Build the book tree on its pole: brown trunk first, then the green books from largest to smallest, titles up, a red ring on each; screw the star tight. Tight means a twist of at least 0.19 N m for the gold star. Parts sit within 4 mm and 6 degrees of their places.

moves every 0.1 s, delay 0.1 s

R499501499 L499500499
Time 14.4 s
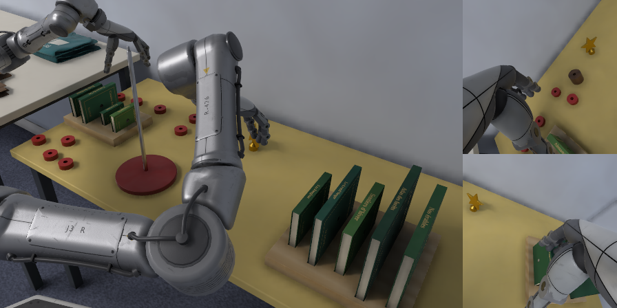C536 R499633442500600498587501550104t509490633i525612635m507613635r489613631e486611345 L423638553498600502414499448104t509510633i525388635m506387635r489387631e326635565

R499498499 L499498499
R499492499e500491502 L499492499e503491500
R500484499e500483501 L499484499e502483500
R499478499e500477502 L499477499e503476500
R499474499e500475502 L499473499e504474501
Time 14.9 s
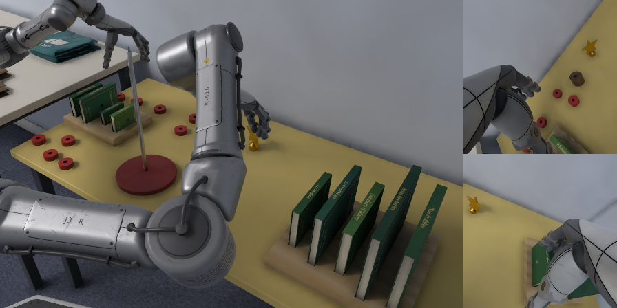C536 R499628442500600498587501550104t509490633i525612635m507613635r489613631e486607346 L423633553498600502415499448104t509510633i525388635m506387635r489387631e326631565

R499474499e500476503 L500474499e504475501
R500477499e500478502 L500478499e503477501
R500482499e500481502 L499482499e502481500
R499482499e500480502 L499481499e502480500
R499480499e500479501 L499480499e502479500
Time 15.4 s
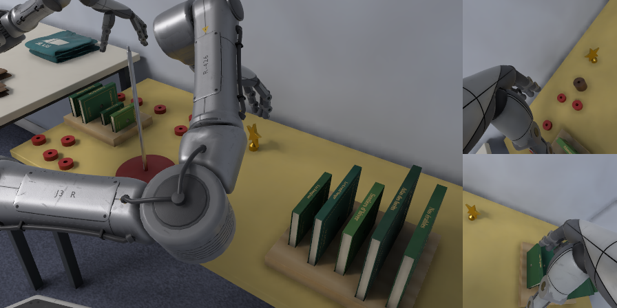C536 R499616442500600498587501550104t509490633i525612635m507613635r489613631e486595346 L423621553498600502415499448104t509510633i525388635m506387635r489387631e327619565

R499481499e500479501 L499481499e502479500
R499486499e500482501 L499486499e501482499
R499493499e500488501 L500493499
Re500497501 Le502497500
hold
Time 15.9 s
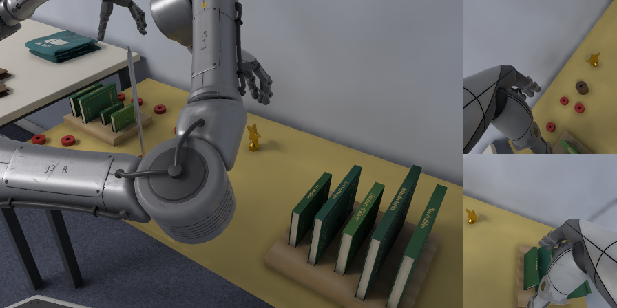C536 R498609441500600498587501550104t509490633i525612635m507613635r489613631e486585345 L423613553498600502414499448104t509510633i525388635m506387635r489387631e326610565

hold
hold
hold
B501495505
B503485514
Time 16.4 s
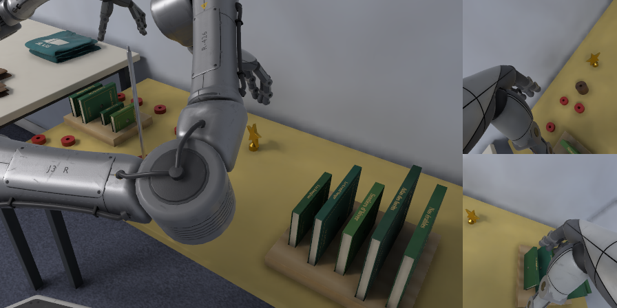C536 R499608442500600498587501550104t509490633i525612635m507613635r489613631e486586345 L423613553498600502415499448104t509510633i525388635m506387635r489387631e326610565

B506473526
B510461536
B513451545
L501500498 B514444552
B516440558
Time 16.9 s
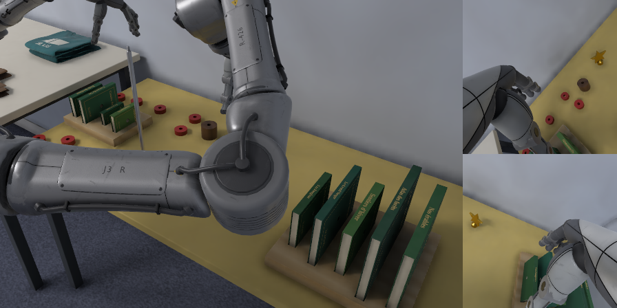C536 R508608447500600498580501560104t509490633i525612635m507613635r489613631e503586349 L419613548498600501422499438104t509510633i525388635m506387635r489387631e322610551

B517438560
B517438559
B515441555
B514447550
B511455543
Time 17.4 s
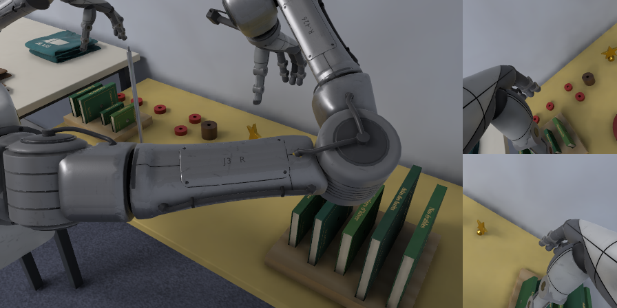C536 R521608459501600498565501576104t509490633i525612635m507613635r489613631e537586362 L413613539498600501437499423104t509510633i525388635m506387635r489387631e317610520

B508465533
B505477521
B503490510
hold
hold
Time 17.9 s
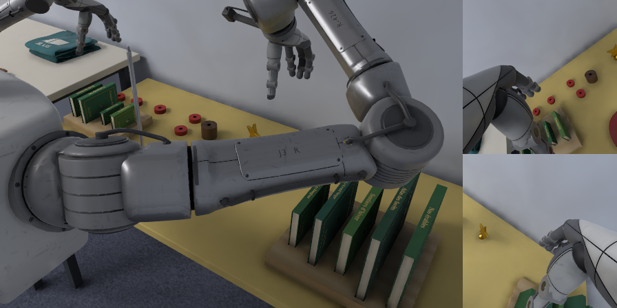C536 R525608464501600499558501581104t509490633i525612635m507613635r489613631e553586372 L411613534497600501444499417104t509510633i525388635m506387635r489387631e317610505

hold
hold
hold
hold
hold
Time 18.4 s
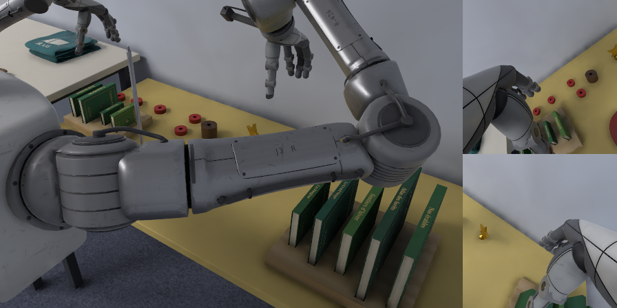C536 R525608464501600498559501581104t509490633i525612635m507613635r489613631e553586372 L410613535498600501443499418104t509510633i525388635m506387635r489387631e317610505

hold
Li499500500m500505500r500501500
Li496500500m499530495r499519501
Li493500500m499557473r499551488
Li493500500m500556455r500566456
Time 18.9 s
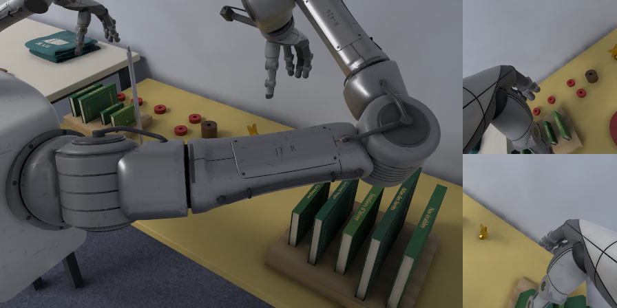C536 R525608464501600498559501581104t509490633i525612635m507613635r489613631e553586372 L410613535498600501443499418096t509510633i522387635m506407633r488399632e317610505

Lm501532453r501547446
Lm501510472r502518458
hold
Lm500501496r501501493
Lm500500498r500499495
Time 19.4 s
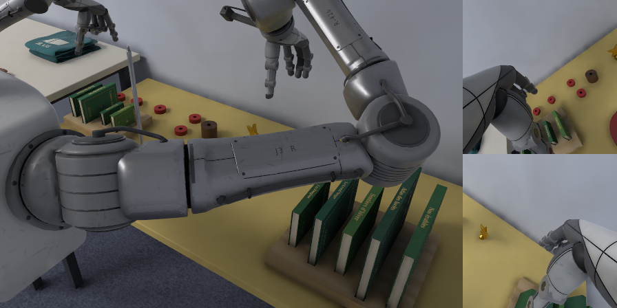C536 R525608464501600498559501581104t509490633i525612635m507613635r489613631e553586372 L410613535498600501444499417074t509510633i517388634m506453582r489457576e317610505

hold
hold
hold
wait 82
L504504502499501499500t501495501i500508502
L509508507499501498500t501492501i499510502
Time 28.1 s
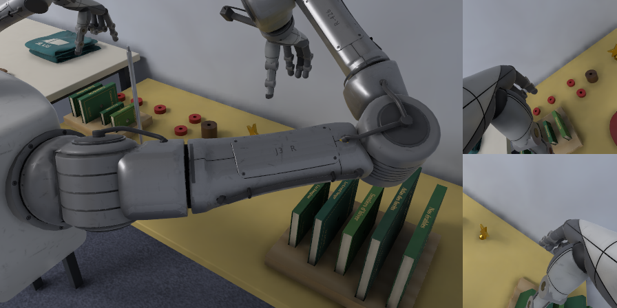C536 R525608464501600498559501581104t509490633i525612635m507613635r489613631e553586372 L410613535498600501443499418073t509510633i517388634m507453580r489456571e317610505

L515513513498502497500t502489501i500508501
L521518517497503495500t501496500i500504500
L525522520496504494500t500497500i500503500
L527525521496504494500t500501500i499500500
L529525522496504494500t500493501i500507501m500500499r500500499
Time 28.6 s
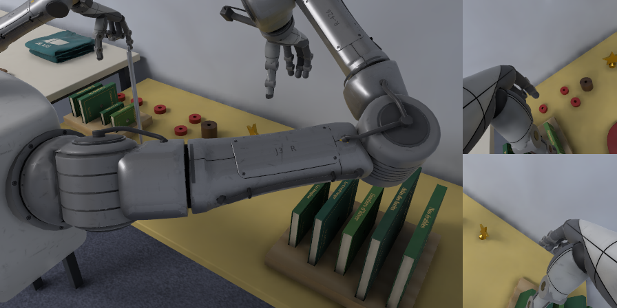C536 R525608465501600498559501581104t509490633i525612635m507613635r489613631e553586372 L421622543505600494439498421058t510500634i516399636m507453580r489456571e323617507

L529524522496504493500t500501500i500499500m500501500r500501500
L530524521496504493500t500500499m500501500
L531525520496504493500t500493500i501507500m500500499r500500499
L532526519496503494500t500479500i501521500m500500497r500500497
L532528518496503494500t500501500i500497500m500499500r500500501
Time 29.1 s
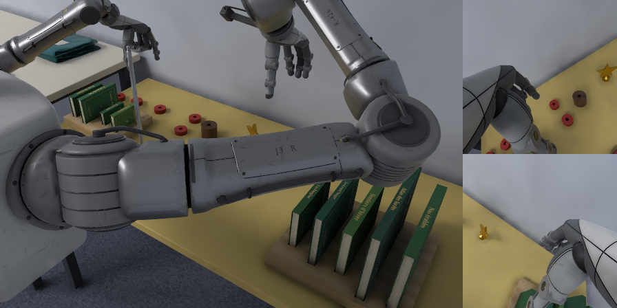C536 R525608464501600498559501581104t509490633i525612635m507613635r489613631e553586372 L438635555514598484433498426049t511495634i517405636m507453579r489457570e336626509

L532528513496503494500t499504499i499494499r500500502
L531529508496504494500t498510499i499490499m500500502
L529531505496503494500t499505499i500497499
L528532504496503494500
L529532502496503495500
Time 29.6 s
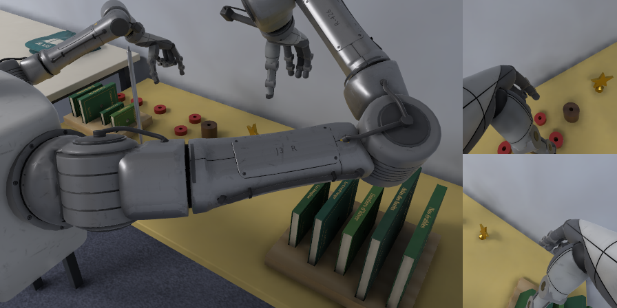C536 R525608464501600498559501581104t509490633i525612635m507613635r489613631e553586372 L455650560522594473428497431053t511497634i516402636m507453580r489457572e351633508

L531531501496503495500
L532532501496503495500
L531533502496503495500
L528531503496503495500
L525528502496502495500
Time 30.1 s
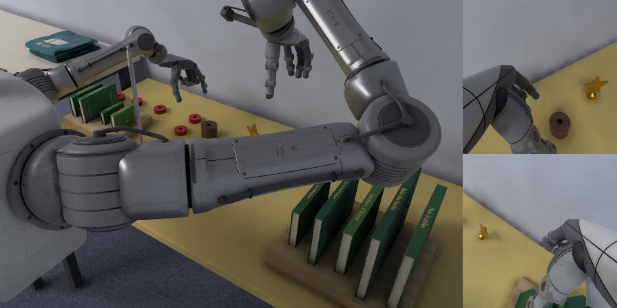C536 R525608464501600498559501581104t509490633i525612635m507613635r489613631e553586372 L471667561528589463423498436054t511498634i516401636m507453580r489457572e367638506

L518521500498502496500
L512514499499501498500
L505507499
L501502499
hold
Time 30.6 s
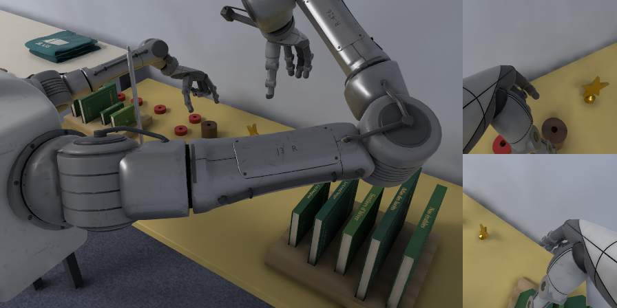C536 R525608464501600498559501581104t509490633i525612635m507613635r489613631e553586371 L479675561530586459421498438054t511498634i516401636m507453580r489457572e377639505

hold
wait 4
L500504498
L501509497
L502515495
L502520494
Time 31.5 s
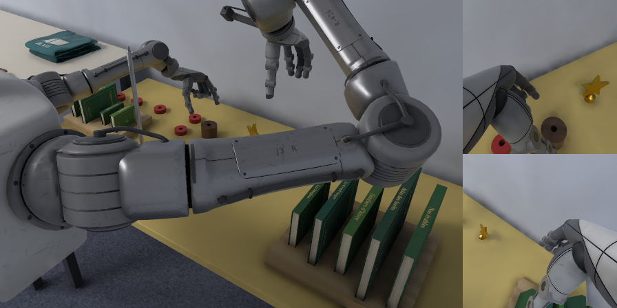C536 R525608464501600498559501581104t509490633i525612635m507613635r489613631e553586371 L479676561530586459421499438054t511498634i516401636m507453580r489457572e378639504

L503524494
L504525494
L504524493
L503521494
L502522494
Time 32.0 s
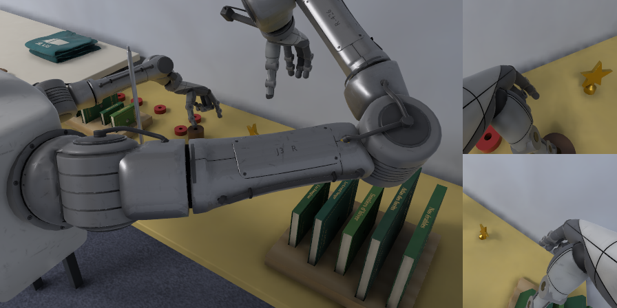C536 R525608464501600498559501581104t509490633i525612635m507613635r489613631e553586372 L481687558530586459421499438056t511499633i516401636m507453580r489457572e381643501

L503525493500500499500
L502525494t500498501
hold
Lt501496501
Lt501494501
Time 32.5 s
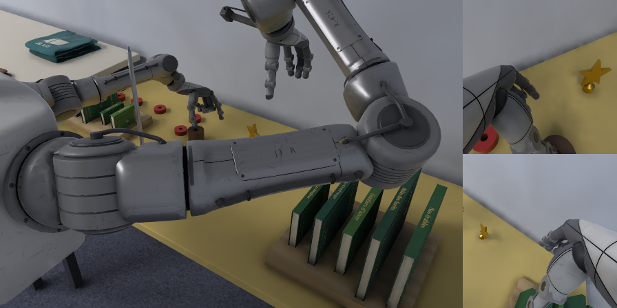C536 R525608464501600499559501581104t509490633i525612635m507613635r489613631e553586372 L483688558527586457421494439059t510502633i516401636m507453580r489457572e385640501

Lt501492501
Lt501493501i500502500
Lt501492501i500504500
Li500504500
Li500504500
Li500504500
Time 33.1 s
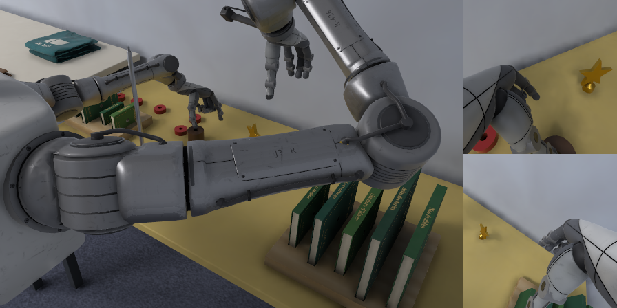C536 R525608464501600499559501581104t509490633i525612635m507613635r489613631e553586372 L483688557526586457421493439057t510502633i516405636m507453580r489457572e385640501

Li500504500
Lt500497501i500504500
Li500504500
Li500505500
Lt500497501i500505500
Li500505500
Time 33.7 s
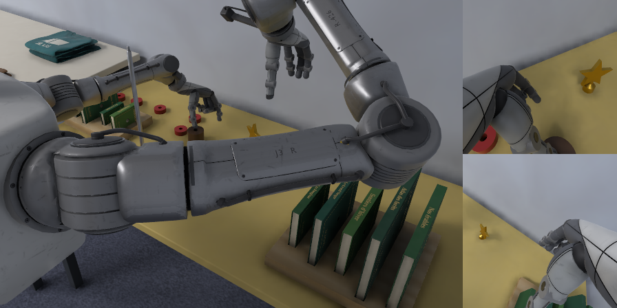C536 R525608464501600499559501581104t509490633i525612635m507613635r489613631e553586372 L483688558526586457421493439055t510503633i516412636m507453580r489457572e386640501

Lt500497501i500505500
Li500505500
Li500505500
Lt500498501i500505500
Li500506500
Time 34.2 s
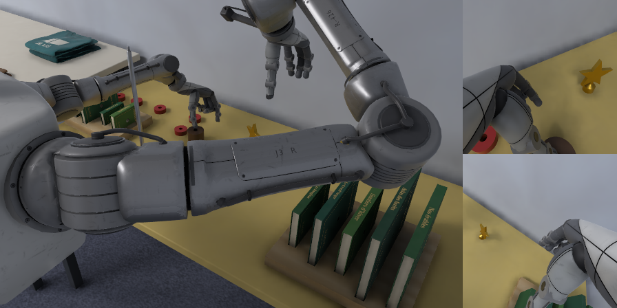C536 R525608464501600499559501581104t509490633i525612635m507613635r489613631e553586372 L483688558526586457421493439051t510503633i516419636m507453580r489457572e385640501

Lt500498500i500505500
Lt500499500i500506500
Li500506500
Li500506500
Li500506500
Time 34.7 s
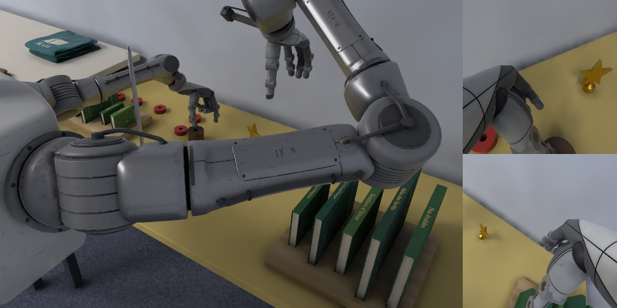C536 R525608464501600499559501581104t509490633i525612635m507613635r489613631e553586372 L483688558526586457421493439047t510504633i517427636m507453580r489457572e385640501

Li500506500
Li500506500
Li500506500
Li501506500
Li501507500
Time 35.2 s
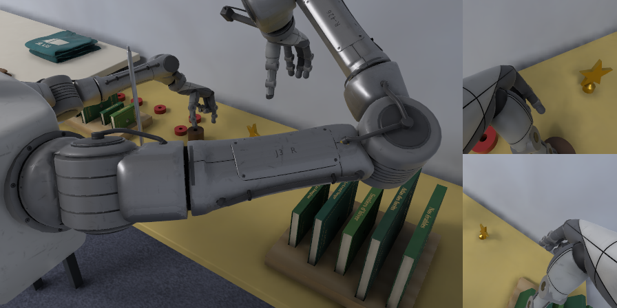C536 R525608464501600499559501581104t509490633i525612635m507613635r489613631e553586372 L483688558527586457421493439042t510504633i517436636m507453580r489457572e385640501

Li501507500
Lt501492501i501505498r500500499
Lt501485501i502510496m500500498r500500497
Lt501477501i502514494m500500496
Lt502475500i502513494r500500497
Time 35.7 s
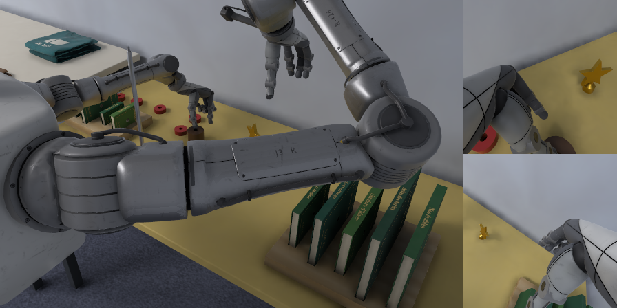C536 R525608464501600499559501581104t509490633i525612635m507613635r489613631e553586372 L483688557526586457421493439034t510502633i519450634m507453580r489457571e385641501

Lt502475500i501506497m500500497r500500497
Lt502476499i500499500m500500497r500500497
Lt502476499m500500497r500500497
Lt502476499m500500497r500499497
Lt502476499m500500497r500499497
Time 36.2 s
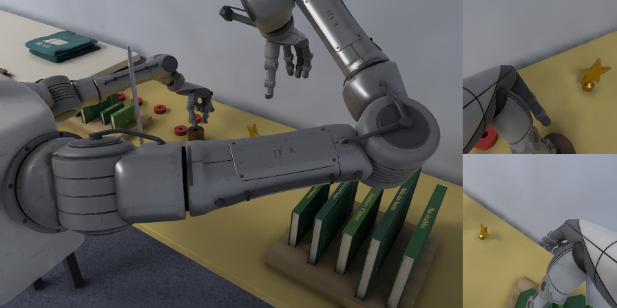C536 R525608464501600499558500581104t509490633i525612635m507613635r489613631e553586372 L482688557526586457422493438024t511498634i521463628m507453574r489457566e385641501

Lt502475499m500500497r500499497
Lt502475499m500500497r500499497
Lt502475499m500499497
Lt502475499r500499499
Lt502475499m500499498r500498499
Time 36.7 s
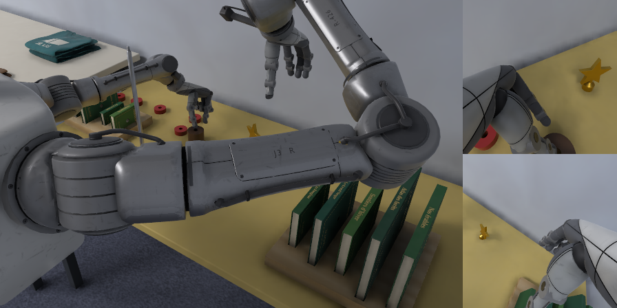C536 R525608464501600499559500581104t509490633i525612635m507613635r489613631e553586372 L482688557526586456422493438024t511498634i521463628m507452569r489455561e385641501

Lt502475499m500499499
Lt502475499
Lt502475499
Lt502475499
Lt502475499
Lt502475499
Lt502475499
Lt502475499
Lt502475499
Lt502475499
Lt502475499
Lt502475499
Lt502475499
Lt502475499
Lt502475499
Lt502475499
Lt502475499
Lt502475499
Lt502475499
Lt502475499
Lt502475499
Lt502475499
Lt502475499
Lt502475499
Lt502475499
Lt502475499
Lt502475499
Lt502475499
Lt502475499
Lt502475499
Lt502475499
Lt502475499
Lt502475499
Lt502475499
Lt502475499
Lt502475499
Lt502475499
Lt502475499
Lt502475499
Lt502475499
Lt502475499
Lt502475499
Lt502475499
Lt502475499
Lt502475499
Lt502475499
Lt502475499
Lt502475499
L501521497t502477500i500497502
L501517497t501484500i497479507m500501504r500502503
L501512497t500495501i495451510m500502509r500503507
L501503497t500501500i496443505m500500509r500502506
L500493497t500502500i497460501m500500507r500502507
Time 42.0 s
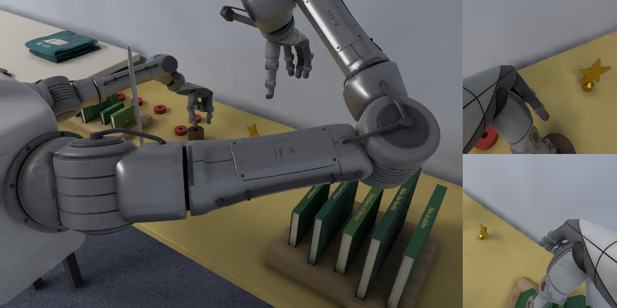C536 R525608464501600499559501581104t509490633i525612635m507613635r489613631e553586372 L482688557526586457421493439035t511498634i519442636m507453572r489455563e384641501

L497484494i499478497m500500502r500501506
L492479491m500501503
L485488487r500500502
L481499486i500499500m500500502
L481505487t500499500
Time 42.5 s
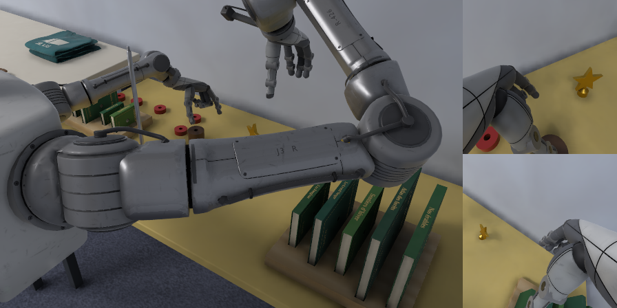C536 R525608464501600499559501581104t509490633i525612635m507613635r489613631e553586371 L480681554530586459421498438059t510500634i516398635m507453579r489457572e375646501

L483505488
L487504490
L491503493
L496503496
L499502498
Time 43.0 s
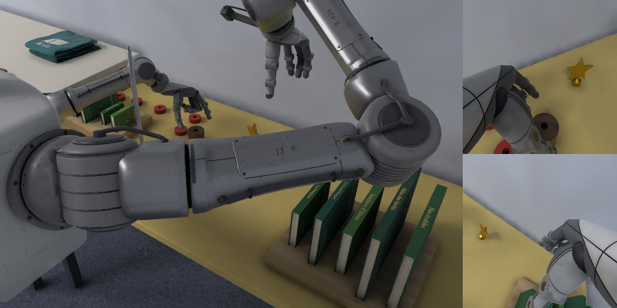C536 R525608464501600498559501581104t509490633i525612635m507613635r489613631e553586371 L472683549531586460421499438058t510500634i516398636m507453580r489457572e364651498

hold
hold
L500503500
L500507500
L500511499
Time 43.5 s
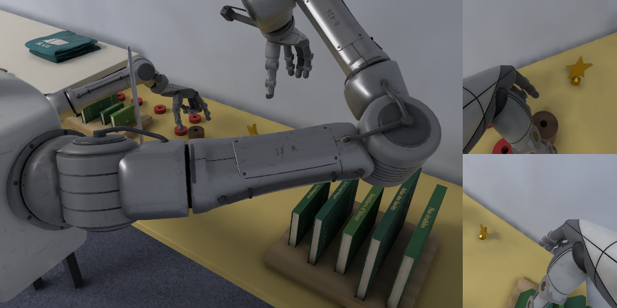C536 R525608464501600498559501581104t509490633i525612635m507613635r489613631e553586372 L472684548531586459421499438058t510500634i516398636m507453580r489457572e364651498

L499515498
L499517499
L500517500
L501514499
L500510499
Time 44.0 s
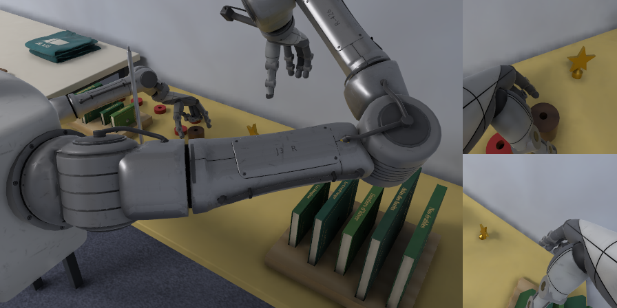C536 R525608464501600498559501581104t509490633i525612635m507613635r489613631e553586372 L472691548531586459421499438058t510500634i516398636m507453580r489457572e366653496

L500505499
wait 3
Lt501496500i500503500
Lt501495500i500504500
Lt501495500i500504500
Lt501495500i500504500
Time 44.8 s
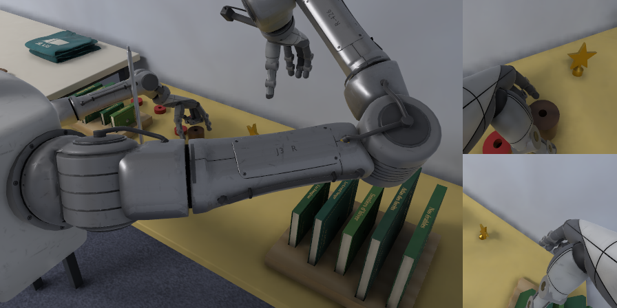C536 R525608464501600498559501581104t509490633i525612635m507613635r489613631e553586371 L472693548531586459421499438052t511496634i516401636m507453580r489457572e367653496

Lt501495500i500504500
Lt501495500i500504500
Lt501495500i500504500
Lt501495500i500504500
Lt501496500i500504500
Lt501496500i500505500
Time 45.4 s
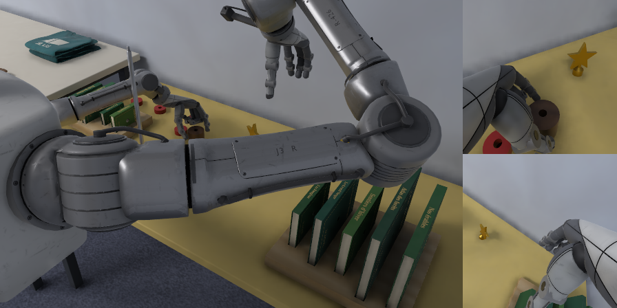C536 R525608464501600498559501581104t509490633i525612635m507613635r489613631e553586371 L472693548531586459421499438041t512488634i516408636m507453580r489457572e367653496

Li500505500
Li500505500
Li500505500
Lt500499500i500505500
Lt500498500i500505500
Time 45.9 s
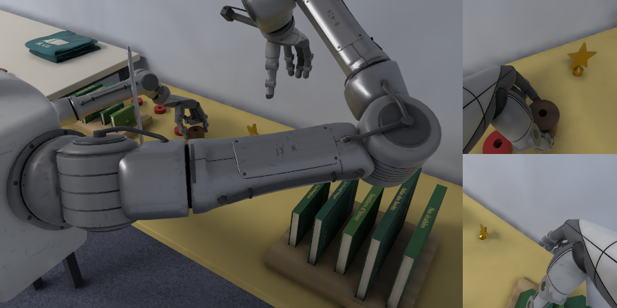C536 R525608464501600498559501581104t509490633i525612635m507613635r489613631e553586371 L472693548531586459421499438034t513484634i516415636m507453580r489457572e367653496

Lt500498500i500505500
Lt501497501i500501500
Lt500497500i500504499r500500499
Lt500490499i501511498m500500497r500500497
Lt501484497i502517496
Lt501483497i502517497m500500496r500500497
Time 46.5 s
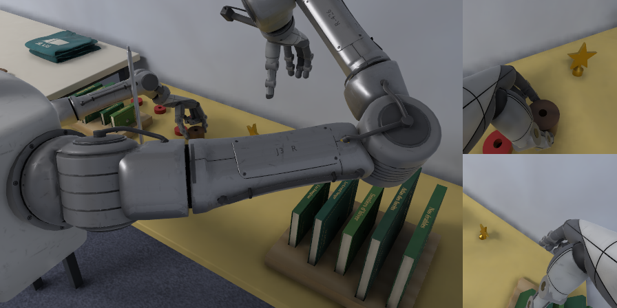C536 R525608464501600498559501581104t509490633i525612635m507613635r489613631e553586371 L472693548531586459421499438030t513483634i516420635m507453579r489457570e367653496

Lt501482497i502518496m500500497r500500497
Lt501482497m500500497r500500497
Lt501483497m500500497r500500497
Lt501483497m500500497r500499497
L499496500t501483497m500500497r500499497
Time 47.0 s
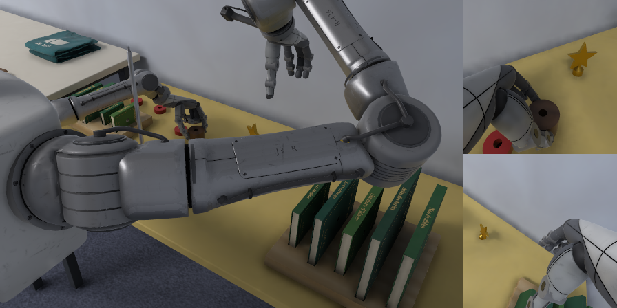C536 R525608464501600498559501581104t509490633i525612635m507613635r489613631e553586371 L472693548531586459421499438029t513482634i517421635m507453574r489457566e367653496

L499489500t501483497m500500497r500499497
L500478500t501483497m500500497
L500467499t501483497m500499497r500499498
L500459500t501483497
L500454501t501483497r500499499e498480515
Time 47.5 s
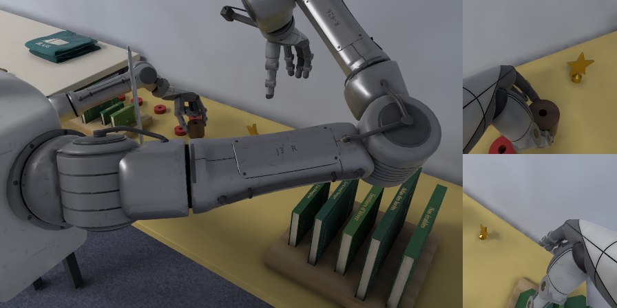C536 R525608464501600498559501581104t509490633i525612635m507613635r489613631e553586371 L473685548531586459421499438029t513482634i517421635m507453569r489455562e365651498

L500453500500501500500t501483497m500499499r500498499
L497452499500502500500t501483497
L495452497499503500500t501483497
L494452496499504500500t501483497
L493452496500505500500t501483497
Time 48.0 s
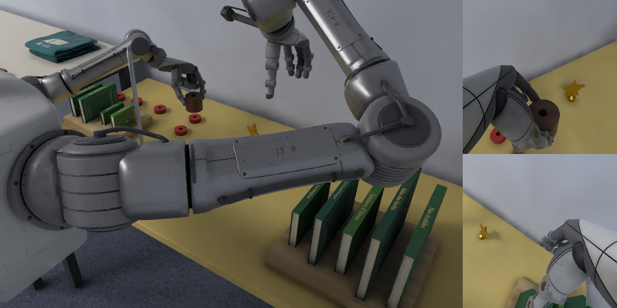C536 R525608464501600498559501581104t509490633i525612635m507613635r489613631e553586371 L472659548530586459420499440030t513482634i517421635m507451567r489453560e363642504

L492451496500505500500t501483497
L491451496499505500500t501483497
L492451495499506500500t501483497
L491452496500506500500t501483497
L490452496500506500500t501483497
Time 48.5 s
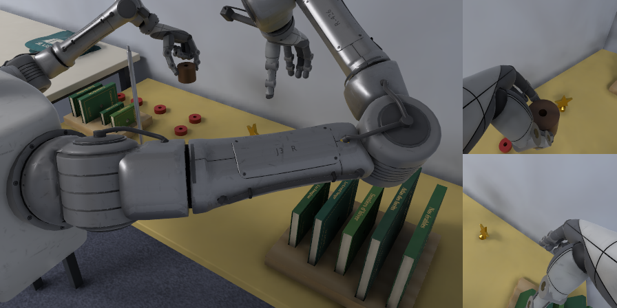C536 R525608464501600498559501581104t509490633i525612635m507613635r489613631e553586371 L468634546526586456415499447029t513482634i517421635m507451567r489453560e362629511

L490451495500506500500t501483497
L490452494499506500500t501483497
L488454492499505500500t501483497
L483457489500505500500t501483497
L478461484500506500500t501483497
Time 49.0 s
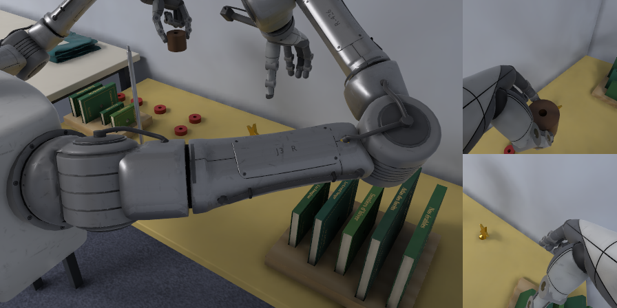C536 R525608464501600498559501581104t509490633i525612635m507613635r489613631e553586371 L463608543521586454410499456029t513482634i517421635m507451567r489453560e362615516

L473466478500506500500t501483497
L470473473499505500500t501483497
L467479471499505500500t501483497
L467484471499505500500t501483497
L469486472499504500500t501483497
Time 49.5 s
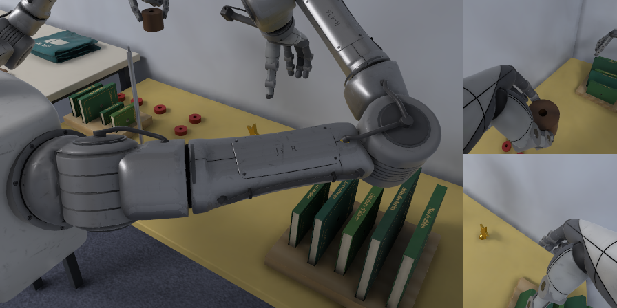C536 R525608464501600498559501581104t509490633i525612635m507613635r489613631e553586371 L448591531517586453407499464029t513482634i517421635m507451567r489453560e353609517

L474490476499503500500t501483497
L482493482499503500500t501483497
L490496489t501483497
L496499495t501483497
Lt501483497
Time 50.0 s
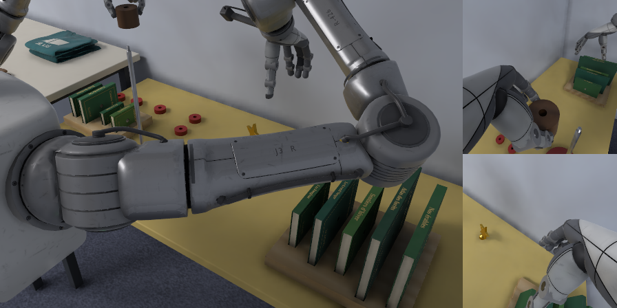C536 R525608464501600498559501581104t509490633i525612635m507613635r489613631e553586371 L437586521515586452405499469029t513482634i517421635m507451567r489453560e343608515

Lt501483497
Lt501483497
L500501497t501483497
L500502493t501483497
L501502488500500501500t501483497
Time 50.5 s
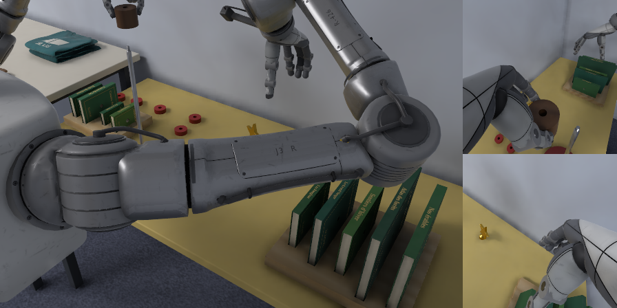C536 R525608464501600498559501581104t509490633i525612635m507613635r489613631e553586372 L436586520515586451405499469029t513482634i517421635m507451567r489453560e343608515

L502503482t501483497
L503504477500500501500t501483497
L503505475t501483497
L503506475500500501500t501483497
L504507476t501483497
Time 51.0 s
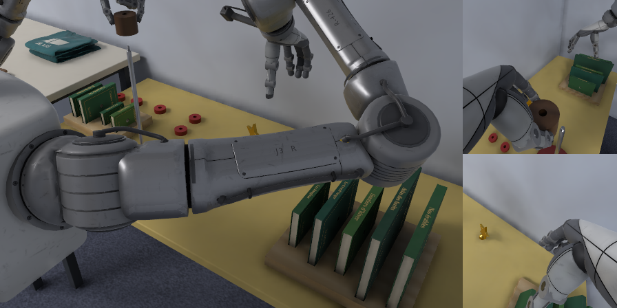C536 R525608464501600498559501581104t509490633i525612635m507613635r489613631e553586372 L438588511514586451405498469029t513482634i517421635m507451567r489453560e342609515

L503506480t501483497
L502505486t501483497
L501503492t501483497
L500501496t501483497
Lt501483497
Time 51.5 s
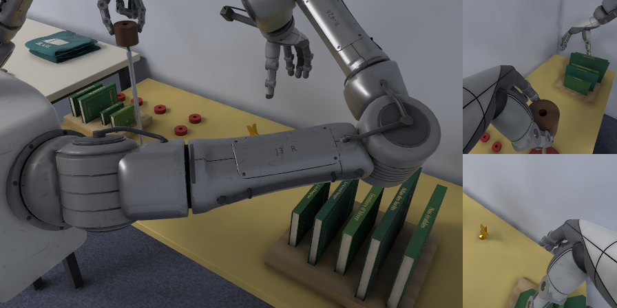C536 R525608464501600498559501581104t509490633i525612635m507613635r489613631e553586372 L439590502513586451405497469029t513482634i517421635m507451567r489453560e342611514

Lt501483497
Lt501483497
L499501499t501483497
L499503499t501483497
L499505499t501483497
L500507499t501483497i502517497
L500509499t501483497
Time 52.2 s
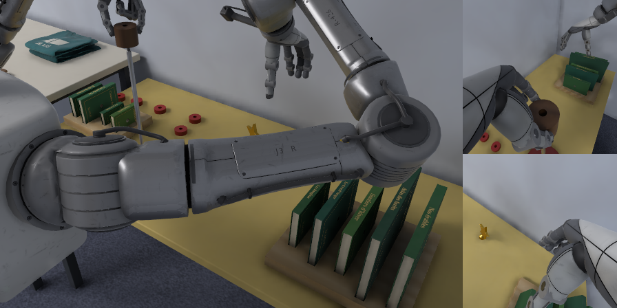C536 R525608464501600498559501581104t509490633i525612635m507613635r489613631e553586372 L439591502513586451405497469029t513482634i517421635m507451567r489453560e341612514

L500511499t501483497
L499511498t501483497
L499511498t501483497
L499510499t501483497
L499510499t501483497
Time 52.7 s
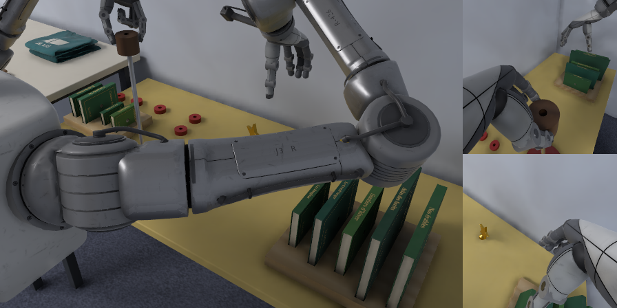C536 R525608464501600498559501581104t509490633i525612635m507613635r489613631e553586372 L439597502513586451405497469029t513481634i517421636m507451567r489453560e340615513

L500510499t501483497
L500510499t501483497
L499511499t501483497
L499511499t501483497
L500511499t501483497
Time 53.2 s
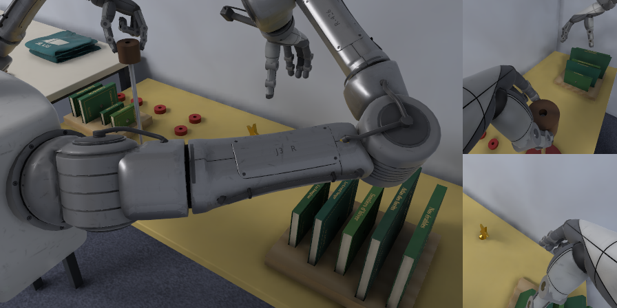C536 R525608464501600498559501581104t509490633i525612635m507613635r489613631e553586372 L439602502513586451405497469029t513481634i517421636m507451567r489453560e338619512

L500511499t501483497
L500511499t501483497
L500511499t501483497i501517496
L499511499t501482497e502508498
L499510498t501482497
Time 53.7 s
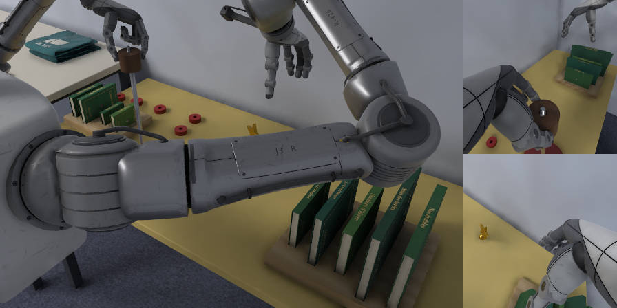C536 R525608464501600498559501581104t509490633i525612635m507613635r489613631e553586372 L439607502513586451405497469029t513482634i517421636m507451567r489453560e337622510

L499509498t501482497
L500506499t502482497
L500504499t502482497
Lt502482497
Lt502482497
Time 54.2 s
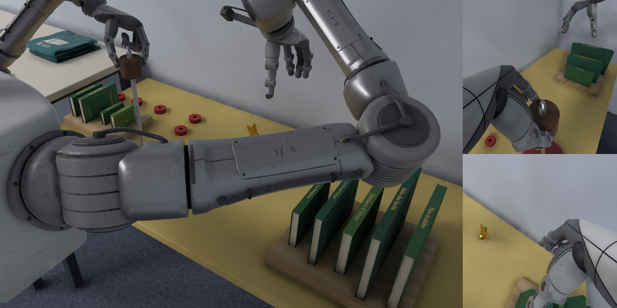C536 R525608464501600498559501581104t509490633i525612635m507613635r489613631e553586372 L439611502513586451405497469029t513482634i516421635m507451567r489453560e337626509

Lt502482497
Lt502482497
L499502499t502482497
L499505499t502482497
L499510499t502482497
L499514500t502482497
L499519500t501482497
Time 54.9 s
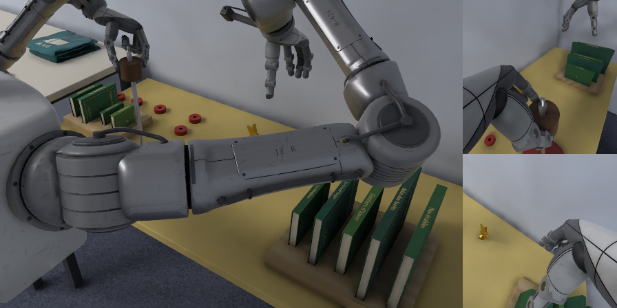C536 R525608464501600498559501581104t509490633i525612635m507613635r489613631e553586372 L439614502513586451405497469029t513482634i516421635m507451567r489453560e336627508

L499524499t501482497
L499526498t501482497
L499527498t501482497
L499528499t501482497
L500529499t501482497
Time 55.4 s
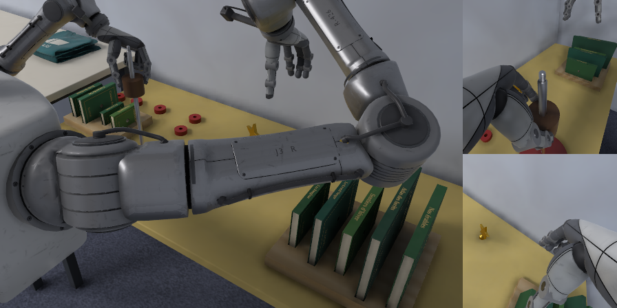C536 R525608464501600498559501581104t509490633i525612635m507613635r489613631e553586372 L439626502513586451405497469029t513482634i516421635m507451567r489453560e333634504

L500529499t501482497e499517489
L499529498501500500500t501482497e500517489
L499529498t501482497
L500530498t501482497
L499529499t501482497
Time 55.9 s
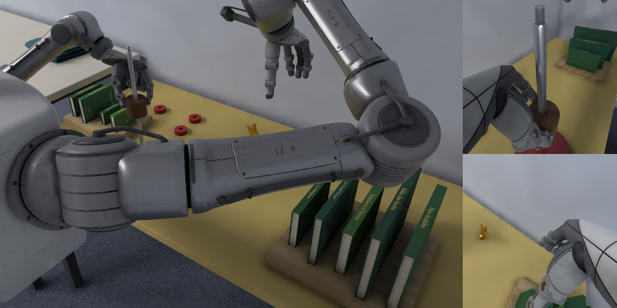C536 R525608464501600498559501581104t509490633i525612635m507613635r489613631e553586372 L439641502513586451405497469029t513482634i516421635m507451567r489453560e331643498

L499529499t501482497
L499528499t501482497
L499528499t501482497
L499528499t501482497
L499528499t501482497
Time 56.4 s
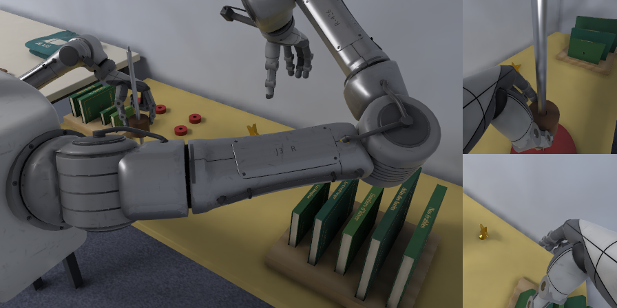C536 R525608464501600498559501581104t509490633i525612635m507613635r489613631e553586372 L439656502513586451405497469029t513482634i516421635m507451567r489453560e329650492

L500528499t501482497
L499528498t501482497
L499528498t501482497
L498529499t501482497
L498529500t501483497e502511490
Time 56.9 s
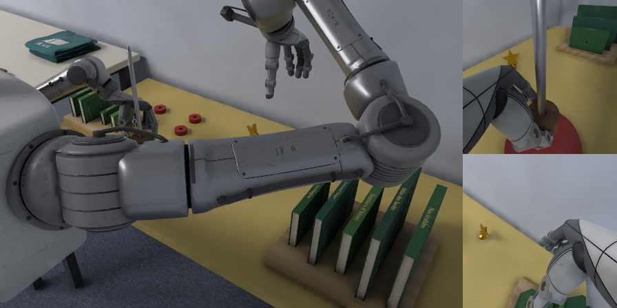C536 R525608464501600498559501581104t509490633i525612635m507613635r489613631e553586372 L439671502513586451405497469029t513481634i516421635m507451567r489453560e327656486

L499528499t501483497e503511490
L499525499t501483497
L499521499t501483497
L499517500t501483497
L500512500t500483497
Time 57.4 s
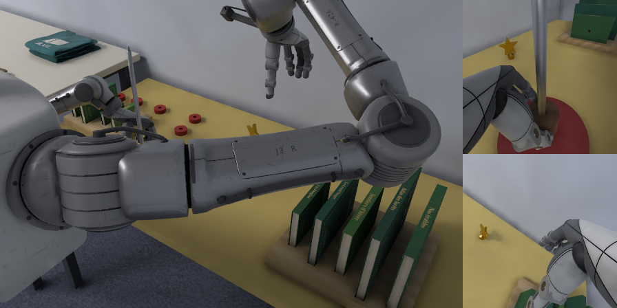C536 R525608464501600498559501581104t509490633i525612635m507613635r489613631e553586372 L439685502513586451405497469029t513481634i516420635m507451567r489453560e327661481

L500507499t500483497
L500503499t500483497
Lt500483497
Lt500483497
Lt500483497
Lt500491499i501509499
Lt500499500i500500501
Lt500501500i500499500
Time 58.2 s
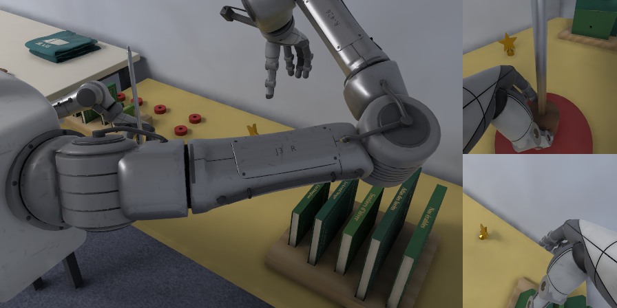C536 R525608464501600498559501581104t509490633i525612635m507613635r489613631e553586372 L439688502513586452405497469031t513482634i516419636m507451567r489453560e328662480

hold
Lt500501500i500500499
Lt500501500i500499500
Lt499504500i500495500m500500501
Lt499507500i500490500m500501506r500502505
Lt499509500i500488500
Lt499507500i500491500m500500506r500501506
Lm500500506r500501506
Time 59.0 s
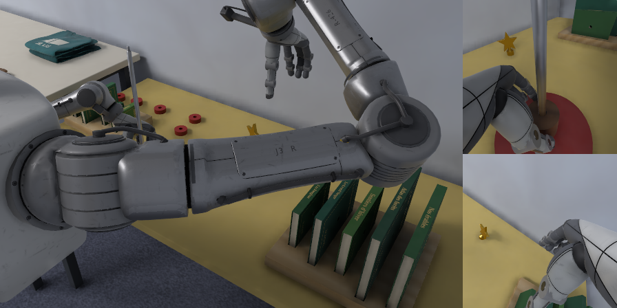C536 R525608464501600498559501581104t509490633i525612635m507613635r489613631e553586372 L439688502513586452405497469043t512490634i516409635m507452572r489455564e328662480

Lm500501506r500501505
Lr500502504
Lr500501502
Lm500500501
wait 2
L499496503
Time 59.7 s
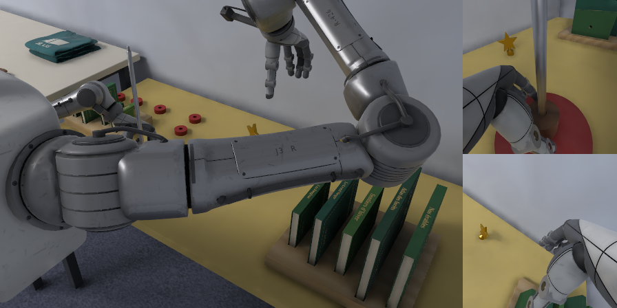C536 R525608464501600498559501581104t509490633i525612635m507613635r489613631e553586372 L439688502513586452405497469049t511494634i516405635m507453580r489457571e328662480

L498490506
L496483511500500499500
L494477514
L490473516
L485473516500500499500
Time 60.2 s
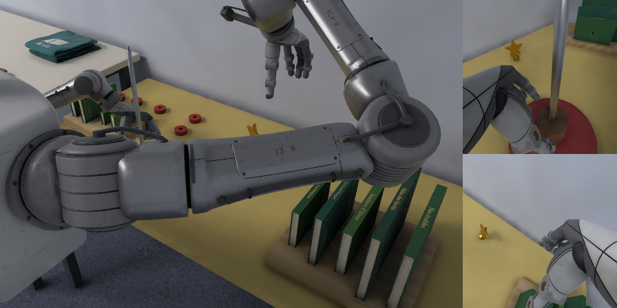C536 R525608464501600498559501581104t509490633i525612635m507613635r489613631e553586372 L437680507514586451405498469049t511494634i516405635m507453580r489457571e327658484

L475482511
L465493504
L461499499
L460502498e472494487
L461504497e474494485
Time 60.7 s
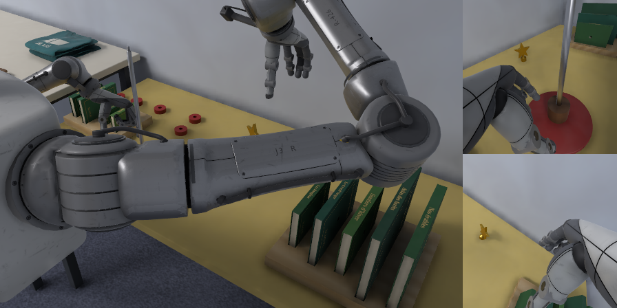C536 R525608464501600498559501581104t509490633i525612635m507613635r489613631e553586372 L421673511515586452405499469049t511494634i516405635m507453580r489457571e316651484

L462504497
L462502497
L461502498
L462502499499501500500
L463504501
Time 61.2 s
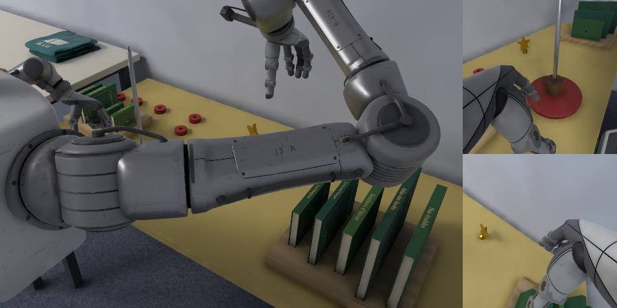C536 R525608464501600498559501581104t509490633i525612635m507613635r489613631e553586372 L401674510515586452405499469049t511494634i516405635m507453580r489457571e300647474

L462506504
L462507505
L465508505
L469509504
L476508503
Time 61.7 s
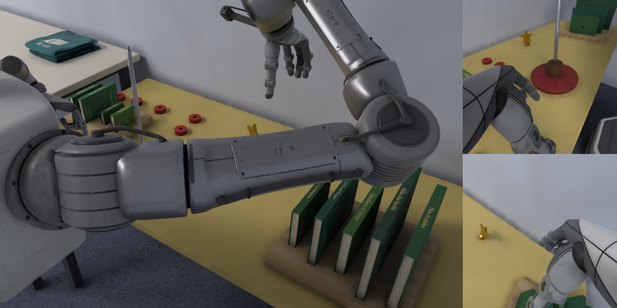C536 R525608464501600498559501581104t509490633i525612635m507613635r489613631e553586372 L381677513515586451405500469049t511494634i516405635m507453580r489457571e290642466

L484505502
L492503500
hold
hold
hold
hold
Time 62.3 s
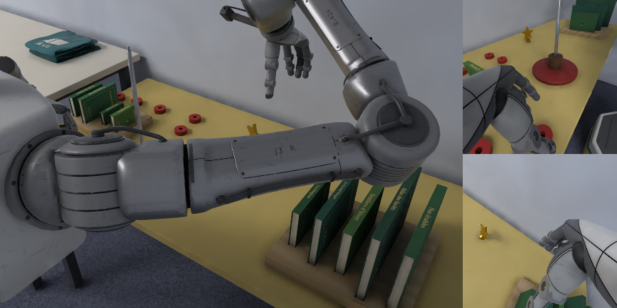C536 R525608465501600498559501581104t509490633i525612635m507613635r489613631e553586372 L375679514515586451405499469049t511494634i516405635m507453580r489457571e288641464

hold
L501500499
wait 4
R501502498500502502500
R502503498500505504500
R503505498501509507500e500499499
R504506497501513510500e500499498
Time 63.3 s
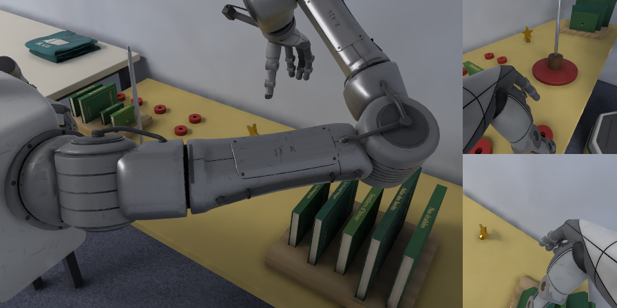C536 R525609464497600499562503578104t509490633i525612635m507613635r489613631e553586372 L375679514515586451405499469049t511494634i516405635m507453580r489457571e288641464

R505507497501516513500e501499497
R507508497501520516500e501500496 Le502499501
R509509496501524518500e501499494
R511512496500528519500e501502494
R513510496500532520500e501500494 Le500498502
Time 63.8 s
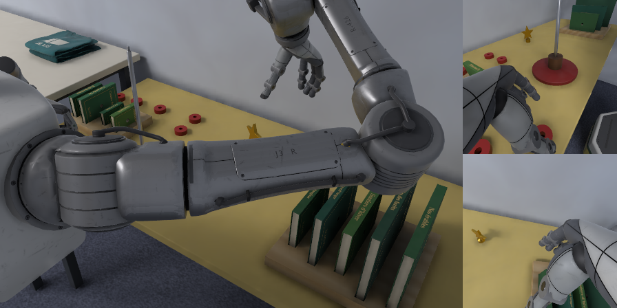C536 R528612464470595507583523551104t509490633i525612635m507613635r489613631e553586369 L376679514515586451405499469049t511494634i516405635m507453580r489457571e288641464

R516511495499536522500e501501493 Le500500503
R519511494499539523500e501500491
R522511493498543523500e501500491
R525512492497546522500e501500492 Le500498502
R528512490495548522500e501500492 Le500499502
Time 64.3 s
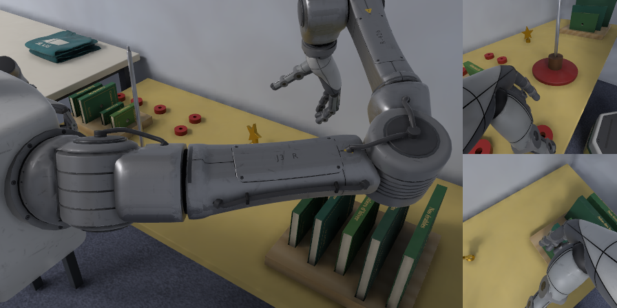C536 R538617464448578537580559487104t509490633i525612635m507613635r489613631e554587364 L376679514515586451405499469049t511494634i516405635m507453580r489457571e288641464

R530513487494550522500e501501491
R532513484493553522500e501500490 Le502502501
R533514481491554522500e500499490 Le501504502
R533514478490554521500e500499491
R533512476488554519500e500498491
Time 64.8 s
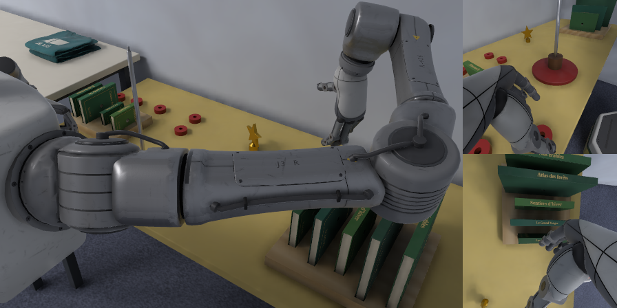C536 R557624457472567569507573432104t509490633i525612635m506613635r489613631e554587357 L376679514515586451405499469049t511494634i516405635m507453580r489457571e288642464

R531513473487553519500e500500491
R529512471486552519500e500500492
R526511470486551518500e500500492
R523509470485549517500e500500492
R521507471486546517500e499499492
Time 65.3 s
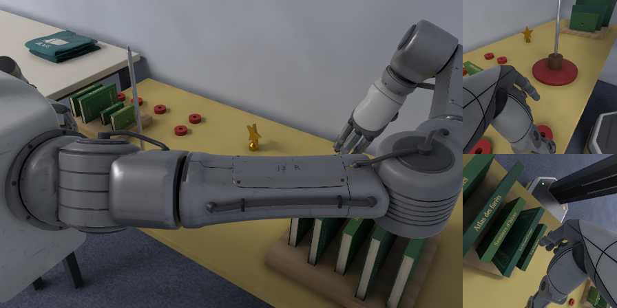C536 R574631440512581557423544454104t509490633i525612635m507613635r489613631e554587351 L376679514515586451405499469049t511494634i516405635m507453580r489457571e288641464

R518505472486543516500
R515503473486540515500
R513500476487537515500
R511502477488534514500
R509500480490529512500
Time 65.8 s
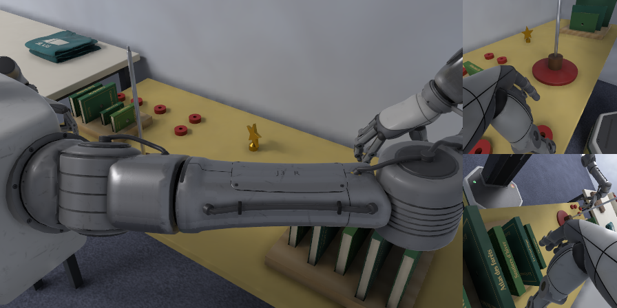C536 R582633424516596522402512517104t509490633i525612635m506613635r489613631e554587346 L376679514515586451405499469049t511494634i516405635m507453580r489457571e288642464

R507499484491525510500
R506499487492521509500
R505499489494517507500
R503499491496512505500
R502500494497508503500
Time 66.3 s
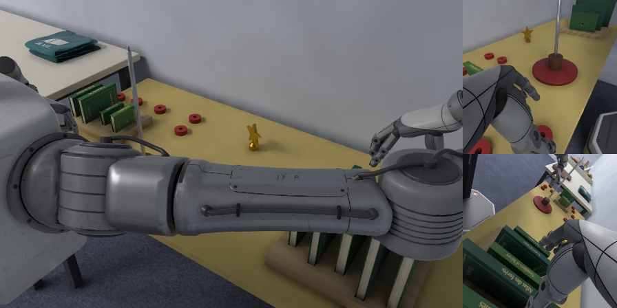C536 R585632416504600503416501554104t509490633i525612635m506613635r489613631e553587343 L376679514515586451405499469049t511494634i516405635m507453580r489457571e288642464

R500500497498504502500
hold
hold
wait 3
R499501498
hold
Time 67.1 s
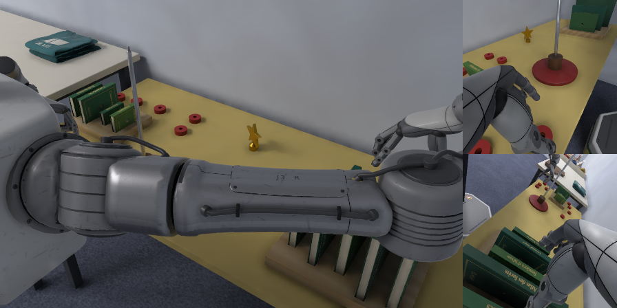C536 R585632415501600501419501558104t509490633i525612635m506613635r489613631e553587342 L376679514515586451405499469049t511494634i516405635m507453580r489457571e288642464

hold
hold
R499502500t500503501i500497501m500497500r500497500
R499505500t501506501i500494501m500493500r500493500
R499509500t501509500i500491500m500490500r500491500
R499512500t502510500i500490500m500489500r500490500
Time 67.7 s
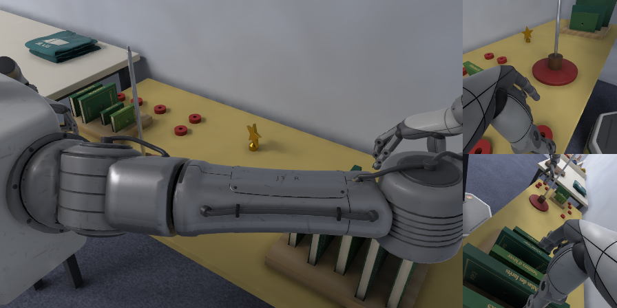C536 R585633415501600501419501558097t509495634i525607636m506608635r489608631e553588342 L376679514515586451405499469049t511494634i516405635m507453580r489457571e288642464

R499514499t502509499i500491499m500490500r500490500
R499515499t502509500i500491500m500490500r500489500
R499515499t502510500i500490500m500489500r500489500
R499515500t502511500i500489500m500489500r500489500
R499514500t502511500i500489500m500489500r500489500
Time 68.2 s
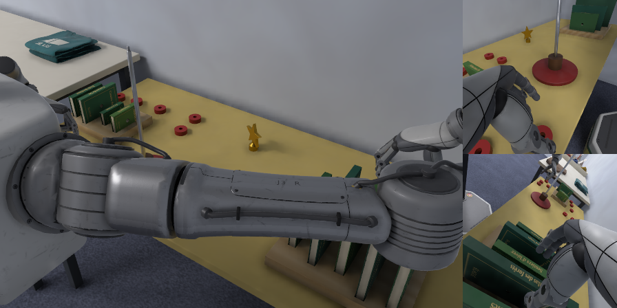C536 R585641415501600501419501558065t512510634i525591636m506591635r489591631e553591342 L376679514515586451405499469049t511494634i516405635m507453580r489457571e288642464

R498513499t502511500i500489500m500489500r500489500
R498510499t502509501i500495500m500495500r500495500
R499507499t500502500i500495500m500495500r500495500
R499504499t500502500i500496500m500497500r500497500
Ri500498500m500499500
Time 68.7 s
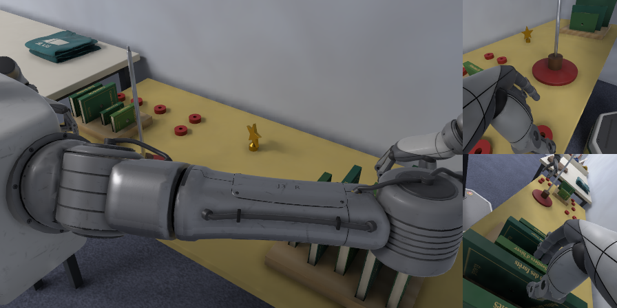C536 R585646415501600501419501558041t514522634i525579636m506579635r489579631e553593342 L376679514515586451405499469049t511494634i516405635m507453580r489457571e288642464

Rt501510498i500495499m500498499
Rt500501500i500499500m500499500
Rt500502500i500497500
R499504500t499497501i500501500
R499508500i500501500
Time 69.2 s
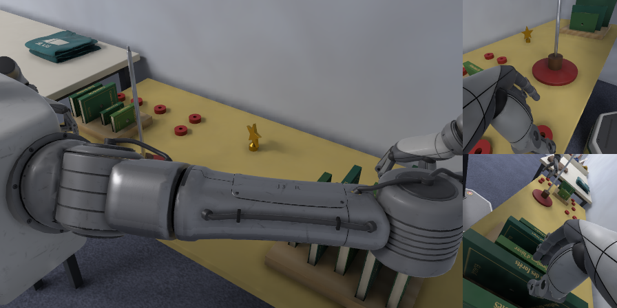C536 R585646415501600501419501558034t515526634i525575635m506577635r489577631e553593342 L376679514515586451405499469049t511494634i516405635m507453580r489457571e288642464

R499513500
R500515499
R499513499
R498510499
R498506499
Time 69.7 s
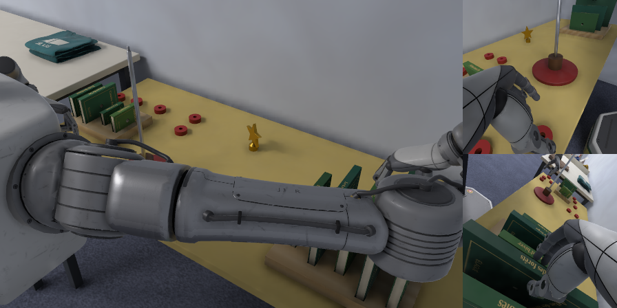C536 R585653415501600501419501558035t514525634i525576635m506577635r489577631e553596342 L376679514515586451405499469049t511494634i516405635m507453580r489457571e288642464

hold
hold
R499503500
R499508499
R499513499
R500516499
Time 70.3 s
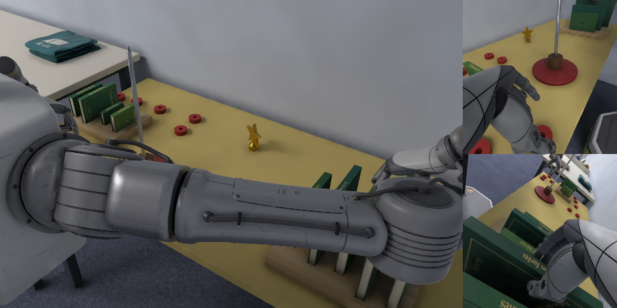C536 R584655415501600501419501558035t514525634i525576635m506577635r489577631e553597342 L376679514515586451405499469049t511494634i516405635m507453580r489457571e288642464

R499518499
R499517499
R499514500
R499510500
R499506499
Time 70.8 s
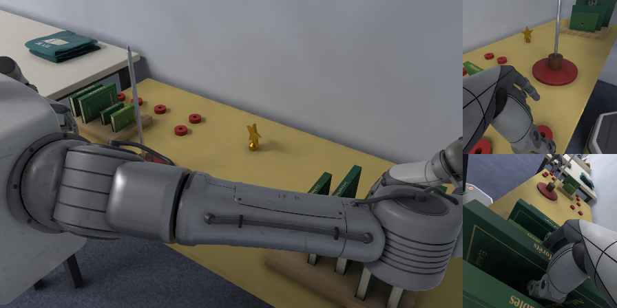C536 R585663415501600501419500558035t514525634i525576635m506577635r489577631e553601343 L376679514515586451405499469049t511494634i516405635m507453580r489457571e288642464

hold
hold
hold
Rt501503500i500497500m500497500r500496500
Rt501505500i500495500m500495500r500495500
Ri500495500m500495500r500495500
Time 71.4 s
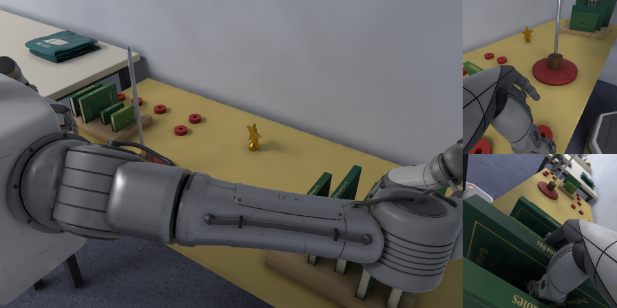C536 R584665415501600501419501558034t514525634i525576635m506576635r489577631e553602343 L376679514515586451405499469049t511494634i516405635m507453580r489457571e288642464

Rt501504500i500495500m500495500r500495500
Rt501503500i500495500m500495500r500495500
Rt501503500i500495500m500495500r500495500
Rt501503500i500495500m500495500r500495500
Rt501504500i500495500m500495500r500495500
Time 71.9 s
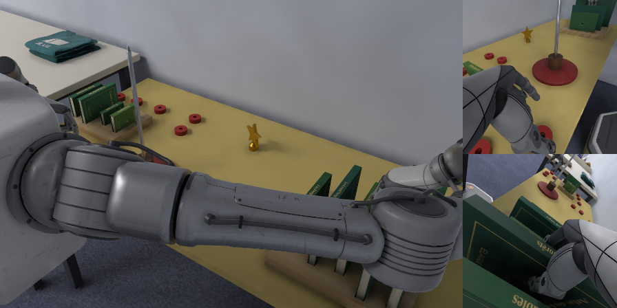C536 R584665415501600501419501558020t515532634i525567635m506568635r489568631e553602343 L376679514515586451405499469049t511494634i516405635m507453580r489457571e288642464

Rt500501500i500499500m500499500r500494500
Rt501514496i499493497m500497498r500496499
Rt503527490i498487494m500494496r500496498
Rt504535485i497482493m500491496r500494498
Rt504533485r500494498
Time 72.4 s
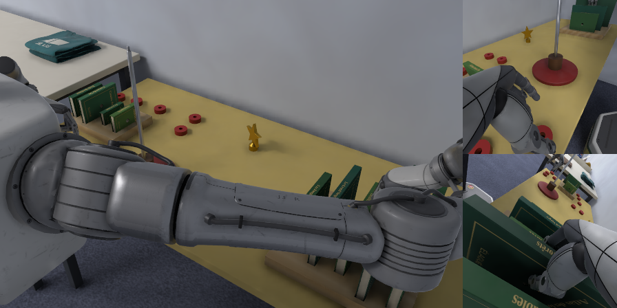C536 R584665415501600501418501558014t516534634i524564635m507565635r489565632e553602343 L376679514515586451405499469049t511494634i516405635m507453580r489457571e288642464

Rt504533486i498482493m499490496
Rt503533486
Rt503533486
Rt503533486
R500498499t503533486
R500495499t503533486
R499489499t503533486
R499483500t503533486
R499477500t503533486
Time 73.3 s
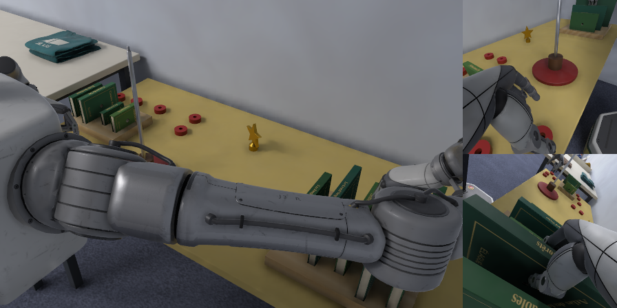C536 R585663415501600501418500558014t516534634i525564635m506565635r489565632e553601343 L376679514515586451405499469049t511494634i516405635m507453580r489457571e288642464

R500470499t503533486
R500465499t503533486
R498462501t503533486m500491496
R497461501t503533486
R498461500t503533486r500493497
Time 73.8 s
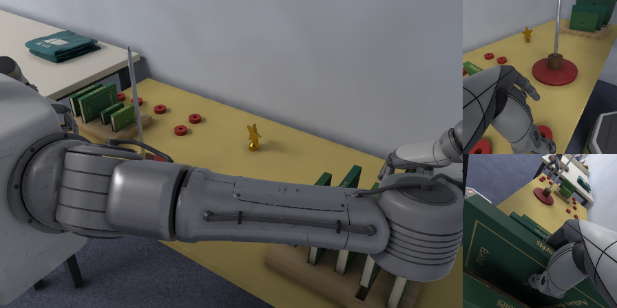C536 R585648415501600501419501558014t516534634i525564635m506565635r489564632e553594342 L376679514515586451405499469049t511494634i516405635m507453580r489457571e288642464

R498462499t503533486
R498461499t503533486
R498462499t503533486r500494498
R498466499t503533486
R498472499t503533486
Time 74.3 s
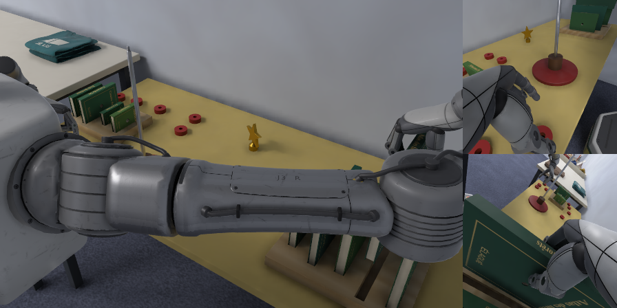C536 R585628415501600501419501558014t516534634i525564635m506565635r489564632e553586342 L376679514515586451405499469049t511494634i516405635m507453580r489457571e288642464

R498476500t503533486
R498481500t503533486
R498486499t503533486
R499491499t503533486
R499495499t503533486r500493497
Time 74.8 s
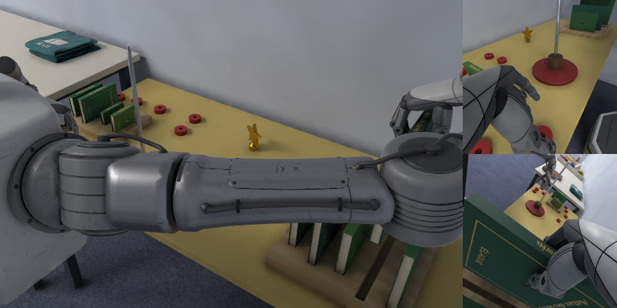C536 R584618415501600501419501558014t516534634i525564635m506565635r489564632e553582343 L376679514515586451405499469049t511494634i516405635m507453580r489457571e288642464

Rt503533486
Rt503533486
Rt503533486
R497497500500499499500t503533486
R496497502500498498500t503533486
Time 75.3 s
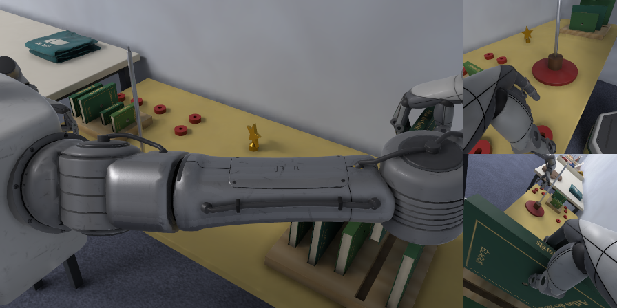C536 R584617415501600501418501558014t516534634i525564635m506565635r488564631e553582344 L376679514515586451405499469049t511494634i516405635m507453580r489457571e288642464

R493496504499495498500t503533486
R490496505499493497500t502533485
R488495507499491495500t502533486
R485495509498488494500t502533486
R483495511497486494500t502533486
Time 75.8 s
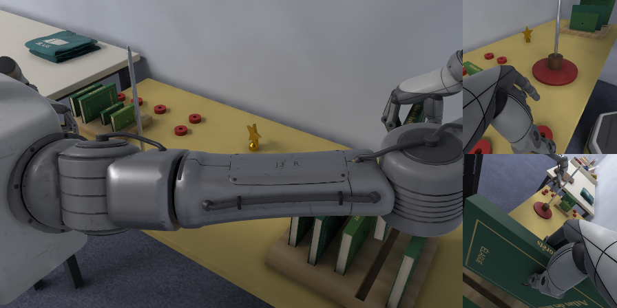C536 R581616418507600499412507548014t516534634i525564635m506565635r488564631e553581346 L376679514515586451405499469049t511494634i516405635m507453580r489457571e288642464

R482494512497486493500t502533486
R482494512497486493500t502533485
R481494511498485493500t502533486
R481494511499485493500t502533486i497481492
R482495512499486493500t502533486
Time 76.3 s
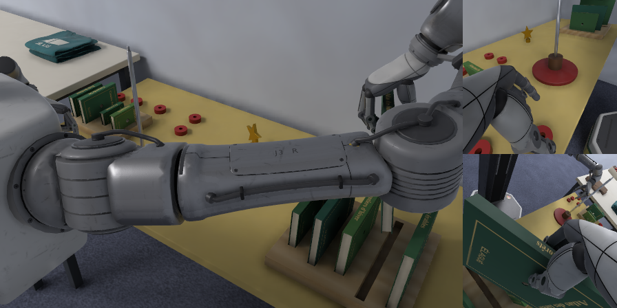C536 R573614425520598498404520522014t516534634i525564635m506565635r488564631e553578352 L376679514515586451405499469049t511494634i516405635m507453580r489457571e288642464

R482495512500486493500t502533485
R481495510500485493500t502533485
R481494509500485492500t502533485
R481495510500485492500t502533486
R481496510501486493500t502533486
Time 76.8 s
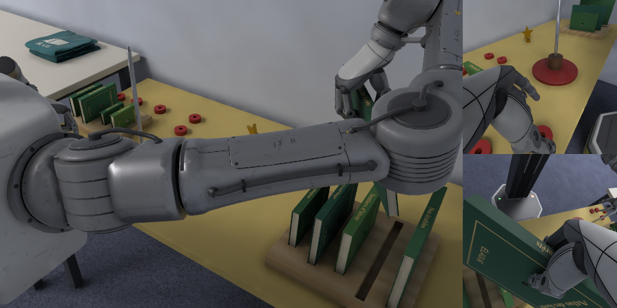C536 R565612431534594504406534495014t516534634i525564635m506565635r488564631e553575357 L376679514515586451405499469049t511494634i516405635m507453580r489457571e288642464

R481496510501486493500t502533486
R482495509502485493500t502533485
R482496509503485493500t502533486
R482496508503486493500t502533486
R482497508503486493500t502533486e498493506
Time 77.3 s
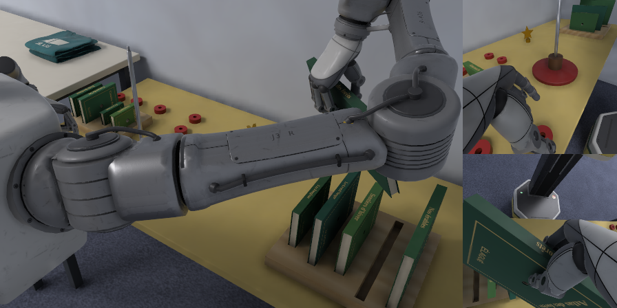C536 R557610438543589518416546472014t516534634i525564635m506565635r488564631e553573361 L376679514515586451405499469049t511494634i516405635m507453580r489457571e288642464

R482496507503485493500t502533486e498493506
R482495507503485494500t502533486e499494506
R482496507504486494500t502533486
R483497507505486494500t502533486
R483497507505485494500t502533486
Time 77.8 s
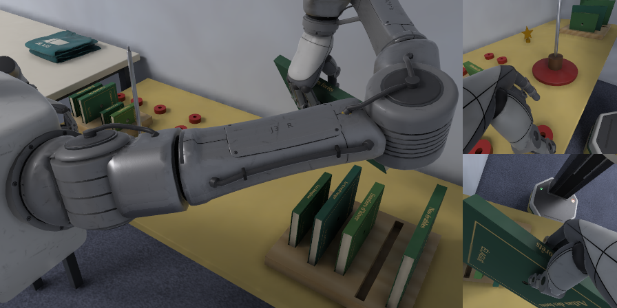C536 R548608444546582534432557454014t516534634i525564635m506565635r488564631e552571363 L376679514515586451405499469049t511494634i516405635m507453580r489457571e288641464

R482496506506485495500t502533486
R481497506506485495500t502533486m500492497
R481498506506485495500t502533486
R482498506506486495500t501533486
R483499506506486495500t501533485
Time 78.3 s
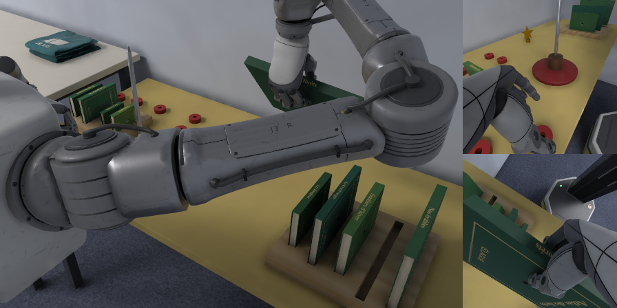C536 R539607450541573554452568444014t516534634i525564635m507565635r488564631e552570364 L376679514515586451405499469049t511494634i516405635m507453580r489457571e288641464

R483499505507485496500t501533485
R483499505507485496500t501533486
R483499505507485497500t501533486
R483499505508485497500t501533486
R483499505508486497500t501533485
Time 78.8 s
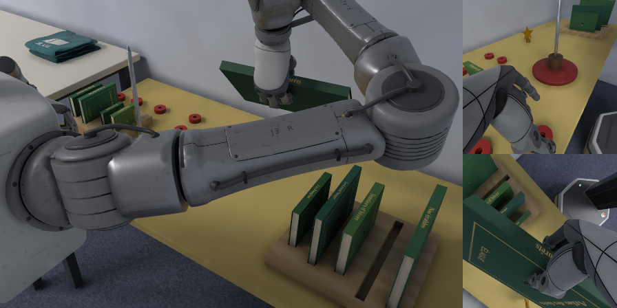C536 R529607455529564572473577442014t516534634i525564635m507565635r488564631e552571363 L376679514515586451405499469049t511494634i516405635m507453580r489457571e288641464

R482498505508486498500t501533485
R483499505508485498500t501533485
R483500505508485499500t501533485
R483501504508485499500t501533486
R484501504508485500500t501533485
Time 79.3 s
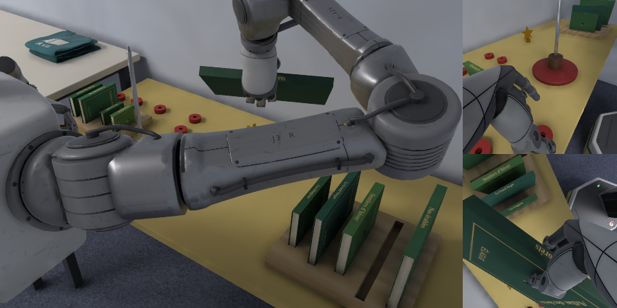C536 R519606460510553585491585448014t516534634i525564635m507565635r488564631e553574361 L376679514515586451405499469049t511494634i516405635m507453580r489457571e288641464

R485500504509485500500t501533485
R484501504509485500500t501533485e501506492
R484500505508485500500t501533485e501506495
R483500506508486501500t501533485e501509497
R483501506508486502500t501533486e502512497
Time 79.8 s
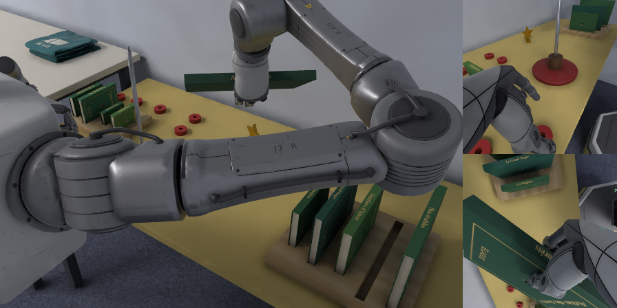C536 R510606464486541590504591459015t516534634i525564635m507565635r488564631e553577358 L376679514515586451405499469049t511494634i516405635m507453580r489457571e288642464

R483501505508485503500t501533486e502513496
R483501505509485503500t501533486
R482502505509485503500t501533485
R482501505508485503500t501533485r501494498
R483501505508485504500t501534485
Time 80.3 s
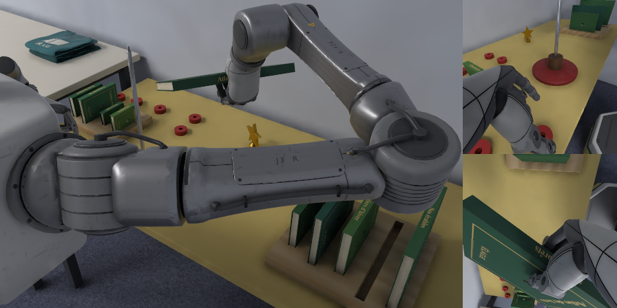C536 R499607468460528587510596474015t516534634i525564635m507565635r488564631e554584358 L376679514515586451405499469049t511494634i516405635m507453580r489457571e288642464

R484501506508485504500t501534485
R484502506507486505500t501533485
R483502506507486505500t501533485
R483502506507485506500t501534485
R482501506507485506500t501534485
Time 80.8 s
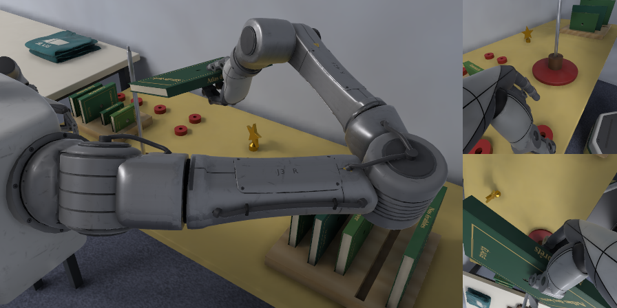C536 R488607472436514575508599488015t516534634i525564635m507565635r489564631e554595361 L376679514515586451405499469049t511494634i516405635m507453580r489457571e288642464

R483501506506486506500t501534485
R484501505506488505500t501533485
R486501504505490505500t501533485
R489501502504492504500t501534485
R492501501503494503500t501534485
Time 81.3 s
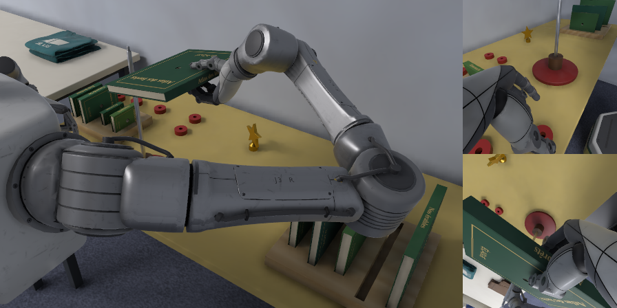C536 R479607475419502559501600497015t516534634i525564635m507565635r489564631e552606369 L376679514515586451405499469049t511494634i516405635m507453580r489457571e288642464

R495501500502497502500t501534485
Rt501534485
Rt501534485
R500499498501500501500t501534485
Rt501534485
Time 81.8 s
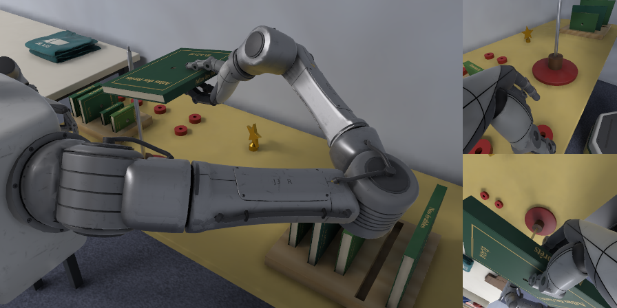C536 R477608475417500556500600499015t516534634i526564635m507565635r489564631e551609371 L375679514515586451405499469049t511494634i516405635m507453580r489457571e288642464

R500498499501500502500t502534485
R500496499502500503500t502534485
R499493500503500504500t502534485
R498490500504500505500t502534485
R497487501505500506500t502534485
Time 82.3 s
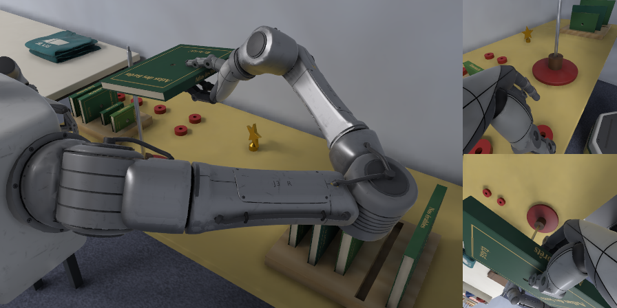C536 R477606476417496556496600501015t516534634i526564635m507565635r489564631e551610371 L376679514515586451405499469049t511494634i516405635m507453580r489457571e288642464

R497486501505500507500t502534485
R495486502505500507500t502534485
R492485504506500507500t502534485
R486488507505500506500t502534485
R480492511503500504500t502534485
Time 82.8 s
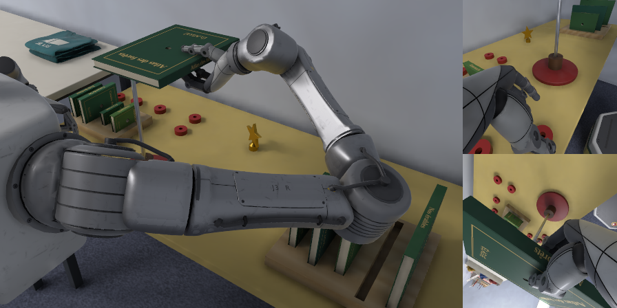C536 R474598478418483555486599509015t516534634i526564635m507565635r489564631e550614372 L376679514515586451405499469049t511494634i516405635m507453580r489457571e288642464

R477496513t502534485
R477499514501500502500t502534485
R477500513t502534485
R477500512t502534485
R477500513t502534485
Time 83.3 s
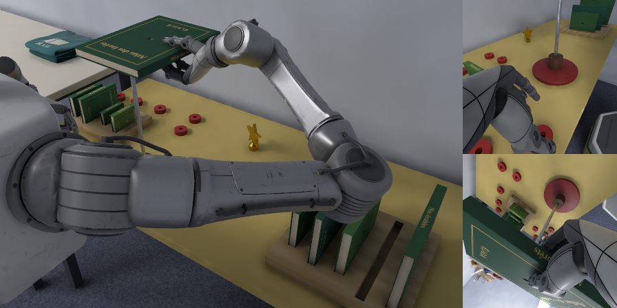C536 R462597486418480554483598511015t516534634i526564635m507565635r489564631e547614384 L376679514515586451405499469049t511494634i516405635m507453580r489457571e288642464

R476501513t502534485
R477502513t502534485
R479503513t502534485
R483503511t502534485
R488502507t502534485
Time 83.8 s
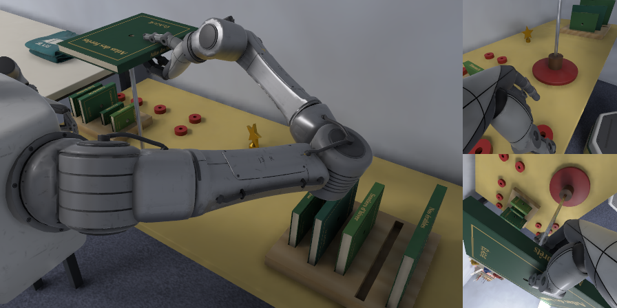C536 R450598494418480554483598511015t516534634i526564635m507565635r489564631e542613396 L375679514515586451405499469049t511494634i516405635m507453580r489457571e288642464

R494501502t502534485
R497500499t502534485
R499499498t502534485
Rt502534485
Rt502534485
Rt502534485
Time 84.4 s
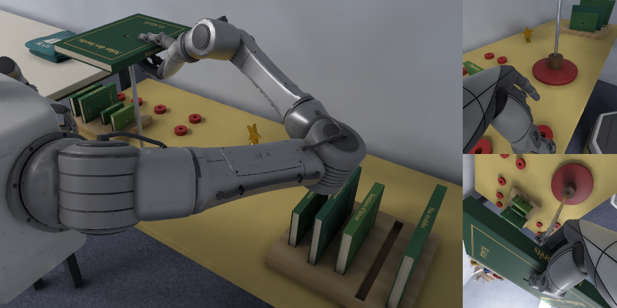C536 R448599496418480554484598511015t516534634i526564635m507565635r489564631e540613400 L375679514515586451405499469049t511494634i516405635m507453580r489457571e288642464

Rt502534485
R501499497t502534485
Rt502534485
Rt502534485
Rt502534485
Rt502534485
Rt502534485
R500500499t502534485
R499502499t502534485
R499505499501500501500t502534485
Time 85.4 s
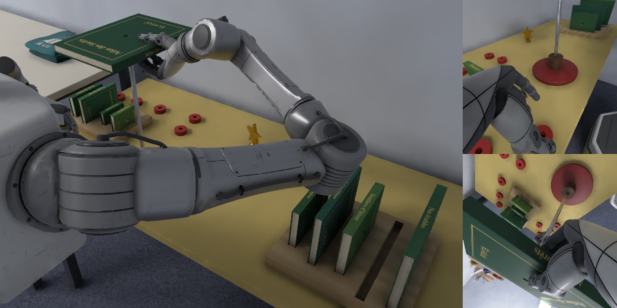C536 R448599496418480554484598511015t516534634i526564635m507565635r489564631e541613399 L375679514515586451405499469049t511494634i516405635m507453580r489457571e288642464

R499506498t502534485
R499507498t502534485
R500508498t502534485
R500509498501500501500t503534485
R500509498t503534485
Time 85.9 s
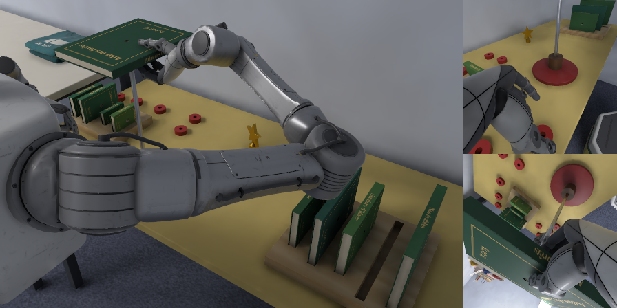C536 R447602496418480554484598511015t516534634i526564635m507565635r489564631e540616399 L375679514515586451405499469049t511494634i516405635m507453580r489457571e288642464

R500509498t503534485
R500509499t503534485
R500508499t503534485e500501499
R500508498t503534485e500502498
R500508498t503534485e499505499
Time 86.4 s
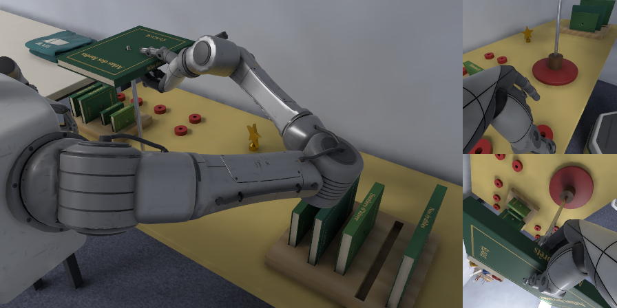C536 R448608496418480554483598511015t516534634i526564635m507565635r489564631e540618397 L375679514515586451405499469049t511494634i516405635m507453580r489457571e288642464

R500507498t503534485e498506500
R500505498t503534485e498505500
R499502498t503534485e498503501
R499501498t503534485e499502501
Rt503534485e499501502
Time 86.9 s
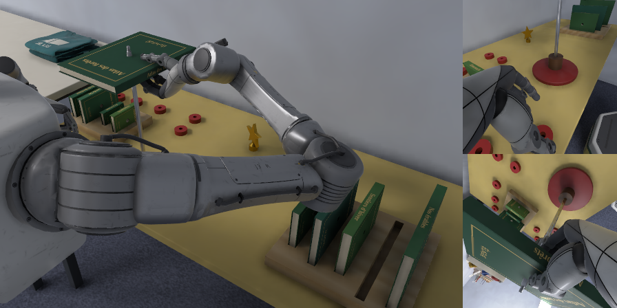C536 R448611496418480554483598511015t516534634i526564635m507565635r489564631e540620397 L375679514515586451405499469049t511494634i516405635m507453580r489457571e288642464

Rt503534485
Rt503534485
Rt503534485
R500501498501501501500t503534485
R500504498t503534485
R499509498501501501500t503534485
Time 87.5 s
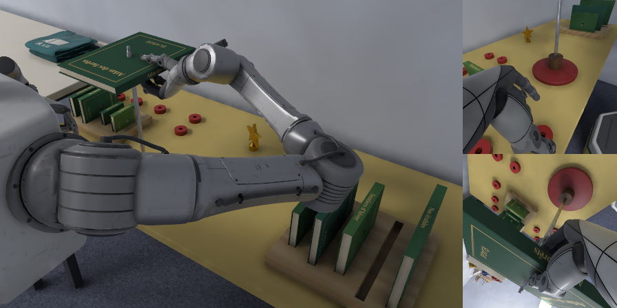C536 R448612496419480555484598512015t516534634i526564635m507565635r489564631e540620396 L375679514515586451405499469049t511494634i516405635m507453580r489457571e288642464

R499513498501502501500t503534485
R498516497500502501500t503534485
R498518497500503501500t503534485
R499519497501503501500t503534485
R499520497501503501500t503534485
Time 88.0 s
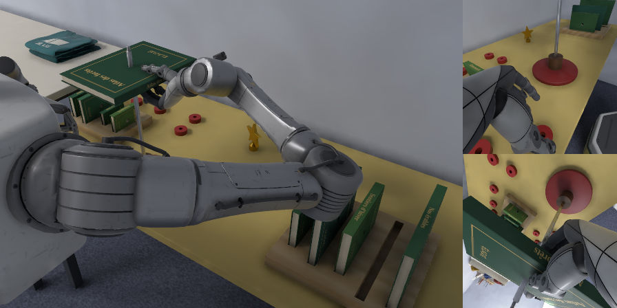C536 R447619495421480558484598512015t516534634i526564635m507565635r489564631e540624394 L376679514515586451405499469049t511494634i516405635m507453580r489457571e288642464

R498521497500503501500t503534485
R498522497500503501500t503534485
R498522497501503500500t503534485
R498523497501504500500t503534485
R498522497501504501500t503534485
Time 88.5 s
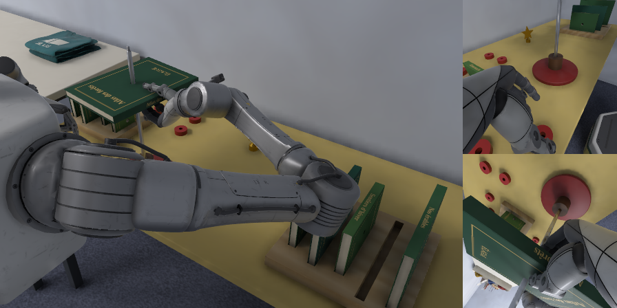C536 R447631495424480562484598513015t516534634i526564635m507565635r489564631e539630391 L376679514515586451405499469049t511494634i516405635m507453580r489457571e288642464

R498522497500503501500t503534485
R498522497500503500500t503534485
R498522497501503500500t503534485
R498522496501503501500t503534485
R498522497500503501500t503534485
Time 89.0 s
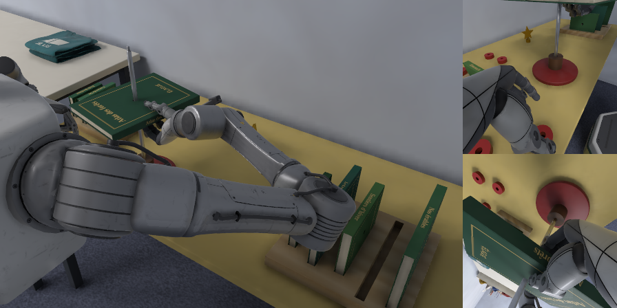C536 R446643494428480566485598514015t516534634i526564635m507565635r489564631e537636388 L375679514515586451405499469049t511494634i516405635m507453580r489457571e288642464

R498522497500503501500t503534485r500494497
R498522497501504501500t503534485
R498522497501504500500t503534485
R499521497500503500500t503534485r500495498
R499521498500503501500t503534485
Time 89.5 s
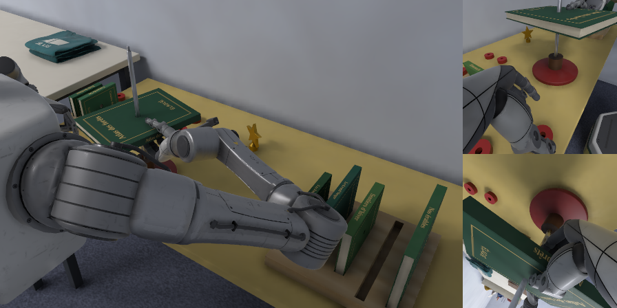C536 R446656493433479571486598515015t516534634i526564635m507565635r490564631e534644385 L375679514515586451405499469049t511494634i516405635m507453580r489457571e288642464

R498521498501503501500t504534485
R499522498501503501500t504534485
R499522498t504534485
R499522498500502500500t504534485e495506498
R499521499t504534485e496504500
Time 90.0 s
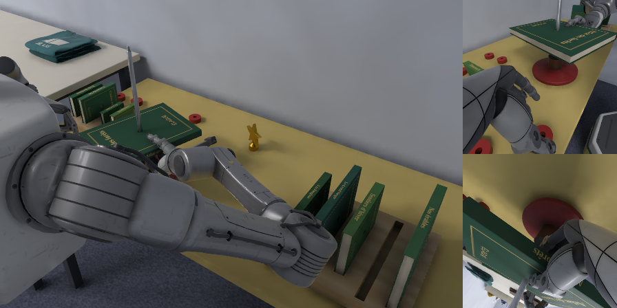C536 R446668493436479574487598516015t516534634i526564635m507565635r490564631e530651381 L375679514515586451405499469049t511494634i516405635m507453580r489457571e288642464

R500520498t504534485e497503500
R500520498501500501500t504534485e498503500
R500517499t504534485
R500514499t504534485
R500509498t504534485
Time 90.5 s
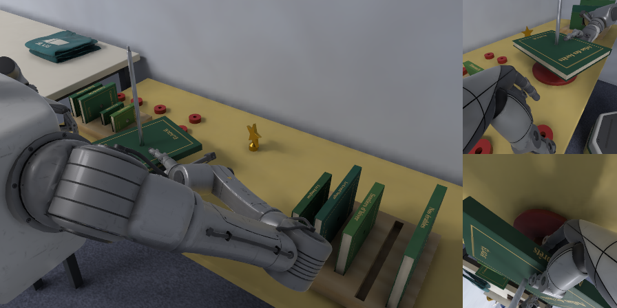C536 R446679493437480575487598516015t516534634i526565635m507565635r490564631e528653381 L375679514515586451405499469049t511494634i516405635m507453580r489457571e288642464

R500506498t504534485
Rt504534485
Rt504534485
Rt504534485
Rt504534485i496480492r500495498
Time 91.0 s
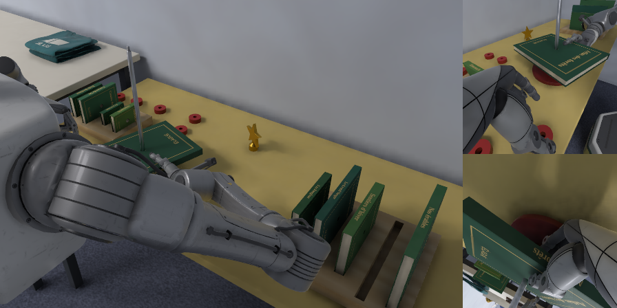C536 R446682493437480575487598515015t516534634i526565635m507565635r490564631e528654381 L375679514515586451405499469049t511494634i516405635m507453580r489457571e288642464

Rt504534485
Rt504534485
Rt504534485i498480492r500496499
R498499499t504534485
Rt504534485
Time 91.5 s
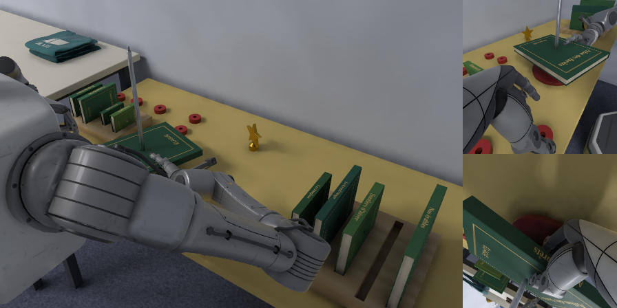C536 R446682493437480575487598515015t516534634i524565635m507565635r490564631e528654381 L376679514515586451405499469049t511494634i516405635m507453580r489457571e288642464

Rt504534485
Rt504534485
Rt504534485
R499500498500500500500t502518494i499490496m500495498r500498499
Rt500499500i500499500m500499500r500499500
Ri500501500m500501500r500501500
R500498499
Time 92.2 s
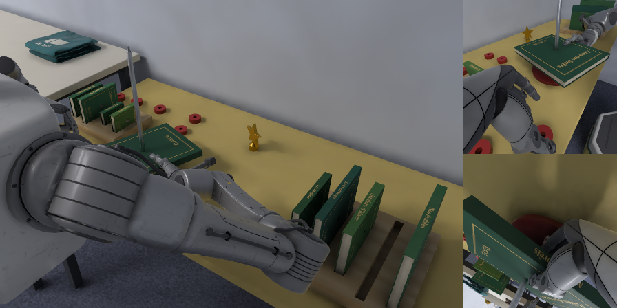C536 R446683493437481575488598515017t516533634i524566635m507566635r490564631e527654381 L375679514515586451405499469049t511494634i516405635m507453580r489457571e288642464

Rt500500499i499500500m500501500r500501500
Rt500499500i500500499r500501500
Rt499496500i500503500m500504500r500505500
Rt499493500i500507499m500508499r500506499
Ri500508499m500509499r499508499
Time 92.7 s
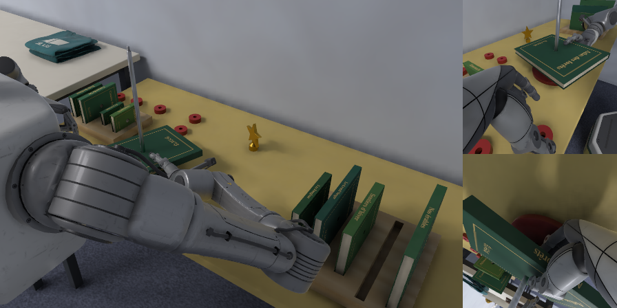C536 R446682492437480575487598515023t515531634i524570636m507570636r490568631e527654380 L375679514515586451405499469049t511494634i516405635m507453580r489457571e288642464

Rt499497500i501506499r499509500
Rm499504500r499507500
Ri501500500r499503500
Ri500497500r500498500
Rr500496501
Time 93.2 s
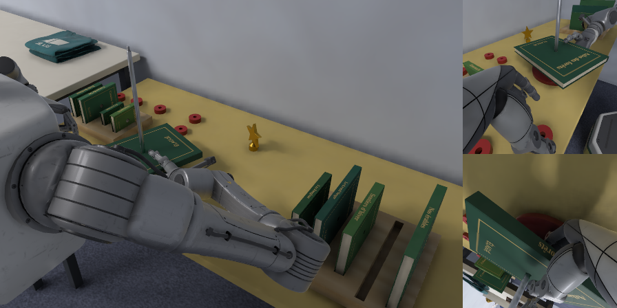C536 R446681493437480575487598515036t514525634i525578635m506577635r488580631e527654381 L375679514515586451405499469049t511494634i516405635m507453580r489457571e288642464

Rm500502500
Ri500498500
Ri500497501m500501501
R501502497
R504502494
R509501488
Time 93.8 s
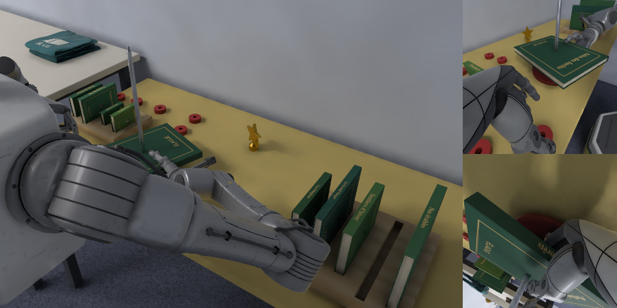C536 R446682493437480575487598515035t514525634i525576636m506576635r488576632e527654381 L375679514515586451405499469049t511494634i516405635m507453580r489457571e288642464

R513501482i500497499
R516501479m500500499
R516500480m500498499
R516500480i499497499m500498500
R517500480
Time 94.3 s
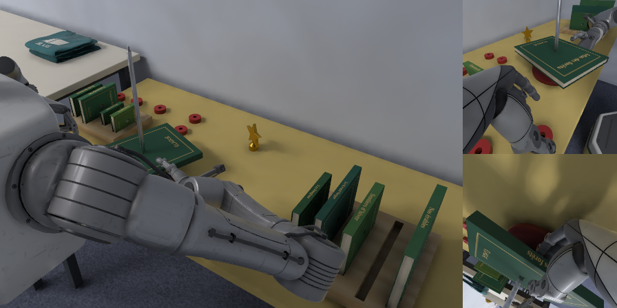C536 R452682484437480575487598515035t514525634i525576636m506577635r488576632e533650373 L376679514515586451405499469049t511494634i516405635m507453580r489457571e288642464

R515500482e509493481
R510500486e502501481
R505496490i500501500
R503490494500501499500i501502501
R501480495499503499500
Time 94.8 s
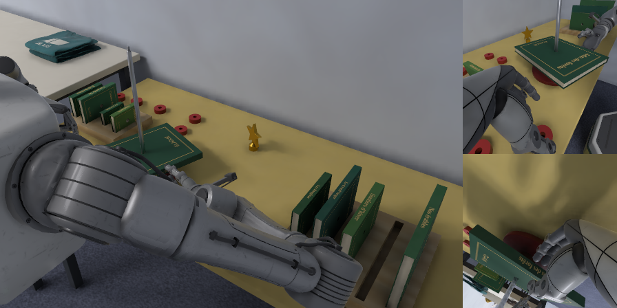C536 R459681476437480575487598515033t514525634i524573635m506575636r488576632e537647364 L375679514515586451405499469049t511494634i516405635m507453580r489457571e288642464

R501468494498505499500
R504461492497507498500
R506456491496508497500
R511457491494510496500
R519464492493512496500e506491502
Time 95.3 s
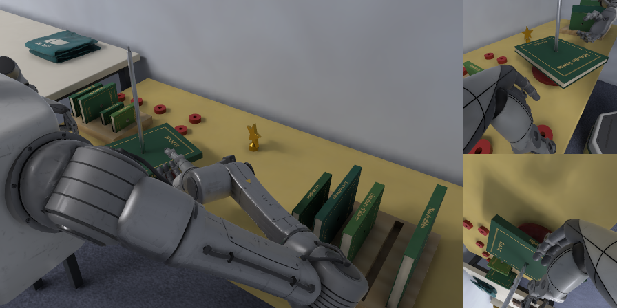C536 R461664473444486582492599512034t514526634i525575636m506575636r488576632e537648358 L375679514515586451405499469049t511494634i516405635m507453580r489457571e288642464

R525471493492514497500e509487504
R528476493492515497500e509485506
R530480493492516497500
R530483493491516497500
R530484494491515497500
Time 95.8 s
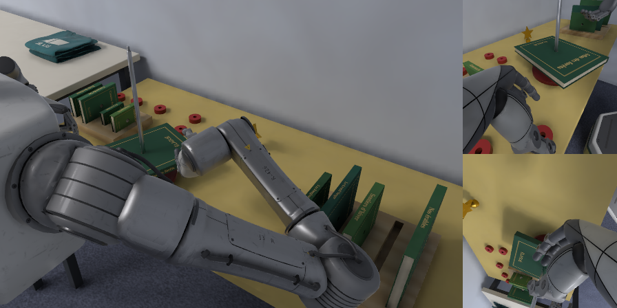C536 R475650470466502594500600498034t514526634i525575636m506575636r488576632e541642359 L376679514515586451405499469049t511494634i516405635m507453580r489457571e288642464

R528484494491515498500
R527486494490516499500
R528488493490516499500
R529488493490515500500
R528489494490515500500e509475513
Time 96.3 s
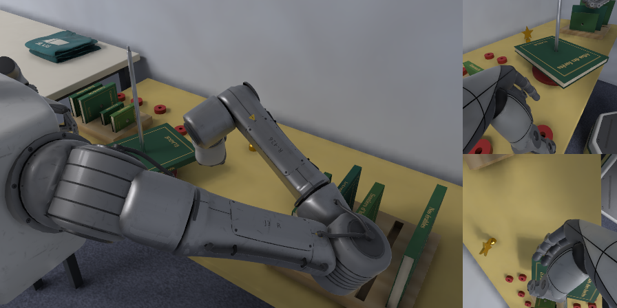C536 R492642467494519598500598481034t514526634i525575636m506575636r488576632e545633365 L375679514515586451405499469049t511494634i516405635m507453580r489457571e288642464

R528489494490515500500e509471513
R528489493490516501500e508474511
R528490491490516502500
R527490491491515503500
R526491492491515503500
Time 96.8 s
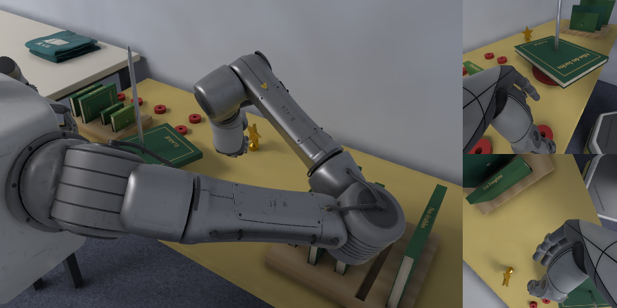C536 R509637462521536591491593465034t514526634i525575636m506575636r488576632e549621369 L375679514515586451405499469049t511494634i516405635m507453580r489457571e288642464

R527492492490515503500
R527493492491516504500e506473503
R527494492492516504500e508463498
R526495491492515505500e507462496
R526496489492515506500e505473495
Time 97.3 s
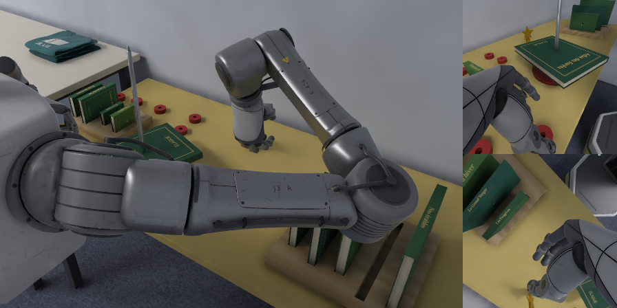C536 R524633458541551575473586456034t514526634i525575636m506575636r488576632e551609370 L376679514515586451405499469049t511494634i516405635m507453580r489457571e288642464

R527497489492515506500e503480496
R527497490492515506500e502480497
R526497490493515506500e502484496
R525499489494515506500e501489497
R525500488494515507500e501487495
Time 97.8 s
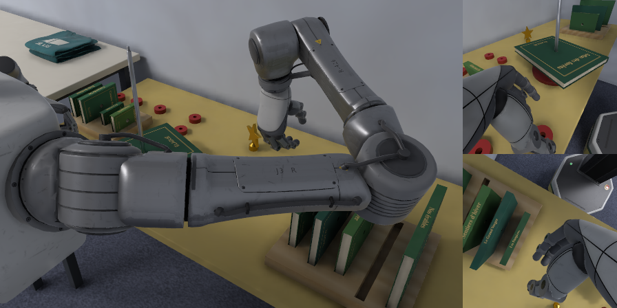C536 R538632451553566553452575455034t514526634i525575636m506575636r488576632e553598366 L376679514515586451405499469049t511494634i516405635m507453580r489457571e288642464

R526499488495515507500e501486493 Le501496501
R526500487495515507500
R525501486495515508500
R525501487496515508500
R525502486497515508500e501492493
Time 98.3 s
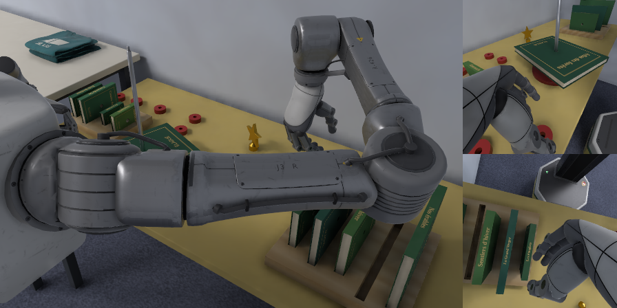C536 R552632444554578531430562464034t514526634i525575636m506575636r488576632e554593362 L376679514515586451405499469049t511494634i516405635m507453580r489457571e288641464

R525504485497516508500e501489492 Le500500502
R524504485497516508500
R524505485498515509500
R525506484498515509500
R525506483499515508500
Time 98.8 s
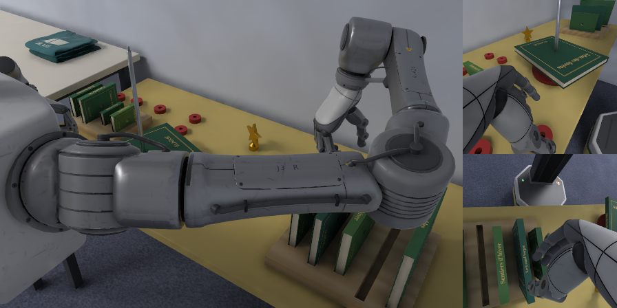C536 R564634435546588511414548484034t514526634i525575636m506575636r488576632e554591358 L376679514515586451405499469049t511494634i516405635m507453580r489457571e288641464

R524507482500515508500
R523508481500515509500
R523508480500515509500
R523509480501515509500
R523509481501515509500
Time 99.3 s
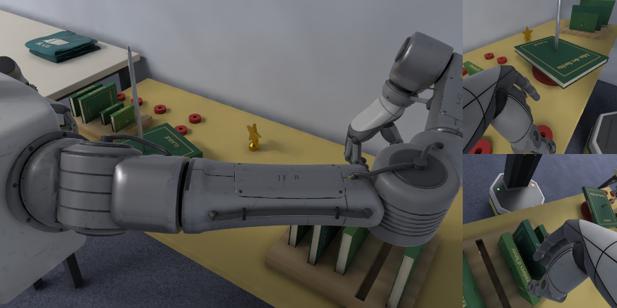C536 R576638425532595499406532509034t514526634i525575636m506575636r488576632e554594353 L376679514515586451405499469049t511494634i516405635m507453580r489457571e288641464

R524510481502515508500
R524512481503515508500
R523513480503515508500
R523514479503515508500
R522514480504514507500
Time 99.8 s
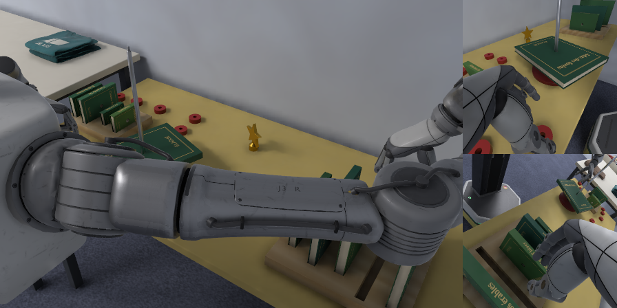C536 R588644415514599497408515537034t514526634i525575636m506575636r488576632e554598349 L376679514515586451405499469049t511494634i516405635m507453580r489457571e288641464

R520514481504513507500
R516511483503511505500
R512508488501508504500
R507505493501505502500
hold
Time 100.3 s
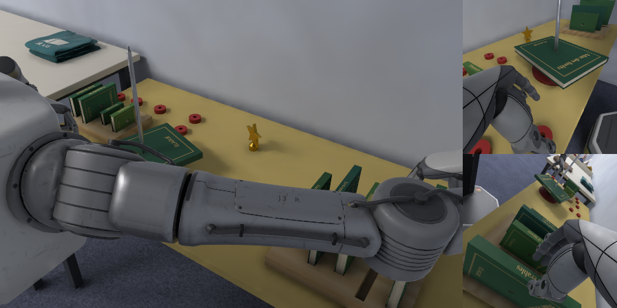C536 R597650406502600501417501556034t514526634i525575636m506575636r488576632e553602348 L376679514515586451405499469049t511494634i516405635m507453580r489457571e288641464

hold
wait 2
R499501499
hold
R499501500
hold
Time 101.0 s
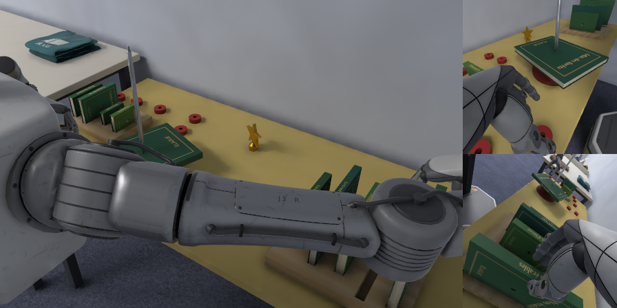C536 R598650405501600501418500558034t514526634i525575636m506575636r488576632e553603347 L376679514515586451405499469049t511494634i516405635m507453580r489457571e288641464

hold
hold
L499504500
L499508500
L499512500
L499516500
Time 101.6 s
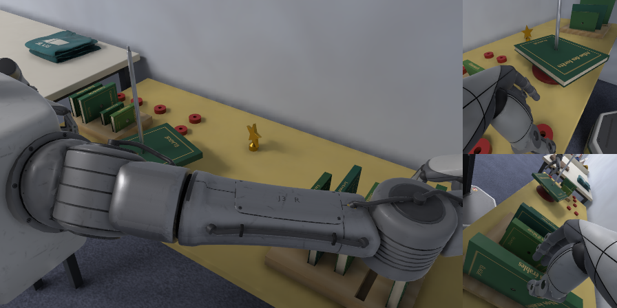C536 R598651406501600501418500558034t514526634i525575636m506575636r488576632e553603348 L376681514515586451405499469049t511494634i516405635m507453580r489457571e288642464

L499518500
L499519499
L500521499
L500521498
L500520499
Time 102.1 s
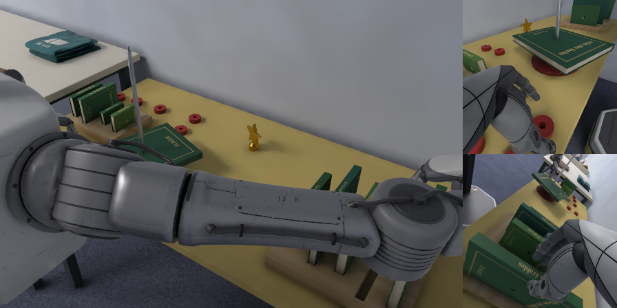C536 R598651406501600501418500558034t514526634i525575636m506575636r488576632e553603348 L376691514515586451405499469049t511494634i516405635m507453580r489457571e290646463

L499518499
L499514499
L499509499
L500505499
hold
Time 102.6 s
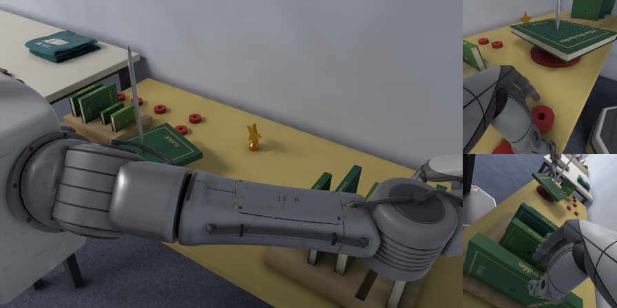C536 R598651406501600501418500558034t514526634i525575636m506575636r488576632e553603348 L376698514515586451405499469049t511494634i516405635m507453580r489457571e292650461

hold
L499502500t500499500i500502500
Lt501496500i500505500
hold
Lt501496500i500505500
Lt501495500i500505500
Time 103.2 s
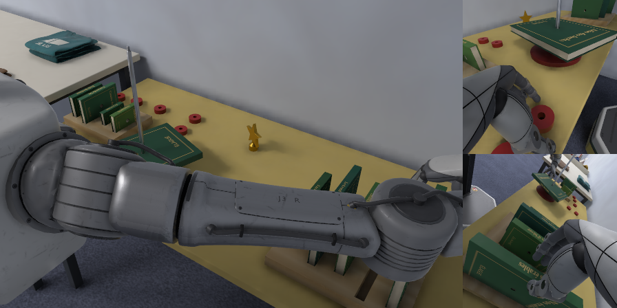C536 R598651406501600501418500558034t514526634i525575636m506575636r488576632e553603348 L376698514514586451405498469046t511493634i516409635m507453580r489457571e292649462

L500502500i500505500
Li500505500
Lt501496500i500505500
Li500505500
Li500505500
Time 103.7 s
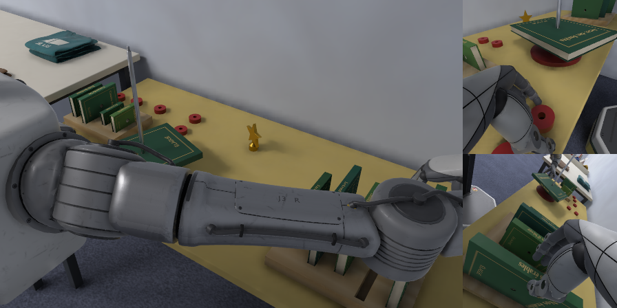C536 R598651406501600501418500558034t514526634i525575636m506575636r488576632e553603348 L376698514514586451405498469040t512491634i516417635m507453580r489457571e292649462

Lt501496500i500505500
Lt501496500i500505500
Lt501495501i500505500
Li500505500
Lt501495500i500505500
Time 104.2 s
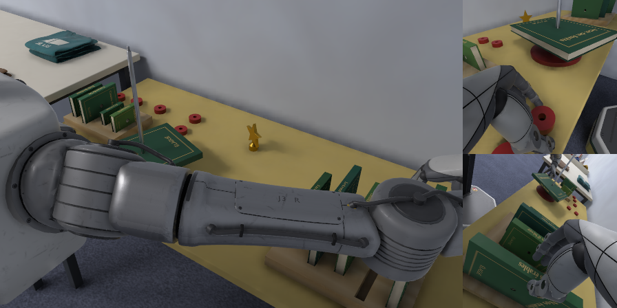C536 R598651406501600501418500558034t514526634i525575636m506575636r488576632e553603348 L376698514514586451405498469035t512490634i517424636m507453580r489457571e292649462

Li500505500
Lt501495500i500505500
Lt501494500i500505500
Lt501494500i500506500
Lt501493500i500504500
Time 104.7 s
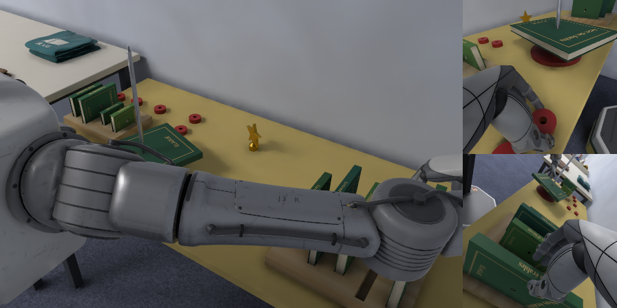C536 R598651406501600501418500558034t514526634i525575636m506575636r488576632e553603348 L376698514514586451405498469028t513486634i517431636m507453580r489457571e292649462

Li500506498
Lt501488499i502510496m500500497r500500497
Lt501483498i502515495
L500501499t501482498i502513496m500500496r500500497
L500500499t501482498i501513496m500500497r500500497
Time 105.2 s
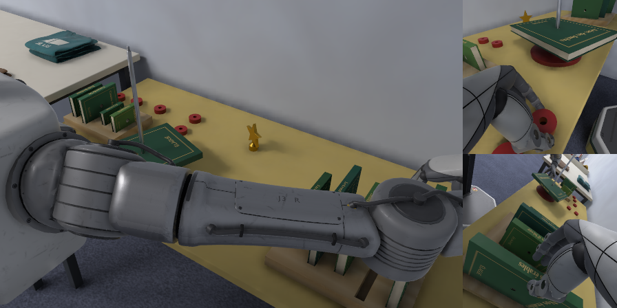C536 R598651406501600501418500558034t514526634i525575636m506575636r488576632e553603348 L376698514514586451405498469026t513486634i517433635m507453577r489457568e292650462

L500497500t501484498i502512496m500500497r500500497
L499494500t500489499i501508498m500500497r500500497
L499491499t500491499i501506498m500500497r500499497
L499488499t500491499m500500497
L499483500t500492499i501507498m500500497
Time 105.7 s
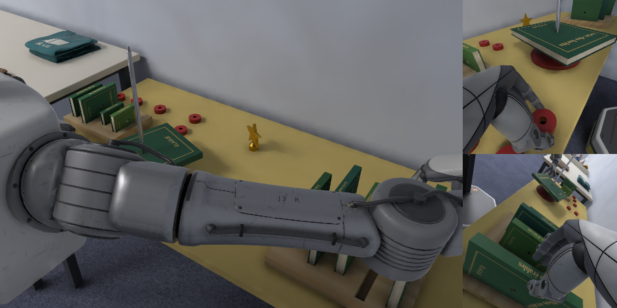C536 R598651406501600501418500558034t514526634i525575636m506575636r488576632e553603348 L376695514515586451405499469026t513485634i517432635m507452573r489456564e292649462

L499477500t500492499r500499499
L499474500t500492499
L500472499t500492499
L500474499t500492499
L499478499t500491499i501509498
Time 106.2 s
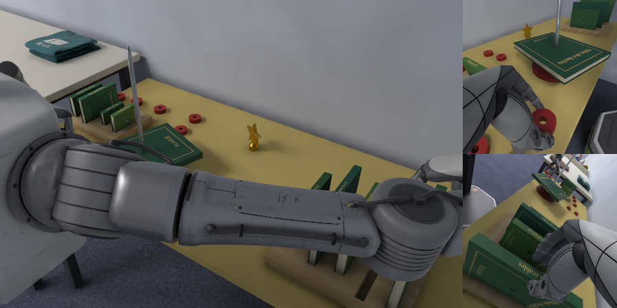C536 R598651406501600501418500558034t514526634i525575636m506575636r488576632e553603348 L376681514515586451405499469026t513485634i517432635m507452570r489455562e288643463

L499485499t500492499i501508498
L500493499t500492499
Lt500492499
Lt500492499
L499501500t500492499
Lt499492499
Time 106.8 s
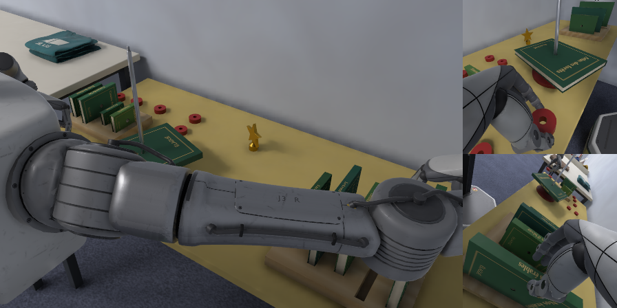C536 R598651406501600501418500558034t514526634i525575636m506575636r488576632e553603348 L376676514515586451405499469026t513485634i517432635m507453570r489455562e287640465

Lt499492499
L498501500t499492499
Lt499492499
Lt499492499
Lt499492499
Lt499492499
Lt499491500
L501497499t499491500
L503492499t499491499
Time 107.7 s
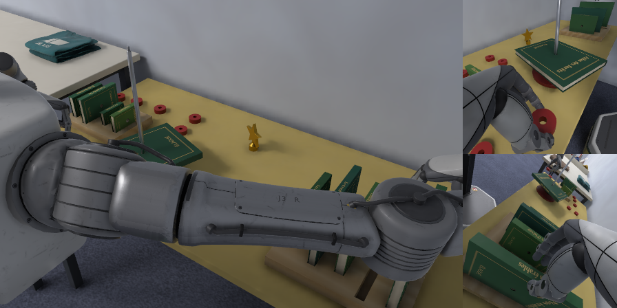C536 R598651406501600501418500558034t514526634i525575636m506575636r488576632e553603348 L375676514515586451405499469026t513485634i517432635m507453570r489455562e287640465

L506485498t499492499
L509480497t499492499
L512472497500500501500t499492499
L513466498t499492499
L515462498t499491499i501508498
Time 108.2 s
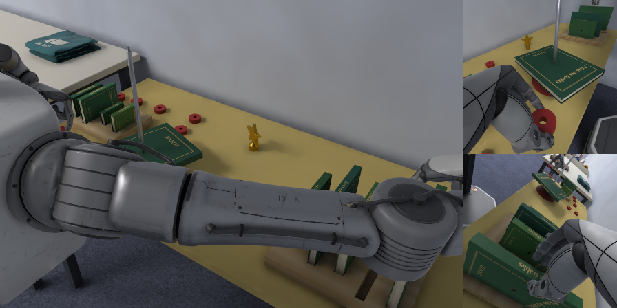C536 R598651406501600501418500558034t514526634i525575636m506575636r488576632e553603348 L380667513514586451405498469026t513485634i517432635m507453570r489455562e287636468

L516462497t499489499i502510498
L516461497t499488499i502511497m500499499r500499499
L516461496500500500500t499486498i502513496m500499498r499499498
L516460495t499485498i502514496
L516459496t499486498i501512496
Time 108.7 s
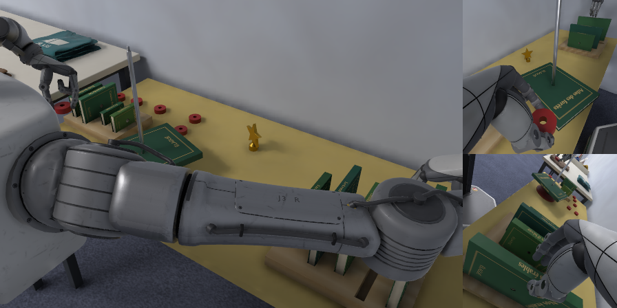C536 R598651406501600501418500558034t514526634i525575636m506575636r488576632e553603348 L388646512513586452405497469026t513485634i517432636m507452569r489454562e289627477

L517458497t499485498i501513496m500500499
L517458497499500500500t499483498i502515495
L516459497t499485498i502513496
L516459497500499500500t499483498i502515496e515479522
L516460496t499483498
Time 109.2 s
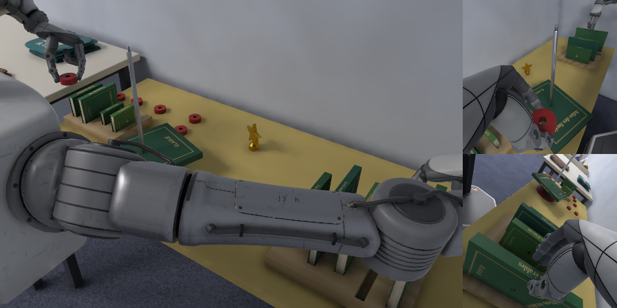C536 R598651406501600501418501558034t514526634i525575636m506575636r488576632e553603348 L398623510512586451405496470026t513484634i517433635m507452568r488454561e294615487

L516460496500500500500t499484497i503515495
L516460495t499484498
L518461495t499484498
L524467494t499483498
L531475493t499487498i501510497
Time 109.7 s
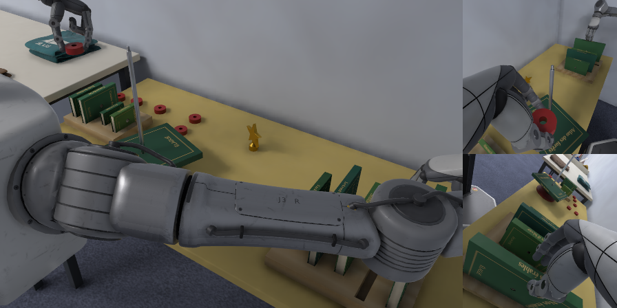C536 R598651406501600501418501558034t514526634i525575636m506575636r488576632e553603347 L407601508512587452405496469026t513485634i518433635m507452568r488454561e303604498

L537482492t499486498i501511497
L541486492t499485498i501513496
L542491492t499483498i502515496
L541496491t499484498i502515495
L535503492t499484498
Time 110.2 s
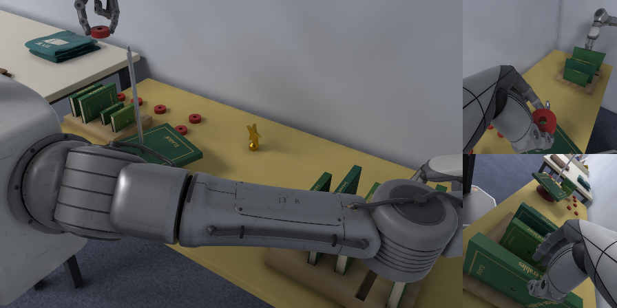C536 R598651406501600501418501558034t514526634i525575636m506575636r488576632e553603347 L427591504511587451405495470026t513484634i517432636m507452568r488454561e321599509

L527509493t499484498
L516512496t499484497
L508512498t499484498
L502509499t499485498i502513496
Lt498490499i501508498
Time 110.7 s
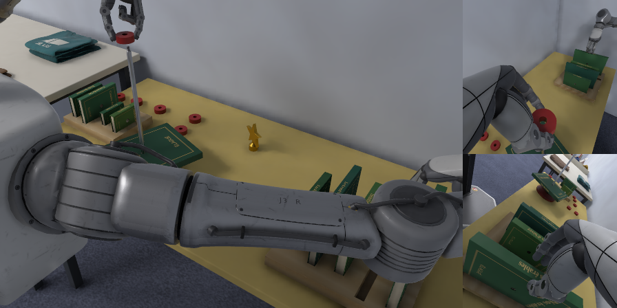C536 R598651406501600501418500558034t514526634i525575636m506575636r488576632e553603347 L440595502512587451405496469026t513485634i517433635m507452568r488454561e332601514

Lt498492499i501506498m500500501
Lt498492499m500500502r501500501
Lt498492499i501507498
L499501502t498492499
L500502503t498492499m500500501r500501501
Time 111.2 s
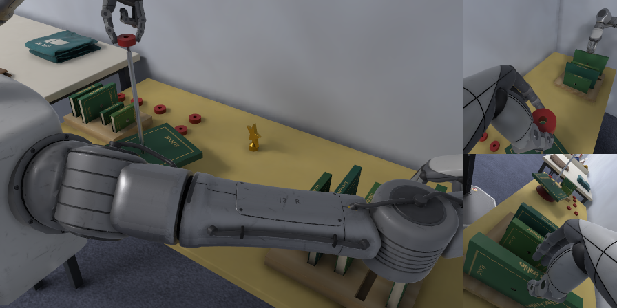C536 R598651406501600501418500558034t514526634i525575636m506575636r488576632e553603347 L441595502512587451405496469027t513485634i517432635m507452569r489454561e332602513

L500503502t498492499
L499504500t498492499
L499506500t498492499
L499507499t498492499
L499507499t498492499
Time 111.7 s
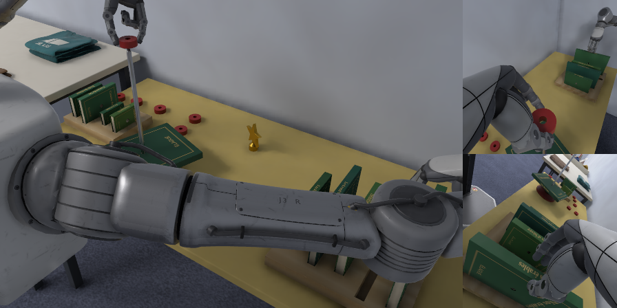C536 R598651406501600501418500558034t514526634i525575636m506575636r488576632e553603347 L441597503512587451405496469026t513484634i517432636m507452570r489455562e332603513

L498507499t498492499
L498507500t498492499
L498508500t498492499
L499510500t498492499
L499512500t498492499i501509498
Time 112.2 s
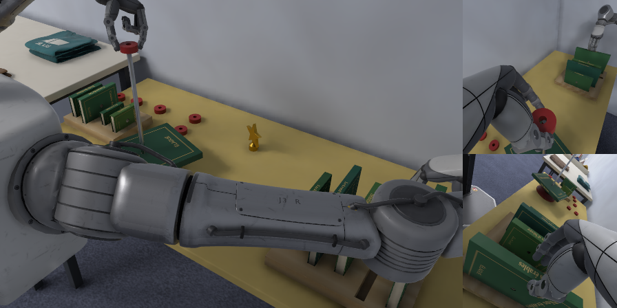C536 R598651406501600501418500558034t514526634i525575636m506575636r488576632e553603347 L441601503512587451405496469026t513484634i517432636m507452570r489455562e332605513

L499513500t498492499i501507498
L499514500t498491499
L498517500t498489499i500508498
L498519500t499487499i501508498m500500499r500499499
L499521500t499488499
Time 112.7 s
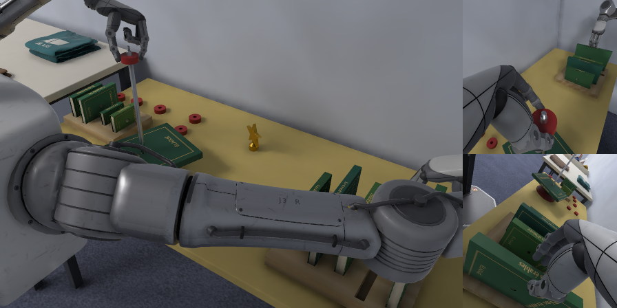C536 R598651406501600501418500558034t514526634i525575636m506575636r488576632e553603347 L441608502512587451405496469027t513485634i517433635m507452570r489455562e330609512

L499523500t498491499i501506498
L499526501t498492499
L499530501t498491499m500500501r500500501
L499533501t498490499i500506499
L498533501t498490499i500505499
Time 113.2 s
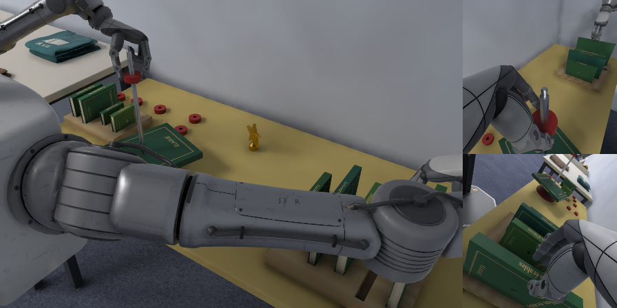C536 R598651406501600501418500558034t514526634i525575636m506575636r488576632e553603347 L441622503512586451405496469027t513486634i517433635m507452569r489454562e327616509

L498533500t499489499i501507499
L498534500t498488499i501509498m500500499r500500499
L499534500t498491499i501506498e500519493
L499533500t498492499e501519493
L499532500t498492499m500500501r500500501e501517493
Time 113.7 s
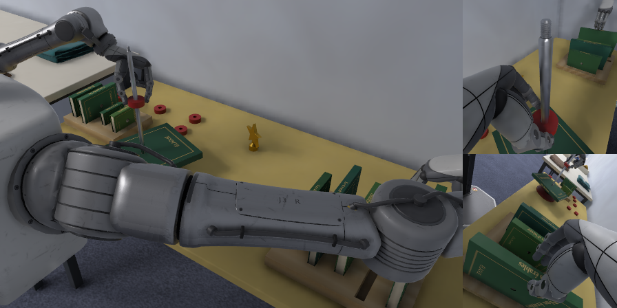C536 R598651406501600501418500558034t514526634i525575636m506575636r488576632e553603347 L441639503512586451405496469026t513485634i517433636m507452569r489454561e325625505

L499531500t498491499
L499531500t498491499
L499533499t498491499
L499533499t498491499r500501500
L499532499t498491499
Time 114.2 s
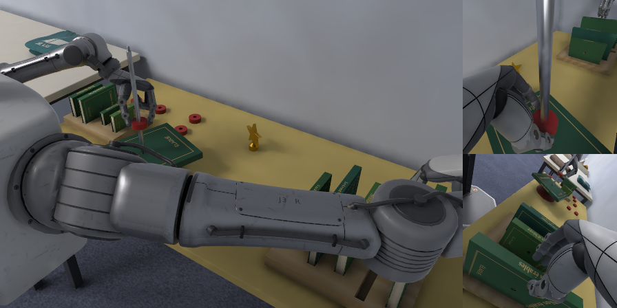C536 R598651406501600501418500558034t514526634i525575636m506575636r488576632e553603347 L441656503512586451405496469026t513485634i517433635m507452570r489454562e324634501

L499532499t498491499
L498532499t498491499i500507498
L498528499t498489499i501508498
L500523499t498488499i501510498m500500499r500499499
L500518500t498492499i501506499
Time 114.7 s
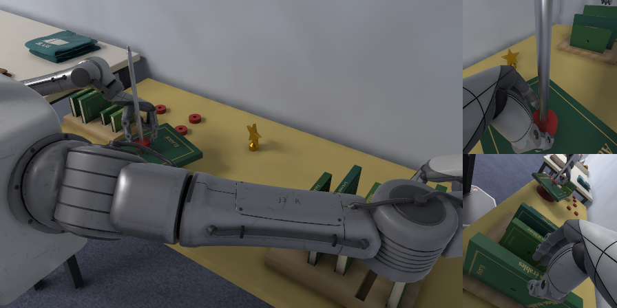C536 R598651406501600501418500558034t514526634i525575636m506575636r488576632e553603347 L441672502512586451405496469026t513484634i517433635m507452570r489455562e323642496

L499512500t498492499
L499506500t498492499m500500501
Lt498492499r500501501
Lt498492499
Lt498492499
Lt498493499
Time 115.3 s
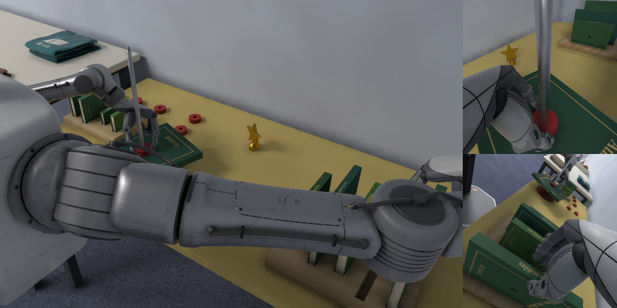C536 R598651406501600501418500558034t514526634i525575636m506575636r488576632e553603347 L441676503512587451405496469026t513485634i517433636m507452570r489455562e324644495

Lt499497500i500502500
Lt500501500i500499500
hold
Li500499500
Lt500501500i500499500
Lt500502500i500497500
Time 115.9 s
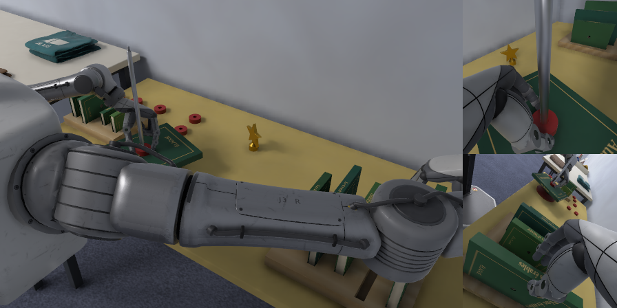C536 R598651406501600501418500558034t514526634i525575636m506575636r488576632e553603347 L441676503512587451405496469029t512487634i517431636m507452570r489455562e324644495

Lt499505500i500493500m500500502r500500502
Lt499506500i500487500m500501505r500501505
Lt499508500i500482500m499500505r500501506
Lt499508500i500483500m499500506r500501505
Lm500500505r500501504
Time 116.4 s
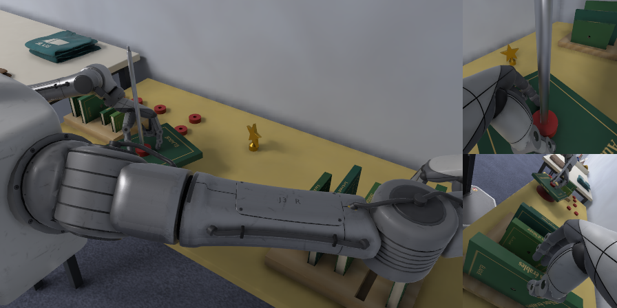C536 R598651406501600501418500558034t514526634i525575636m506575636r488576632e553603347 L441676503512587451405496469045t511494634i517415636m507452575r489456568e324644495

Lt500502500m500501504
Lt500499500
Lt500498500m500500501r500500501
Lt500498500
Lt500497500
Lt500497500
Lt500497500
Lt500497500
L499500500t500497500
L498496503
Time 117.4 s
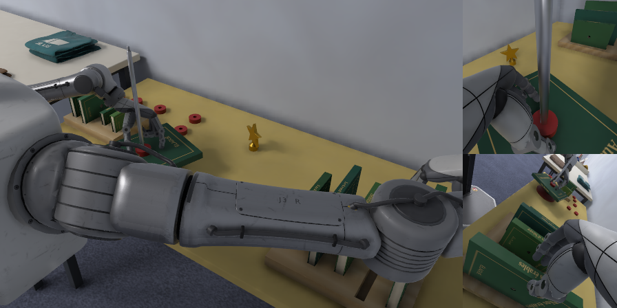C536 R598651406501600501418500558034t514526634i525575636m506575636r488576632e553603347 L441676503512587451405496469047t511493634i517407636m507453580r489457571e324644495

L497490506
L496483510
L494478513500500501500
L489473517
L482472518
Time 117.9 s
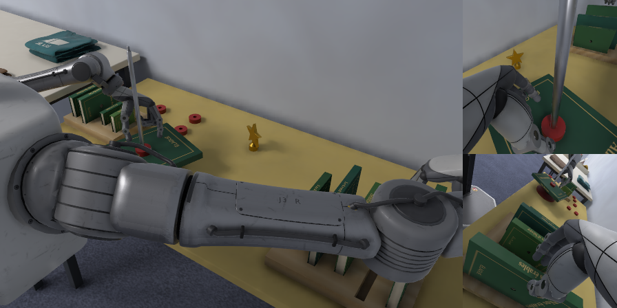C536 R598651406501600501418500558034t514526634i525575636m506575636r488576632e553603347 L440668508512587452405495469045t512492634i517407636m507453580r489457571e323640497

L471481515
L461492511
L456499508499500500500
L456502507
L457503506
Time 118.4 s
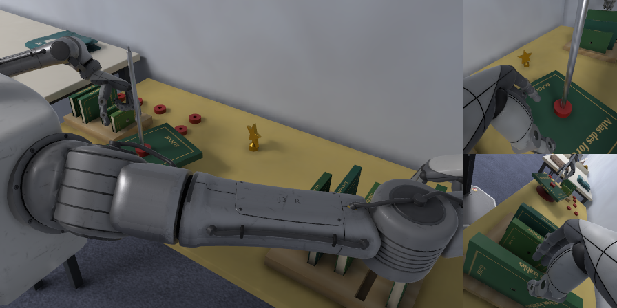C536 R598651406501600501418500558034t514526634i525575636m506575636r488576632e553603347 L422661514512587451405496469045t512492634i517407636m507453580r489457571e311630496

L458503507
L457503508
L457504508499501500500
L457504508
L458505508499500500500
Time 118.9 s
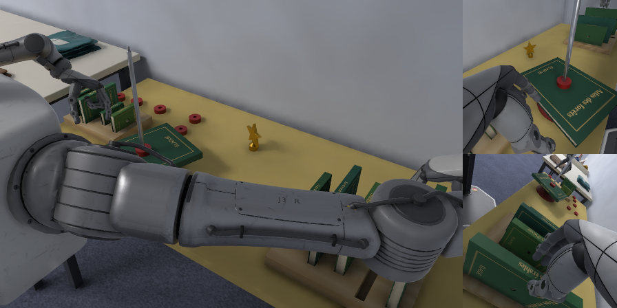C536 R598651406501600501418500558034t514526634i525575636m506575636r488576632e553603347 L400662519512586451405496469045t512492634i517407636m507453580r489457571e296622487

L458508506
L459513504
L461518504
L463522505
L464523505
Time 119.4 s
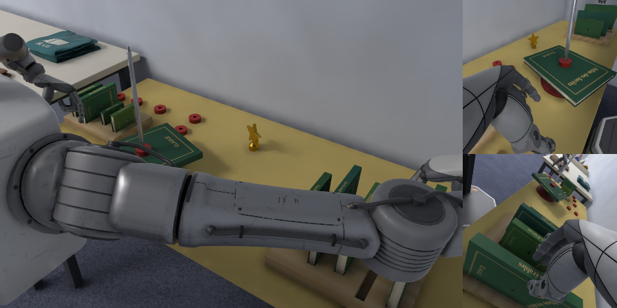C536 R598651406501600501418500558034t514526634i525575636m506575636r488576632e553603348 L378668522513586451405496469045t512492634i517407636m507453580r489457571e286618478

L465522505
L468520504
L474517503
R499501499 L481513502
L487508502
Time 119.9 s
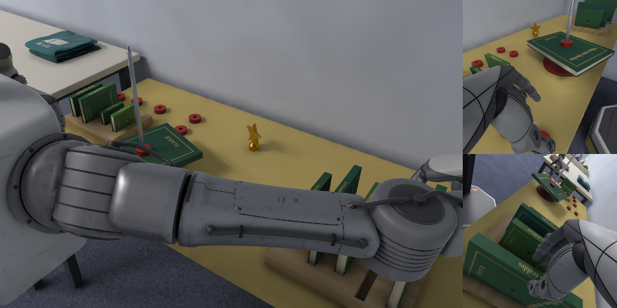C536 R598650406501600501418500558034t514526634i525575636m506575636r488576632e553603348 L362678525513586450405496469045t512492634i517407636m507453580r489457571e283621473

L493504501
hold
L500501499
hold
hold
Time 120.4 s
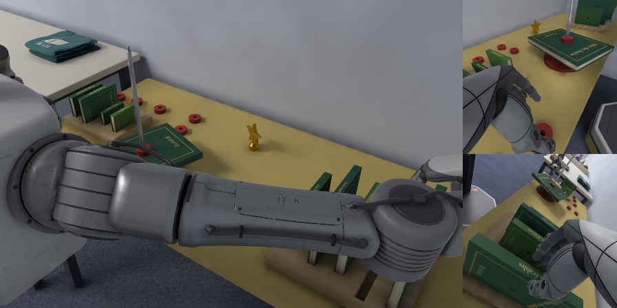C536 R598651406501600501418500558034t514526634i525575636m506575636r488576632e553603348 L360679525512586450405496469045t512492634i517407636m507453580r489457571e283622472

hold
R498504499
R498507499
R498512500
R499515500
R499514500
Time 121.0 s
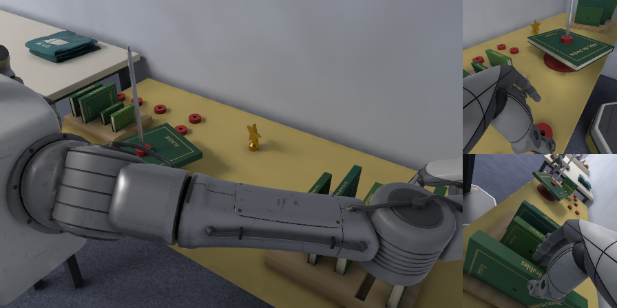C536 R597654406501600501418500558034t514526634i525575636m506575636r488576632e553605347 L360679525512586450405495469045t512492634i517407636m507453580r489457571e283622472

R499510499
hold
R499502499
hold
hold
R499504499
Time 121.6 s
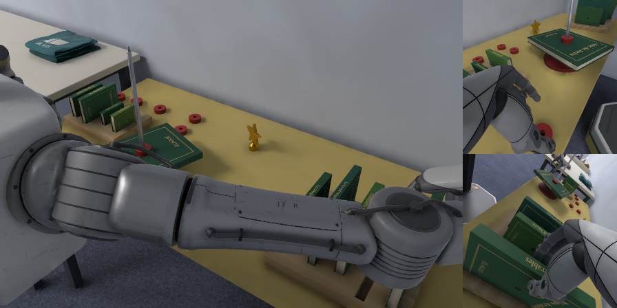C536 R597658406501600501418500558034t514526634i525575636m506575636r488576632e553607348 L360679525512586450405495469045t512492634i517407636m507453580r489457571e283622472

R499508499
R499512499
R499514499
R499516499
R499516499
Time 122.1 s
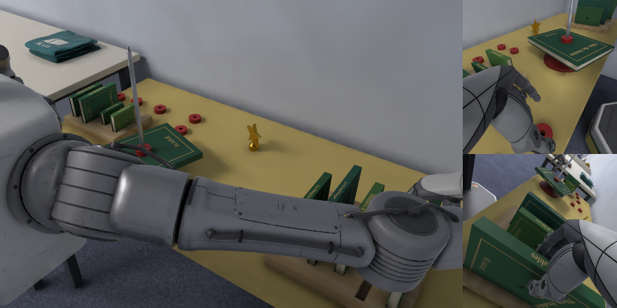C536 R597663406501600501418500558034t514526634i525575636m506575636r488576632e553609348 L360679525512586450405495469045t512492634i517407636m507453580r489457571e283622472

R500514499
R500510499
R499506499
R499502499
hold
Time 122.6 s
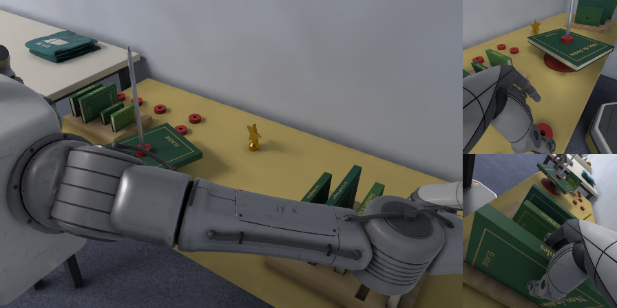C536 R597668406501600501418500558034t514526634i525575636m506575636r488576632e552612349 L360679525512586450405495469045t512492634i517407636m507453580r489457571e283622472

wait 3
Rt500503501i500495500m500496500r500495500
Rt501504501i500493500m500495500r500494500
Rt501505500i500493500m500494500r500494500
Rt501506500i500493500m500494500r500494500
Rt501506500i500498500m500494500r500494500
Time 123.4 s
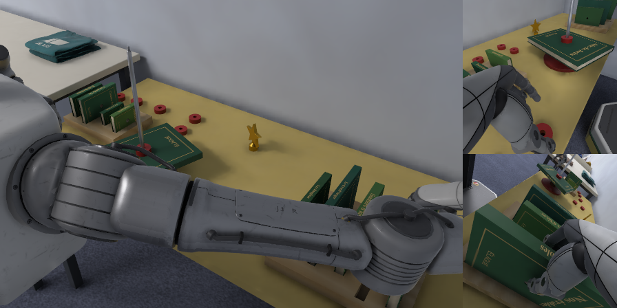C536 R597668406501600501418500558025t515529635i525569636m506571636r488570632e552612349 L360679525512586450405495469045t512492634i517407636m507453580r489457571e283622472

Rt501505500i499499499m500494500r500494500
Rt500503499i499496499m500499499
Rt502516495i498488497m500496498r500496499
Rt503529489i498483494m500493496r500494498
Rt505537484i497479492m500490496r500493497
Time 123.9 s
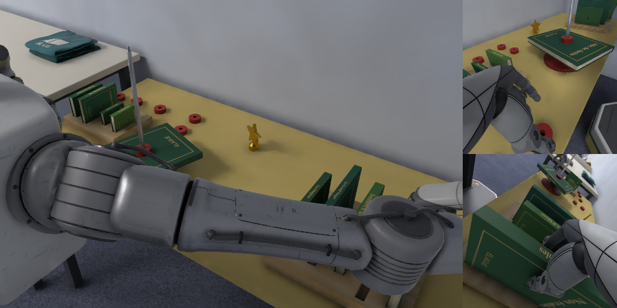C536 R597668406501600501418500558018t515531635i525565636m506566635r488565632e552611349 L360679525512586450405495469045t512492634i517407636m507453580r489457571e283622472

Rt504536485
Rt504536485
Rt504536485
Rt504536484i498479491
Rt504536484
R500498499t504536484
R500494499t504536485
R499486500t504536485
R499477501t504536485
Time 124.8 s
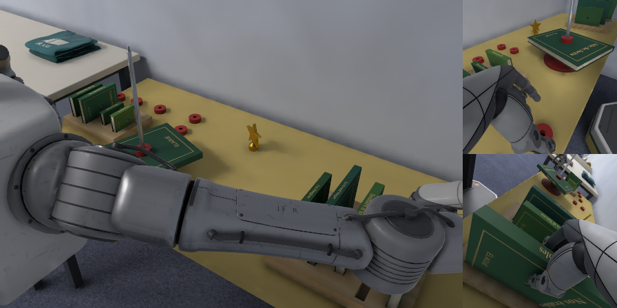C536 R598667406501600501418500558016t516533635i525565636m507565635r488565632e552611349 L360679525512586450405495469045t512492634i517407636m507453580r489457571e283622472

R499469501t504536484
R499461499t504536484
R499455499t504536484
R499451499t504536485
R499449500t504536485
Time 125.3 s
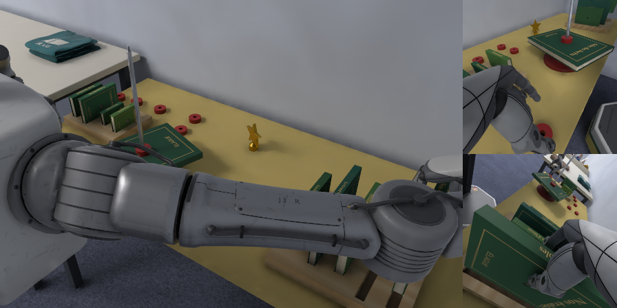C536 R598649406502600501418501558016t516533634i525565636m507565635r488565632e553603347 L360679525512586450405495469045t512492634i517407636m507453580r489457571e283622472

R499448500t504536485
R495450501499499499500t504536485
R490453503498496497500t504536485
R485463507498492495500t503536485
R480477511497488492500t503536485
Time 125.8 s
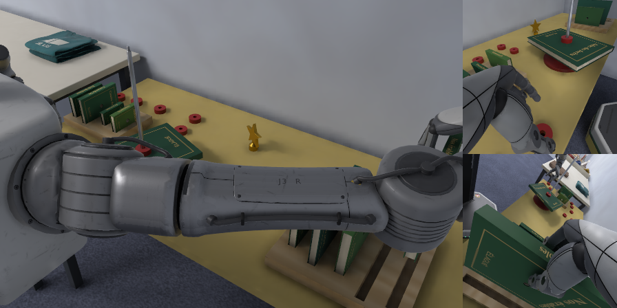C536 R596623407504600499416504555016t516533634i525565636m507565635r488565632e554591348 L360679525512586450405495469045t512492634i517407636m507453580r489457571e283622472

R476488513496486491500t503536485
R475491514496485490500t503536484
R475492514496485490500t503536484e499487504
R475492514496485490500t503536484e499486505
R474491513497485491500t503536484e499487506
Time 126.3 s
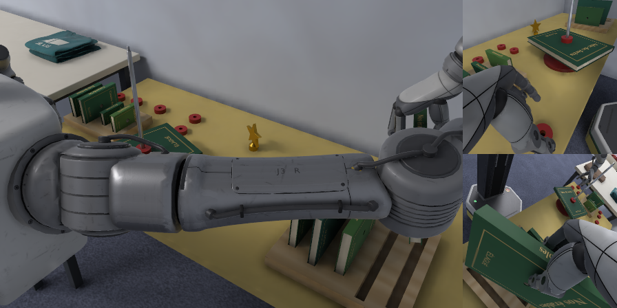C536 R585618414523597495407524530016t516533634i525565636m507565635r488565632e554584348 L360679525512586450405495469045t512492634i517407636m507453580r489457571e283622472

R474491514499484491500t503536484e498486504
R474492514500484491500t503536484e499487506
R474491514500485491500t503536484e499489507
R474492513500485491500t503536484
R474493512500484490500t503536484
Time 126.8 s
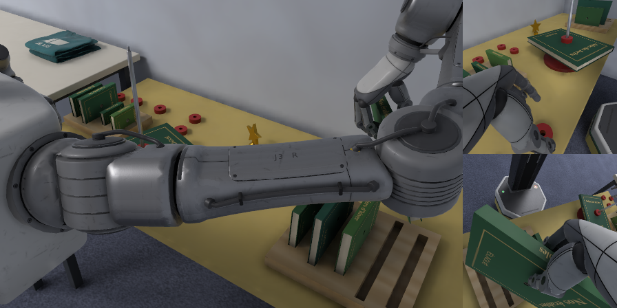C536 R573613423541591502409541502016t516533634i525565636m507565635r488565632e553578350 L360679525512586450405495469045t512492634i517407636m507453580r489457571e283621472

R474492512501484490500t503536485
R474492511502484491500t503536485
R474491510503484492500t503536484
R473492510503485491500t503536484
R474492510503485491500t503536484
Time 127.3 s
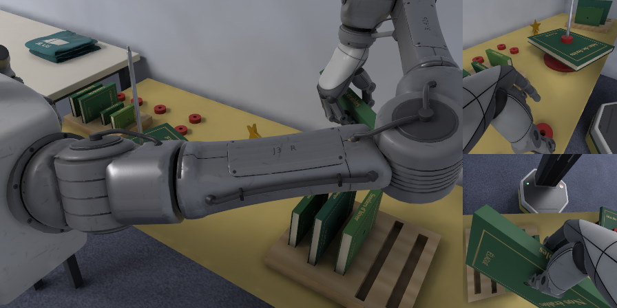C536 R561609431553583518420556478016t516533634i525565636m507565635r488565632e553575352 L360679525512586450405495469045t512492634i517407636m507453580r489457571e283622472

R474493510504484492500t503536484
R474494510505484492500t503536484
R474494510505484492500t503536485
R474494509506484492500t503535485
R474494509506484493500t503536484
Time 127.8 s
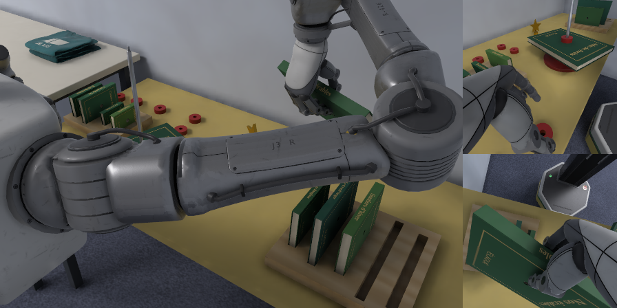C536 R548606438557572540439570461016t516533634i525565636m507565635r488565632e553573355 L360679525512586450405495469045t512492634i517407636m507453580r489457571e283622472

R474494509506484493500t503536484
R474494509506484493500t503536484
R474495508507484494500t503535485
R474495508508484495500t503535484
R475495507508484495500t503536484
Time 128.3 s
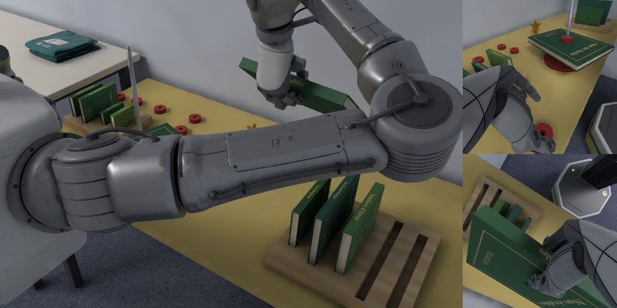C536 R534602446550559563461581455016t516533634i525565636m507565635r488565632e552572358 L360680525512586450405495469045t512492634i517407636m507453580r489457571e283622472

R476495507508483495500t503536484
R476495507509483496500t503535485
R475495507509484496500t502535485r501493497
R475496506509484496500t502535485
R475496506509484497500t502535485
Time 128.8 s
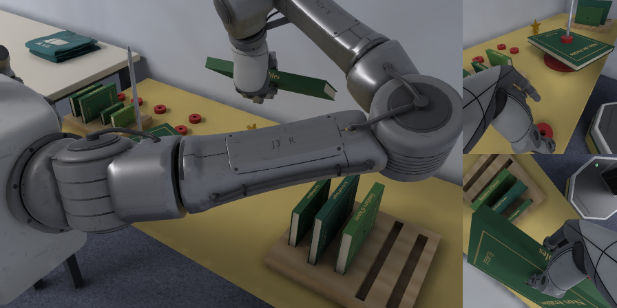C536 R520599452532545583482589459016t516533634i525565636m507565635r489565632e552573359 L360679525512586450405495469045t512492634i517407636m507453580r489457571e283622472

R476496506509484498500t502535484r500494498
R476496507510483499500t502535484
R475496508510483499500t502535484
R475497507510484499500t502535485
R474497507510484500500t502535485
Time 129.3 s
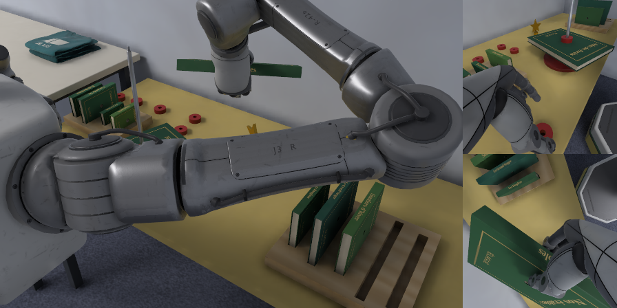C536 R505597458506530595496595470016t516533634i525565636m507565635r489565632e553576359 L360679525512586450405495469045t512492634i517407636m507453580r489457571e283622472

R474497507510483501500t502535485
R475497507510483502500t502535485
R475497507510484502500t502535485
R475497508510484502500t502535485
R475497508510483503500t502535485
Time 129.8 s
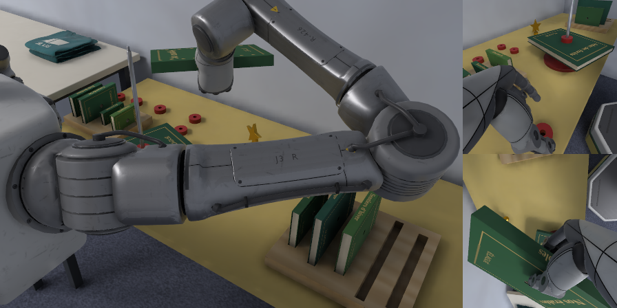C536 R490594463477514596501599486016t516533634i525565636m507565635r489565632e554582360 L360679525512586450405495469045t512492634i517407636m507453580r489457571e283622472

R476497508509483504500t502535485
R476498507509483504500t502535485
R475498507509484505500t502535485
R474498508509484505500t502535485
R473498512508484505500t502535485
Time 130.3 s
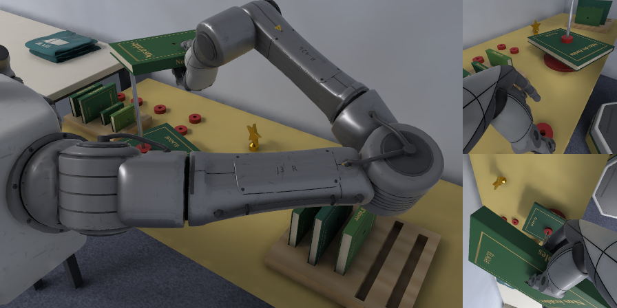C536 R475592468449498586497600501016t516533634i525565636m507565635r489565632e554594365 L360680525512586450405495469045t512492634i517407636m507453580r489457571e283622472

R471498517508485505500t502535485
R468499523506490504500t502535485
R467500529503495503500t502535485
R468501532t502535485
R471502531501500501500t502535485
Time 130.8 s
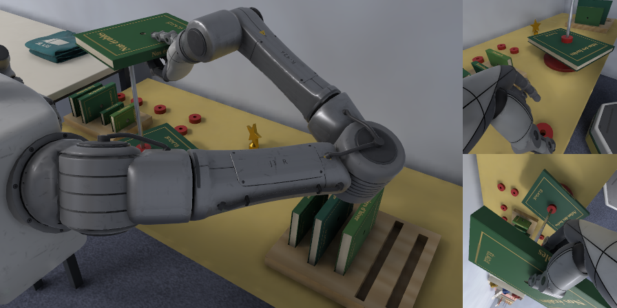C536 R457592480434487574491599508016t516533634i525565636m507565635r489565632e549604384 L360680525512586450405495469045t512492634i517407636m507453580r489457571e283622472

R476503526t502535485
R481505520t502535485
R486505515t502535485m499491497
R490505510t502535485
R494503505t502535485
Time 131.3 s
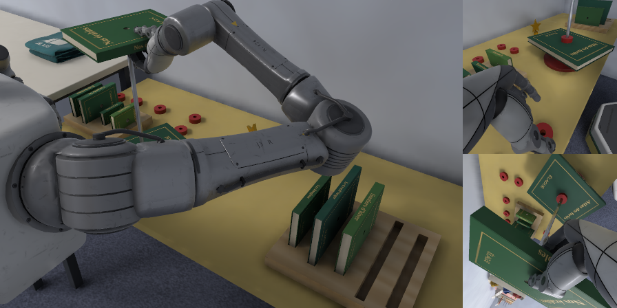C536 R446594493433487573491599509016t516533634i525565636m506566635r489565632e542604401 L360680525512586450405495469045t512492634i517407636m507453580r489457571e283621472

R498501501t502535485
Rt502535485
Rt502535485
Rt502535485
Rt502535485
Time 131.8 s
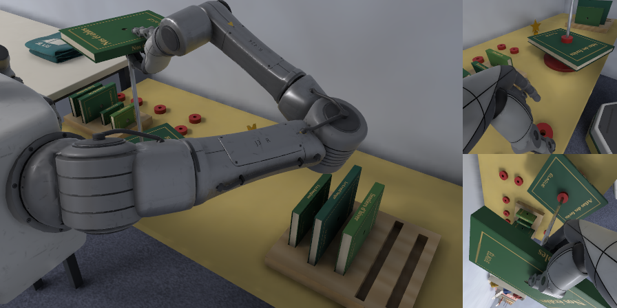C536 R445595494434487574491599509016t516533634i525565636m506566636r489565632e540604403 L360680525512586450405495469045t512492634i517407636m507453580r489457571e283621472

Rt502535485
R501498498501500501500t502535485
Rt502535485
Rt502535485
Rt502535485
Rt502535485
R500500498t502535485
R500502498t502535485
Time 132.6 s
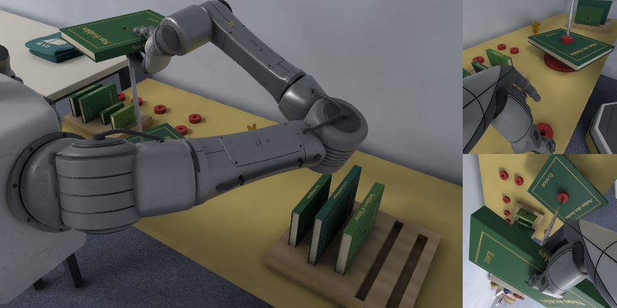C536 R446594494434487574490599509016t516533634i525565636m506566636r489565632e540604403 L360680525512586450405495469045t512492634i517407636m507453580r489457571e283621472

R500505499502500500500t502535485
R500507500t502535485
R500507499501500500500t501535485
R500506499t501535485
R499506498t501535485
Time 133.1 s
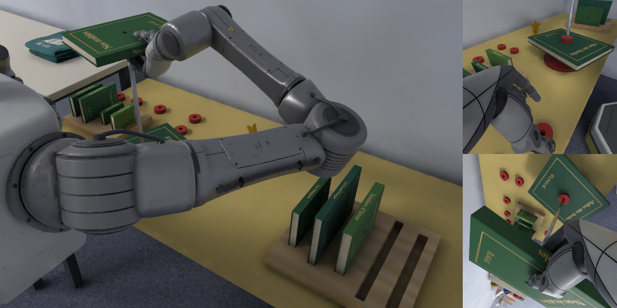C536 R446597494434487574491599510016t516533634i525565636m506566636r489565632e540606403 L360680525512586450405495469045t512492634i517407636m507453580r489457571e283621472

R500505498t501535485
R500504498t501535485
R500503498t501535485i497478491
R499504498t501535485
R500505498t501535485
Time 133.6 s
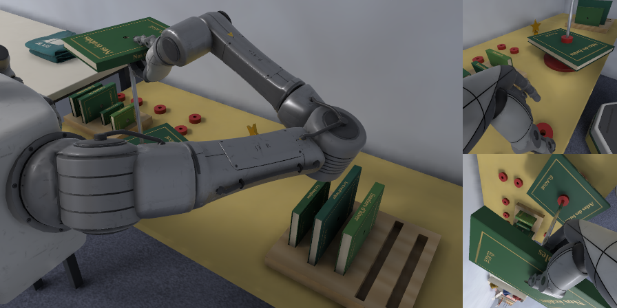C536 R446600494434487574491599510016t516533634i525565636m506566636r489565632e540608402 L360680525512586450405495469045t512492634i517407636m507453580r489457571e283621472

R500506498t501535485
R501506498t501535485
R500506498t501535485
R500506499t501535485
R499506499t501535485
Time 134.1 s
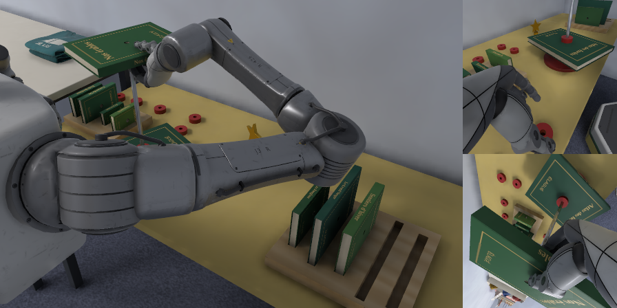C536 R446603494434487574491599510016t516533634i524565636m506566636r489565632e540610401 L360680525512586450405495469045t512492634i517407636m507453580r489457571e283621472

R499506499t501535485
R499505499t501535486
R499503499t501535486
Rt501535485
Rt501535485m500492497
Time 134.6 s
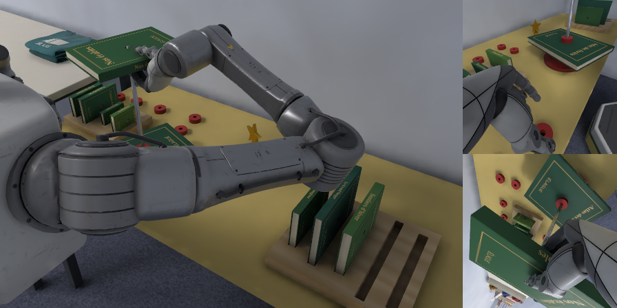C536 R446606494434487574491599510016t516533634i524565636m506565635r489565632e540612401 L360680525512586450405495469045t512492634i517407636m507453580r489457571e283621472

Rt501535485
Rt501535485
R500502498t501535485
R500506498t501535485
R500511499t500535485
R500515499t500535485
R500520499t500535485
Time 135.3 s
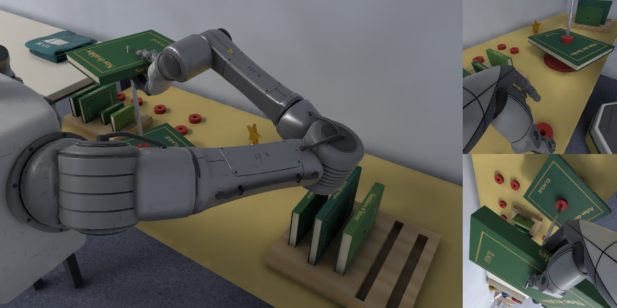C536 R446609494434487574491599510016t516533634i524565636m506565636r489565632e540614400 L360680525512586450405496469045t512492634i517407636m507453580r489457571e283621472

R500524498t500535485
R500526498t500535485
R500527498t500535485e498512495
R500527498t500535485e498511495
R500526499t500535485e497514495
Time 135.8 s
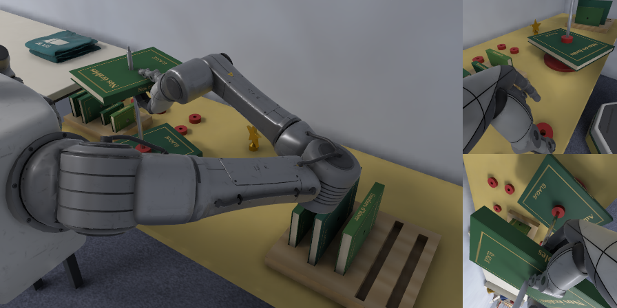C536 R446622494434487574491599510017t516533634i524565636m506565636r489565632e539622397 L360680525512586450405495469045t512492634i517407636m507453580r489457571e283621472

R501526499t500535485e496516494
R501527499t500535485
R500527498t500535485
R499527498t500535485
R499527498t500535485
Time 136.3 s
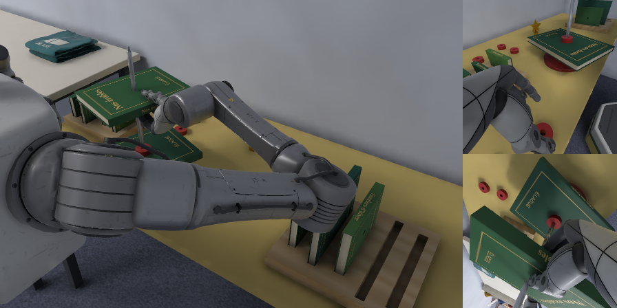C536 R446637495434487574491599510017t516533634i524565636m506565636r489565632e538631393 L360680525512586450405495469045t512492634i517407636m507453580r489457571e283621472

R500526498t500535485
R500526498t500535485
R500528498t500535485
R499527498t500535485
R500525498t500535485
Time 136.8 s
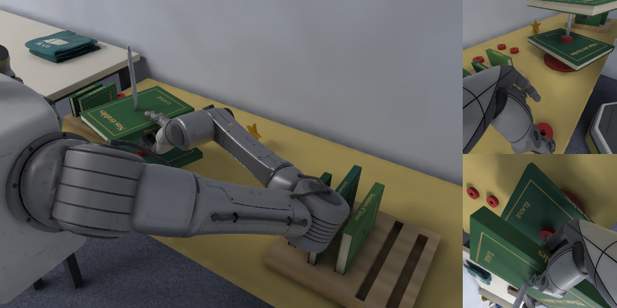C536 R446651494434487574491599510017t516533634i524565636m506566636r489565632e535639389 L360680525512586450405495469045t512492634i517407636m507453580r489457571e283621472

R500521498t500535485e497506498
R500517498t500535485
R499512498t500535485
R500508498t500535485
R500504499t500535485
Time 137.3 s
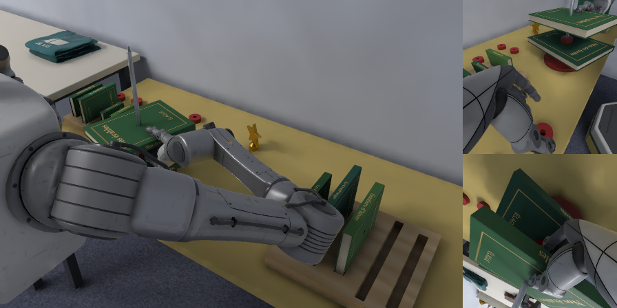C536 R445662494434487574491599510017t516533634i524565636m506566636r489565632e533643387 L360680525512586450405495469045t512492634i517407636m507453580r489457571e283621472

Rt500535485
Rt499535485
Rt499535485
R500499498500500500500t499527490i498483493m500494497r500496499
Rt499509497i500494498m500498499r500499500
Rt500499500i500501500m500501500r500501500
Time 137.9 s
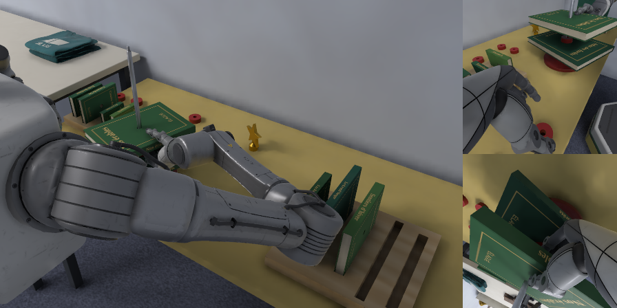C536 R446664494434487574492599509017t516533634i524565636m506566635r489565632e533644387 L360680525512586450405495469045t512492634i517407636m507453580r489457571e283621472

hold
Ri499501500r500501500
Rt500499500m500501500
Rt500497500i500502500m500502500r500502499
Rt499495499i500506499m500506499r500505499
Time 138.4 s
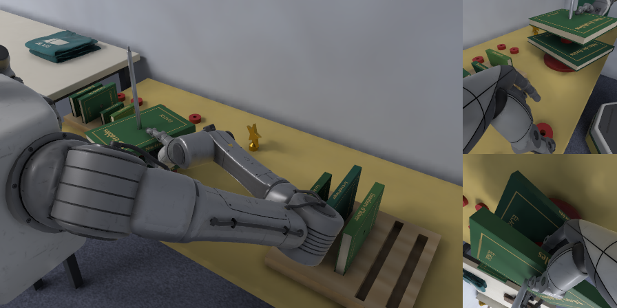C536 R446663494434487574492599510022t515531635i524569636m506569636r489568632e533643387 L360680525512586450405495469045t512492634i517407636m507453580r489457571e283621472

Rt499494500i500509499m500509499r500506499
Rt499494500i500510499m500511499r500509499
Ri501507499m500508499r500510499
Rt500498500r500508499
Rm500501500
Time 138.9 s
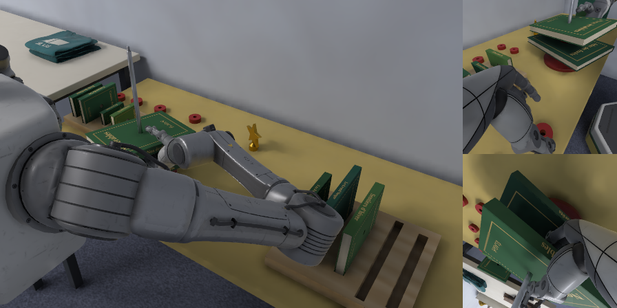C536 R446663494434487574491599510045t514523634i525584635m506583635r489581631e533644387 L360680525512586450405495469045t512492634i517407636m507453580r489457571e283621472

Ri500496500m500498501r500499500
Ri500495500r500496501
Ri500493500m500496500r500495501
Rt500501500i499493500m500495500
Ri499492500m500494500r500496500
Ri499492499m500494499r500496500
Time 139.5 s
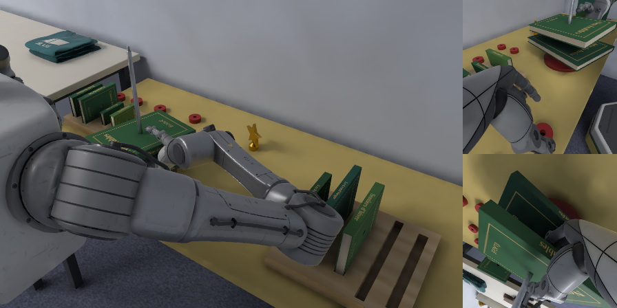C536 R446664494434488574492599509044t514523634i525583635m507583636r489581631e533644387 L360680525512586450405495469045t512492634i517407636m507453580r489457571e283621472

R501499498i499491499m500494499r500496500
R502498495i499491499m500494499
R505498492i499491499m500494499
R509499489i499490499m500493499r500496499
R511499488i500490498m500493498
R510499487i500490498
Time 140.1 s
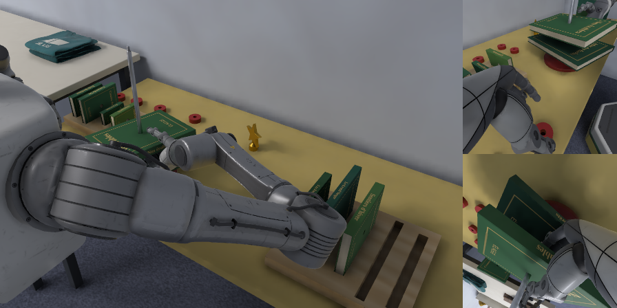C536 R447664492434487574492599510041t514523634i525580636m507580636r488579632e534643384 L360680526512586450405496469045t512492634i517407636m507453580r489457571e283621472

R509499488m499493498
R508500489i499491498m499494498
R508501490
R507503490m500495498
R507505491r501500500
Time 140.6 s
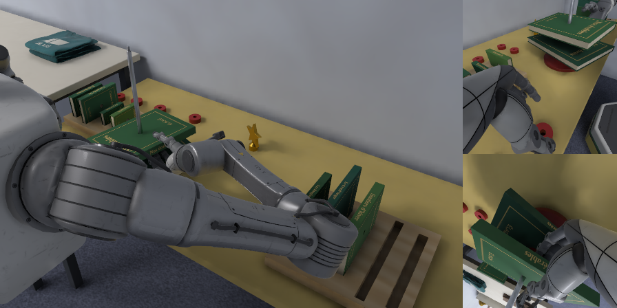C536 R452664487434487574491599510037t514524634i525577635m506577635r489577631e537642378 L360680525512586450405495469045t512492634i517407636m507453580r489457571e283621472

R507506491i499495499r500502500
R506507492m500501500
R506507492i500499500e504495494
R506506492m501502501r500501500
R506505493i500501501m501502501
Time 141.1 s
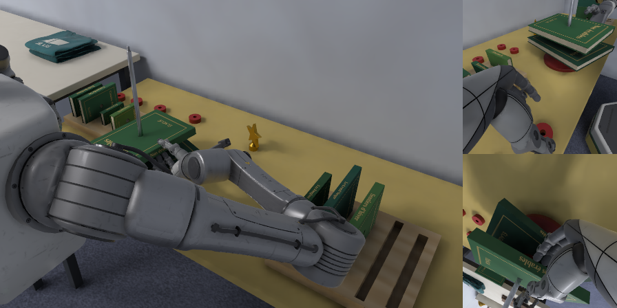C536 R455667483434487574491599510035t514524634i524573634m506576634r489578631e539641373 L360680525512586450405495469045t512492634i517407636m507453580r489457571e283621472

R506504493i500502501
R506501492i500504501
R507500490i500504500
R508500489m499500500
R506501492
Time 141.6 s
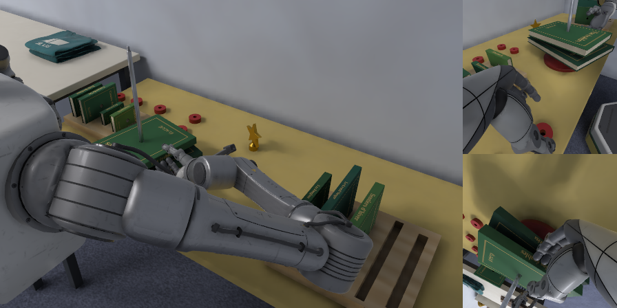C536 R459668479434487574491599510038t514524634i524577636m507578635r489579631e541639369 L360680525512586450405496469045t512492634i517407636m507453580r489457571e283621472

R502501496
hold
hold
hold
R502495495499503499500t500501500
R505488491497506498500t501503500i500496500m500496500r500496500
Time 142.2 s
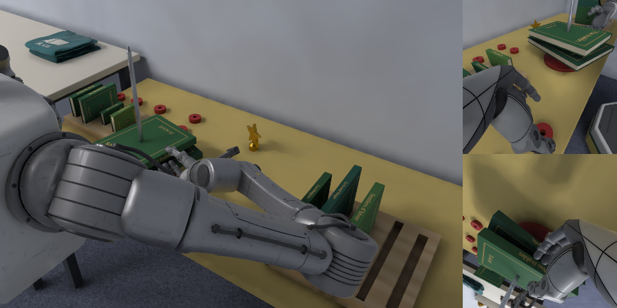C536 R460668477434487574491599510038t514524634i524578635m506578635r489579631e542638367 L360680525512586450405496469045t512492634i517407636m507453580r489457571e283621472

R509481489495510496500t500505499i500498500m500499500
R512477489493514495500t501512497i500494499m500497499
R517477493492516495500t500501500i500499500m500499500
R520479496492516496500t500503500i500498500
R521481498492516497500t499495502i500501501m500500501
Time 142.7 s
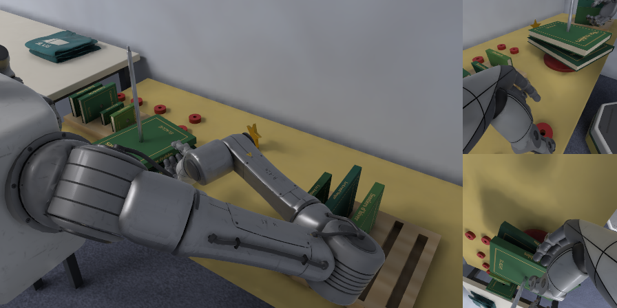C536 R466659473449499586499600501026t516532633i524573635m506575635r489575631e543637363 L360679525512586450405496469045t512492634i517407636m507453580r489457571e283621472

R522482499492516497500
R521483499491516497500
R521484499491516497500
R520486499491516498500
R521487498491516498500
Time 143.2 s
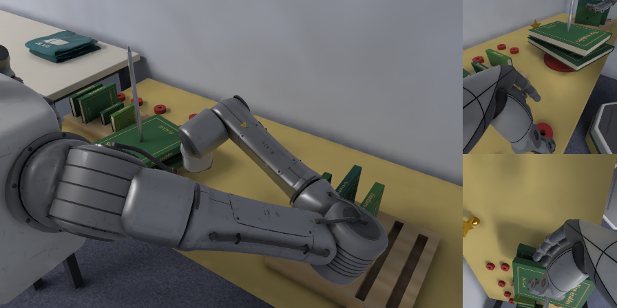C536 R479650473476515596503599485031t515528635i524574636m506575636r489575631e544632369 L360680525512586450405495469045t512492634i517407636m507453580r489457571e283621472

R521488498490516499500
R522488498490516500500
R522489498490516500500
R521489498490516500500
R520489499491516501500
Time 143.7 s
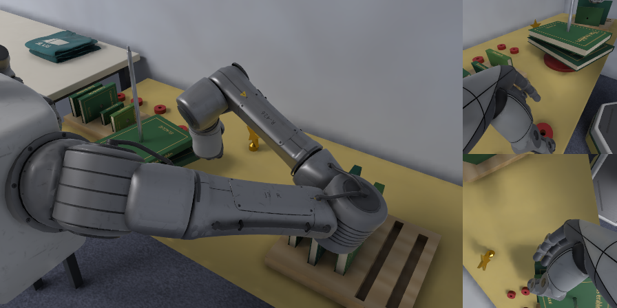C536 R492644472504532595497595468031t515528635i524574636m506575636r489575631e545625379 L360680525512586450405495469045t512492634i517407636m507453580r489457571e283621472

R520490498491516502500
R520491497491516502500
R520491497491516502500e500483515
R519492497491516503500e502477513
R519493497491516504500e503473509
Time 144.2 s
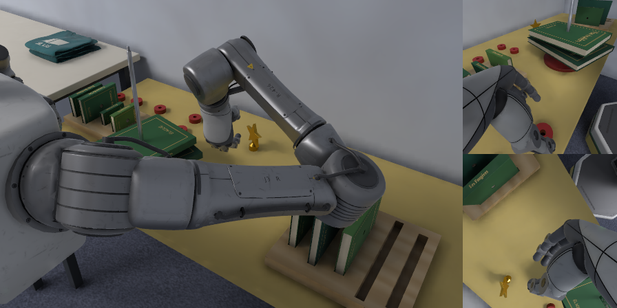C536 R504640470529548583483588456031t515528635i524574636m506575636r489575631e545617386 L360680525512586450405495469045t512492634i517407636m507453580r489457571e283621472

R520495496492516504500e504473505
R520496496492516505500e504475503
R520497495492516505500e503477502
R520495495493516505500e503476501
R519497494493516506500e503478499
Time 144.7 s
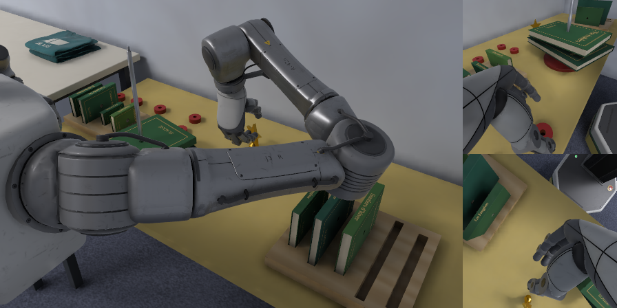C536 R515637467546562563462578451031t515528635i524574636m506575636r489575631e547604388 L360679525512586450405495469045t512492634i517407636m507453580r489457571e283621472

R519497494494515507500e503481497
R519498493494515507500e502486497
R518500492494515507500e502490496
R518500492495516507500e502488496
R518501492496516507500e502492495
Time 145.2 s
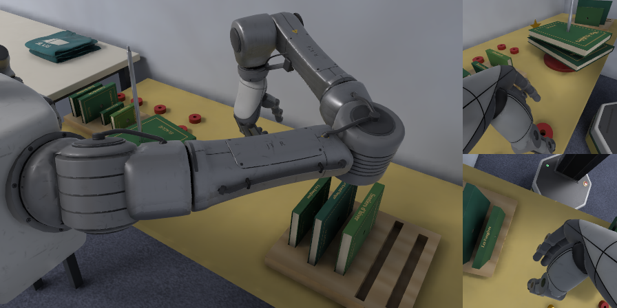C536 R526636463552575540439566456031t515528635i524574636m506575636r489575631e549596386 L360679525512586450405495469045t512492634i517407636m507453580r489457571e283621472

R518502491496516508500
R517502490496515508500
R517505488497515508500
R517503488498516509500
R517504488498516509500
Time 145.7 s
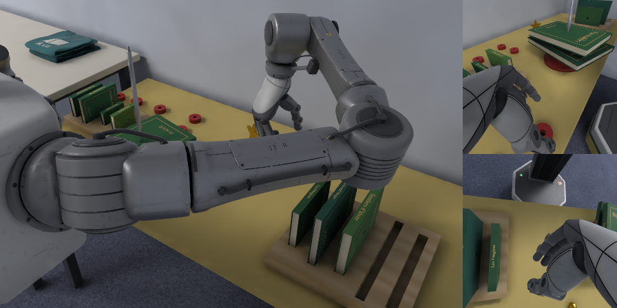C536 R534638457549585519420553473031t515528635i524574636m506575636r489575631e551595381 L360680525512586450405496469045t512492634i517407636m507453580r489457571e283621472

R517505488498515508500
R517506487498515508500
R517507487499515509500
R517508486500516509500
R517509485501516509500
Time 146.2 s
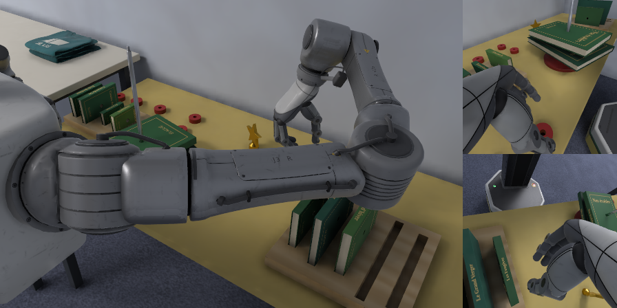C536 R542641450538593503407538496031t515528635i524574636m506575636r489575631e552598374 L360680525512586450405496469045t512492634i517407636m507453580r489457571e283621472

R516510485501515509500
R517510486501515509500
R516510485502515508500
R516511484503516508500
R516513484503516509500
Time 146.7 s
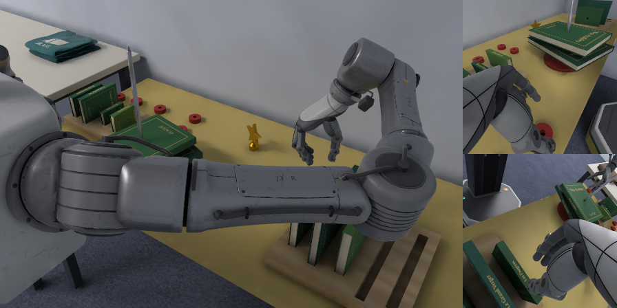C536 R550646442522598496405522524031t515528635i524574636m506575636r489575631e553603362 L360680525512586450405496469045t512492634i517407636m507453580r489457571e283621472

R517514484504516509500
R516514484504515508500
R515514483504515507500
R512512487503512506500
R509509490502508504500
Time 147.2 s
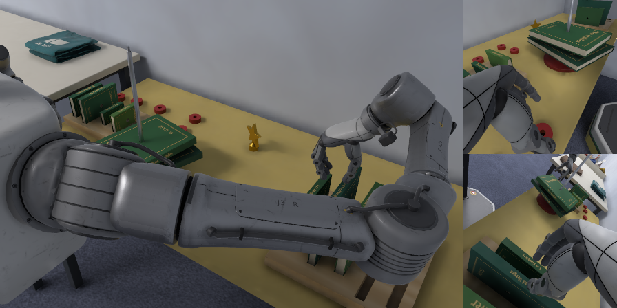C536 R557652435505600499415505552031t515528635i524574636m506575636r489575631e553608348 L360679525512586450405496469045t512492634i517407636m507453580r489457571e283621472

R504505495501504502500
hold
hold
hold
hold
R499501500
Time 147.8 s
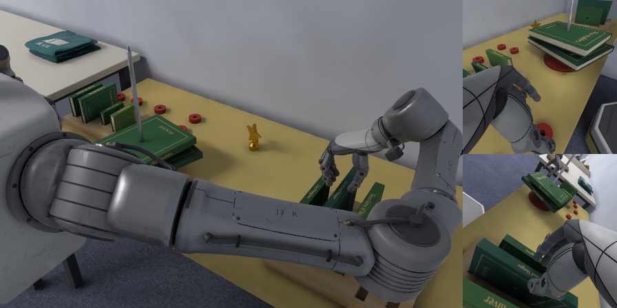C536 R559655432501600501419501558031t515528635i524574636m506575636r489575631e552609344 L360679525512586450405495469045t512492634i517407636m507453580r489457571e283621472

hold
R499501500
hold
hold
L500503499
L500507498
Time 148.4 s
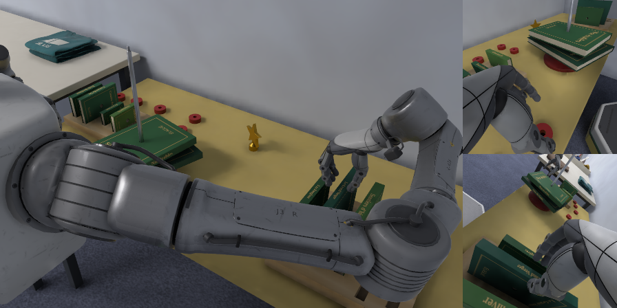C536 R559655433501600500419501558031t515528635i524574636m506575636r489575631e552609345 L360679525512586450405495469045t512492634i517407636m507453580r489457571e283621472

L500512498
L500516499
L500518500
L501520499
L501521499
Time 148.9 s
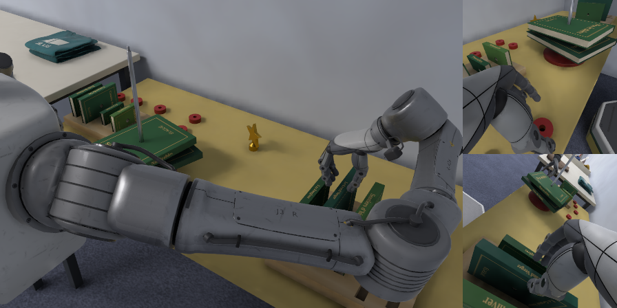C536 R559655433501600500419501558031t515528635i524574636m506575636r489575631e552609345 L360687525512586450405496469045t512492634i517407636m507453580r489457571e284626472

L501521499
L500519499
L500517499
L500513499
L499509499
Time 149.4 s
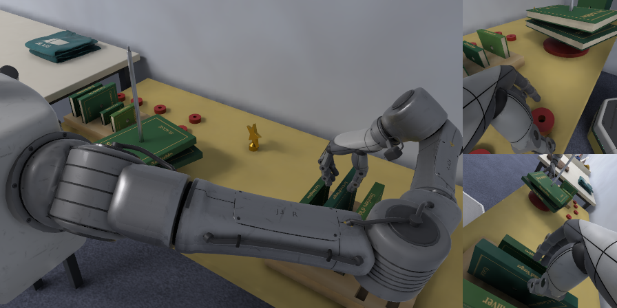C536 R559655433501600501419501558031t515528635i524574636m506575636r489575631e552609345 L360697525512586450405496469045t512492634i517407636m507453580r489457571e287632472

hold
hold
L500501499i499499499
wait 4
L501501499
hold
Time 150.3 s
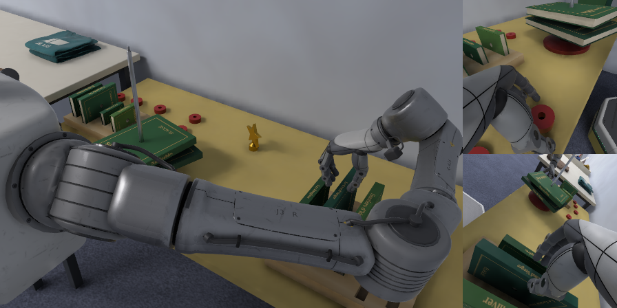C536 R559655433501600500419501558031t515528635i524574636m506575636r489575631e552609345 L360698525512586450405496469046t512492634i516407635m507453580r489457571e288633471

L500501499
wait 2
Lt500498500i500505500
Lt501497500i500506500
hold
Lt501497500i500506500
hold
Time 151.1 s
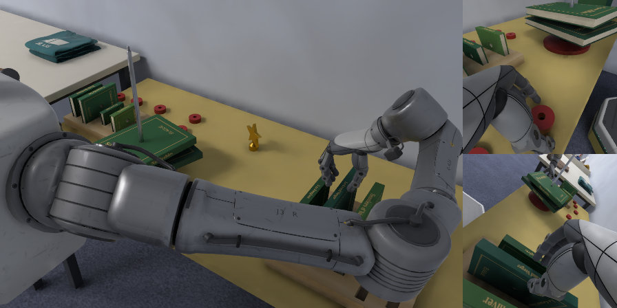C536 R559655433501600501419501558031t515528635i524574636m506575636r489575631e552609345 L361698525512586450405496469041t512489634i516412635m507453580r489457571e288633471

Lt501497500i500505500
Li500505500
hold
L500500499t501497500i500504500
Li500504500
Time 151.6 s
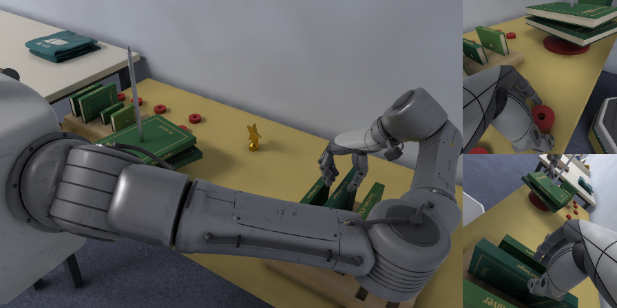C536 R559655433501600501419501558031t515528635i524574636m506575636r489575631e552609345 L361698525512586450405496469034t513486634i516419635m507453580r489457571e288633471

Li500504500
Lt501497500i500504500
Lt501496500i500504500
Lt501496500i500504500
Lt501496500i500504500
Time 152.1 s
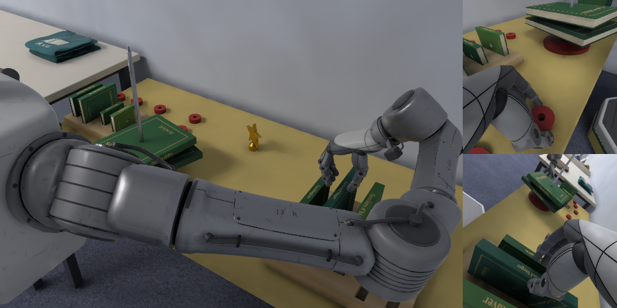C536 R559655433501600500419501558031t515528635i524574636m506575636r489575631e552609345 L361698525512586450405495469026t513481634i517424635m507453580r489457571e288633471

Lt501496500i500504500
Lt500498500i500501500
Lt500493499i500507498m500500498r500500498
Lt501487498i502512497m500500496r500500497
Lt501486498i502513497r500500497
Lt501485498i502514497m500500497r500500497
Lt501485498m500500497r500500497
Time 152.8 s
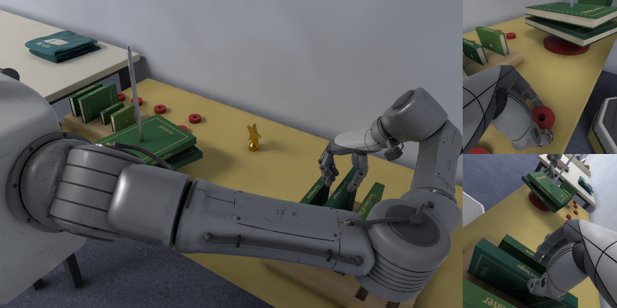C536 R559655433501600500419501558031t515528635i524574636m506575636r489575631e552609345 L361698525512586450405495469023t514479634i517427635m507453577r489457569e288633471

Lt501485497m500500497r500500497
Lt501485497m500500497r500500497
Lt501486497m500500497r500499497
Lt501486497m500500497r500499497
L499500499t501486497m500500497r500499497
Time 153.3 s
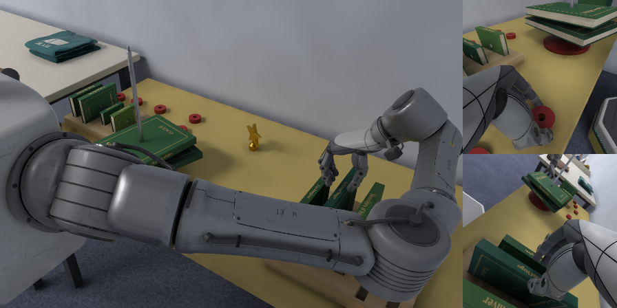C536 R559655433501600500419501558031t515528635i524574636m506575636r489575631e552609345 L361698525512586450405495469022t514478634i517427635m507453572r489456564e288633471

L500498499t501486497m500499497r500499498
L500496499t501486497
L500494499t501486497r500498499
L499491499t501486497
L499487499t501486498
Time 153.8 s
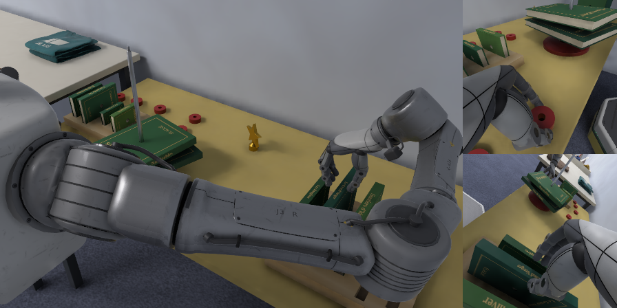C536 R559655433501600500419501558031t515528635i524574636m506575636r489575631e552609345 L361697525512586450405495469023t514478634i517427635m507452568r489454561e287632471

L499485499t501486498
L500485500t501486498
L500483499t501486497
L501476499t501486497
L505468498t501486497
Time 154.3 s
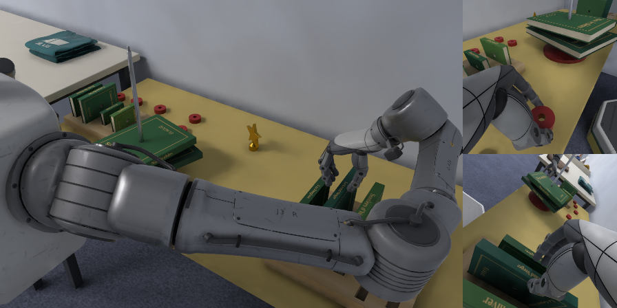C536 R559655433501600500419501558031t515528635i524574636m506575636r489575631e552609345 L360689525512586450405495469023t514478634i517427635m507452568r489453560e285628471

L512463496t501486497e495476506
L517461495t501486497
L520461494t501486497
L521462493t501486498
L520463493t501486498
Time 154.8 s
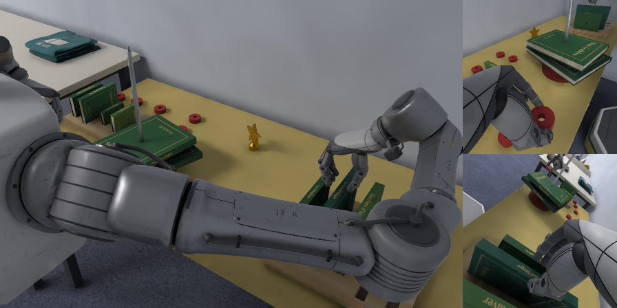C536 R559655433501600500419501558031t515528635i524574636m506575636r489575631e552610345 L367669523512586451405495469023t514478634i517427635m507452568r489453560e282616473

L521462493t501486498
L521462492t501485497
L521462492t501485497
L522462492t501486497e506480512
L522463492t501486497e508479513
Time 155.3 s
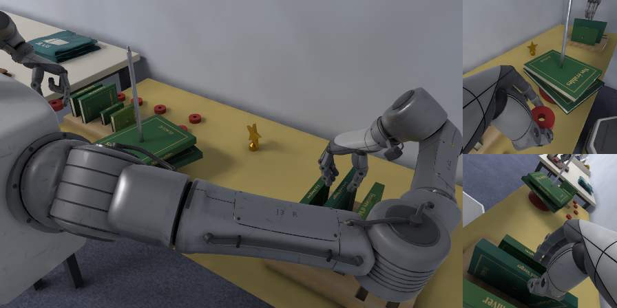C536 R559655433501600500419501558031t515528635i524574636m506575636r489575631e552609345 L379649519512586451405495469023t514478634i517427635m507452568r489453560e283607477

L522463493t500486497
L522463493t500486497
L521463493t500486498
L521462493t500486498
L521462493t500486498
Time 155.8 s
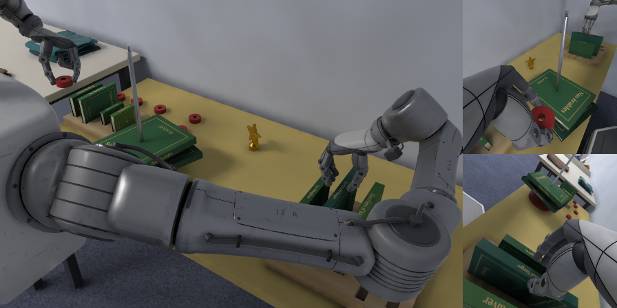C536 R559655433501600500419501558031t515528635i524574636m506575636r489575631e552609345 L391628516512586451405495469023t514478634i517427635m507452568r489453560e287597484

L521463493t501485497
L521464493t501485497
L521463493t501485497
L522462493t500486497
L524465492t500486497
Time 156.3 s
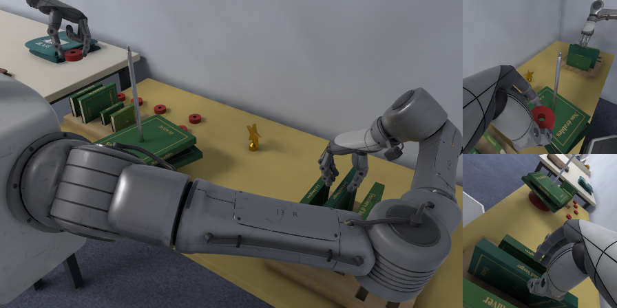C536 R559655433501600500419501558031t515528635i524574636m506575636r489575631e552609345 L402608513512586450405495469023t514478634i517427635m507452568r489453560e295591491

L529471490t500486497
L534478489t500486497
L538484488t500486497
L541489487t500486497
L541494486t500486498
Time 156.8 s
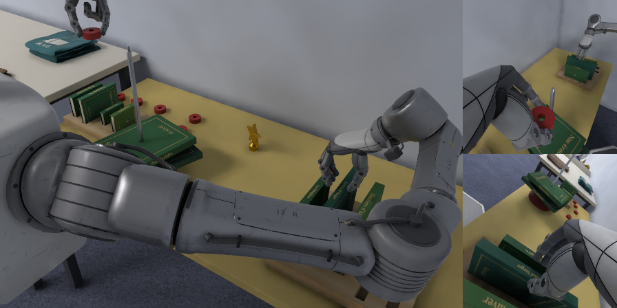C536 R559655433501600500419501558031t515528635i524574636m506575636r489575631e552609345 L419593508511586450405495469023t514478634i517427635m507452568r489453560e310591503

L538499486t500486498
L532505488t500486498
L523510492t500485497
L513512495t500485497
L505509497500500499500t500486497
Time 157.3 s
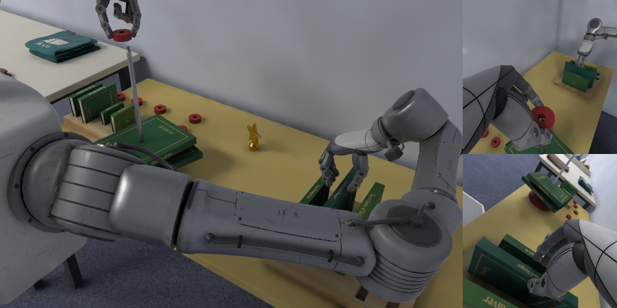C536 R559655433501600500419501558031t515528635i524574636m506575636r489575631e552609344 L438593502511586450405495469023t514479634i517427635m507452568r489453560e327593512

Lt500486497
Lt500486497
Lt500486497
L499501500t500486497
Lt500486498
Lt500486498
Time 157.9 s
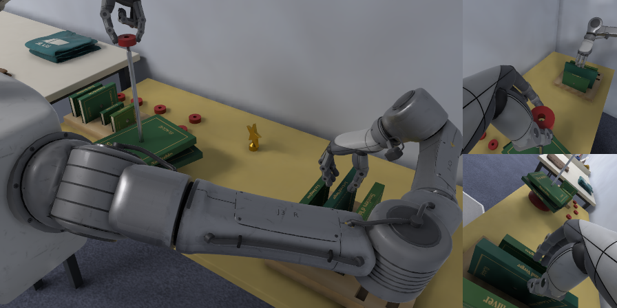C536 R559655432501600501419501558031t515528635i524574636m506575636r489575631e552609344 L440596501512586450405495469023t514478634i517427635m507452568r489453560e327595512

L498501500t500486498
Lt500485497
Lt500485497
Lt500486497
Lt500486497
Lt500486497
L499501500t500486497
L499502500t500486497
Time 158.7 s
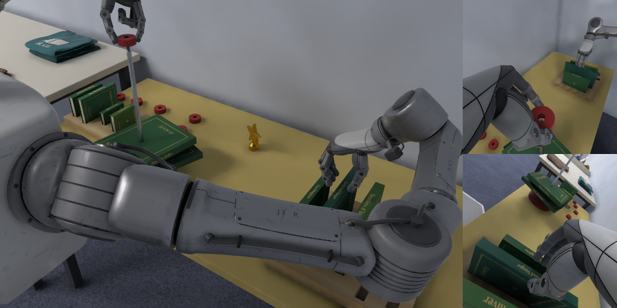C536 R559655433501600501419501558031t515528635i524574636m506575636r489575631e552609344 L440596501512586450405495469023t514478634i517427635m507452568r489453560e327595512

L499504500t500486498
L499505499t500486498
L499505499t500486498
L499506499t500485497
L499507499t500485497
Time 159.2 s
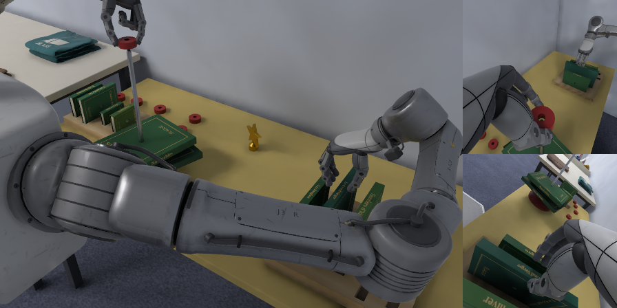C536 R559655433501600501419501558031t515528635i524574636m506575636r489575631e552609344 L440597502512586450405495469023t514479634i517427635m507452568r489453560e327596512

L499507500t500486497
L499508500t500486497
L499509499t500486497
L499510499t500486497
L499511499t500486497
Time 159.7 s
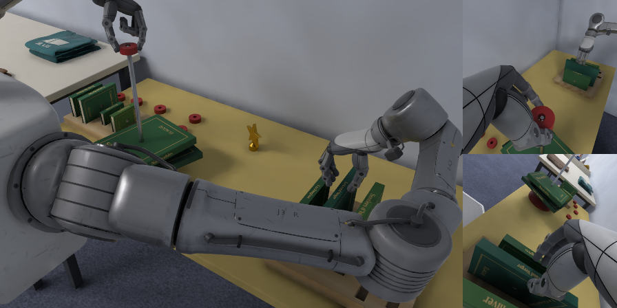C536 R559655433501600501419501558031t515528635i524574636m506575636r489575631e552609344 L440602502512586450405495469023t514478634i517427635m507452568r489453560e326598512

L499512499t500486498
L499514499t500486498
L498517499t500486498
L498519500t500485497
L498521500t500485497
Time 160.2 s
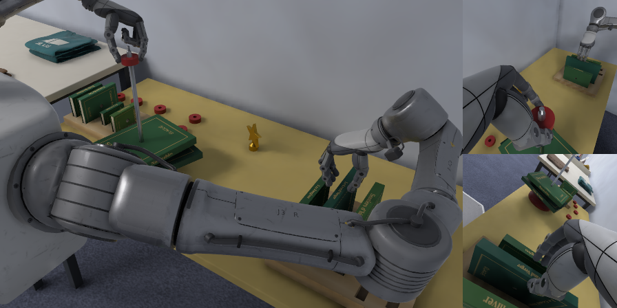C536 R559655433501600501419501558031t515528635i524574636m506575636r489575631e552609344 L440609502512586450405495469023t514479634i517427635m507452568r489453560e325601511

L499524500t500486497
L498527500t500486497
L498529500t500486497
L499530500t500486498i501514496
L499531501t500486498
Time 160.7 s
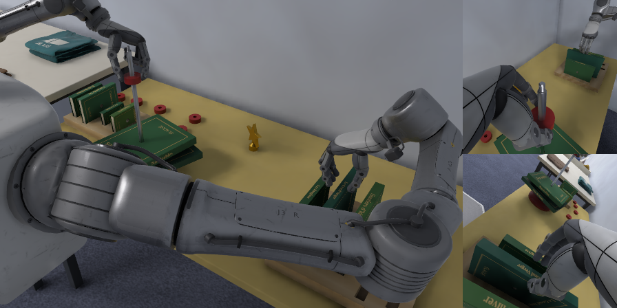C536 R559655432501600501419501558031t515528635i524574636m506575636r489575631e552609344 L439622502512586450405495469023t514478634i517427635m507452568r489453560e322608509

L499530500t500486498
L498530500t501485497
L498531500t501485497
L498531499t500485497
L498530499t500486497
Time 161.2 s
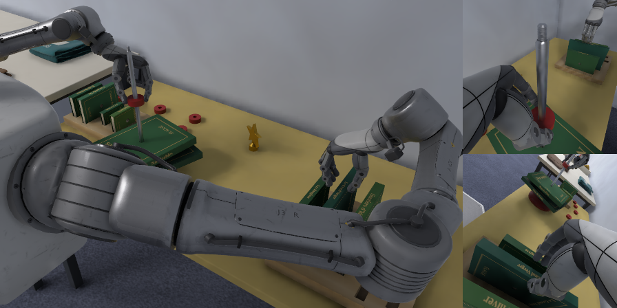C536 R559655432501600501419501558031t515528635i524574636m506575636r489575631e552609344 L440638502512586450405495469023t514478634i516427635m507452568r489453560e321616506

L499530499t500486497
L499530500t500486497
L499530500t500486497
L499530499t500486497
L498530499t500486497
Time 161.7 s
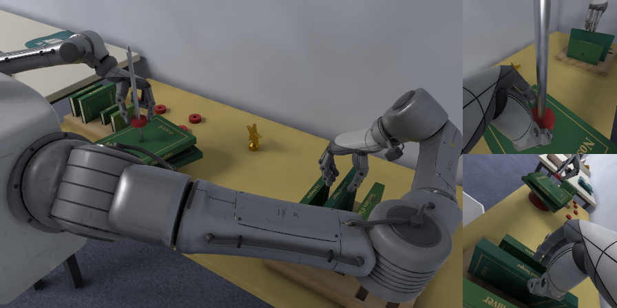C536 R559655432501600501419501558031t515528635i524574636m506575636r489575631e552609344 L440654502512586450405495469023t514478634i516427635m507452568r489453560e320624503

L498527499t500486497
L499523499t500486497
L499517500t499486497
L499510501t499486498
L499505500t499486498
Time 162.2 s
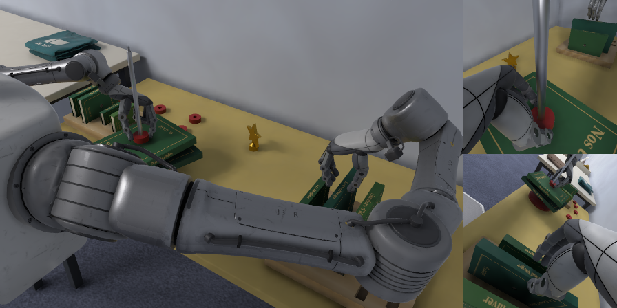C536 R559655433501600501419501558031t515528635i524574636m506575636r489575631e552609344 L439666502512586450405495469023t514478634i516427635m507452568r489453560e320631500

L499502500t499486498
Lt499486497
Lt499486497
Lt499489498i502511497
Lt500496499i501504499
Lt500501500i500499500
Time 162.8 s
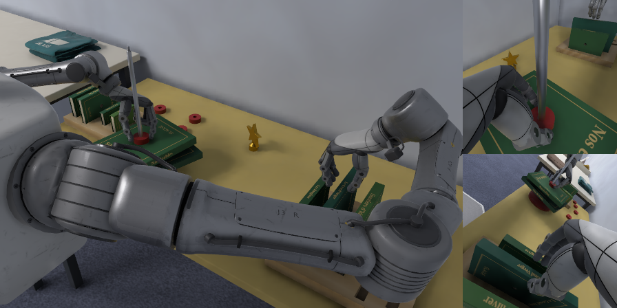C536 R559655432501600501419501558031t515528635i524574636m506575636r489575631e552609344 L439667502512586450405495469023t514478634i516427635m507452568r489453560e320631500

hold
Lt500501500i500499500
Lt500501500
Lt500503500i500497500
Lt499506500i500491500m500501503r500501503
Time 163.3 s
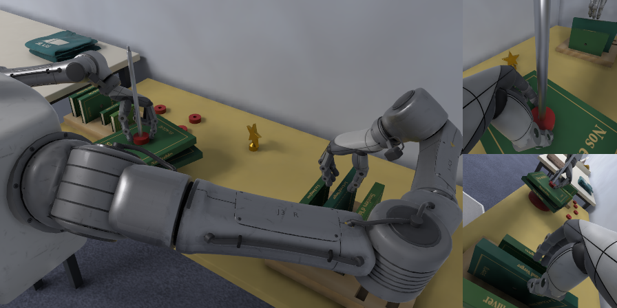C536 R559655433501600501419501558031t515528635i524574636m506575636r489575631e552609345 L439667502512586450405495469026t513481634i516424635m507452568r489453560e320631500

Lt499508500i500489500m500501507r500501506
Lt499509500i500488500m500502508r500501506
Lt499505500m500500507r500501506
Lt500502500m500500505r500502505
Lt500499500r500502504
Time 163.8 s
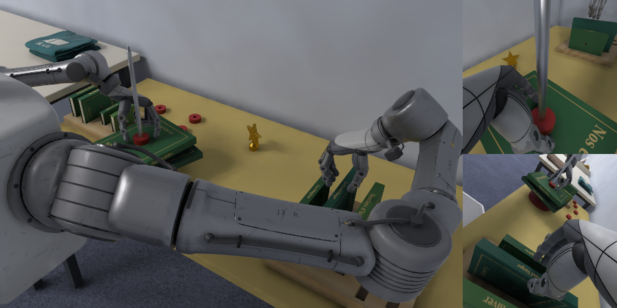C536 R559655433501600501419501558031t515528635i524574636m506575636r489575631e552609345 L439666502512586450405495469043t512490634i516410635m507453577r489455568e320631500

Lm500500502
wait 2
L498496502
L497490506
L497483511
L496478515
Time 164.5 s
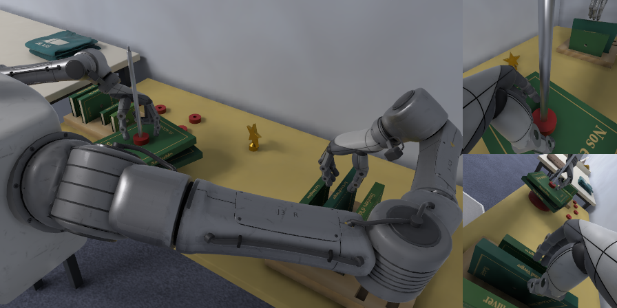C536 R559655432501600501419501558031t515528635i524574636m506575636r489575631e552609344 L439664503512586450405495469042t512489634i516409635m507453580r489457571e320630501

L490474518500498500500
L483473520500496500500
L472482519500492500500
L463494518500489500500
L458501516500487500500e462477482
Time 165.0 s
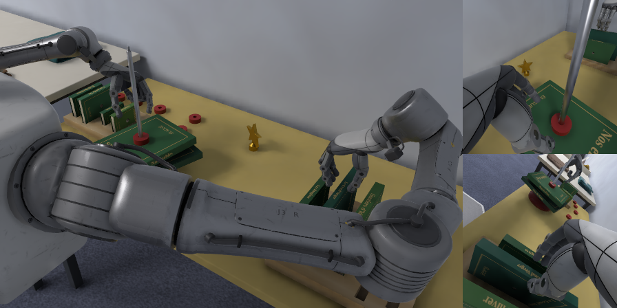C536 R559655433501600501419501558031t515528635i524574636m506575636r489575631e552609344 L432652513515586451407495463042t512489634i516409635m507453580r489457571e314620501

L458503515500486500500
L459504515500486500500
L460506514500486500500
L459507513499486500500
L458507513500486500500
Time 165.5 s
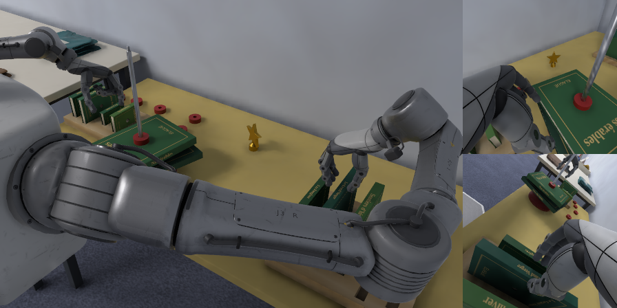C536 R559655433501600501419501558031t515528635i524574636m506575636r489575631e552610345 L411653523527586457419496441042t512489634i516409635m507453580r489457571e294608490

L458507514500486501500
L459508514500487501500
L462514515500488500500
L466520516500490500500
L468525517500492500500
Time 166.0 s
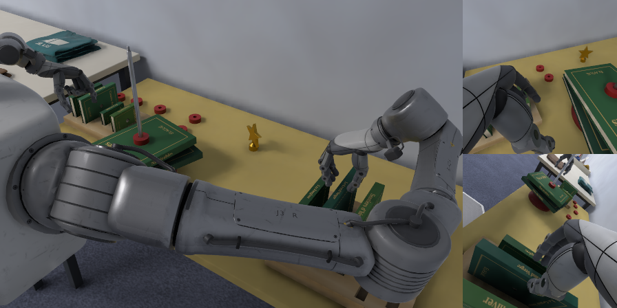C536 R559655432501600501419501558031t515528635i524574636m506575636r489575631e552610345 L389658531537586464437496423042t512489634i516409635m507453580r489457571e283592478

L470528518500493500500
L471530517500493501500
L472529515501493501500
L475526514501494500500
L479523513500495500500
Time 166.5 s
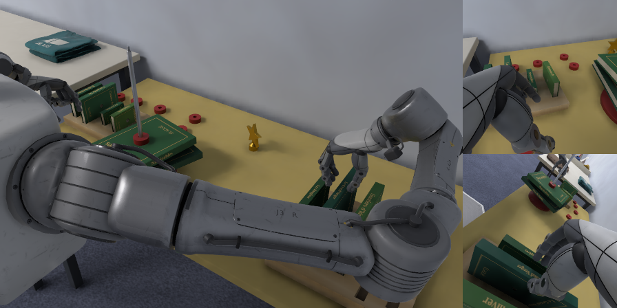C536 R559655433501600501419501558031t515528635i524574636m506575636r489575631e552610345 L374672541542586470448495415042t512489634i516409635m507453580r489457571e280597475

L485517509500496501500
L490511505
L495505502
L499502500500499500500
L500500499
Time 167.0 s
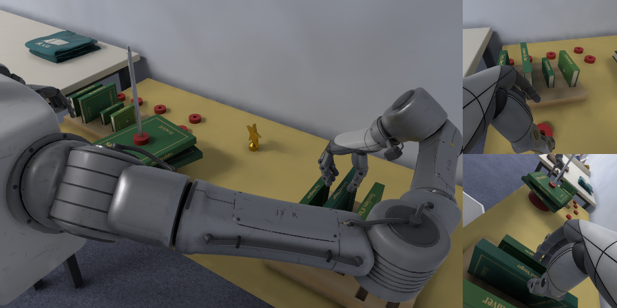C536 R559655433501600500419501558031t515528635i524574636m506575636r489575631e552610345 L366680546543586472453495412042t512489634i516409635m507453580r489457571e279603473

hold
hold
hold
L500500499
L501499499
hold
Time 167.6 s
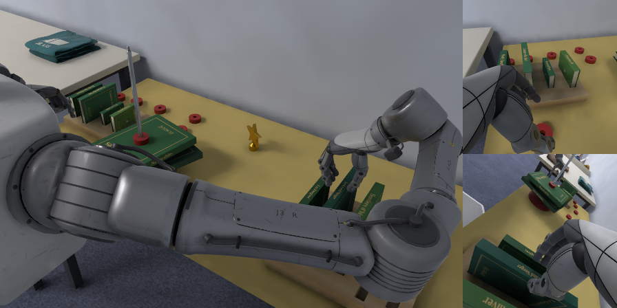C536 R559655433501600500419501558031t515528635i524574636m506575636r489575631e552610345 L366680546543586472453495412042t512489634i516409635m507453580r489457571e279603473

hold
hold
R499504499
R499508499
R500513498
R500516498
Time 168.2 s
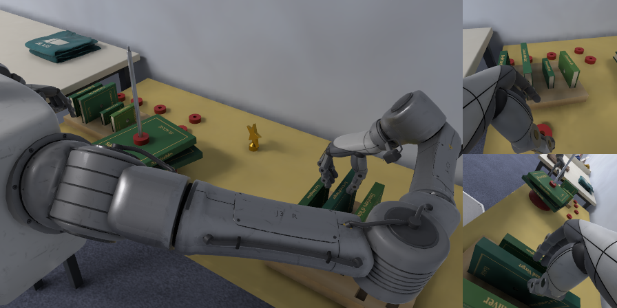C536 R559657433501600501419501558031t515528635i524574636m506575636r489575631e552610345 L367679546543586472453495412042t512489634i516409635m507453580r489457571e280603473

R500515498
R500510499
R500505499
hold
hold
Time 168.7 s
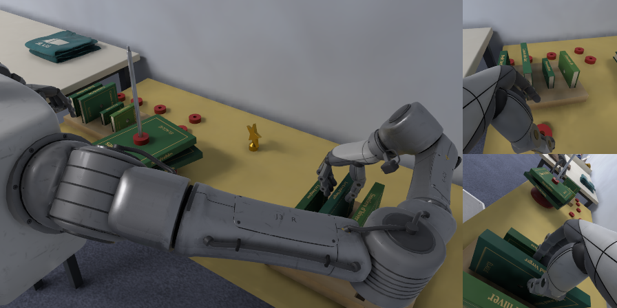C536 R559662432501600500419501558031t515528635i524574636m506575636r489575631e552613345 L367679546543586472453495412042t512489634i516409635m507453580r489457571e279603473

hold
R499504500
R499509500
R499514499
R500517498
R499515498
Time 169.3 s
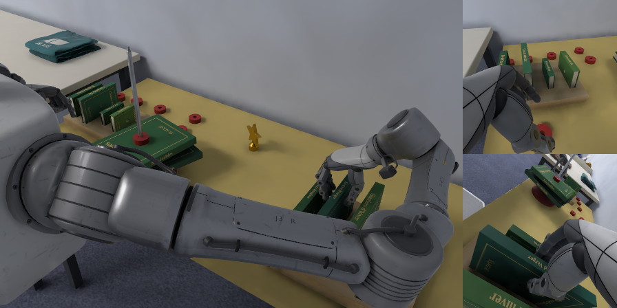C536 R559666432501600500419501558031t515528635i524574636m506575636r489575631e551614345 L367679546543586472453495412042t512489634i516409635m507453580r489457571e279603473

R499511499
R499506500
hold
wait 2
Rt501505500i500495500m500496500r500497500
Rt501506500i500494500m500495500r500496500
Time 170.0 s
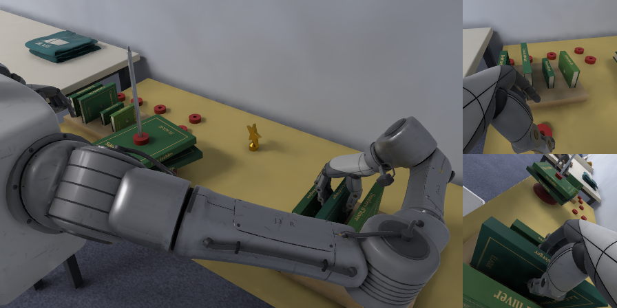C536 R559670432501600500419501558031t515528635i524574636m506575636r489575631e551617345 L367679546543586472453495412042t512489634i516409635m507453580r489457571e279603473

Rt501506500i500494500m500494500r500496500
Rt501505500i500494500m500494500r500496500
Rt501505500i500494500m500494500r500496500
Rt500501500i500493500m500494500r500496500
Rt500503499i500497499m500499499r500495500
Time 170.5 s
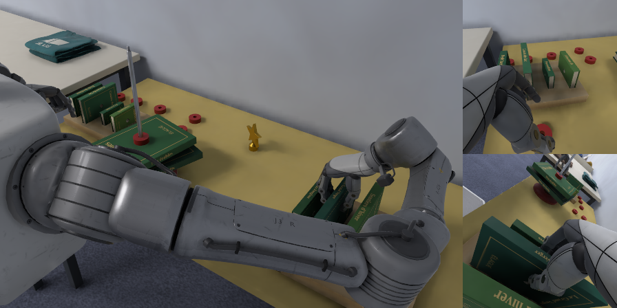C536 R559670432501600500419501558017t516534635i525566636m506567636r489569631e551617345 L367679546543586472453495412042t512489634i516409635m507453580r489457571e280603473

Rt502516495i499492497m500497498r500493500
Rt504530489i498486494m500494497r500494500
Rt505538483i497480492m500491496r500495498
Rt504536484m500491496r500493497
Rt504536484m500490496
Rt504536484r500494498
Rt504536484
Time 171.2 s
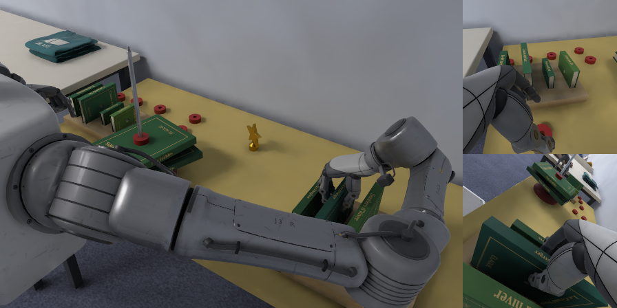C536 R559670432501600501418501558013t516535634i524564636m507565635r489565632e551617345 L367679546543586472453495412042t512489634i516409635m507453580r489457571e279603473

Rt504536484m499491496
R500498499t504536484
R500493499t504536484
R500485499t504536484
R500477499t504536484i498480491
R500469499t504536484r500493497
R501462498t504536484 L499501499
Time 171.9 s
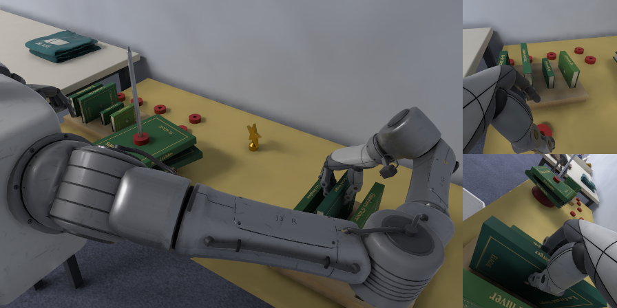C536 R559663432501600501418501558013t516535634i525564636m506565635r489565632e551614345 L367679546543586472453495412042t512489634i516409635m507453580r489457571e279603473

R500456499t504536484
R498453499t504536484i496481492
R498451499t504536484r500494498
R498450500500499500500t504536484
R495455503499496498500t504536484
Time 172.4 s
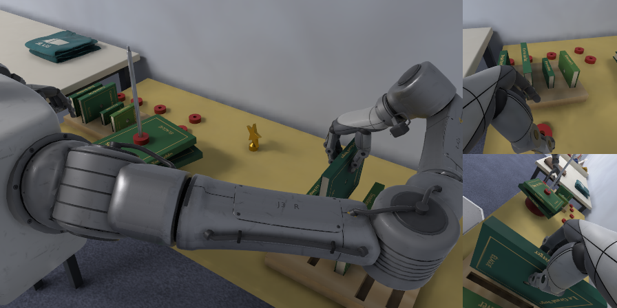C536 R559639432501600501419501558013t516535635i525564636m506565635r488565631e553603344 L367680546543586472453495412042t512489634i516409635m507453580r489457571e279603473

R489466507497491494500t504536484
R485479510496487491500t504536484
R483487510496485490500t504536484
R482490510496485490500t504536484r501493497
R482490509496485490500t504536484
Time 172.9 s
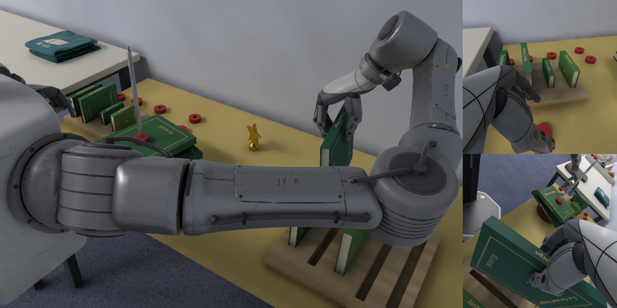C536 R554626437515599496410515540013t516535635i525564636m506565635r488565631e554595354 L367680546543586472453495412042t512489634i516409635m507453580r489457571e279603473

R483490509496485490500t504536484
R483491509497485490500t504536484r500494498
R482491508499484491500t504536484
R481490507500484491500t504536484e498485517
R481490507500484490500t504536484e497481517
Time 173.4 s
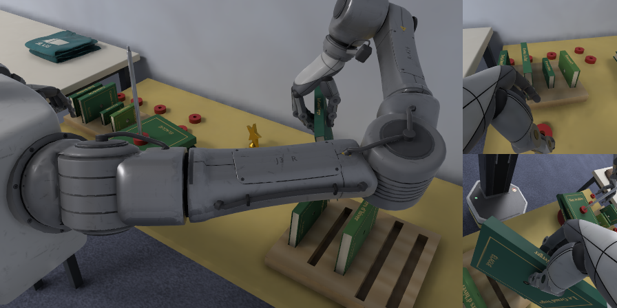C536 R546621442534594499407533512013t516535635i525564636m506565635r489565631e554590365 L367680546543586472453495412042t512489634i516409635m507453580r489457571e279603473

R480491508500485490500t504536484r500493497e496481518
R481492508500485490500t504536484e496481516
R482489508501484491500t504536484e496480514
R482491506502484491500t504536484r500494498
R482494505502484491500t504536484m500492497e496488512
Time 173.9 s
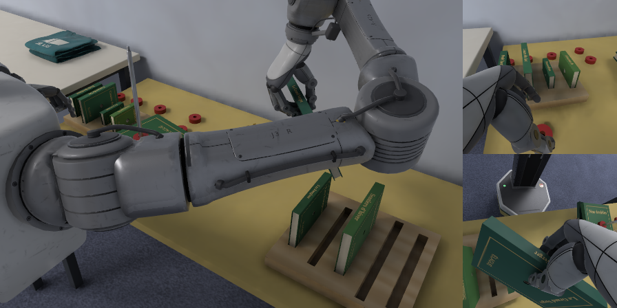C536 R537616448549587511415550486013t516535635i525564636m506565635r489564631e552580373 L367680546543586472453495412042t512489634i516409635m507453580r489457571e280602473

R481493506503484491500t504536484e495483510
R482493506503484491500t504536484e495482509
R482492505504484492500t504536484r500493497
R482492504505484492500t504536484
R482493504505484492500t504536484
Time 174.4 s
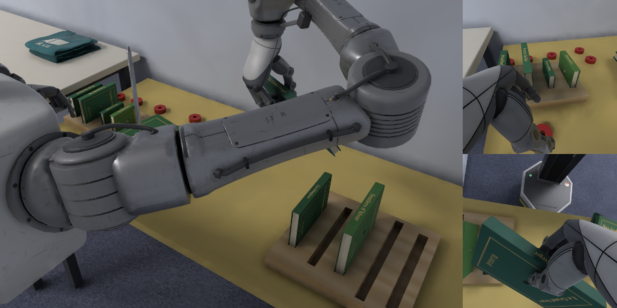C536 R528611453556576532432564466013t516535635i525564636m506565635r489564631e550573377 L367680546543586472453495412042t512489634i516409635m507453580r489457571e279603473

R482492504505484493500t504536484
R481493503506484493500t504536484r500494497
R481493503506484493500t504536484
R482493503507484493500t504536484
R482493504507484494500t504536484r500495498
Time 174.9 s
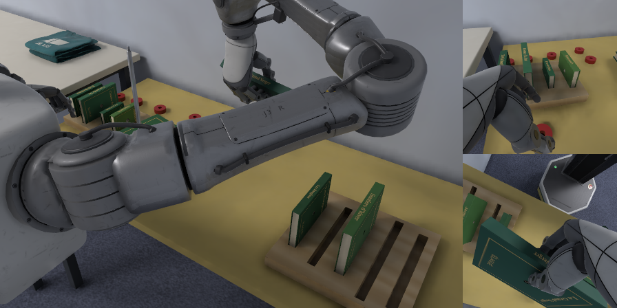C536 R518607457553565555453576455013t516535635i525564636m506565635r489564631e549570380 L367680546543586472453495412042t512489634i516409635m507453580r489457571e279603473

R482494504507484495500t504536484
R482494503508484495500t504536484
R483494503509484495500t504536484
R483495503508484496500t504536484
R482495503508484496500t504536484
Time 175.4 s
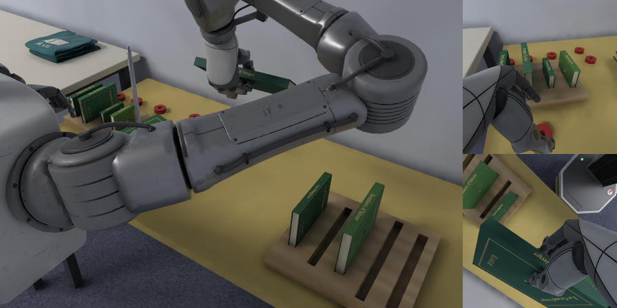C536 R508603462539551577475586456013t516535635i525564636m506565635r489565631e549569380 L367680546543586472453495412042t512489634i516409635m507453580r489457571e279603473

R481495502509484497500t504536484
R482495501509483498500t505536484e503508495
R482495501509483498500t505536484
R482495501510484498500t505536484
R482496501510484499500t505536484
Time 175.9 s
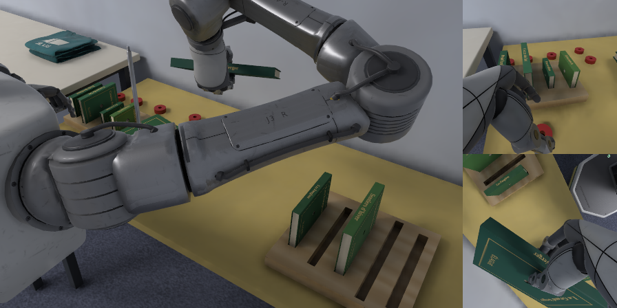C536 R497600465515536592492593465013t516535635i525564636m506565635r489565631e550571378 L367680546543586472453495412042t512489634i516409635m507453580r489457571e280603473

R483496502509483500500t505536484
R483495502509483500500t505536484
R482495502510484501500t505536484
R481496503510484502500t505536484
R481497503509483502500t505536484i496480492
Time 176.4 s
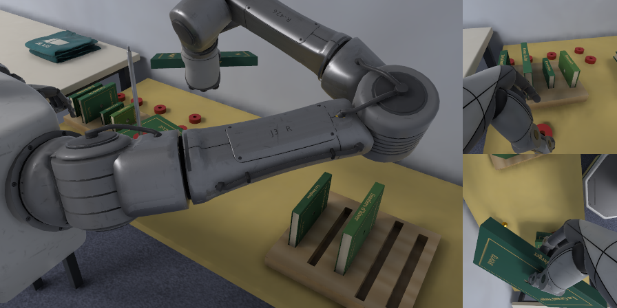C536 R486597468487520597500598479013t516535635i525564636m506565635r489565631e551577374 L367680546543586472453495412042t512489634i516409635m507453580r489457571e280603473

R482497502509483502500t505536484
R483497502510483503500t505536484
R483496502510483504500t505536484
R482496502509484504500t504535484
R481496503508484505500t504535483
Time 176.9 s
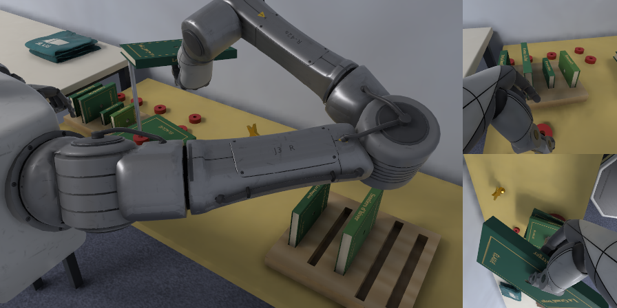C536 R475594470457505590500600495013t516536635i522565636m506565635r489564630e553586371 L367680546543586472453495412042t512489634i516409635m507453580r489457571e280603473

R479497505508483505500t504535483
R478497507509483505500t504535484
R475498514507487504500t504535484i499478491e494520524
R471499525504493503500t504535484e490510539
R469501531502497502500t504535484e485503547
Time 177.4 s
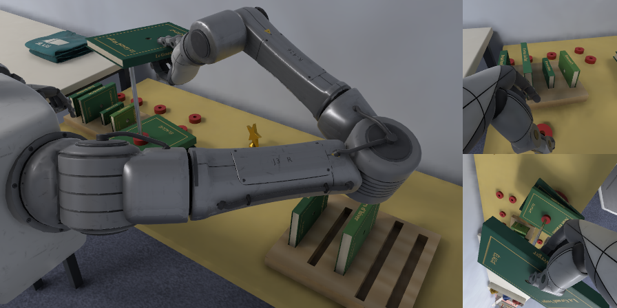C536 R461592476435491575493600506013t516536634i523565636m506565635r489564630e551598377 L367680546543586472453495412042t512489634i516409635m507453580r489457571e280603473

R470502531t504535484e484499544
R476504526t504535484
R481505521t504535484 L501499498501500500500
R486506515t503535484
R490505510t503535484r500496499
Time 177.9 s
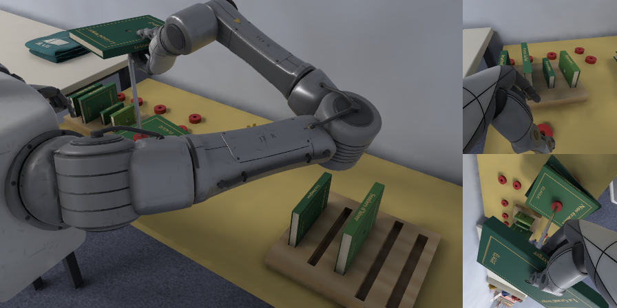C536 R448594491434489574492599507013t516536634i523565636m506565635r489564630e544599398 L367680546543586473453495412042t512489634i516409635m507453580r489457571e280602473

R494504505t503535484
R498502502t503535484
R500500499t503535484
Rt503535484
Rt503535484
Rt503535484
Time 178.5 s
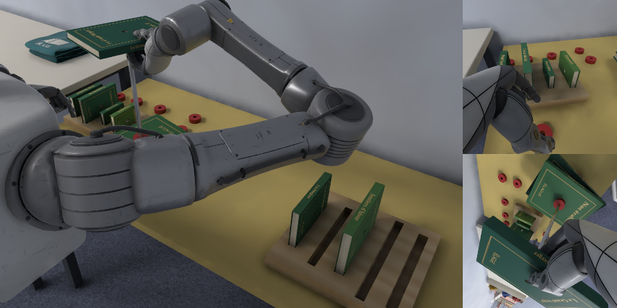C536 R446595494434489574492599507013t516536634i523565636m506565635r489564631e542599402 L367680546543586473453496412042t512489634i516409635m507453580r489457571e279602473

R500500498501500501500t503535484m500491496
R501499498t503535484
Rt502535484
Rt502535484
R500500498t502535484
Rt502535484
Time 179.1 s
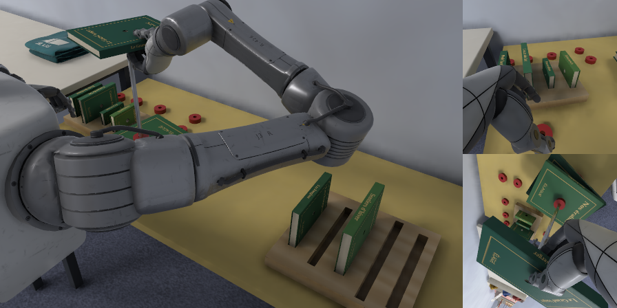C536 R446595494434489574491599507013t516536634i523565636m507565635r489564631e542600402 L367680546543586473453496412042t512489634i516409635m507453580r489457571e279602473

R500501498501500500500t502535484
R500503500503500498500t502535484
R500506501504500496500t502535484
R500508501503500497500t502535484
R499508499t502535484
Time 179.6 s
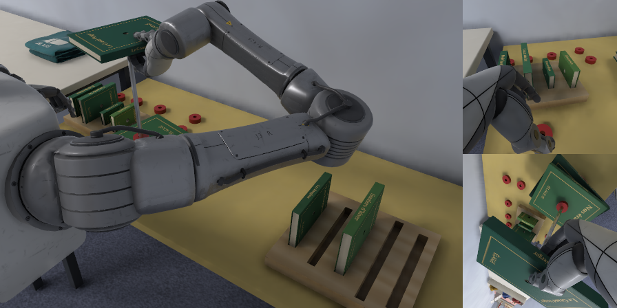C536 R446597494433489574496599511013t516536634i523565636m507565635r489564631e542600402 L367680546543586473453496412042t512489634i516409635m507453580r489457571e279602473

R499507498t502535484
R500505498t502535484
R500504498t502535484
R500504498t501535484
R499505498t501535484
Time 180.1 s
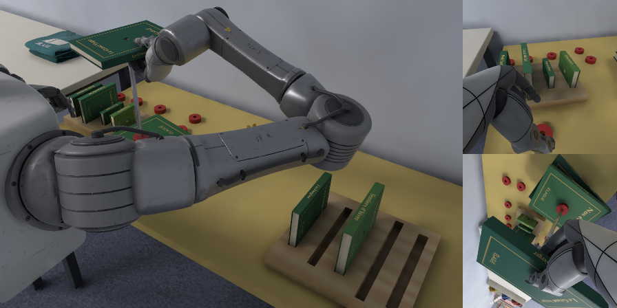C536 R446600494433489574496599511013t516536634i523565636m507565635r489564631e541602402 L367680546543586473453496412042t512489634i516409635m507453580r489457571e279602473

R499506498t501535484
R500506498t501535484
R500506498t501535484
R501506498t501535484
R501506498t501535484
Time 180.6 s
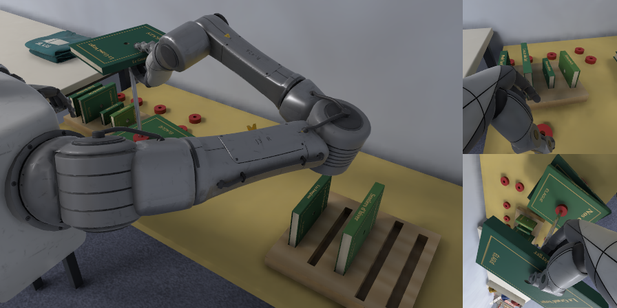C536 R446603494433489574496599511013t516536634i523565636m507565635r489564631e541604401 L367680546543586473453496412042t512489634i516409635m507453580r489457571e279602473

R500507499t501535484i499479491r500495498
R499506499t501535484
Rt501535484
R499501499t501535485m499491497
Rt501535485i499479492
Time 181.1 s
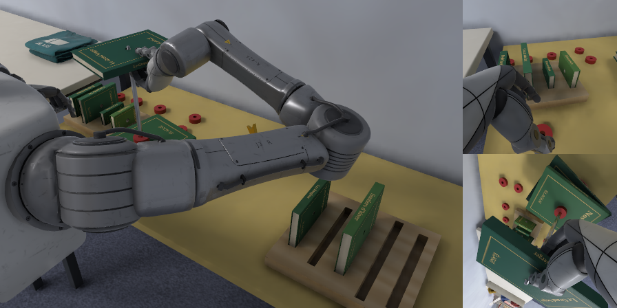C536 R446606494433489574496599511013t516536634i523565636m507565635r489564630e541606401 L367680546543586473453496412042t512489634i516409635m507453580r489457571e279602473

Rt500535484
Rt500535484i498480492
R499503499t501535484i497481493r500496498
R499506499t500535484
R499511499t500535484i498480492
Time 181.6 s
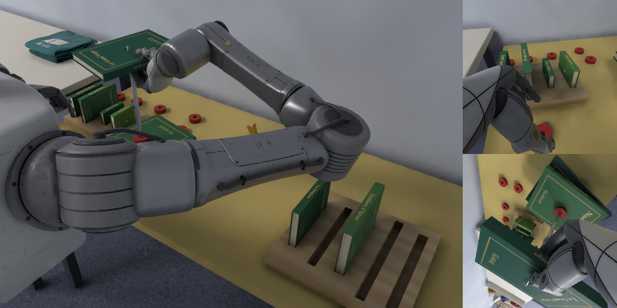C536 R446607494433489574496599511013t516536634i525565636m506565635r489564630e541606401 L367680546543586473453496412042t512489634i516409635m507453580r489457571e280602473

R500515500t500535484
R500520500t500535484i497481492r500496499
R500523499t500535484
R499526499t500535484
R499527498t500535484e499514496
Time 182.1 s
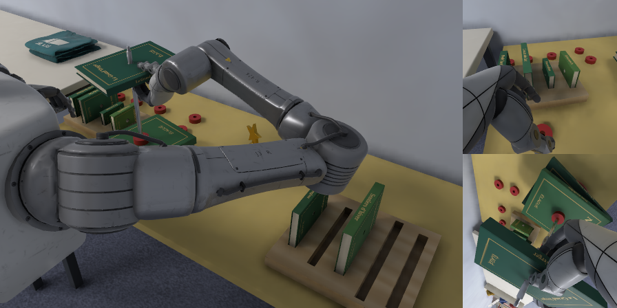C536 R446617494433489574496599511013t516536634i525565636m506565635r489565631e541612399 L367680546543586473453496412042t512489634i516409635m507453580r489457571e279602473

R500528498t500535484
R500526499t500535484
R499526499t500535484r500495498
R499527499t500535484
R499528500t500535484
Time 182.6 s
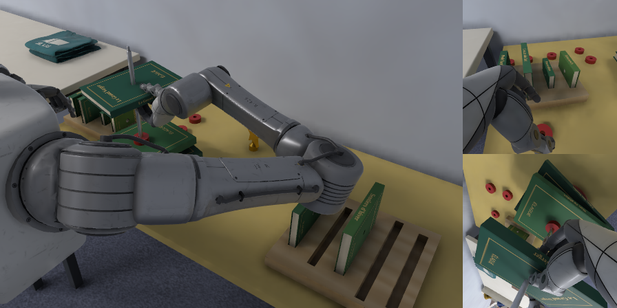C536 R446631494433489574496599511013t516536634i525565636m506565635r489565630e540621396 L367680546543586473453496412042t512489634i516409635m507453580r489457571e279602473

R500528500t500535484
R500526499t500535484r500496499
R499525498t500535484
R499521498t500535484e498508498
R499517499t500535484
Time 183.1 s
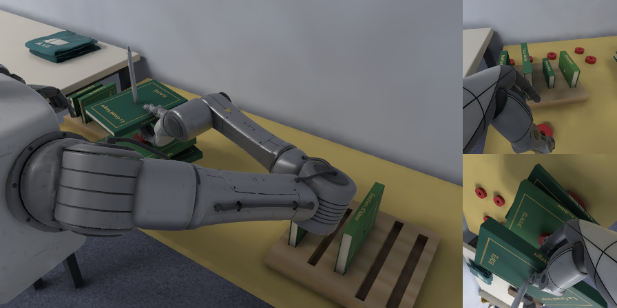C536 R446645494433489574496599511013t516536634i525565636m506565635r489565631e538630393 L367680546543586473453496412042t512489634i516409635m507453580r489457571e279603473

R499512499t500535484r500495498
R499508499t500535484
R499504499t500535484
Rt500535484
Rt500535484
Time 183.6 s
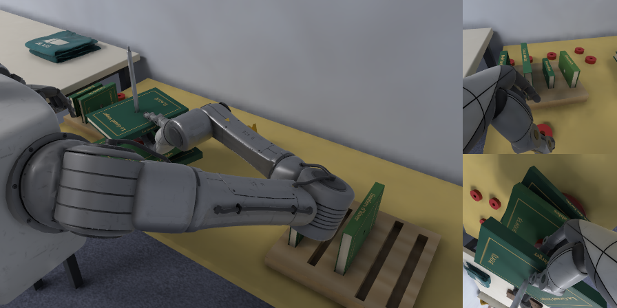C536 R446650494434489574496599511013t516536634i525565636m506565636r489565630e537633392 L367680546543586473453496412042t512489634i516409635m507453580r489457571e279603473

Rt500535484
R500500499t500527489i498485494m500493497r500497499
Rt500509497i499495498m500498499r500499500
Rt500499500i500501500m500501500r500501500
hold
R499500500i500501500m500501500r500501500
Rt500500499r500501500
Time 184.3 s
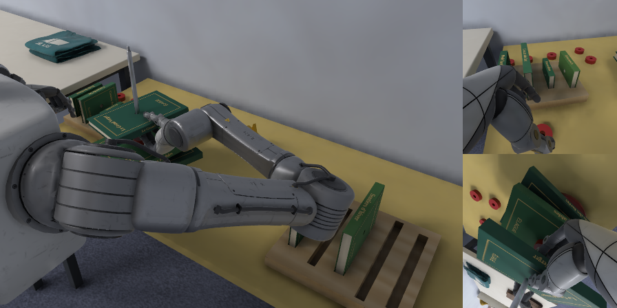C536 R446650494433489574496599511017t516533635i525567636m506567636r489566631e537633392 L367680546543586473453496412042t512489634i516409635m507453580r489457571e279603473

Rt500498500i500502500m500503500r500503500
Rt499494500i500506500m500506500r500507500
Rt499492500i499510499m500510499r500508500
Rt499491500i499512499m500513499r500511500
Rt499491500i499514499m500515499r500513500
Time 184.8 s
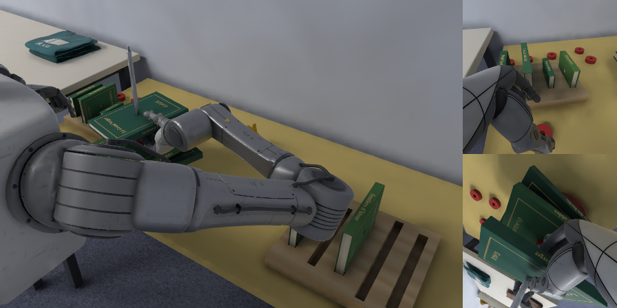C536 R446650494433489574496599511030t515528634i525574636m506574636r489573631e537633392 L367680546543586473453496412042t512489634i516409635m507453580r489457571e279603473

Rt498490500i499514499m500515499r500516500
Rt498489499i499513498m501515498r500519499
Rt498489499i499512498m501514498r500520498
Rt498489500i500511499m501514499r500519497
Rt498489500i500510500m500512500r500511499
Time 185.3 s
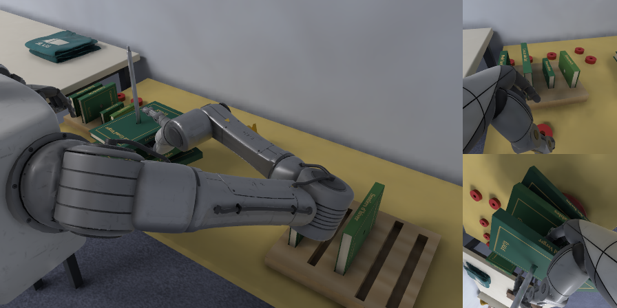C536 R446650494433489574496599511070t513513634i524599633m507600633r489600630e537633392 L367680546543586473453496412042t512489634i516409635m507453580r489457571e279603473

Rt498489500i500510500m500511500r500502502
Rt499491500i500506500m500508500
Ri500502501m500503501r500495502
Ri500498502m500493502r500495502
Ri500495502m499490502r500494502
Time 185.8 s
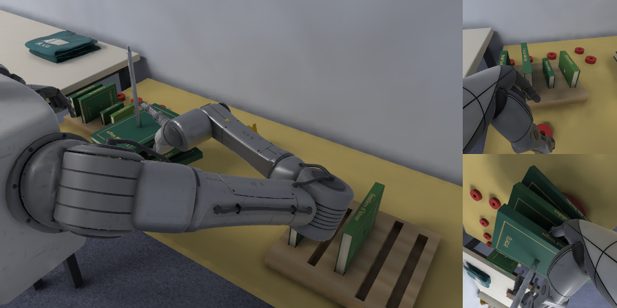C536 R445650494433489574496599511101t510498634i524614633m507616633r489611630e537633392 L367680546543586473453496412042t512489634i516409635m507453580r489457571e279603473

Ri501493502m499491501
Ri501492502m500494501r500494501
Ri501493502m500493501
Ri500493502m500492501
R500498498i500493502m500492501r500494501
R501497496i500492502m500491501
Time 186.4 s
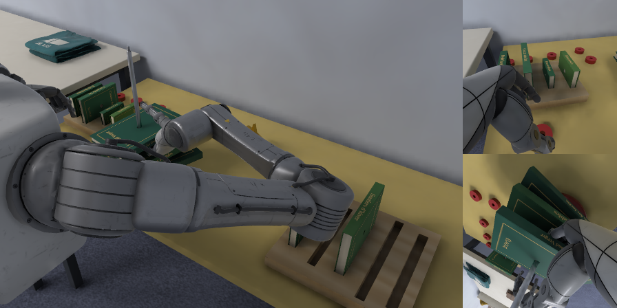C536 R446651494433489574496599511095t510497634i525609635m507609635r489608631e537633392 L367680546543586473453495412042t512489634i516409635m507453580r489457571e279602473

R504497494i500492501m500491500
R507498491i500491501m499490500r500494500
R510498488
R511499486i499491501m499489500r500494500
R510500487
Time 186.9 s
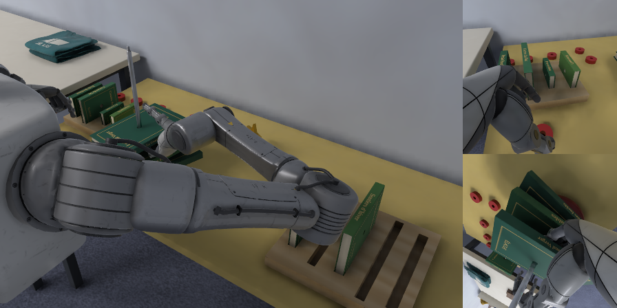C536 R448651492434488574496599512094t510497634i525607635m506607635r489607631e539633388 L367680546543586473453495412042t512489634i516409635m507453580r489457571e279602473

R509501488m500489500
R509501489i500492501
R508501490r500498501
R507501491i500494501m501492499r500499501
R506503491m501493499r500500501
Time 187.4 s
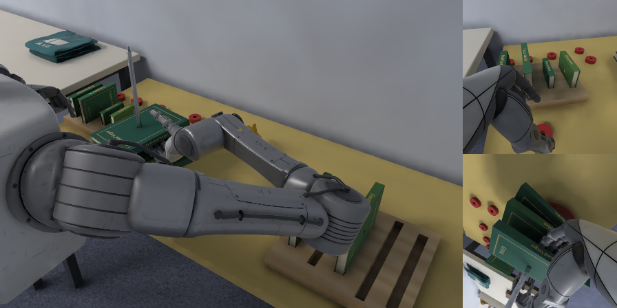C536 R453651487434488574496599511090t510497634i525603635m506603636r489603631e542631382 L367680546543586473453496412042t512489634i516409635m507453580r489457571e279602473

R506504490i499496501r500503500
R506506490i500498501m500496500r500503499
R506508491i500501500m500499500r500502499
R505508493i500503500m500502501r500500499
R505507494i500504499m500506501e503494496
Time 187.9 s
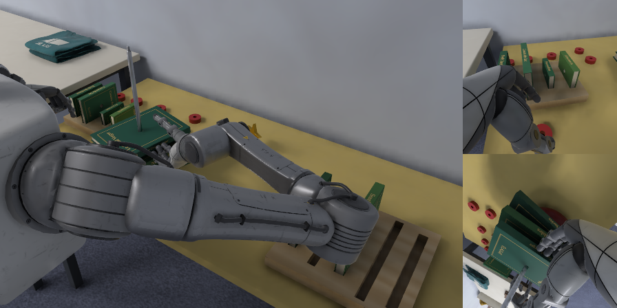C536 R456654482434489574496599511085t510497634i525599637m507597635r489606631e543631377 L367680546543586473453496412042t512489634i516409635m507453580r489457571e279603473

R505505494i500504499m500506500e504493496
R506502493e504494494
R508501490
R508500488
R505500492
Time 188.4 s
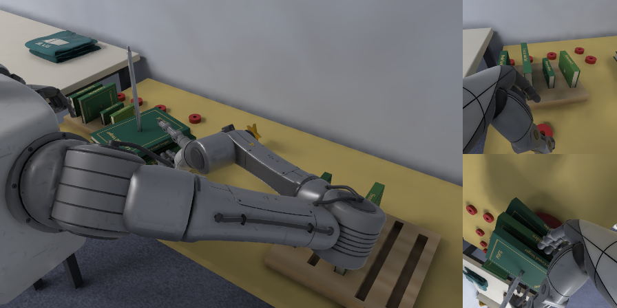C536 R459655479434489574496599511091t510497634i525604635m507604635r489605631e545629372 L367680546543586473453496412042t512489634i516409635m507453580r489457571e279603473

hold
R500501499
L500500499
hold
hold
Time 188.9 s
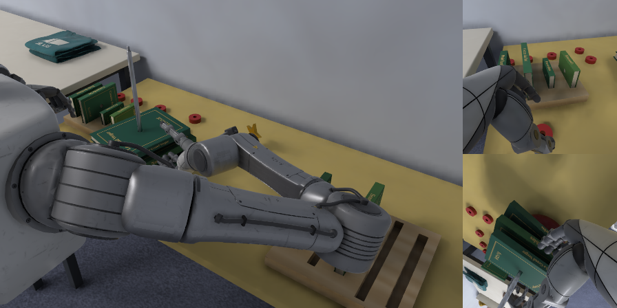C536 R460655478433489574496599511091t510497634i525604635m507604635r489605631e546628370 L367680546543586473453496412042t512489634i516409635m507453580r489457571e279603473

R502495496499502499500t500503500i500497500m500496500r500496500
R504489493497506498500t501506500i500493500m500493500r500492500
R508483489495510496500t501509500i500490500m500490500r500489500
R513480487493514495500t502510500i500490500m500489500r500489500
R519481490492516496500t502510500i500490500m500489500r500489500
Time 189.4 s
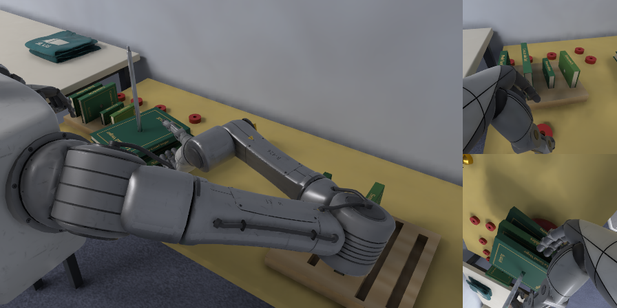C536 R463651475441496581501600506075t511505634i525596635m507596635r489596631e547627369 L367680546543586473453496412042t512489634i516409635m507453580r489457571e279603473

R522484495492517496500t502510500i500489500m500489500r500489500
R524487498492516496500t502510500i500489500m500489500r500489500
R525488498492516497500t502510500i500495500m500495500r500495500
R525489496491516497500t500503500i500496500m500496500r500496500
R525489495491517497500t500503500i500497500
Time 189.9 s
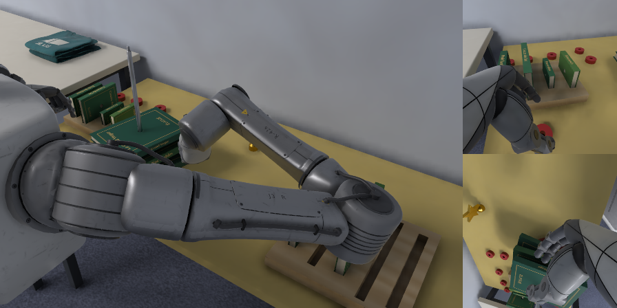C536 R477643473467512594506599489046t514520634i525582636m507581635r489581631e548622370 L367680546543586473453496412042t512489634i516409635m507453580r489457571e279603473

R525490496491517498500i500498500m500499500e502480514
R524492497491516499500t501509499i500494499m500497500
R523493497491516499500t500502500i500499500m499500500
R522493497491517499500
R522493496490517500500m500501500
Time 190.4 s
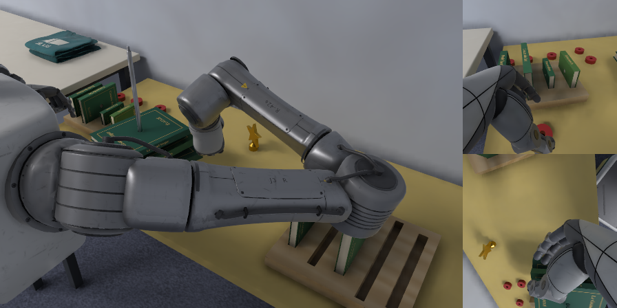C536 R491639471496528596503596472037t514525634i525577635m506578635r489580631e549614375 L367680546543586473453496412042t512489634i516409635m507453580r489457571e279603473

R523494496490516501500i500501500
R523495496491516502500t500499500
R523495495491517502500
R523496495491517502500
R523497496491516502500
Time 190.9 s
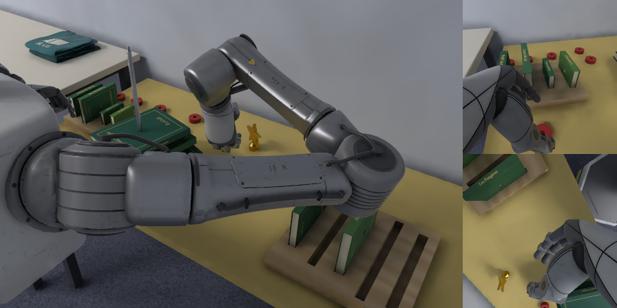C536 R504637468523545587490589457041t514522634i525579635m507579635r489580631e549608381 L367680546543586473453496412042t512489634i516409635m507453580r489457571e279603473

R523497496492516503500
R523497494492516504500
R523498493492516504500
R522500493492516505500e502487500
R521500493493516505500e503482498
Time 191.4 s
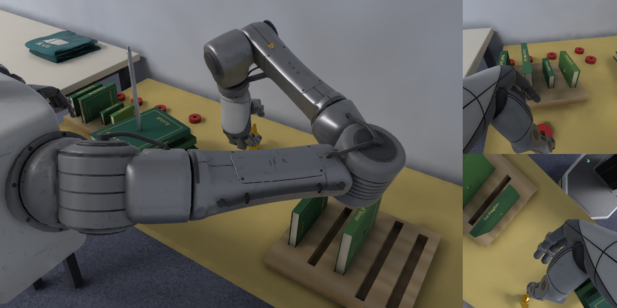C536 R517636464542559569470581449041t514522634i525579635m507579635r489580631e549604382 L367680546543586473453496412042t512489634i516409635m507453580r489457571e279603473

R522500493493516505500e502484499
R522501493493516506500e502487498
R522502493494516506500e502486497
R522502492495516506500e502490495
R521502490495516507500
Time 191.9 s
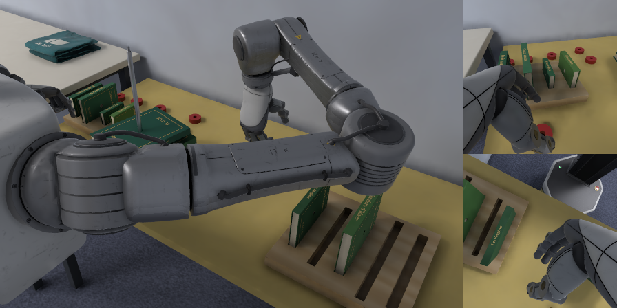C536 R529637460552572546447570452041t514522634i525579635m507579635r489580631e551596381 L367680546543586473453495412042t512489634i516409635m507453580r489457571e279603473

R520503490495516508500
R521504490495516507500
R522504489496516507500
R521504488497515508500
R520505487497515508500
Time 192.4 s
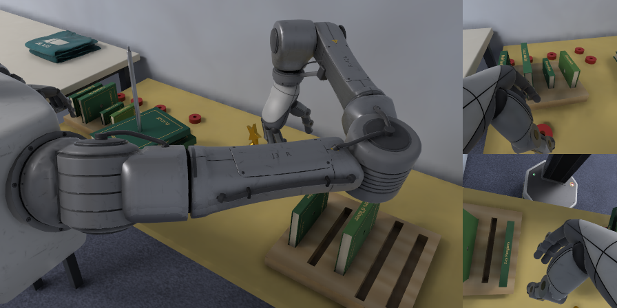C536 R540639453551582524425557466041t514522634i525579635m507579635r489580631e552597377 L367680546543586473453496412042t512489634i516409635m507453580r489457571e279603473

R520507487497516508500
R520508487498516509500
R520507487499516509500
R520507485499516508500
R521507484499516508500
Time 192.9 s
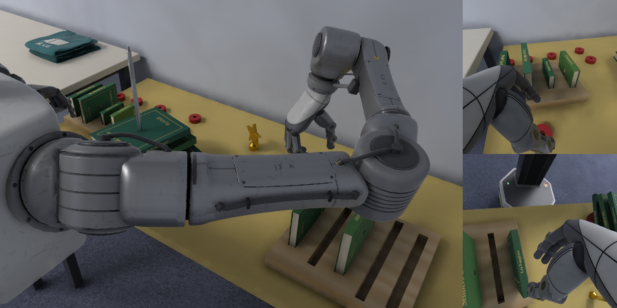C536 R550643446541591507410542488041t514522634i525579635m507579635r489580631e553599370 L367680546543586473453496412042t512489634i516409635m507453580r489457571e279603473

R520509484500515509500
R519510484501515509500
R520511484501516508500
R519511484501516508500
R519512483502516508500
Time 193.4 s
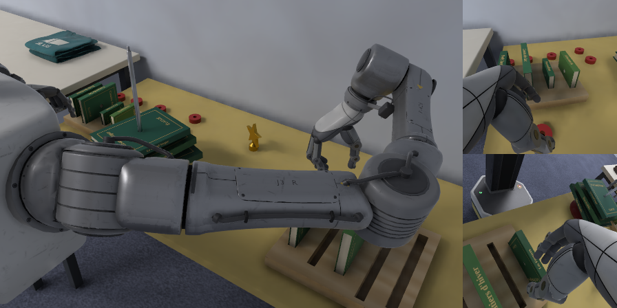C536 R559648437526596497405526516041t514522634i525579635m507579635r489580631e553603361 L367680546543586473453496412042t512489634i516409635m507453580r489457571e279603473

R519513483503516508500
R518514482503515508500
R518514482504515508500
R518515481504516508500
R517515481504515508500
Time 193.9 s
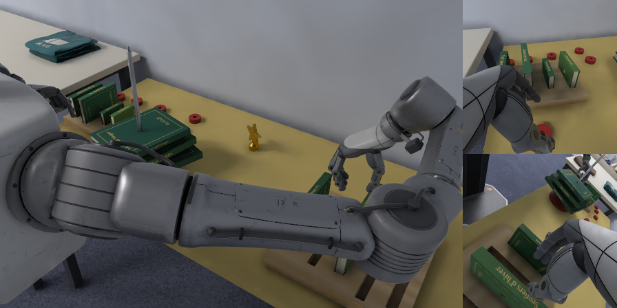C536 R568655428509600497411510544041t514522634i525579635m507579635r489580631e553607350 L367679546543586473453496412042t512489634i516409635m507453580r489457571e279603473

R513512485503512506500
R508508490503508503500
R503504495501504501500
R501502498
R500501499500500500500
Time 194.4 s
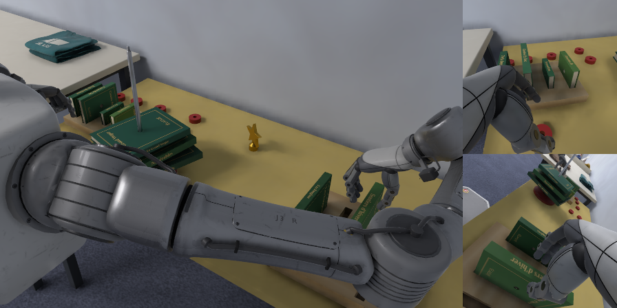C536 R573659423501600500419501558041t514522634i525579635m507579635r489580631e552611342 L367679546543586473453496412042t512489634i516409635m507453580r489457571e279603473

hold
R499500499
L499504499
L499509499
L499516499
L499521499
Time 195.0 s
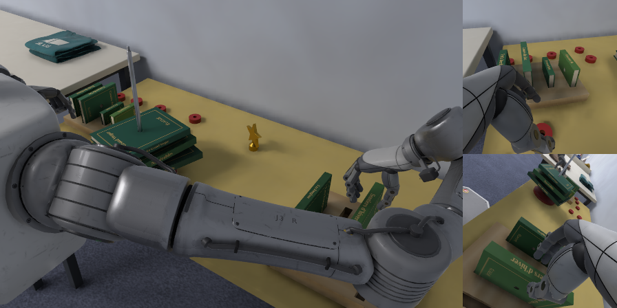C536 R573659423501600501419501558041t514522634i525579635m507579635r489580631e552611342 L367681546543586473453496412042t512489634i516409635m507453580r489457571e280604473

L499524499
L499525499
L500524499
L501521499
L500515500
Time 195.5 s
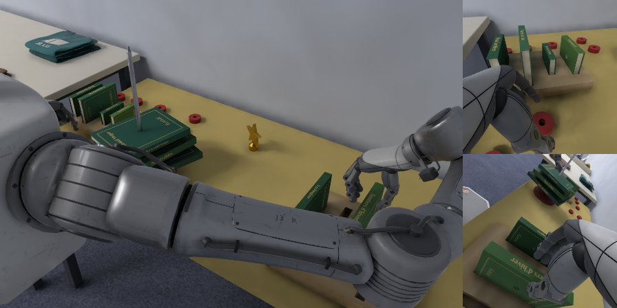C536 R572659423501600501419501558041t514522634i525579635m507579635r489580631e552611342 L367693546543586472453495412042t512489634i516409635m507453580r489457571e281615473

L499511499
hold
L499502499
hold
hold
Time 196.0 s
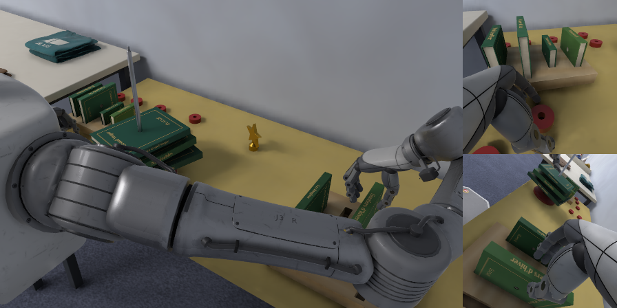C536 R572659423501600501419501558041t514522634i525579635m507579635r489580631e552611342 L367698546543586473453496412042t512489634i516409635m507453580r489457571e282619472

Lt500499500i500504500
Lt500498500i500505500
Li500505500
Lt500498500i500505500
Lt500498500i500505500
Lt500498500i500505500
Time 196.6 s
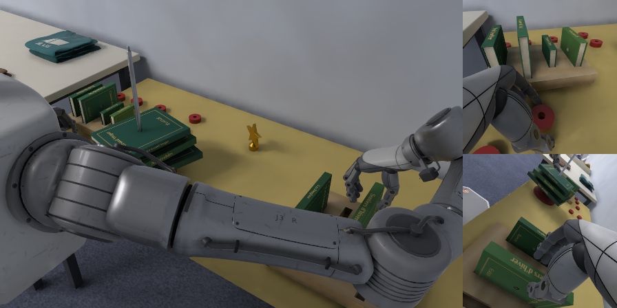C536 R572659423501600501419501558041t514522634i525579635m507579635r489580631e552611342 L367698546543586473453496412036t512487634i516416635m507453580r489457571e282619472

Lt501498500i500505500
Lt501498500i500505500
Lt501497500i500505500
Lt501496500i500505500
Lt501496500i500505500
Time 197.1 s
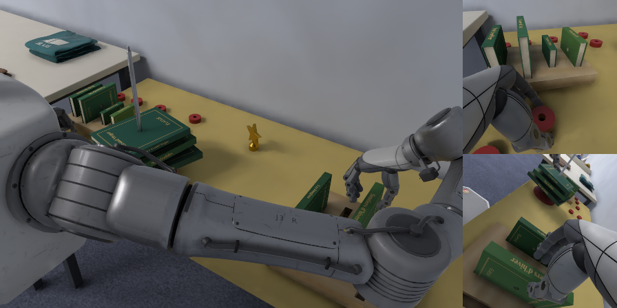C536 R572659423501600501419501558041t514522634i525579635m507579635r489580631e552611342 L367698546543586473453496412029t513484634i516424636m507453580r489457571e282619472

Lt501495500i500505500
Lt500498500i500502500
Lt501492499i501507498m500500499r500500499
Lt501487498i502513496m500500496r500500497
Lt501485498i502514496
Lt501484497i501515496m500500496r500500497
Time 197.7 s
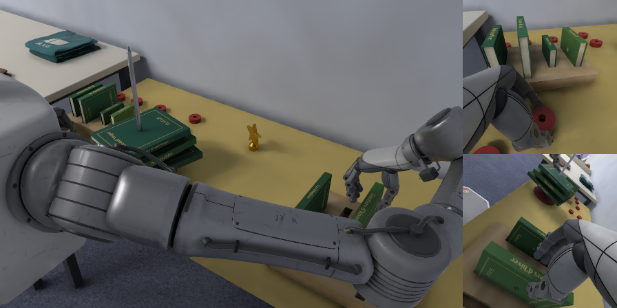C536 R572659423501600501419501558041t514522634i525579635m507579635r489580631e552611342 L367698546543586473453496412025t513481634i517427635m507453578r489457570e282619472

Lt501484498i501514497m500500497r500500497
Lt501484498m500500497r500500497
Lt501485498m500500497r500500497
Lt501485497m500500497r500499497
Lt500485497m500500497r500499497
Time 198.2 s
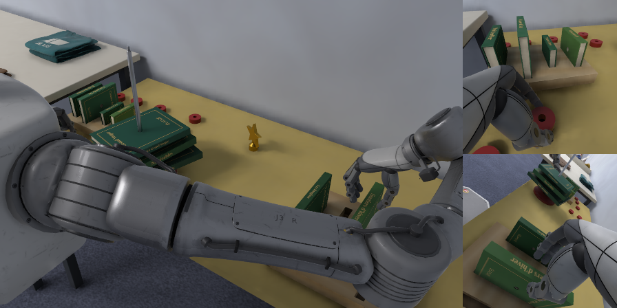C536 R572659423501600501419501558041t514522634i525579635m507579635r489580631e552611342 L367698546543586473453496412024t513480634i516427635m507453573r489457565e282619472

Lt500485497m500500497r500499497
Lt500485497m500499497r500499498
Lt500485497
Lt500485498m500499499r500498499
Lt500486498
Lt500486498
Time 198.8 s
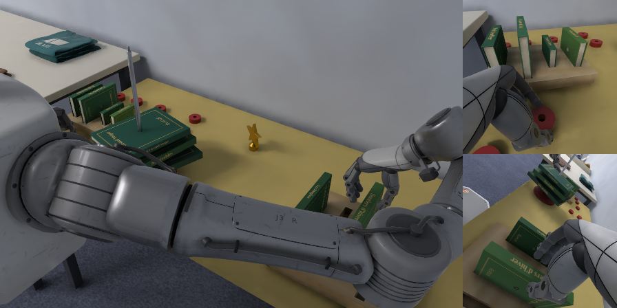C536 R572659423501600501419501558041t514522634i525579635m507579635r489580631e552611342 L367698546543586473453496412025t514480634i516427636m507452568r489454561e282619472

Lt500485497
Lt500485497
Lt500485497
Lt500485497
Lt500485498
L499500499t500485498
L499498499t500485498
L500496499t500485497
L500494499t500485497
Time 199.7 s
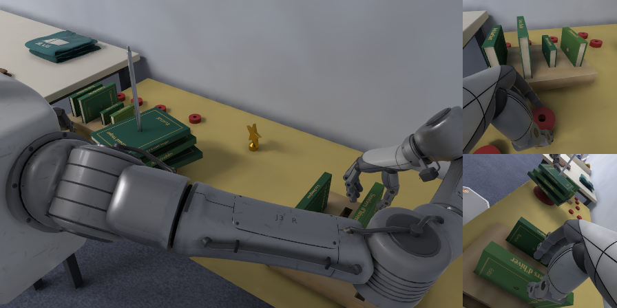C536 R572659423501600501419501558041t514522634i525579635m507579635r489580631e552611342 L366698546543586473453496412025t513481634i516427635m507452568r489453560e282618472

L500491499t499485497
L500487499t499485497e498484504
L499485499t499485497e498483504
L499485499t499485497
L501482499t499485498
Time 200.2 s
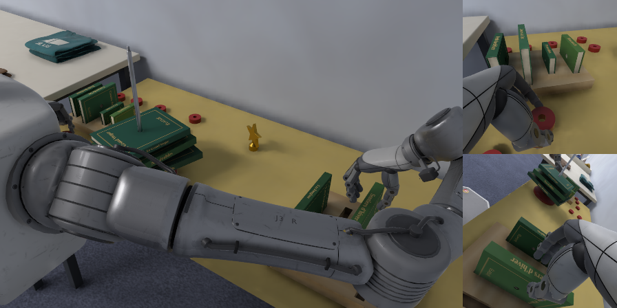C536 R572659423501600500419501558041t514522634i525579635m507579635r489580631e552611342 L366692546543586473453496412025t513480634i516427636m507452568r489453560e281613473

L502476499t499485498
L505469496500503500500t499485498
L511463493500506500500t499485497
L516461490499508500500t499485497
L518460489499509500500t499485497
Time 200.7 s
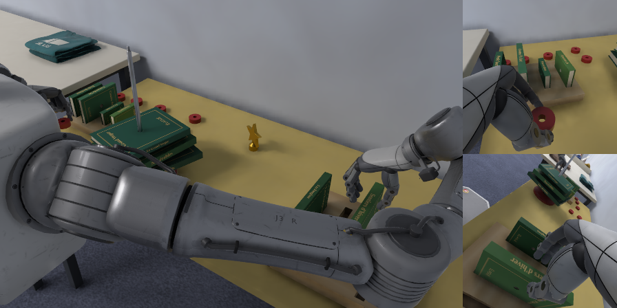C536 R572659423501600501419501558041t514522634i525579635m507579635r489580631e552611342 L369677544542586472450496413025t513481634i516427635m507452568r489453560e280601474

L519461488500510500500t499485497
L520462487500511499500t499485497
L520462487499511499500t499485497
L521462487499511500500t499485498
L521462488500510500500t499485498i503515496e507487508
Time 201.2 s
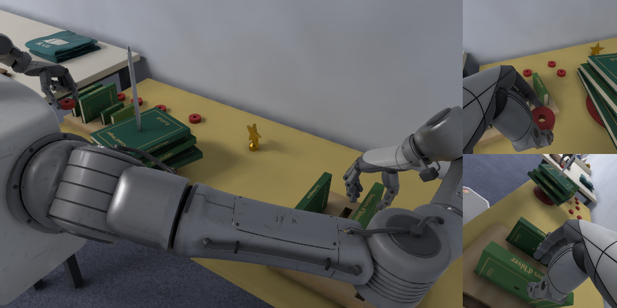C536 R572659423501600501419501558041t514522634i525579635m507579635r489580631e552611342 L379657538536586464436496424025t514480634i516427635m507452568r489453560e281591476

L521461488500510499500t498485498e508491510
L521461488500510499500t498485497e509496511
L521463489500511500500t498485497e510500513
L520464489499511500500t498485497i501514496
L520463490499510499500t498485497
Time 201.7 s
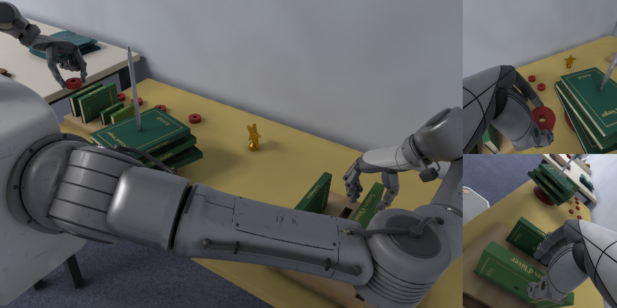C536 R572659423501600500419501558041t514522634i525579635m507579635r489580631e552611342 L391637531529586458422495437025t513481634i517428636m507452568r489453560e285587481

L520464489500510499500t498485497
L521462488500510500500t499485497
L521461488499510500500t499485497
L520462488499510499500t499485497
L519462488500510499500t499485497
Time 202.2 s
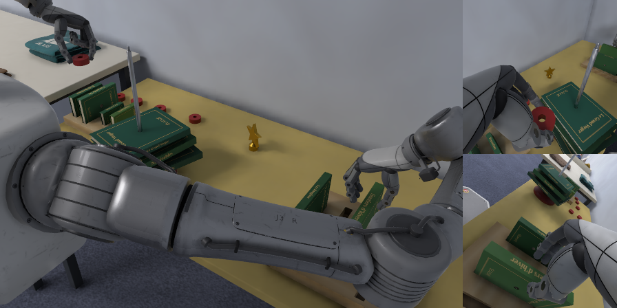C536 R573659423501600501419501558041t514522634i525579635m507579635r489580631e552611342 L402616525520586453412495453025t513481634i517428635m507452568r489453560e293589490

L519461488500510500500t499485497
L523464486500509500500t498485497
L528470483499507499500t498485497
L532478480499504499500t498485497
L536484478t498485497
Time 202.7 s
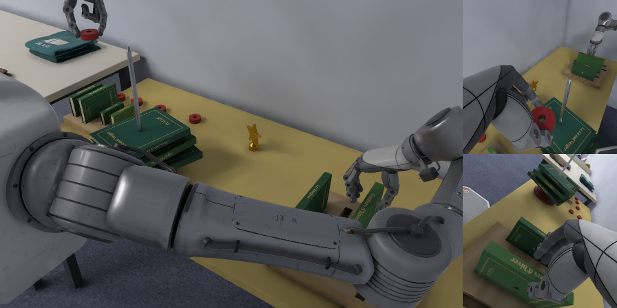C536 R573659423501600500419501558041t514522634i525579635m507579635r489580631e552611342 L414597517512586451405495468025t513481634i517428635m507452568r489453560e307591501

L538488477t498485497
L537493478t498485497
L533499480t498485497
L528505482t498485497
L520510486t498485497
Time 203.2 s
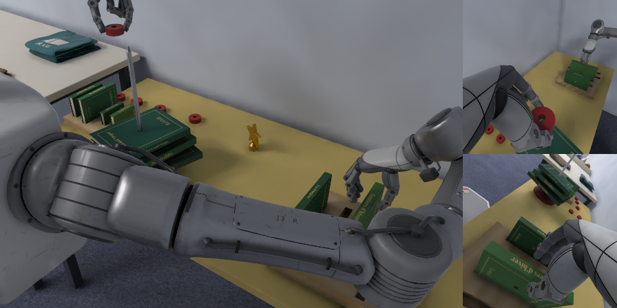C536 R573659423501600500419501558041t514522634i525579635m507579635r489580631e552611342 L434591506511586450405495469025t513481634i517428635m507452568r489453560e323592511

L510512491t498485497
L503510496t498485497
L500505498t498485498
Lt498485498
Lt498485497
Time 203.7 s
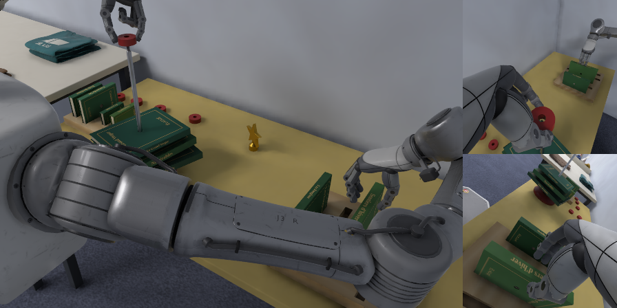C536 R573659423501600501419501558041t514522634i525579635m507579635r489580631e552611342 L440595502512586450405495469025t513481634i517428635m507452568r489453560e327594512

Lt498485497
Lt498485497
Lt498485497
L497501500501500500500t498485497
Lt498485497
L498501500t498485497
Lt498485497
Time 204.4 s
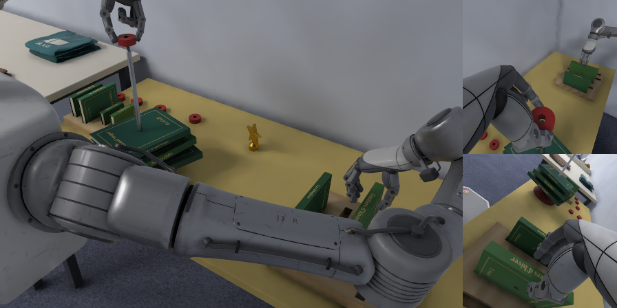C536 R573659423501600501419501558041t514522634i525579635m507579635r489580631e552611342 L440595502512586451405496469025t513481634i517428635m507452568r489453560e327594512

Lt498485497
Lt498485497
L499501499t498485497
L499502499t498485497
L499503499t498485497
L500504499t498485497
L499506499t498485498
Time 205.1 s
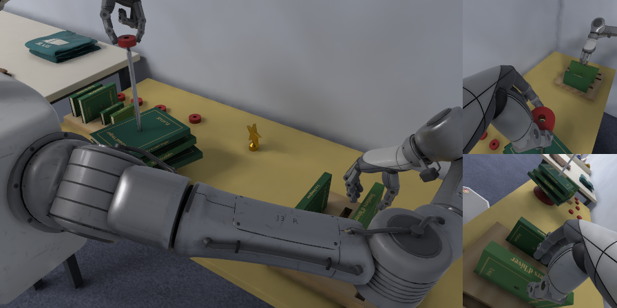C536 R573659423501600501419501558041t514522634i525579635m507579635r489580631e552611342 L440596502512586451405496469025t513481634i517428635m507452568r489453560e327594512

L499506499t498485498
L498506500t498485497
L498507500t498485497
L498508499t498485497
L499509499t498485497
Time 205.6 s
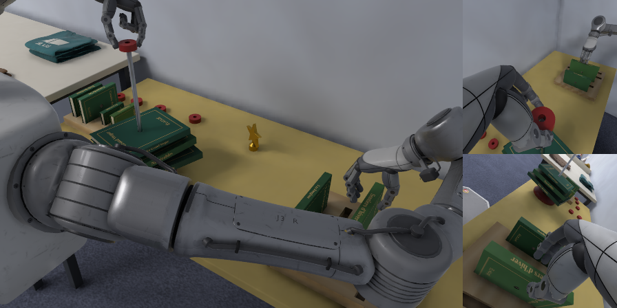C536 R573659423501600501419501558041t514522634i525579635m507579635r489580631e552611342 L440599502512586451405496469025t513481634i517428635m507452568r489453560e326596512

L499510499t498485497
L499511500t498485497
L499513500t498485497
L499515499t498485497
L499517499t498485497
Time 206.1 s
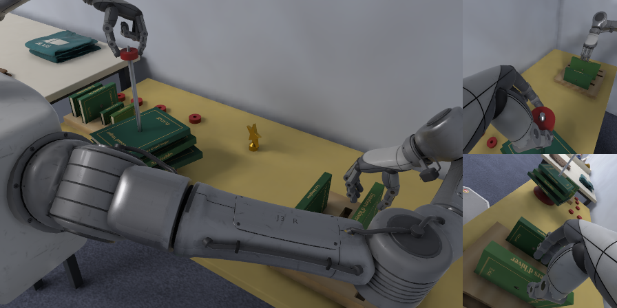C536 R573659423501600501419501558041t514522634i525579635m507579635r489580631e552611342 L440605502512586451405496469025t513481634i517428635m507452568r489453560e325599511

L498519500t498485497
L498521499t498485497
L498522499t498485497
L498525498t497485497
L499528499t497485497
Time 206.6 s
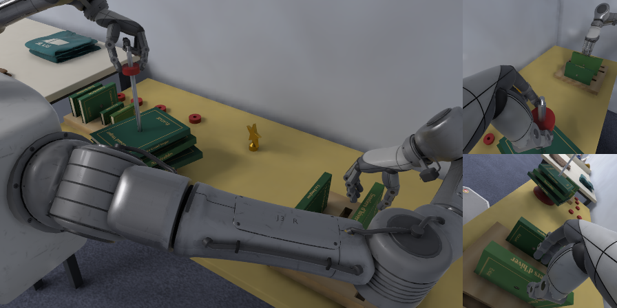C536 R573659423501600501419501558041t514522634i525579635m507579635r489580631e552611342 L440615502512586451405496469024t514481634i517428635m507452568r489453560e323604510

L499529499t497485497
L498529500t497485497
L498529500500500500500t497485497
L499529499t497485497e499511497
L499530499t497486498e499511497
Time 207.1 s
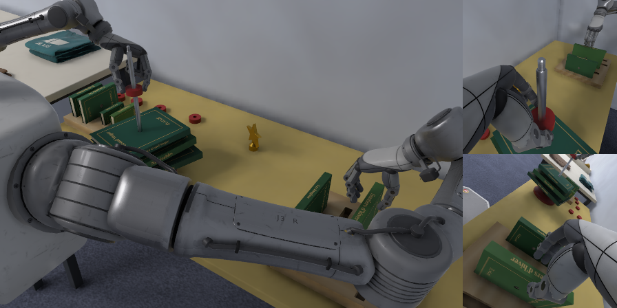C536 R573659423501600501419501558041t514522634i525579635m507579635r489580631e552611342 L440631502512586450405495469024t514480634i517428635m507452568r489453560e321611507

L499530499t497485498
L499530500t497485498
L498529500t497485497
L498529499t497485497
L499528499t497485497
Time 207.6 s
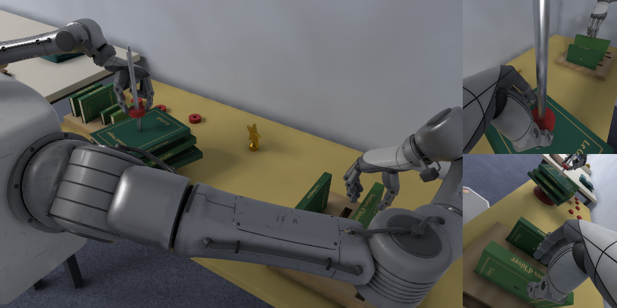C536 R573659423501600501419501558041t514522634i525579635m507579635r489580631e552611342 L440646502512586450405495469024t514480634i517428635m507452568r489453560e320618505

L499525499t497486497
L499520500t497486497
L499515499t497485497
L499510499t497485497
L499505500t497485497
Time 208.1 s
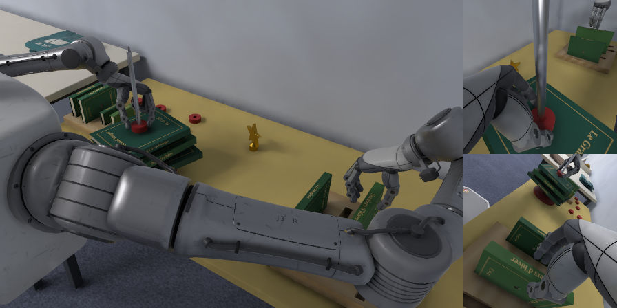C536 R573659423501600501419501558041t514522634i525579635m507579635r489580631e552611342 L440657501512586450405495469024t514480634i517428635m507452568r489453560e320625503

Lt497485497
Lt497485497
Lt497485497
Lt498489498i502511497
Lt499496499i500504499
Lt500501500i500499500
hold
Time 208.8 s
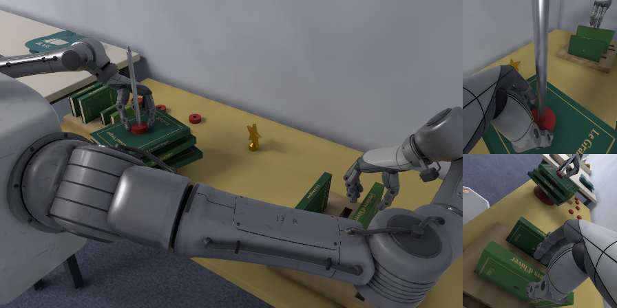C536 R573659423501600501419501558041t514522634i525579635m507579635r489580631e552611342 L440658502512586450405495469025t513481634i517427635m507452568r489453560e320625503

Li500499500
Lt500501500
Lt500503500i500497500
Lt499506500i500491500m500501504r500501503
Lt499508500i500487500m500501506r500501506
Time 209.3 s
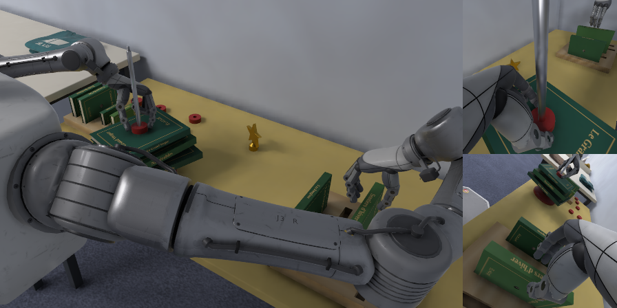C536 R573659423501600501419501558041t514522634i525579635m507579635r489580631e552611342 L440658502512586450405495469028t513483634i516425635m507452568r489453560e320625503

Lt499508500i500487500m500500506r500501506
Lt499504500m499500507r500501506
Lt500501500m499500506r500502505
Lt500499500r500502504
Lt500498500m500500502
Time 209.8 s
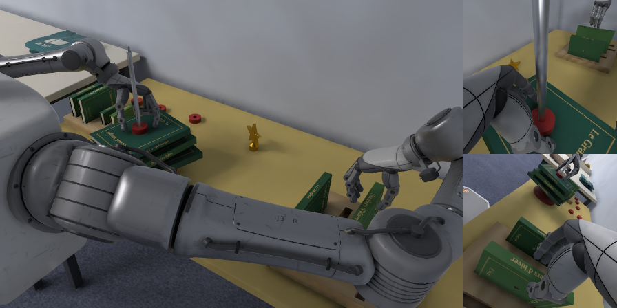C536 R573659423501600501419501558041t514522634i525579635m507579635r489580631e552611342 L440658502512586450405495469044t512492634i516410635m507453578r489456569e320625503

hold
Lm500500501
Lt500499500
L499500500
L498496502
L497491505
L496484510
L495478513
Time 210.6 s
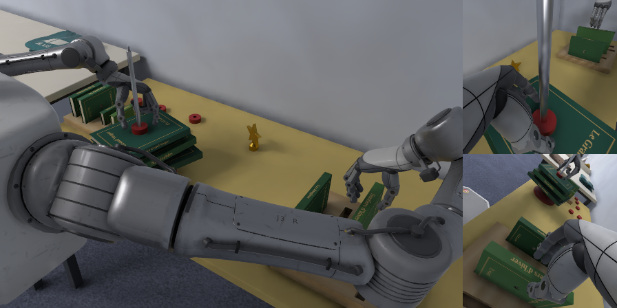C536 R573659423501600501419501558041t514522634i525579635m507579635r489580631e552611342 L439655503512586450405495469042t512490634i516409635m506453580r489457571e319624503

L492472518500498500500
L488471520500495500500
L484480519500491500500
L481492516500487500500
L480500513500484500500
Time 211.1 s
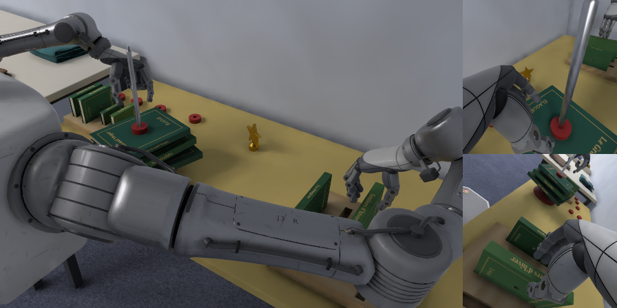C536 R573659423501600501419501558041t514522634i525579635m507579635r489580631e552611342 L435643512516586452408495462042t512490634i516409635m506453580r489457571e315615504

L480503511500484500500
L480503511500484500500
L480503511500484500500
L480502510500484500500
L480502509500484500500
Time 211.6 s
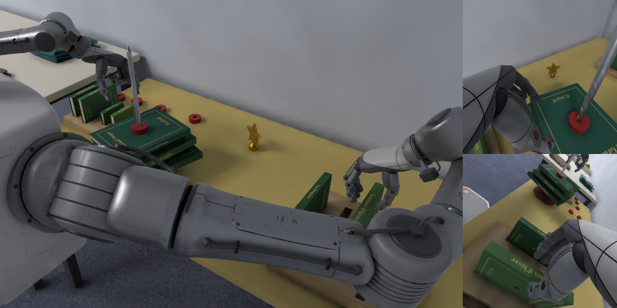C536 R573659423501600501419501558041t514522634i525579635m507579635r489580631e552611342 L425643520529586458423495437042t512490634i516409635m506453580r489457571e303609497

L480502510500484500500
L480502510500484500500
L480503509500484500500
L480504509501484500500
L480503510501484500500
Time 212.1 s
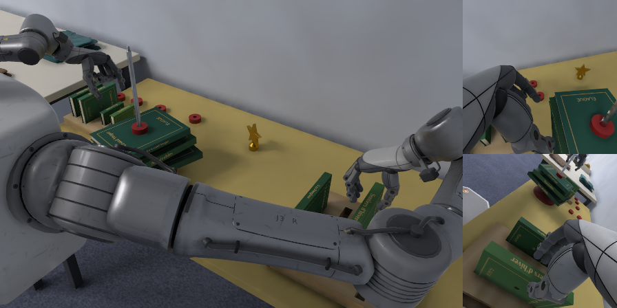C536 R573659423501600501419501558041t514522634i525579635m507579635r489580631e552611342 L414643527540586468445495417042t512490634i516409635m506453580r489457571e293605489

L481503510500484500500
L481503509500485500500
L481503509500484500500
L481502509500484500500
L481502510500484500500
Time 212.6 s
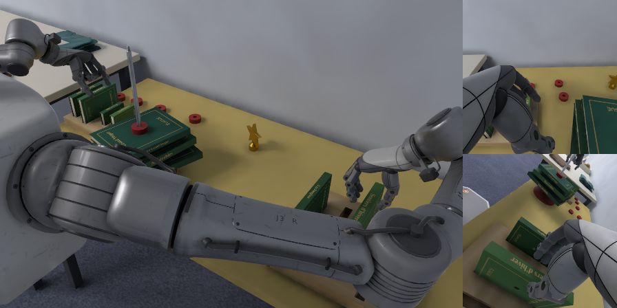C536 R573659423501600501419501558041t514522634i525579635m507579635r489580631e552611342 L404644533548586482472495404042t512490634i516409635m506453580r489457571e287606482

L481503510500484500500
L481503510500484501500e497506495
L481503509500484501500e499505497
L482503509500484501500e499507498
L482504510500484500500e501509499
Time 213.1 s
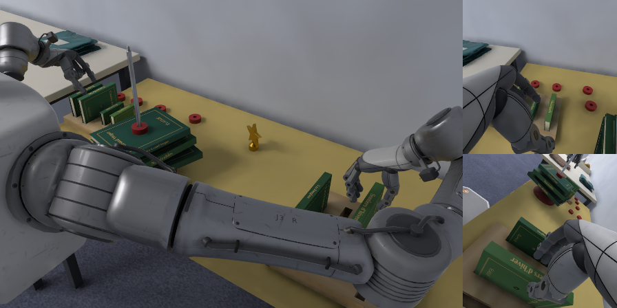C536 R573659423501600501419501558041t514522634i525579635m507579635r489580631e552611342 L393645540551586496501495400042t512490634i516409635m506453580r489457571e284610478

L482503511500484500500e502508500
L481504510500484501500e502508499
L479507508500484501500e501508498
L475513506500484501500e498510494
L471518504500485501500e496513490
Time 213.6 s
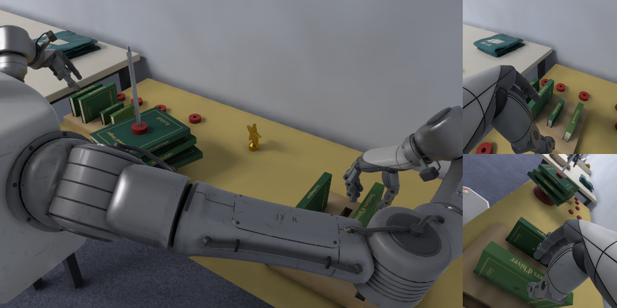C536 R573659423501600501419501558041t514522634i525579635m507579635r489580631e552611342 L383647546550586511530495405042t512490634i516409635m506453580r489457571e283615475

L468523500501486500500e493514484
L466527497501487500500
L466528497500487500500
L467528499500487501500
L468528499500487501500
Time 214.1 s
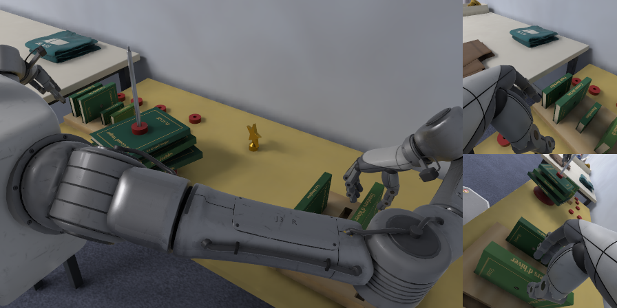C536 R572659423501600501419501558041t514522634i525579635m507579635r489580631e552611342 L365658547546586524553495416042t512490634i516409635m506453580r489457571e279623465

L469527498500487500500e497513483
L468527498500487500500
L469527499500488500500
L471525499500489500500
L474521498500490501500
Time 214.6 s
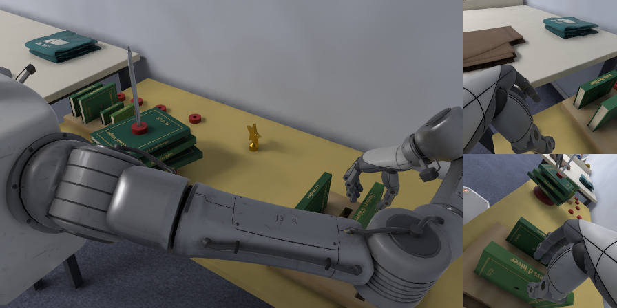C536 R572659423501600501419501558041t514522634i525579635m507579635r489580631e552611342 L348672547539586534571495430042t512490634i516409635m506453580r489457571e277632455

L481515498500493501500
L488510499500495500500e500502497
L495505499
hold
L499501500
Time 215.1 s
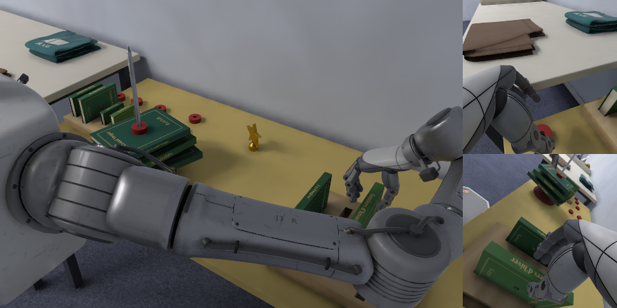C536 R573659423501600501419501558041t514522634i525579635m507579635r489580631e552611342 L339679547535586538579495439042t512490634i516409635m506453580r489457571e277635450

hold
hold
R499504500
R499508500
R499513500
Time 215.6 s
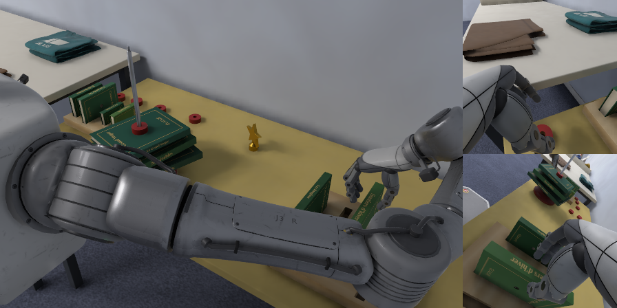C536 R572659423501600501419501558041t514522634i525579635m507579635r489580631e552611342 L338679547534586538579495439042t512490634i516409635m506453580r489457571e277635450

R499515500
R499514500
R499510499
R499506499
hold
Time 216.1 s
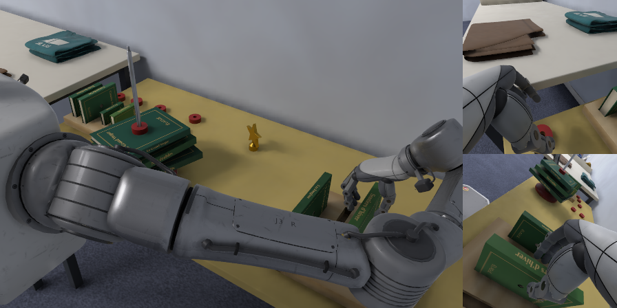C536 R572666423501600501419501558041t514522634i525579635m507579635r489580631e551614343 L339679547534586538579495439042t512490634i516409635m506453580r489457571e277635450

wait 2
R500500499
hold
R499504499
R498509499
R499515499
R499517499
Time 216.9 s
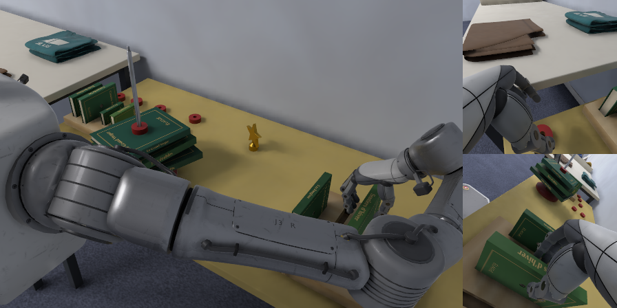C536 R572668423501600501419501558041t514522634i525579635m507579635r489580631e551615343 L339679547534586538579495439042t512490634i516409635m506453580r489457571e277635450

R499515500
R499511500
hold
R499502499
hold
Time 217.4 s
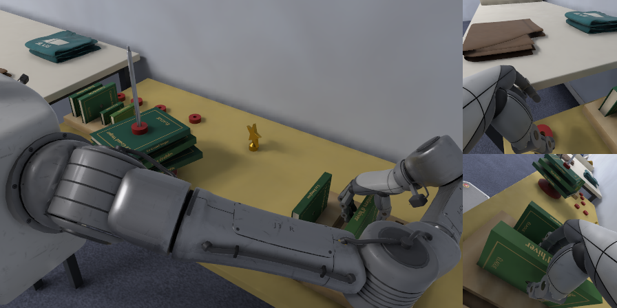C536 R572674423501600500419501558041t514522634i525579635m507579635r489580631e550618343 L339679547534586538579495439042t512490634i516409635m506453580r489457571e277635450

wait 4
R499500500
hold
hold
hold
Rt501504500i500497500m500497500r500497500
Rt501505500i500495500m500495500r500496500
Ri500495500r500496500
Rt501504500i500495500m500495500r500496500
Rt501504500i500495500m500495500r500496500
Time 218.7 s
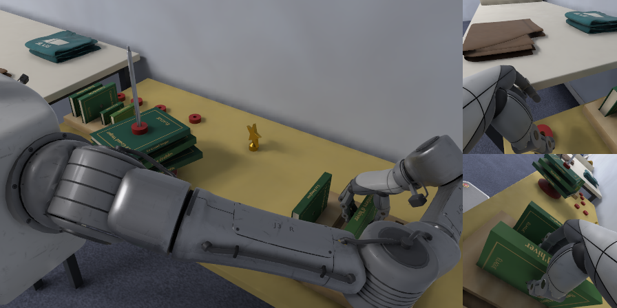C536 R572674423501600501419501558032t515526634i525575635m507575635r489576631e550618343 L339679547534586538579495439042t512490634i516409635m506453580r489457571e277635450

Ri500495500m500495500r500496500
Rt501504500i500495500m500495500r500496500
Rt501504500i500495500m500495500r500496500
Ri500495500m500495500r500496500
Rt500505499i500496499m500499500r500494500
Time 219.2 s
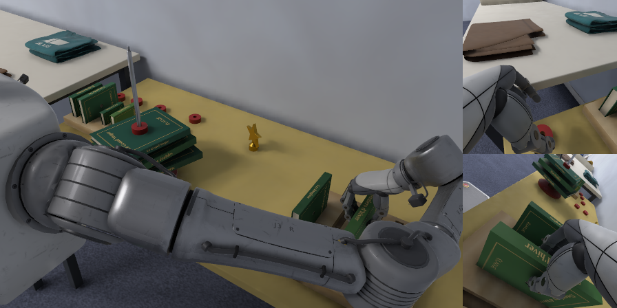C536 R572674423501600501419501558021t515531634i525568636m507568635r489570631e550618343 L339679547534586538579495439042t512490634i516409635m506453580r489457571e277635450

Rt502519494i499490496m500496498r500494500
Rt503532487i498484493m499493496r500496500
Rt504534486i497482493m499491496r500495498
Rt504534486i497481493m499490496r500493498
Rt504533486
Rt504533486r500494498
Rt504533486m500490496r500493497
R500498499t503533486
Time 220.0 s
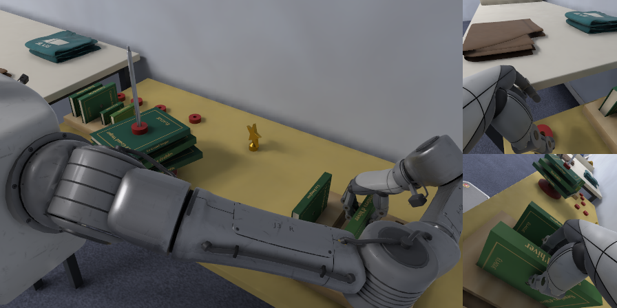C536 R572674423501600501418501558017t516533634i525566635m506567635r489566632e550618343 L338679547534586538579495439042t512490634i516409635m506453580r489457571e277635450

R500493500t503533486r500494498
R500484500t503534486
R500476500t503534486
R500469500t503534486 L499501499
R499462499t503534486
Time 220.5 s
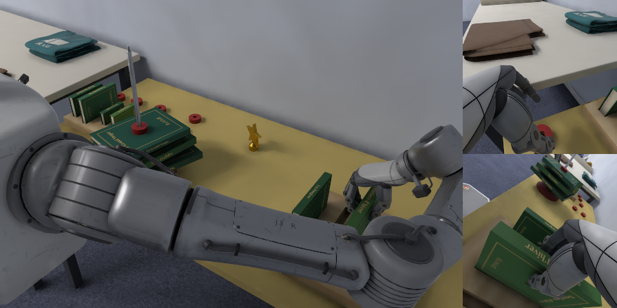C536 R572667424501600501418501558017t516533634i525566635m506566635r488566632e551615343 L339679547534586538579495439042t512490634i516409635m506453580r489457571e277635450

R498456499t503534486
R498452500t503534486
R497451501500499499500t503534486
R494452503499496498500t503534486
R488462506498492495500t503534486
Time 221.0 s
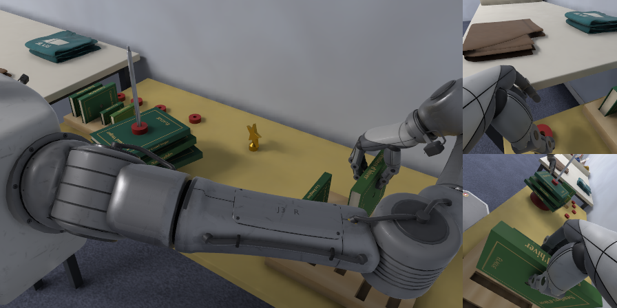C536 R571643424503600500418502557017t516533634i524566635m506566635r488566632e553605342 L339679547534586538579495439042t512490634i516409635m506453580r489457571e277635450

R483476511496488492500t503534486r500494498
R481486513495485491500t503533486
R480488513496484490500t503533486
R479488512496485490500t503533486
R479488511497485490500t502533486
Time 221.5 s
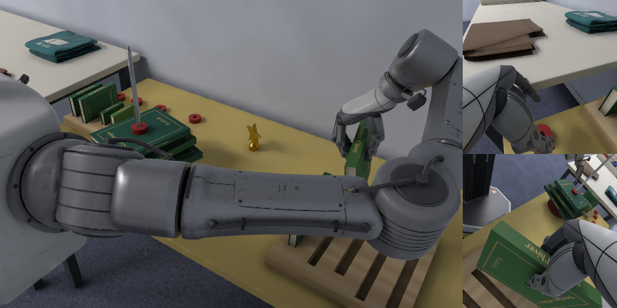C536 R564633430519598496408519535017t516533634i524566635m506566635r488566632e554597351 L339680547534586538579495439042t512490634i516409635m506453580r489457571e277635450

R478490512497484490500t502533486
R477490511498484490500t502533486
R477490511499484491500t502533486
R477489511500484491500t502533486e499486516
R478489511500484490500t502533486e499481514
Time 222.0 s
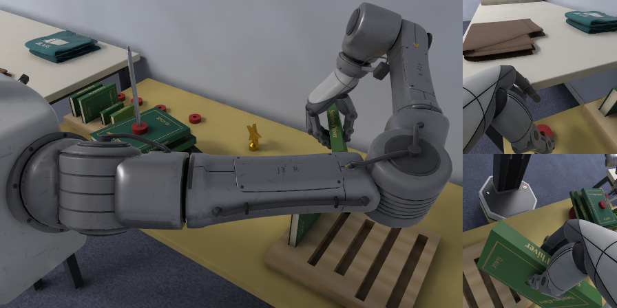C536 R554627437537593500407537506017t516533634i524566635m506566635r488566632e554592360 L339680547534586538579495439042t512490634i516409635m506453580r489457571e277635450

R478490510500484490500t502533486e498479514
R478491509501484491500t502533486r501493497e498483512
R478490509502484492500t502533486e497488514
R478488509503484492500t502533486
R478489509503484491500t502533486m500491496r500494498
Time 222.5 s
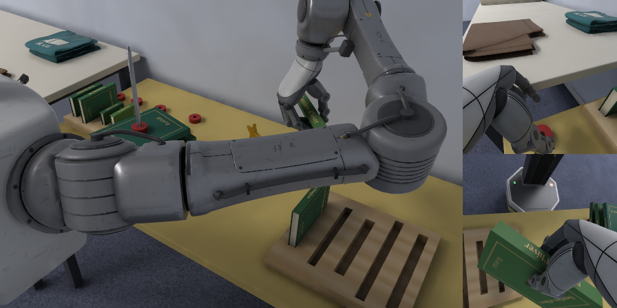C536 R543622444551585515417553480017t516533634i524566635m506566635r489566631e553584367 L338680547534586538579495439042t512490634i516409635m506453580r489457571e277635450

R478488509504484491500t502533486
R478490508504484492500t502533486e497483510
R478490507504484492500t502533486e497480507
R478490506505484492500t501533486
R478491505506484493500t501533486
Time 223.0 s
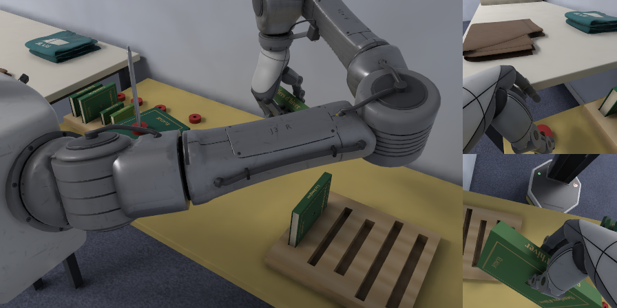C536 R532615450556574536436567462017t516533634i524566635m507566635r489566631e552577372 L339680547534586538579495439042t512490634i516409635m506453580r489457571e277635450

R478491506506484493500t501533486
R478491507506483493500t501533486
R479492507507483494500t501533486
R479492506507484495500t501533486
R479492506508484495500t501533486
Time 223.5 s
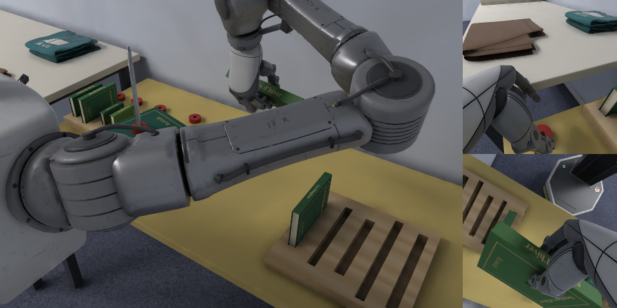C536 R521610456550562560458578454017t516533634i524566635m507566635r489566631e551574376 L338680547534586538579495439042t512490634i516409635m506453580r489457571e277635450

R479492506508484495500t501533486
R480493506508484495500t501533486
R479493505508483496500t501533486
R479493505509483497500t501533486
R478493504509483497500t501533486
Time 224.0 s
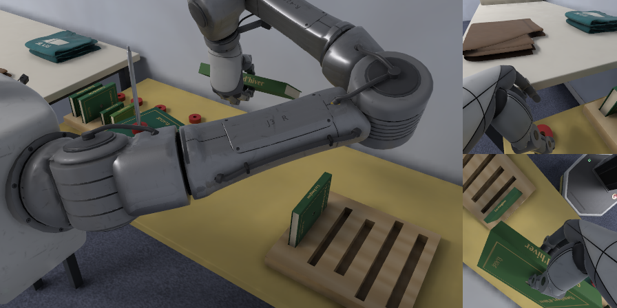C536 R509606462533548581479587456017t516533634i524566635m507566635r489566631e550573377 L338680547534586538579495439042t512490634i516409635m506453580r489457571e277635450

R479492504509484498500t501533486e501507499
R479493504509484498500t501533486
R478494505510483499500t501533486
R478493505510483499500t501533486
R479493504510483499500t501533486
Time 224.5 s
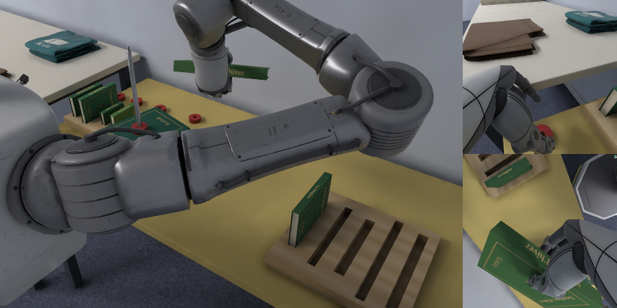C536 R496601466507533594495594467017t516533634i524566635m507566635r489566631e551576377 L338680547534586538579495439042t512490634i516409635m506453580r489457571e277636450

R479494504509483500500t501533486
R479495504509483502500t501533486
R478495504510483502500t501533486
R478494505510483502500t501533486
R478494505509484502500t501533486
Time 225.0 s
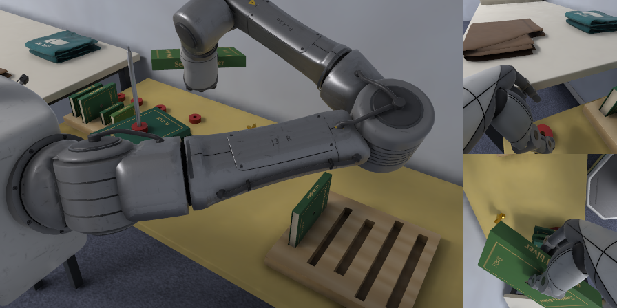C536 R483597470478517596502598483017t516533634i524566635m507566635r489566631e552582375 L338680547534586538579495439042t512490634i516409635m506453580r489457571e277636450

R478494506509484503500t500533486
R478495506509483504500t500533486
R478495505509483505500t500533486
R478495505508483505500t500533486
R478495507508483505500t500533486
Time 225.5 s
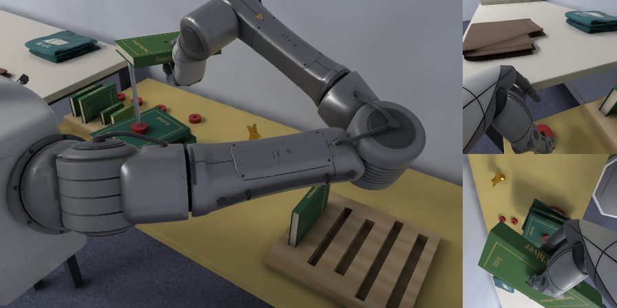C536 R469593474449501586499600498017t516533634i524566635m507566635r489566631e552592377 L338680547534586538579495439042t512490634i516409635m506453580r489457571e277636450

R475496513507486505500t500533486e493520520
R469498523506490504500t500533486e488513534
R467500529504494502500t500533486
R469502530t500533486
R474502526t500533486
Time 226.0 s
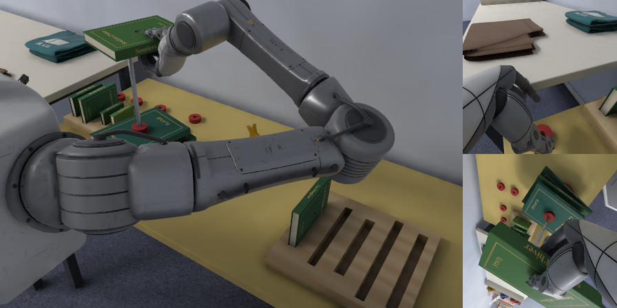C536 R453592485433491574493600506017t516533634i524566635m507566635r489566631e547600391 L338680547534586538579495439042t512490634i516409635m506453580r489457571e277635450

R480505521t500533486
R486506515t500533486
R490505510t500533486
R494504505t500533486
R497502501t500533486
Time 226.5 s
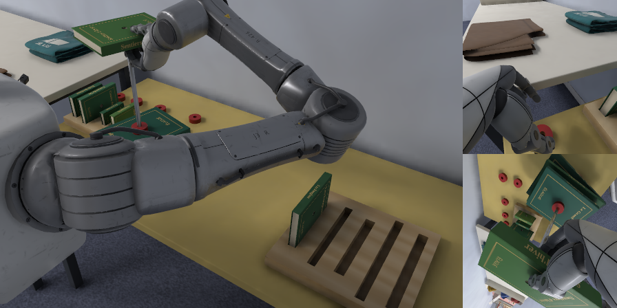C536 R444594495433491574493600506017t516533634i524566635m507566635r489566631e540600405 L338680547534586538579495439042t512490634i516409635m506453580r489457571e277635450

Rt500533486
Rt500533486r500493497
Rt500533486
Rt500533486
Rt500533486r500494498
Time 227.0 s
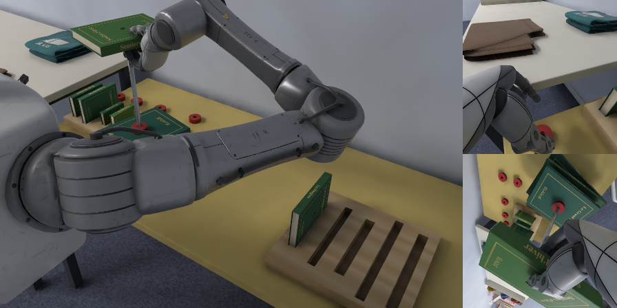C536 R444594495434491574493600506017t516533634i524566635m507566635r489565631e539601406 L338680547534586538579495439042t512490634i516409635m506453580r489457571e277635450

R501500498t500533486r500495498
Rt500533486
Rt500533486
Rt499533486
Rt499533486
Rt499533486
R501502498t499533486
R502504499501500500500t499533486
R503506500501500499500t499533486
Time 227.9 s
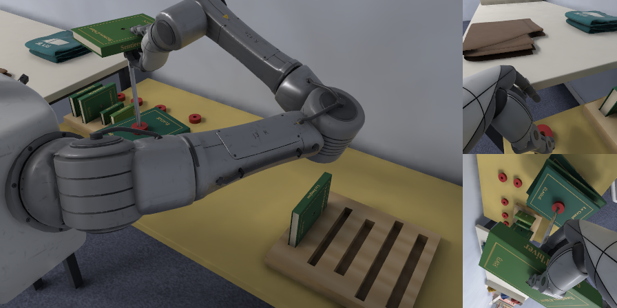C536 R444595495434491574493600506017t516533634i524566635m507566635r489566631e539601406 L338680547534586538579495439042t512490634i516409635m506453580r489457571e277635450

R502507500501500498500t499533486m499492497
R501507499501500499500t499533486
R500506498t499533486
R500504498t499533486
R500504498t499533486
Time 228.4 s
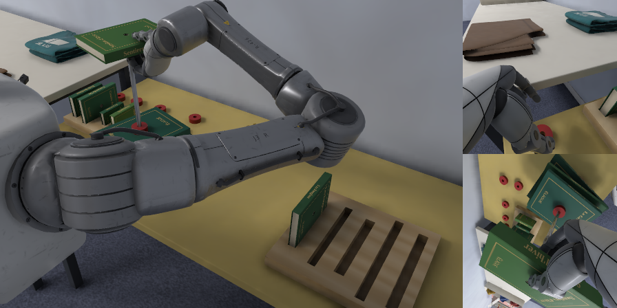C536 R445598496433492574496600507017t516533634i524566635m506566635r489566631e540603405 L338680547535586538579495439042t512490634i516409635m506453580r489457571e277635450

R501504498t499533486
R501505498t499533486
R501505499t499533486
R500505499t499533486
R499506499t499533486
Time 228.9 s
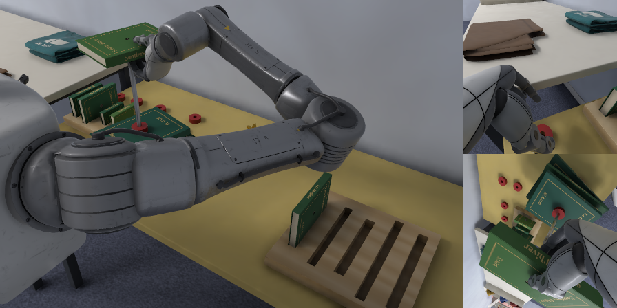C536 R445601496433492574496600507017t516533634i524566635m506566635r489566631e540604404 L338680547534586538579495439042t512490634i516409635m506453580r489457571e277635450

R499506498t498533486
R500506498t498533486
R501506498t498533486
R501507498t498533486
R500506498t498533486
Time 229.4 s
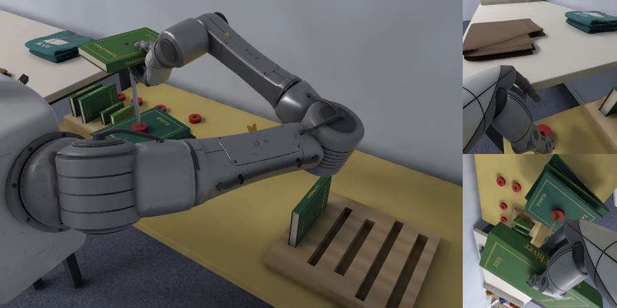C536 R445604496433492574495600507017t516533634i524566635m506566635r489566631e540607404 L338680547534586538579495439042t512490634i516409635m506453580r489457571e277635450

R500503498t498533486
Rt498533486
Rt498533486
Rt498533486
R500500498t498533486
R500503499t498533486
R500506499t498533486
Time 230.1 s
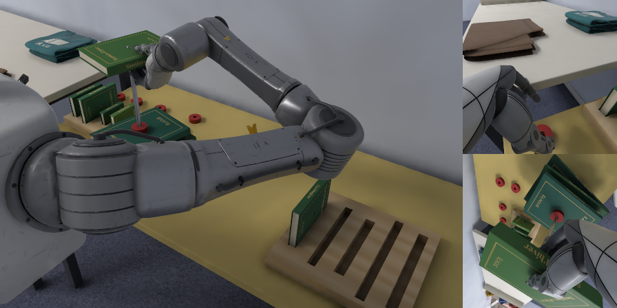C536 R445606496433492574496600507017t516533634i524566635m506566635r489566631e540608403 L338680547534586538579495439042t512490634i516409635m506453580r489457571e277635450

R500509498t498533486
R500513497t497533486m500492497
R499518497t497533486
R499522498t497533486
R500524498t497533486
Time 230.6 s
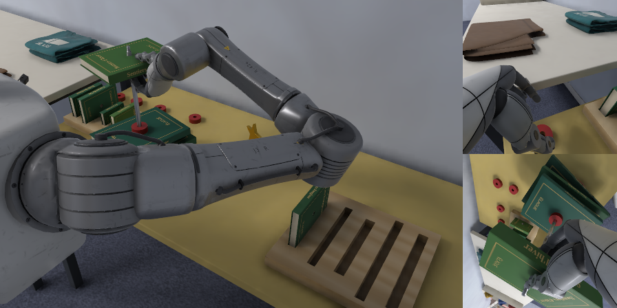C536 R445612496433492574495600507017t516533634i524566635m506566635r489566631e539612402 L338680547534586538579495439042t512490634i516409635m506453580r489457571e277635450

R500525498t497533486
R499525499t497533486
R499525499t497533486e498511497
R500525498t497533486
R500525498t497533486
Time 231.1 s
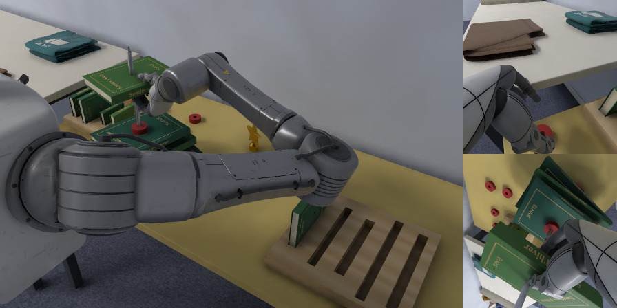C536 R445625496433492574495600507017t516533634i524566635m506566635r489566631e538620399 L338680547534586538579495439042t512490634i516409635m506453580r489457571e277635450

R500524498t497533486
R500524498t497533486
R500520498t497533486
R501515498t497533486
R501511498t497533486
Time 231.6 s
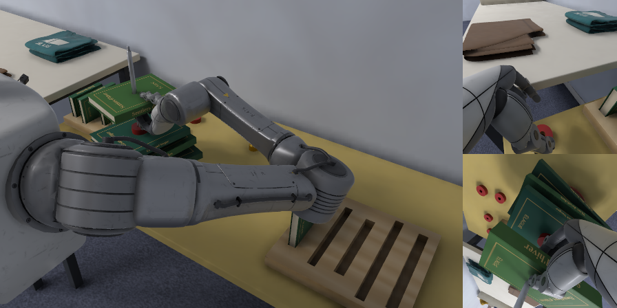C536 R445638496433492574495600507017t516533634i524566635m506566635r489566631e537627396 L338680547534586538579495439042t512490634i516409635m506453580r489457571e277635450

R500508498t496533486
R500504499t496533486
Rt496533486
Rt496533486
Rt496533486
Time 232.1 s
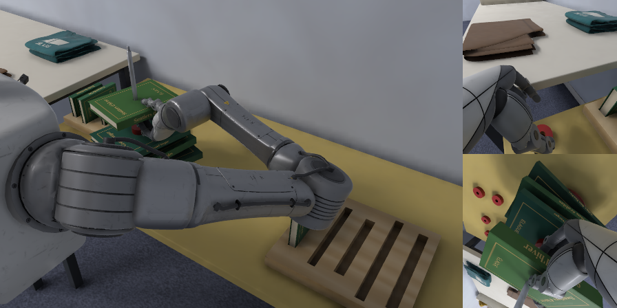C536 R445642496433492574495600507017t516533634i524566635m506566635r489566631e537630395 L338680547534586538579495439042t512490634i516409635m506453580r489457571e277635450

R500500498t497525491i499485495m500494498r500496499
Rt498509498i500495499m500498500r500499500
Rt500499500i499500500m500501500r500501500
Ri499501500
Rr500501500
Rt500500499i500501500m500501500
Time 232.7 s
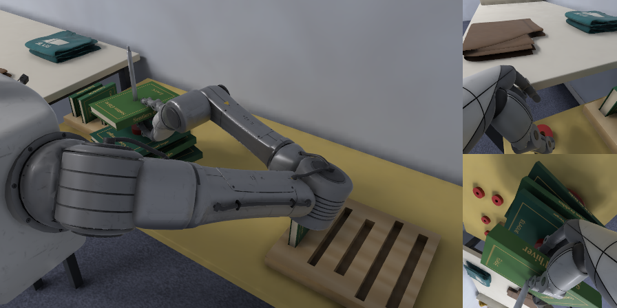C536 R445642495433492574495600507021t515531634i524568636m506568635r489567631e537630395 L338680547534586538579495439042t512490634i516409635m506453580r489457571e277635450

Rt500497500i500502500m500502500r500503500
Rt499494499i500507499m500507499r500506500
Rt499492500i500510499m500511499r500508499
Rt499491500i500513498m500514499r500510499
Rt498491500i500514498m500515499r500512499
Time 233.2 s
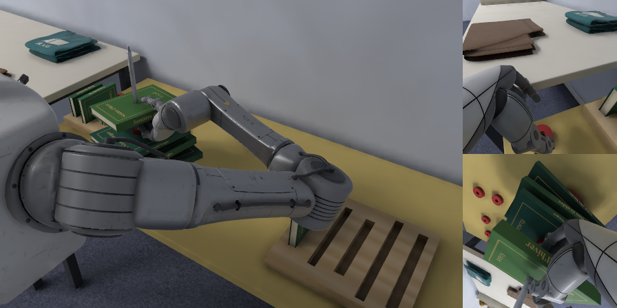C536 R445642495433492574495600507038t514524634i524579635m506579635r489576631e537630395 L338680547534586538579495439042t512490634i516409635m506453580r489457571e277635450

Rt498490500i500515498m500516499r500516500
Rt498489500i500514499m500509500r500519499
Rt498489500i500513499m500506501r500518498
Rt498489500i500512500m500505501r500516498
Rt498489500i500508501m500507501r500506501
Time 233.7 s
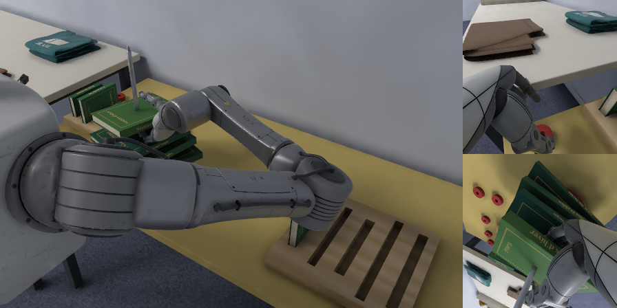C536 R445642495433492574495600507076t512509634i525603633m506599635r489603629e537630395 L338680547534586538579495439042t512490634i516409635m506453580r489457571e277635450

Rt498491500i500502502m500508501r500501502
Rt499494500i500497502r500497502
Ri500494502
Rm500498500
Ri500493502m500497500
Rm500497500
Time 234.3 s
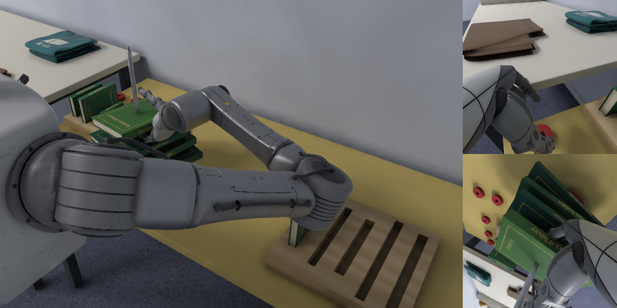C536 R445642495433492574495600507095t510497634i525608635m507608635r489606631e537630395 L338680547534586538579495439042t512490634i516409635m506453580r489457571e277635450

Ri500492501m500497500r500499501
Rm500497500
R501499497i500492501m500496500r500499500
R504499495i499492502
R507500491i499491502m500496500
R510501488m500495500
R510501487i500491501
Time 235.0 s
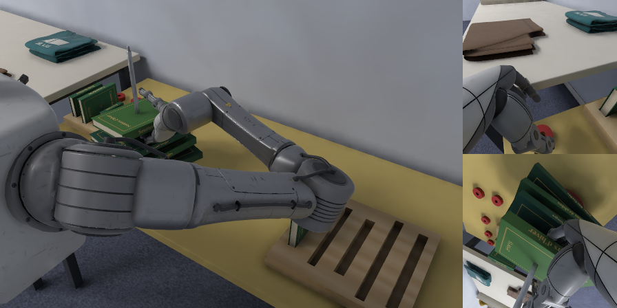C536 R446642494433491574495600507093t510497634i525606635m507606635r489605631e538630393 L338680547535586538579495439042t512490634i516409635m506453580r489457571e277635450

R510502487500500499500i500491501
R509502489
R508502490
R508503490i500495500m500501500
R507504490m500502500
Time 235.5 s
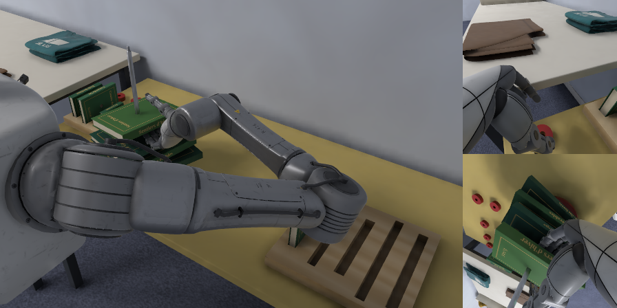C536 R451643489433492574496600507088t510497634i525601636m507602635r489605631e541629386 L338680547535586538579495439042t512490634i516409635m506453580r489457571e277635450

R508503490i500499500
R509502488e507493488
R511500485i500502500
R512500484i500504500
R509500489i500505500
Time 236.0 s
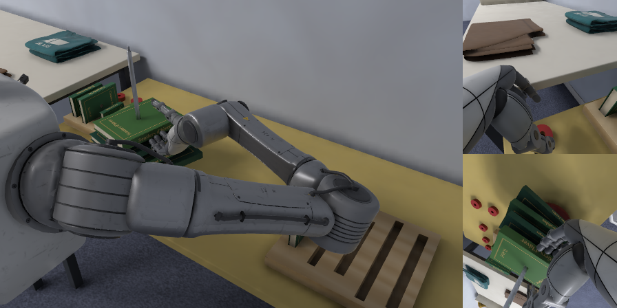C536 R456644483433492574496600507089t510497634i525600636m507605635r489605631e544627379 L338680547535586538579495439042t512490634i516409635m506453580r489457571e277635450

hold
hold
hold
hold
R503496495499503499500t500501500m500498500r500498500
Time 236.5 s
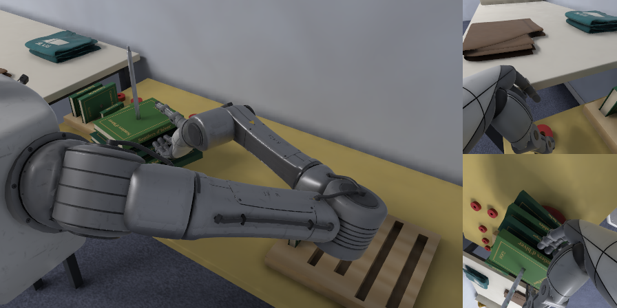C536 R458644481433492574496600507091t510497634i525605636m507604635r489605631e545626376 L338680547535586538579495439042t512490634i516409635m506453580r489457571e277635450

R505490492497506498500t501505500i500497500m500495500r500494500
R507484490495510497500t501508500i500493500m500492500r500491500
R511481491494514496500t502510500i500491499m500490500r500490500
R516484494493516496500t502510500i500491499m500489500r500489500
R519488497492516496500t502511500i500491500m500489500r500489500
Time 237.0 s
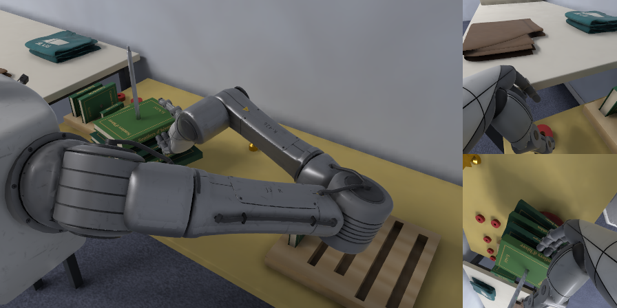C536 R462638477444500583500600501076t511505634i525598636m507596635r489596631e547622376 L338680547534586538579495439042t512490634i516409635m506453580r489457571e277635450

R519492498491516496500t502511500i500490500m500489500r500489500
R519494499491516496500t502510500i500489500m500489500r500489500
R520495499492516497500t501509500i500489500m500495500r500495500
R520496499491517497500t500502500i500495500m500495500r500496500
R520497498491517498500t500502500i500496500e499482516
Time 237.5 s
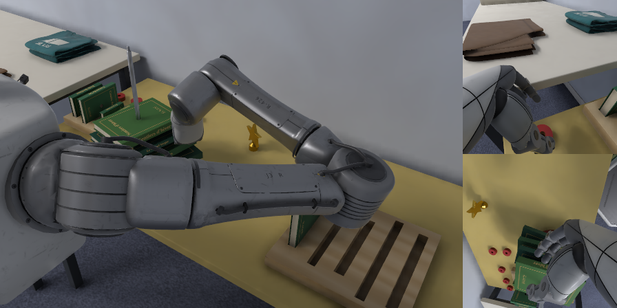C536 R473634477470516594505599485044t514521634i525582635m506580635r489580631e547614382 L338680547534586538579495439042t512490634i516409635m506453580r489457571e277635450

R519497499491516499500m500498500
R519498499491516499500t500509499i500494499m500498499
R518499499490516499500t500501500i500499500m500500499
R518499499490516500500t500504500i500498500m500499500
R518499499491516501500t500497501i500502501m500501501
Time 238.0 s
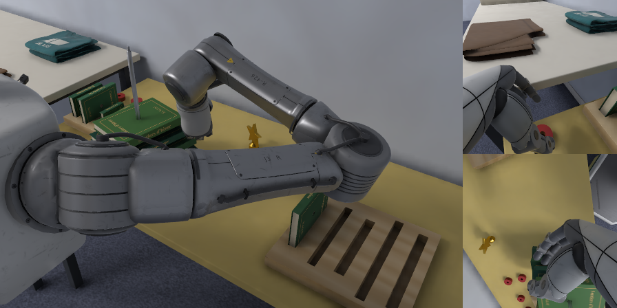C536 R485633476499532595500595468034t515527634i525575635m506577635r489578631e546607390 L338680547534586538579495439042t512490634i516409635m506453580r489457571e277635450

R518501499491516501500
R518501499491516502500
R518501498492516502500t500499500
R519500498492516502500
R518501498492516503500
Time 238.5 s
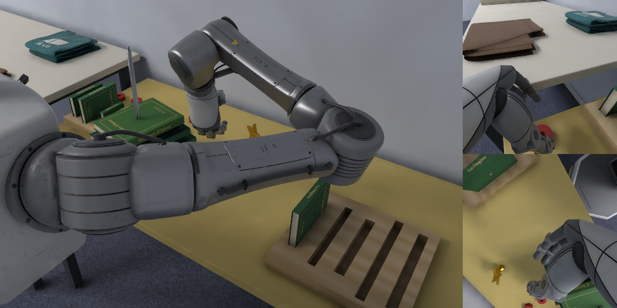C536 R496634476524548585486588454037t514524635i525577636m506578636r489578631e545603395 L338680547534586538579495439042t512490634i516409635m506453580r489457571e277635450

R518502498492516504500
R518503497492516504500e499489504
R518503495492516504500e501483502
R517503495493516505500e501487501
R517503496493516506500e501489500
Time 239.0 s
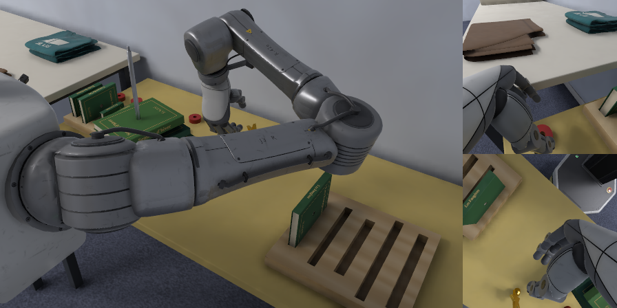C536 R506635473543562566466579449038t514524634i525577636m506578636r489578631e544599397 L338680547534586538579495439042t512490634i516409635m506453580r489457571e277635450

R518503496494516506500e501486499
R518504495494516506500
R517505493494515506500
R516505493495515507500
R516506493495516507500
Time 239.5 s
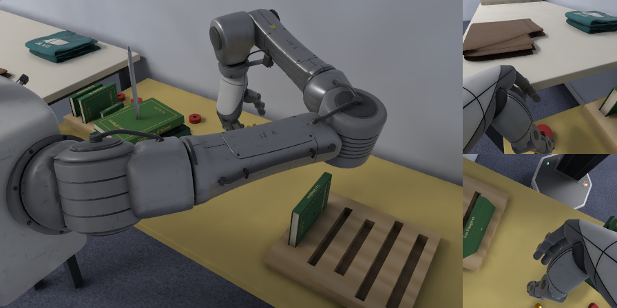C536 R516638470551574544443567453038t514524634i525577636m506578636r489578631e545596396 L338680547534586538579495439042t512490634i516409635m506453580r489457571e277636450

R516506493495516507500
R516507493496516507500
R516508492497515508500
R517508491497515508500
R516509489498516508500
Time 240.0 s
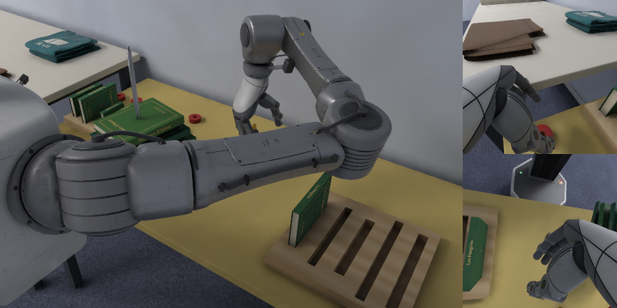C536 R524641465550584522422554468038t514524634i525577636m506578636r489578631e547599392 L338680547535586538579495439042t512490634i516409635m506453580r489457571e277636450

R515509489498516508500
R516509488498515509500
R516509489499515509500
R515510488500516508500
R515511488500516508500
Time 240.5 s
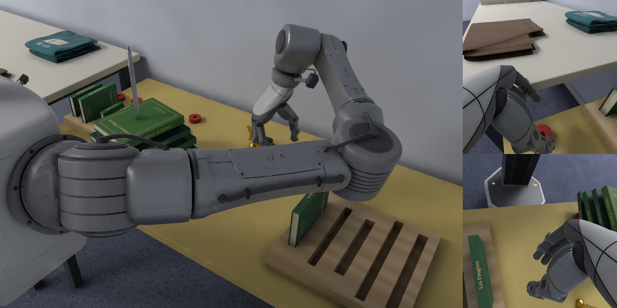C536 R531646459539592506409540491038t514524634i525577636m506578636r489578631e549604384 L338680547535586538579495439042t512490634i516409635m506453580r489457571e277636450

R515512488501515509500
R514512487501515509500
R514513486501516509500
R515513486502516508500
R514514485502515508500
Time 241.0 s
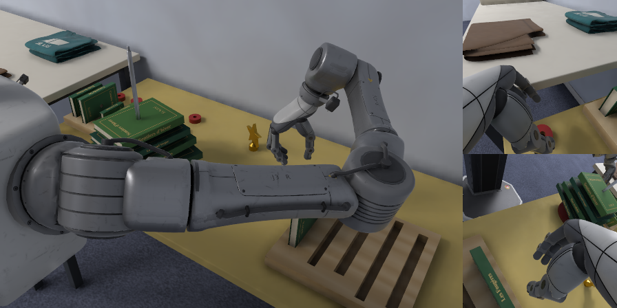C536 R538652452524597497405524519038t514524634i525577636m506578636r489578631e551609372 L338680547535586538579495439042t512490634i516409635m506453580r489457571e277636450

R514515484503515508500
R513516484504516508500
R514516484504516508500
R513514485504515508500
R510512488503512506500
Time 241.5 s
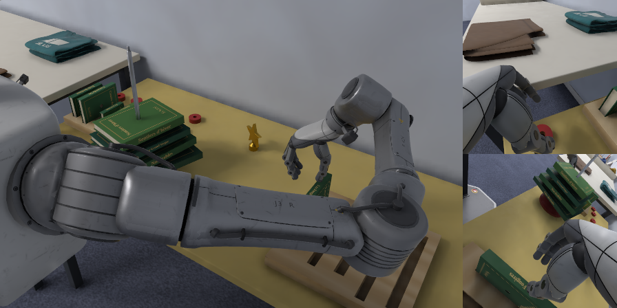C536 R544660445508600498412508547038t514524634i525577636m506578636r489578631e552616357 L338679547535586538579495439042t512490634i516409635m506453580r489457571e277636450

R507508492502508504500
R503504496
R500502498501501500500
hold
hold
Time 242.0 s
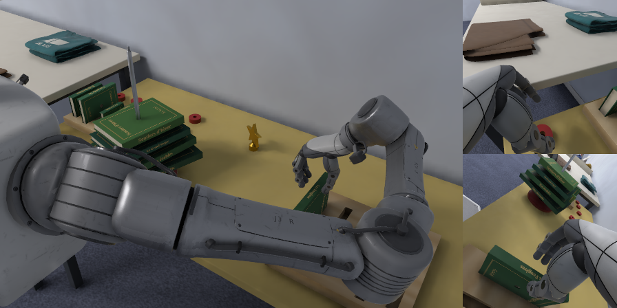C536 R547663441501600501419501558038t514524634i525577636m506578636r489578631e551618350 L339680547534586538579495439042t512490634i516409635m506453580r489457571e277636450

hold
hold
R499501500
hold
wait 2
Re499495502 L500504499e503498500
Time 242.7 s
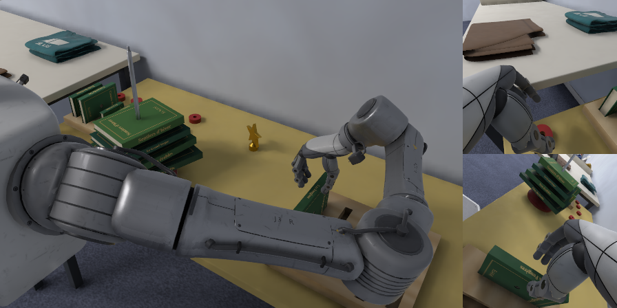C536 R547664441501600501419501558038t514524634i525577636m506578636r489578631e551618350 L339679547534586538579495439042t512490634i516409635m506453580r489457571e277636450

L500509499e504500499
L499515498
R499502499 L499521497
L500523498
L500525499e506512498
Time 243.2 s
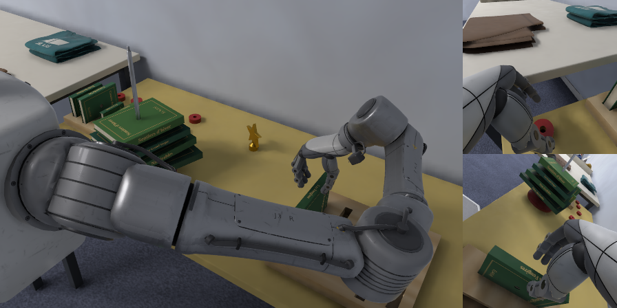C536 R546664441501600501418501558038t514524634i525577636m506578636r489578631e551617350 L339686546534586538579495439042t512490634i516409635m506453580r489457571e278638448

L500525499e506511499
L500522500e506511499
L501516500e505508499
L500511500
L500506499
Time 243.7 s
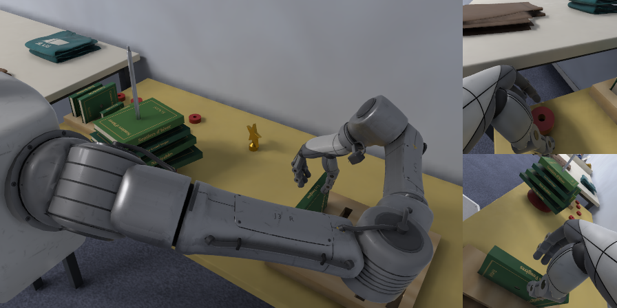C536 R547664442501600501419501558038t514524634i525577636m506578636r489578631e551617350 L339697547534586538579495439042t512490634i516409635m506453580r489457571e281644447

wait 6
L500500499
hold
hold
hold
Lt500498500i500504500
Lt501497500i500505500
Li500505500
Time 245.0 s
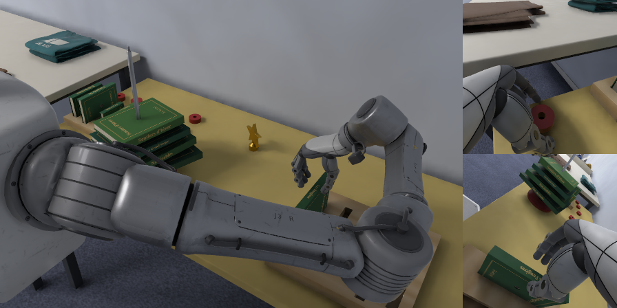C536 R546664441501600501419501558038t514524634i525577636m506578636r489578631e551617350 L339698547534586538579495439040t512489634i516411635m506453580r489457571e282645446

Lt501497500i500505500
Lt501497500i500505500
Li500505500
Li500505500
Lt501497500i500505500
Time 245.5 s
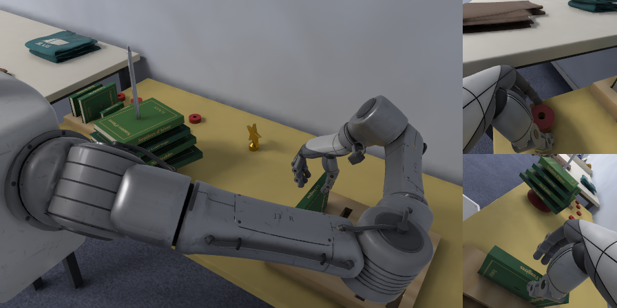C536 R546664441501600501419501558038t514524634i525577636m506578636r489578631e551617350 L339698547534586538579495439032t513484634i517419635m506453580r489457571e282645446

Li500505500
Lt501496500i500505500
Lt501496501i500505500
Li500505500
Lt500499500i500501500
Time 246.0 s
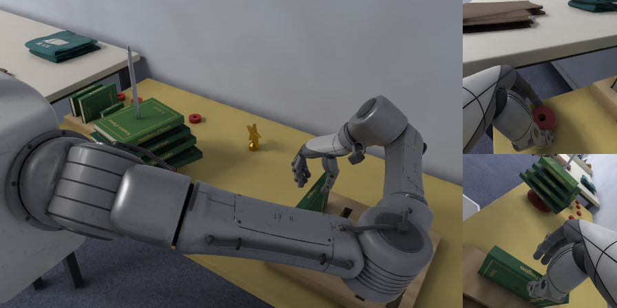C536 R547664441501600501419501558038t514524634i525577636m506578636r489578631e551617350 L339698547534586538579495439025t513480634i517425636m506453580r489457571e282645446

Lt500494499i500506498m500500499r500500499
Lt501489498i501511497m500500496r500500497
Lt501485497i502514496
Lt501486498m500500497r500500497
Lt501485497i502514496m500500497r500500497
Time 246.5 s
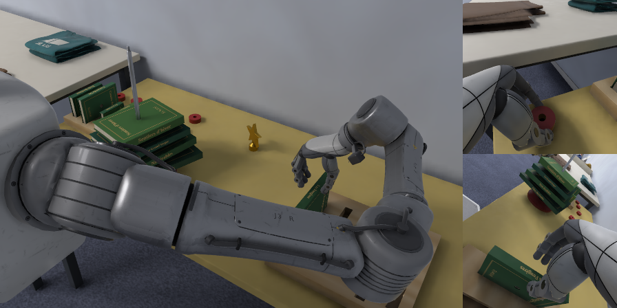C536 R546664441501600501419501558038t514524634i525577636m506578636r489578631e551617350 L339698547534586538579495439023t514479634i517427635m507453577r489457568e282645446

Lt501485498i501514497m500500497r500500497
Lt501485498m500500497r500500497
Lt501485498m500500497r500499497
Lt501486497m500500497r500499497
Lt501486497m500500497
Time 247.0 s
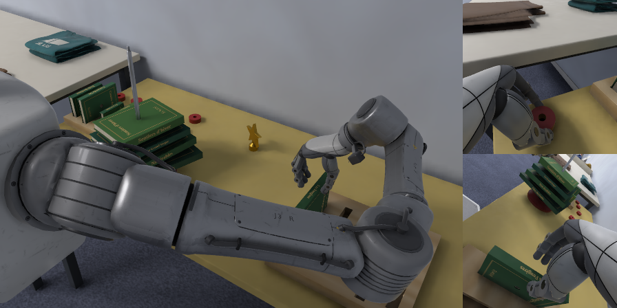C536 R546664441501600501419501558038t514524634i525577636m506578636r489578631e551617350 L339698547534586538579495439023t514479634i517427635m507453572r489456563e282645446

Lt501486497m500500497r500499498
Lt501486497m500499497
Lt501486497i502515496r500499499
Lt501486497m500499499r500498499
Lt501486497
Lt501485497
Lt501485497
Lt500485497
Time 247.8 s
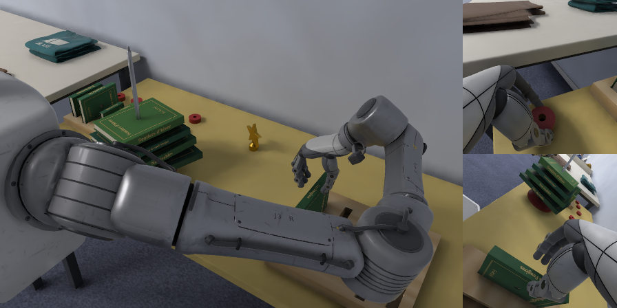C536 R546664441501600501419501558038t514524634i525577636m506578636r489578631e551617350 L339698547534586538579495439023t514479634i517427635m507452568r489453560e282645446

Lt500485497
Lt500485497
Lt500485497
L500499499t500485497
L500496499t500485497
L499494499t500485497
L499491500t500485497
L500487500t500485497
L500485500t500485497
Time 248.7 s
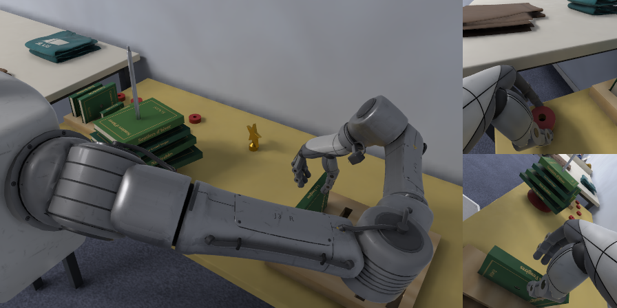C536 R546664441501600501419501558038t514524634i525577636m506578636r489578631e551617350 L339695547534586538579495439023t514479634i517427635m507452568r489453560e281644447

L500485499t500485497e495489506
L500482498t500485497e494486506
L499475498t500485497e493484507
L503468499500502500500t500485497e493481509
L509462499500504501500t500485497e493478513
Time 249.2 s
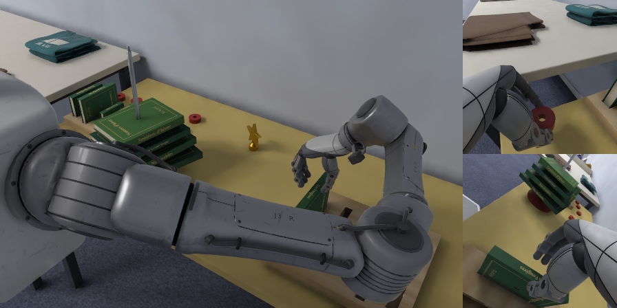C536 R546664442501600501419501558038t514524634i525577636m506578636r489578631e551617350 L339685546535586538579495439023t514479634i517427635m507452568r489453560e278638449

L519462500500508500500t500485497e496477517
L529468501500512500500t500485497e500479521
L534472502500514500500t500485497e502481523
L535473501500515500500t500485497e503481524
L535474501500515500500t500485497e504480523
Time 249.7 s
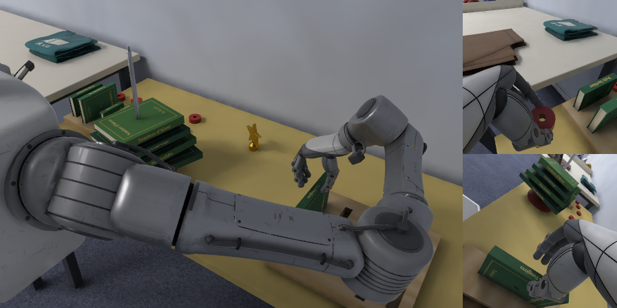C536 R547664441501600501419501558038t514524634i525577636m506578636r489578631e551617350 L351667547540586532568496427023t514479634i517427635m507452568r489453560e277628457

L535474502500516500500t500485497e506480524
L535474502500516499500t500485497e507479524
L536473501500516499500t500485497
L534473500500516499500t500485497
L528477498500516500500t500485497
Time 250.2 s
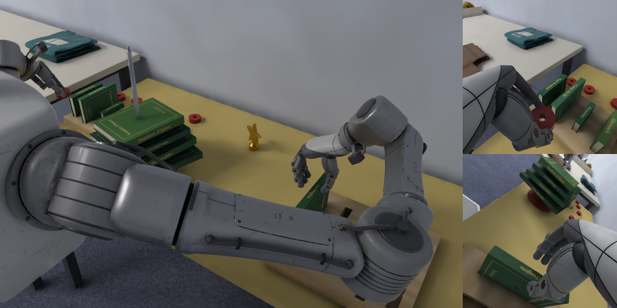C536 R546664441501600501419501558038t514524634i525577636m506578636r489578631e551617350 L371653548547586519545496411023t514479634i517427635m507452568r489453560e280618469

L521480497500516500500t500485497
L515483495500517499500t500485497
L512484494500517499500t500485497
L511485494500517499500t500486497
L512486495500517499500t500486497e499473504
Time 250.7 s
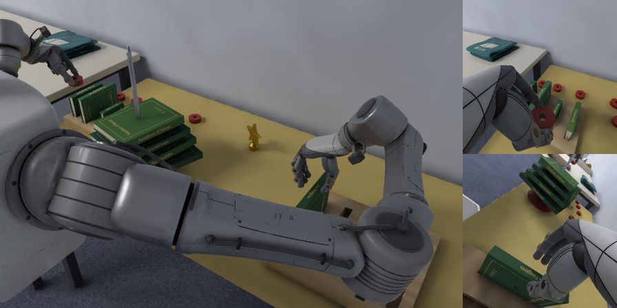C536 R546664441501600501419501558038t514524634i525577636m506578636r489578631e551617350 L383642545550586505516496401023t514479634i517427635m507452568r489453560e281607474

L513486495500516499500t500486497
L512485494500516500500t500485497
L512485494500517500500t500485498
L512486493500517500500t500485498
L512486494500516499500t500485497
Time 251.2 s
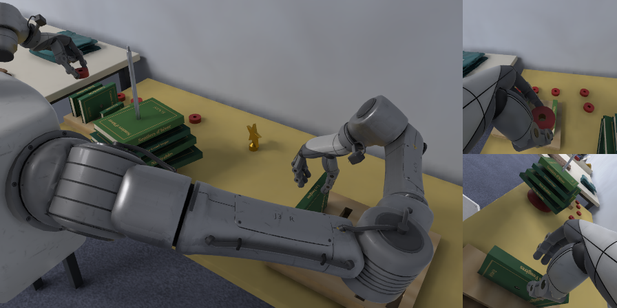C536 R547664441501600501419501558038t514524634i525577636m506578636r489578631e551618350 L391634542549586489485495401023t514479634i517427635m507452568r489453560e281594476

L512485494499516499500t500485497
L512486493500516500500t500485497
L511486493500516500500t499486497
L511485493500516500500t499486497
L511483493500517500500t499486497
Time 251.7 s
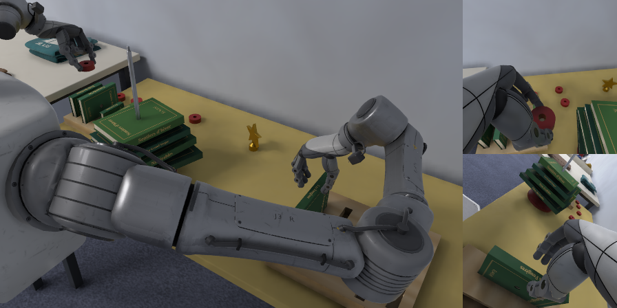C536 R547664441502600501419501558038t514524634i525577636m506578636r489578631e551618350 L399627538544586474457495410023t514479634i517427635m507452568r489453560e286580480

L511482492500517500500t499485497
L512480491500516500500t499485497
L512478491499516500500t499485497
L512477491499517500500t499485497
L512478490500517500500t499485497
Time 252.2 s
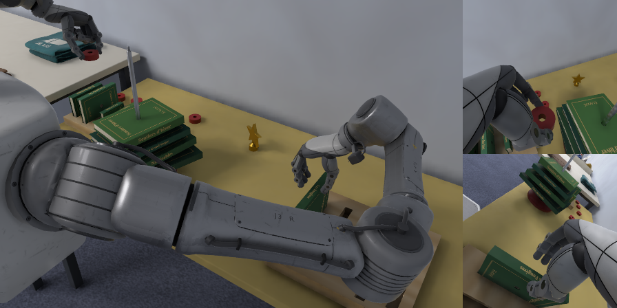C536 R546664441502600501419501558038t514524634i525577636m506578636r489578631e551618350 L405616533534586462432495427023t514479634i517427635m507452568r489453560e291586488

L511478490500517500500t499485497
L511477491500516500500t499485497
L511476491499516500500t499485497
L511477490499517500500t499485497
L514477487500516500500t499485497
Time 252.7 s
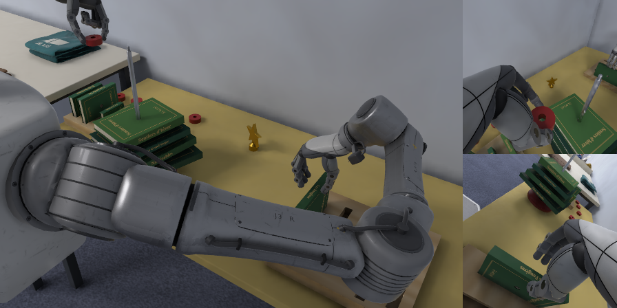C536 R546664441502600501419501558038t514524634i525577636m506578636r489578631e551618350 L411604527521586454413495451023t514479634i517427635m507452568r489453560e303592498

L521478482500513500500t499485497
L527480476500508500500t499485497
L531484472500504500500t499485497
L532489469t499485497
L532493468t499485497
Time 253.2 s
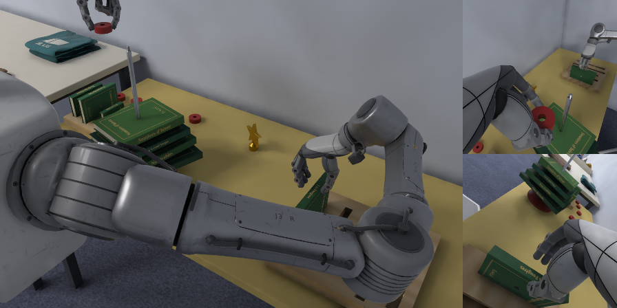C536 R547664441502600501419501558038t514524634i525577636m506578636r489578631e551617350 L423593517511586450405494469023t514479634i517427635m507452568r489453560e318593508

L530498471t499485497
L526505475t499485497
L519510481t499485497
L510511489t499485497
L504508495t499485497
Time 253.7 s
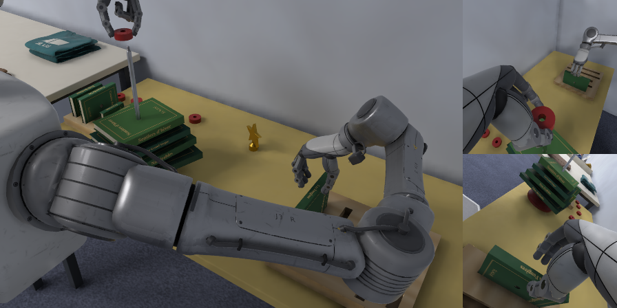C536 R547664441501600501419501558038t514524634i525577636m506578636r489578631e551617350 L438593503510586450405494470023t514479634i517427635m507452568r489453560e328594512

Lt499485497
Lt499485497
L499501499t499485497
Lt499485497
Lt499485497
Lt499485497
L499501500t499485497
L499502500t499485497
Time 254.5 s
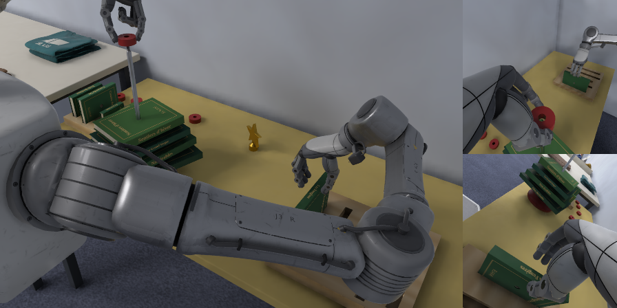C536 R547664441501600501419501558038t514524634i525577636m506578636r489578631e551618350 L440595502511586450405495469023t514479634i517427635m507452568r489453560e328595512

L499503500t499485497
L499504499t499485497
L499505499t499485497
L499506499t499485497
L499507499t499485497
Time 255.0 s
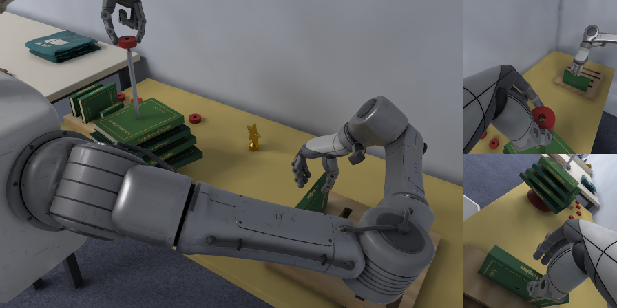C536 R547664441501600501419501558038t514524634i525577636m506578636r489578631e551618350 L440597502511586450405495469023t514479634i517427635m507452568r489453560e328596512

L498508499t499485497
L498509499t499485497
L499509499t498485497
L499510500t498485497
L499511500t498485497
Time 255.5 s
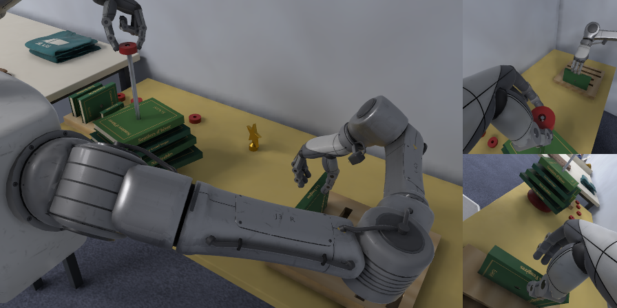C536 R547664441501600501419501558038t514524634i525577636m506578636r489578631e551618350 L439601502511586450405495469023t514479634i517427635m507452568r489453560e327598512

L499512499t498485497
L499515500t498485497
L498517500t498485497
L498518500t498485497
L499520500t498485497e496506498
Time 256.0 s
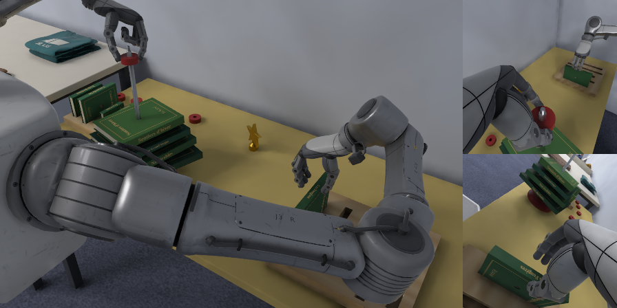C536 R547664441501600501419501558038t514524634i525577636m506578636r489578631e551618350 L439608502511586450405495470023t514479634i517427635m507452568r489453560e325602511

L499523500t498485497
L498528500t498485497
L499531499t498485497
L499532500t498485497
L499532500t498485497i501514496
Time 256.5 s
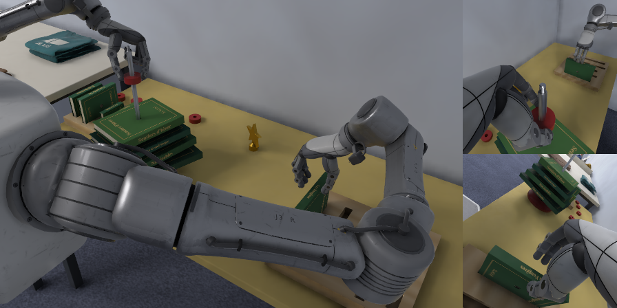C536 R547664441501600501419501558038t514524634i525577636m506578636r489578631e551618350 L440622502511586450405495470023t514479634i517427635m507452568r489453560e323607509

L499532500t498485497
L499532499t498485497
L499533499t498485497i502514497
L500531500t498485497
L499527500t498485497
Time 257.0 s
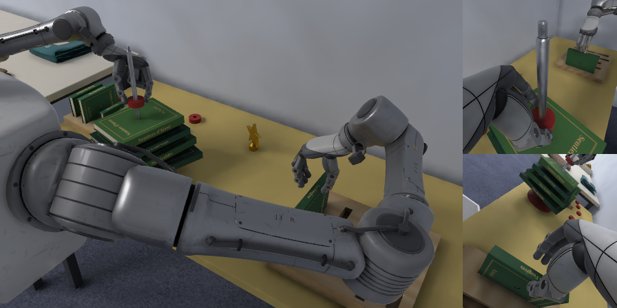C536 R547664441501600501419501558038t514524634i525577636m506578636r489578631e551618350 L440639502511586450405494470023t514479634i516427635m507452568r489453560e321616506

L499522499t498485497
L499515499t498485497
L498510499t498485497
L499505500t498485497
Lt498486497
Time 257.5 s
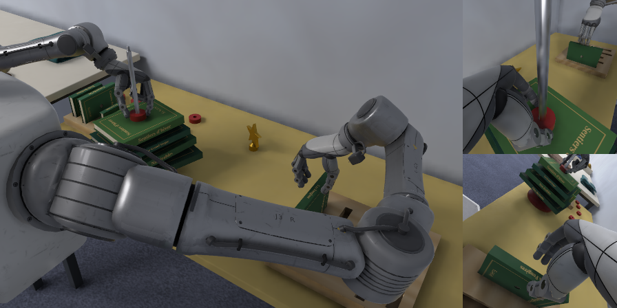C536 R547664441501600501419501558038t514524634i525577636m506578636r489578631e551618350 L439648502511586450405495469023t514479634i517427636m507452568r489453560e320621504

Lt498485497
Lt498485497
Lt498489498i501511497
Lt499496499i500504499
Lt500501500i500499500
hold
Li500499500
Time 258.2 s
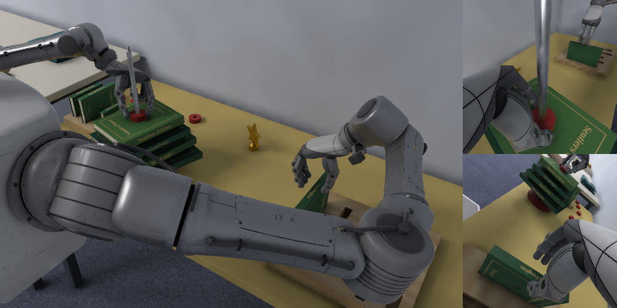C536 R547664441501600501419501558038t514524634i525577636m506578636r489578631e551618350 L440648502511586450405495469025t514480634i516426636m507452568r489453560e321622504

L499501499t500501500i500499500
Lt499503500i500497500
Lt499506500i500492500m500501504r500501503
Lt499508500i500488500m500501506r500503506
Lt498509500i500487500m500500506r500503507
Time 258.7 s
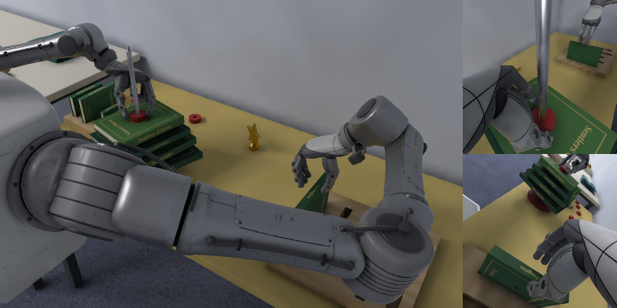C536 R547664441501600501419501558038t514524634i525577636m506578636r489578631e551618350 L440648502511586450405495469030t513483634i516422636m507452568r489453561e320622504

Lt499506500m500500507r500502507
Lt500502500m500500506
Lt500499500m500501505r500500503
Lt500498500r500500502
hold
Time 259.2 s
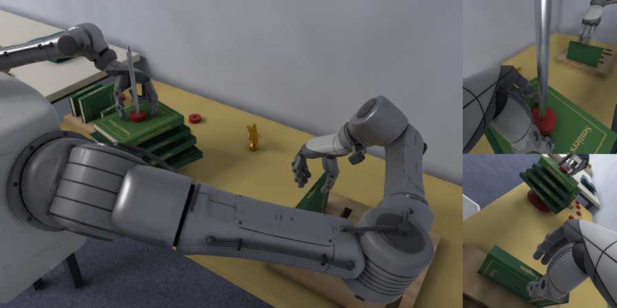C536 R547664441501600501419501558038t514524634i525577636m506578636r489578631e551618350 L440648502511586450405495469043t512491634i516409636m507453579r489457570e320622504

hold
L498496502
L497490505
L497483509
L497477513
L498473519500499500500
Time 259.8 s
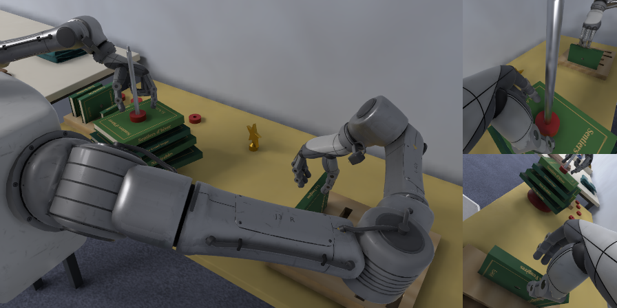C536 R547664441501600501419501558038t514524634i525577636m506578636r489578631e551618350 L439643505511586450405495469042t512490634i516409636m507453580r489457571e320619505

L500472524
L504481530500497500500
L509492535500495500500
L513503537500494500500
L514507537500493500500
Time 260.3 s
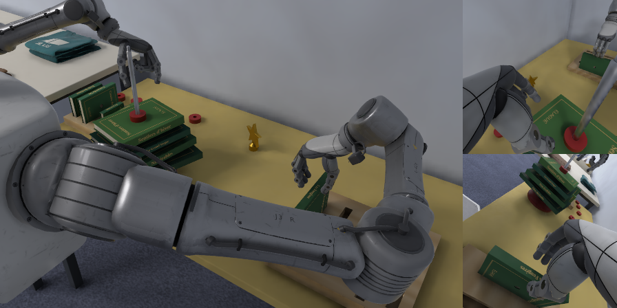C536 R547664441501600501419501558038t514524634i525577636m506578636r489578631e551618350 L442633521514586450407495464042t512490634i516409636m507453580r489457571e325613509

L514508537501493500500
L514508537501493499500
L513512535501494499500
L512518533501494500500
L511526527501495500500
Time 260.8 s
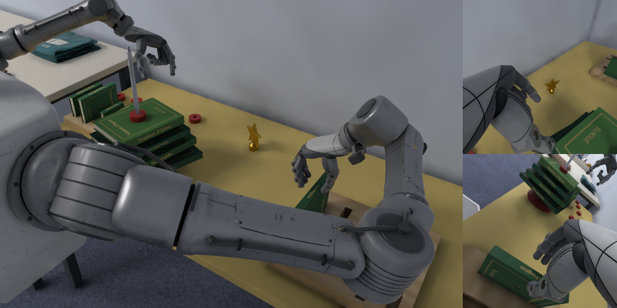C536 R547664441501600501419501558038t514524634i525577636m506578636r489578631e551618350 L449638541520585452411495454042t512490634i516409636m507453580r489457571e337616512

L509533521
L507538516502497500500
L506539514
L506539514501498500500
L507540515501498500500
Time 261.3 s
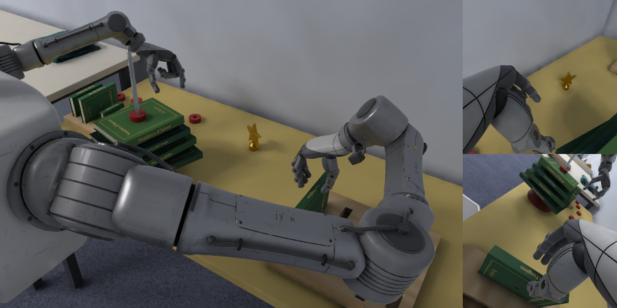C536 R547664441501600501419501558038t514524634i525577636m506578636r489578631e551618349 L454655552522586453413495450042t512490634i516409636m507453580r489457571e346623512

L507539514501498500500
L505538513501498500500
L505534512501498500500
L504529511501498500500
L503522508e515502499
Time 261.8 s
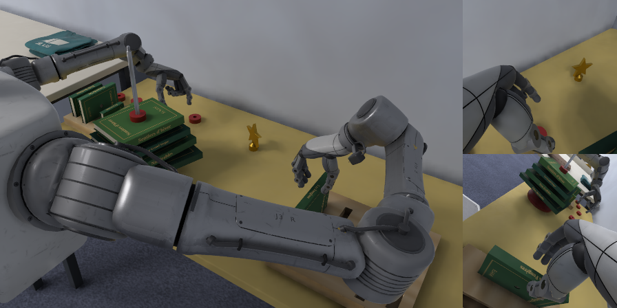C536 R547664441501600501419501558038t514524634i525577636m506578636r489578631e551618349 L458674559523586454415495448042t512490634i516409636m507453580r489457571e356631510

L501515504
L499507502
hold
L499501499
hold
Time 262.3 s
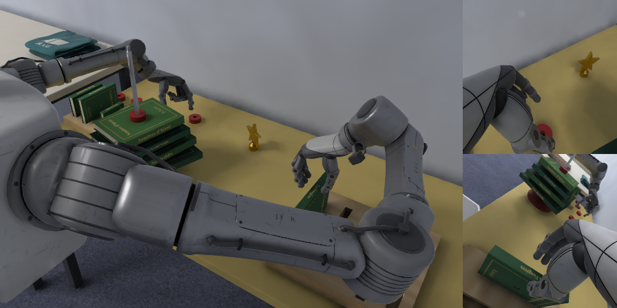C536 R547664441501600501419501558038t514524634i525577636m506578636r489578631e551617349 L459679561524586455415495447042t512490634i516409636m507453580r489457571e359632510

hold
R499504499
R499508499
R499512499
R499514499
R499513499
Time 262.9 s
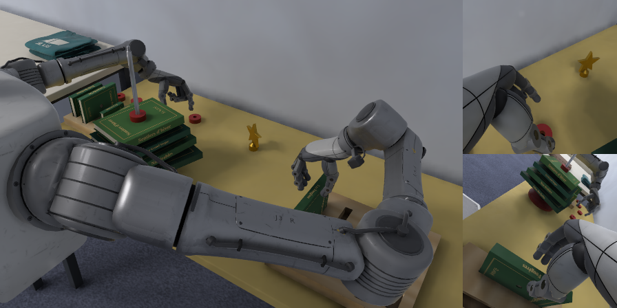C536 R547667441501600501418501558038t514524634i525577636m506578636r489578631e550619349 L459680561523586455415495447042t512490634i516409636m507453580r489457571e359632510

R500509499
hold
R499502500
hold
hold
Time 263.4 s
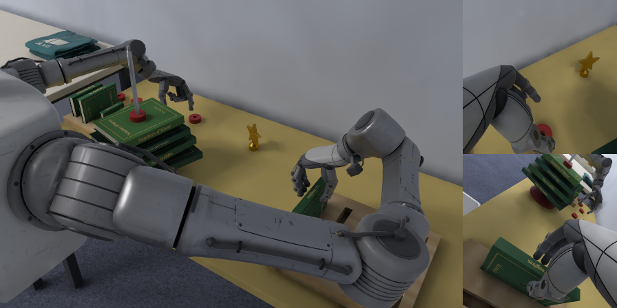C536 R547671441501600501419501558038t514524634i525577636m506578636r489578631e550621349 L459680561523586455415495447042t512490634i516409636m507453580r489457571e359632510

R499503499
R499507499
R499511499
R499514500
R499513500
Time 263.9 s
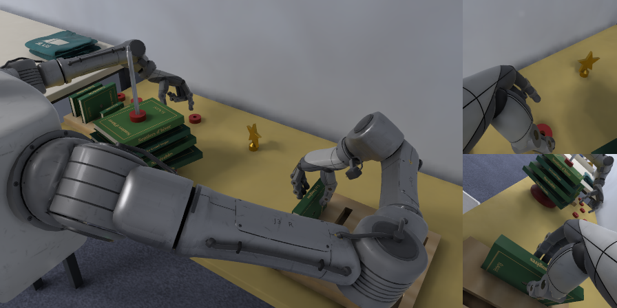C536 R547673441501600501419501558038t514524634i525577636m506578636r489578631e549622350 L459680561523586455415495447042t512490634i516409636m507453580r489457571e359632510

R499510499
hold
hold
hold
hold
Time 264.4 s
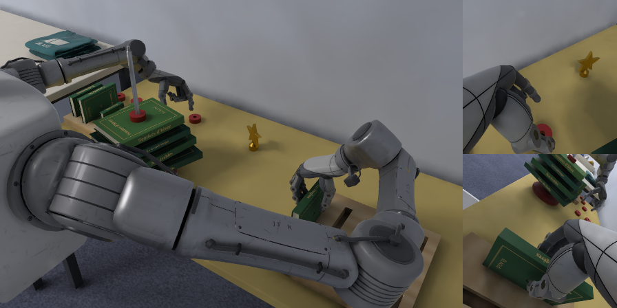C536 R547677441501600501419501558038t514524634i525577636m506578636r489578631e549624350 L459680561523586455415495447042t512490634i516409636m507453580r489457571e359632510

Rt500503500i500497500m500498500r500499500
Rt501506500i500493500m500494500r500495500
hold
Rt501505500i500493500m500494500r500495500
Rt501505500i500493500m500494500r500495500
Ri500493500m500494500r500495500
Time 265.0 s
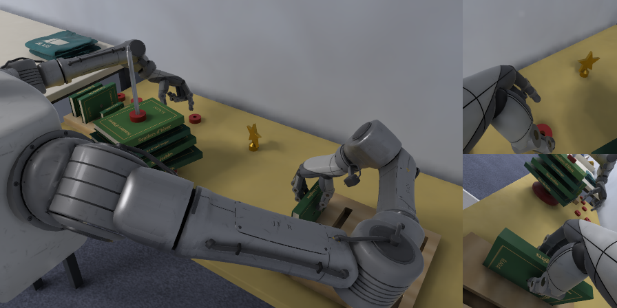C536 R547677441501600501419501558024t515530634i525569636m506571636r489572631e549624350 L459680561523586455415495447042t512490634i516409636m507453580r489457571e359632510

Rt501504500i500498500m500494500r500495500
Rt500500499i500500499m500494500r500495500
Rt500502499i500496499m500499499r500495500
Rt501515496i499489497m500496498r500493500
Rt503528490i497483494m500493496r500493500
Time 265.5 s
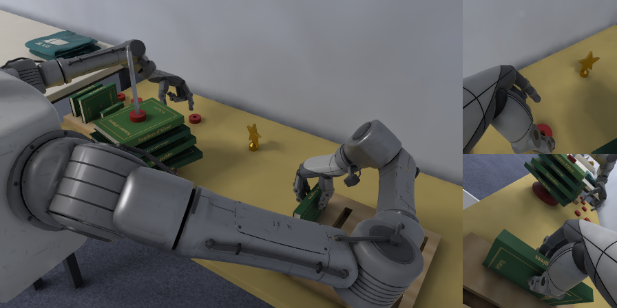C536 R547677441501600501418501558018t515531634i525565636m507565636r489565631e549624350 L459680561523586455415495447042t512490634i516409636m507453580r489457571e359632510

Rt504537485i496480492m499490496r500495498
Rt504536485r500493497
Rt504535485i498480492
R500496499t504535485r500494498
R500490499t504535485
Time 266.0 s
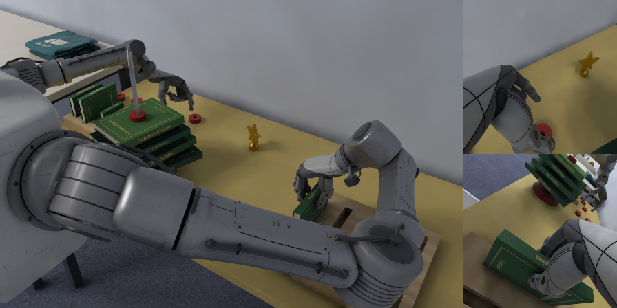C536 R547677441501600501418501558014t516534634i524564636m506564635r489564632e549624350 L459680561523586455415495447042t512490634i516409636m507453580r489457571e359632510

R499481499t504535485
R498474499t504535485r500493497
R496466501500499499500t504535485
R495464503499496498500t503535485
R491469506497491494500t503535485r500494498
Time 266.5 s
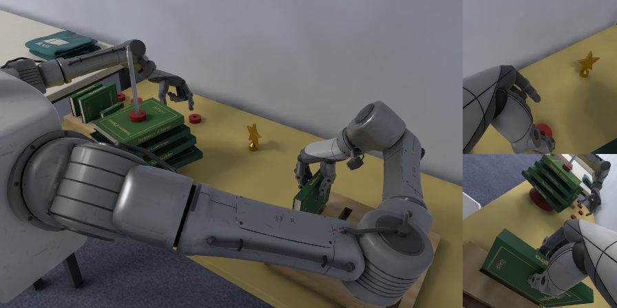C536 R546664441502600501418501557014t516534634i525564636m506564635r488563631e550618349 L459680561523586455415495447042t512490634i516409636m507453580r489457571e359632510

R487477509496487491500t503535485
R484482510496485491500t503535485
R483484510496485491500t503535485
R483484510496485490500t503535485
R482483510496485490500t503535485
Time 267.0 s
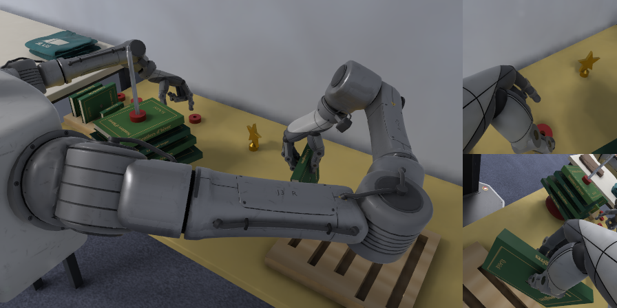C536 R541654446518598496408518534014t516534634i525564636m506564635r488564632e552610360 L459680561523586455415495447042t512490634i516409636m507453580r489457571e359632510

R482484509497484490500t503535485
R482485509498484490500t503535485i496479491
R482484508499484490500t503535485
R482483508500484490500t503534485
R482484507500484491500t503534485
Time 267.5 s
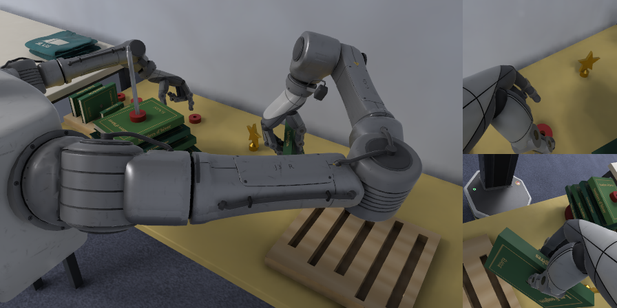C536 R533645452537593501407537506014t516534634i522564636m506564635r488562631e552603373 L459680561523586455415495447042t512490634i516409636m507453580r489457571e359632510

R483485507500484491500t502534485m501492496r501495498
R483486507501484491500t502534485i500478490
R481487507502484491500t502534485
R481487507502484491500t502534485
R482486507503484491500t502534485i498479491e495484517
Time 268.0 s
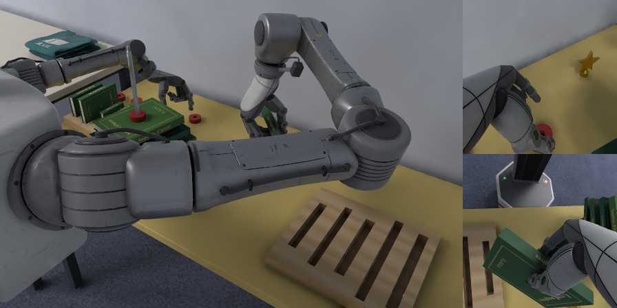C536 R525637457550585515417552480014t516534634i524564636m507564635r489563631e550596383 L459680561523586455415495447042t512490634i516409636m507453580r489457571e359632510

R483486506503484491500t502534485e496478514
R483487505504484492500t502534485e495479513
R482487504504484492500t502534485
R481487504505484493500t502534485
R482487504506484493500t502534485
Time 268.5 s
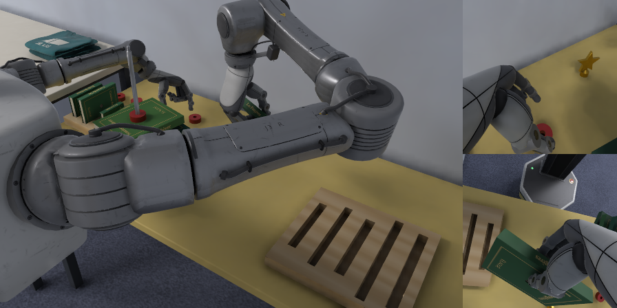C536 R516629462555575537436566461014t516534634i525564636m507564635r489564632e548587390 L459680561524586455415495447042t512490634i516409636m507453580r489457571e359632510

R483487504506484493500t502534485
R484487504506484493500t502534485
R483487504506484494500t502534485r500493497
R483487503507484494500t502534486
R484487502507484495500t502534486
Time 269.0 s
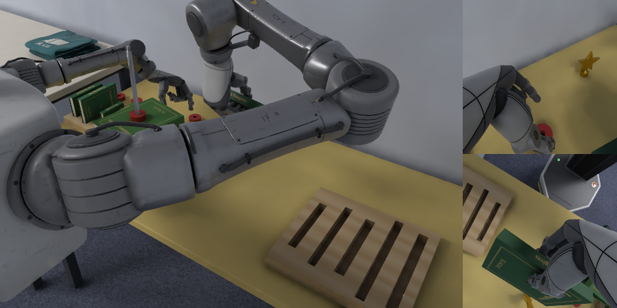C536 R507622466549563560458578453014t516534634i525564636m507564635r489563632e546582393 L459680561524586455415495447042t512490634i516409636m507453580r489457571e359632510

R484487501508483495500t502534486
R483488501508483496500t502534486m499492497r500494497
R483489502508484496500t502534486
R483489503508484496500t502534486
R483489503508483497500t502534485
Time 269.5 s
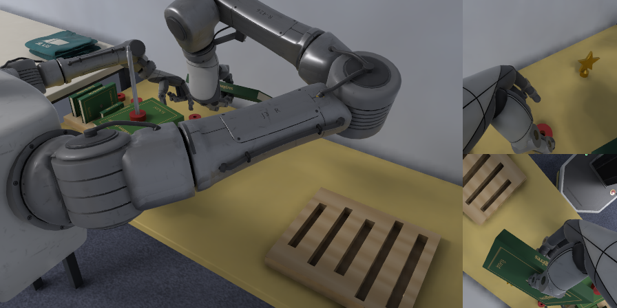C536 R497615470532549581479587455014t516534634i525564636m507564635r489564631e546579393 L459680561524586455415495447042t512490634i516409636m507453580r489457571e359632510

R483489502509483498500t502534485r500495498
R484489502509484499500t502534485
R484489502509484499500t502534485
R484489502509483499500t502534485
R483490502510483499500t502534485
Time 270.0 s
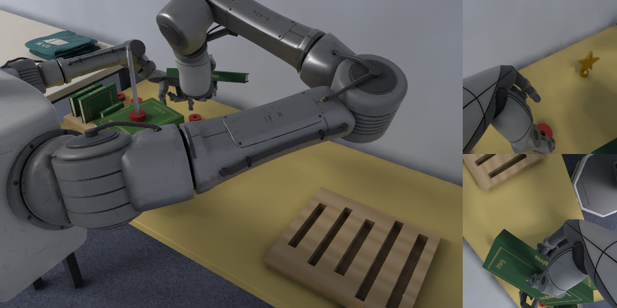C536 R487608473507535593495594465014t516534634i525564636m507564635r489564631e547580390 L459680561524586455415495447042t512490634i516409636m507453580r489457571e359632510

R483490502510483500500t502534485
R483491501509483501500t502534485
R483490502509483502500t502534485
R483490502509484502500t502534485
R483490503509484503500t502534485
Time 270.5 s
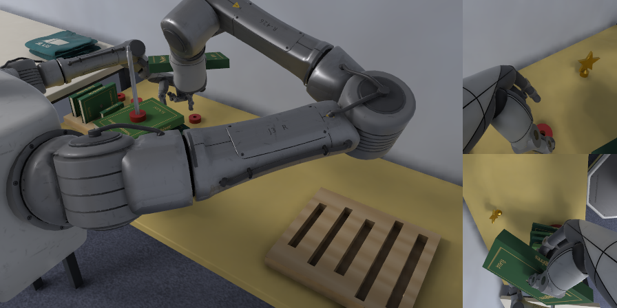C536 R477602475477519595502598481014t516534634i525564636m507564635r489564631e549584386 L459680561524586455415495447042t512490634i516409636m507453580r489457571e359632510

R482491503509483503500t502534485
R482490503508483504500t502534485
R483489503508483504500t502534485e502515496
R483489504508483505500t502534486
R482490505508484505500t502534486
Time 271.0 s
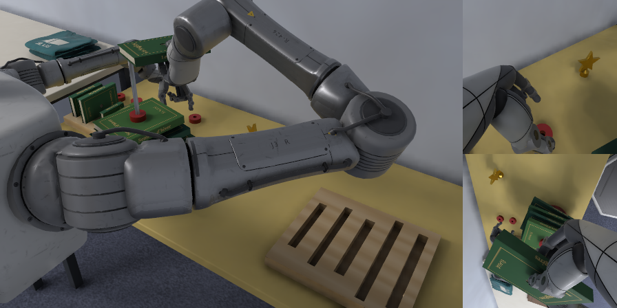C536 R466595477449504586500600496014t516534634i526564636m507564635r489564631e550591383 L459680561524586455415495447042t512490634i516409636m507453580r489457571e359632510

R476492513507486504500t502534485
R470495522506489503500t502534485
R469499528t502534485
R472502528t502534486
R476505523t502534486
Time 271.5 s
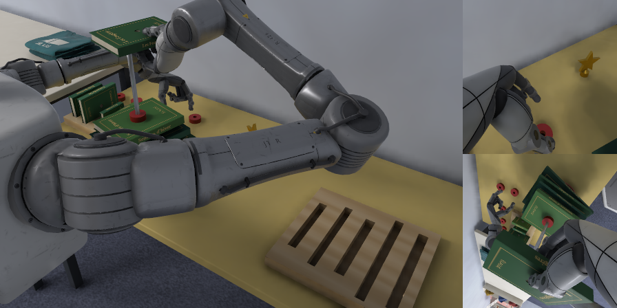C536 R452592488433494574495600504014t516534634i526564636m507564635r489564631e545598395 L459680562524586455415495447042t512490634i516409636m507453580r489457571e359632510

R481507518t502534485
R487507513t502534485
R491506508t501534485
R496503503500500501500t501534486
Rt501534486
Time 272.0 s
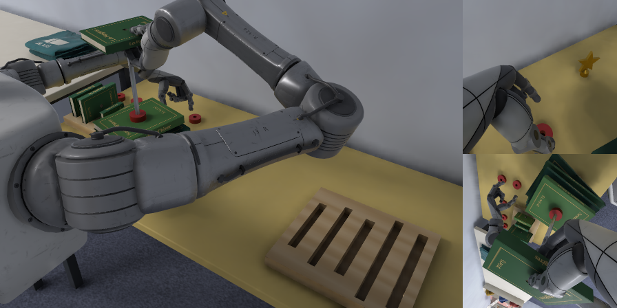C536 R444595497433494574495600504014t516534634i526564636m507564635r489564631e539599407 L458680561524586455415495447042t512490634i516409636m507453580r489457571e359632510

R500500498t501534486
Rt501534485
Rt501534485
Rt501534485
Rt501534486
R501499497501500500500t501534486
Rt501534486
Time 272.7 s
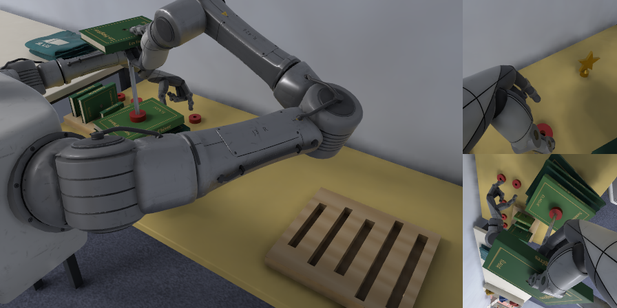C536 R444595497433493574494600504014t516534634i526564636m507564635r489564631e538600407 L458680561524586455415495447042t512490634i516409636m507453580r489457571e359632510

Rt501534486
Rt501534486
Rt501534486
R500502499t501534486
R500504498t501534486
R499506498t501534486
R500507498t501534486
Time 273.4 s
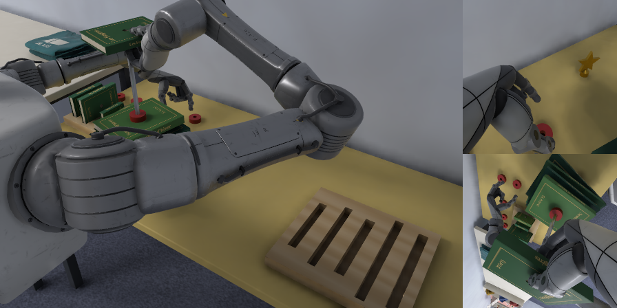C536 R444596496433493574495600504014t516534634i526564636m507564635r489564631e539600407 L458680561524586455415495447042t512490634i516409636m507453580r489457571e359633510

R500507498501500500500t501534486
R500507498t501534486
R500507498t501534486
R500505498t501534486
R500504498t501534486
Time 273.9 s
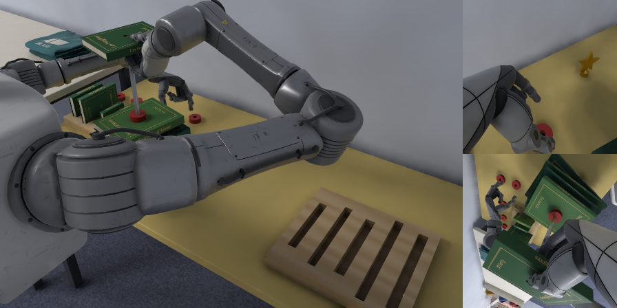C536 R444599496433493574495600505014t516534634i526564636m507564635r489564631e539603406 L458680561524586455415495447042t512490634i516409636m507453580r489457571e359632510

R500504498t501534486
R500505499t501534486
R500505499t501534486
R500506498t501534486m499492497
R500506498t501534486
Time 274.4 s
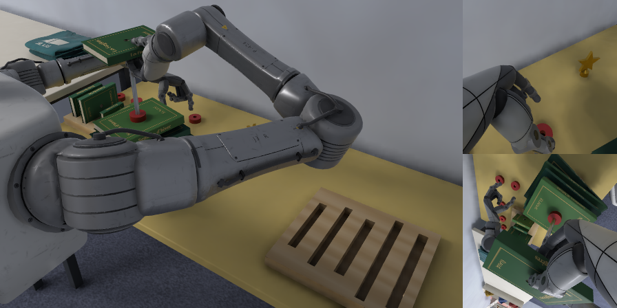C536 R444602496433493574495600505014t516534634i526564636m507564635r489564631e539604406 L458680561524586455415495447042t512490634i516409636m507453580r489457571e359632510

R500506498t501534486
R500506498t501534486i496479491
R499507498t501534486
R499506499t501534486
R499505498t501534486
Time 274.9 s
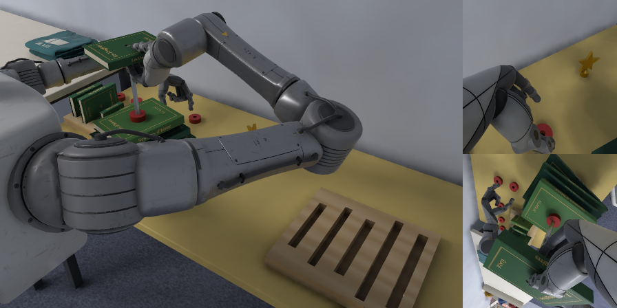C536 R444605496433493574495600505014t516534634i524564636m506564635r489564631e539606405 L458680561524586455415495447042t512490634i516409636m507453580r489457571e359632510

Rt501534486
Rt501534486i498478491
Rt501534486
Rt501534486
Rt501534486i496479491
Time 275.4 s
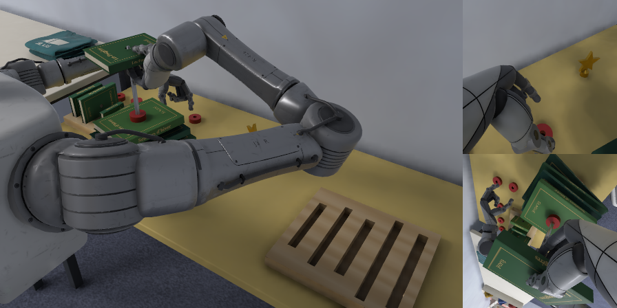C536 R444606496433493574495600505014t516533634i526563636m506564635r489564631e539607405 L459680561524586455415495447042t512490634i516409636m507453580r489457571e359633510

R500500499t501534485i495480491
R500503499t501534486m500493497
R500507499t501534486
R499511499t501534486i497479491
R499515498t501534486
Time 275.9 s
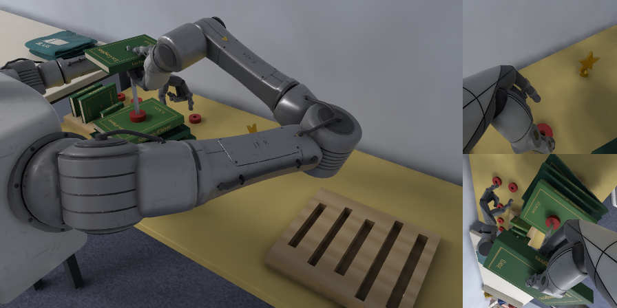C536 R444608496433493574495600505014t516533634i524564636m506564635r489564631e539608405 L458680561524586455415495447042t512490634i516409636m507453580r489457571e359632510

R499519498t501534486
R499523498t501534486
R500525498t501534486
R500527498t501534486
R500526498t500534486
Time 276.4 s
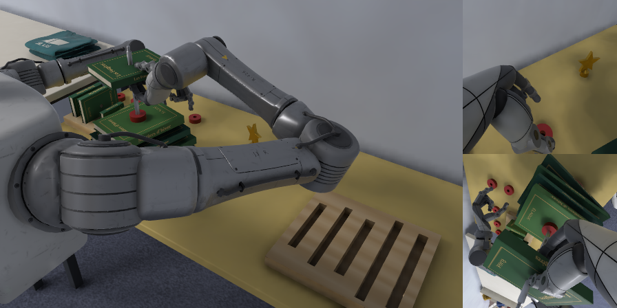C536 R444618496433493574495600505014t516533634i524564636m506564635r489563631e538615402 L459680561524586455415495447042t512490634i516409636m507453580r489457571e359632510

R500525498t500534486
R500521498t500534486
R500517498t500534486
R500512498t500534486
R500508498t500534486
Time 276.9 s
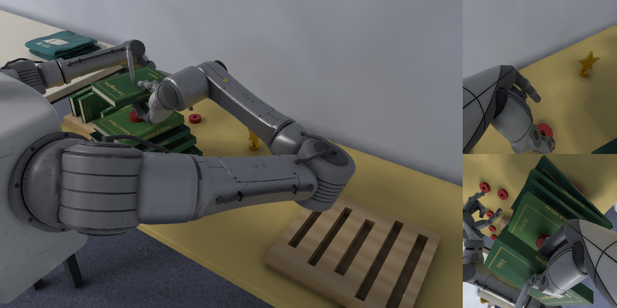C536 R444630496433493574495600505014t516533634i523564636m506564635r489563631e537623399 L458680561524586455415495447042t512490634i516409636m507453580r489457571e359632510

R500504499t500534486
Rt500534486
Rt500534486
Rt500534486
Rt499526491i499483494m500495498r500496499
Rt499509497i500494498m500498499r500499500
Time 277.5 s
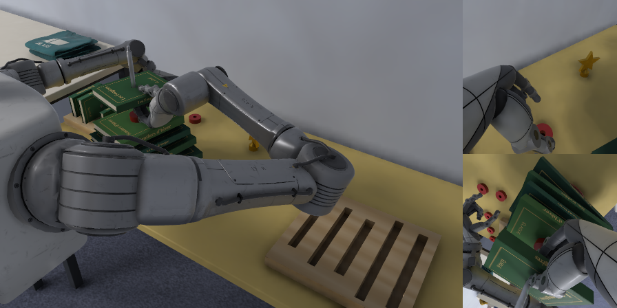C536 R444632496433493574495600505014t516533634i523564636m506564635r489563631e537625399 L458680561524586455415495447042t512490634i516409636m507453580r489457571e359633510

Rt500499500i499500500m500501500r500501500
Ri499501500
Ri499501500m500501500r500501500
Rt500500499m500501500r500501500
Rt500498500i500502500m500503500r500503500
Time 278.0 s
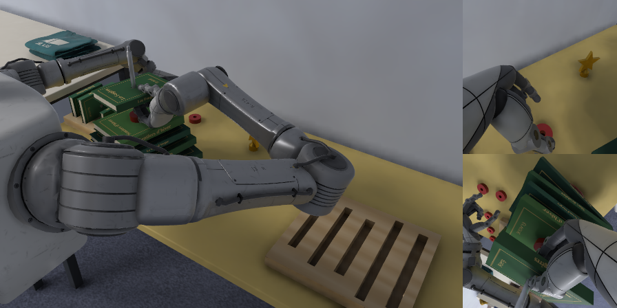C536 R444632496433493574495600505019t515531634i523566636m506566636r489565631e537624399 L458680561524586455415495447042t512490634i516409636m507453580r489457571e359632510

Rt499494499i500507499m500507499r500506500
Rt499493500i501511498m500511499r500511500
Rt499492500i501514498m500514499r500511499
Rt499491500i501515498m500515499r500512499
Rt498490500i501515499m500516499r500515499
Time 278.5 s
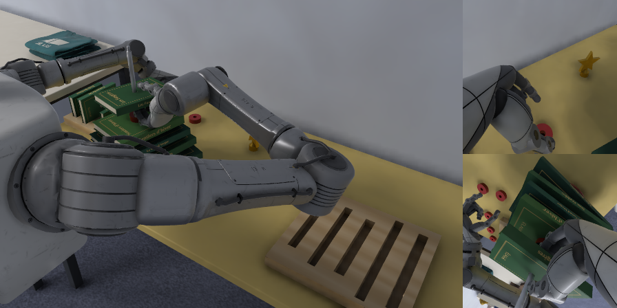C536 R444632496433493574495600505042t514523634i524581634m506581635r489578631e537625399 L458680561524586455415495447042t512490634i516409636m507453580r489457571e359632510

Rt498490500i501515499m500509500r500518499
Rt498489500i501514499m500506501r500519498
Rt498489500i500513499m500505501r500515499
Rt498489500i500506501m500508501r500506501
Rt498489500i499502502m500510500r500502502
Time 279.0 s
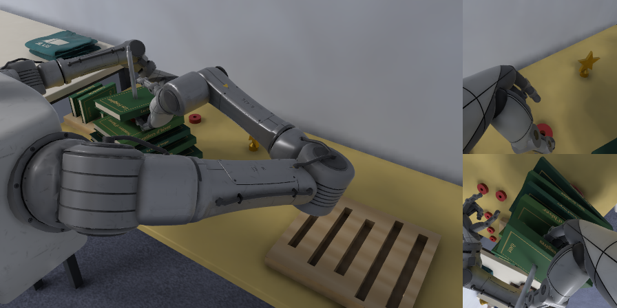C536 R444632496433493574495600505079t511507634i525605633m506598635r489604629e537625399 L458680561524586455415495447042t512490634i516409636m507453580r489457571e359633510

Rm500509500r500500502
hold
Ri500497501
Rm500497500
Ri500496502m500496500
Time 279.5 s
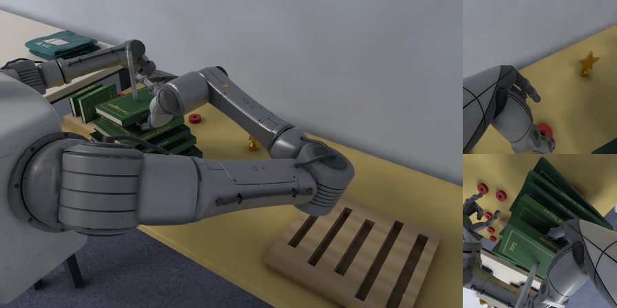C536 R444632496433493574495600505094t510497634i525607635m506609635r489606631e537624399 L458680561524586455415495447042t512490634i516409636m507453580r489457571e359632510

hold
hold
R499500498i499496501m500497501r500499500
Ri499496500m500497500
R501500496i499495500m500497500
R503500494m500497500
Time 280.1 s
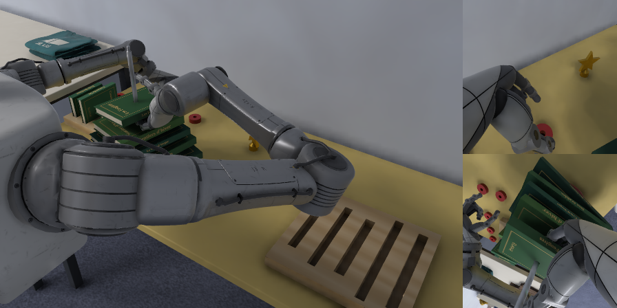C536 R444633496433493574495600505092t510497634i525606636m506606636r489605631e537625399 L458680561524586455415495447042t512490634i516409636m507453580r489457571e359632510

R506501491
R508501488m500497500
R510502487i500496501e508495487
R510503488
R510504488
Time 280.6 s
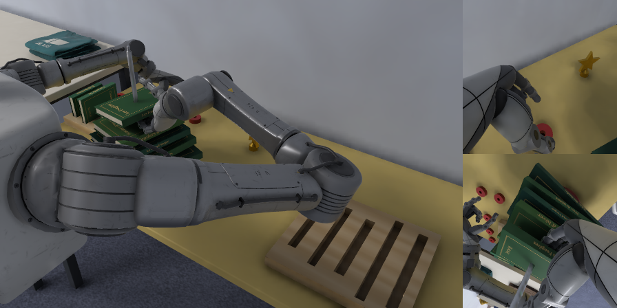C536 R447633492433492574495600505090t510497634i524603636m506604635r489605631e540624394 L458680561524586455415495447042t512490634i516409636m507453580r489457571e359632510

R510504487i500499500m500501500
R510503487
R510502487i501500500m500501500
R511501486i501501500
R513501485i500502500
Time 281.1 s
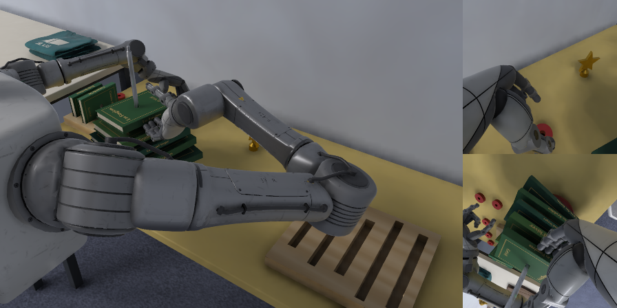C536 R453634486433493574495600505090t510497634i525602636m506605635r489605631e543624385 L459680561524586455415495447042t512490634i516409636m507453580r489457571e359632510

R511499486
R510497487i500502500
R513490486
R515483483
R516477483
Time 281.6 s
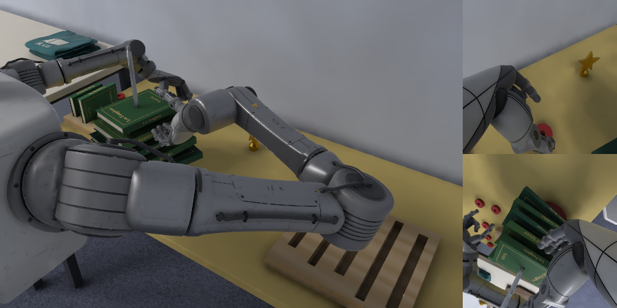C536 R459632479434493574495600505091t510497634i525605636m506605635r489605631e547621375 L459680561524586455415495447042t512490634i516409636m507453580r489457571e359632510

R516474486
R515473487
R514474487
R511480489
R507487492
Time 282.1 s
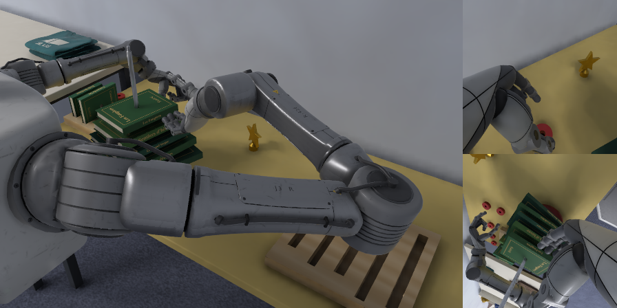C536 R468619471434493574495600505091t510497634i525605636m506605635r489605631e552611365 L459680561524586455415495447042t512490634i516409636m507453580r489457571e359632510

R503494496
hold
hold
hold
hold
hold
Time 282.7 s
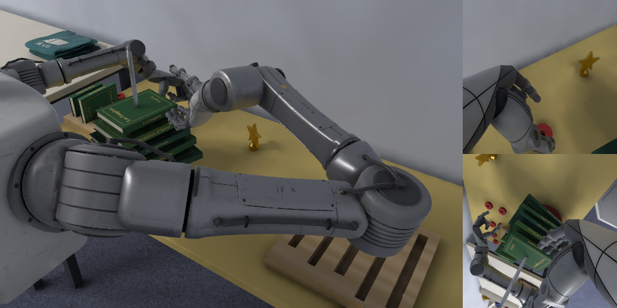C536 R470615469433493574495600505091t510497634i525605636m506605635r489605631e552609362 L459680561524586455415495447042t512490634i516409636m507453580r489457571e359632510

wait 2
L499504499
L499509499
L499515499
L499519499
L500523498
L500524498
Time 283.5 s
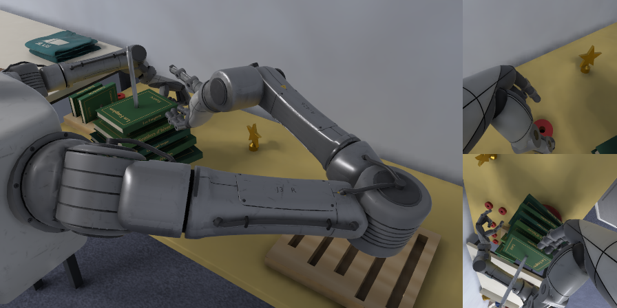C536 R470615469433493574495600505091t510497634i525605636m506605635r489605631e552609362 L458685561523586454415495447042t512490634i516409636m507453580r489457571e361635509

L500524499
L499521500
L499516499
L499511499
hold
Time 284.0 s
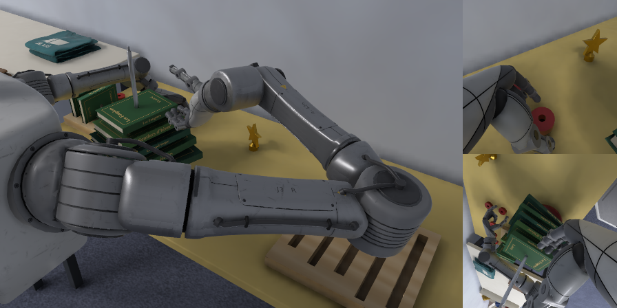C536 R470615469433493574495600505091t510497634i525605636m506605635r489605631e553609362 L458697561524586454415495447042t512490634i516409636m507453580r489457571e365639506

hold
L499500499
hold
Li500501500
Lt501497500i500504500
hold
Li500504500
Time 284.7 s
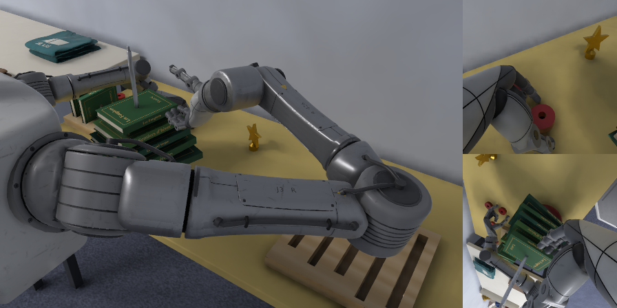C536 R470615469433493574495600505091t510497634i525605636m506605635r489605631e552609362 L458698561524586455415495447041t512489634i516410636m507453580r489457571e365639506

Lt501497500i500505500
Li500505500
Li500505499
Lt500498500i500506499
Lt501497500i500505500
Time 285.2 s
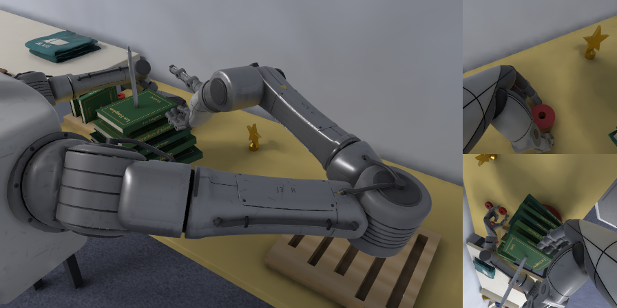C536 R470615469433493574495600505091t510497634i525605636m506605635r489605631e552609362 L458698561524586455415495447033t513485634i516418636m507453580r489457571e365639506

hold
Lt501496500i500504500
Lt501496500i500505500
Li500505500
Lt500499500i500501500
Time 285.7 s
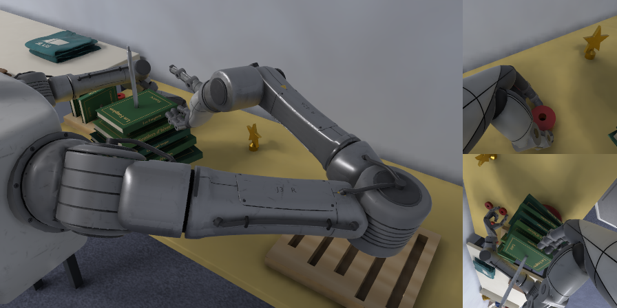C536 R470615469433493574495600505091t510497634i525605636m506605635r489605631e552609362 L458698561524586455415495447026t513481634i517424635m507453580r489457571e365639506

Lt500494499i500506498m500500499r500500499
Lt501488498i501511497m500500497r500500497
Lt501485498i502513497m500500496
Lt501486498r500500497
Lt501485498i502514497m500500497r500500497
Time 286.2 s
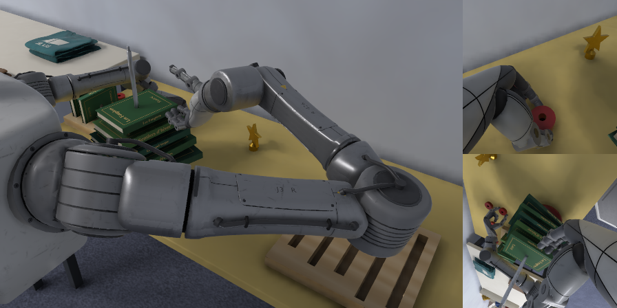C536 R470615469433493574495600505091t510497634i525605636m506605635r489605631e552609362 L458698561524586455415495447023t514479634i517426635m507453577r489457569e365639506

Lt501486498m500500497r500500497
Lt501486498m500500497r500500497
Lt501486498m500500497r500499497
Lt501486497m500500497r500499497
Lt501486497m500500497r500499497
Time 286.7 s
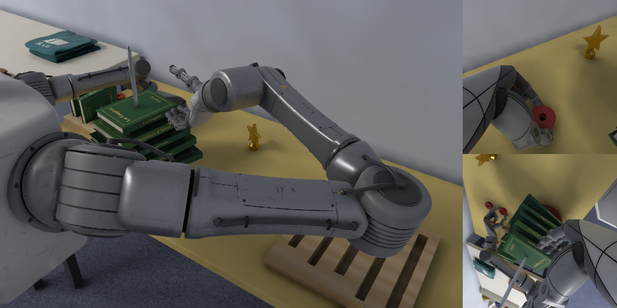C536 R470615469433493574495600505091t510497634i525605636m506605635r489605631e552609362 L458698561524586455415495447023t514479634i517426635m507453572r489456564e365639506

Lt501486497m500499497
Lt501486498r500499498
Lt501486498
Lt501486498m500499499r500498499
Lt501486497
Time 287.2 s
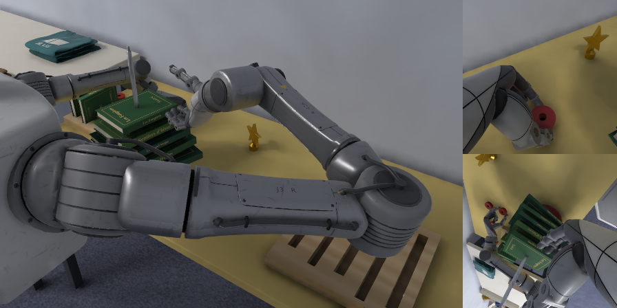C536 R470615469433493574495600505091t510497634i525605636m506605635r489605631e552609362 L458698561524586455415495447024t514479634i517426635m507452568r489454560e365639506

Lt501486497
Lt501486497
Lt501486498
Lt501486498
Lt501486498
L500499499t501486498
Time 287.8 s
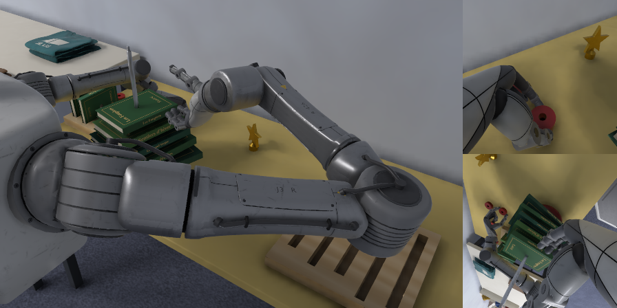C536 R470615469433493574495600505091t510497634i525605636m506605635r489605631e552609362 L458698561524586455415495447024t514479634i517426635m507451568r489453560e365639506

L500497499t501486497
L500494499t501486497
L499492499t501486497
L499489499t501486498
L499486500t501486498
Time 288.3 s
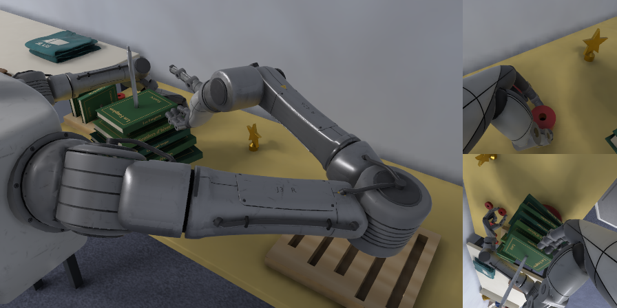C536 R470615469433493574495600505091t510497634i525605636m506605635r489605631e552609362 L458696561523586455415495447024t514479634i517426635m507451568r489453560e365639507

L500485500t501486498
L500484498t501486498
L500479498t501486497
L500471498t501486497
L500463499t501486497e493482509
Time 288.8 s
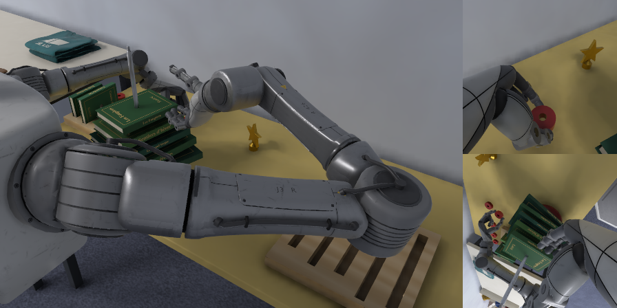C536 R470615469433493574495600505091t510497634i525605636m506605635r489605631e552609362 L458687561523586455415495447024t514479634i517426635m507451568r489453560e361636508

Re501496501 L500458499t501486498
L498455496t501486498
L496455491499502500500t501486498
L495457487499504500500t502486497i501513497
L494458484500504499500t502486497
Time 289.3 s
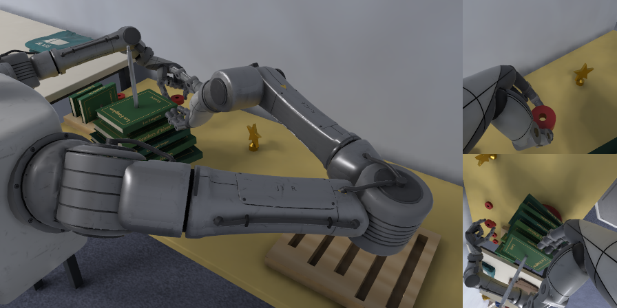C536 R470615469433492574494600505091t510497634i525605636m506605635r489605631e553608362 L458665560523586455415495447024t514479634i517426635m507451568r489453560e355627512

L494459482500504500500
L494458483499505500500
L495458483499505500500
L496458483499505500500
L495459482499505500500t501486498e497478505
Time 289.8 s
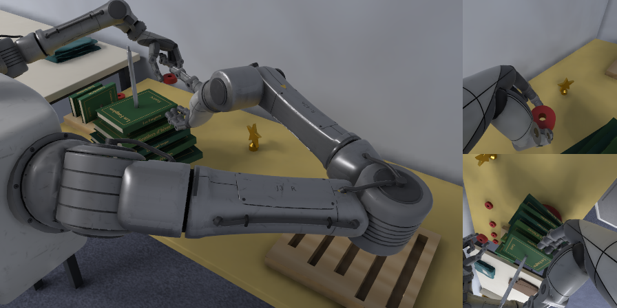C536 R470615469433493574495600505091t510497634i525605636m506605635r489605631e553608362 L455643551520586453411495454024t514479634i517426635m507451568r489453560e348618514

L495460482500505500500t501486498
L495459484500504500500t501486498
L496458485499505500500t501486498
L496458485499505500500t501486498
L496458483500505500500t501486497
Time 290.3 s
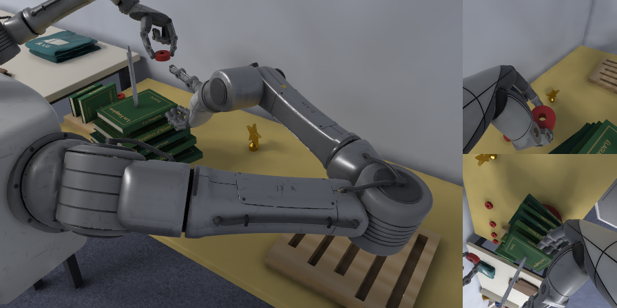C536 R470615469433493574495600505091t510497634i525605636m506605635r489605631e553608362 L452621542516586452408495461024t514479634i517426635m507451568r489453560e345608516

L495459483500504500500t501486497
L494460482499504500500t501486497
L492465477499504500500t501486498
L490470470t501486498
L488478464500501500500t501486498e484487497
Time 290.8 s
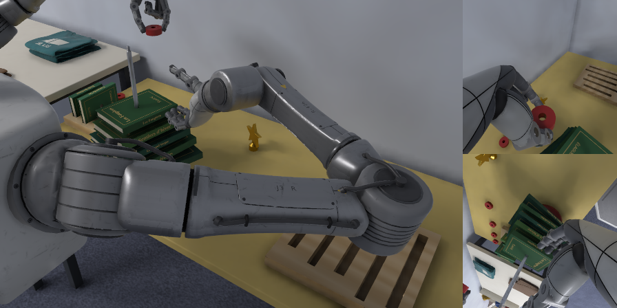C536 R470615469433493574495600505091t510497634i525605636m506605635r489605631e553608362 L450599532512586451405495468024t514478634i517426635m507451568r489453560e345598517

L486484459t501486497
L485490456t501486497
L486495457t501486497
L488502463t501486497
L490508470t501486498
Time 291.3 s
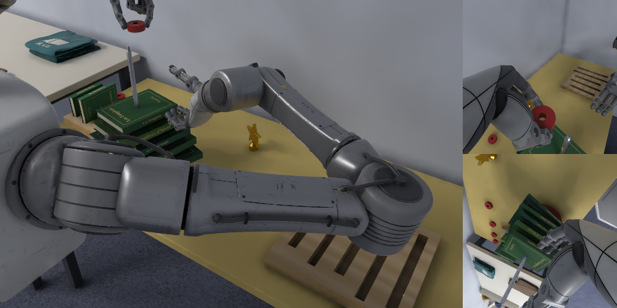C536 R470615469433493574495600505091t510497634i525605636m506605635r489605631e553607362 L442591512512586451405495469024t514478634i517426635m507451568r489453560e333593514

L493511480t501486498
L496511488t501486498
L498507494t501486497
Lt501486497
L500501499t501486497
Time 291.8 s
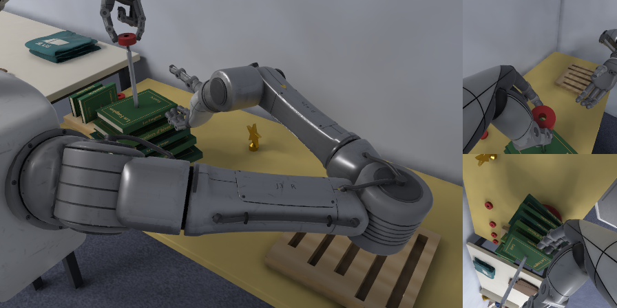C536 R470615469433493574495600505091t510497634i525605636m506605635r489605631e553607362 L439595502512586451405495469024t514478634i517426635m507451568r489453560e328595512

Lt501486497
Lt500486497
Lt500486498
L500501498t500486498
L500502497t500486498
L500503497t500486497
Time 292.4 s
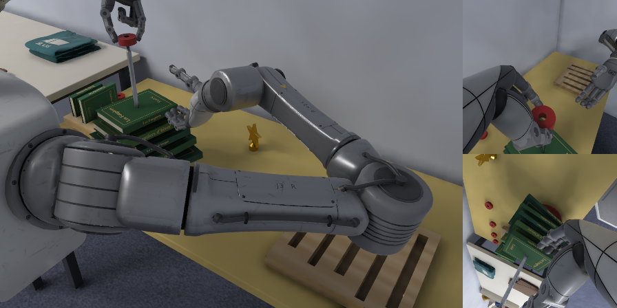C536 R470615469433493574495600505091t510497634i525605636m506605635r489605631e553607362 L439595502512586450405495469024t514478634i517426635m507451568r489453560e328595512

L500504498t500486497
L499505499t500486497
L499505499t500486497
L499506499t500486497
L500507499t500486497
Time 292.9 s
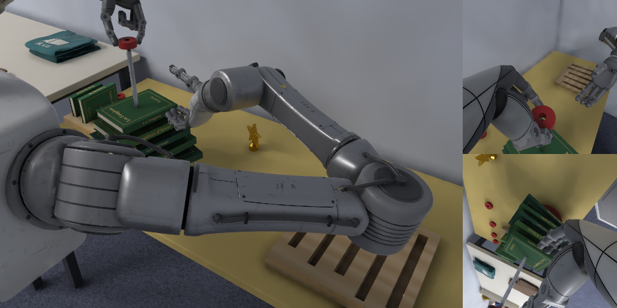C536 R470615469433493574495600505091t510497634i525605636m506605635r489605631e553607362 L439597502512586450405495469023t514478634i517426635m507451568r489453560e327596512

L500508499t500486498
L499508499t500486498
L499509499t500486498
L499510499t500486497
L499512499t500486497
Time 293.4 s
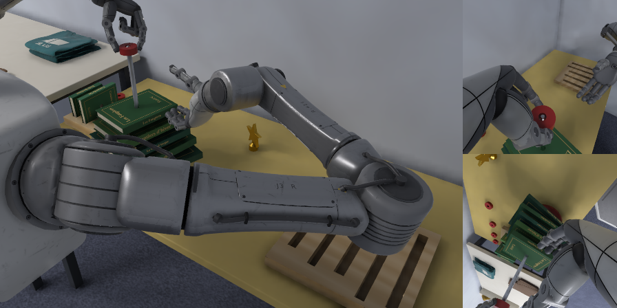C536 R470615469433493574495600505091t510497634i525605636m506605635r489605631e553607362 L439602502512586450405495469024t514478634i517426635m507451568r489453560e326598511

L500514499t500486497
L500516499t500486497
L500517499t500486497
L500519498t500486497
L500521498t500486497
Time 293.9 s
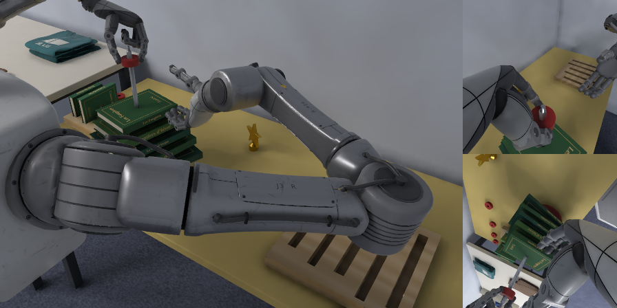C536 R470615469433493574495600505091t510497634i525605636m506605635r489605631e553607362 L439610502512586450405495469023t514478634i517426635m507451568r489453560e325602510

L500525498t500486498
L500527498t500486498
L500528499t500486498
L500529499t500486497
L499529499t500486497
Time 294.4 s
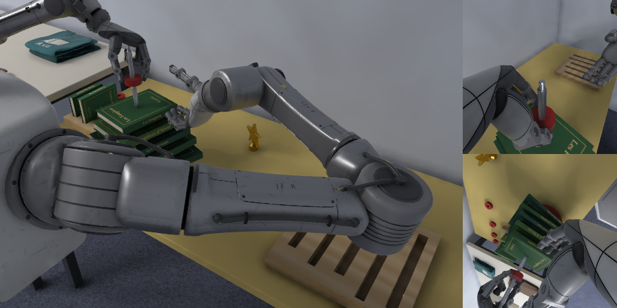C536 R470615469433493574495600505091t510497634i525605636m506605635r489605631e553607362 L440623502512586450405495469024t514478634i517426635m507451568r489453560e323609509

L499529498t500486497
L499526498t500486497
L499523499t500486497
L499517499t500486497
L500512499t500486498
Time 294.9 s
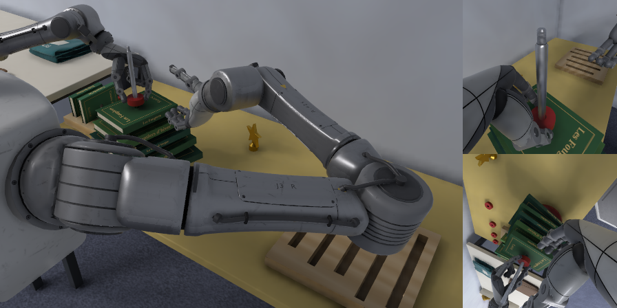C536 R470615469433493574495600505091t510497634i525605636m506605635r489605631e553607362 L439637502512586450405495469023t514478634i517426635m507451568r489453560e321616506

L500507499t500486498
L500503499t500486498
Lt500486497
Lt500486497
Lt500486497
Lt500493499i501507499
Lt500500501i500501500
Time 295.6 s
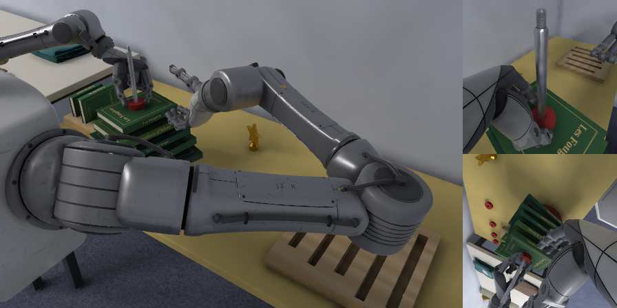C536 R470615469433493574495600505091t510497634i525605636m506605635r489605631e553607362 L439639502512586450405495469024t514478634i517426635m507451568r489453560e321618505

Lt500501500i500499500
hold
Lt500500499i500499500
Lt500501500i500499500
Lt499505500i500495500m500500501
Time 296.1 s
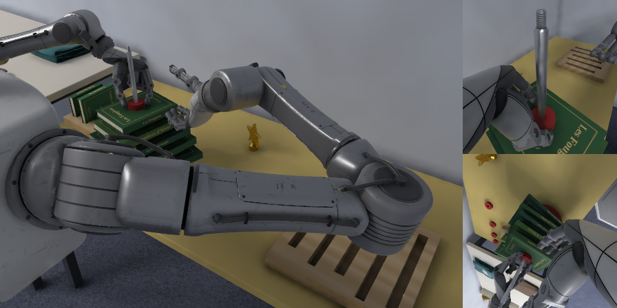C536 R470615469433493574495600505091t510497634i525605636m506605635r489605631e553607362 L439639502512586450405495469027t513480634i517424636m507451568r489453560e321618505

Lt499507500i500490500m500501506r500502505
Lt499509500i500488500m500502508r500503507
Li500490500m500502508r500503507
Lt500503500m500500506r500501506
hold
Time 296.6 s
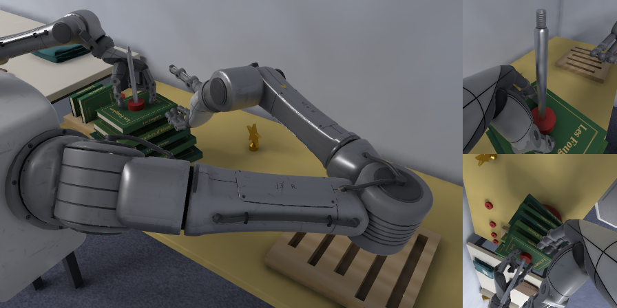C536 R470615469433493574495600505091t510497634i525605636m506605635r489605631e553607362 L439639502512586450405495469042t512490634i516410636m507454577r489457568e321618505

Lm500499503r500500503
hold
Lm500500501
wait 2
L499495502
L498489506
L497481511
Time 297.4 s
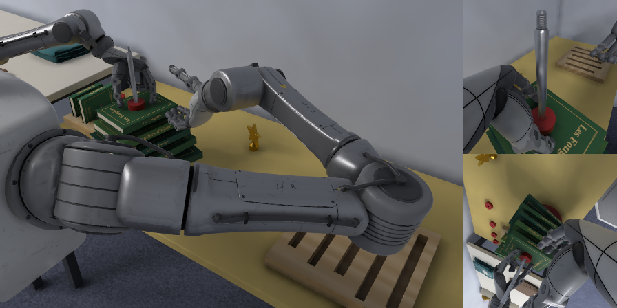C536 R470615469433493574495600505091t510497634i525605636m506605635r489605631e553607362 L439638502512586450405495469043t512490634i516409636m507453580r489457571e321617505

L496475515
L495471517
L495472517
L496477513
L497485508
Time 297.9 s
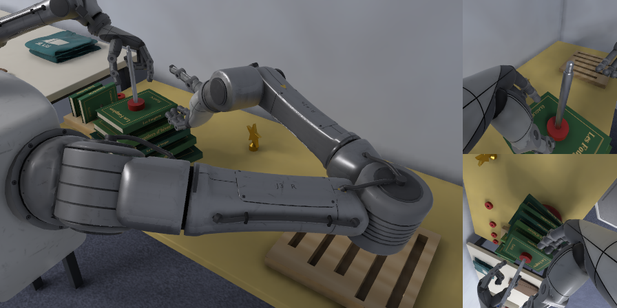C536 R470615469433493574495600505091t510497634i525605636m506605635r489605631e553607362 L437625510512586450405495469043t512490634i516409636m507453580r489457571e322610508

L498493503
hold
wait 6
Li500499500m500500501
Lt499504501i502494501m499499512r500501505
Lt498512501i505487501m498488535r499498528
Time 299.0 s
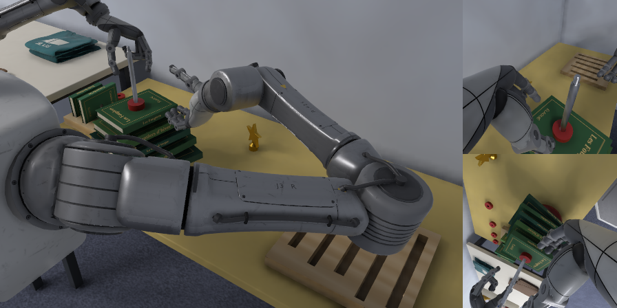C536 R470615469433493574495600505091t510497634i525605636m506605635r489605631e553607362 L437621513512586450405495469043t512490634i517408636m507453581r489457571e322608508

Lt497517499i506482499m499457550r498477552
Lt498515498i506489499m500444541r498440553
Li504492498m501454518r499439531
Lm501476502r501458508
Lm501487500r501482498
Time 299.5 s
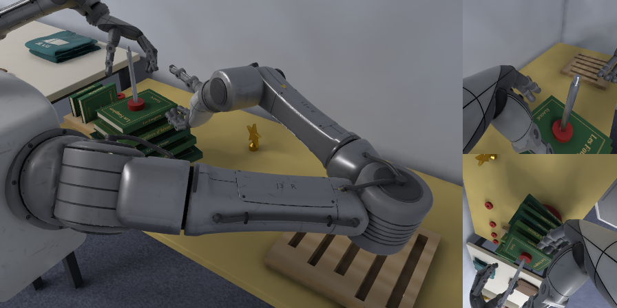C536 R470615469433493574495600505091t510497634i525605636m506605635r489605631e553607362 L437621513512586450405495469100t509509633i524389635m506397635r487400633e322608508

Li500499500r501490498
hold
Lt500499501i500501501r501500500
L499501500500499500500t501494501i500507501m500504500r500506500
L498501502500497501500t502490501i500511501m500508500r500509500
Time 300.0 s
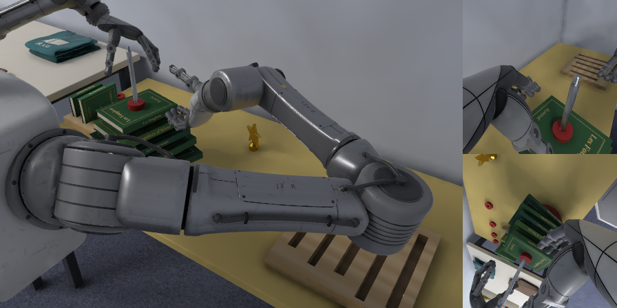C536 R470615469433493574495600505091t510497634i525605636m506605635r489605631e553607362 L437621513512586450405495469104t509510633i525388635m507388636r489388631e322608508

L495502505501493502500t502490501i500509500m500510500r500510500
L491503509501490503500m500511499r500510500
L488504512501487504500i500504499m500511500r500511500
L486504515501485505500t501498498i500507499m500511500r500511500
L486504517501483505500t501494499i500510499m500511500r500511500
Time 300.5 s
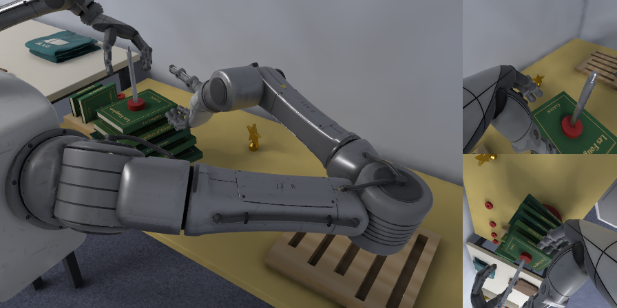C536 R470615469433493574495600505091t510497634i525605636m506605635r489605631e553607362 L433623518516587454412491453079t511498634i525402636m507404635r489405631e318605507

L486504518502483506500t501491500i500511500m500511500r500511500
L486505516502483506500t502490500i500511500m500511500r500511500
L486505515502483506500t502490500i500511500m500511500r500511500
L485505515501483505500t502490500i500511500m500511500r500506500
L486505516501483505500t502490500i500510500m500505500r500505500
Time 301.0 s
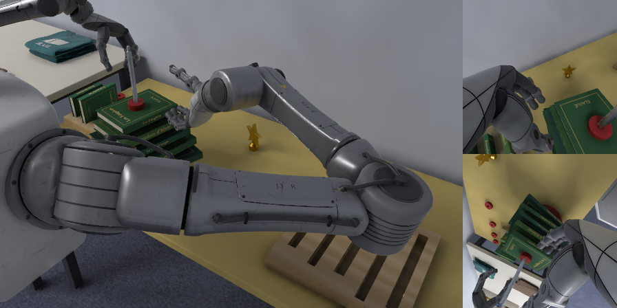C536 R470615469433493574495600505091t510497634i525605636m506605635r489605631e553607362 L425625529520590461433484428049t513485634i525419635m506421635r489422631e311600504

L486505516502483506500t502490500i500504500m500504500r500503500
L487504516502483506500t501494500m500501500r500503500
L488504516502483506500i500502500m500503500
L487505517502483506500t500501500i500501500m500501500
L486505517502483505500t500497500i500502500
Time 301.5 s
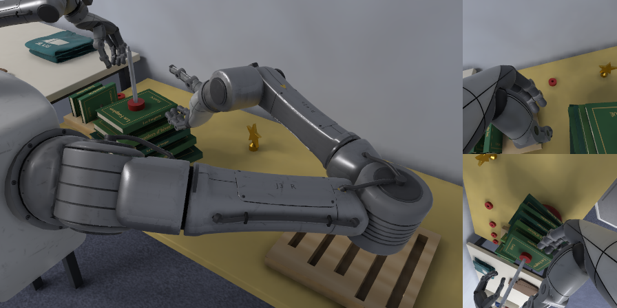C536 R470615469433493574495600505091t510497634i525605636m506605635r489605631e553607362 L418628539522593470461480410032t514475634i525426635m506427635r489427631e309597503

L486505517501483505500m500501500
L487505517501483506500t501491498i500504499m500502499
L487505516502483506500t500498500i500501500m500499500
L487506516502483506500m500499500
L487507516501483506500i500498501
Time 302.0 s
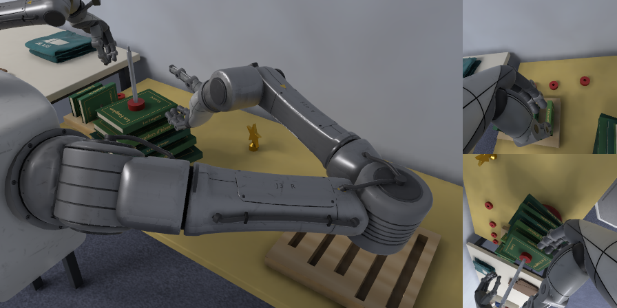C536 R470615469433493574495600505091t510497634i525605636m506605635r489605631e553607362 L410630550521596479493480402025t515469633i525429635m506428635r489427631e310596504

L487510517501483506500
L486514518502483506500
L486518518502483506500
L486520518501483506500
L487520518501483506500
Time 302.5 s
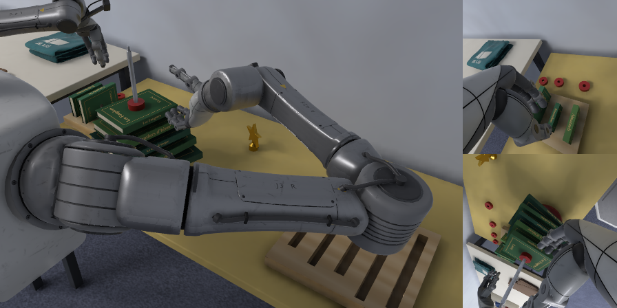C536 R470615469433493574495600505091t510497634i525605636m506605635r489605631e553607362 L401637561517598487526483405028t515471634i525427636m506428635r489427631e315599506

L487520519502483506500
L486519520502483506500
L486519520501483506500
L486520520501483506500e518508507
L486520519502483506500
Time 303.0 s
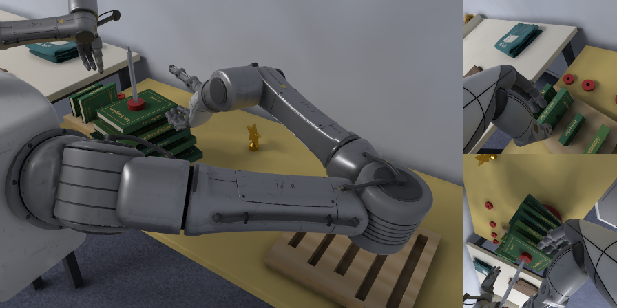C536 R470615469433493574495600505091t510497634i525605636m506605635r489605631e553607362 L393647572510599493556488418028t515471634i525427636m506428635r489427631e322605509

L487521519502483506500
L487522518502483506500
L490525513501485505500
L495529507501488504500
L498526502501491504500
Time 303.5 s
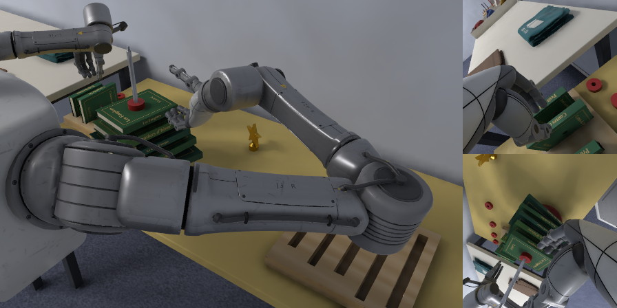C536 R470615469433493574495600505091t510497634i525605636m506605635r489605631e553607362 L385659581502600496578496438028t515471634i525427636m506428635r489427631e331611511

L500519499501494503500
L500511498
L500505498
hold
hold
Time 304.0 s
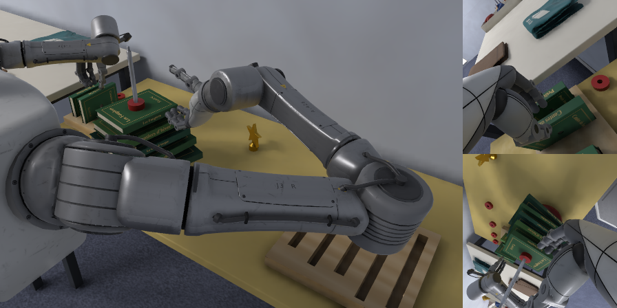C536 R470615469433493574495600505091t510497634i525605636m506605635r489605631e553607362 L385666582499600497583499444028t515471634i525427636m506428635r489427631e335616511

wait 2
L500504499
L500508499
L500513499
L499515499e503503500
L499513498
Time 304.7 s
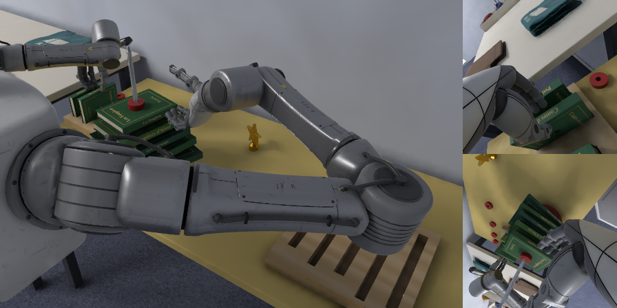C536 R470615469433493574495600505091t510497634i525605636m506605635r489605631e553607362 L385670582499600497583499444028t515471634i525427636m506428635r489427631e336618511

L500509499
L500506499
hold
hold
hold
L500502498
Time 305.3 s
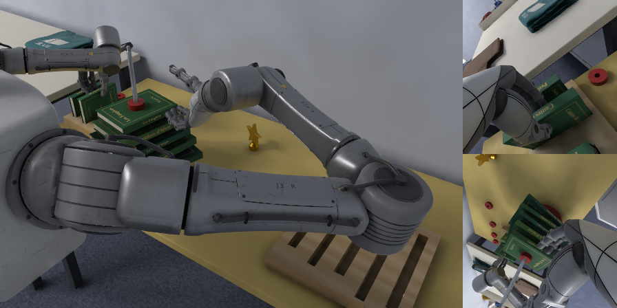C536 R470615469433493574495600505091t510497634i525605636m506605635r489605631e553607362 L385674582499600497583499444028t515471634i525427636m506428635r489427631e336619511

L500506498
L500508499
L500508499
hold
hold
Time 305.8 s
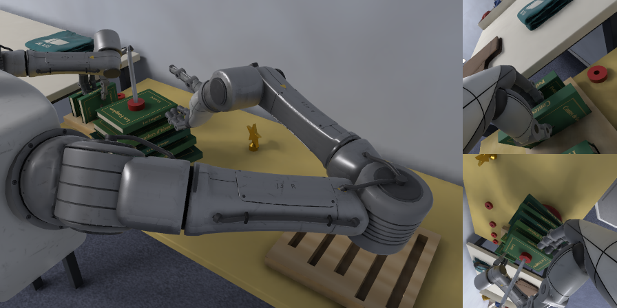C536 R470615469433493574495600505091t510497634i525605636m506605635r489605631e553607362 L385677581499600497583499444028t515471634i525427636m506428635r489427631e336620510

L500500499
hold
Lt500498500i500503500m500502500r500501500
Lt501495500i500506500m500505500r500505500
Li500506500
Lt501496500i500506500m500505500r500505500
Lt501497500i500506500m500505500r500505500
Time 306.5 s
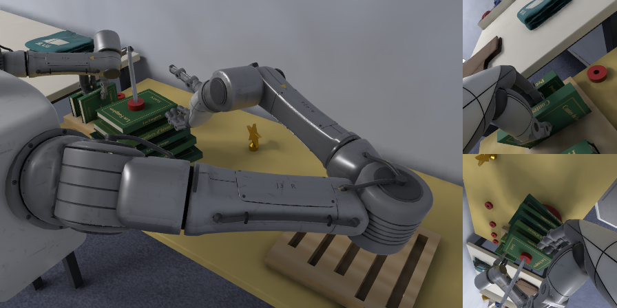C536 R470615469433493574495600505091t510497634i525605636m506605635r489605631e553607362 L385677581499600497583499444019t516467634i525432636m506432635r489431631e336621510

Lt501497500i500506499m500505500r500505500
Lt500501500i500502499m500501500r500505500
Lt501487496i499508497m500503498r500506500
Lt503473490i498514495m500506497r500503499
Lt504464484i497519492m500508496r500505498
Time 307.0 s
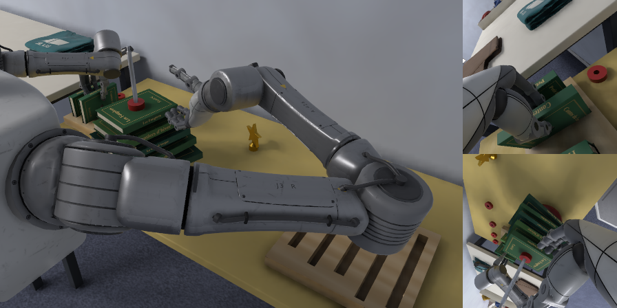C536 R470615469433493574495600505091t510497634i525605636m506605635r489605631e553607362 L385677581499600497583499444014t516467634i525437635m507436635r489437632e336621510

Lt504465485r500506498
L500499499t504466485i497520492m499509496r500506498
L500495499t504466485
L500490499t504466485
L500483499t504466485
L500476498t504466485
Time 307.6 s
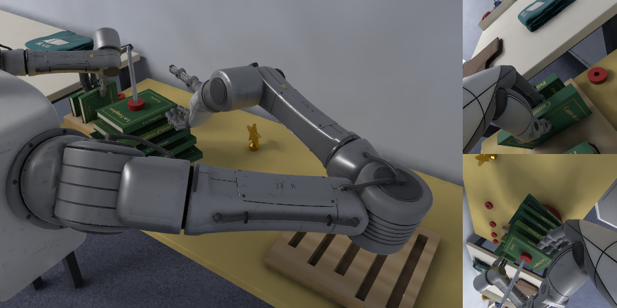C536 R470615469433493574495600505091t510497634i525605636m506605635r489605631e553607362 L385674581499600497583500444012t516465634i525437636m506436635r489437632e336620511

L500470497t504466485
L501466497t504466485e500482505
L501461498499500499500t504466485e499473506
L501458497498502498500t504466485e495462506
L503462492496506495500t504466485e489460503
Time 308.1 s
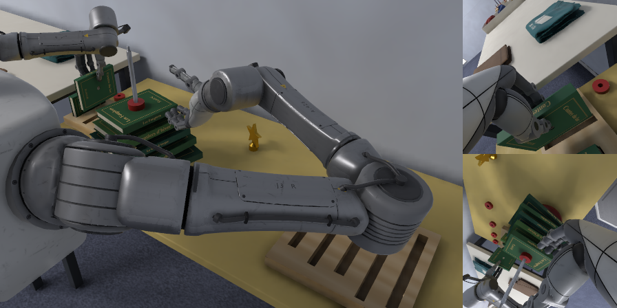C536 R470615469433493574495600505091t510497634i525605636m506605635r489605631e553607362 L385657581500600497582498443012t516465634i525437636m506436635r489437632e334611512

L504470488494510493500t503466485e486470499
L504476487492512491500t503466485
L505479487490511490500t503466485r500506497
L507478485489509489500t503466485
L508475483488507488500t503466485
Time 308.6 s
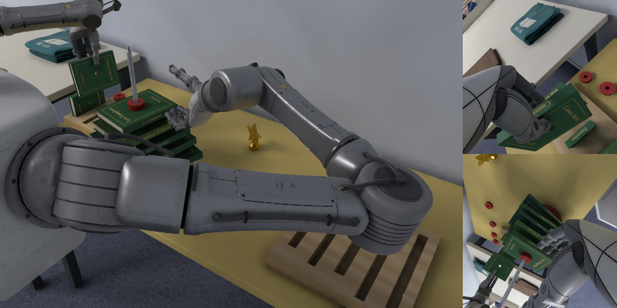C536 R470615469433493574495600505091t510497634i525605636m506605635r489605631e553607362 L389643575512598483570479431012t516465634i525437636m506436635r489437631e327597512

L509474482487504488500t503466485m500508497r500505498
L509474482487503488500t503466485
Re500500502 L509474482487502488500t503466485e498480499
L508474482486502488500t503466485e498479499
L508474482486501488500t503466485e501485500
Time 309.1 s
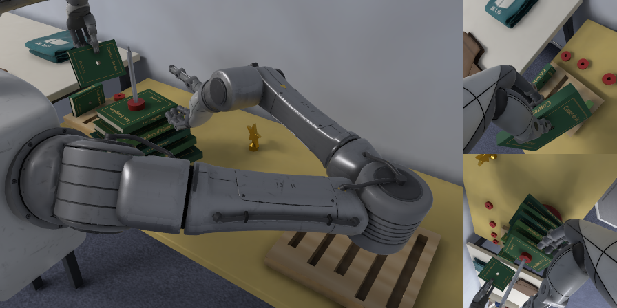C536 R470615469433493574495600505091t510497634i525605636m506605635r489605631e553607362 L394630565531587460557450435012t516465634i525436636m506436635r488437631e323590510

L509477482486500488500t503466485
L510477481486500488500t503466485
L509476481486500488500t503466485
L509478480486499489500t503467485
L509480481486499489500t503467485
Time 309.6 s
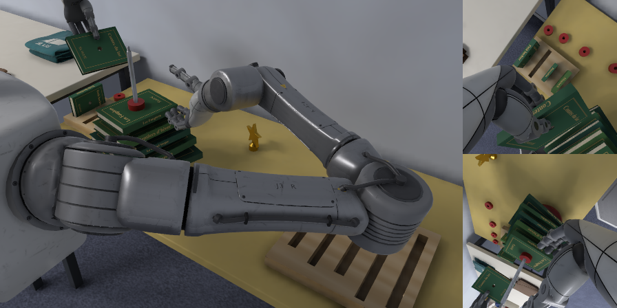C536 R470615469433493574495600505091t510497634i525605636m506605635r489605631e553607362 L400617554547566441544425451012t516465634i525436636m506436635r488437631e321585509

L509482481486499488500t503467485
L508483481486499488500t503467485
L508483481486499488500t503467485
L510483480487499488500t503467485
L511484479487498487500t503467485
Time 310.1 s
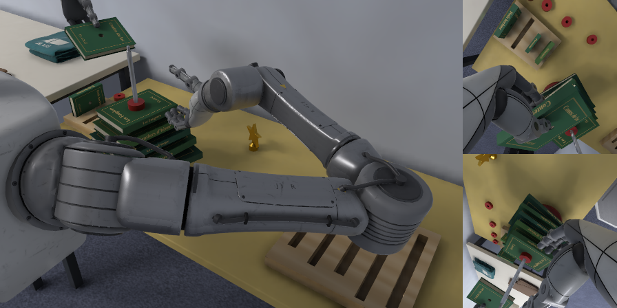C536 R470615469433493574495600505091t510497634i525605636m506605635r489605631e553607362 L406607543559539429527408472012t516464634i525436636m506436635r488437631e319585508

L510486479486498488500t502467485
L509487480486499488500t502467485
L510487480487499487500t502467485
L511486478487499487500t502467485e496512499
L513487476487499488500t502467485
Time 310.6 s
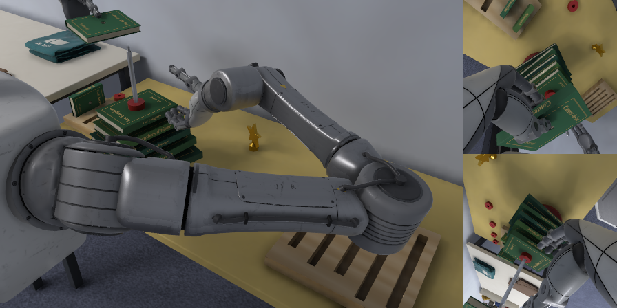C536 R470615469433493574495600505091t510497634i525605636m506605635r489605631e553607362 L412599532566508426506400495012t516464634i525436636m506436635r488437631e315587506

L520493473491499492500t502467485
L526498470495499496500t502467485
L528501469t502467485
L526503471499500499500t502467485
L521505475t502467485
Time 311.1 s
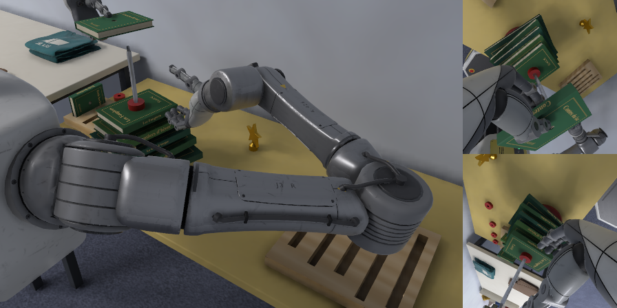C536 R470615469433493574495600505091t510497634i525605636m506605635r489605631e553607362 L424596517567493426496400506012t516464634i525436636m506436635r488437631e314591506

L517506480t502467485
L512507487t502467485
L507506491t502467485
L503504495t502467485
Lt502467485
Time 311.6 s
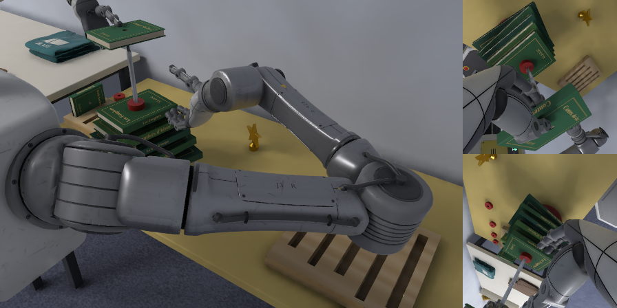C536 R470615469433493574495600505091t510497634i525605636m506605635r489605631e553607362 L431598510567493426496400506012t516464634i525436636m506436635r488437631e316593507

L500500499t502467485
Lt502467485
Lt502467485
L500503498503500500500t502467485
L500506498506500500500t502467485
L500508499t501467485
L500508499502500500500t501467485
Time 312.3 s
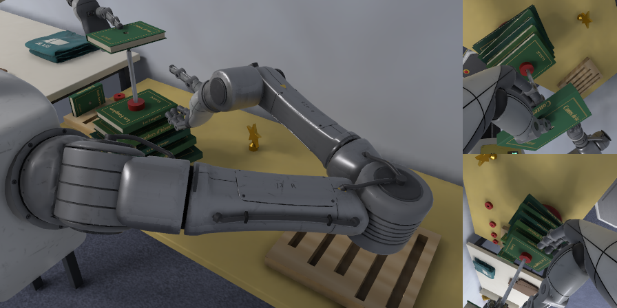C536 R470615469433493574495600505091t510497634i525605636m506605635r489605631e553607362 L431600510567496426496400502012t516464634i525436636m506436635r488437631e316593507

L500506499t501467485
L500504498t501467486
L499504498t501467486
L499505498t501467485
L500505499t501467485
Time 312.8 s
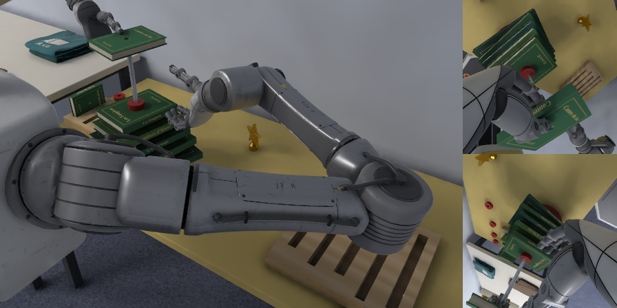C536 R470615469433493574495600505091t510497634i525605636m506605635r489605631e553607362 L431603510567497426496400500012t516464634i525436636m506436635r488437631e315593507

L500505499t501467485
L500506499t501467485
L500507499t501467485
L500507499t501467485
L500506499t501467486
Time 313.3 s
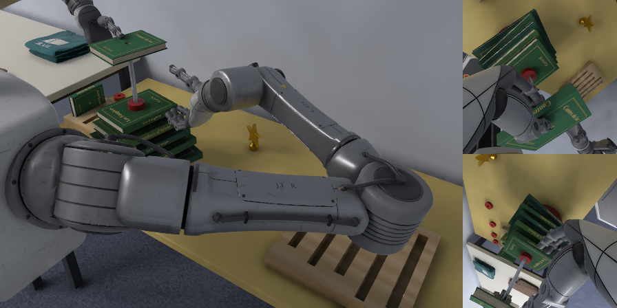C536 R470615469433493574495600505091t510497634i525605636m506605635r489605631e553607362 L431606510567497426496400501012t516464634i525436636m506436635r488437631e315595506

L500506498t501467486
L500506498t501467485
Lt501467485
Lt501467485
Lt501467486
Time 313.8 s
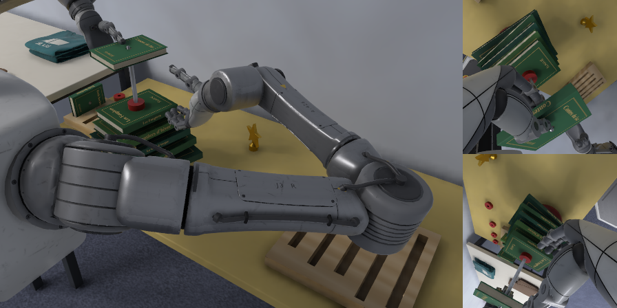C536 R470615469433493574495600505091t510497634i525605636m506605635r489605631e553607362 L431609510567497426496400500012t516464634i525436636m506436635r488437631e315596506

Lt501467486
L500501499t501467486
L500503498t501467485
L499506498t501467485
L499509498t500467485
L500513499t500467486
L500517499t500467486
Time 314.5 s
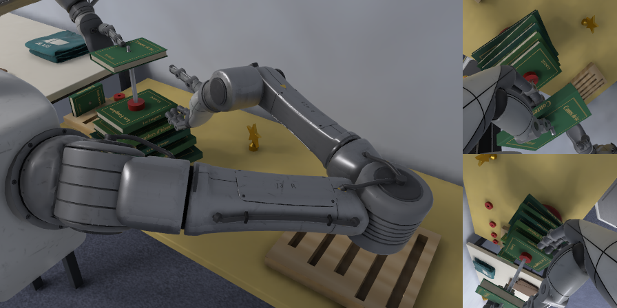C536 R470615469433493574495600505091t510497634i525605636m506605635r489605631e553607362 L431611510567497426496400500012t516464634i525436636m506436635r488437631e315597506

L500520499t500467486
L500521498t500467485
L500520498t500467485
L500519499t500467486
L499515499t500467486
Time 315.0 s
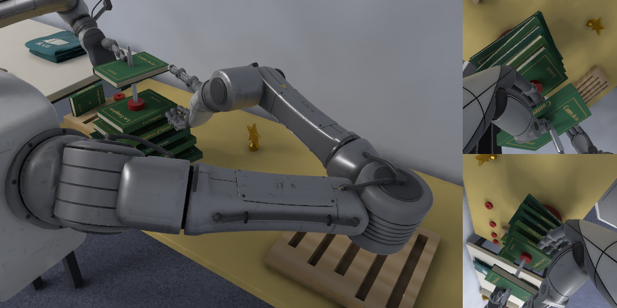C536 R470615469433493574495600505091t510497634i525605636m506605635r489605631e553607362 L431621510567497426496400501012t516464634i525436636m506436635r488437631e314601505

L499511498t500467486
L500507498t500467486
Lt500467486
L500501499t500467486
Lt500467486
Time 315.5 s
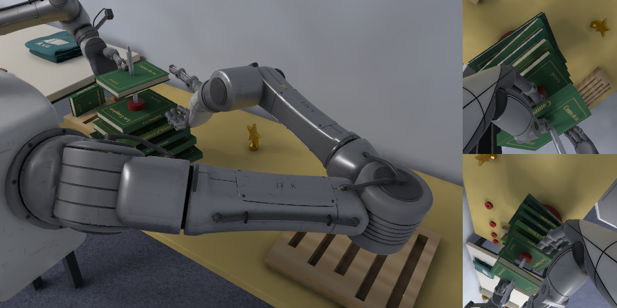C536 R470615469433493574495600505091t510497634i525605636m506605635r489605631e553607362 L431627510567497426496400501012t516464634i525436636m506436635r488437631e314604505

Lt500467486
Lt499475491i498516494m500506498r501504498
Lt500491497i499505498m500502499r500501499
Lt500501500i500499500m500499500r500499500
hold
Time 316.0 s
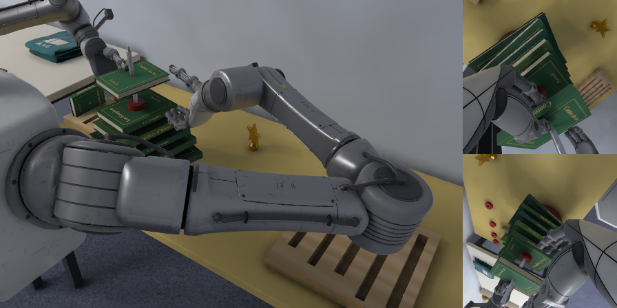C536 R470615469433493574495600505091t510497634i525605636m506605635r489605631e553607362 L431627510567497426496400500013t516466634i525436636m507436635r489436631e314604505

Li500499500m500499500r500499500
Lt500500499i500499500m500499500r500499500
Lt500502500i500497500m500497500r500497500
Lt499506500i500492500m500493500r500493500
Lt499508500i499489499m500489500r500489500
Lt498509500i499486498m500486499r500489500
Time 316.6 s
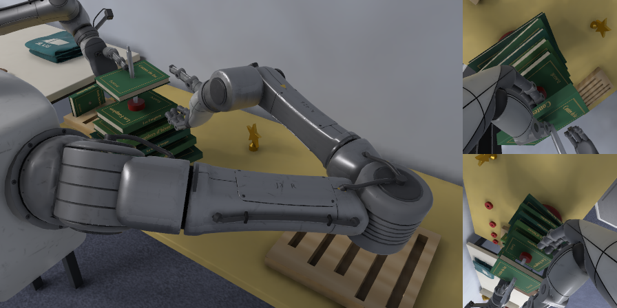C536 R470615469433493574495600505091t510497634i525605636m506605635r489605631e553607362 L431627510567497426496400501022t515469634i525431636m507431635r489432631e314604505

Lt498510500i499485498m499484499r500489500
Lt498510500i500485498m499486499r500492500
Lt498511500i500485498m500491500r500490500
Lt498511500i500486499m500494501r500487500
Lt498511500i501494502m501494501r500484500
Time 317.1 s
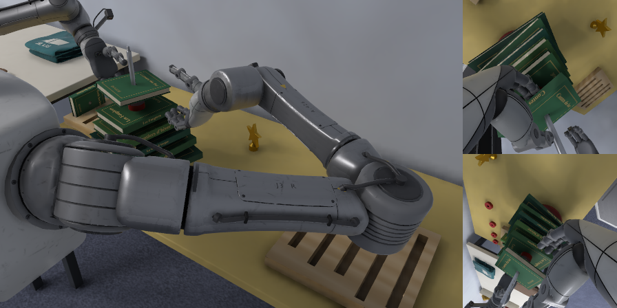C536 R470615469433493574495600505091t510497634i525605636m506605635r489605631e553607362 L431627510567497426496400501059t513484634i524407633m506409634r488414631e314604505

Lt498511500i501497503m500491501r500484499
Lt498511500i501497502m500489500r500490500
Li500496500m500489499
Li500497500m500492499
Lm500497500
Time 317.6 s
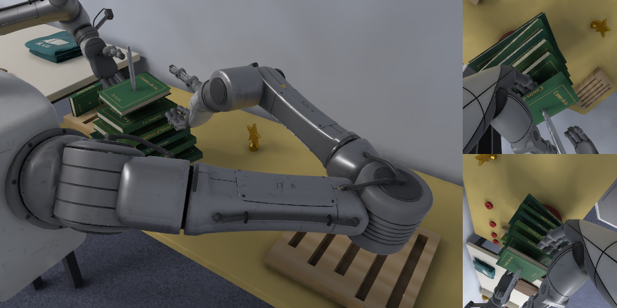C536 R470615469433493574495600505091t510497634i525605636m506605635r489605631e553607362 L431627510567497426496400501090t510501634i525396635m506394635r488394631e314604505

Lm500503500
hold
Lm500504500r500502500
Li499502500
Lr501502500
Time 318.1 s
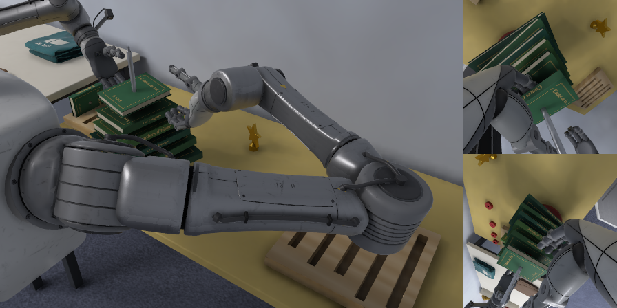C536 R470615469433493574495600505091t510497634i525605636m506605635r489605631e553607362 L431627510567497426496400501092t510502634i525394635m506394635r488394631e314604505

L500500499m500502501
L498500501
L496500503i500502501m500503501
L492501506m500503500
L490502508
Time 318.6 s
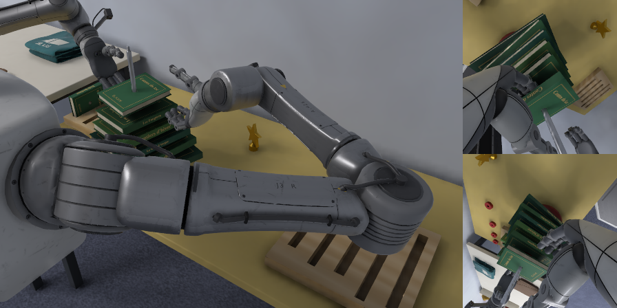C536 R470615469433493574495600505091t510497634i525605636m506605635r489605631e553607362 L430627511567497426496400501091t510502634i524395635m506395636r489395631e314604505

L490503509r499500500
L491505509
L493505507i501500500
L495504504r500499500
L494502504
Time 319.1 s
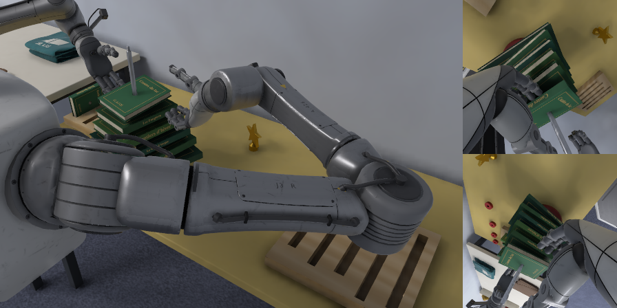C536 R470615469433493574495600505091t510497634i525605636m506605635r489605631e553607362 L425629516567497426496400501090t510502634i525396636m506396636r488395631e312604504

L492501507m500499500
L488501511
L486500513
L486499513
L487498511
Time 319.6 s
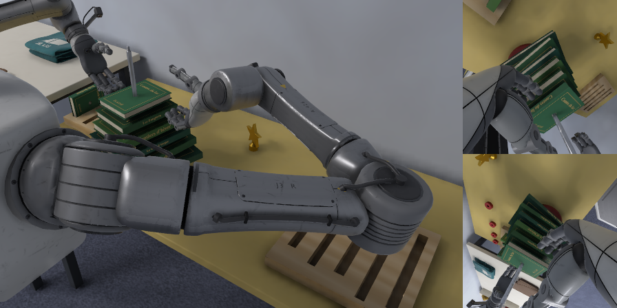C536 R470615469433493574495600505091t510497634i525605636m506605635r489605631e553607362 L420629522567497426496400501090t510502634i525396636m506396636r489395631e311603503

L491497508
L494498505
L497499502
hold
hold
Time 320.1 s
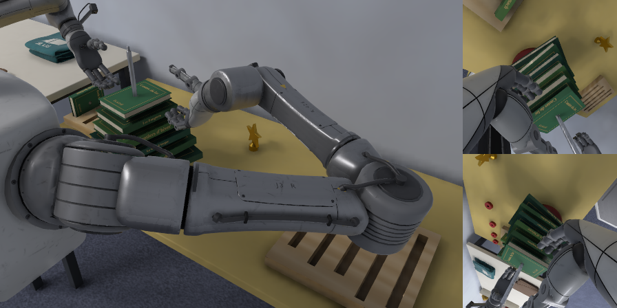C536 R470615469433493574495600505091t510497634i525605636m506605635r489605631e553607362 L416628526567497426496400501090t510502634i525396636m506396636r489395631e310602503

hold
Lt500501500i499499500m500501500
Lt500502500i497497500m499515498r500508500
Lt499505499i494495499m499543480r499537492
Lt499506499i493494498m500551460r500558467
Lt499506499i494495498m501538450r500550450
Li497497499r502524451
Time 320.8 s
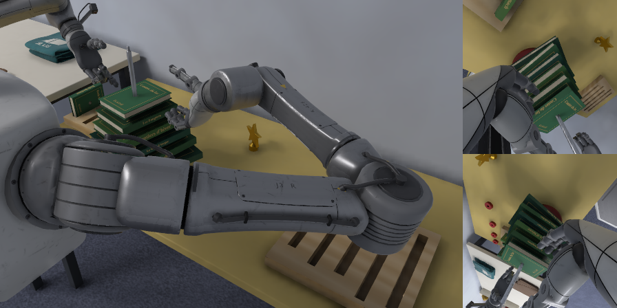C536 R470615469433493574495600505091t510497634i525605636m506605635r489605631e553607362 L416628526567497426496400501074t509508633i518390635m505445606r487445611e310602503

hold
Lm500500495
Lr500499497
Lm500500499
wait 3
L503501501502501500500t501495501i500508502
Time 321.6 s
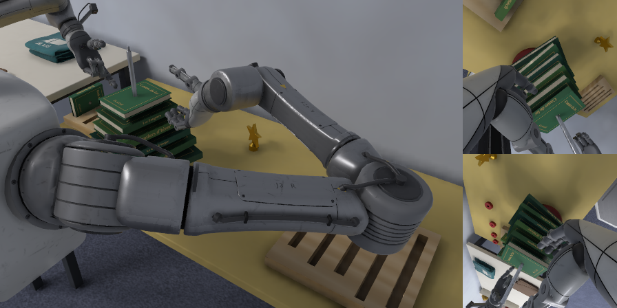C536 R470615469433493574495600505091t510497634i525605636m506605635r489605631e553607362 L416628526567497426496400501074t509511633i517388634m506453580r489456572e310602503

L505502504505501500500t501491501i499511502
R500501499 L509503508508502499500t502489501i500513501
L511503511510503499500t502489500i500511500
L515503513513504499500t502490500i500510500
L517503516516504499500t502491500i500503500
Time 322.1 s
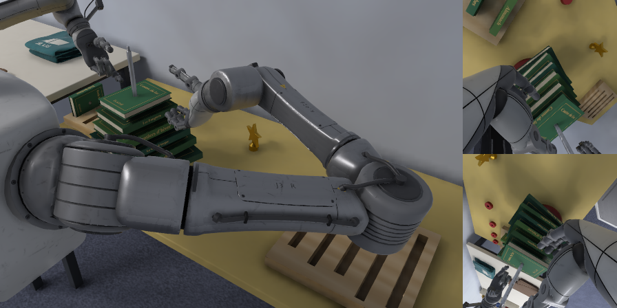C536 R470615469433493574495600505091t510497634i525605636m506605635r489605631e553607362 L420629530564506423495401488052t511497634i516404636m506453580r489456572e315604505

L519505516517505498500t501496500i500504500
L519506517516505498500t500501500i500499500
L518505518516505498500t500494500i500507500m500500499r500500499
L517505517517504498500t500500499i500500499m501500500r500501500
L517506516517504498500t500498500i500502500m501500500
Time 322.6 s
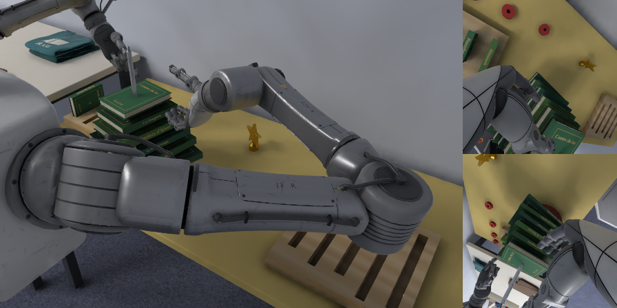C536 R470615469433493574495600505091t510497634i525605636m506605635r489605631e553607362 L430632541556527422489409461041t512489634i516410636m506453580r489456571e325606510

L517506516517504498500i500498500m500500501
L517506516517505499500
L517506516517505499500r500499500
L517506516517504498500
L517507517517504498500
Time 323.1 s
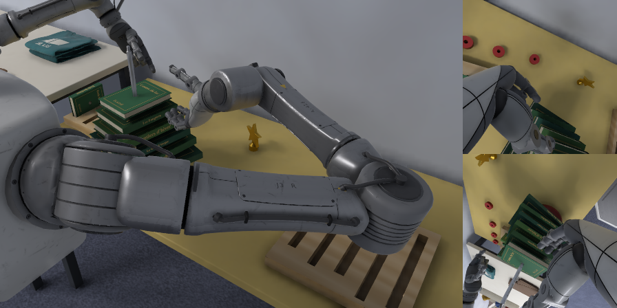C536 R470615469433493574495600505091t510497634i525605636m506605635r489605631e553607362 L439635551550548428481425437042t512489634i516409636m507453580r489457572e334607513

L518511517517505498500
L520515518517505498500e519505504
L521521519516504498500e519508503
L520525520516504498500e520512501
L520527520516504498500e522514500
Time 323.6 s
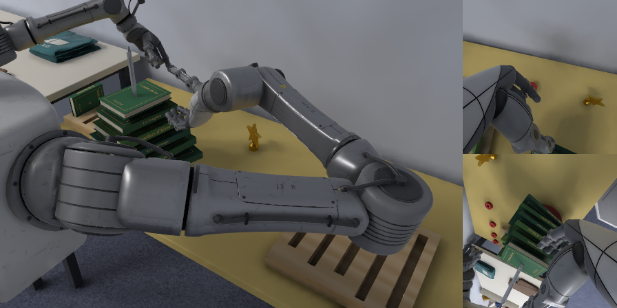C536 R470615469433493574495600505091t510497634i525605636m506605635r489605631e553607362 L449643562546566440472447420042t512489634i516409636m507453581r489456572e343610515

L521528519515504498500e523514500
L521530519515504498500
L521529519515504498500
L520529519515503498500
L519531519515503498500
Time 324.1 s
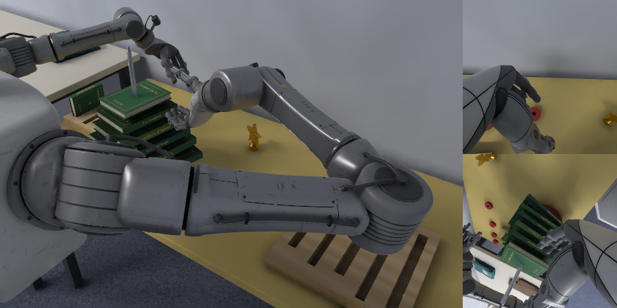C536 R470615469433493574495600505091t510497634i525605636m506605635r489605631e553607362 L461657573543578455463470412042t512489634i516409636m507453581r489456572e355618515

L516534517515503498500
L513535513514503498500
L509533508511503498500
L505529504508502498500
L501523501505500499500
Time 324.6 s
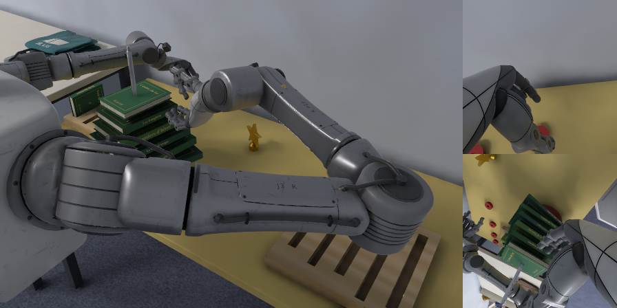C536 R470615469433493574495600505091t510497634i525605636m506605635r489605631e553607362 L468674581543585470456491411042t512489634i516409636m507453581r489456572e365627512

L499516499503500500500
L500509498502500500500
hold
hold
L499500499
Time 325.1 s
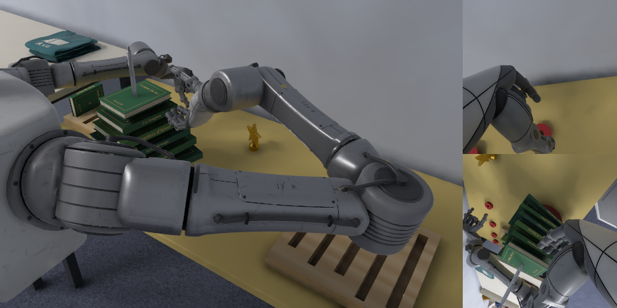C536 R470615469433493574495600505091t510497634i525605636m506605635r489605631e553607362 L469680581543586474456495410042t512489634i516409636m507453581r489456572e366631510

hold
hold
hold
L499499499
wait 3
L499503499
L499507499
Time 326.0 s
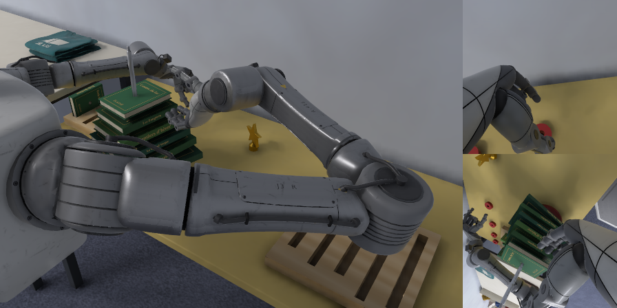C536 R470615469433493574495600505091t510497634i525605636m506605635r489605631e553607362 L468679581544586474456495410042t512489634i516409636m507453581r489456572e366631510

L500512499
L500515499
L499518499
L499520499
L499521499e510503497
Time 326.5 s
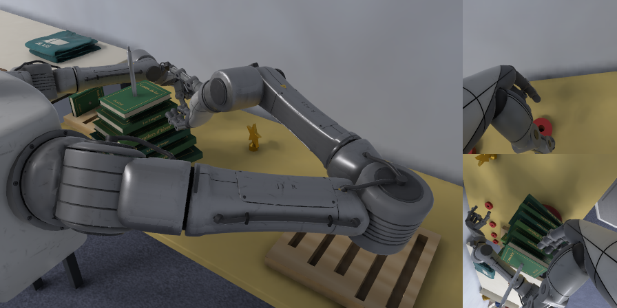C536 R470615469433493574495600505091t510497634i525605636m506605635r489605631e553607362 L468687581544586474456495411042t512489634i516409636m507453581r489456572e368633509

L499521499
L499519499
L499517499
L499513499
L499508499
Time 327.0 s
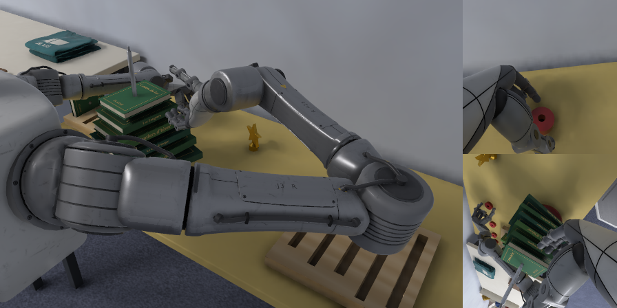C536 R470615469433493574495600505091t510497634i525605636m506605635r489605631e553607362 L468697581544586474456495411042t512489634i516409636m507453581r489456572e372636507

L498504499
hold
L499501499
hold
Lt500501500i499501500
Lt500498500i499504500
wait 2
Lt500498500i500505500
hold
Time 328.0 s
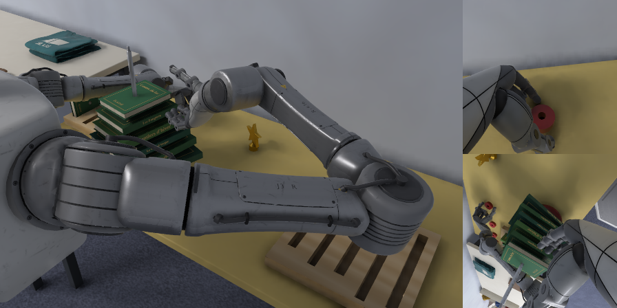C536 R470615469433493574495600505091t510497634i525605636m506605635r489605631e553607362 L468698581544586474456496410039t512488634i516411636m507453581r489456572e373637506

Lt500498500i500505500
Li500505500
Lt501498500i500505500
Li499506500
Lt500497500i499506500
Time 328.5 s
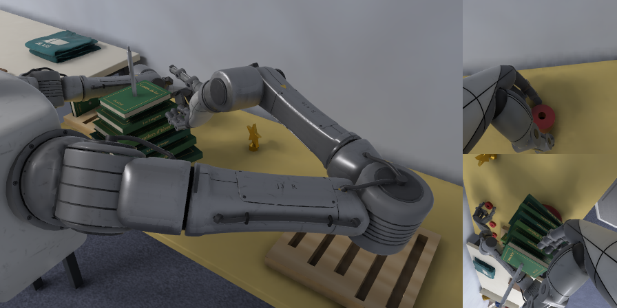C536 R470615469433493574495600505091t510497634i525605636m506605635r489605631e553607362 L468698581544586474456496410034t513486634i517417636m507453581r489456572e373637506

Lt501497500i500506500
Lt501496500i500507500
Lt501496500i500507500
Lt501496500i500507499
Lt500499500i500503499
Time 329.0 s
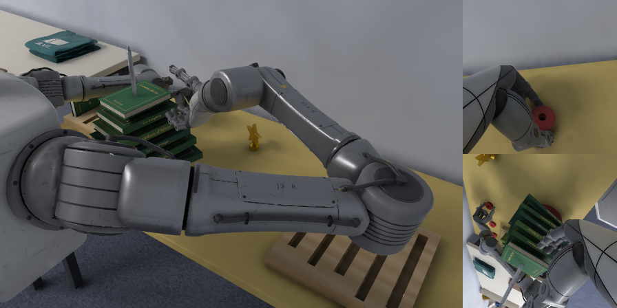C536 R470615469433493574495600505091t510497634i525605636m506605635r489605631e553607362 L468698581544586474456496410027t513481634i517424636m507453580r489456572e373637506

Lt500495499i500507498m500500499r500500499
Lt501489498i501512497m500500497r500500497
Lt501484497i502516496m500500496
Lt501485498r500500497
Lt501485498m500500497r500500497
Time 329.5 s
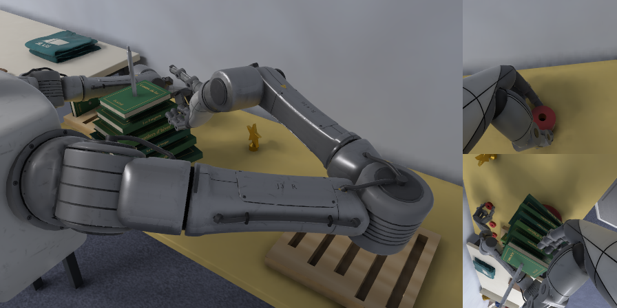C536 R470615469433493574495600505091t510497634i525605636m506605635r489605631e553607362 L468698581544586474456495410024t514480634i516427635m507453578r489456569e373637506

Lt501490499i501510498m500500497r500500497
Lt500491499i500509499m500500497r500500497
Lt501490498i501510498m500500497r500499497
Lt500488498i501512497m500500497r500499497
Lt501486498i502513497m500500497r500499497
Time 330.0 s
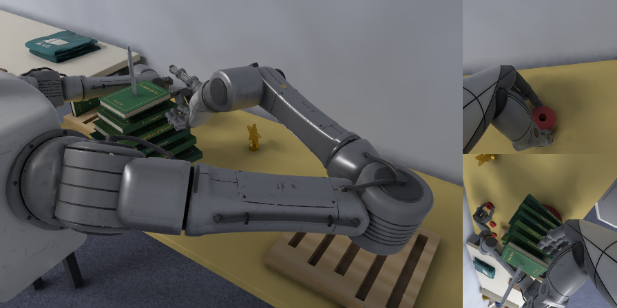C536 R470615469433493574495600505091t510497634i525605636m506605635r489605631e553607362 L468698581544586474456495410024t513480634i516427636m507453573r489456565e373637506

Lt501484497i502514496m500500497r500499497
Lt501484497m500499497
Lt501485497r500499499
Lt501489499i501510498m500499498r500499499
Lt500493499i500506499m500499500r500499500
Lt500493499m500500501r500500501
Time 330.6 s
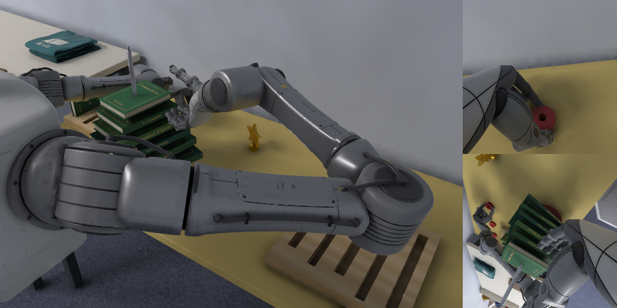C536 R470615469433493574495600505091t510497634i525605636m506605635r489605631e553607362 L468698581544586474456495410024t514480634i517427635m507452568r489454560e373637506

Lt500491499i500508499
Lt500489499i501509498
Lt500488498i501511497m500500499r500500499
Lt501485497i502513496
L499499499t501484497i502514496
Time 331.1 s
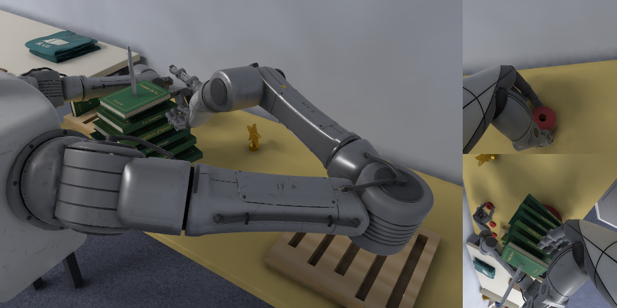C536 R470615469433493574495600505091t510497634i525605636m506605635r489605631e553607362 L468698581544586474456495410025t513480634i516427636m507452569r489454561e373637506

L499497499t501485497
L499494499t500487498i501512497
L500491499t500492499i501508499
L500488499t500493499i501506499m500500501r500500501
L500486499t499493499
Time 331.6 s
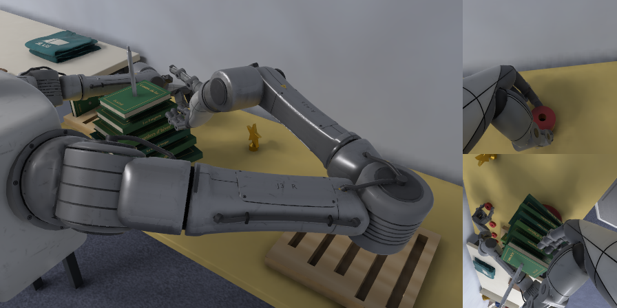C536 R470615469433493574495600505091t510497634i525605636m506605635r489605631e553607362 L468696581544586474456495410024t514480634i516427635m507452568r489454560e372636507

L499485498t500493499m500500502r500500502
L499484498t500493499
L499479498t500493499
L499472498t500493499
L499463499t499493499i501508498
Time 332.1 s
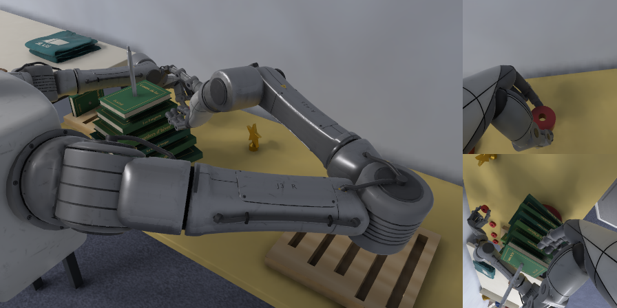C536 R470615469433493574495600505091t510497634i525605636m506605635r489605631e553607362 L468687581544586474456495410025t514480634i516426636m507452570r489454562e368634508

L500457498t499491499i501510498r500500499e493479509
L498455495500503499500t499489498i501511497m500500499e490476510
L495457490499506500500t500488498i502512497
L492459484499509500500t500486498i502513497m500500498r500500499
L492459478500512500500t500484497i502514496
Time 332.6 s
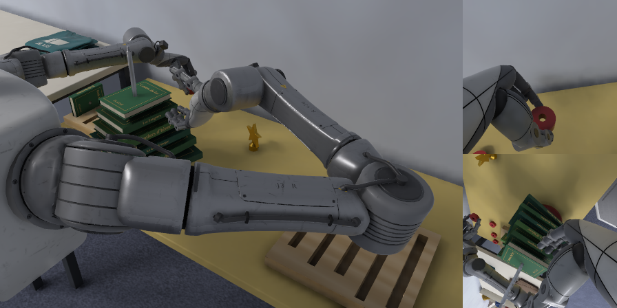C536 R470615469433493574495600505091t510497634i525605636m506605635r489605631e553607362 L467666579543586473453495412024t514480634i516427635m507452569r489454561e361624513

L491461475500513500500t500484497
L490462475499513500500t500485497
L490464474499513500500t500485497i502514497m500499500
L490464474499513500500t500485497
L491463474499513500500t500485497
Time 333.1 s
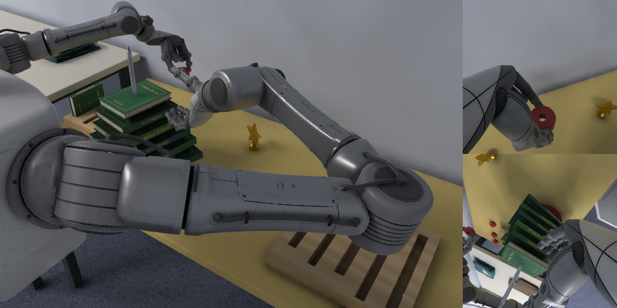C536 R470615469433493574495600505091t510497634i525605636m506605635r489605631e553607362 L462645566536586465435496424024t514480634i516427635m507452568r489454561e351615515

L492462475499513500500t500485497
L492463475499513500500t500486497
L491463475499513500500t500486497
L492463474499513500500t500486497e498479503
L492463473499513500500t500485498
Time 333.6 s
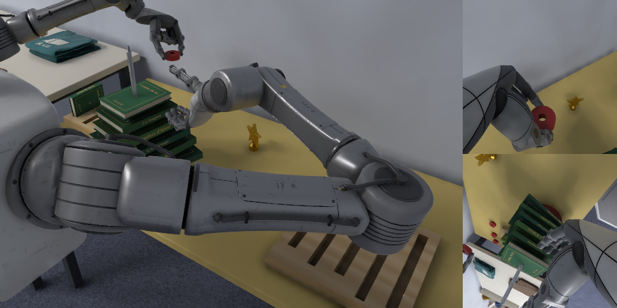C536 R470615469433493574495600505091t510497634i525605636m506605635r489605631e553607362 L458625553527586457420496440024t514480634i517427636m507451568r489454561e345606516

L493462473499513500500t500485498
L493461474500513500500t500485498
L492462474499512500500t500485497
L491463474499512500500t500485497
L490468471499510500500t500485497
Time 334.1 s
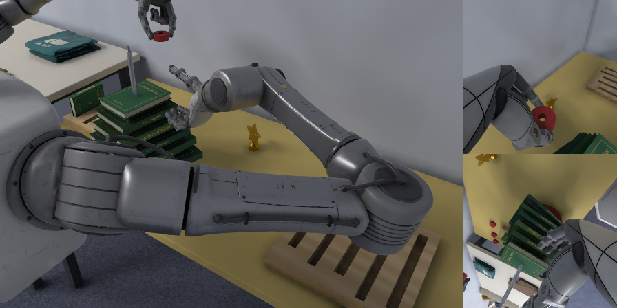C536 R470615469433493574495600505091t510497634i525605636m506605635r489605631e553607362 L453605539517586452409495459024t514480634i517427636m507451568r489454561e344596517

L489474466499507500500t500485497
L486481462499504500500t500486497
L484485459t500486497
L484490457t500486497e478491494
L484495458t500485497e478492493
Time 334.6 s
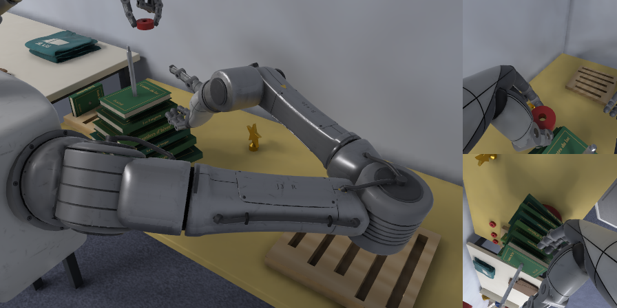C536 R470615469433493574495600505091t510497634i525605636m506605635r489605631e553607362 L447593520512586451405495469024t514479634i517427636m507451568r489454561e337590515

L486502462t500485497e480495493
L489509469t500486497
L493510480t500486498
L495510489t500486498
L498506495t499488498i501512497
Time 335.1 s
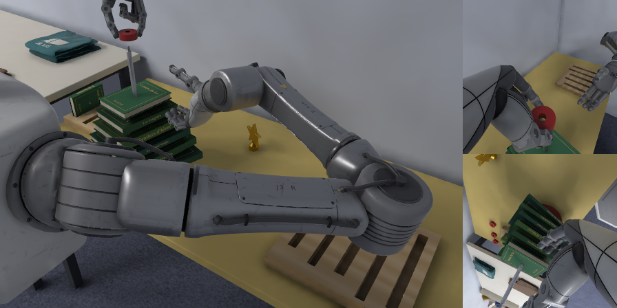C536 R470615469433493574495600505091t510497634i525605636m506605635r489605631e553608362 L440594503512586451405495469024t514479634i517427636m507451568r489454561e326588512

Lt499492499i501507498
L500501498t499493499i501506499m500501501
Lt499493499r500500501
Lt499493499m500501502
Lt499493499
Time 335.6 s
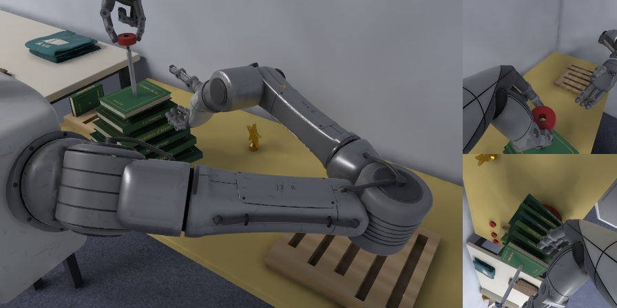C536 R470615469433493574495600505091t510497634i525605636m506605635r489605631e553608362 L440595502512586450405495469025t514480634i517427636m507452569r489454561e325589511

L500501499t499493499
Lt498493499r500501501
L500503499t498493499
L500504498t498493499
L500505498t499493499
L500505499t499493499
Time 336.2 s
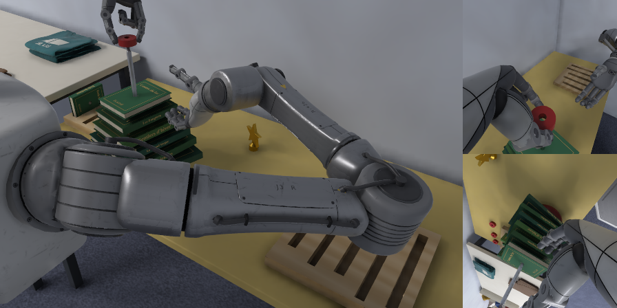C536 R470615469433493574495600505091t510497634i525605636m506605635r489605631e553608362 L440596502512586450405495469024t514480634i517427636m507452570r489455562e325589511

L500506499t499493499
L500507499t499493499
L499508499t499493499
L499508498t499493499
L499509498t499493499
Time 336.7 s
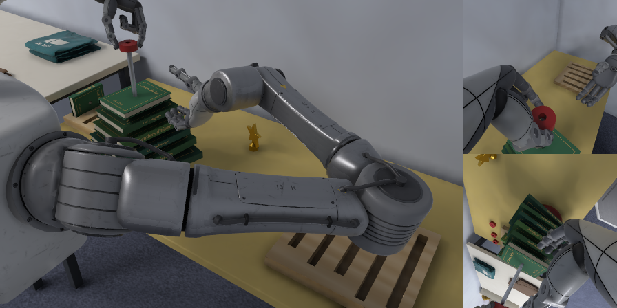C536 R470615469433493574495600505091t510497634i525605636m506605635r489605631e553608362 L440600502512586450405495469024t514480634i517427636m507452570r489455562e324591511

L500510499t499493499
L500511500t499493499
L500512499t499493499
L499515499t499493499
L499518499t499493499
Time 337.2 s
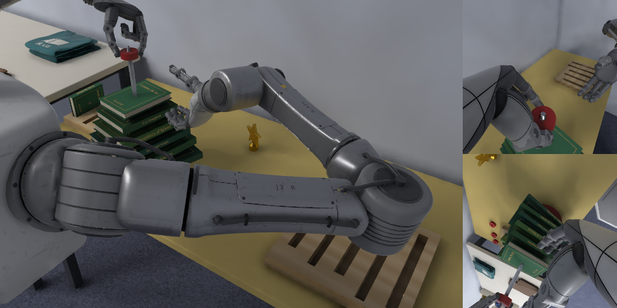C536 R470615469433493574495600505091t510497634i525605636m506605635r489605631e553608362 L440605502512586450405495469024t514480634i517427636m507452570r489455562e323593511

L500520499t499493499
L500523498t499493499
L500524498t499493499
L499525499t499493499
L499526499501500500500t499493499
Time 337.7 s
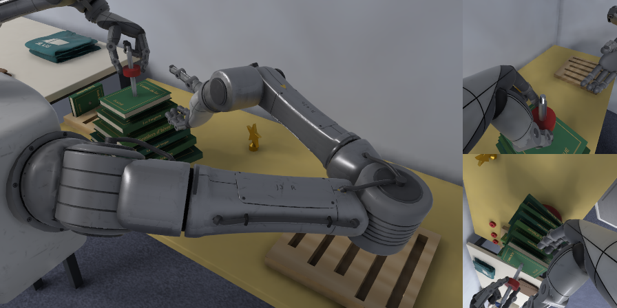C536 R470615469433493574495600505091t510497634i525605636m506605635r489605631e553608362 L440617502512586450405495469024t514480634i517427636m507452570r489455562e322598510

L500527498t499493499
L501524498t499493499
L500520499t499493499
L499515499t499493499
L500510499t499493499
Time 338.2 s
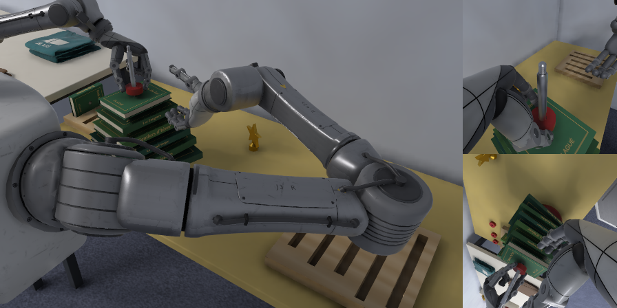C536 R470615469433493574495600505091t510497634i525605636m506605635r489605631e553608362 L440629502512586450405495469024t514480634i517427636m507452570r489455563e321605508

L500506499t499493499
Lt499493499
Lt499493499
Lt499493499
Lt499493499
Lt499496499i500503499
Lt500501500i500501500
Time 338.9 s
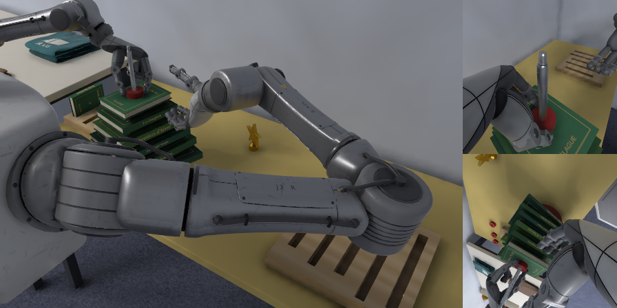C536 R470615469433493574495600505091t510497634i525605636m506605635r489605631e553608362 L440631502512586450405495469024t514480634i517427636m507452570r489455562e320606508

Li500499500
hold
Lt500501500i500499500
Li500499500
Lt499505500i500495500
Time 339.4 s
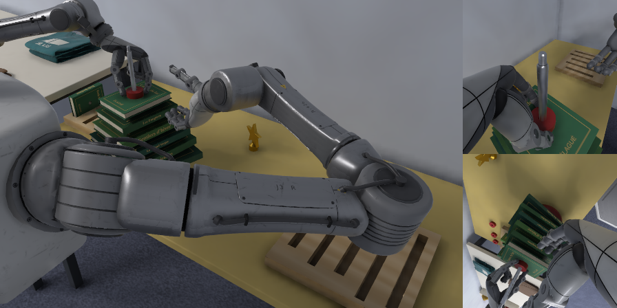C536 R470615469433493574495600505091t510497634i525605636m506605635r489605631e553608362 L440631502512586450405495469027t513482634i517425636m507452570r489455562e320606508

Lt499507500i500489500m500501505r500501504
Lt499509500i500486499m500500507r500501506
Lt499508500i500488499m500501507r500501506
Lt499504500m500500505r500501505
Lt500501500i500498500m500500503
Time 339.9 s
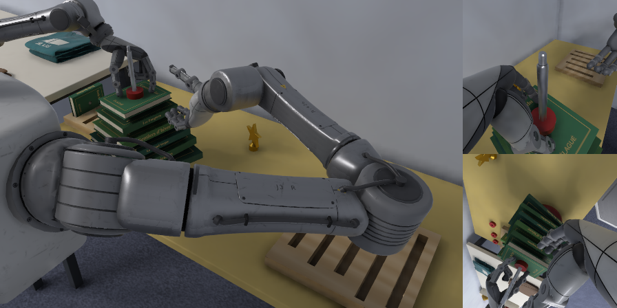C536 R470615469433493574495600505091t510497634i525605636m506605635r489605631e553608362 L440631502512586450405495469044t512492634i517410635m507453577r489456569e320606508

Lt500498500m500500502
Lt501497500
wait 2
L498495502t500499500
L497488506
L496480511
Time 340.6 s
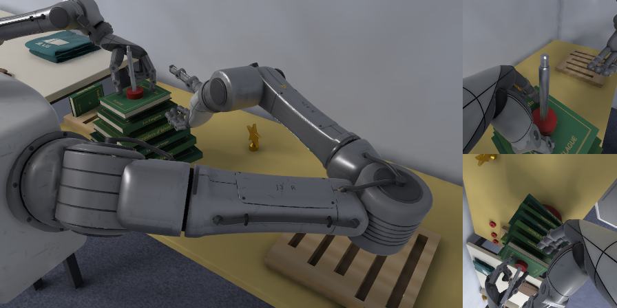C536 R470615469433493574495600505091t510497634i525605636m506605635r489605631e553608362 L440629503512586450405495469042t512490634i517409635m507453580r489457571e320606508

L496475516
L496471517
L496471516
L496477512
L497485507
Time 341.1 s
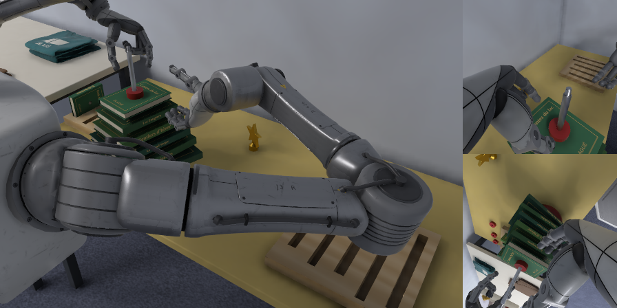C536 R470615469433493574495600505091t510497634i525605636m506605635r489605631e553608362 L438615511512586450405495469042t512490634i517409635m507453580r489457571e321599509

L498493503
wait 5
L500501498
hold
hold
L500501499
hold
hold
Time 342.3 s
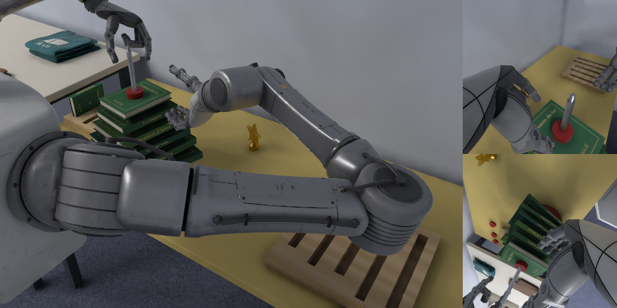C536 R470615469433493574495600505091t510497634i525605636m506605635r489605631e553608362 L437613513512586450405495469042t512490634i517409635m507453580r489457571e322598510

Lt500502501i500497501m499500505r500500501
Lt499508501i503490501m499497522r500502514
Lt498515500i506486501m498475545r499489542
Lt497517499i506483499m500442548r498459557
Lt498513498i505488498m501445531r499433543
Lm502461510r501442518
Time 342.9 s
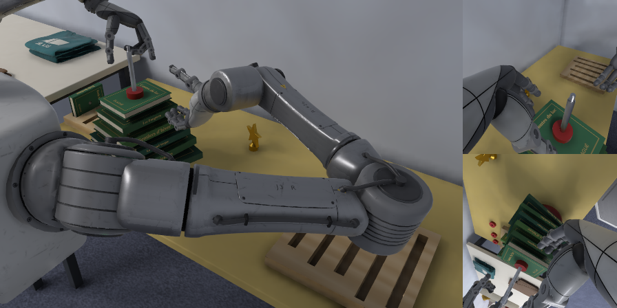C536 R470615469433493574495600505091t510497634i525605636m506605635r489605631e553608362 L437613513512586450405495469076t510504634i522394636m505430626r488447614e322598510

Lm501482500r501472502
Lr501488499
Lt501496501i500504501m500502500r500500499
L498501501500498500500t501492501i500508501m500509500r500504499
L495502505500495501500t502490501i500510501m500512500r500510499
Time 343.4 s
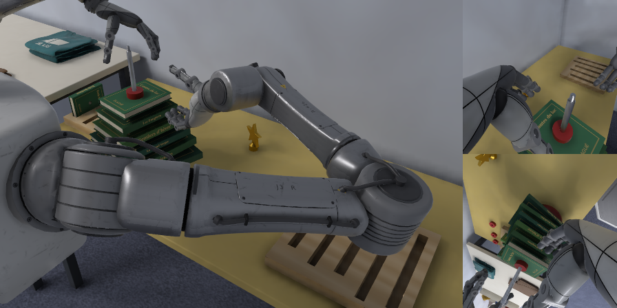C536 R470615469433493574495600505091t510497634i525605636m506605635r489605631e553608362 L437613513512586450405495469104t509510633i524388635m507388635r489389632e322598510

L491503509501492503500t502490500i501510500m500511500r500510500
L488503512501489504500t502490500i501510500m500510500r500511500
L485504516501486504500t502490500i500510500m500511500r500510500
L483505519501484505500t502490500i500510500m500511500r500511500
L483505520502483506500t502489500i500510500m500511500r500511500
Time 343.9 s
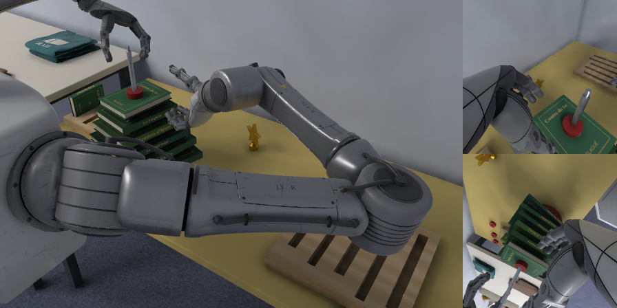C536 R470615469433493574495600505091t510497634i525605636m506605635r489605631e553608362 L432614519515587453412491454072t511494634i525405636m507406635r489405631e316594507

L483504519502483506500t502490500i500510500m500511500r500511500
L483505519502483505500t502490500i500511500m500507500r500511500
L483505519501483505500t501491500i500506500m500505500r500505500
L482505518501482506500t500498500i500506500m500504500r500505500
L481505518502482506500t500497500r500502500e493489495
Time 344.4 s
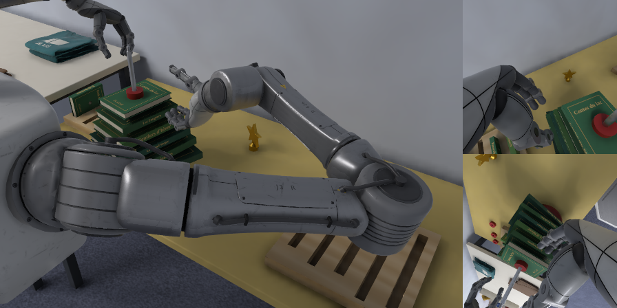C536 R470615469433493574495600505091t510497634i525605636m506605635r489605631e553608362 L423617531520590461432484429041t514478634i525421636m506421636r489421631e309589503

L482505518502483506500t500499500m500501500e494490496
L483504518502483506500t500493499i500505499m500502499
L483505519502483506500t500499500i500500499m500501500
L484505519502483505500t500499500
L483505518501483505500i500498500
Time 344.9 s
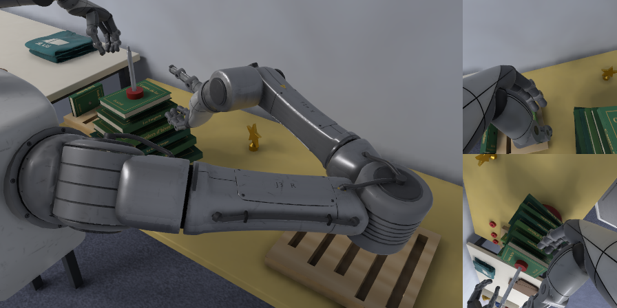C536 R470615469433493574495600505091t510497634i525605636m506605635r489605631e553607362 L413620543522593470460480410032t515473634i525426635m506425635r489423631e306584501

L483505518501483506500
L483505519502483506500
L483505519502483506500
L482507519502483506500
L483509520501483506500
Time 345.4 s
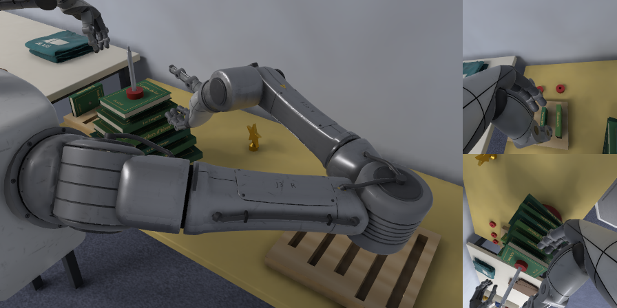C536 R470615469433493574495600505091t510497634i525605636m506605635r489605631e553607362 L403622555521595479492480402034t515474634i525424635m506424635r489423631e307584501

L483515520501483506500
L483520519502483506500
L482526520502483506500
L482528521501483506500
L482529522501483506500
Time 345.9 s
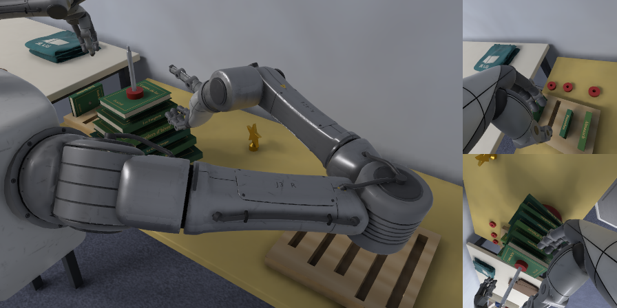C536 R470615469433493574495600505091t510497634i525605636m506605635r489605631e553607362 L393631567517598487525483405034t515474634i525424635m506424635r489423631e310589503

L482529523502483506500
L482530523502483506500
L482531522502482506500
L483530521502483506500e520516510
L484530521501483506500e522515510
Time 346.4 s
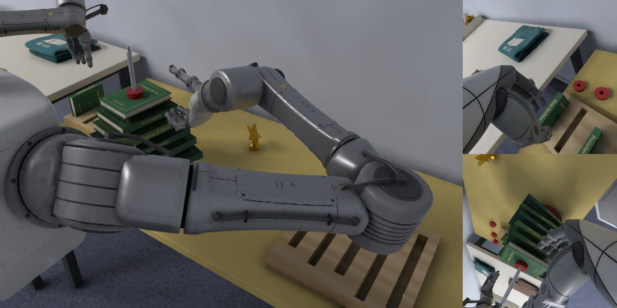C536 R470615469433493574495600505091t510497634i525605636m506605635r489605631e553607362 L382646580510599493556489418034t515474634i525424635m506425635r489423631e317598507

L485531520501483506500
L486532518502483506500
L490532511502486505500
L495530505501490504500
L498524500501493503500
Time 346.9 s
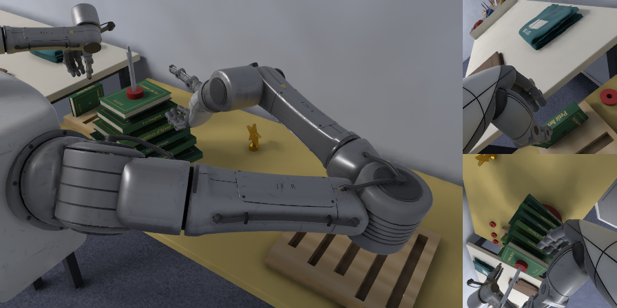C536 R470615469433493574495600505091t510497634i525605636m506605635r489605631e553607362 L374662590502600497578496438034t515474634i525424635m506425635r489423631e327607511

L499517499501496502500
L500509498501498501500
hold
hold
hold
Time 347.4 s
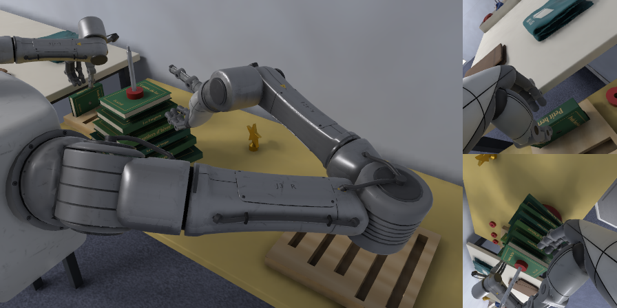C536 R470615469433493574495600505091t510497634i525605636m506605635r489605631e553607362 L373670590499600498583499444034t515474634i525424635m506425635r489423631e331612511

L500504500
L500508500
L499513500
L499515499
L499513499
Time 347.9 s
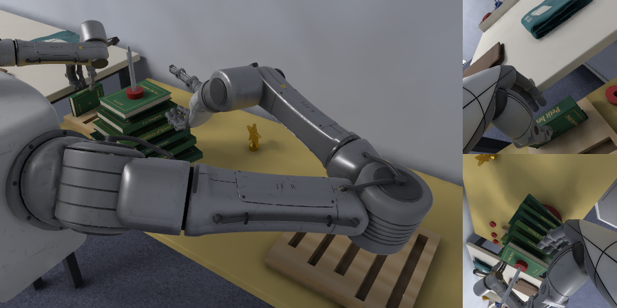C536 R470615469433493574495600505091t510497634i525605636m506605635r489605631e553607362 L372674591499600497583499444034t515474634i525424635m506425635r489423631e331613511

L499509499
L500505499
hold
hold
hold
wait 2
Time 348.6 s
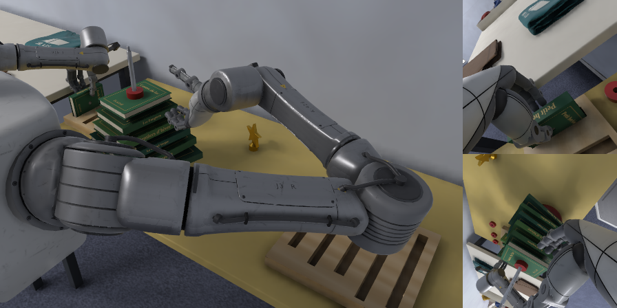C536 R470615469433493574495600505091t510497634i525605636m506605635r489605631e553607362 L372677591499600498583499444034t515474634i525424635m506425635r489423631e332615511

L500499499
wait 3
L500503499
L499507499
L499509499e505501501
L500509499e505500501
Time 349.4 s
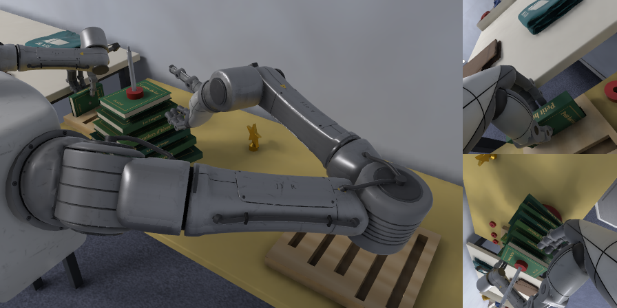C536 R470615469433493574495600505091t510497634i525605636m506605635r489605631e553607362 L372678591499600498583500444034t515474634i525424635m506425635r489423631e332616510

hold
L500502499
hold
L500500499
Lt500499500i500501500m500502500r500502500
Lt501496500i500504500m500505500r500505500
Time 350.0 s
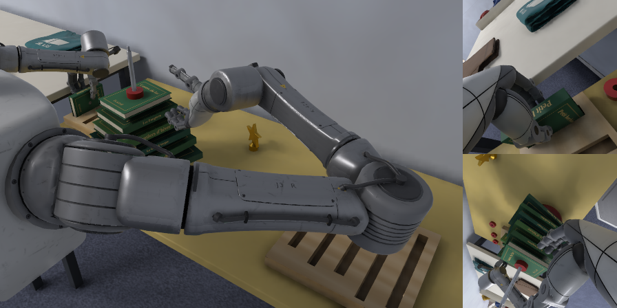C536 R470615469433493574495600505091t510497634i525605636m506605635r489605631e553607362 L372681591499600498583499444033t515474634i525424635m506425635r489423631e333616511

Lm500505500r500505500
Lt501496500i500504500m500505500r500505500
Lt501497500i500504500m500505500r500505500
Lt500497500i500504500m500505500r500505500
Lt500497500i500504500m500505499r500505500
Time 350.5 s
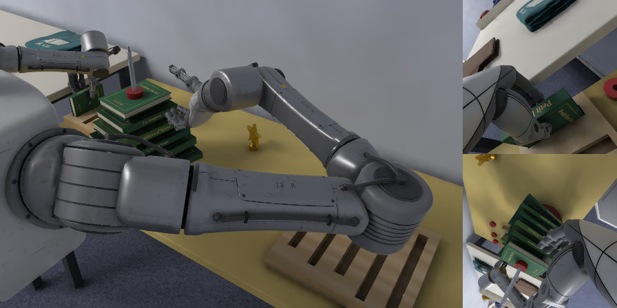C536 R470615469433493574495600505091t510497634i525605636m506605635r489605631e553607362 L372681591499600498583499444022t515469634i525430635m506432636r489431631e333616511

Lt501496500i500504500m500501499r500505500
Lt500501500i500504500r500505500
Li500504500r500500499
Lt501492498i499502499m500502499r500502499
Lt503477493i499508497m500506498r500503499
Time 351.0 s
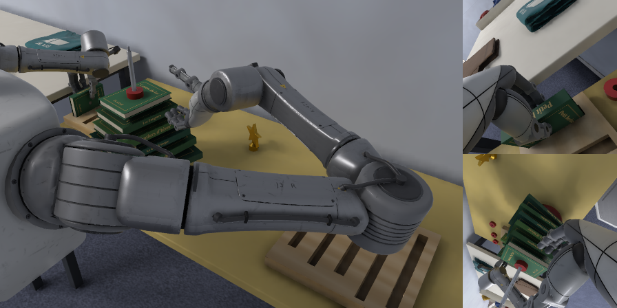C536 R470615469433493574495600505091t510497634i525605636m506605635r489605631e553607362 L372681591499600498583499444020t515470634i525435635m506434635r489435631e333616511

Lt504466487i498514494m500509497r500503499
L500499499t504465486i498518493m499510496r500505498
L500495499t504466486r500506498
L500490499t504467486m499511496
L500483499t504467486
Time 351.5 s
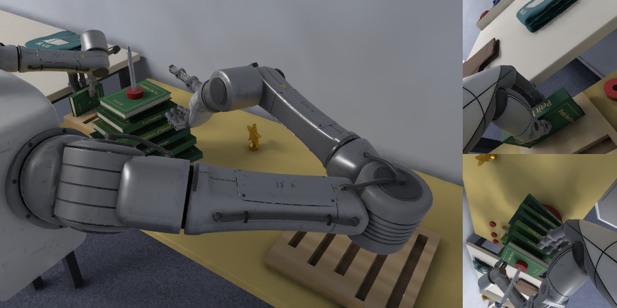C536 R470615469433493574495600505091t510497634i525605636m506605635r489605631e553607362 L372680591499600498583499444015t516466634i525435635m506434635r489434631e333616511

L499477498t504467486
L499471498t503467486
L500466498t503467486
L502461498499500500500t503467486
L503458496498502499500t503467486
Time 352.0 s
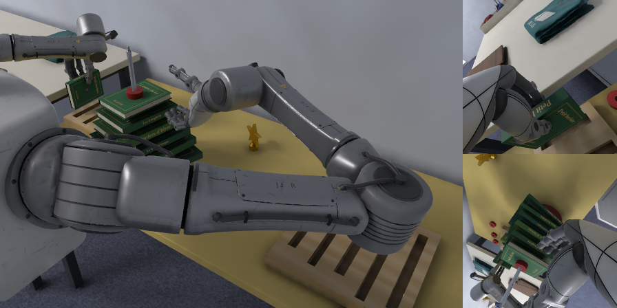C536 R470615469433493574495600505091t510497634i525605636m506605635r489605631e553607362 L372666591499600498583500444015t516466634i526435635m506435635r489435632e330610511

L506462492496506496500t503467486e493478501
L508470487494509493500t503467486e489479499
L509475484492511491500t503467486
L510477483491511490500t503467486
L512476481490509489500t503467486
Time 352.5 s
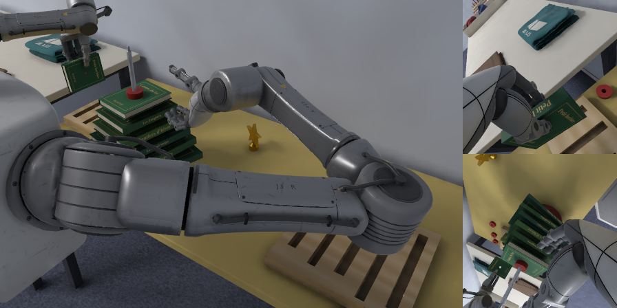C536 R470615469433493574495600505091t510497634i525605636m506605635r489605631e553608362 L376649585508599488573486434015t516466634i526435635m506435635r489435632e325600511

L514474478489507489500t503467486m500511495
L514473477488505489500t503467486
L514472477488504488500t503467486
L514472478487503488500t503467486
L514472478486502489500t503467486
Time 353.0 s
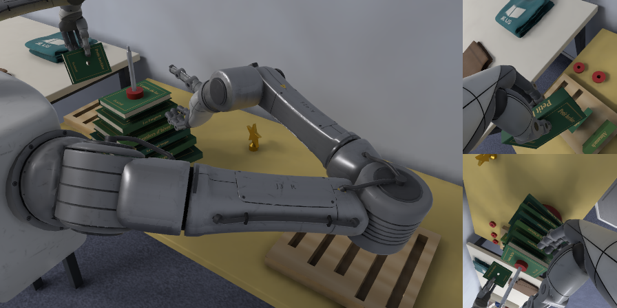C536 R470615469433493574495600505091t510497634i525605636m506605635r489605631e553607362 L384635573526591467560458432015t516466634i526435635m507435635r489435632e320594509

Re500499501 L515473476486501489500t503467486e503482501
L516474475486500488500t503467486e501480500
L515475475486500488500t503467486e503486501
L515477475487500489500t503467486
L515478476487499489500t503467486
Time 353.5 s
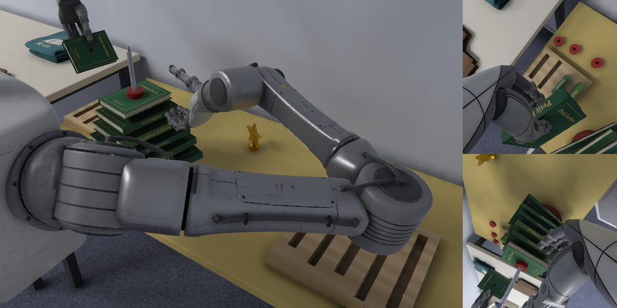C536 R470615469433493574495600505091t510497634i525605636m506605635r489605631e553607362 L393622560542573447548432445015t516466634i526435635m507435635r489435631e320586509

L515478476486499488500t503467486
L515480476486499488500t503467486
L515480477487499488500t503467486
L515481477487499488500t503467486
L515482476486499488500t503467486
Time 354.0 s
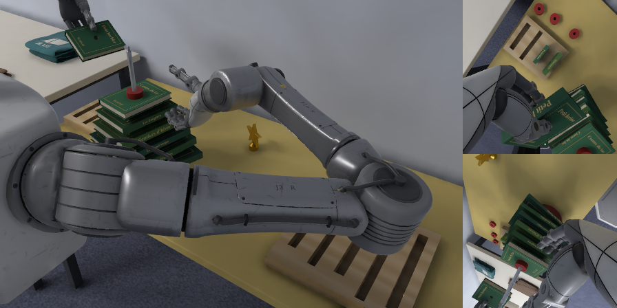C536 R470615469433493574495600505091t510497634i525605636m506605635r489605631e553608362 L402611547556549433533413464015t516466634i526435635m507435635r489435631e319585508

L516483476486499488500t503467486
L516483475487499488500t503467486
L516484475487498488500t503467486
L517483474487498488500t503467486
L517484474487499488500t503467486e499513500
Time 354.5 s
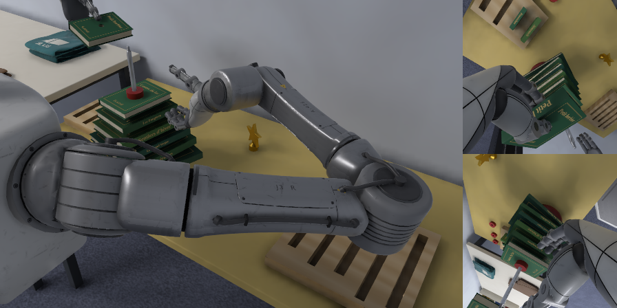C536 R470615469433493574495600505091t510497634i525605636m506605635r489605631e553608362 L411601533565520427514402486015t516466634i526435635m507435635r489435631e316586507

L518486473487499489500t503467486e500513501
L522492470490499491500t503467486
L526496468494499494500t503467486
L527500470t503467486
L525503473t503467486m499511494
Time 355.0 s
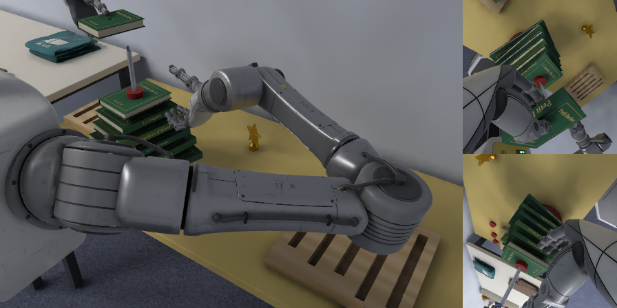C536 R470615469433493574495600505091t510497634i525605636m506605635r489605631e553607362 L423595518567498426500400502015t516466634i526435635m507435635r489435631e314590506

L521505478t503467486
L517507483t503467486
L512506488t502467486
L507504491t502467486
L503502495t502467486
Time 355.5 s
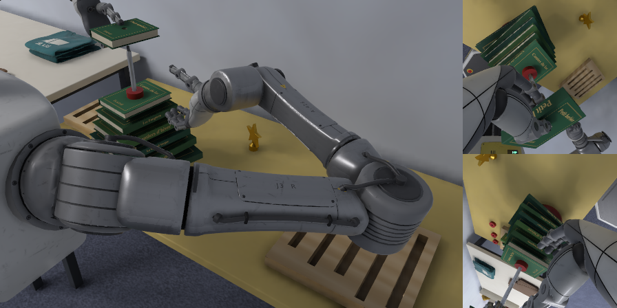C536 R470615469433493574495600505091t510497634i525605636m506605635r489605631e553607362 L432597509567498426499400503015t516466634i526435635m506435634r489435631e318592508

Lt502467486
Lt502467486
Lt502467486
L500501499t502467486
L499503499500500499500t502467486
L499506499500500498500t502467486
L499507499501500498500t502467486i497518492m500511495
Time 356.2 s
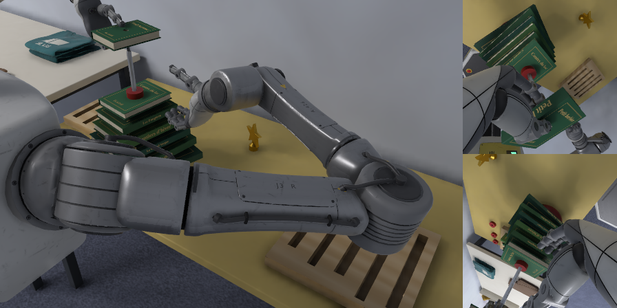C536 R470615469433493574495600505091t510497634i525605636m506605635r489605631e553607362 L433598509567497426499400503015t516466634i526435635m506435634r489435631e318593508

L500506499501500498500t502467486
L500506499t502467486
L499506498t502467486i497518493
L499505498t502467486
L500504498t502467486
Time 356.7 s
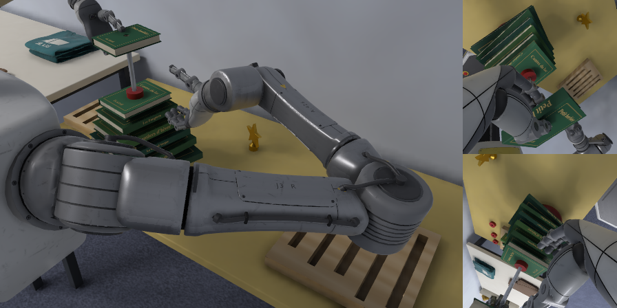C536 R470615469433493574495600505091t510497634i525605636m506605635r489605631e553607362 L432601509567496426496400502015t516466634i526435635m506435634r489435631e316595507

L500505498t502467486
L499505498t502467486
L500505498t502467486
L500505499t502467486
L500506499t502467486
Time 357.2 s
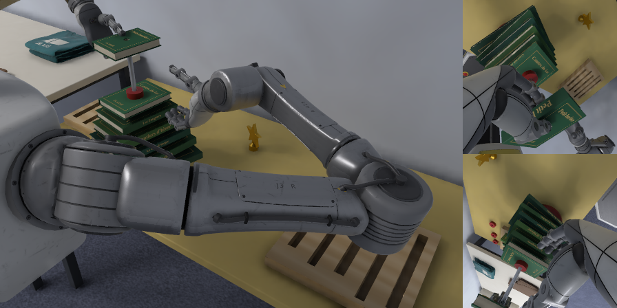C536 R470615469433493574495600505091t510497634i525605636m506605635r489605631e553607362 L432604508567496426496400502015t516466634i526435635m506435634r489435631e316596507

L500507499t502467486
L500507498t502467486
L500507498t502467486
L499507499t502467486
L499506499t502467486
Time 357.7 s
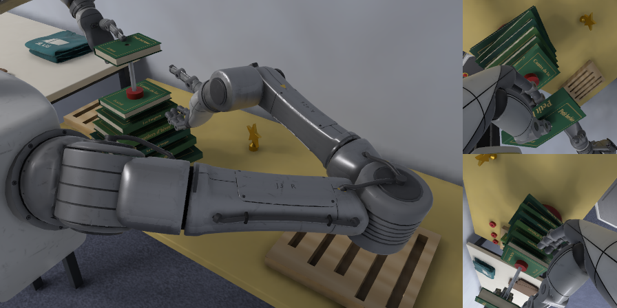C536 R470615469433493574495600505091t510497634i525605636m506605635r489605631e553607362 L432607509567496426496400502015t516466634i526435635m506435634r489435631e316597507

L500504498t502467486
Lt502467486
Lt502467486
Lt502467486
Lt502467486
L499502499t502467486
L500505499t502467486
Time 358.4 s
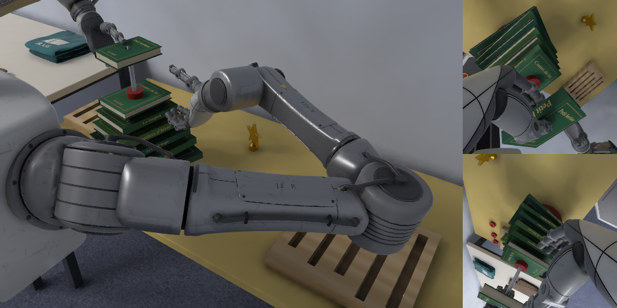C536 R470615469433493574495600505091t510497634i525605636m506605635r489605631e553607362 L432609508567496426496400502015t516466634i526435635m506435634r489435631e316598506

L500510498t502467486
L500513498t502467486
L500514498t502467486
L500514498t502467486
L500511498t502467486
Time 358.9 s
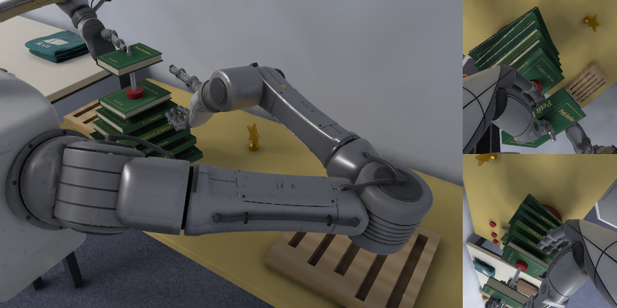C536 R470615469433493574495600505091t510497634i525605636m506605635r489605631e553607362 L432614508567496426496400502015t516466634i526435635m506435634r489435631e315600506

L500507498t502467486
L500504498t502467486
Lt502467486
Lt502467486
Lt501467486
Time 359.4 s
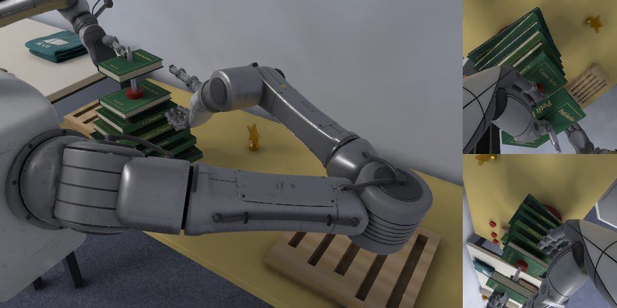C536 R470615469433493574495600505091t510497634i525605636m506605635r489605631e553607362 L432618508567496426496400502015t516466634i526435635m506435634r489435631e315602506

Lt501475491i497514495m500509497r500504499
Lt500491498i499505499m500503499r500501500
Lt500501500i501500500m500499500r500499500
Li501500500
Li500499500r500499500
Lt500500499m500499500r500499500
Lt500502500i500497500m500497500r500497500
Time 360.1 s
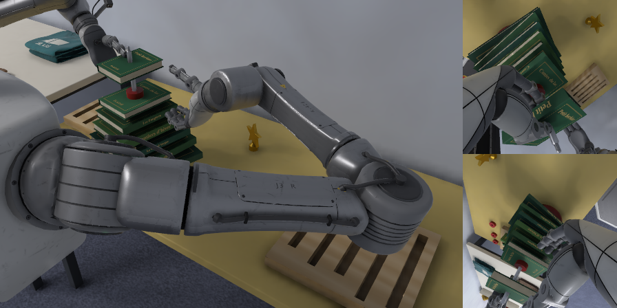C536 R470615469433493574495600505091t510497634i525605636m506605635r489605631e553607362 L432618508567496426496400502019t515469634i526433635m507433635r489434632e315602506

Lt499506500i500493500m500492500r500491500
Lt499509500i500488499m500488500r500489500
Lt498510500i499484499m499485500r500489500
Lt498509500i498483499m499483500
Lt498510500i497483499m499485499r500491500
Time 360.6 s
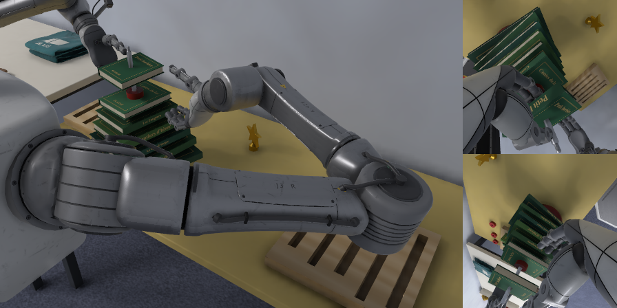C536 R470615469433493574495600505091t510497634i525605636m506605635r489605631e553607362 L432618508567496426496400502045t514478634i526417635m506418635r489420632e315602506

Lt498510500i498484499m500491500r500489499
Lt498511499i500492500m501494500r501486499
Lt498511500i501496501m501494501r501483498
Lt498511500i501497502m501492501r501480498
Lt498510500i501495501m500490500r500490500
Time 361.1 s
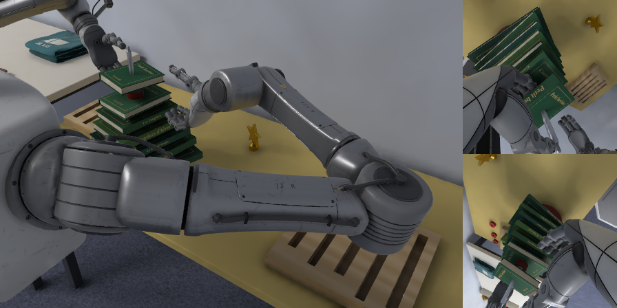C536 R470615469433493574495600505091t510497634i525605636m506605635r489605631e553607362 L432618508567496426496400502078t511495634i524399635m507401635r489399630e315602506

Li501496501m500492500r499499501
hold
Lm500499500
Li500501500m500503500r500502501
Li500502500r500503501
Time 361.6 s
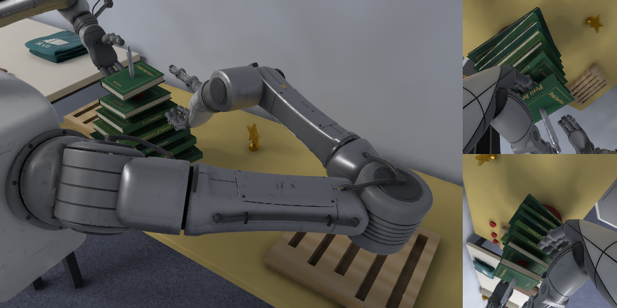C536 R470615469433493574495600505091t510497634i525605636m506605635r489605631e553607362 L432618508567496426496400502094t510503634i525393636m507392635r488393631e315602506

Lm500503500
Lr500503500
Li499502500m500503500
L500500499
L498500501
L495501503m500503500
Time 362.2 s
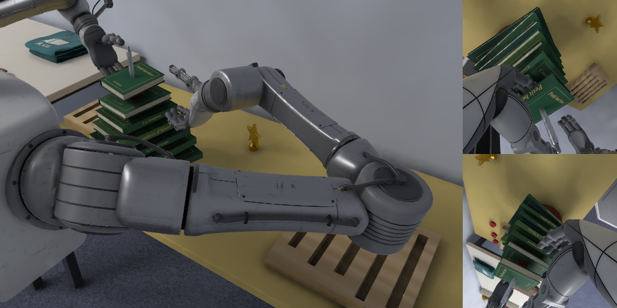C536 R470615469433493574495600505091t510497634i525605636m506605635r489605631e553607362 L433618508567496426496400502092t510503634i525395635m507394635r488394631e315602506

L492502506
L490502509r500502500
L489504510m499502500r500501500
L488506510i501500500r500499500
L489504510
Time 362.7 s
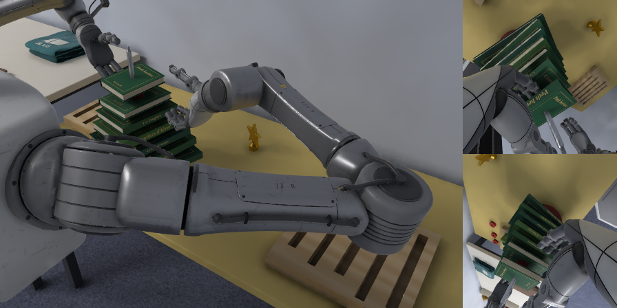C536 R470615469433493574495600505091t510497634i525605636m506605635r489605631e553607362 L428619513567496426496400502091t510503634i524396635m507396635r488396631e313602505

L490501510
L489501510m501500500
L486501512m501499500
L486499513m501498500
L487497512
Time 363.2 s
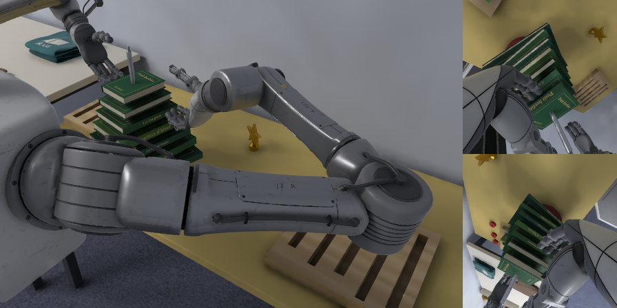C536 R470615469433493574495600505091t510497634i525605636m506605635r489605631e553607362 L422620519567496426496400502090t510503634i525396635m506397635r488395631e311601504

L491496508m500499500
L494497504
L498499502
hold
hold
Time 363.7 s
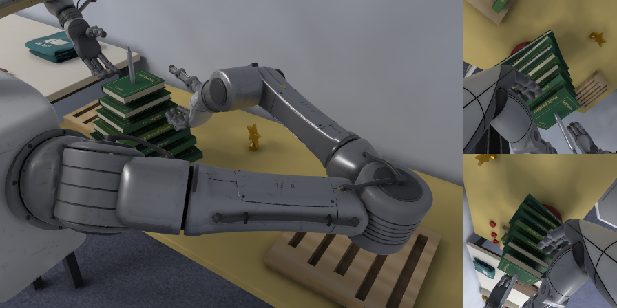C536 R470615469433493574495600505091t510497634i525605636m506605635r489605631e553607362 L418618524567496426496400502091t510503634i525396635m507395635r488395631e311600503

L500500498
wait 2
Li499500500m500501500
Lt500502500i497497500m499513499r500508500
Lt499504500i494495500m498541483r499537491
Lt499506499i493494499m500553457r500557467
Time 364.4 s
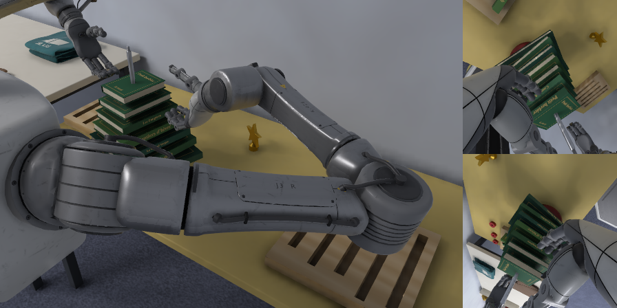C536 R470615469433493574495600505091t510497634i525605636m506605635r489605631e553607362 L418618524567496426496400502089t510504634i523393635m506404634r488400631e311600503

Lt499505499i494496499m501539451r501548448
Lm502516469r502523452
Lr501506476
Lm500501494r500501493
Lr500500496
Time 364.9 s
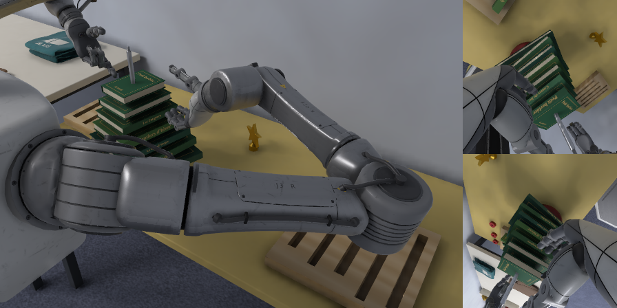C536 R470615469433493574495600505091t510497634i525605636m506605635r489605631e553607362 L418618524567496426496400502073t509510633i516388634m507453586r489457575e311600504

L500501500501501500500t501494501i500503501
L501503503503501500500t502490501i500506501
L502505508506501500500t502488501i500509501
L503506512510502500500t502489500i500510500
L504508517513503500500t502490500i500510500
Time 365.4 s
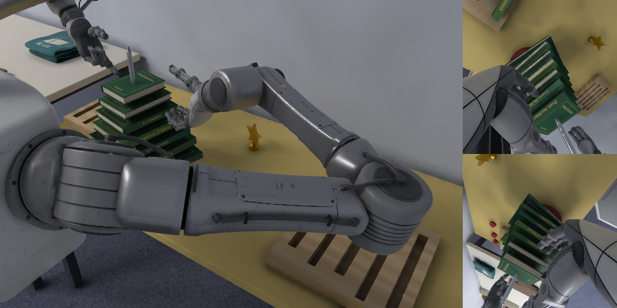C536 R470615469433493574495600505091t510497634i525605636m506605635r489605631e553607362 L418620527566501425496400496058t511499634i516396636m506453580r489457571e312601504

L505509520515503500500t501496500i500510500
L506509522516503500500t501496500i500505500
L506510523517503500500i500504500
L506510522517503500500t500496500i500503500m500500499
L505511522517503500500t501488500i501511500m500500497r500500497
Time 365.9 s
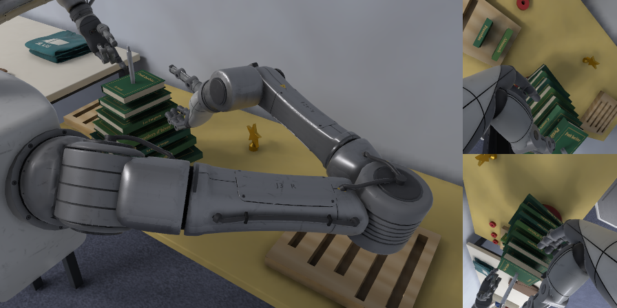C536 R470615469433493574495600505091t510497634i525605636m506605635r489605631e553607362 L421625539561522424494405469044t512490634i516408636m506453580r489457571e319602508

L505510521517503500500t500501500i500501500m501500500r501500500
L506511522517503499500t500502500m500500501r500500501
L507511522517503499500
L507511522517503500500
L506511522517503500500
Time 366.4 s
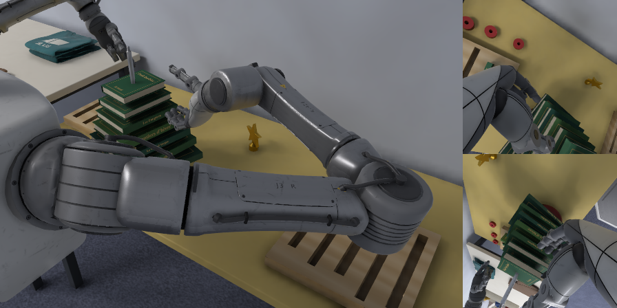C536 R470615469433493574495600505091t510497634i525605636m506605635r489605631e553607362 L424631552556543429490419442042t512489634i516409636m507453580r489457572e324604510

L505512523517503500500
L506515523517503499500
L506517525517503499500
L506521526517503500500
L507525526517503500500
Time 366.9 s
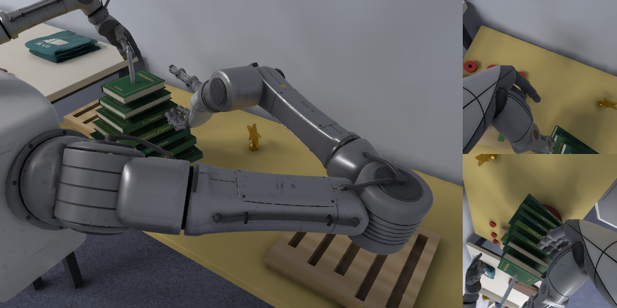C536 R470615469433493574495600505091t510497634i525605636m506605635r489605631e553607362 L427638567552562442485440422042t512489634i516409636m506453580r489457572e329607511

L507528526516503500500
L507530526515503499500
L506530526515502499500
L505531526515502499500
L505531525516502500500
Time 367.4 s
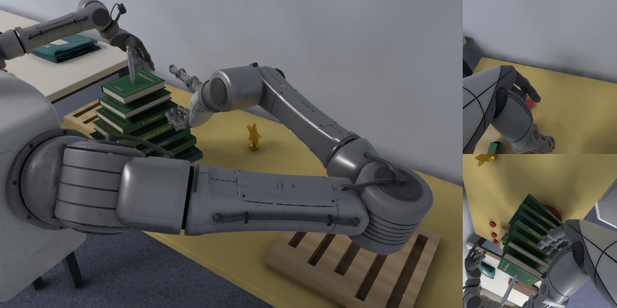C536 R470615469433493574495600505091t510497634i525605636m506605635r489605631e553607362 L431653582549576458479463410042t512489634i516409636m506453580r489457572e336615512

L506530525516502500500e516513500
L506530523515502499500
L505533521514502499500
L504535516512502500500
L502533510510501500500
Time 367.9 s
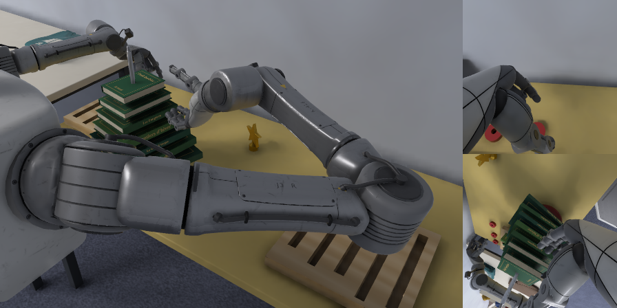C536 R470615469433493574495600505091t510497634i525605636m506605635r489605631e553607362 L434669595548584475474487404042t512489634i516409636m506453580r489457572e344623511

L500527504507500499500
L499519500504500499500
L499511498
L500506498501500500500
hold
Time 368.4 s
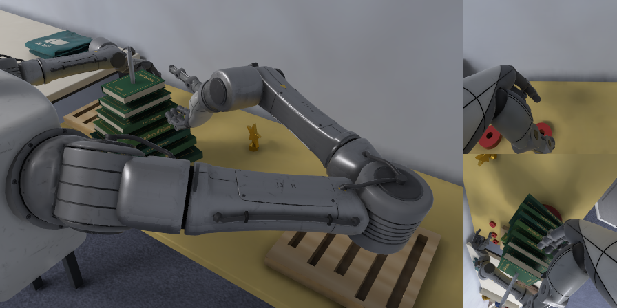C536 R470615469433493574495600505091t510497634i525605636m506605635r489605631e553607362 L434680597548586482472495404042t512489634i516409636m506453580r489457572e347630509

hold
hold
L499503499
L499508500
L500514500
L501518500
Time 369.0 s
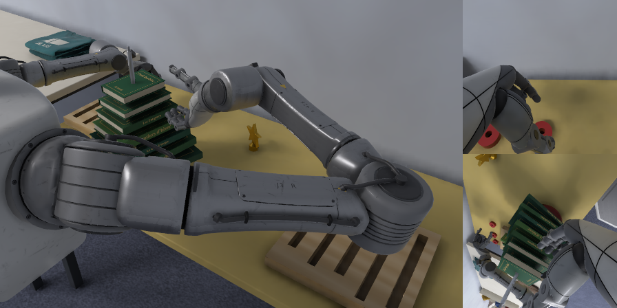C536 R470615469433493574495600505091t510497634i525605636m506605635r489605631e553607362 L434682598548586482472495404042t512489634i516409636m506453580r489457572e348631509

L502522500
L502523499
L501523499
L500522499
L499516499
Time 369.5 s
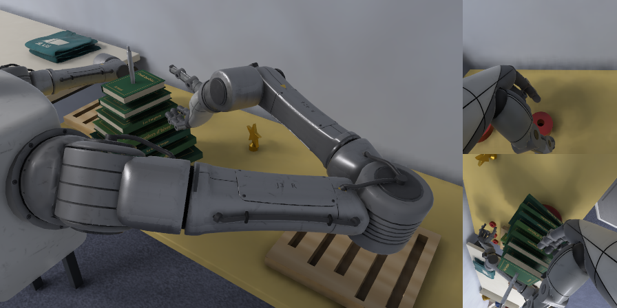C536 R470615469433493574495600505091t510497634i525605636m506605635r489605631e553607362 L435694598548586482472495404042t512489634i516409636m506453580r489457572e353635507

L499510498
L499505498
L500502499
hold
hold
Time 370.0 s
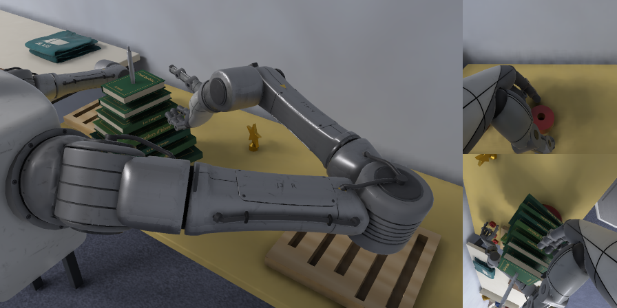C536 R470615469433493574495600505091t510497634i525605636m506605635r489605631e553607362 L435698598548586482472495404042t512489634i516409636m506453580r489457572e355637507

Li500501500
Lt501497500i500504500
hold
Li500505500
Lt501498500i500505500
Li500505500
Lt500498500i500505500
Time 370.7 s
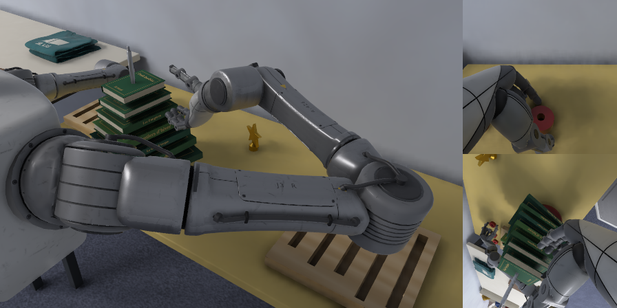C536 R470615469433493574495600505091t510497634i525605636m506605635r489605631e553607362 L435698598548586482472495404036t513486634i516415636m506453580r489457572e356637507

Lt501498500i500505500
Lt501497500i500506500
Lt501497500i500506500
Lt501496500i500506500
Lt501496500i500506500
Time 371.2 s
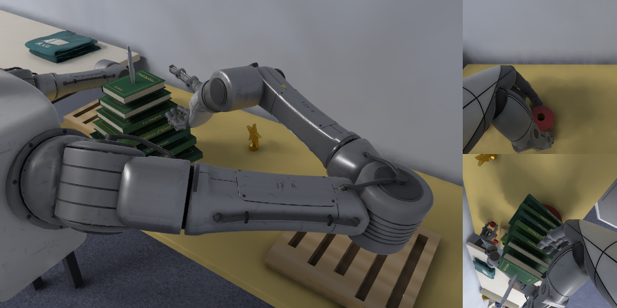C536 R470615469433493574495600505091t510497634i525605636m506605635r489605631e553607362 L435698598548586482472495404029t513483634i517423636m507453580r489457572e356637507

Lt501496500i500506500
Lt500498500i500503499
Lt500492499i500508498m500500498r500500498
Lt501486498i501513496m500500496r500500497
Lt501485497i502514496r500500497
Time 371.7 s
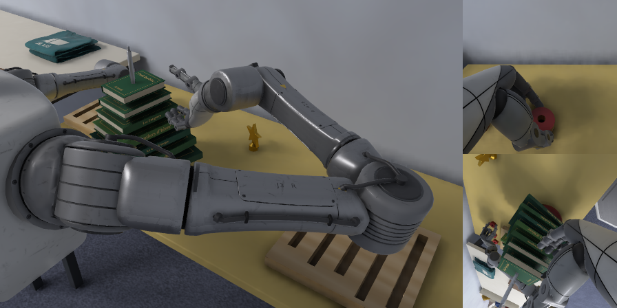C536 R470615469433493574495600505091t510497634i525605636m506605635r489605631e553607362 L435698598548586482472495404025t513481634i517427636m507453580r489457571e356637507

Lt501484497i502515496m500500497r500500497
Lt501484497m500500497r500500497
Lt501484497m500500497r500500497
Lt501484497m500500497r500500497
Lt501485497m500500497r500499497
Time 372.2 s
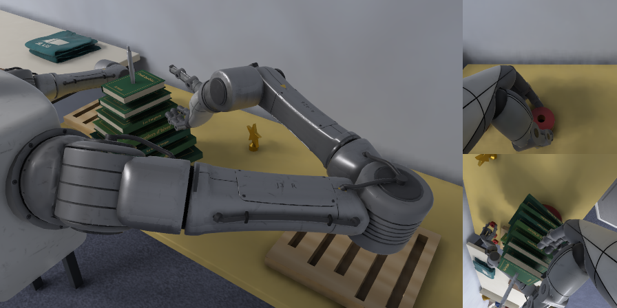C536 R470615469433493574495600505091t510497634i525605636m506605635r489605631e553607362 L435698598548586482472495404023t514480634i516428635m507453574r489457566e356637507

Lt500485497m500500497r500499497
Lt500485498m500500497r500499497
Lt500485498m500500497
Lt500484497m500499498r500499498
Lt500484497m500499498
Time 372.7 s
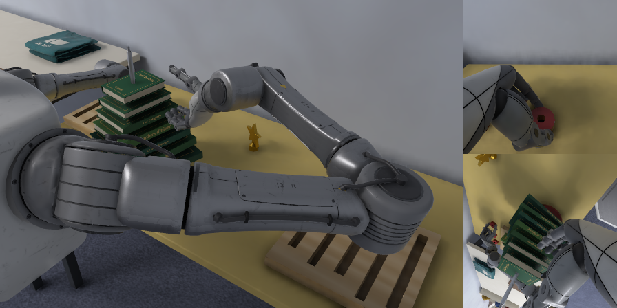C536 R470615469433493574495600505091t510497634i525605636m506605635r489605631e553607362 L435698598548586482472495404023t514480634i516428635m507452569r489455561e356637507

Lt500484497r500498499
Lt500485497
Lt500485497
Lt500484497
Lt500484497
Lt500484497
Lt500485497
L500498498t500485497
L500497498t500484497
L499495499t500484497
L499492499t499484497
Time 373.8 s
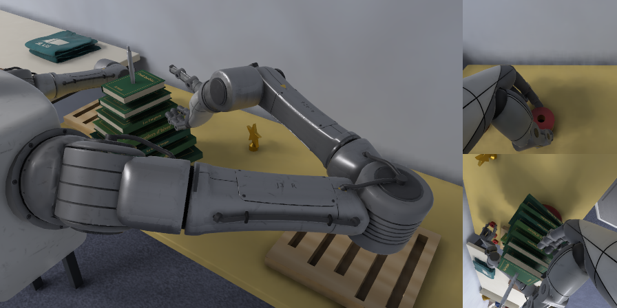C536 R470615469433493574495600505091t510497634i525605636m506605635r489605631e553607362 L435697598548586482472495404024t514479634i516428635m507452568r489453560e355637507

L499488499t499485497
L499485499t499485497
L499485499t499484497
L500485499t499484497e496490504
L499479499t499484497
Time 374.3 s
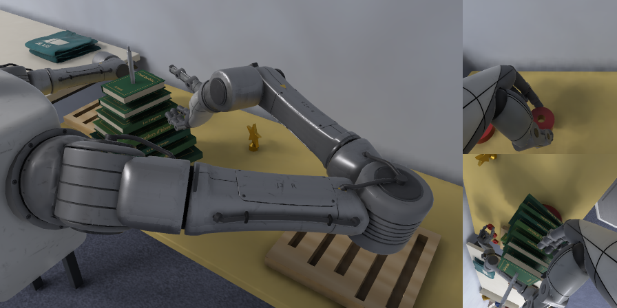C536 R470615469433493574495600505091t510497634i525605636m506605635r489605631e553607362 L435690598548586482472495404024t514479634i516428635m507452568r489453560e352635507

L500471499t499485497
L500463498t499485497
L501458497t499484497
L501457493500503500500t499484497
L502458487500507500500t499484497
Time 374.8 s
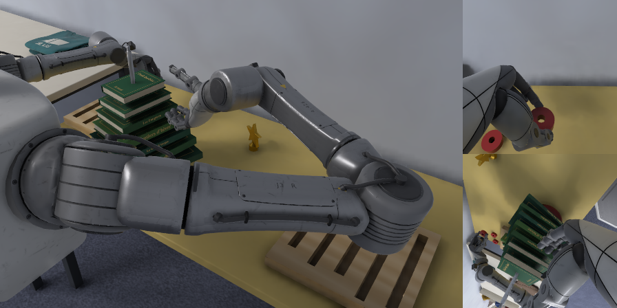C536 R470615469433493574495600505091t510497634i525605636m506605635r489605631e553607362 L435673597548586482472496404024t514479634i516428635m507452568r489453560e346628510

L502462480500510500500t499485497
L502465474499513500500t499485497
L501466470499514499500t498484497
L501465469499514499500t498484497e487479503
L501466469499514500500t498485497
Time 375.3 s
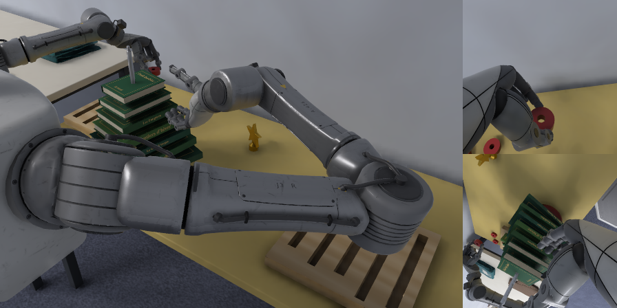C536 R470615469433493574495600505091t510497634i525605636m506605635r489605631e553607362 L436653585544586473454496411024t514479634i516428635m507452568r489453560e337619511

L502465469499514500500t498485497
L502466468499514500500t498485497
L501465469500515500500t498484497
L502465470500515500500t498484497
L502466471499514500500t498485497i503515496
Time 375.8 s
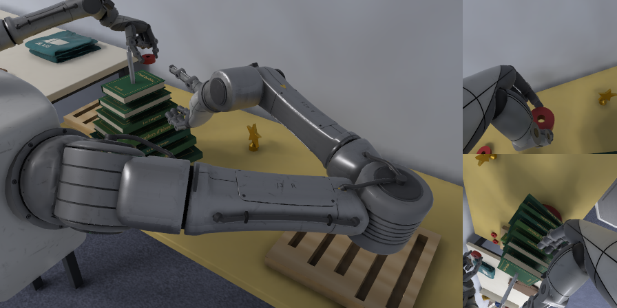C536 R470615469433493574495600505091t510497634i525605636m506605635r489605631e553607362 L437634568535586464434496425024t514479634i516428635m507452568r489453560e331610511

L502466470499514500500t498485497
L502466470499514500500t497485497
L501467470499514500500t498485497
L501468471499514499500t497485497
L502467470499514500500t497485497
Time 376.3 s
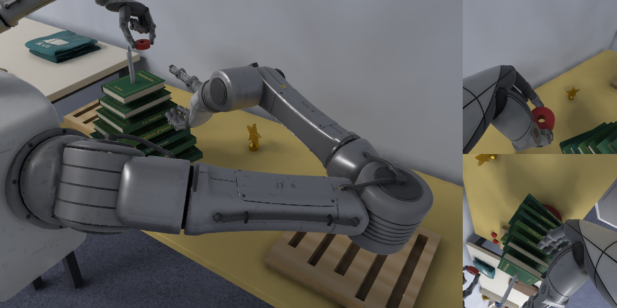C536 R470615469433493574495600505091t510497634i525605636m506605635r489605631e553607362 L438617552525586456418495444023t514479634i517428635m507452568r489453560e330602512

L503466470499514500500t497485497
L503465470499514500500t497485497
L503465470499514500500t497485497
L503470466500511500500t497485497
L503477462500507500500t498485497e501487501
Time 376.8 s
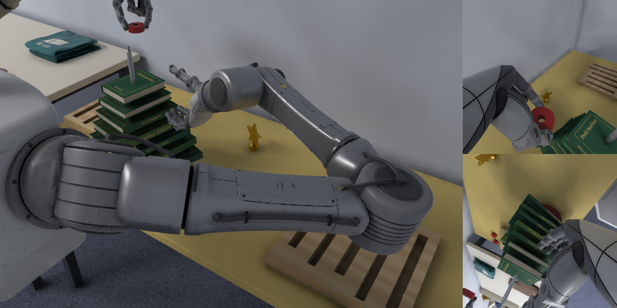C536 R470615469433493574495600505091t510497634i525605636m506605635r489605631e553607362 L439599536514586451406495465023t514479634i517428635m507452568r489453560e334595514

L502483458499504500500t498485497
L501486455t498485497
L501490454t498485497
L501495455499500499500t498485497
L502502461t498485497
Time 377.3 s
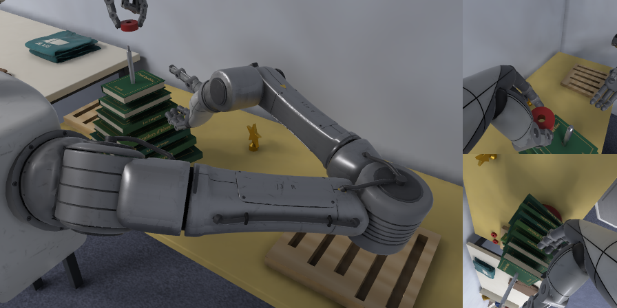C536 R470615469433493574495600505091t510497634i525605636m506605635r489605631e553607362 L439591513511586451405495469023t514479634i517428635m507452568r489453560e330590513

L501507469t498485497
L501509479t498485497
L500509488t498485497
L500506494t498485497
Lt498485497
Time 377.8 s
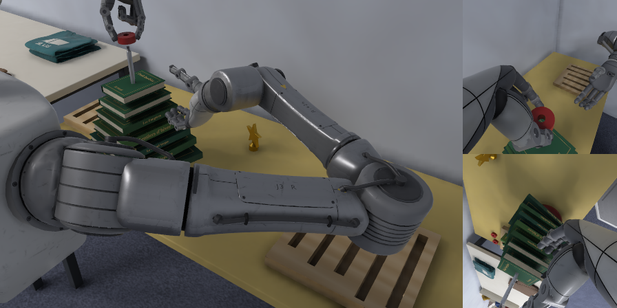C536 R470615469433493574495600505091t510497634i525605636m506605635r489605631e553607362 L440595501512586450405495469023t514479634i517428635m507452568r489453560e327591512

Lt498485497i501515496
Lt498485497
Lt498485497
L500501500t498485497
L500503501t498485497
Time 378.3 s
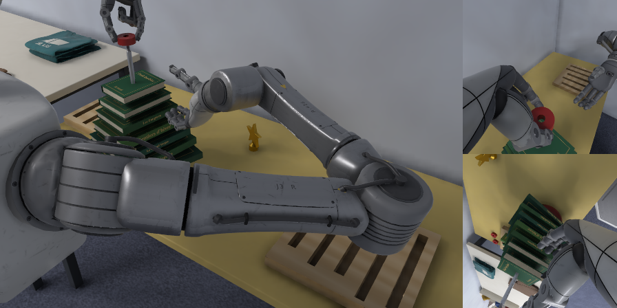C536 R470615469433493574495600505091t510497634i525605636m506605635r489605631e553607362 L440595501512586450405495469023t514479634i516428635m507452568r489453560e326591512

L500504500t498485497
L500505499t498485497
L500505499t498485497
L500506499t498485497
L500507499t498485497
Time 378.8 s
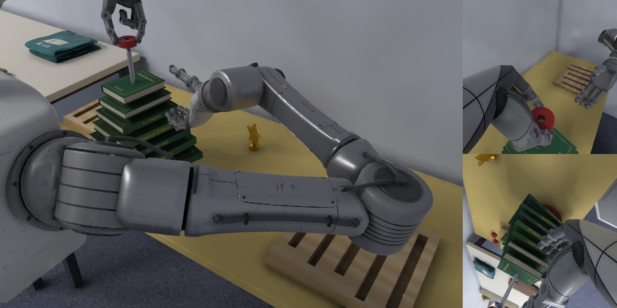C536 R470615469433493574495600505091t510497634i525605636m506605635r489605631e553607362 L440597502512586450405495470023t514479634i516428635m507452568r489453560e326592512

L500508499t497485497
L500508499t497485497
L500509498t497485497
L499510498t497485497
L498511499t497485497
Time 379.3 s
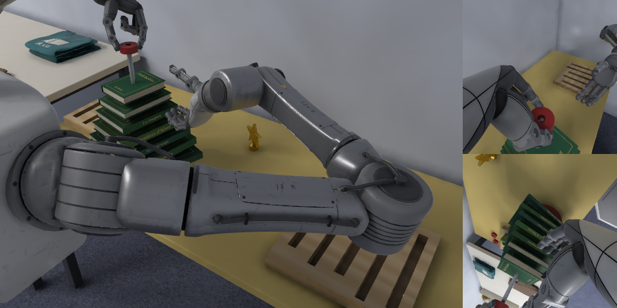C536 R470615469433493574495600505091t510497634i525605636m506605635r489605631e553607362 L440601502512586450405495470023t514480634i516428635m507452568r489453560e326594511

L499512499t497484497
L500513499t497484497
L500516500t497484497
L500519500t497484497
L500521499t497484497
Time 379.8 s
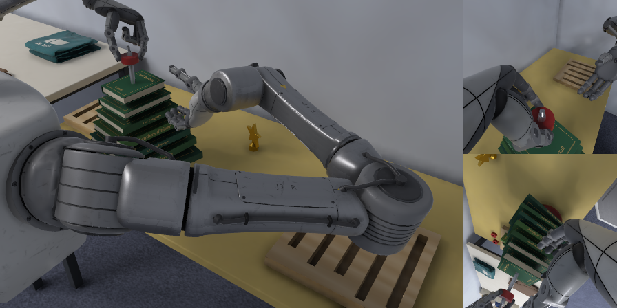C536 R470615469433493574495600505091t510497634i525605636m506605635r489605631e553607362 L440608502512586450405495470023t514480634i516428635m507452568r489453560e324597511

L500523499t497485497
L500523499t497485497
L500522499t497485497
L500516499t497484497
L499511499t497484497
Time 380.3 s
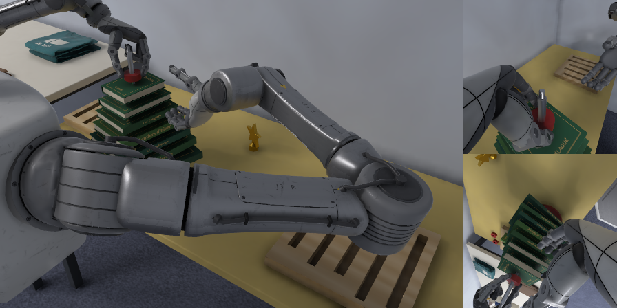C536 R470615469433493574495600505091t510497634i525605636m506605635r489605631e553607362 L440619502512586450405495470024t514480634i516428635m507452568r489453560e323603509

Lt497484497
L500502499t497484497
Lt497484497
Lt497484497
Lt498488498i502511497
Lt499496499i501504499
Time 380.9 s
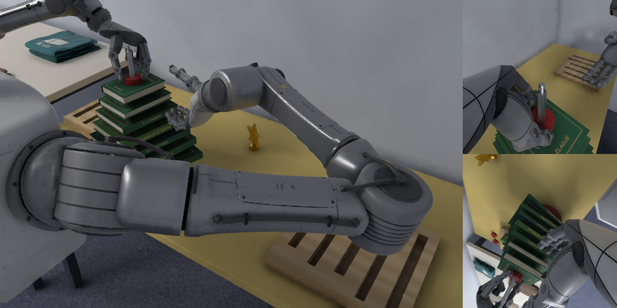C536 R470615469433493574495600505091t510497634i525605636m506605635r489605631e553607362 L440621502512586450405495469024t514480634i516428635m507452568r489453560e322604509

Lt500501500i500499500
hold
Li500499500
Lt500501500i500499500
Lt500503500i500497500
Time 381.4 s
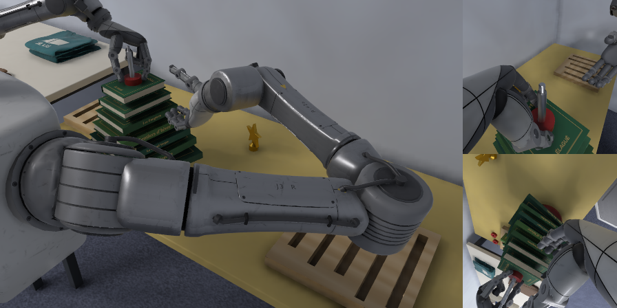C536 R470615469433493574495600505091t510497634i525605636m506605635r489605631e553607362 L440621502512586450405495469027t513482634i517427636m507452568r489453560e322604509

Lt499506500i500492500m500501504r500501503
Lt499508500i500487500m500501506r500503506
Lt499509500i500486500m500500506r500503507
Lt499505500m500500507r500502507
Lt500502500m500500506
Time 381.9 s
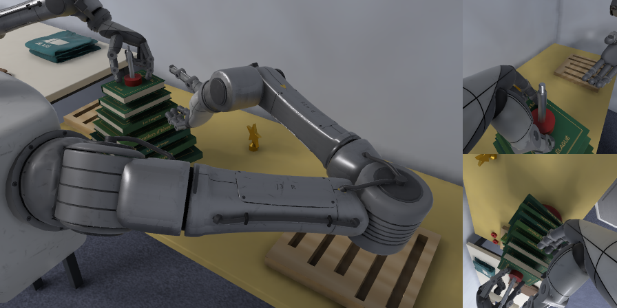C536 R470615469433493574495600505091t510497634i525605636m506605635r489605631e553607362 L440621502512586450405495469041t512490634i517414636m507453573r489456566e322604509

Lt500499500m500501505r500500503
Lt501498500r500500502
Lt501497500
Lt500498500m500500501
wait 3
L499501499
hold
L499501499
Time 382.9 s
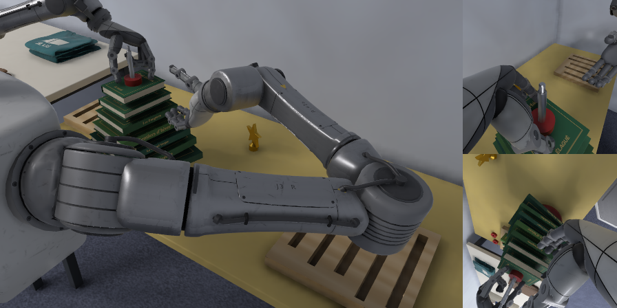C536 R470615469433493574495600505091t510497634i525605636m506605635r489605631e553607362 L440621502512586450405495469042t512489634i517409636m507453580r489457571e322604509

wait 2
L499496502
L497489506
L496481511
L495474515
L495471518
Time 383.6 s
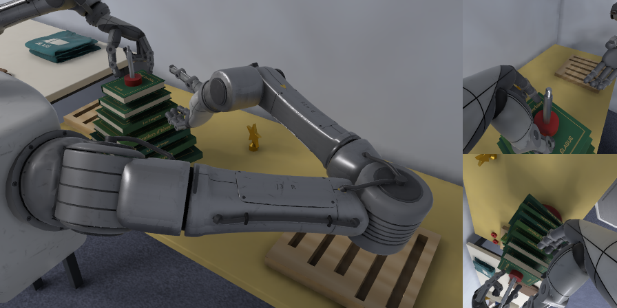C536 R470615469433493574495600505091t510497634i525605636m506605635r489605631e553607362 L439617505512586450405495469042t512489634i517409636m507453580r489457571e322602509

L495472517
L496478513
L498485508
L499493504
hold
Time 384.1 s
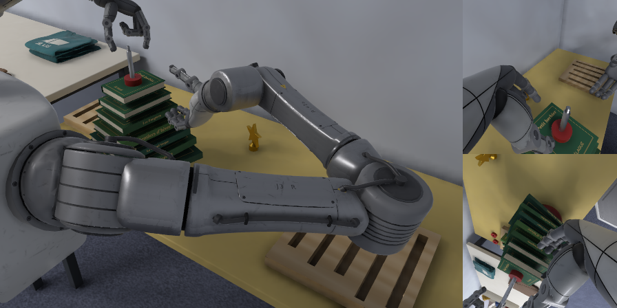C536 R470615469433493574495600505091t510497634i525605636m506605635r489605631e553607362 L437604513512586450405495469042t512489634i517409636m507453580r489457571e324596511

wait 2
Lt500501500i500499500m500500501
Lt499505501i502493501m499499512r500501505
Lt498512501i505490501m498488534r499498528
Lt497516500i506483500m499456550r498477552
Lt498515498i506488499m500443541r498438552
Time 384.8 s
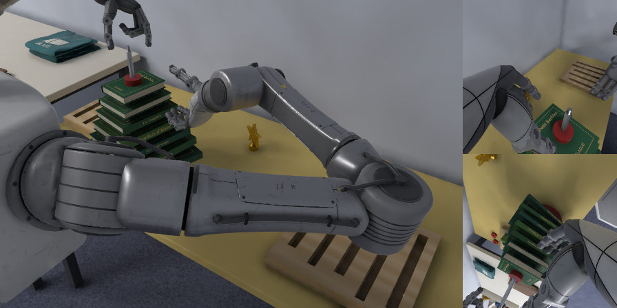C536 R470615469433493574495600505091t510497634i525605636m506605635r489605631e553607362 L437604513512586450405495469057t511498635i520401637m506449605r489458589e325596511

Li504490498m501454519r500439531
Lm501476502r501455507
Lm501487500r502482499
Lm501492500r501491499
hold
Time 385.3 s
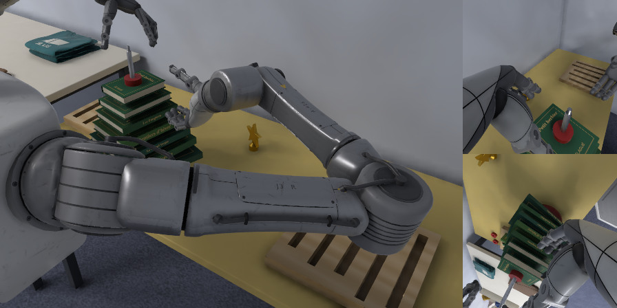C536 R470615469433493574495600505091t510497634i525605636m506605635r489605631e553607362 L437604513512586450405495469104t509510633i525390636m506390636r489389632e325596511

Lt501495501i501500500m500504500r500502500
L498501501500497501500t501491501i500504500m500508500r500507500
L496502504500495502500t502489501i500507500m500511500r500510500
L494503507500492503500t502489500i500507499m500511500r500511500
L493504510500489504500t502490500m500511500r500511500
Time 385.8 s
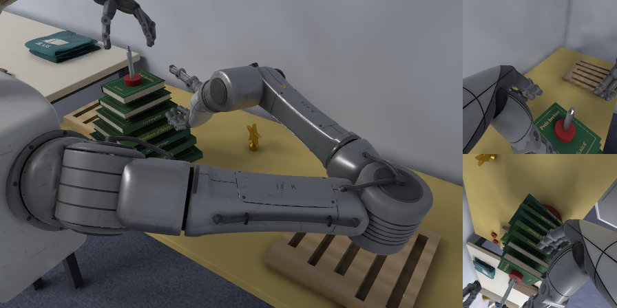C536 R470615469433493574495600505091t510497634i525605636m506605635r489605631e553607362 L436604515513586450407493465086t510500634i525397637m507397635r489396632e324595511

L491505512500486505500t502490500i500505499m500511500r500511500e490488496
L490505514501484505500t502490500i500507500m500511500r500511500
L490506516501483505500t502489500i500510500m500511500r500511500
L490506516500483505500t502490500i500511500m500511500r500511500
L490506516500483506500t501491500i500511500m500511500r500511500
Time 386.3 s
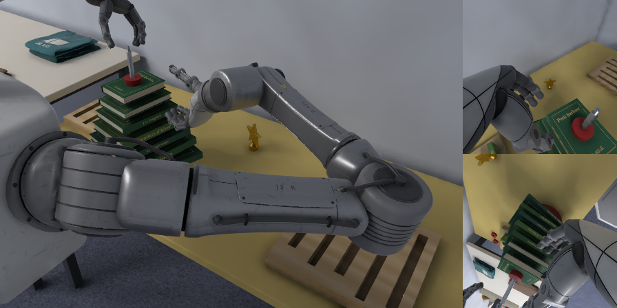C536 R470615469433493574495600505091t510497634i525605636m506605635r489605631e553608362 L432607524518587454421485441056t513484634i525408636m507415636r489413632e318590508

L490506516500483506500t501491500i500511500m500505500r500511500
L490506515500484506500t501493500i500511500m500505500r500505500
L490506515501484505500t500498500i500505500m500504500r500504500
L490506514501483506500t500498500i500505500
L491507514500483506500t500498499m500501499
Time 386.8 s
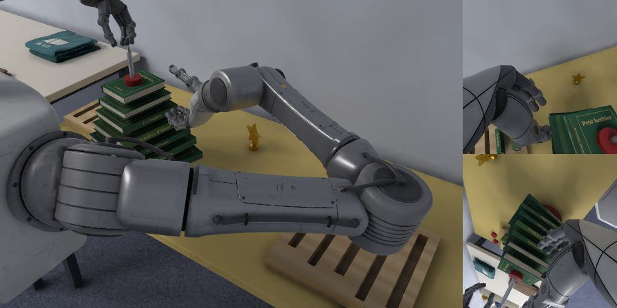C536 R470615469433493574495600505091t510497634i525605636m506605635r489605631e553608362 L426610534522589460445478420034t515474634i525423636m507425636r489425632e315587506

L492506514500483506500t500501500i500501500
L491506515501483506500t500501500i500501500m500501500
L490506515501484506500t500496499i500503499m500502500
L490506515500484505500t501490498i499506498m500503499
L490506515500484506500t500500501i500501500m500499500
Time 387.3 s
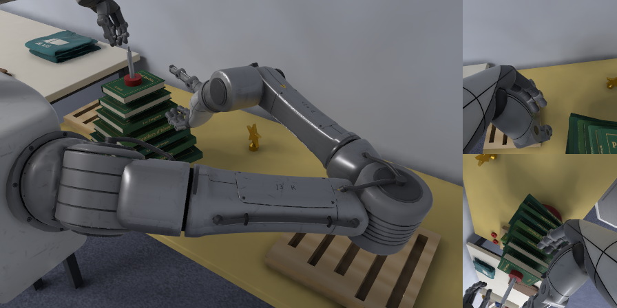C536 R470615469433493574495600505091t510497634i525605636m506605635r489605631e553608362 L421614543524591467475473407028t515471633i525427635m507427635r489426632e316586506

L491507516500483506500i500498501r500499500
L492509515500483506500t499505501m500498501
L492512514500483506500
L493520512500484506500
L495528510501484506500r500501500
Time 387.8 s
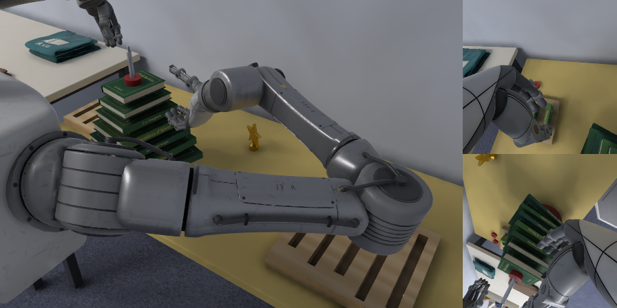C536 R470615469433493574495600505091t510497634i525605636m506605635r489605631e553608362 L415619552524594474508472404030t515472634i525426636m507426635r489425632e319587509

L497534510501483506500
L498537509500483506500
L497538509500484506500
L496538508500484506500
L497538508500483506500e519515506
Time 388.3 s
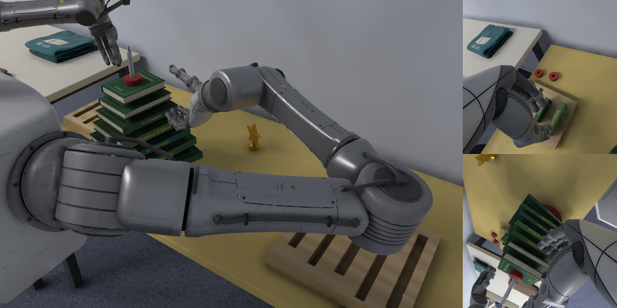C536 R470615469433493574495600505091t510497634i525605636m506605635r489605631e553608362 L413637559521596481539474412030t515472634i525426636m507426635r489426632e326595512

L498538508500483506500
L498537509501483506500
L497539509501484506500
L498540507500484505500
L500541503500484505500
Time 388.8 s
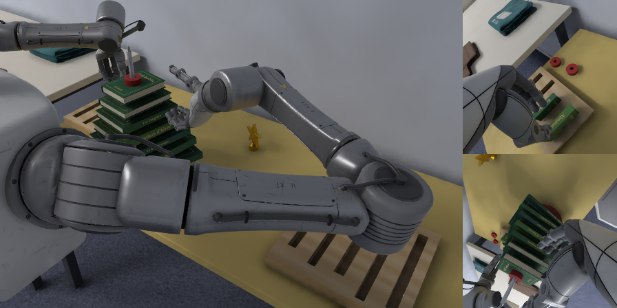C536 R470615469433493574495600505091t510497634i525605636m506605635r489605631e553607362 L410658564515598486566479428030t515472634i525426636m507426635r489426632e336604514

L501536499501486505500
L503530497501489504500
L502521498500493503500
L501514498500496502500e510504501
L500507499
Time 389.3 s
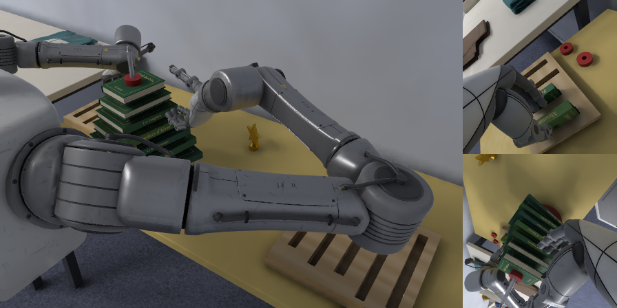C536 R470615469433493574495600505091t510497634i525605636m506605635r489605631e553607362 L411673564511599488581484444030t515472634i525426636m507426635r489426632e345615514

hold
hold
L499502499
L499506499
L499510499
L499513500
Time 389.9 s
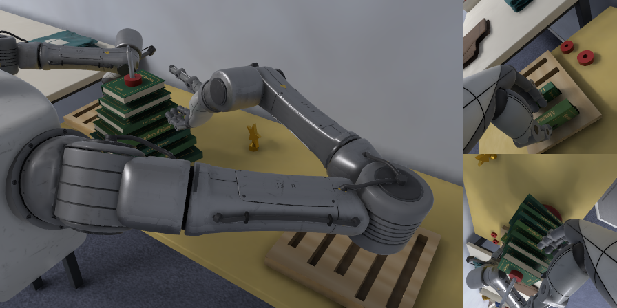C536 R470615469433493574495600505091t510497634i525605636m506605635r489605631e553607362 L411675564511599489581485444030t515472634i525426636m507426635r489426632e346615514

L499514500
L499513500
L500510499
L500507499
L499504499
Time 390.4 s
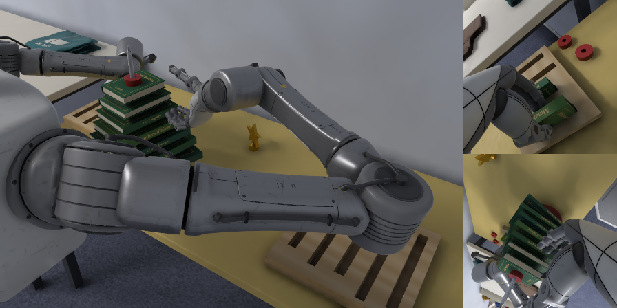C536 R470615469433493574495600505091t510497634i525605636m506605635r489605631e553607362 L410682564511599489581485444030t515472634i525426636m507426635r489426632e347619513

hold
hold
hold
Lt500497500i500504500m500504500r500504500
Lt501496500i500505500m500505500r500506500
Li500506500m500505500r500506500
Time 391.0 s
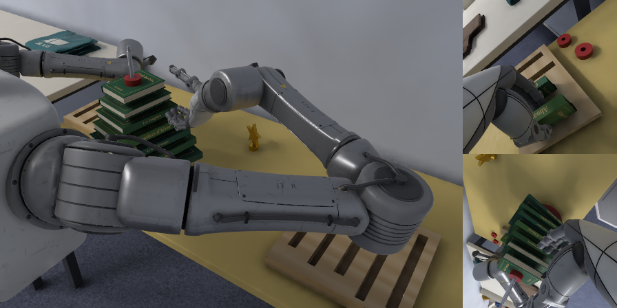C536 R470615469433493574495600505091t510497634i525605636m506605635r489605631e553607362 L410683564511599489581485444027t515471634i525428636m507428635r489428632e347619513

Lt501497501i500506500m500505500r500506500
Lt500497501i500506500m500505500r500506500
Lt501497500i500506500m500505500r500506500
Lt501494500i500501500m500505500r500506500
Lt500498500m500503500r500501499
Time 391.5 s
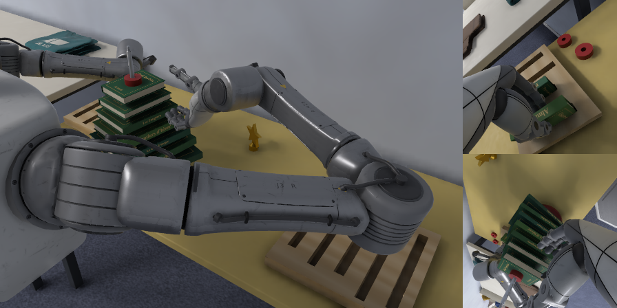C536 R470615469433493574495600505091t510497634i525605636m506605635r489605631e553607362 L410683564511599489581485444016t515468635i525436636m507435636r489437632e347619513

Lt502485496i499508497m500503498r500504499
Lt503472489i498516494m500506496r500506498
Lt505463483i497521491m499510495r500506498
Lt504464484r500507497
Lt504465484i497521491m499511495r500508497
L500498499t504465484
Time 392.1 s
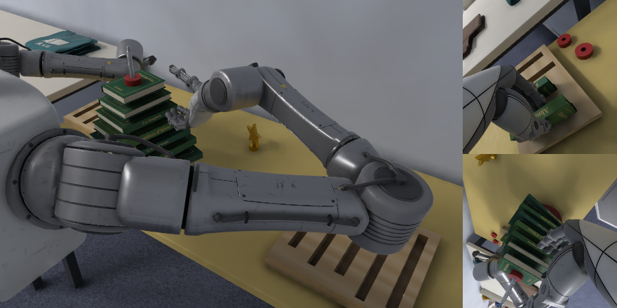C536 R470615469433493574495600505091t510497634i525605636m506605635r489605631e553607362 L410683564511599489581485444012t516465634i525436635m506436635r489437632e347619513

L500494499t504465484
L500487499t504465484
L500481498t504465484
L500475498499500499500t504465484
L499469498498502497500t504464484e495482504
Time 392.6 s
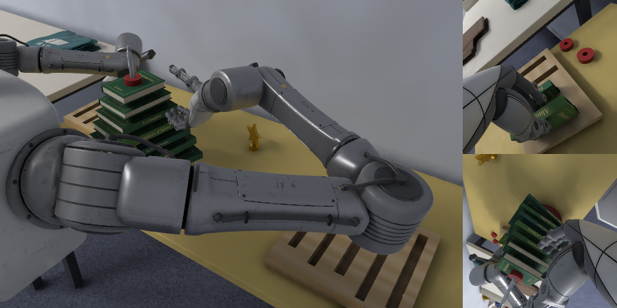C536 R470615469433493574495600505091t510497634i525605636m506605635r489605631e553607362 L410677564511599489582485444012t516465634i528437635m506437635r489437632e346617514

L498468498496505495500t504464484m500510496e489479503
L497470497493508492500t504464484
L496471496492510490500t504464484
L496471495491510489500t504464484
L496470494490509489500t504464484
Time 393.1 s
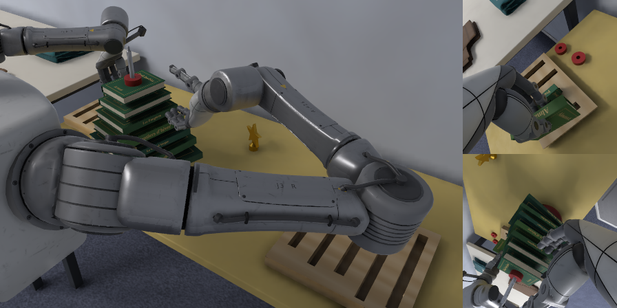C536 R470615469433493574495600505091t510497634i525605636m506605635r489605631e553607362 L410661562521595477571469437012t516466634i528438635m507437635r489437632e338608514

L497469493489507489500t505464484
L498468492488506489500t505464484
L498468491487505489500t505464484
L498468490487504489500t505464484
L499469489487503489500t505464484i494520491r500509496
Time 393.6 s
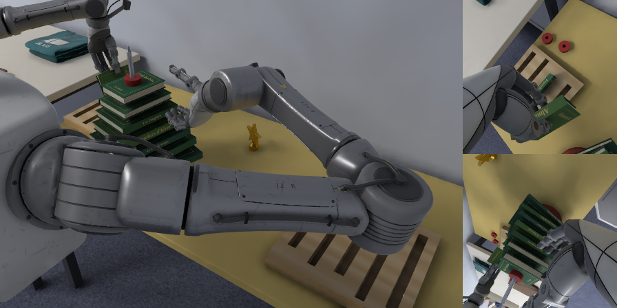C536 R470615469433493574495600505091t510497634i525605636m506605635r489605631e553607362 L409645558535582455555443439012t516466634i528438635m507437635r489437632e330601513

L500469488487503489500t505464484
L500469487486502488500t505464484
L501470486486501489500t505464484r500507497
L502472485486501489500t505464484
L503473484486500489500t505464484
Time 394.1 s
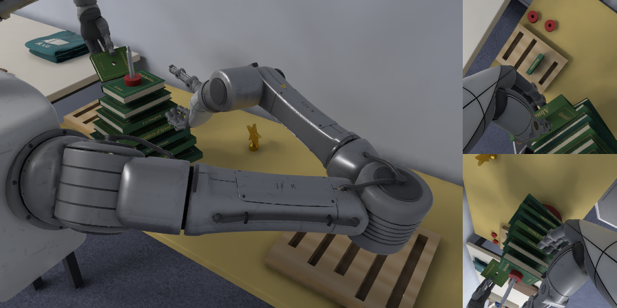C536 R470615469433493574495600505091t510497634i525605636m506605635r489605631e553607362 L411628550548560436539420454012t516465634i526437635m507437635r489438632e327596512

L502474484486499489500t505464484
L502475483486499489500t505464484
L503476482486499489500t505464484e495496498
L504476481486498489500t505464484
L504476480486498489500t505464484
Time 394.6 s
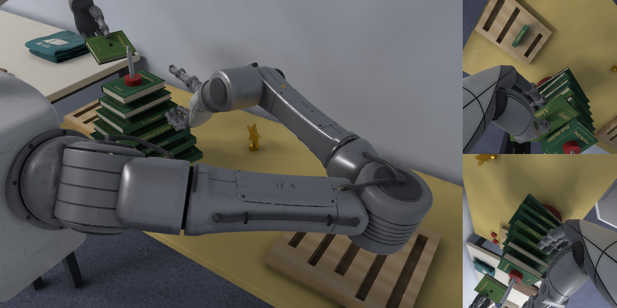C536 R470615469433493574495600505091t510497634i525605636m506605635r489605631e553607362 L413614541559532426521405476012t516465634i526437635m507437635r489438632e324594511

L504478478486498488500t505464484
L505479478486498488500t505464484
L506479478487498488500t505464484
L506479478487497489500t505464484
L510483475488498490500t505464484
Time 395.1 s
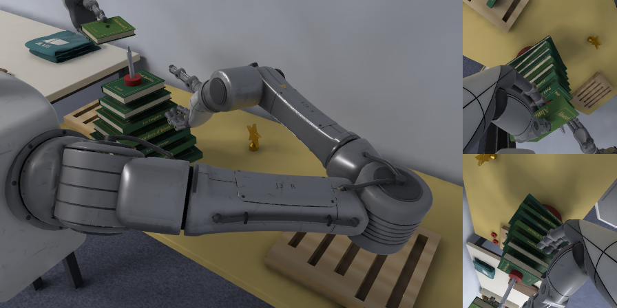C536 R470615469433493574495600505091t510497634i525605636m506605635r489605631e553607362 L417601529565501424501400500012t516465634i526437635m507437635r489438632e318594508

L517488472491498492500t505464484
L522495471494499495500t505464484
L524501472t505465484
L523505475t505465484
L519508479t505465484
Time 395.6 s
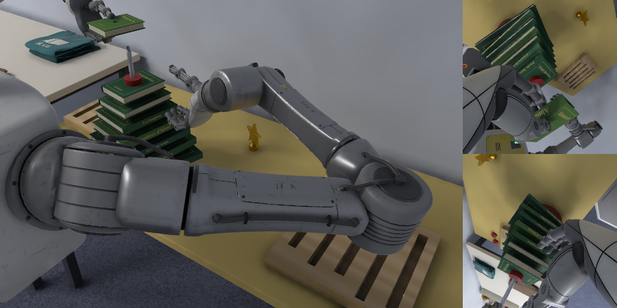C536 R470615469433493574495600505091t510497634i525605636m506605635r489605631e553607362 L427596515566486426491401511012t516465634i526437635m507437635r489438632e315597506

L514509484t505465484i496521491
L509508489t505465484
L505505493t505465484
Lt505465485
L500501498t504465485
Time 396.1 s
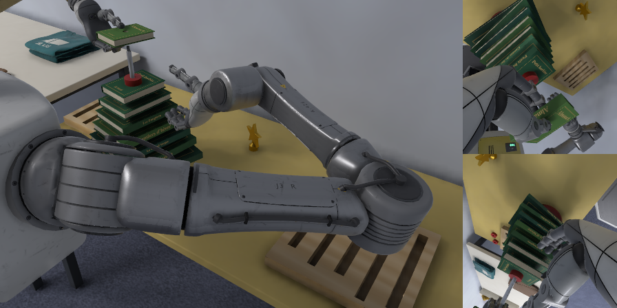C536 R470615469433493574495600505091t510497634i525605636m506605635r489605631e553607362 L432599509566486426492401511012t516465634i525436636m507437635r489438632e317599507

Lt504465485
Lt504465485
L500502499501500499500t504465485
L500505499504500497500t504465485
L500507499505500497500t504465485
L500508498t504465485
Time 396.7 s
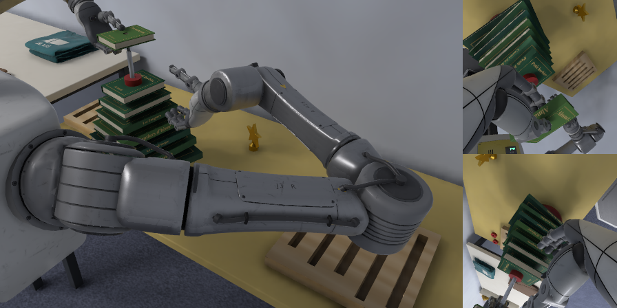C536 R470615469433493574495600505091t510497634i525605636m506605635r489605631e553607362 L432601509566487426489401508012t516465634i525437636m507437635r489438631e317600507

L500508498t504465485
L500506498t504465485
L499504498t504465485m499510495
L499504498t504465485
L499505499t504465485
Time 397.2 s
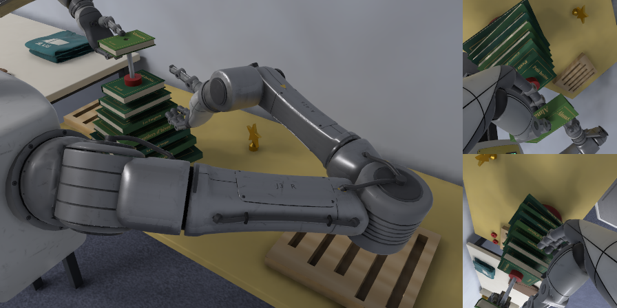C536 R470615469433493574495600505091t510497634i525605636m506605635r489605631e553607362 L432604509566488426489401507012t516465634i525437636m506437635r489438631e316601506

L500506499t504465485
L500506499t504465485
L500507499t504465485
L499507498t504465485
L499507498t504465485
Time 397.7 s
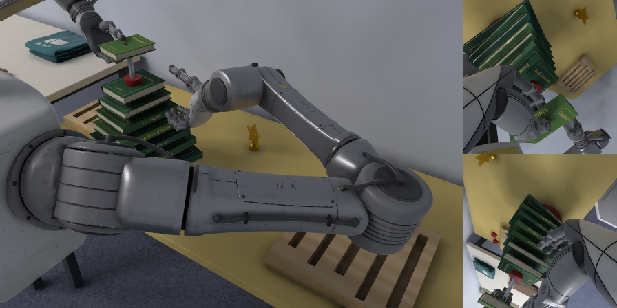C536 R470615469433493574495600505091t510497634i525605636m506605635r489605631e553607362 L432607509566487426489401507012t516465634i524437636m506437635r489438631e316602506

L499507499t503465485
L500507499t503465485
L499505499t503465485
Lt503465485
Lt503465485
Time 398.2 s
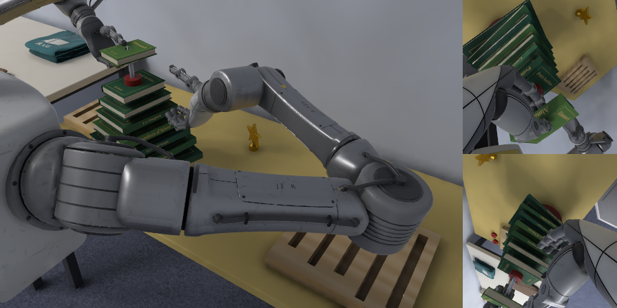C536 R470615469433493574495600505091t510497634i525605636m506605635r489605631e553607362 L432610509566487426488401507012t516465634i524437636m506437635r489438631e315604506

Lt503465485
Lt503465485
Lt501482494i499511496m500505498r500503499
Lt500499500i500501500m500501500r500501500
Lt500501500i500499500m500499500r500499500
hold
L500501499t500500499i500499499m500499499r500499500
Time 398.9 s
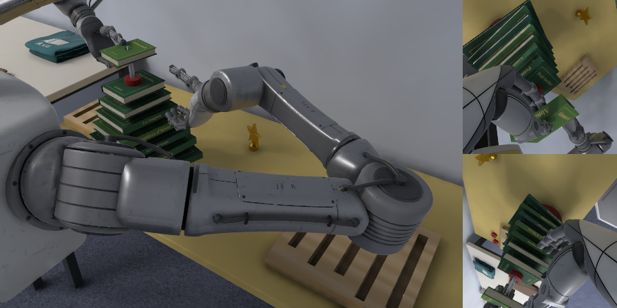C536 R470615469433493574495600505091t510497634i525605636m506605635r489605631e553607362 L432610509566488426489401506015t516468635i525436636m506436636r489437632e315604506

Li500499500m500499500r500499500
Lt500503500i499495500m500495500r500495499
Lt499506500i499491500m500491500r500490499
Lt499508500i500489500m500488500r500490500
Lt499509500i501490500m500489500r500489500
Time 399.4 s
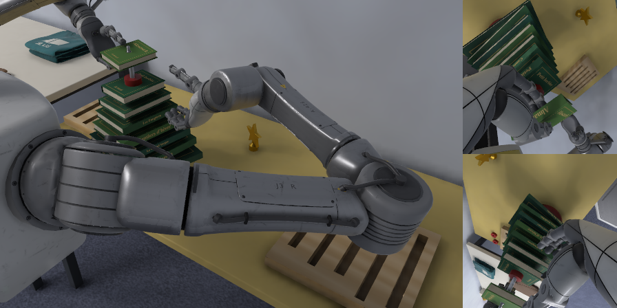C536 R470615469433493574495600505091t510497634i525605636m506605635r489605631e553607362 L432610509566488426489401507024t515470634i524430636m506430635r489432631e315604506

Lt499509500i501491500m500489500r500488500
Lt498510500i500489500m500490500r500487500
Lt498511500i500487499m500490500r500488500
Lt499509500i500489499m500492500r500491500
Li500495500m500494500
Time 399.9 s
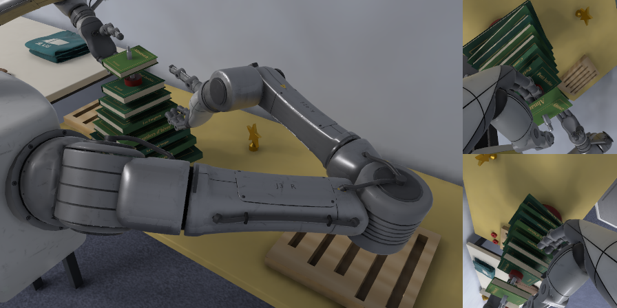C536 R470615469433493574495600505091t510497634i525605636m506605635r489605631e553607362 L432610509566488426489401507057t513485634i525412636m506412635r489412631e315604506

Li500500501
hold
Li500502500
Lm500501500
Li500502499
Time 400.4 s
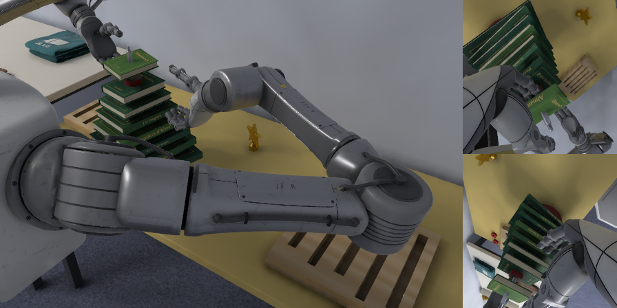C536 R470615469433493574495600505091t510497634i525605636m506605635r489605631e553607362 L432610509566488426489401506068t512490634i525407636m506406635r489407631e315604506

Lm500502500
hold
Li500502500
L499500500
L497501502m500502500
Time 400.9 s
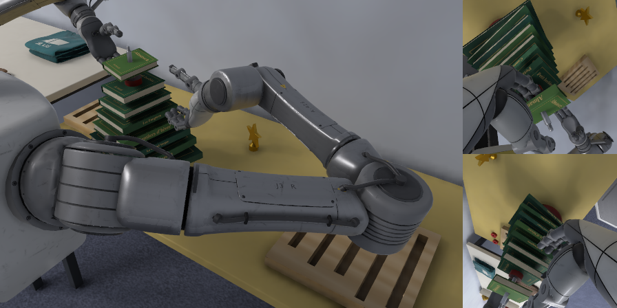C536 R470615469433493574495600505091t510497634i525605636m506605635r489605631e553607362 L432610509566488426489401507067t512491634i525407635m506407635r489407631e315604506

L494503504
L491505507
L491505508i500500501
L493505506m500500499
L494504506i500499500
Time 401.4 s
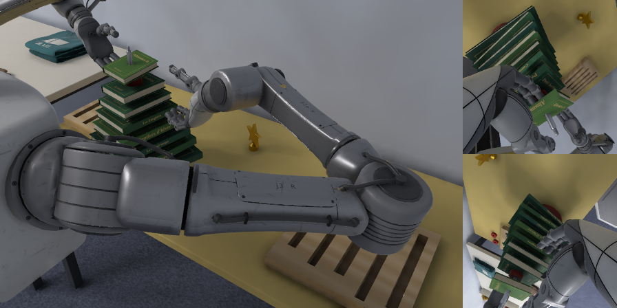C536 R470615469433493574495600505091t510497634i525605636m506605635r489605631e553607362 L429612513566487426489401507066t512491634i525408636m506408636r489407631e314604505

L492502507
L490501509m500500501
L487500511m500500501
L487499513
L487497514
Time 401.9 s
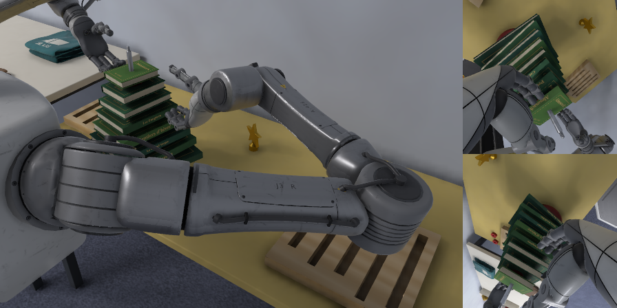C536 R470615469433493574495600505091t510497634i525605636m506605635r489605631e553607362 L423612518566487426489401507067t512491634i525408635m506408636r489407631e312604504

L490496511
L493496507
L496498502
hold
hold
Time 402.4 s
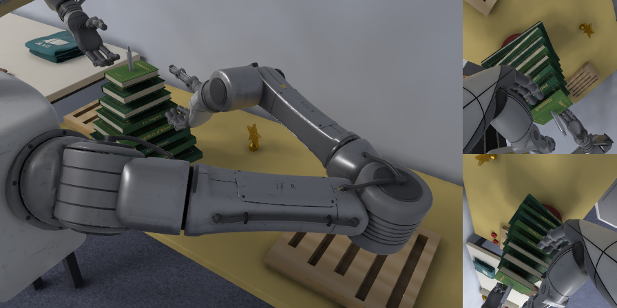C536 R470615469433493574495600505091t510497634i525605636m506605635r489605631e553607362 L419611523566488426489401507067t512491634i525408635m506408636r489407631e312602504

hold
Li500499500m500501500
Lt499505500i498494501m499513496r499507499
Lt498512501i495488501m499532480r499529489
Lt497517499i493487500m500539460r500547463
Lt498514498i494487498m501529457r501540446
Li496492498m501513470r502518454
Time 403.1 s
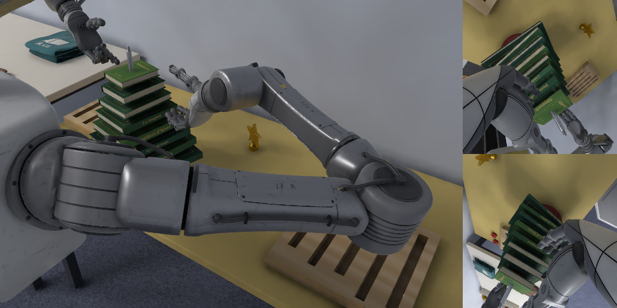C536 R470615469433493574495600505091t510497634i525605636m506605635r489605631e553607362 L419611523566487426489401507068t510505634i519394636m505446605r488448607e312602504

Lr501503477
Lm500502493r500499493
Lm500500495r500500498
L499501501502500500500t501494501i500503501
L499503505504500501500t502490501i500507501
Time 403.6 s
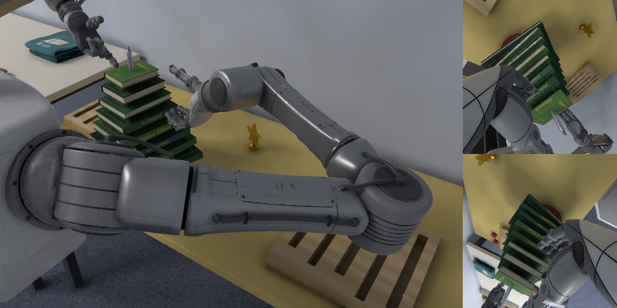C536 R470615469433493574495600505091t510497634i525605636m506605635r489605631e553607362 L419611523566488426489401506073t509510633i516388634m506453581r489456572e312602504

L499506510506500502500t502488501i500510501
L499508516509500502500t502489500i500510500
L499510521513500503500t502490500i500510500
L498513526516499503500t501496500i500510500
L497515528517499503500t501496500i500505500
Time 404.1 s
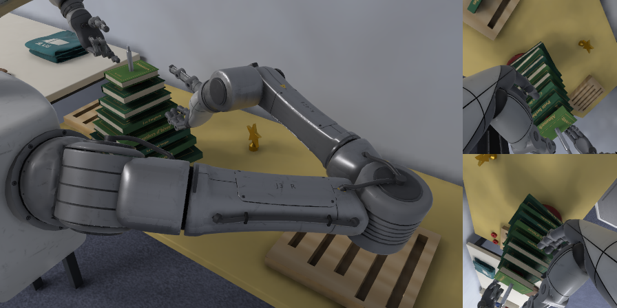C536 R470615469433493574495600505091t510497634i525605636m506605635r489605631e553607362 L419615532566503425492401490048t512493634i517403635m506453581r489457571e315602506

L496516529517500504500t499500500i499500500
L496516528518500504500t500492500i500505500m500500499r500500499
L497516528518499504500t500499500i500502500r500500501
L497516528518499504500t500498500i500503500r500500501
L497517528518499504500t500502500i500499500
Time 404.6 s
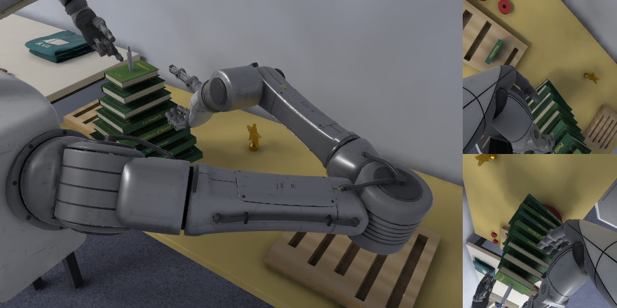C536 R470615469433493574495600505091t510497634i525605636m506605635r489605631e553607362 L417624549565530430498409460041t512488634i516409636m506453580r489457571e319602508

L497517527518499504500m500500501
L497517527518499504500r500500499
L497517528518499504500
L498516529518499503500
L498518529518499503500
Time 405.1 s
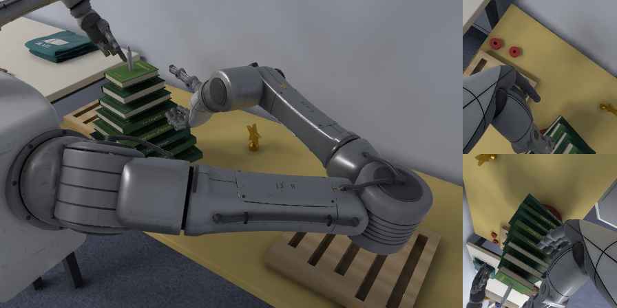C536 R470615469433493574495600505091t510497634i525605636m506605635r489605631e553607362 L415633566562554443504426433042t512489634i516409636m506453581r489457571e321603509

L497521529518499504500
L497525529517499504500
L497527530516499503500
L496528529515499502500
L496527529514499502500
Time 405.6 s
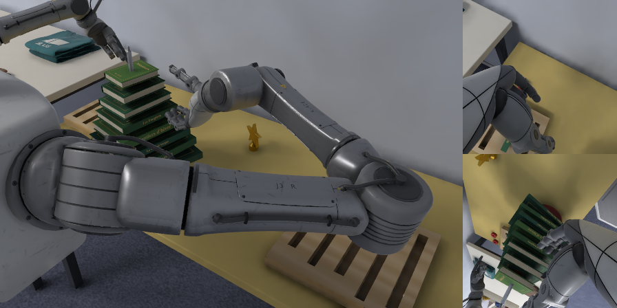C536 R470615469433493574495600505091t510497634i525605636m506605635r489605631e553607362 L413646583558572462508449414042t512489634i516409636m506453581r489457571e324608509

L496527529515499503500
L497527528515499503500
L497527528515499503500
L497527529515499503500
L497528527514499502500e515515500
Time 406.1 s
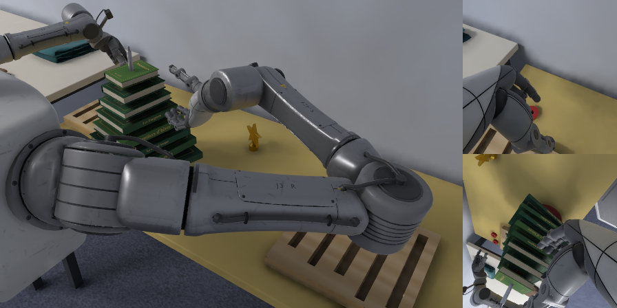C536 R470615469433493574495600505091t510497634i525605636m506605635r489605631e553607362 L411659600554582482510472404042t512489634i516409636m506453581r489457571e329616509

L497531524514499502500e515516499
L498532519513499502500
L499532511510499502500
L500527505507499501500
L500520501505500500500
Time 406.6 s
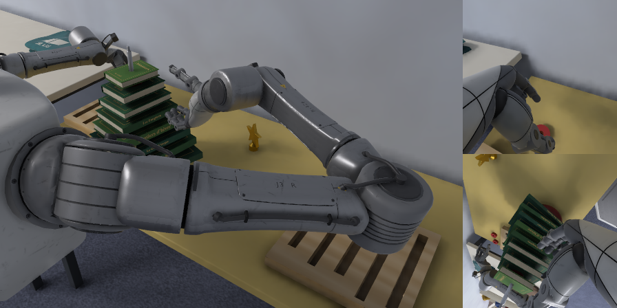C536 R470615469433493574495600505091t510497634i525605636m506605635r489605631e553607362 L410675611551586499510492401042t512489634i516409636m506453581r489457571e336625508

L500513499
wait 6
L500499499
hold
hold
hold
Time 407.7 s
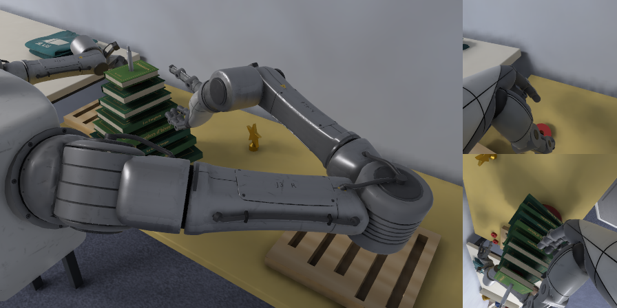C536 R470615469433493574495600505091t510497634i525605636m506605635r489605631e553607362 L410679612551586501510495401042t512489634i516409636m506453581r489457571e337629507

L500503499
L500507499
L500513499
L500516498
L499518498
L499519499
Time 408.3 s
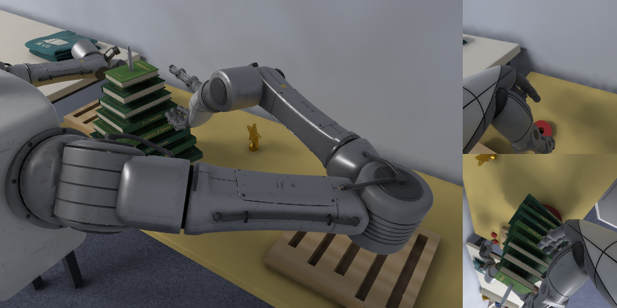C536 R470615469433493574495600505091t510497634i525605636m506605635r489605631e553607362 L410684612551586501510495401042t512489634i516409636m506453581r489457571e339631507

L499520500
L500520499
L500518499
L500517499
L499513499
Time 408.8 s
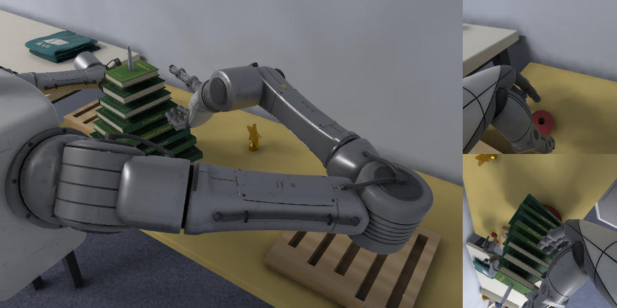C536 R470615469433493574495600505091t510497634i525605636m506605635r489605631e553607362 L410694612551586501510495401042t512489634i516409636m506453581r489457571e344636506

L500509499
L499505499
hold
hold
hold
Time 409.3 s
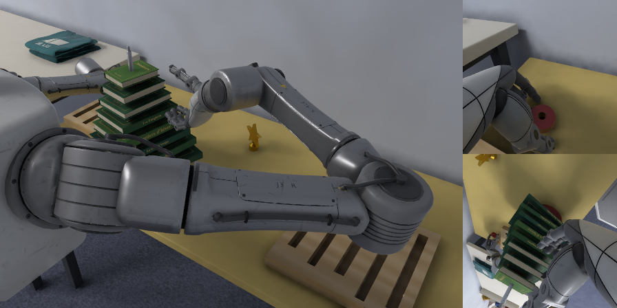C536 R470615469433493574495600505091t510497634i525605636m506605635r489605631e553607362 L410698612551586501510496401042t512489634i517409636m506453581r489457571e346637505

Lt500499500i499503500
Lt500498500i499505500
hold
Lt500498500
Lt500498500i500505500
Lt500498500i500505500
Lt500498500i500505500
Lt500498500i500505500
Li500505500
Lt501498500i500505500
Lt501497500i500506500
Li500506500
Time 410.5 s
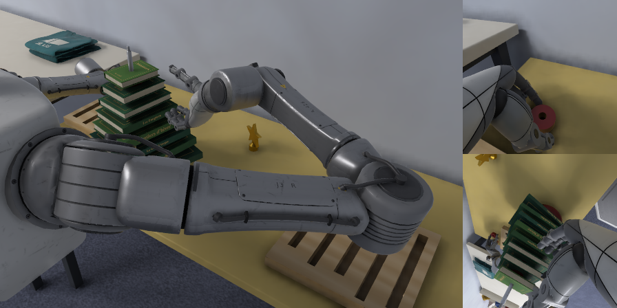C536 R470615469433493574495600505091t510497634i525605636m506605635r489605631e553607362 L410698612551586502510496401032t513484634i517418636m506453581r489457571e346637505

Lt501496500i500506500
Lt500496500i499506500
Lt500496500i499507499
Lt500499500i499504499
Lt500495499i500507498m500500499
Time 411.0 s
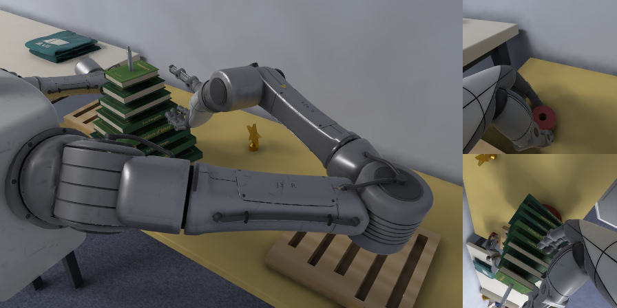C536 R470615469433493574495600505091t510497634i525605636m506605635r489605631e553607362 L410698612551586502510496401026t513481634i516424636m506453581r489457571e346637505

Lt501489498i502511497m500500496r500500497
Lt501484497i502515496
Lt500487498i501512498m500500497r500500497
Lt500489498i500510498m500500497r500500497
Lt500494499i500505499m500500497r500500497
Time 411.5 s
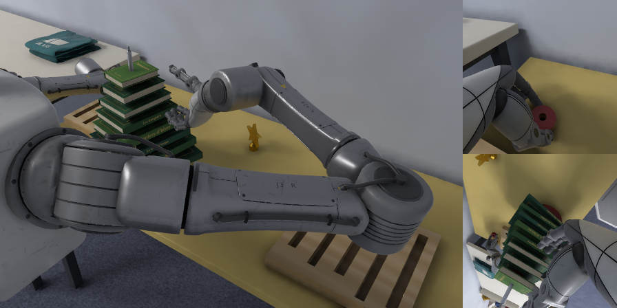C536 R470615469433493574495600505091t510497634i525605636m506605635r489605631e553607362 L410698612551586501510495401024t514480634i517426635m506453576r489457568e346637505

Lt500492499i501507499m500500497r500500497
Lt500490499i501508498m500500497r500499497
Lt500488499i501510498m500500497r500499497
Lt500490499i501508498m500500497r500499497
Lt500493499i500505499m500500497r500499498
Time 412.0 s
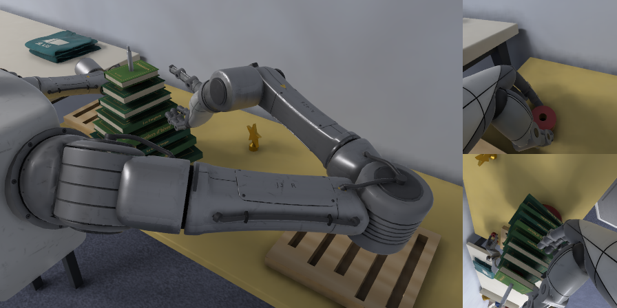C536 R470615469433493574495600505091t510497634i525605636m506605635r489605631e553607362 L410698612551586501510495401024t514480634i517426635m507453571r489456563e346637505

L500500499t500492499i501507499m500499498r500498499
L501498499t500490498i501508498m500499498
L501496499t500492499i501507499r500499499
L500493499t499494499i500506499r499500500
L500490499t499494499m500500501r500500501
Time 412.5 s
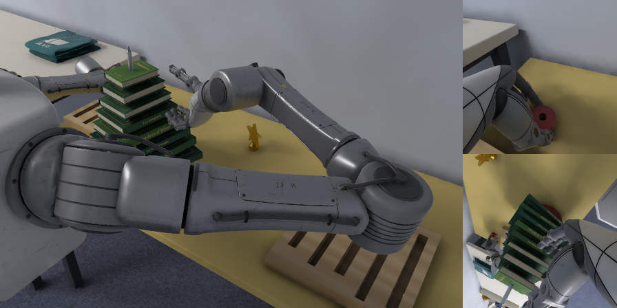C536 R470615469433493574495600505091t510497634i525605636m506605635r489605631e553607362 L410697612551586501511495401025t514479634i517425636m507452568r489454561e346637505

L500487498t499494499m500500502r500501501
L500485498t499494499
L500485499t499494499e495491504
L500482499t499494499r500500501e494489505
L500475499t499494499e492487505
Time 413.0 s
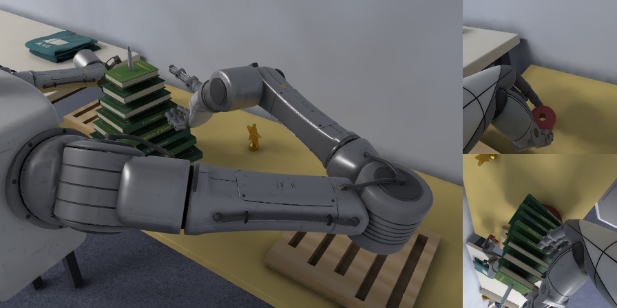C536 R470615469433493574495600505091t510497634i525605636m506605635r489605631e553607362 L410690612551586501511495401025t514480634i516425636m507452570r489455562e342634506

L499465499t499494499e490483505
L499458499t499493499i501507498e490480506
L501455495500502500500t499493499e488478506
L503458487500507500500t499492499i501508498m500500499r500500499
L505462478499511500500t499490498i501510498r500499498
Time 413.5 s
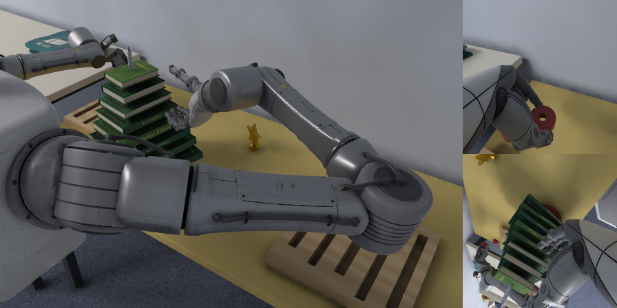C536 R470615469433493574495600505091t510497634i525605636m506605635r489605631e553607362 L410670611551586501509496400025t514480634i516426635m507452570r489454563e335626508

L507467472499515500500t499488498i501511498m500500498
L509469469500517500500t499487498i502512498
L509470469500517500500t499486498i502514497r500500499
L509470468499517500500t499486498
L509470467499518500500t499485497i501515496
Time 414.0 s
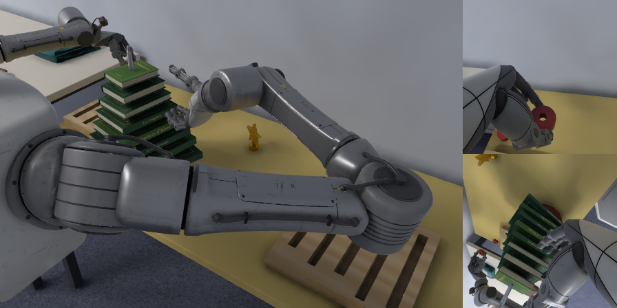C536 R470615469433493574495600505091t510497634i525605636m506605635r489605631e553607362 L415653596549586488482496402024t514479634i517426636m507452568r489453561e324615507

L509470467499518500500t499485497i502515496
L509470468499518499500t499485497
L508471468499518499500t499485497
L508471468499517500500t499485497
L508470467499517500500t499485497
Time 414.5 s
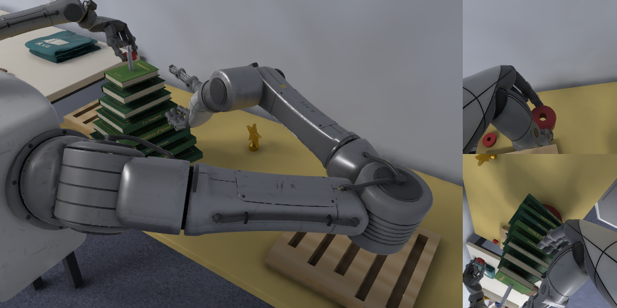C536 R470615469433493574495600505091t510497634i525605636m506605635r489605631e553607362 L419637578543586473453496412024t514479634i517426635m507452568r489454560e318606507

L509468467499518500500t499485497e502483503
L510468467499518500500t499485497
L511469468499517500500t499485497
L512470467500517499500t499485497
L512469466500518499500t499485497
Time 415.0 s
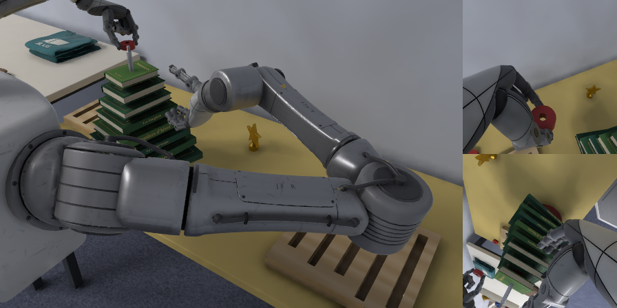C536 R470615469433493574495600505091t510497634i525605636m506605635r489605631e553607362 L424621560532586461428495430024t514479634i517426635m507452568r489454560e318598508

L511469467499518500500t499485497
L511469468499517500500t499485497
L511468468499517500500t499485497
L510469466499517500500t499485497
L510471464499515500500t499485497
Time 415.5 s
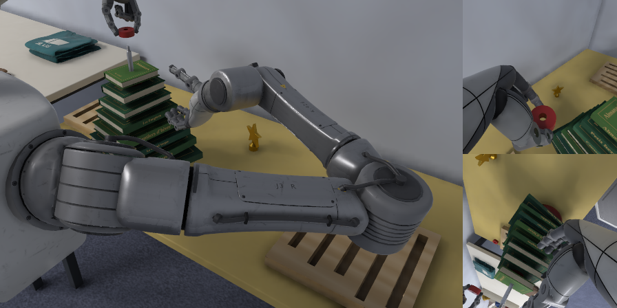C536 R470615469433493574495600505091t510497634i525605636m506605635r489605631e553607362 L430605542519586453411495456024t514479634i517426635m507452568r489454560e323594510

L510474461499512500500t499485497
L511479458499508500500t499485497
L511483456t499485497
L511488456500501499500t499485497e498491499
L511492455t499485497
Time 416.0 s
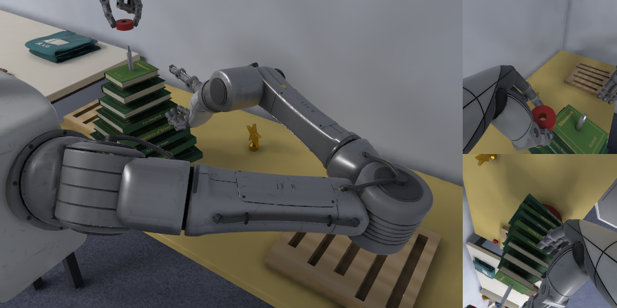C536 R470615469433493574495600505091t510497634i525605636m506605635r489605631e553607362 L435593521511586450405495469023t514479634i517426635m507452568r489454560e327589512

L510498458t499485497
L509505464t498485497
L506510474t498485497
L503511484t498485497
L501508492t498487498i501513497
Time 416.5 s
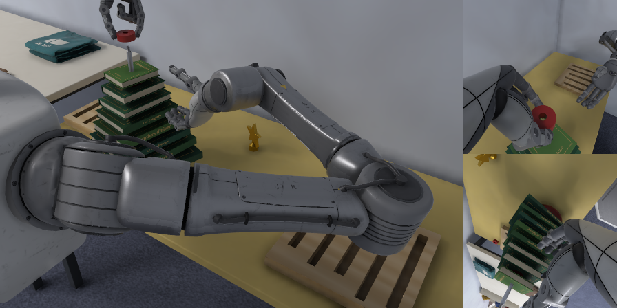C536 R470615469433493574495600505091t510497634i525605636m506605635r489605631e553607362 L439594503512586451405495469023t514479634i517426635m507452568r489454560e325588511

Lt498492499i501508499
Lt498493499i501507499m500500501r500500501
L500501499t498493499
Lt498493499m500500502r500501502
Lt498493499
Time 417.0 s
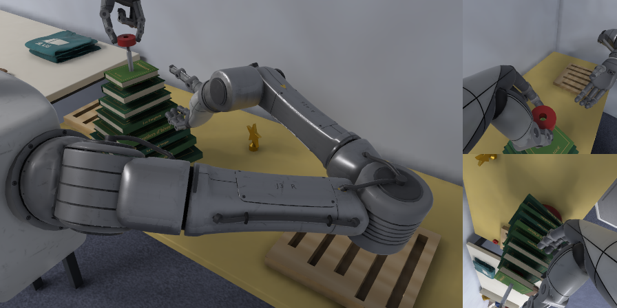C536 R470615469433493574495600505091t510497634i525605636m506605635r489605631e553607362 L439596502512586450405495469024t514479634i517426636m507452569r489454561e324588511

Lt498492499
L499501499t498492499
Lt498492499
Lt498492498
Lt498492498
Lt497493498
Lt497493499
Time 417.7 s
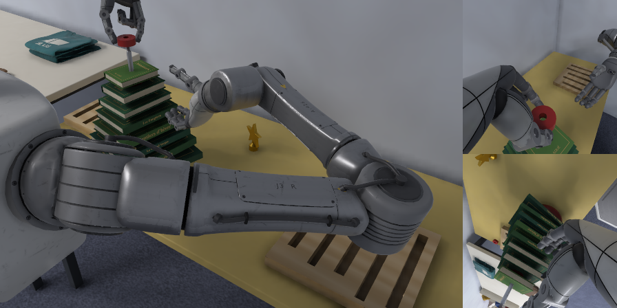C536 R470615469433493574495600505091t510497634i525605636m506605635r489605631e553607362 L439596502512586450405495469024t514479634i517426636m507452570r489455562e324589511

L501501499t497493499
L501502500t497493499
L501503500t497492499
L500504500t497492499
L499505499t497492499
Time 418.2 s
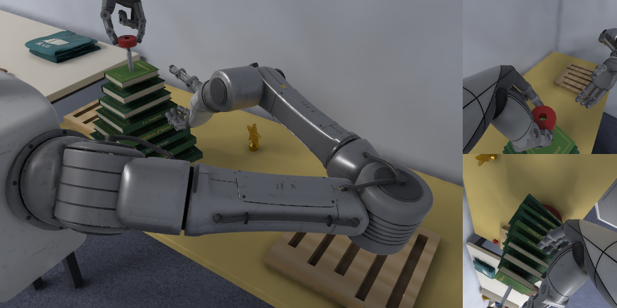C536 R470615469433493574495600505091t510497634i525605636m506605635r489605631e553607362 L440597502512586450405495469024t514480634i517426636m507452570r489455562e325589511

L499506498t497492499
L500506499t497492499
L500507499t497492499
L500508499t497492499
L499509499t497492499
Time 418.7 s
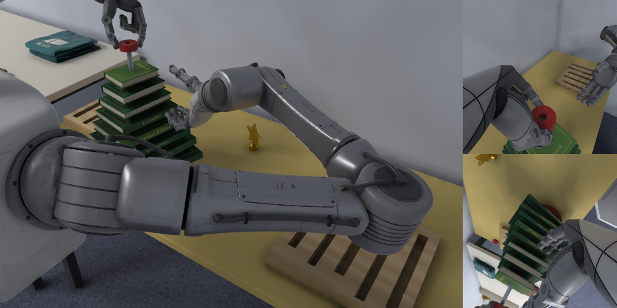C536 R470615469433493574495600505091t510497634i525605636m506605635r489605631e553607362 L440600502512586450405495470024t514479634i517426636m507452570r489455562e324590511

L499509499t497492499
L500510499t497492498
L500513499t497492498
L500515499t497492498
L500517499t497492499
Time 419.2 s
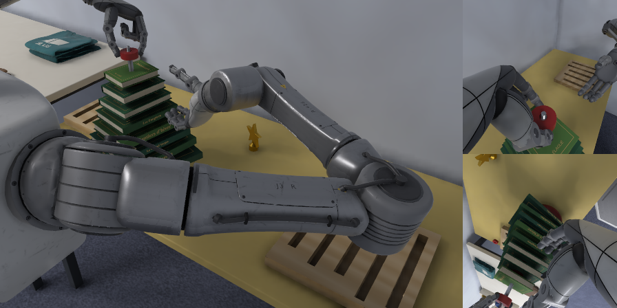C536 R470615469433493574495600505091t510497634i525605636m506605635r489605631e553607362 L440605502512586450405495469024t514479634i517426636m507452570r489455562e323593510

L500518499t497492499
L499516499t497492499
L499510499t497492499
L500505499t497492499
Lt497492499
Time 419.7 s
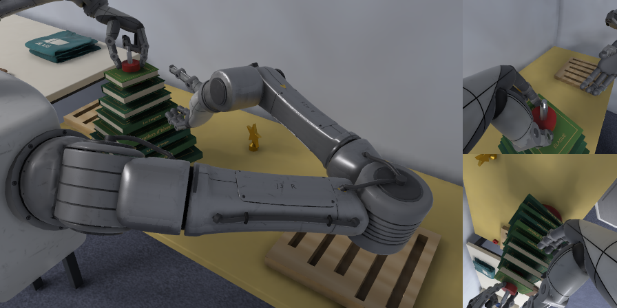C536 R470615469433493574495600505091t510497634i525605636m506605635r489605631e553607362 L440612502512586450405495469024t514480634i517426636m507452570r489455562e322596510

Lt498492499
Lt498492499
Lt498494499i500505499
Lt499498500i500502500
Lt500501500i500499500
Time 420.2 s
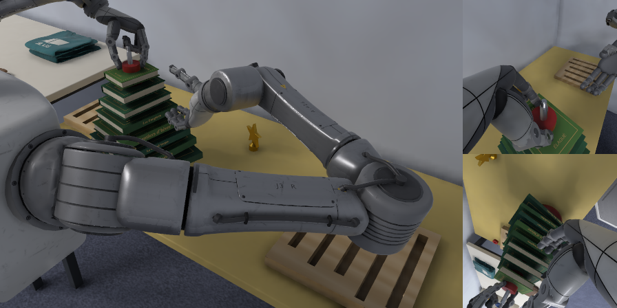C536 R470615469433493574495600505091t510497634i525605636m506605635r489605631e553607362 L440613502512586450405495469025t514480634i517426636m507452570r489455562e322597510

hold
Lt500501500i500499500
Lt500501500i500499500
Lt499503500i500497500
Lt499506500i500492500m500501503r500501503
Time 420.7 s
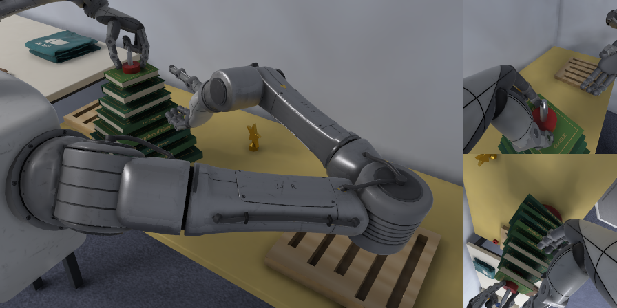C536 R470615469433493574495600505091t510497634i525605636m506605635r489605631e553607362 L440613502512586450405495469028t513482634i517424636m507452570r489455562e322597510

Lt499508500i500488500m500501506r500501505
Lt499509500i500487500m500500506r500501506
Lt499505500m500500506r500501505
Lt500502500m500500504r500501504
Lt500499500m500500503
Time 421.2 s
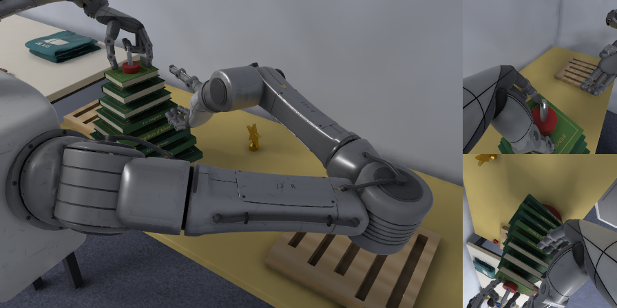C536 R470615469433493574495600505091t510497634i525605636m506605635r489605631e553607362 L440613502512586450405495469045t512492634i517409636m507453578r489456569e322597510

Lt500498500m500500502
Lt500498500i499500500
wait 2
L498495502
L497489505
L496481511
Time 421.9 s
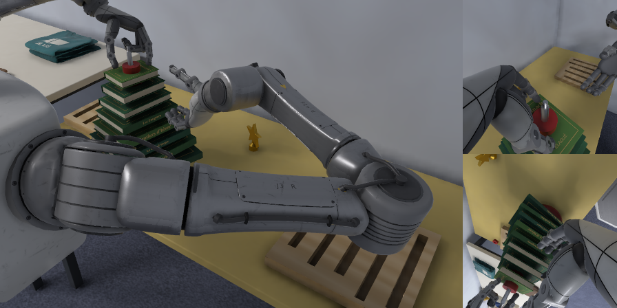C536 R470615469433493574495600505091t510497634i525605636m506605635r489605631e553607362 L439611503512586450405496469043t512490634i516409636m507453580r489457571e322596510

L496475515
L496472517
L496472516
L496478512
L497485508
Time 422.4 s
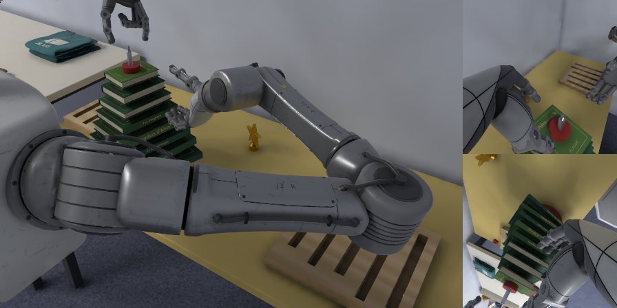C536 R470615469433493574495600505091t510497634i525605636m506605635r489605631e553607362 L437597512512586450405496469043t512490634i516409636m507453580r489457571e324591511

L498493504
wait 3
Li500499500
Lt499504500i502494500m500500510r500501504
Lt498511500i505488500m499489533r499500524
Lt497517500i506486500m499458550r498474553
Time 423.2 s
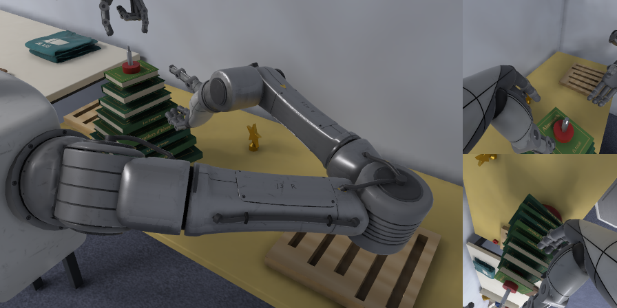C536 R470615469433493574495600505091t510497634i525605636m506605635r489605631e553607362 L437595513512586450405495469046t512492634i517405636m507453586r489458574e325589511

Lt498516499i507486499m500444542r498446554
Li504490498m501452520r500433533
Li502495499m501472504r501453508
Lm501486500r502481499
Lm500493500r501493499
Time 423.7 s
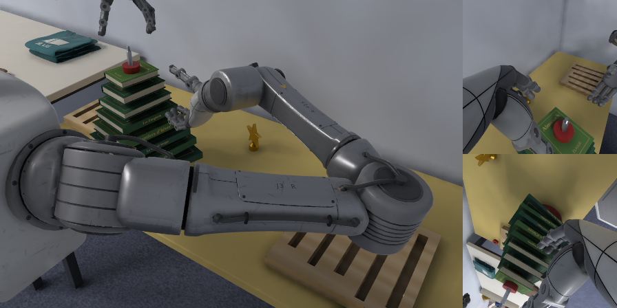C536 R470615469433493574495600505091t510497634i525605636m506605635r489605631e553607362 L437595513512586450405495469104t509510633i524387635m506392635r488391632e325589511

Lt500497501i500503501m500501500r500500499
L499501500500498501500t501494501i500506501m500507500r500504500
L497501502500496501500t501491501i500509501m500510500r500508500
L494502506501493502500t502490500i501510500m500511500r500510500
L491504509502490503500t501491499i501509499m500511500r500511500
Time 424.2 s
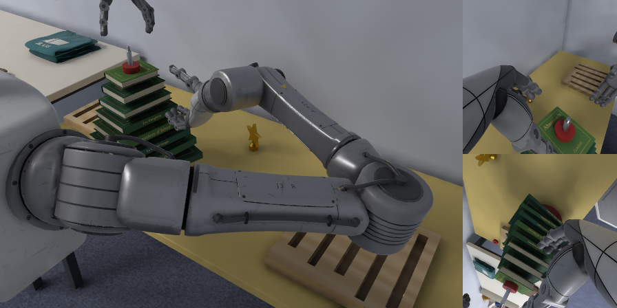C536 R470615469433493574495600505091t510497634i525605636m506605635r489605631e553607362 L436595515513586451406494466090t510502634i524396636m507396635r489395631e324589511

L489505513502487504500t501492499i500509499m500511500r500511500
L487505516502484505500t501491500i500510500m500511500r500511500
L487506518502483505500t502490500i500510500m500511500r500511500
L487507518502483505500t502489500i500511500m500511500r500511500
L486507518503483505500t502489500i500511500m500511500r500511500e491489494
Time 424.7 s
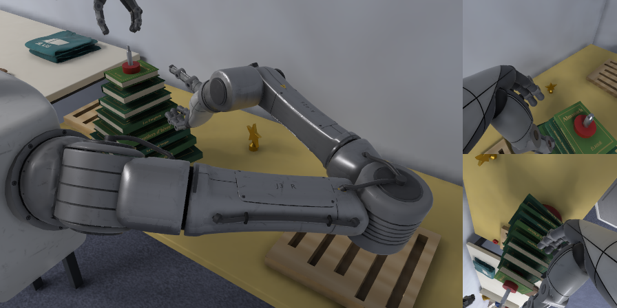C536 R470615469433493574495600505091t510497634i525605636m506605635r489605631e553607362 L430598524518589458419489442058t512487634i525412635m506414635r489412631e317585507

L486506517503483506500t502490500i500511500m500505500r500511500e491489494
L485505517503483506500t501491500i500505500m500505500r500505500
L486505517502484505500t500498500i500505500m500504500r500504500
L486505518503484505500t500498500r500501500
L486506518503483506500t499500500i500501500m500501500
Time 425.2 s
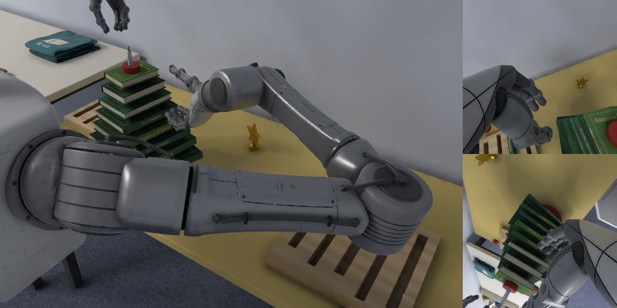C536 R470615469433493574495600505091t510497634i525605636m506605635r489605631e553607362 L423601535521592467442484420035t514476634i525424635m506424635r489424631e312580504

L486505518503483506500t500494499i500503499m500501499
L487506517502483505500t500499500i500501500m500500499
L487506517502483505500t500499500i500501500m500501500
L486506517503483506500t500496499i500503499m500502500
L486506517503483506500t500501500i500499500m500499500
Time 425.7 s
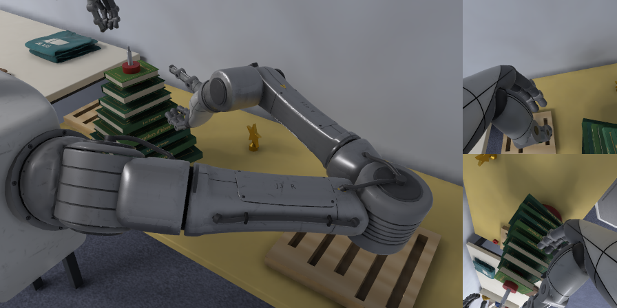C536 R470615469433493574495600505091t510497634i525605636m506605635r489605631e553607362 L415604547521595477472484405031t515473634i525426635m506426635r489424631e312579503

L487506517503483506500t500501500m500499500
L488506516502483505500t500502501
L488508516502484505500t500501501
L489515515503484506500
L491524513503483506500
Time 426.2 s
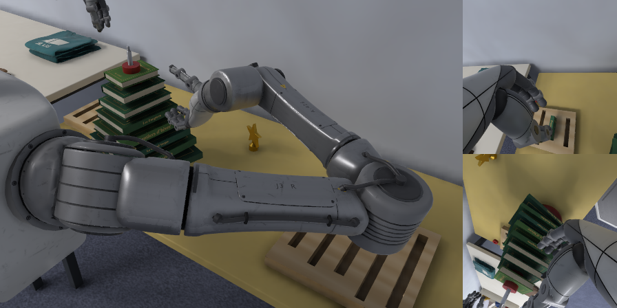C536 R470615469433493574495600505091t510497634i525605636m506605635r489605631e553607362 L407608557517598487504486401032t515474634i525425635m506425635r489424631e314579505

L493533512502483506500
L495540510502485505500
L495544509502485505500
L495545509502485505500e515519508
L494544509502485505500
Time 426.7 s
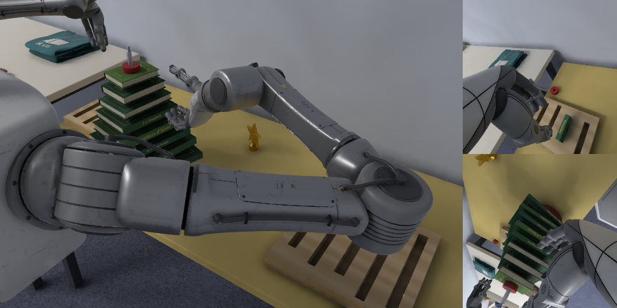C536 R470615469433493574495600505091t510497634i525605636m506605635r489605631e553607362 L403627564511599495534491406032t515474634i525425635m506425635r489424631e320588509

L494542510502485505500
L495543510502485505500
L495544510503485505500
L495543509503485505500
L495542508502485505500
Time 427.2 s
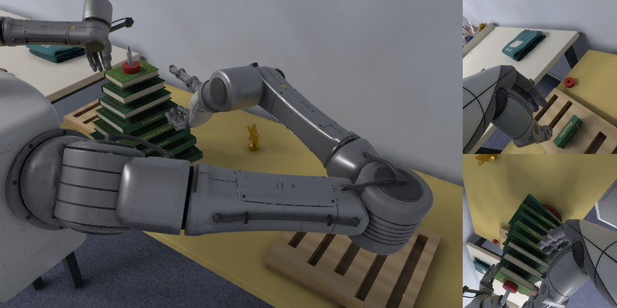C536 R470615469433493574495600505091t510497634i525605636m506605635r489605631e553607362 L399650570502600500559499419032t515474634i525425635m506425635r489424631e328600512

L497541507502485505500e525522505
L498542504502485505500e526522504
L501539501502487505500e526523502
L502534500502489504500e525521501
L503526499502491503500
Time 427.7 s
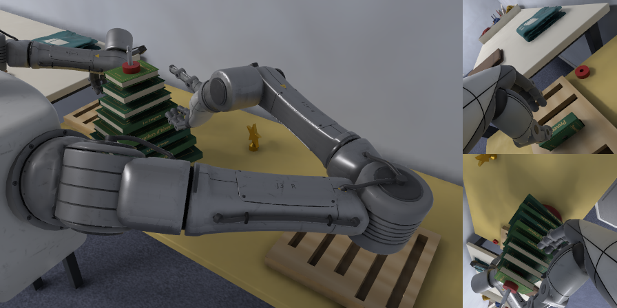C536 R470615469433493574495600505091t510497634i525605636m506605635r489605631e553607362 L397671573493600502578507438032t515474634i525425635m506425635r489424631e340612514

L502518497502494502500
L501509498501497501500
hold
L500500499
hold
hold
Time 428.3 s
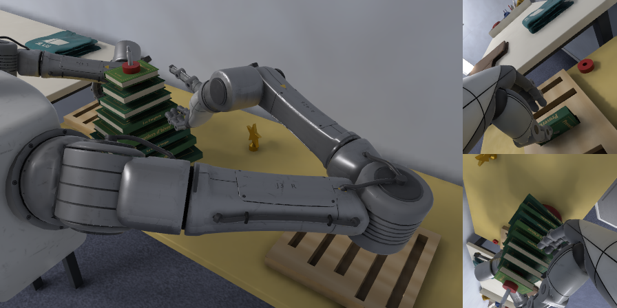C536 R470615469433493574495600505091t510497634i525605636m506605635r489605631e553607362 L398677573491600503582510444032t515474634i525425635m506425635r489424631e345618513

L500502499
L499505499
L499508499
L500511499
L500513499
L500513499
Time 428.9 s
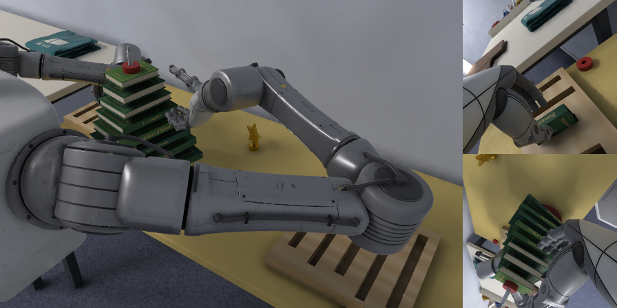C536 R470615469433493574495600505091t510497634i525605636m506605635r489605631e553607362 L398680573491600503582510444032t515474634i525425635m506425635r489424631e346619513

L500511500
L500508499
L500504499
hold
hold
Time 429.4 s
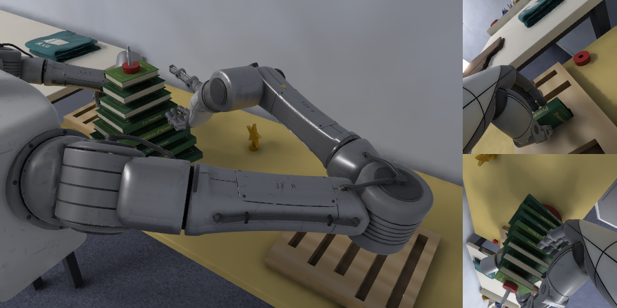C536 R470615469433493574495600505091t510497634i525605636m506605635r489605631e553607362 L398685573491600503582510444032t515474634i525425635m506425635r489424631e347622512

Lt500498500r500501500
Lt501495500i500504500m500504500r500504500
Lt501495500r500505500
Lt501495500i500504500m500504500r500505500
Lt501496500i500504500m500504500r500505500
Lt501496500i500504500m500504500r500505500
Lt501496500i500505500m500504500r500505500
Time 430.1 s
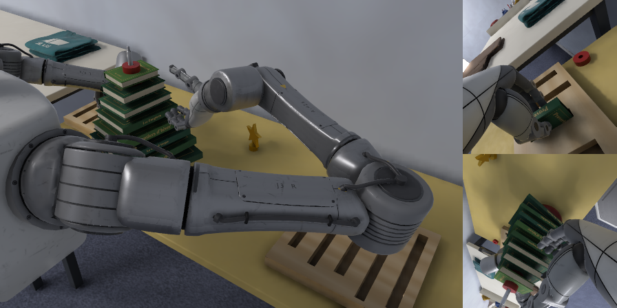C536 R470615469433493574495600505091t510497634i525605636m506605635r489605631e553607362 L398685573491600503582510444021t516467634i525430635m506430635r489431631e347622512

Lt501496500i500505500m500504500r500505500
Lt500501500i500505500m500504500r500502500
Li499500500m500504500r500499500
Lt501494499i499502500m500500499r500501500
Lt502479494i499508497m500502499r500503499
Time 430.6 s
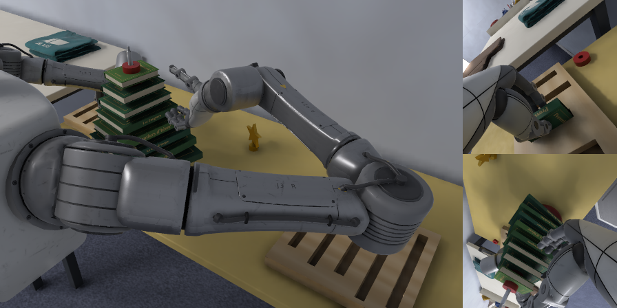C536 R470615469433493574495600505091t510497634i525605636m506605635r489605631e553607362 L398685573491600503582510444015t516467635i525435636m506436635r489435632e347622512

Lt504468488i498516494m500506497r500505498
Lt504465484i497520491m500510496r500506498
L499497499t504466484
L499492499t504466484i498520491
L499485499t504466485i499520492m499510496
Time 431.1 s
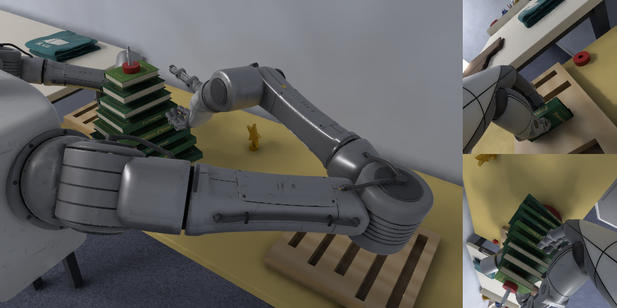C536 R470615469433493574495600505091t510497634i525605636m506605635r489605631e553607362 L398684573491600503582509444011t516463634i523436635m507435635r489435632e347622512

L499479500t504466485r500506498
L500472499499501499500t504466484e496483504
L501468497497503497500t504466484e492479504
L501468495495506494500t504466484e486479502
L501471493493509491500t504466484e481480500
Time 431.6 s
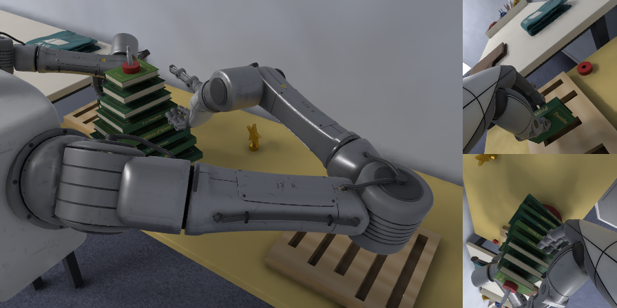C536 R470615469433493574495600505091t510497634i525605636m506605635r489605631e553607362 L398671572494600501580505441011t516463634i525436635m507436635r489436632e343615514

L501471491491510489500t504466484
L501469490490509489500t504466484
L502467489489508489500t504466484
L504467488488507488500t504466484
L505468487487506488500t504466484
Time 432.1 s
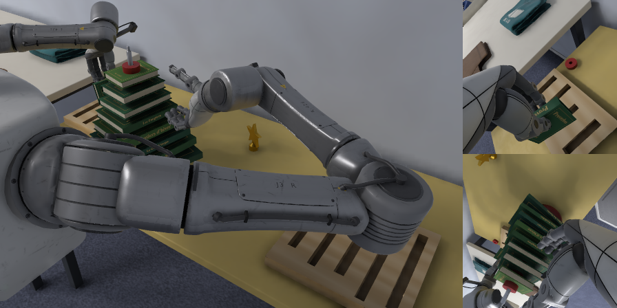C536 R470615469433493574495600505091t510497634i525605636m506605635r489605631e553607362 L400655567512598484568480430011t516463634i525436635m507436635r489436632e332605513

L505468486487505489500t504466484
L505468484487504489500t504466484
L506468483487503489500t504466484e495479500
L507468482486502488500t504466484e495473500
L506468483486501488500t504466484e497478500
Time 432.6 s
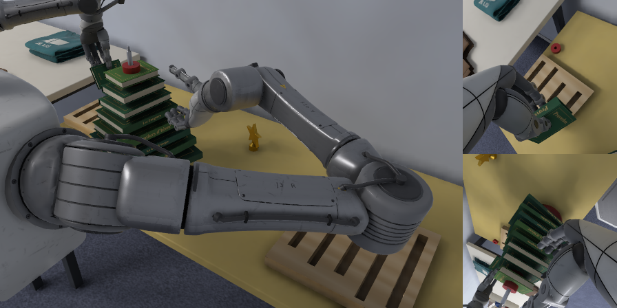C536 R470615469433493574495600505091t510497634i525605636m506605635r489605631e553607362 L404639558529587461556451433011t516463634i525436635m507436635r489436632e327597512

L506470482486501489500t504466484e499487500
L506471481486501489500t504466484
L507472481485500489500t504466484
L508471480485499489500t503466484
L508473479486499489500t503466484
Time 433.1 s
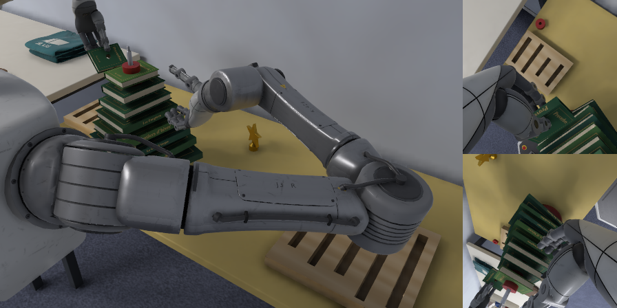C536 R470615469433493574495600505091t510497634i525605636m506605635r489605631e553607362 L408623548545567441543426449011t516463634i525436635m507436635r489436632e324589511

L507475479486499488500t503466484
L507476479486498488500t503466484
L508477478486498489500t503466484
L509477477486498489500t503466484
L509478476486498488500t503467484
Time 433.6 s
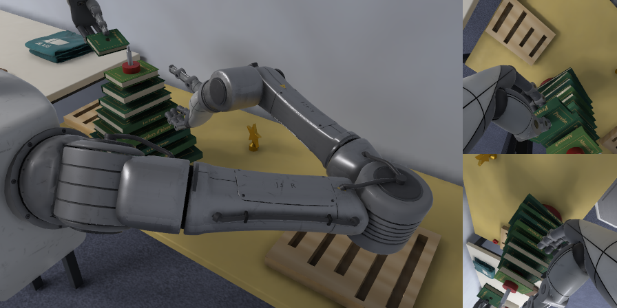C536 R470615469433493574495600505091t510497634i525605636m506605635r489605631e553607362 L413609536558541429527409470011t516463634i525436635m507436635r489436632e321587509

L509478476486498488500t503467485r500506498
L509478476487498488500t503467485i496521491
L513481474488497489500t503467485e496508499
L517486471490498491500t503467485
L521493471493499494500t503466485
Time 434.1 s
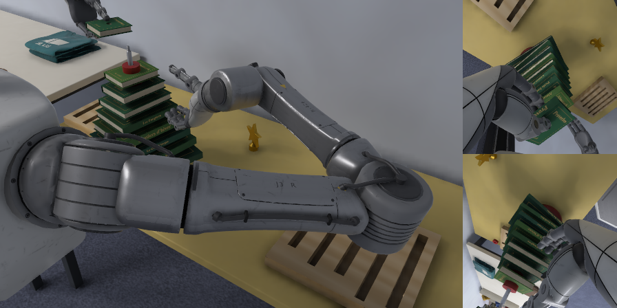C536 R470615469433493574495600505091t510497634i525605636m506605635r489605631e553607362 L420597522566512426509401492011t516463634i522435635m506436635r489437631e316588507

L524500473t503466485
L522505477t503466485
L518508481t503467485
L512508485t503466485
L508506489t503466485
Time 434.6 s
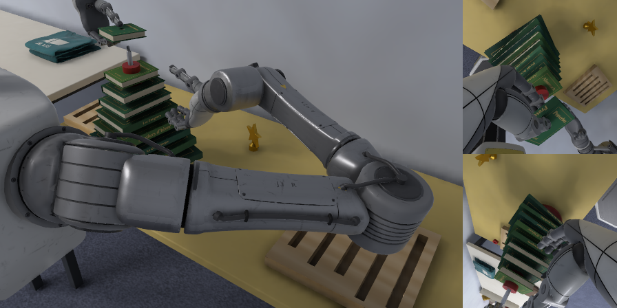C536 R470615469433493574495600505091t510497634i525605636m506605635r489605631e552607362 L431598510567506426505400496011t516463634i522435635m506436635r489438631e318591508

L504504493t502466485
Lt502467485
Lt502467485
Lt502467485
L500500499t502467485
L501501500501500499500t502467485
L501503500502500498500t501467485
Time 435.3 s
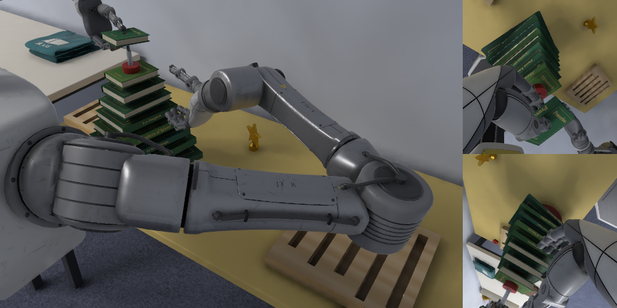C536 R470615469433493574495600505091t510497634i525605636m506605635r489605631e552607362 L432599508567506426505400497011t516463634i522435635m506436635r489438631e319592509

L501505500503500497500t501467485
L501505500503499497500t501467485
L500504499t501467485
L500504499t501467485
L500504499t501467485
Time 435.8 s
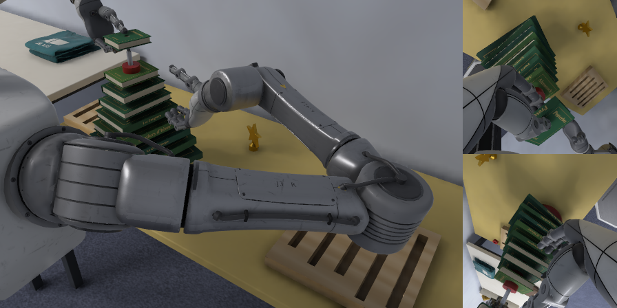C536 R470615469433493574495600505091t510497634i525605636m506605635r489605631e552607362 L433601509568506427501400493011t516463634i522435635m506436635r489438631e318593508

L500504499t501467485
L500504498t500467485
L500505498t500467485
L500505499t500467485
L500505500t500467485
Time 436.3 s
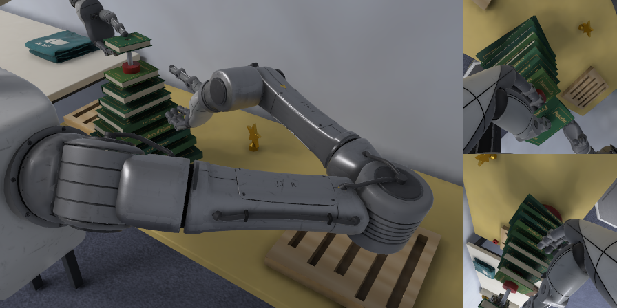C536 R470615469433493574495600505091t510497634i525605636m506605635r489605631e552607362 L433603509568506427501400493011t516463634i522435635m506436635r489438631e318594508

L499504499t500467485
L499505498t500467485
L500505498t500467485
L500505499t499467485
L500504499t499467485
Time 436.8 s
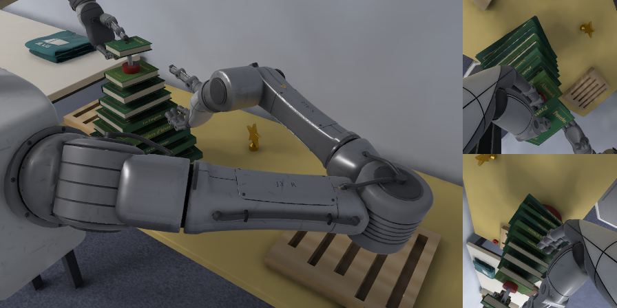C536 R470615469433493574495600505091t510497634i525605636m506605635r489605631e552607362 L433605509568506427501400493011t516463634i522435635m506436635r489438631e317595508

L500503499t499467485
L500502498t499467485r500503499
Lt499467485
L500501499t499467485
Lt499467485
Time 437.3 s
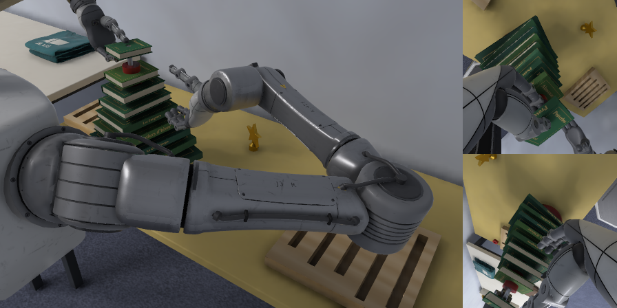C536 R470615469433493574495600505091t510497634i525605636m506605635r489605631e552607362 L433607509568506427501400493011t516463634i522435635m506437635r488438631e317596507

Lt498467485
L500501499t498467485
L500502499t498467485
Lt498467485
Lt498467485
Lt498467485
Lt497467485
Lt498472488i500520491m500508496
Lt498488496i501508497m500503498r500501500
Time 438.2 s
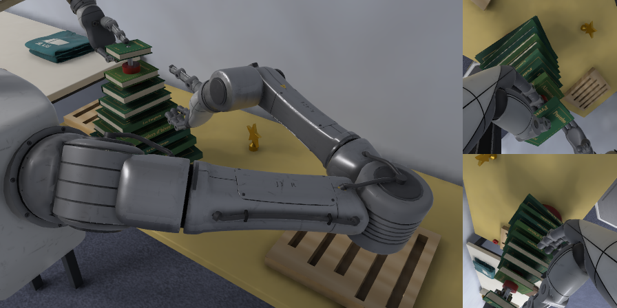C536 R470615469433493574495600505091t510497634i525605636m506605635r489605631e552607362 L433607509568506427501400493011t516463634i522435635m506437635r488438631e317596507

Lt500501500i499500500m500499500r500499500
L500501499i499498501
Li499498500m500499500r500499500
Lt500499500m500499500r500499500
Lt500501499i500498499m500498500r500497500
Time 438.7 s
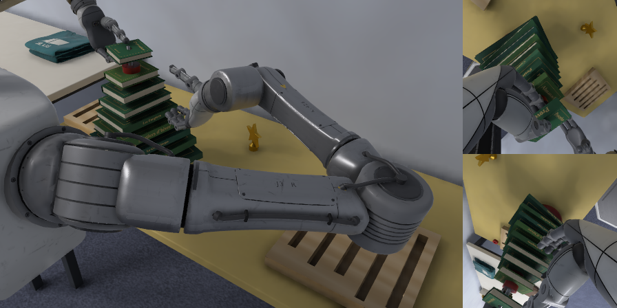C536 R470615469433493574495600505091t510497634i525605636m506605635r489605631e553607362 L433607509568506427501400493015t516466635i522433636m506435635r488437631e317596507

Lt499505499i500495500m500494500r500493500
Li501495500m500493500
Lt499503500i502497500m500496500
Li503499500r500498500
Lm500502500
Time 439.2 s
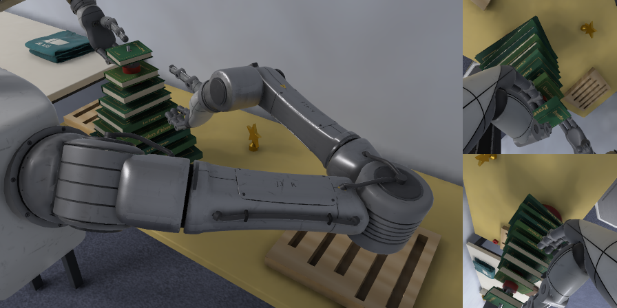C536 R470615469433493574495600505091t510497634i525605636m506605635r489605631e552607362 L433607509568506427501400493026t515470634i523428635m506428635r488430631e317596507

hold
hold
L498500501m500501500
L496501503
L493503506
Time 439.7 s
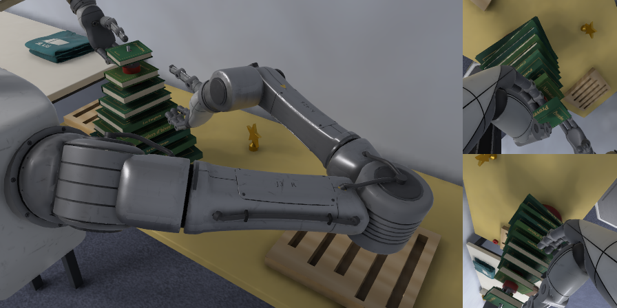C536 R470615469433493574495600505091t510497634i525605636m506605635r489605631e552607362 L433607509568506427501400493025t515470634i525428635m506429635r488429631e317596507

L491505508i500501500
L493505506i500502500
L495505503
L494503504i500501500
L491501507
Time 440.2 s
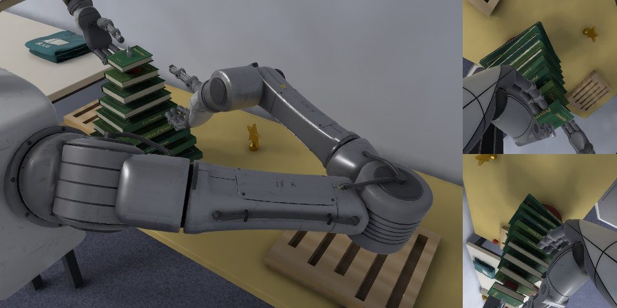C536 R470615469433493574495600505091t510497634i525605636m506605635r489605631e552607362 L429610513568506427501400493024t515470634i525430635m506429635r488429631e315596506

L488500510
L486500512
L486499512
L487497512
L490497509
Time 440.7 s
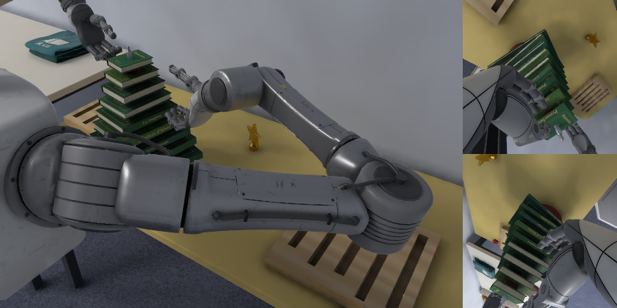C536 R470615469433493574495600505091t510497634i525605636m506605635r489605631e552607362 L423609519568506427501400493024t515470634i525430635m506430635r488429631e313595505

L494497505
L497499501
hold
L500500499
hold
hold
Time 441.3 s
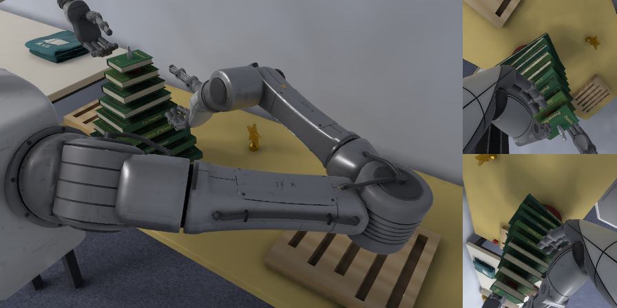C536 R470615469433493574495600505091t510497634i525605636m506605635r489605631e552607362 L420608522568506427501400493024t515470634i525430635m506430635r488429631e312594505

hold
Lt500501501i500498501
Lt498509502i499488503m499507496r500505498
Lt496523502i497474502m499522474r500520484
Lt495532500i493465499m500524455r500530461
Lt495531497i493471496m501514458r500521449
Lm501501474r501508462
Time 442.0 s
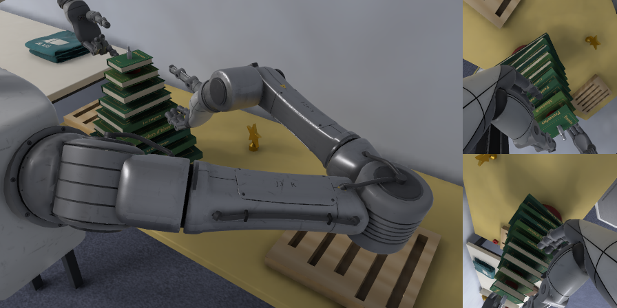C536 R470615469433493574495600505091t510497634i525605636m506605635r489605631e553607362 L421608522568506427501400493055t511497636i520397637m506454599r488456603e312594505

Lm501499489r501499483
Lm500500495r501500494
Lm500500497r500499496
L499502501501500501500t500496501i499503501
L497503505503500502500t501492501i499507501r500499498
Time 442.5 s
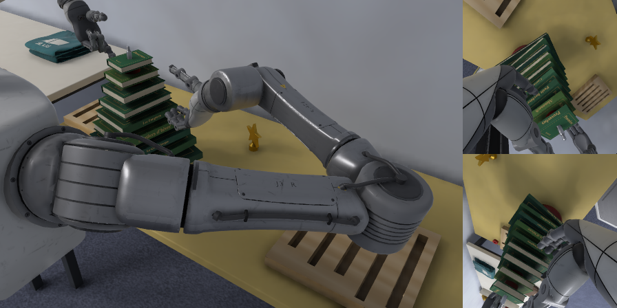C536 R470615469433493574495600505091t510497634i525605636m506605635r489605631e552607362 L420608522568506427501400493072t509510633i517390635m507453581r489457573e312594505

L496506512505499503500t502489500i500510500
L494510520507498505500t502489500i500508500
L492514527510497507500t501491500
L490515532512497509500t502491500i500505499
L489516534513496510500t501496500i500508499
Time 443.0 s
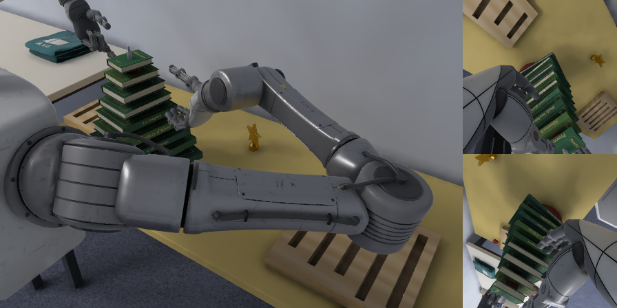C536 R470615469433493574495600505091t510497634i525605636m506605635r489605631e552607362 L417613533569521430510402480051t511495634i516402636m507453580r489457571e314594506

L490515536514496510500t501497500i500508500
L490516536514496510500t501496500i500503500
L490515536514496510500t500498500i500502500
L489516535514496511500t500492500i500509500m500500498r500500498
L489516534514495511500t500499500i500501500m501500500r500499500
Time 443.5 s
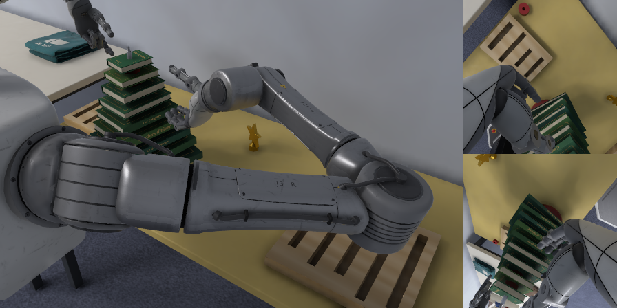C536 R470615469433493574495600505091t510497634i525605636m506605635r489605631e553607362 L411622554566549443529413459041t512489634i516410635m507453580r489457571e319592508

L490517533514495510500t500496500i500504500m501500500
L491517534515496510500t500502500i500496500m500500501r500500501
L491518535515496510500i500497500
L491519535514496510500
L490521533513496510500
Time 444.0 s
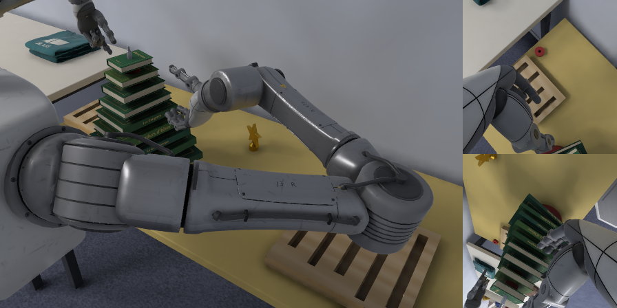C536 R470615469433493574495600505091t510497634i525605636m506605635r489605631e552607362 L405631574558572462547432443039t512487634i516411636m507453580r489456571e324593511

L490523531513496509500
L491525530513496509500
L491526530512496508500
L491527530512497508500
L492529530512497508500
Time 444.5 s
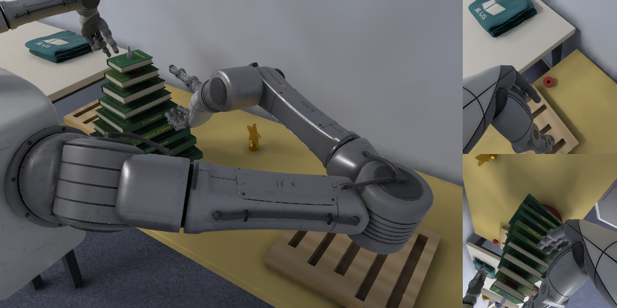C536 R470615469433493574495600505091t510497634i525605636m506605635r489605631e553607362 L399644593547586482559454434039t512487634i516411636m507453580r489457571e330598513

L493530530512497508500
L492531531512496508500
L491530530512496508500
L491529529512497508500
L492531526511497507500e523516503
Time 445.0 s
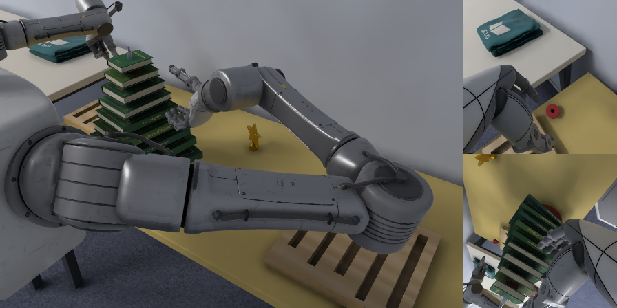C536 R470615469433493574495600505091t510497634i525605636m506605635r489605631e553607362 L394659610535594502568476431039t512487634i516411636m507453580r489457571e339606514

L493535522511497507500e523518501
L495535516510498506500e521520499
L497532508507498504500e517519498
L499527502505498502500
L500520499503499501500
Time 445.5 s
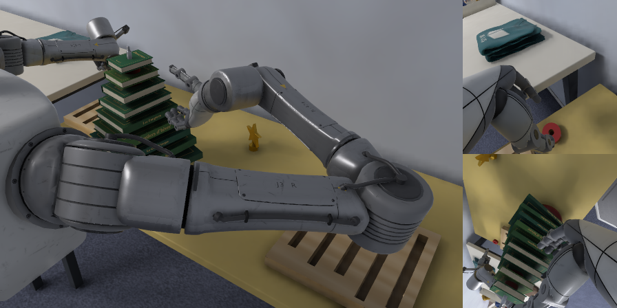C536 R470615469433493574495600505091t510497634i525605636m506605635r489605631e553607362 L390675620525596516572493431039t512487634i516411636m507453580r489457571e349615514

L500512498502500501500
L500506498
hold
hold
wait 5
L500502499
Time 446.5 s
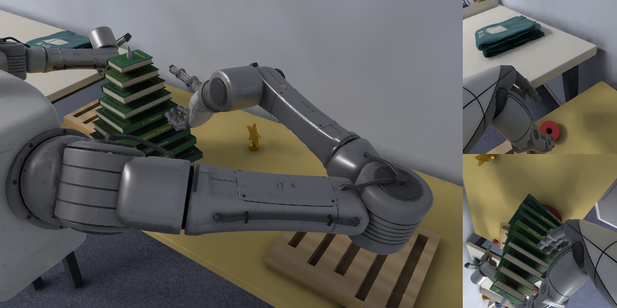C536 R470615469433493574495600505091t510497634i525605636m506605635r489605631e553607362 L391680620524595519572496431039t512487634i516411636m507453580r489457571e351619514

L501506499
L501511498
L501515498
L501518498
L501519498
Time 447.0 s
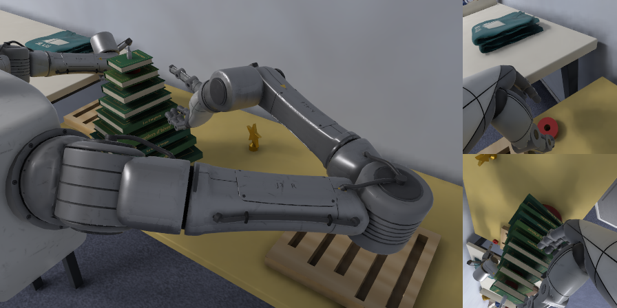C536 R470615469433493574495600505091t510497634i525605636m506605635r489605631e553607362 L391685620524595518572495431039t512487634i516411636m507453580r489457571e352622513

L501519498
L500519499
L500518499
L499517498
L499513498
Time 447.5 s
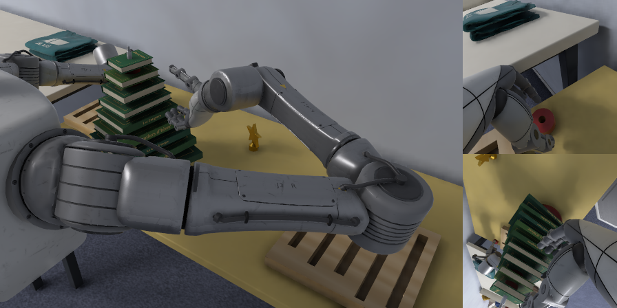C536 R470615469433493574495600505091t510497634i525605636m506605635r489605631e553607362 L391695620524595518572495431039t512487634i516411636m507453580r489457571e358627511

L499508499
L500504499
hold
hold
hold
Lt500498500i500503500
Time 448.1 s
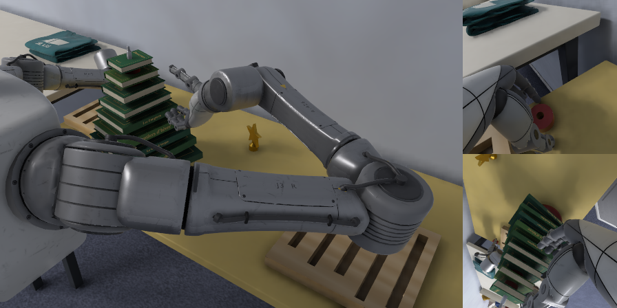C536 R470615469433493574495600505091t510497634i525605636m506605635r489605631e553607362 L391698620523595519572496431040t512487634i516410636m507453580r489457571e361629511

Lt501496500i500505500
hold
Li500505500
Li500505500
Lt500499500i500505500
Lt500498500i500505500
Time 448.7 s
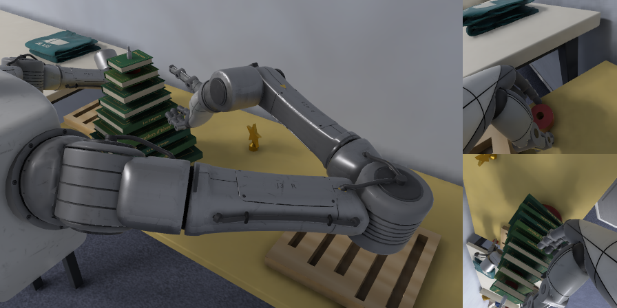C536 R470615469433493574495600505091t510497634i525605636m506605635r489605631e553607362 L391698620523595519572496431032t513483634i516416636m507453580r489457571e361629511

Lt501497500i500506500
Lt501497500i500506500
Lt501496500i500506500
Lt501496500i500506500
Lt500501500i500503500
Lt500496499i500506498r500500499
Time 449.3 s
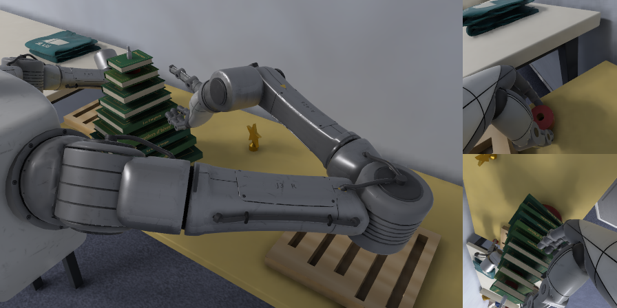C536 R470615469433493574495600505091t510497634i525605636m506605635r489605631e553607362 L391698620523595519572496431025t514480634i517423636m507453580r489457571e361629511

Lt501490498i501511497m500500497r500500497
Lt501484497i501514496
Lt501485497m500500496r500500497
Lt501485498i502514497m500500497r500500497
Lt501486498m500500497r500500497
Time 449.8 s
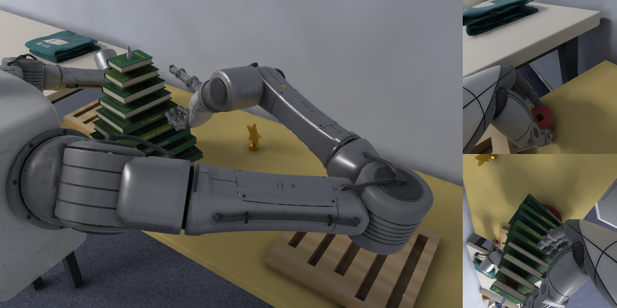C536 R470615469433493574495600505091t510497634i525605636m506605635r489605631e553607362 L391698620524595519572496431023t514479634i516426635m507453577r489457568e361629511

Lt501486498m500500497r500500497
Lt500486498m500500497r500499497
Lt501486498m500500497r500499497
Lt501485497m500500497r500499497
Lt500492498i500507498m500500497
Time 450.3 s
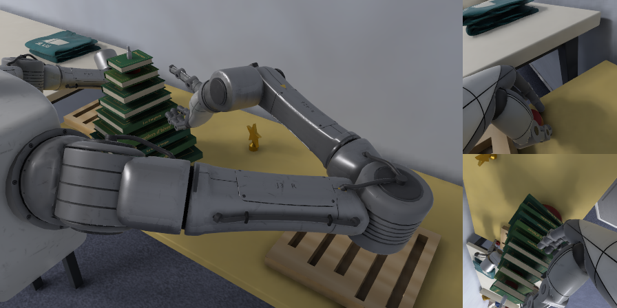C536 R470615469433493574495600505091t510497634i525605636m506605635r489605631e553607362 L391698620524595519572496431008t516469633i518436633m507453572r489456563e361629511

Lt499495499i500505499m500499497r500499498
Lt499507503i498492504m500500510r500501510
Lt499505503i498493504
Lt500502503i499496503
Lt500497501i500504501
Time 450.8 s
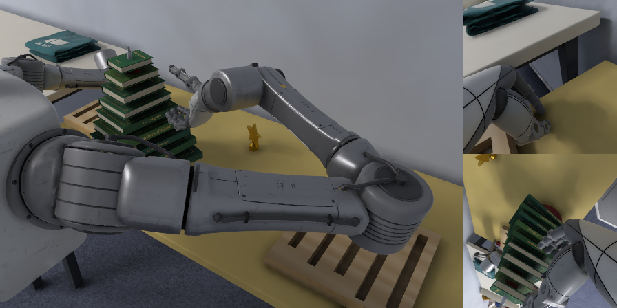C536 R470615469433493574495600505091t510497634i525605636m506605635r489605631e553607362 L391698620524595519572496431007t516467634i517435635m507453577r489457569e361629511

Lt501495500i501505500
Lt501493500i501507500
Li501507500
Lt501495500
L499498498t500502500i500495499
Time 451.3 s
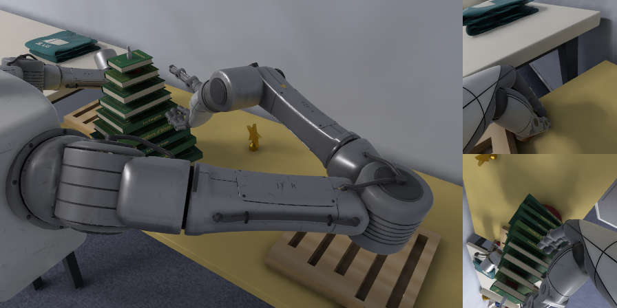C536 R470615469433493574495600505091t510497634i525605636m506605635r489605631e553607362 L391698620524595519572496431000t517460635i518441636m507453580r489456572e361629511

L499496498500499500500t499506500i498486501
L499494498499499501500t499510500i498484501
L501491498498498502500t498511500i498488500
L501488498497497503500t498511500i499491499
L499488497496497503500t498511500i500490499
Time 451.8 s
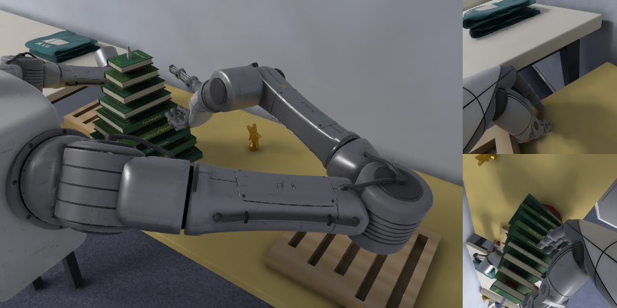C536 R470615469433493574495600505091t510497634i525605636m506605635r489605631e553607362 L391696620522596518574496433011t515468635i516429637m507453580r489456572e361628511

L496489496496496503500t498511499i500489499
L492492494495495504500t498511500i500489500
L491495492495495505500t499509500i500491500e509491503
L492497490495496504500t499506500e505493502
L493499490496497503500
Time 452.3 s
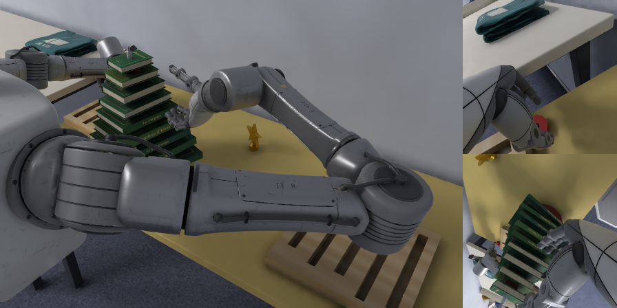C536 R470615469433493574495600505091t510497634i525605636m506605635r489605631e553607362 L388691618514598512579496439035t513485634i516413636m507453580r489456572e364624513

L495501492497498502500
L497502494498498502500
hold
hold
L499499498
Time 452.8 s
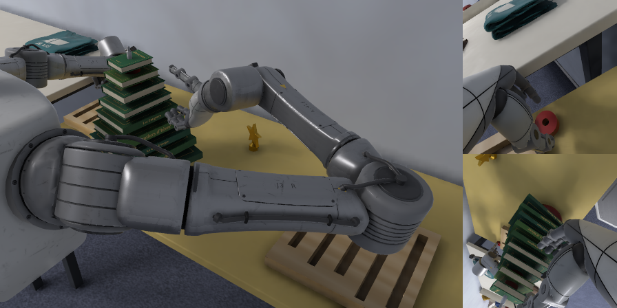C536 R470615469433493574495600505091t510497634i525605636m506605635r489605631e553607362 L386692615510599507582496442039t512487634i516411635m507453580r489456572e364623513

hold
hold
L499503499
L499505499
L499507497501500501500
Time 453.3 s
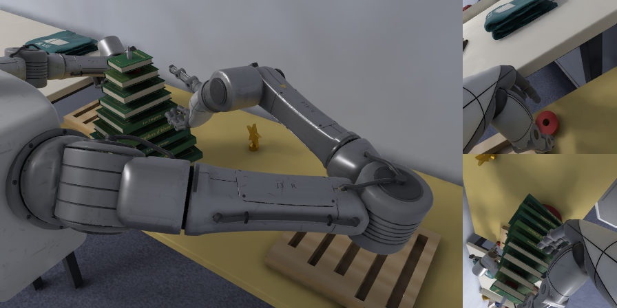C536 R470615469433493574495600505091t510497634i525605636m506605635r489605631e553607362 L385692615510599507582496442039t512487634i516411635m507453580r489456572e364624513

L498509496
L498511497
L499511498
L500508498
L500505497
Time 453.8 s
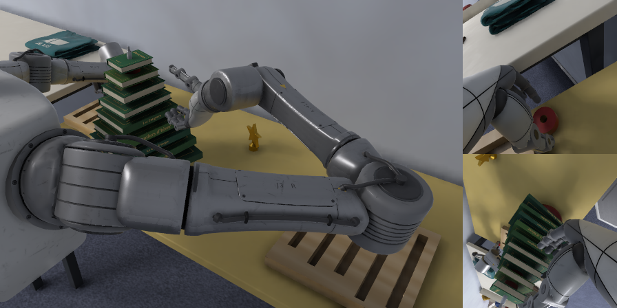C536 R470615469433493574495600505091t510497634i525605636m506605635r489605631e553607362 L385697615509599508582497442039t512487634i516411635m507453580r489456572e367626512

L499503498
L499501498
hold
hold
L500500498t500497500i500502500
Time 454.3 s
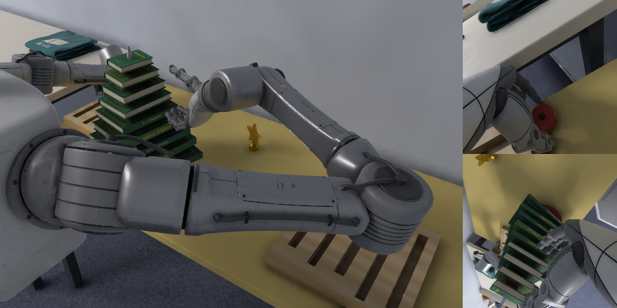C536 R470615469433493574495600505091t510497634i525605636m506605635r489605631e553607362 L385699614509599508582497442039t512487634i516411635m507453580r489456572e368627511

Lt501494500i500505500
hold
Lt500498500i500501500
Lt500499500
Lt500499500
Lt500498500
Lt500497500
Lt501496500
hold
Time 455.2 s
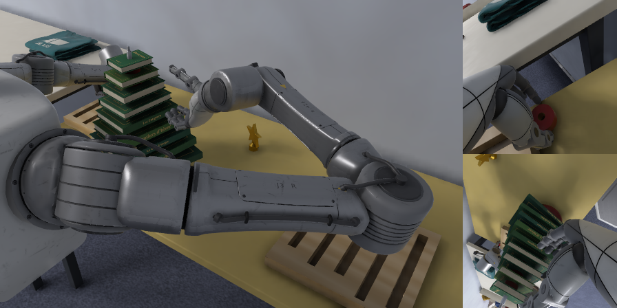C536 R470615469433493574495600505091t510497634i525605636m506605635r489605631e553607362 L385699614509599508582497442031t513481634i516413636m507453580r489456572e368627511

Lt500497500
Lt500497500
Lt500497500
Lt501496500
Lt501496500
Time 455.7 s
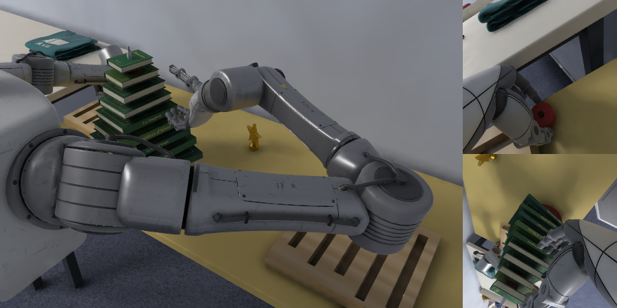C536 R470615469433493574495600505091t510497634i525605636m506605635r489605631e553607362 L385699614509599508582497442027t514476634i516413636m507453580r489456572e368627511

hold
Lt501496500
hold
Lt501496500
Lt501496500
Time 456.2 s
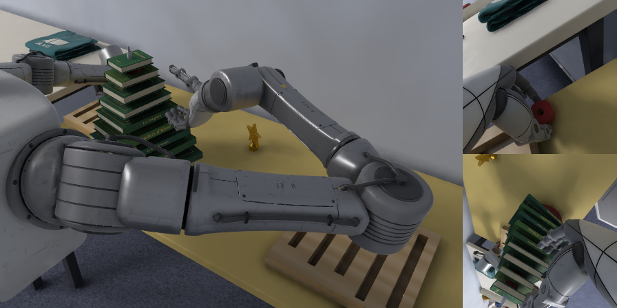C536 R470615469433493574495600505091t510497634i525605636m506605635r489605631e553607362 L385699614509599508582497442022t515471634i516413636m507453580r489456572e368627511

hold
Lt500497500
Lt500499499i500503500
Lt500494498i501509499m500500498r500500498
Lt501489496i502514498m500500496r500500497
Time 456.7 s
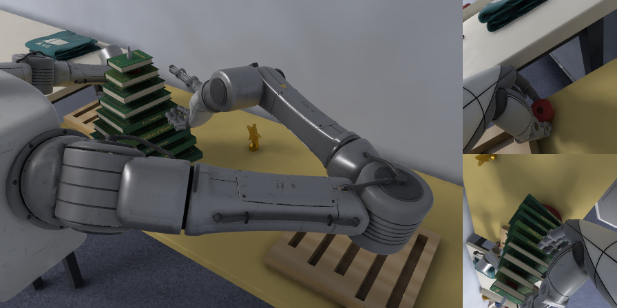C536 R470615469433493574495600505091t510497634i525605636m506605635r489605631e553607362 L385699614509599508582497442019t516468634i516413636m507453580r489456572e368627511

Lt501488496i502515498r500500497
Lt500489497i501515498m500500497r500500497
Lt500490497m500500497r500500497
Lt500490497m500500497r500500497
Lt500490497m500500497r500500497
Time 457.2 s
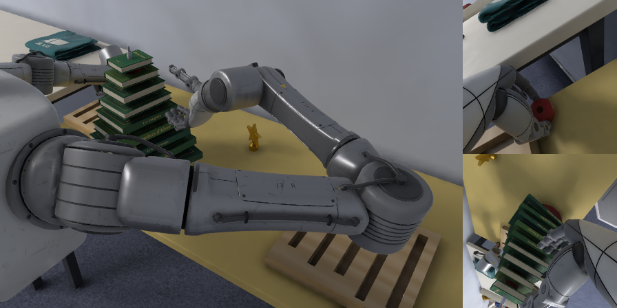C536 R470615469433493574495600505091t510497634i525605636m506605635r489605631e553607362 L385699615509599508582497442017t516466633i516414635m507453574r489456567e368627511

Lt500490497m500500497r500499497
Lt500490497m500500497r500499497
Lt500490497m500500497r500499497
Lt500490497m500500497
Lt500490497m500499498r500499498
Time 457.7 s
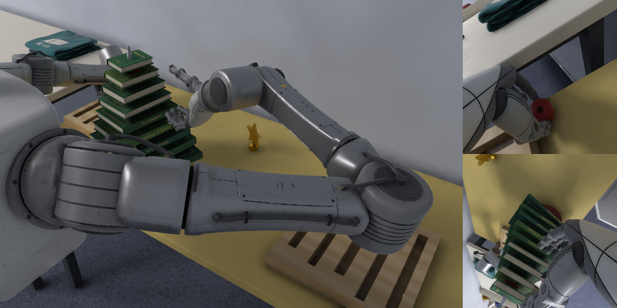C536 R470615469433493574495600505091t510497634i525605636m506605635r489605631e553607362 L385699615509599508582497442017t516466633i516414635m507452570r489455562e368627511

Lt500490497
Lt500490497m500499499r500499499
Lt500490497
Lt500490497
Lt500490497
Lt500490497
L501498498t500490497
L501497498t500490497
L501496498t500490497
L499496498t500489497
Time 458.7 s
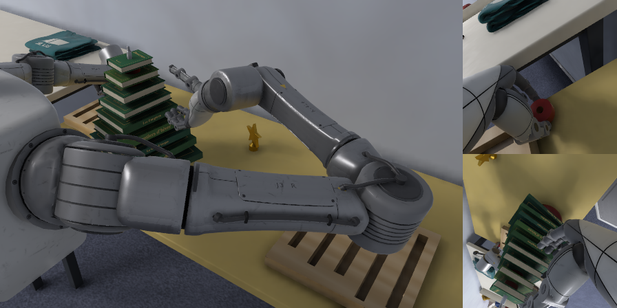C536 R470615469433493574495600505091t510497634i525605636m506605635r489605631e553607362 L385698615509599508582497442017t516467633i516415635m507451567r489454560e368627511

L499496498t500489497
L499496498t500489497
L499496498t500489497
L499496498t500489497
Lt500489497
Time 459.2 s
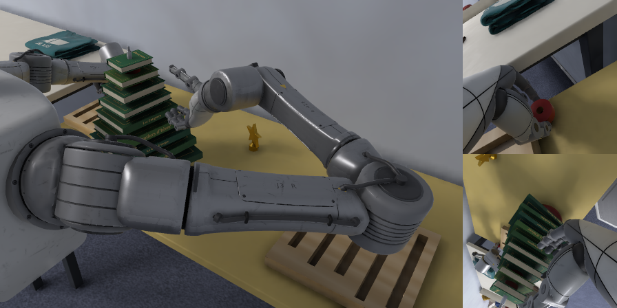C536 R470615469433493574495600505091t510497634i525605636m506605635r489605631e553607362 L385696615509599508582497442018t516467633i516415635m507451567r489454560e366626512

Lt500489497
Lt500489497
L500499498t500489497
Lt500489497
Lt500489497
Lt500489497
L499498498t500489497
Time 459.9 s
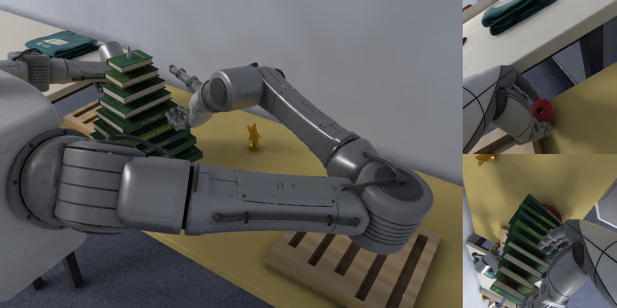C536 R470615469433493574495600505091t510497634i525605636m506605635r489605631e553607362 L385696614509599508582497442018t516467633i516415635m507451567r489454560e365626512

L500497498t500489497
L499494498t500489497
L499491498t500489497
L499488498t500489497
L501486499t500489497
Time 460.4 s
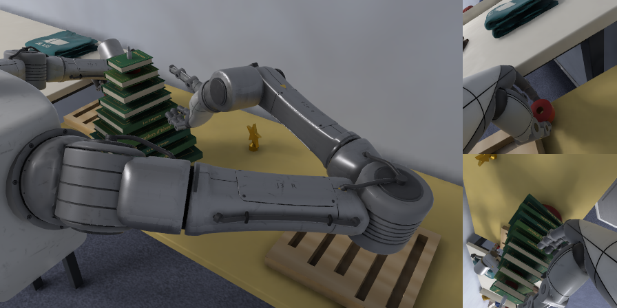C536 R470615469433493574495600505091t510497634i525605636m506605635r489605631e553607362 L385693614509599508582497442018t516467633i516415635m507451567r489454560e363625512

L500485499t500489497
L499484498t500489497
L498478498t500489497e492486504
L499470499500501500500t500489497e491482505
L501462497500503500500t500489497e486479505
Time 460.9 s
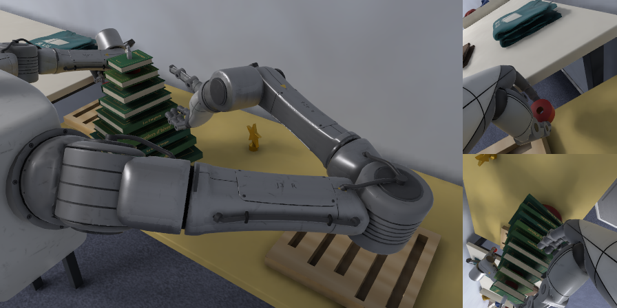C536 R470615469433493574495600505091t510497634i525605636m506605635r489605631e553607362 L385683614509599509582497442018t516467633i516415635m507451567r489454560e358620514

L503458493500505500500t500489497
L506463486500509500500t500489497
L508472480499514500500t500489497
L509478477499517500500t500489497
L510480477499517499500t500489497
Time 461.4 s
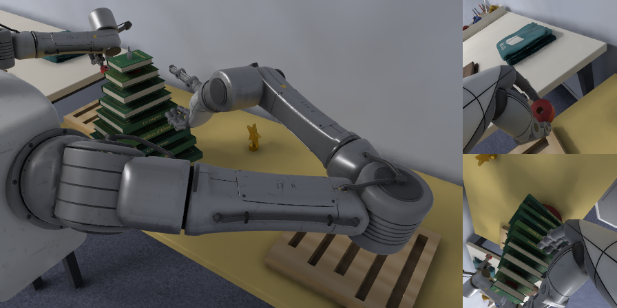C536 R470615469433493574495600505091t510497634i525605636m506605635r489605631e553607362 L388665608510599507571498430018t516467633i516415635m507451567r489454560e344611515

L511480477499517499500t500489497
L511480476499517500500t500489497
L510480476499517500500t500489497e480483496
L509480477499517499500t500489497
L509480477499518499500t500489497
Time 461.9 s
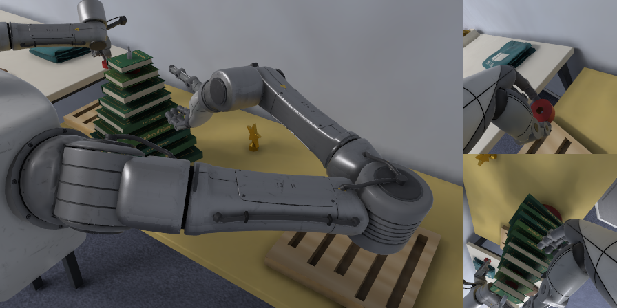C536 R470615469433493574495600505091t510497634i525605636m506605635r489605631e553607362 L394654597511599504546498411018t516467633i516415635m507451567r489454560e330604512

L509480477499518500500t500489497
L509480477499517500500t500489497
L509480477500517499500t500489497
L510480476500517499500t500489497
L510480475499517500500t500489497
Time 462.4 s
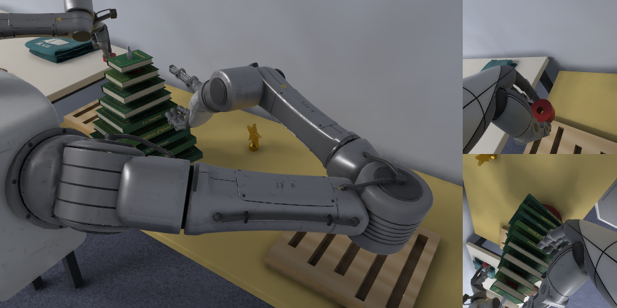C536 R470615469433493574495600505091t510497634i525605636m506605635r489605631e553607362 L400643585512599500516498401018t516467633i516415635m507451567r489454560e320596509

L512480475499517500500t500489497
L512480476499517500500t500489497
L511480477499517499500t500489497
L510479478499517499500t500489497
L510479477500518500500t500489497
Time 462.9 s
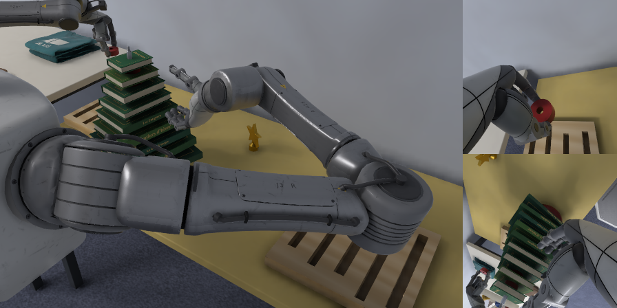C536 R470615469433493574495600505091t510497634i525605636m506605635r489605631e553607362 L406632572512599496486498401018t516467633i516415635m507451567r489454560e314589506

L510479477500518500500t500489497
L510479476499517499500t500489497e497485497
L510479476499517499500t500489497e498485497
L510479476499517500500t500489497
L510480476499517500500t500489497
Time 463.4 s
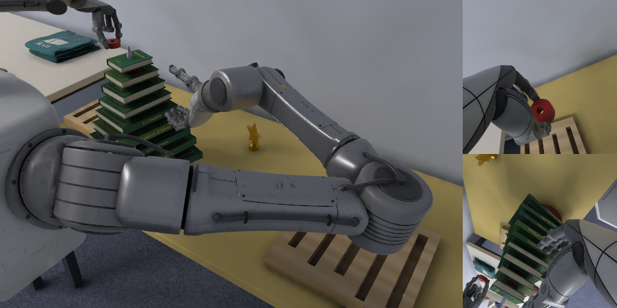C536 R470615469433493574495600505091t510497634i525605636m506605635r489605631e553607362 L412621559509599493456498410018t516467633i516415635m507451567r489454560e310582503

L510480477500517499500t500489497
L510480477500517499500t500489497
L510480477499517500500t500489497
L511479478499517500500t500489497
L511479478500517500500t500489497
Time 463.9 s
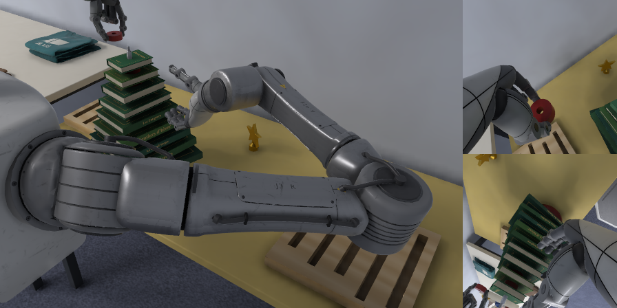C536 R470615469433493574495600505091t510497634i525605636m506605635r489605631e553607362 L417610547507599490431497428018t516467633i516415635m507451567r489454560e310577502

L510480477500517500500t500489497
L510480476499517500500t500489497
L511479474499517500500t500489497
L513479470499515500500t500489497
L516479464499512499500t500489497
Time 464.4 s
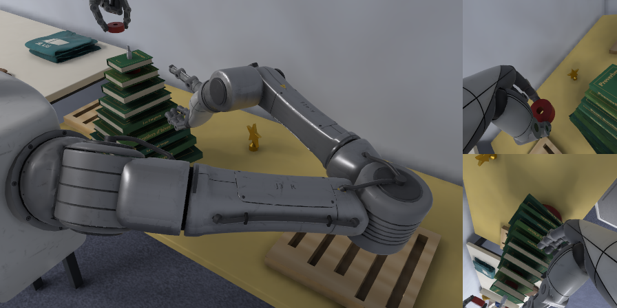C536 R470615469433493574495600505091t510497634i525605636m506605635r489605631e553607362 L423599533503599489412497453018t516467633i516415635m507451567r489454560e313575504

L517483460t500489497
L516487458500502500500t500489497e512492506
L517491457t500489497e514492506
L517495459t500489497
L515502464t500489497
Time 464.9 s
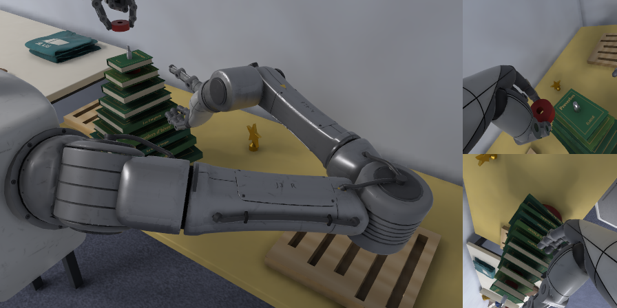C536 R470615469433493574495600505091t510497634i525605636m506605635r489605631e553607362 L432592512502599489408497460018t516467633i516415635m507451567r489454560e318571506

L512507471t499489497
L508511480t499489497
L504510488t499489497
L501506494t499489497
Lt499489497
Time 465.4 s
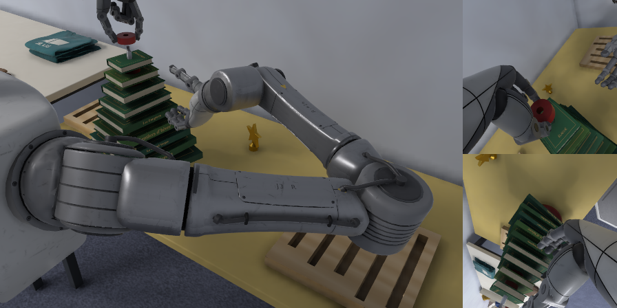C536 R470615469433493574495600505091t510497634i525605636m506605635r489605631e553607362 L437596501502599488408497460018t516467633i516415635m507451567r489454560e323572509

Lt499489497
Lt499489497
Lt499489497
Lt499489497
L500501499t499489497
Lt499489497
Lt499489497
Lt499489497
Lt499489497
Lt499489497
L500501500t499489497
L500502500t499489497
L501503499t499489497
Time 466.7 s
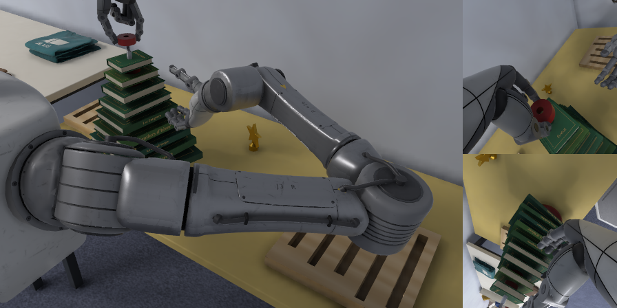C536 R470615469433493574495600505091t510497634i525605636m506605635r489605631e553607362 L437596501502599488408497460018t516467634i516416635m507451567r489454560e324572509

L500504498t499489497
L499505498t499489497
L499506499t499489497
L500506499t499489497
L500507499t499489497
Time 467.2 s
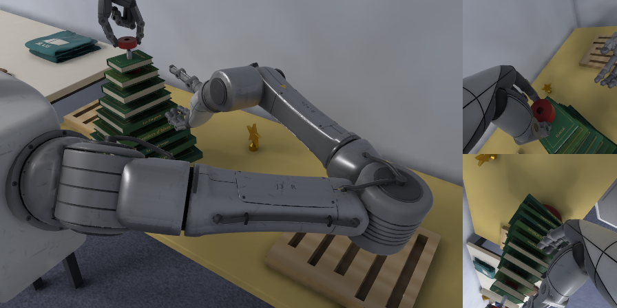C536 R470615469433493574495600505091t510497634i525605636m506605635r489605631e553607362 L437598501502599488408497460018t516467634i516416635m507451567r489454560e323573509

L500507499t499489497
L499508499t499489497
L499509499t499489497
L499511499t499489497
L500511499t499489497
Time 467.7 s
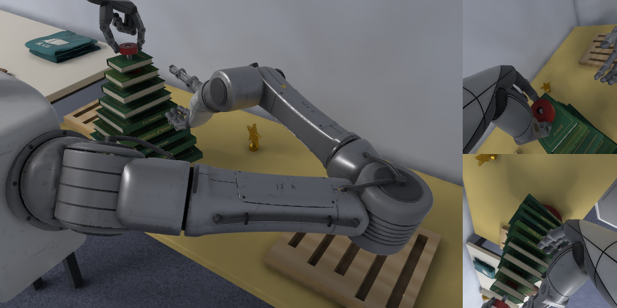C536 R470615469433493574495600505091t510497634i525605636m506605635r489605631e553607362 L437602501502599488408497460018t516467634i516416635m507451567r489454560e323575509

L499509499t499489497
L499505500t499489497
Lt499489497
L499501499t499489497
Lt499489497
Lt499489497
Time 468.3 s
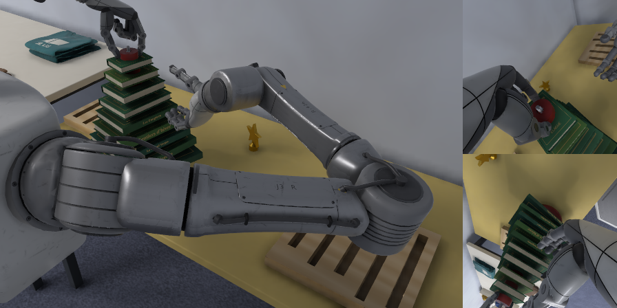C536 R470615469433493574495600505091t510497634i525605636m506605635r489605631e553607362 L437605501502599488408497460018t516467634i516416635m507451567r489454560e322577509

Lt500495499i501506500
Lt500499500i500500501
Lt500501500i500499500
hold
Lt500501500i500500499
Lt500501500i500499500
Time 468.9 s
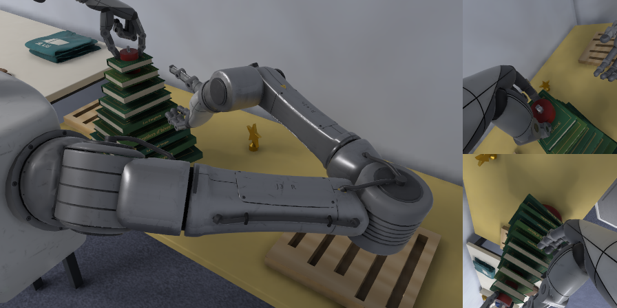C536 R470615469433493574495600505091t510497634i525605636m506605635r489605631e553607362 L437605501502599488408497460020t515469634i517414635m507451567r489454560e322577509

Lt499506500i500495500m500500501r500500501
Lt498514500i500492500m500501506r500502505
L500501499t497519500i500490500r500501506
Lm500500506r500501506
Li500498500m500500506r500501506
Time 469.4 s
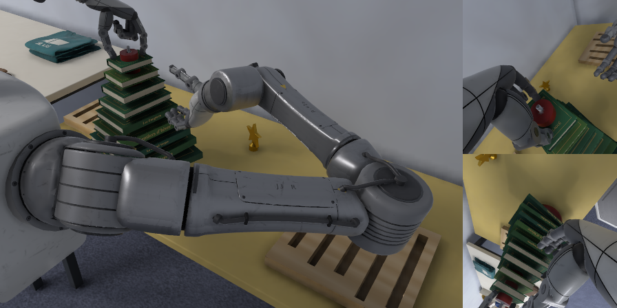C536 R470615469433493574495600505091t510497634i525605636m506605635r489605631e553607362 L437605501502599488408497460036t513482634i517406635m507452572r489455564e322577509

Li500501500m500500506
Lt500502500i500502500m500501505r500501503
Lt500501500i500503500
Lr500500501
Li500503500
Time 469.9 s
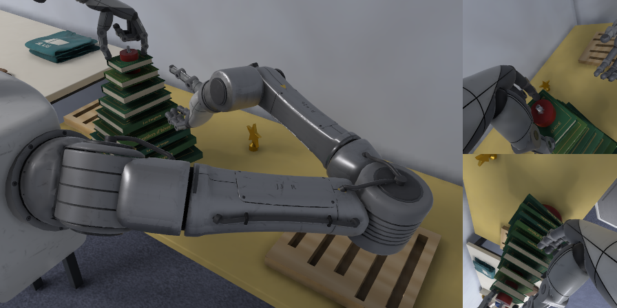C536 R470615469433493574495600505091t510497634i525605636m506605635r489605631e553607362 L437605501502599488408497460045t512490634i517406635m507453580r489457571e322577509

hold
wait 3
L500495499
L500489499
L499480499
L496475500
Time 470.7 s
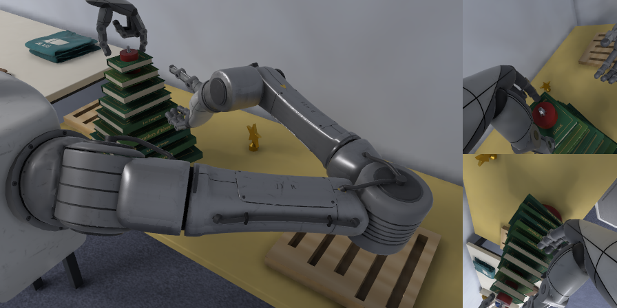C536 R470615469433493574495600505091t510497634i525605636m506605635r489605631e553607362 L437602501502599488408497460044t512490634i517408635m507453580r489456571e323576509

L488475503499502498500
L480480506499504497500
L472490509499505496500
L467498511498506495500
L465503512498506495500
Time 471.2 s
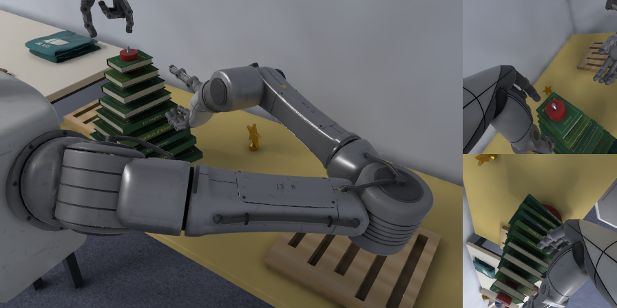C536 R470615469433493574495600505091t510497634i525605636m506605635r489605631e553607362 L428592504507599486406501465044t512490634i517408635m507453580r489456571e314570503

L466504511498506495500
L467505510498506495500e470485469
L468506510498506495500
L469510509498506495500
L470516508498507494500
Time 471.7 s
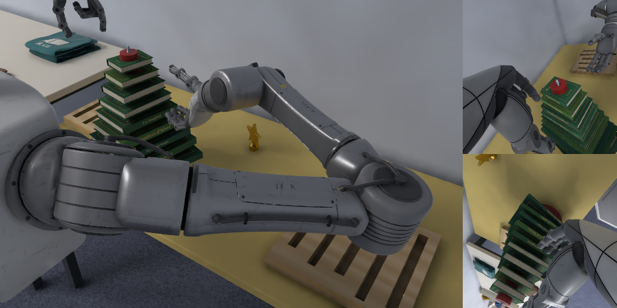C536 R470615469433493574495600505091t510497634i525605636m506605635r489605631e553607362 L410594510515597482403510476044t512490634i517408635m507453580r489456571e295564486

L474522506498507494500
L478527504498507495500
L480531503498507495500
L482532503498507495500
L483530502498507495500
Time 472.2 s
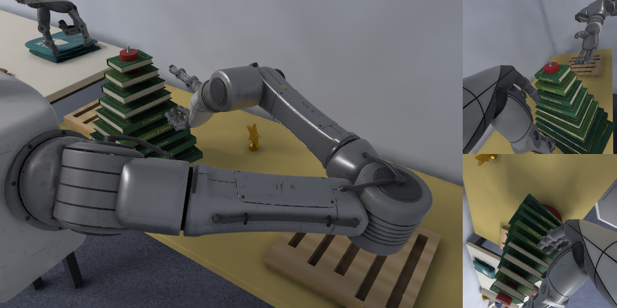C536 R470615469433493574495600505091t510497634i525605636m506605635r489605631e553607362 L398607513523594475403520487044t512490634i517408635m507453580r489456571e289558476

L485527502499506495500
L489520501499505497500
L492513500499503498500
L496506500
hold
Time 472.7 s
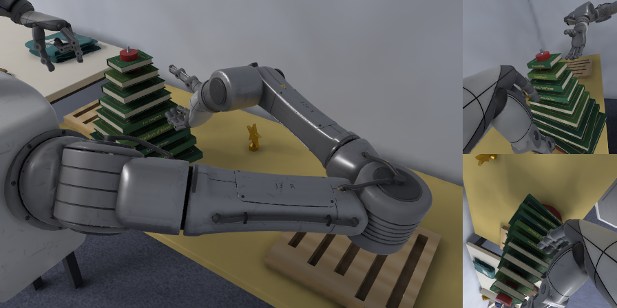C536 R470615469433493574495600505091t510497634i525605636m506605635r489605631e553607362 L392618514528592471404527495044t512490634i517408635m507453580r489456571e289560477

hold
L500500498
hold
L500501498
hold
hold
L500500498
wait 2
R502501501500499498500t500502500i500498500m500496500r500496500
R505502504499497496500t501506500i500495500m500493500r500493500
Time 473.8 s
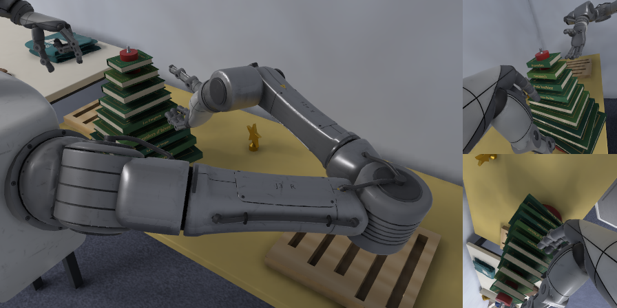C536 R470615469433493574495600505091t510497634i525605636m506605635r489605631e553607362 L392618514527592471404527495044t512490634i517408635m507453580r489456571e289559477

R509504507498495492500t501509500i500492500m500490500r500490500
R513505510498494489500t502510500i500490500m500490500r500489500
R515506512498493488500t502510500i500490500m500489500r500489500
R516506513498492487500t502510500i500490500m500489500r500489500
R516505514498492486500t502510500i500490499m500489500r500489500
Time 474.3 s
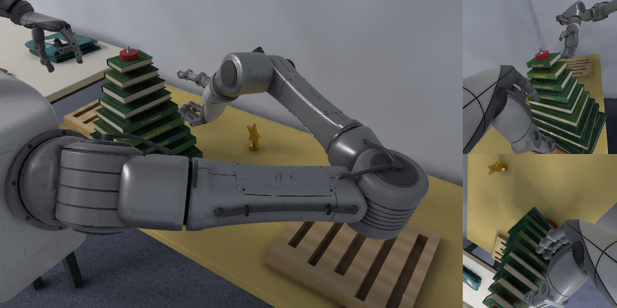C536 R475618475426508566512599502064t512511634i525592636m506589635r489589631e553605367 L392618514527592471404527495044t512490634i517408635m507453580r489456571e289559477

R516505514498492486500t502510500i500490499m500490500r500494500
R515506514498492486500t501509500i500494500m500495500r500495500
R515506514498492486500t500503500i500495500m500496500r500496500
R515506515498492485500t500503500i500496500
R515506515498493485500i500498500
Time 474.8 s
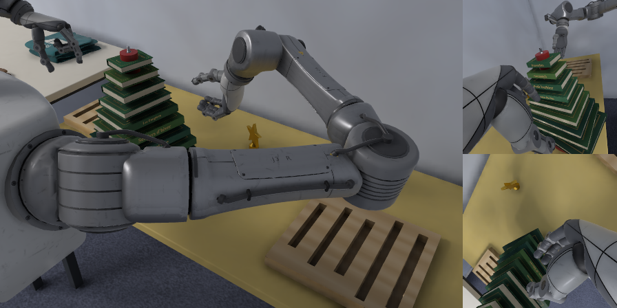C536 R483622482421530553536593502040t514522634i525580635m506578635r489579631e551600376 L392618514527592471404527495044t512490634i517408635m507453580r489456571e289559477

R515506514497493486500t501509498i499495499m500497499
R515506514497492486500t500500499i499500500m501500500
R515506514498492486500t500499500i500499500m500501500
R515506513498492486500
R515507514498492485500i501500500
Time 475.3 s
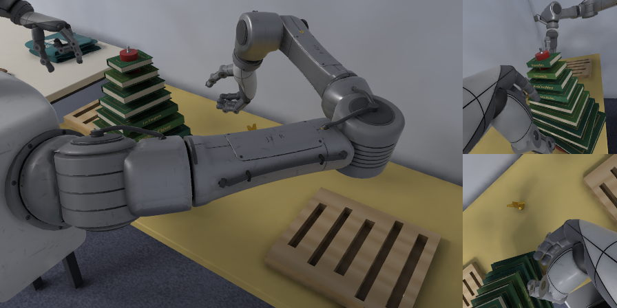C536 R491626490424552539559581505036t514525633i524577635m507577635r489578631e549594387 L392618514527592471404527495044t512490634i517408635m507453580r489456571e289559477

R514507515498492485500
R513507514498493486500
R514508514498493486500
R513510516498492485500
R512511519498492485500
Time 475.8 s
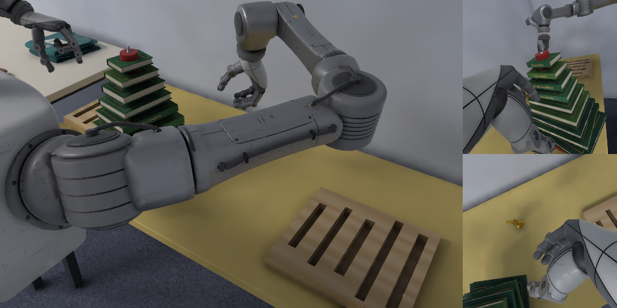C536 R499631498436572525576564512037t514524634i525577635m506577635r489578631e544588397 L392618514527592471404527495044t512490634i517408635m507453580r489456571e289559477

R510514521498492486500
R510517523498492486500
R509519525499492485500
R508519526499492485500
R507519526499492486500
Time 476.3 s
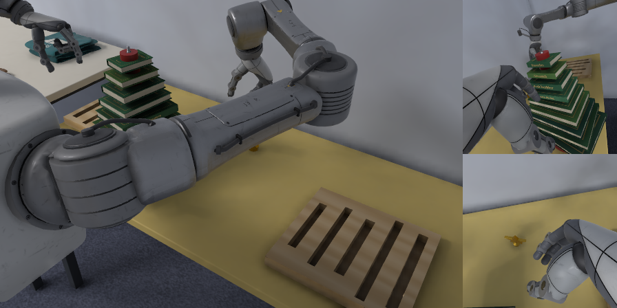C536 R505640510454588513587543523037t514524634i525577635m506577635r489577631e537585411 L392618514527592471404527495044t512490634i517408635m507453580r489456571e289559477

R507519527499492486500
R507519527499492485500
R507520526499492485500
R507520526499493485500
R507521526499493485500
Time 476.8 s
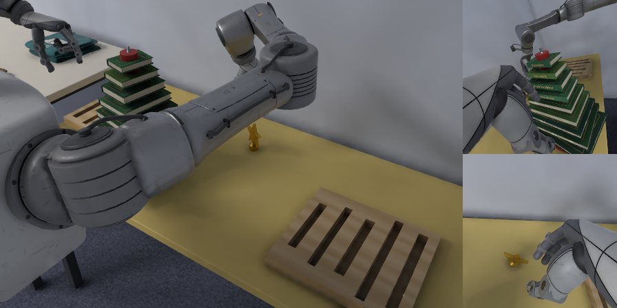C536 R510651524476597503591521536037t514524634i525577635m506577635r489577631e524586425 L392618514527592471404527495044t512490634i517408635m507453580r489456571e289559477

R507524526499492486500
R507529524499492487500
R505534518499494489500
R503536511500496492500
R502531504
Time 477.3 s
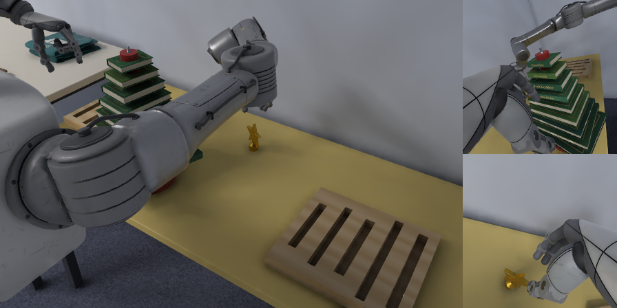C536 R514666536498600497588503547037t514524634i525577635m506577635r489577631e508593438 L392618514527592471404527495044t512490634i517408635m507453580r489456571e289559476

R500522500
R500512498
hold
hold
hold
hold
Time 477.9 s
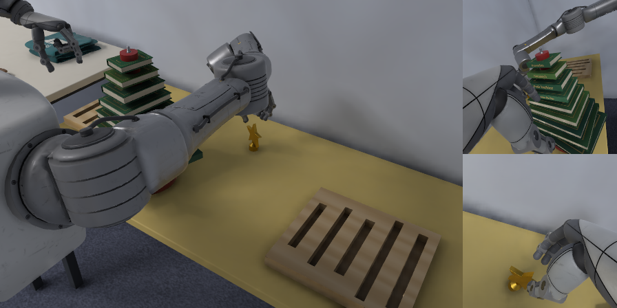C536 R515673537500600498588501548037t514524634i525577635m506577635r489577631e504599439 L392618514527592471404527495044t512490634i517408635m507453580r489456571e289559476

hold
R501500497
hold
R500500498
hold
hold
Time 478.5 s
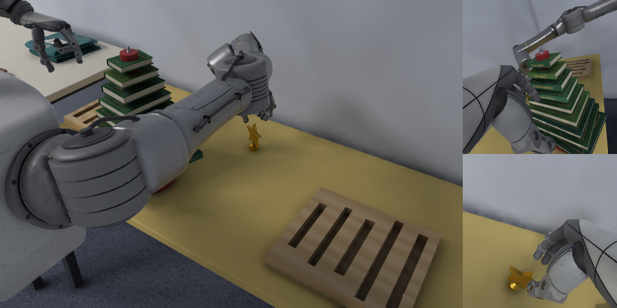C536 R515673537500600498588501548037t514524634i525577635m506577635r489577631e504598439 L392618514527592471404527495044t512490634i517408635m507453580r489456571e289559476

R500502499
R501506499
R501511499
R501515499
R501519499501501499500
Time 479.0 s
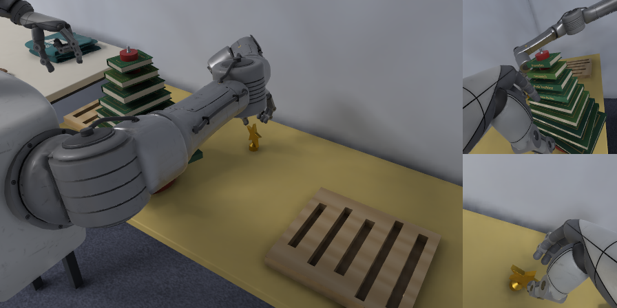C536 R515676537500600498588501548037t514524634i525577635m506577635r489577631e503600440 L392618514527592471404527495044t512490634i517408635m507453580r489456571e289559476

R500520499
R501519499
R501517498
R500513498
R500508498
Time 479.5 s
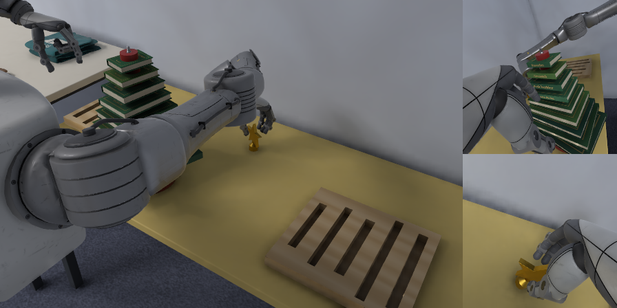C536 R516686537501600498588500547037t514524634i525577635m506577635r489577631e499606441 L392618514527592471404527495044t512490634i517408635m507453580r489456571e289559476

R500504498
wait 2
Rt500501500i500499500m500499500r500498500
Rt501504500i500496500m500495500r500495500
hold
Rt501504500i500496500m500495500r500495500
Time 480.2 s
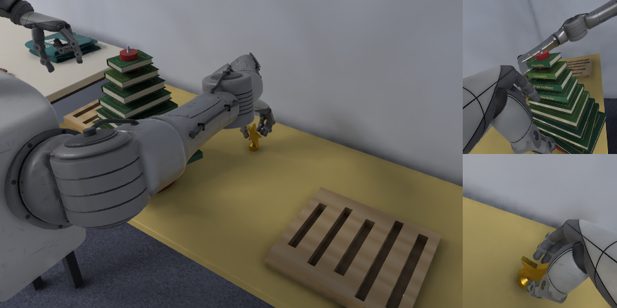C536 R516688538501600498588500547034t514525634i525576635m506576635r489575631e498608441 L392618514527592471404527495044t512490634i517408635m507453580r489456571e289559476

Rt500503500i500496500m500495500r500495500
Rt500503500i500496500m500495500r500495500
Rt500503500i500496500m500495500r500495500
Rt500503500i500496500m500495500r500495500
Rt500503500i500496500m500495500r500495500
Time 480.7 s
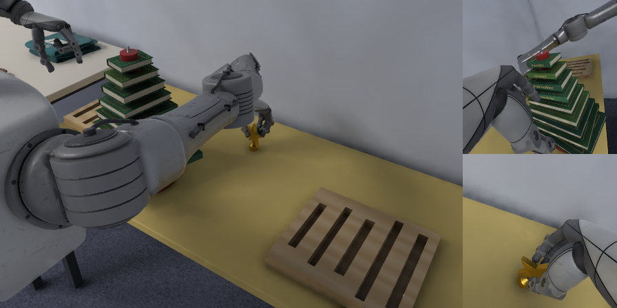C536 R516688538501600498588500547022t515531634i525569635m506568635r489568631e498608441 L392618514527592471404527495044t512490634i517408635m507453580r489456571e289559477

Rt501503500i500496500m500495500r500495500
Rt501504500i500496500m500495500r500495500
Ri500496500m500495500r500495500
Rt501504500i500495500m500495500r500495500
Rt501504500i500495500m500495500r500496500
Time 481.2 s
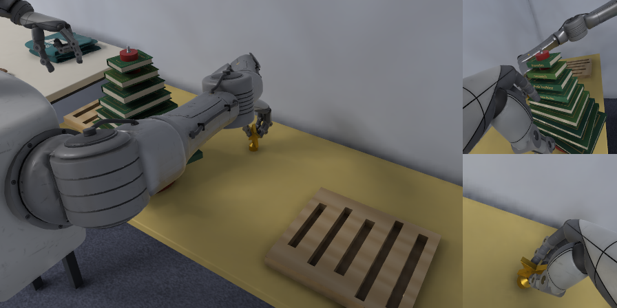C536 R516688538501600498588500547010t516535634i525563635m506560636r489560631e498608441 L392618514527592471404527495044t512490634i517408635m507453580r489456571e289559477

Rt500499500i500495500m500500499
Rt500504499i499499499m500499499r500497500
Rt501510497i498497498m500497498
Rt502516495i498495497m500495498r500498499
Rt501515495r500497499
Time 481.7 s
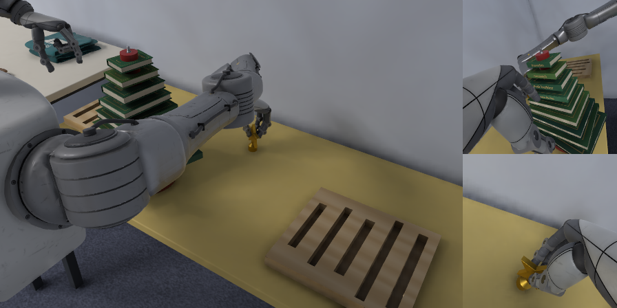C536 R516688538501600498588500547007t516536634i525560635m506558635r489555632e498608441 L392618514527592471404527495044t512490634i517408635m507453580r489456571e289559477

Rt501514495i499492497
Rt501513496r500498499
Rt501513496r500498499
Rt501514496
Rt501514496i499493498
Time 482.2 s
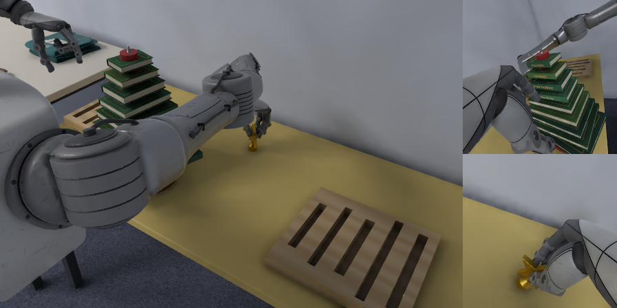C536 R516688537501600498588500547006t516537634i525560635m507558635r489555631e498608441 L392618514527592471404527495044t512490634i517408635m507453580r489456571e289559477

Rt501514496
Rt501514496
Rt501514496
Rt501514496
Rt501514495
Rt501514495
R500499498t501514495
R500498498t500513496e497498501 Le501500504
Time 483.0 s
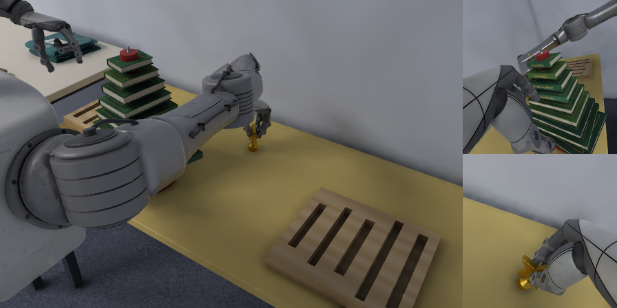C536 R516688538501600498588500547006t516537634i525560635m507558635r489555632e498608441 L392618514527592471404527495044t512490634i517408635m507453580r489456571e289559477

R499496498t500513496e496496501 L500501498
R499494498t500513496e496494501 Le501498505
R500492498t500514496e496493501 Le502497505
R501490498t500514496e496491501 Le502495506
R500489498t500514496e496489501 Le502494506
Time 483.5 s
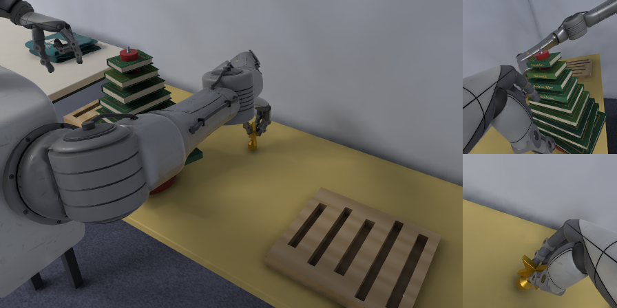C536 R515685538501600499588500547006t516537634i525560635m507558635r489555632e498605441 L392618514527592471404527495044t512490634i517408635m507453580r489456571e289557477

R500487498t500514495e496487502 Le502494506
R500485498t500514495e496486502 Le502493507
R500484498t500514495e497485501 Le502492507
R500484498t500513496e496484501 Le502492507
R500482498t500513496e496482502 Le502492508
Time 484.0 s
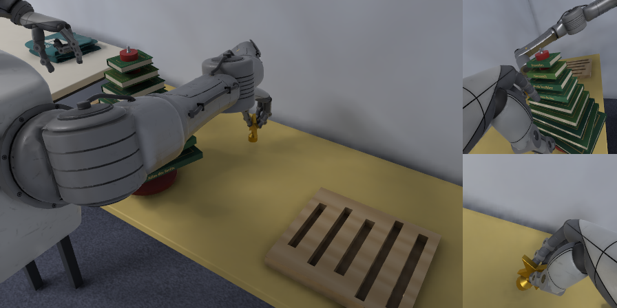C536 R515678538501600499588500547006t516537634i525560635m507558635r489555632e498598441 L392618514527592471404527495044t512490634i517408635m507453580r489456571e290553479

R500480498t500513496e496480502 L500501499e502491508
R500479498t500514496e497480501 Le503491508
R500479498t500514496e498481501 Le502492507
R500478498t500514496e498480501 Le502492507
R500478498t500514495e498480501 Le502492507
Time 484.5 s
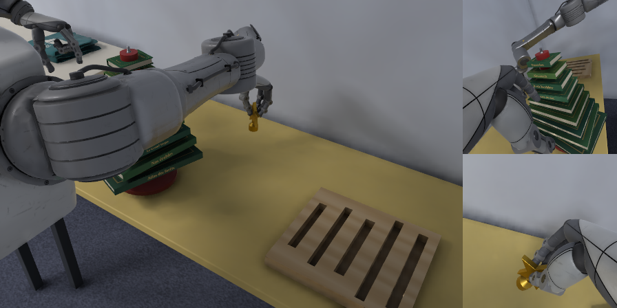C536 R515667538501600499588500547006t516537634i525560635m507558635r489555632e498588441 L392618514527592471404527495044t512490634i517408635m507453580r489456571e290547482

R500479498t500514495e497481501 Le502492507
R500480498t500514495e496481501 Le502492507
R500481498t500513496e496481502 Le502492508
R500482498t500513496e496482502 Le502492507
R500482498t500513496e496482502 Le502493507
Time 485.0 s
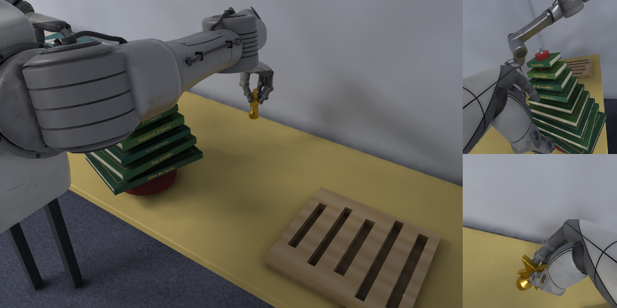C536 R516656538501600499588500547006t516537634i525560635m507558635r489555632e499577441 L392618514527592471404527495044t512490634i517408635m507453580r489456571e291542485

R500482497t500513496e496482502 Le502494506
R500481497t499513496e496482501 Le503494506
R500480497t499513496e496481502 Le503494507
R500479498t499514496e495480502 Le503493506
R500479498t499514496e495481502 Le503493506
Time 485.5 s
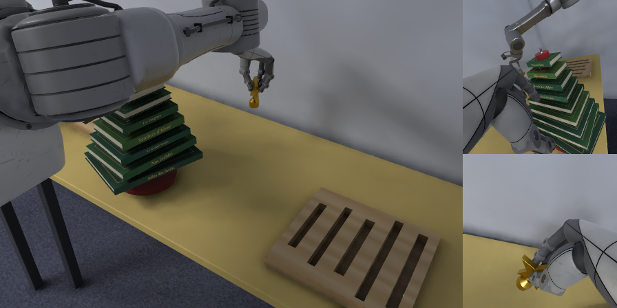C536 R515647537501600498588500547006t516537634i525560635m507558635r489555632e499567441 L392618514527592471404527495044t512490634i517408635m507453580r489456571e292538487

R499480498t499514496e495481502 Le504493506
R500482498t499514496e495482502 L500500498e503494505
R500483498t499514496e495484502 Le503496505
R500483497t499514495e496484501 Le503495505
R500483497t499514495e495483502 Le504495505
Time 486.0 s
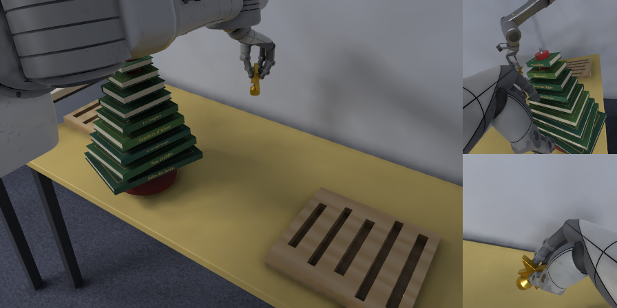C536 R516636538501600499588500547006t516537634i525560635m507558635r489555632e499557441 L392618514527592471404527495044t512490634i517408635m507453580r489456571e293534490

R500483498t499513495e494484502 Le503495505
R500484498t499513496e494484502 Le504495504
R500486497t499513496e494485502 Le503496504
R500487497t499513496i499494498e493487502 L500499498e503496504
R500489497t499514496e493489502 Le503496503
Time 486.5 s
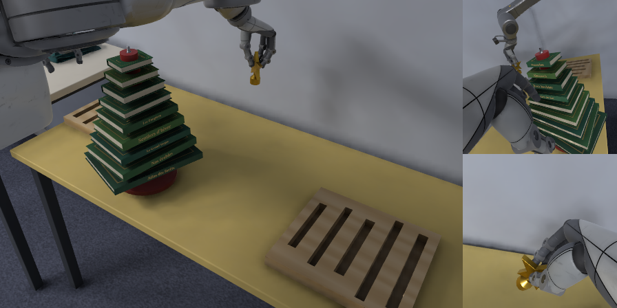C536 R516628538501600499588500547006t516537634i525560635m507558635r489555632e498548441 L392618514527592471404527495044t512490634i517408635m507453580r489456571e295531491

R500491497t499514496e494492502 Le503498503
R500493498t499513496e495494502
R500494498t499513496m499495498e495496502 Le503498502
R500496498t499513496e495497502
R500497497t499513496e496498502
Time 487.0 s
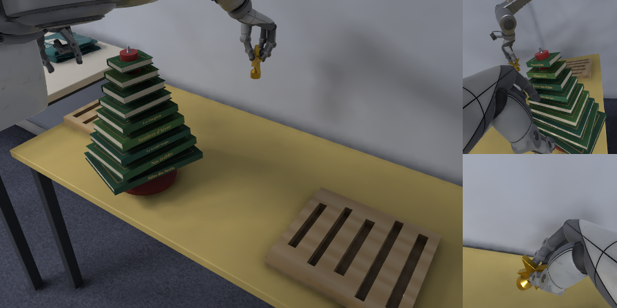C536 R515624538501600498588500547006t516537634i525560636m506558635r489555632e498544441 L392618514527592471404527495044t512490634i517408635m507453580r489456571e295530492

Rt499513496e496500502
Rt499513495
Rt498513495
Rt498513496
Rt498513496
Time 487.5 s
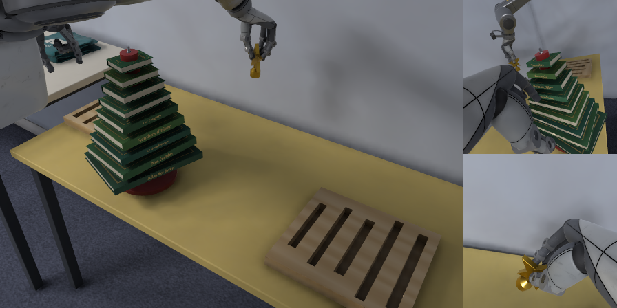C536 R516623538501600498588500547006t516537634i525560636m506557635r489555631e498543441 L392618514527592471404527495044t512490634i517408635m507453580r489456571e296529492

R497498497500498500500t498513496
R494495495500496500500t498513496
R489490492500493500500t498513496
R485486490501490500500t498513496
R480483489501487501500t498513496
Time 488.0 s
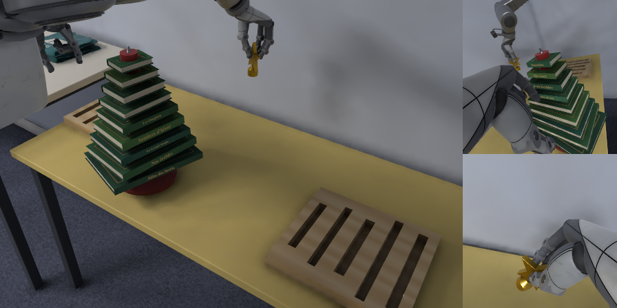C536 R513621536501600498585500552006t516537634i525560636m506557635r489555631e502541439 L392618514527592471404527495044t512490634i517408635m507453580r489456571e296529492

R478482488500486501500t498513496
R477481487499485501500t498513496
R477481488500485500500t498513496 L500500499
R477481488500485500500t498513496
R477481488499485501500t498513496
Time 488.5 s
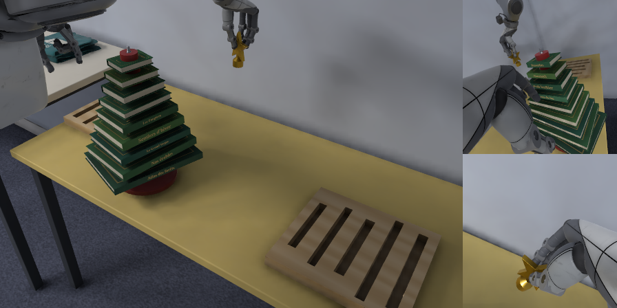C536 R501612531502600500570499572006t516537634i525560636m506557635r489555631e514532433 L392618514527592471404527495044t512490634i517408635m507453580r489456571e296529492

R477481488499485501500t497513496
R477482487500485501500t497513496
R478481487500485501500t497513496
R478480488500485501500t497513496
R477481489500485500500t497513496
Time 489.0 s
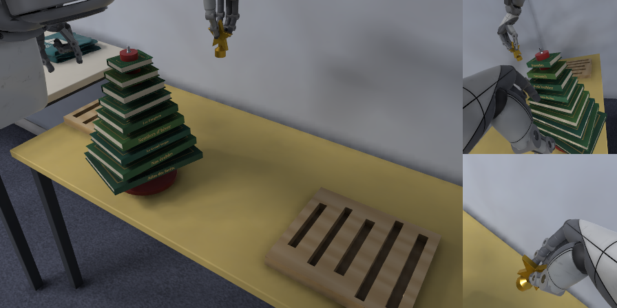C536 R489602525502600500547499588006t516537634i525560636m506557635r489555631e520524429 L392618514527592471404527495044t512490634i517408635m507453580r489456571e296529492

R478482489500486500500t497513496
R478482488500486501500t497513496
R478482488500485501500t497513496
R478484488500485500500t497513496
R477485488500485500500t497513496
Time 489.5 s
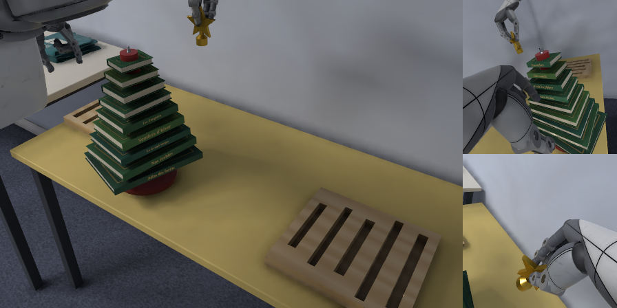C536 R477592519502600501522499598006t516537634i525560636m506557635r489555631e524518425 L392618514527592471404527495044t512490634i517408635m507453580r489456571e296529492

R475488487500485501500t497513496
R473490486500485501500t497513496
R472493485500486500500t496513496
R471494485500486500500t496513496
R471495485500485501500t496513496
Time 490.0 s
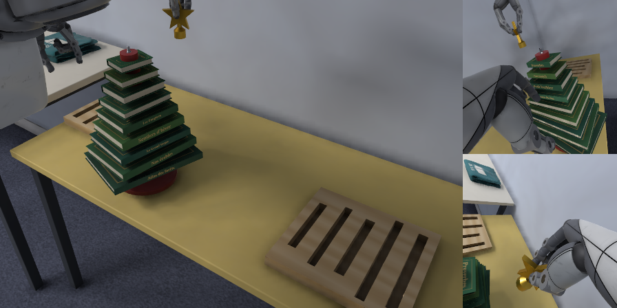C536 R463586513502600502495498600006t516537634i525560636m506557635r489555631e524516424 L392618514527592471404527495044t512490634i517408635m507453580r489456571e296529492

R472496485499485501500t496513496
R472496486500485500500t496513496
R471495486500485500500t496513496
R471494485500486501500t496513496
R471494485500486501500t496513496
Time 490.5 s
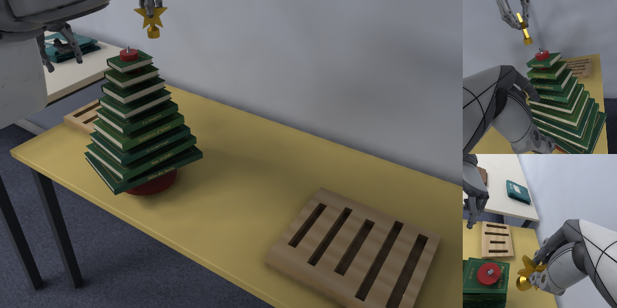C536 R448583506501600502467498595006t516537634i525560636m506557635r489555631e523516426 L392618514527592471404527495044t512490634i517408635m507453580r489456571e296529492

R473498486500486500500t496513496
R475502487500487500500t496513496
R483506490500491501500t496513496
R493510494500496501500t496513496
R499509497t495513496
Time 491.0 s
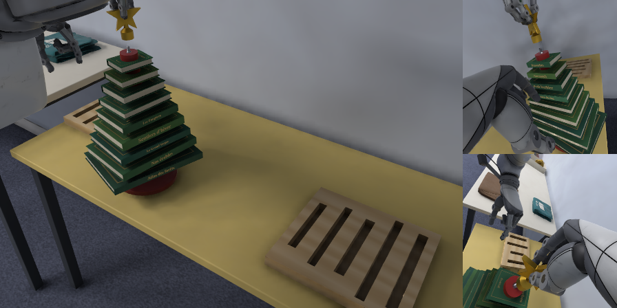C536 R434582500501600502447498585006t516537634i525560636m506557635r489555631e520518429 L391618514527592471404527495044t512490634i517408635m507453580r489456571e296529492

Rt495513496
Rt495513495
Rt495513495
Rt495513496i499493497
R501501498t495513496
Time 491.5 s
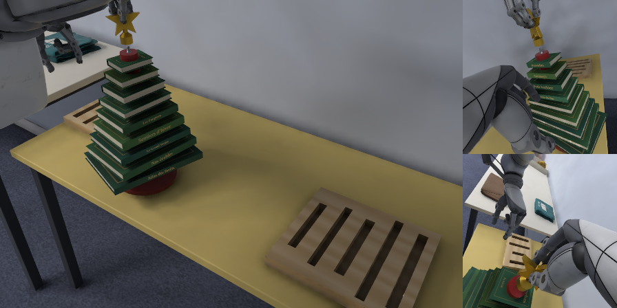C536 R434584499500600502446498584006t516537634i525560636m506557635r489555631e520519429 L392618514527592471404527495044t512490634i517408635m507453580r489456571e296529492

R501503498t495513496
R502504498t495513496i499494498
R501504499t495513496
R501504499t495513496
R500504498t495513496
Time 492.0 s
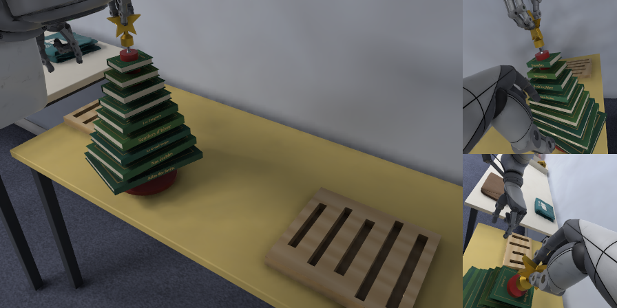C536 R435586499500600502446498584006t516537634i525560635m506557635r489555631e520520429 L392618514527592471404527495044t512490634i517408635m507453580r489456571e296529492

R500503498t495513496
R500502498t495513496
R500502499t495513496
R500502498t495513496
R500502498t495513496
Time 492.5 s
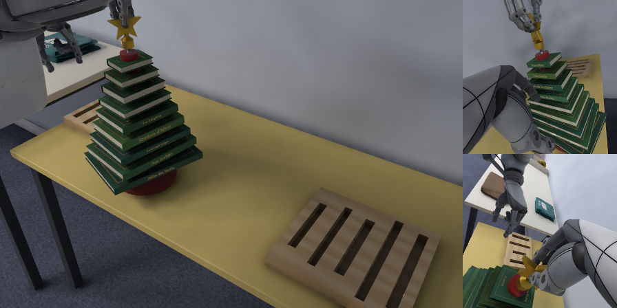C536 R434587500500600502446498584006t516537634i525560635m506557635r489555631e519521429 L392618514527592471404527495044t512490634i517408635m507453580r489456571e296529492

Rt495513496
R501501498t495513496
Rt495513496
Rt495513496
Rt495513496
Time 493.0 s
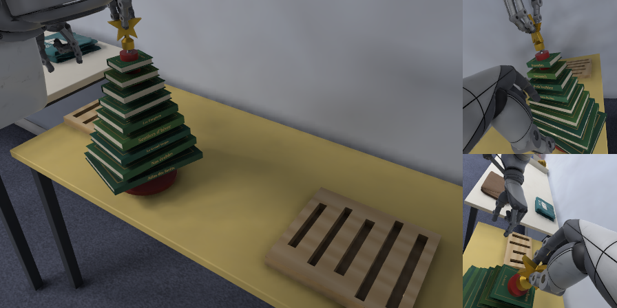C536 R435588500500600502446498584006t516537634i525560635m506557635r489555631e520522429 L392618514527592471404527495044t512490634i517408635m507453580r489456571e296529492

Rt495513496
R499501498t495513496
Rt495513496
Rt495513496
R500502498t495513496
Rt495513496
Rt495513496
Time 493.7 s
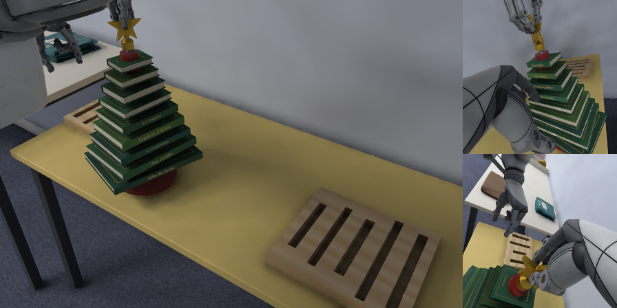C536 R434588500500600502446498584006t516537634i525560635m506557635r489555631e519522429 L392618514527592471404527495044t512490634i517408635m507453580r489456571e296529492

Rt495513496
Rt495513496
Rt495513496
Rt495513496
Rt495513496
R500501499t495513496
Rt495513496r500499500
R500501498t495514495
Rt495514495
Rt495514495r500498499
Rt495514496
Rt495514496
R500501498500502500500t495514496
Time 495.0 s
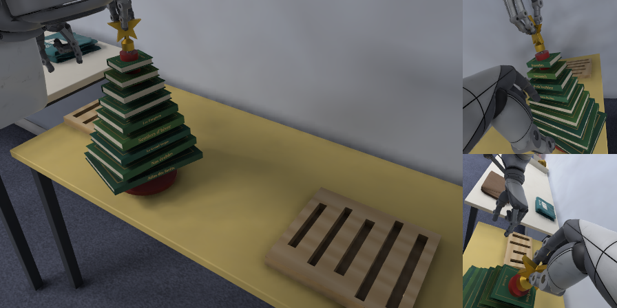C536 R434589500500600502446498584006t516537634i525560635m506557635r489554631e519522429 L392618514527592471404527495044t512490634i517408635m507453580r489456571e296529492

R500501499500506500500t495514495
R500501499500511500500t495514495
R501501499500516500500t495514495i500495498
R501501499500518500500t495514495
R500501499500518499500t495514496
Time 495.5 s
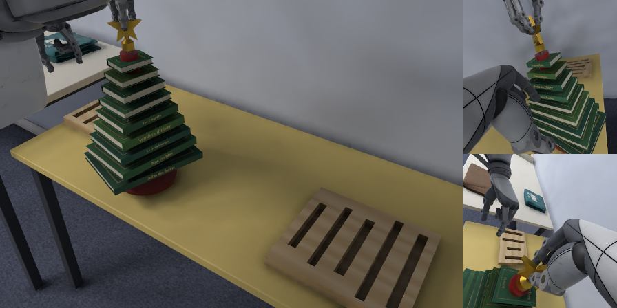C536 R434589500500600502463498593006t516537634i525560635m506557635r489555632e518519431 L392618514527592471404527495044t512490634i517408635m507453580r489456571e296529492

R500501499500518499500t495513496
R500501499501519500500t495514496
R500500499501519500500t495514495
R500500499500518499500t495514495i499496498
R500501499500518499500t495514495
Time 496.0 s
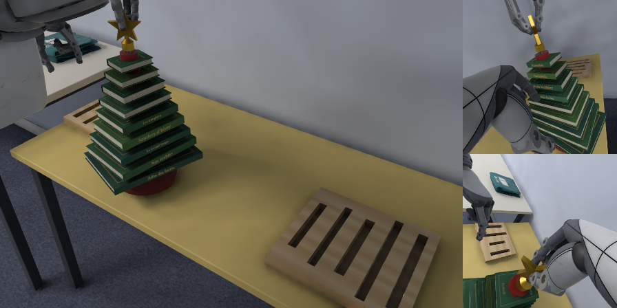C536 R434589501501600502496498600006t516536634i525559635m506557635r489555632e513516434 L392618514527592471404527495044t512490634i517408635m507453580r489456571e296529492

R501501499500519500500t495514496
R501500499500519500500t495514496i499496499
R501500499500518499500t495514496e485502509
R500500499500518499500t495514496
R501501499500518500500t495514495i499495498
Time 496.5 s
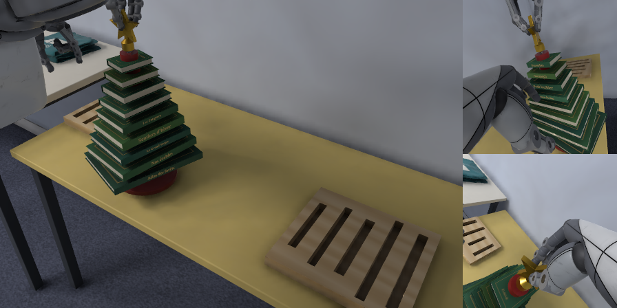C536 R434589502502600501529498596006t516537634i525560635m506557635r489555632e506516439 L392618514527592471404527495044t512490634i517408635m507453580r489456571e296529492

R501501499500518500500t495514495
R501501499500519499500t495514495
R501500499500519499500t495514496
R500500499500518500500t495514496
R500500499500518500500t495514496
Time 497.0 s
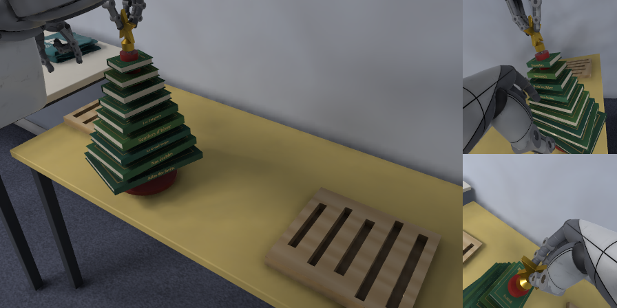C536 R435589502502600501560498580006t516536634i525559635m506557635r489555632e497517443 L392618514527592471404527495044t512490634i517408635m507453580r489456571e296529492

R500500499500518499500t495514495
R500500499500518499500t495514495i499496499
R501500499500518500500t495514495
R501501499500519500500t495514496e481495506
R501501499500519500500t495514495e479489506
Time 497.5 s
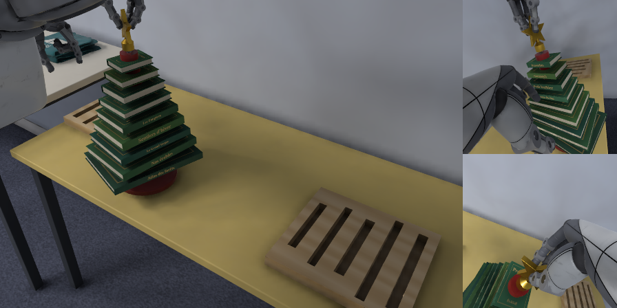C536 R435589503502600500583498556006t516536634i525559635m506557635r489555632e489518446 L392618514527592471404527495044t512490634i517408635m507453580r489456571e296529492

R500501499500518500500t495514495e479488505
R500500499500518500500t495514495e478489505
R501500499500518500500t495513495e479490504
R500500499500518500500t495513495e479491504
R500500499500518500500t495514496e480493503
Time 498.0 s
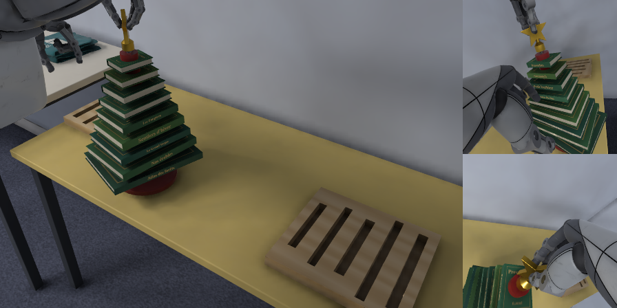C536 R436589503503600499597498525006t516536634i525560635m506557635r489555632e479513449 L392618514527592471404527495044t512490634i517408635m507453580r489456571e296529492

R501501499500518500500t495513496e481494503
R501500498500518500500t495514496i500495498e481495503
R501500498500519500500t495514495e484499502
R501500499500519501500t495514495
R501500499500518501500t495514496
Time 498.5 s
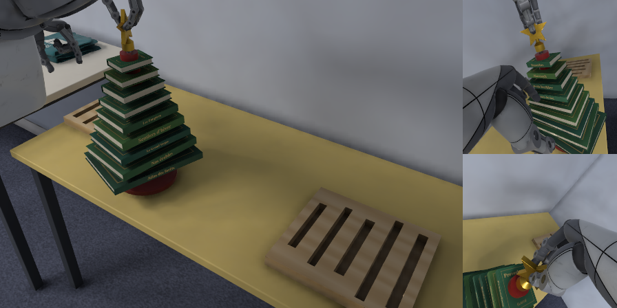C536 R437589503503600498600497491006t516537634i525559635m506557635r489556632e471510450 L391618514527592471404527495044t512490634i517408635m507453580r489456571e296529492

R501500498500518500500t495514496r500496498
R501500498500518500500t495514496
R500500498500518500500t495514495m500494497e485503502
R501500499500519500500t495514495e485502501
R501500499501519501500t495514495
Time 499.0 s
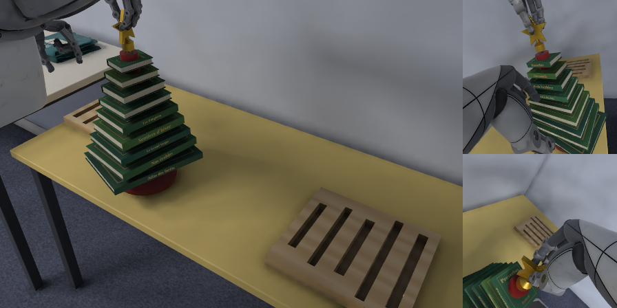C536 R438589503502600497591497458006t516537634i526560635m506557635r489556632e466514451 L392618514527592471404527495044t512490634i517408635m507453580r489456571e296529492

R501500498501518501500t495514495
R501500498500518500500t495513495
R501500498500519500500t495514495e489507501
R501500498500519500500t495514496e489507501
R501500499500518501500t495514496e492508501
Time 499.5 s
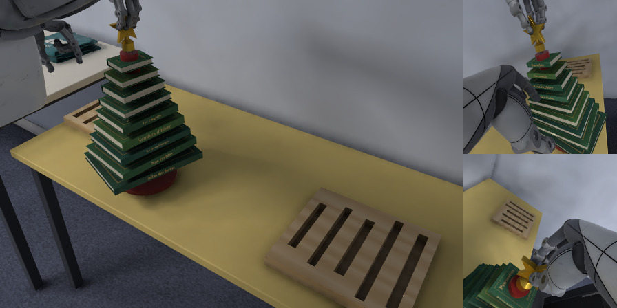C536 R439589502501600497571497430006t516537634i526560635m506557635r489555632e463518451 L392618514527592471404527495044t512490634i517408635m507453580r489456571e296529492

R501500499500515501500t495514496e493508500
R501501498501512500500t495513496e494505500
R501500499501507500500t495513495
Rt495513495
Rt495513496
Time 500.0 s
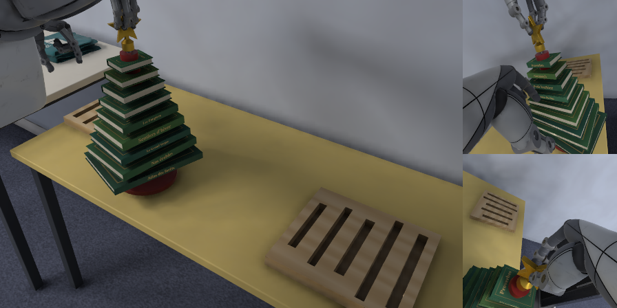C536 R439589502500600497555497416006t516537634i526560635m506558635r489556632e461521452 L392618514527592471404527495044t512490634i517408635m507453580r489456571e296529492

Rt495513496
Rt495513496
R501500499500503501500t495513496
R501500499500507500500t495513496
R501500499500512500500t495513496e493502501
R501500498501516500500t495513496e495501500
R501500498501518501500t495513496e498504500
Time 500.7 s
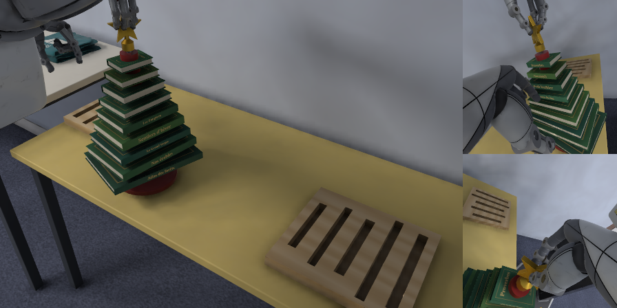C536 R439589502500600497543497410006t516537634i526560635m506558635r489556632e461522452 L392618514527592471404527495044t512490634i517408635m507453580r489456571e296529492

R501500498500518501500t495513496e499507500
R501500498500518501500t495513496e499508500
R501500498501519500500t495513496
R501500498501519500500t495513496
R501500498500518501500t495512495
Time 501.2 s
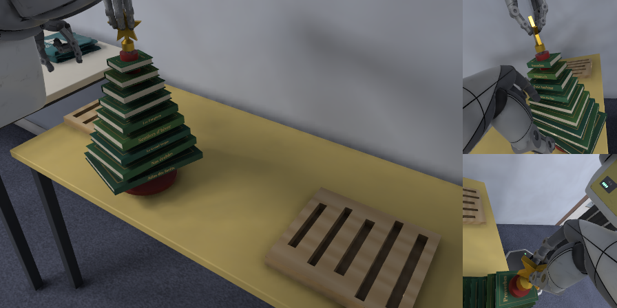C536 R439589501500600497511497401006t516537634i526560635m506558636r489556632e463524452 L392618514527592471404527495044t512490634i517408635m507453580r489456571e296529492

R501500498500518501500t495513495e506503499
R501501498501519501500t495513495
R501500497501519500500t495512496
R501500497501519501500t495512496
R501500498501519501500t495513496
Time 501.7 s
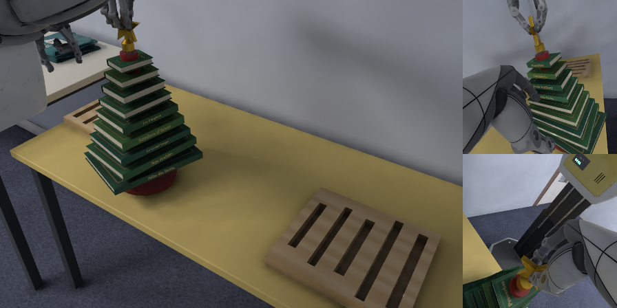C536 R439589500499600498478498403006t516537634i526560635m506558635r489556632e470525451 L391618514527592471404527495044t512490634i517408635m507453580r489456571e295529492

R500500498500519501500t495513496
R501500498500519501500t495513496
R501500498501519501500t495513496
R501501498501519501500t495513496
R500500498501518501500t495513496
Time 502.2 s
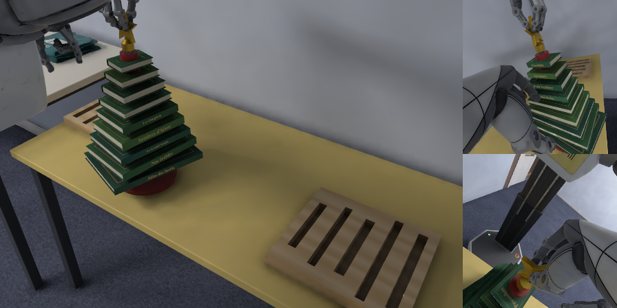C536 R439589499498600499446498416006t516537634i526560635m506558635r489556632e480525449 L392618514527592471404527495044t512490634i517408635m507453580r489456571e295529492

R500500498500518501500t495513496
R500501498500519501500t495513496
R500501499501519501500t495513496
R500501499501519500500t495513496
R500501498501519500500t495513496
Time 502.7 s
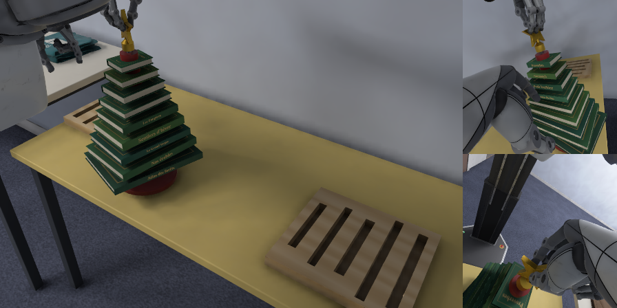C536 R438589499498600499421498438006t516537634i526560635m506557635r489555632e492524446 L392618514527592471404527495044t512490634i517408635m507453580r489456571e295529492

R500501499501519501500t495513496
R500501499501519501500t495514496
R500501499500519501500t495514496
R500501499500519501500t495514496
R500501499501518501500t495514496
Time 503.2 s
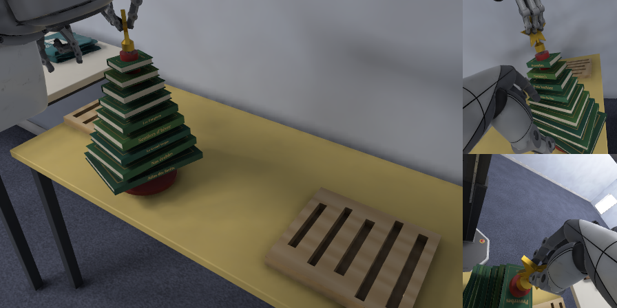C536 R437589498498600500405498469006t516537634i526560635m506557635r489555632e502523441 L392618514527592471404527495044t512490634i517408635m507453580r489456571e295529492

R500501499501518501500t495514495
R500501499501519501500t495514495
R500501499501519500500t495514495
R500501499500518500500t495514496
R499501499500518501500t495514496
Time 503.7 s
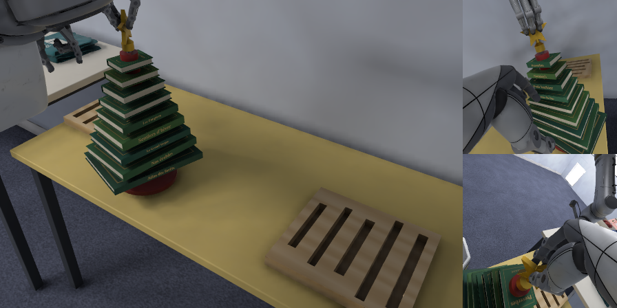C536 R436589498499600501400499502006t516537634i526560635m506557635r489555632e510520436 L392618514527592471404527495044t512490634i517408635m507453580r489456571e295530492

R499501498501518501500t495514496
R500501499501518500500t495514495
R500501499500518500500t495514495
R500501499500518500500t495514495
R500501499501519500500t495514495
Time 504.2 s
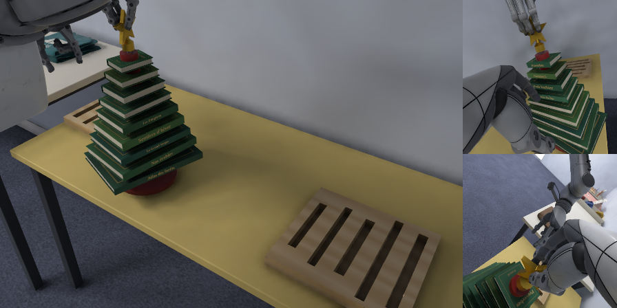C536 R435589498499600501406498535006t516537634i526559635m506557635r489555631e514513433 L392618514527592471404527495044t512490634i517408635m507453580r489456571e295530492

R500501499501519500500t495514495
R500501499500518500500t495514495
R500501499500518500500t495514496
R500501499500518500500t495514496
R500501499501515500500t495514496
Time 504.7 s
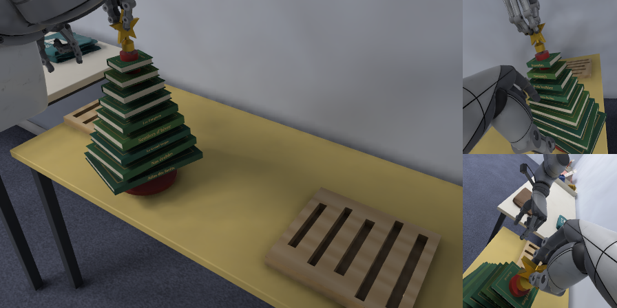C536 R435589499500600502424498565006t516536634i526559635m506557635r489555631e511499432 L392618514527592471404527495044t512490634i517408635m507453580r489456571e295530492

R500501499501512500500t495514495
R500501499500507500500t495515495
Rt495515495
Rt495514496
Rt495514496
Rt495513496i499496499m500495498r500498499
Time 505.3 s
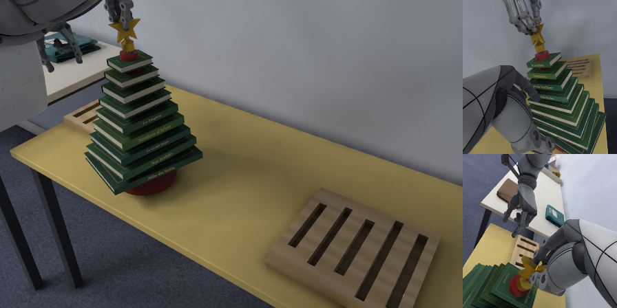C536 R434589499500600502434498575006t516536634i526559635m506557635r489555631e504489433 L392618514527592471404527495044t512490634i517408635m507453580r489456571e296530492

Rt498506498i499498499m500498499r500499499
Rt500500499i500501500m500501500r500501500
Rt500499500
Rm500501500r500501500
R501501498t500499500i500501500m500501500r500501500
Rt500499500i500502500m500502500r500502500
Rt499495500i500507500m500507500r500507500
Rt499492500i500510500m500513500r500508499
Rt498490500i500512500m500514500r500512500
Rt498490500i499512500m500514500r500515500
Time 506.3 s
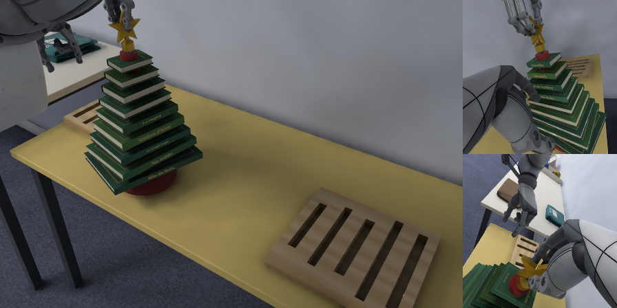C536 R435589499500600502434498575020t515530634i526567635m506565635r489562631e504489433 L392618514527592471404527495044t512490634i517408635m507453580r489456571e295529492

Rt498490500i499512500m500512500r500518501
Rt498489499i500511500m500512500r500515500
Rt498489499i500511500m500511500r500513500
Rt498489500i500511500m500511500r500512500
Rt498489500i500511500m500511500r500512500
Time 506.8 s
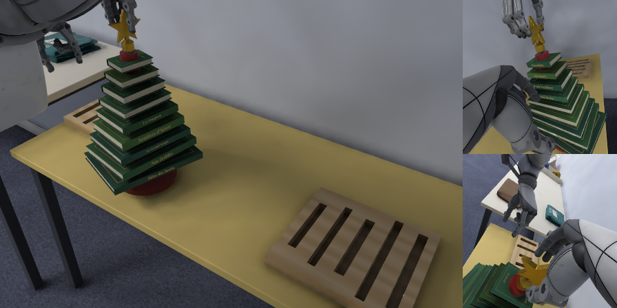C536 R435589499500600502434498575055t513514634i525585635m506586635r489585631e504489433 L392618514527592471404527495044t512490634i517408635m507453580r489456571e295529492

Rt498489500i500511500m500511500r500512500
Rt498489500i500511500m500511500r500511500
Rt498489500i500511500m500511500r500511500
Rt498490499i500509500m500511500r500510500
Ri500508500m500510500r500509500
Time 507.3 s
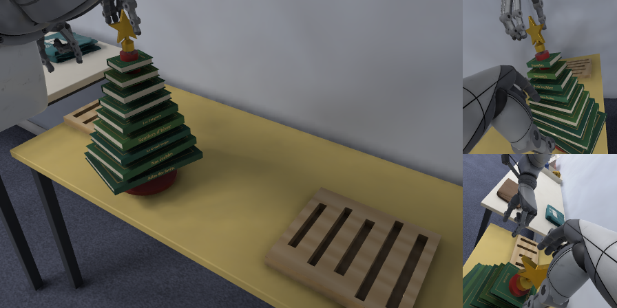C536 R435589499500600502434498575091t510496634i525603635m506603635r489604632e504489433 L392618514527592471404527495044t512490634i517408635m507453580r489456571e295529492

Rr500506500
Ri500503500
hold
hold
hold
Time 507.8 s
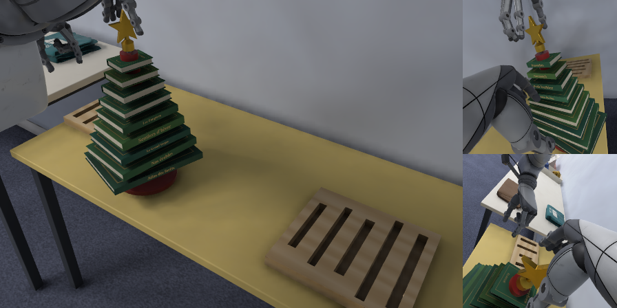C536 R435589499500600502434498575104t509490633i525611635m506613635r489613632e504489433 L392618514527592471404527495044t512490634i517408635m507453580r489456571e295529492

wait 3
R500501498500498500500
R500501498501494500500
R500500498501488500500
R501500497500484500500
R502500497500480500500
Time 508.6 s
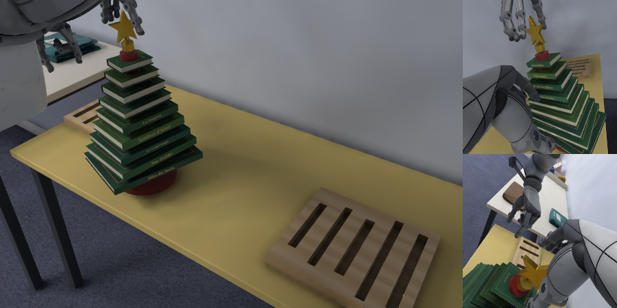C536 R434589499500600503427498569104t509490633i525610636m506613635r489613632e508494432 L391618514527592471404527495044t512490634i517408635m507453580r489456571e295529492

R502501497501476500500
R501501497501473500500
R501501497500473500500
R500500498500474500500
R500501498500474499500
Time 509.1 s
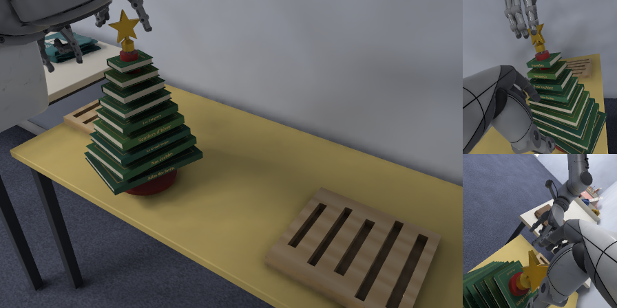C536 R436589498499600503405498531104t509490633i525610636m506613635r489613632e515513432 L392618514527592471404527495044t512490634i517408635m507453580r489456571e295529492

R501501498500473499500
R501500497500473499500
R501501497501473499500
R501501498501474499500
R501501498500474499500
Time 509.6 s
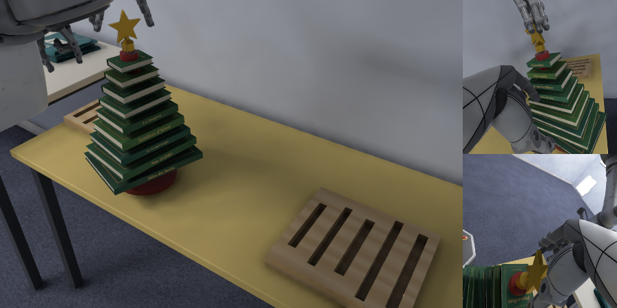C536 R437589498498600504402499481104t509490633i525610636m506613635r489613632e508522438 L392618514527592471404527495044t512490634i517408635m507453580r489456571e295529492

R501500498500473499500
R501500499500473499500
R501501499501473498500
R501501499501474498500
R502501498501474498500
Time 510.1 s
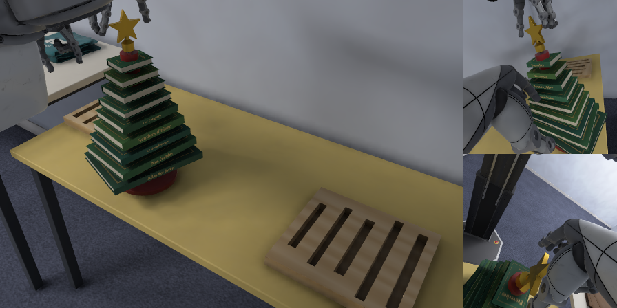C536 R438589499496600503423499436104t509490633i525610636m506613635r489613632e494525444 L392618514527592471404527495044t512490634i517408635m507453580r489456571e295529492

R502500498501473498500
R501500499501473498500
R501501499501473498500
R501501499501473498500
R501500499501473498500
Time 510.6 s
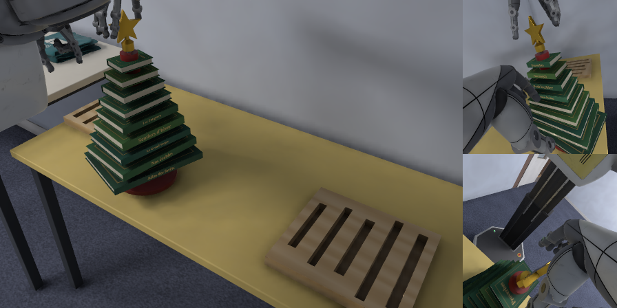C536 R439589500495600503462501407104t509490633i525610636m506613635r489613632e480524449 L392618514527592471404527495044t512490634i517408635m507453580r489456571e295529492

R501500499501473497500
R501500499501473498500
R501501498501474498500
R501500499502473498500
R501500499501473498500
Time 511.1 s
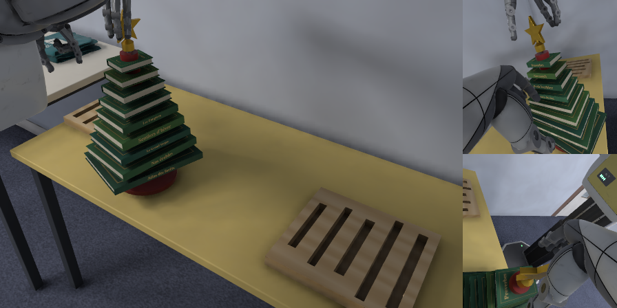C536 R439589501495600501511502401104t509490633i525610636m506613635r489613632e468522451 L392618514527592471404527495044t512490634i517408635m507453580r489456571e295529492

R501500499501473499500
R500501499501474499500
R501500500501474499500
R500500500501473499500
R500499499501473499500
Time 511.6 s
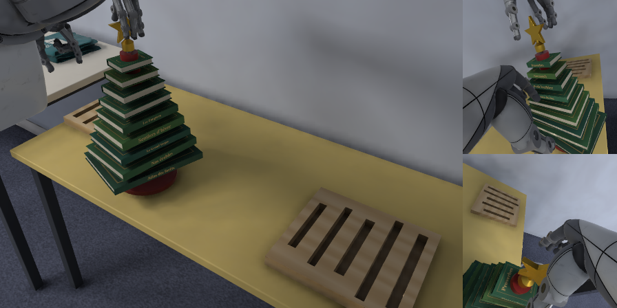C536 R439589503496600501558503418104t509490633i525610636m506613635r489613632e464515451 L392618514527592471404527495044t512490634i517408635m507453580r489456571e296529492

R500499498501474499500
R500500498501474499500e502489498
R499500499501473500500e504490498
R500500499501473500500e507492499
R500500499501474499500e509494498
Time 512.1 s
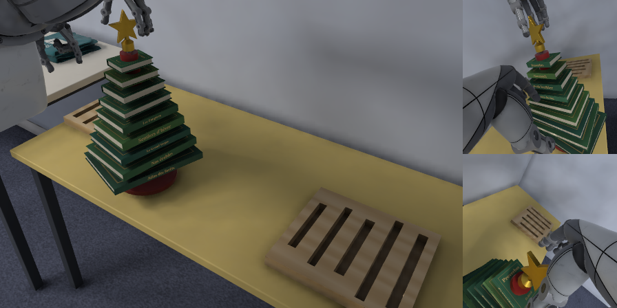C536 R438589503497600500590503456104t509490633i525610636m506613635r489613632e465507450 L392618514527592471404527495044t512490634i517408635m507453580r489456571e295530492

R499501499501474499500
R498501499500474500500
R499499499500474500500
R499500498501473499500
R499500498501473499500
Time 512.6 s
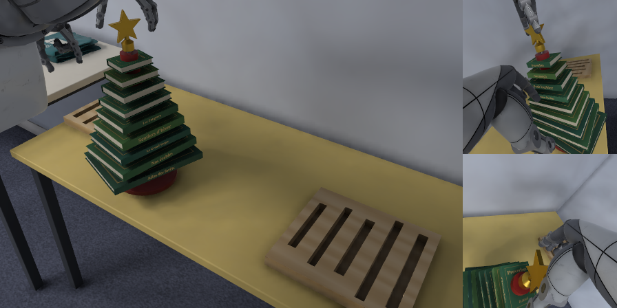C536 R436589504498600499600502504104t509490633i525610636m506613635r489613632e470502448 L392618514527592471404527495044t512490634i517408635m507453580r489456571e295530492

R499500498501474500500
R499500499501474500500
R499500498501474500500
R500500498501474500500
R499500498500473500500
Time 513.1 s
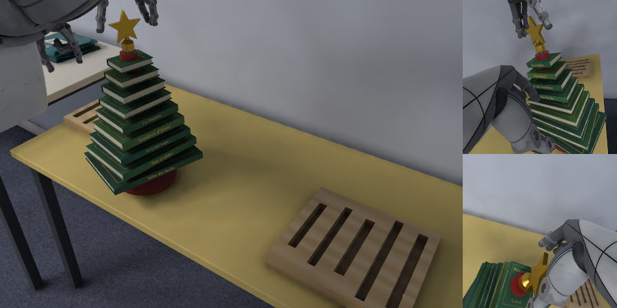C536 R435589503499600500585501552104t509490633i525610636m506613635r489613632e477495445 L392618514527592471404527495044t512490634i517408635m507453580r489456571e295530492

R499500498500473500500
R499500497501474500500
R500500497501474500500
R500500497501474500500
R499500498501473500500
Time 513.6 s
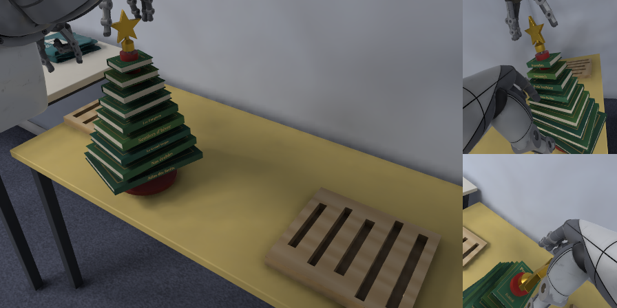C536 R434589502500600500550500587104t509490633i525610636m506613635r489613632e487491441 L392618514527592471404527495044t512490634i517408635m507453580r489456571e295530492

R499501497501473500500
R500501497500474500500
R500500497500474500500
R500500498501474501500
R500501497500474501500
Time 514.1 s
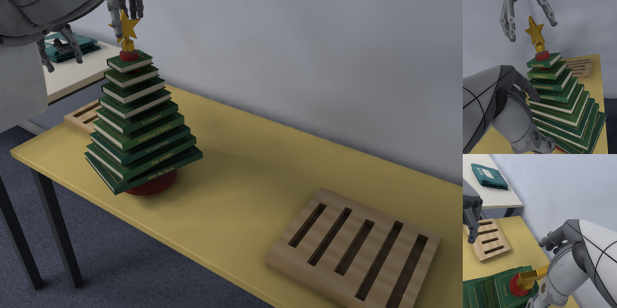C536 R434589501501600501502499600104t509490633i525610636m506613635r489613632e498492437 L392618514527592471404527495044t512490634i517408635m507453580r489456571e295530492

R500501497500474500500e516504493
R500501497500473500500
R501500497500476501500
R501500498500481501500
R501501498500488501500
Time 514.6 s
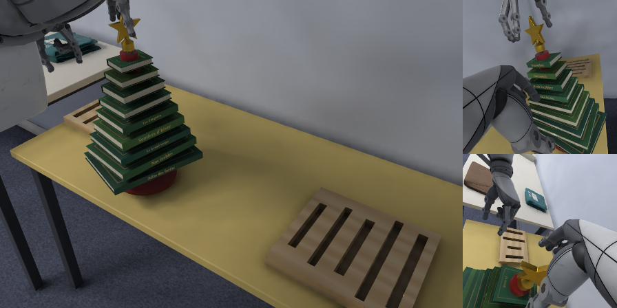C536 R434589500501600502455499589104t509490633i525610636m506613635r489613632e507495433 L392618514527592471404527495044t512490634i517408635m507453580r489456571e295530492

hold
R500501498500499501500
hold
hold
Rt500503501m500499500
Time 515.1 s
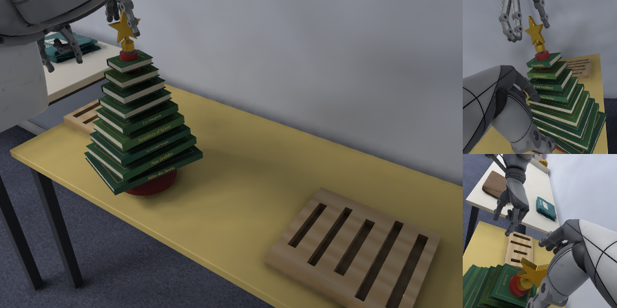C536 R434589500500600502445498584104t509490633i525610636m506613635r489613632e511500432 L392618514527592471404527495044t512490634i517408635m507453580r489456571e295530492

Rt501507501i500498500m500496500r500496500
Ri500497500m500495500r500495500
Ri500498500m500495500
Rt501503500i500502499m500495500r500496500
Rt501503500i500504498m500495500r500496500
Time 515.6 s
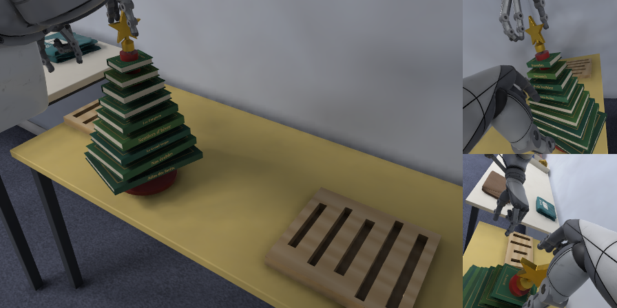C536 R434589500500600502446498584093t510497634i525603637m506608635r489608632e511500432 L392618514527592471404527495044t512490634i517408635m507453580r489456571e295530492

Rt501504500i500506498m500495500r500496500
Rt501503500i500509498m500495500r500496500
Rt501504500m500495500r500496500
Rt501504500m500495500r500496500
Rt501504500i501504499m500495500r500495500
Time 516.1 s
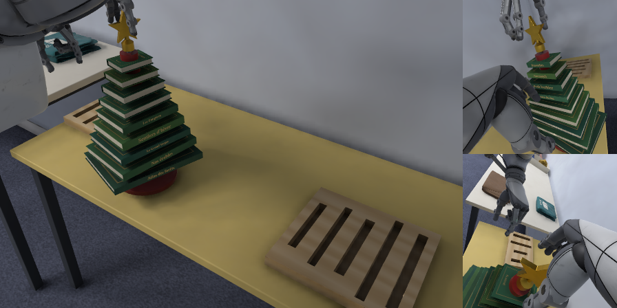C536 R434589500500600502446498584086t511502634i524608636m506600635r489602631e511500432 L392618514527592471404527495044t512490634i517408635m507453580r489456571e295530492

Rt501504500m501495500r500495500
Rt501504500m501495500r500495500
Rt501504500m500495500r500495500
Rt501504500m500495500r500495500
Rt501504500m500495500r500495500
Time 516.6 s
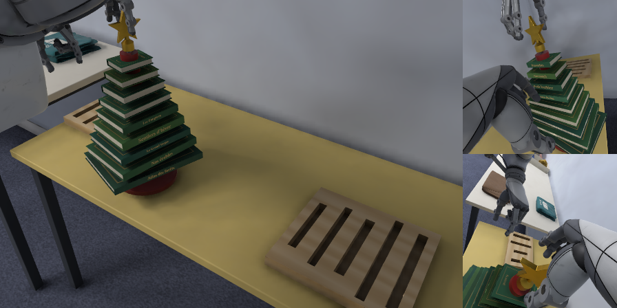C536 R434589500500600502446498584078t512508634i525612635m507593635r489595631e511500432 L392618514527592471404527495044t512490634i517408635m507453580r489456571e295530492

Rt501504500m500495500r500495500
Rt501504500m500495500r500495500
Rt501504500m500495500r500495500
Rm500495500r500495500
Rt500503500m500495500r500495500
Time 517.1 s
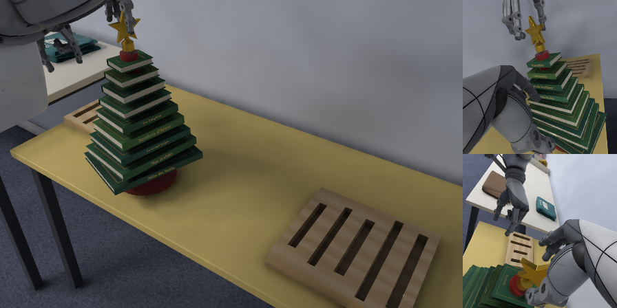C536 R434589500500600502446498584068t513514634i525612635m507585635r489587631e511500432 L392618514527592471404527495044t512490634i517408635m507453580r489456571e295530492

Rt500503500m500495500r500495500
Rm500495500r500495500
Rt500503500m500495500r500495500
Rt500503500m500495500r500495500
Rm500495500r500495500
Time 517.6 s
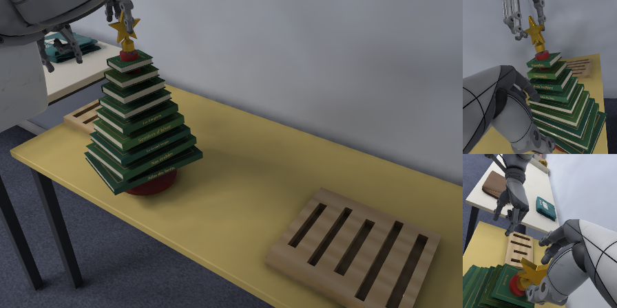C536 R434589500500600502446498584060t513518634i525612635m507577635r489579631e511500432 L392618514527592471404527495044t512490634i517408635m507453580r489456571e295530492

Rt500503500m500495500r500495500
Rt500503500m500495500r500495500
Rm500495500r500495500
Rt500503500m500495500r500495500
Rt500503500m500495500r500495500
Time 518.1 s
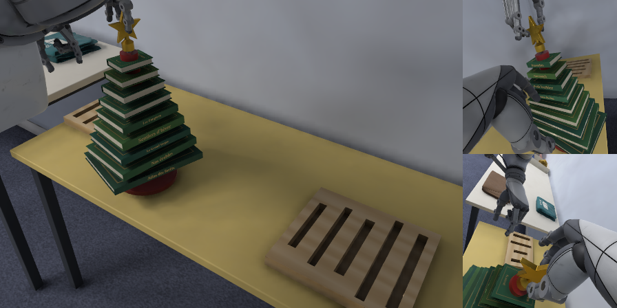C536 R434589500500600502446498584052t514522634i525612635m507569635r489571631e511500432 L392618514527592471404527495044t512490634i517408635m507453580r489456571e295530492

Rt501503500m500495500r500494500
Rt501503500m500495500r500494500
Rt501503500m500495500r500494500
Rt501503500m500495500r500494500
Rt501503500m500495500r500494500
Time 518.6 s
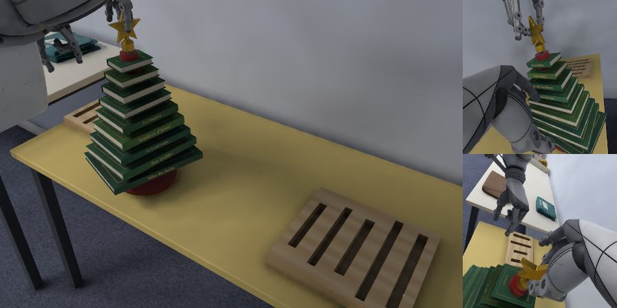C536 R434589500500600502446498584044t515526634i525612635m507561636r489562632e511500432 L392618514527592471404527495044t512490634i517408635m507453580r489456571e295530492

Rt501503500m500495500r500495500
Rt501503500m500499499r500499499
Rt501503500
Rt501503500
Rt500503500
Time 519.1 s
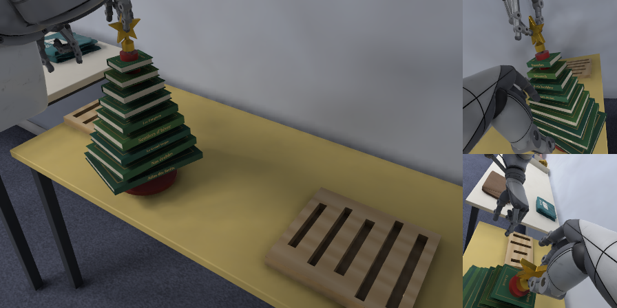C536 R434589500500600502446499584038t515531634i525612635m507558635r489558631e511500432 L392618514527592471404527495044t512490634i517408635m507453580r489456571e295530492

Rt500503500
R500500498t500503500
Rt500503500
Rt500499500r500503500
Rt500504499i499497501m500498499r500521500
Rt501509497i499494502m500496499
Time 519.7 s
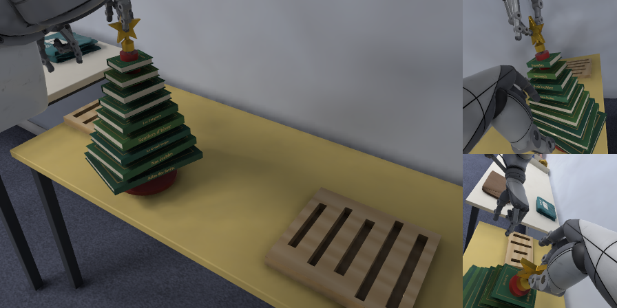C536 R434589500500600502446499584035t516534634i525612635m507559635r489561631e511501432 L392618514527592471404527495044t512490634i517408635m507453580r489456571e295529492

Rt501513496i499492502m500495498
Rt501512496
Rt501511497r500499500
Rt500511497i500499500m499494497
Rt500510497
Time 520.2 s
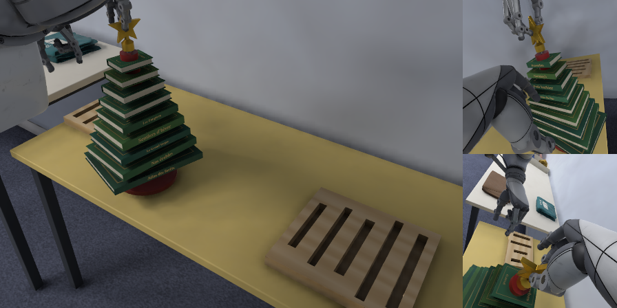C536 R435589499500600502446498584028t516537633i524603637m507559636r489579631e511501432 L392618514527592471404527495044t512490634i517408635m507453580r489456571e295530492

Rt500510497
Rt500510497
Rt500511496
Rt500511496i500499500
Rt501518494i500495501m499492496
Rt501518494i500495501
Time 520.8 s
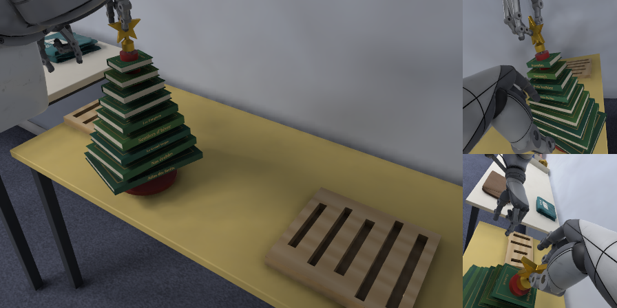C536 R435589499500600502446499584027t516537633i524602637m507558635r489578631e511501432 L392618514527592471404527495044t512490634i517408635m507453580r489456571e295530492

Rt501518494i500496501
Rt501517494m500491496
Rt500516494
Rt500516494i500499500
Rt500516494r500499500
Rt500516494
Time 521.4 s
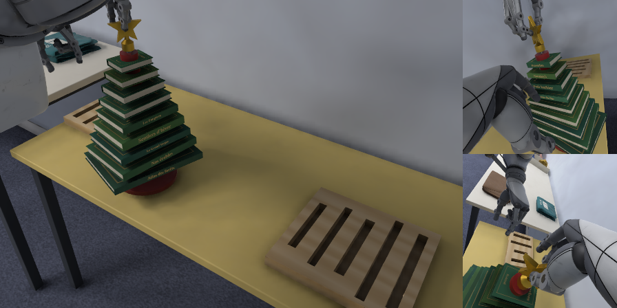C536 R435589499500600502446499584022t517539633i524596638m506558635r489577631e511501432 L392618514527592471404527495044t512490634i517408635m507453580r489456571e295530492

Rt500516494
Rt500516494r500501500
Rt500517493
Rt501526489i500493501m500488494
Rt501527488i500492501r500499500
Rt501527488r500497499
Rt501527488i500496500m498487493
Rt501527488r499500500
Rt501527488r500501500
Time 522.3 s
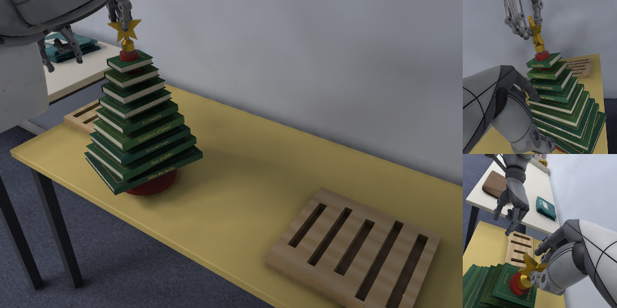C536 R435589499500600502446499584018t517540633i524588639m508558636r489576631e511501432 L392618514527592471404527495044t512490634i517408635m507453580r489456571e295530492

Rt501526488m499486493
Rt501526488
Rt501526488r500499500
Rt501526488
Rt501524490m497487493
Rt500511496m498494497
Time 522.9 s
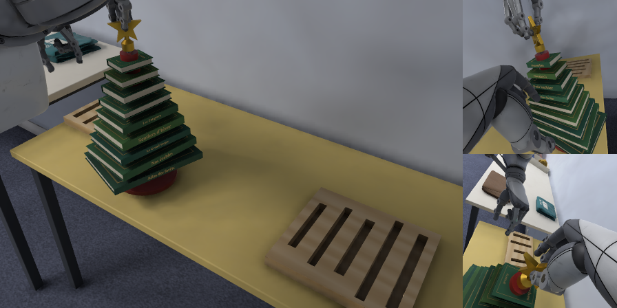C536 R435589499500600502446499584017t517540633i524587639m509558636r489576631e511500432 L392618514527592471404527495044t512490634i517408635m507453580r489456571e295530492

Rt500499500m501500500r500501500
Ri500501500m501501500r500502500
hold
Rt500501499i500502500m500501499r500502500
Ri500501500m500501500r500501500
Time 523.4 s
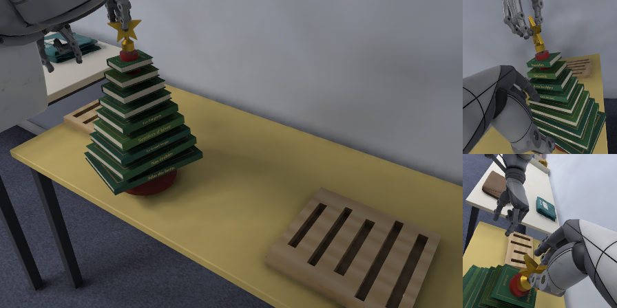C536 R434589500500600502446499584022t516536633i525589639m508559635r489578631e511500432 L391618514527592471404527495044t512490634i517408635m507453580r489456571e295530492

Ri500499500r500499500
Rt501503500i500498500r500498500
Rt501503499i500497499
Ri500497499
Rt501504499i500497499
hold
Ri499498499
Ri499498499
Rt501504499i500498499
Ri500498500
Ri500498500
Ri500497499
Rt501505499i500497499
Ri500497499
Ri500497500
Ri499497499
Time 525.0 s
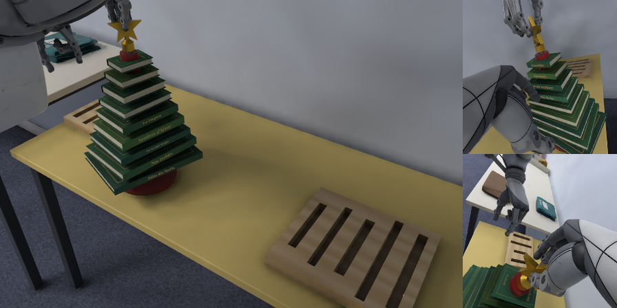C536 R434589499500600502446499584016t516537633i525578636m508560636r489576631e511500432 L392618514527592471404527495044t512490634i517408635m507453580r489456571e295530492

Rt501505498i499497499
Ri500497499
hold
Ri500497499
Ri499497499
Ri499497499
Ri500497500
Ri500497499
Ri500496499
hold
Rt501506499i499497499
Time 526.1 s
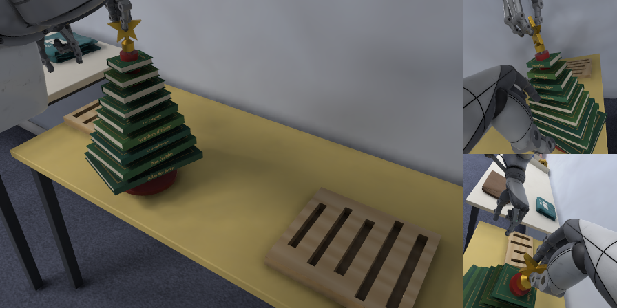C536 R434589499500600502446499584011t516537633i524569634m508560636r489576631e511500432 L392618514527592471404527495044t512490634i517408635m507453580r489456571e295530492

Ri499497499
Ri500497499
Ri500496499
Rm501501500
Ri499497499
Rt501506498i499497500
hold
Ri500497499
Ri500496499
Rt503515497i499487496m499493501r500492500
R500500499500503500500t502513497i499489496m499495500r500495500
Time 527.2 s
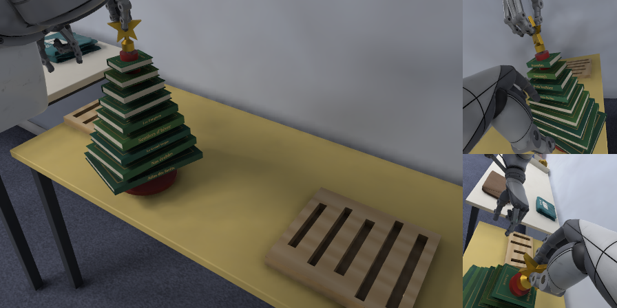C536 R434589499500600502446499584008t516537633i524563633m509560636r489576631e511500432 L392618514527592471404527495044t512490634i517408635m507453580r489456571e295530492

R500500499500505500500t502511497i499493497m500499500r500500499
R500501498501505500500t502507497i499497498m500505498r500507500e492489502
R500501498501505500500t500500497i500508501m500511498r500511500e492489502
R500501499500505500500t498488499i500519503m499514499r500512501e492491502
R500500499500505500500t497478499i500526503m500517500r500512501e493493502
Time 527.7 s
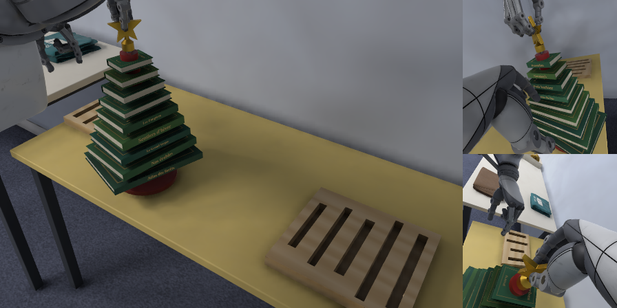C536 R434589500500600502453498588012t516536633i524565633m509565635r489580631e508496432 L392618514527592471404527495044t512490634i517408635m507453580r489456571e296530492

R500500499500506500500t496477500i501524502m498516500
R500500498500506500500t498485501i501514500m499511500
R500500497500505500500t499494501i501505500m499510500
R500500497501504500500
R500501498501503499500i500499500
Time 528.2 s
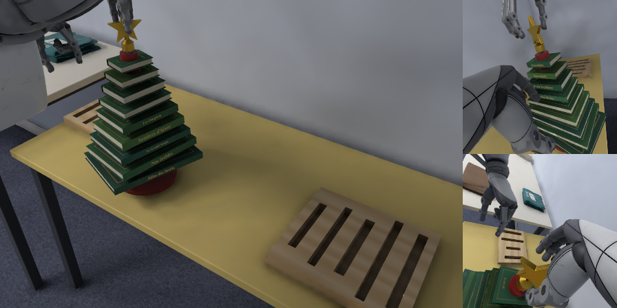C536 R434589500500600502462498592060t512513633i525592635m507586635r489589631e505492433 L392618514527592471404527495044t512490634i517408635m507453580r489456571e295529492

Ri500498500
R500501498500500500500i500497500
Ri500498500
R500500498
hold
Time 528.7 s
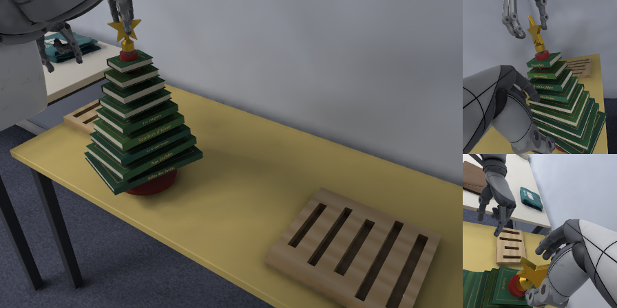C536 R434589500500600502463498593060t512513634i525589635m507589635r489589631e504492433 L392618514527592471404527495044t512490634i517408635m507453580r489456571e296529492

Rt500503500i500498500m499498500r500498500
Rt501506501i500494500m499494500r500494500
Rt501509501i500491500m500491500r500491500
Rt502511500i500489500m500489500r500489500
Rt502510500i500489500m500490500r500489500
Rt500505499i500496500m500498500r500494500
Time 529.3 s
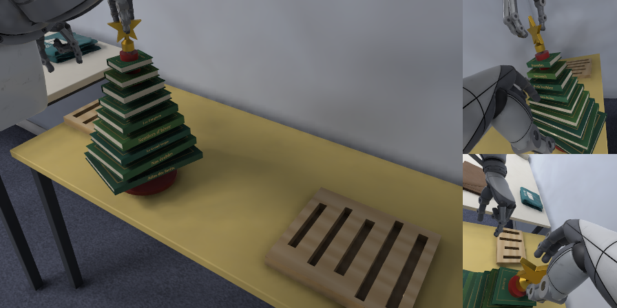C536 R434589500500600502463498593043t514521634i525580636m507580635r489581632e504492433 L392618514527592471404527495044t512490634i517408635m507453580r489456571e295529492

Rt500498500i500499500m500499500r500499500
Rt500499500i500498500m500498500r500499500
Rt500501500i500498500m500499500
Rt501515497i499491498m500496499
Rt500501500i500499500m500499500
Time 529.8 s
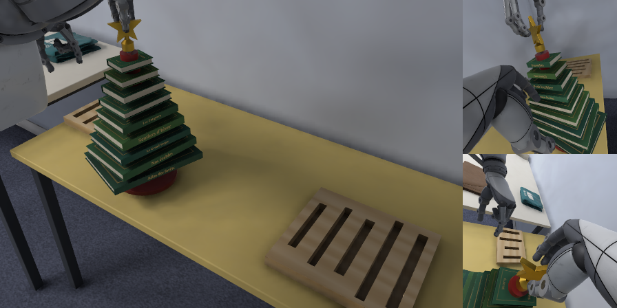C536 R434589500500600502463498593032t515526634i525573636m506574635r489574632e504492433 L392618514527592471404527495044t512490634i517408635m507453580r489456571e295529492

Rt500501500i500499500
Rt499495502i501504501
Rt500499501i500502500
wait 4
R500501497
R500502496
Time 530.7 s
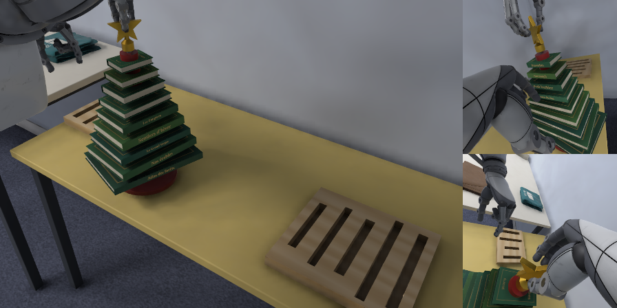C536 R434589500500600502463498593028t515529634i525573635m506573635r489574632e504492433 L392618514527592471404527495044t512490634i517408635m507453580r489456571e296529492

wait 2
Rt500502500r500499500
Rt501505500i500497500m500496500r500495500
Rt501506500i500496500m500495500r500495500
Rt501505500i500496500m500495500r500494500
Rt501505500i500496500m500495500r500494500
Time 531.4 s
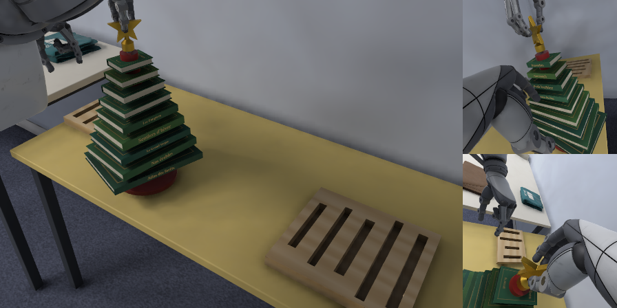C536 R434589500500600502463498593021t516533634i525570635m506570635r489570632e504492433 L392618514527592471404527495044t512490634i517408635m507453580r489456571e295529492

Rt501504500i500496500m500495500r500494500
Rt500500499i500496500m500495500r500494500
Rt500499500i500495500m500495500r500494500
Ri500495500m500495500r500494500
Ri500495500m500495500r500495500
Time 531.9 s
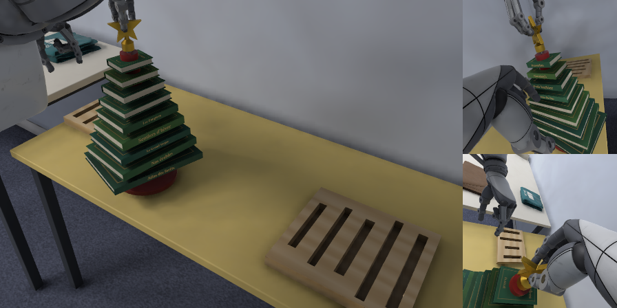C536 R434589500500600502463498593012t516535634i525564635m506563635r489561632e504492433 L392618514527592471404527495044t512490634i517408635m507453580r489456571e296529492

Ri500495500m500495500
Ri500495500m500495500r500499499
Rt500503500m500499500r500498499
Rt501510497i499497498m500498498r500497499
Rt502516495i499494497m500496497
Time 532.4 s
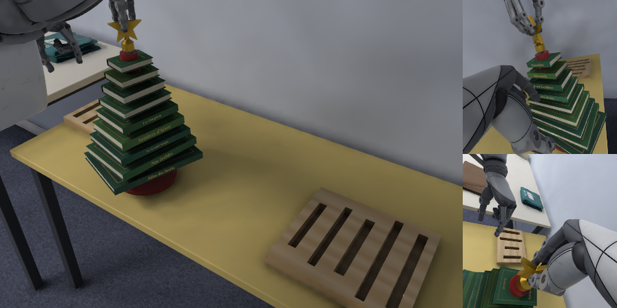C536 R434589500500600503463498593008t516534635i525558636m506558636r489557632e504492433 L392618514527592471404527495044t512490634i517408635m507453580r489456571e295529492

Rt502520493i498492496m500494497r500497499
Rt502518494i498491496r500496498
Rt502517494i498490496
Rt501517494
Rt501517494m499494497
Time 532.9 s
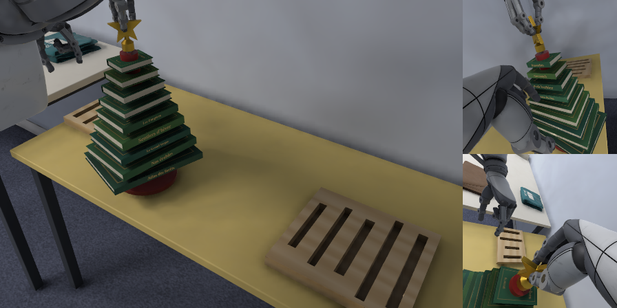C536 R434589500500600502463498593005t516537634i524559635m507558635r489557632e504492433 L392618514527592471404527495044t512490634i517408635m507453580r489456571e295529492

Rt501517494r500497499
Rt501517494
R500500498500506500500t501517494
R501500498500514500500t501517494
R501500498500519500500t501517494
R501500499500520500500t501517495
R501500499500520500500t501517495
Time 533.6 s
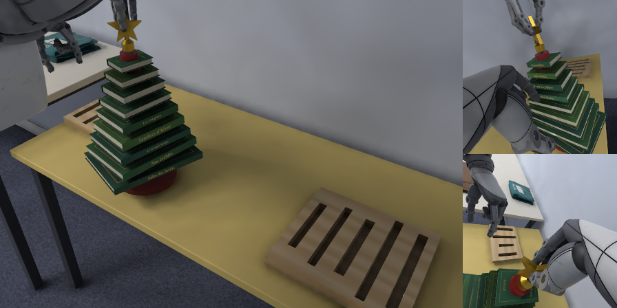C536 R434589500500600502479498598005t516537634i525559635m506558635r489557632e501490435 L391618514527592471404527495044t512490634i517408635m507453580r489456571e295529492

R501500498500520499500t501517494
R500500498500520499500t501518494e480496508
R500501499500520499500t501517494e479496508
R500500498500520500500t501517494
R500500498500520500500t501517494
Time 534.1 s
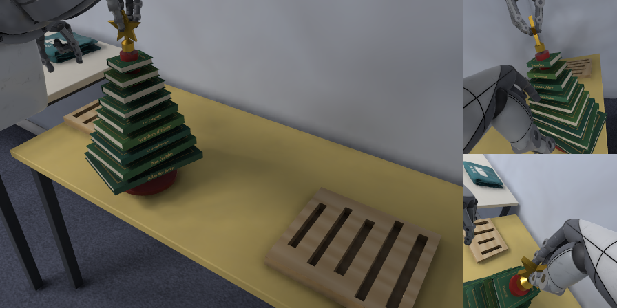C536 R434589501501600501516498599005t516537634i525558635m506558635r489557632e493489438 L392618514527592471404527495044t512490634i517408635m507453580r489456571e296529492

R501500498500520499500t501517494r500496498
R501500498500520499500t500517494
R501500499500520500500t500517494
R501500498500520500500t500517494
R501500498500520499500t500517494r500497499
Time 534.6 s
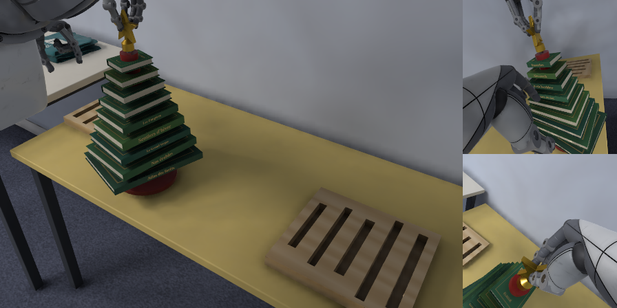C536 R435589502502600501551499586005t516537634i525558635m506558635r488557632e485490442 L391618514527592471404527495044t512490634i517408635m507453580r489456571e296529492

R501500498500520499500t500517494
R501500498500520500500t500517494
R501500498500519500500t500517494
R501500498500519500500t500517494
R501501498500520500500t500517494
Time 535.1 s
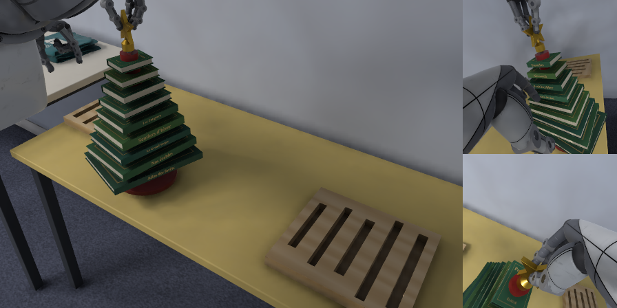C536 R435589503502600500578498562005t516537634i525558635m506558635r488557632e477492445 L392618514527592471404527495044t512490634i517408635m507453580r489456571e296529492

R501501498500514500500t500517494
Rt500517494
R500500498500501500500t500517494r501496498
Rt500517494
Rt499517495
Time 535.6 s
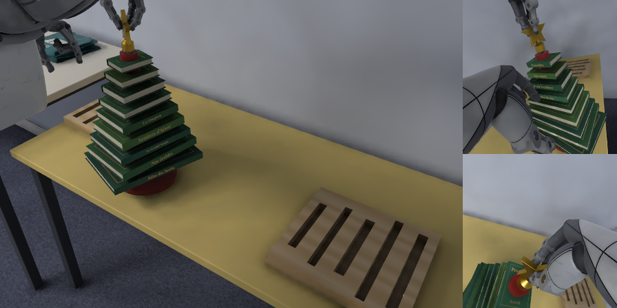C536 R436589503502600499589499545005t516537634i525558635m506558635r489557632e474495446 L392618514527592471404527495044t512490634i517408635m507453580r489456571e296529492

R501500497501506500500t499517494r500497499
R501501497501514500500t499517494
R501501497500519499500t499517494
R501501497499520499500t499517494
R501501497500520500500t499517495
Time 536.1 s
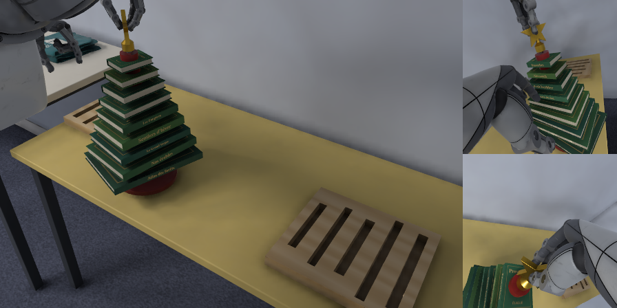C536 R436589503503600499597498526005t516537634i525558635m506558635r489557632e471497447 L391618514527592471404527495044t512490634i517408635m507453580r489456571e295529492

R501501497500520500500t499517495r500496498
R501501497500520500500t499517495e493517504
R501501497500520500500t499517494e495521505
R501501497500519500500t499517494r500497499e495520504
R501501497500519500500t499517494
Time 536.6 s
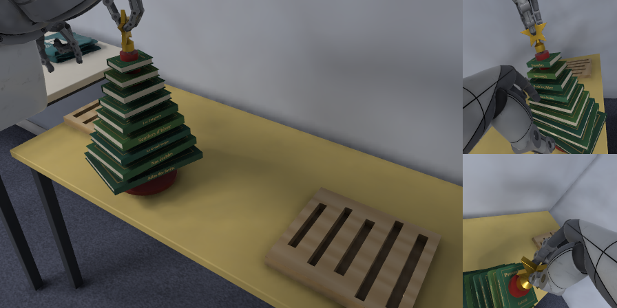C536 R437589503502600498599498489005t516537634i525558635m506558635r489557632e467504449 L392618514527592471404527495044t512490634i517408635m507453580r489456571e296529492

R501501497500520500500t499517494
R501501497501520500500t499517494
R501501497501520500500t499517494
R501501497500520500500t499517494e489511502
R501501497500520500500t499517494e489511502
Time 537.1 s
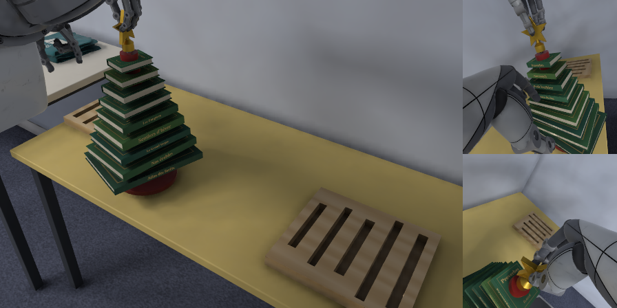C536 R438589503501600498589498454005t516536634i525558635m506558635r489557632e465512451 L392618514527592471404527495044t512490634i517408635m507453580r489456571e295529492

R500501497500519500500t499518495i499492497
R501501497500519500500t499517495
R501501497500520500500t499517494
R501501497500520500500t499518494r500496498
R501501497500519500500t499518494
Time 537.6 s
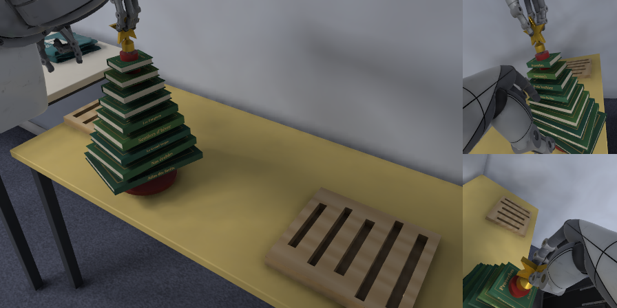C536 R439589502500600497566498425005t516536634i525558635m506558635r489557632e462517451 L392618514527592471404527495044t512490634i517408635m507453580r489456571e295530492

R501501497501514500500t499517494
Rt499517494
R501501498500501500500t499518494r500497499
Rt499518494
Rt498518494
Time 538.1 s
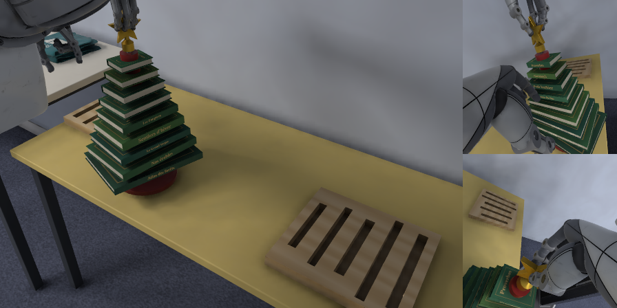C536 R439589502500600497554498416005t516536634i525558635m506557635r489557632e462521452 L392618514527592471404527495044t512490634i517408635m507453580r489456571e295530492

Rt498517494
R501501497500506500500t498517494
R501501497500514500500t498517494
R501501497500519500500t498518494e495507500
R501501497500520500500t498517494e495505500
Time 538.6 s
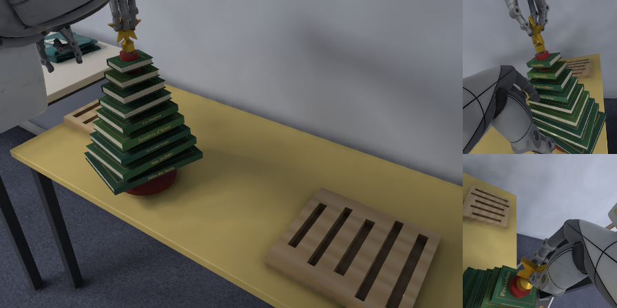C536 R439589501500600497542498409005t516536634i525558635m506557635r489557632e462523452 L392618514527592471404527495044t512490634i517408635m507453580r489456571e295530492

R500501497501520500500t498517494
R500501497501520500500t498517494r500496498
R500501497500520500500t498517494e501507500
R500501497500520500500t498517494e503505500
R500501497500520500500t498517494r500497499e507505499
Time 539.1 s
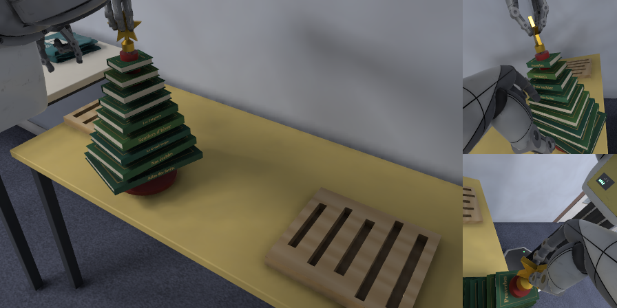C536 R439589501499600498507498400005t516537634i525558635m506558635r489557632e464525451 L392618514527592471404527495044t512490634i517408635m507453580r489456571e296530492

R500501497500520501500t498517494i498491496e509503499
R500501497500520501500t498517495e511501499
R500502497500521500500t498517495
R500502497500520500500t498517495r500496498
R500501497501520500500t498517495
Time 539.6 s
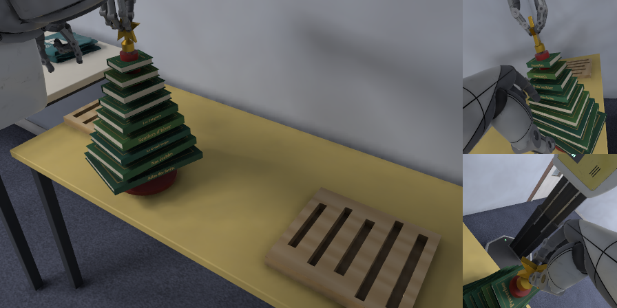C536 R439589500499600498470498405005t516536634i525558635m506558635r489557632e472525451 L392618514527592471404527495044t512490634i517408635m507453580r489456571e296529492

R500501497501520500500t498517494
R500502497500520501500t498517494
R500502497500520501500t498517494
R500502497500520501500t498517495
R500501497500520500500t498518495i498492497r500497499
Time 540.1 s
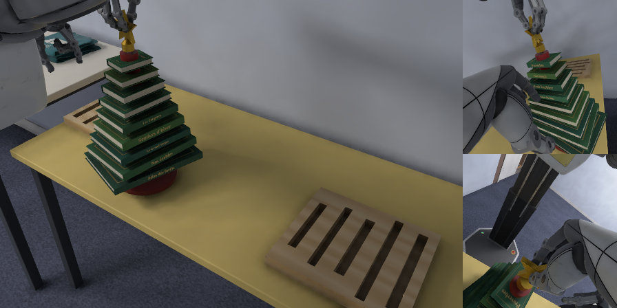C536 R438590499498600499438498422005t516536634i525558635m506557635r489557631e484524448 L392618514527592471404527495044t512490634i517408635m507453580r489456571e296529492

R500501497500520500500t498518495
R500501497500514501500t498518494
R501501497500506501500t498517494
Rt497517494
Rt497517494
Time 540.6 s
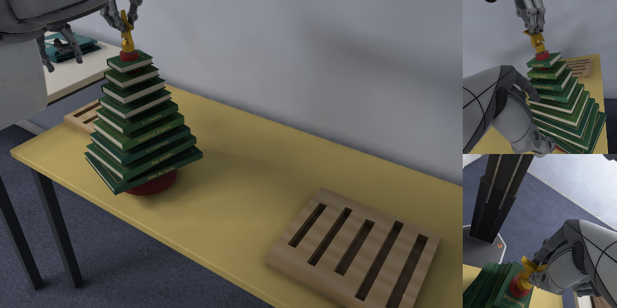C536 R438589498498600499421498438005t516537634i525558635m506557635r488557632e493524445 L392618514527592471404527495044t512490634i517408635m507453580r489456571e295529492

Rt497517494
R500502497500506500500t497517494
R500502497500514500500t497517494
R500501497501519500500t497518494
R500502498501520500500t497518494
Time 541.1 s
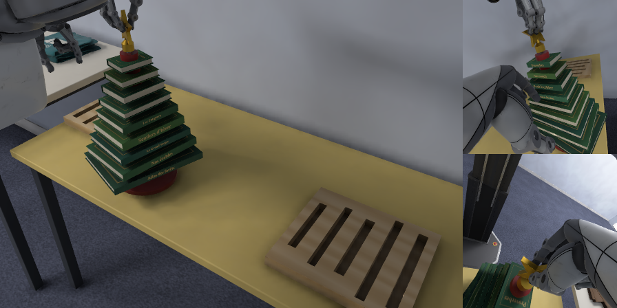C536 R438590498498600500414498449005t516536634i525558635m506557635r488557632e496523444 L392618514527592471404527495044t512490634i517408635m507453580r489456571e296529492

R500502498500520501500t497518494
R500502498500520501500t497518494
R499502498500520501500t497518494
R500502497500520500500t497518494
R500502497500520500500t497518494
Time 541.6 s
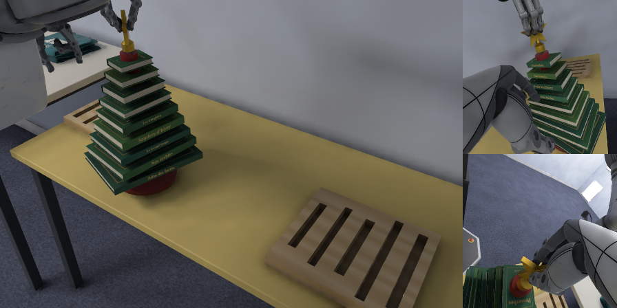C536 R437590498498600500401498484005t516536634i525558635m506557635r488557632e506521439 L392618514527592471404527495044t512490634i517408635m507453580r489456571e296529492

R499502498500520500500t497518494
R500502498500520501500t497518494
R500501498501520501500t496518494
R500501498501520500500t496518494
R500502498500520500500t496518494
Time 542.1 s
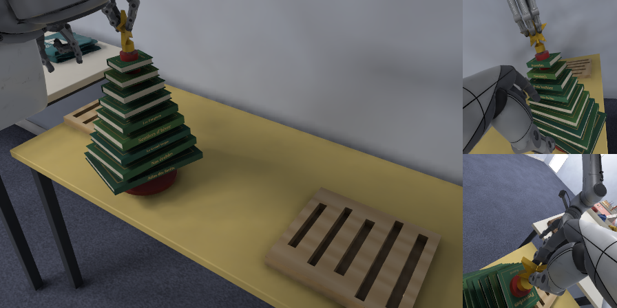C536 R436590498498600501402498520005t516536634i525558635m506557635r488557632e513517434 L392618514527592471404527495044t512490634i517408635m507453580r489456571e296529492

R500502498500520500500t496518494
R500501498500520500500t496518494
R500502498500520500500t496518494
R500502498501521500500t496518494
R500502498501520500500t496518494
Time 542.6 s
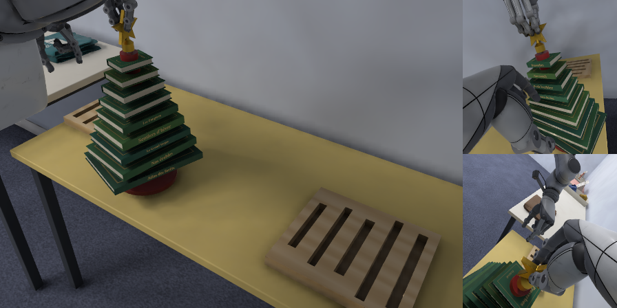C536 R435590499499600501416498554005t516536634i525558635m506557635r488557632e513505432 L392618514527592471404527495044t512490634i517408635m507453580r489456571e296529492

R500502498500520500500t496518494
R500502498500514500500t496518494
R500502497500506500500t496518494
Rt496518494
Rt496518494
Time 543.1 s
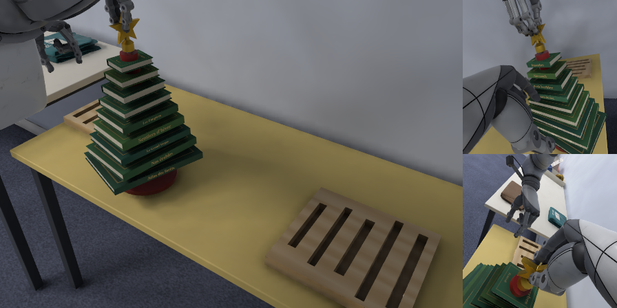C536 R434590499499600502431498573005t516536634i525558635m506557635r488557632e506492433 L392618514527592471404527495044t512490634i517408635m507453580r489456571e296529492

Rt496516495i499492497m500495498
Rt498507498i499497499m500498499r500499499
Rt500499500i499500500m499500500r500501500
Ri500501500m500501500
Rr500501500
Rt500499500i500501500m500501500r500501500
Rt500498500i500502500m500502500r500502500
Rt499494500i500507500m500507500r500506500
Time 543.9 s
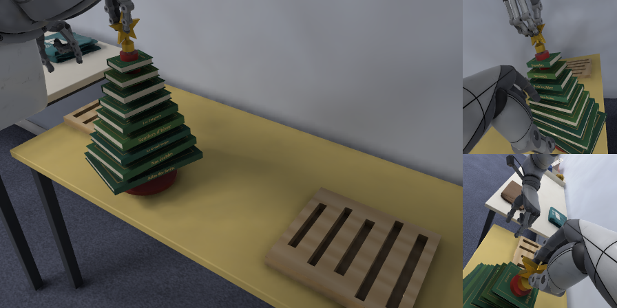C536 R434590499499600502431498573009t516534634i524560635m506559636r488559632e506492433 L392618514527592471404527495044t512490634i517408635m507453580r489456571e296529492

Rt499493499i500513499m500513499r500512500
Rt499491500i500513500m500514500r500515500
Rt498491500i500512500m500513500
Rt498490500i500510500m500511500r500511500
Rt498489500i500511500m500510500r500512500
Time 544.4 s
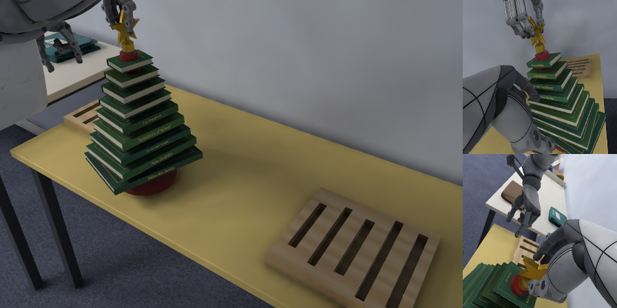C536 R435590499499600502431498573037t514523634i525576635m506577635r488575632e506492433 L392618514527592471404527495044t512490634i517408635m507453580r489456571e296529492

Rt498489499i500511500m500511500r500512500
Rt498489499i500511500m500511500r500512500
Rt498489500i500511500m500511500r500512500
Rt498489500i500511500m500511500r500512500
Rt498489500i500511500m500511500r500511499
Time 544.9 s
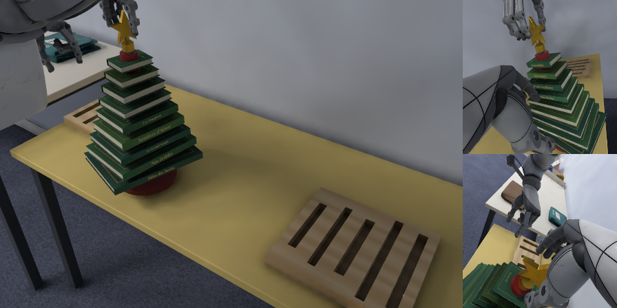C536 R434590499499600502431498573072t511506634i525594635m506594635r488594632e506492433 L392618514527592471404527495044t512490634i517408635m507453580r489456571e296529492

Rt498489500i500511500m500511500r500511499
Rt498489499i500511500m500511500r501511500
Ri500506500m500510500r501510500
Ri500503500
Ri500503500r500503500
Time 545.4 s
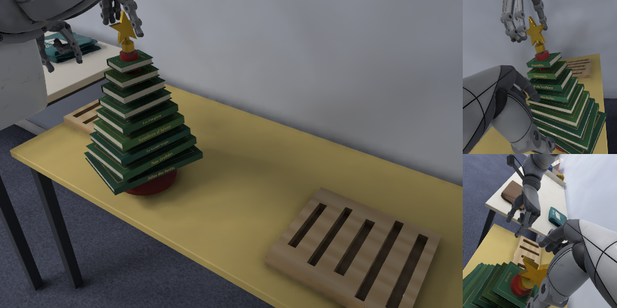C536 R434590499499600502431498573103t509491633i525609635m506611635r489611631e506492433 L392618514527592471404527495044t512490634i517408635m507453580r489456571e296529492

hold
hold
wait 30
R500500498500498500500
R500500498500494500500
R501501498501488500500
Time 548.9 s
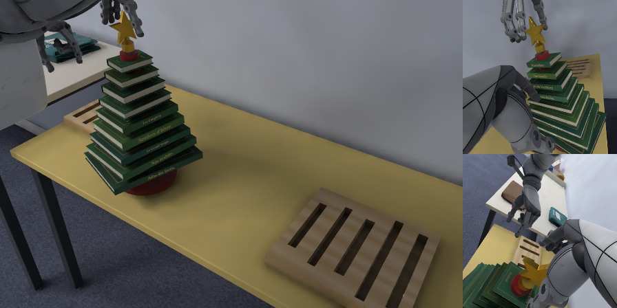C536 R434590499499600502430498572104t509490633i525612635m506612635r489613631e506492433 L392618514527592471404527495044t512490634i517408635m507453580r489456571e296529492

R502501498501484500500
R502501498501480500500
R501500497500476500500
R501500497500474500500
R500501497500473500500
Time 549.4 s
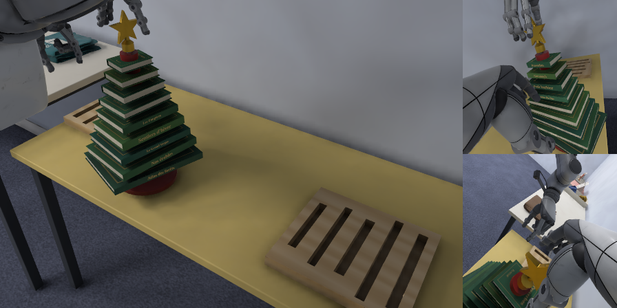C536 R435590498499600503411498546104t509490633i525612635m506612635r489613631e514508432 L392618514527592471404527495044t512490634i517408635m507453580r489456571e296529492

R500501498501473500500
R500500498501474500500
R501500497500474499500
R501501497500474499500
R501502498500474499500
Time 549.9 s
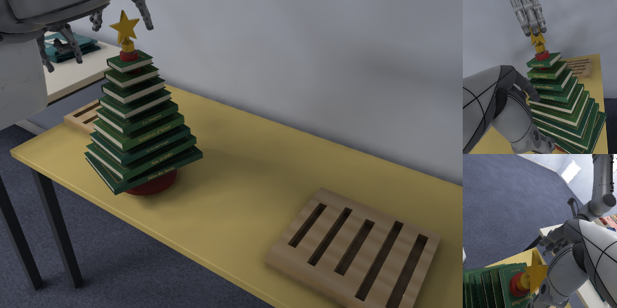C536 R437590498498600503400498498104t509490633i525612635m506612635r489613631e511520436 L392618514527592471404527495044t512490634i517408635m507453580r489456571e295529492

R501501498501474499500
R501500498501474499500
R501500498500474499500
R501501499500474499500
R501501499501474498500
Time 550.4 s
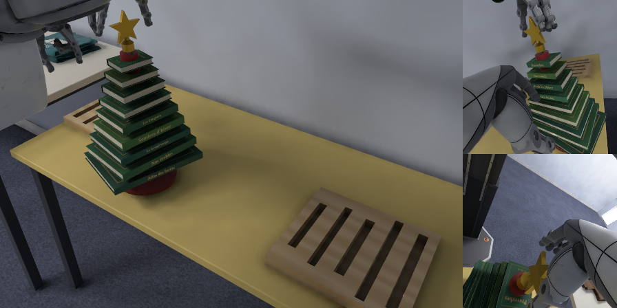C536 R438590498496600503413498451104t509490633i525612635m506612635r489613631e500524442 L392618514527592471404527495044t512490634i517408635m507453580r489456571e296529492

R502501499501474498500
R502500499501473498500
R501500499501473498500
R501500499501474498500
R501501498501474498500
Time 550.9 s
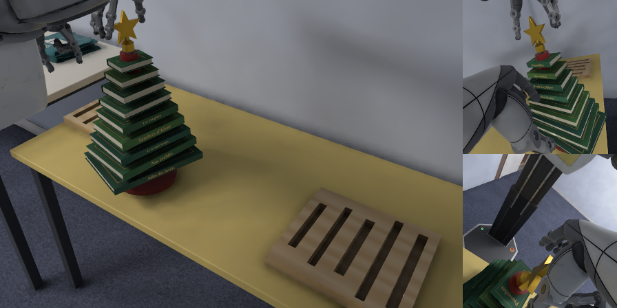C536 R439590499496600503447500415104t509490633i525612635m506612635r489613631e485525448 L392618514527592471404527495044t512490634i517408635m507453580r489456571e296529492

R502501499501473498500
R501500499501473498500
R500500499501474498500
R501500499501474498500
R501500499501474498500
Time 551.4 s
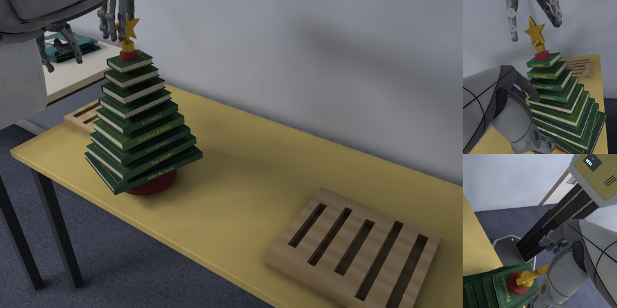C536 R439590501495600501493501400104t509490633i525612635m506612635r489613631e471523451 L392618514527592471404527495044t512490634i517408635m507453580r489456571e296529492

R501500499502473499500
R501501499502473499500
R502500499501474499500
R501500499501474499500
R500500499501474499500
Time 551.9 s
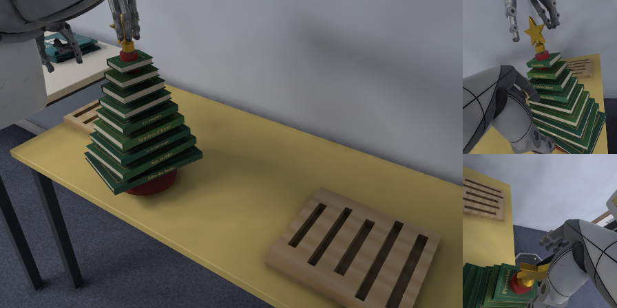C536 R439590502496600501541503409104t509490633i525612635m506612635r489613631e465518451 L392618514527592471404527495044t512490634i517408635m507453580r489456571e296529492

R500500499501474499500
R500500499501474499500
R501499499501474499500
R501500498501474499500e502490498
R500500498501474500500e507496499
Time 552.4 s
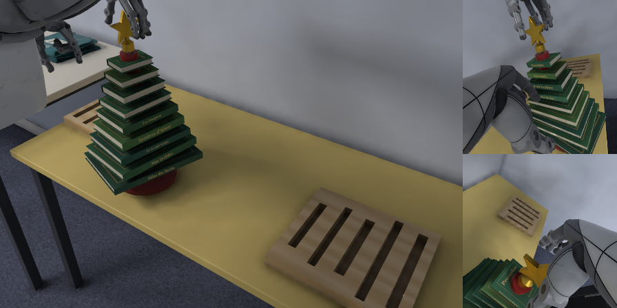C536 R438590503497600500579503439104t509490633i525612635m506612635r489613631e463510451 L392618514527592471404527495044t512490634i517408635m507453580r489456571e296529492

R499500499501474500500e508495499
R500500499501474499500e507493499
R499501499501474499500e508492498
R499500499500474500500
R499499499501474500500
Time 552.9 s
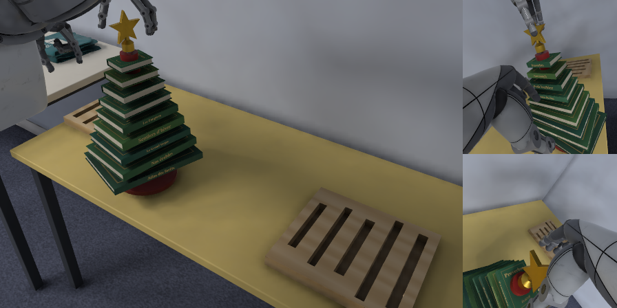C536 R437590503497600500599503484104t509490633i525612635m506612635r489613631e469506449 L392618514527592471404527495044t512490634i517408635m507453580r489456571e296529492

R499500499501474500500e512492496
R499500499501474499500e513493496
R499500498501474500500
R499500498501474500500
R499501498501474500500
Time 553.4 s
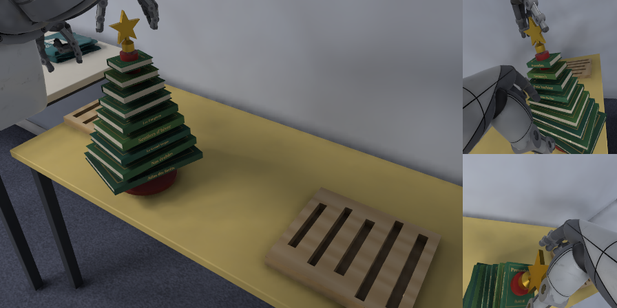C536 R436590503498600500594502533104t509490633i525612635m506612635r489613631e476500447 L392618514527592471404527495044t512490634i517408635m507453580r489456571e296529492

R499500498501474499500
R499500498500474500500
R499500497500474500500
R499500497501474500500
R499501498501474500500
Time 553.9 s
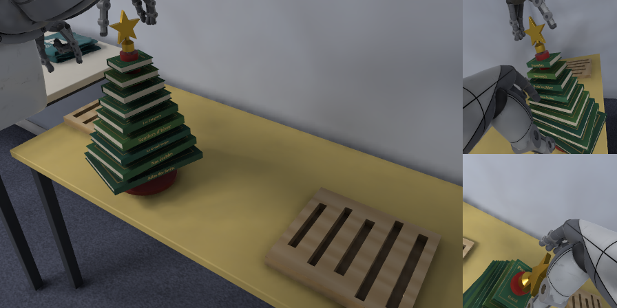C536 R435590502499600499567501574104t509490633i525612635m506612635r489613631e484495444 L392618514527592471404527495044t512490634i517408635m507453580r489456571e296529492

R499501498501474500500
R500500497501476500500
R500500497500480501500
R500500498500488501500
hold
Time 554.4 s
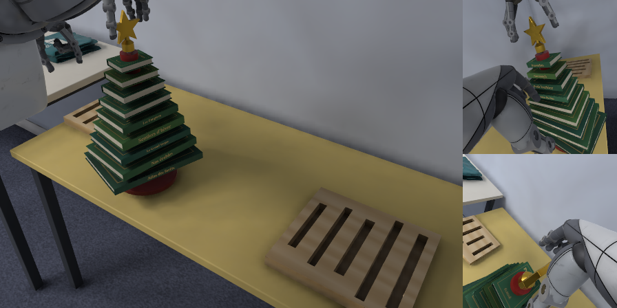C536 R434590501500600500528500596104t509490633i525612635m506612635r489613631e494494440 L392618514527592471404527495044t512490634i517408635m507453580r489456571e296529492

hold
hold
hold
hold
hold
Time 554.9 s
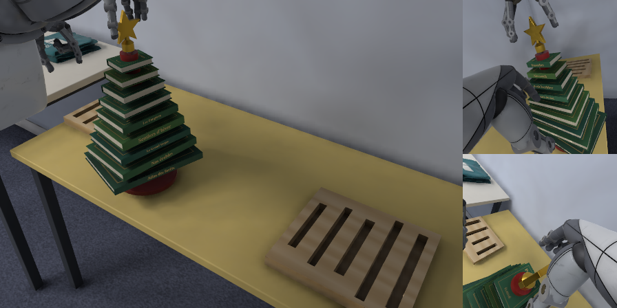C536 R434590501500600500525500597104t509490633i525612635m506612635r489613631e495494439 L391618514527592471404527495044t512490634i517408635m507453580r489456571e296529492

hold
R501500499
hold
hold
R500501498500494500500t500503501i500498501m500499500r500499500
R499501497501488500500t501507501i500495501m500496500r500496500
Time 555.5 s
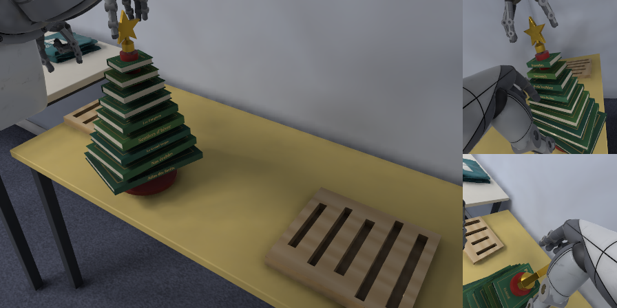C536 R434590502499600500525500597104t509490633i525612635m506612635r489613631e495494439 L392618514527592471404527495044t512490634i517408635m507453580r489456571e296529492

R500500497501484500500t502510501i500491501m500492500r500492500
R500500497500482500500t502511500i500491499m500490500r500490500
R501500497500482500500t502510500i500497498m500489500r500489500
R500500497501481500500t502510500i500499498m500489500r500490500
R500500498501481500500t502510500i500498499m500489500r500490500
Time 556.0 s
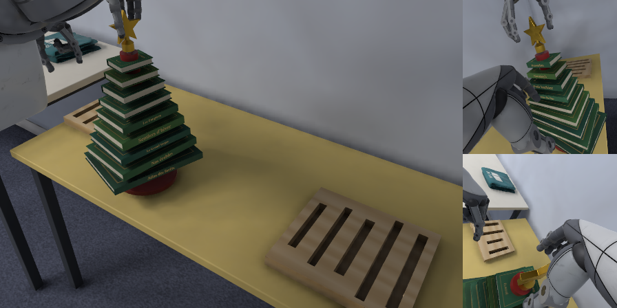C536 R434590501500600501497499600081t511504634i524599636m506601635r489602631e501494436 L392618514527592471404527495044t512490634i517408635m507453580r489456571e296529492

R500501497500481500500t502511500i500493500m500489500r500489500
R501501497500482500500t502511500i500490500m500489500r500489500
R501500497500482501500t502510500i500489500m500489500r500489500
R500500498500483501500t501509500i500489500m500489500r500489500
R501500498501486501500t501508500i500489500m500489500r500489500
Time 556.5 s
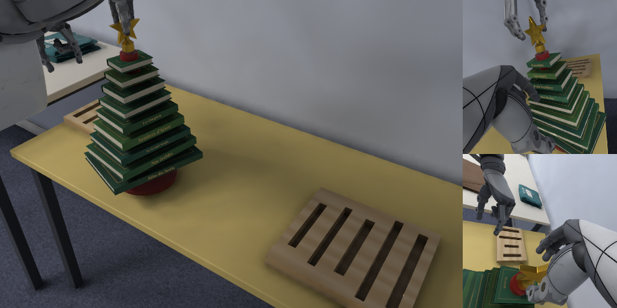C536 R434590500500600501463499593051t513519634i524590636m506584635r489585631e508497433 L392618514527592471404527495044t512490634i517408635m507453580r489456571e296529492

R501501498501490501500t500502500i500489500m500495500r500495500
R500501497500494500500t500502500i500495500m500496500r500496500
R499501497500497500500t500502500i500495500m500499500
Rt500502500
R500500498t501509498i500493499m500497499
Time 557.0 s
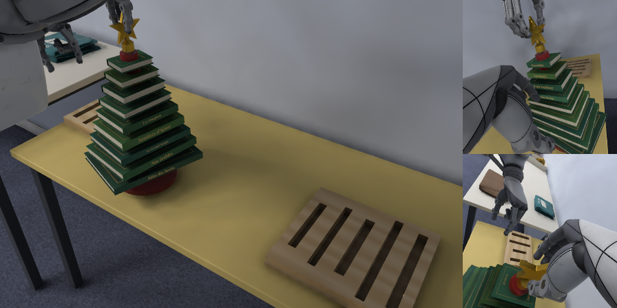C536 R435590500500600502447498585033t515526634i524577636m506574635r489575631e512501432 L392618514527592471404527495044t512490634i517408635m507453580r489456571e295529492

Rt500501500i500498500m500499500
Rt500503500i500497500m500499500r500497500
Rt500498501m500498500
Rt500502501i500495500m500495500r500495500
Rt500503500i500495500r500495500
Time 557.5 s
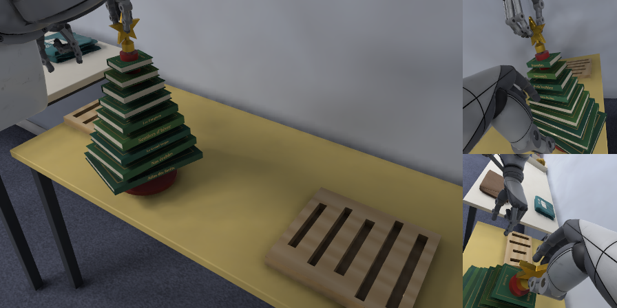C536 R435590500500600502447498585025t515530634i524571636m506572635r489572631e512502432 L392618514527592471404527495044t512490634i517408635m507453580r489456571e296529492

Rt501504500i500495500m500496500r500495500
Rt501505500i500494500m500495500r500495500
Ri500495500r500495500
Rt500499500i500494500m500495500r500495500
Ri500494500m500495500r500495500
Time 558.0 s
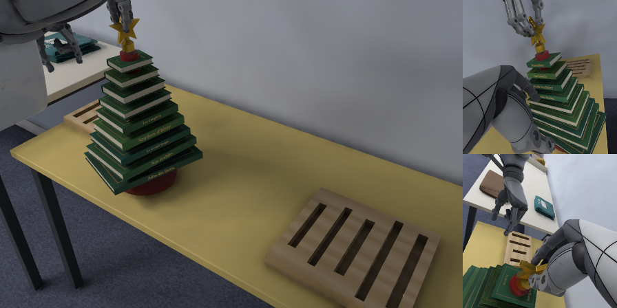C536 R435590500500600502447498585013t516534635i524563636m506564635r489564632e512502432 L392618514527592471404527495044t512490634i517408635m507453580r489456571e296529492

Ri500494500m500495500r500499500
Ri500495500m500495500
Rm500498500
Rt501507498i499496498m500499499r500498499
Rt501514497i499493497m500497498r500497499
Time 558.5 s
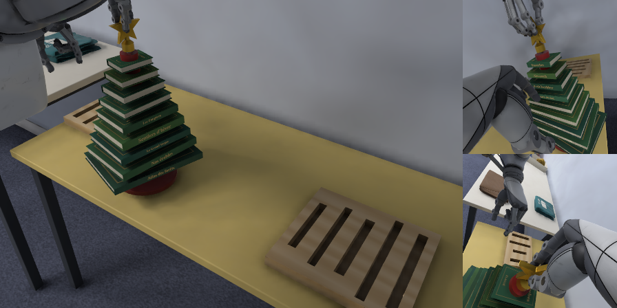C536 R434590500500600502447498585009t516532634i525556636m506559636r489562632e512502432 L392618514527592471404527495044t512490634i517408635m507453580r489456571e296529492

Rt502518494i498491495m500495497
Rt501516495r500497499
Rt501516495i498490496m500494497
Rt501516495i498489496r500497499
Rt501516495
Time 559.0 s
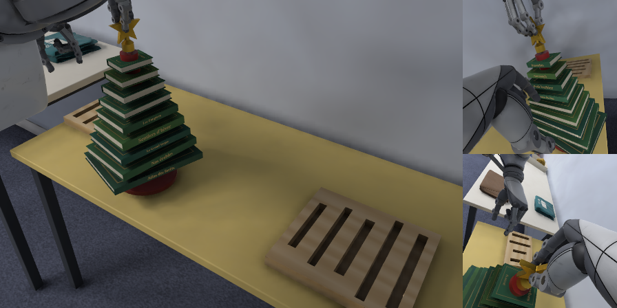C536 R435590500500600502447498585006t516536634i525556635m507559635r489561631e512502432 L392618514527592471404527495044t512490634i517408635m507453580r489456571e296529492

Rt501513496i498491496m499495498
R499500497t500511497i498492497m499496498
Rt500511497
Rt500511497i498493497
Rt501513496i498492496
Rt501515495i498491496m500495498
R500500497500504500500t501517495i498490496
R500500498500512500500t501517495e485482504
R499500498500518500500t501516495
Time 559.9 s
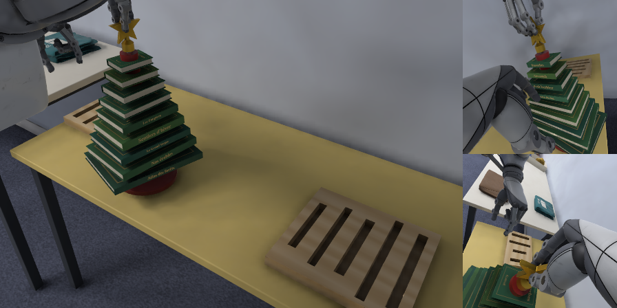C536 R434590500500600502449498586006t516536634i524556635m507559635r489561631e511501432 L392618514527592471404527495044t512490634i517408635m507453580r489456571e295529492

R499500498500519500500t500516495r500497499
R499500499500519500500t500516495
R499500499500520500500t500516495
R499500498500520499500t500516495
R499500498500519499500t500516495
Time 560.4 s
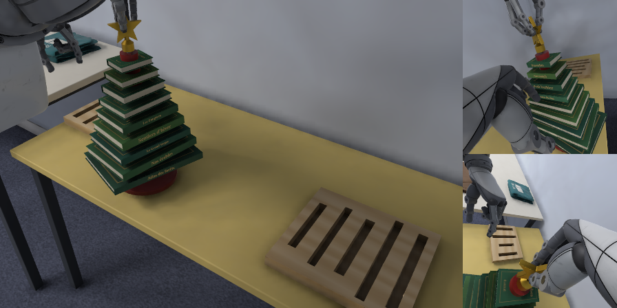C536 R434590501500600502480498598006t516536634i524556635m507558635r489561631e503493435 L392618514527592471404527495044t512490634i517408635m507453580r489456571e295529492

R499500498501519499500t500516495
R499500498501520500500t500516495
R499500498500520500500t500516495
R499500499500519500500t500516495
R499500499500519500500t500516495
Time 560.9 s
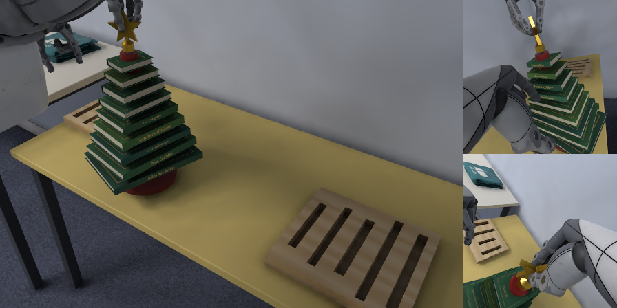C536 R434590501501600502516498599006t516536634i524556635m507559635r489561631e496492438 L392618514527592471404527495044t512490634i517408635m507453580r489456571e295529492

R500500499500519499500t500516495
R500500499500519499500t500516495
R500500499500520500500t500516495
R500500498500520500500t500516495
R500500498500519500500t500516495
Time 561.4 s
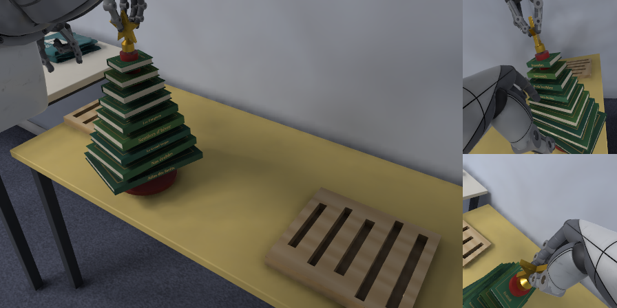C536 R435590502501600501548499587006t516536634i524556635m507559635r489561631e488493442 L392618514527592471404527495044t512490634i517408635m507453580r489456571e295529492

R500500498500519499500t499516495
R500500498501520499500t499516495
R499500498501520500500t499516495
R499500498500519500500t499516495i499490496
R500500498500515500500t499516495
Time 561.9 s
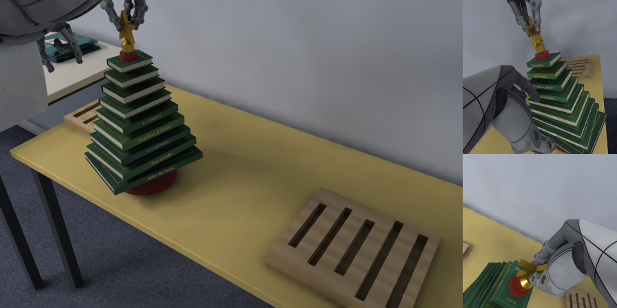C536 R435590503502600501576498565006t516536634i524556636m507559635r489561631e480495445 L392618514527592471404527495044t512490634i517408635m507453580r489456571e295529492

R499500498500508500500t499516495
Rt499516495
Rt499516495
Rt499516495
R499500498500504500500t499516495
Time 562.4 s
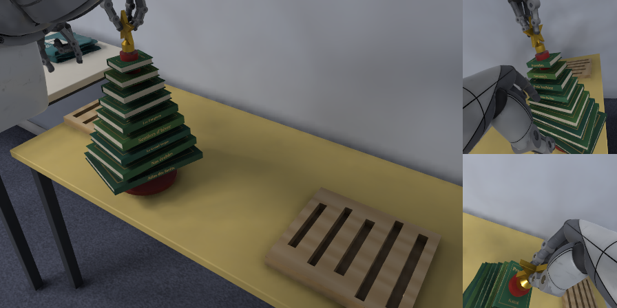C536 R436590503502600500584498554005t516536634i526556635m507559635r489561632e477496446 L392618514527592471404527495044t512490634i517408635m507453580r489456571e295529492

R499500498500512500500t499516495
R499500499500517500500t499516495
R500500499500519500500t499516495
R500500498501519500500t499516495
R500500498501519500500t499516495
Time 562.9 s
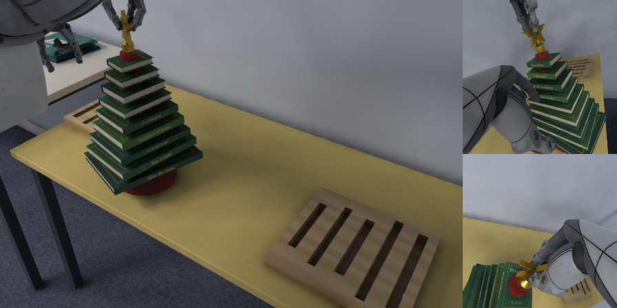C536 R436590503502600500595498532005t516536634i526556635m507559635r489561632e473499447 L392618514527592471404527495044t512490634i517408635m507453580r489456571e295529492

R500500499500520500500t499516495
R500500498500520500500t499516495
R500500498500519500500t499516495
R500500499500519500500t499516495
R500500499500520500500t499516495r500496498
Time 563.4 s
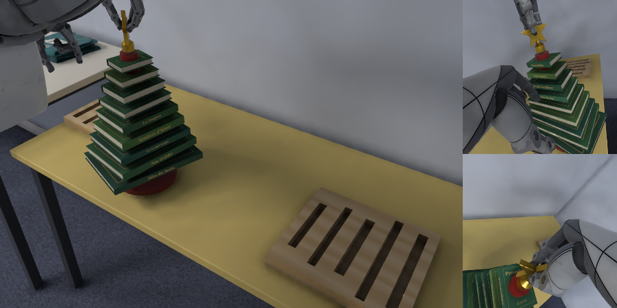C536 R437590503502600499600498498005t516536634i526556635m507559635r489561632e468504449 L392618514527592471404527495044t512490634i517408635m507453580r489456571e295529492

R500500499501520500500t499516495
R500500499501519500500t499516495
R500500498500519500500t499516495r500497499
R500500498500519500500t499516495
R500500499501520500500t499516494
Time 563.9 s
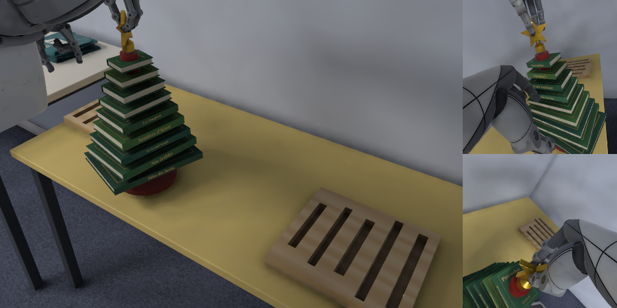C536 R438590503502600498593498463005t516536634i526556635m507559635r489561631e465510450 L392618514527592471404527495044t512490634i517408635m507453580r489456571e295529492

R500500498501520500500t499516494
R500500498500519500500t499516494
R500500499500519500500t499516495
R500500499501520501500t499516495
R500499498501520501500t499516495r500496498
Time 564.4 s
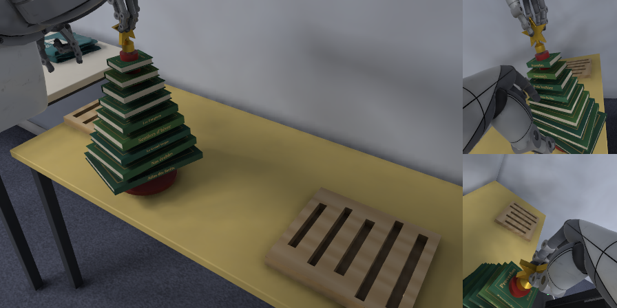C536 R438590502501600498574497433005t516536634i526556636m507559635r489562632e462517451 L392618514527592471404527495044t512490634i517408635m507453580r489456571e295529492

R500499498500519500500t499515495
R500499499500515500500t499516495
Rt499516495r500497499
Rt499515495
Rt498515495
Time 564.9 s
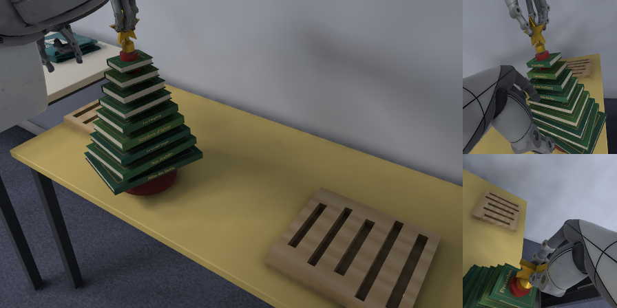C536 R439590502500600498557498418005t516536634i526556636m507559636r489562631e462521452 L392618514527592471404527495044t512490634i517408635m507453580r489456571e295529492

Rt498515495r500496498
R500500498501505500500t498515495
R500500498501512500500t498515495
R500500498500517500500t498515495r500497499e493505500
R500500498500519500500t498515495e493504501
R500500498500520500500t498516495e496505501
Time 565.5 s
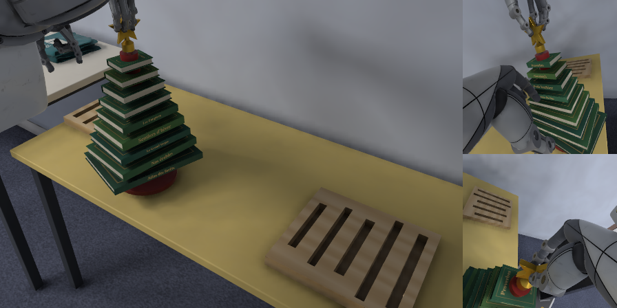C536 R439590502500600498544498410005t516536634i526556636m507559635r489562631e461523452 L392618514527592471404527495044t512490634i517408635m507453580r489456571e295530492

R501500497500520500500t498515495
R500499497501519500500t498515495
R501500497501519500500t498516495
R501500497500520501500t498515495i497489496e505505500
R500499497500520501500t498516495
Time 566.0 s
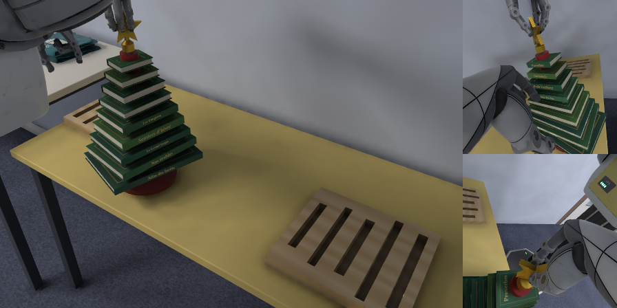C536 R439590501500600498510498401005t516536634i526556636m507559636r489562631e464525451 L392618514527592471404527495044t512490634i517408635m507453580r489456571e295530492

R500500497500519500500t498516495
R500499497501519500500t498516495e511500499
R500499497501520500500t498516495e514498499
R500500497500520501500t498514495i497491496e514500498
R501500497500519501500t499516494i497490495
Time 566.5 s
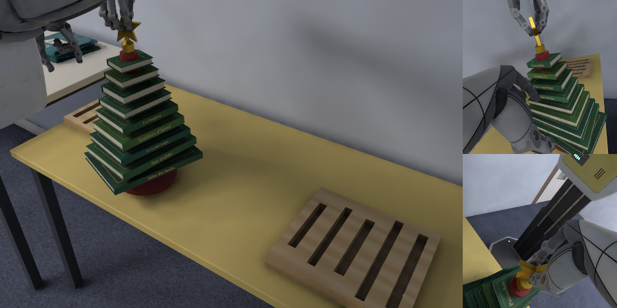C536 R439590500500600498475498403006t516536634i526556636m507559635r489562631e471525451 L392618514527592471404527495044t512490634i517408635m507453580r489456571e296529492

R501500497500519501500t499516495
R500500497500519500500t498515495i498491496
R500500497500519500500t498517495i498490496
R500500498501519501500t498517495
R500500498501519501500t498517495
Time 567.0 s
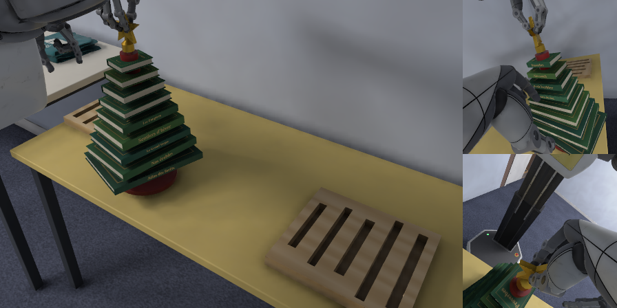C536 R438590499499600498443498418006t516535634i525556635m507558635r489561631e482524449 L392618514527592471404527495044t512490634i517408635m507453580r489456571e296529492

R500500497500520500500t498516495
R500500498500520500500t498517494
R500499498500515501500t498517494
Rt498517494
Rt498517494
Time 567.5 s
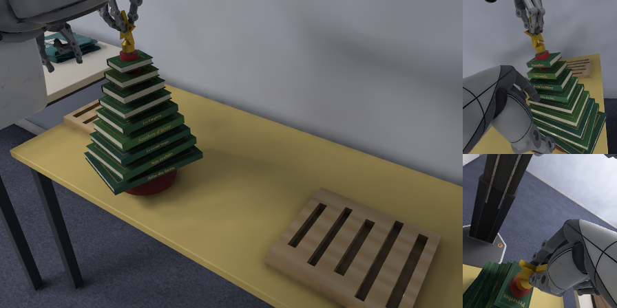C536 R438590499499600499419498441005t516535634i526555635m507559635r489561631e493524445 L392618514527592471404527495044t512490634i517408635m507453580r489456571e296529492

Rt498517495i497490496
Rt498517495
Rt498517495
Rt498517494
R501499498t498517494
Rt498517494
Rt498517495
Rt498517495
Rt498517495
R501499498501502500500t498517494
R500499498501509500500t498517494
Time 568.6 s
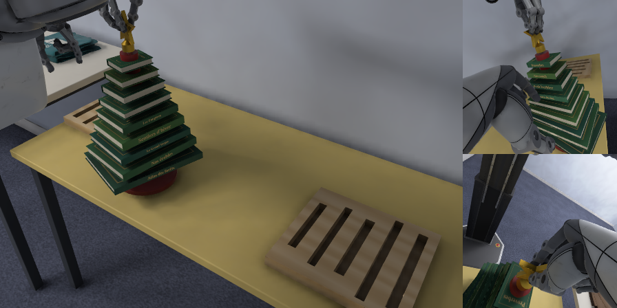C536 R438590499498600499419498442005t516536634i525556636m507559635r489561631e494524445 L392618514527592471404527495044t512490634i517408635m507453580r489456571e296529492

R500499498500515500500t498517494
R500499498500518500500t498517494
R500499497500519500500t498516494
R500499497500520500500t498516494
R500499498500520501500t498517494
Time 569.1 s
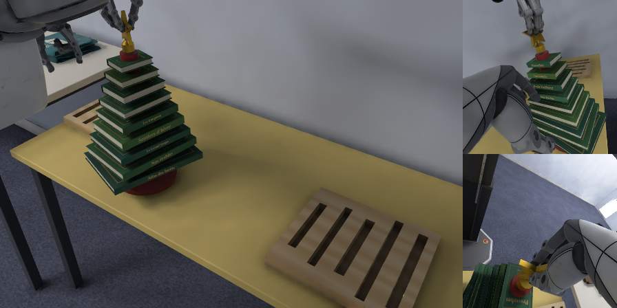C536 R437590498499600500407499464006t516536634i525556636m507559635r489561631e501522441 L392618514527592471404527495044t512490634i517408635m507453580r489456571e296529492

R501499498501519501500t498517495
R501499497501519500500t498517495
R500499498500519500500t498517495
R500499498500519500500t498517494
R500499498500520501500t498517494e509486493
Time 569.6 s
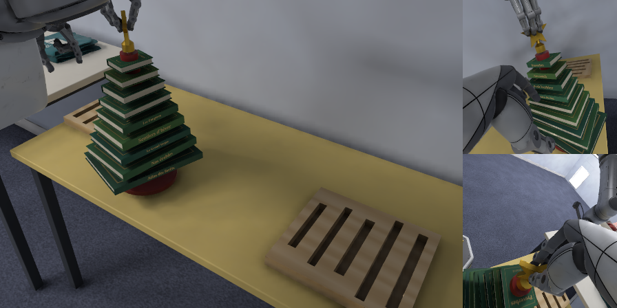C536 R436590498499600500400499498006t516536634i525556636m507559635r489561631e510519436 L392618514527592471404527495044t512490634i517408635m507453580r489456571e295529492

R500499498500520501500t498517494e507483493
R500499498501519500500t498517494e506485494
R500499498501519500500t498517494
R500499498500519500500t498517494
R500499498500519500500t498517494
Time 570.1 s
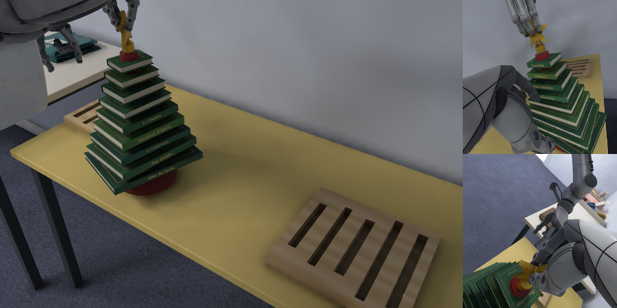C536 R436590499499600501406498533006t516536634i525556636m507559635r489561631e514511433 L392618514527592471404527495044t512490634i517408635m507453580r489456571e295529492

R500499498500519500500t498517494
R500499498501519500500t498517494
R500499498501519500500t498517494
R499499498500519500500t498517494
R499499498500519499500t498517494
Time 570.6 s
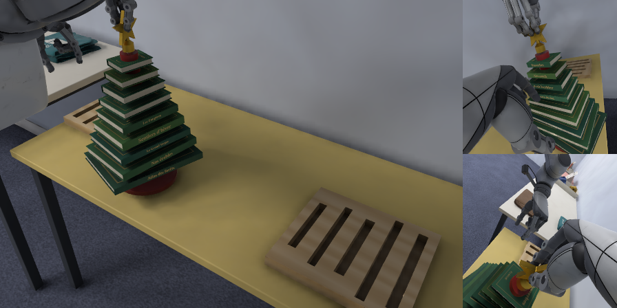C536 R435590499499600502423498564005t516536634i525556636m507559635r489561631e510498432 L392618514527592471404527495044t512490634i517408635m507453580r489456571e295529492

R499499498500518499500t498517495
R500499498500512499500t498517495
Rt498517494
Rt498517494
Rt498517494
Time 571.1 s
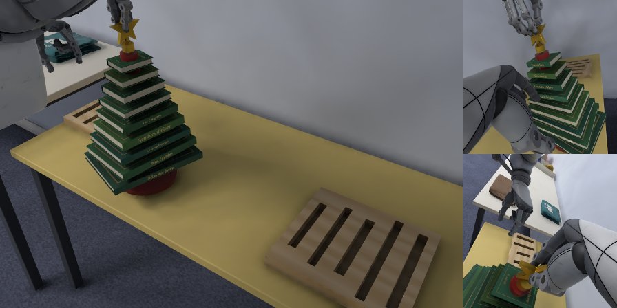C536 R434589499500600501441499580006t516535634i525555636m507559635r489561631e499484433 L391618514527592471404527495044t512490634i517408635m507453580r489456571e296529492

Rt498513496i498492497m500496498r500498499
Rt499504499i499497499m500499499r500499500
Rt500499500i500501500m500501500r500501500
hold
R500500497t500499500i500501500m500501500r500501500
Rm500501500r500501500
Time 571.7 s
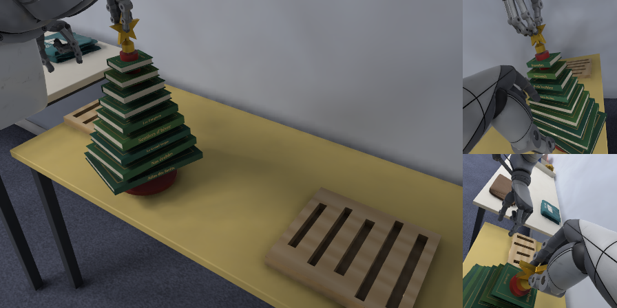C536 R434589499500600501440499580009t516534634i525558636m507560636r489563631e499484433 L392618514527592471404527495044t512490634i517408635m507453580r489456571e296529492

Rt500497500i500503500m500503500r500503500
Rt499494500i501512501m500508500r500506500
Rt499492500i500517500m500511500r500509500
Rt498491500i499515500m500512500r500510500
Rt498490500i499511499m500511500r500511500
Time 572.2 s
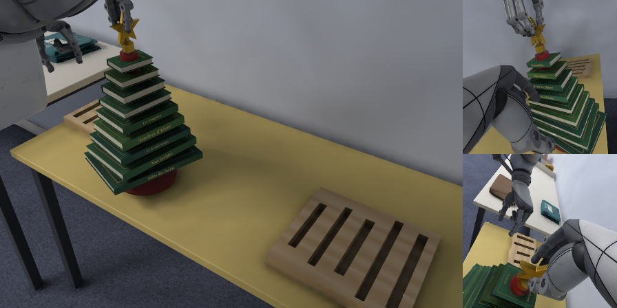C536 R434589499500600501440499580027t515527634i526571636m507570636r489570631e499484433 L392618514527592471404527495044t512490634i517408635m507453580r489456571e296529492

Rt498489500i500509499m500511500r500512500
Rt498489500i500510500m500511500r500512500
Rt498489500i500511500m500511500r500511500
Rt498489500i500511500m500511500r500511500
Rt498489499i500511499m500511499r500511500
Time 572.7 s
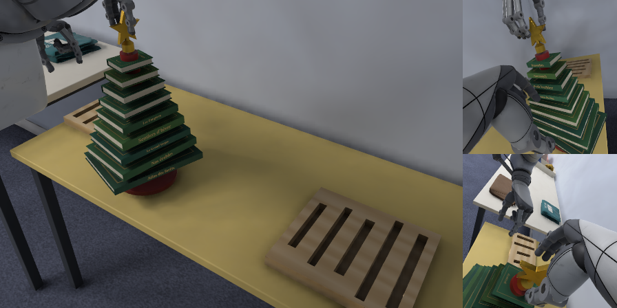C536 R434589499500600501440499580061t512511634i525587636m507587636r489588632e499484433 L392618514527592471404527495044t512490634i517408635m507453580r489456571e296529492

Rt498489500i500511500m500511500r500511500
Rt498489500i500511500m500511500r500511500
Rt498489499i500511500m500511500r500511500
Rt499492499i500509500m500511500r500510500
Ri500508500m499509500r500509500
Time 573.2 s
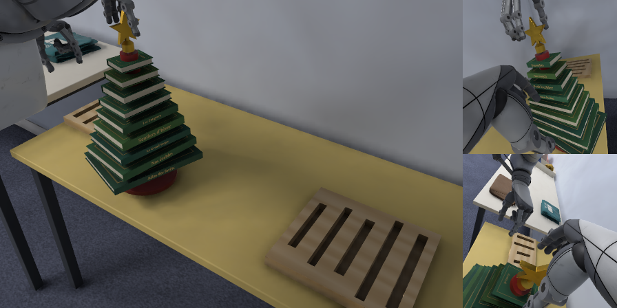C536 R434589499500600501440499580096t509493634i525605636m507605636r489606632e499484433 L392618514527592471404527495044t512490634i517408635m507453580r489456571e296529492

Ri500505500
hold
hold
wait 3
Ri500502499
hold
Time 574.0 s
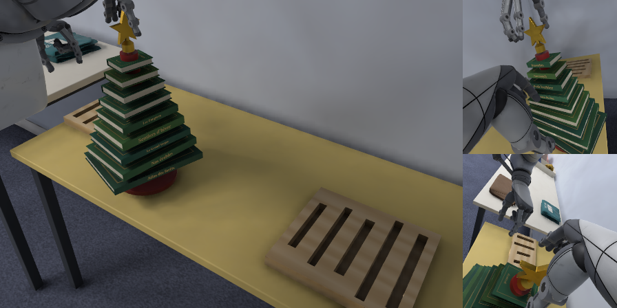C536 R434589499500600501440499580104t509490633i525610636m506612636r489613632e499484433 L392618514527592471404527495044t512490634i517408635m507453580r489456571e296529492

R500500498500496500500
R500500498501492500500
R501500498501487500500
R502500498500483500500
R502501497500478500500
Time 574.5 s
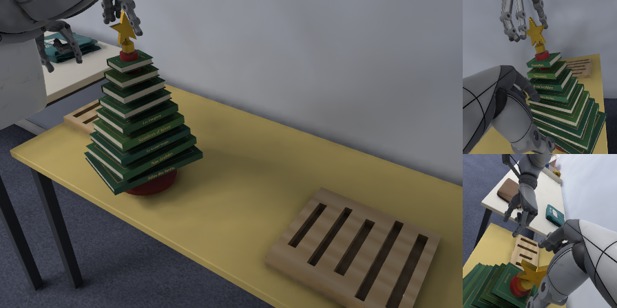C536 R434589499500600502432498573104t509490633i525608636m506612636r489613632e504490433 L391618514527592471404527495044t512490634i517408635m507453580r489456571e296529492

R502501497501475501500
R501501497501474501500
R501501498500474500500
R500500498500474500500
R500500497500473500500
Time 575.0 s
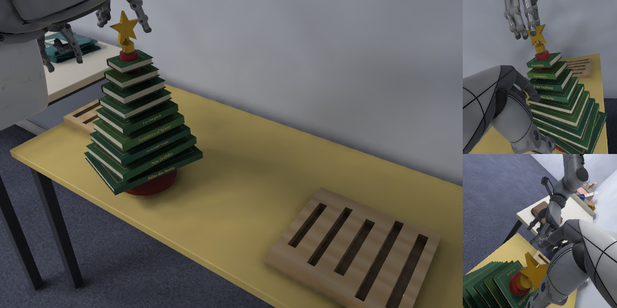C536 R436589498499600503407498536104t509490633i525607636m506612636r489613632e514510432 L392618514527592471404527495044t512490634i517408635m507453580r489456571e295529492

R501501497501473500500
R501501498501474499500
R501501498500474499500
R500500498500474499500
R501501498500474499500
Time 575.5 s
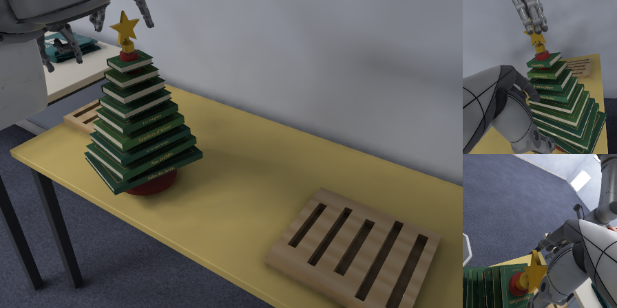C536 R437589498498600503401498487104t509490633i525607636m506612636r489613632e509520437 L392618514527592471404527495044t512490634i517408635m507453580r489456571e296529492

R501501498500474499500
R501501498501474499500
R501500498501474499500
R501501498501473498500
R501501499501473498500
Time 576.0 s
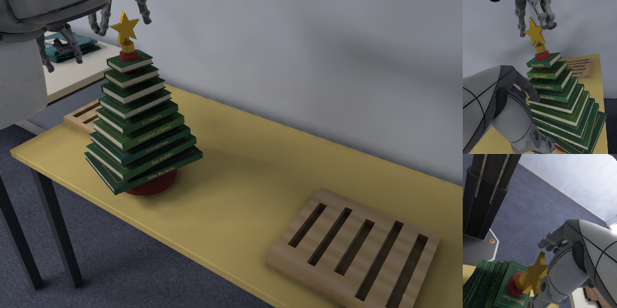C536 R438589499496600503419498442104t509490633i525607636m506612636r489613632e497523444 L392618514527592471404527495044t512490634i517408635m507453580r489456571e296529492

R502500499501474498500
R502500498501474498500
R501500498501474498500
R501500499501473498500
R501501499501473498500
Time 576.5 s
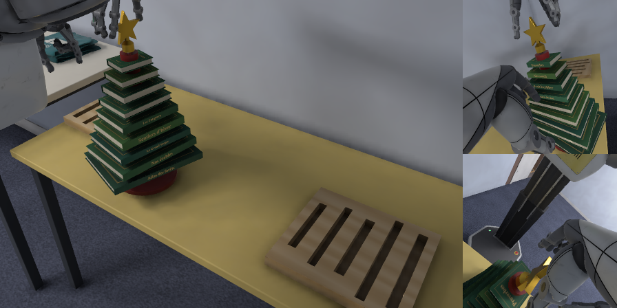C536 R439589499495600502456500410104t509490633i525607636m506612636r489613632e482524449 L392618514527592471404527495044t512490634i517408635m507453580r489456571e296529492

R501501499501474498500
R502500499501474498500
R502500499501473498500
R501500499501473498500
R501500499502474498500
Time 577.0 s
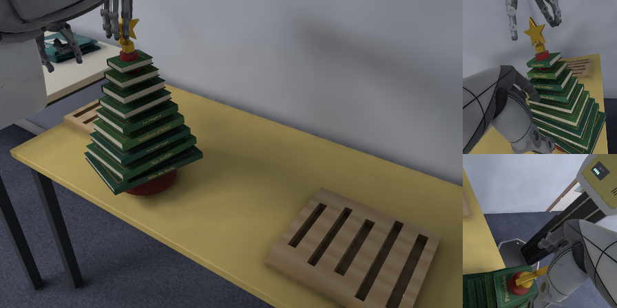C536 R439589501495600501504501400104t509490633i525607636m506612636r489613632e470522451 L392618514527592471404527495044t512490634i517408635m507453580r489456571e296529492

R501501499502474499500
R501501499501473499500
R500500500501473499500
R500500499501474499500
R500500499501474499500
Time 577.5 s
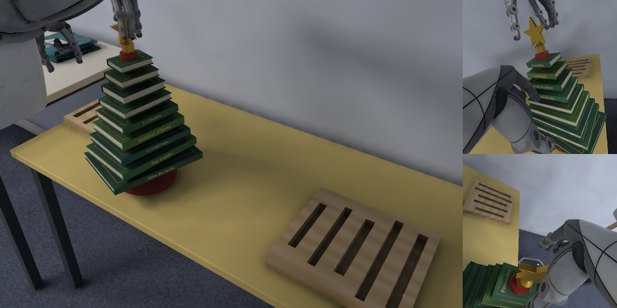C536 R439589502496600500551503414104t509490633i525607636m506612636r489613632e464516451 L392618514527592471404527495044t512490634i517408635m507453580r489456571e296529492

R500500499501474499500
R500500499501474499500
R500500499501474500500e502490498
R500500499501474500500e508495499
R500499499501474500500e509496499
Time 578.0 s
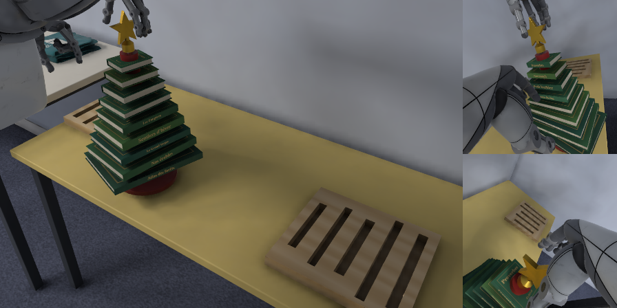C536 R438589503497600500586503448104t509490633i525607636m506612636r489613632e464508450 L392618514527592471404527495044t512490634i517408635m507453580r489456571e296529492

R500499499501474499500e509494498
R499501499501474499500
R499499499501474500500
R499500499500474500500e511491497
R499500499501474500500e512492497
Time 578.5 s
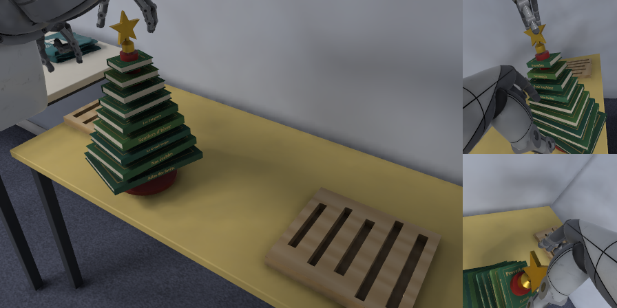C536 R437589503497600500600503495104t509490633i525607636m506612636r489613632e470503449 L392618514527592471404527495044t512490634i517408635m507453580r489456571e296529492

R499501498501474500500e512491496
R499500498501474500500
R499500498501474500500
R499500498501474500500
R499500497501474500500
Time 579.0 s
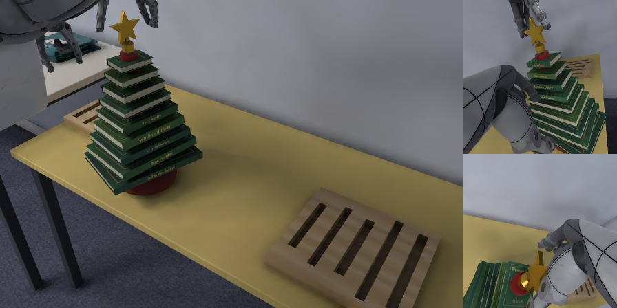C536 R436589503498600499590502543104t509490633i525607636m506612636r489613632e477498446 L392618514527592471404527495044t512490634i517408635m507453580r489456571e296529492

R499500498501474500500
R499500498501473500500
R499500497501474500500
R499500497501474500500
R499500497501474500500
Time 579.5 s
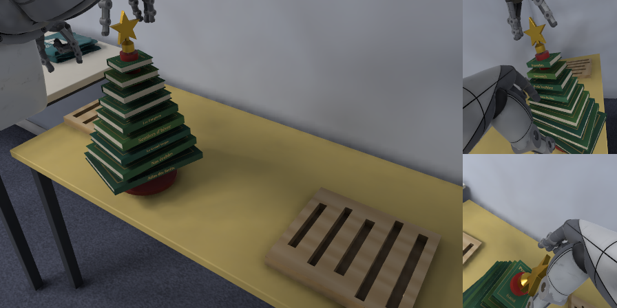C536 R434589502499600500559501581104t509490633i525607636m506612636r489613632e486494442 L392618514527592471404527495044t512490634i517408635m507453580r489456571e296529492

R499501497500474500500
R500501497500478500500
R500500498501483501500
R500500498501490501500
hold
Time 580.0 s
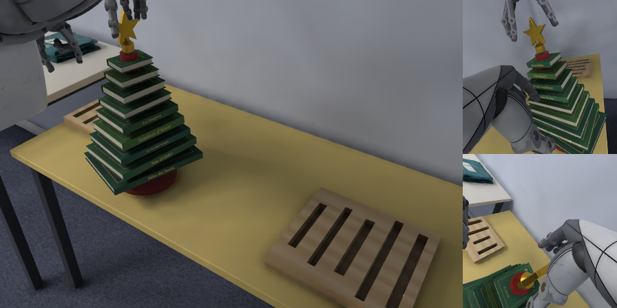C536 R434589501500600500520500598104t509490633i525607636m506612636r489613632e496493438 L392618514527592471404527495044t512490634i517408635m507453580r489456571e296529492

hold
hold
hold
R501501498500500500500
R501502499
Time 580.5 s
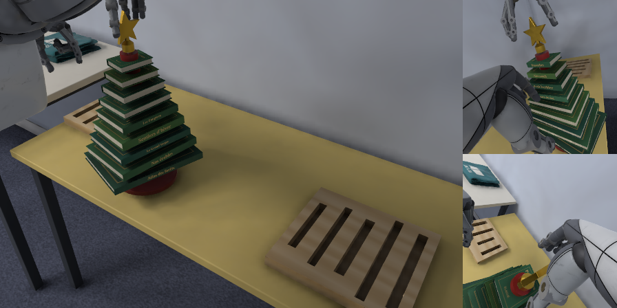C536 R434589501499600501517499599104t509490633i525607636m506612636r489613632e497493438 L392618514527592471404527495044t512490634i517408635m507453580r489456571e296529492

hold
hold
hold
R500500498500495500500t501505501i500502499m500497500r500496500
R500500498500489500500t501509501i500498499m500494500r500493500
R500500497501484500500t502511501i500495499m500491500r500490500
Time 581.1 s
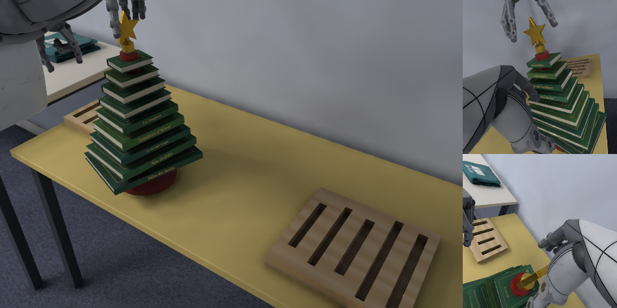C536 R434589501500600500514500599102t509491633i525607636m506612636r489613632e498494438 L392618514527592471404527495044t512490634i517408635m507453580r489456571e296529492

R501500497501482500500t502510500i500494499m501489500r500490500
R501500497500481500500t502509500i500493499m501489500r500489500
R500501497500481500500t502509500i500492500m500489500r500489500
R500501497500481500500t502510500i500490500m500489500r500489500
R500501497500482501500t502510500i500490500m500489500r500490500
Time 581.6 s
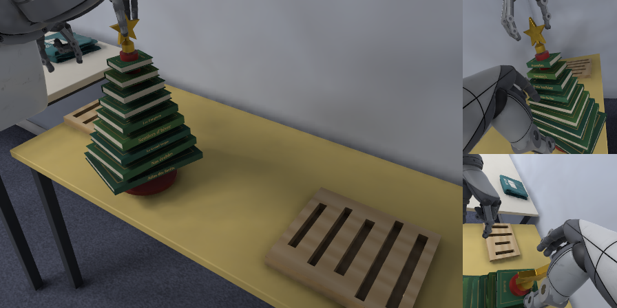C536 R434589500500600501481499598073t511507634i524597635m507596636r489596632e504495435 L392618514527592471404527495044t512490634i517408635m507453580r489456571e296529492

R500501497501482501500t501509500i500489500m500489500r500490500
R501501497501482500500t501509500i500489500m500489500r500489500
R501500497501483500500t501509500i500489500m500489500r500489500
R500500498500486501500t502509500m500494500r500494499
R500501498500490501500t500503500i500495500m500495500r500495499
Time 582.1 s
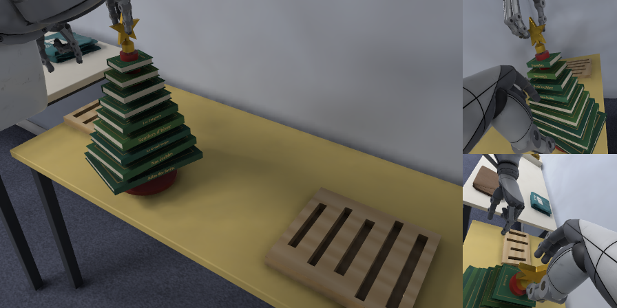C536 R434589500501600502450499587041t514522634i525580636m507578636r489579632e511500432 L392618514527592471404527495044t512490634i517408635m507453580r489456571e296529492

R500501498500493501500t501503500i500496500
Rt500502499m500498499r500498500
R500501497t501509498i500494499m500497499
Rt500499500i500499500m500500499
Rt500499501m500501500
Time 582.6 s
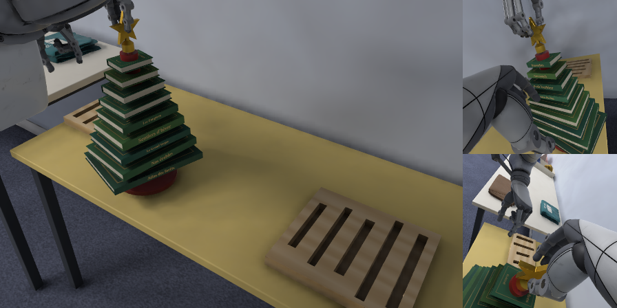C536 R435589499499600502441498581028t515529633i524573635m507573635r489574631e515506431 L392618514527592471404527495044t512490634i517408635m507453580r489456571e295529492

Ri500499500m500499500r500499500
Rt501503501i500495500m500496501r500496500
Rt501505500r500496500
Rt501506500i500495500m500496500r500496500
Rt501506500i500495500m500494500r500496500
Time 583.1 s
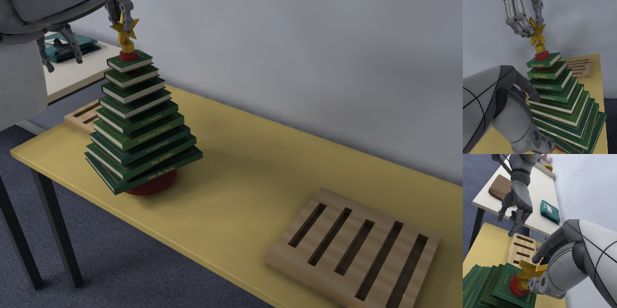C536 R435589499499600502441498581022t515531635i525568635m507570636r489571631e515506431 L392618514527592471404527495044t512490634i517408635m507453580r489456571e296529492

Rt501505500i500495500r500496500
Rt501505500i500495500m500495500r500496500
Rt500500499i500495500m500494500r500496500
Ri500495500r500496500
Ri500494500m500494500r500496500
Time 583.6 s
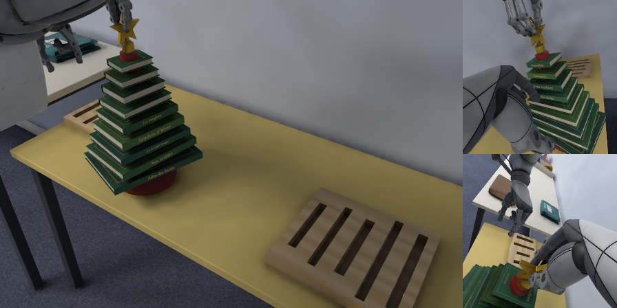C536 R435589499499600502441498581010t516535635i525561636m507562636r489565631e515506431 L392618514527592471404527495044t512490634i517408635m507453580r489456571e296529492

Rt501505499i500499499m500499499r500494500
Rt501512497i499497497m500498498r500492500
Rt502519495i499495497m500498498r500498499
Rt502519494i499493497m500496498r500497499
Rt501517494i499491497r500497499
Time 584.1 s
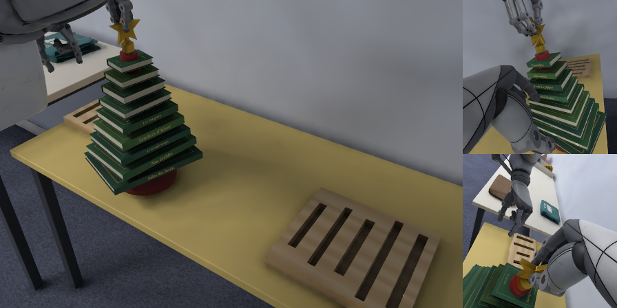C536 R435590499499600502441498581006t516536634i524558635m507559635r489559632e515506431 L392618514527592471404527495044t512490634i517408635m507453580r489456571e295529492

Rt501516495m499496498r500497499
Rt501516495
Rt501516495r500497499
Rt501517495r500497499
Rt501517495i498492497
R499500498t501517495
Rt501517494
Rt501517494
Rt501517494
Rt501517494
R499500498500504500500t501517495r500496498
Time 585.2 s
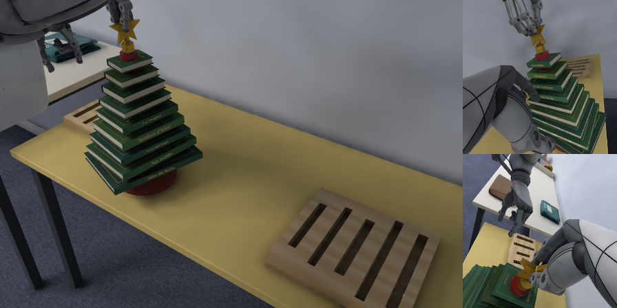C536 R435589499499600502441498581005t516537634i525558635m506559635r489559632e515506431 L392618514527592471404527495044t512490634i517408635m507453580r489456571e295529492

R499500499500512500500t501517495
R499500499500518500500t501517495e477467506
R499500499500519499500t501517494m500497499r500497499e475469506
R499500499500519499500t501517494e479480506
R499500499501520500500t501517494
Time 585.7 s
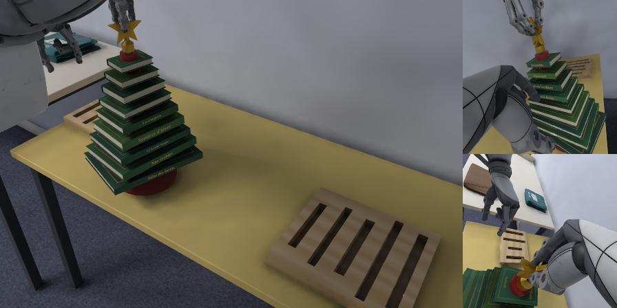C536 R434589500500600501462499593006t516537634i525557635m506559635r488559631e507495433 L391618514527592471404527495044t512490634i517408635m507453580r489456571e295530492

R499500499501520500500t500517494
R499500499500520499500t500517494
R499500499500520499500t500517494
R499500499501520499500t500517494r500496498
R500499499501519500500t500517494
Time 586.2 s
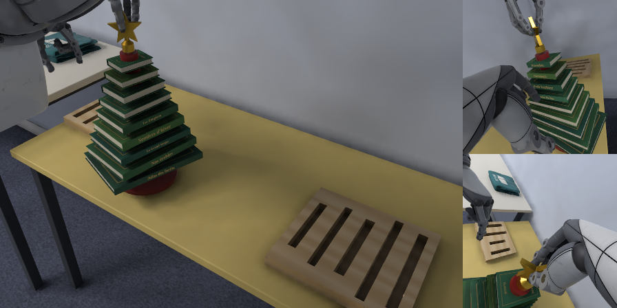C536 R434589501500600501498499600006t516537634i525558635m506559635r488559632e500492436 L392618514527592471404527495044t512490634i517408635m507453580r489456571e295529492

R500499499500519500500t500517494
R500500499500520500500t500517494
R499500499500520499500t500517494
R499499499500520499500t500517494
R499499499500519499500t500517494
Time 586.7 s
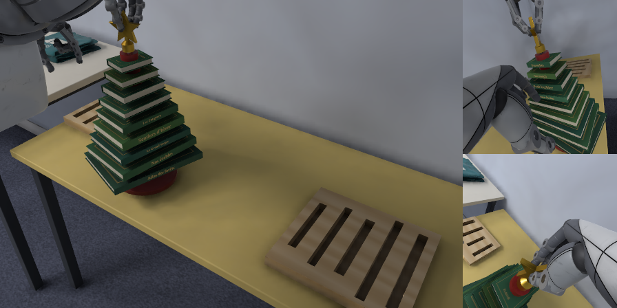C536 R434589502501600501533499594005t516537634i525558635m506559635r488559631e492491440 L392618514527592471404527495044t512490634i517408635m507453580r489456571e295529492

R500499499500519500500t500517495
R500500499500520500500t500517495
R500500499500520500500t499517495
R500499499500520499500t499517494
R500500499500520499500t499517494
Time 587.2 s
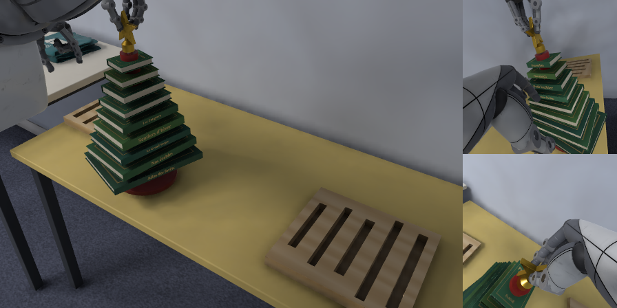C536 R435589502501600501564499577006t516537634i525558635m506559635r488559631e484493443 L392618514527592471404527495044t512490634i517408635m507453580r489456571e295529492

R500500499501520500500t499517494
R500499499501515500500t499517494
R500499499500507500500t499516494
Rt499517494
Rt499517494
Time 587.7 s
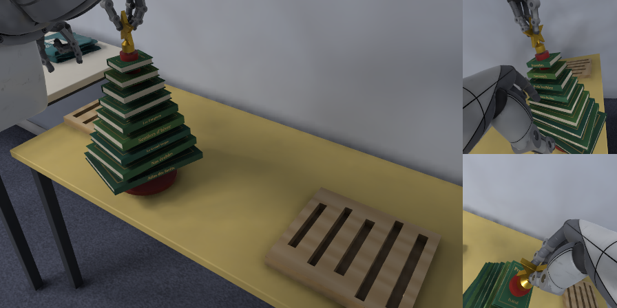C536 R435589503502600500580498560006t516537634i525558635m506559635r488559631e478495445 L392618514527592471404527495044t512490634i517408635m507453580r489456571e296529492

Rt499517494
R500500499500505500500t499517494
R500500499500512500500t499517494
R501499499500518500500t499516495
R501500499500520500500t498516495i498492497
R500500498500520500500t498517494
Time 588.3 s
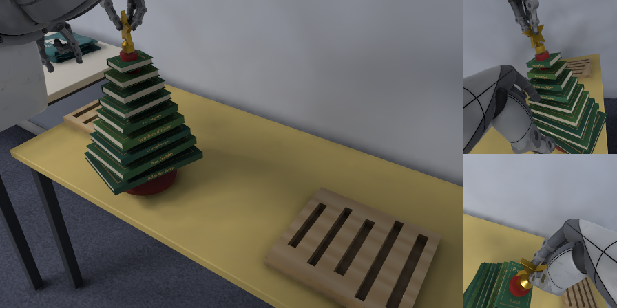C536 R435589503502600500588499547006t516537634i525558635m506559635r488559631e475497446 L392618514527592471404527495044t512490634i517408635m507453580r489456571e295529492

R500499498500519500500t498517494
R501500498500519500500t498516495m500497499
R501500498500520499500t498516494
R501499498500520499500t498516494
R501500499500520500500t498516494e492516504
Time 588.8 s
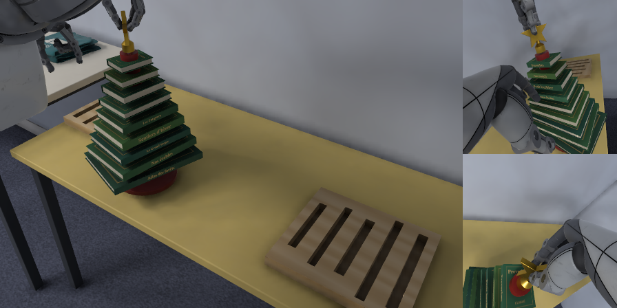C536 R436589503502600499599498513006t516537634i524558635m506559635r488559631e470501448 L392618514527592471404527495044t512490634i517408635m507453580r489456571e296529492

R501500499500519500500t498516494e495520504
R501499498500519500500t497516494m500497498r501495498
R501500498500520500500t497516494
R500499498500520500500t497516495
R500499498501520500500t497516495r500496498e488508502
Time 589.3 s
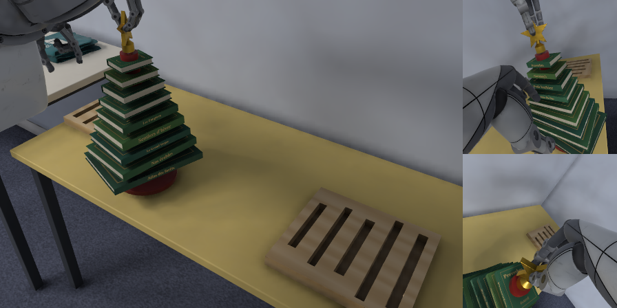C536 R437590503502600498597498478006t516537634i524558635m506559635r489559631e467509450 L392618514527592471404527495044t512490634i517408635m507453580r489456571e296529492

R500499497501520500500t497515495
R500499497500519500500t497515495
R500499497500519500500t497515495
R500499497500519500500t497515495
R500499497500520501500t497516495m500496499
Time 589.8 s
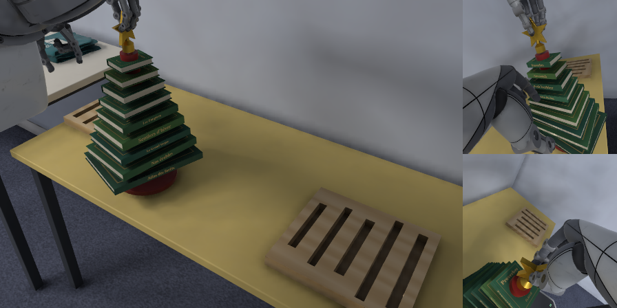C536 R438589503502600498583498445006t516537634i524559635m507560635r489559631e463514451 L392618514527592471404527495044t512490634i517408635m507453580r489456571e295529492

R500499497500520501500t497516495
R500499497500519500500t497516494i499490496
R500500497500515500500t497516494m500495498
Rt497516494
Rt497516494
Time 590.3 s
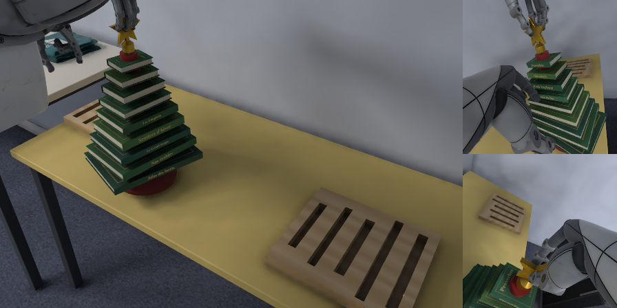C536 R438589502501600498561498420005t516537634i525558635m507559636r489559631e462520452 L392618514527592471404527495044t512490634i517408635m507453580r489456571e295529492

Rt496516494m499496498
Rt496516494
R500499498500504500500t496516495i498491497
R500499497500512500500t496516495
R500499497501518500500t496516494e495505500 Le500501501
R500500497501519500500t496516494e495503500
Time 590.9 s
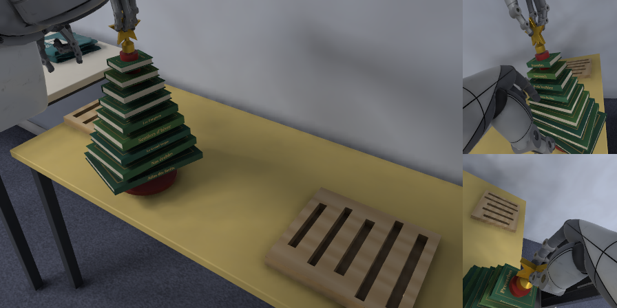C536 R439589502501600498553498415006t516537634i525558636m506559636r489559631e462522452 L392618514527592471404527495044t512490634i517408635m507453580r489456571e295529492

R500500496500519500500t496516494e496505501
R500500496500519501500t496516495e498507500
R500500497500519501500t496517494
R500500497500519500500t496517494
R500499496500520500500t496516494e504504500
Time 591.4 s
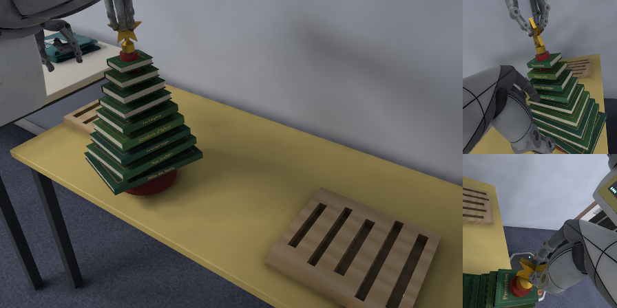C536 R439589501500600498520498402005t516537634i524558636m506559636r489559631e463524452 L392617514527592471404527495044t512490634i517408635m507453580r489456571e296529492

R500500496501520500500t496516495
R499500497501519500500t496516494
R500500497500519501500t496516494r500496498
R500500497500519501500t496516494e510501499
R499500497500519501500t496516494
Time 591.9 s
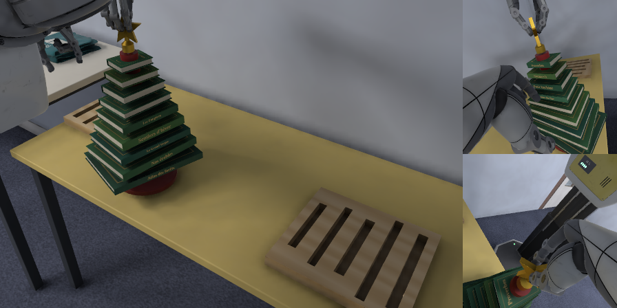C536 R439589500500600498484498401006t516537634i524558636m506559635r489559631e469525451 L392618514527592471404527495044t512490634i517408635m507453580r489456571e295530492

R499499497500519501500t496516495
R499499497501519501500t495516495
R499499497501520500500t495516494
R499499497500520500500t495516494
R499500498500519501500t495517494
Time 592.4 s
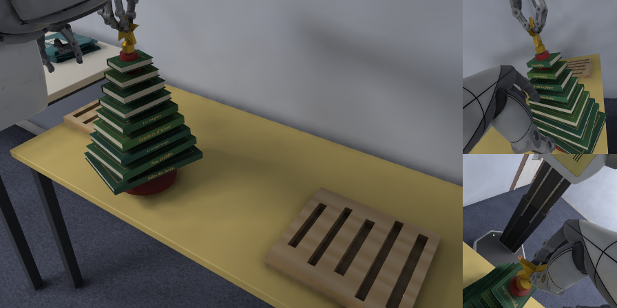C536 R439589499500600499451499413006t516537634i524558636m506559635r489559631e479524449 L392618514527592471404527495044t512490634i517408635m507453580r489456571e295529492

R499500498501519501500t495517494
R499499497501519501500t495517495
R499499497500519501500t495517494
R499499498500515501500t495517494r500497498
Rt495517494
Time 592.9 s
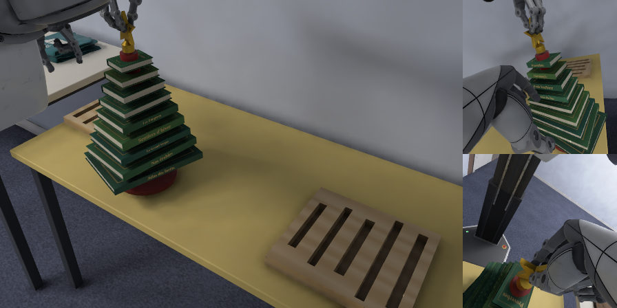C536 R438589499499600499423498436006t516536634i524558636m506559635r489559631e491524446 L392618514527592471404527495044t512490634i517408635m507453580r489456571e295529492

Rt495517494
Rt495517494
R499499498500500500500t495517494r500498499
Rt495517494
Rt495517494
R499499498500504500500t495517494
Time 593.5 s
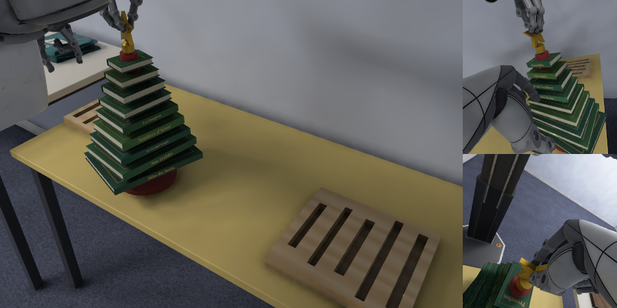C536 R438589499498600499419498441006t516537634i524558636m506559635r489559630e493524445 L392618514527592471404527495044t512490634i517408635m507453580r489456571e295529492

R499499498500512500500t495517494
R499499498501517500500t494517494
R499499498501519500500t494517494
R499499498500519501500t494517494
R499499498500519501500t494517494
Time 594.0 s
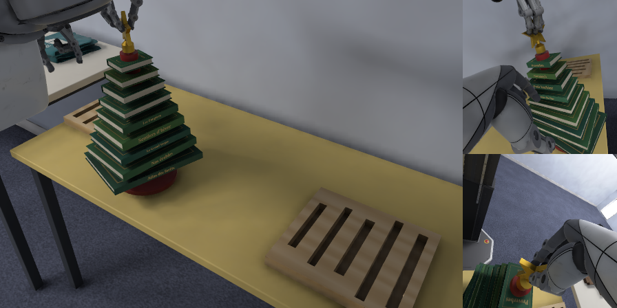C536 R437589498499600500407499463006t516536634i524557636m506559635r489559630e500523442 L392618514527592471404527495044t512490634i517408635m507453580r489456571e295529492

R499499498501519500500t494517494
R499499497501520500500t494517494
R499499498500520501500t494517494e513490492
R499499498500519501500t494518494e510490493
R499499498501519500500t494518494i499493497r500498499
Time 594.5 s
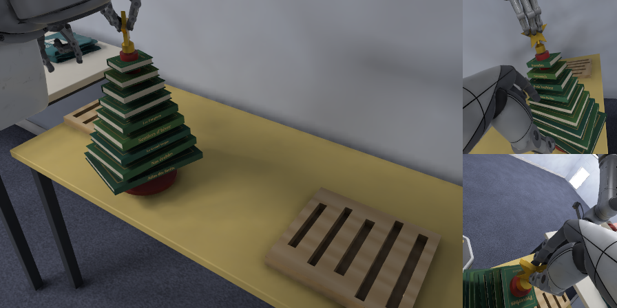C536 R436589498498600500400498498006t516536634i524557635m506559635r489559630e509519437 L392618514527592471404527495044t512490634i517408635m507453580r489456571e295529492

R499499498501519500500t494518494
R499499499500519501500t494518494
R499499499500519501500t494518494
R499499498501519500500t494518494
R499499498501519500500t494518494
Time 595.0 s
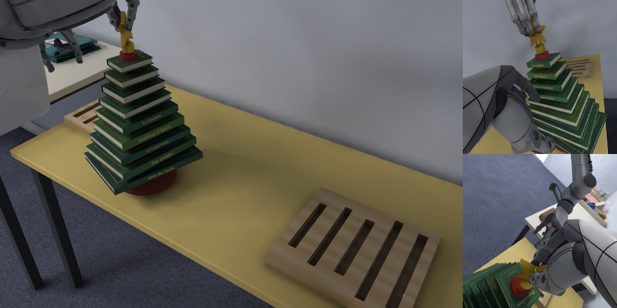C536 R436589498498600501406498533006t516536634i525557635m506559635r489559630e513513433 L392618514527592471404527495044t512490634i517408635m507453580r489456571e295530492

R499499499500519500500t494518494r500498499
R499499498500519500500t494518494
R499499498501519500500t494518494
R499499498501519499500t494518494
R499500498500519499500t494518494
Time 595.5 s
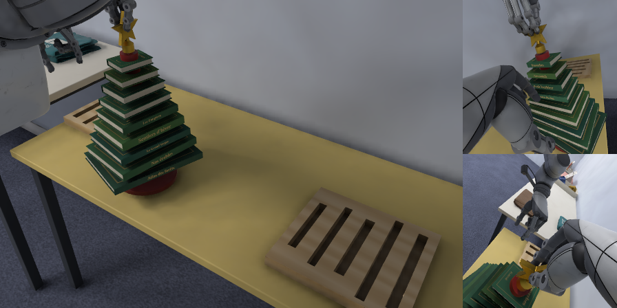C536 R435589499498600502423498564006t516536634i525557635m506559635r489560630e511499432 L392618514527592471404527495044t512490634i517408635m507453580r489456571e295530492

R498500498500519500500t494517494r500498499
R499499498500515500500t494518494
Rt494518494r500498499
Rt494518494
Rt494518494
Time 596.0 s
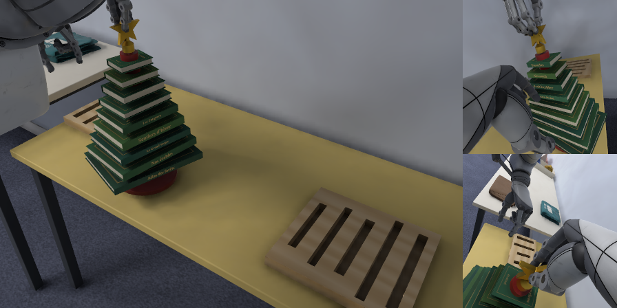C536 R434589499499600501441498580006t516536634i525557635m506559635r489561630e500485433 L392618514527592471404527495044t512490634i517408635m507453580r489456571e295530492

Rt494518494
R499500498t497509497i499497499m500498499r500498499
Rt500499500i500499500m500499500r500499500
Ri500501500m500501500r500501500
hold
Rt500500499i500502500m500502500r500502500
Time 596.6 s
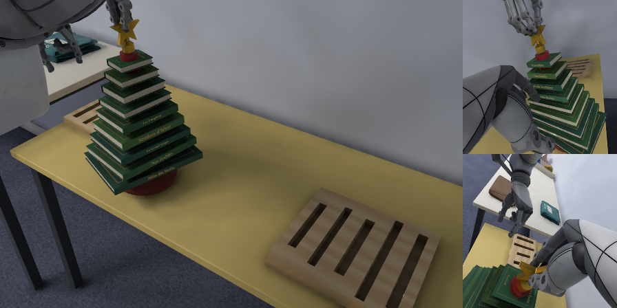C536 R434589499499600502441498580009t516534635i525557635m506560636r489562631e499485433 L392618514527592471404527495044t512490634i517408635m507453580r489456571e295530492

Ri500502500m500502500r500502500
Rt499496500i500506500m500505500r500505500
Rt499493500i500512500m500510500r500509500
Rt498491500i500514500m500512500r500511501
Rt498491500i500514500m500512500r500512501
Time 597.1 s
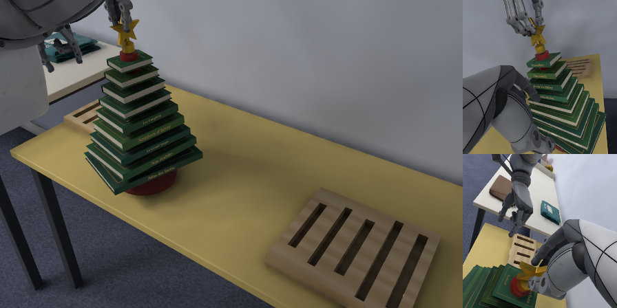C536 R434589499499600501441498580022t515529634i525566635m506568636r489569631e499485433 L392618514527592471404527495044t512490634i517408635m507453580r489456571e295530492

Rt498490500i500512500m500511500r500512500
Rt498490500i500512500m500511500r500512500
Rt498489500i500511501m500511500r500512500
Rt498489500i500511501m500511500r500511500
Rt498489500i500511500m500511500r500511500
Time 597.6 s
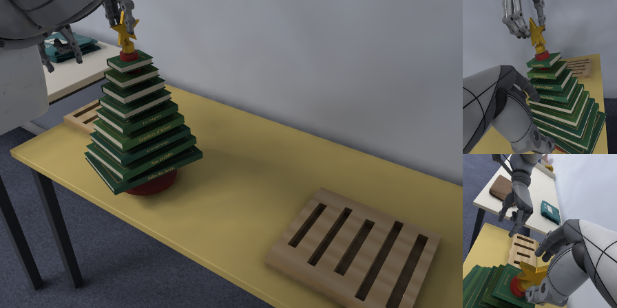C536 R434589499499600501440498580057t512513634i525586636m506586636r489588631e499485433 L392618514527592471404527495044t512490634i517408635m507453580r489456571e295530492

Rt498489500i500511500m500511500r500511500
Rt498489500i500511500m500511500r500511500
Rt498489500i500511500m500511500r500511500
Rt498490499i500510500m500511500r500510500
Rt499493499i500510499m500511500r500508500
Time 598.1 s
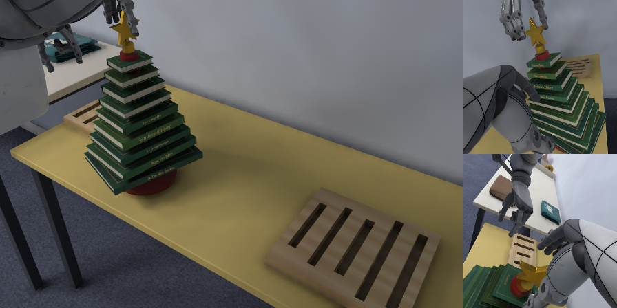C536 R434589499499600501440498580093t509495634i525604636m507603636r488606632e499485433 L392618514527592471404527495044t512490634i517408635m507453580r489456571e295530492

Rr500505500
Rr500503500
hold
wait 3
R500500498500498500500
R500500498500495500500
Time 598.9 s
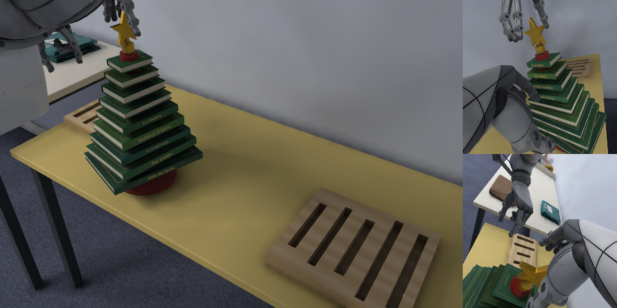C536 R434589499499600501440498580104t509490633i525612635m507612636r488613632e499485433 L392618514527592471404527495044t512490634i517408635m507453580r489456571e295530492

R500501498501490500500
R500501497501485500500
R501500497500480500500
R502500497500476500500
R502501497501474500500
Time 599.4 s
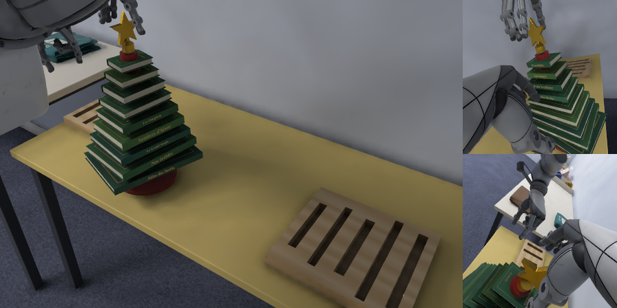C536 R435589499500600502421498562104t509490633i525612635m506612636r488613632e509496432 L392618514527592471404527495044t512490634i517408635m507453580r489456571e295530492

R501501497501474500500
R501500497500474500500
R501500497500474500500
R501501498500474500500
R501501498500474500500
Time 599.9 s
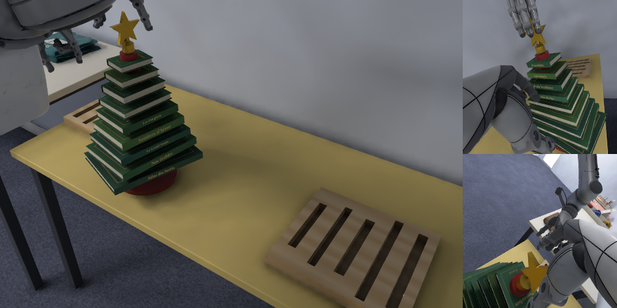C536 R436589498499600503402498517104t509490633i525612635m506613636r488613632e514514433 L392618514527592471404527495044t512490634i517408635m507453580r489456571e295530492

R501500498501473500500
R501501498501473499500
R500500498500474499500
R500500498500474499500
R501501498501474499500
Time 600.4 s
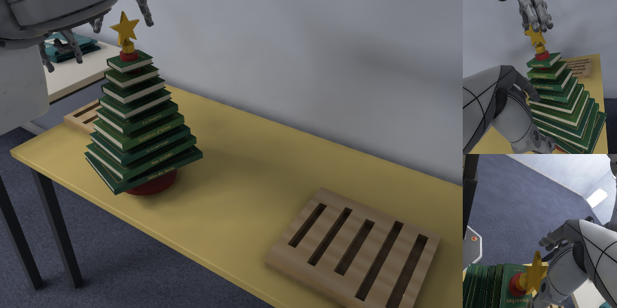C536 R437589498497600503405498468104t509490633i525612635m506613636r488613632e506521439 L392618514527592471404527495044t512490634i517408635m507453580r489456571e295530492

R501501499501474499500
R501501499500474498500
R501501499500474498500
R501501499501473498500
R501500498501473498500
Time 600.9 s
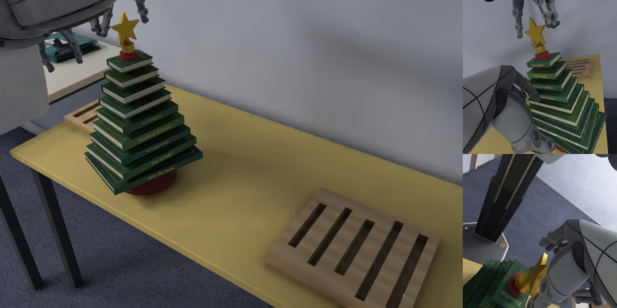C536 R438589499496600502431499427104t509490633i525612635m506613636r488613632e492524445 L392618514527592471404527495044t512490634i517408635m507453580r489456571e295530492

R500500498501474498500
R501500499501474498500
R501501499501473498500
R501500499501473498500
R501500499501474498500
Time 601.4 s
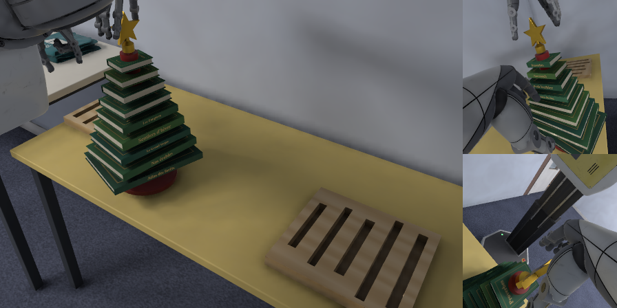C536 R439589500495600502474500403104t509490633i525612635m506613636r488613632e477524450 L392618514527592471404527495044t512490634i517408635m507453580r489456571e295530492

R500501499501474499500
R501501499502473498500
R501500498502473498500
R501500498501474499500
R501501499501474499500
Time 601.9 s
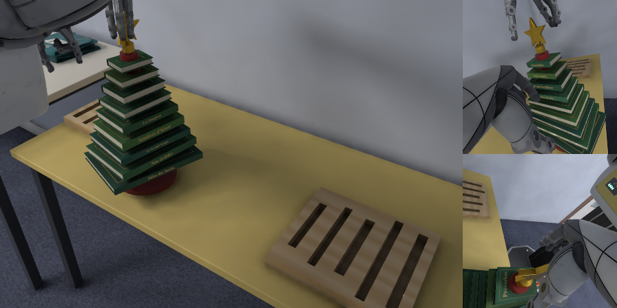C536 R439589501495600501523502403104t509490633i525612635m506613636r488613632e467521451 L392618514527592471404527495044t512490634i517408635m507453580r489456571e295530492

R501500499501473499500
R501500499501473499500
R500500499501474499500
R500499499501474499500
R500499499501474499500
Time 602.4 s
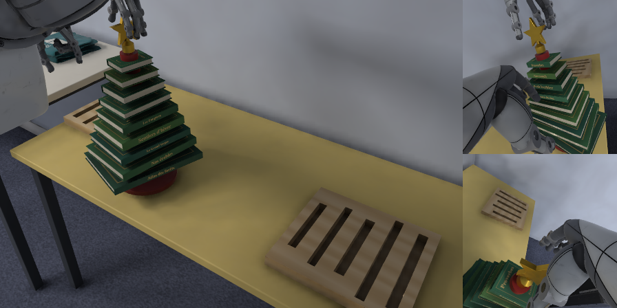C536 R438589502496600500567503426104t509490633i525612635m506613636r488613632e463514451 L392618514527592471404527495044t512490634i517408635m507453580r489456571e295530492

R500500499501474500500e501489498
R500500499501474500500e504491498
R500500499501474500500e506493499
R499500499501474499500e507493499
R499501499501474499500e507491498
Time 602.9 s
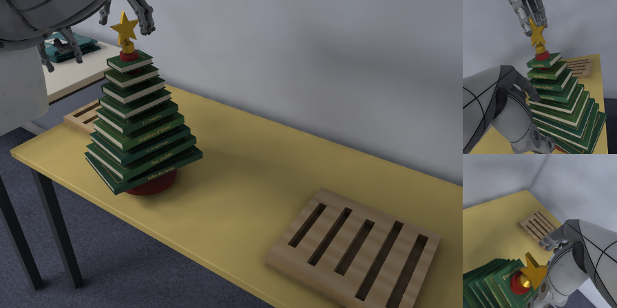C536 R437589503497600500594503466104t509490633i525612635m506613636r488613632e465507450 L392618514527592471404527495044t512490634i517408635m507453580r489456571e295530492

R499500499501474500500
R499500498501474500500
R499499498501474500500
R499500498501474500500
R500500498501474500500
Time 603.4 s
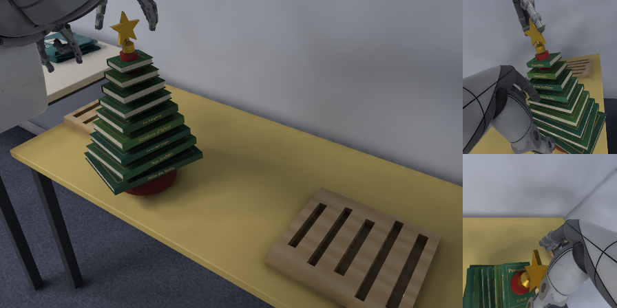C536 R436589503497600500599503515104t509490633i525612635m506613636r488613632e471500448 L392618514527592471404527495044t512490634i517408635m507453580r489456571e295530492

R499500498501474499500
R499500499500474499500
R499500499500474500500
R498500498501474500500
R499500498501474500500
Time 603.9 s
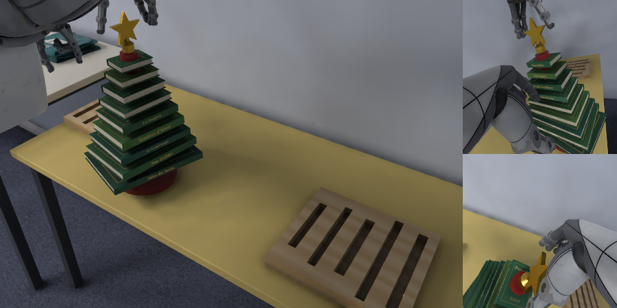C536 R435589503499600499580502560104t509490633i525612635m506613636r488613632e478494445 L392618514527592471404527495044t512490634i517408635m507453580r489456571e295530492

R499500497501474500500
R499500497501474501500
R500500498501474501500
R500500498501474500500
R500500498501476500500
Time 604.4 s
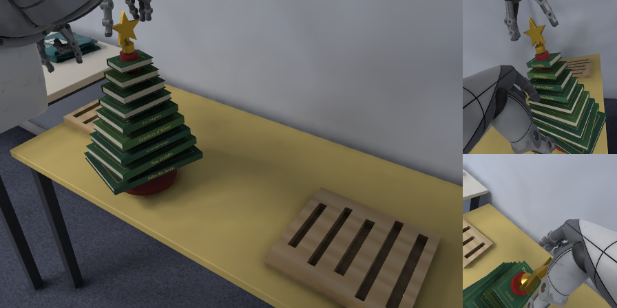C536 R434589502499600500542500591104t509490633i525612635m506613636r488613632e488491441 L392618514527592471404527495044t512490634i517408635m507453580r489456571e295530492

R500501497500480500500
R500501497500486500500
hold
R500500499
R500500499500500501500
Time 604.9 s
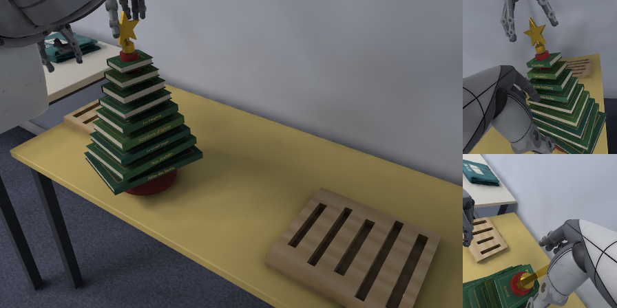C536 R434589501500600500517500599104t509490633i525612635m506613636r488613632e495491438 L392618514527592471404527495044t512490634i517408635m507453580r489456571e295530492

hold
hold
R501501498501495500500t501506501i500497501m500497500r500496500
R500501498501489500500t501509501i500493501m500493500r500493500
R500500497500484500500t502511500i500490500m500490499r500490500
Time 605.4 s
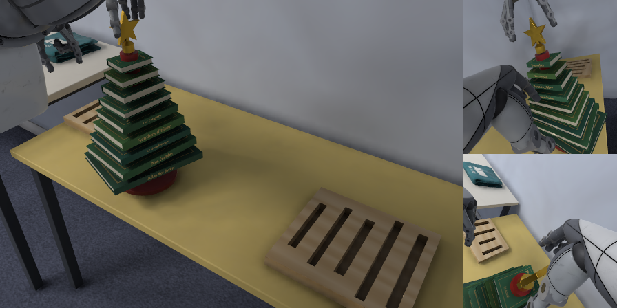C536 R434589501500600501511499599101t509493634i525611635m506611636r488611632e496491438 L392618514527592471404527495044t512490634i517408635m507453580r489456571e295530492

R500500497500482500500t502511500i500490500m500489500r500490500
R500501497501482500500t502510500i500491499m500489500r500489500
R500501497501482500500t502510500i500491500m500489500r500489500
R500501497500481500500t502510500i500490500m500489500r500489500
R501501497500481500500t502511500i500490500m500489500r500489500
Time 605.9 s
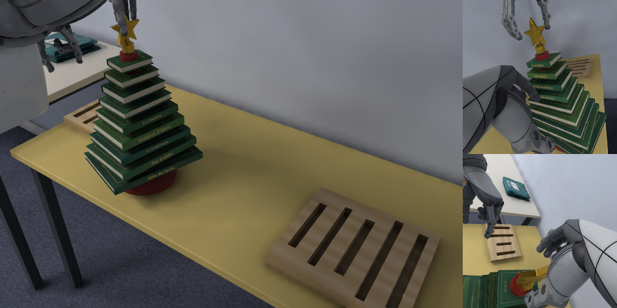C536 R434589500500600501478499598068t512510634i525594636m506593635r488594632e502493435 L392618514527592471404527495044t512490634i517408635m507453580r489456571e295530492

R501501497500481501500t502510500i500489500m500489500r500489500
R500500497500482501500t501509500i500489500m500489500r500489500
R501500498501484501500t501509500i500489500m500489500r500489500
R500500498501486501500t501507500i500495500m500495500r500495500
R500501497500490501500t500502500i500495500m500495500r500496500
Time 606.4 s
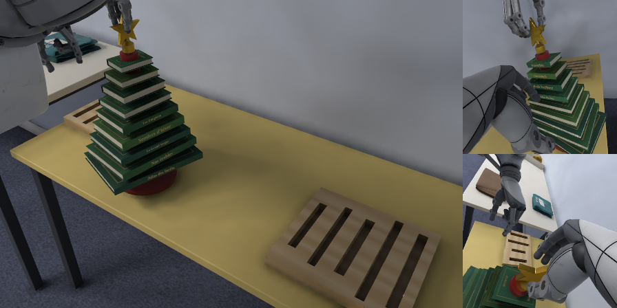C536 R434589500500600502448498585036t514525634i525577636m506576636r488577632e510499432 L392618514527592471404527495044t512490634i517408635m507453580r489456571e295530492

R500501497500493500500t500502500m500498500r500498500
Rt500503499i500496499m500498499
Rt500499500i500499500m500499500
Rt500501500i500499500
Rt500506499i500496499m500498500
Rt500500501i500498500r500498500
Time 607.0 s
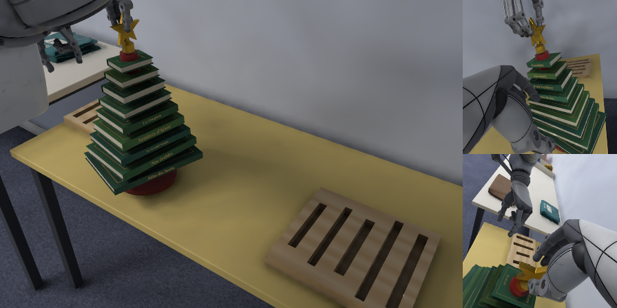C536 R434589499500600502441498581030t515527634i525573635m506573635r489574632e514504431 L392618514527592471404527495044t512490634i517408635m507453580r489456571e295530492

Rt500502501i500496500m500496500r500495500
Rt500502501m500495500r500494500
Rt501505500i500496500r500494500
Rt501506500i500496500m500495500r500494500
Rt501505500i500496500m500495500r500494500
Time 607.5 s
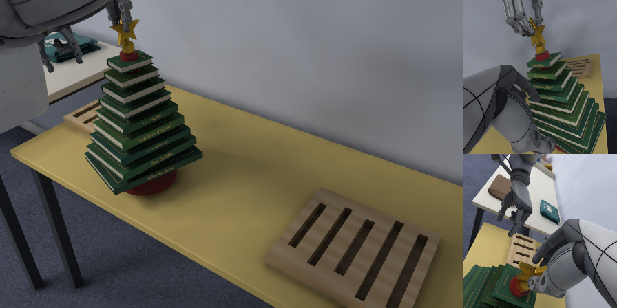C536 R434589499500600502441498581020t515532634i525568635m506567635r489568632e514505431 L392618514527592471404527495044t512490634i517408635m507453580r489456571e295530492

Rt500500499i500495500m500495500r500494500
Rt500499499i500495500m500495500r500494500
Ri500495500m500495500r500494500
Ri500495500m500495500r500499499
Ri500495500m500495500
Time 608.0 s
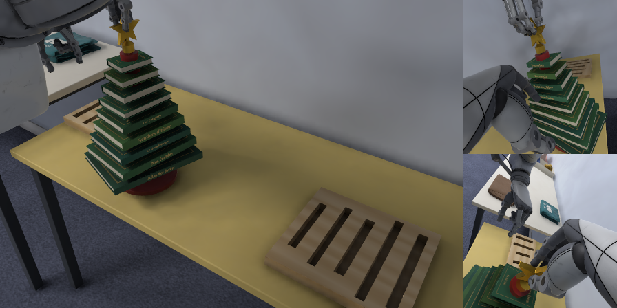C536 R434589499500600502441498581012t516532634i525561635m506560635r488560632e514505431 L392618514527592471404527495044t512490634i517408635m507453580r489456571e295530492

Rt500502500i500499500m500500499r500498499
Rt501509498i499497498m500499498r500498499
Rt501515496i499495497m500497498
Rt501517495i499493497m500495498r500497499
Rt501515496m500494498
Rt501515495i499493497m499493497
R500500498500501500500t501515495r500496498
R499500498500507500500t501516495
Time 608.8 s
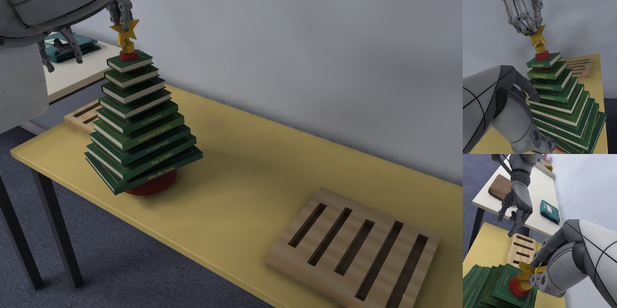C536 R434589499500600502441498581006t516535634i525556634m507558635r488560632e514505431 L392618514527592471404527495044t512490634i517408635m507453580r489456571e295530492

R500500498500514500500t501516495e480471505
R500500498500518500500t501516495i499495498e474467505
R500500498500518500500t501516495e475473505
R500500498500518500500t501516495e479481505
R500501498500518500500t501517495m500494497
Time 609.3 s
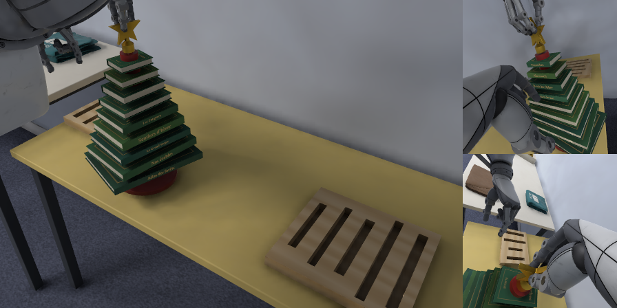C536 R434589500500600502461498592006t516534634i525555634m506558635r488562632e505493433 L391618514527592471404527495044t512490634i517408635m507453580r489456571e295530492

R500501498500519499500t501517495
R501500498500519499500t501517495
R500501498500519499500t501517495i499497499
R500501498500519500500t501517495
R501501498501519500500t501518494
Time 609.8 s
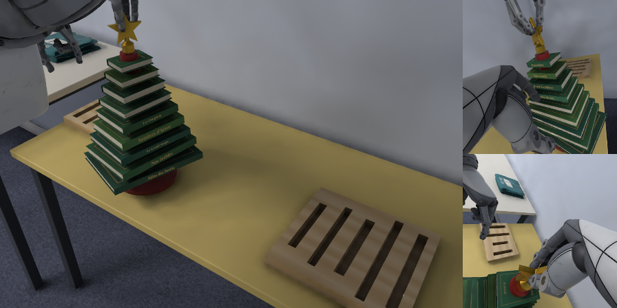C536 R434589501500600501492499600007t516533634i524554634m507559635r488564632e497488436 L392618514527592471404527495044t512490634i517408635m507453580r489456571e295530492

R501501498500519500500t501519494i500499500r500493497
R501501498500519499500t501519494r500493497
R501501498500520499500t501520494i499497498m499494497r499492497
R501501498500521500500t502520494i499497498r498492497
R501501498500520500500t502521494r498491497
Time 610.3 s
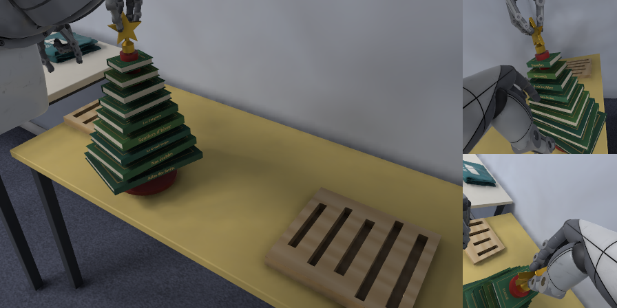C536 R434589502501600502522498597010t515530635i524552633m507560636r491571633e490488438 L392618514527592471404527495044t512490634i517408635m507453580r489456571e295530492

R501501497500514500500t503523494r497491497
Rt503523494m499493497r496490497
hold
R501502497500506500500
hold
Rt503518496m499494498r498493498
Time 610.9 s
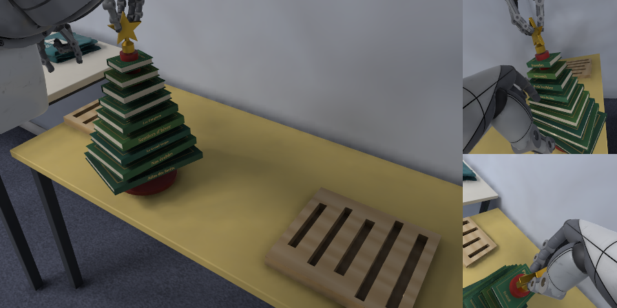C536 R434589502502600502535498594012t515527635i523550632m507562637r493574634e487488440 L392618514527592471404527495044t512490634i517408635m507453580r489456571e295530492

Rt501506499m500498499r499497499
Rt500499500i500501500m500501500r499500500
Rr499500500
Ri500502500r499500500
Rt500500499m500501500r499500500
Rt500498499i500503500m500503499r500502500
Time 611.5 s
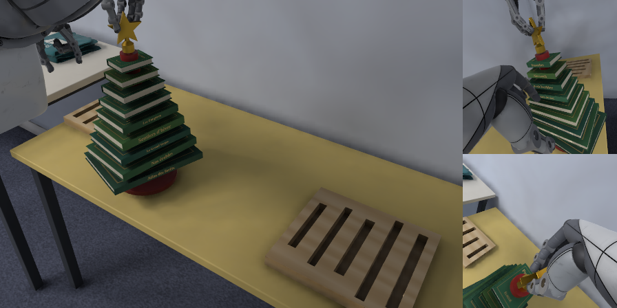C536 R433589502502600502538498592017t514525635i523551632m507563637r493577634e486488440 L391618514527592471404527495044t512490634i517408635m507453580r489456571e295530492

Rt500497499i501511502m499508499r498504499
R502501498t499496499i501518503m499515499r497505498
Rt499495499i501521503m499515498r496506497
Rt499494500i501518502m500510499r497507497
Rt499492500i501515501m500508500r496510498
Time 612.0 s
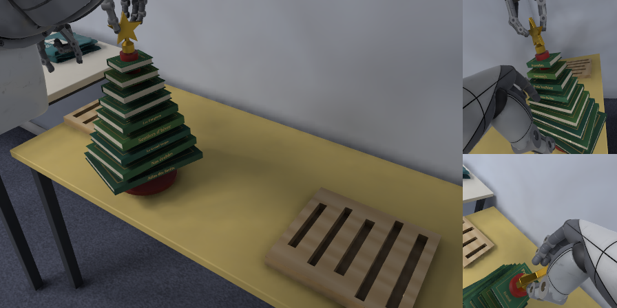C536 R434589502501600502540498592037t514520634i524569635m507577635r491583632e486488440 L392618514527592471404527495044t512490634i517408635m507453580r489456571e295530492

Rt499491500i500513500m500508500r498511499
Rt498490500i500512500m500510500r500509501
Rt498490500i500512500m500510500r501508501
Rt498489500i500512500m500511500r501508501
Rt499491500i500510500m500509500r500507500
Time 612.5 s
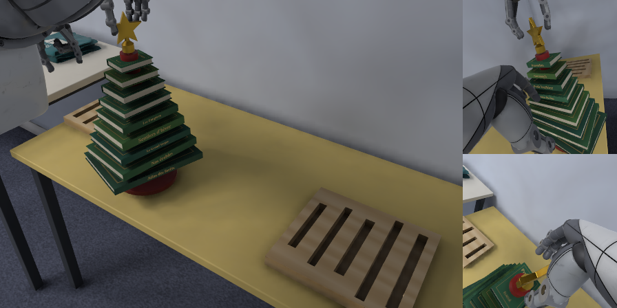C536 R434589502502600502540498592068t511507634i525591635m507591635r488598631e486488440 L392618514527592471404527495044t512490634i517408635m507453580r489456571e295530492

Rt499495500m500506500r500504500
Rt500499500r500501500
Rt500502500r500498500
Rt500503500
Rr500497500
hold
Rr500499500
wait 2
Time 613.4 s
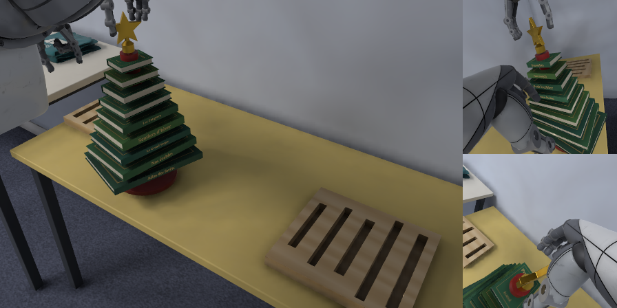C536 R434589502502600501540498592083t511501634i525601635m507601635r488601631e486488440 L392618514527592471404527495044t512490634i517408635m507453580r489456571e295530492

R500495498e500495501
R500490498e501491499
R500482498
R500476497
R501469497
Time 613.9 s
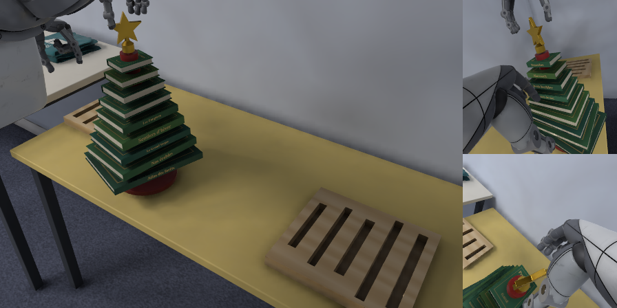C536 R434583502502600502540498592083t511501634i525601635m507601635r488601631e486485439 L392618514527592471404527495044t512490634i517408635m507453580r489456571e296529492

R502468496
R506470492
R512476486
R517487480
R521496476
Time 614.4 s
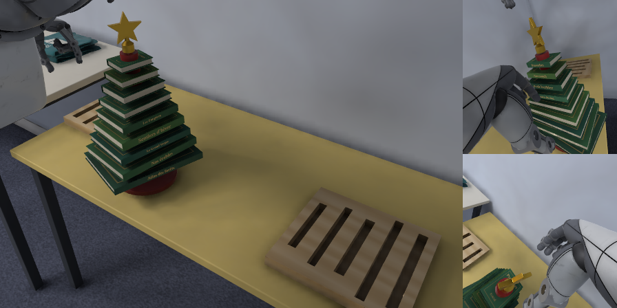C536 R437568498501600502540498592083t511501634i525601635m507601635r488601631e491475432 L392618514527592471404527495044t512490634i517408635m507453580r489456571e296529492

R523501474
R523502473
R522501474e518492484
R521501474e517492483
R521501473e518493482
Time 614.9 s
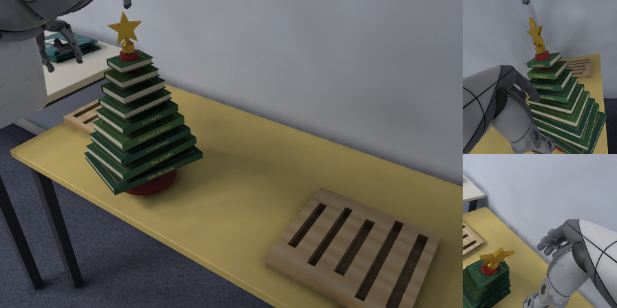C536 R449568485501600502540498592083t511501634i525601635m507601635r488601631e502470424 L392618514527592471404527495044t512490634i517408635m507453580r489456571e296529492

R522501472e520495481
R523501473e520495480
R524502473e520497479
R523502473e519497478
R522502473
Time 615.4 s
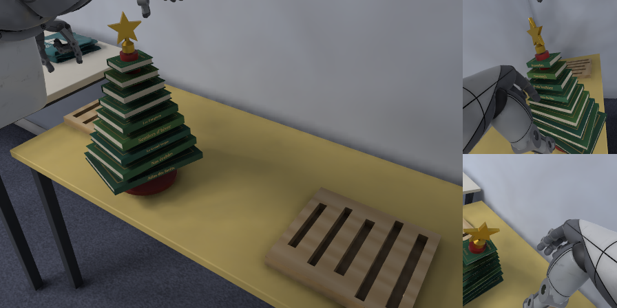C536 R461568471501600502540498592083t511501634i525601635m507601635r488601631e513468413 L392618514527592471404527495044t512490634i517408635m507453580r489456571e296529492

R521501473
R522500473
R521500475
R519501477
R514501482
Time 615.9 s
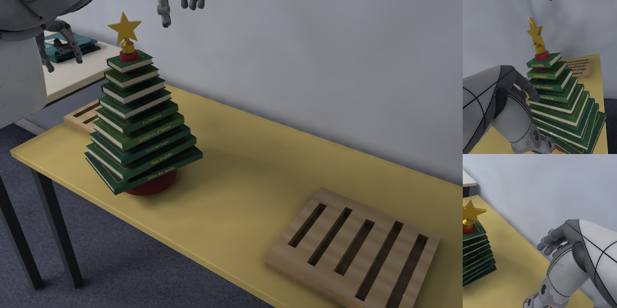C536 R472568458501600502540498592083t511501634i525601635m507601635r488601631e523467399 L392618514527592471404527495044t512490634i517408635m507453580r489456571e296529492

R509501488e505497487
R504501494
hold
hold
hold
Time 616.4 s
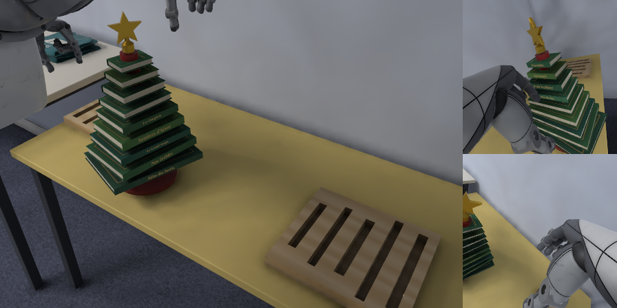C536 R475568454501600502540498592083t511501634i525601635m507601635r488601631e527467393 L392618514527592471404527495044t512490634i517408635m507453580r489456571e296529492

hold
hold
R501501498
R501501498
hold
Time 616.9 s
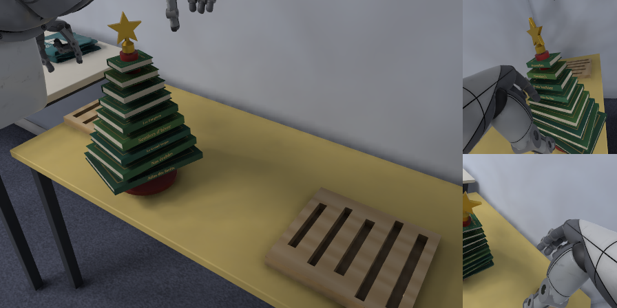C536 R476568454502600502540498592083t511501634i525601635m507601635r488601631e527467393 L392618514527592471404527495044t512490634i517408635m507453580r489456571e296529492

hold
hold
hold
hold
hold
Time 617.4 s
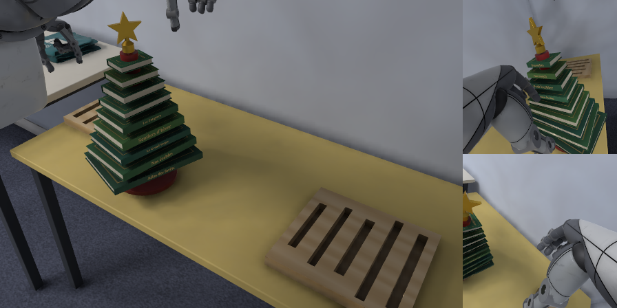C536 R476568454502600501540498592083t511501634i525601635m507601635r488601631e527467393 L392618514527592471404527495044t512490634i517408635m507453580r489456571e296529492

hold
hold
hold
hold
hold
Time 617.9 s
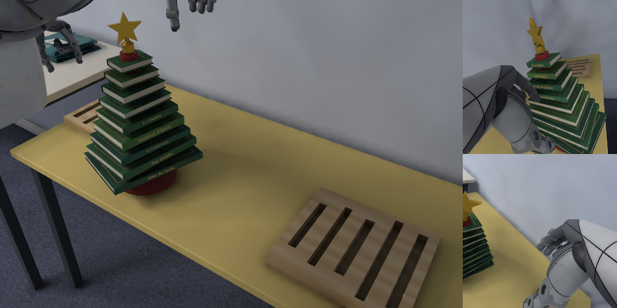C536 R476568454502600501540498592083t511501634i525601635m507601635r488601631e527467393 L392618514527592471404527495044t512490634i517408635m507453580r489456571e296529492

done
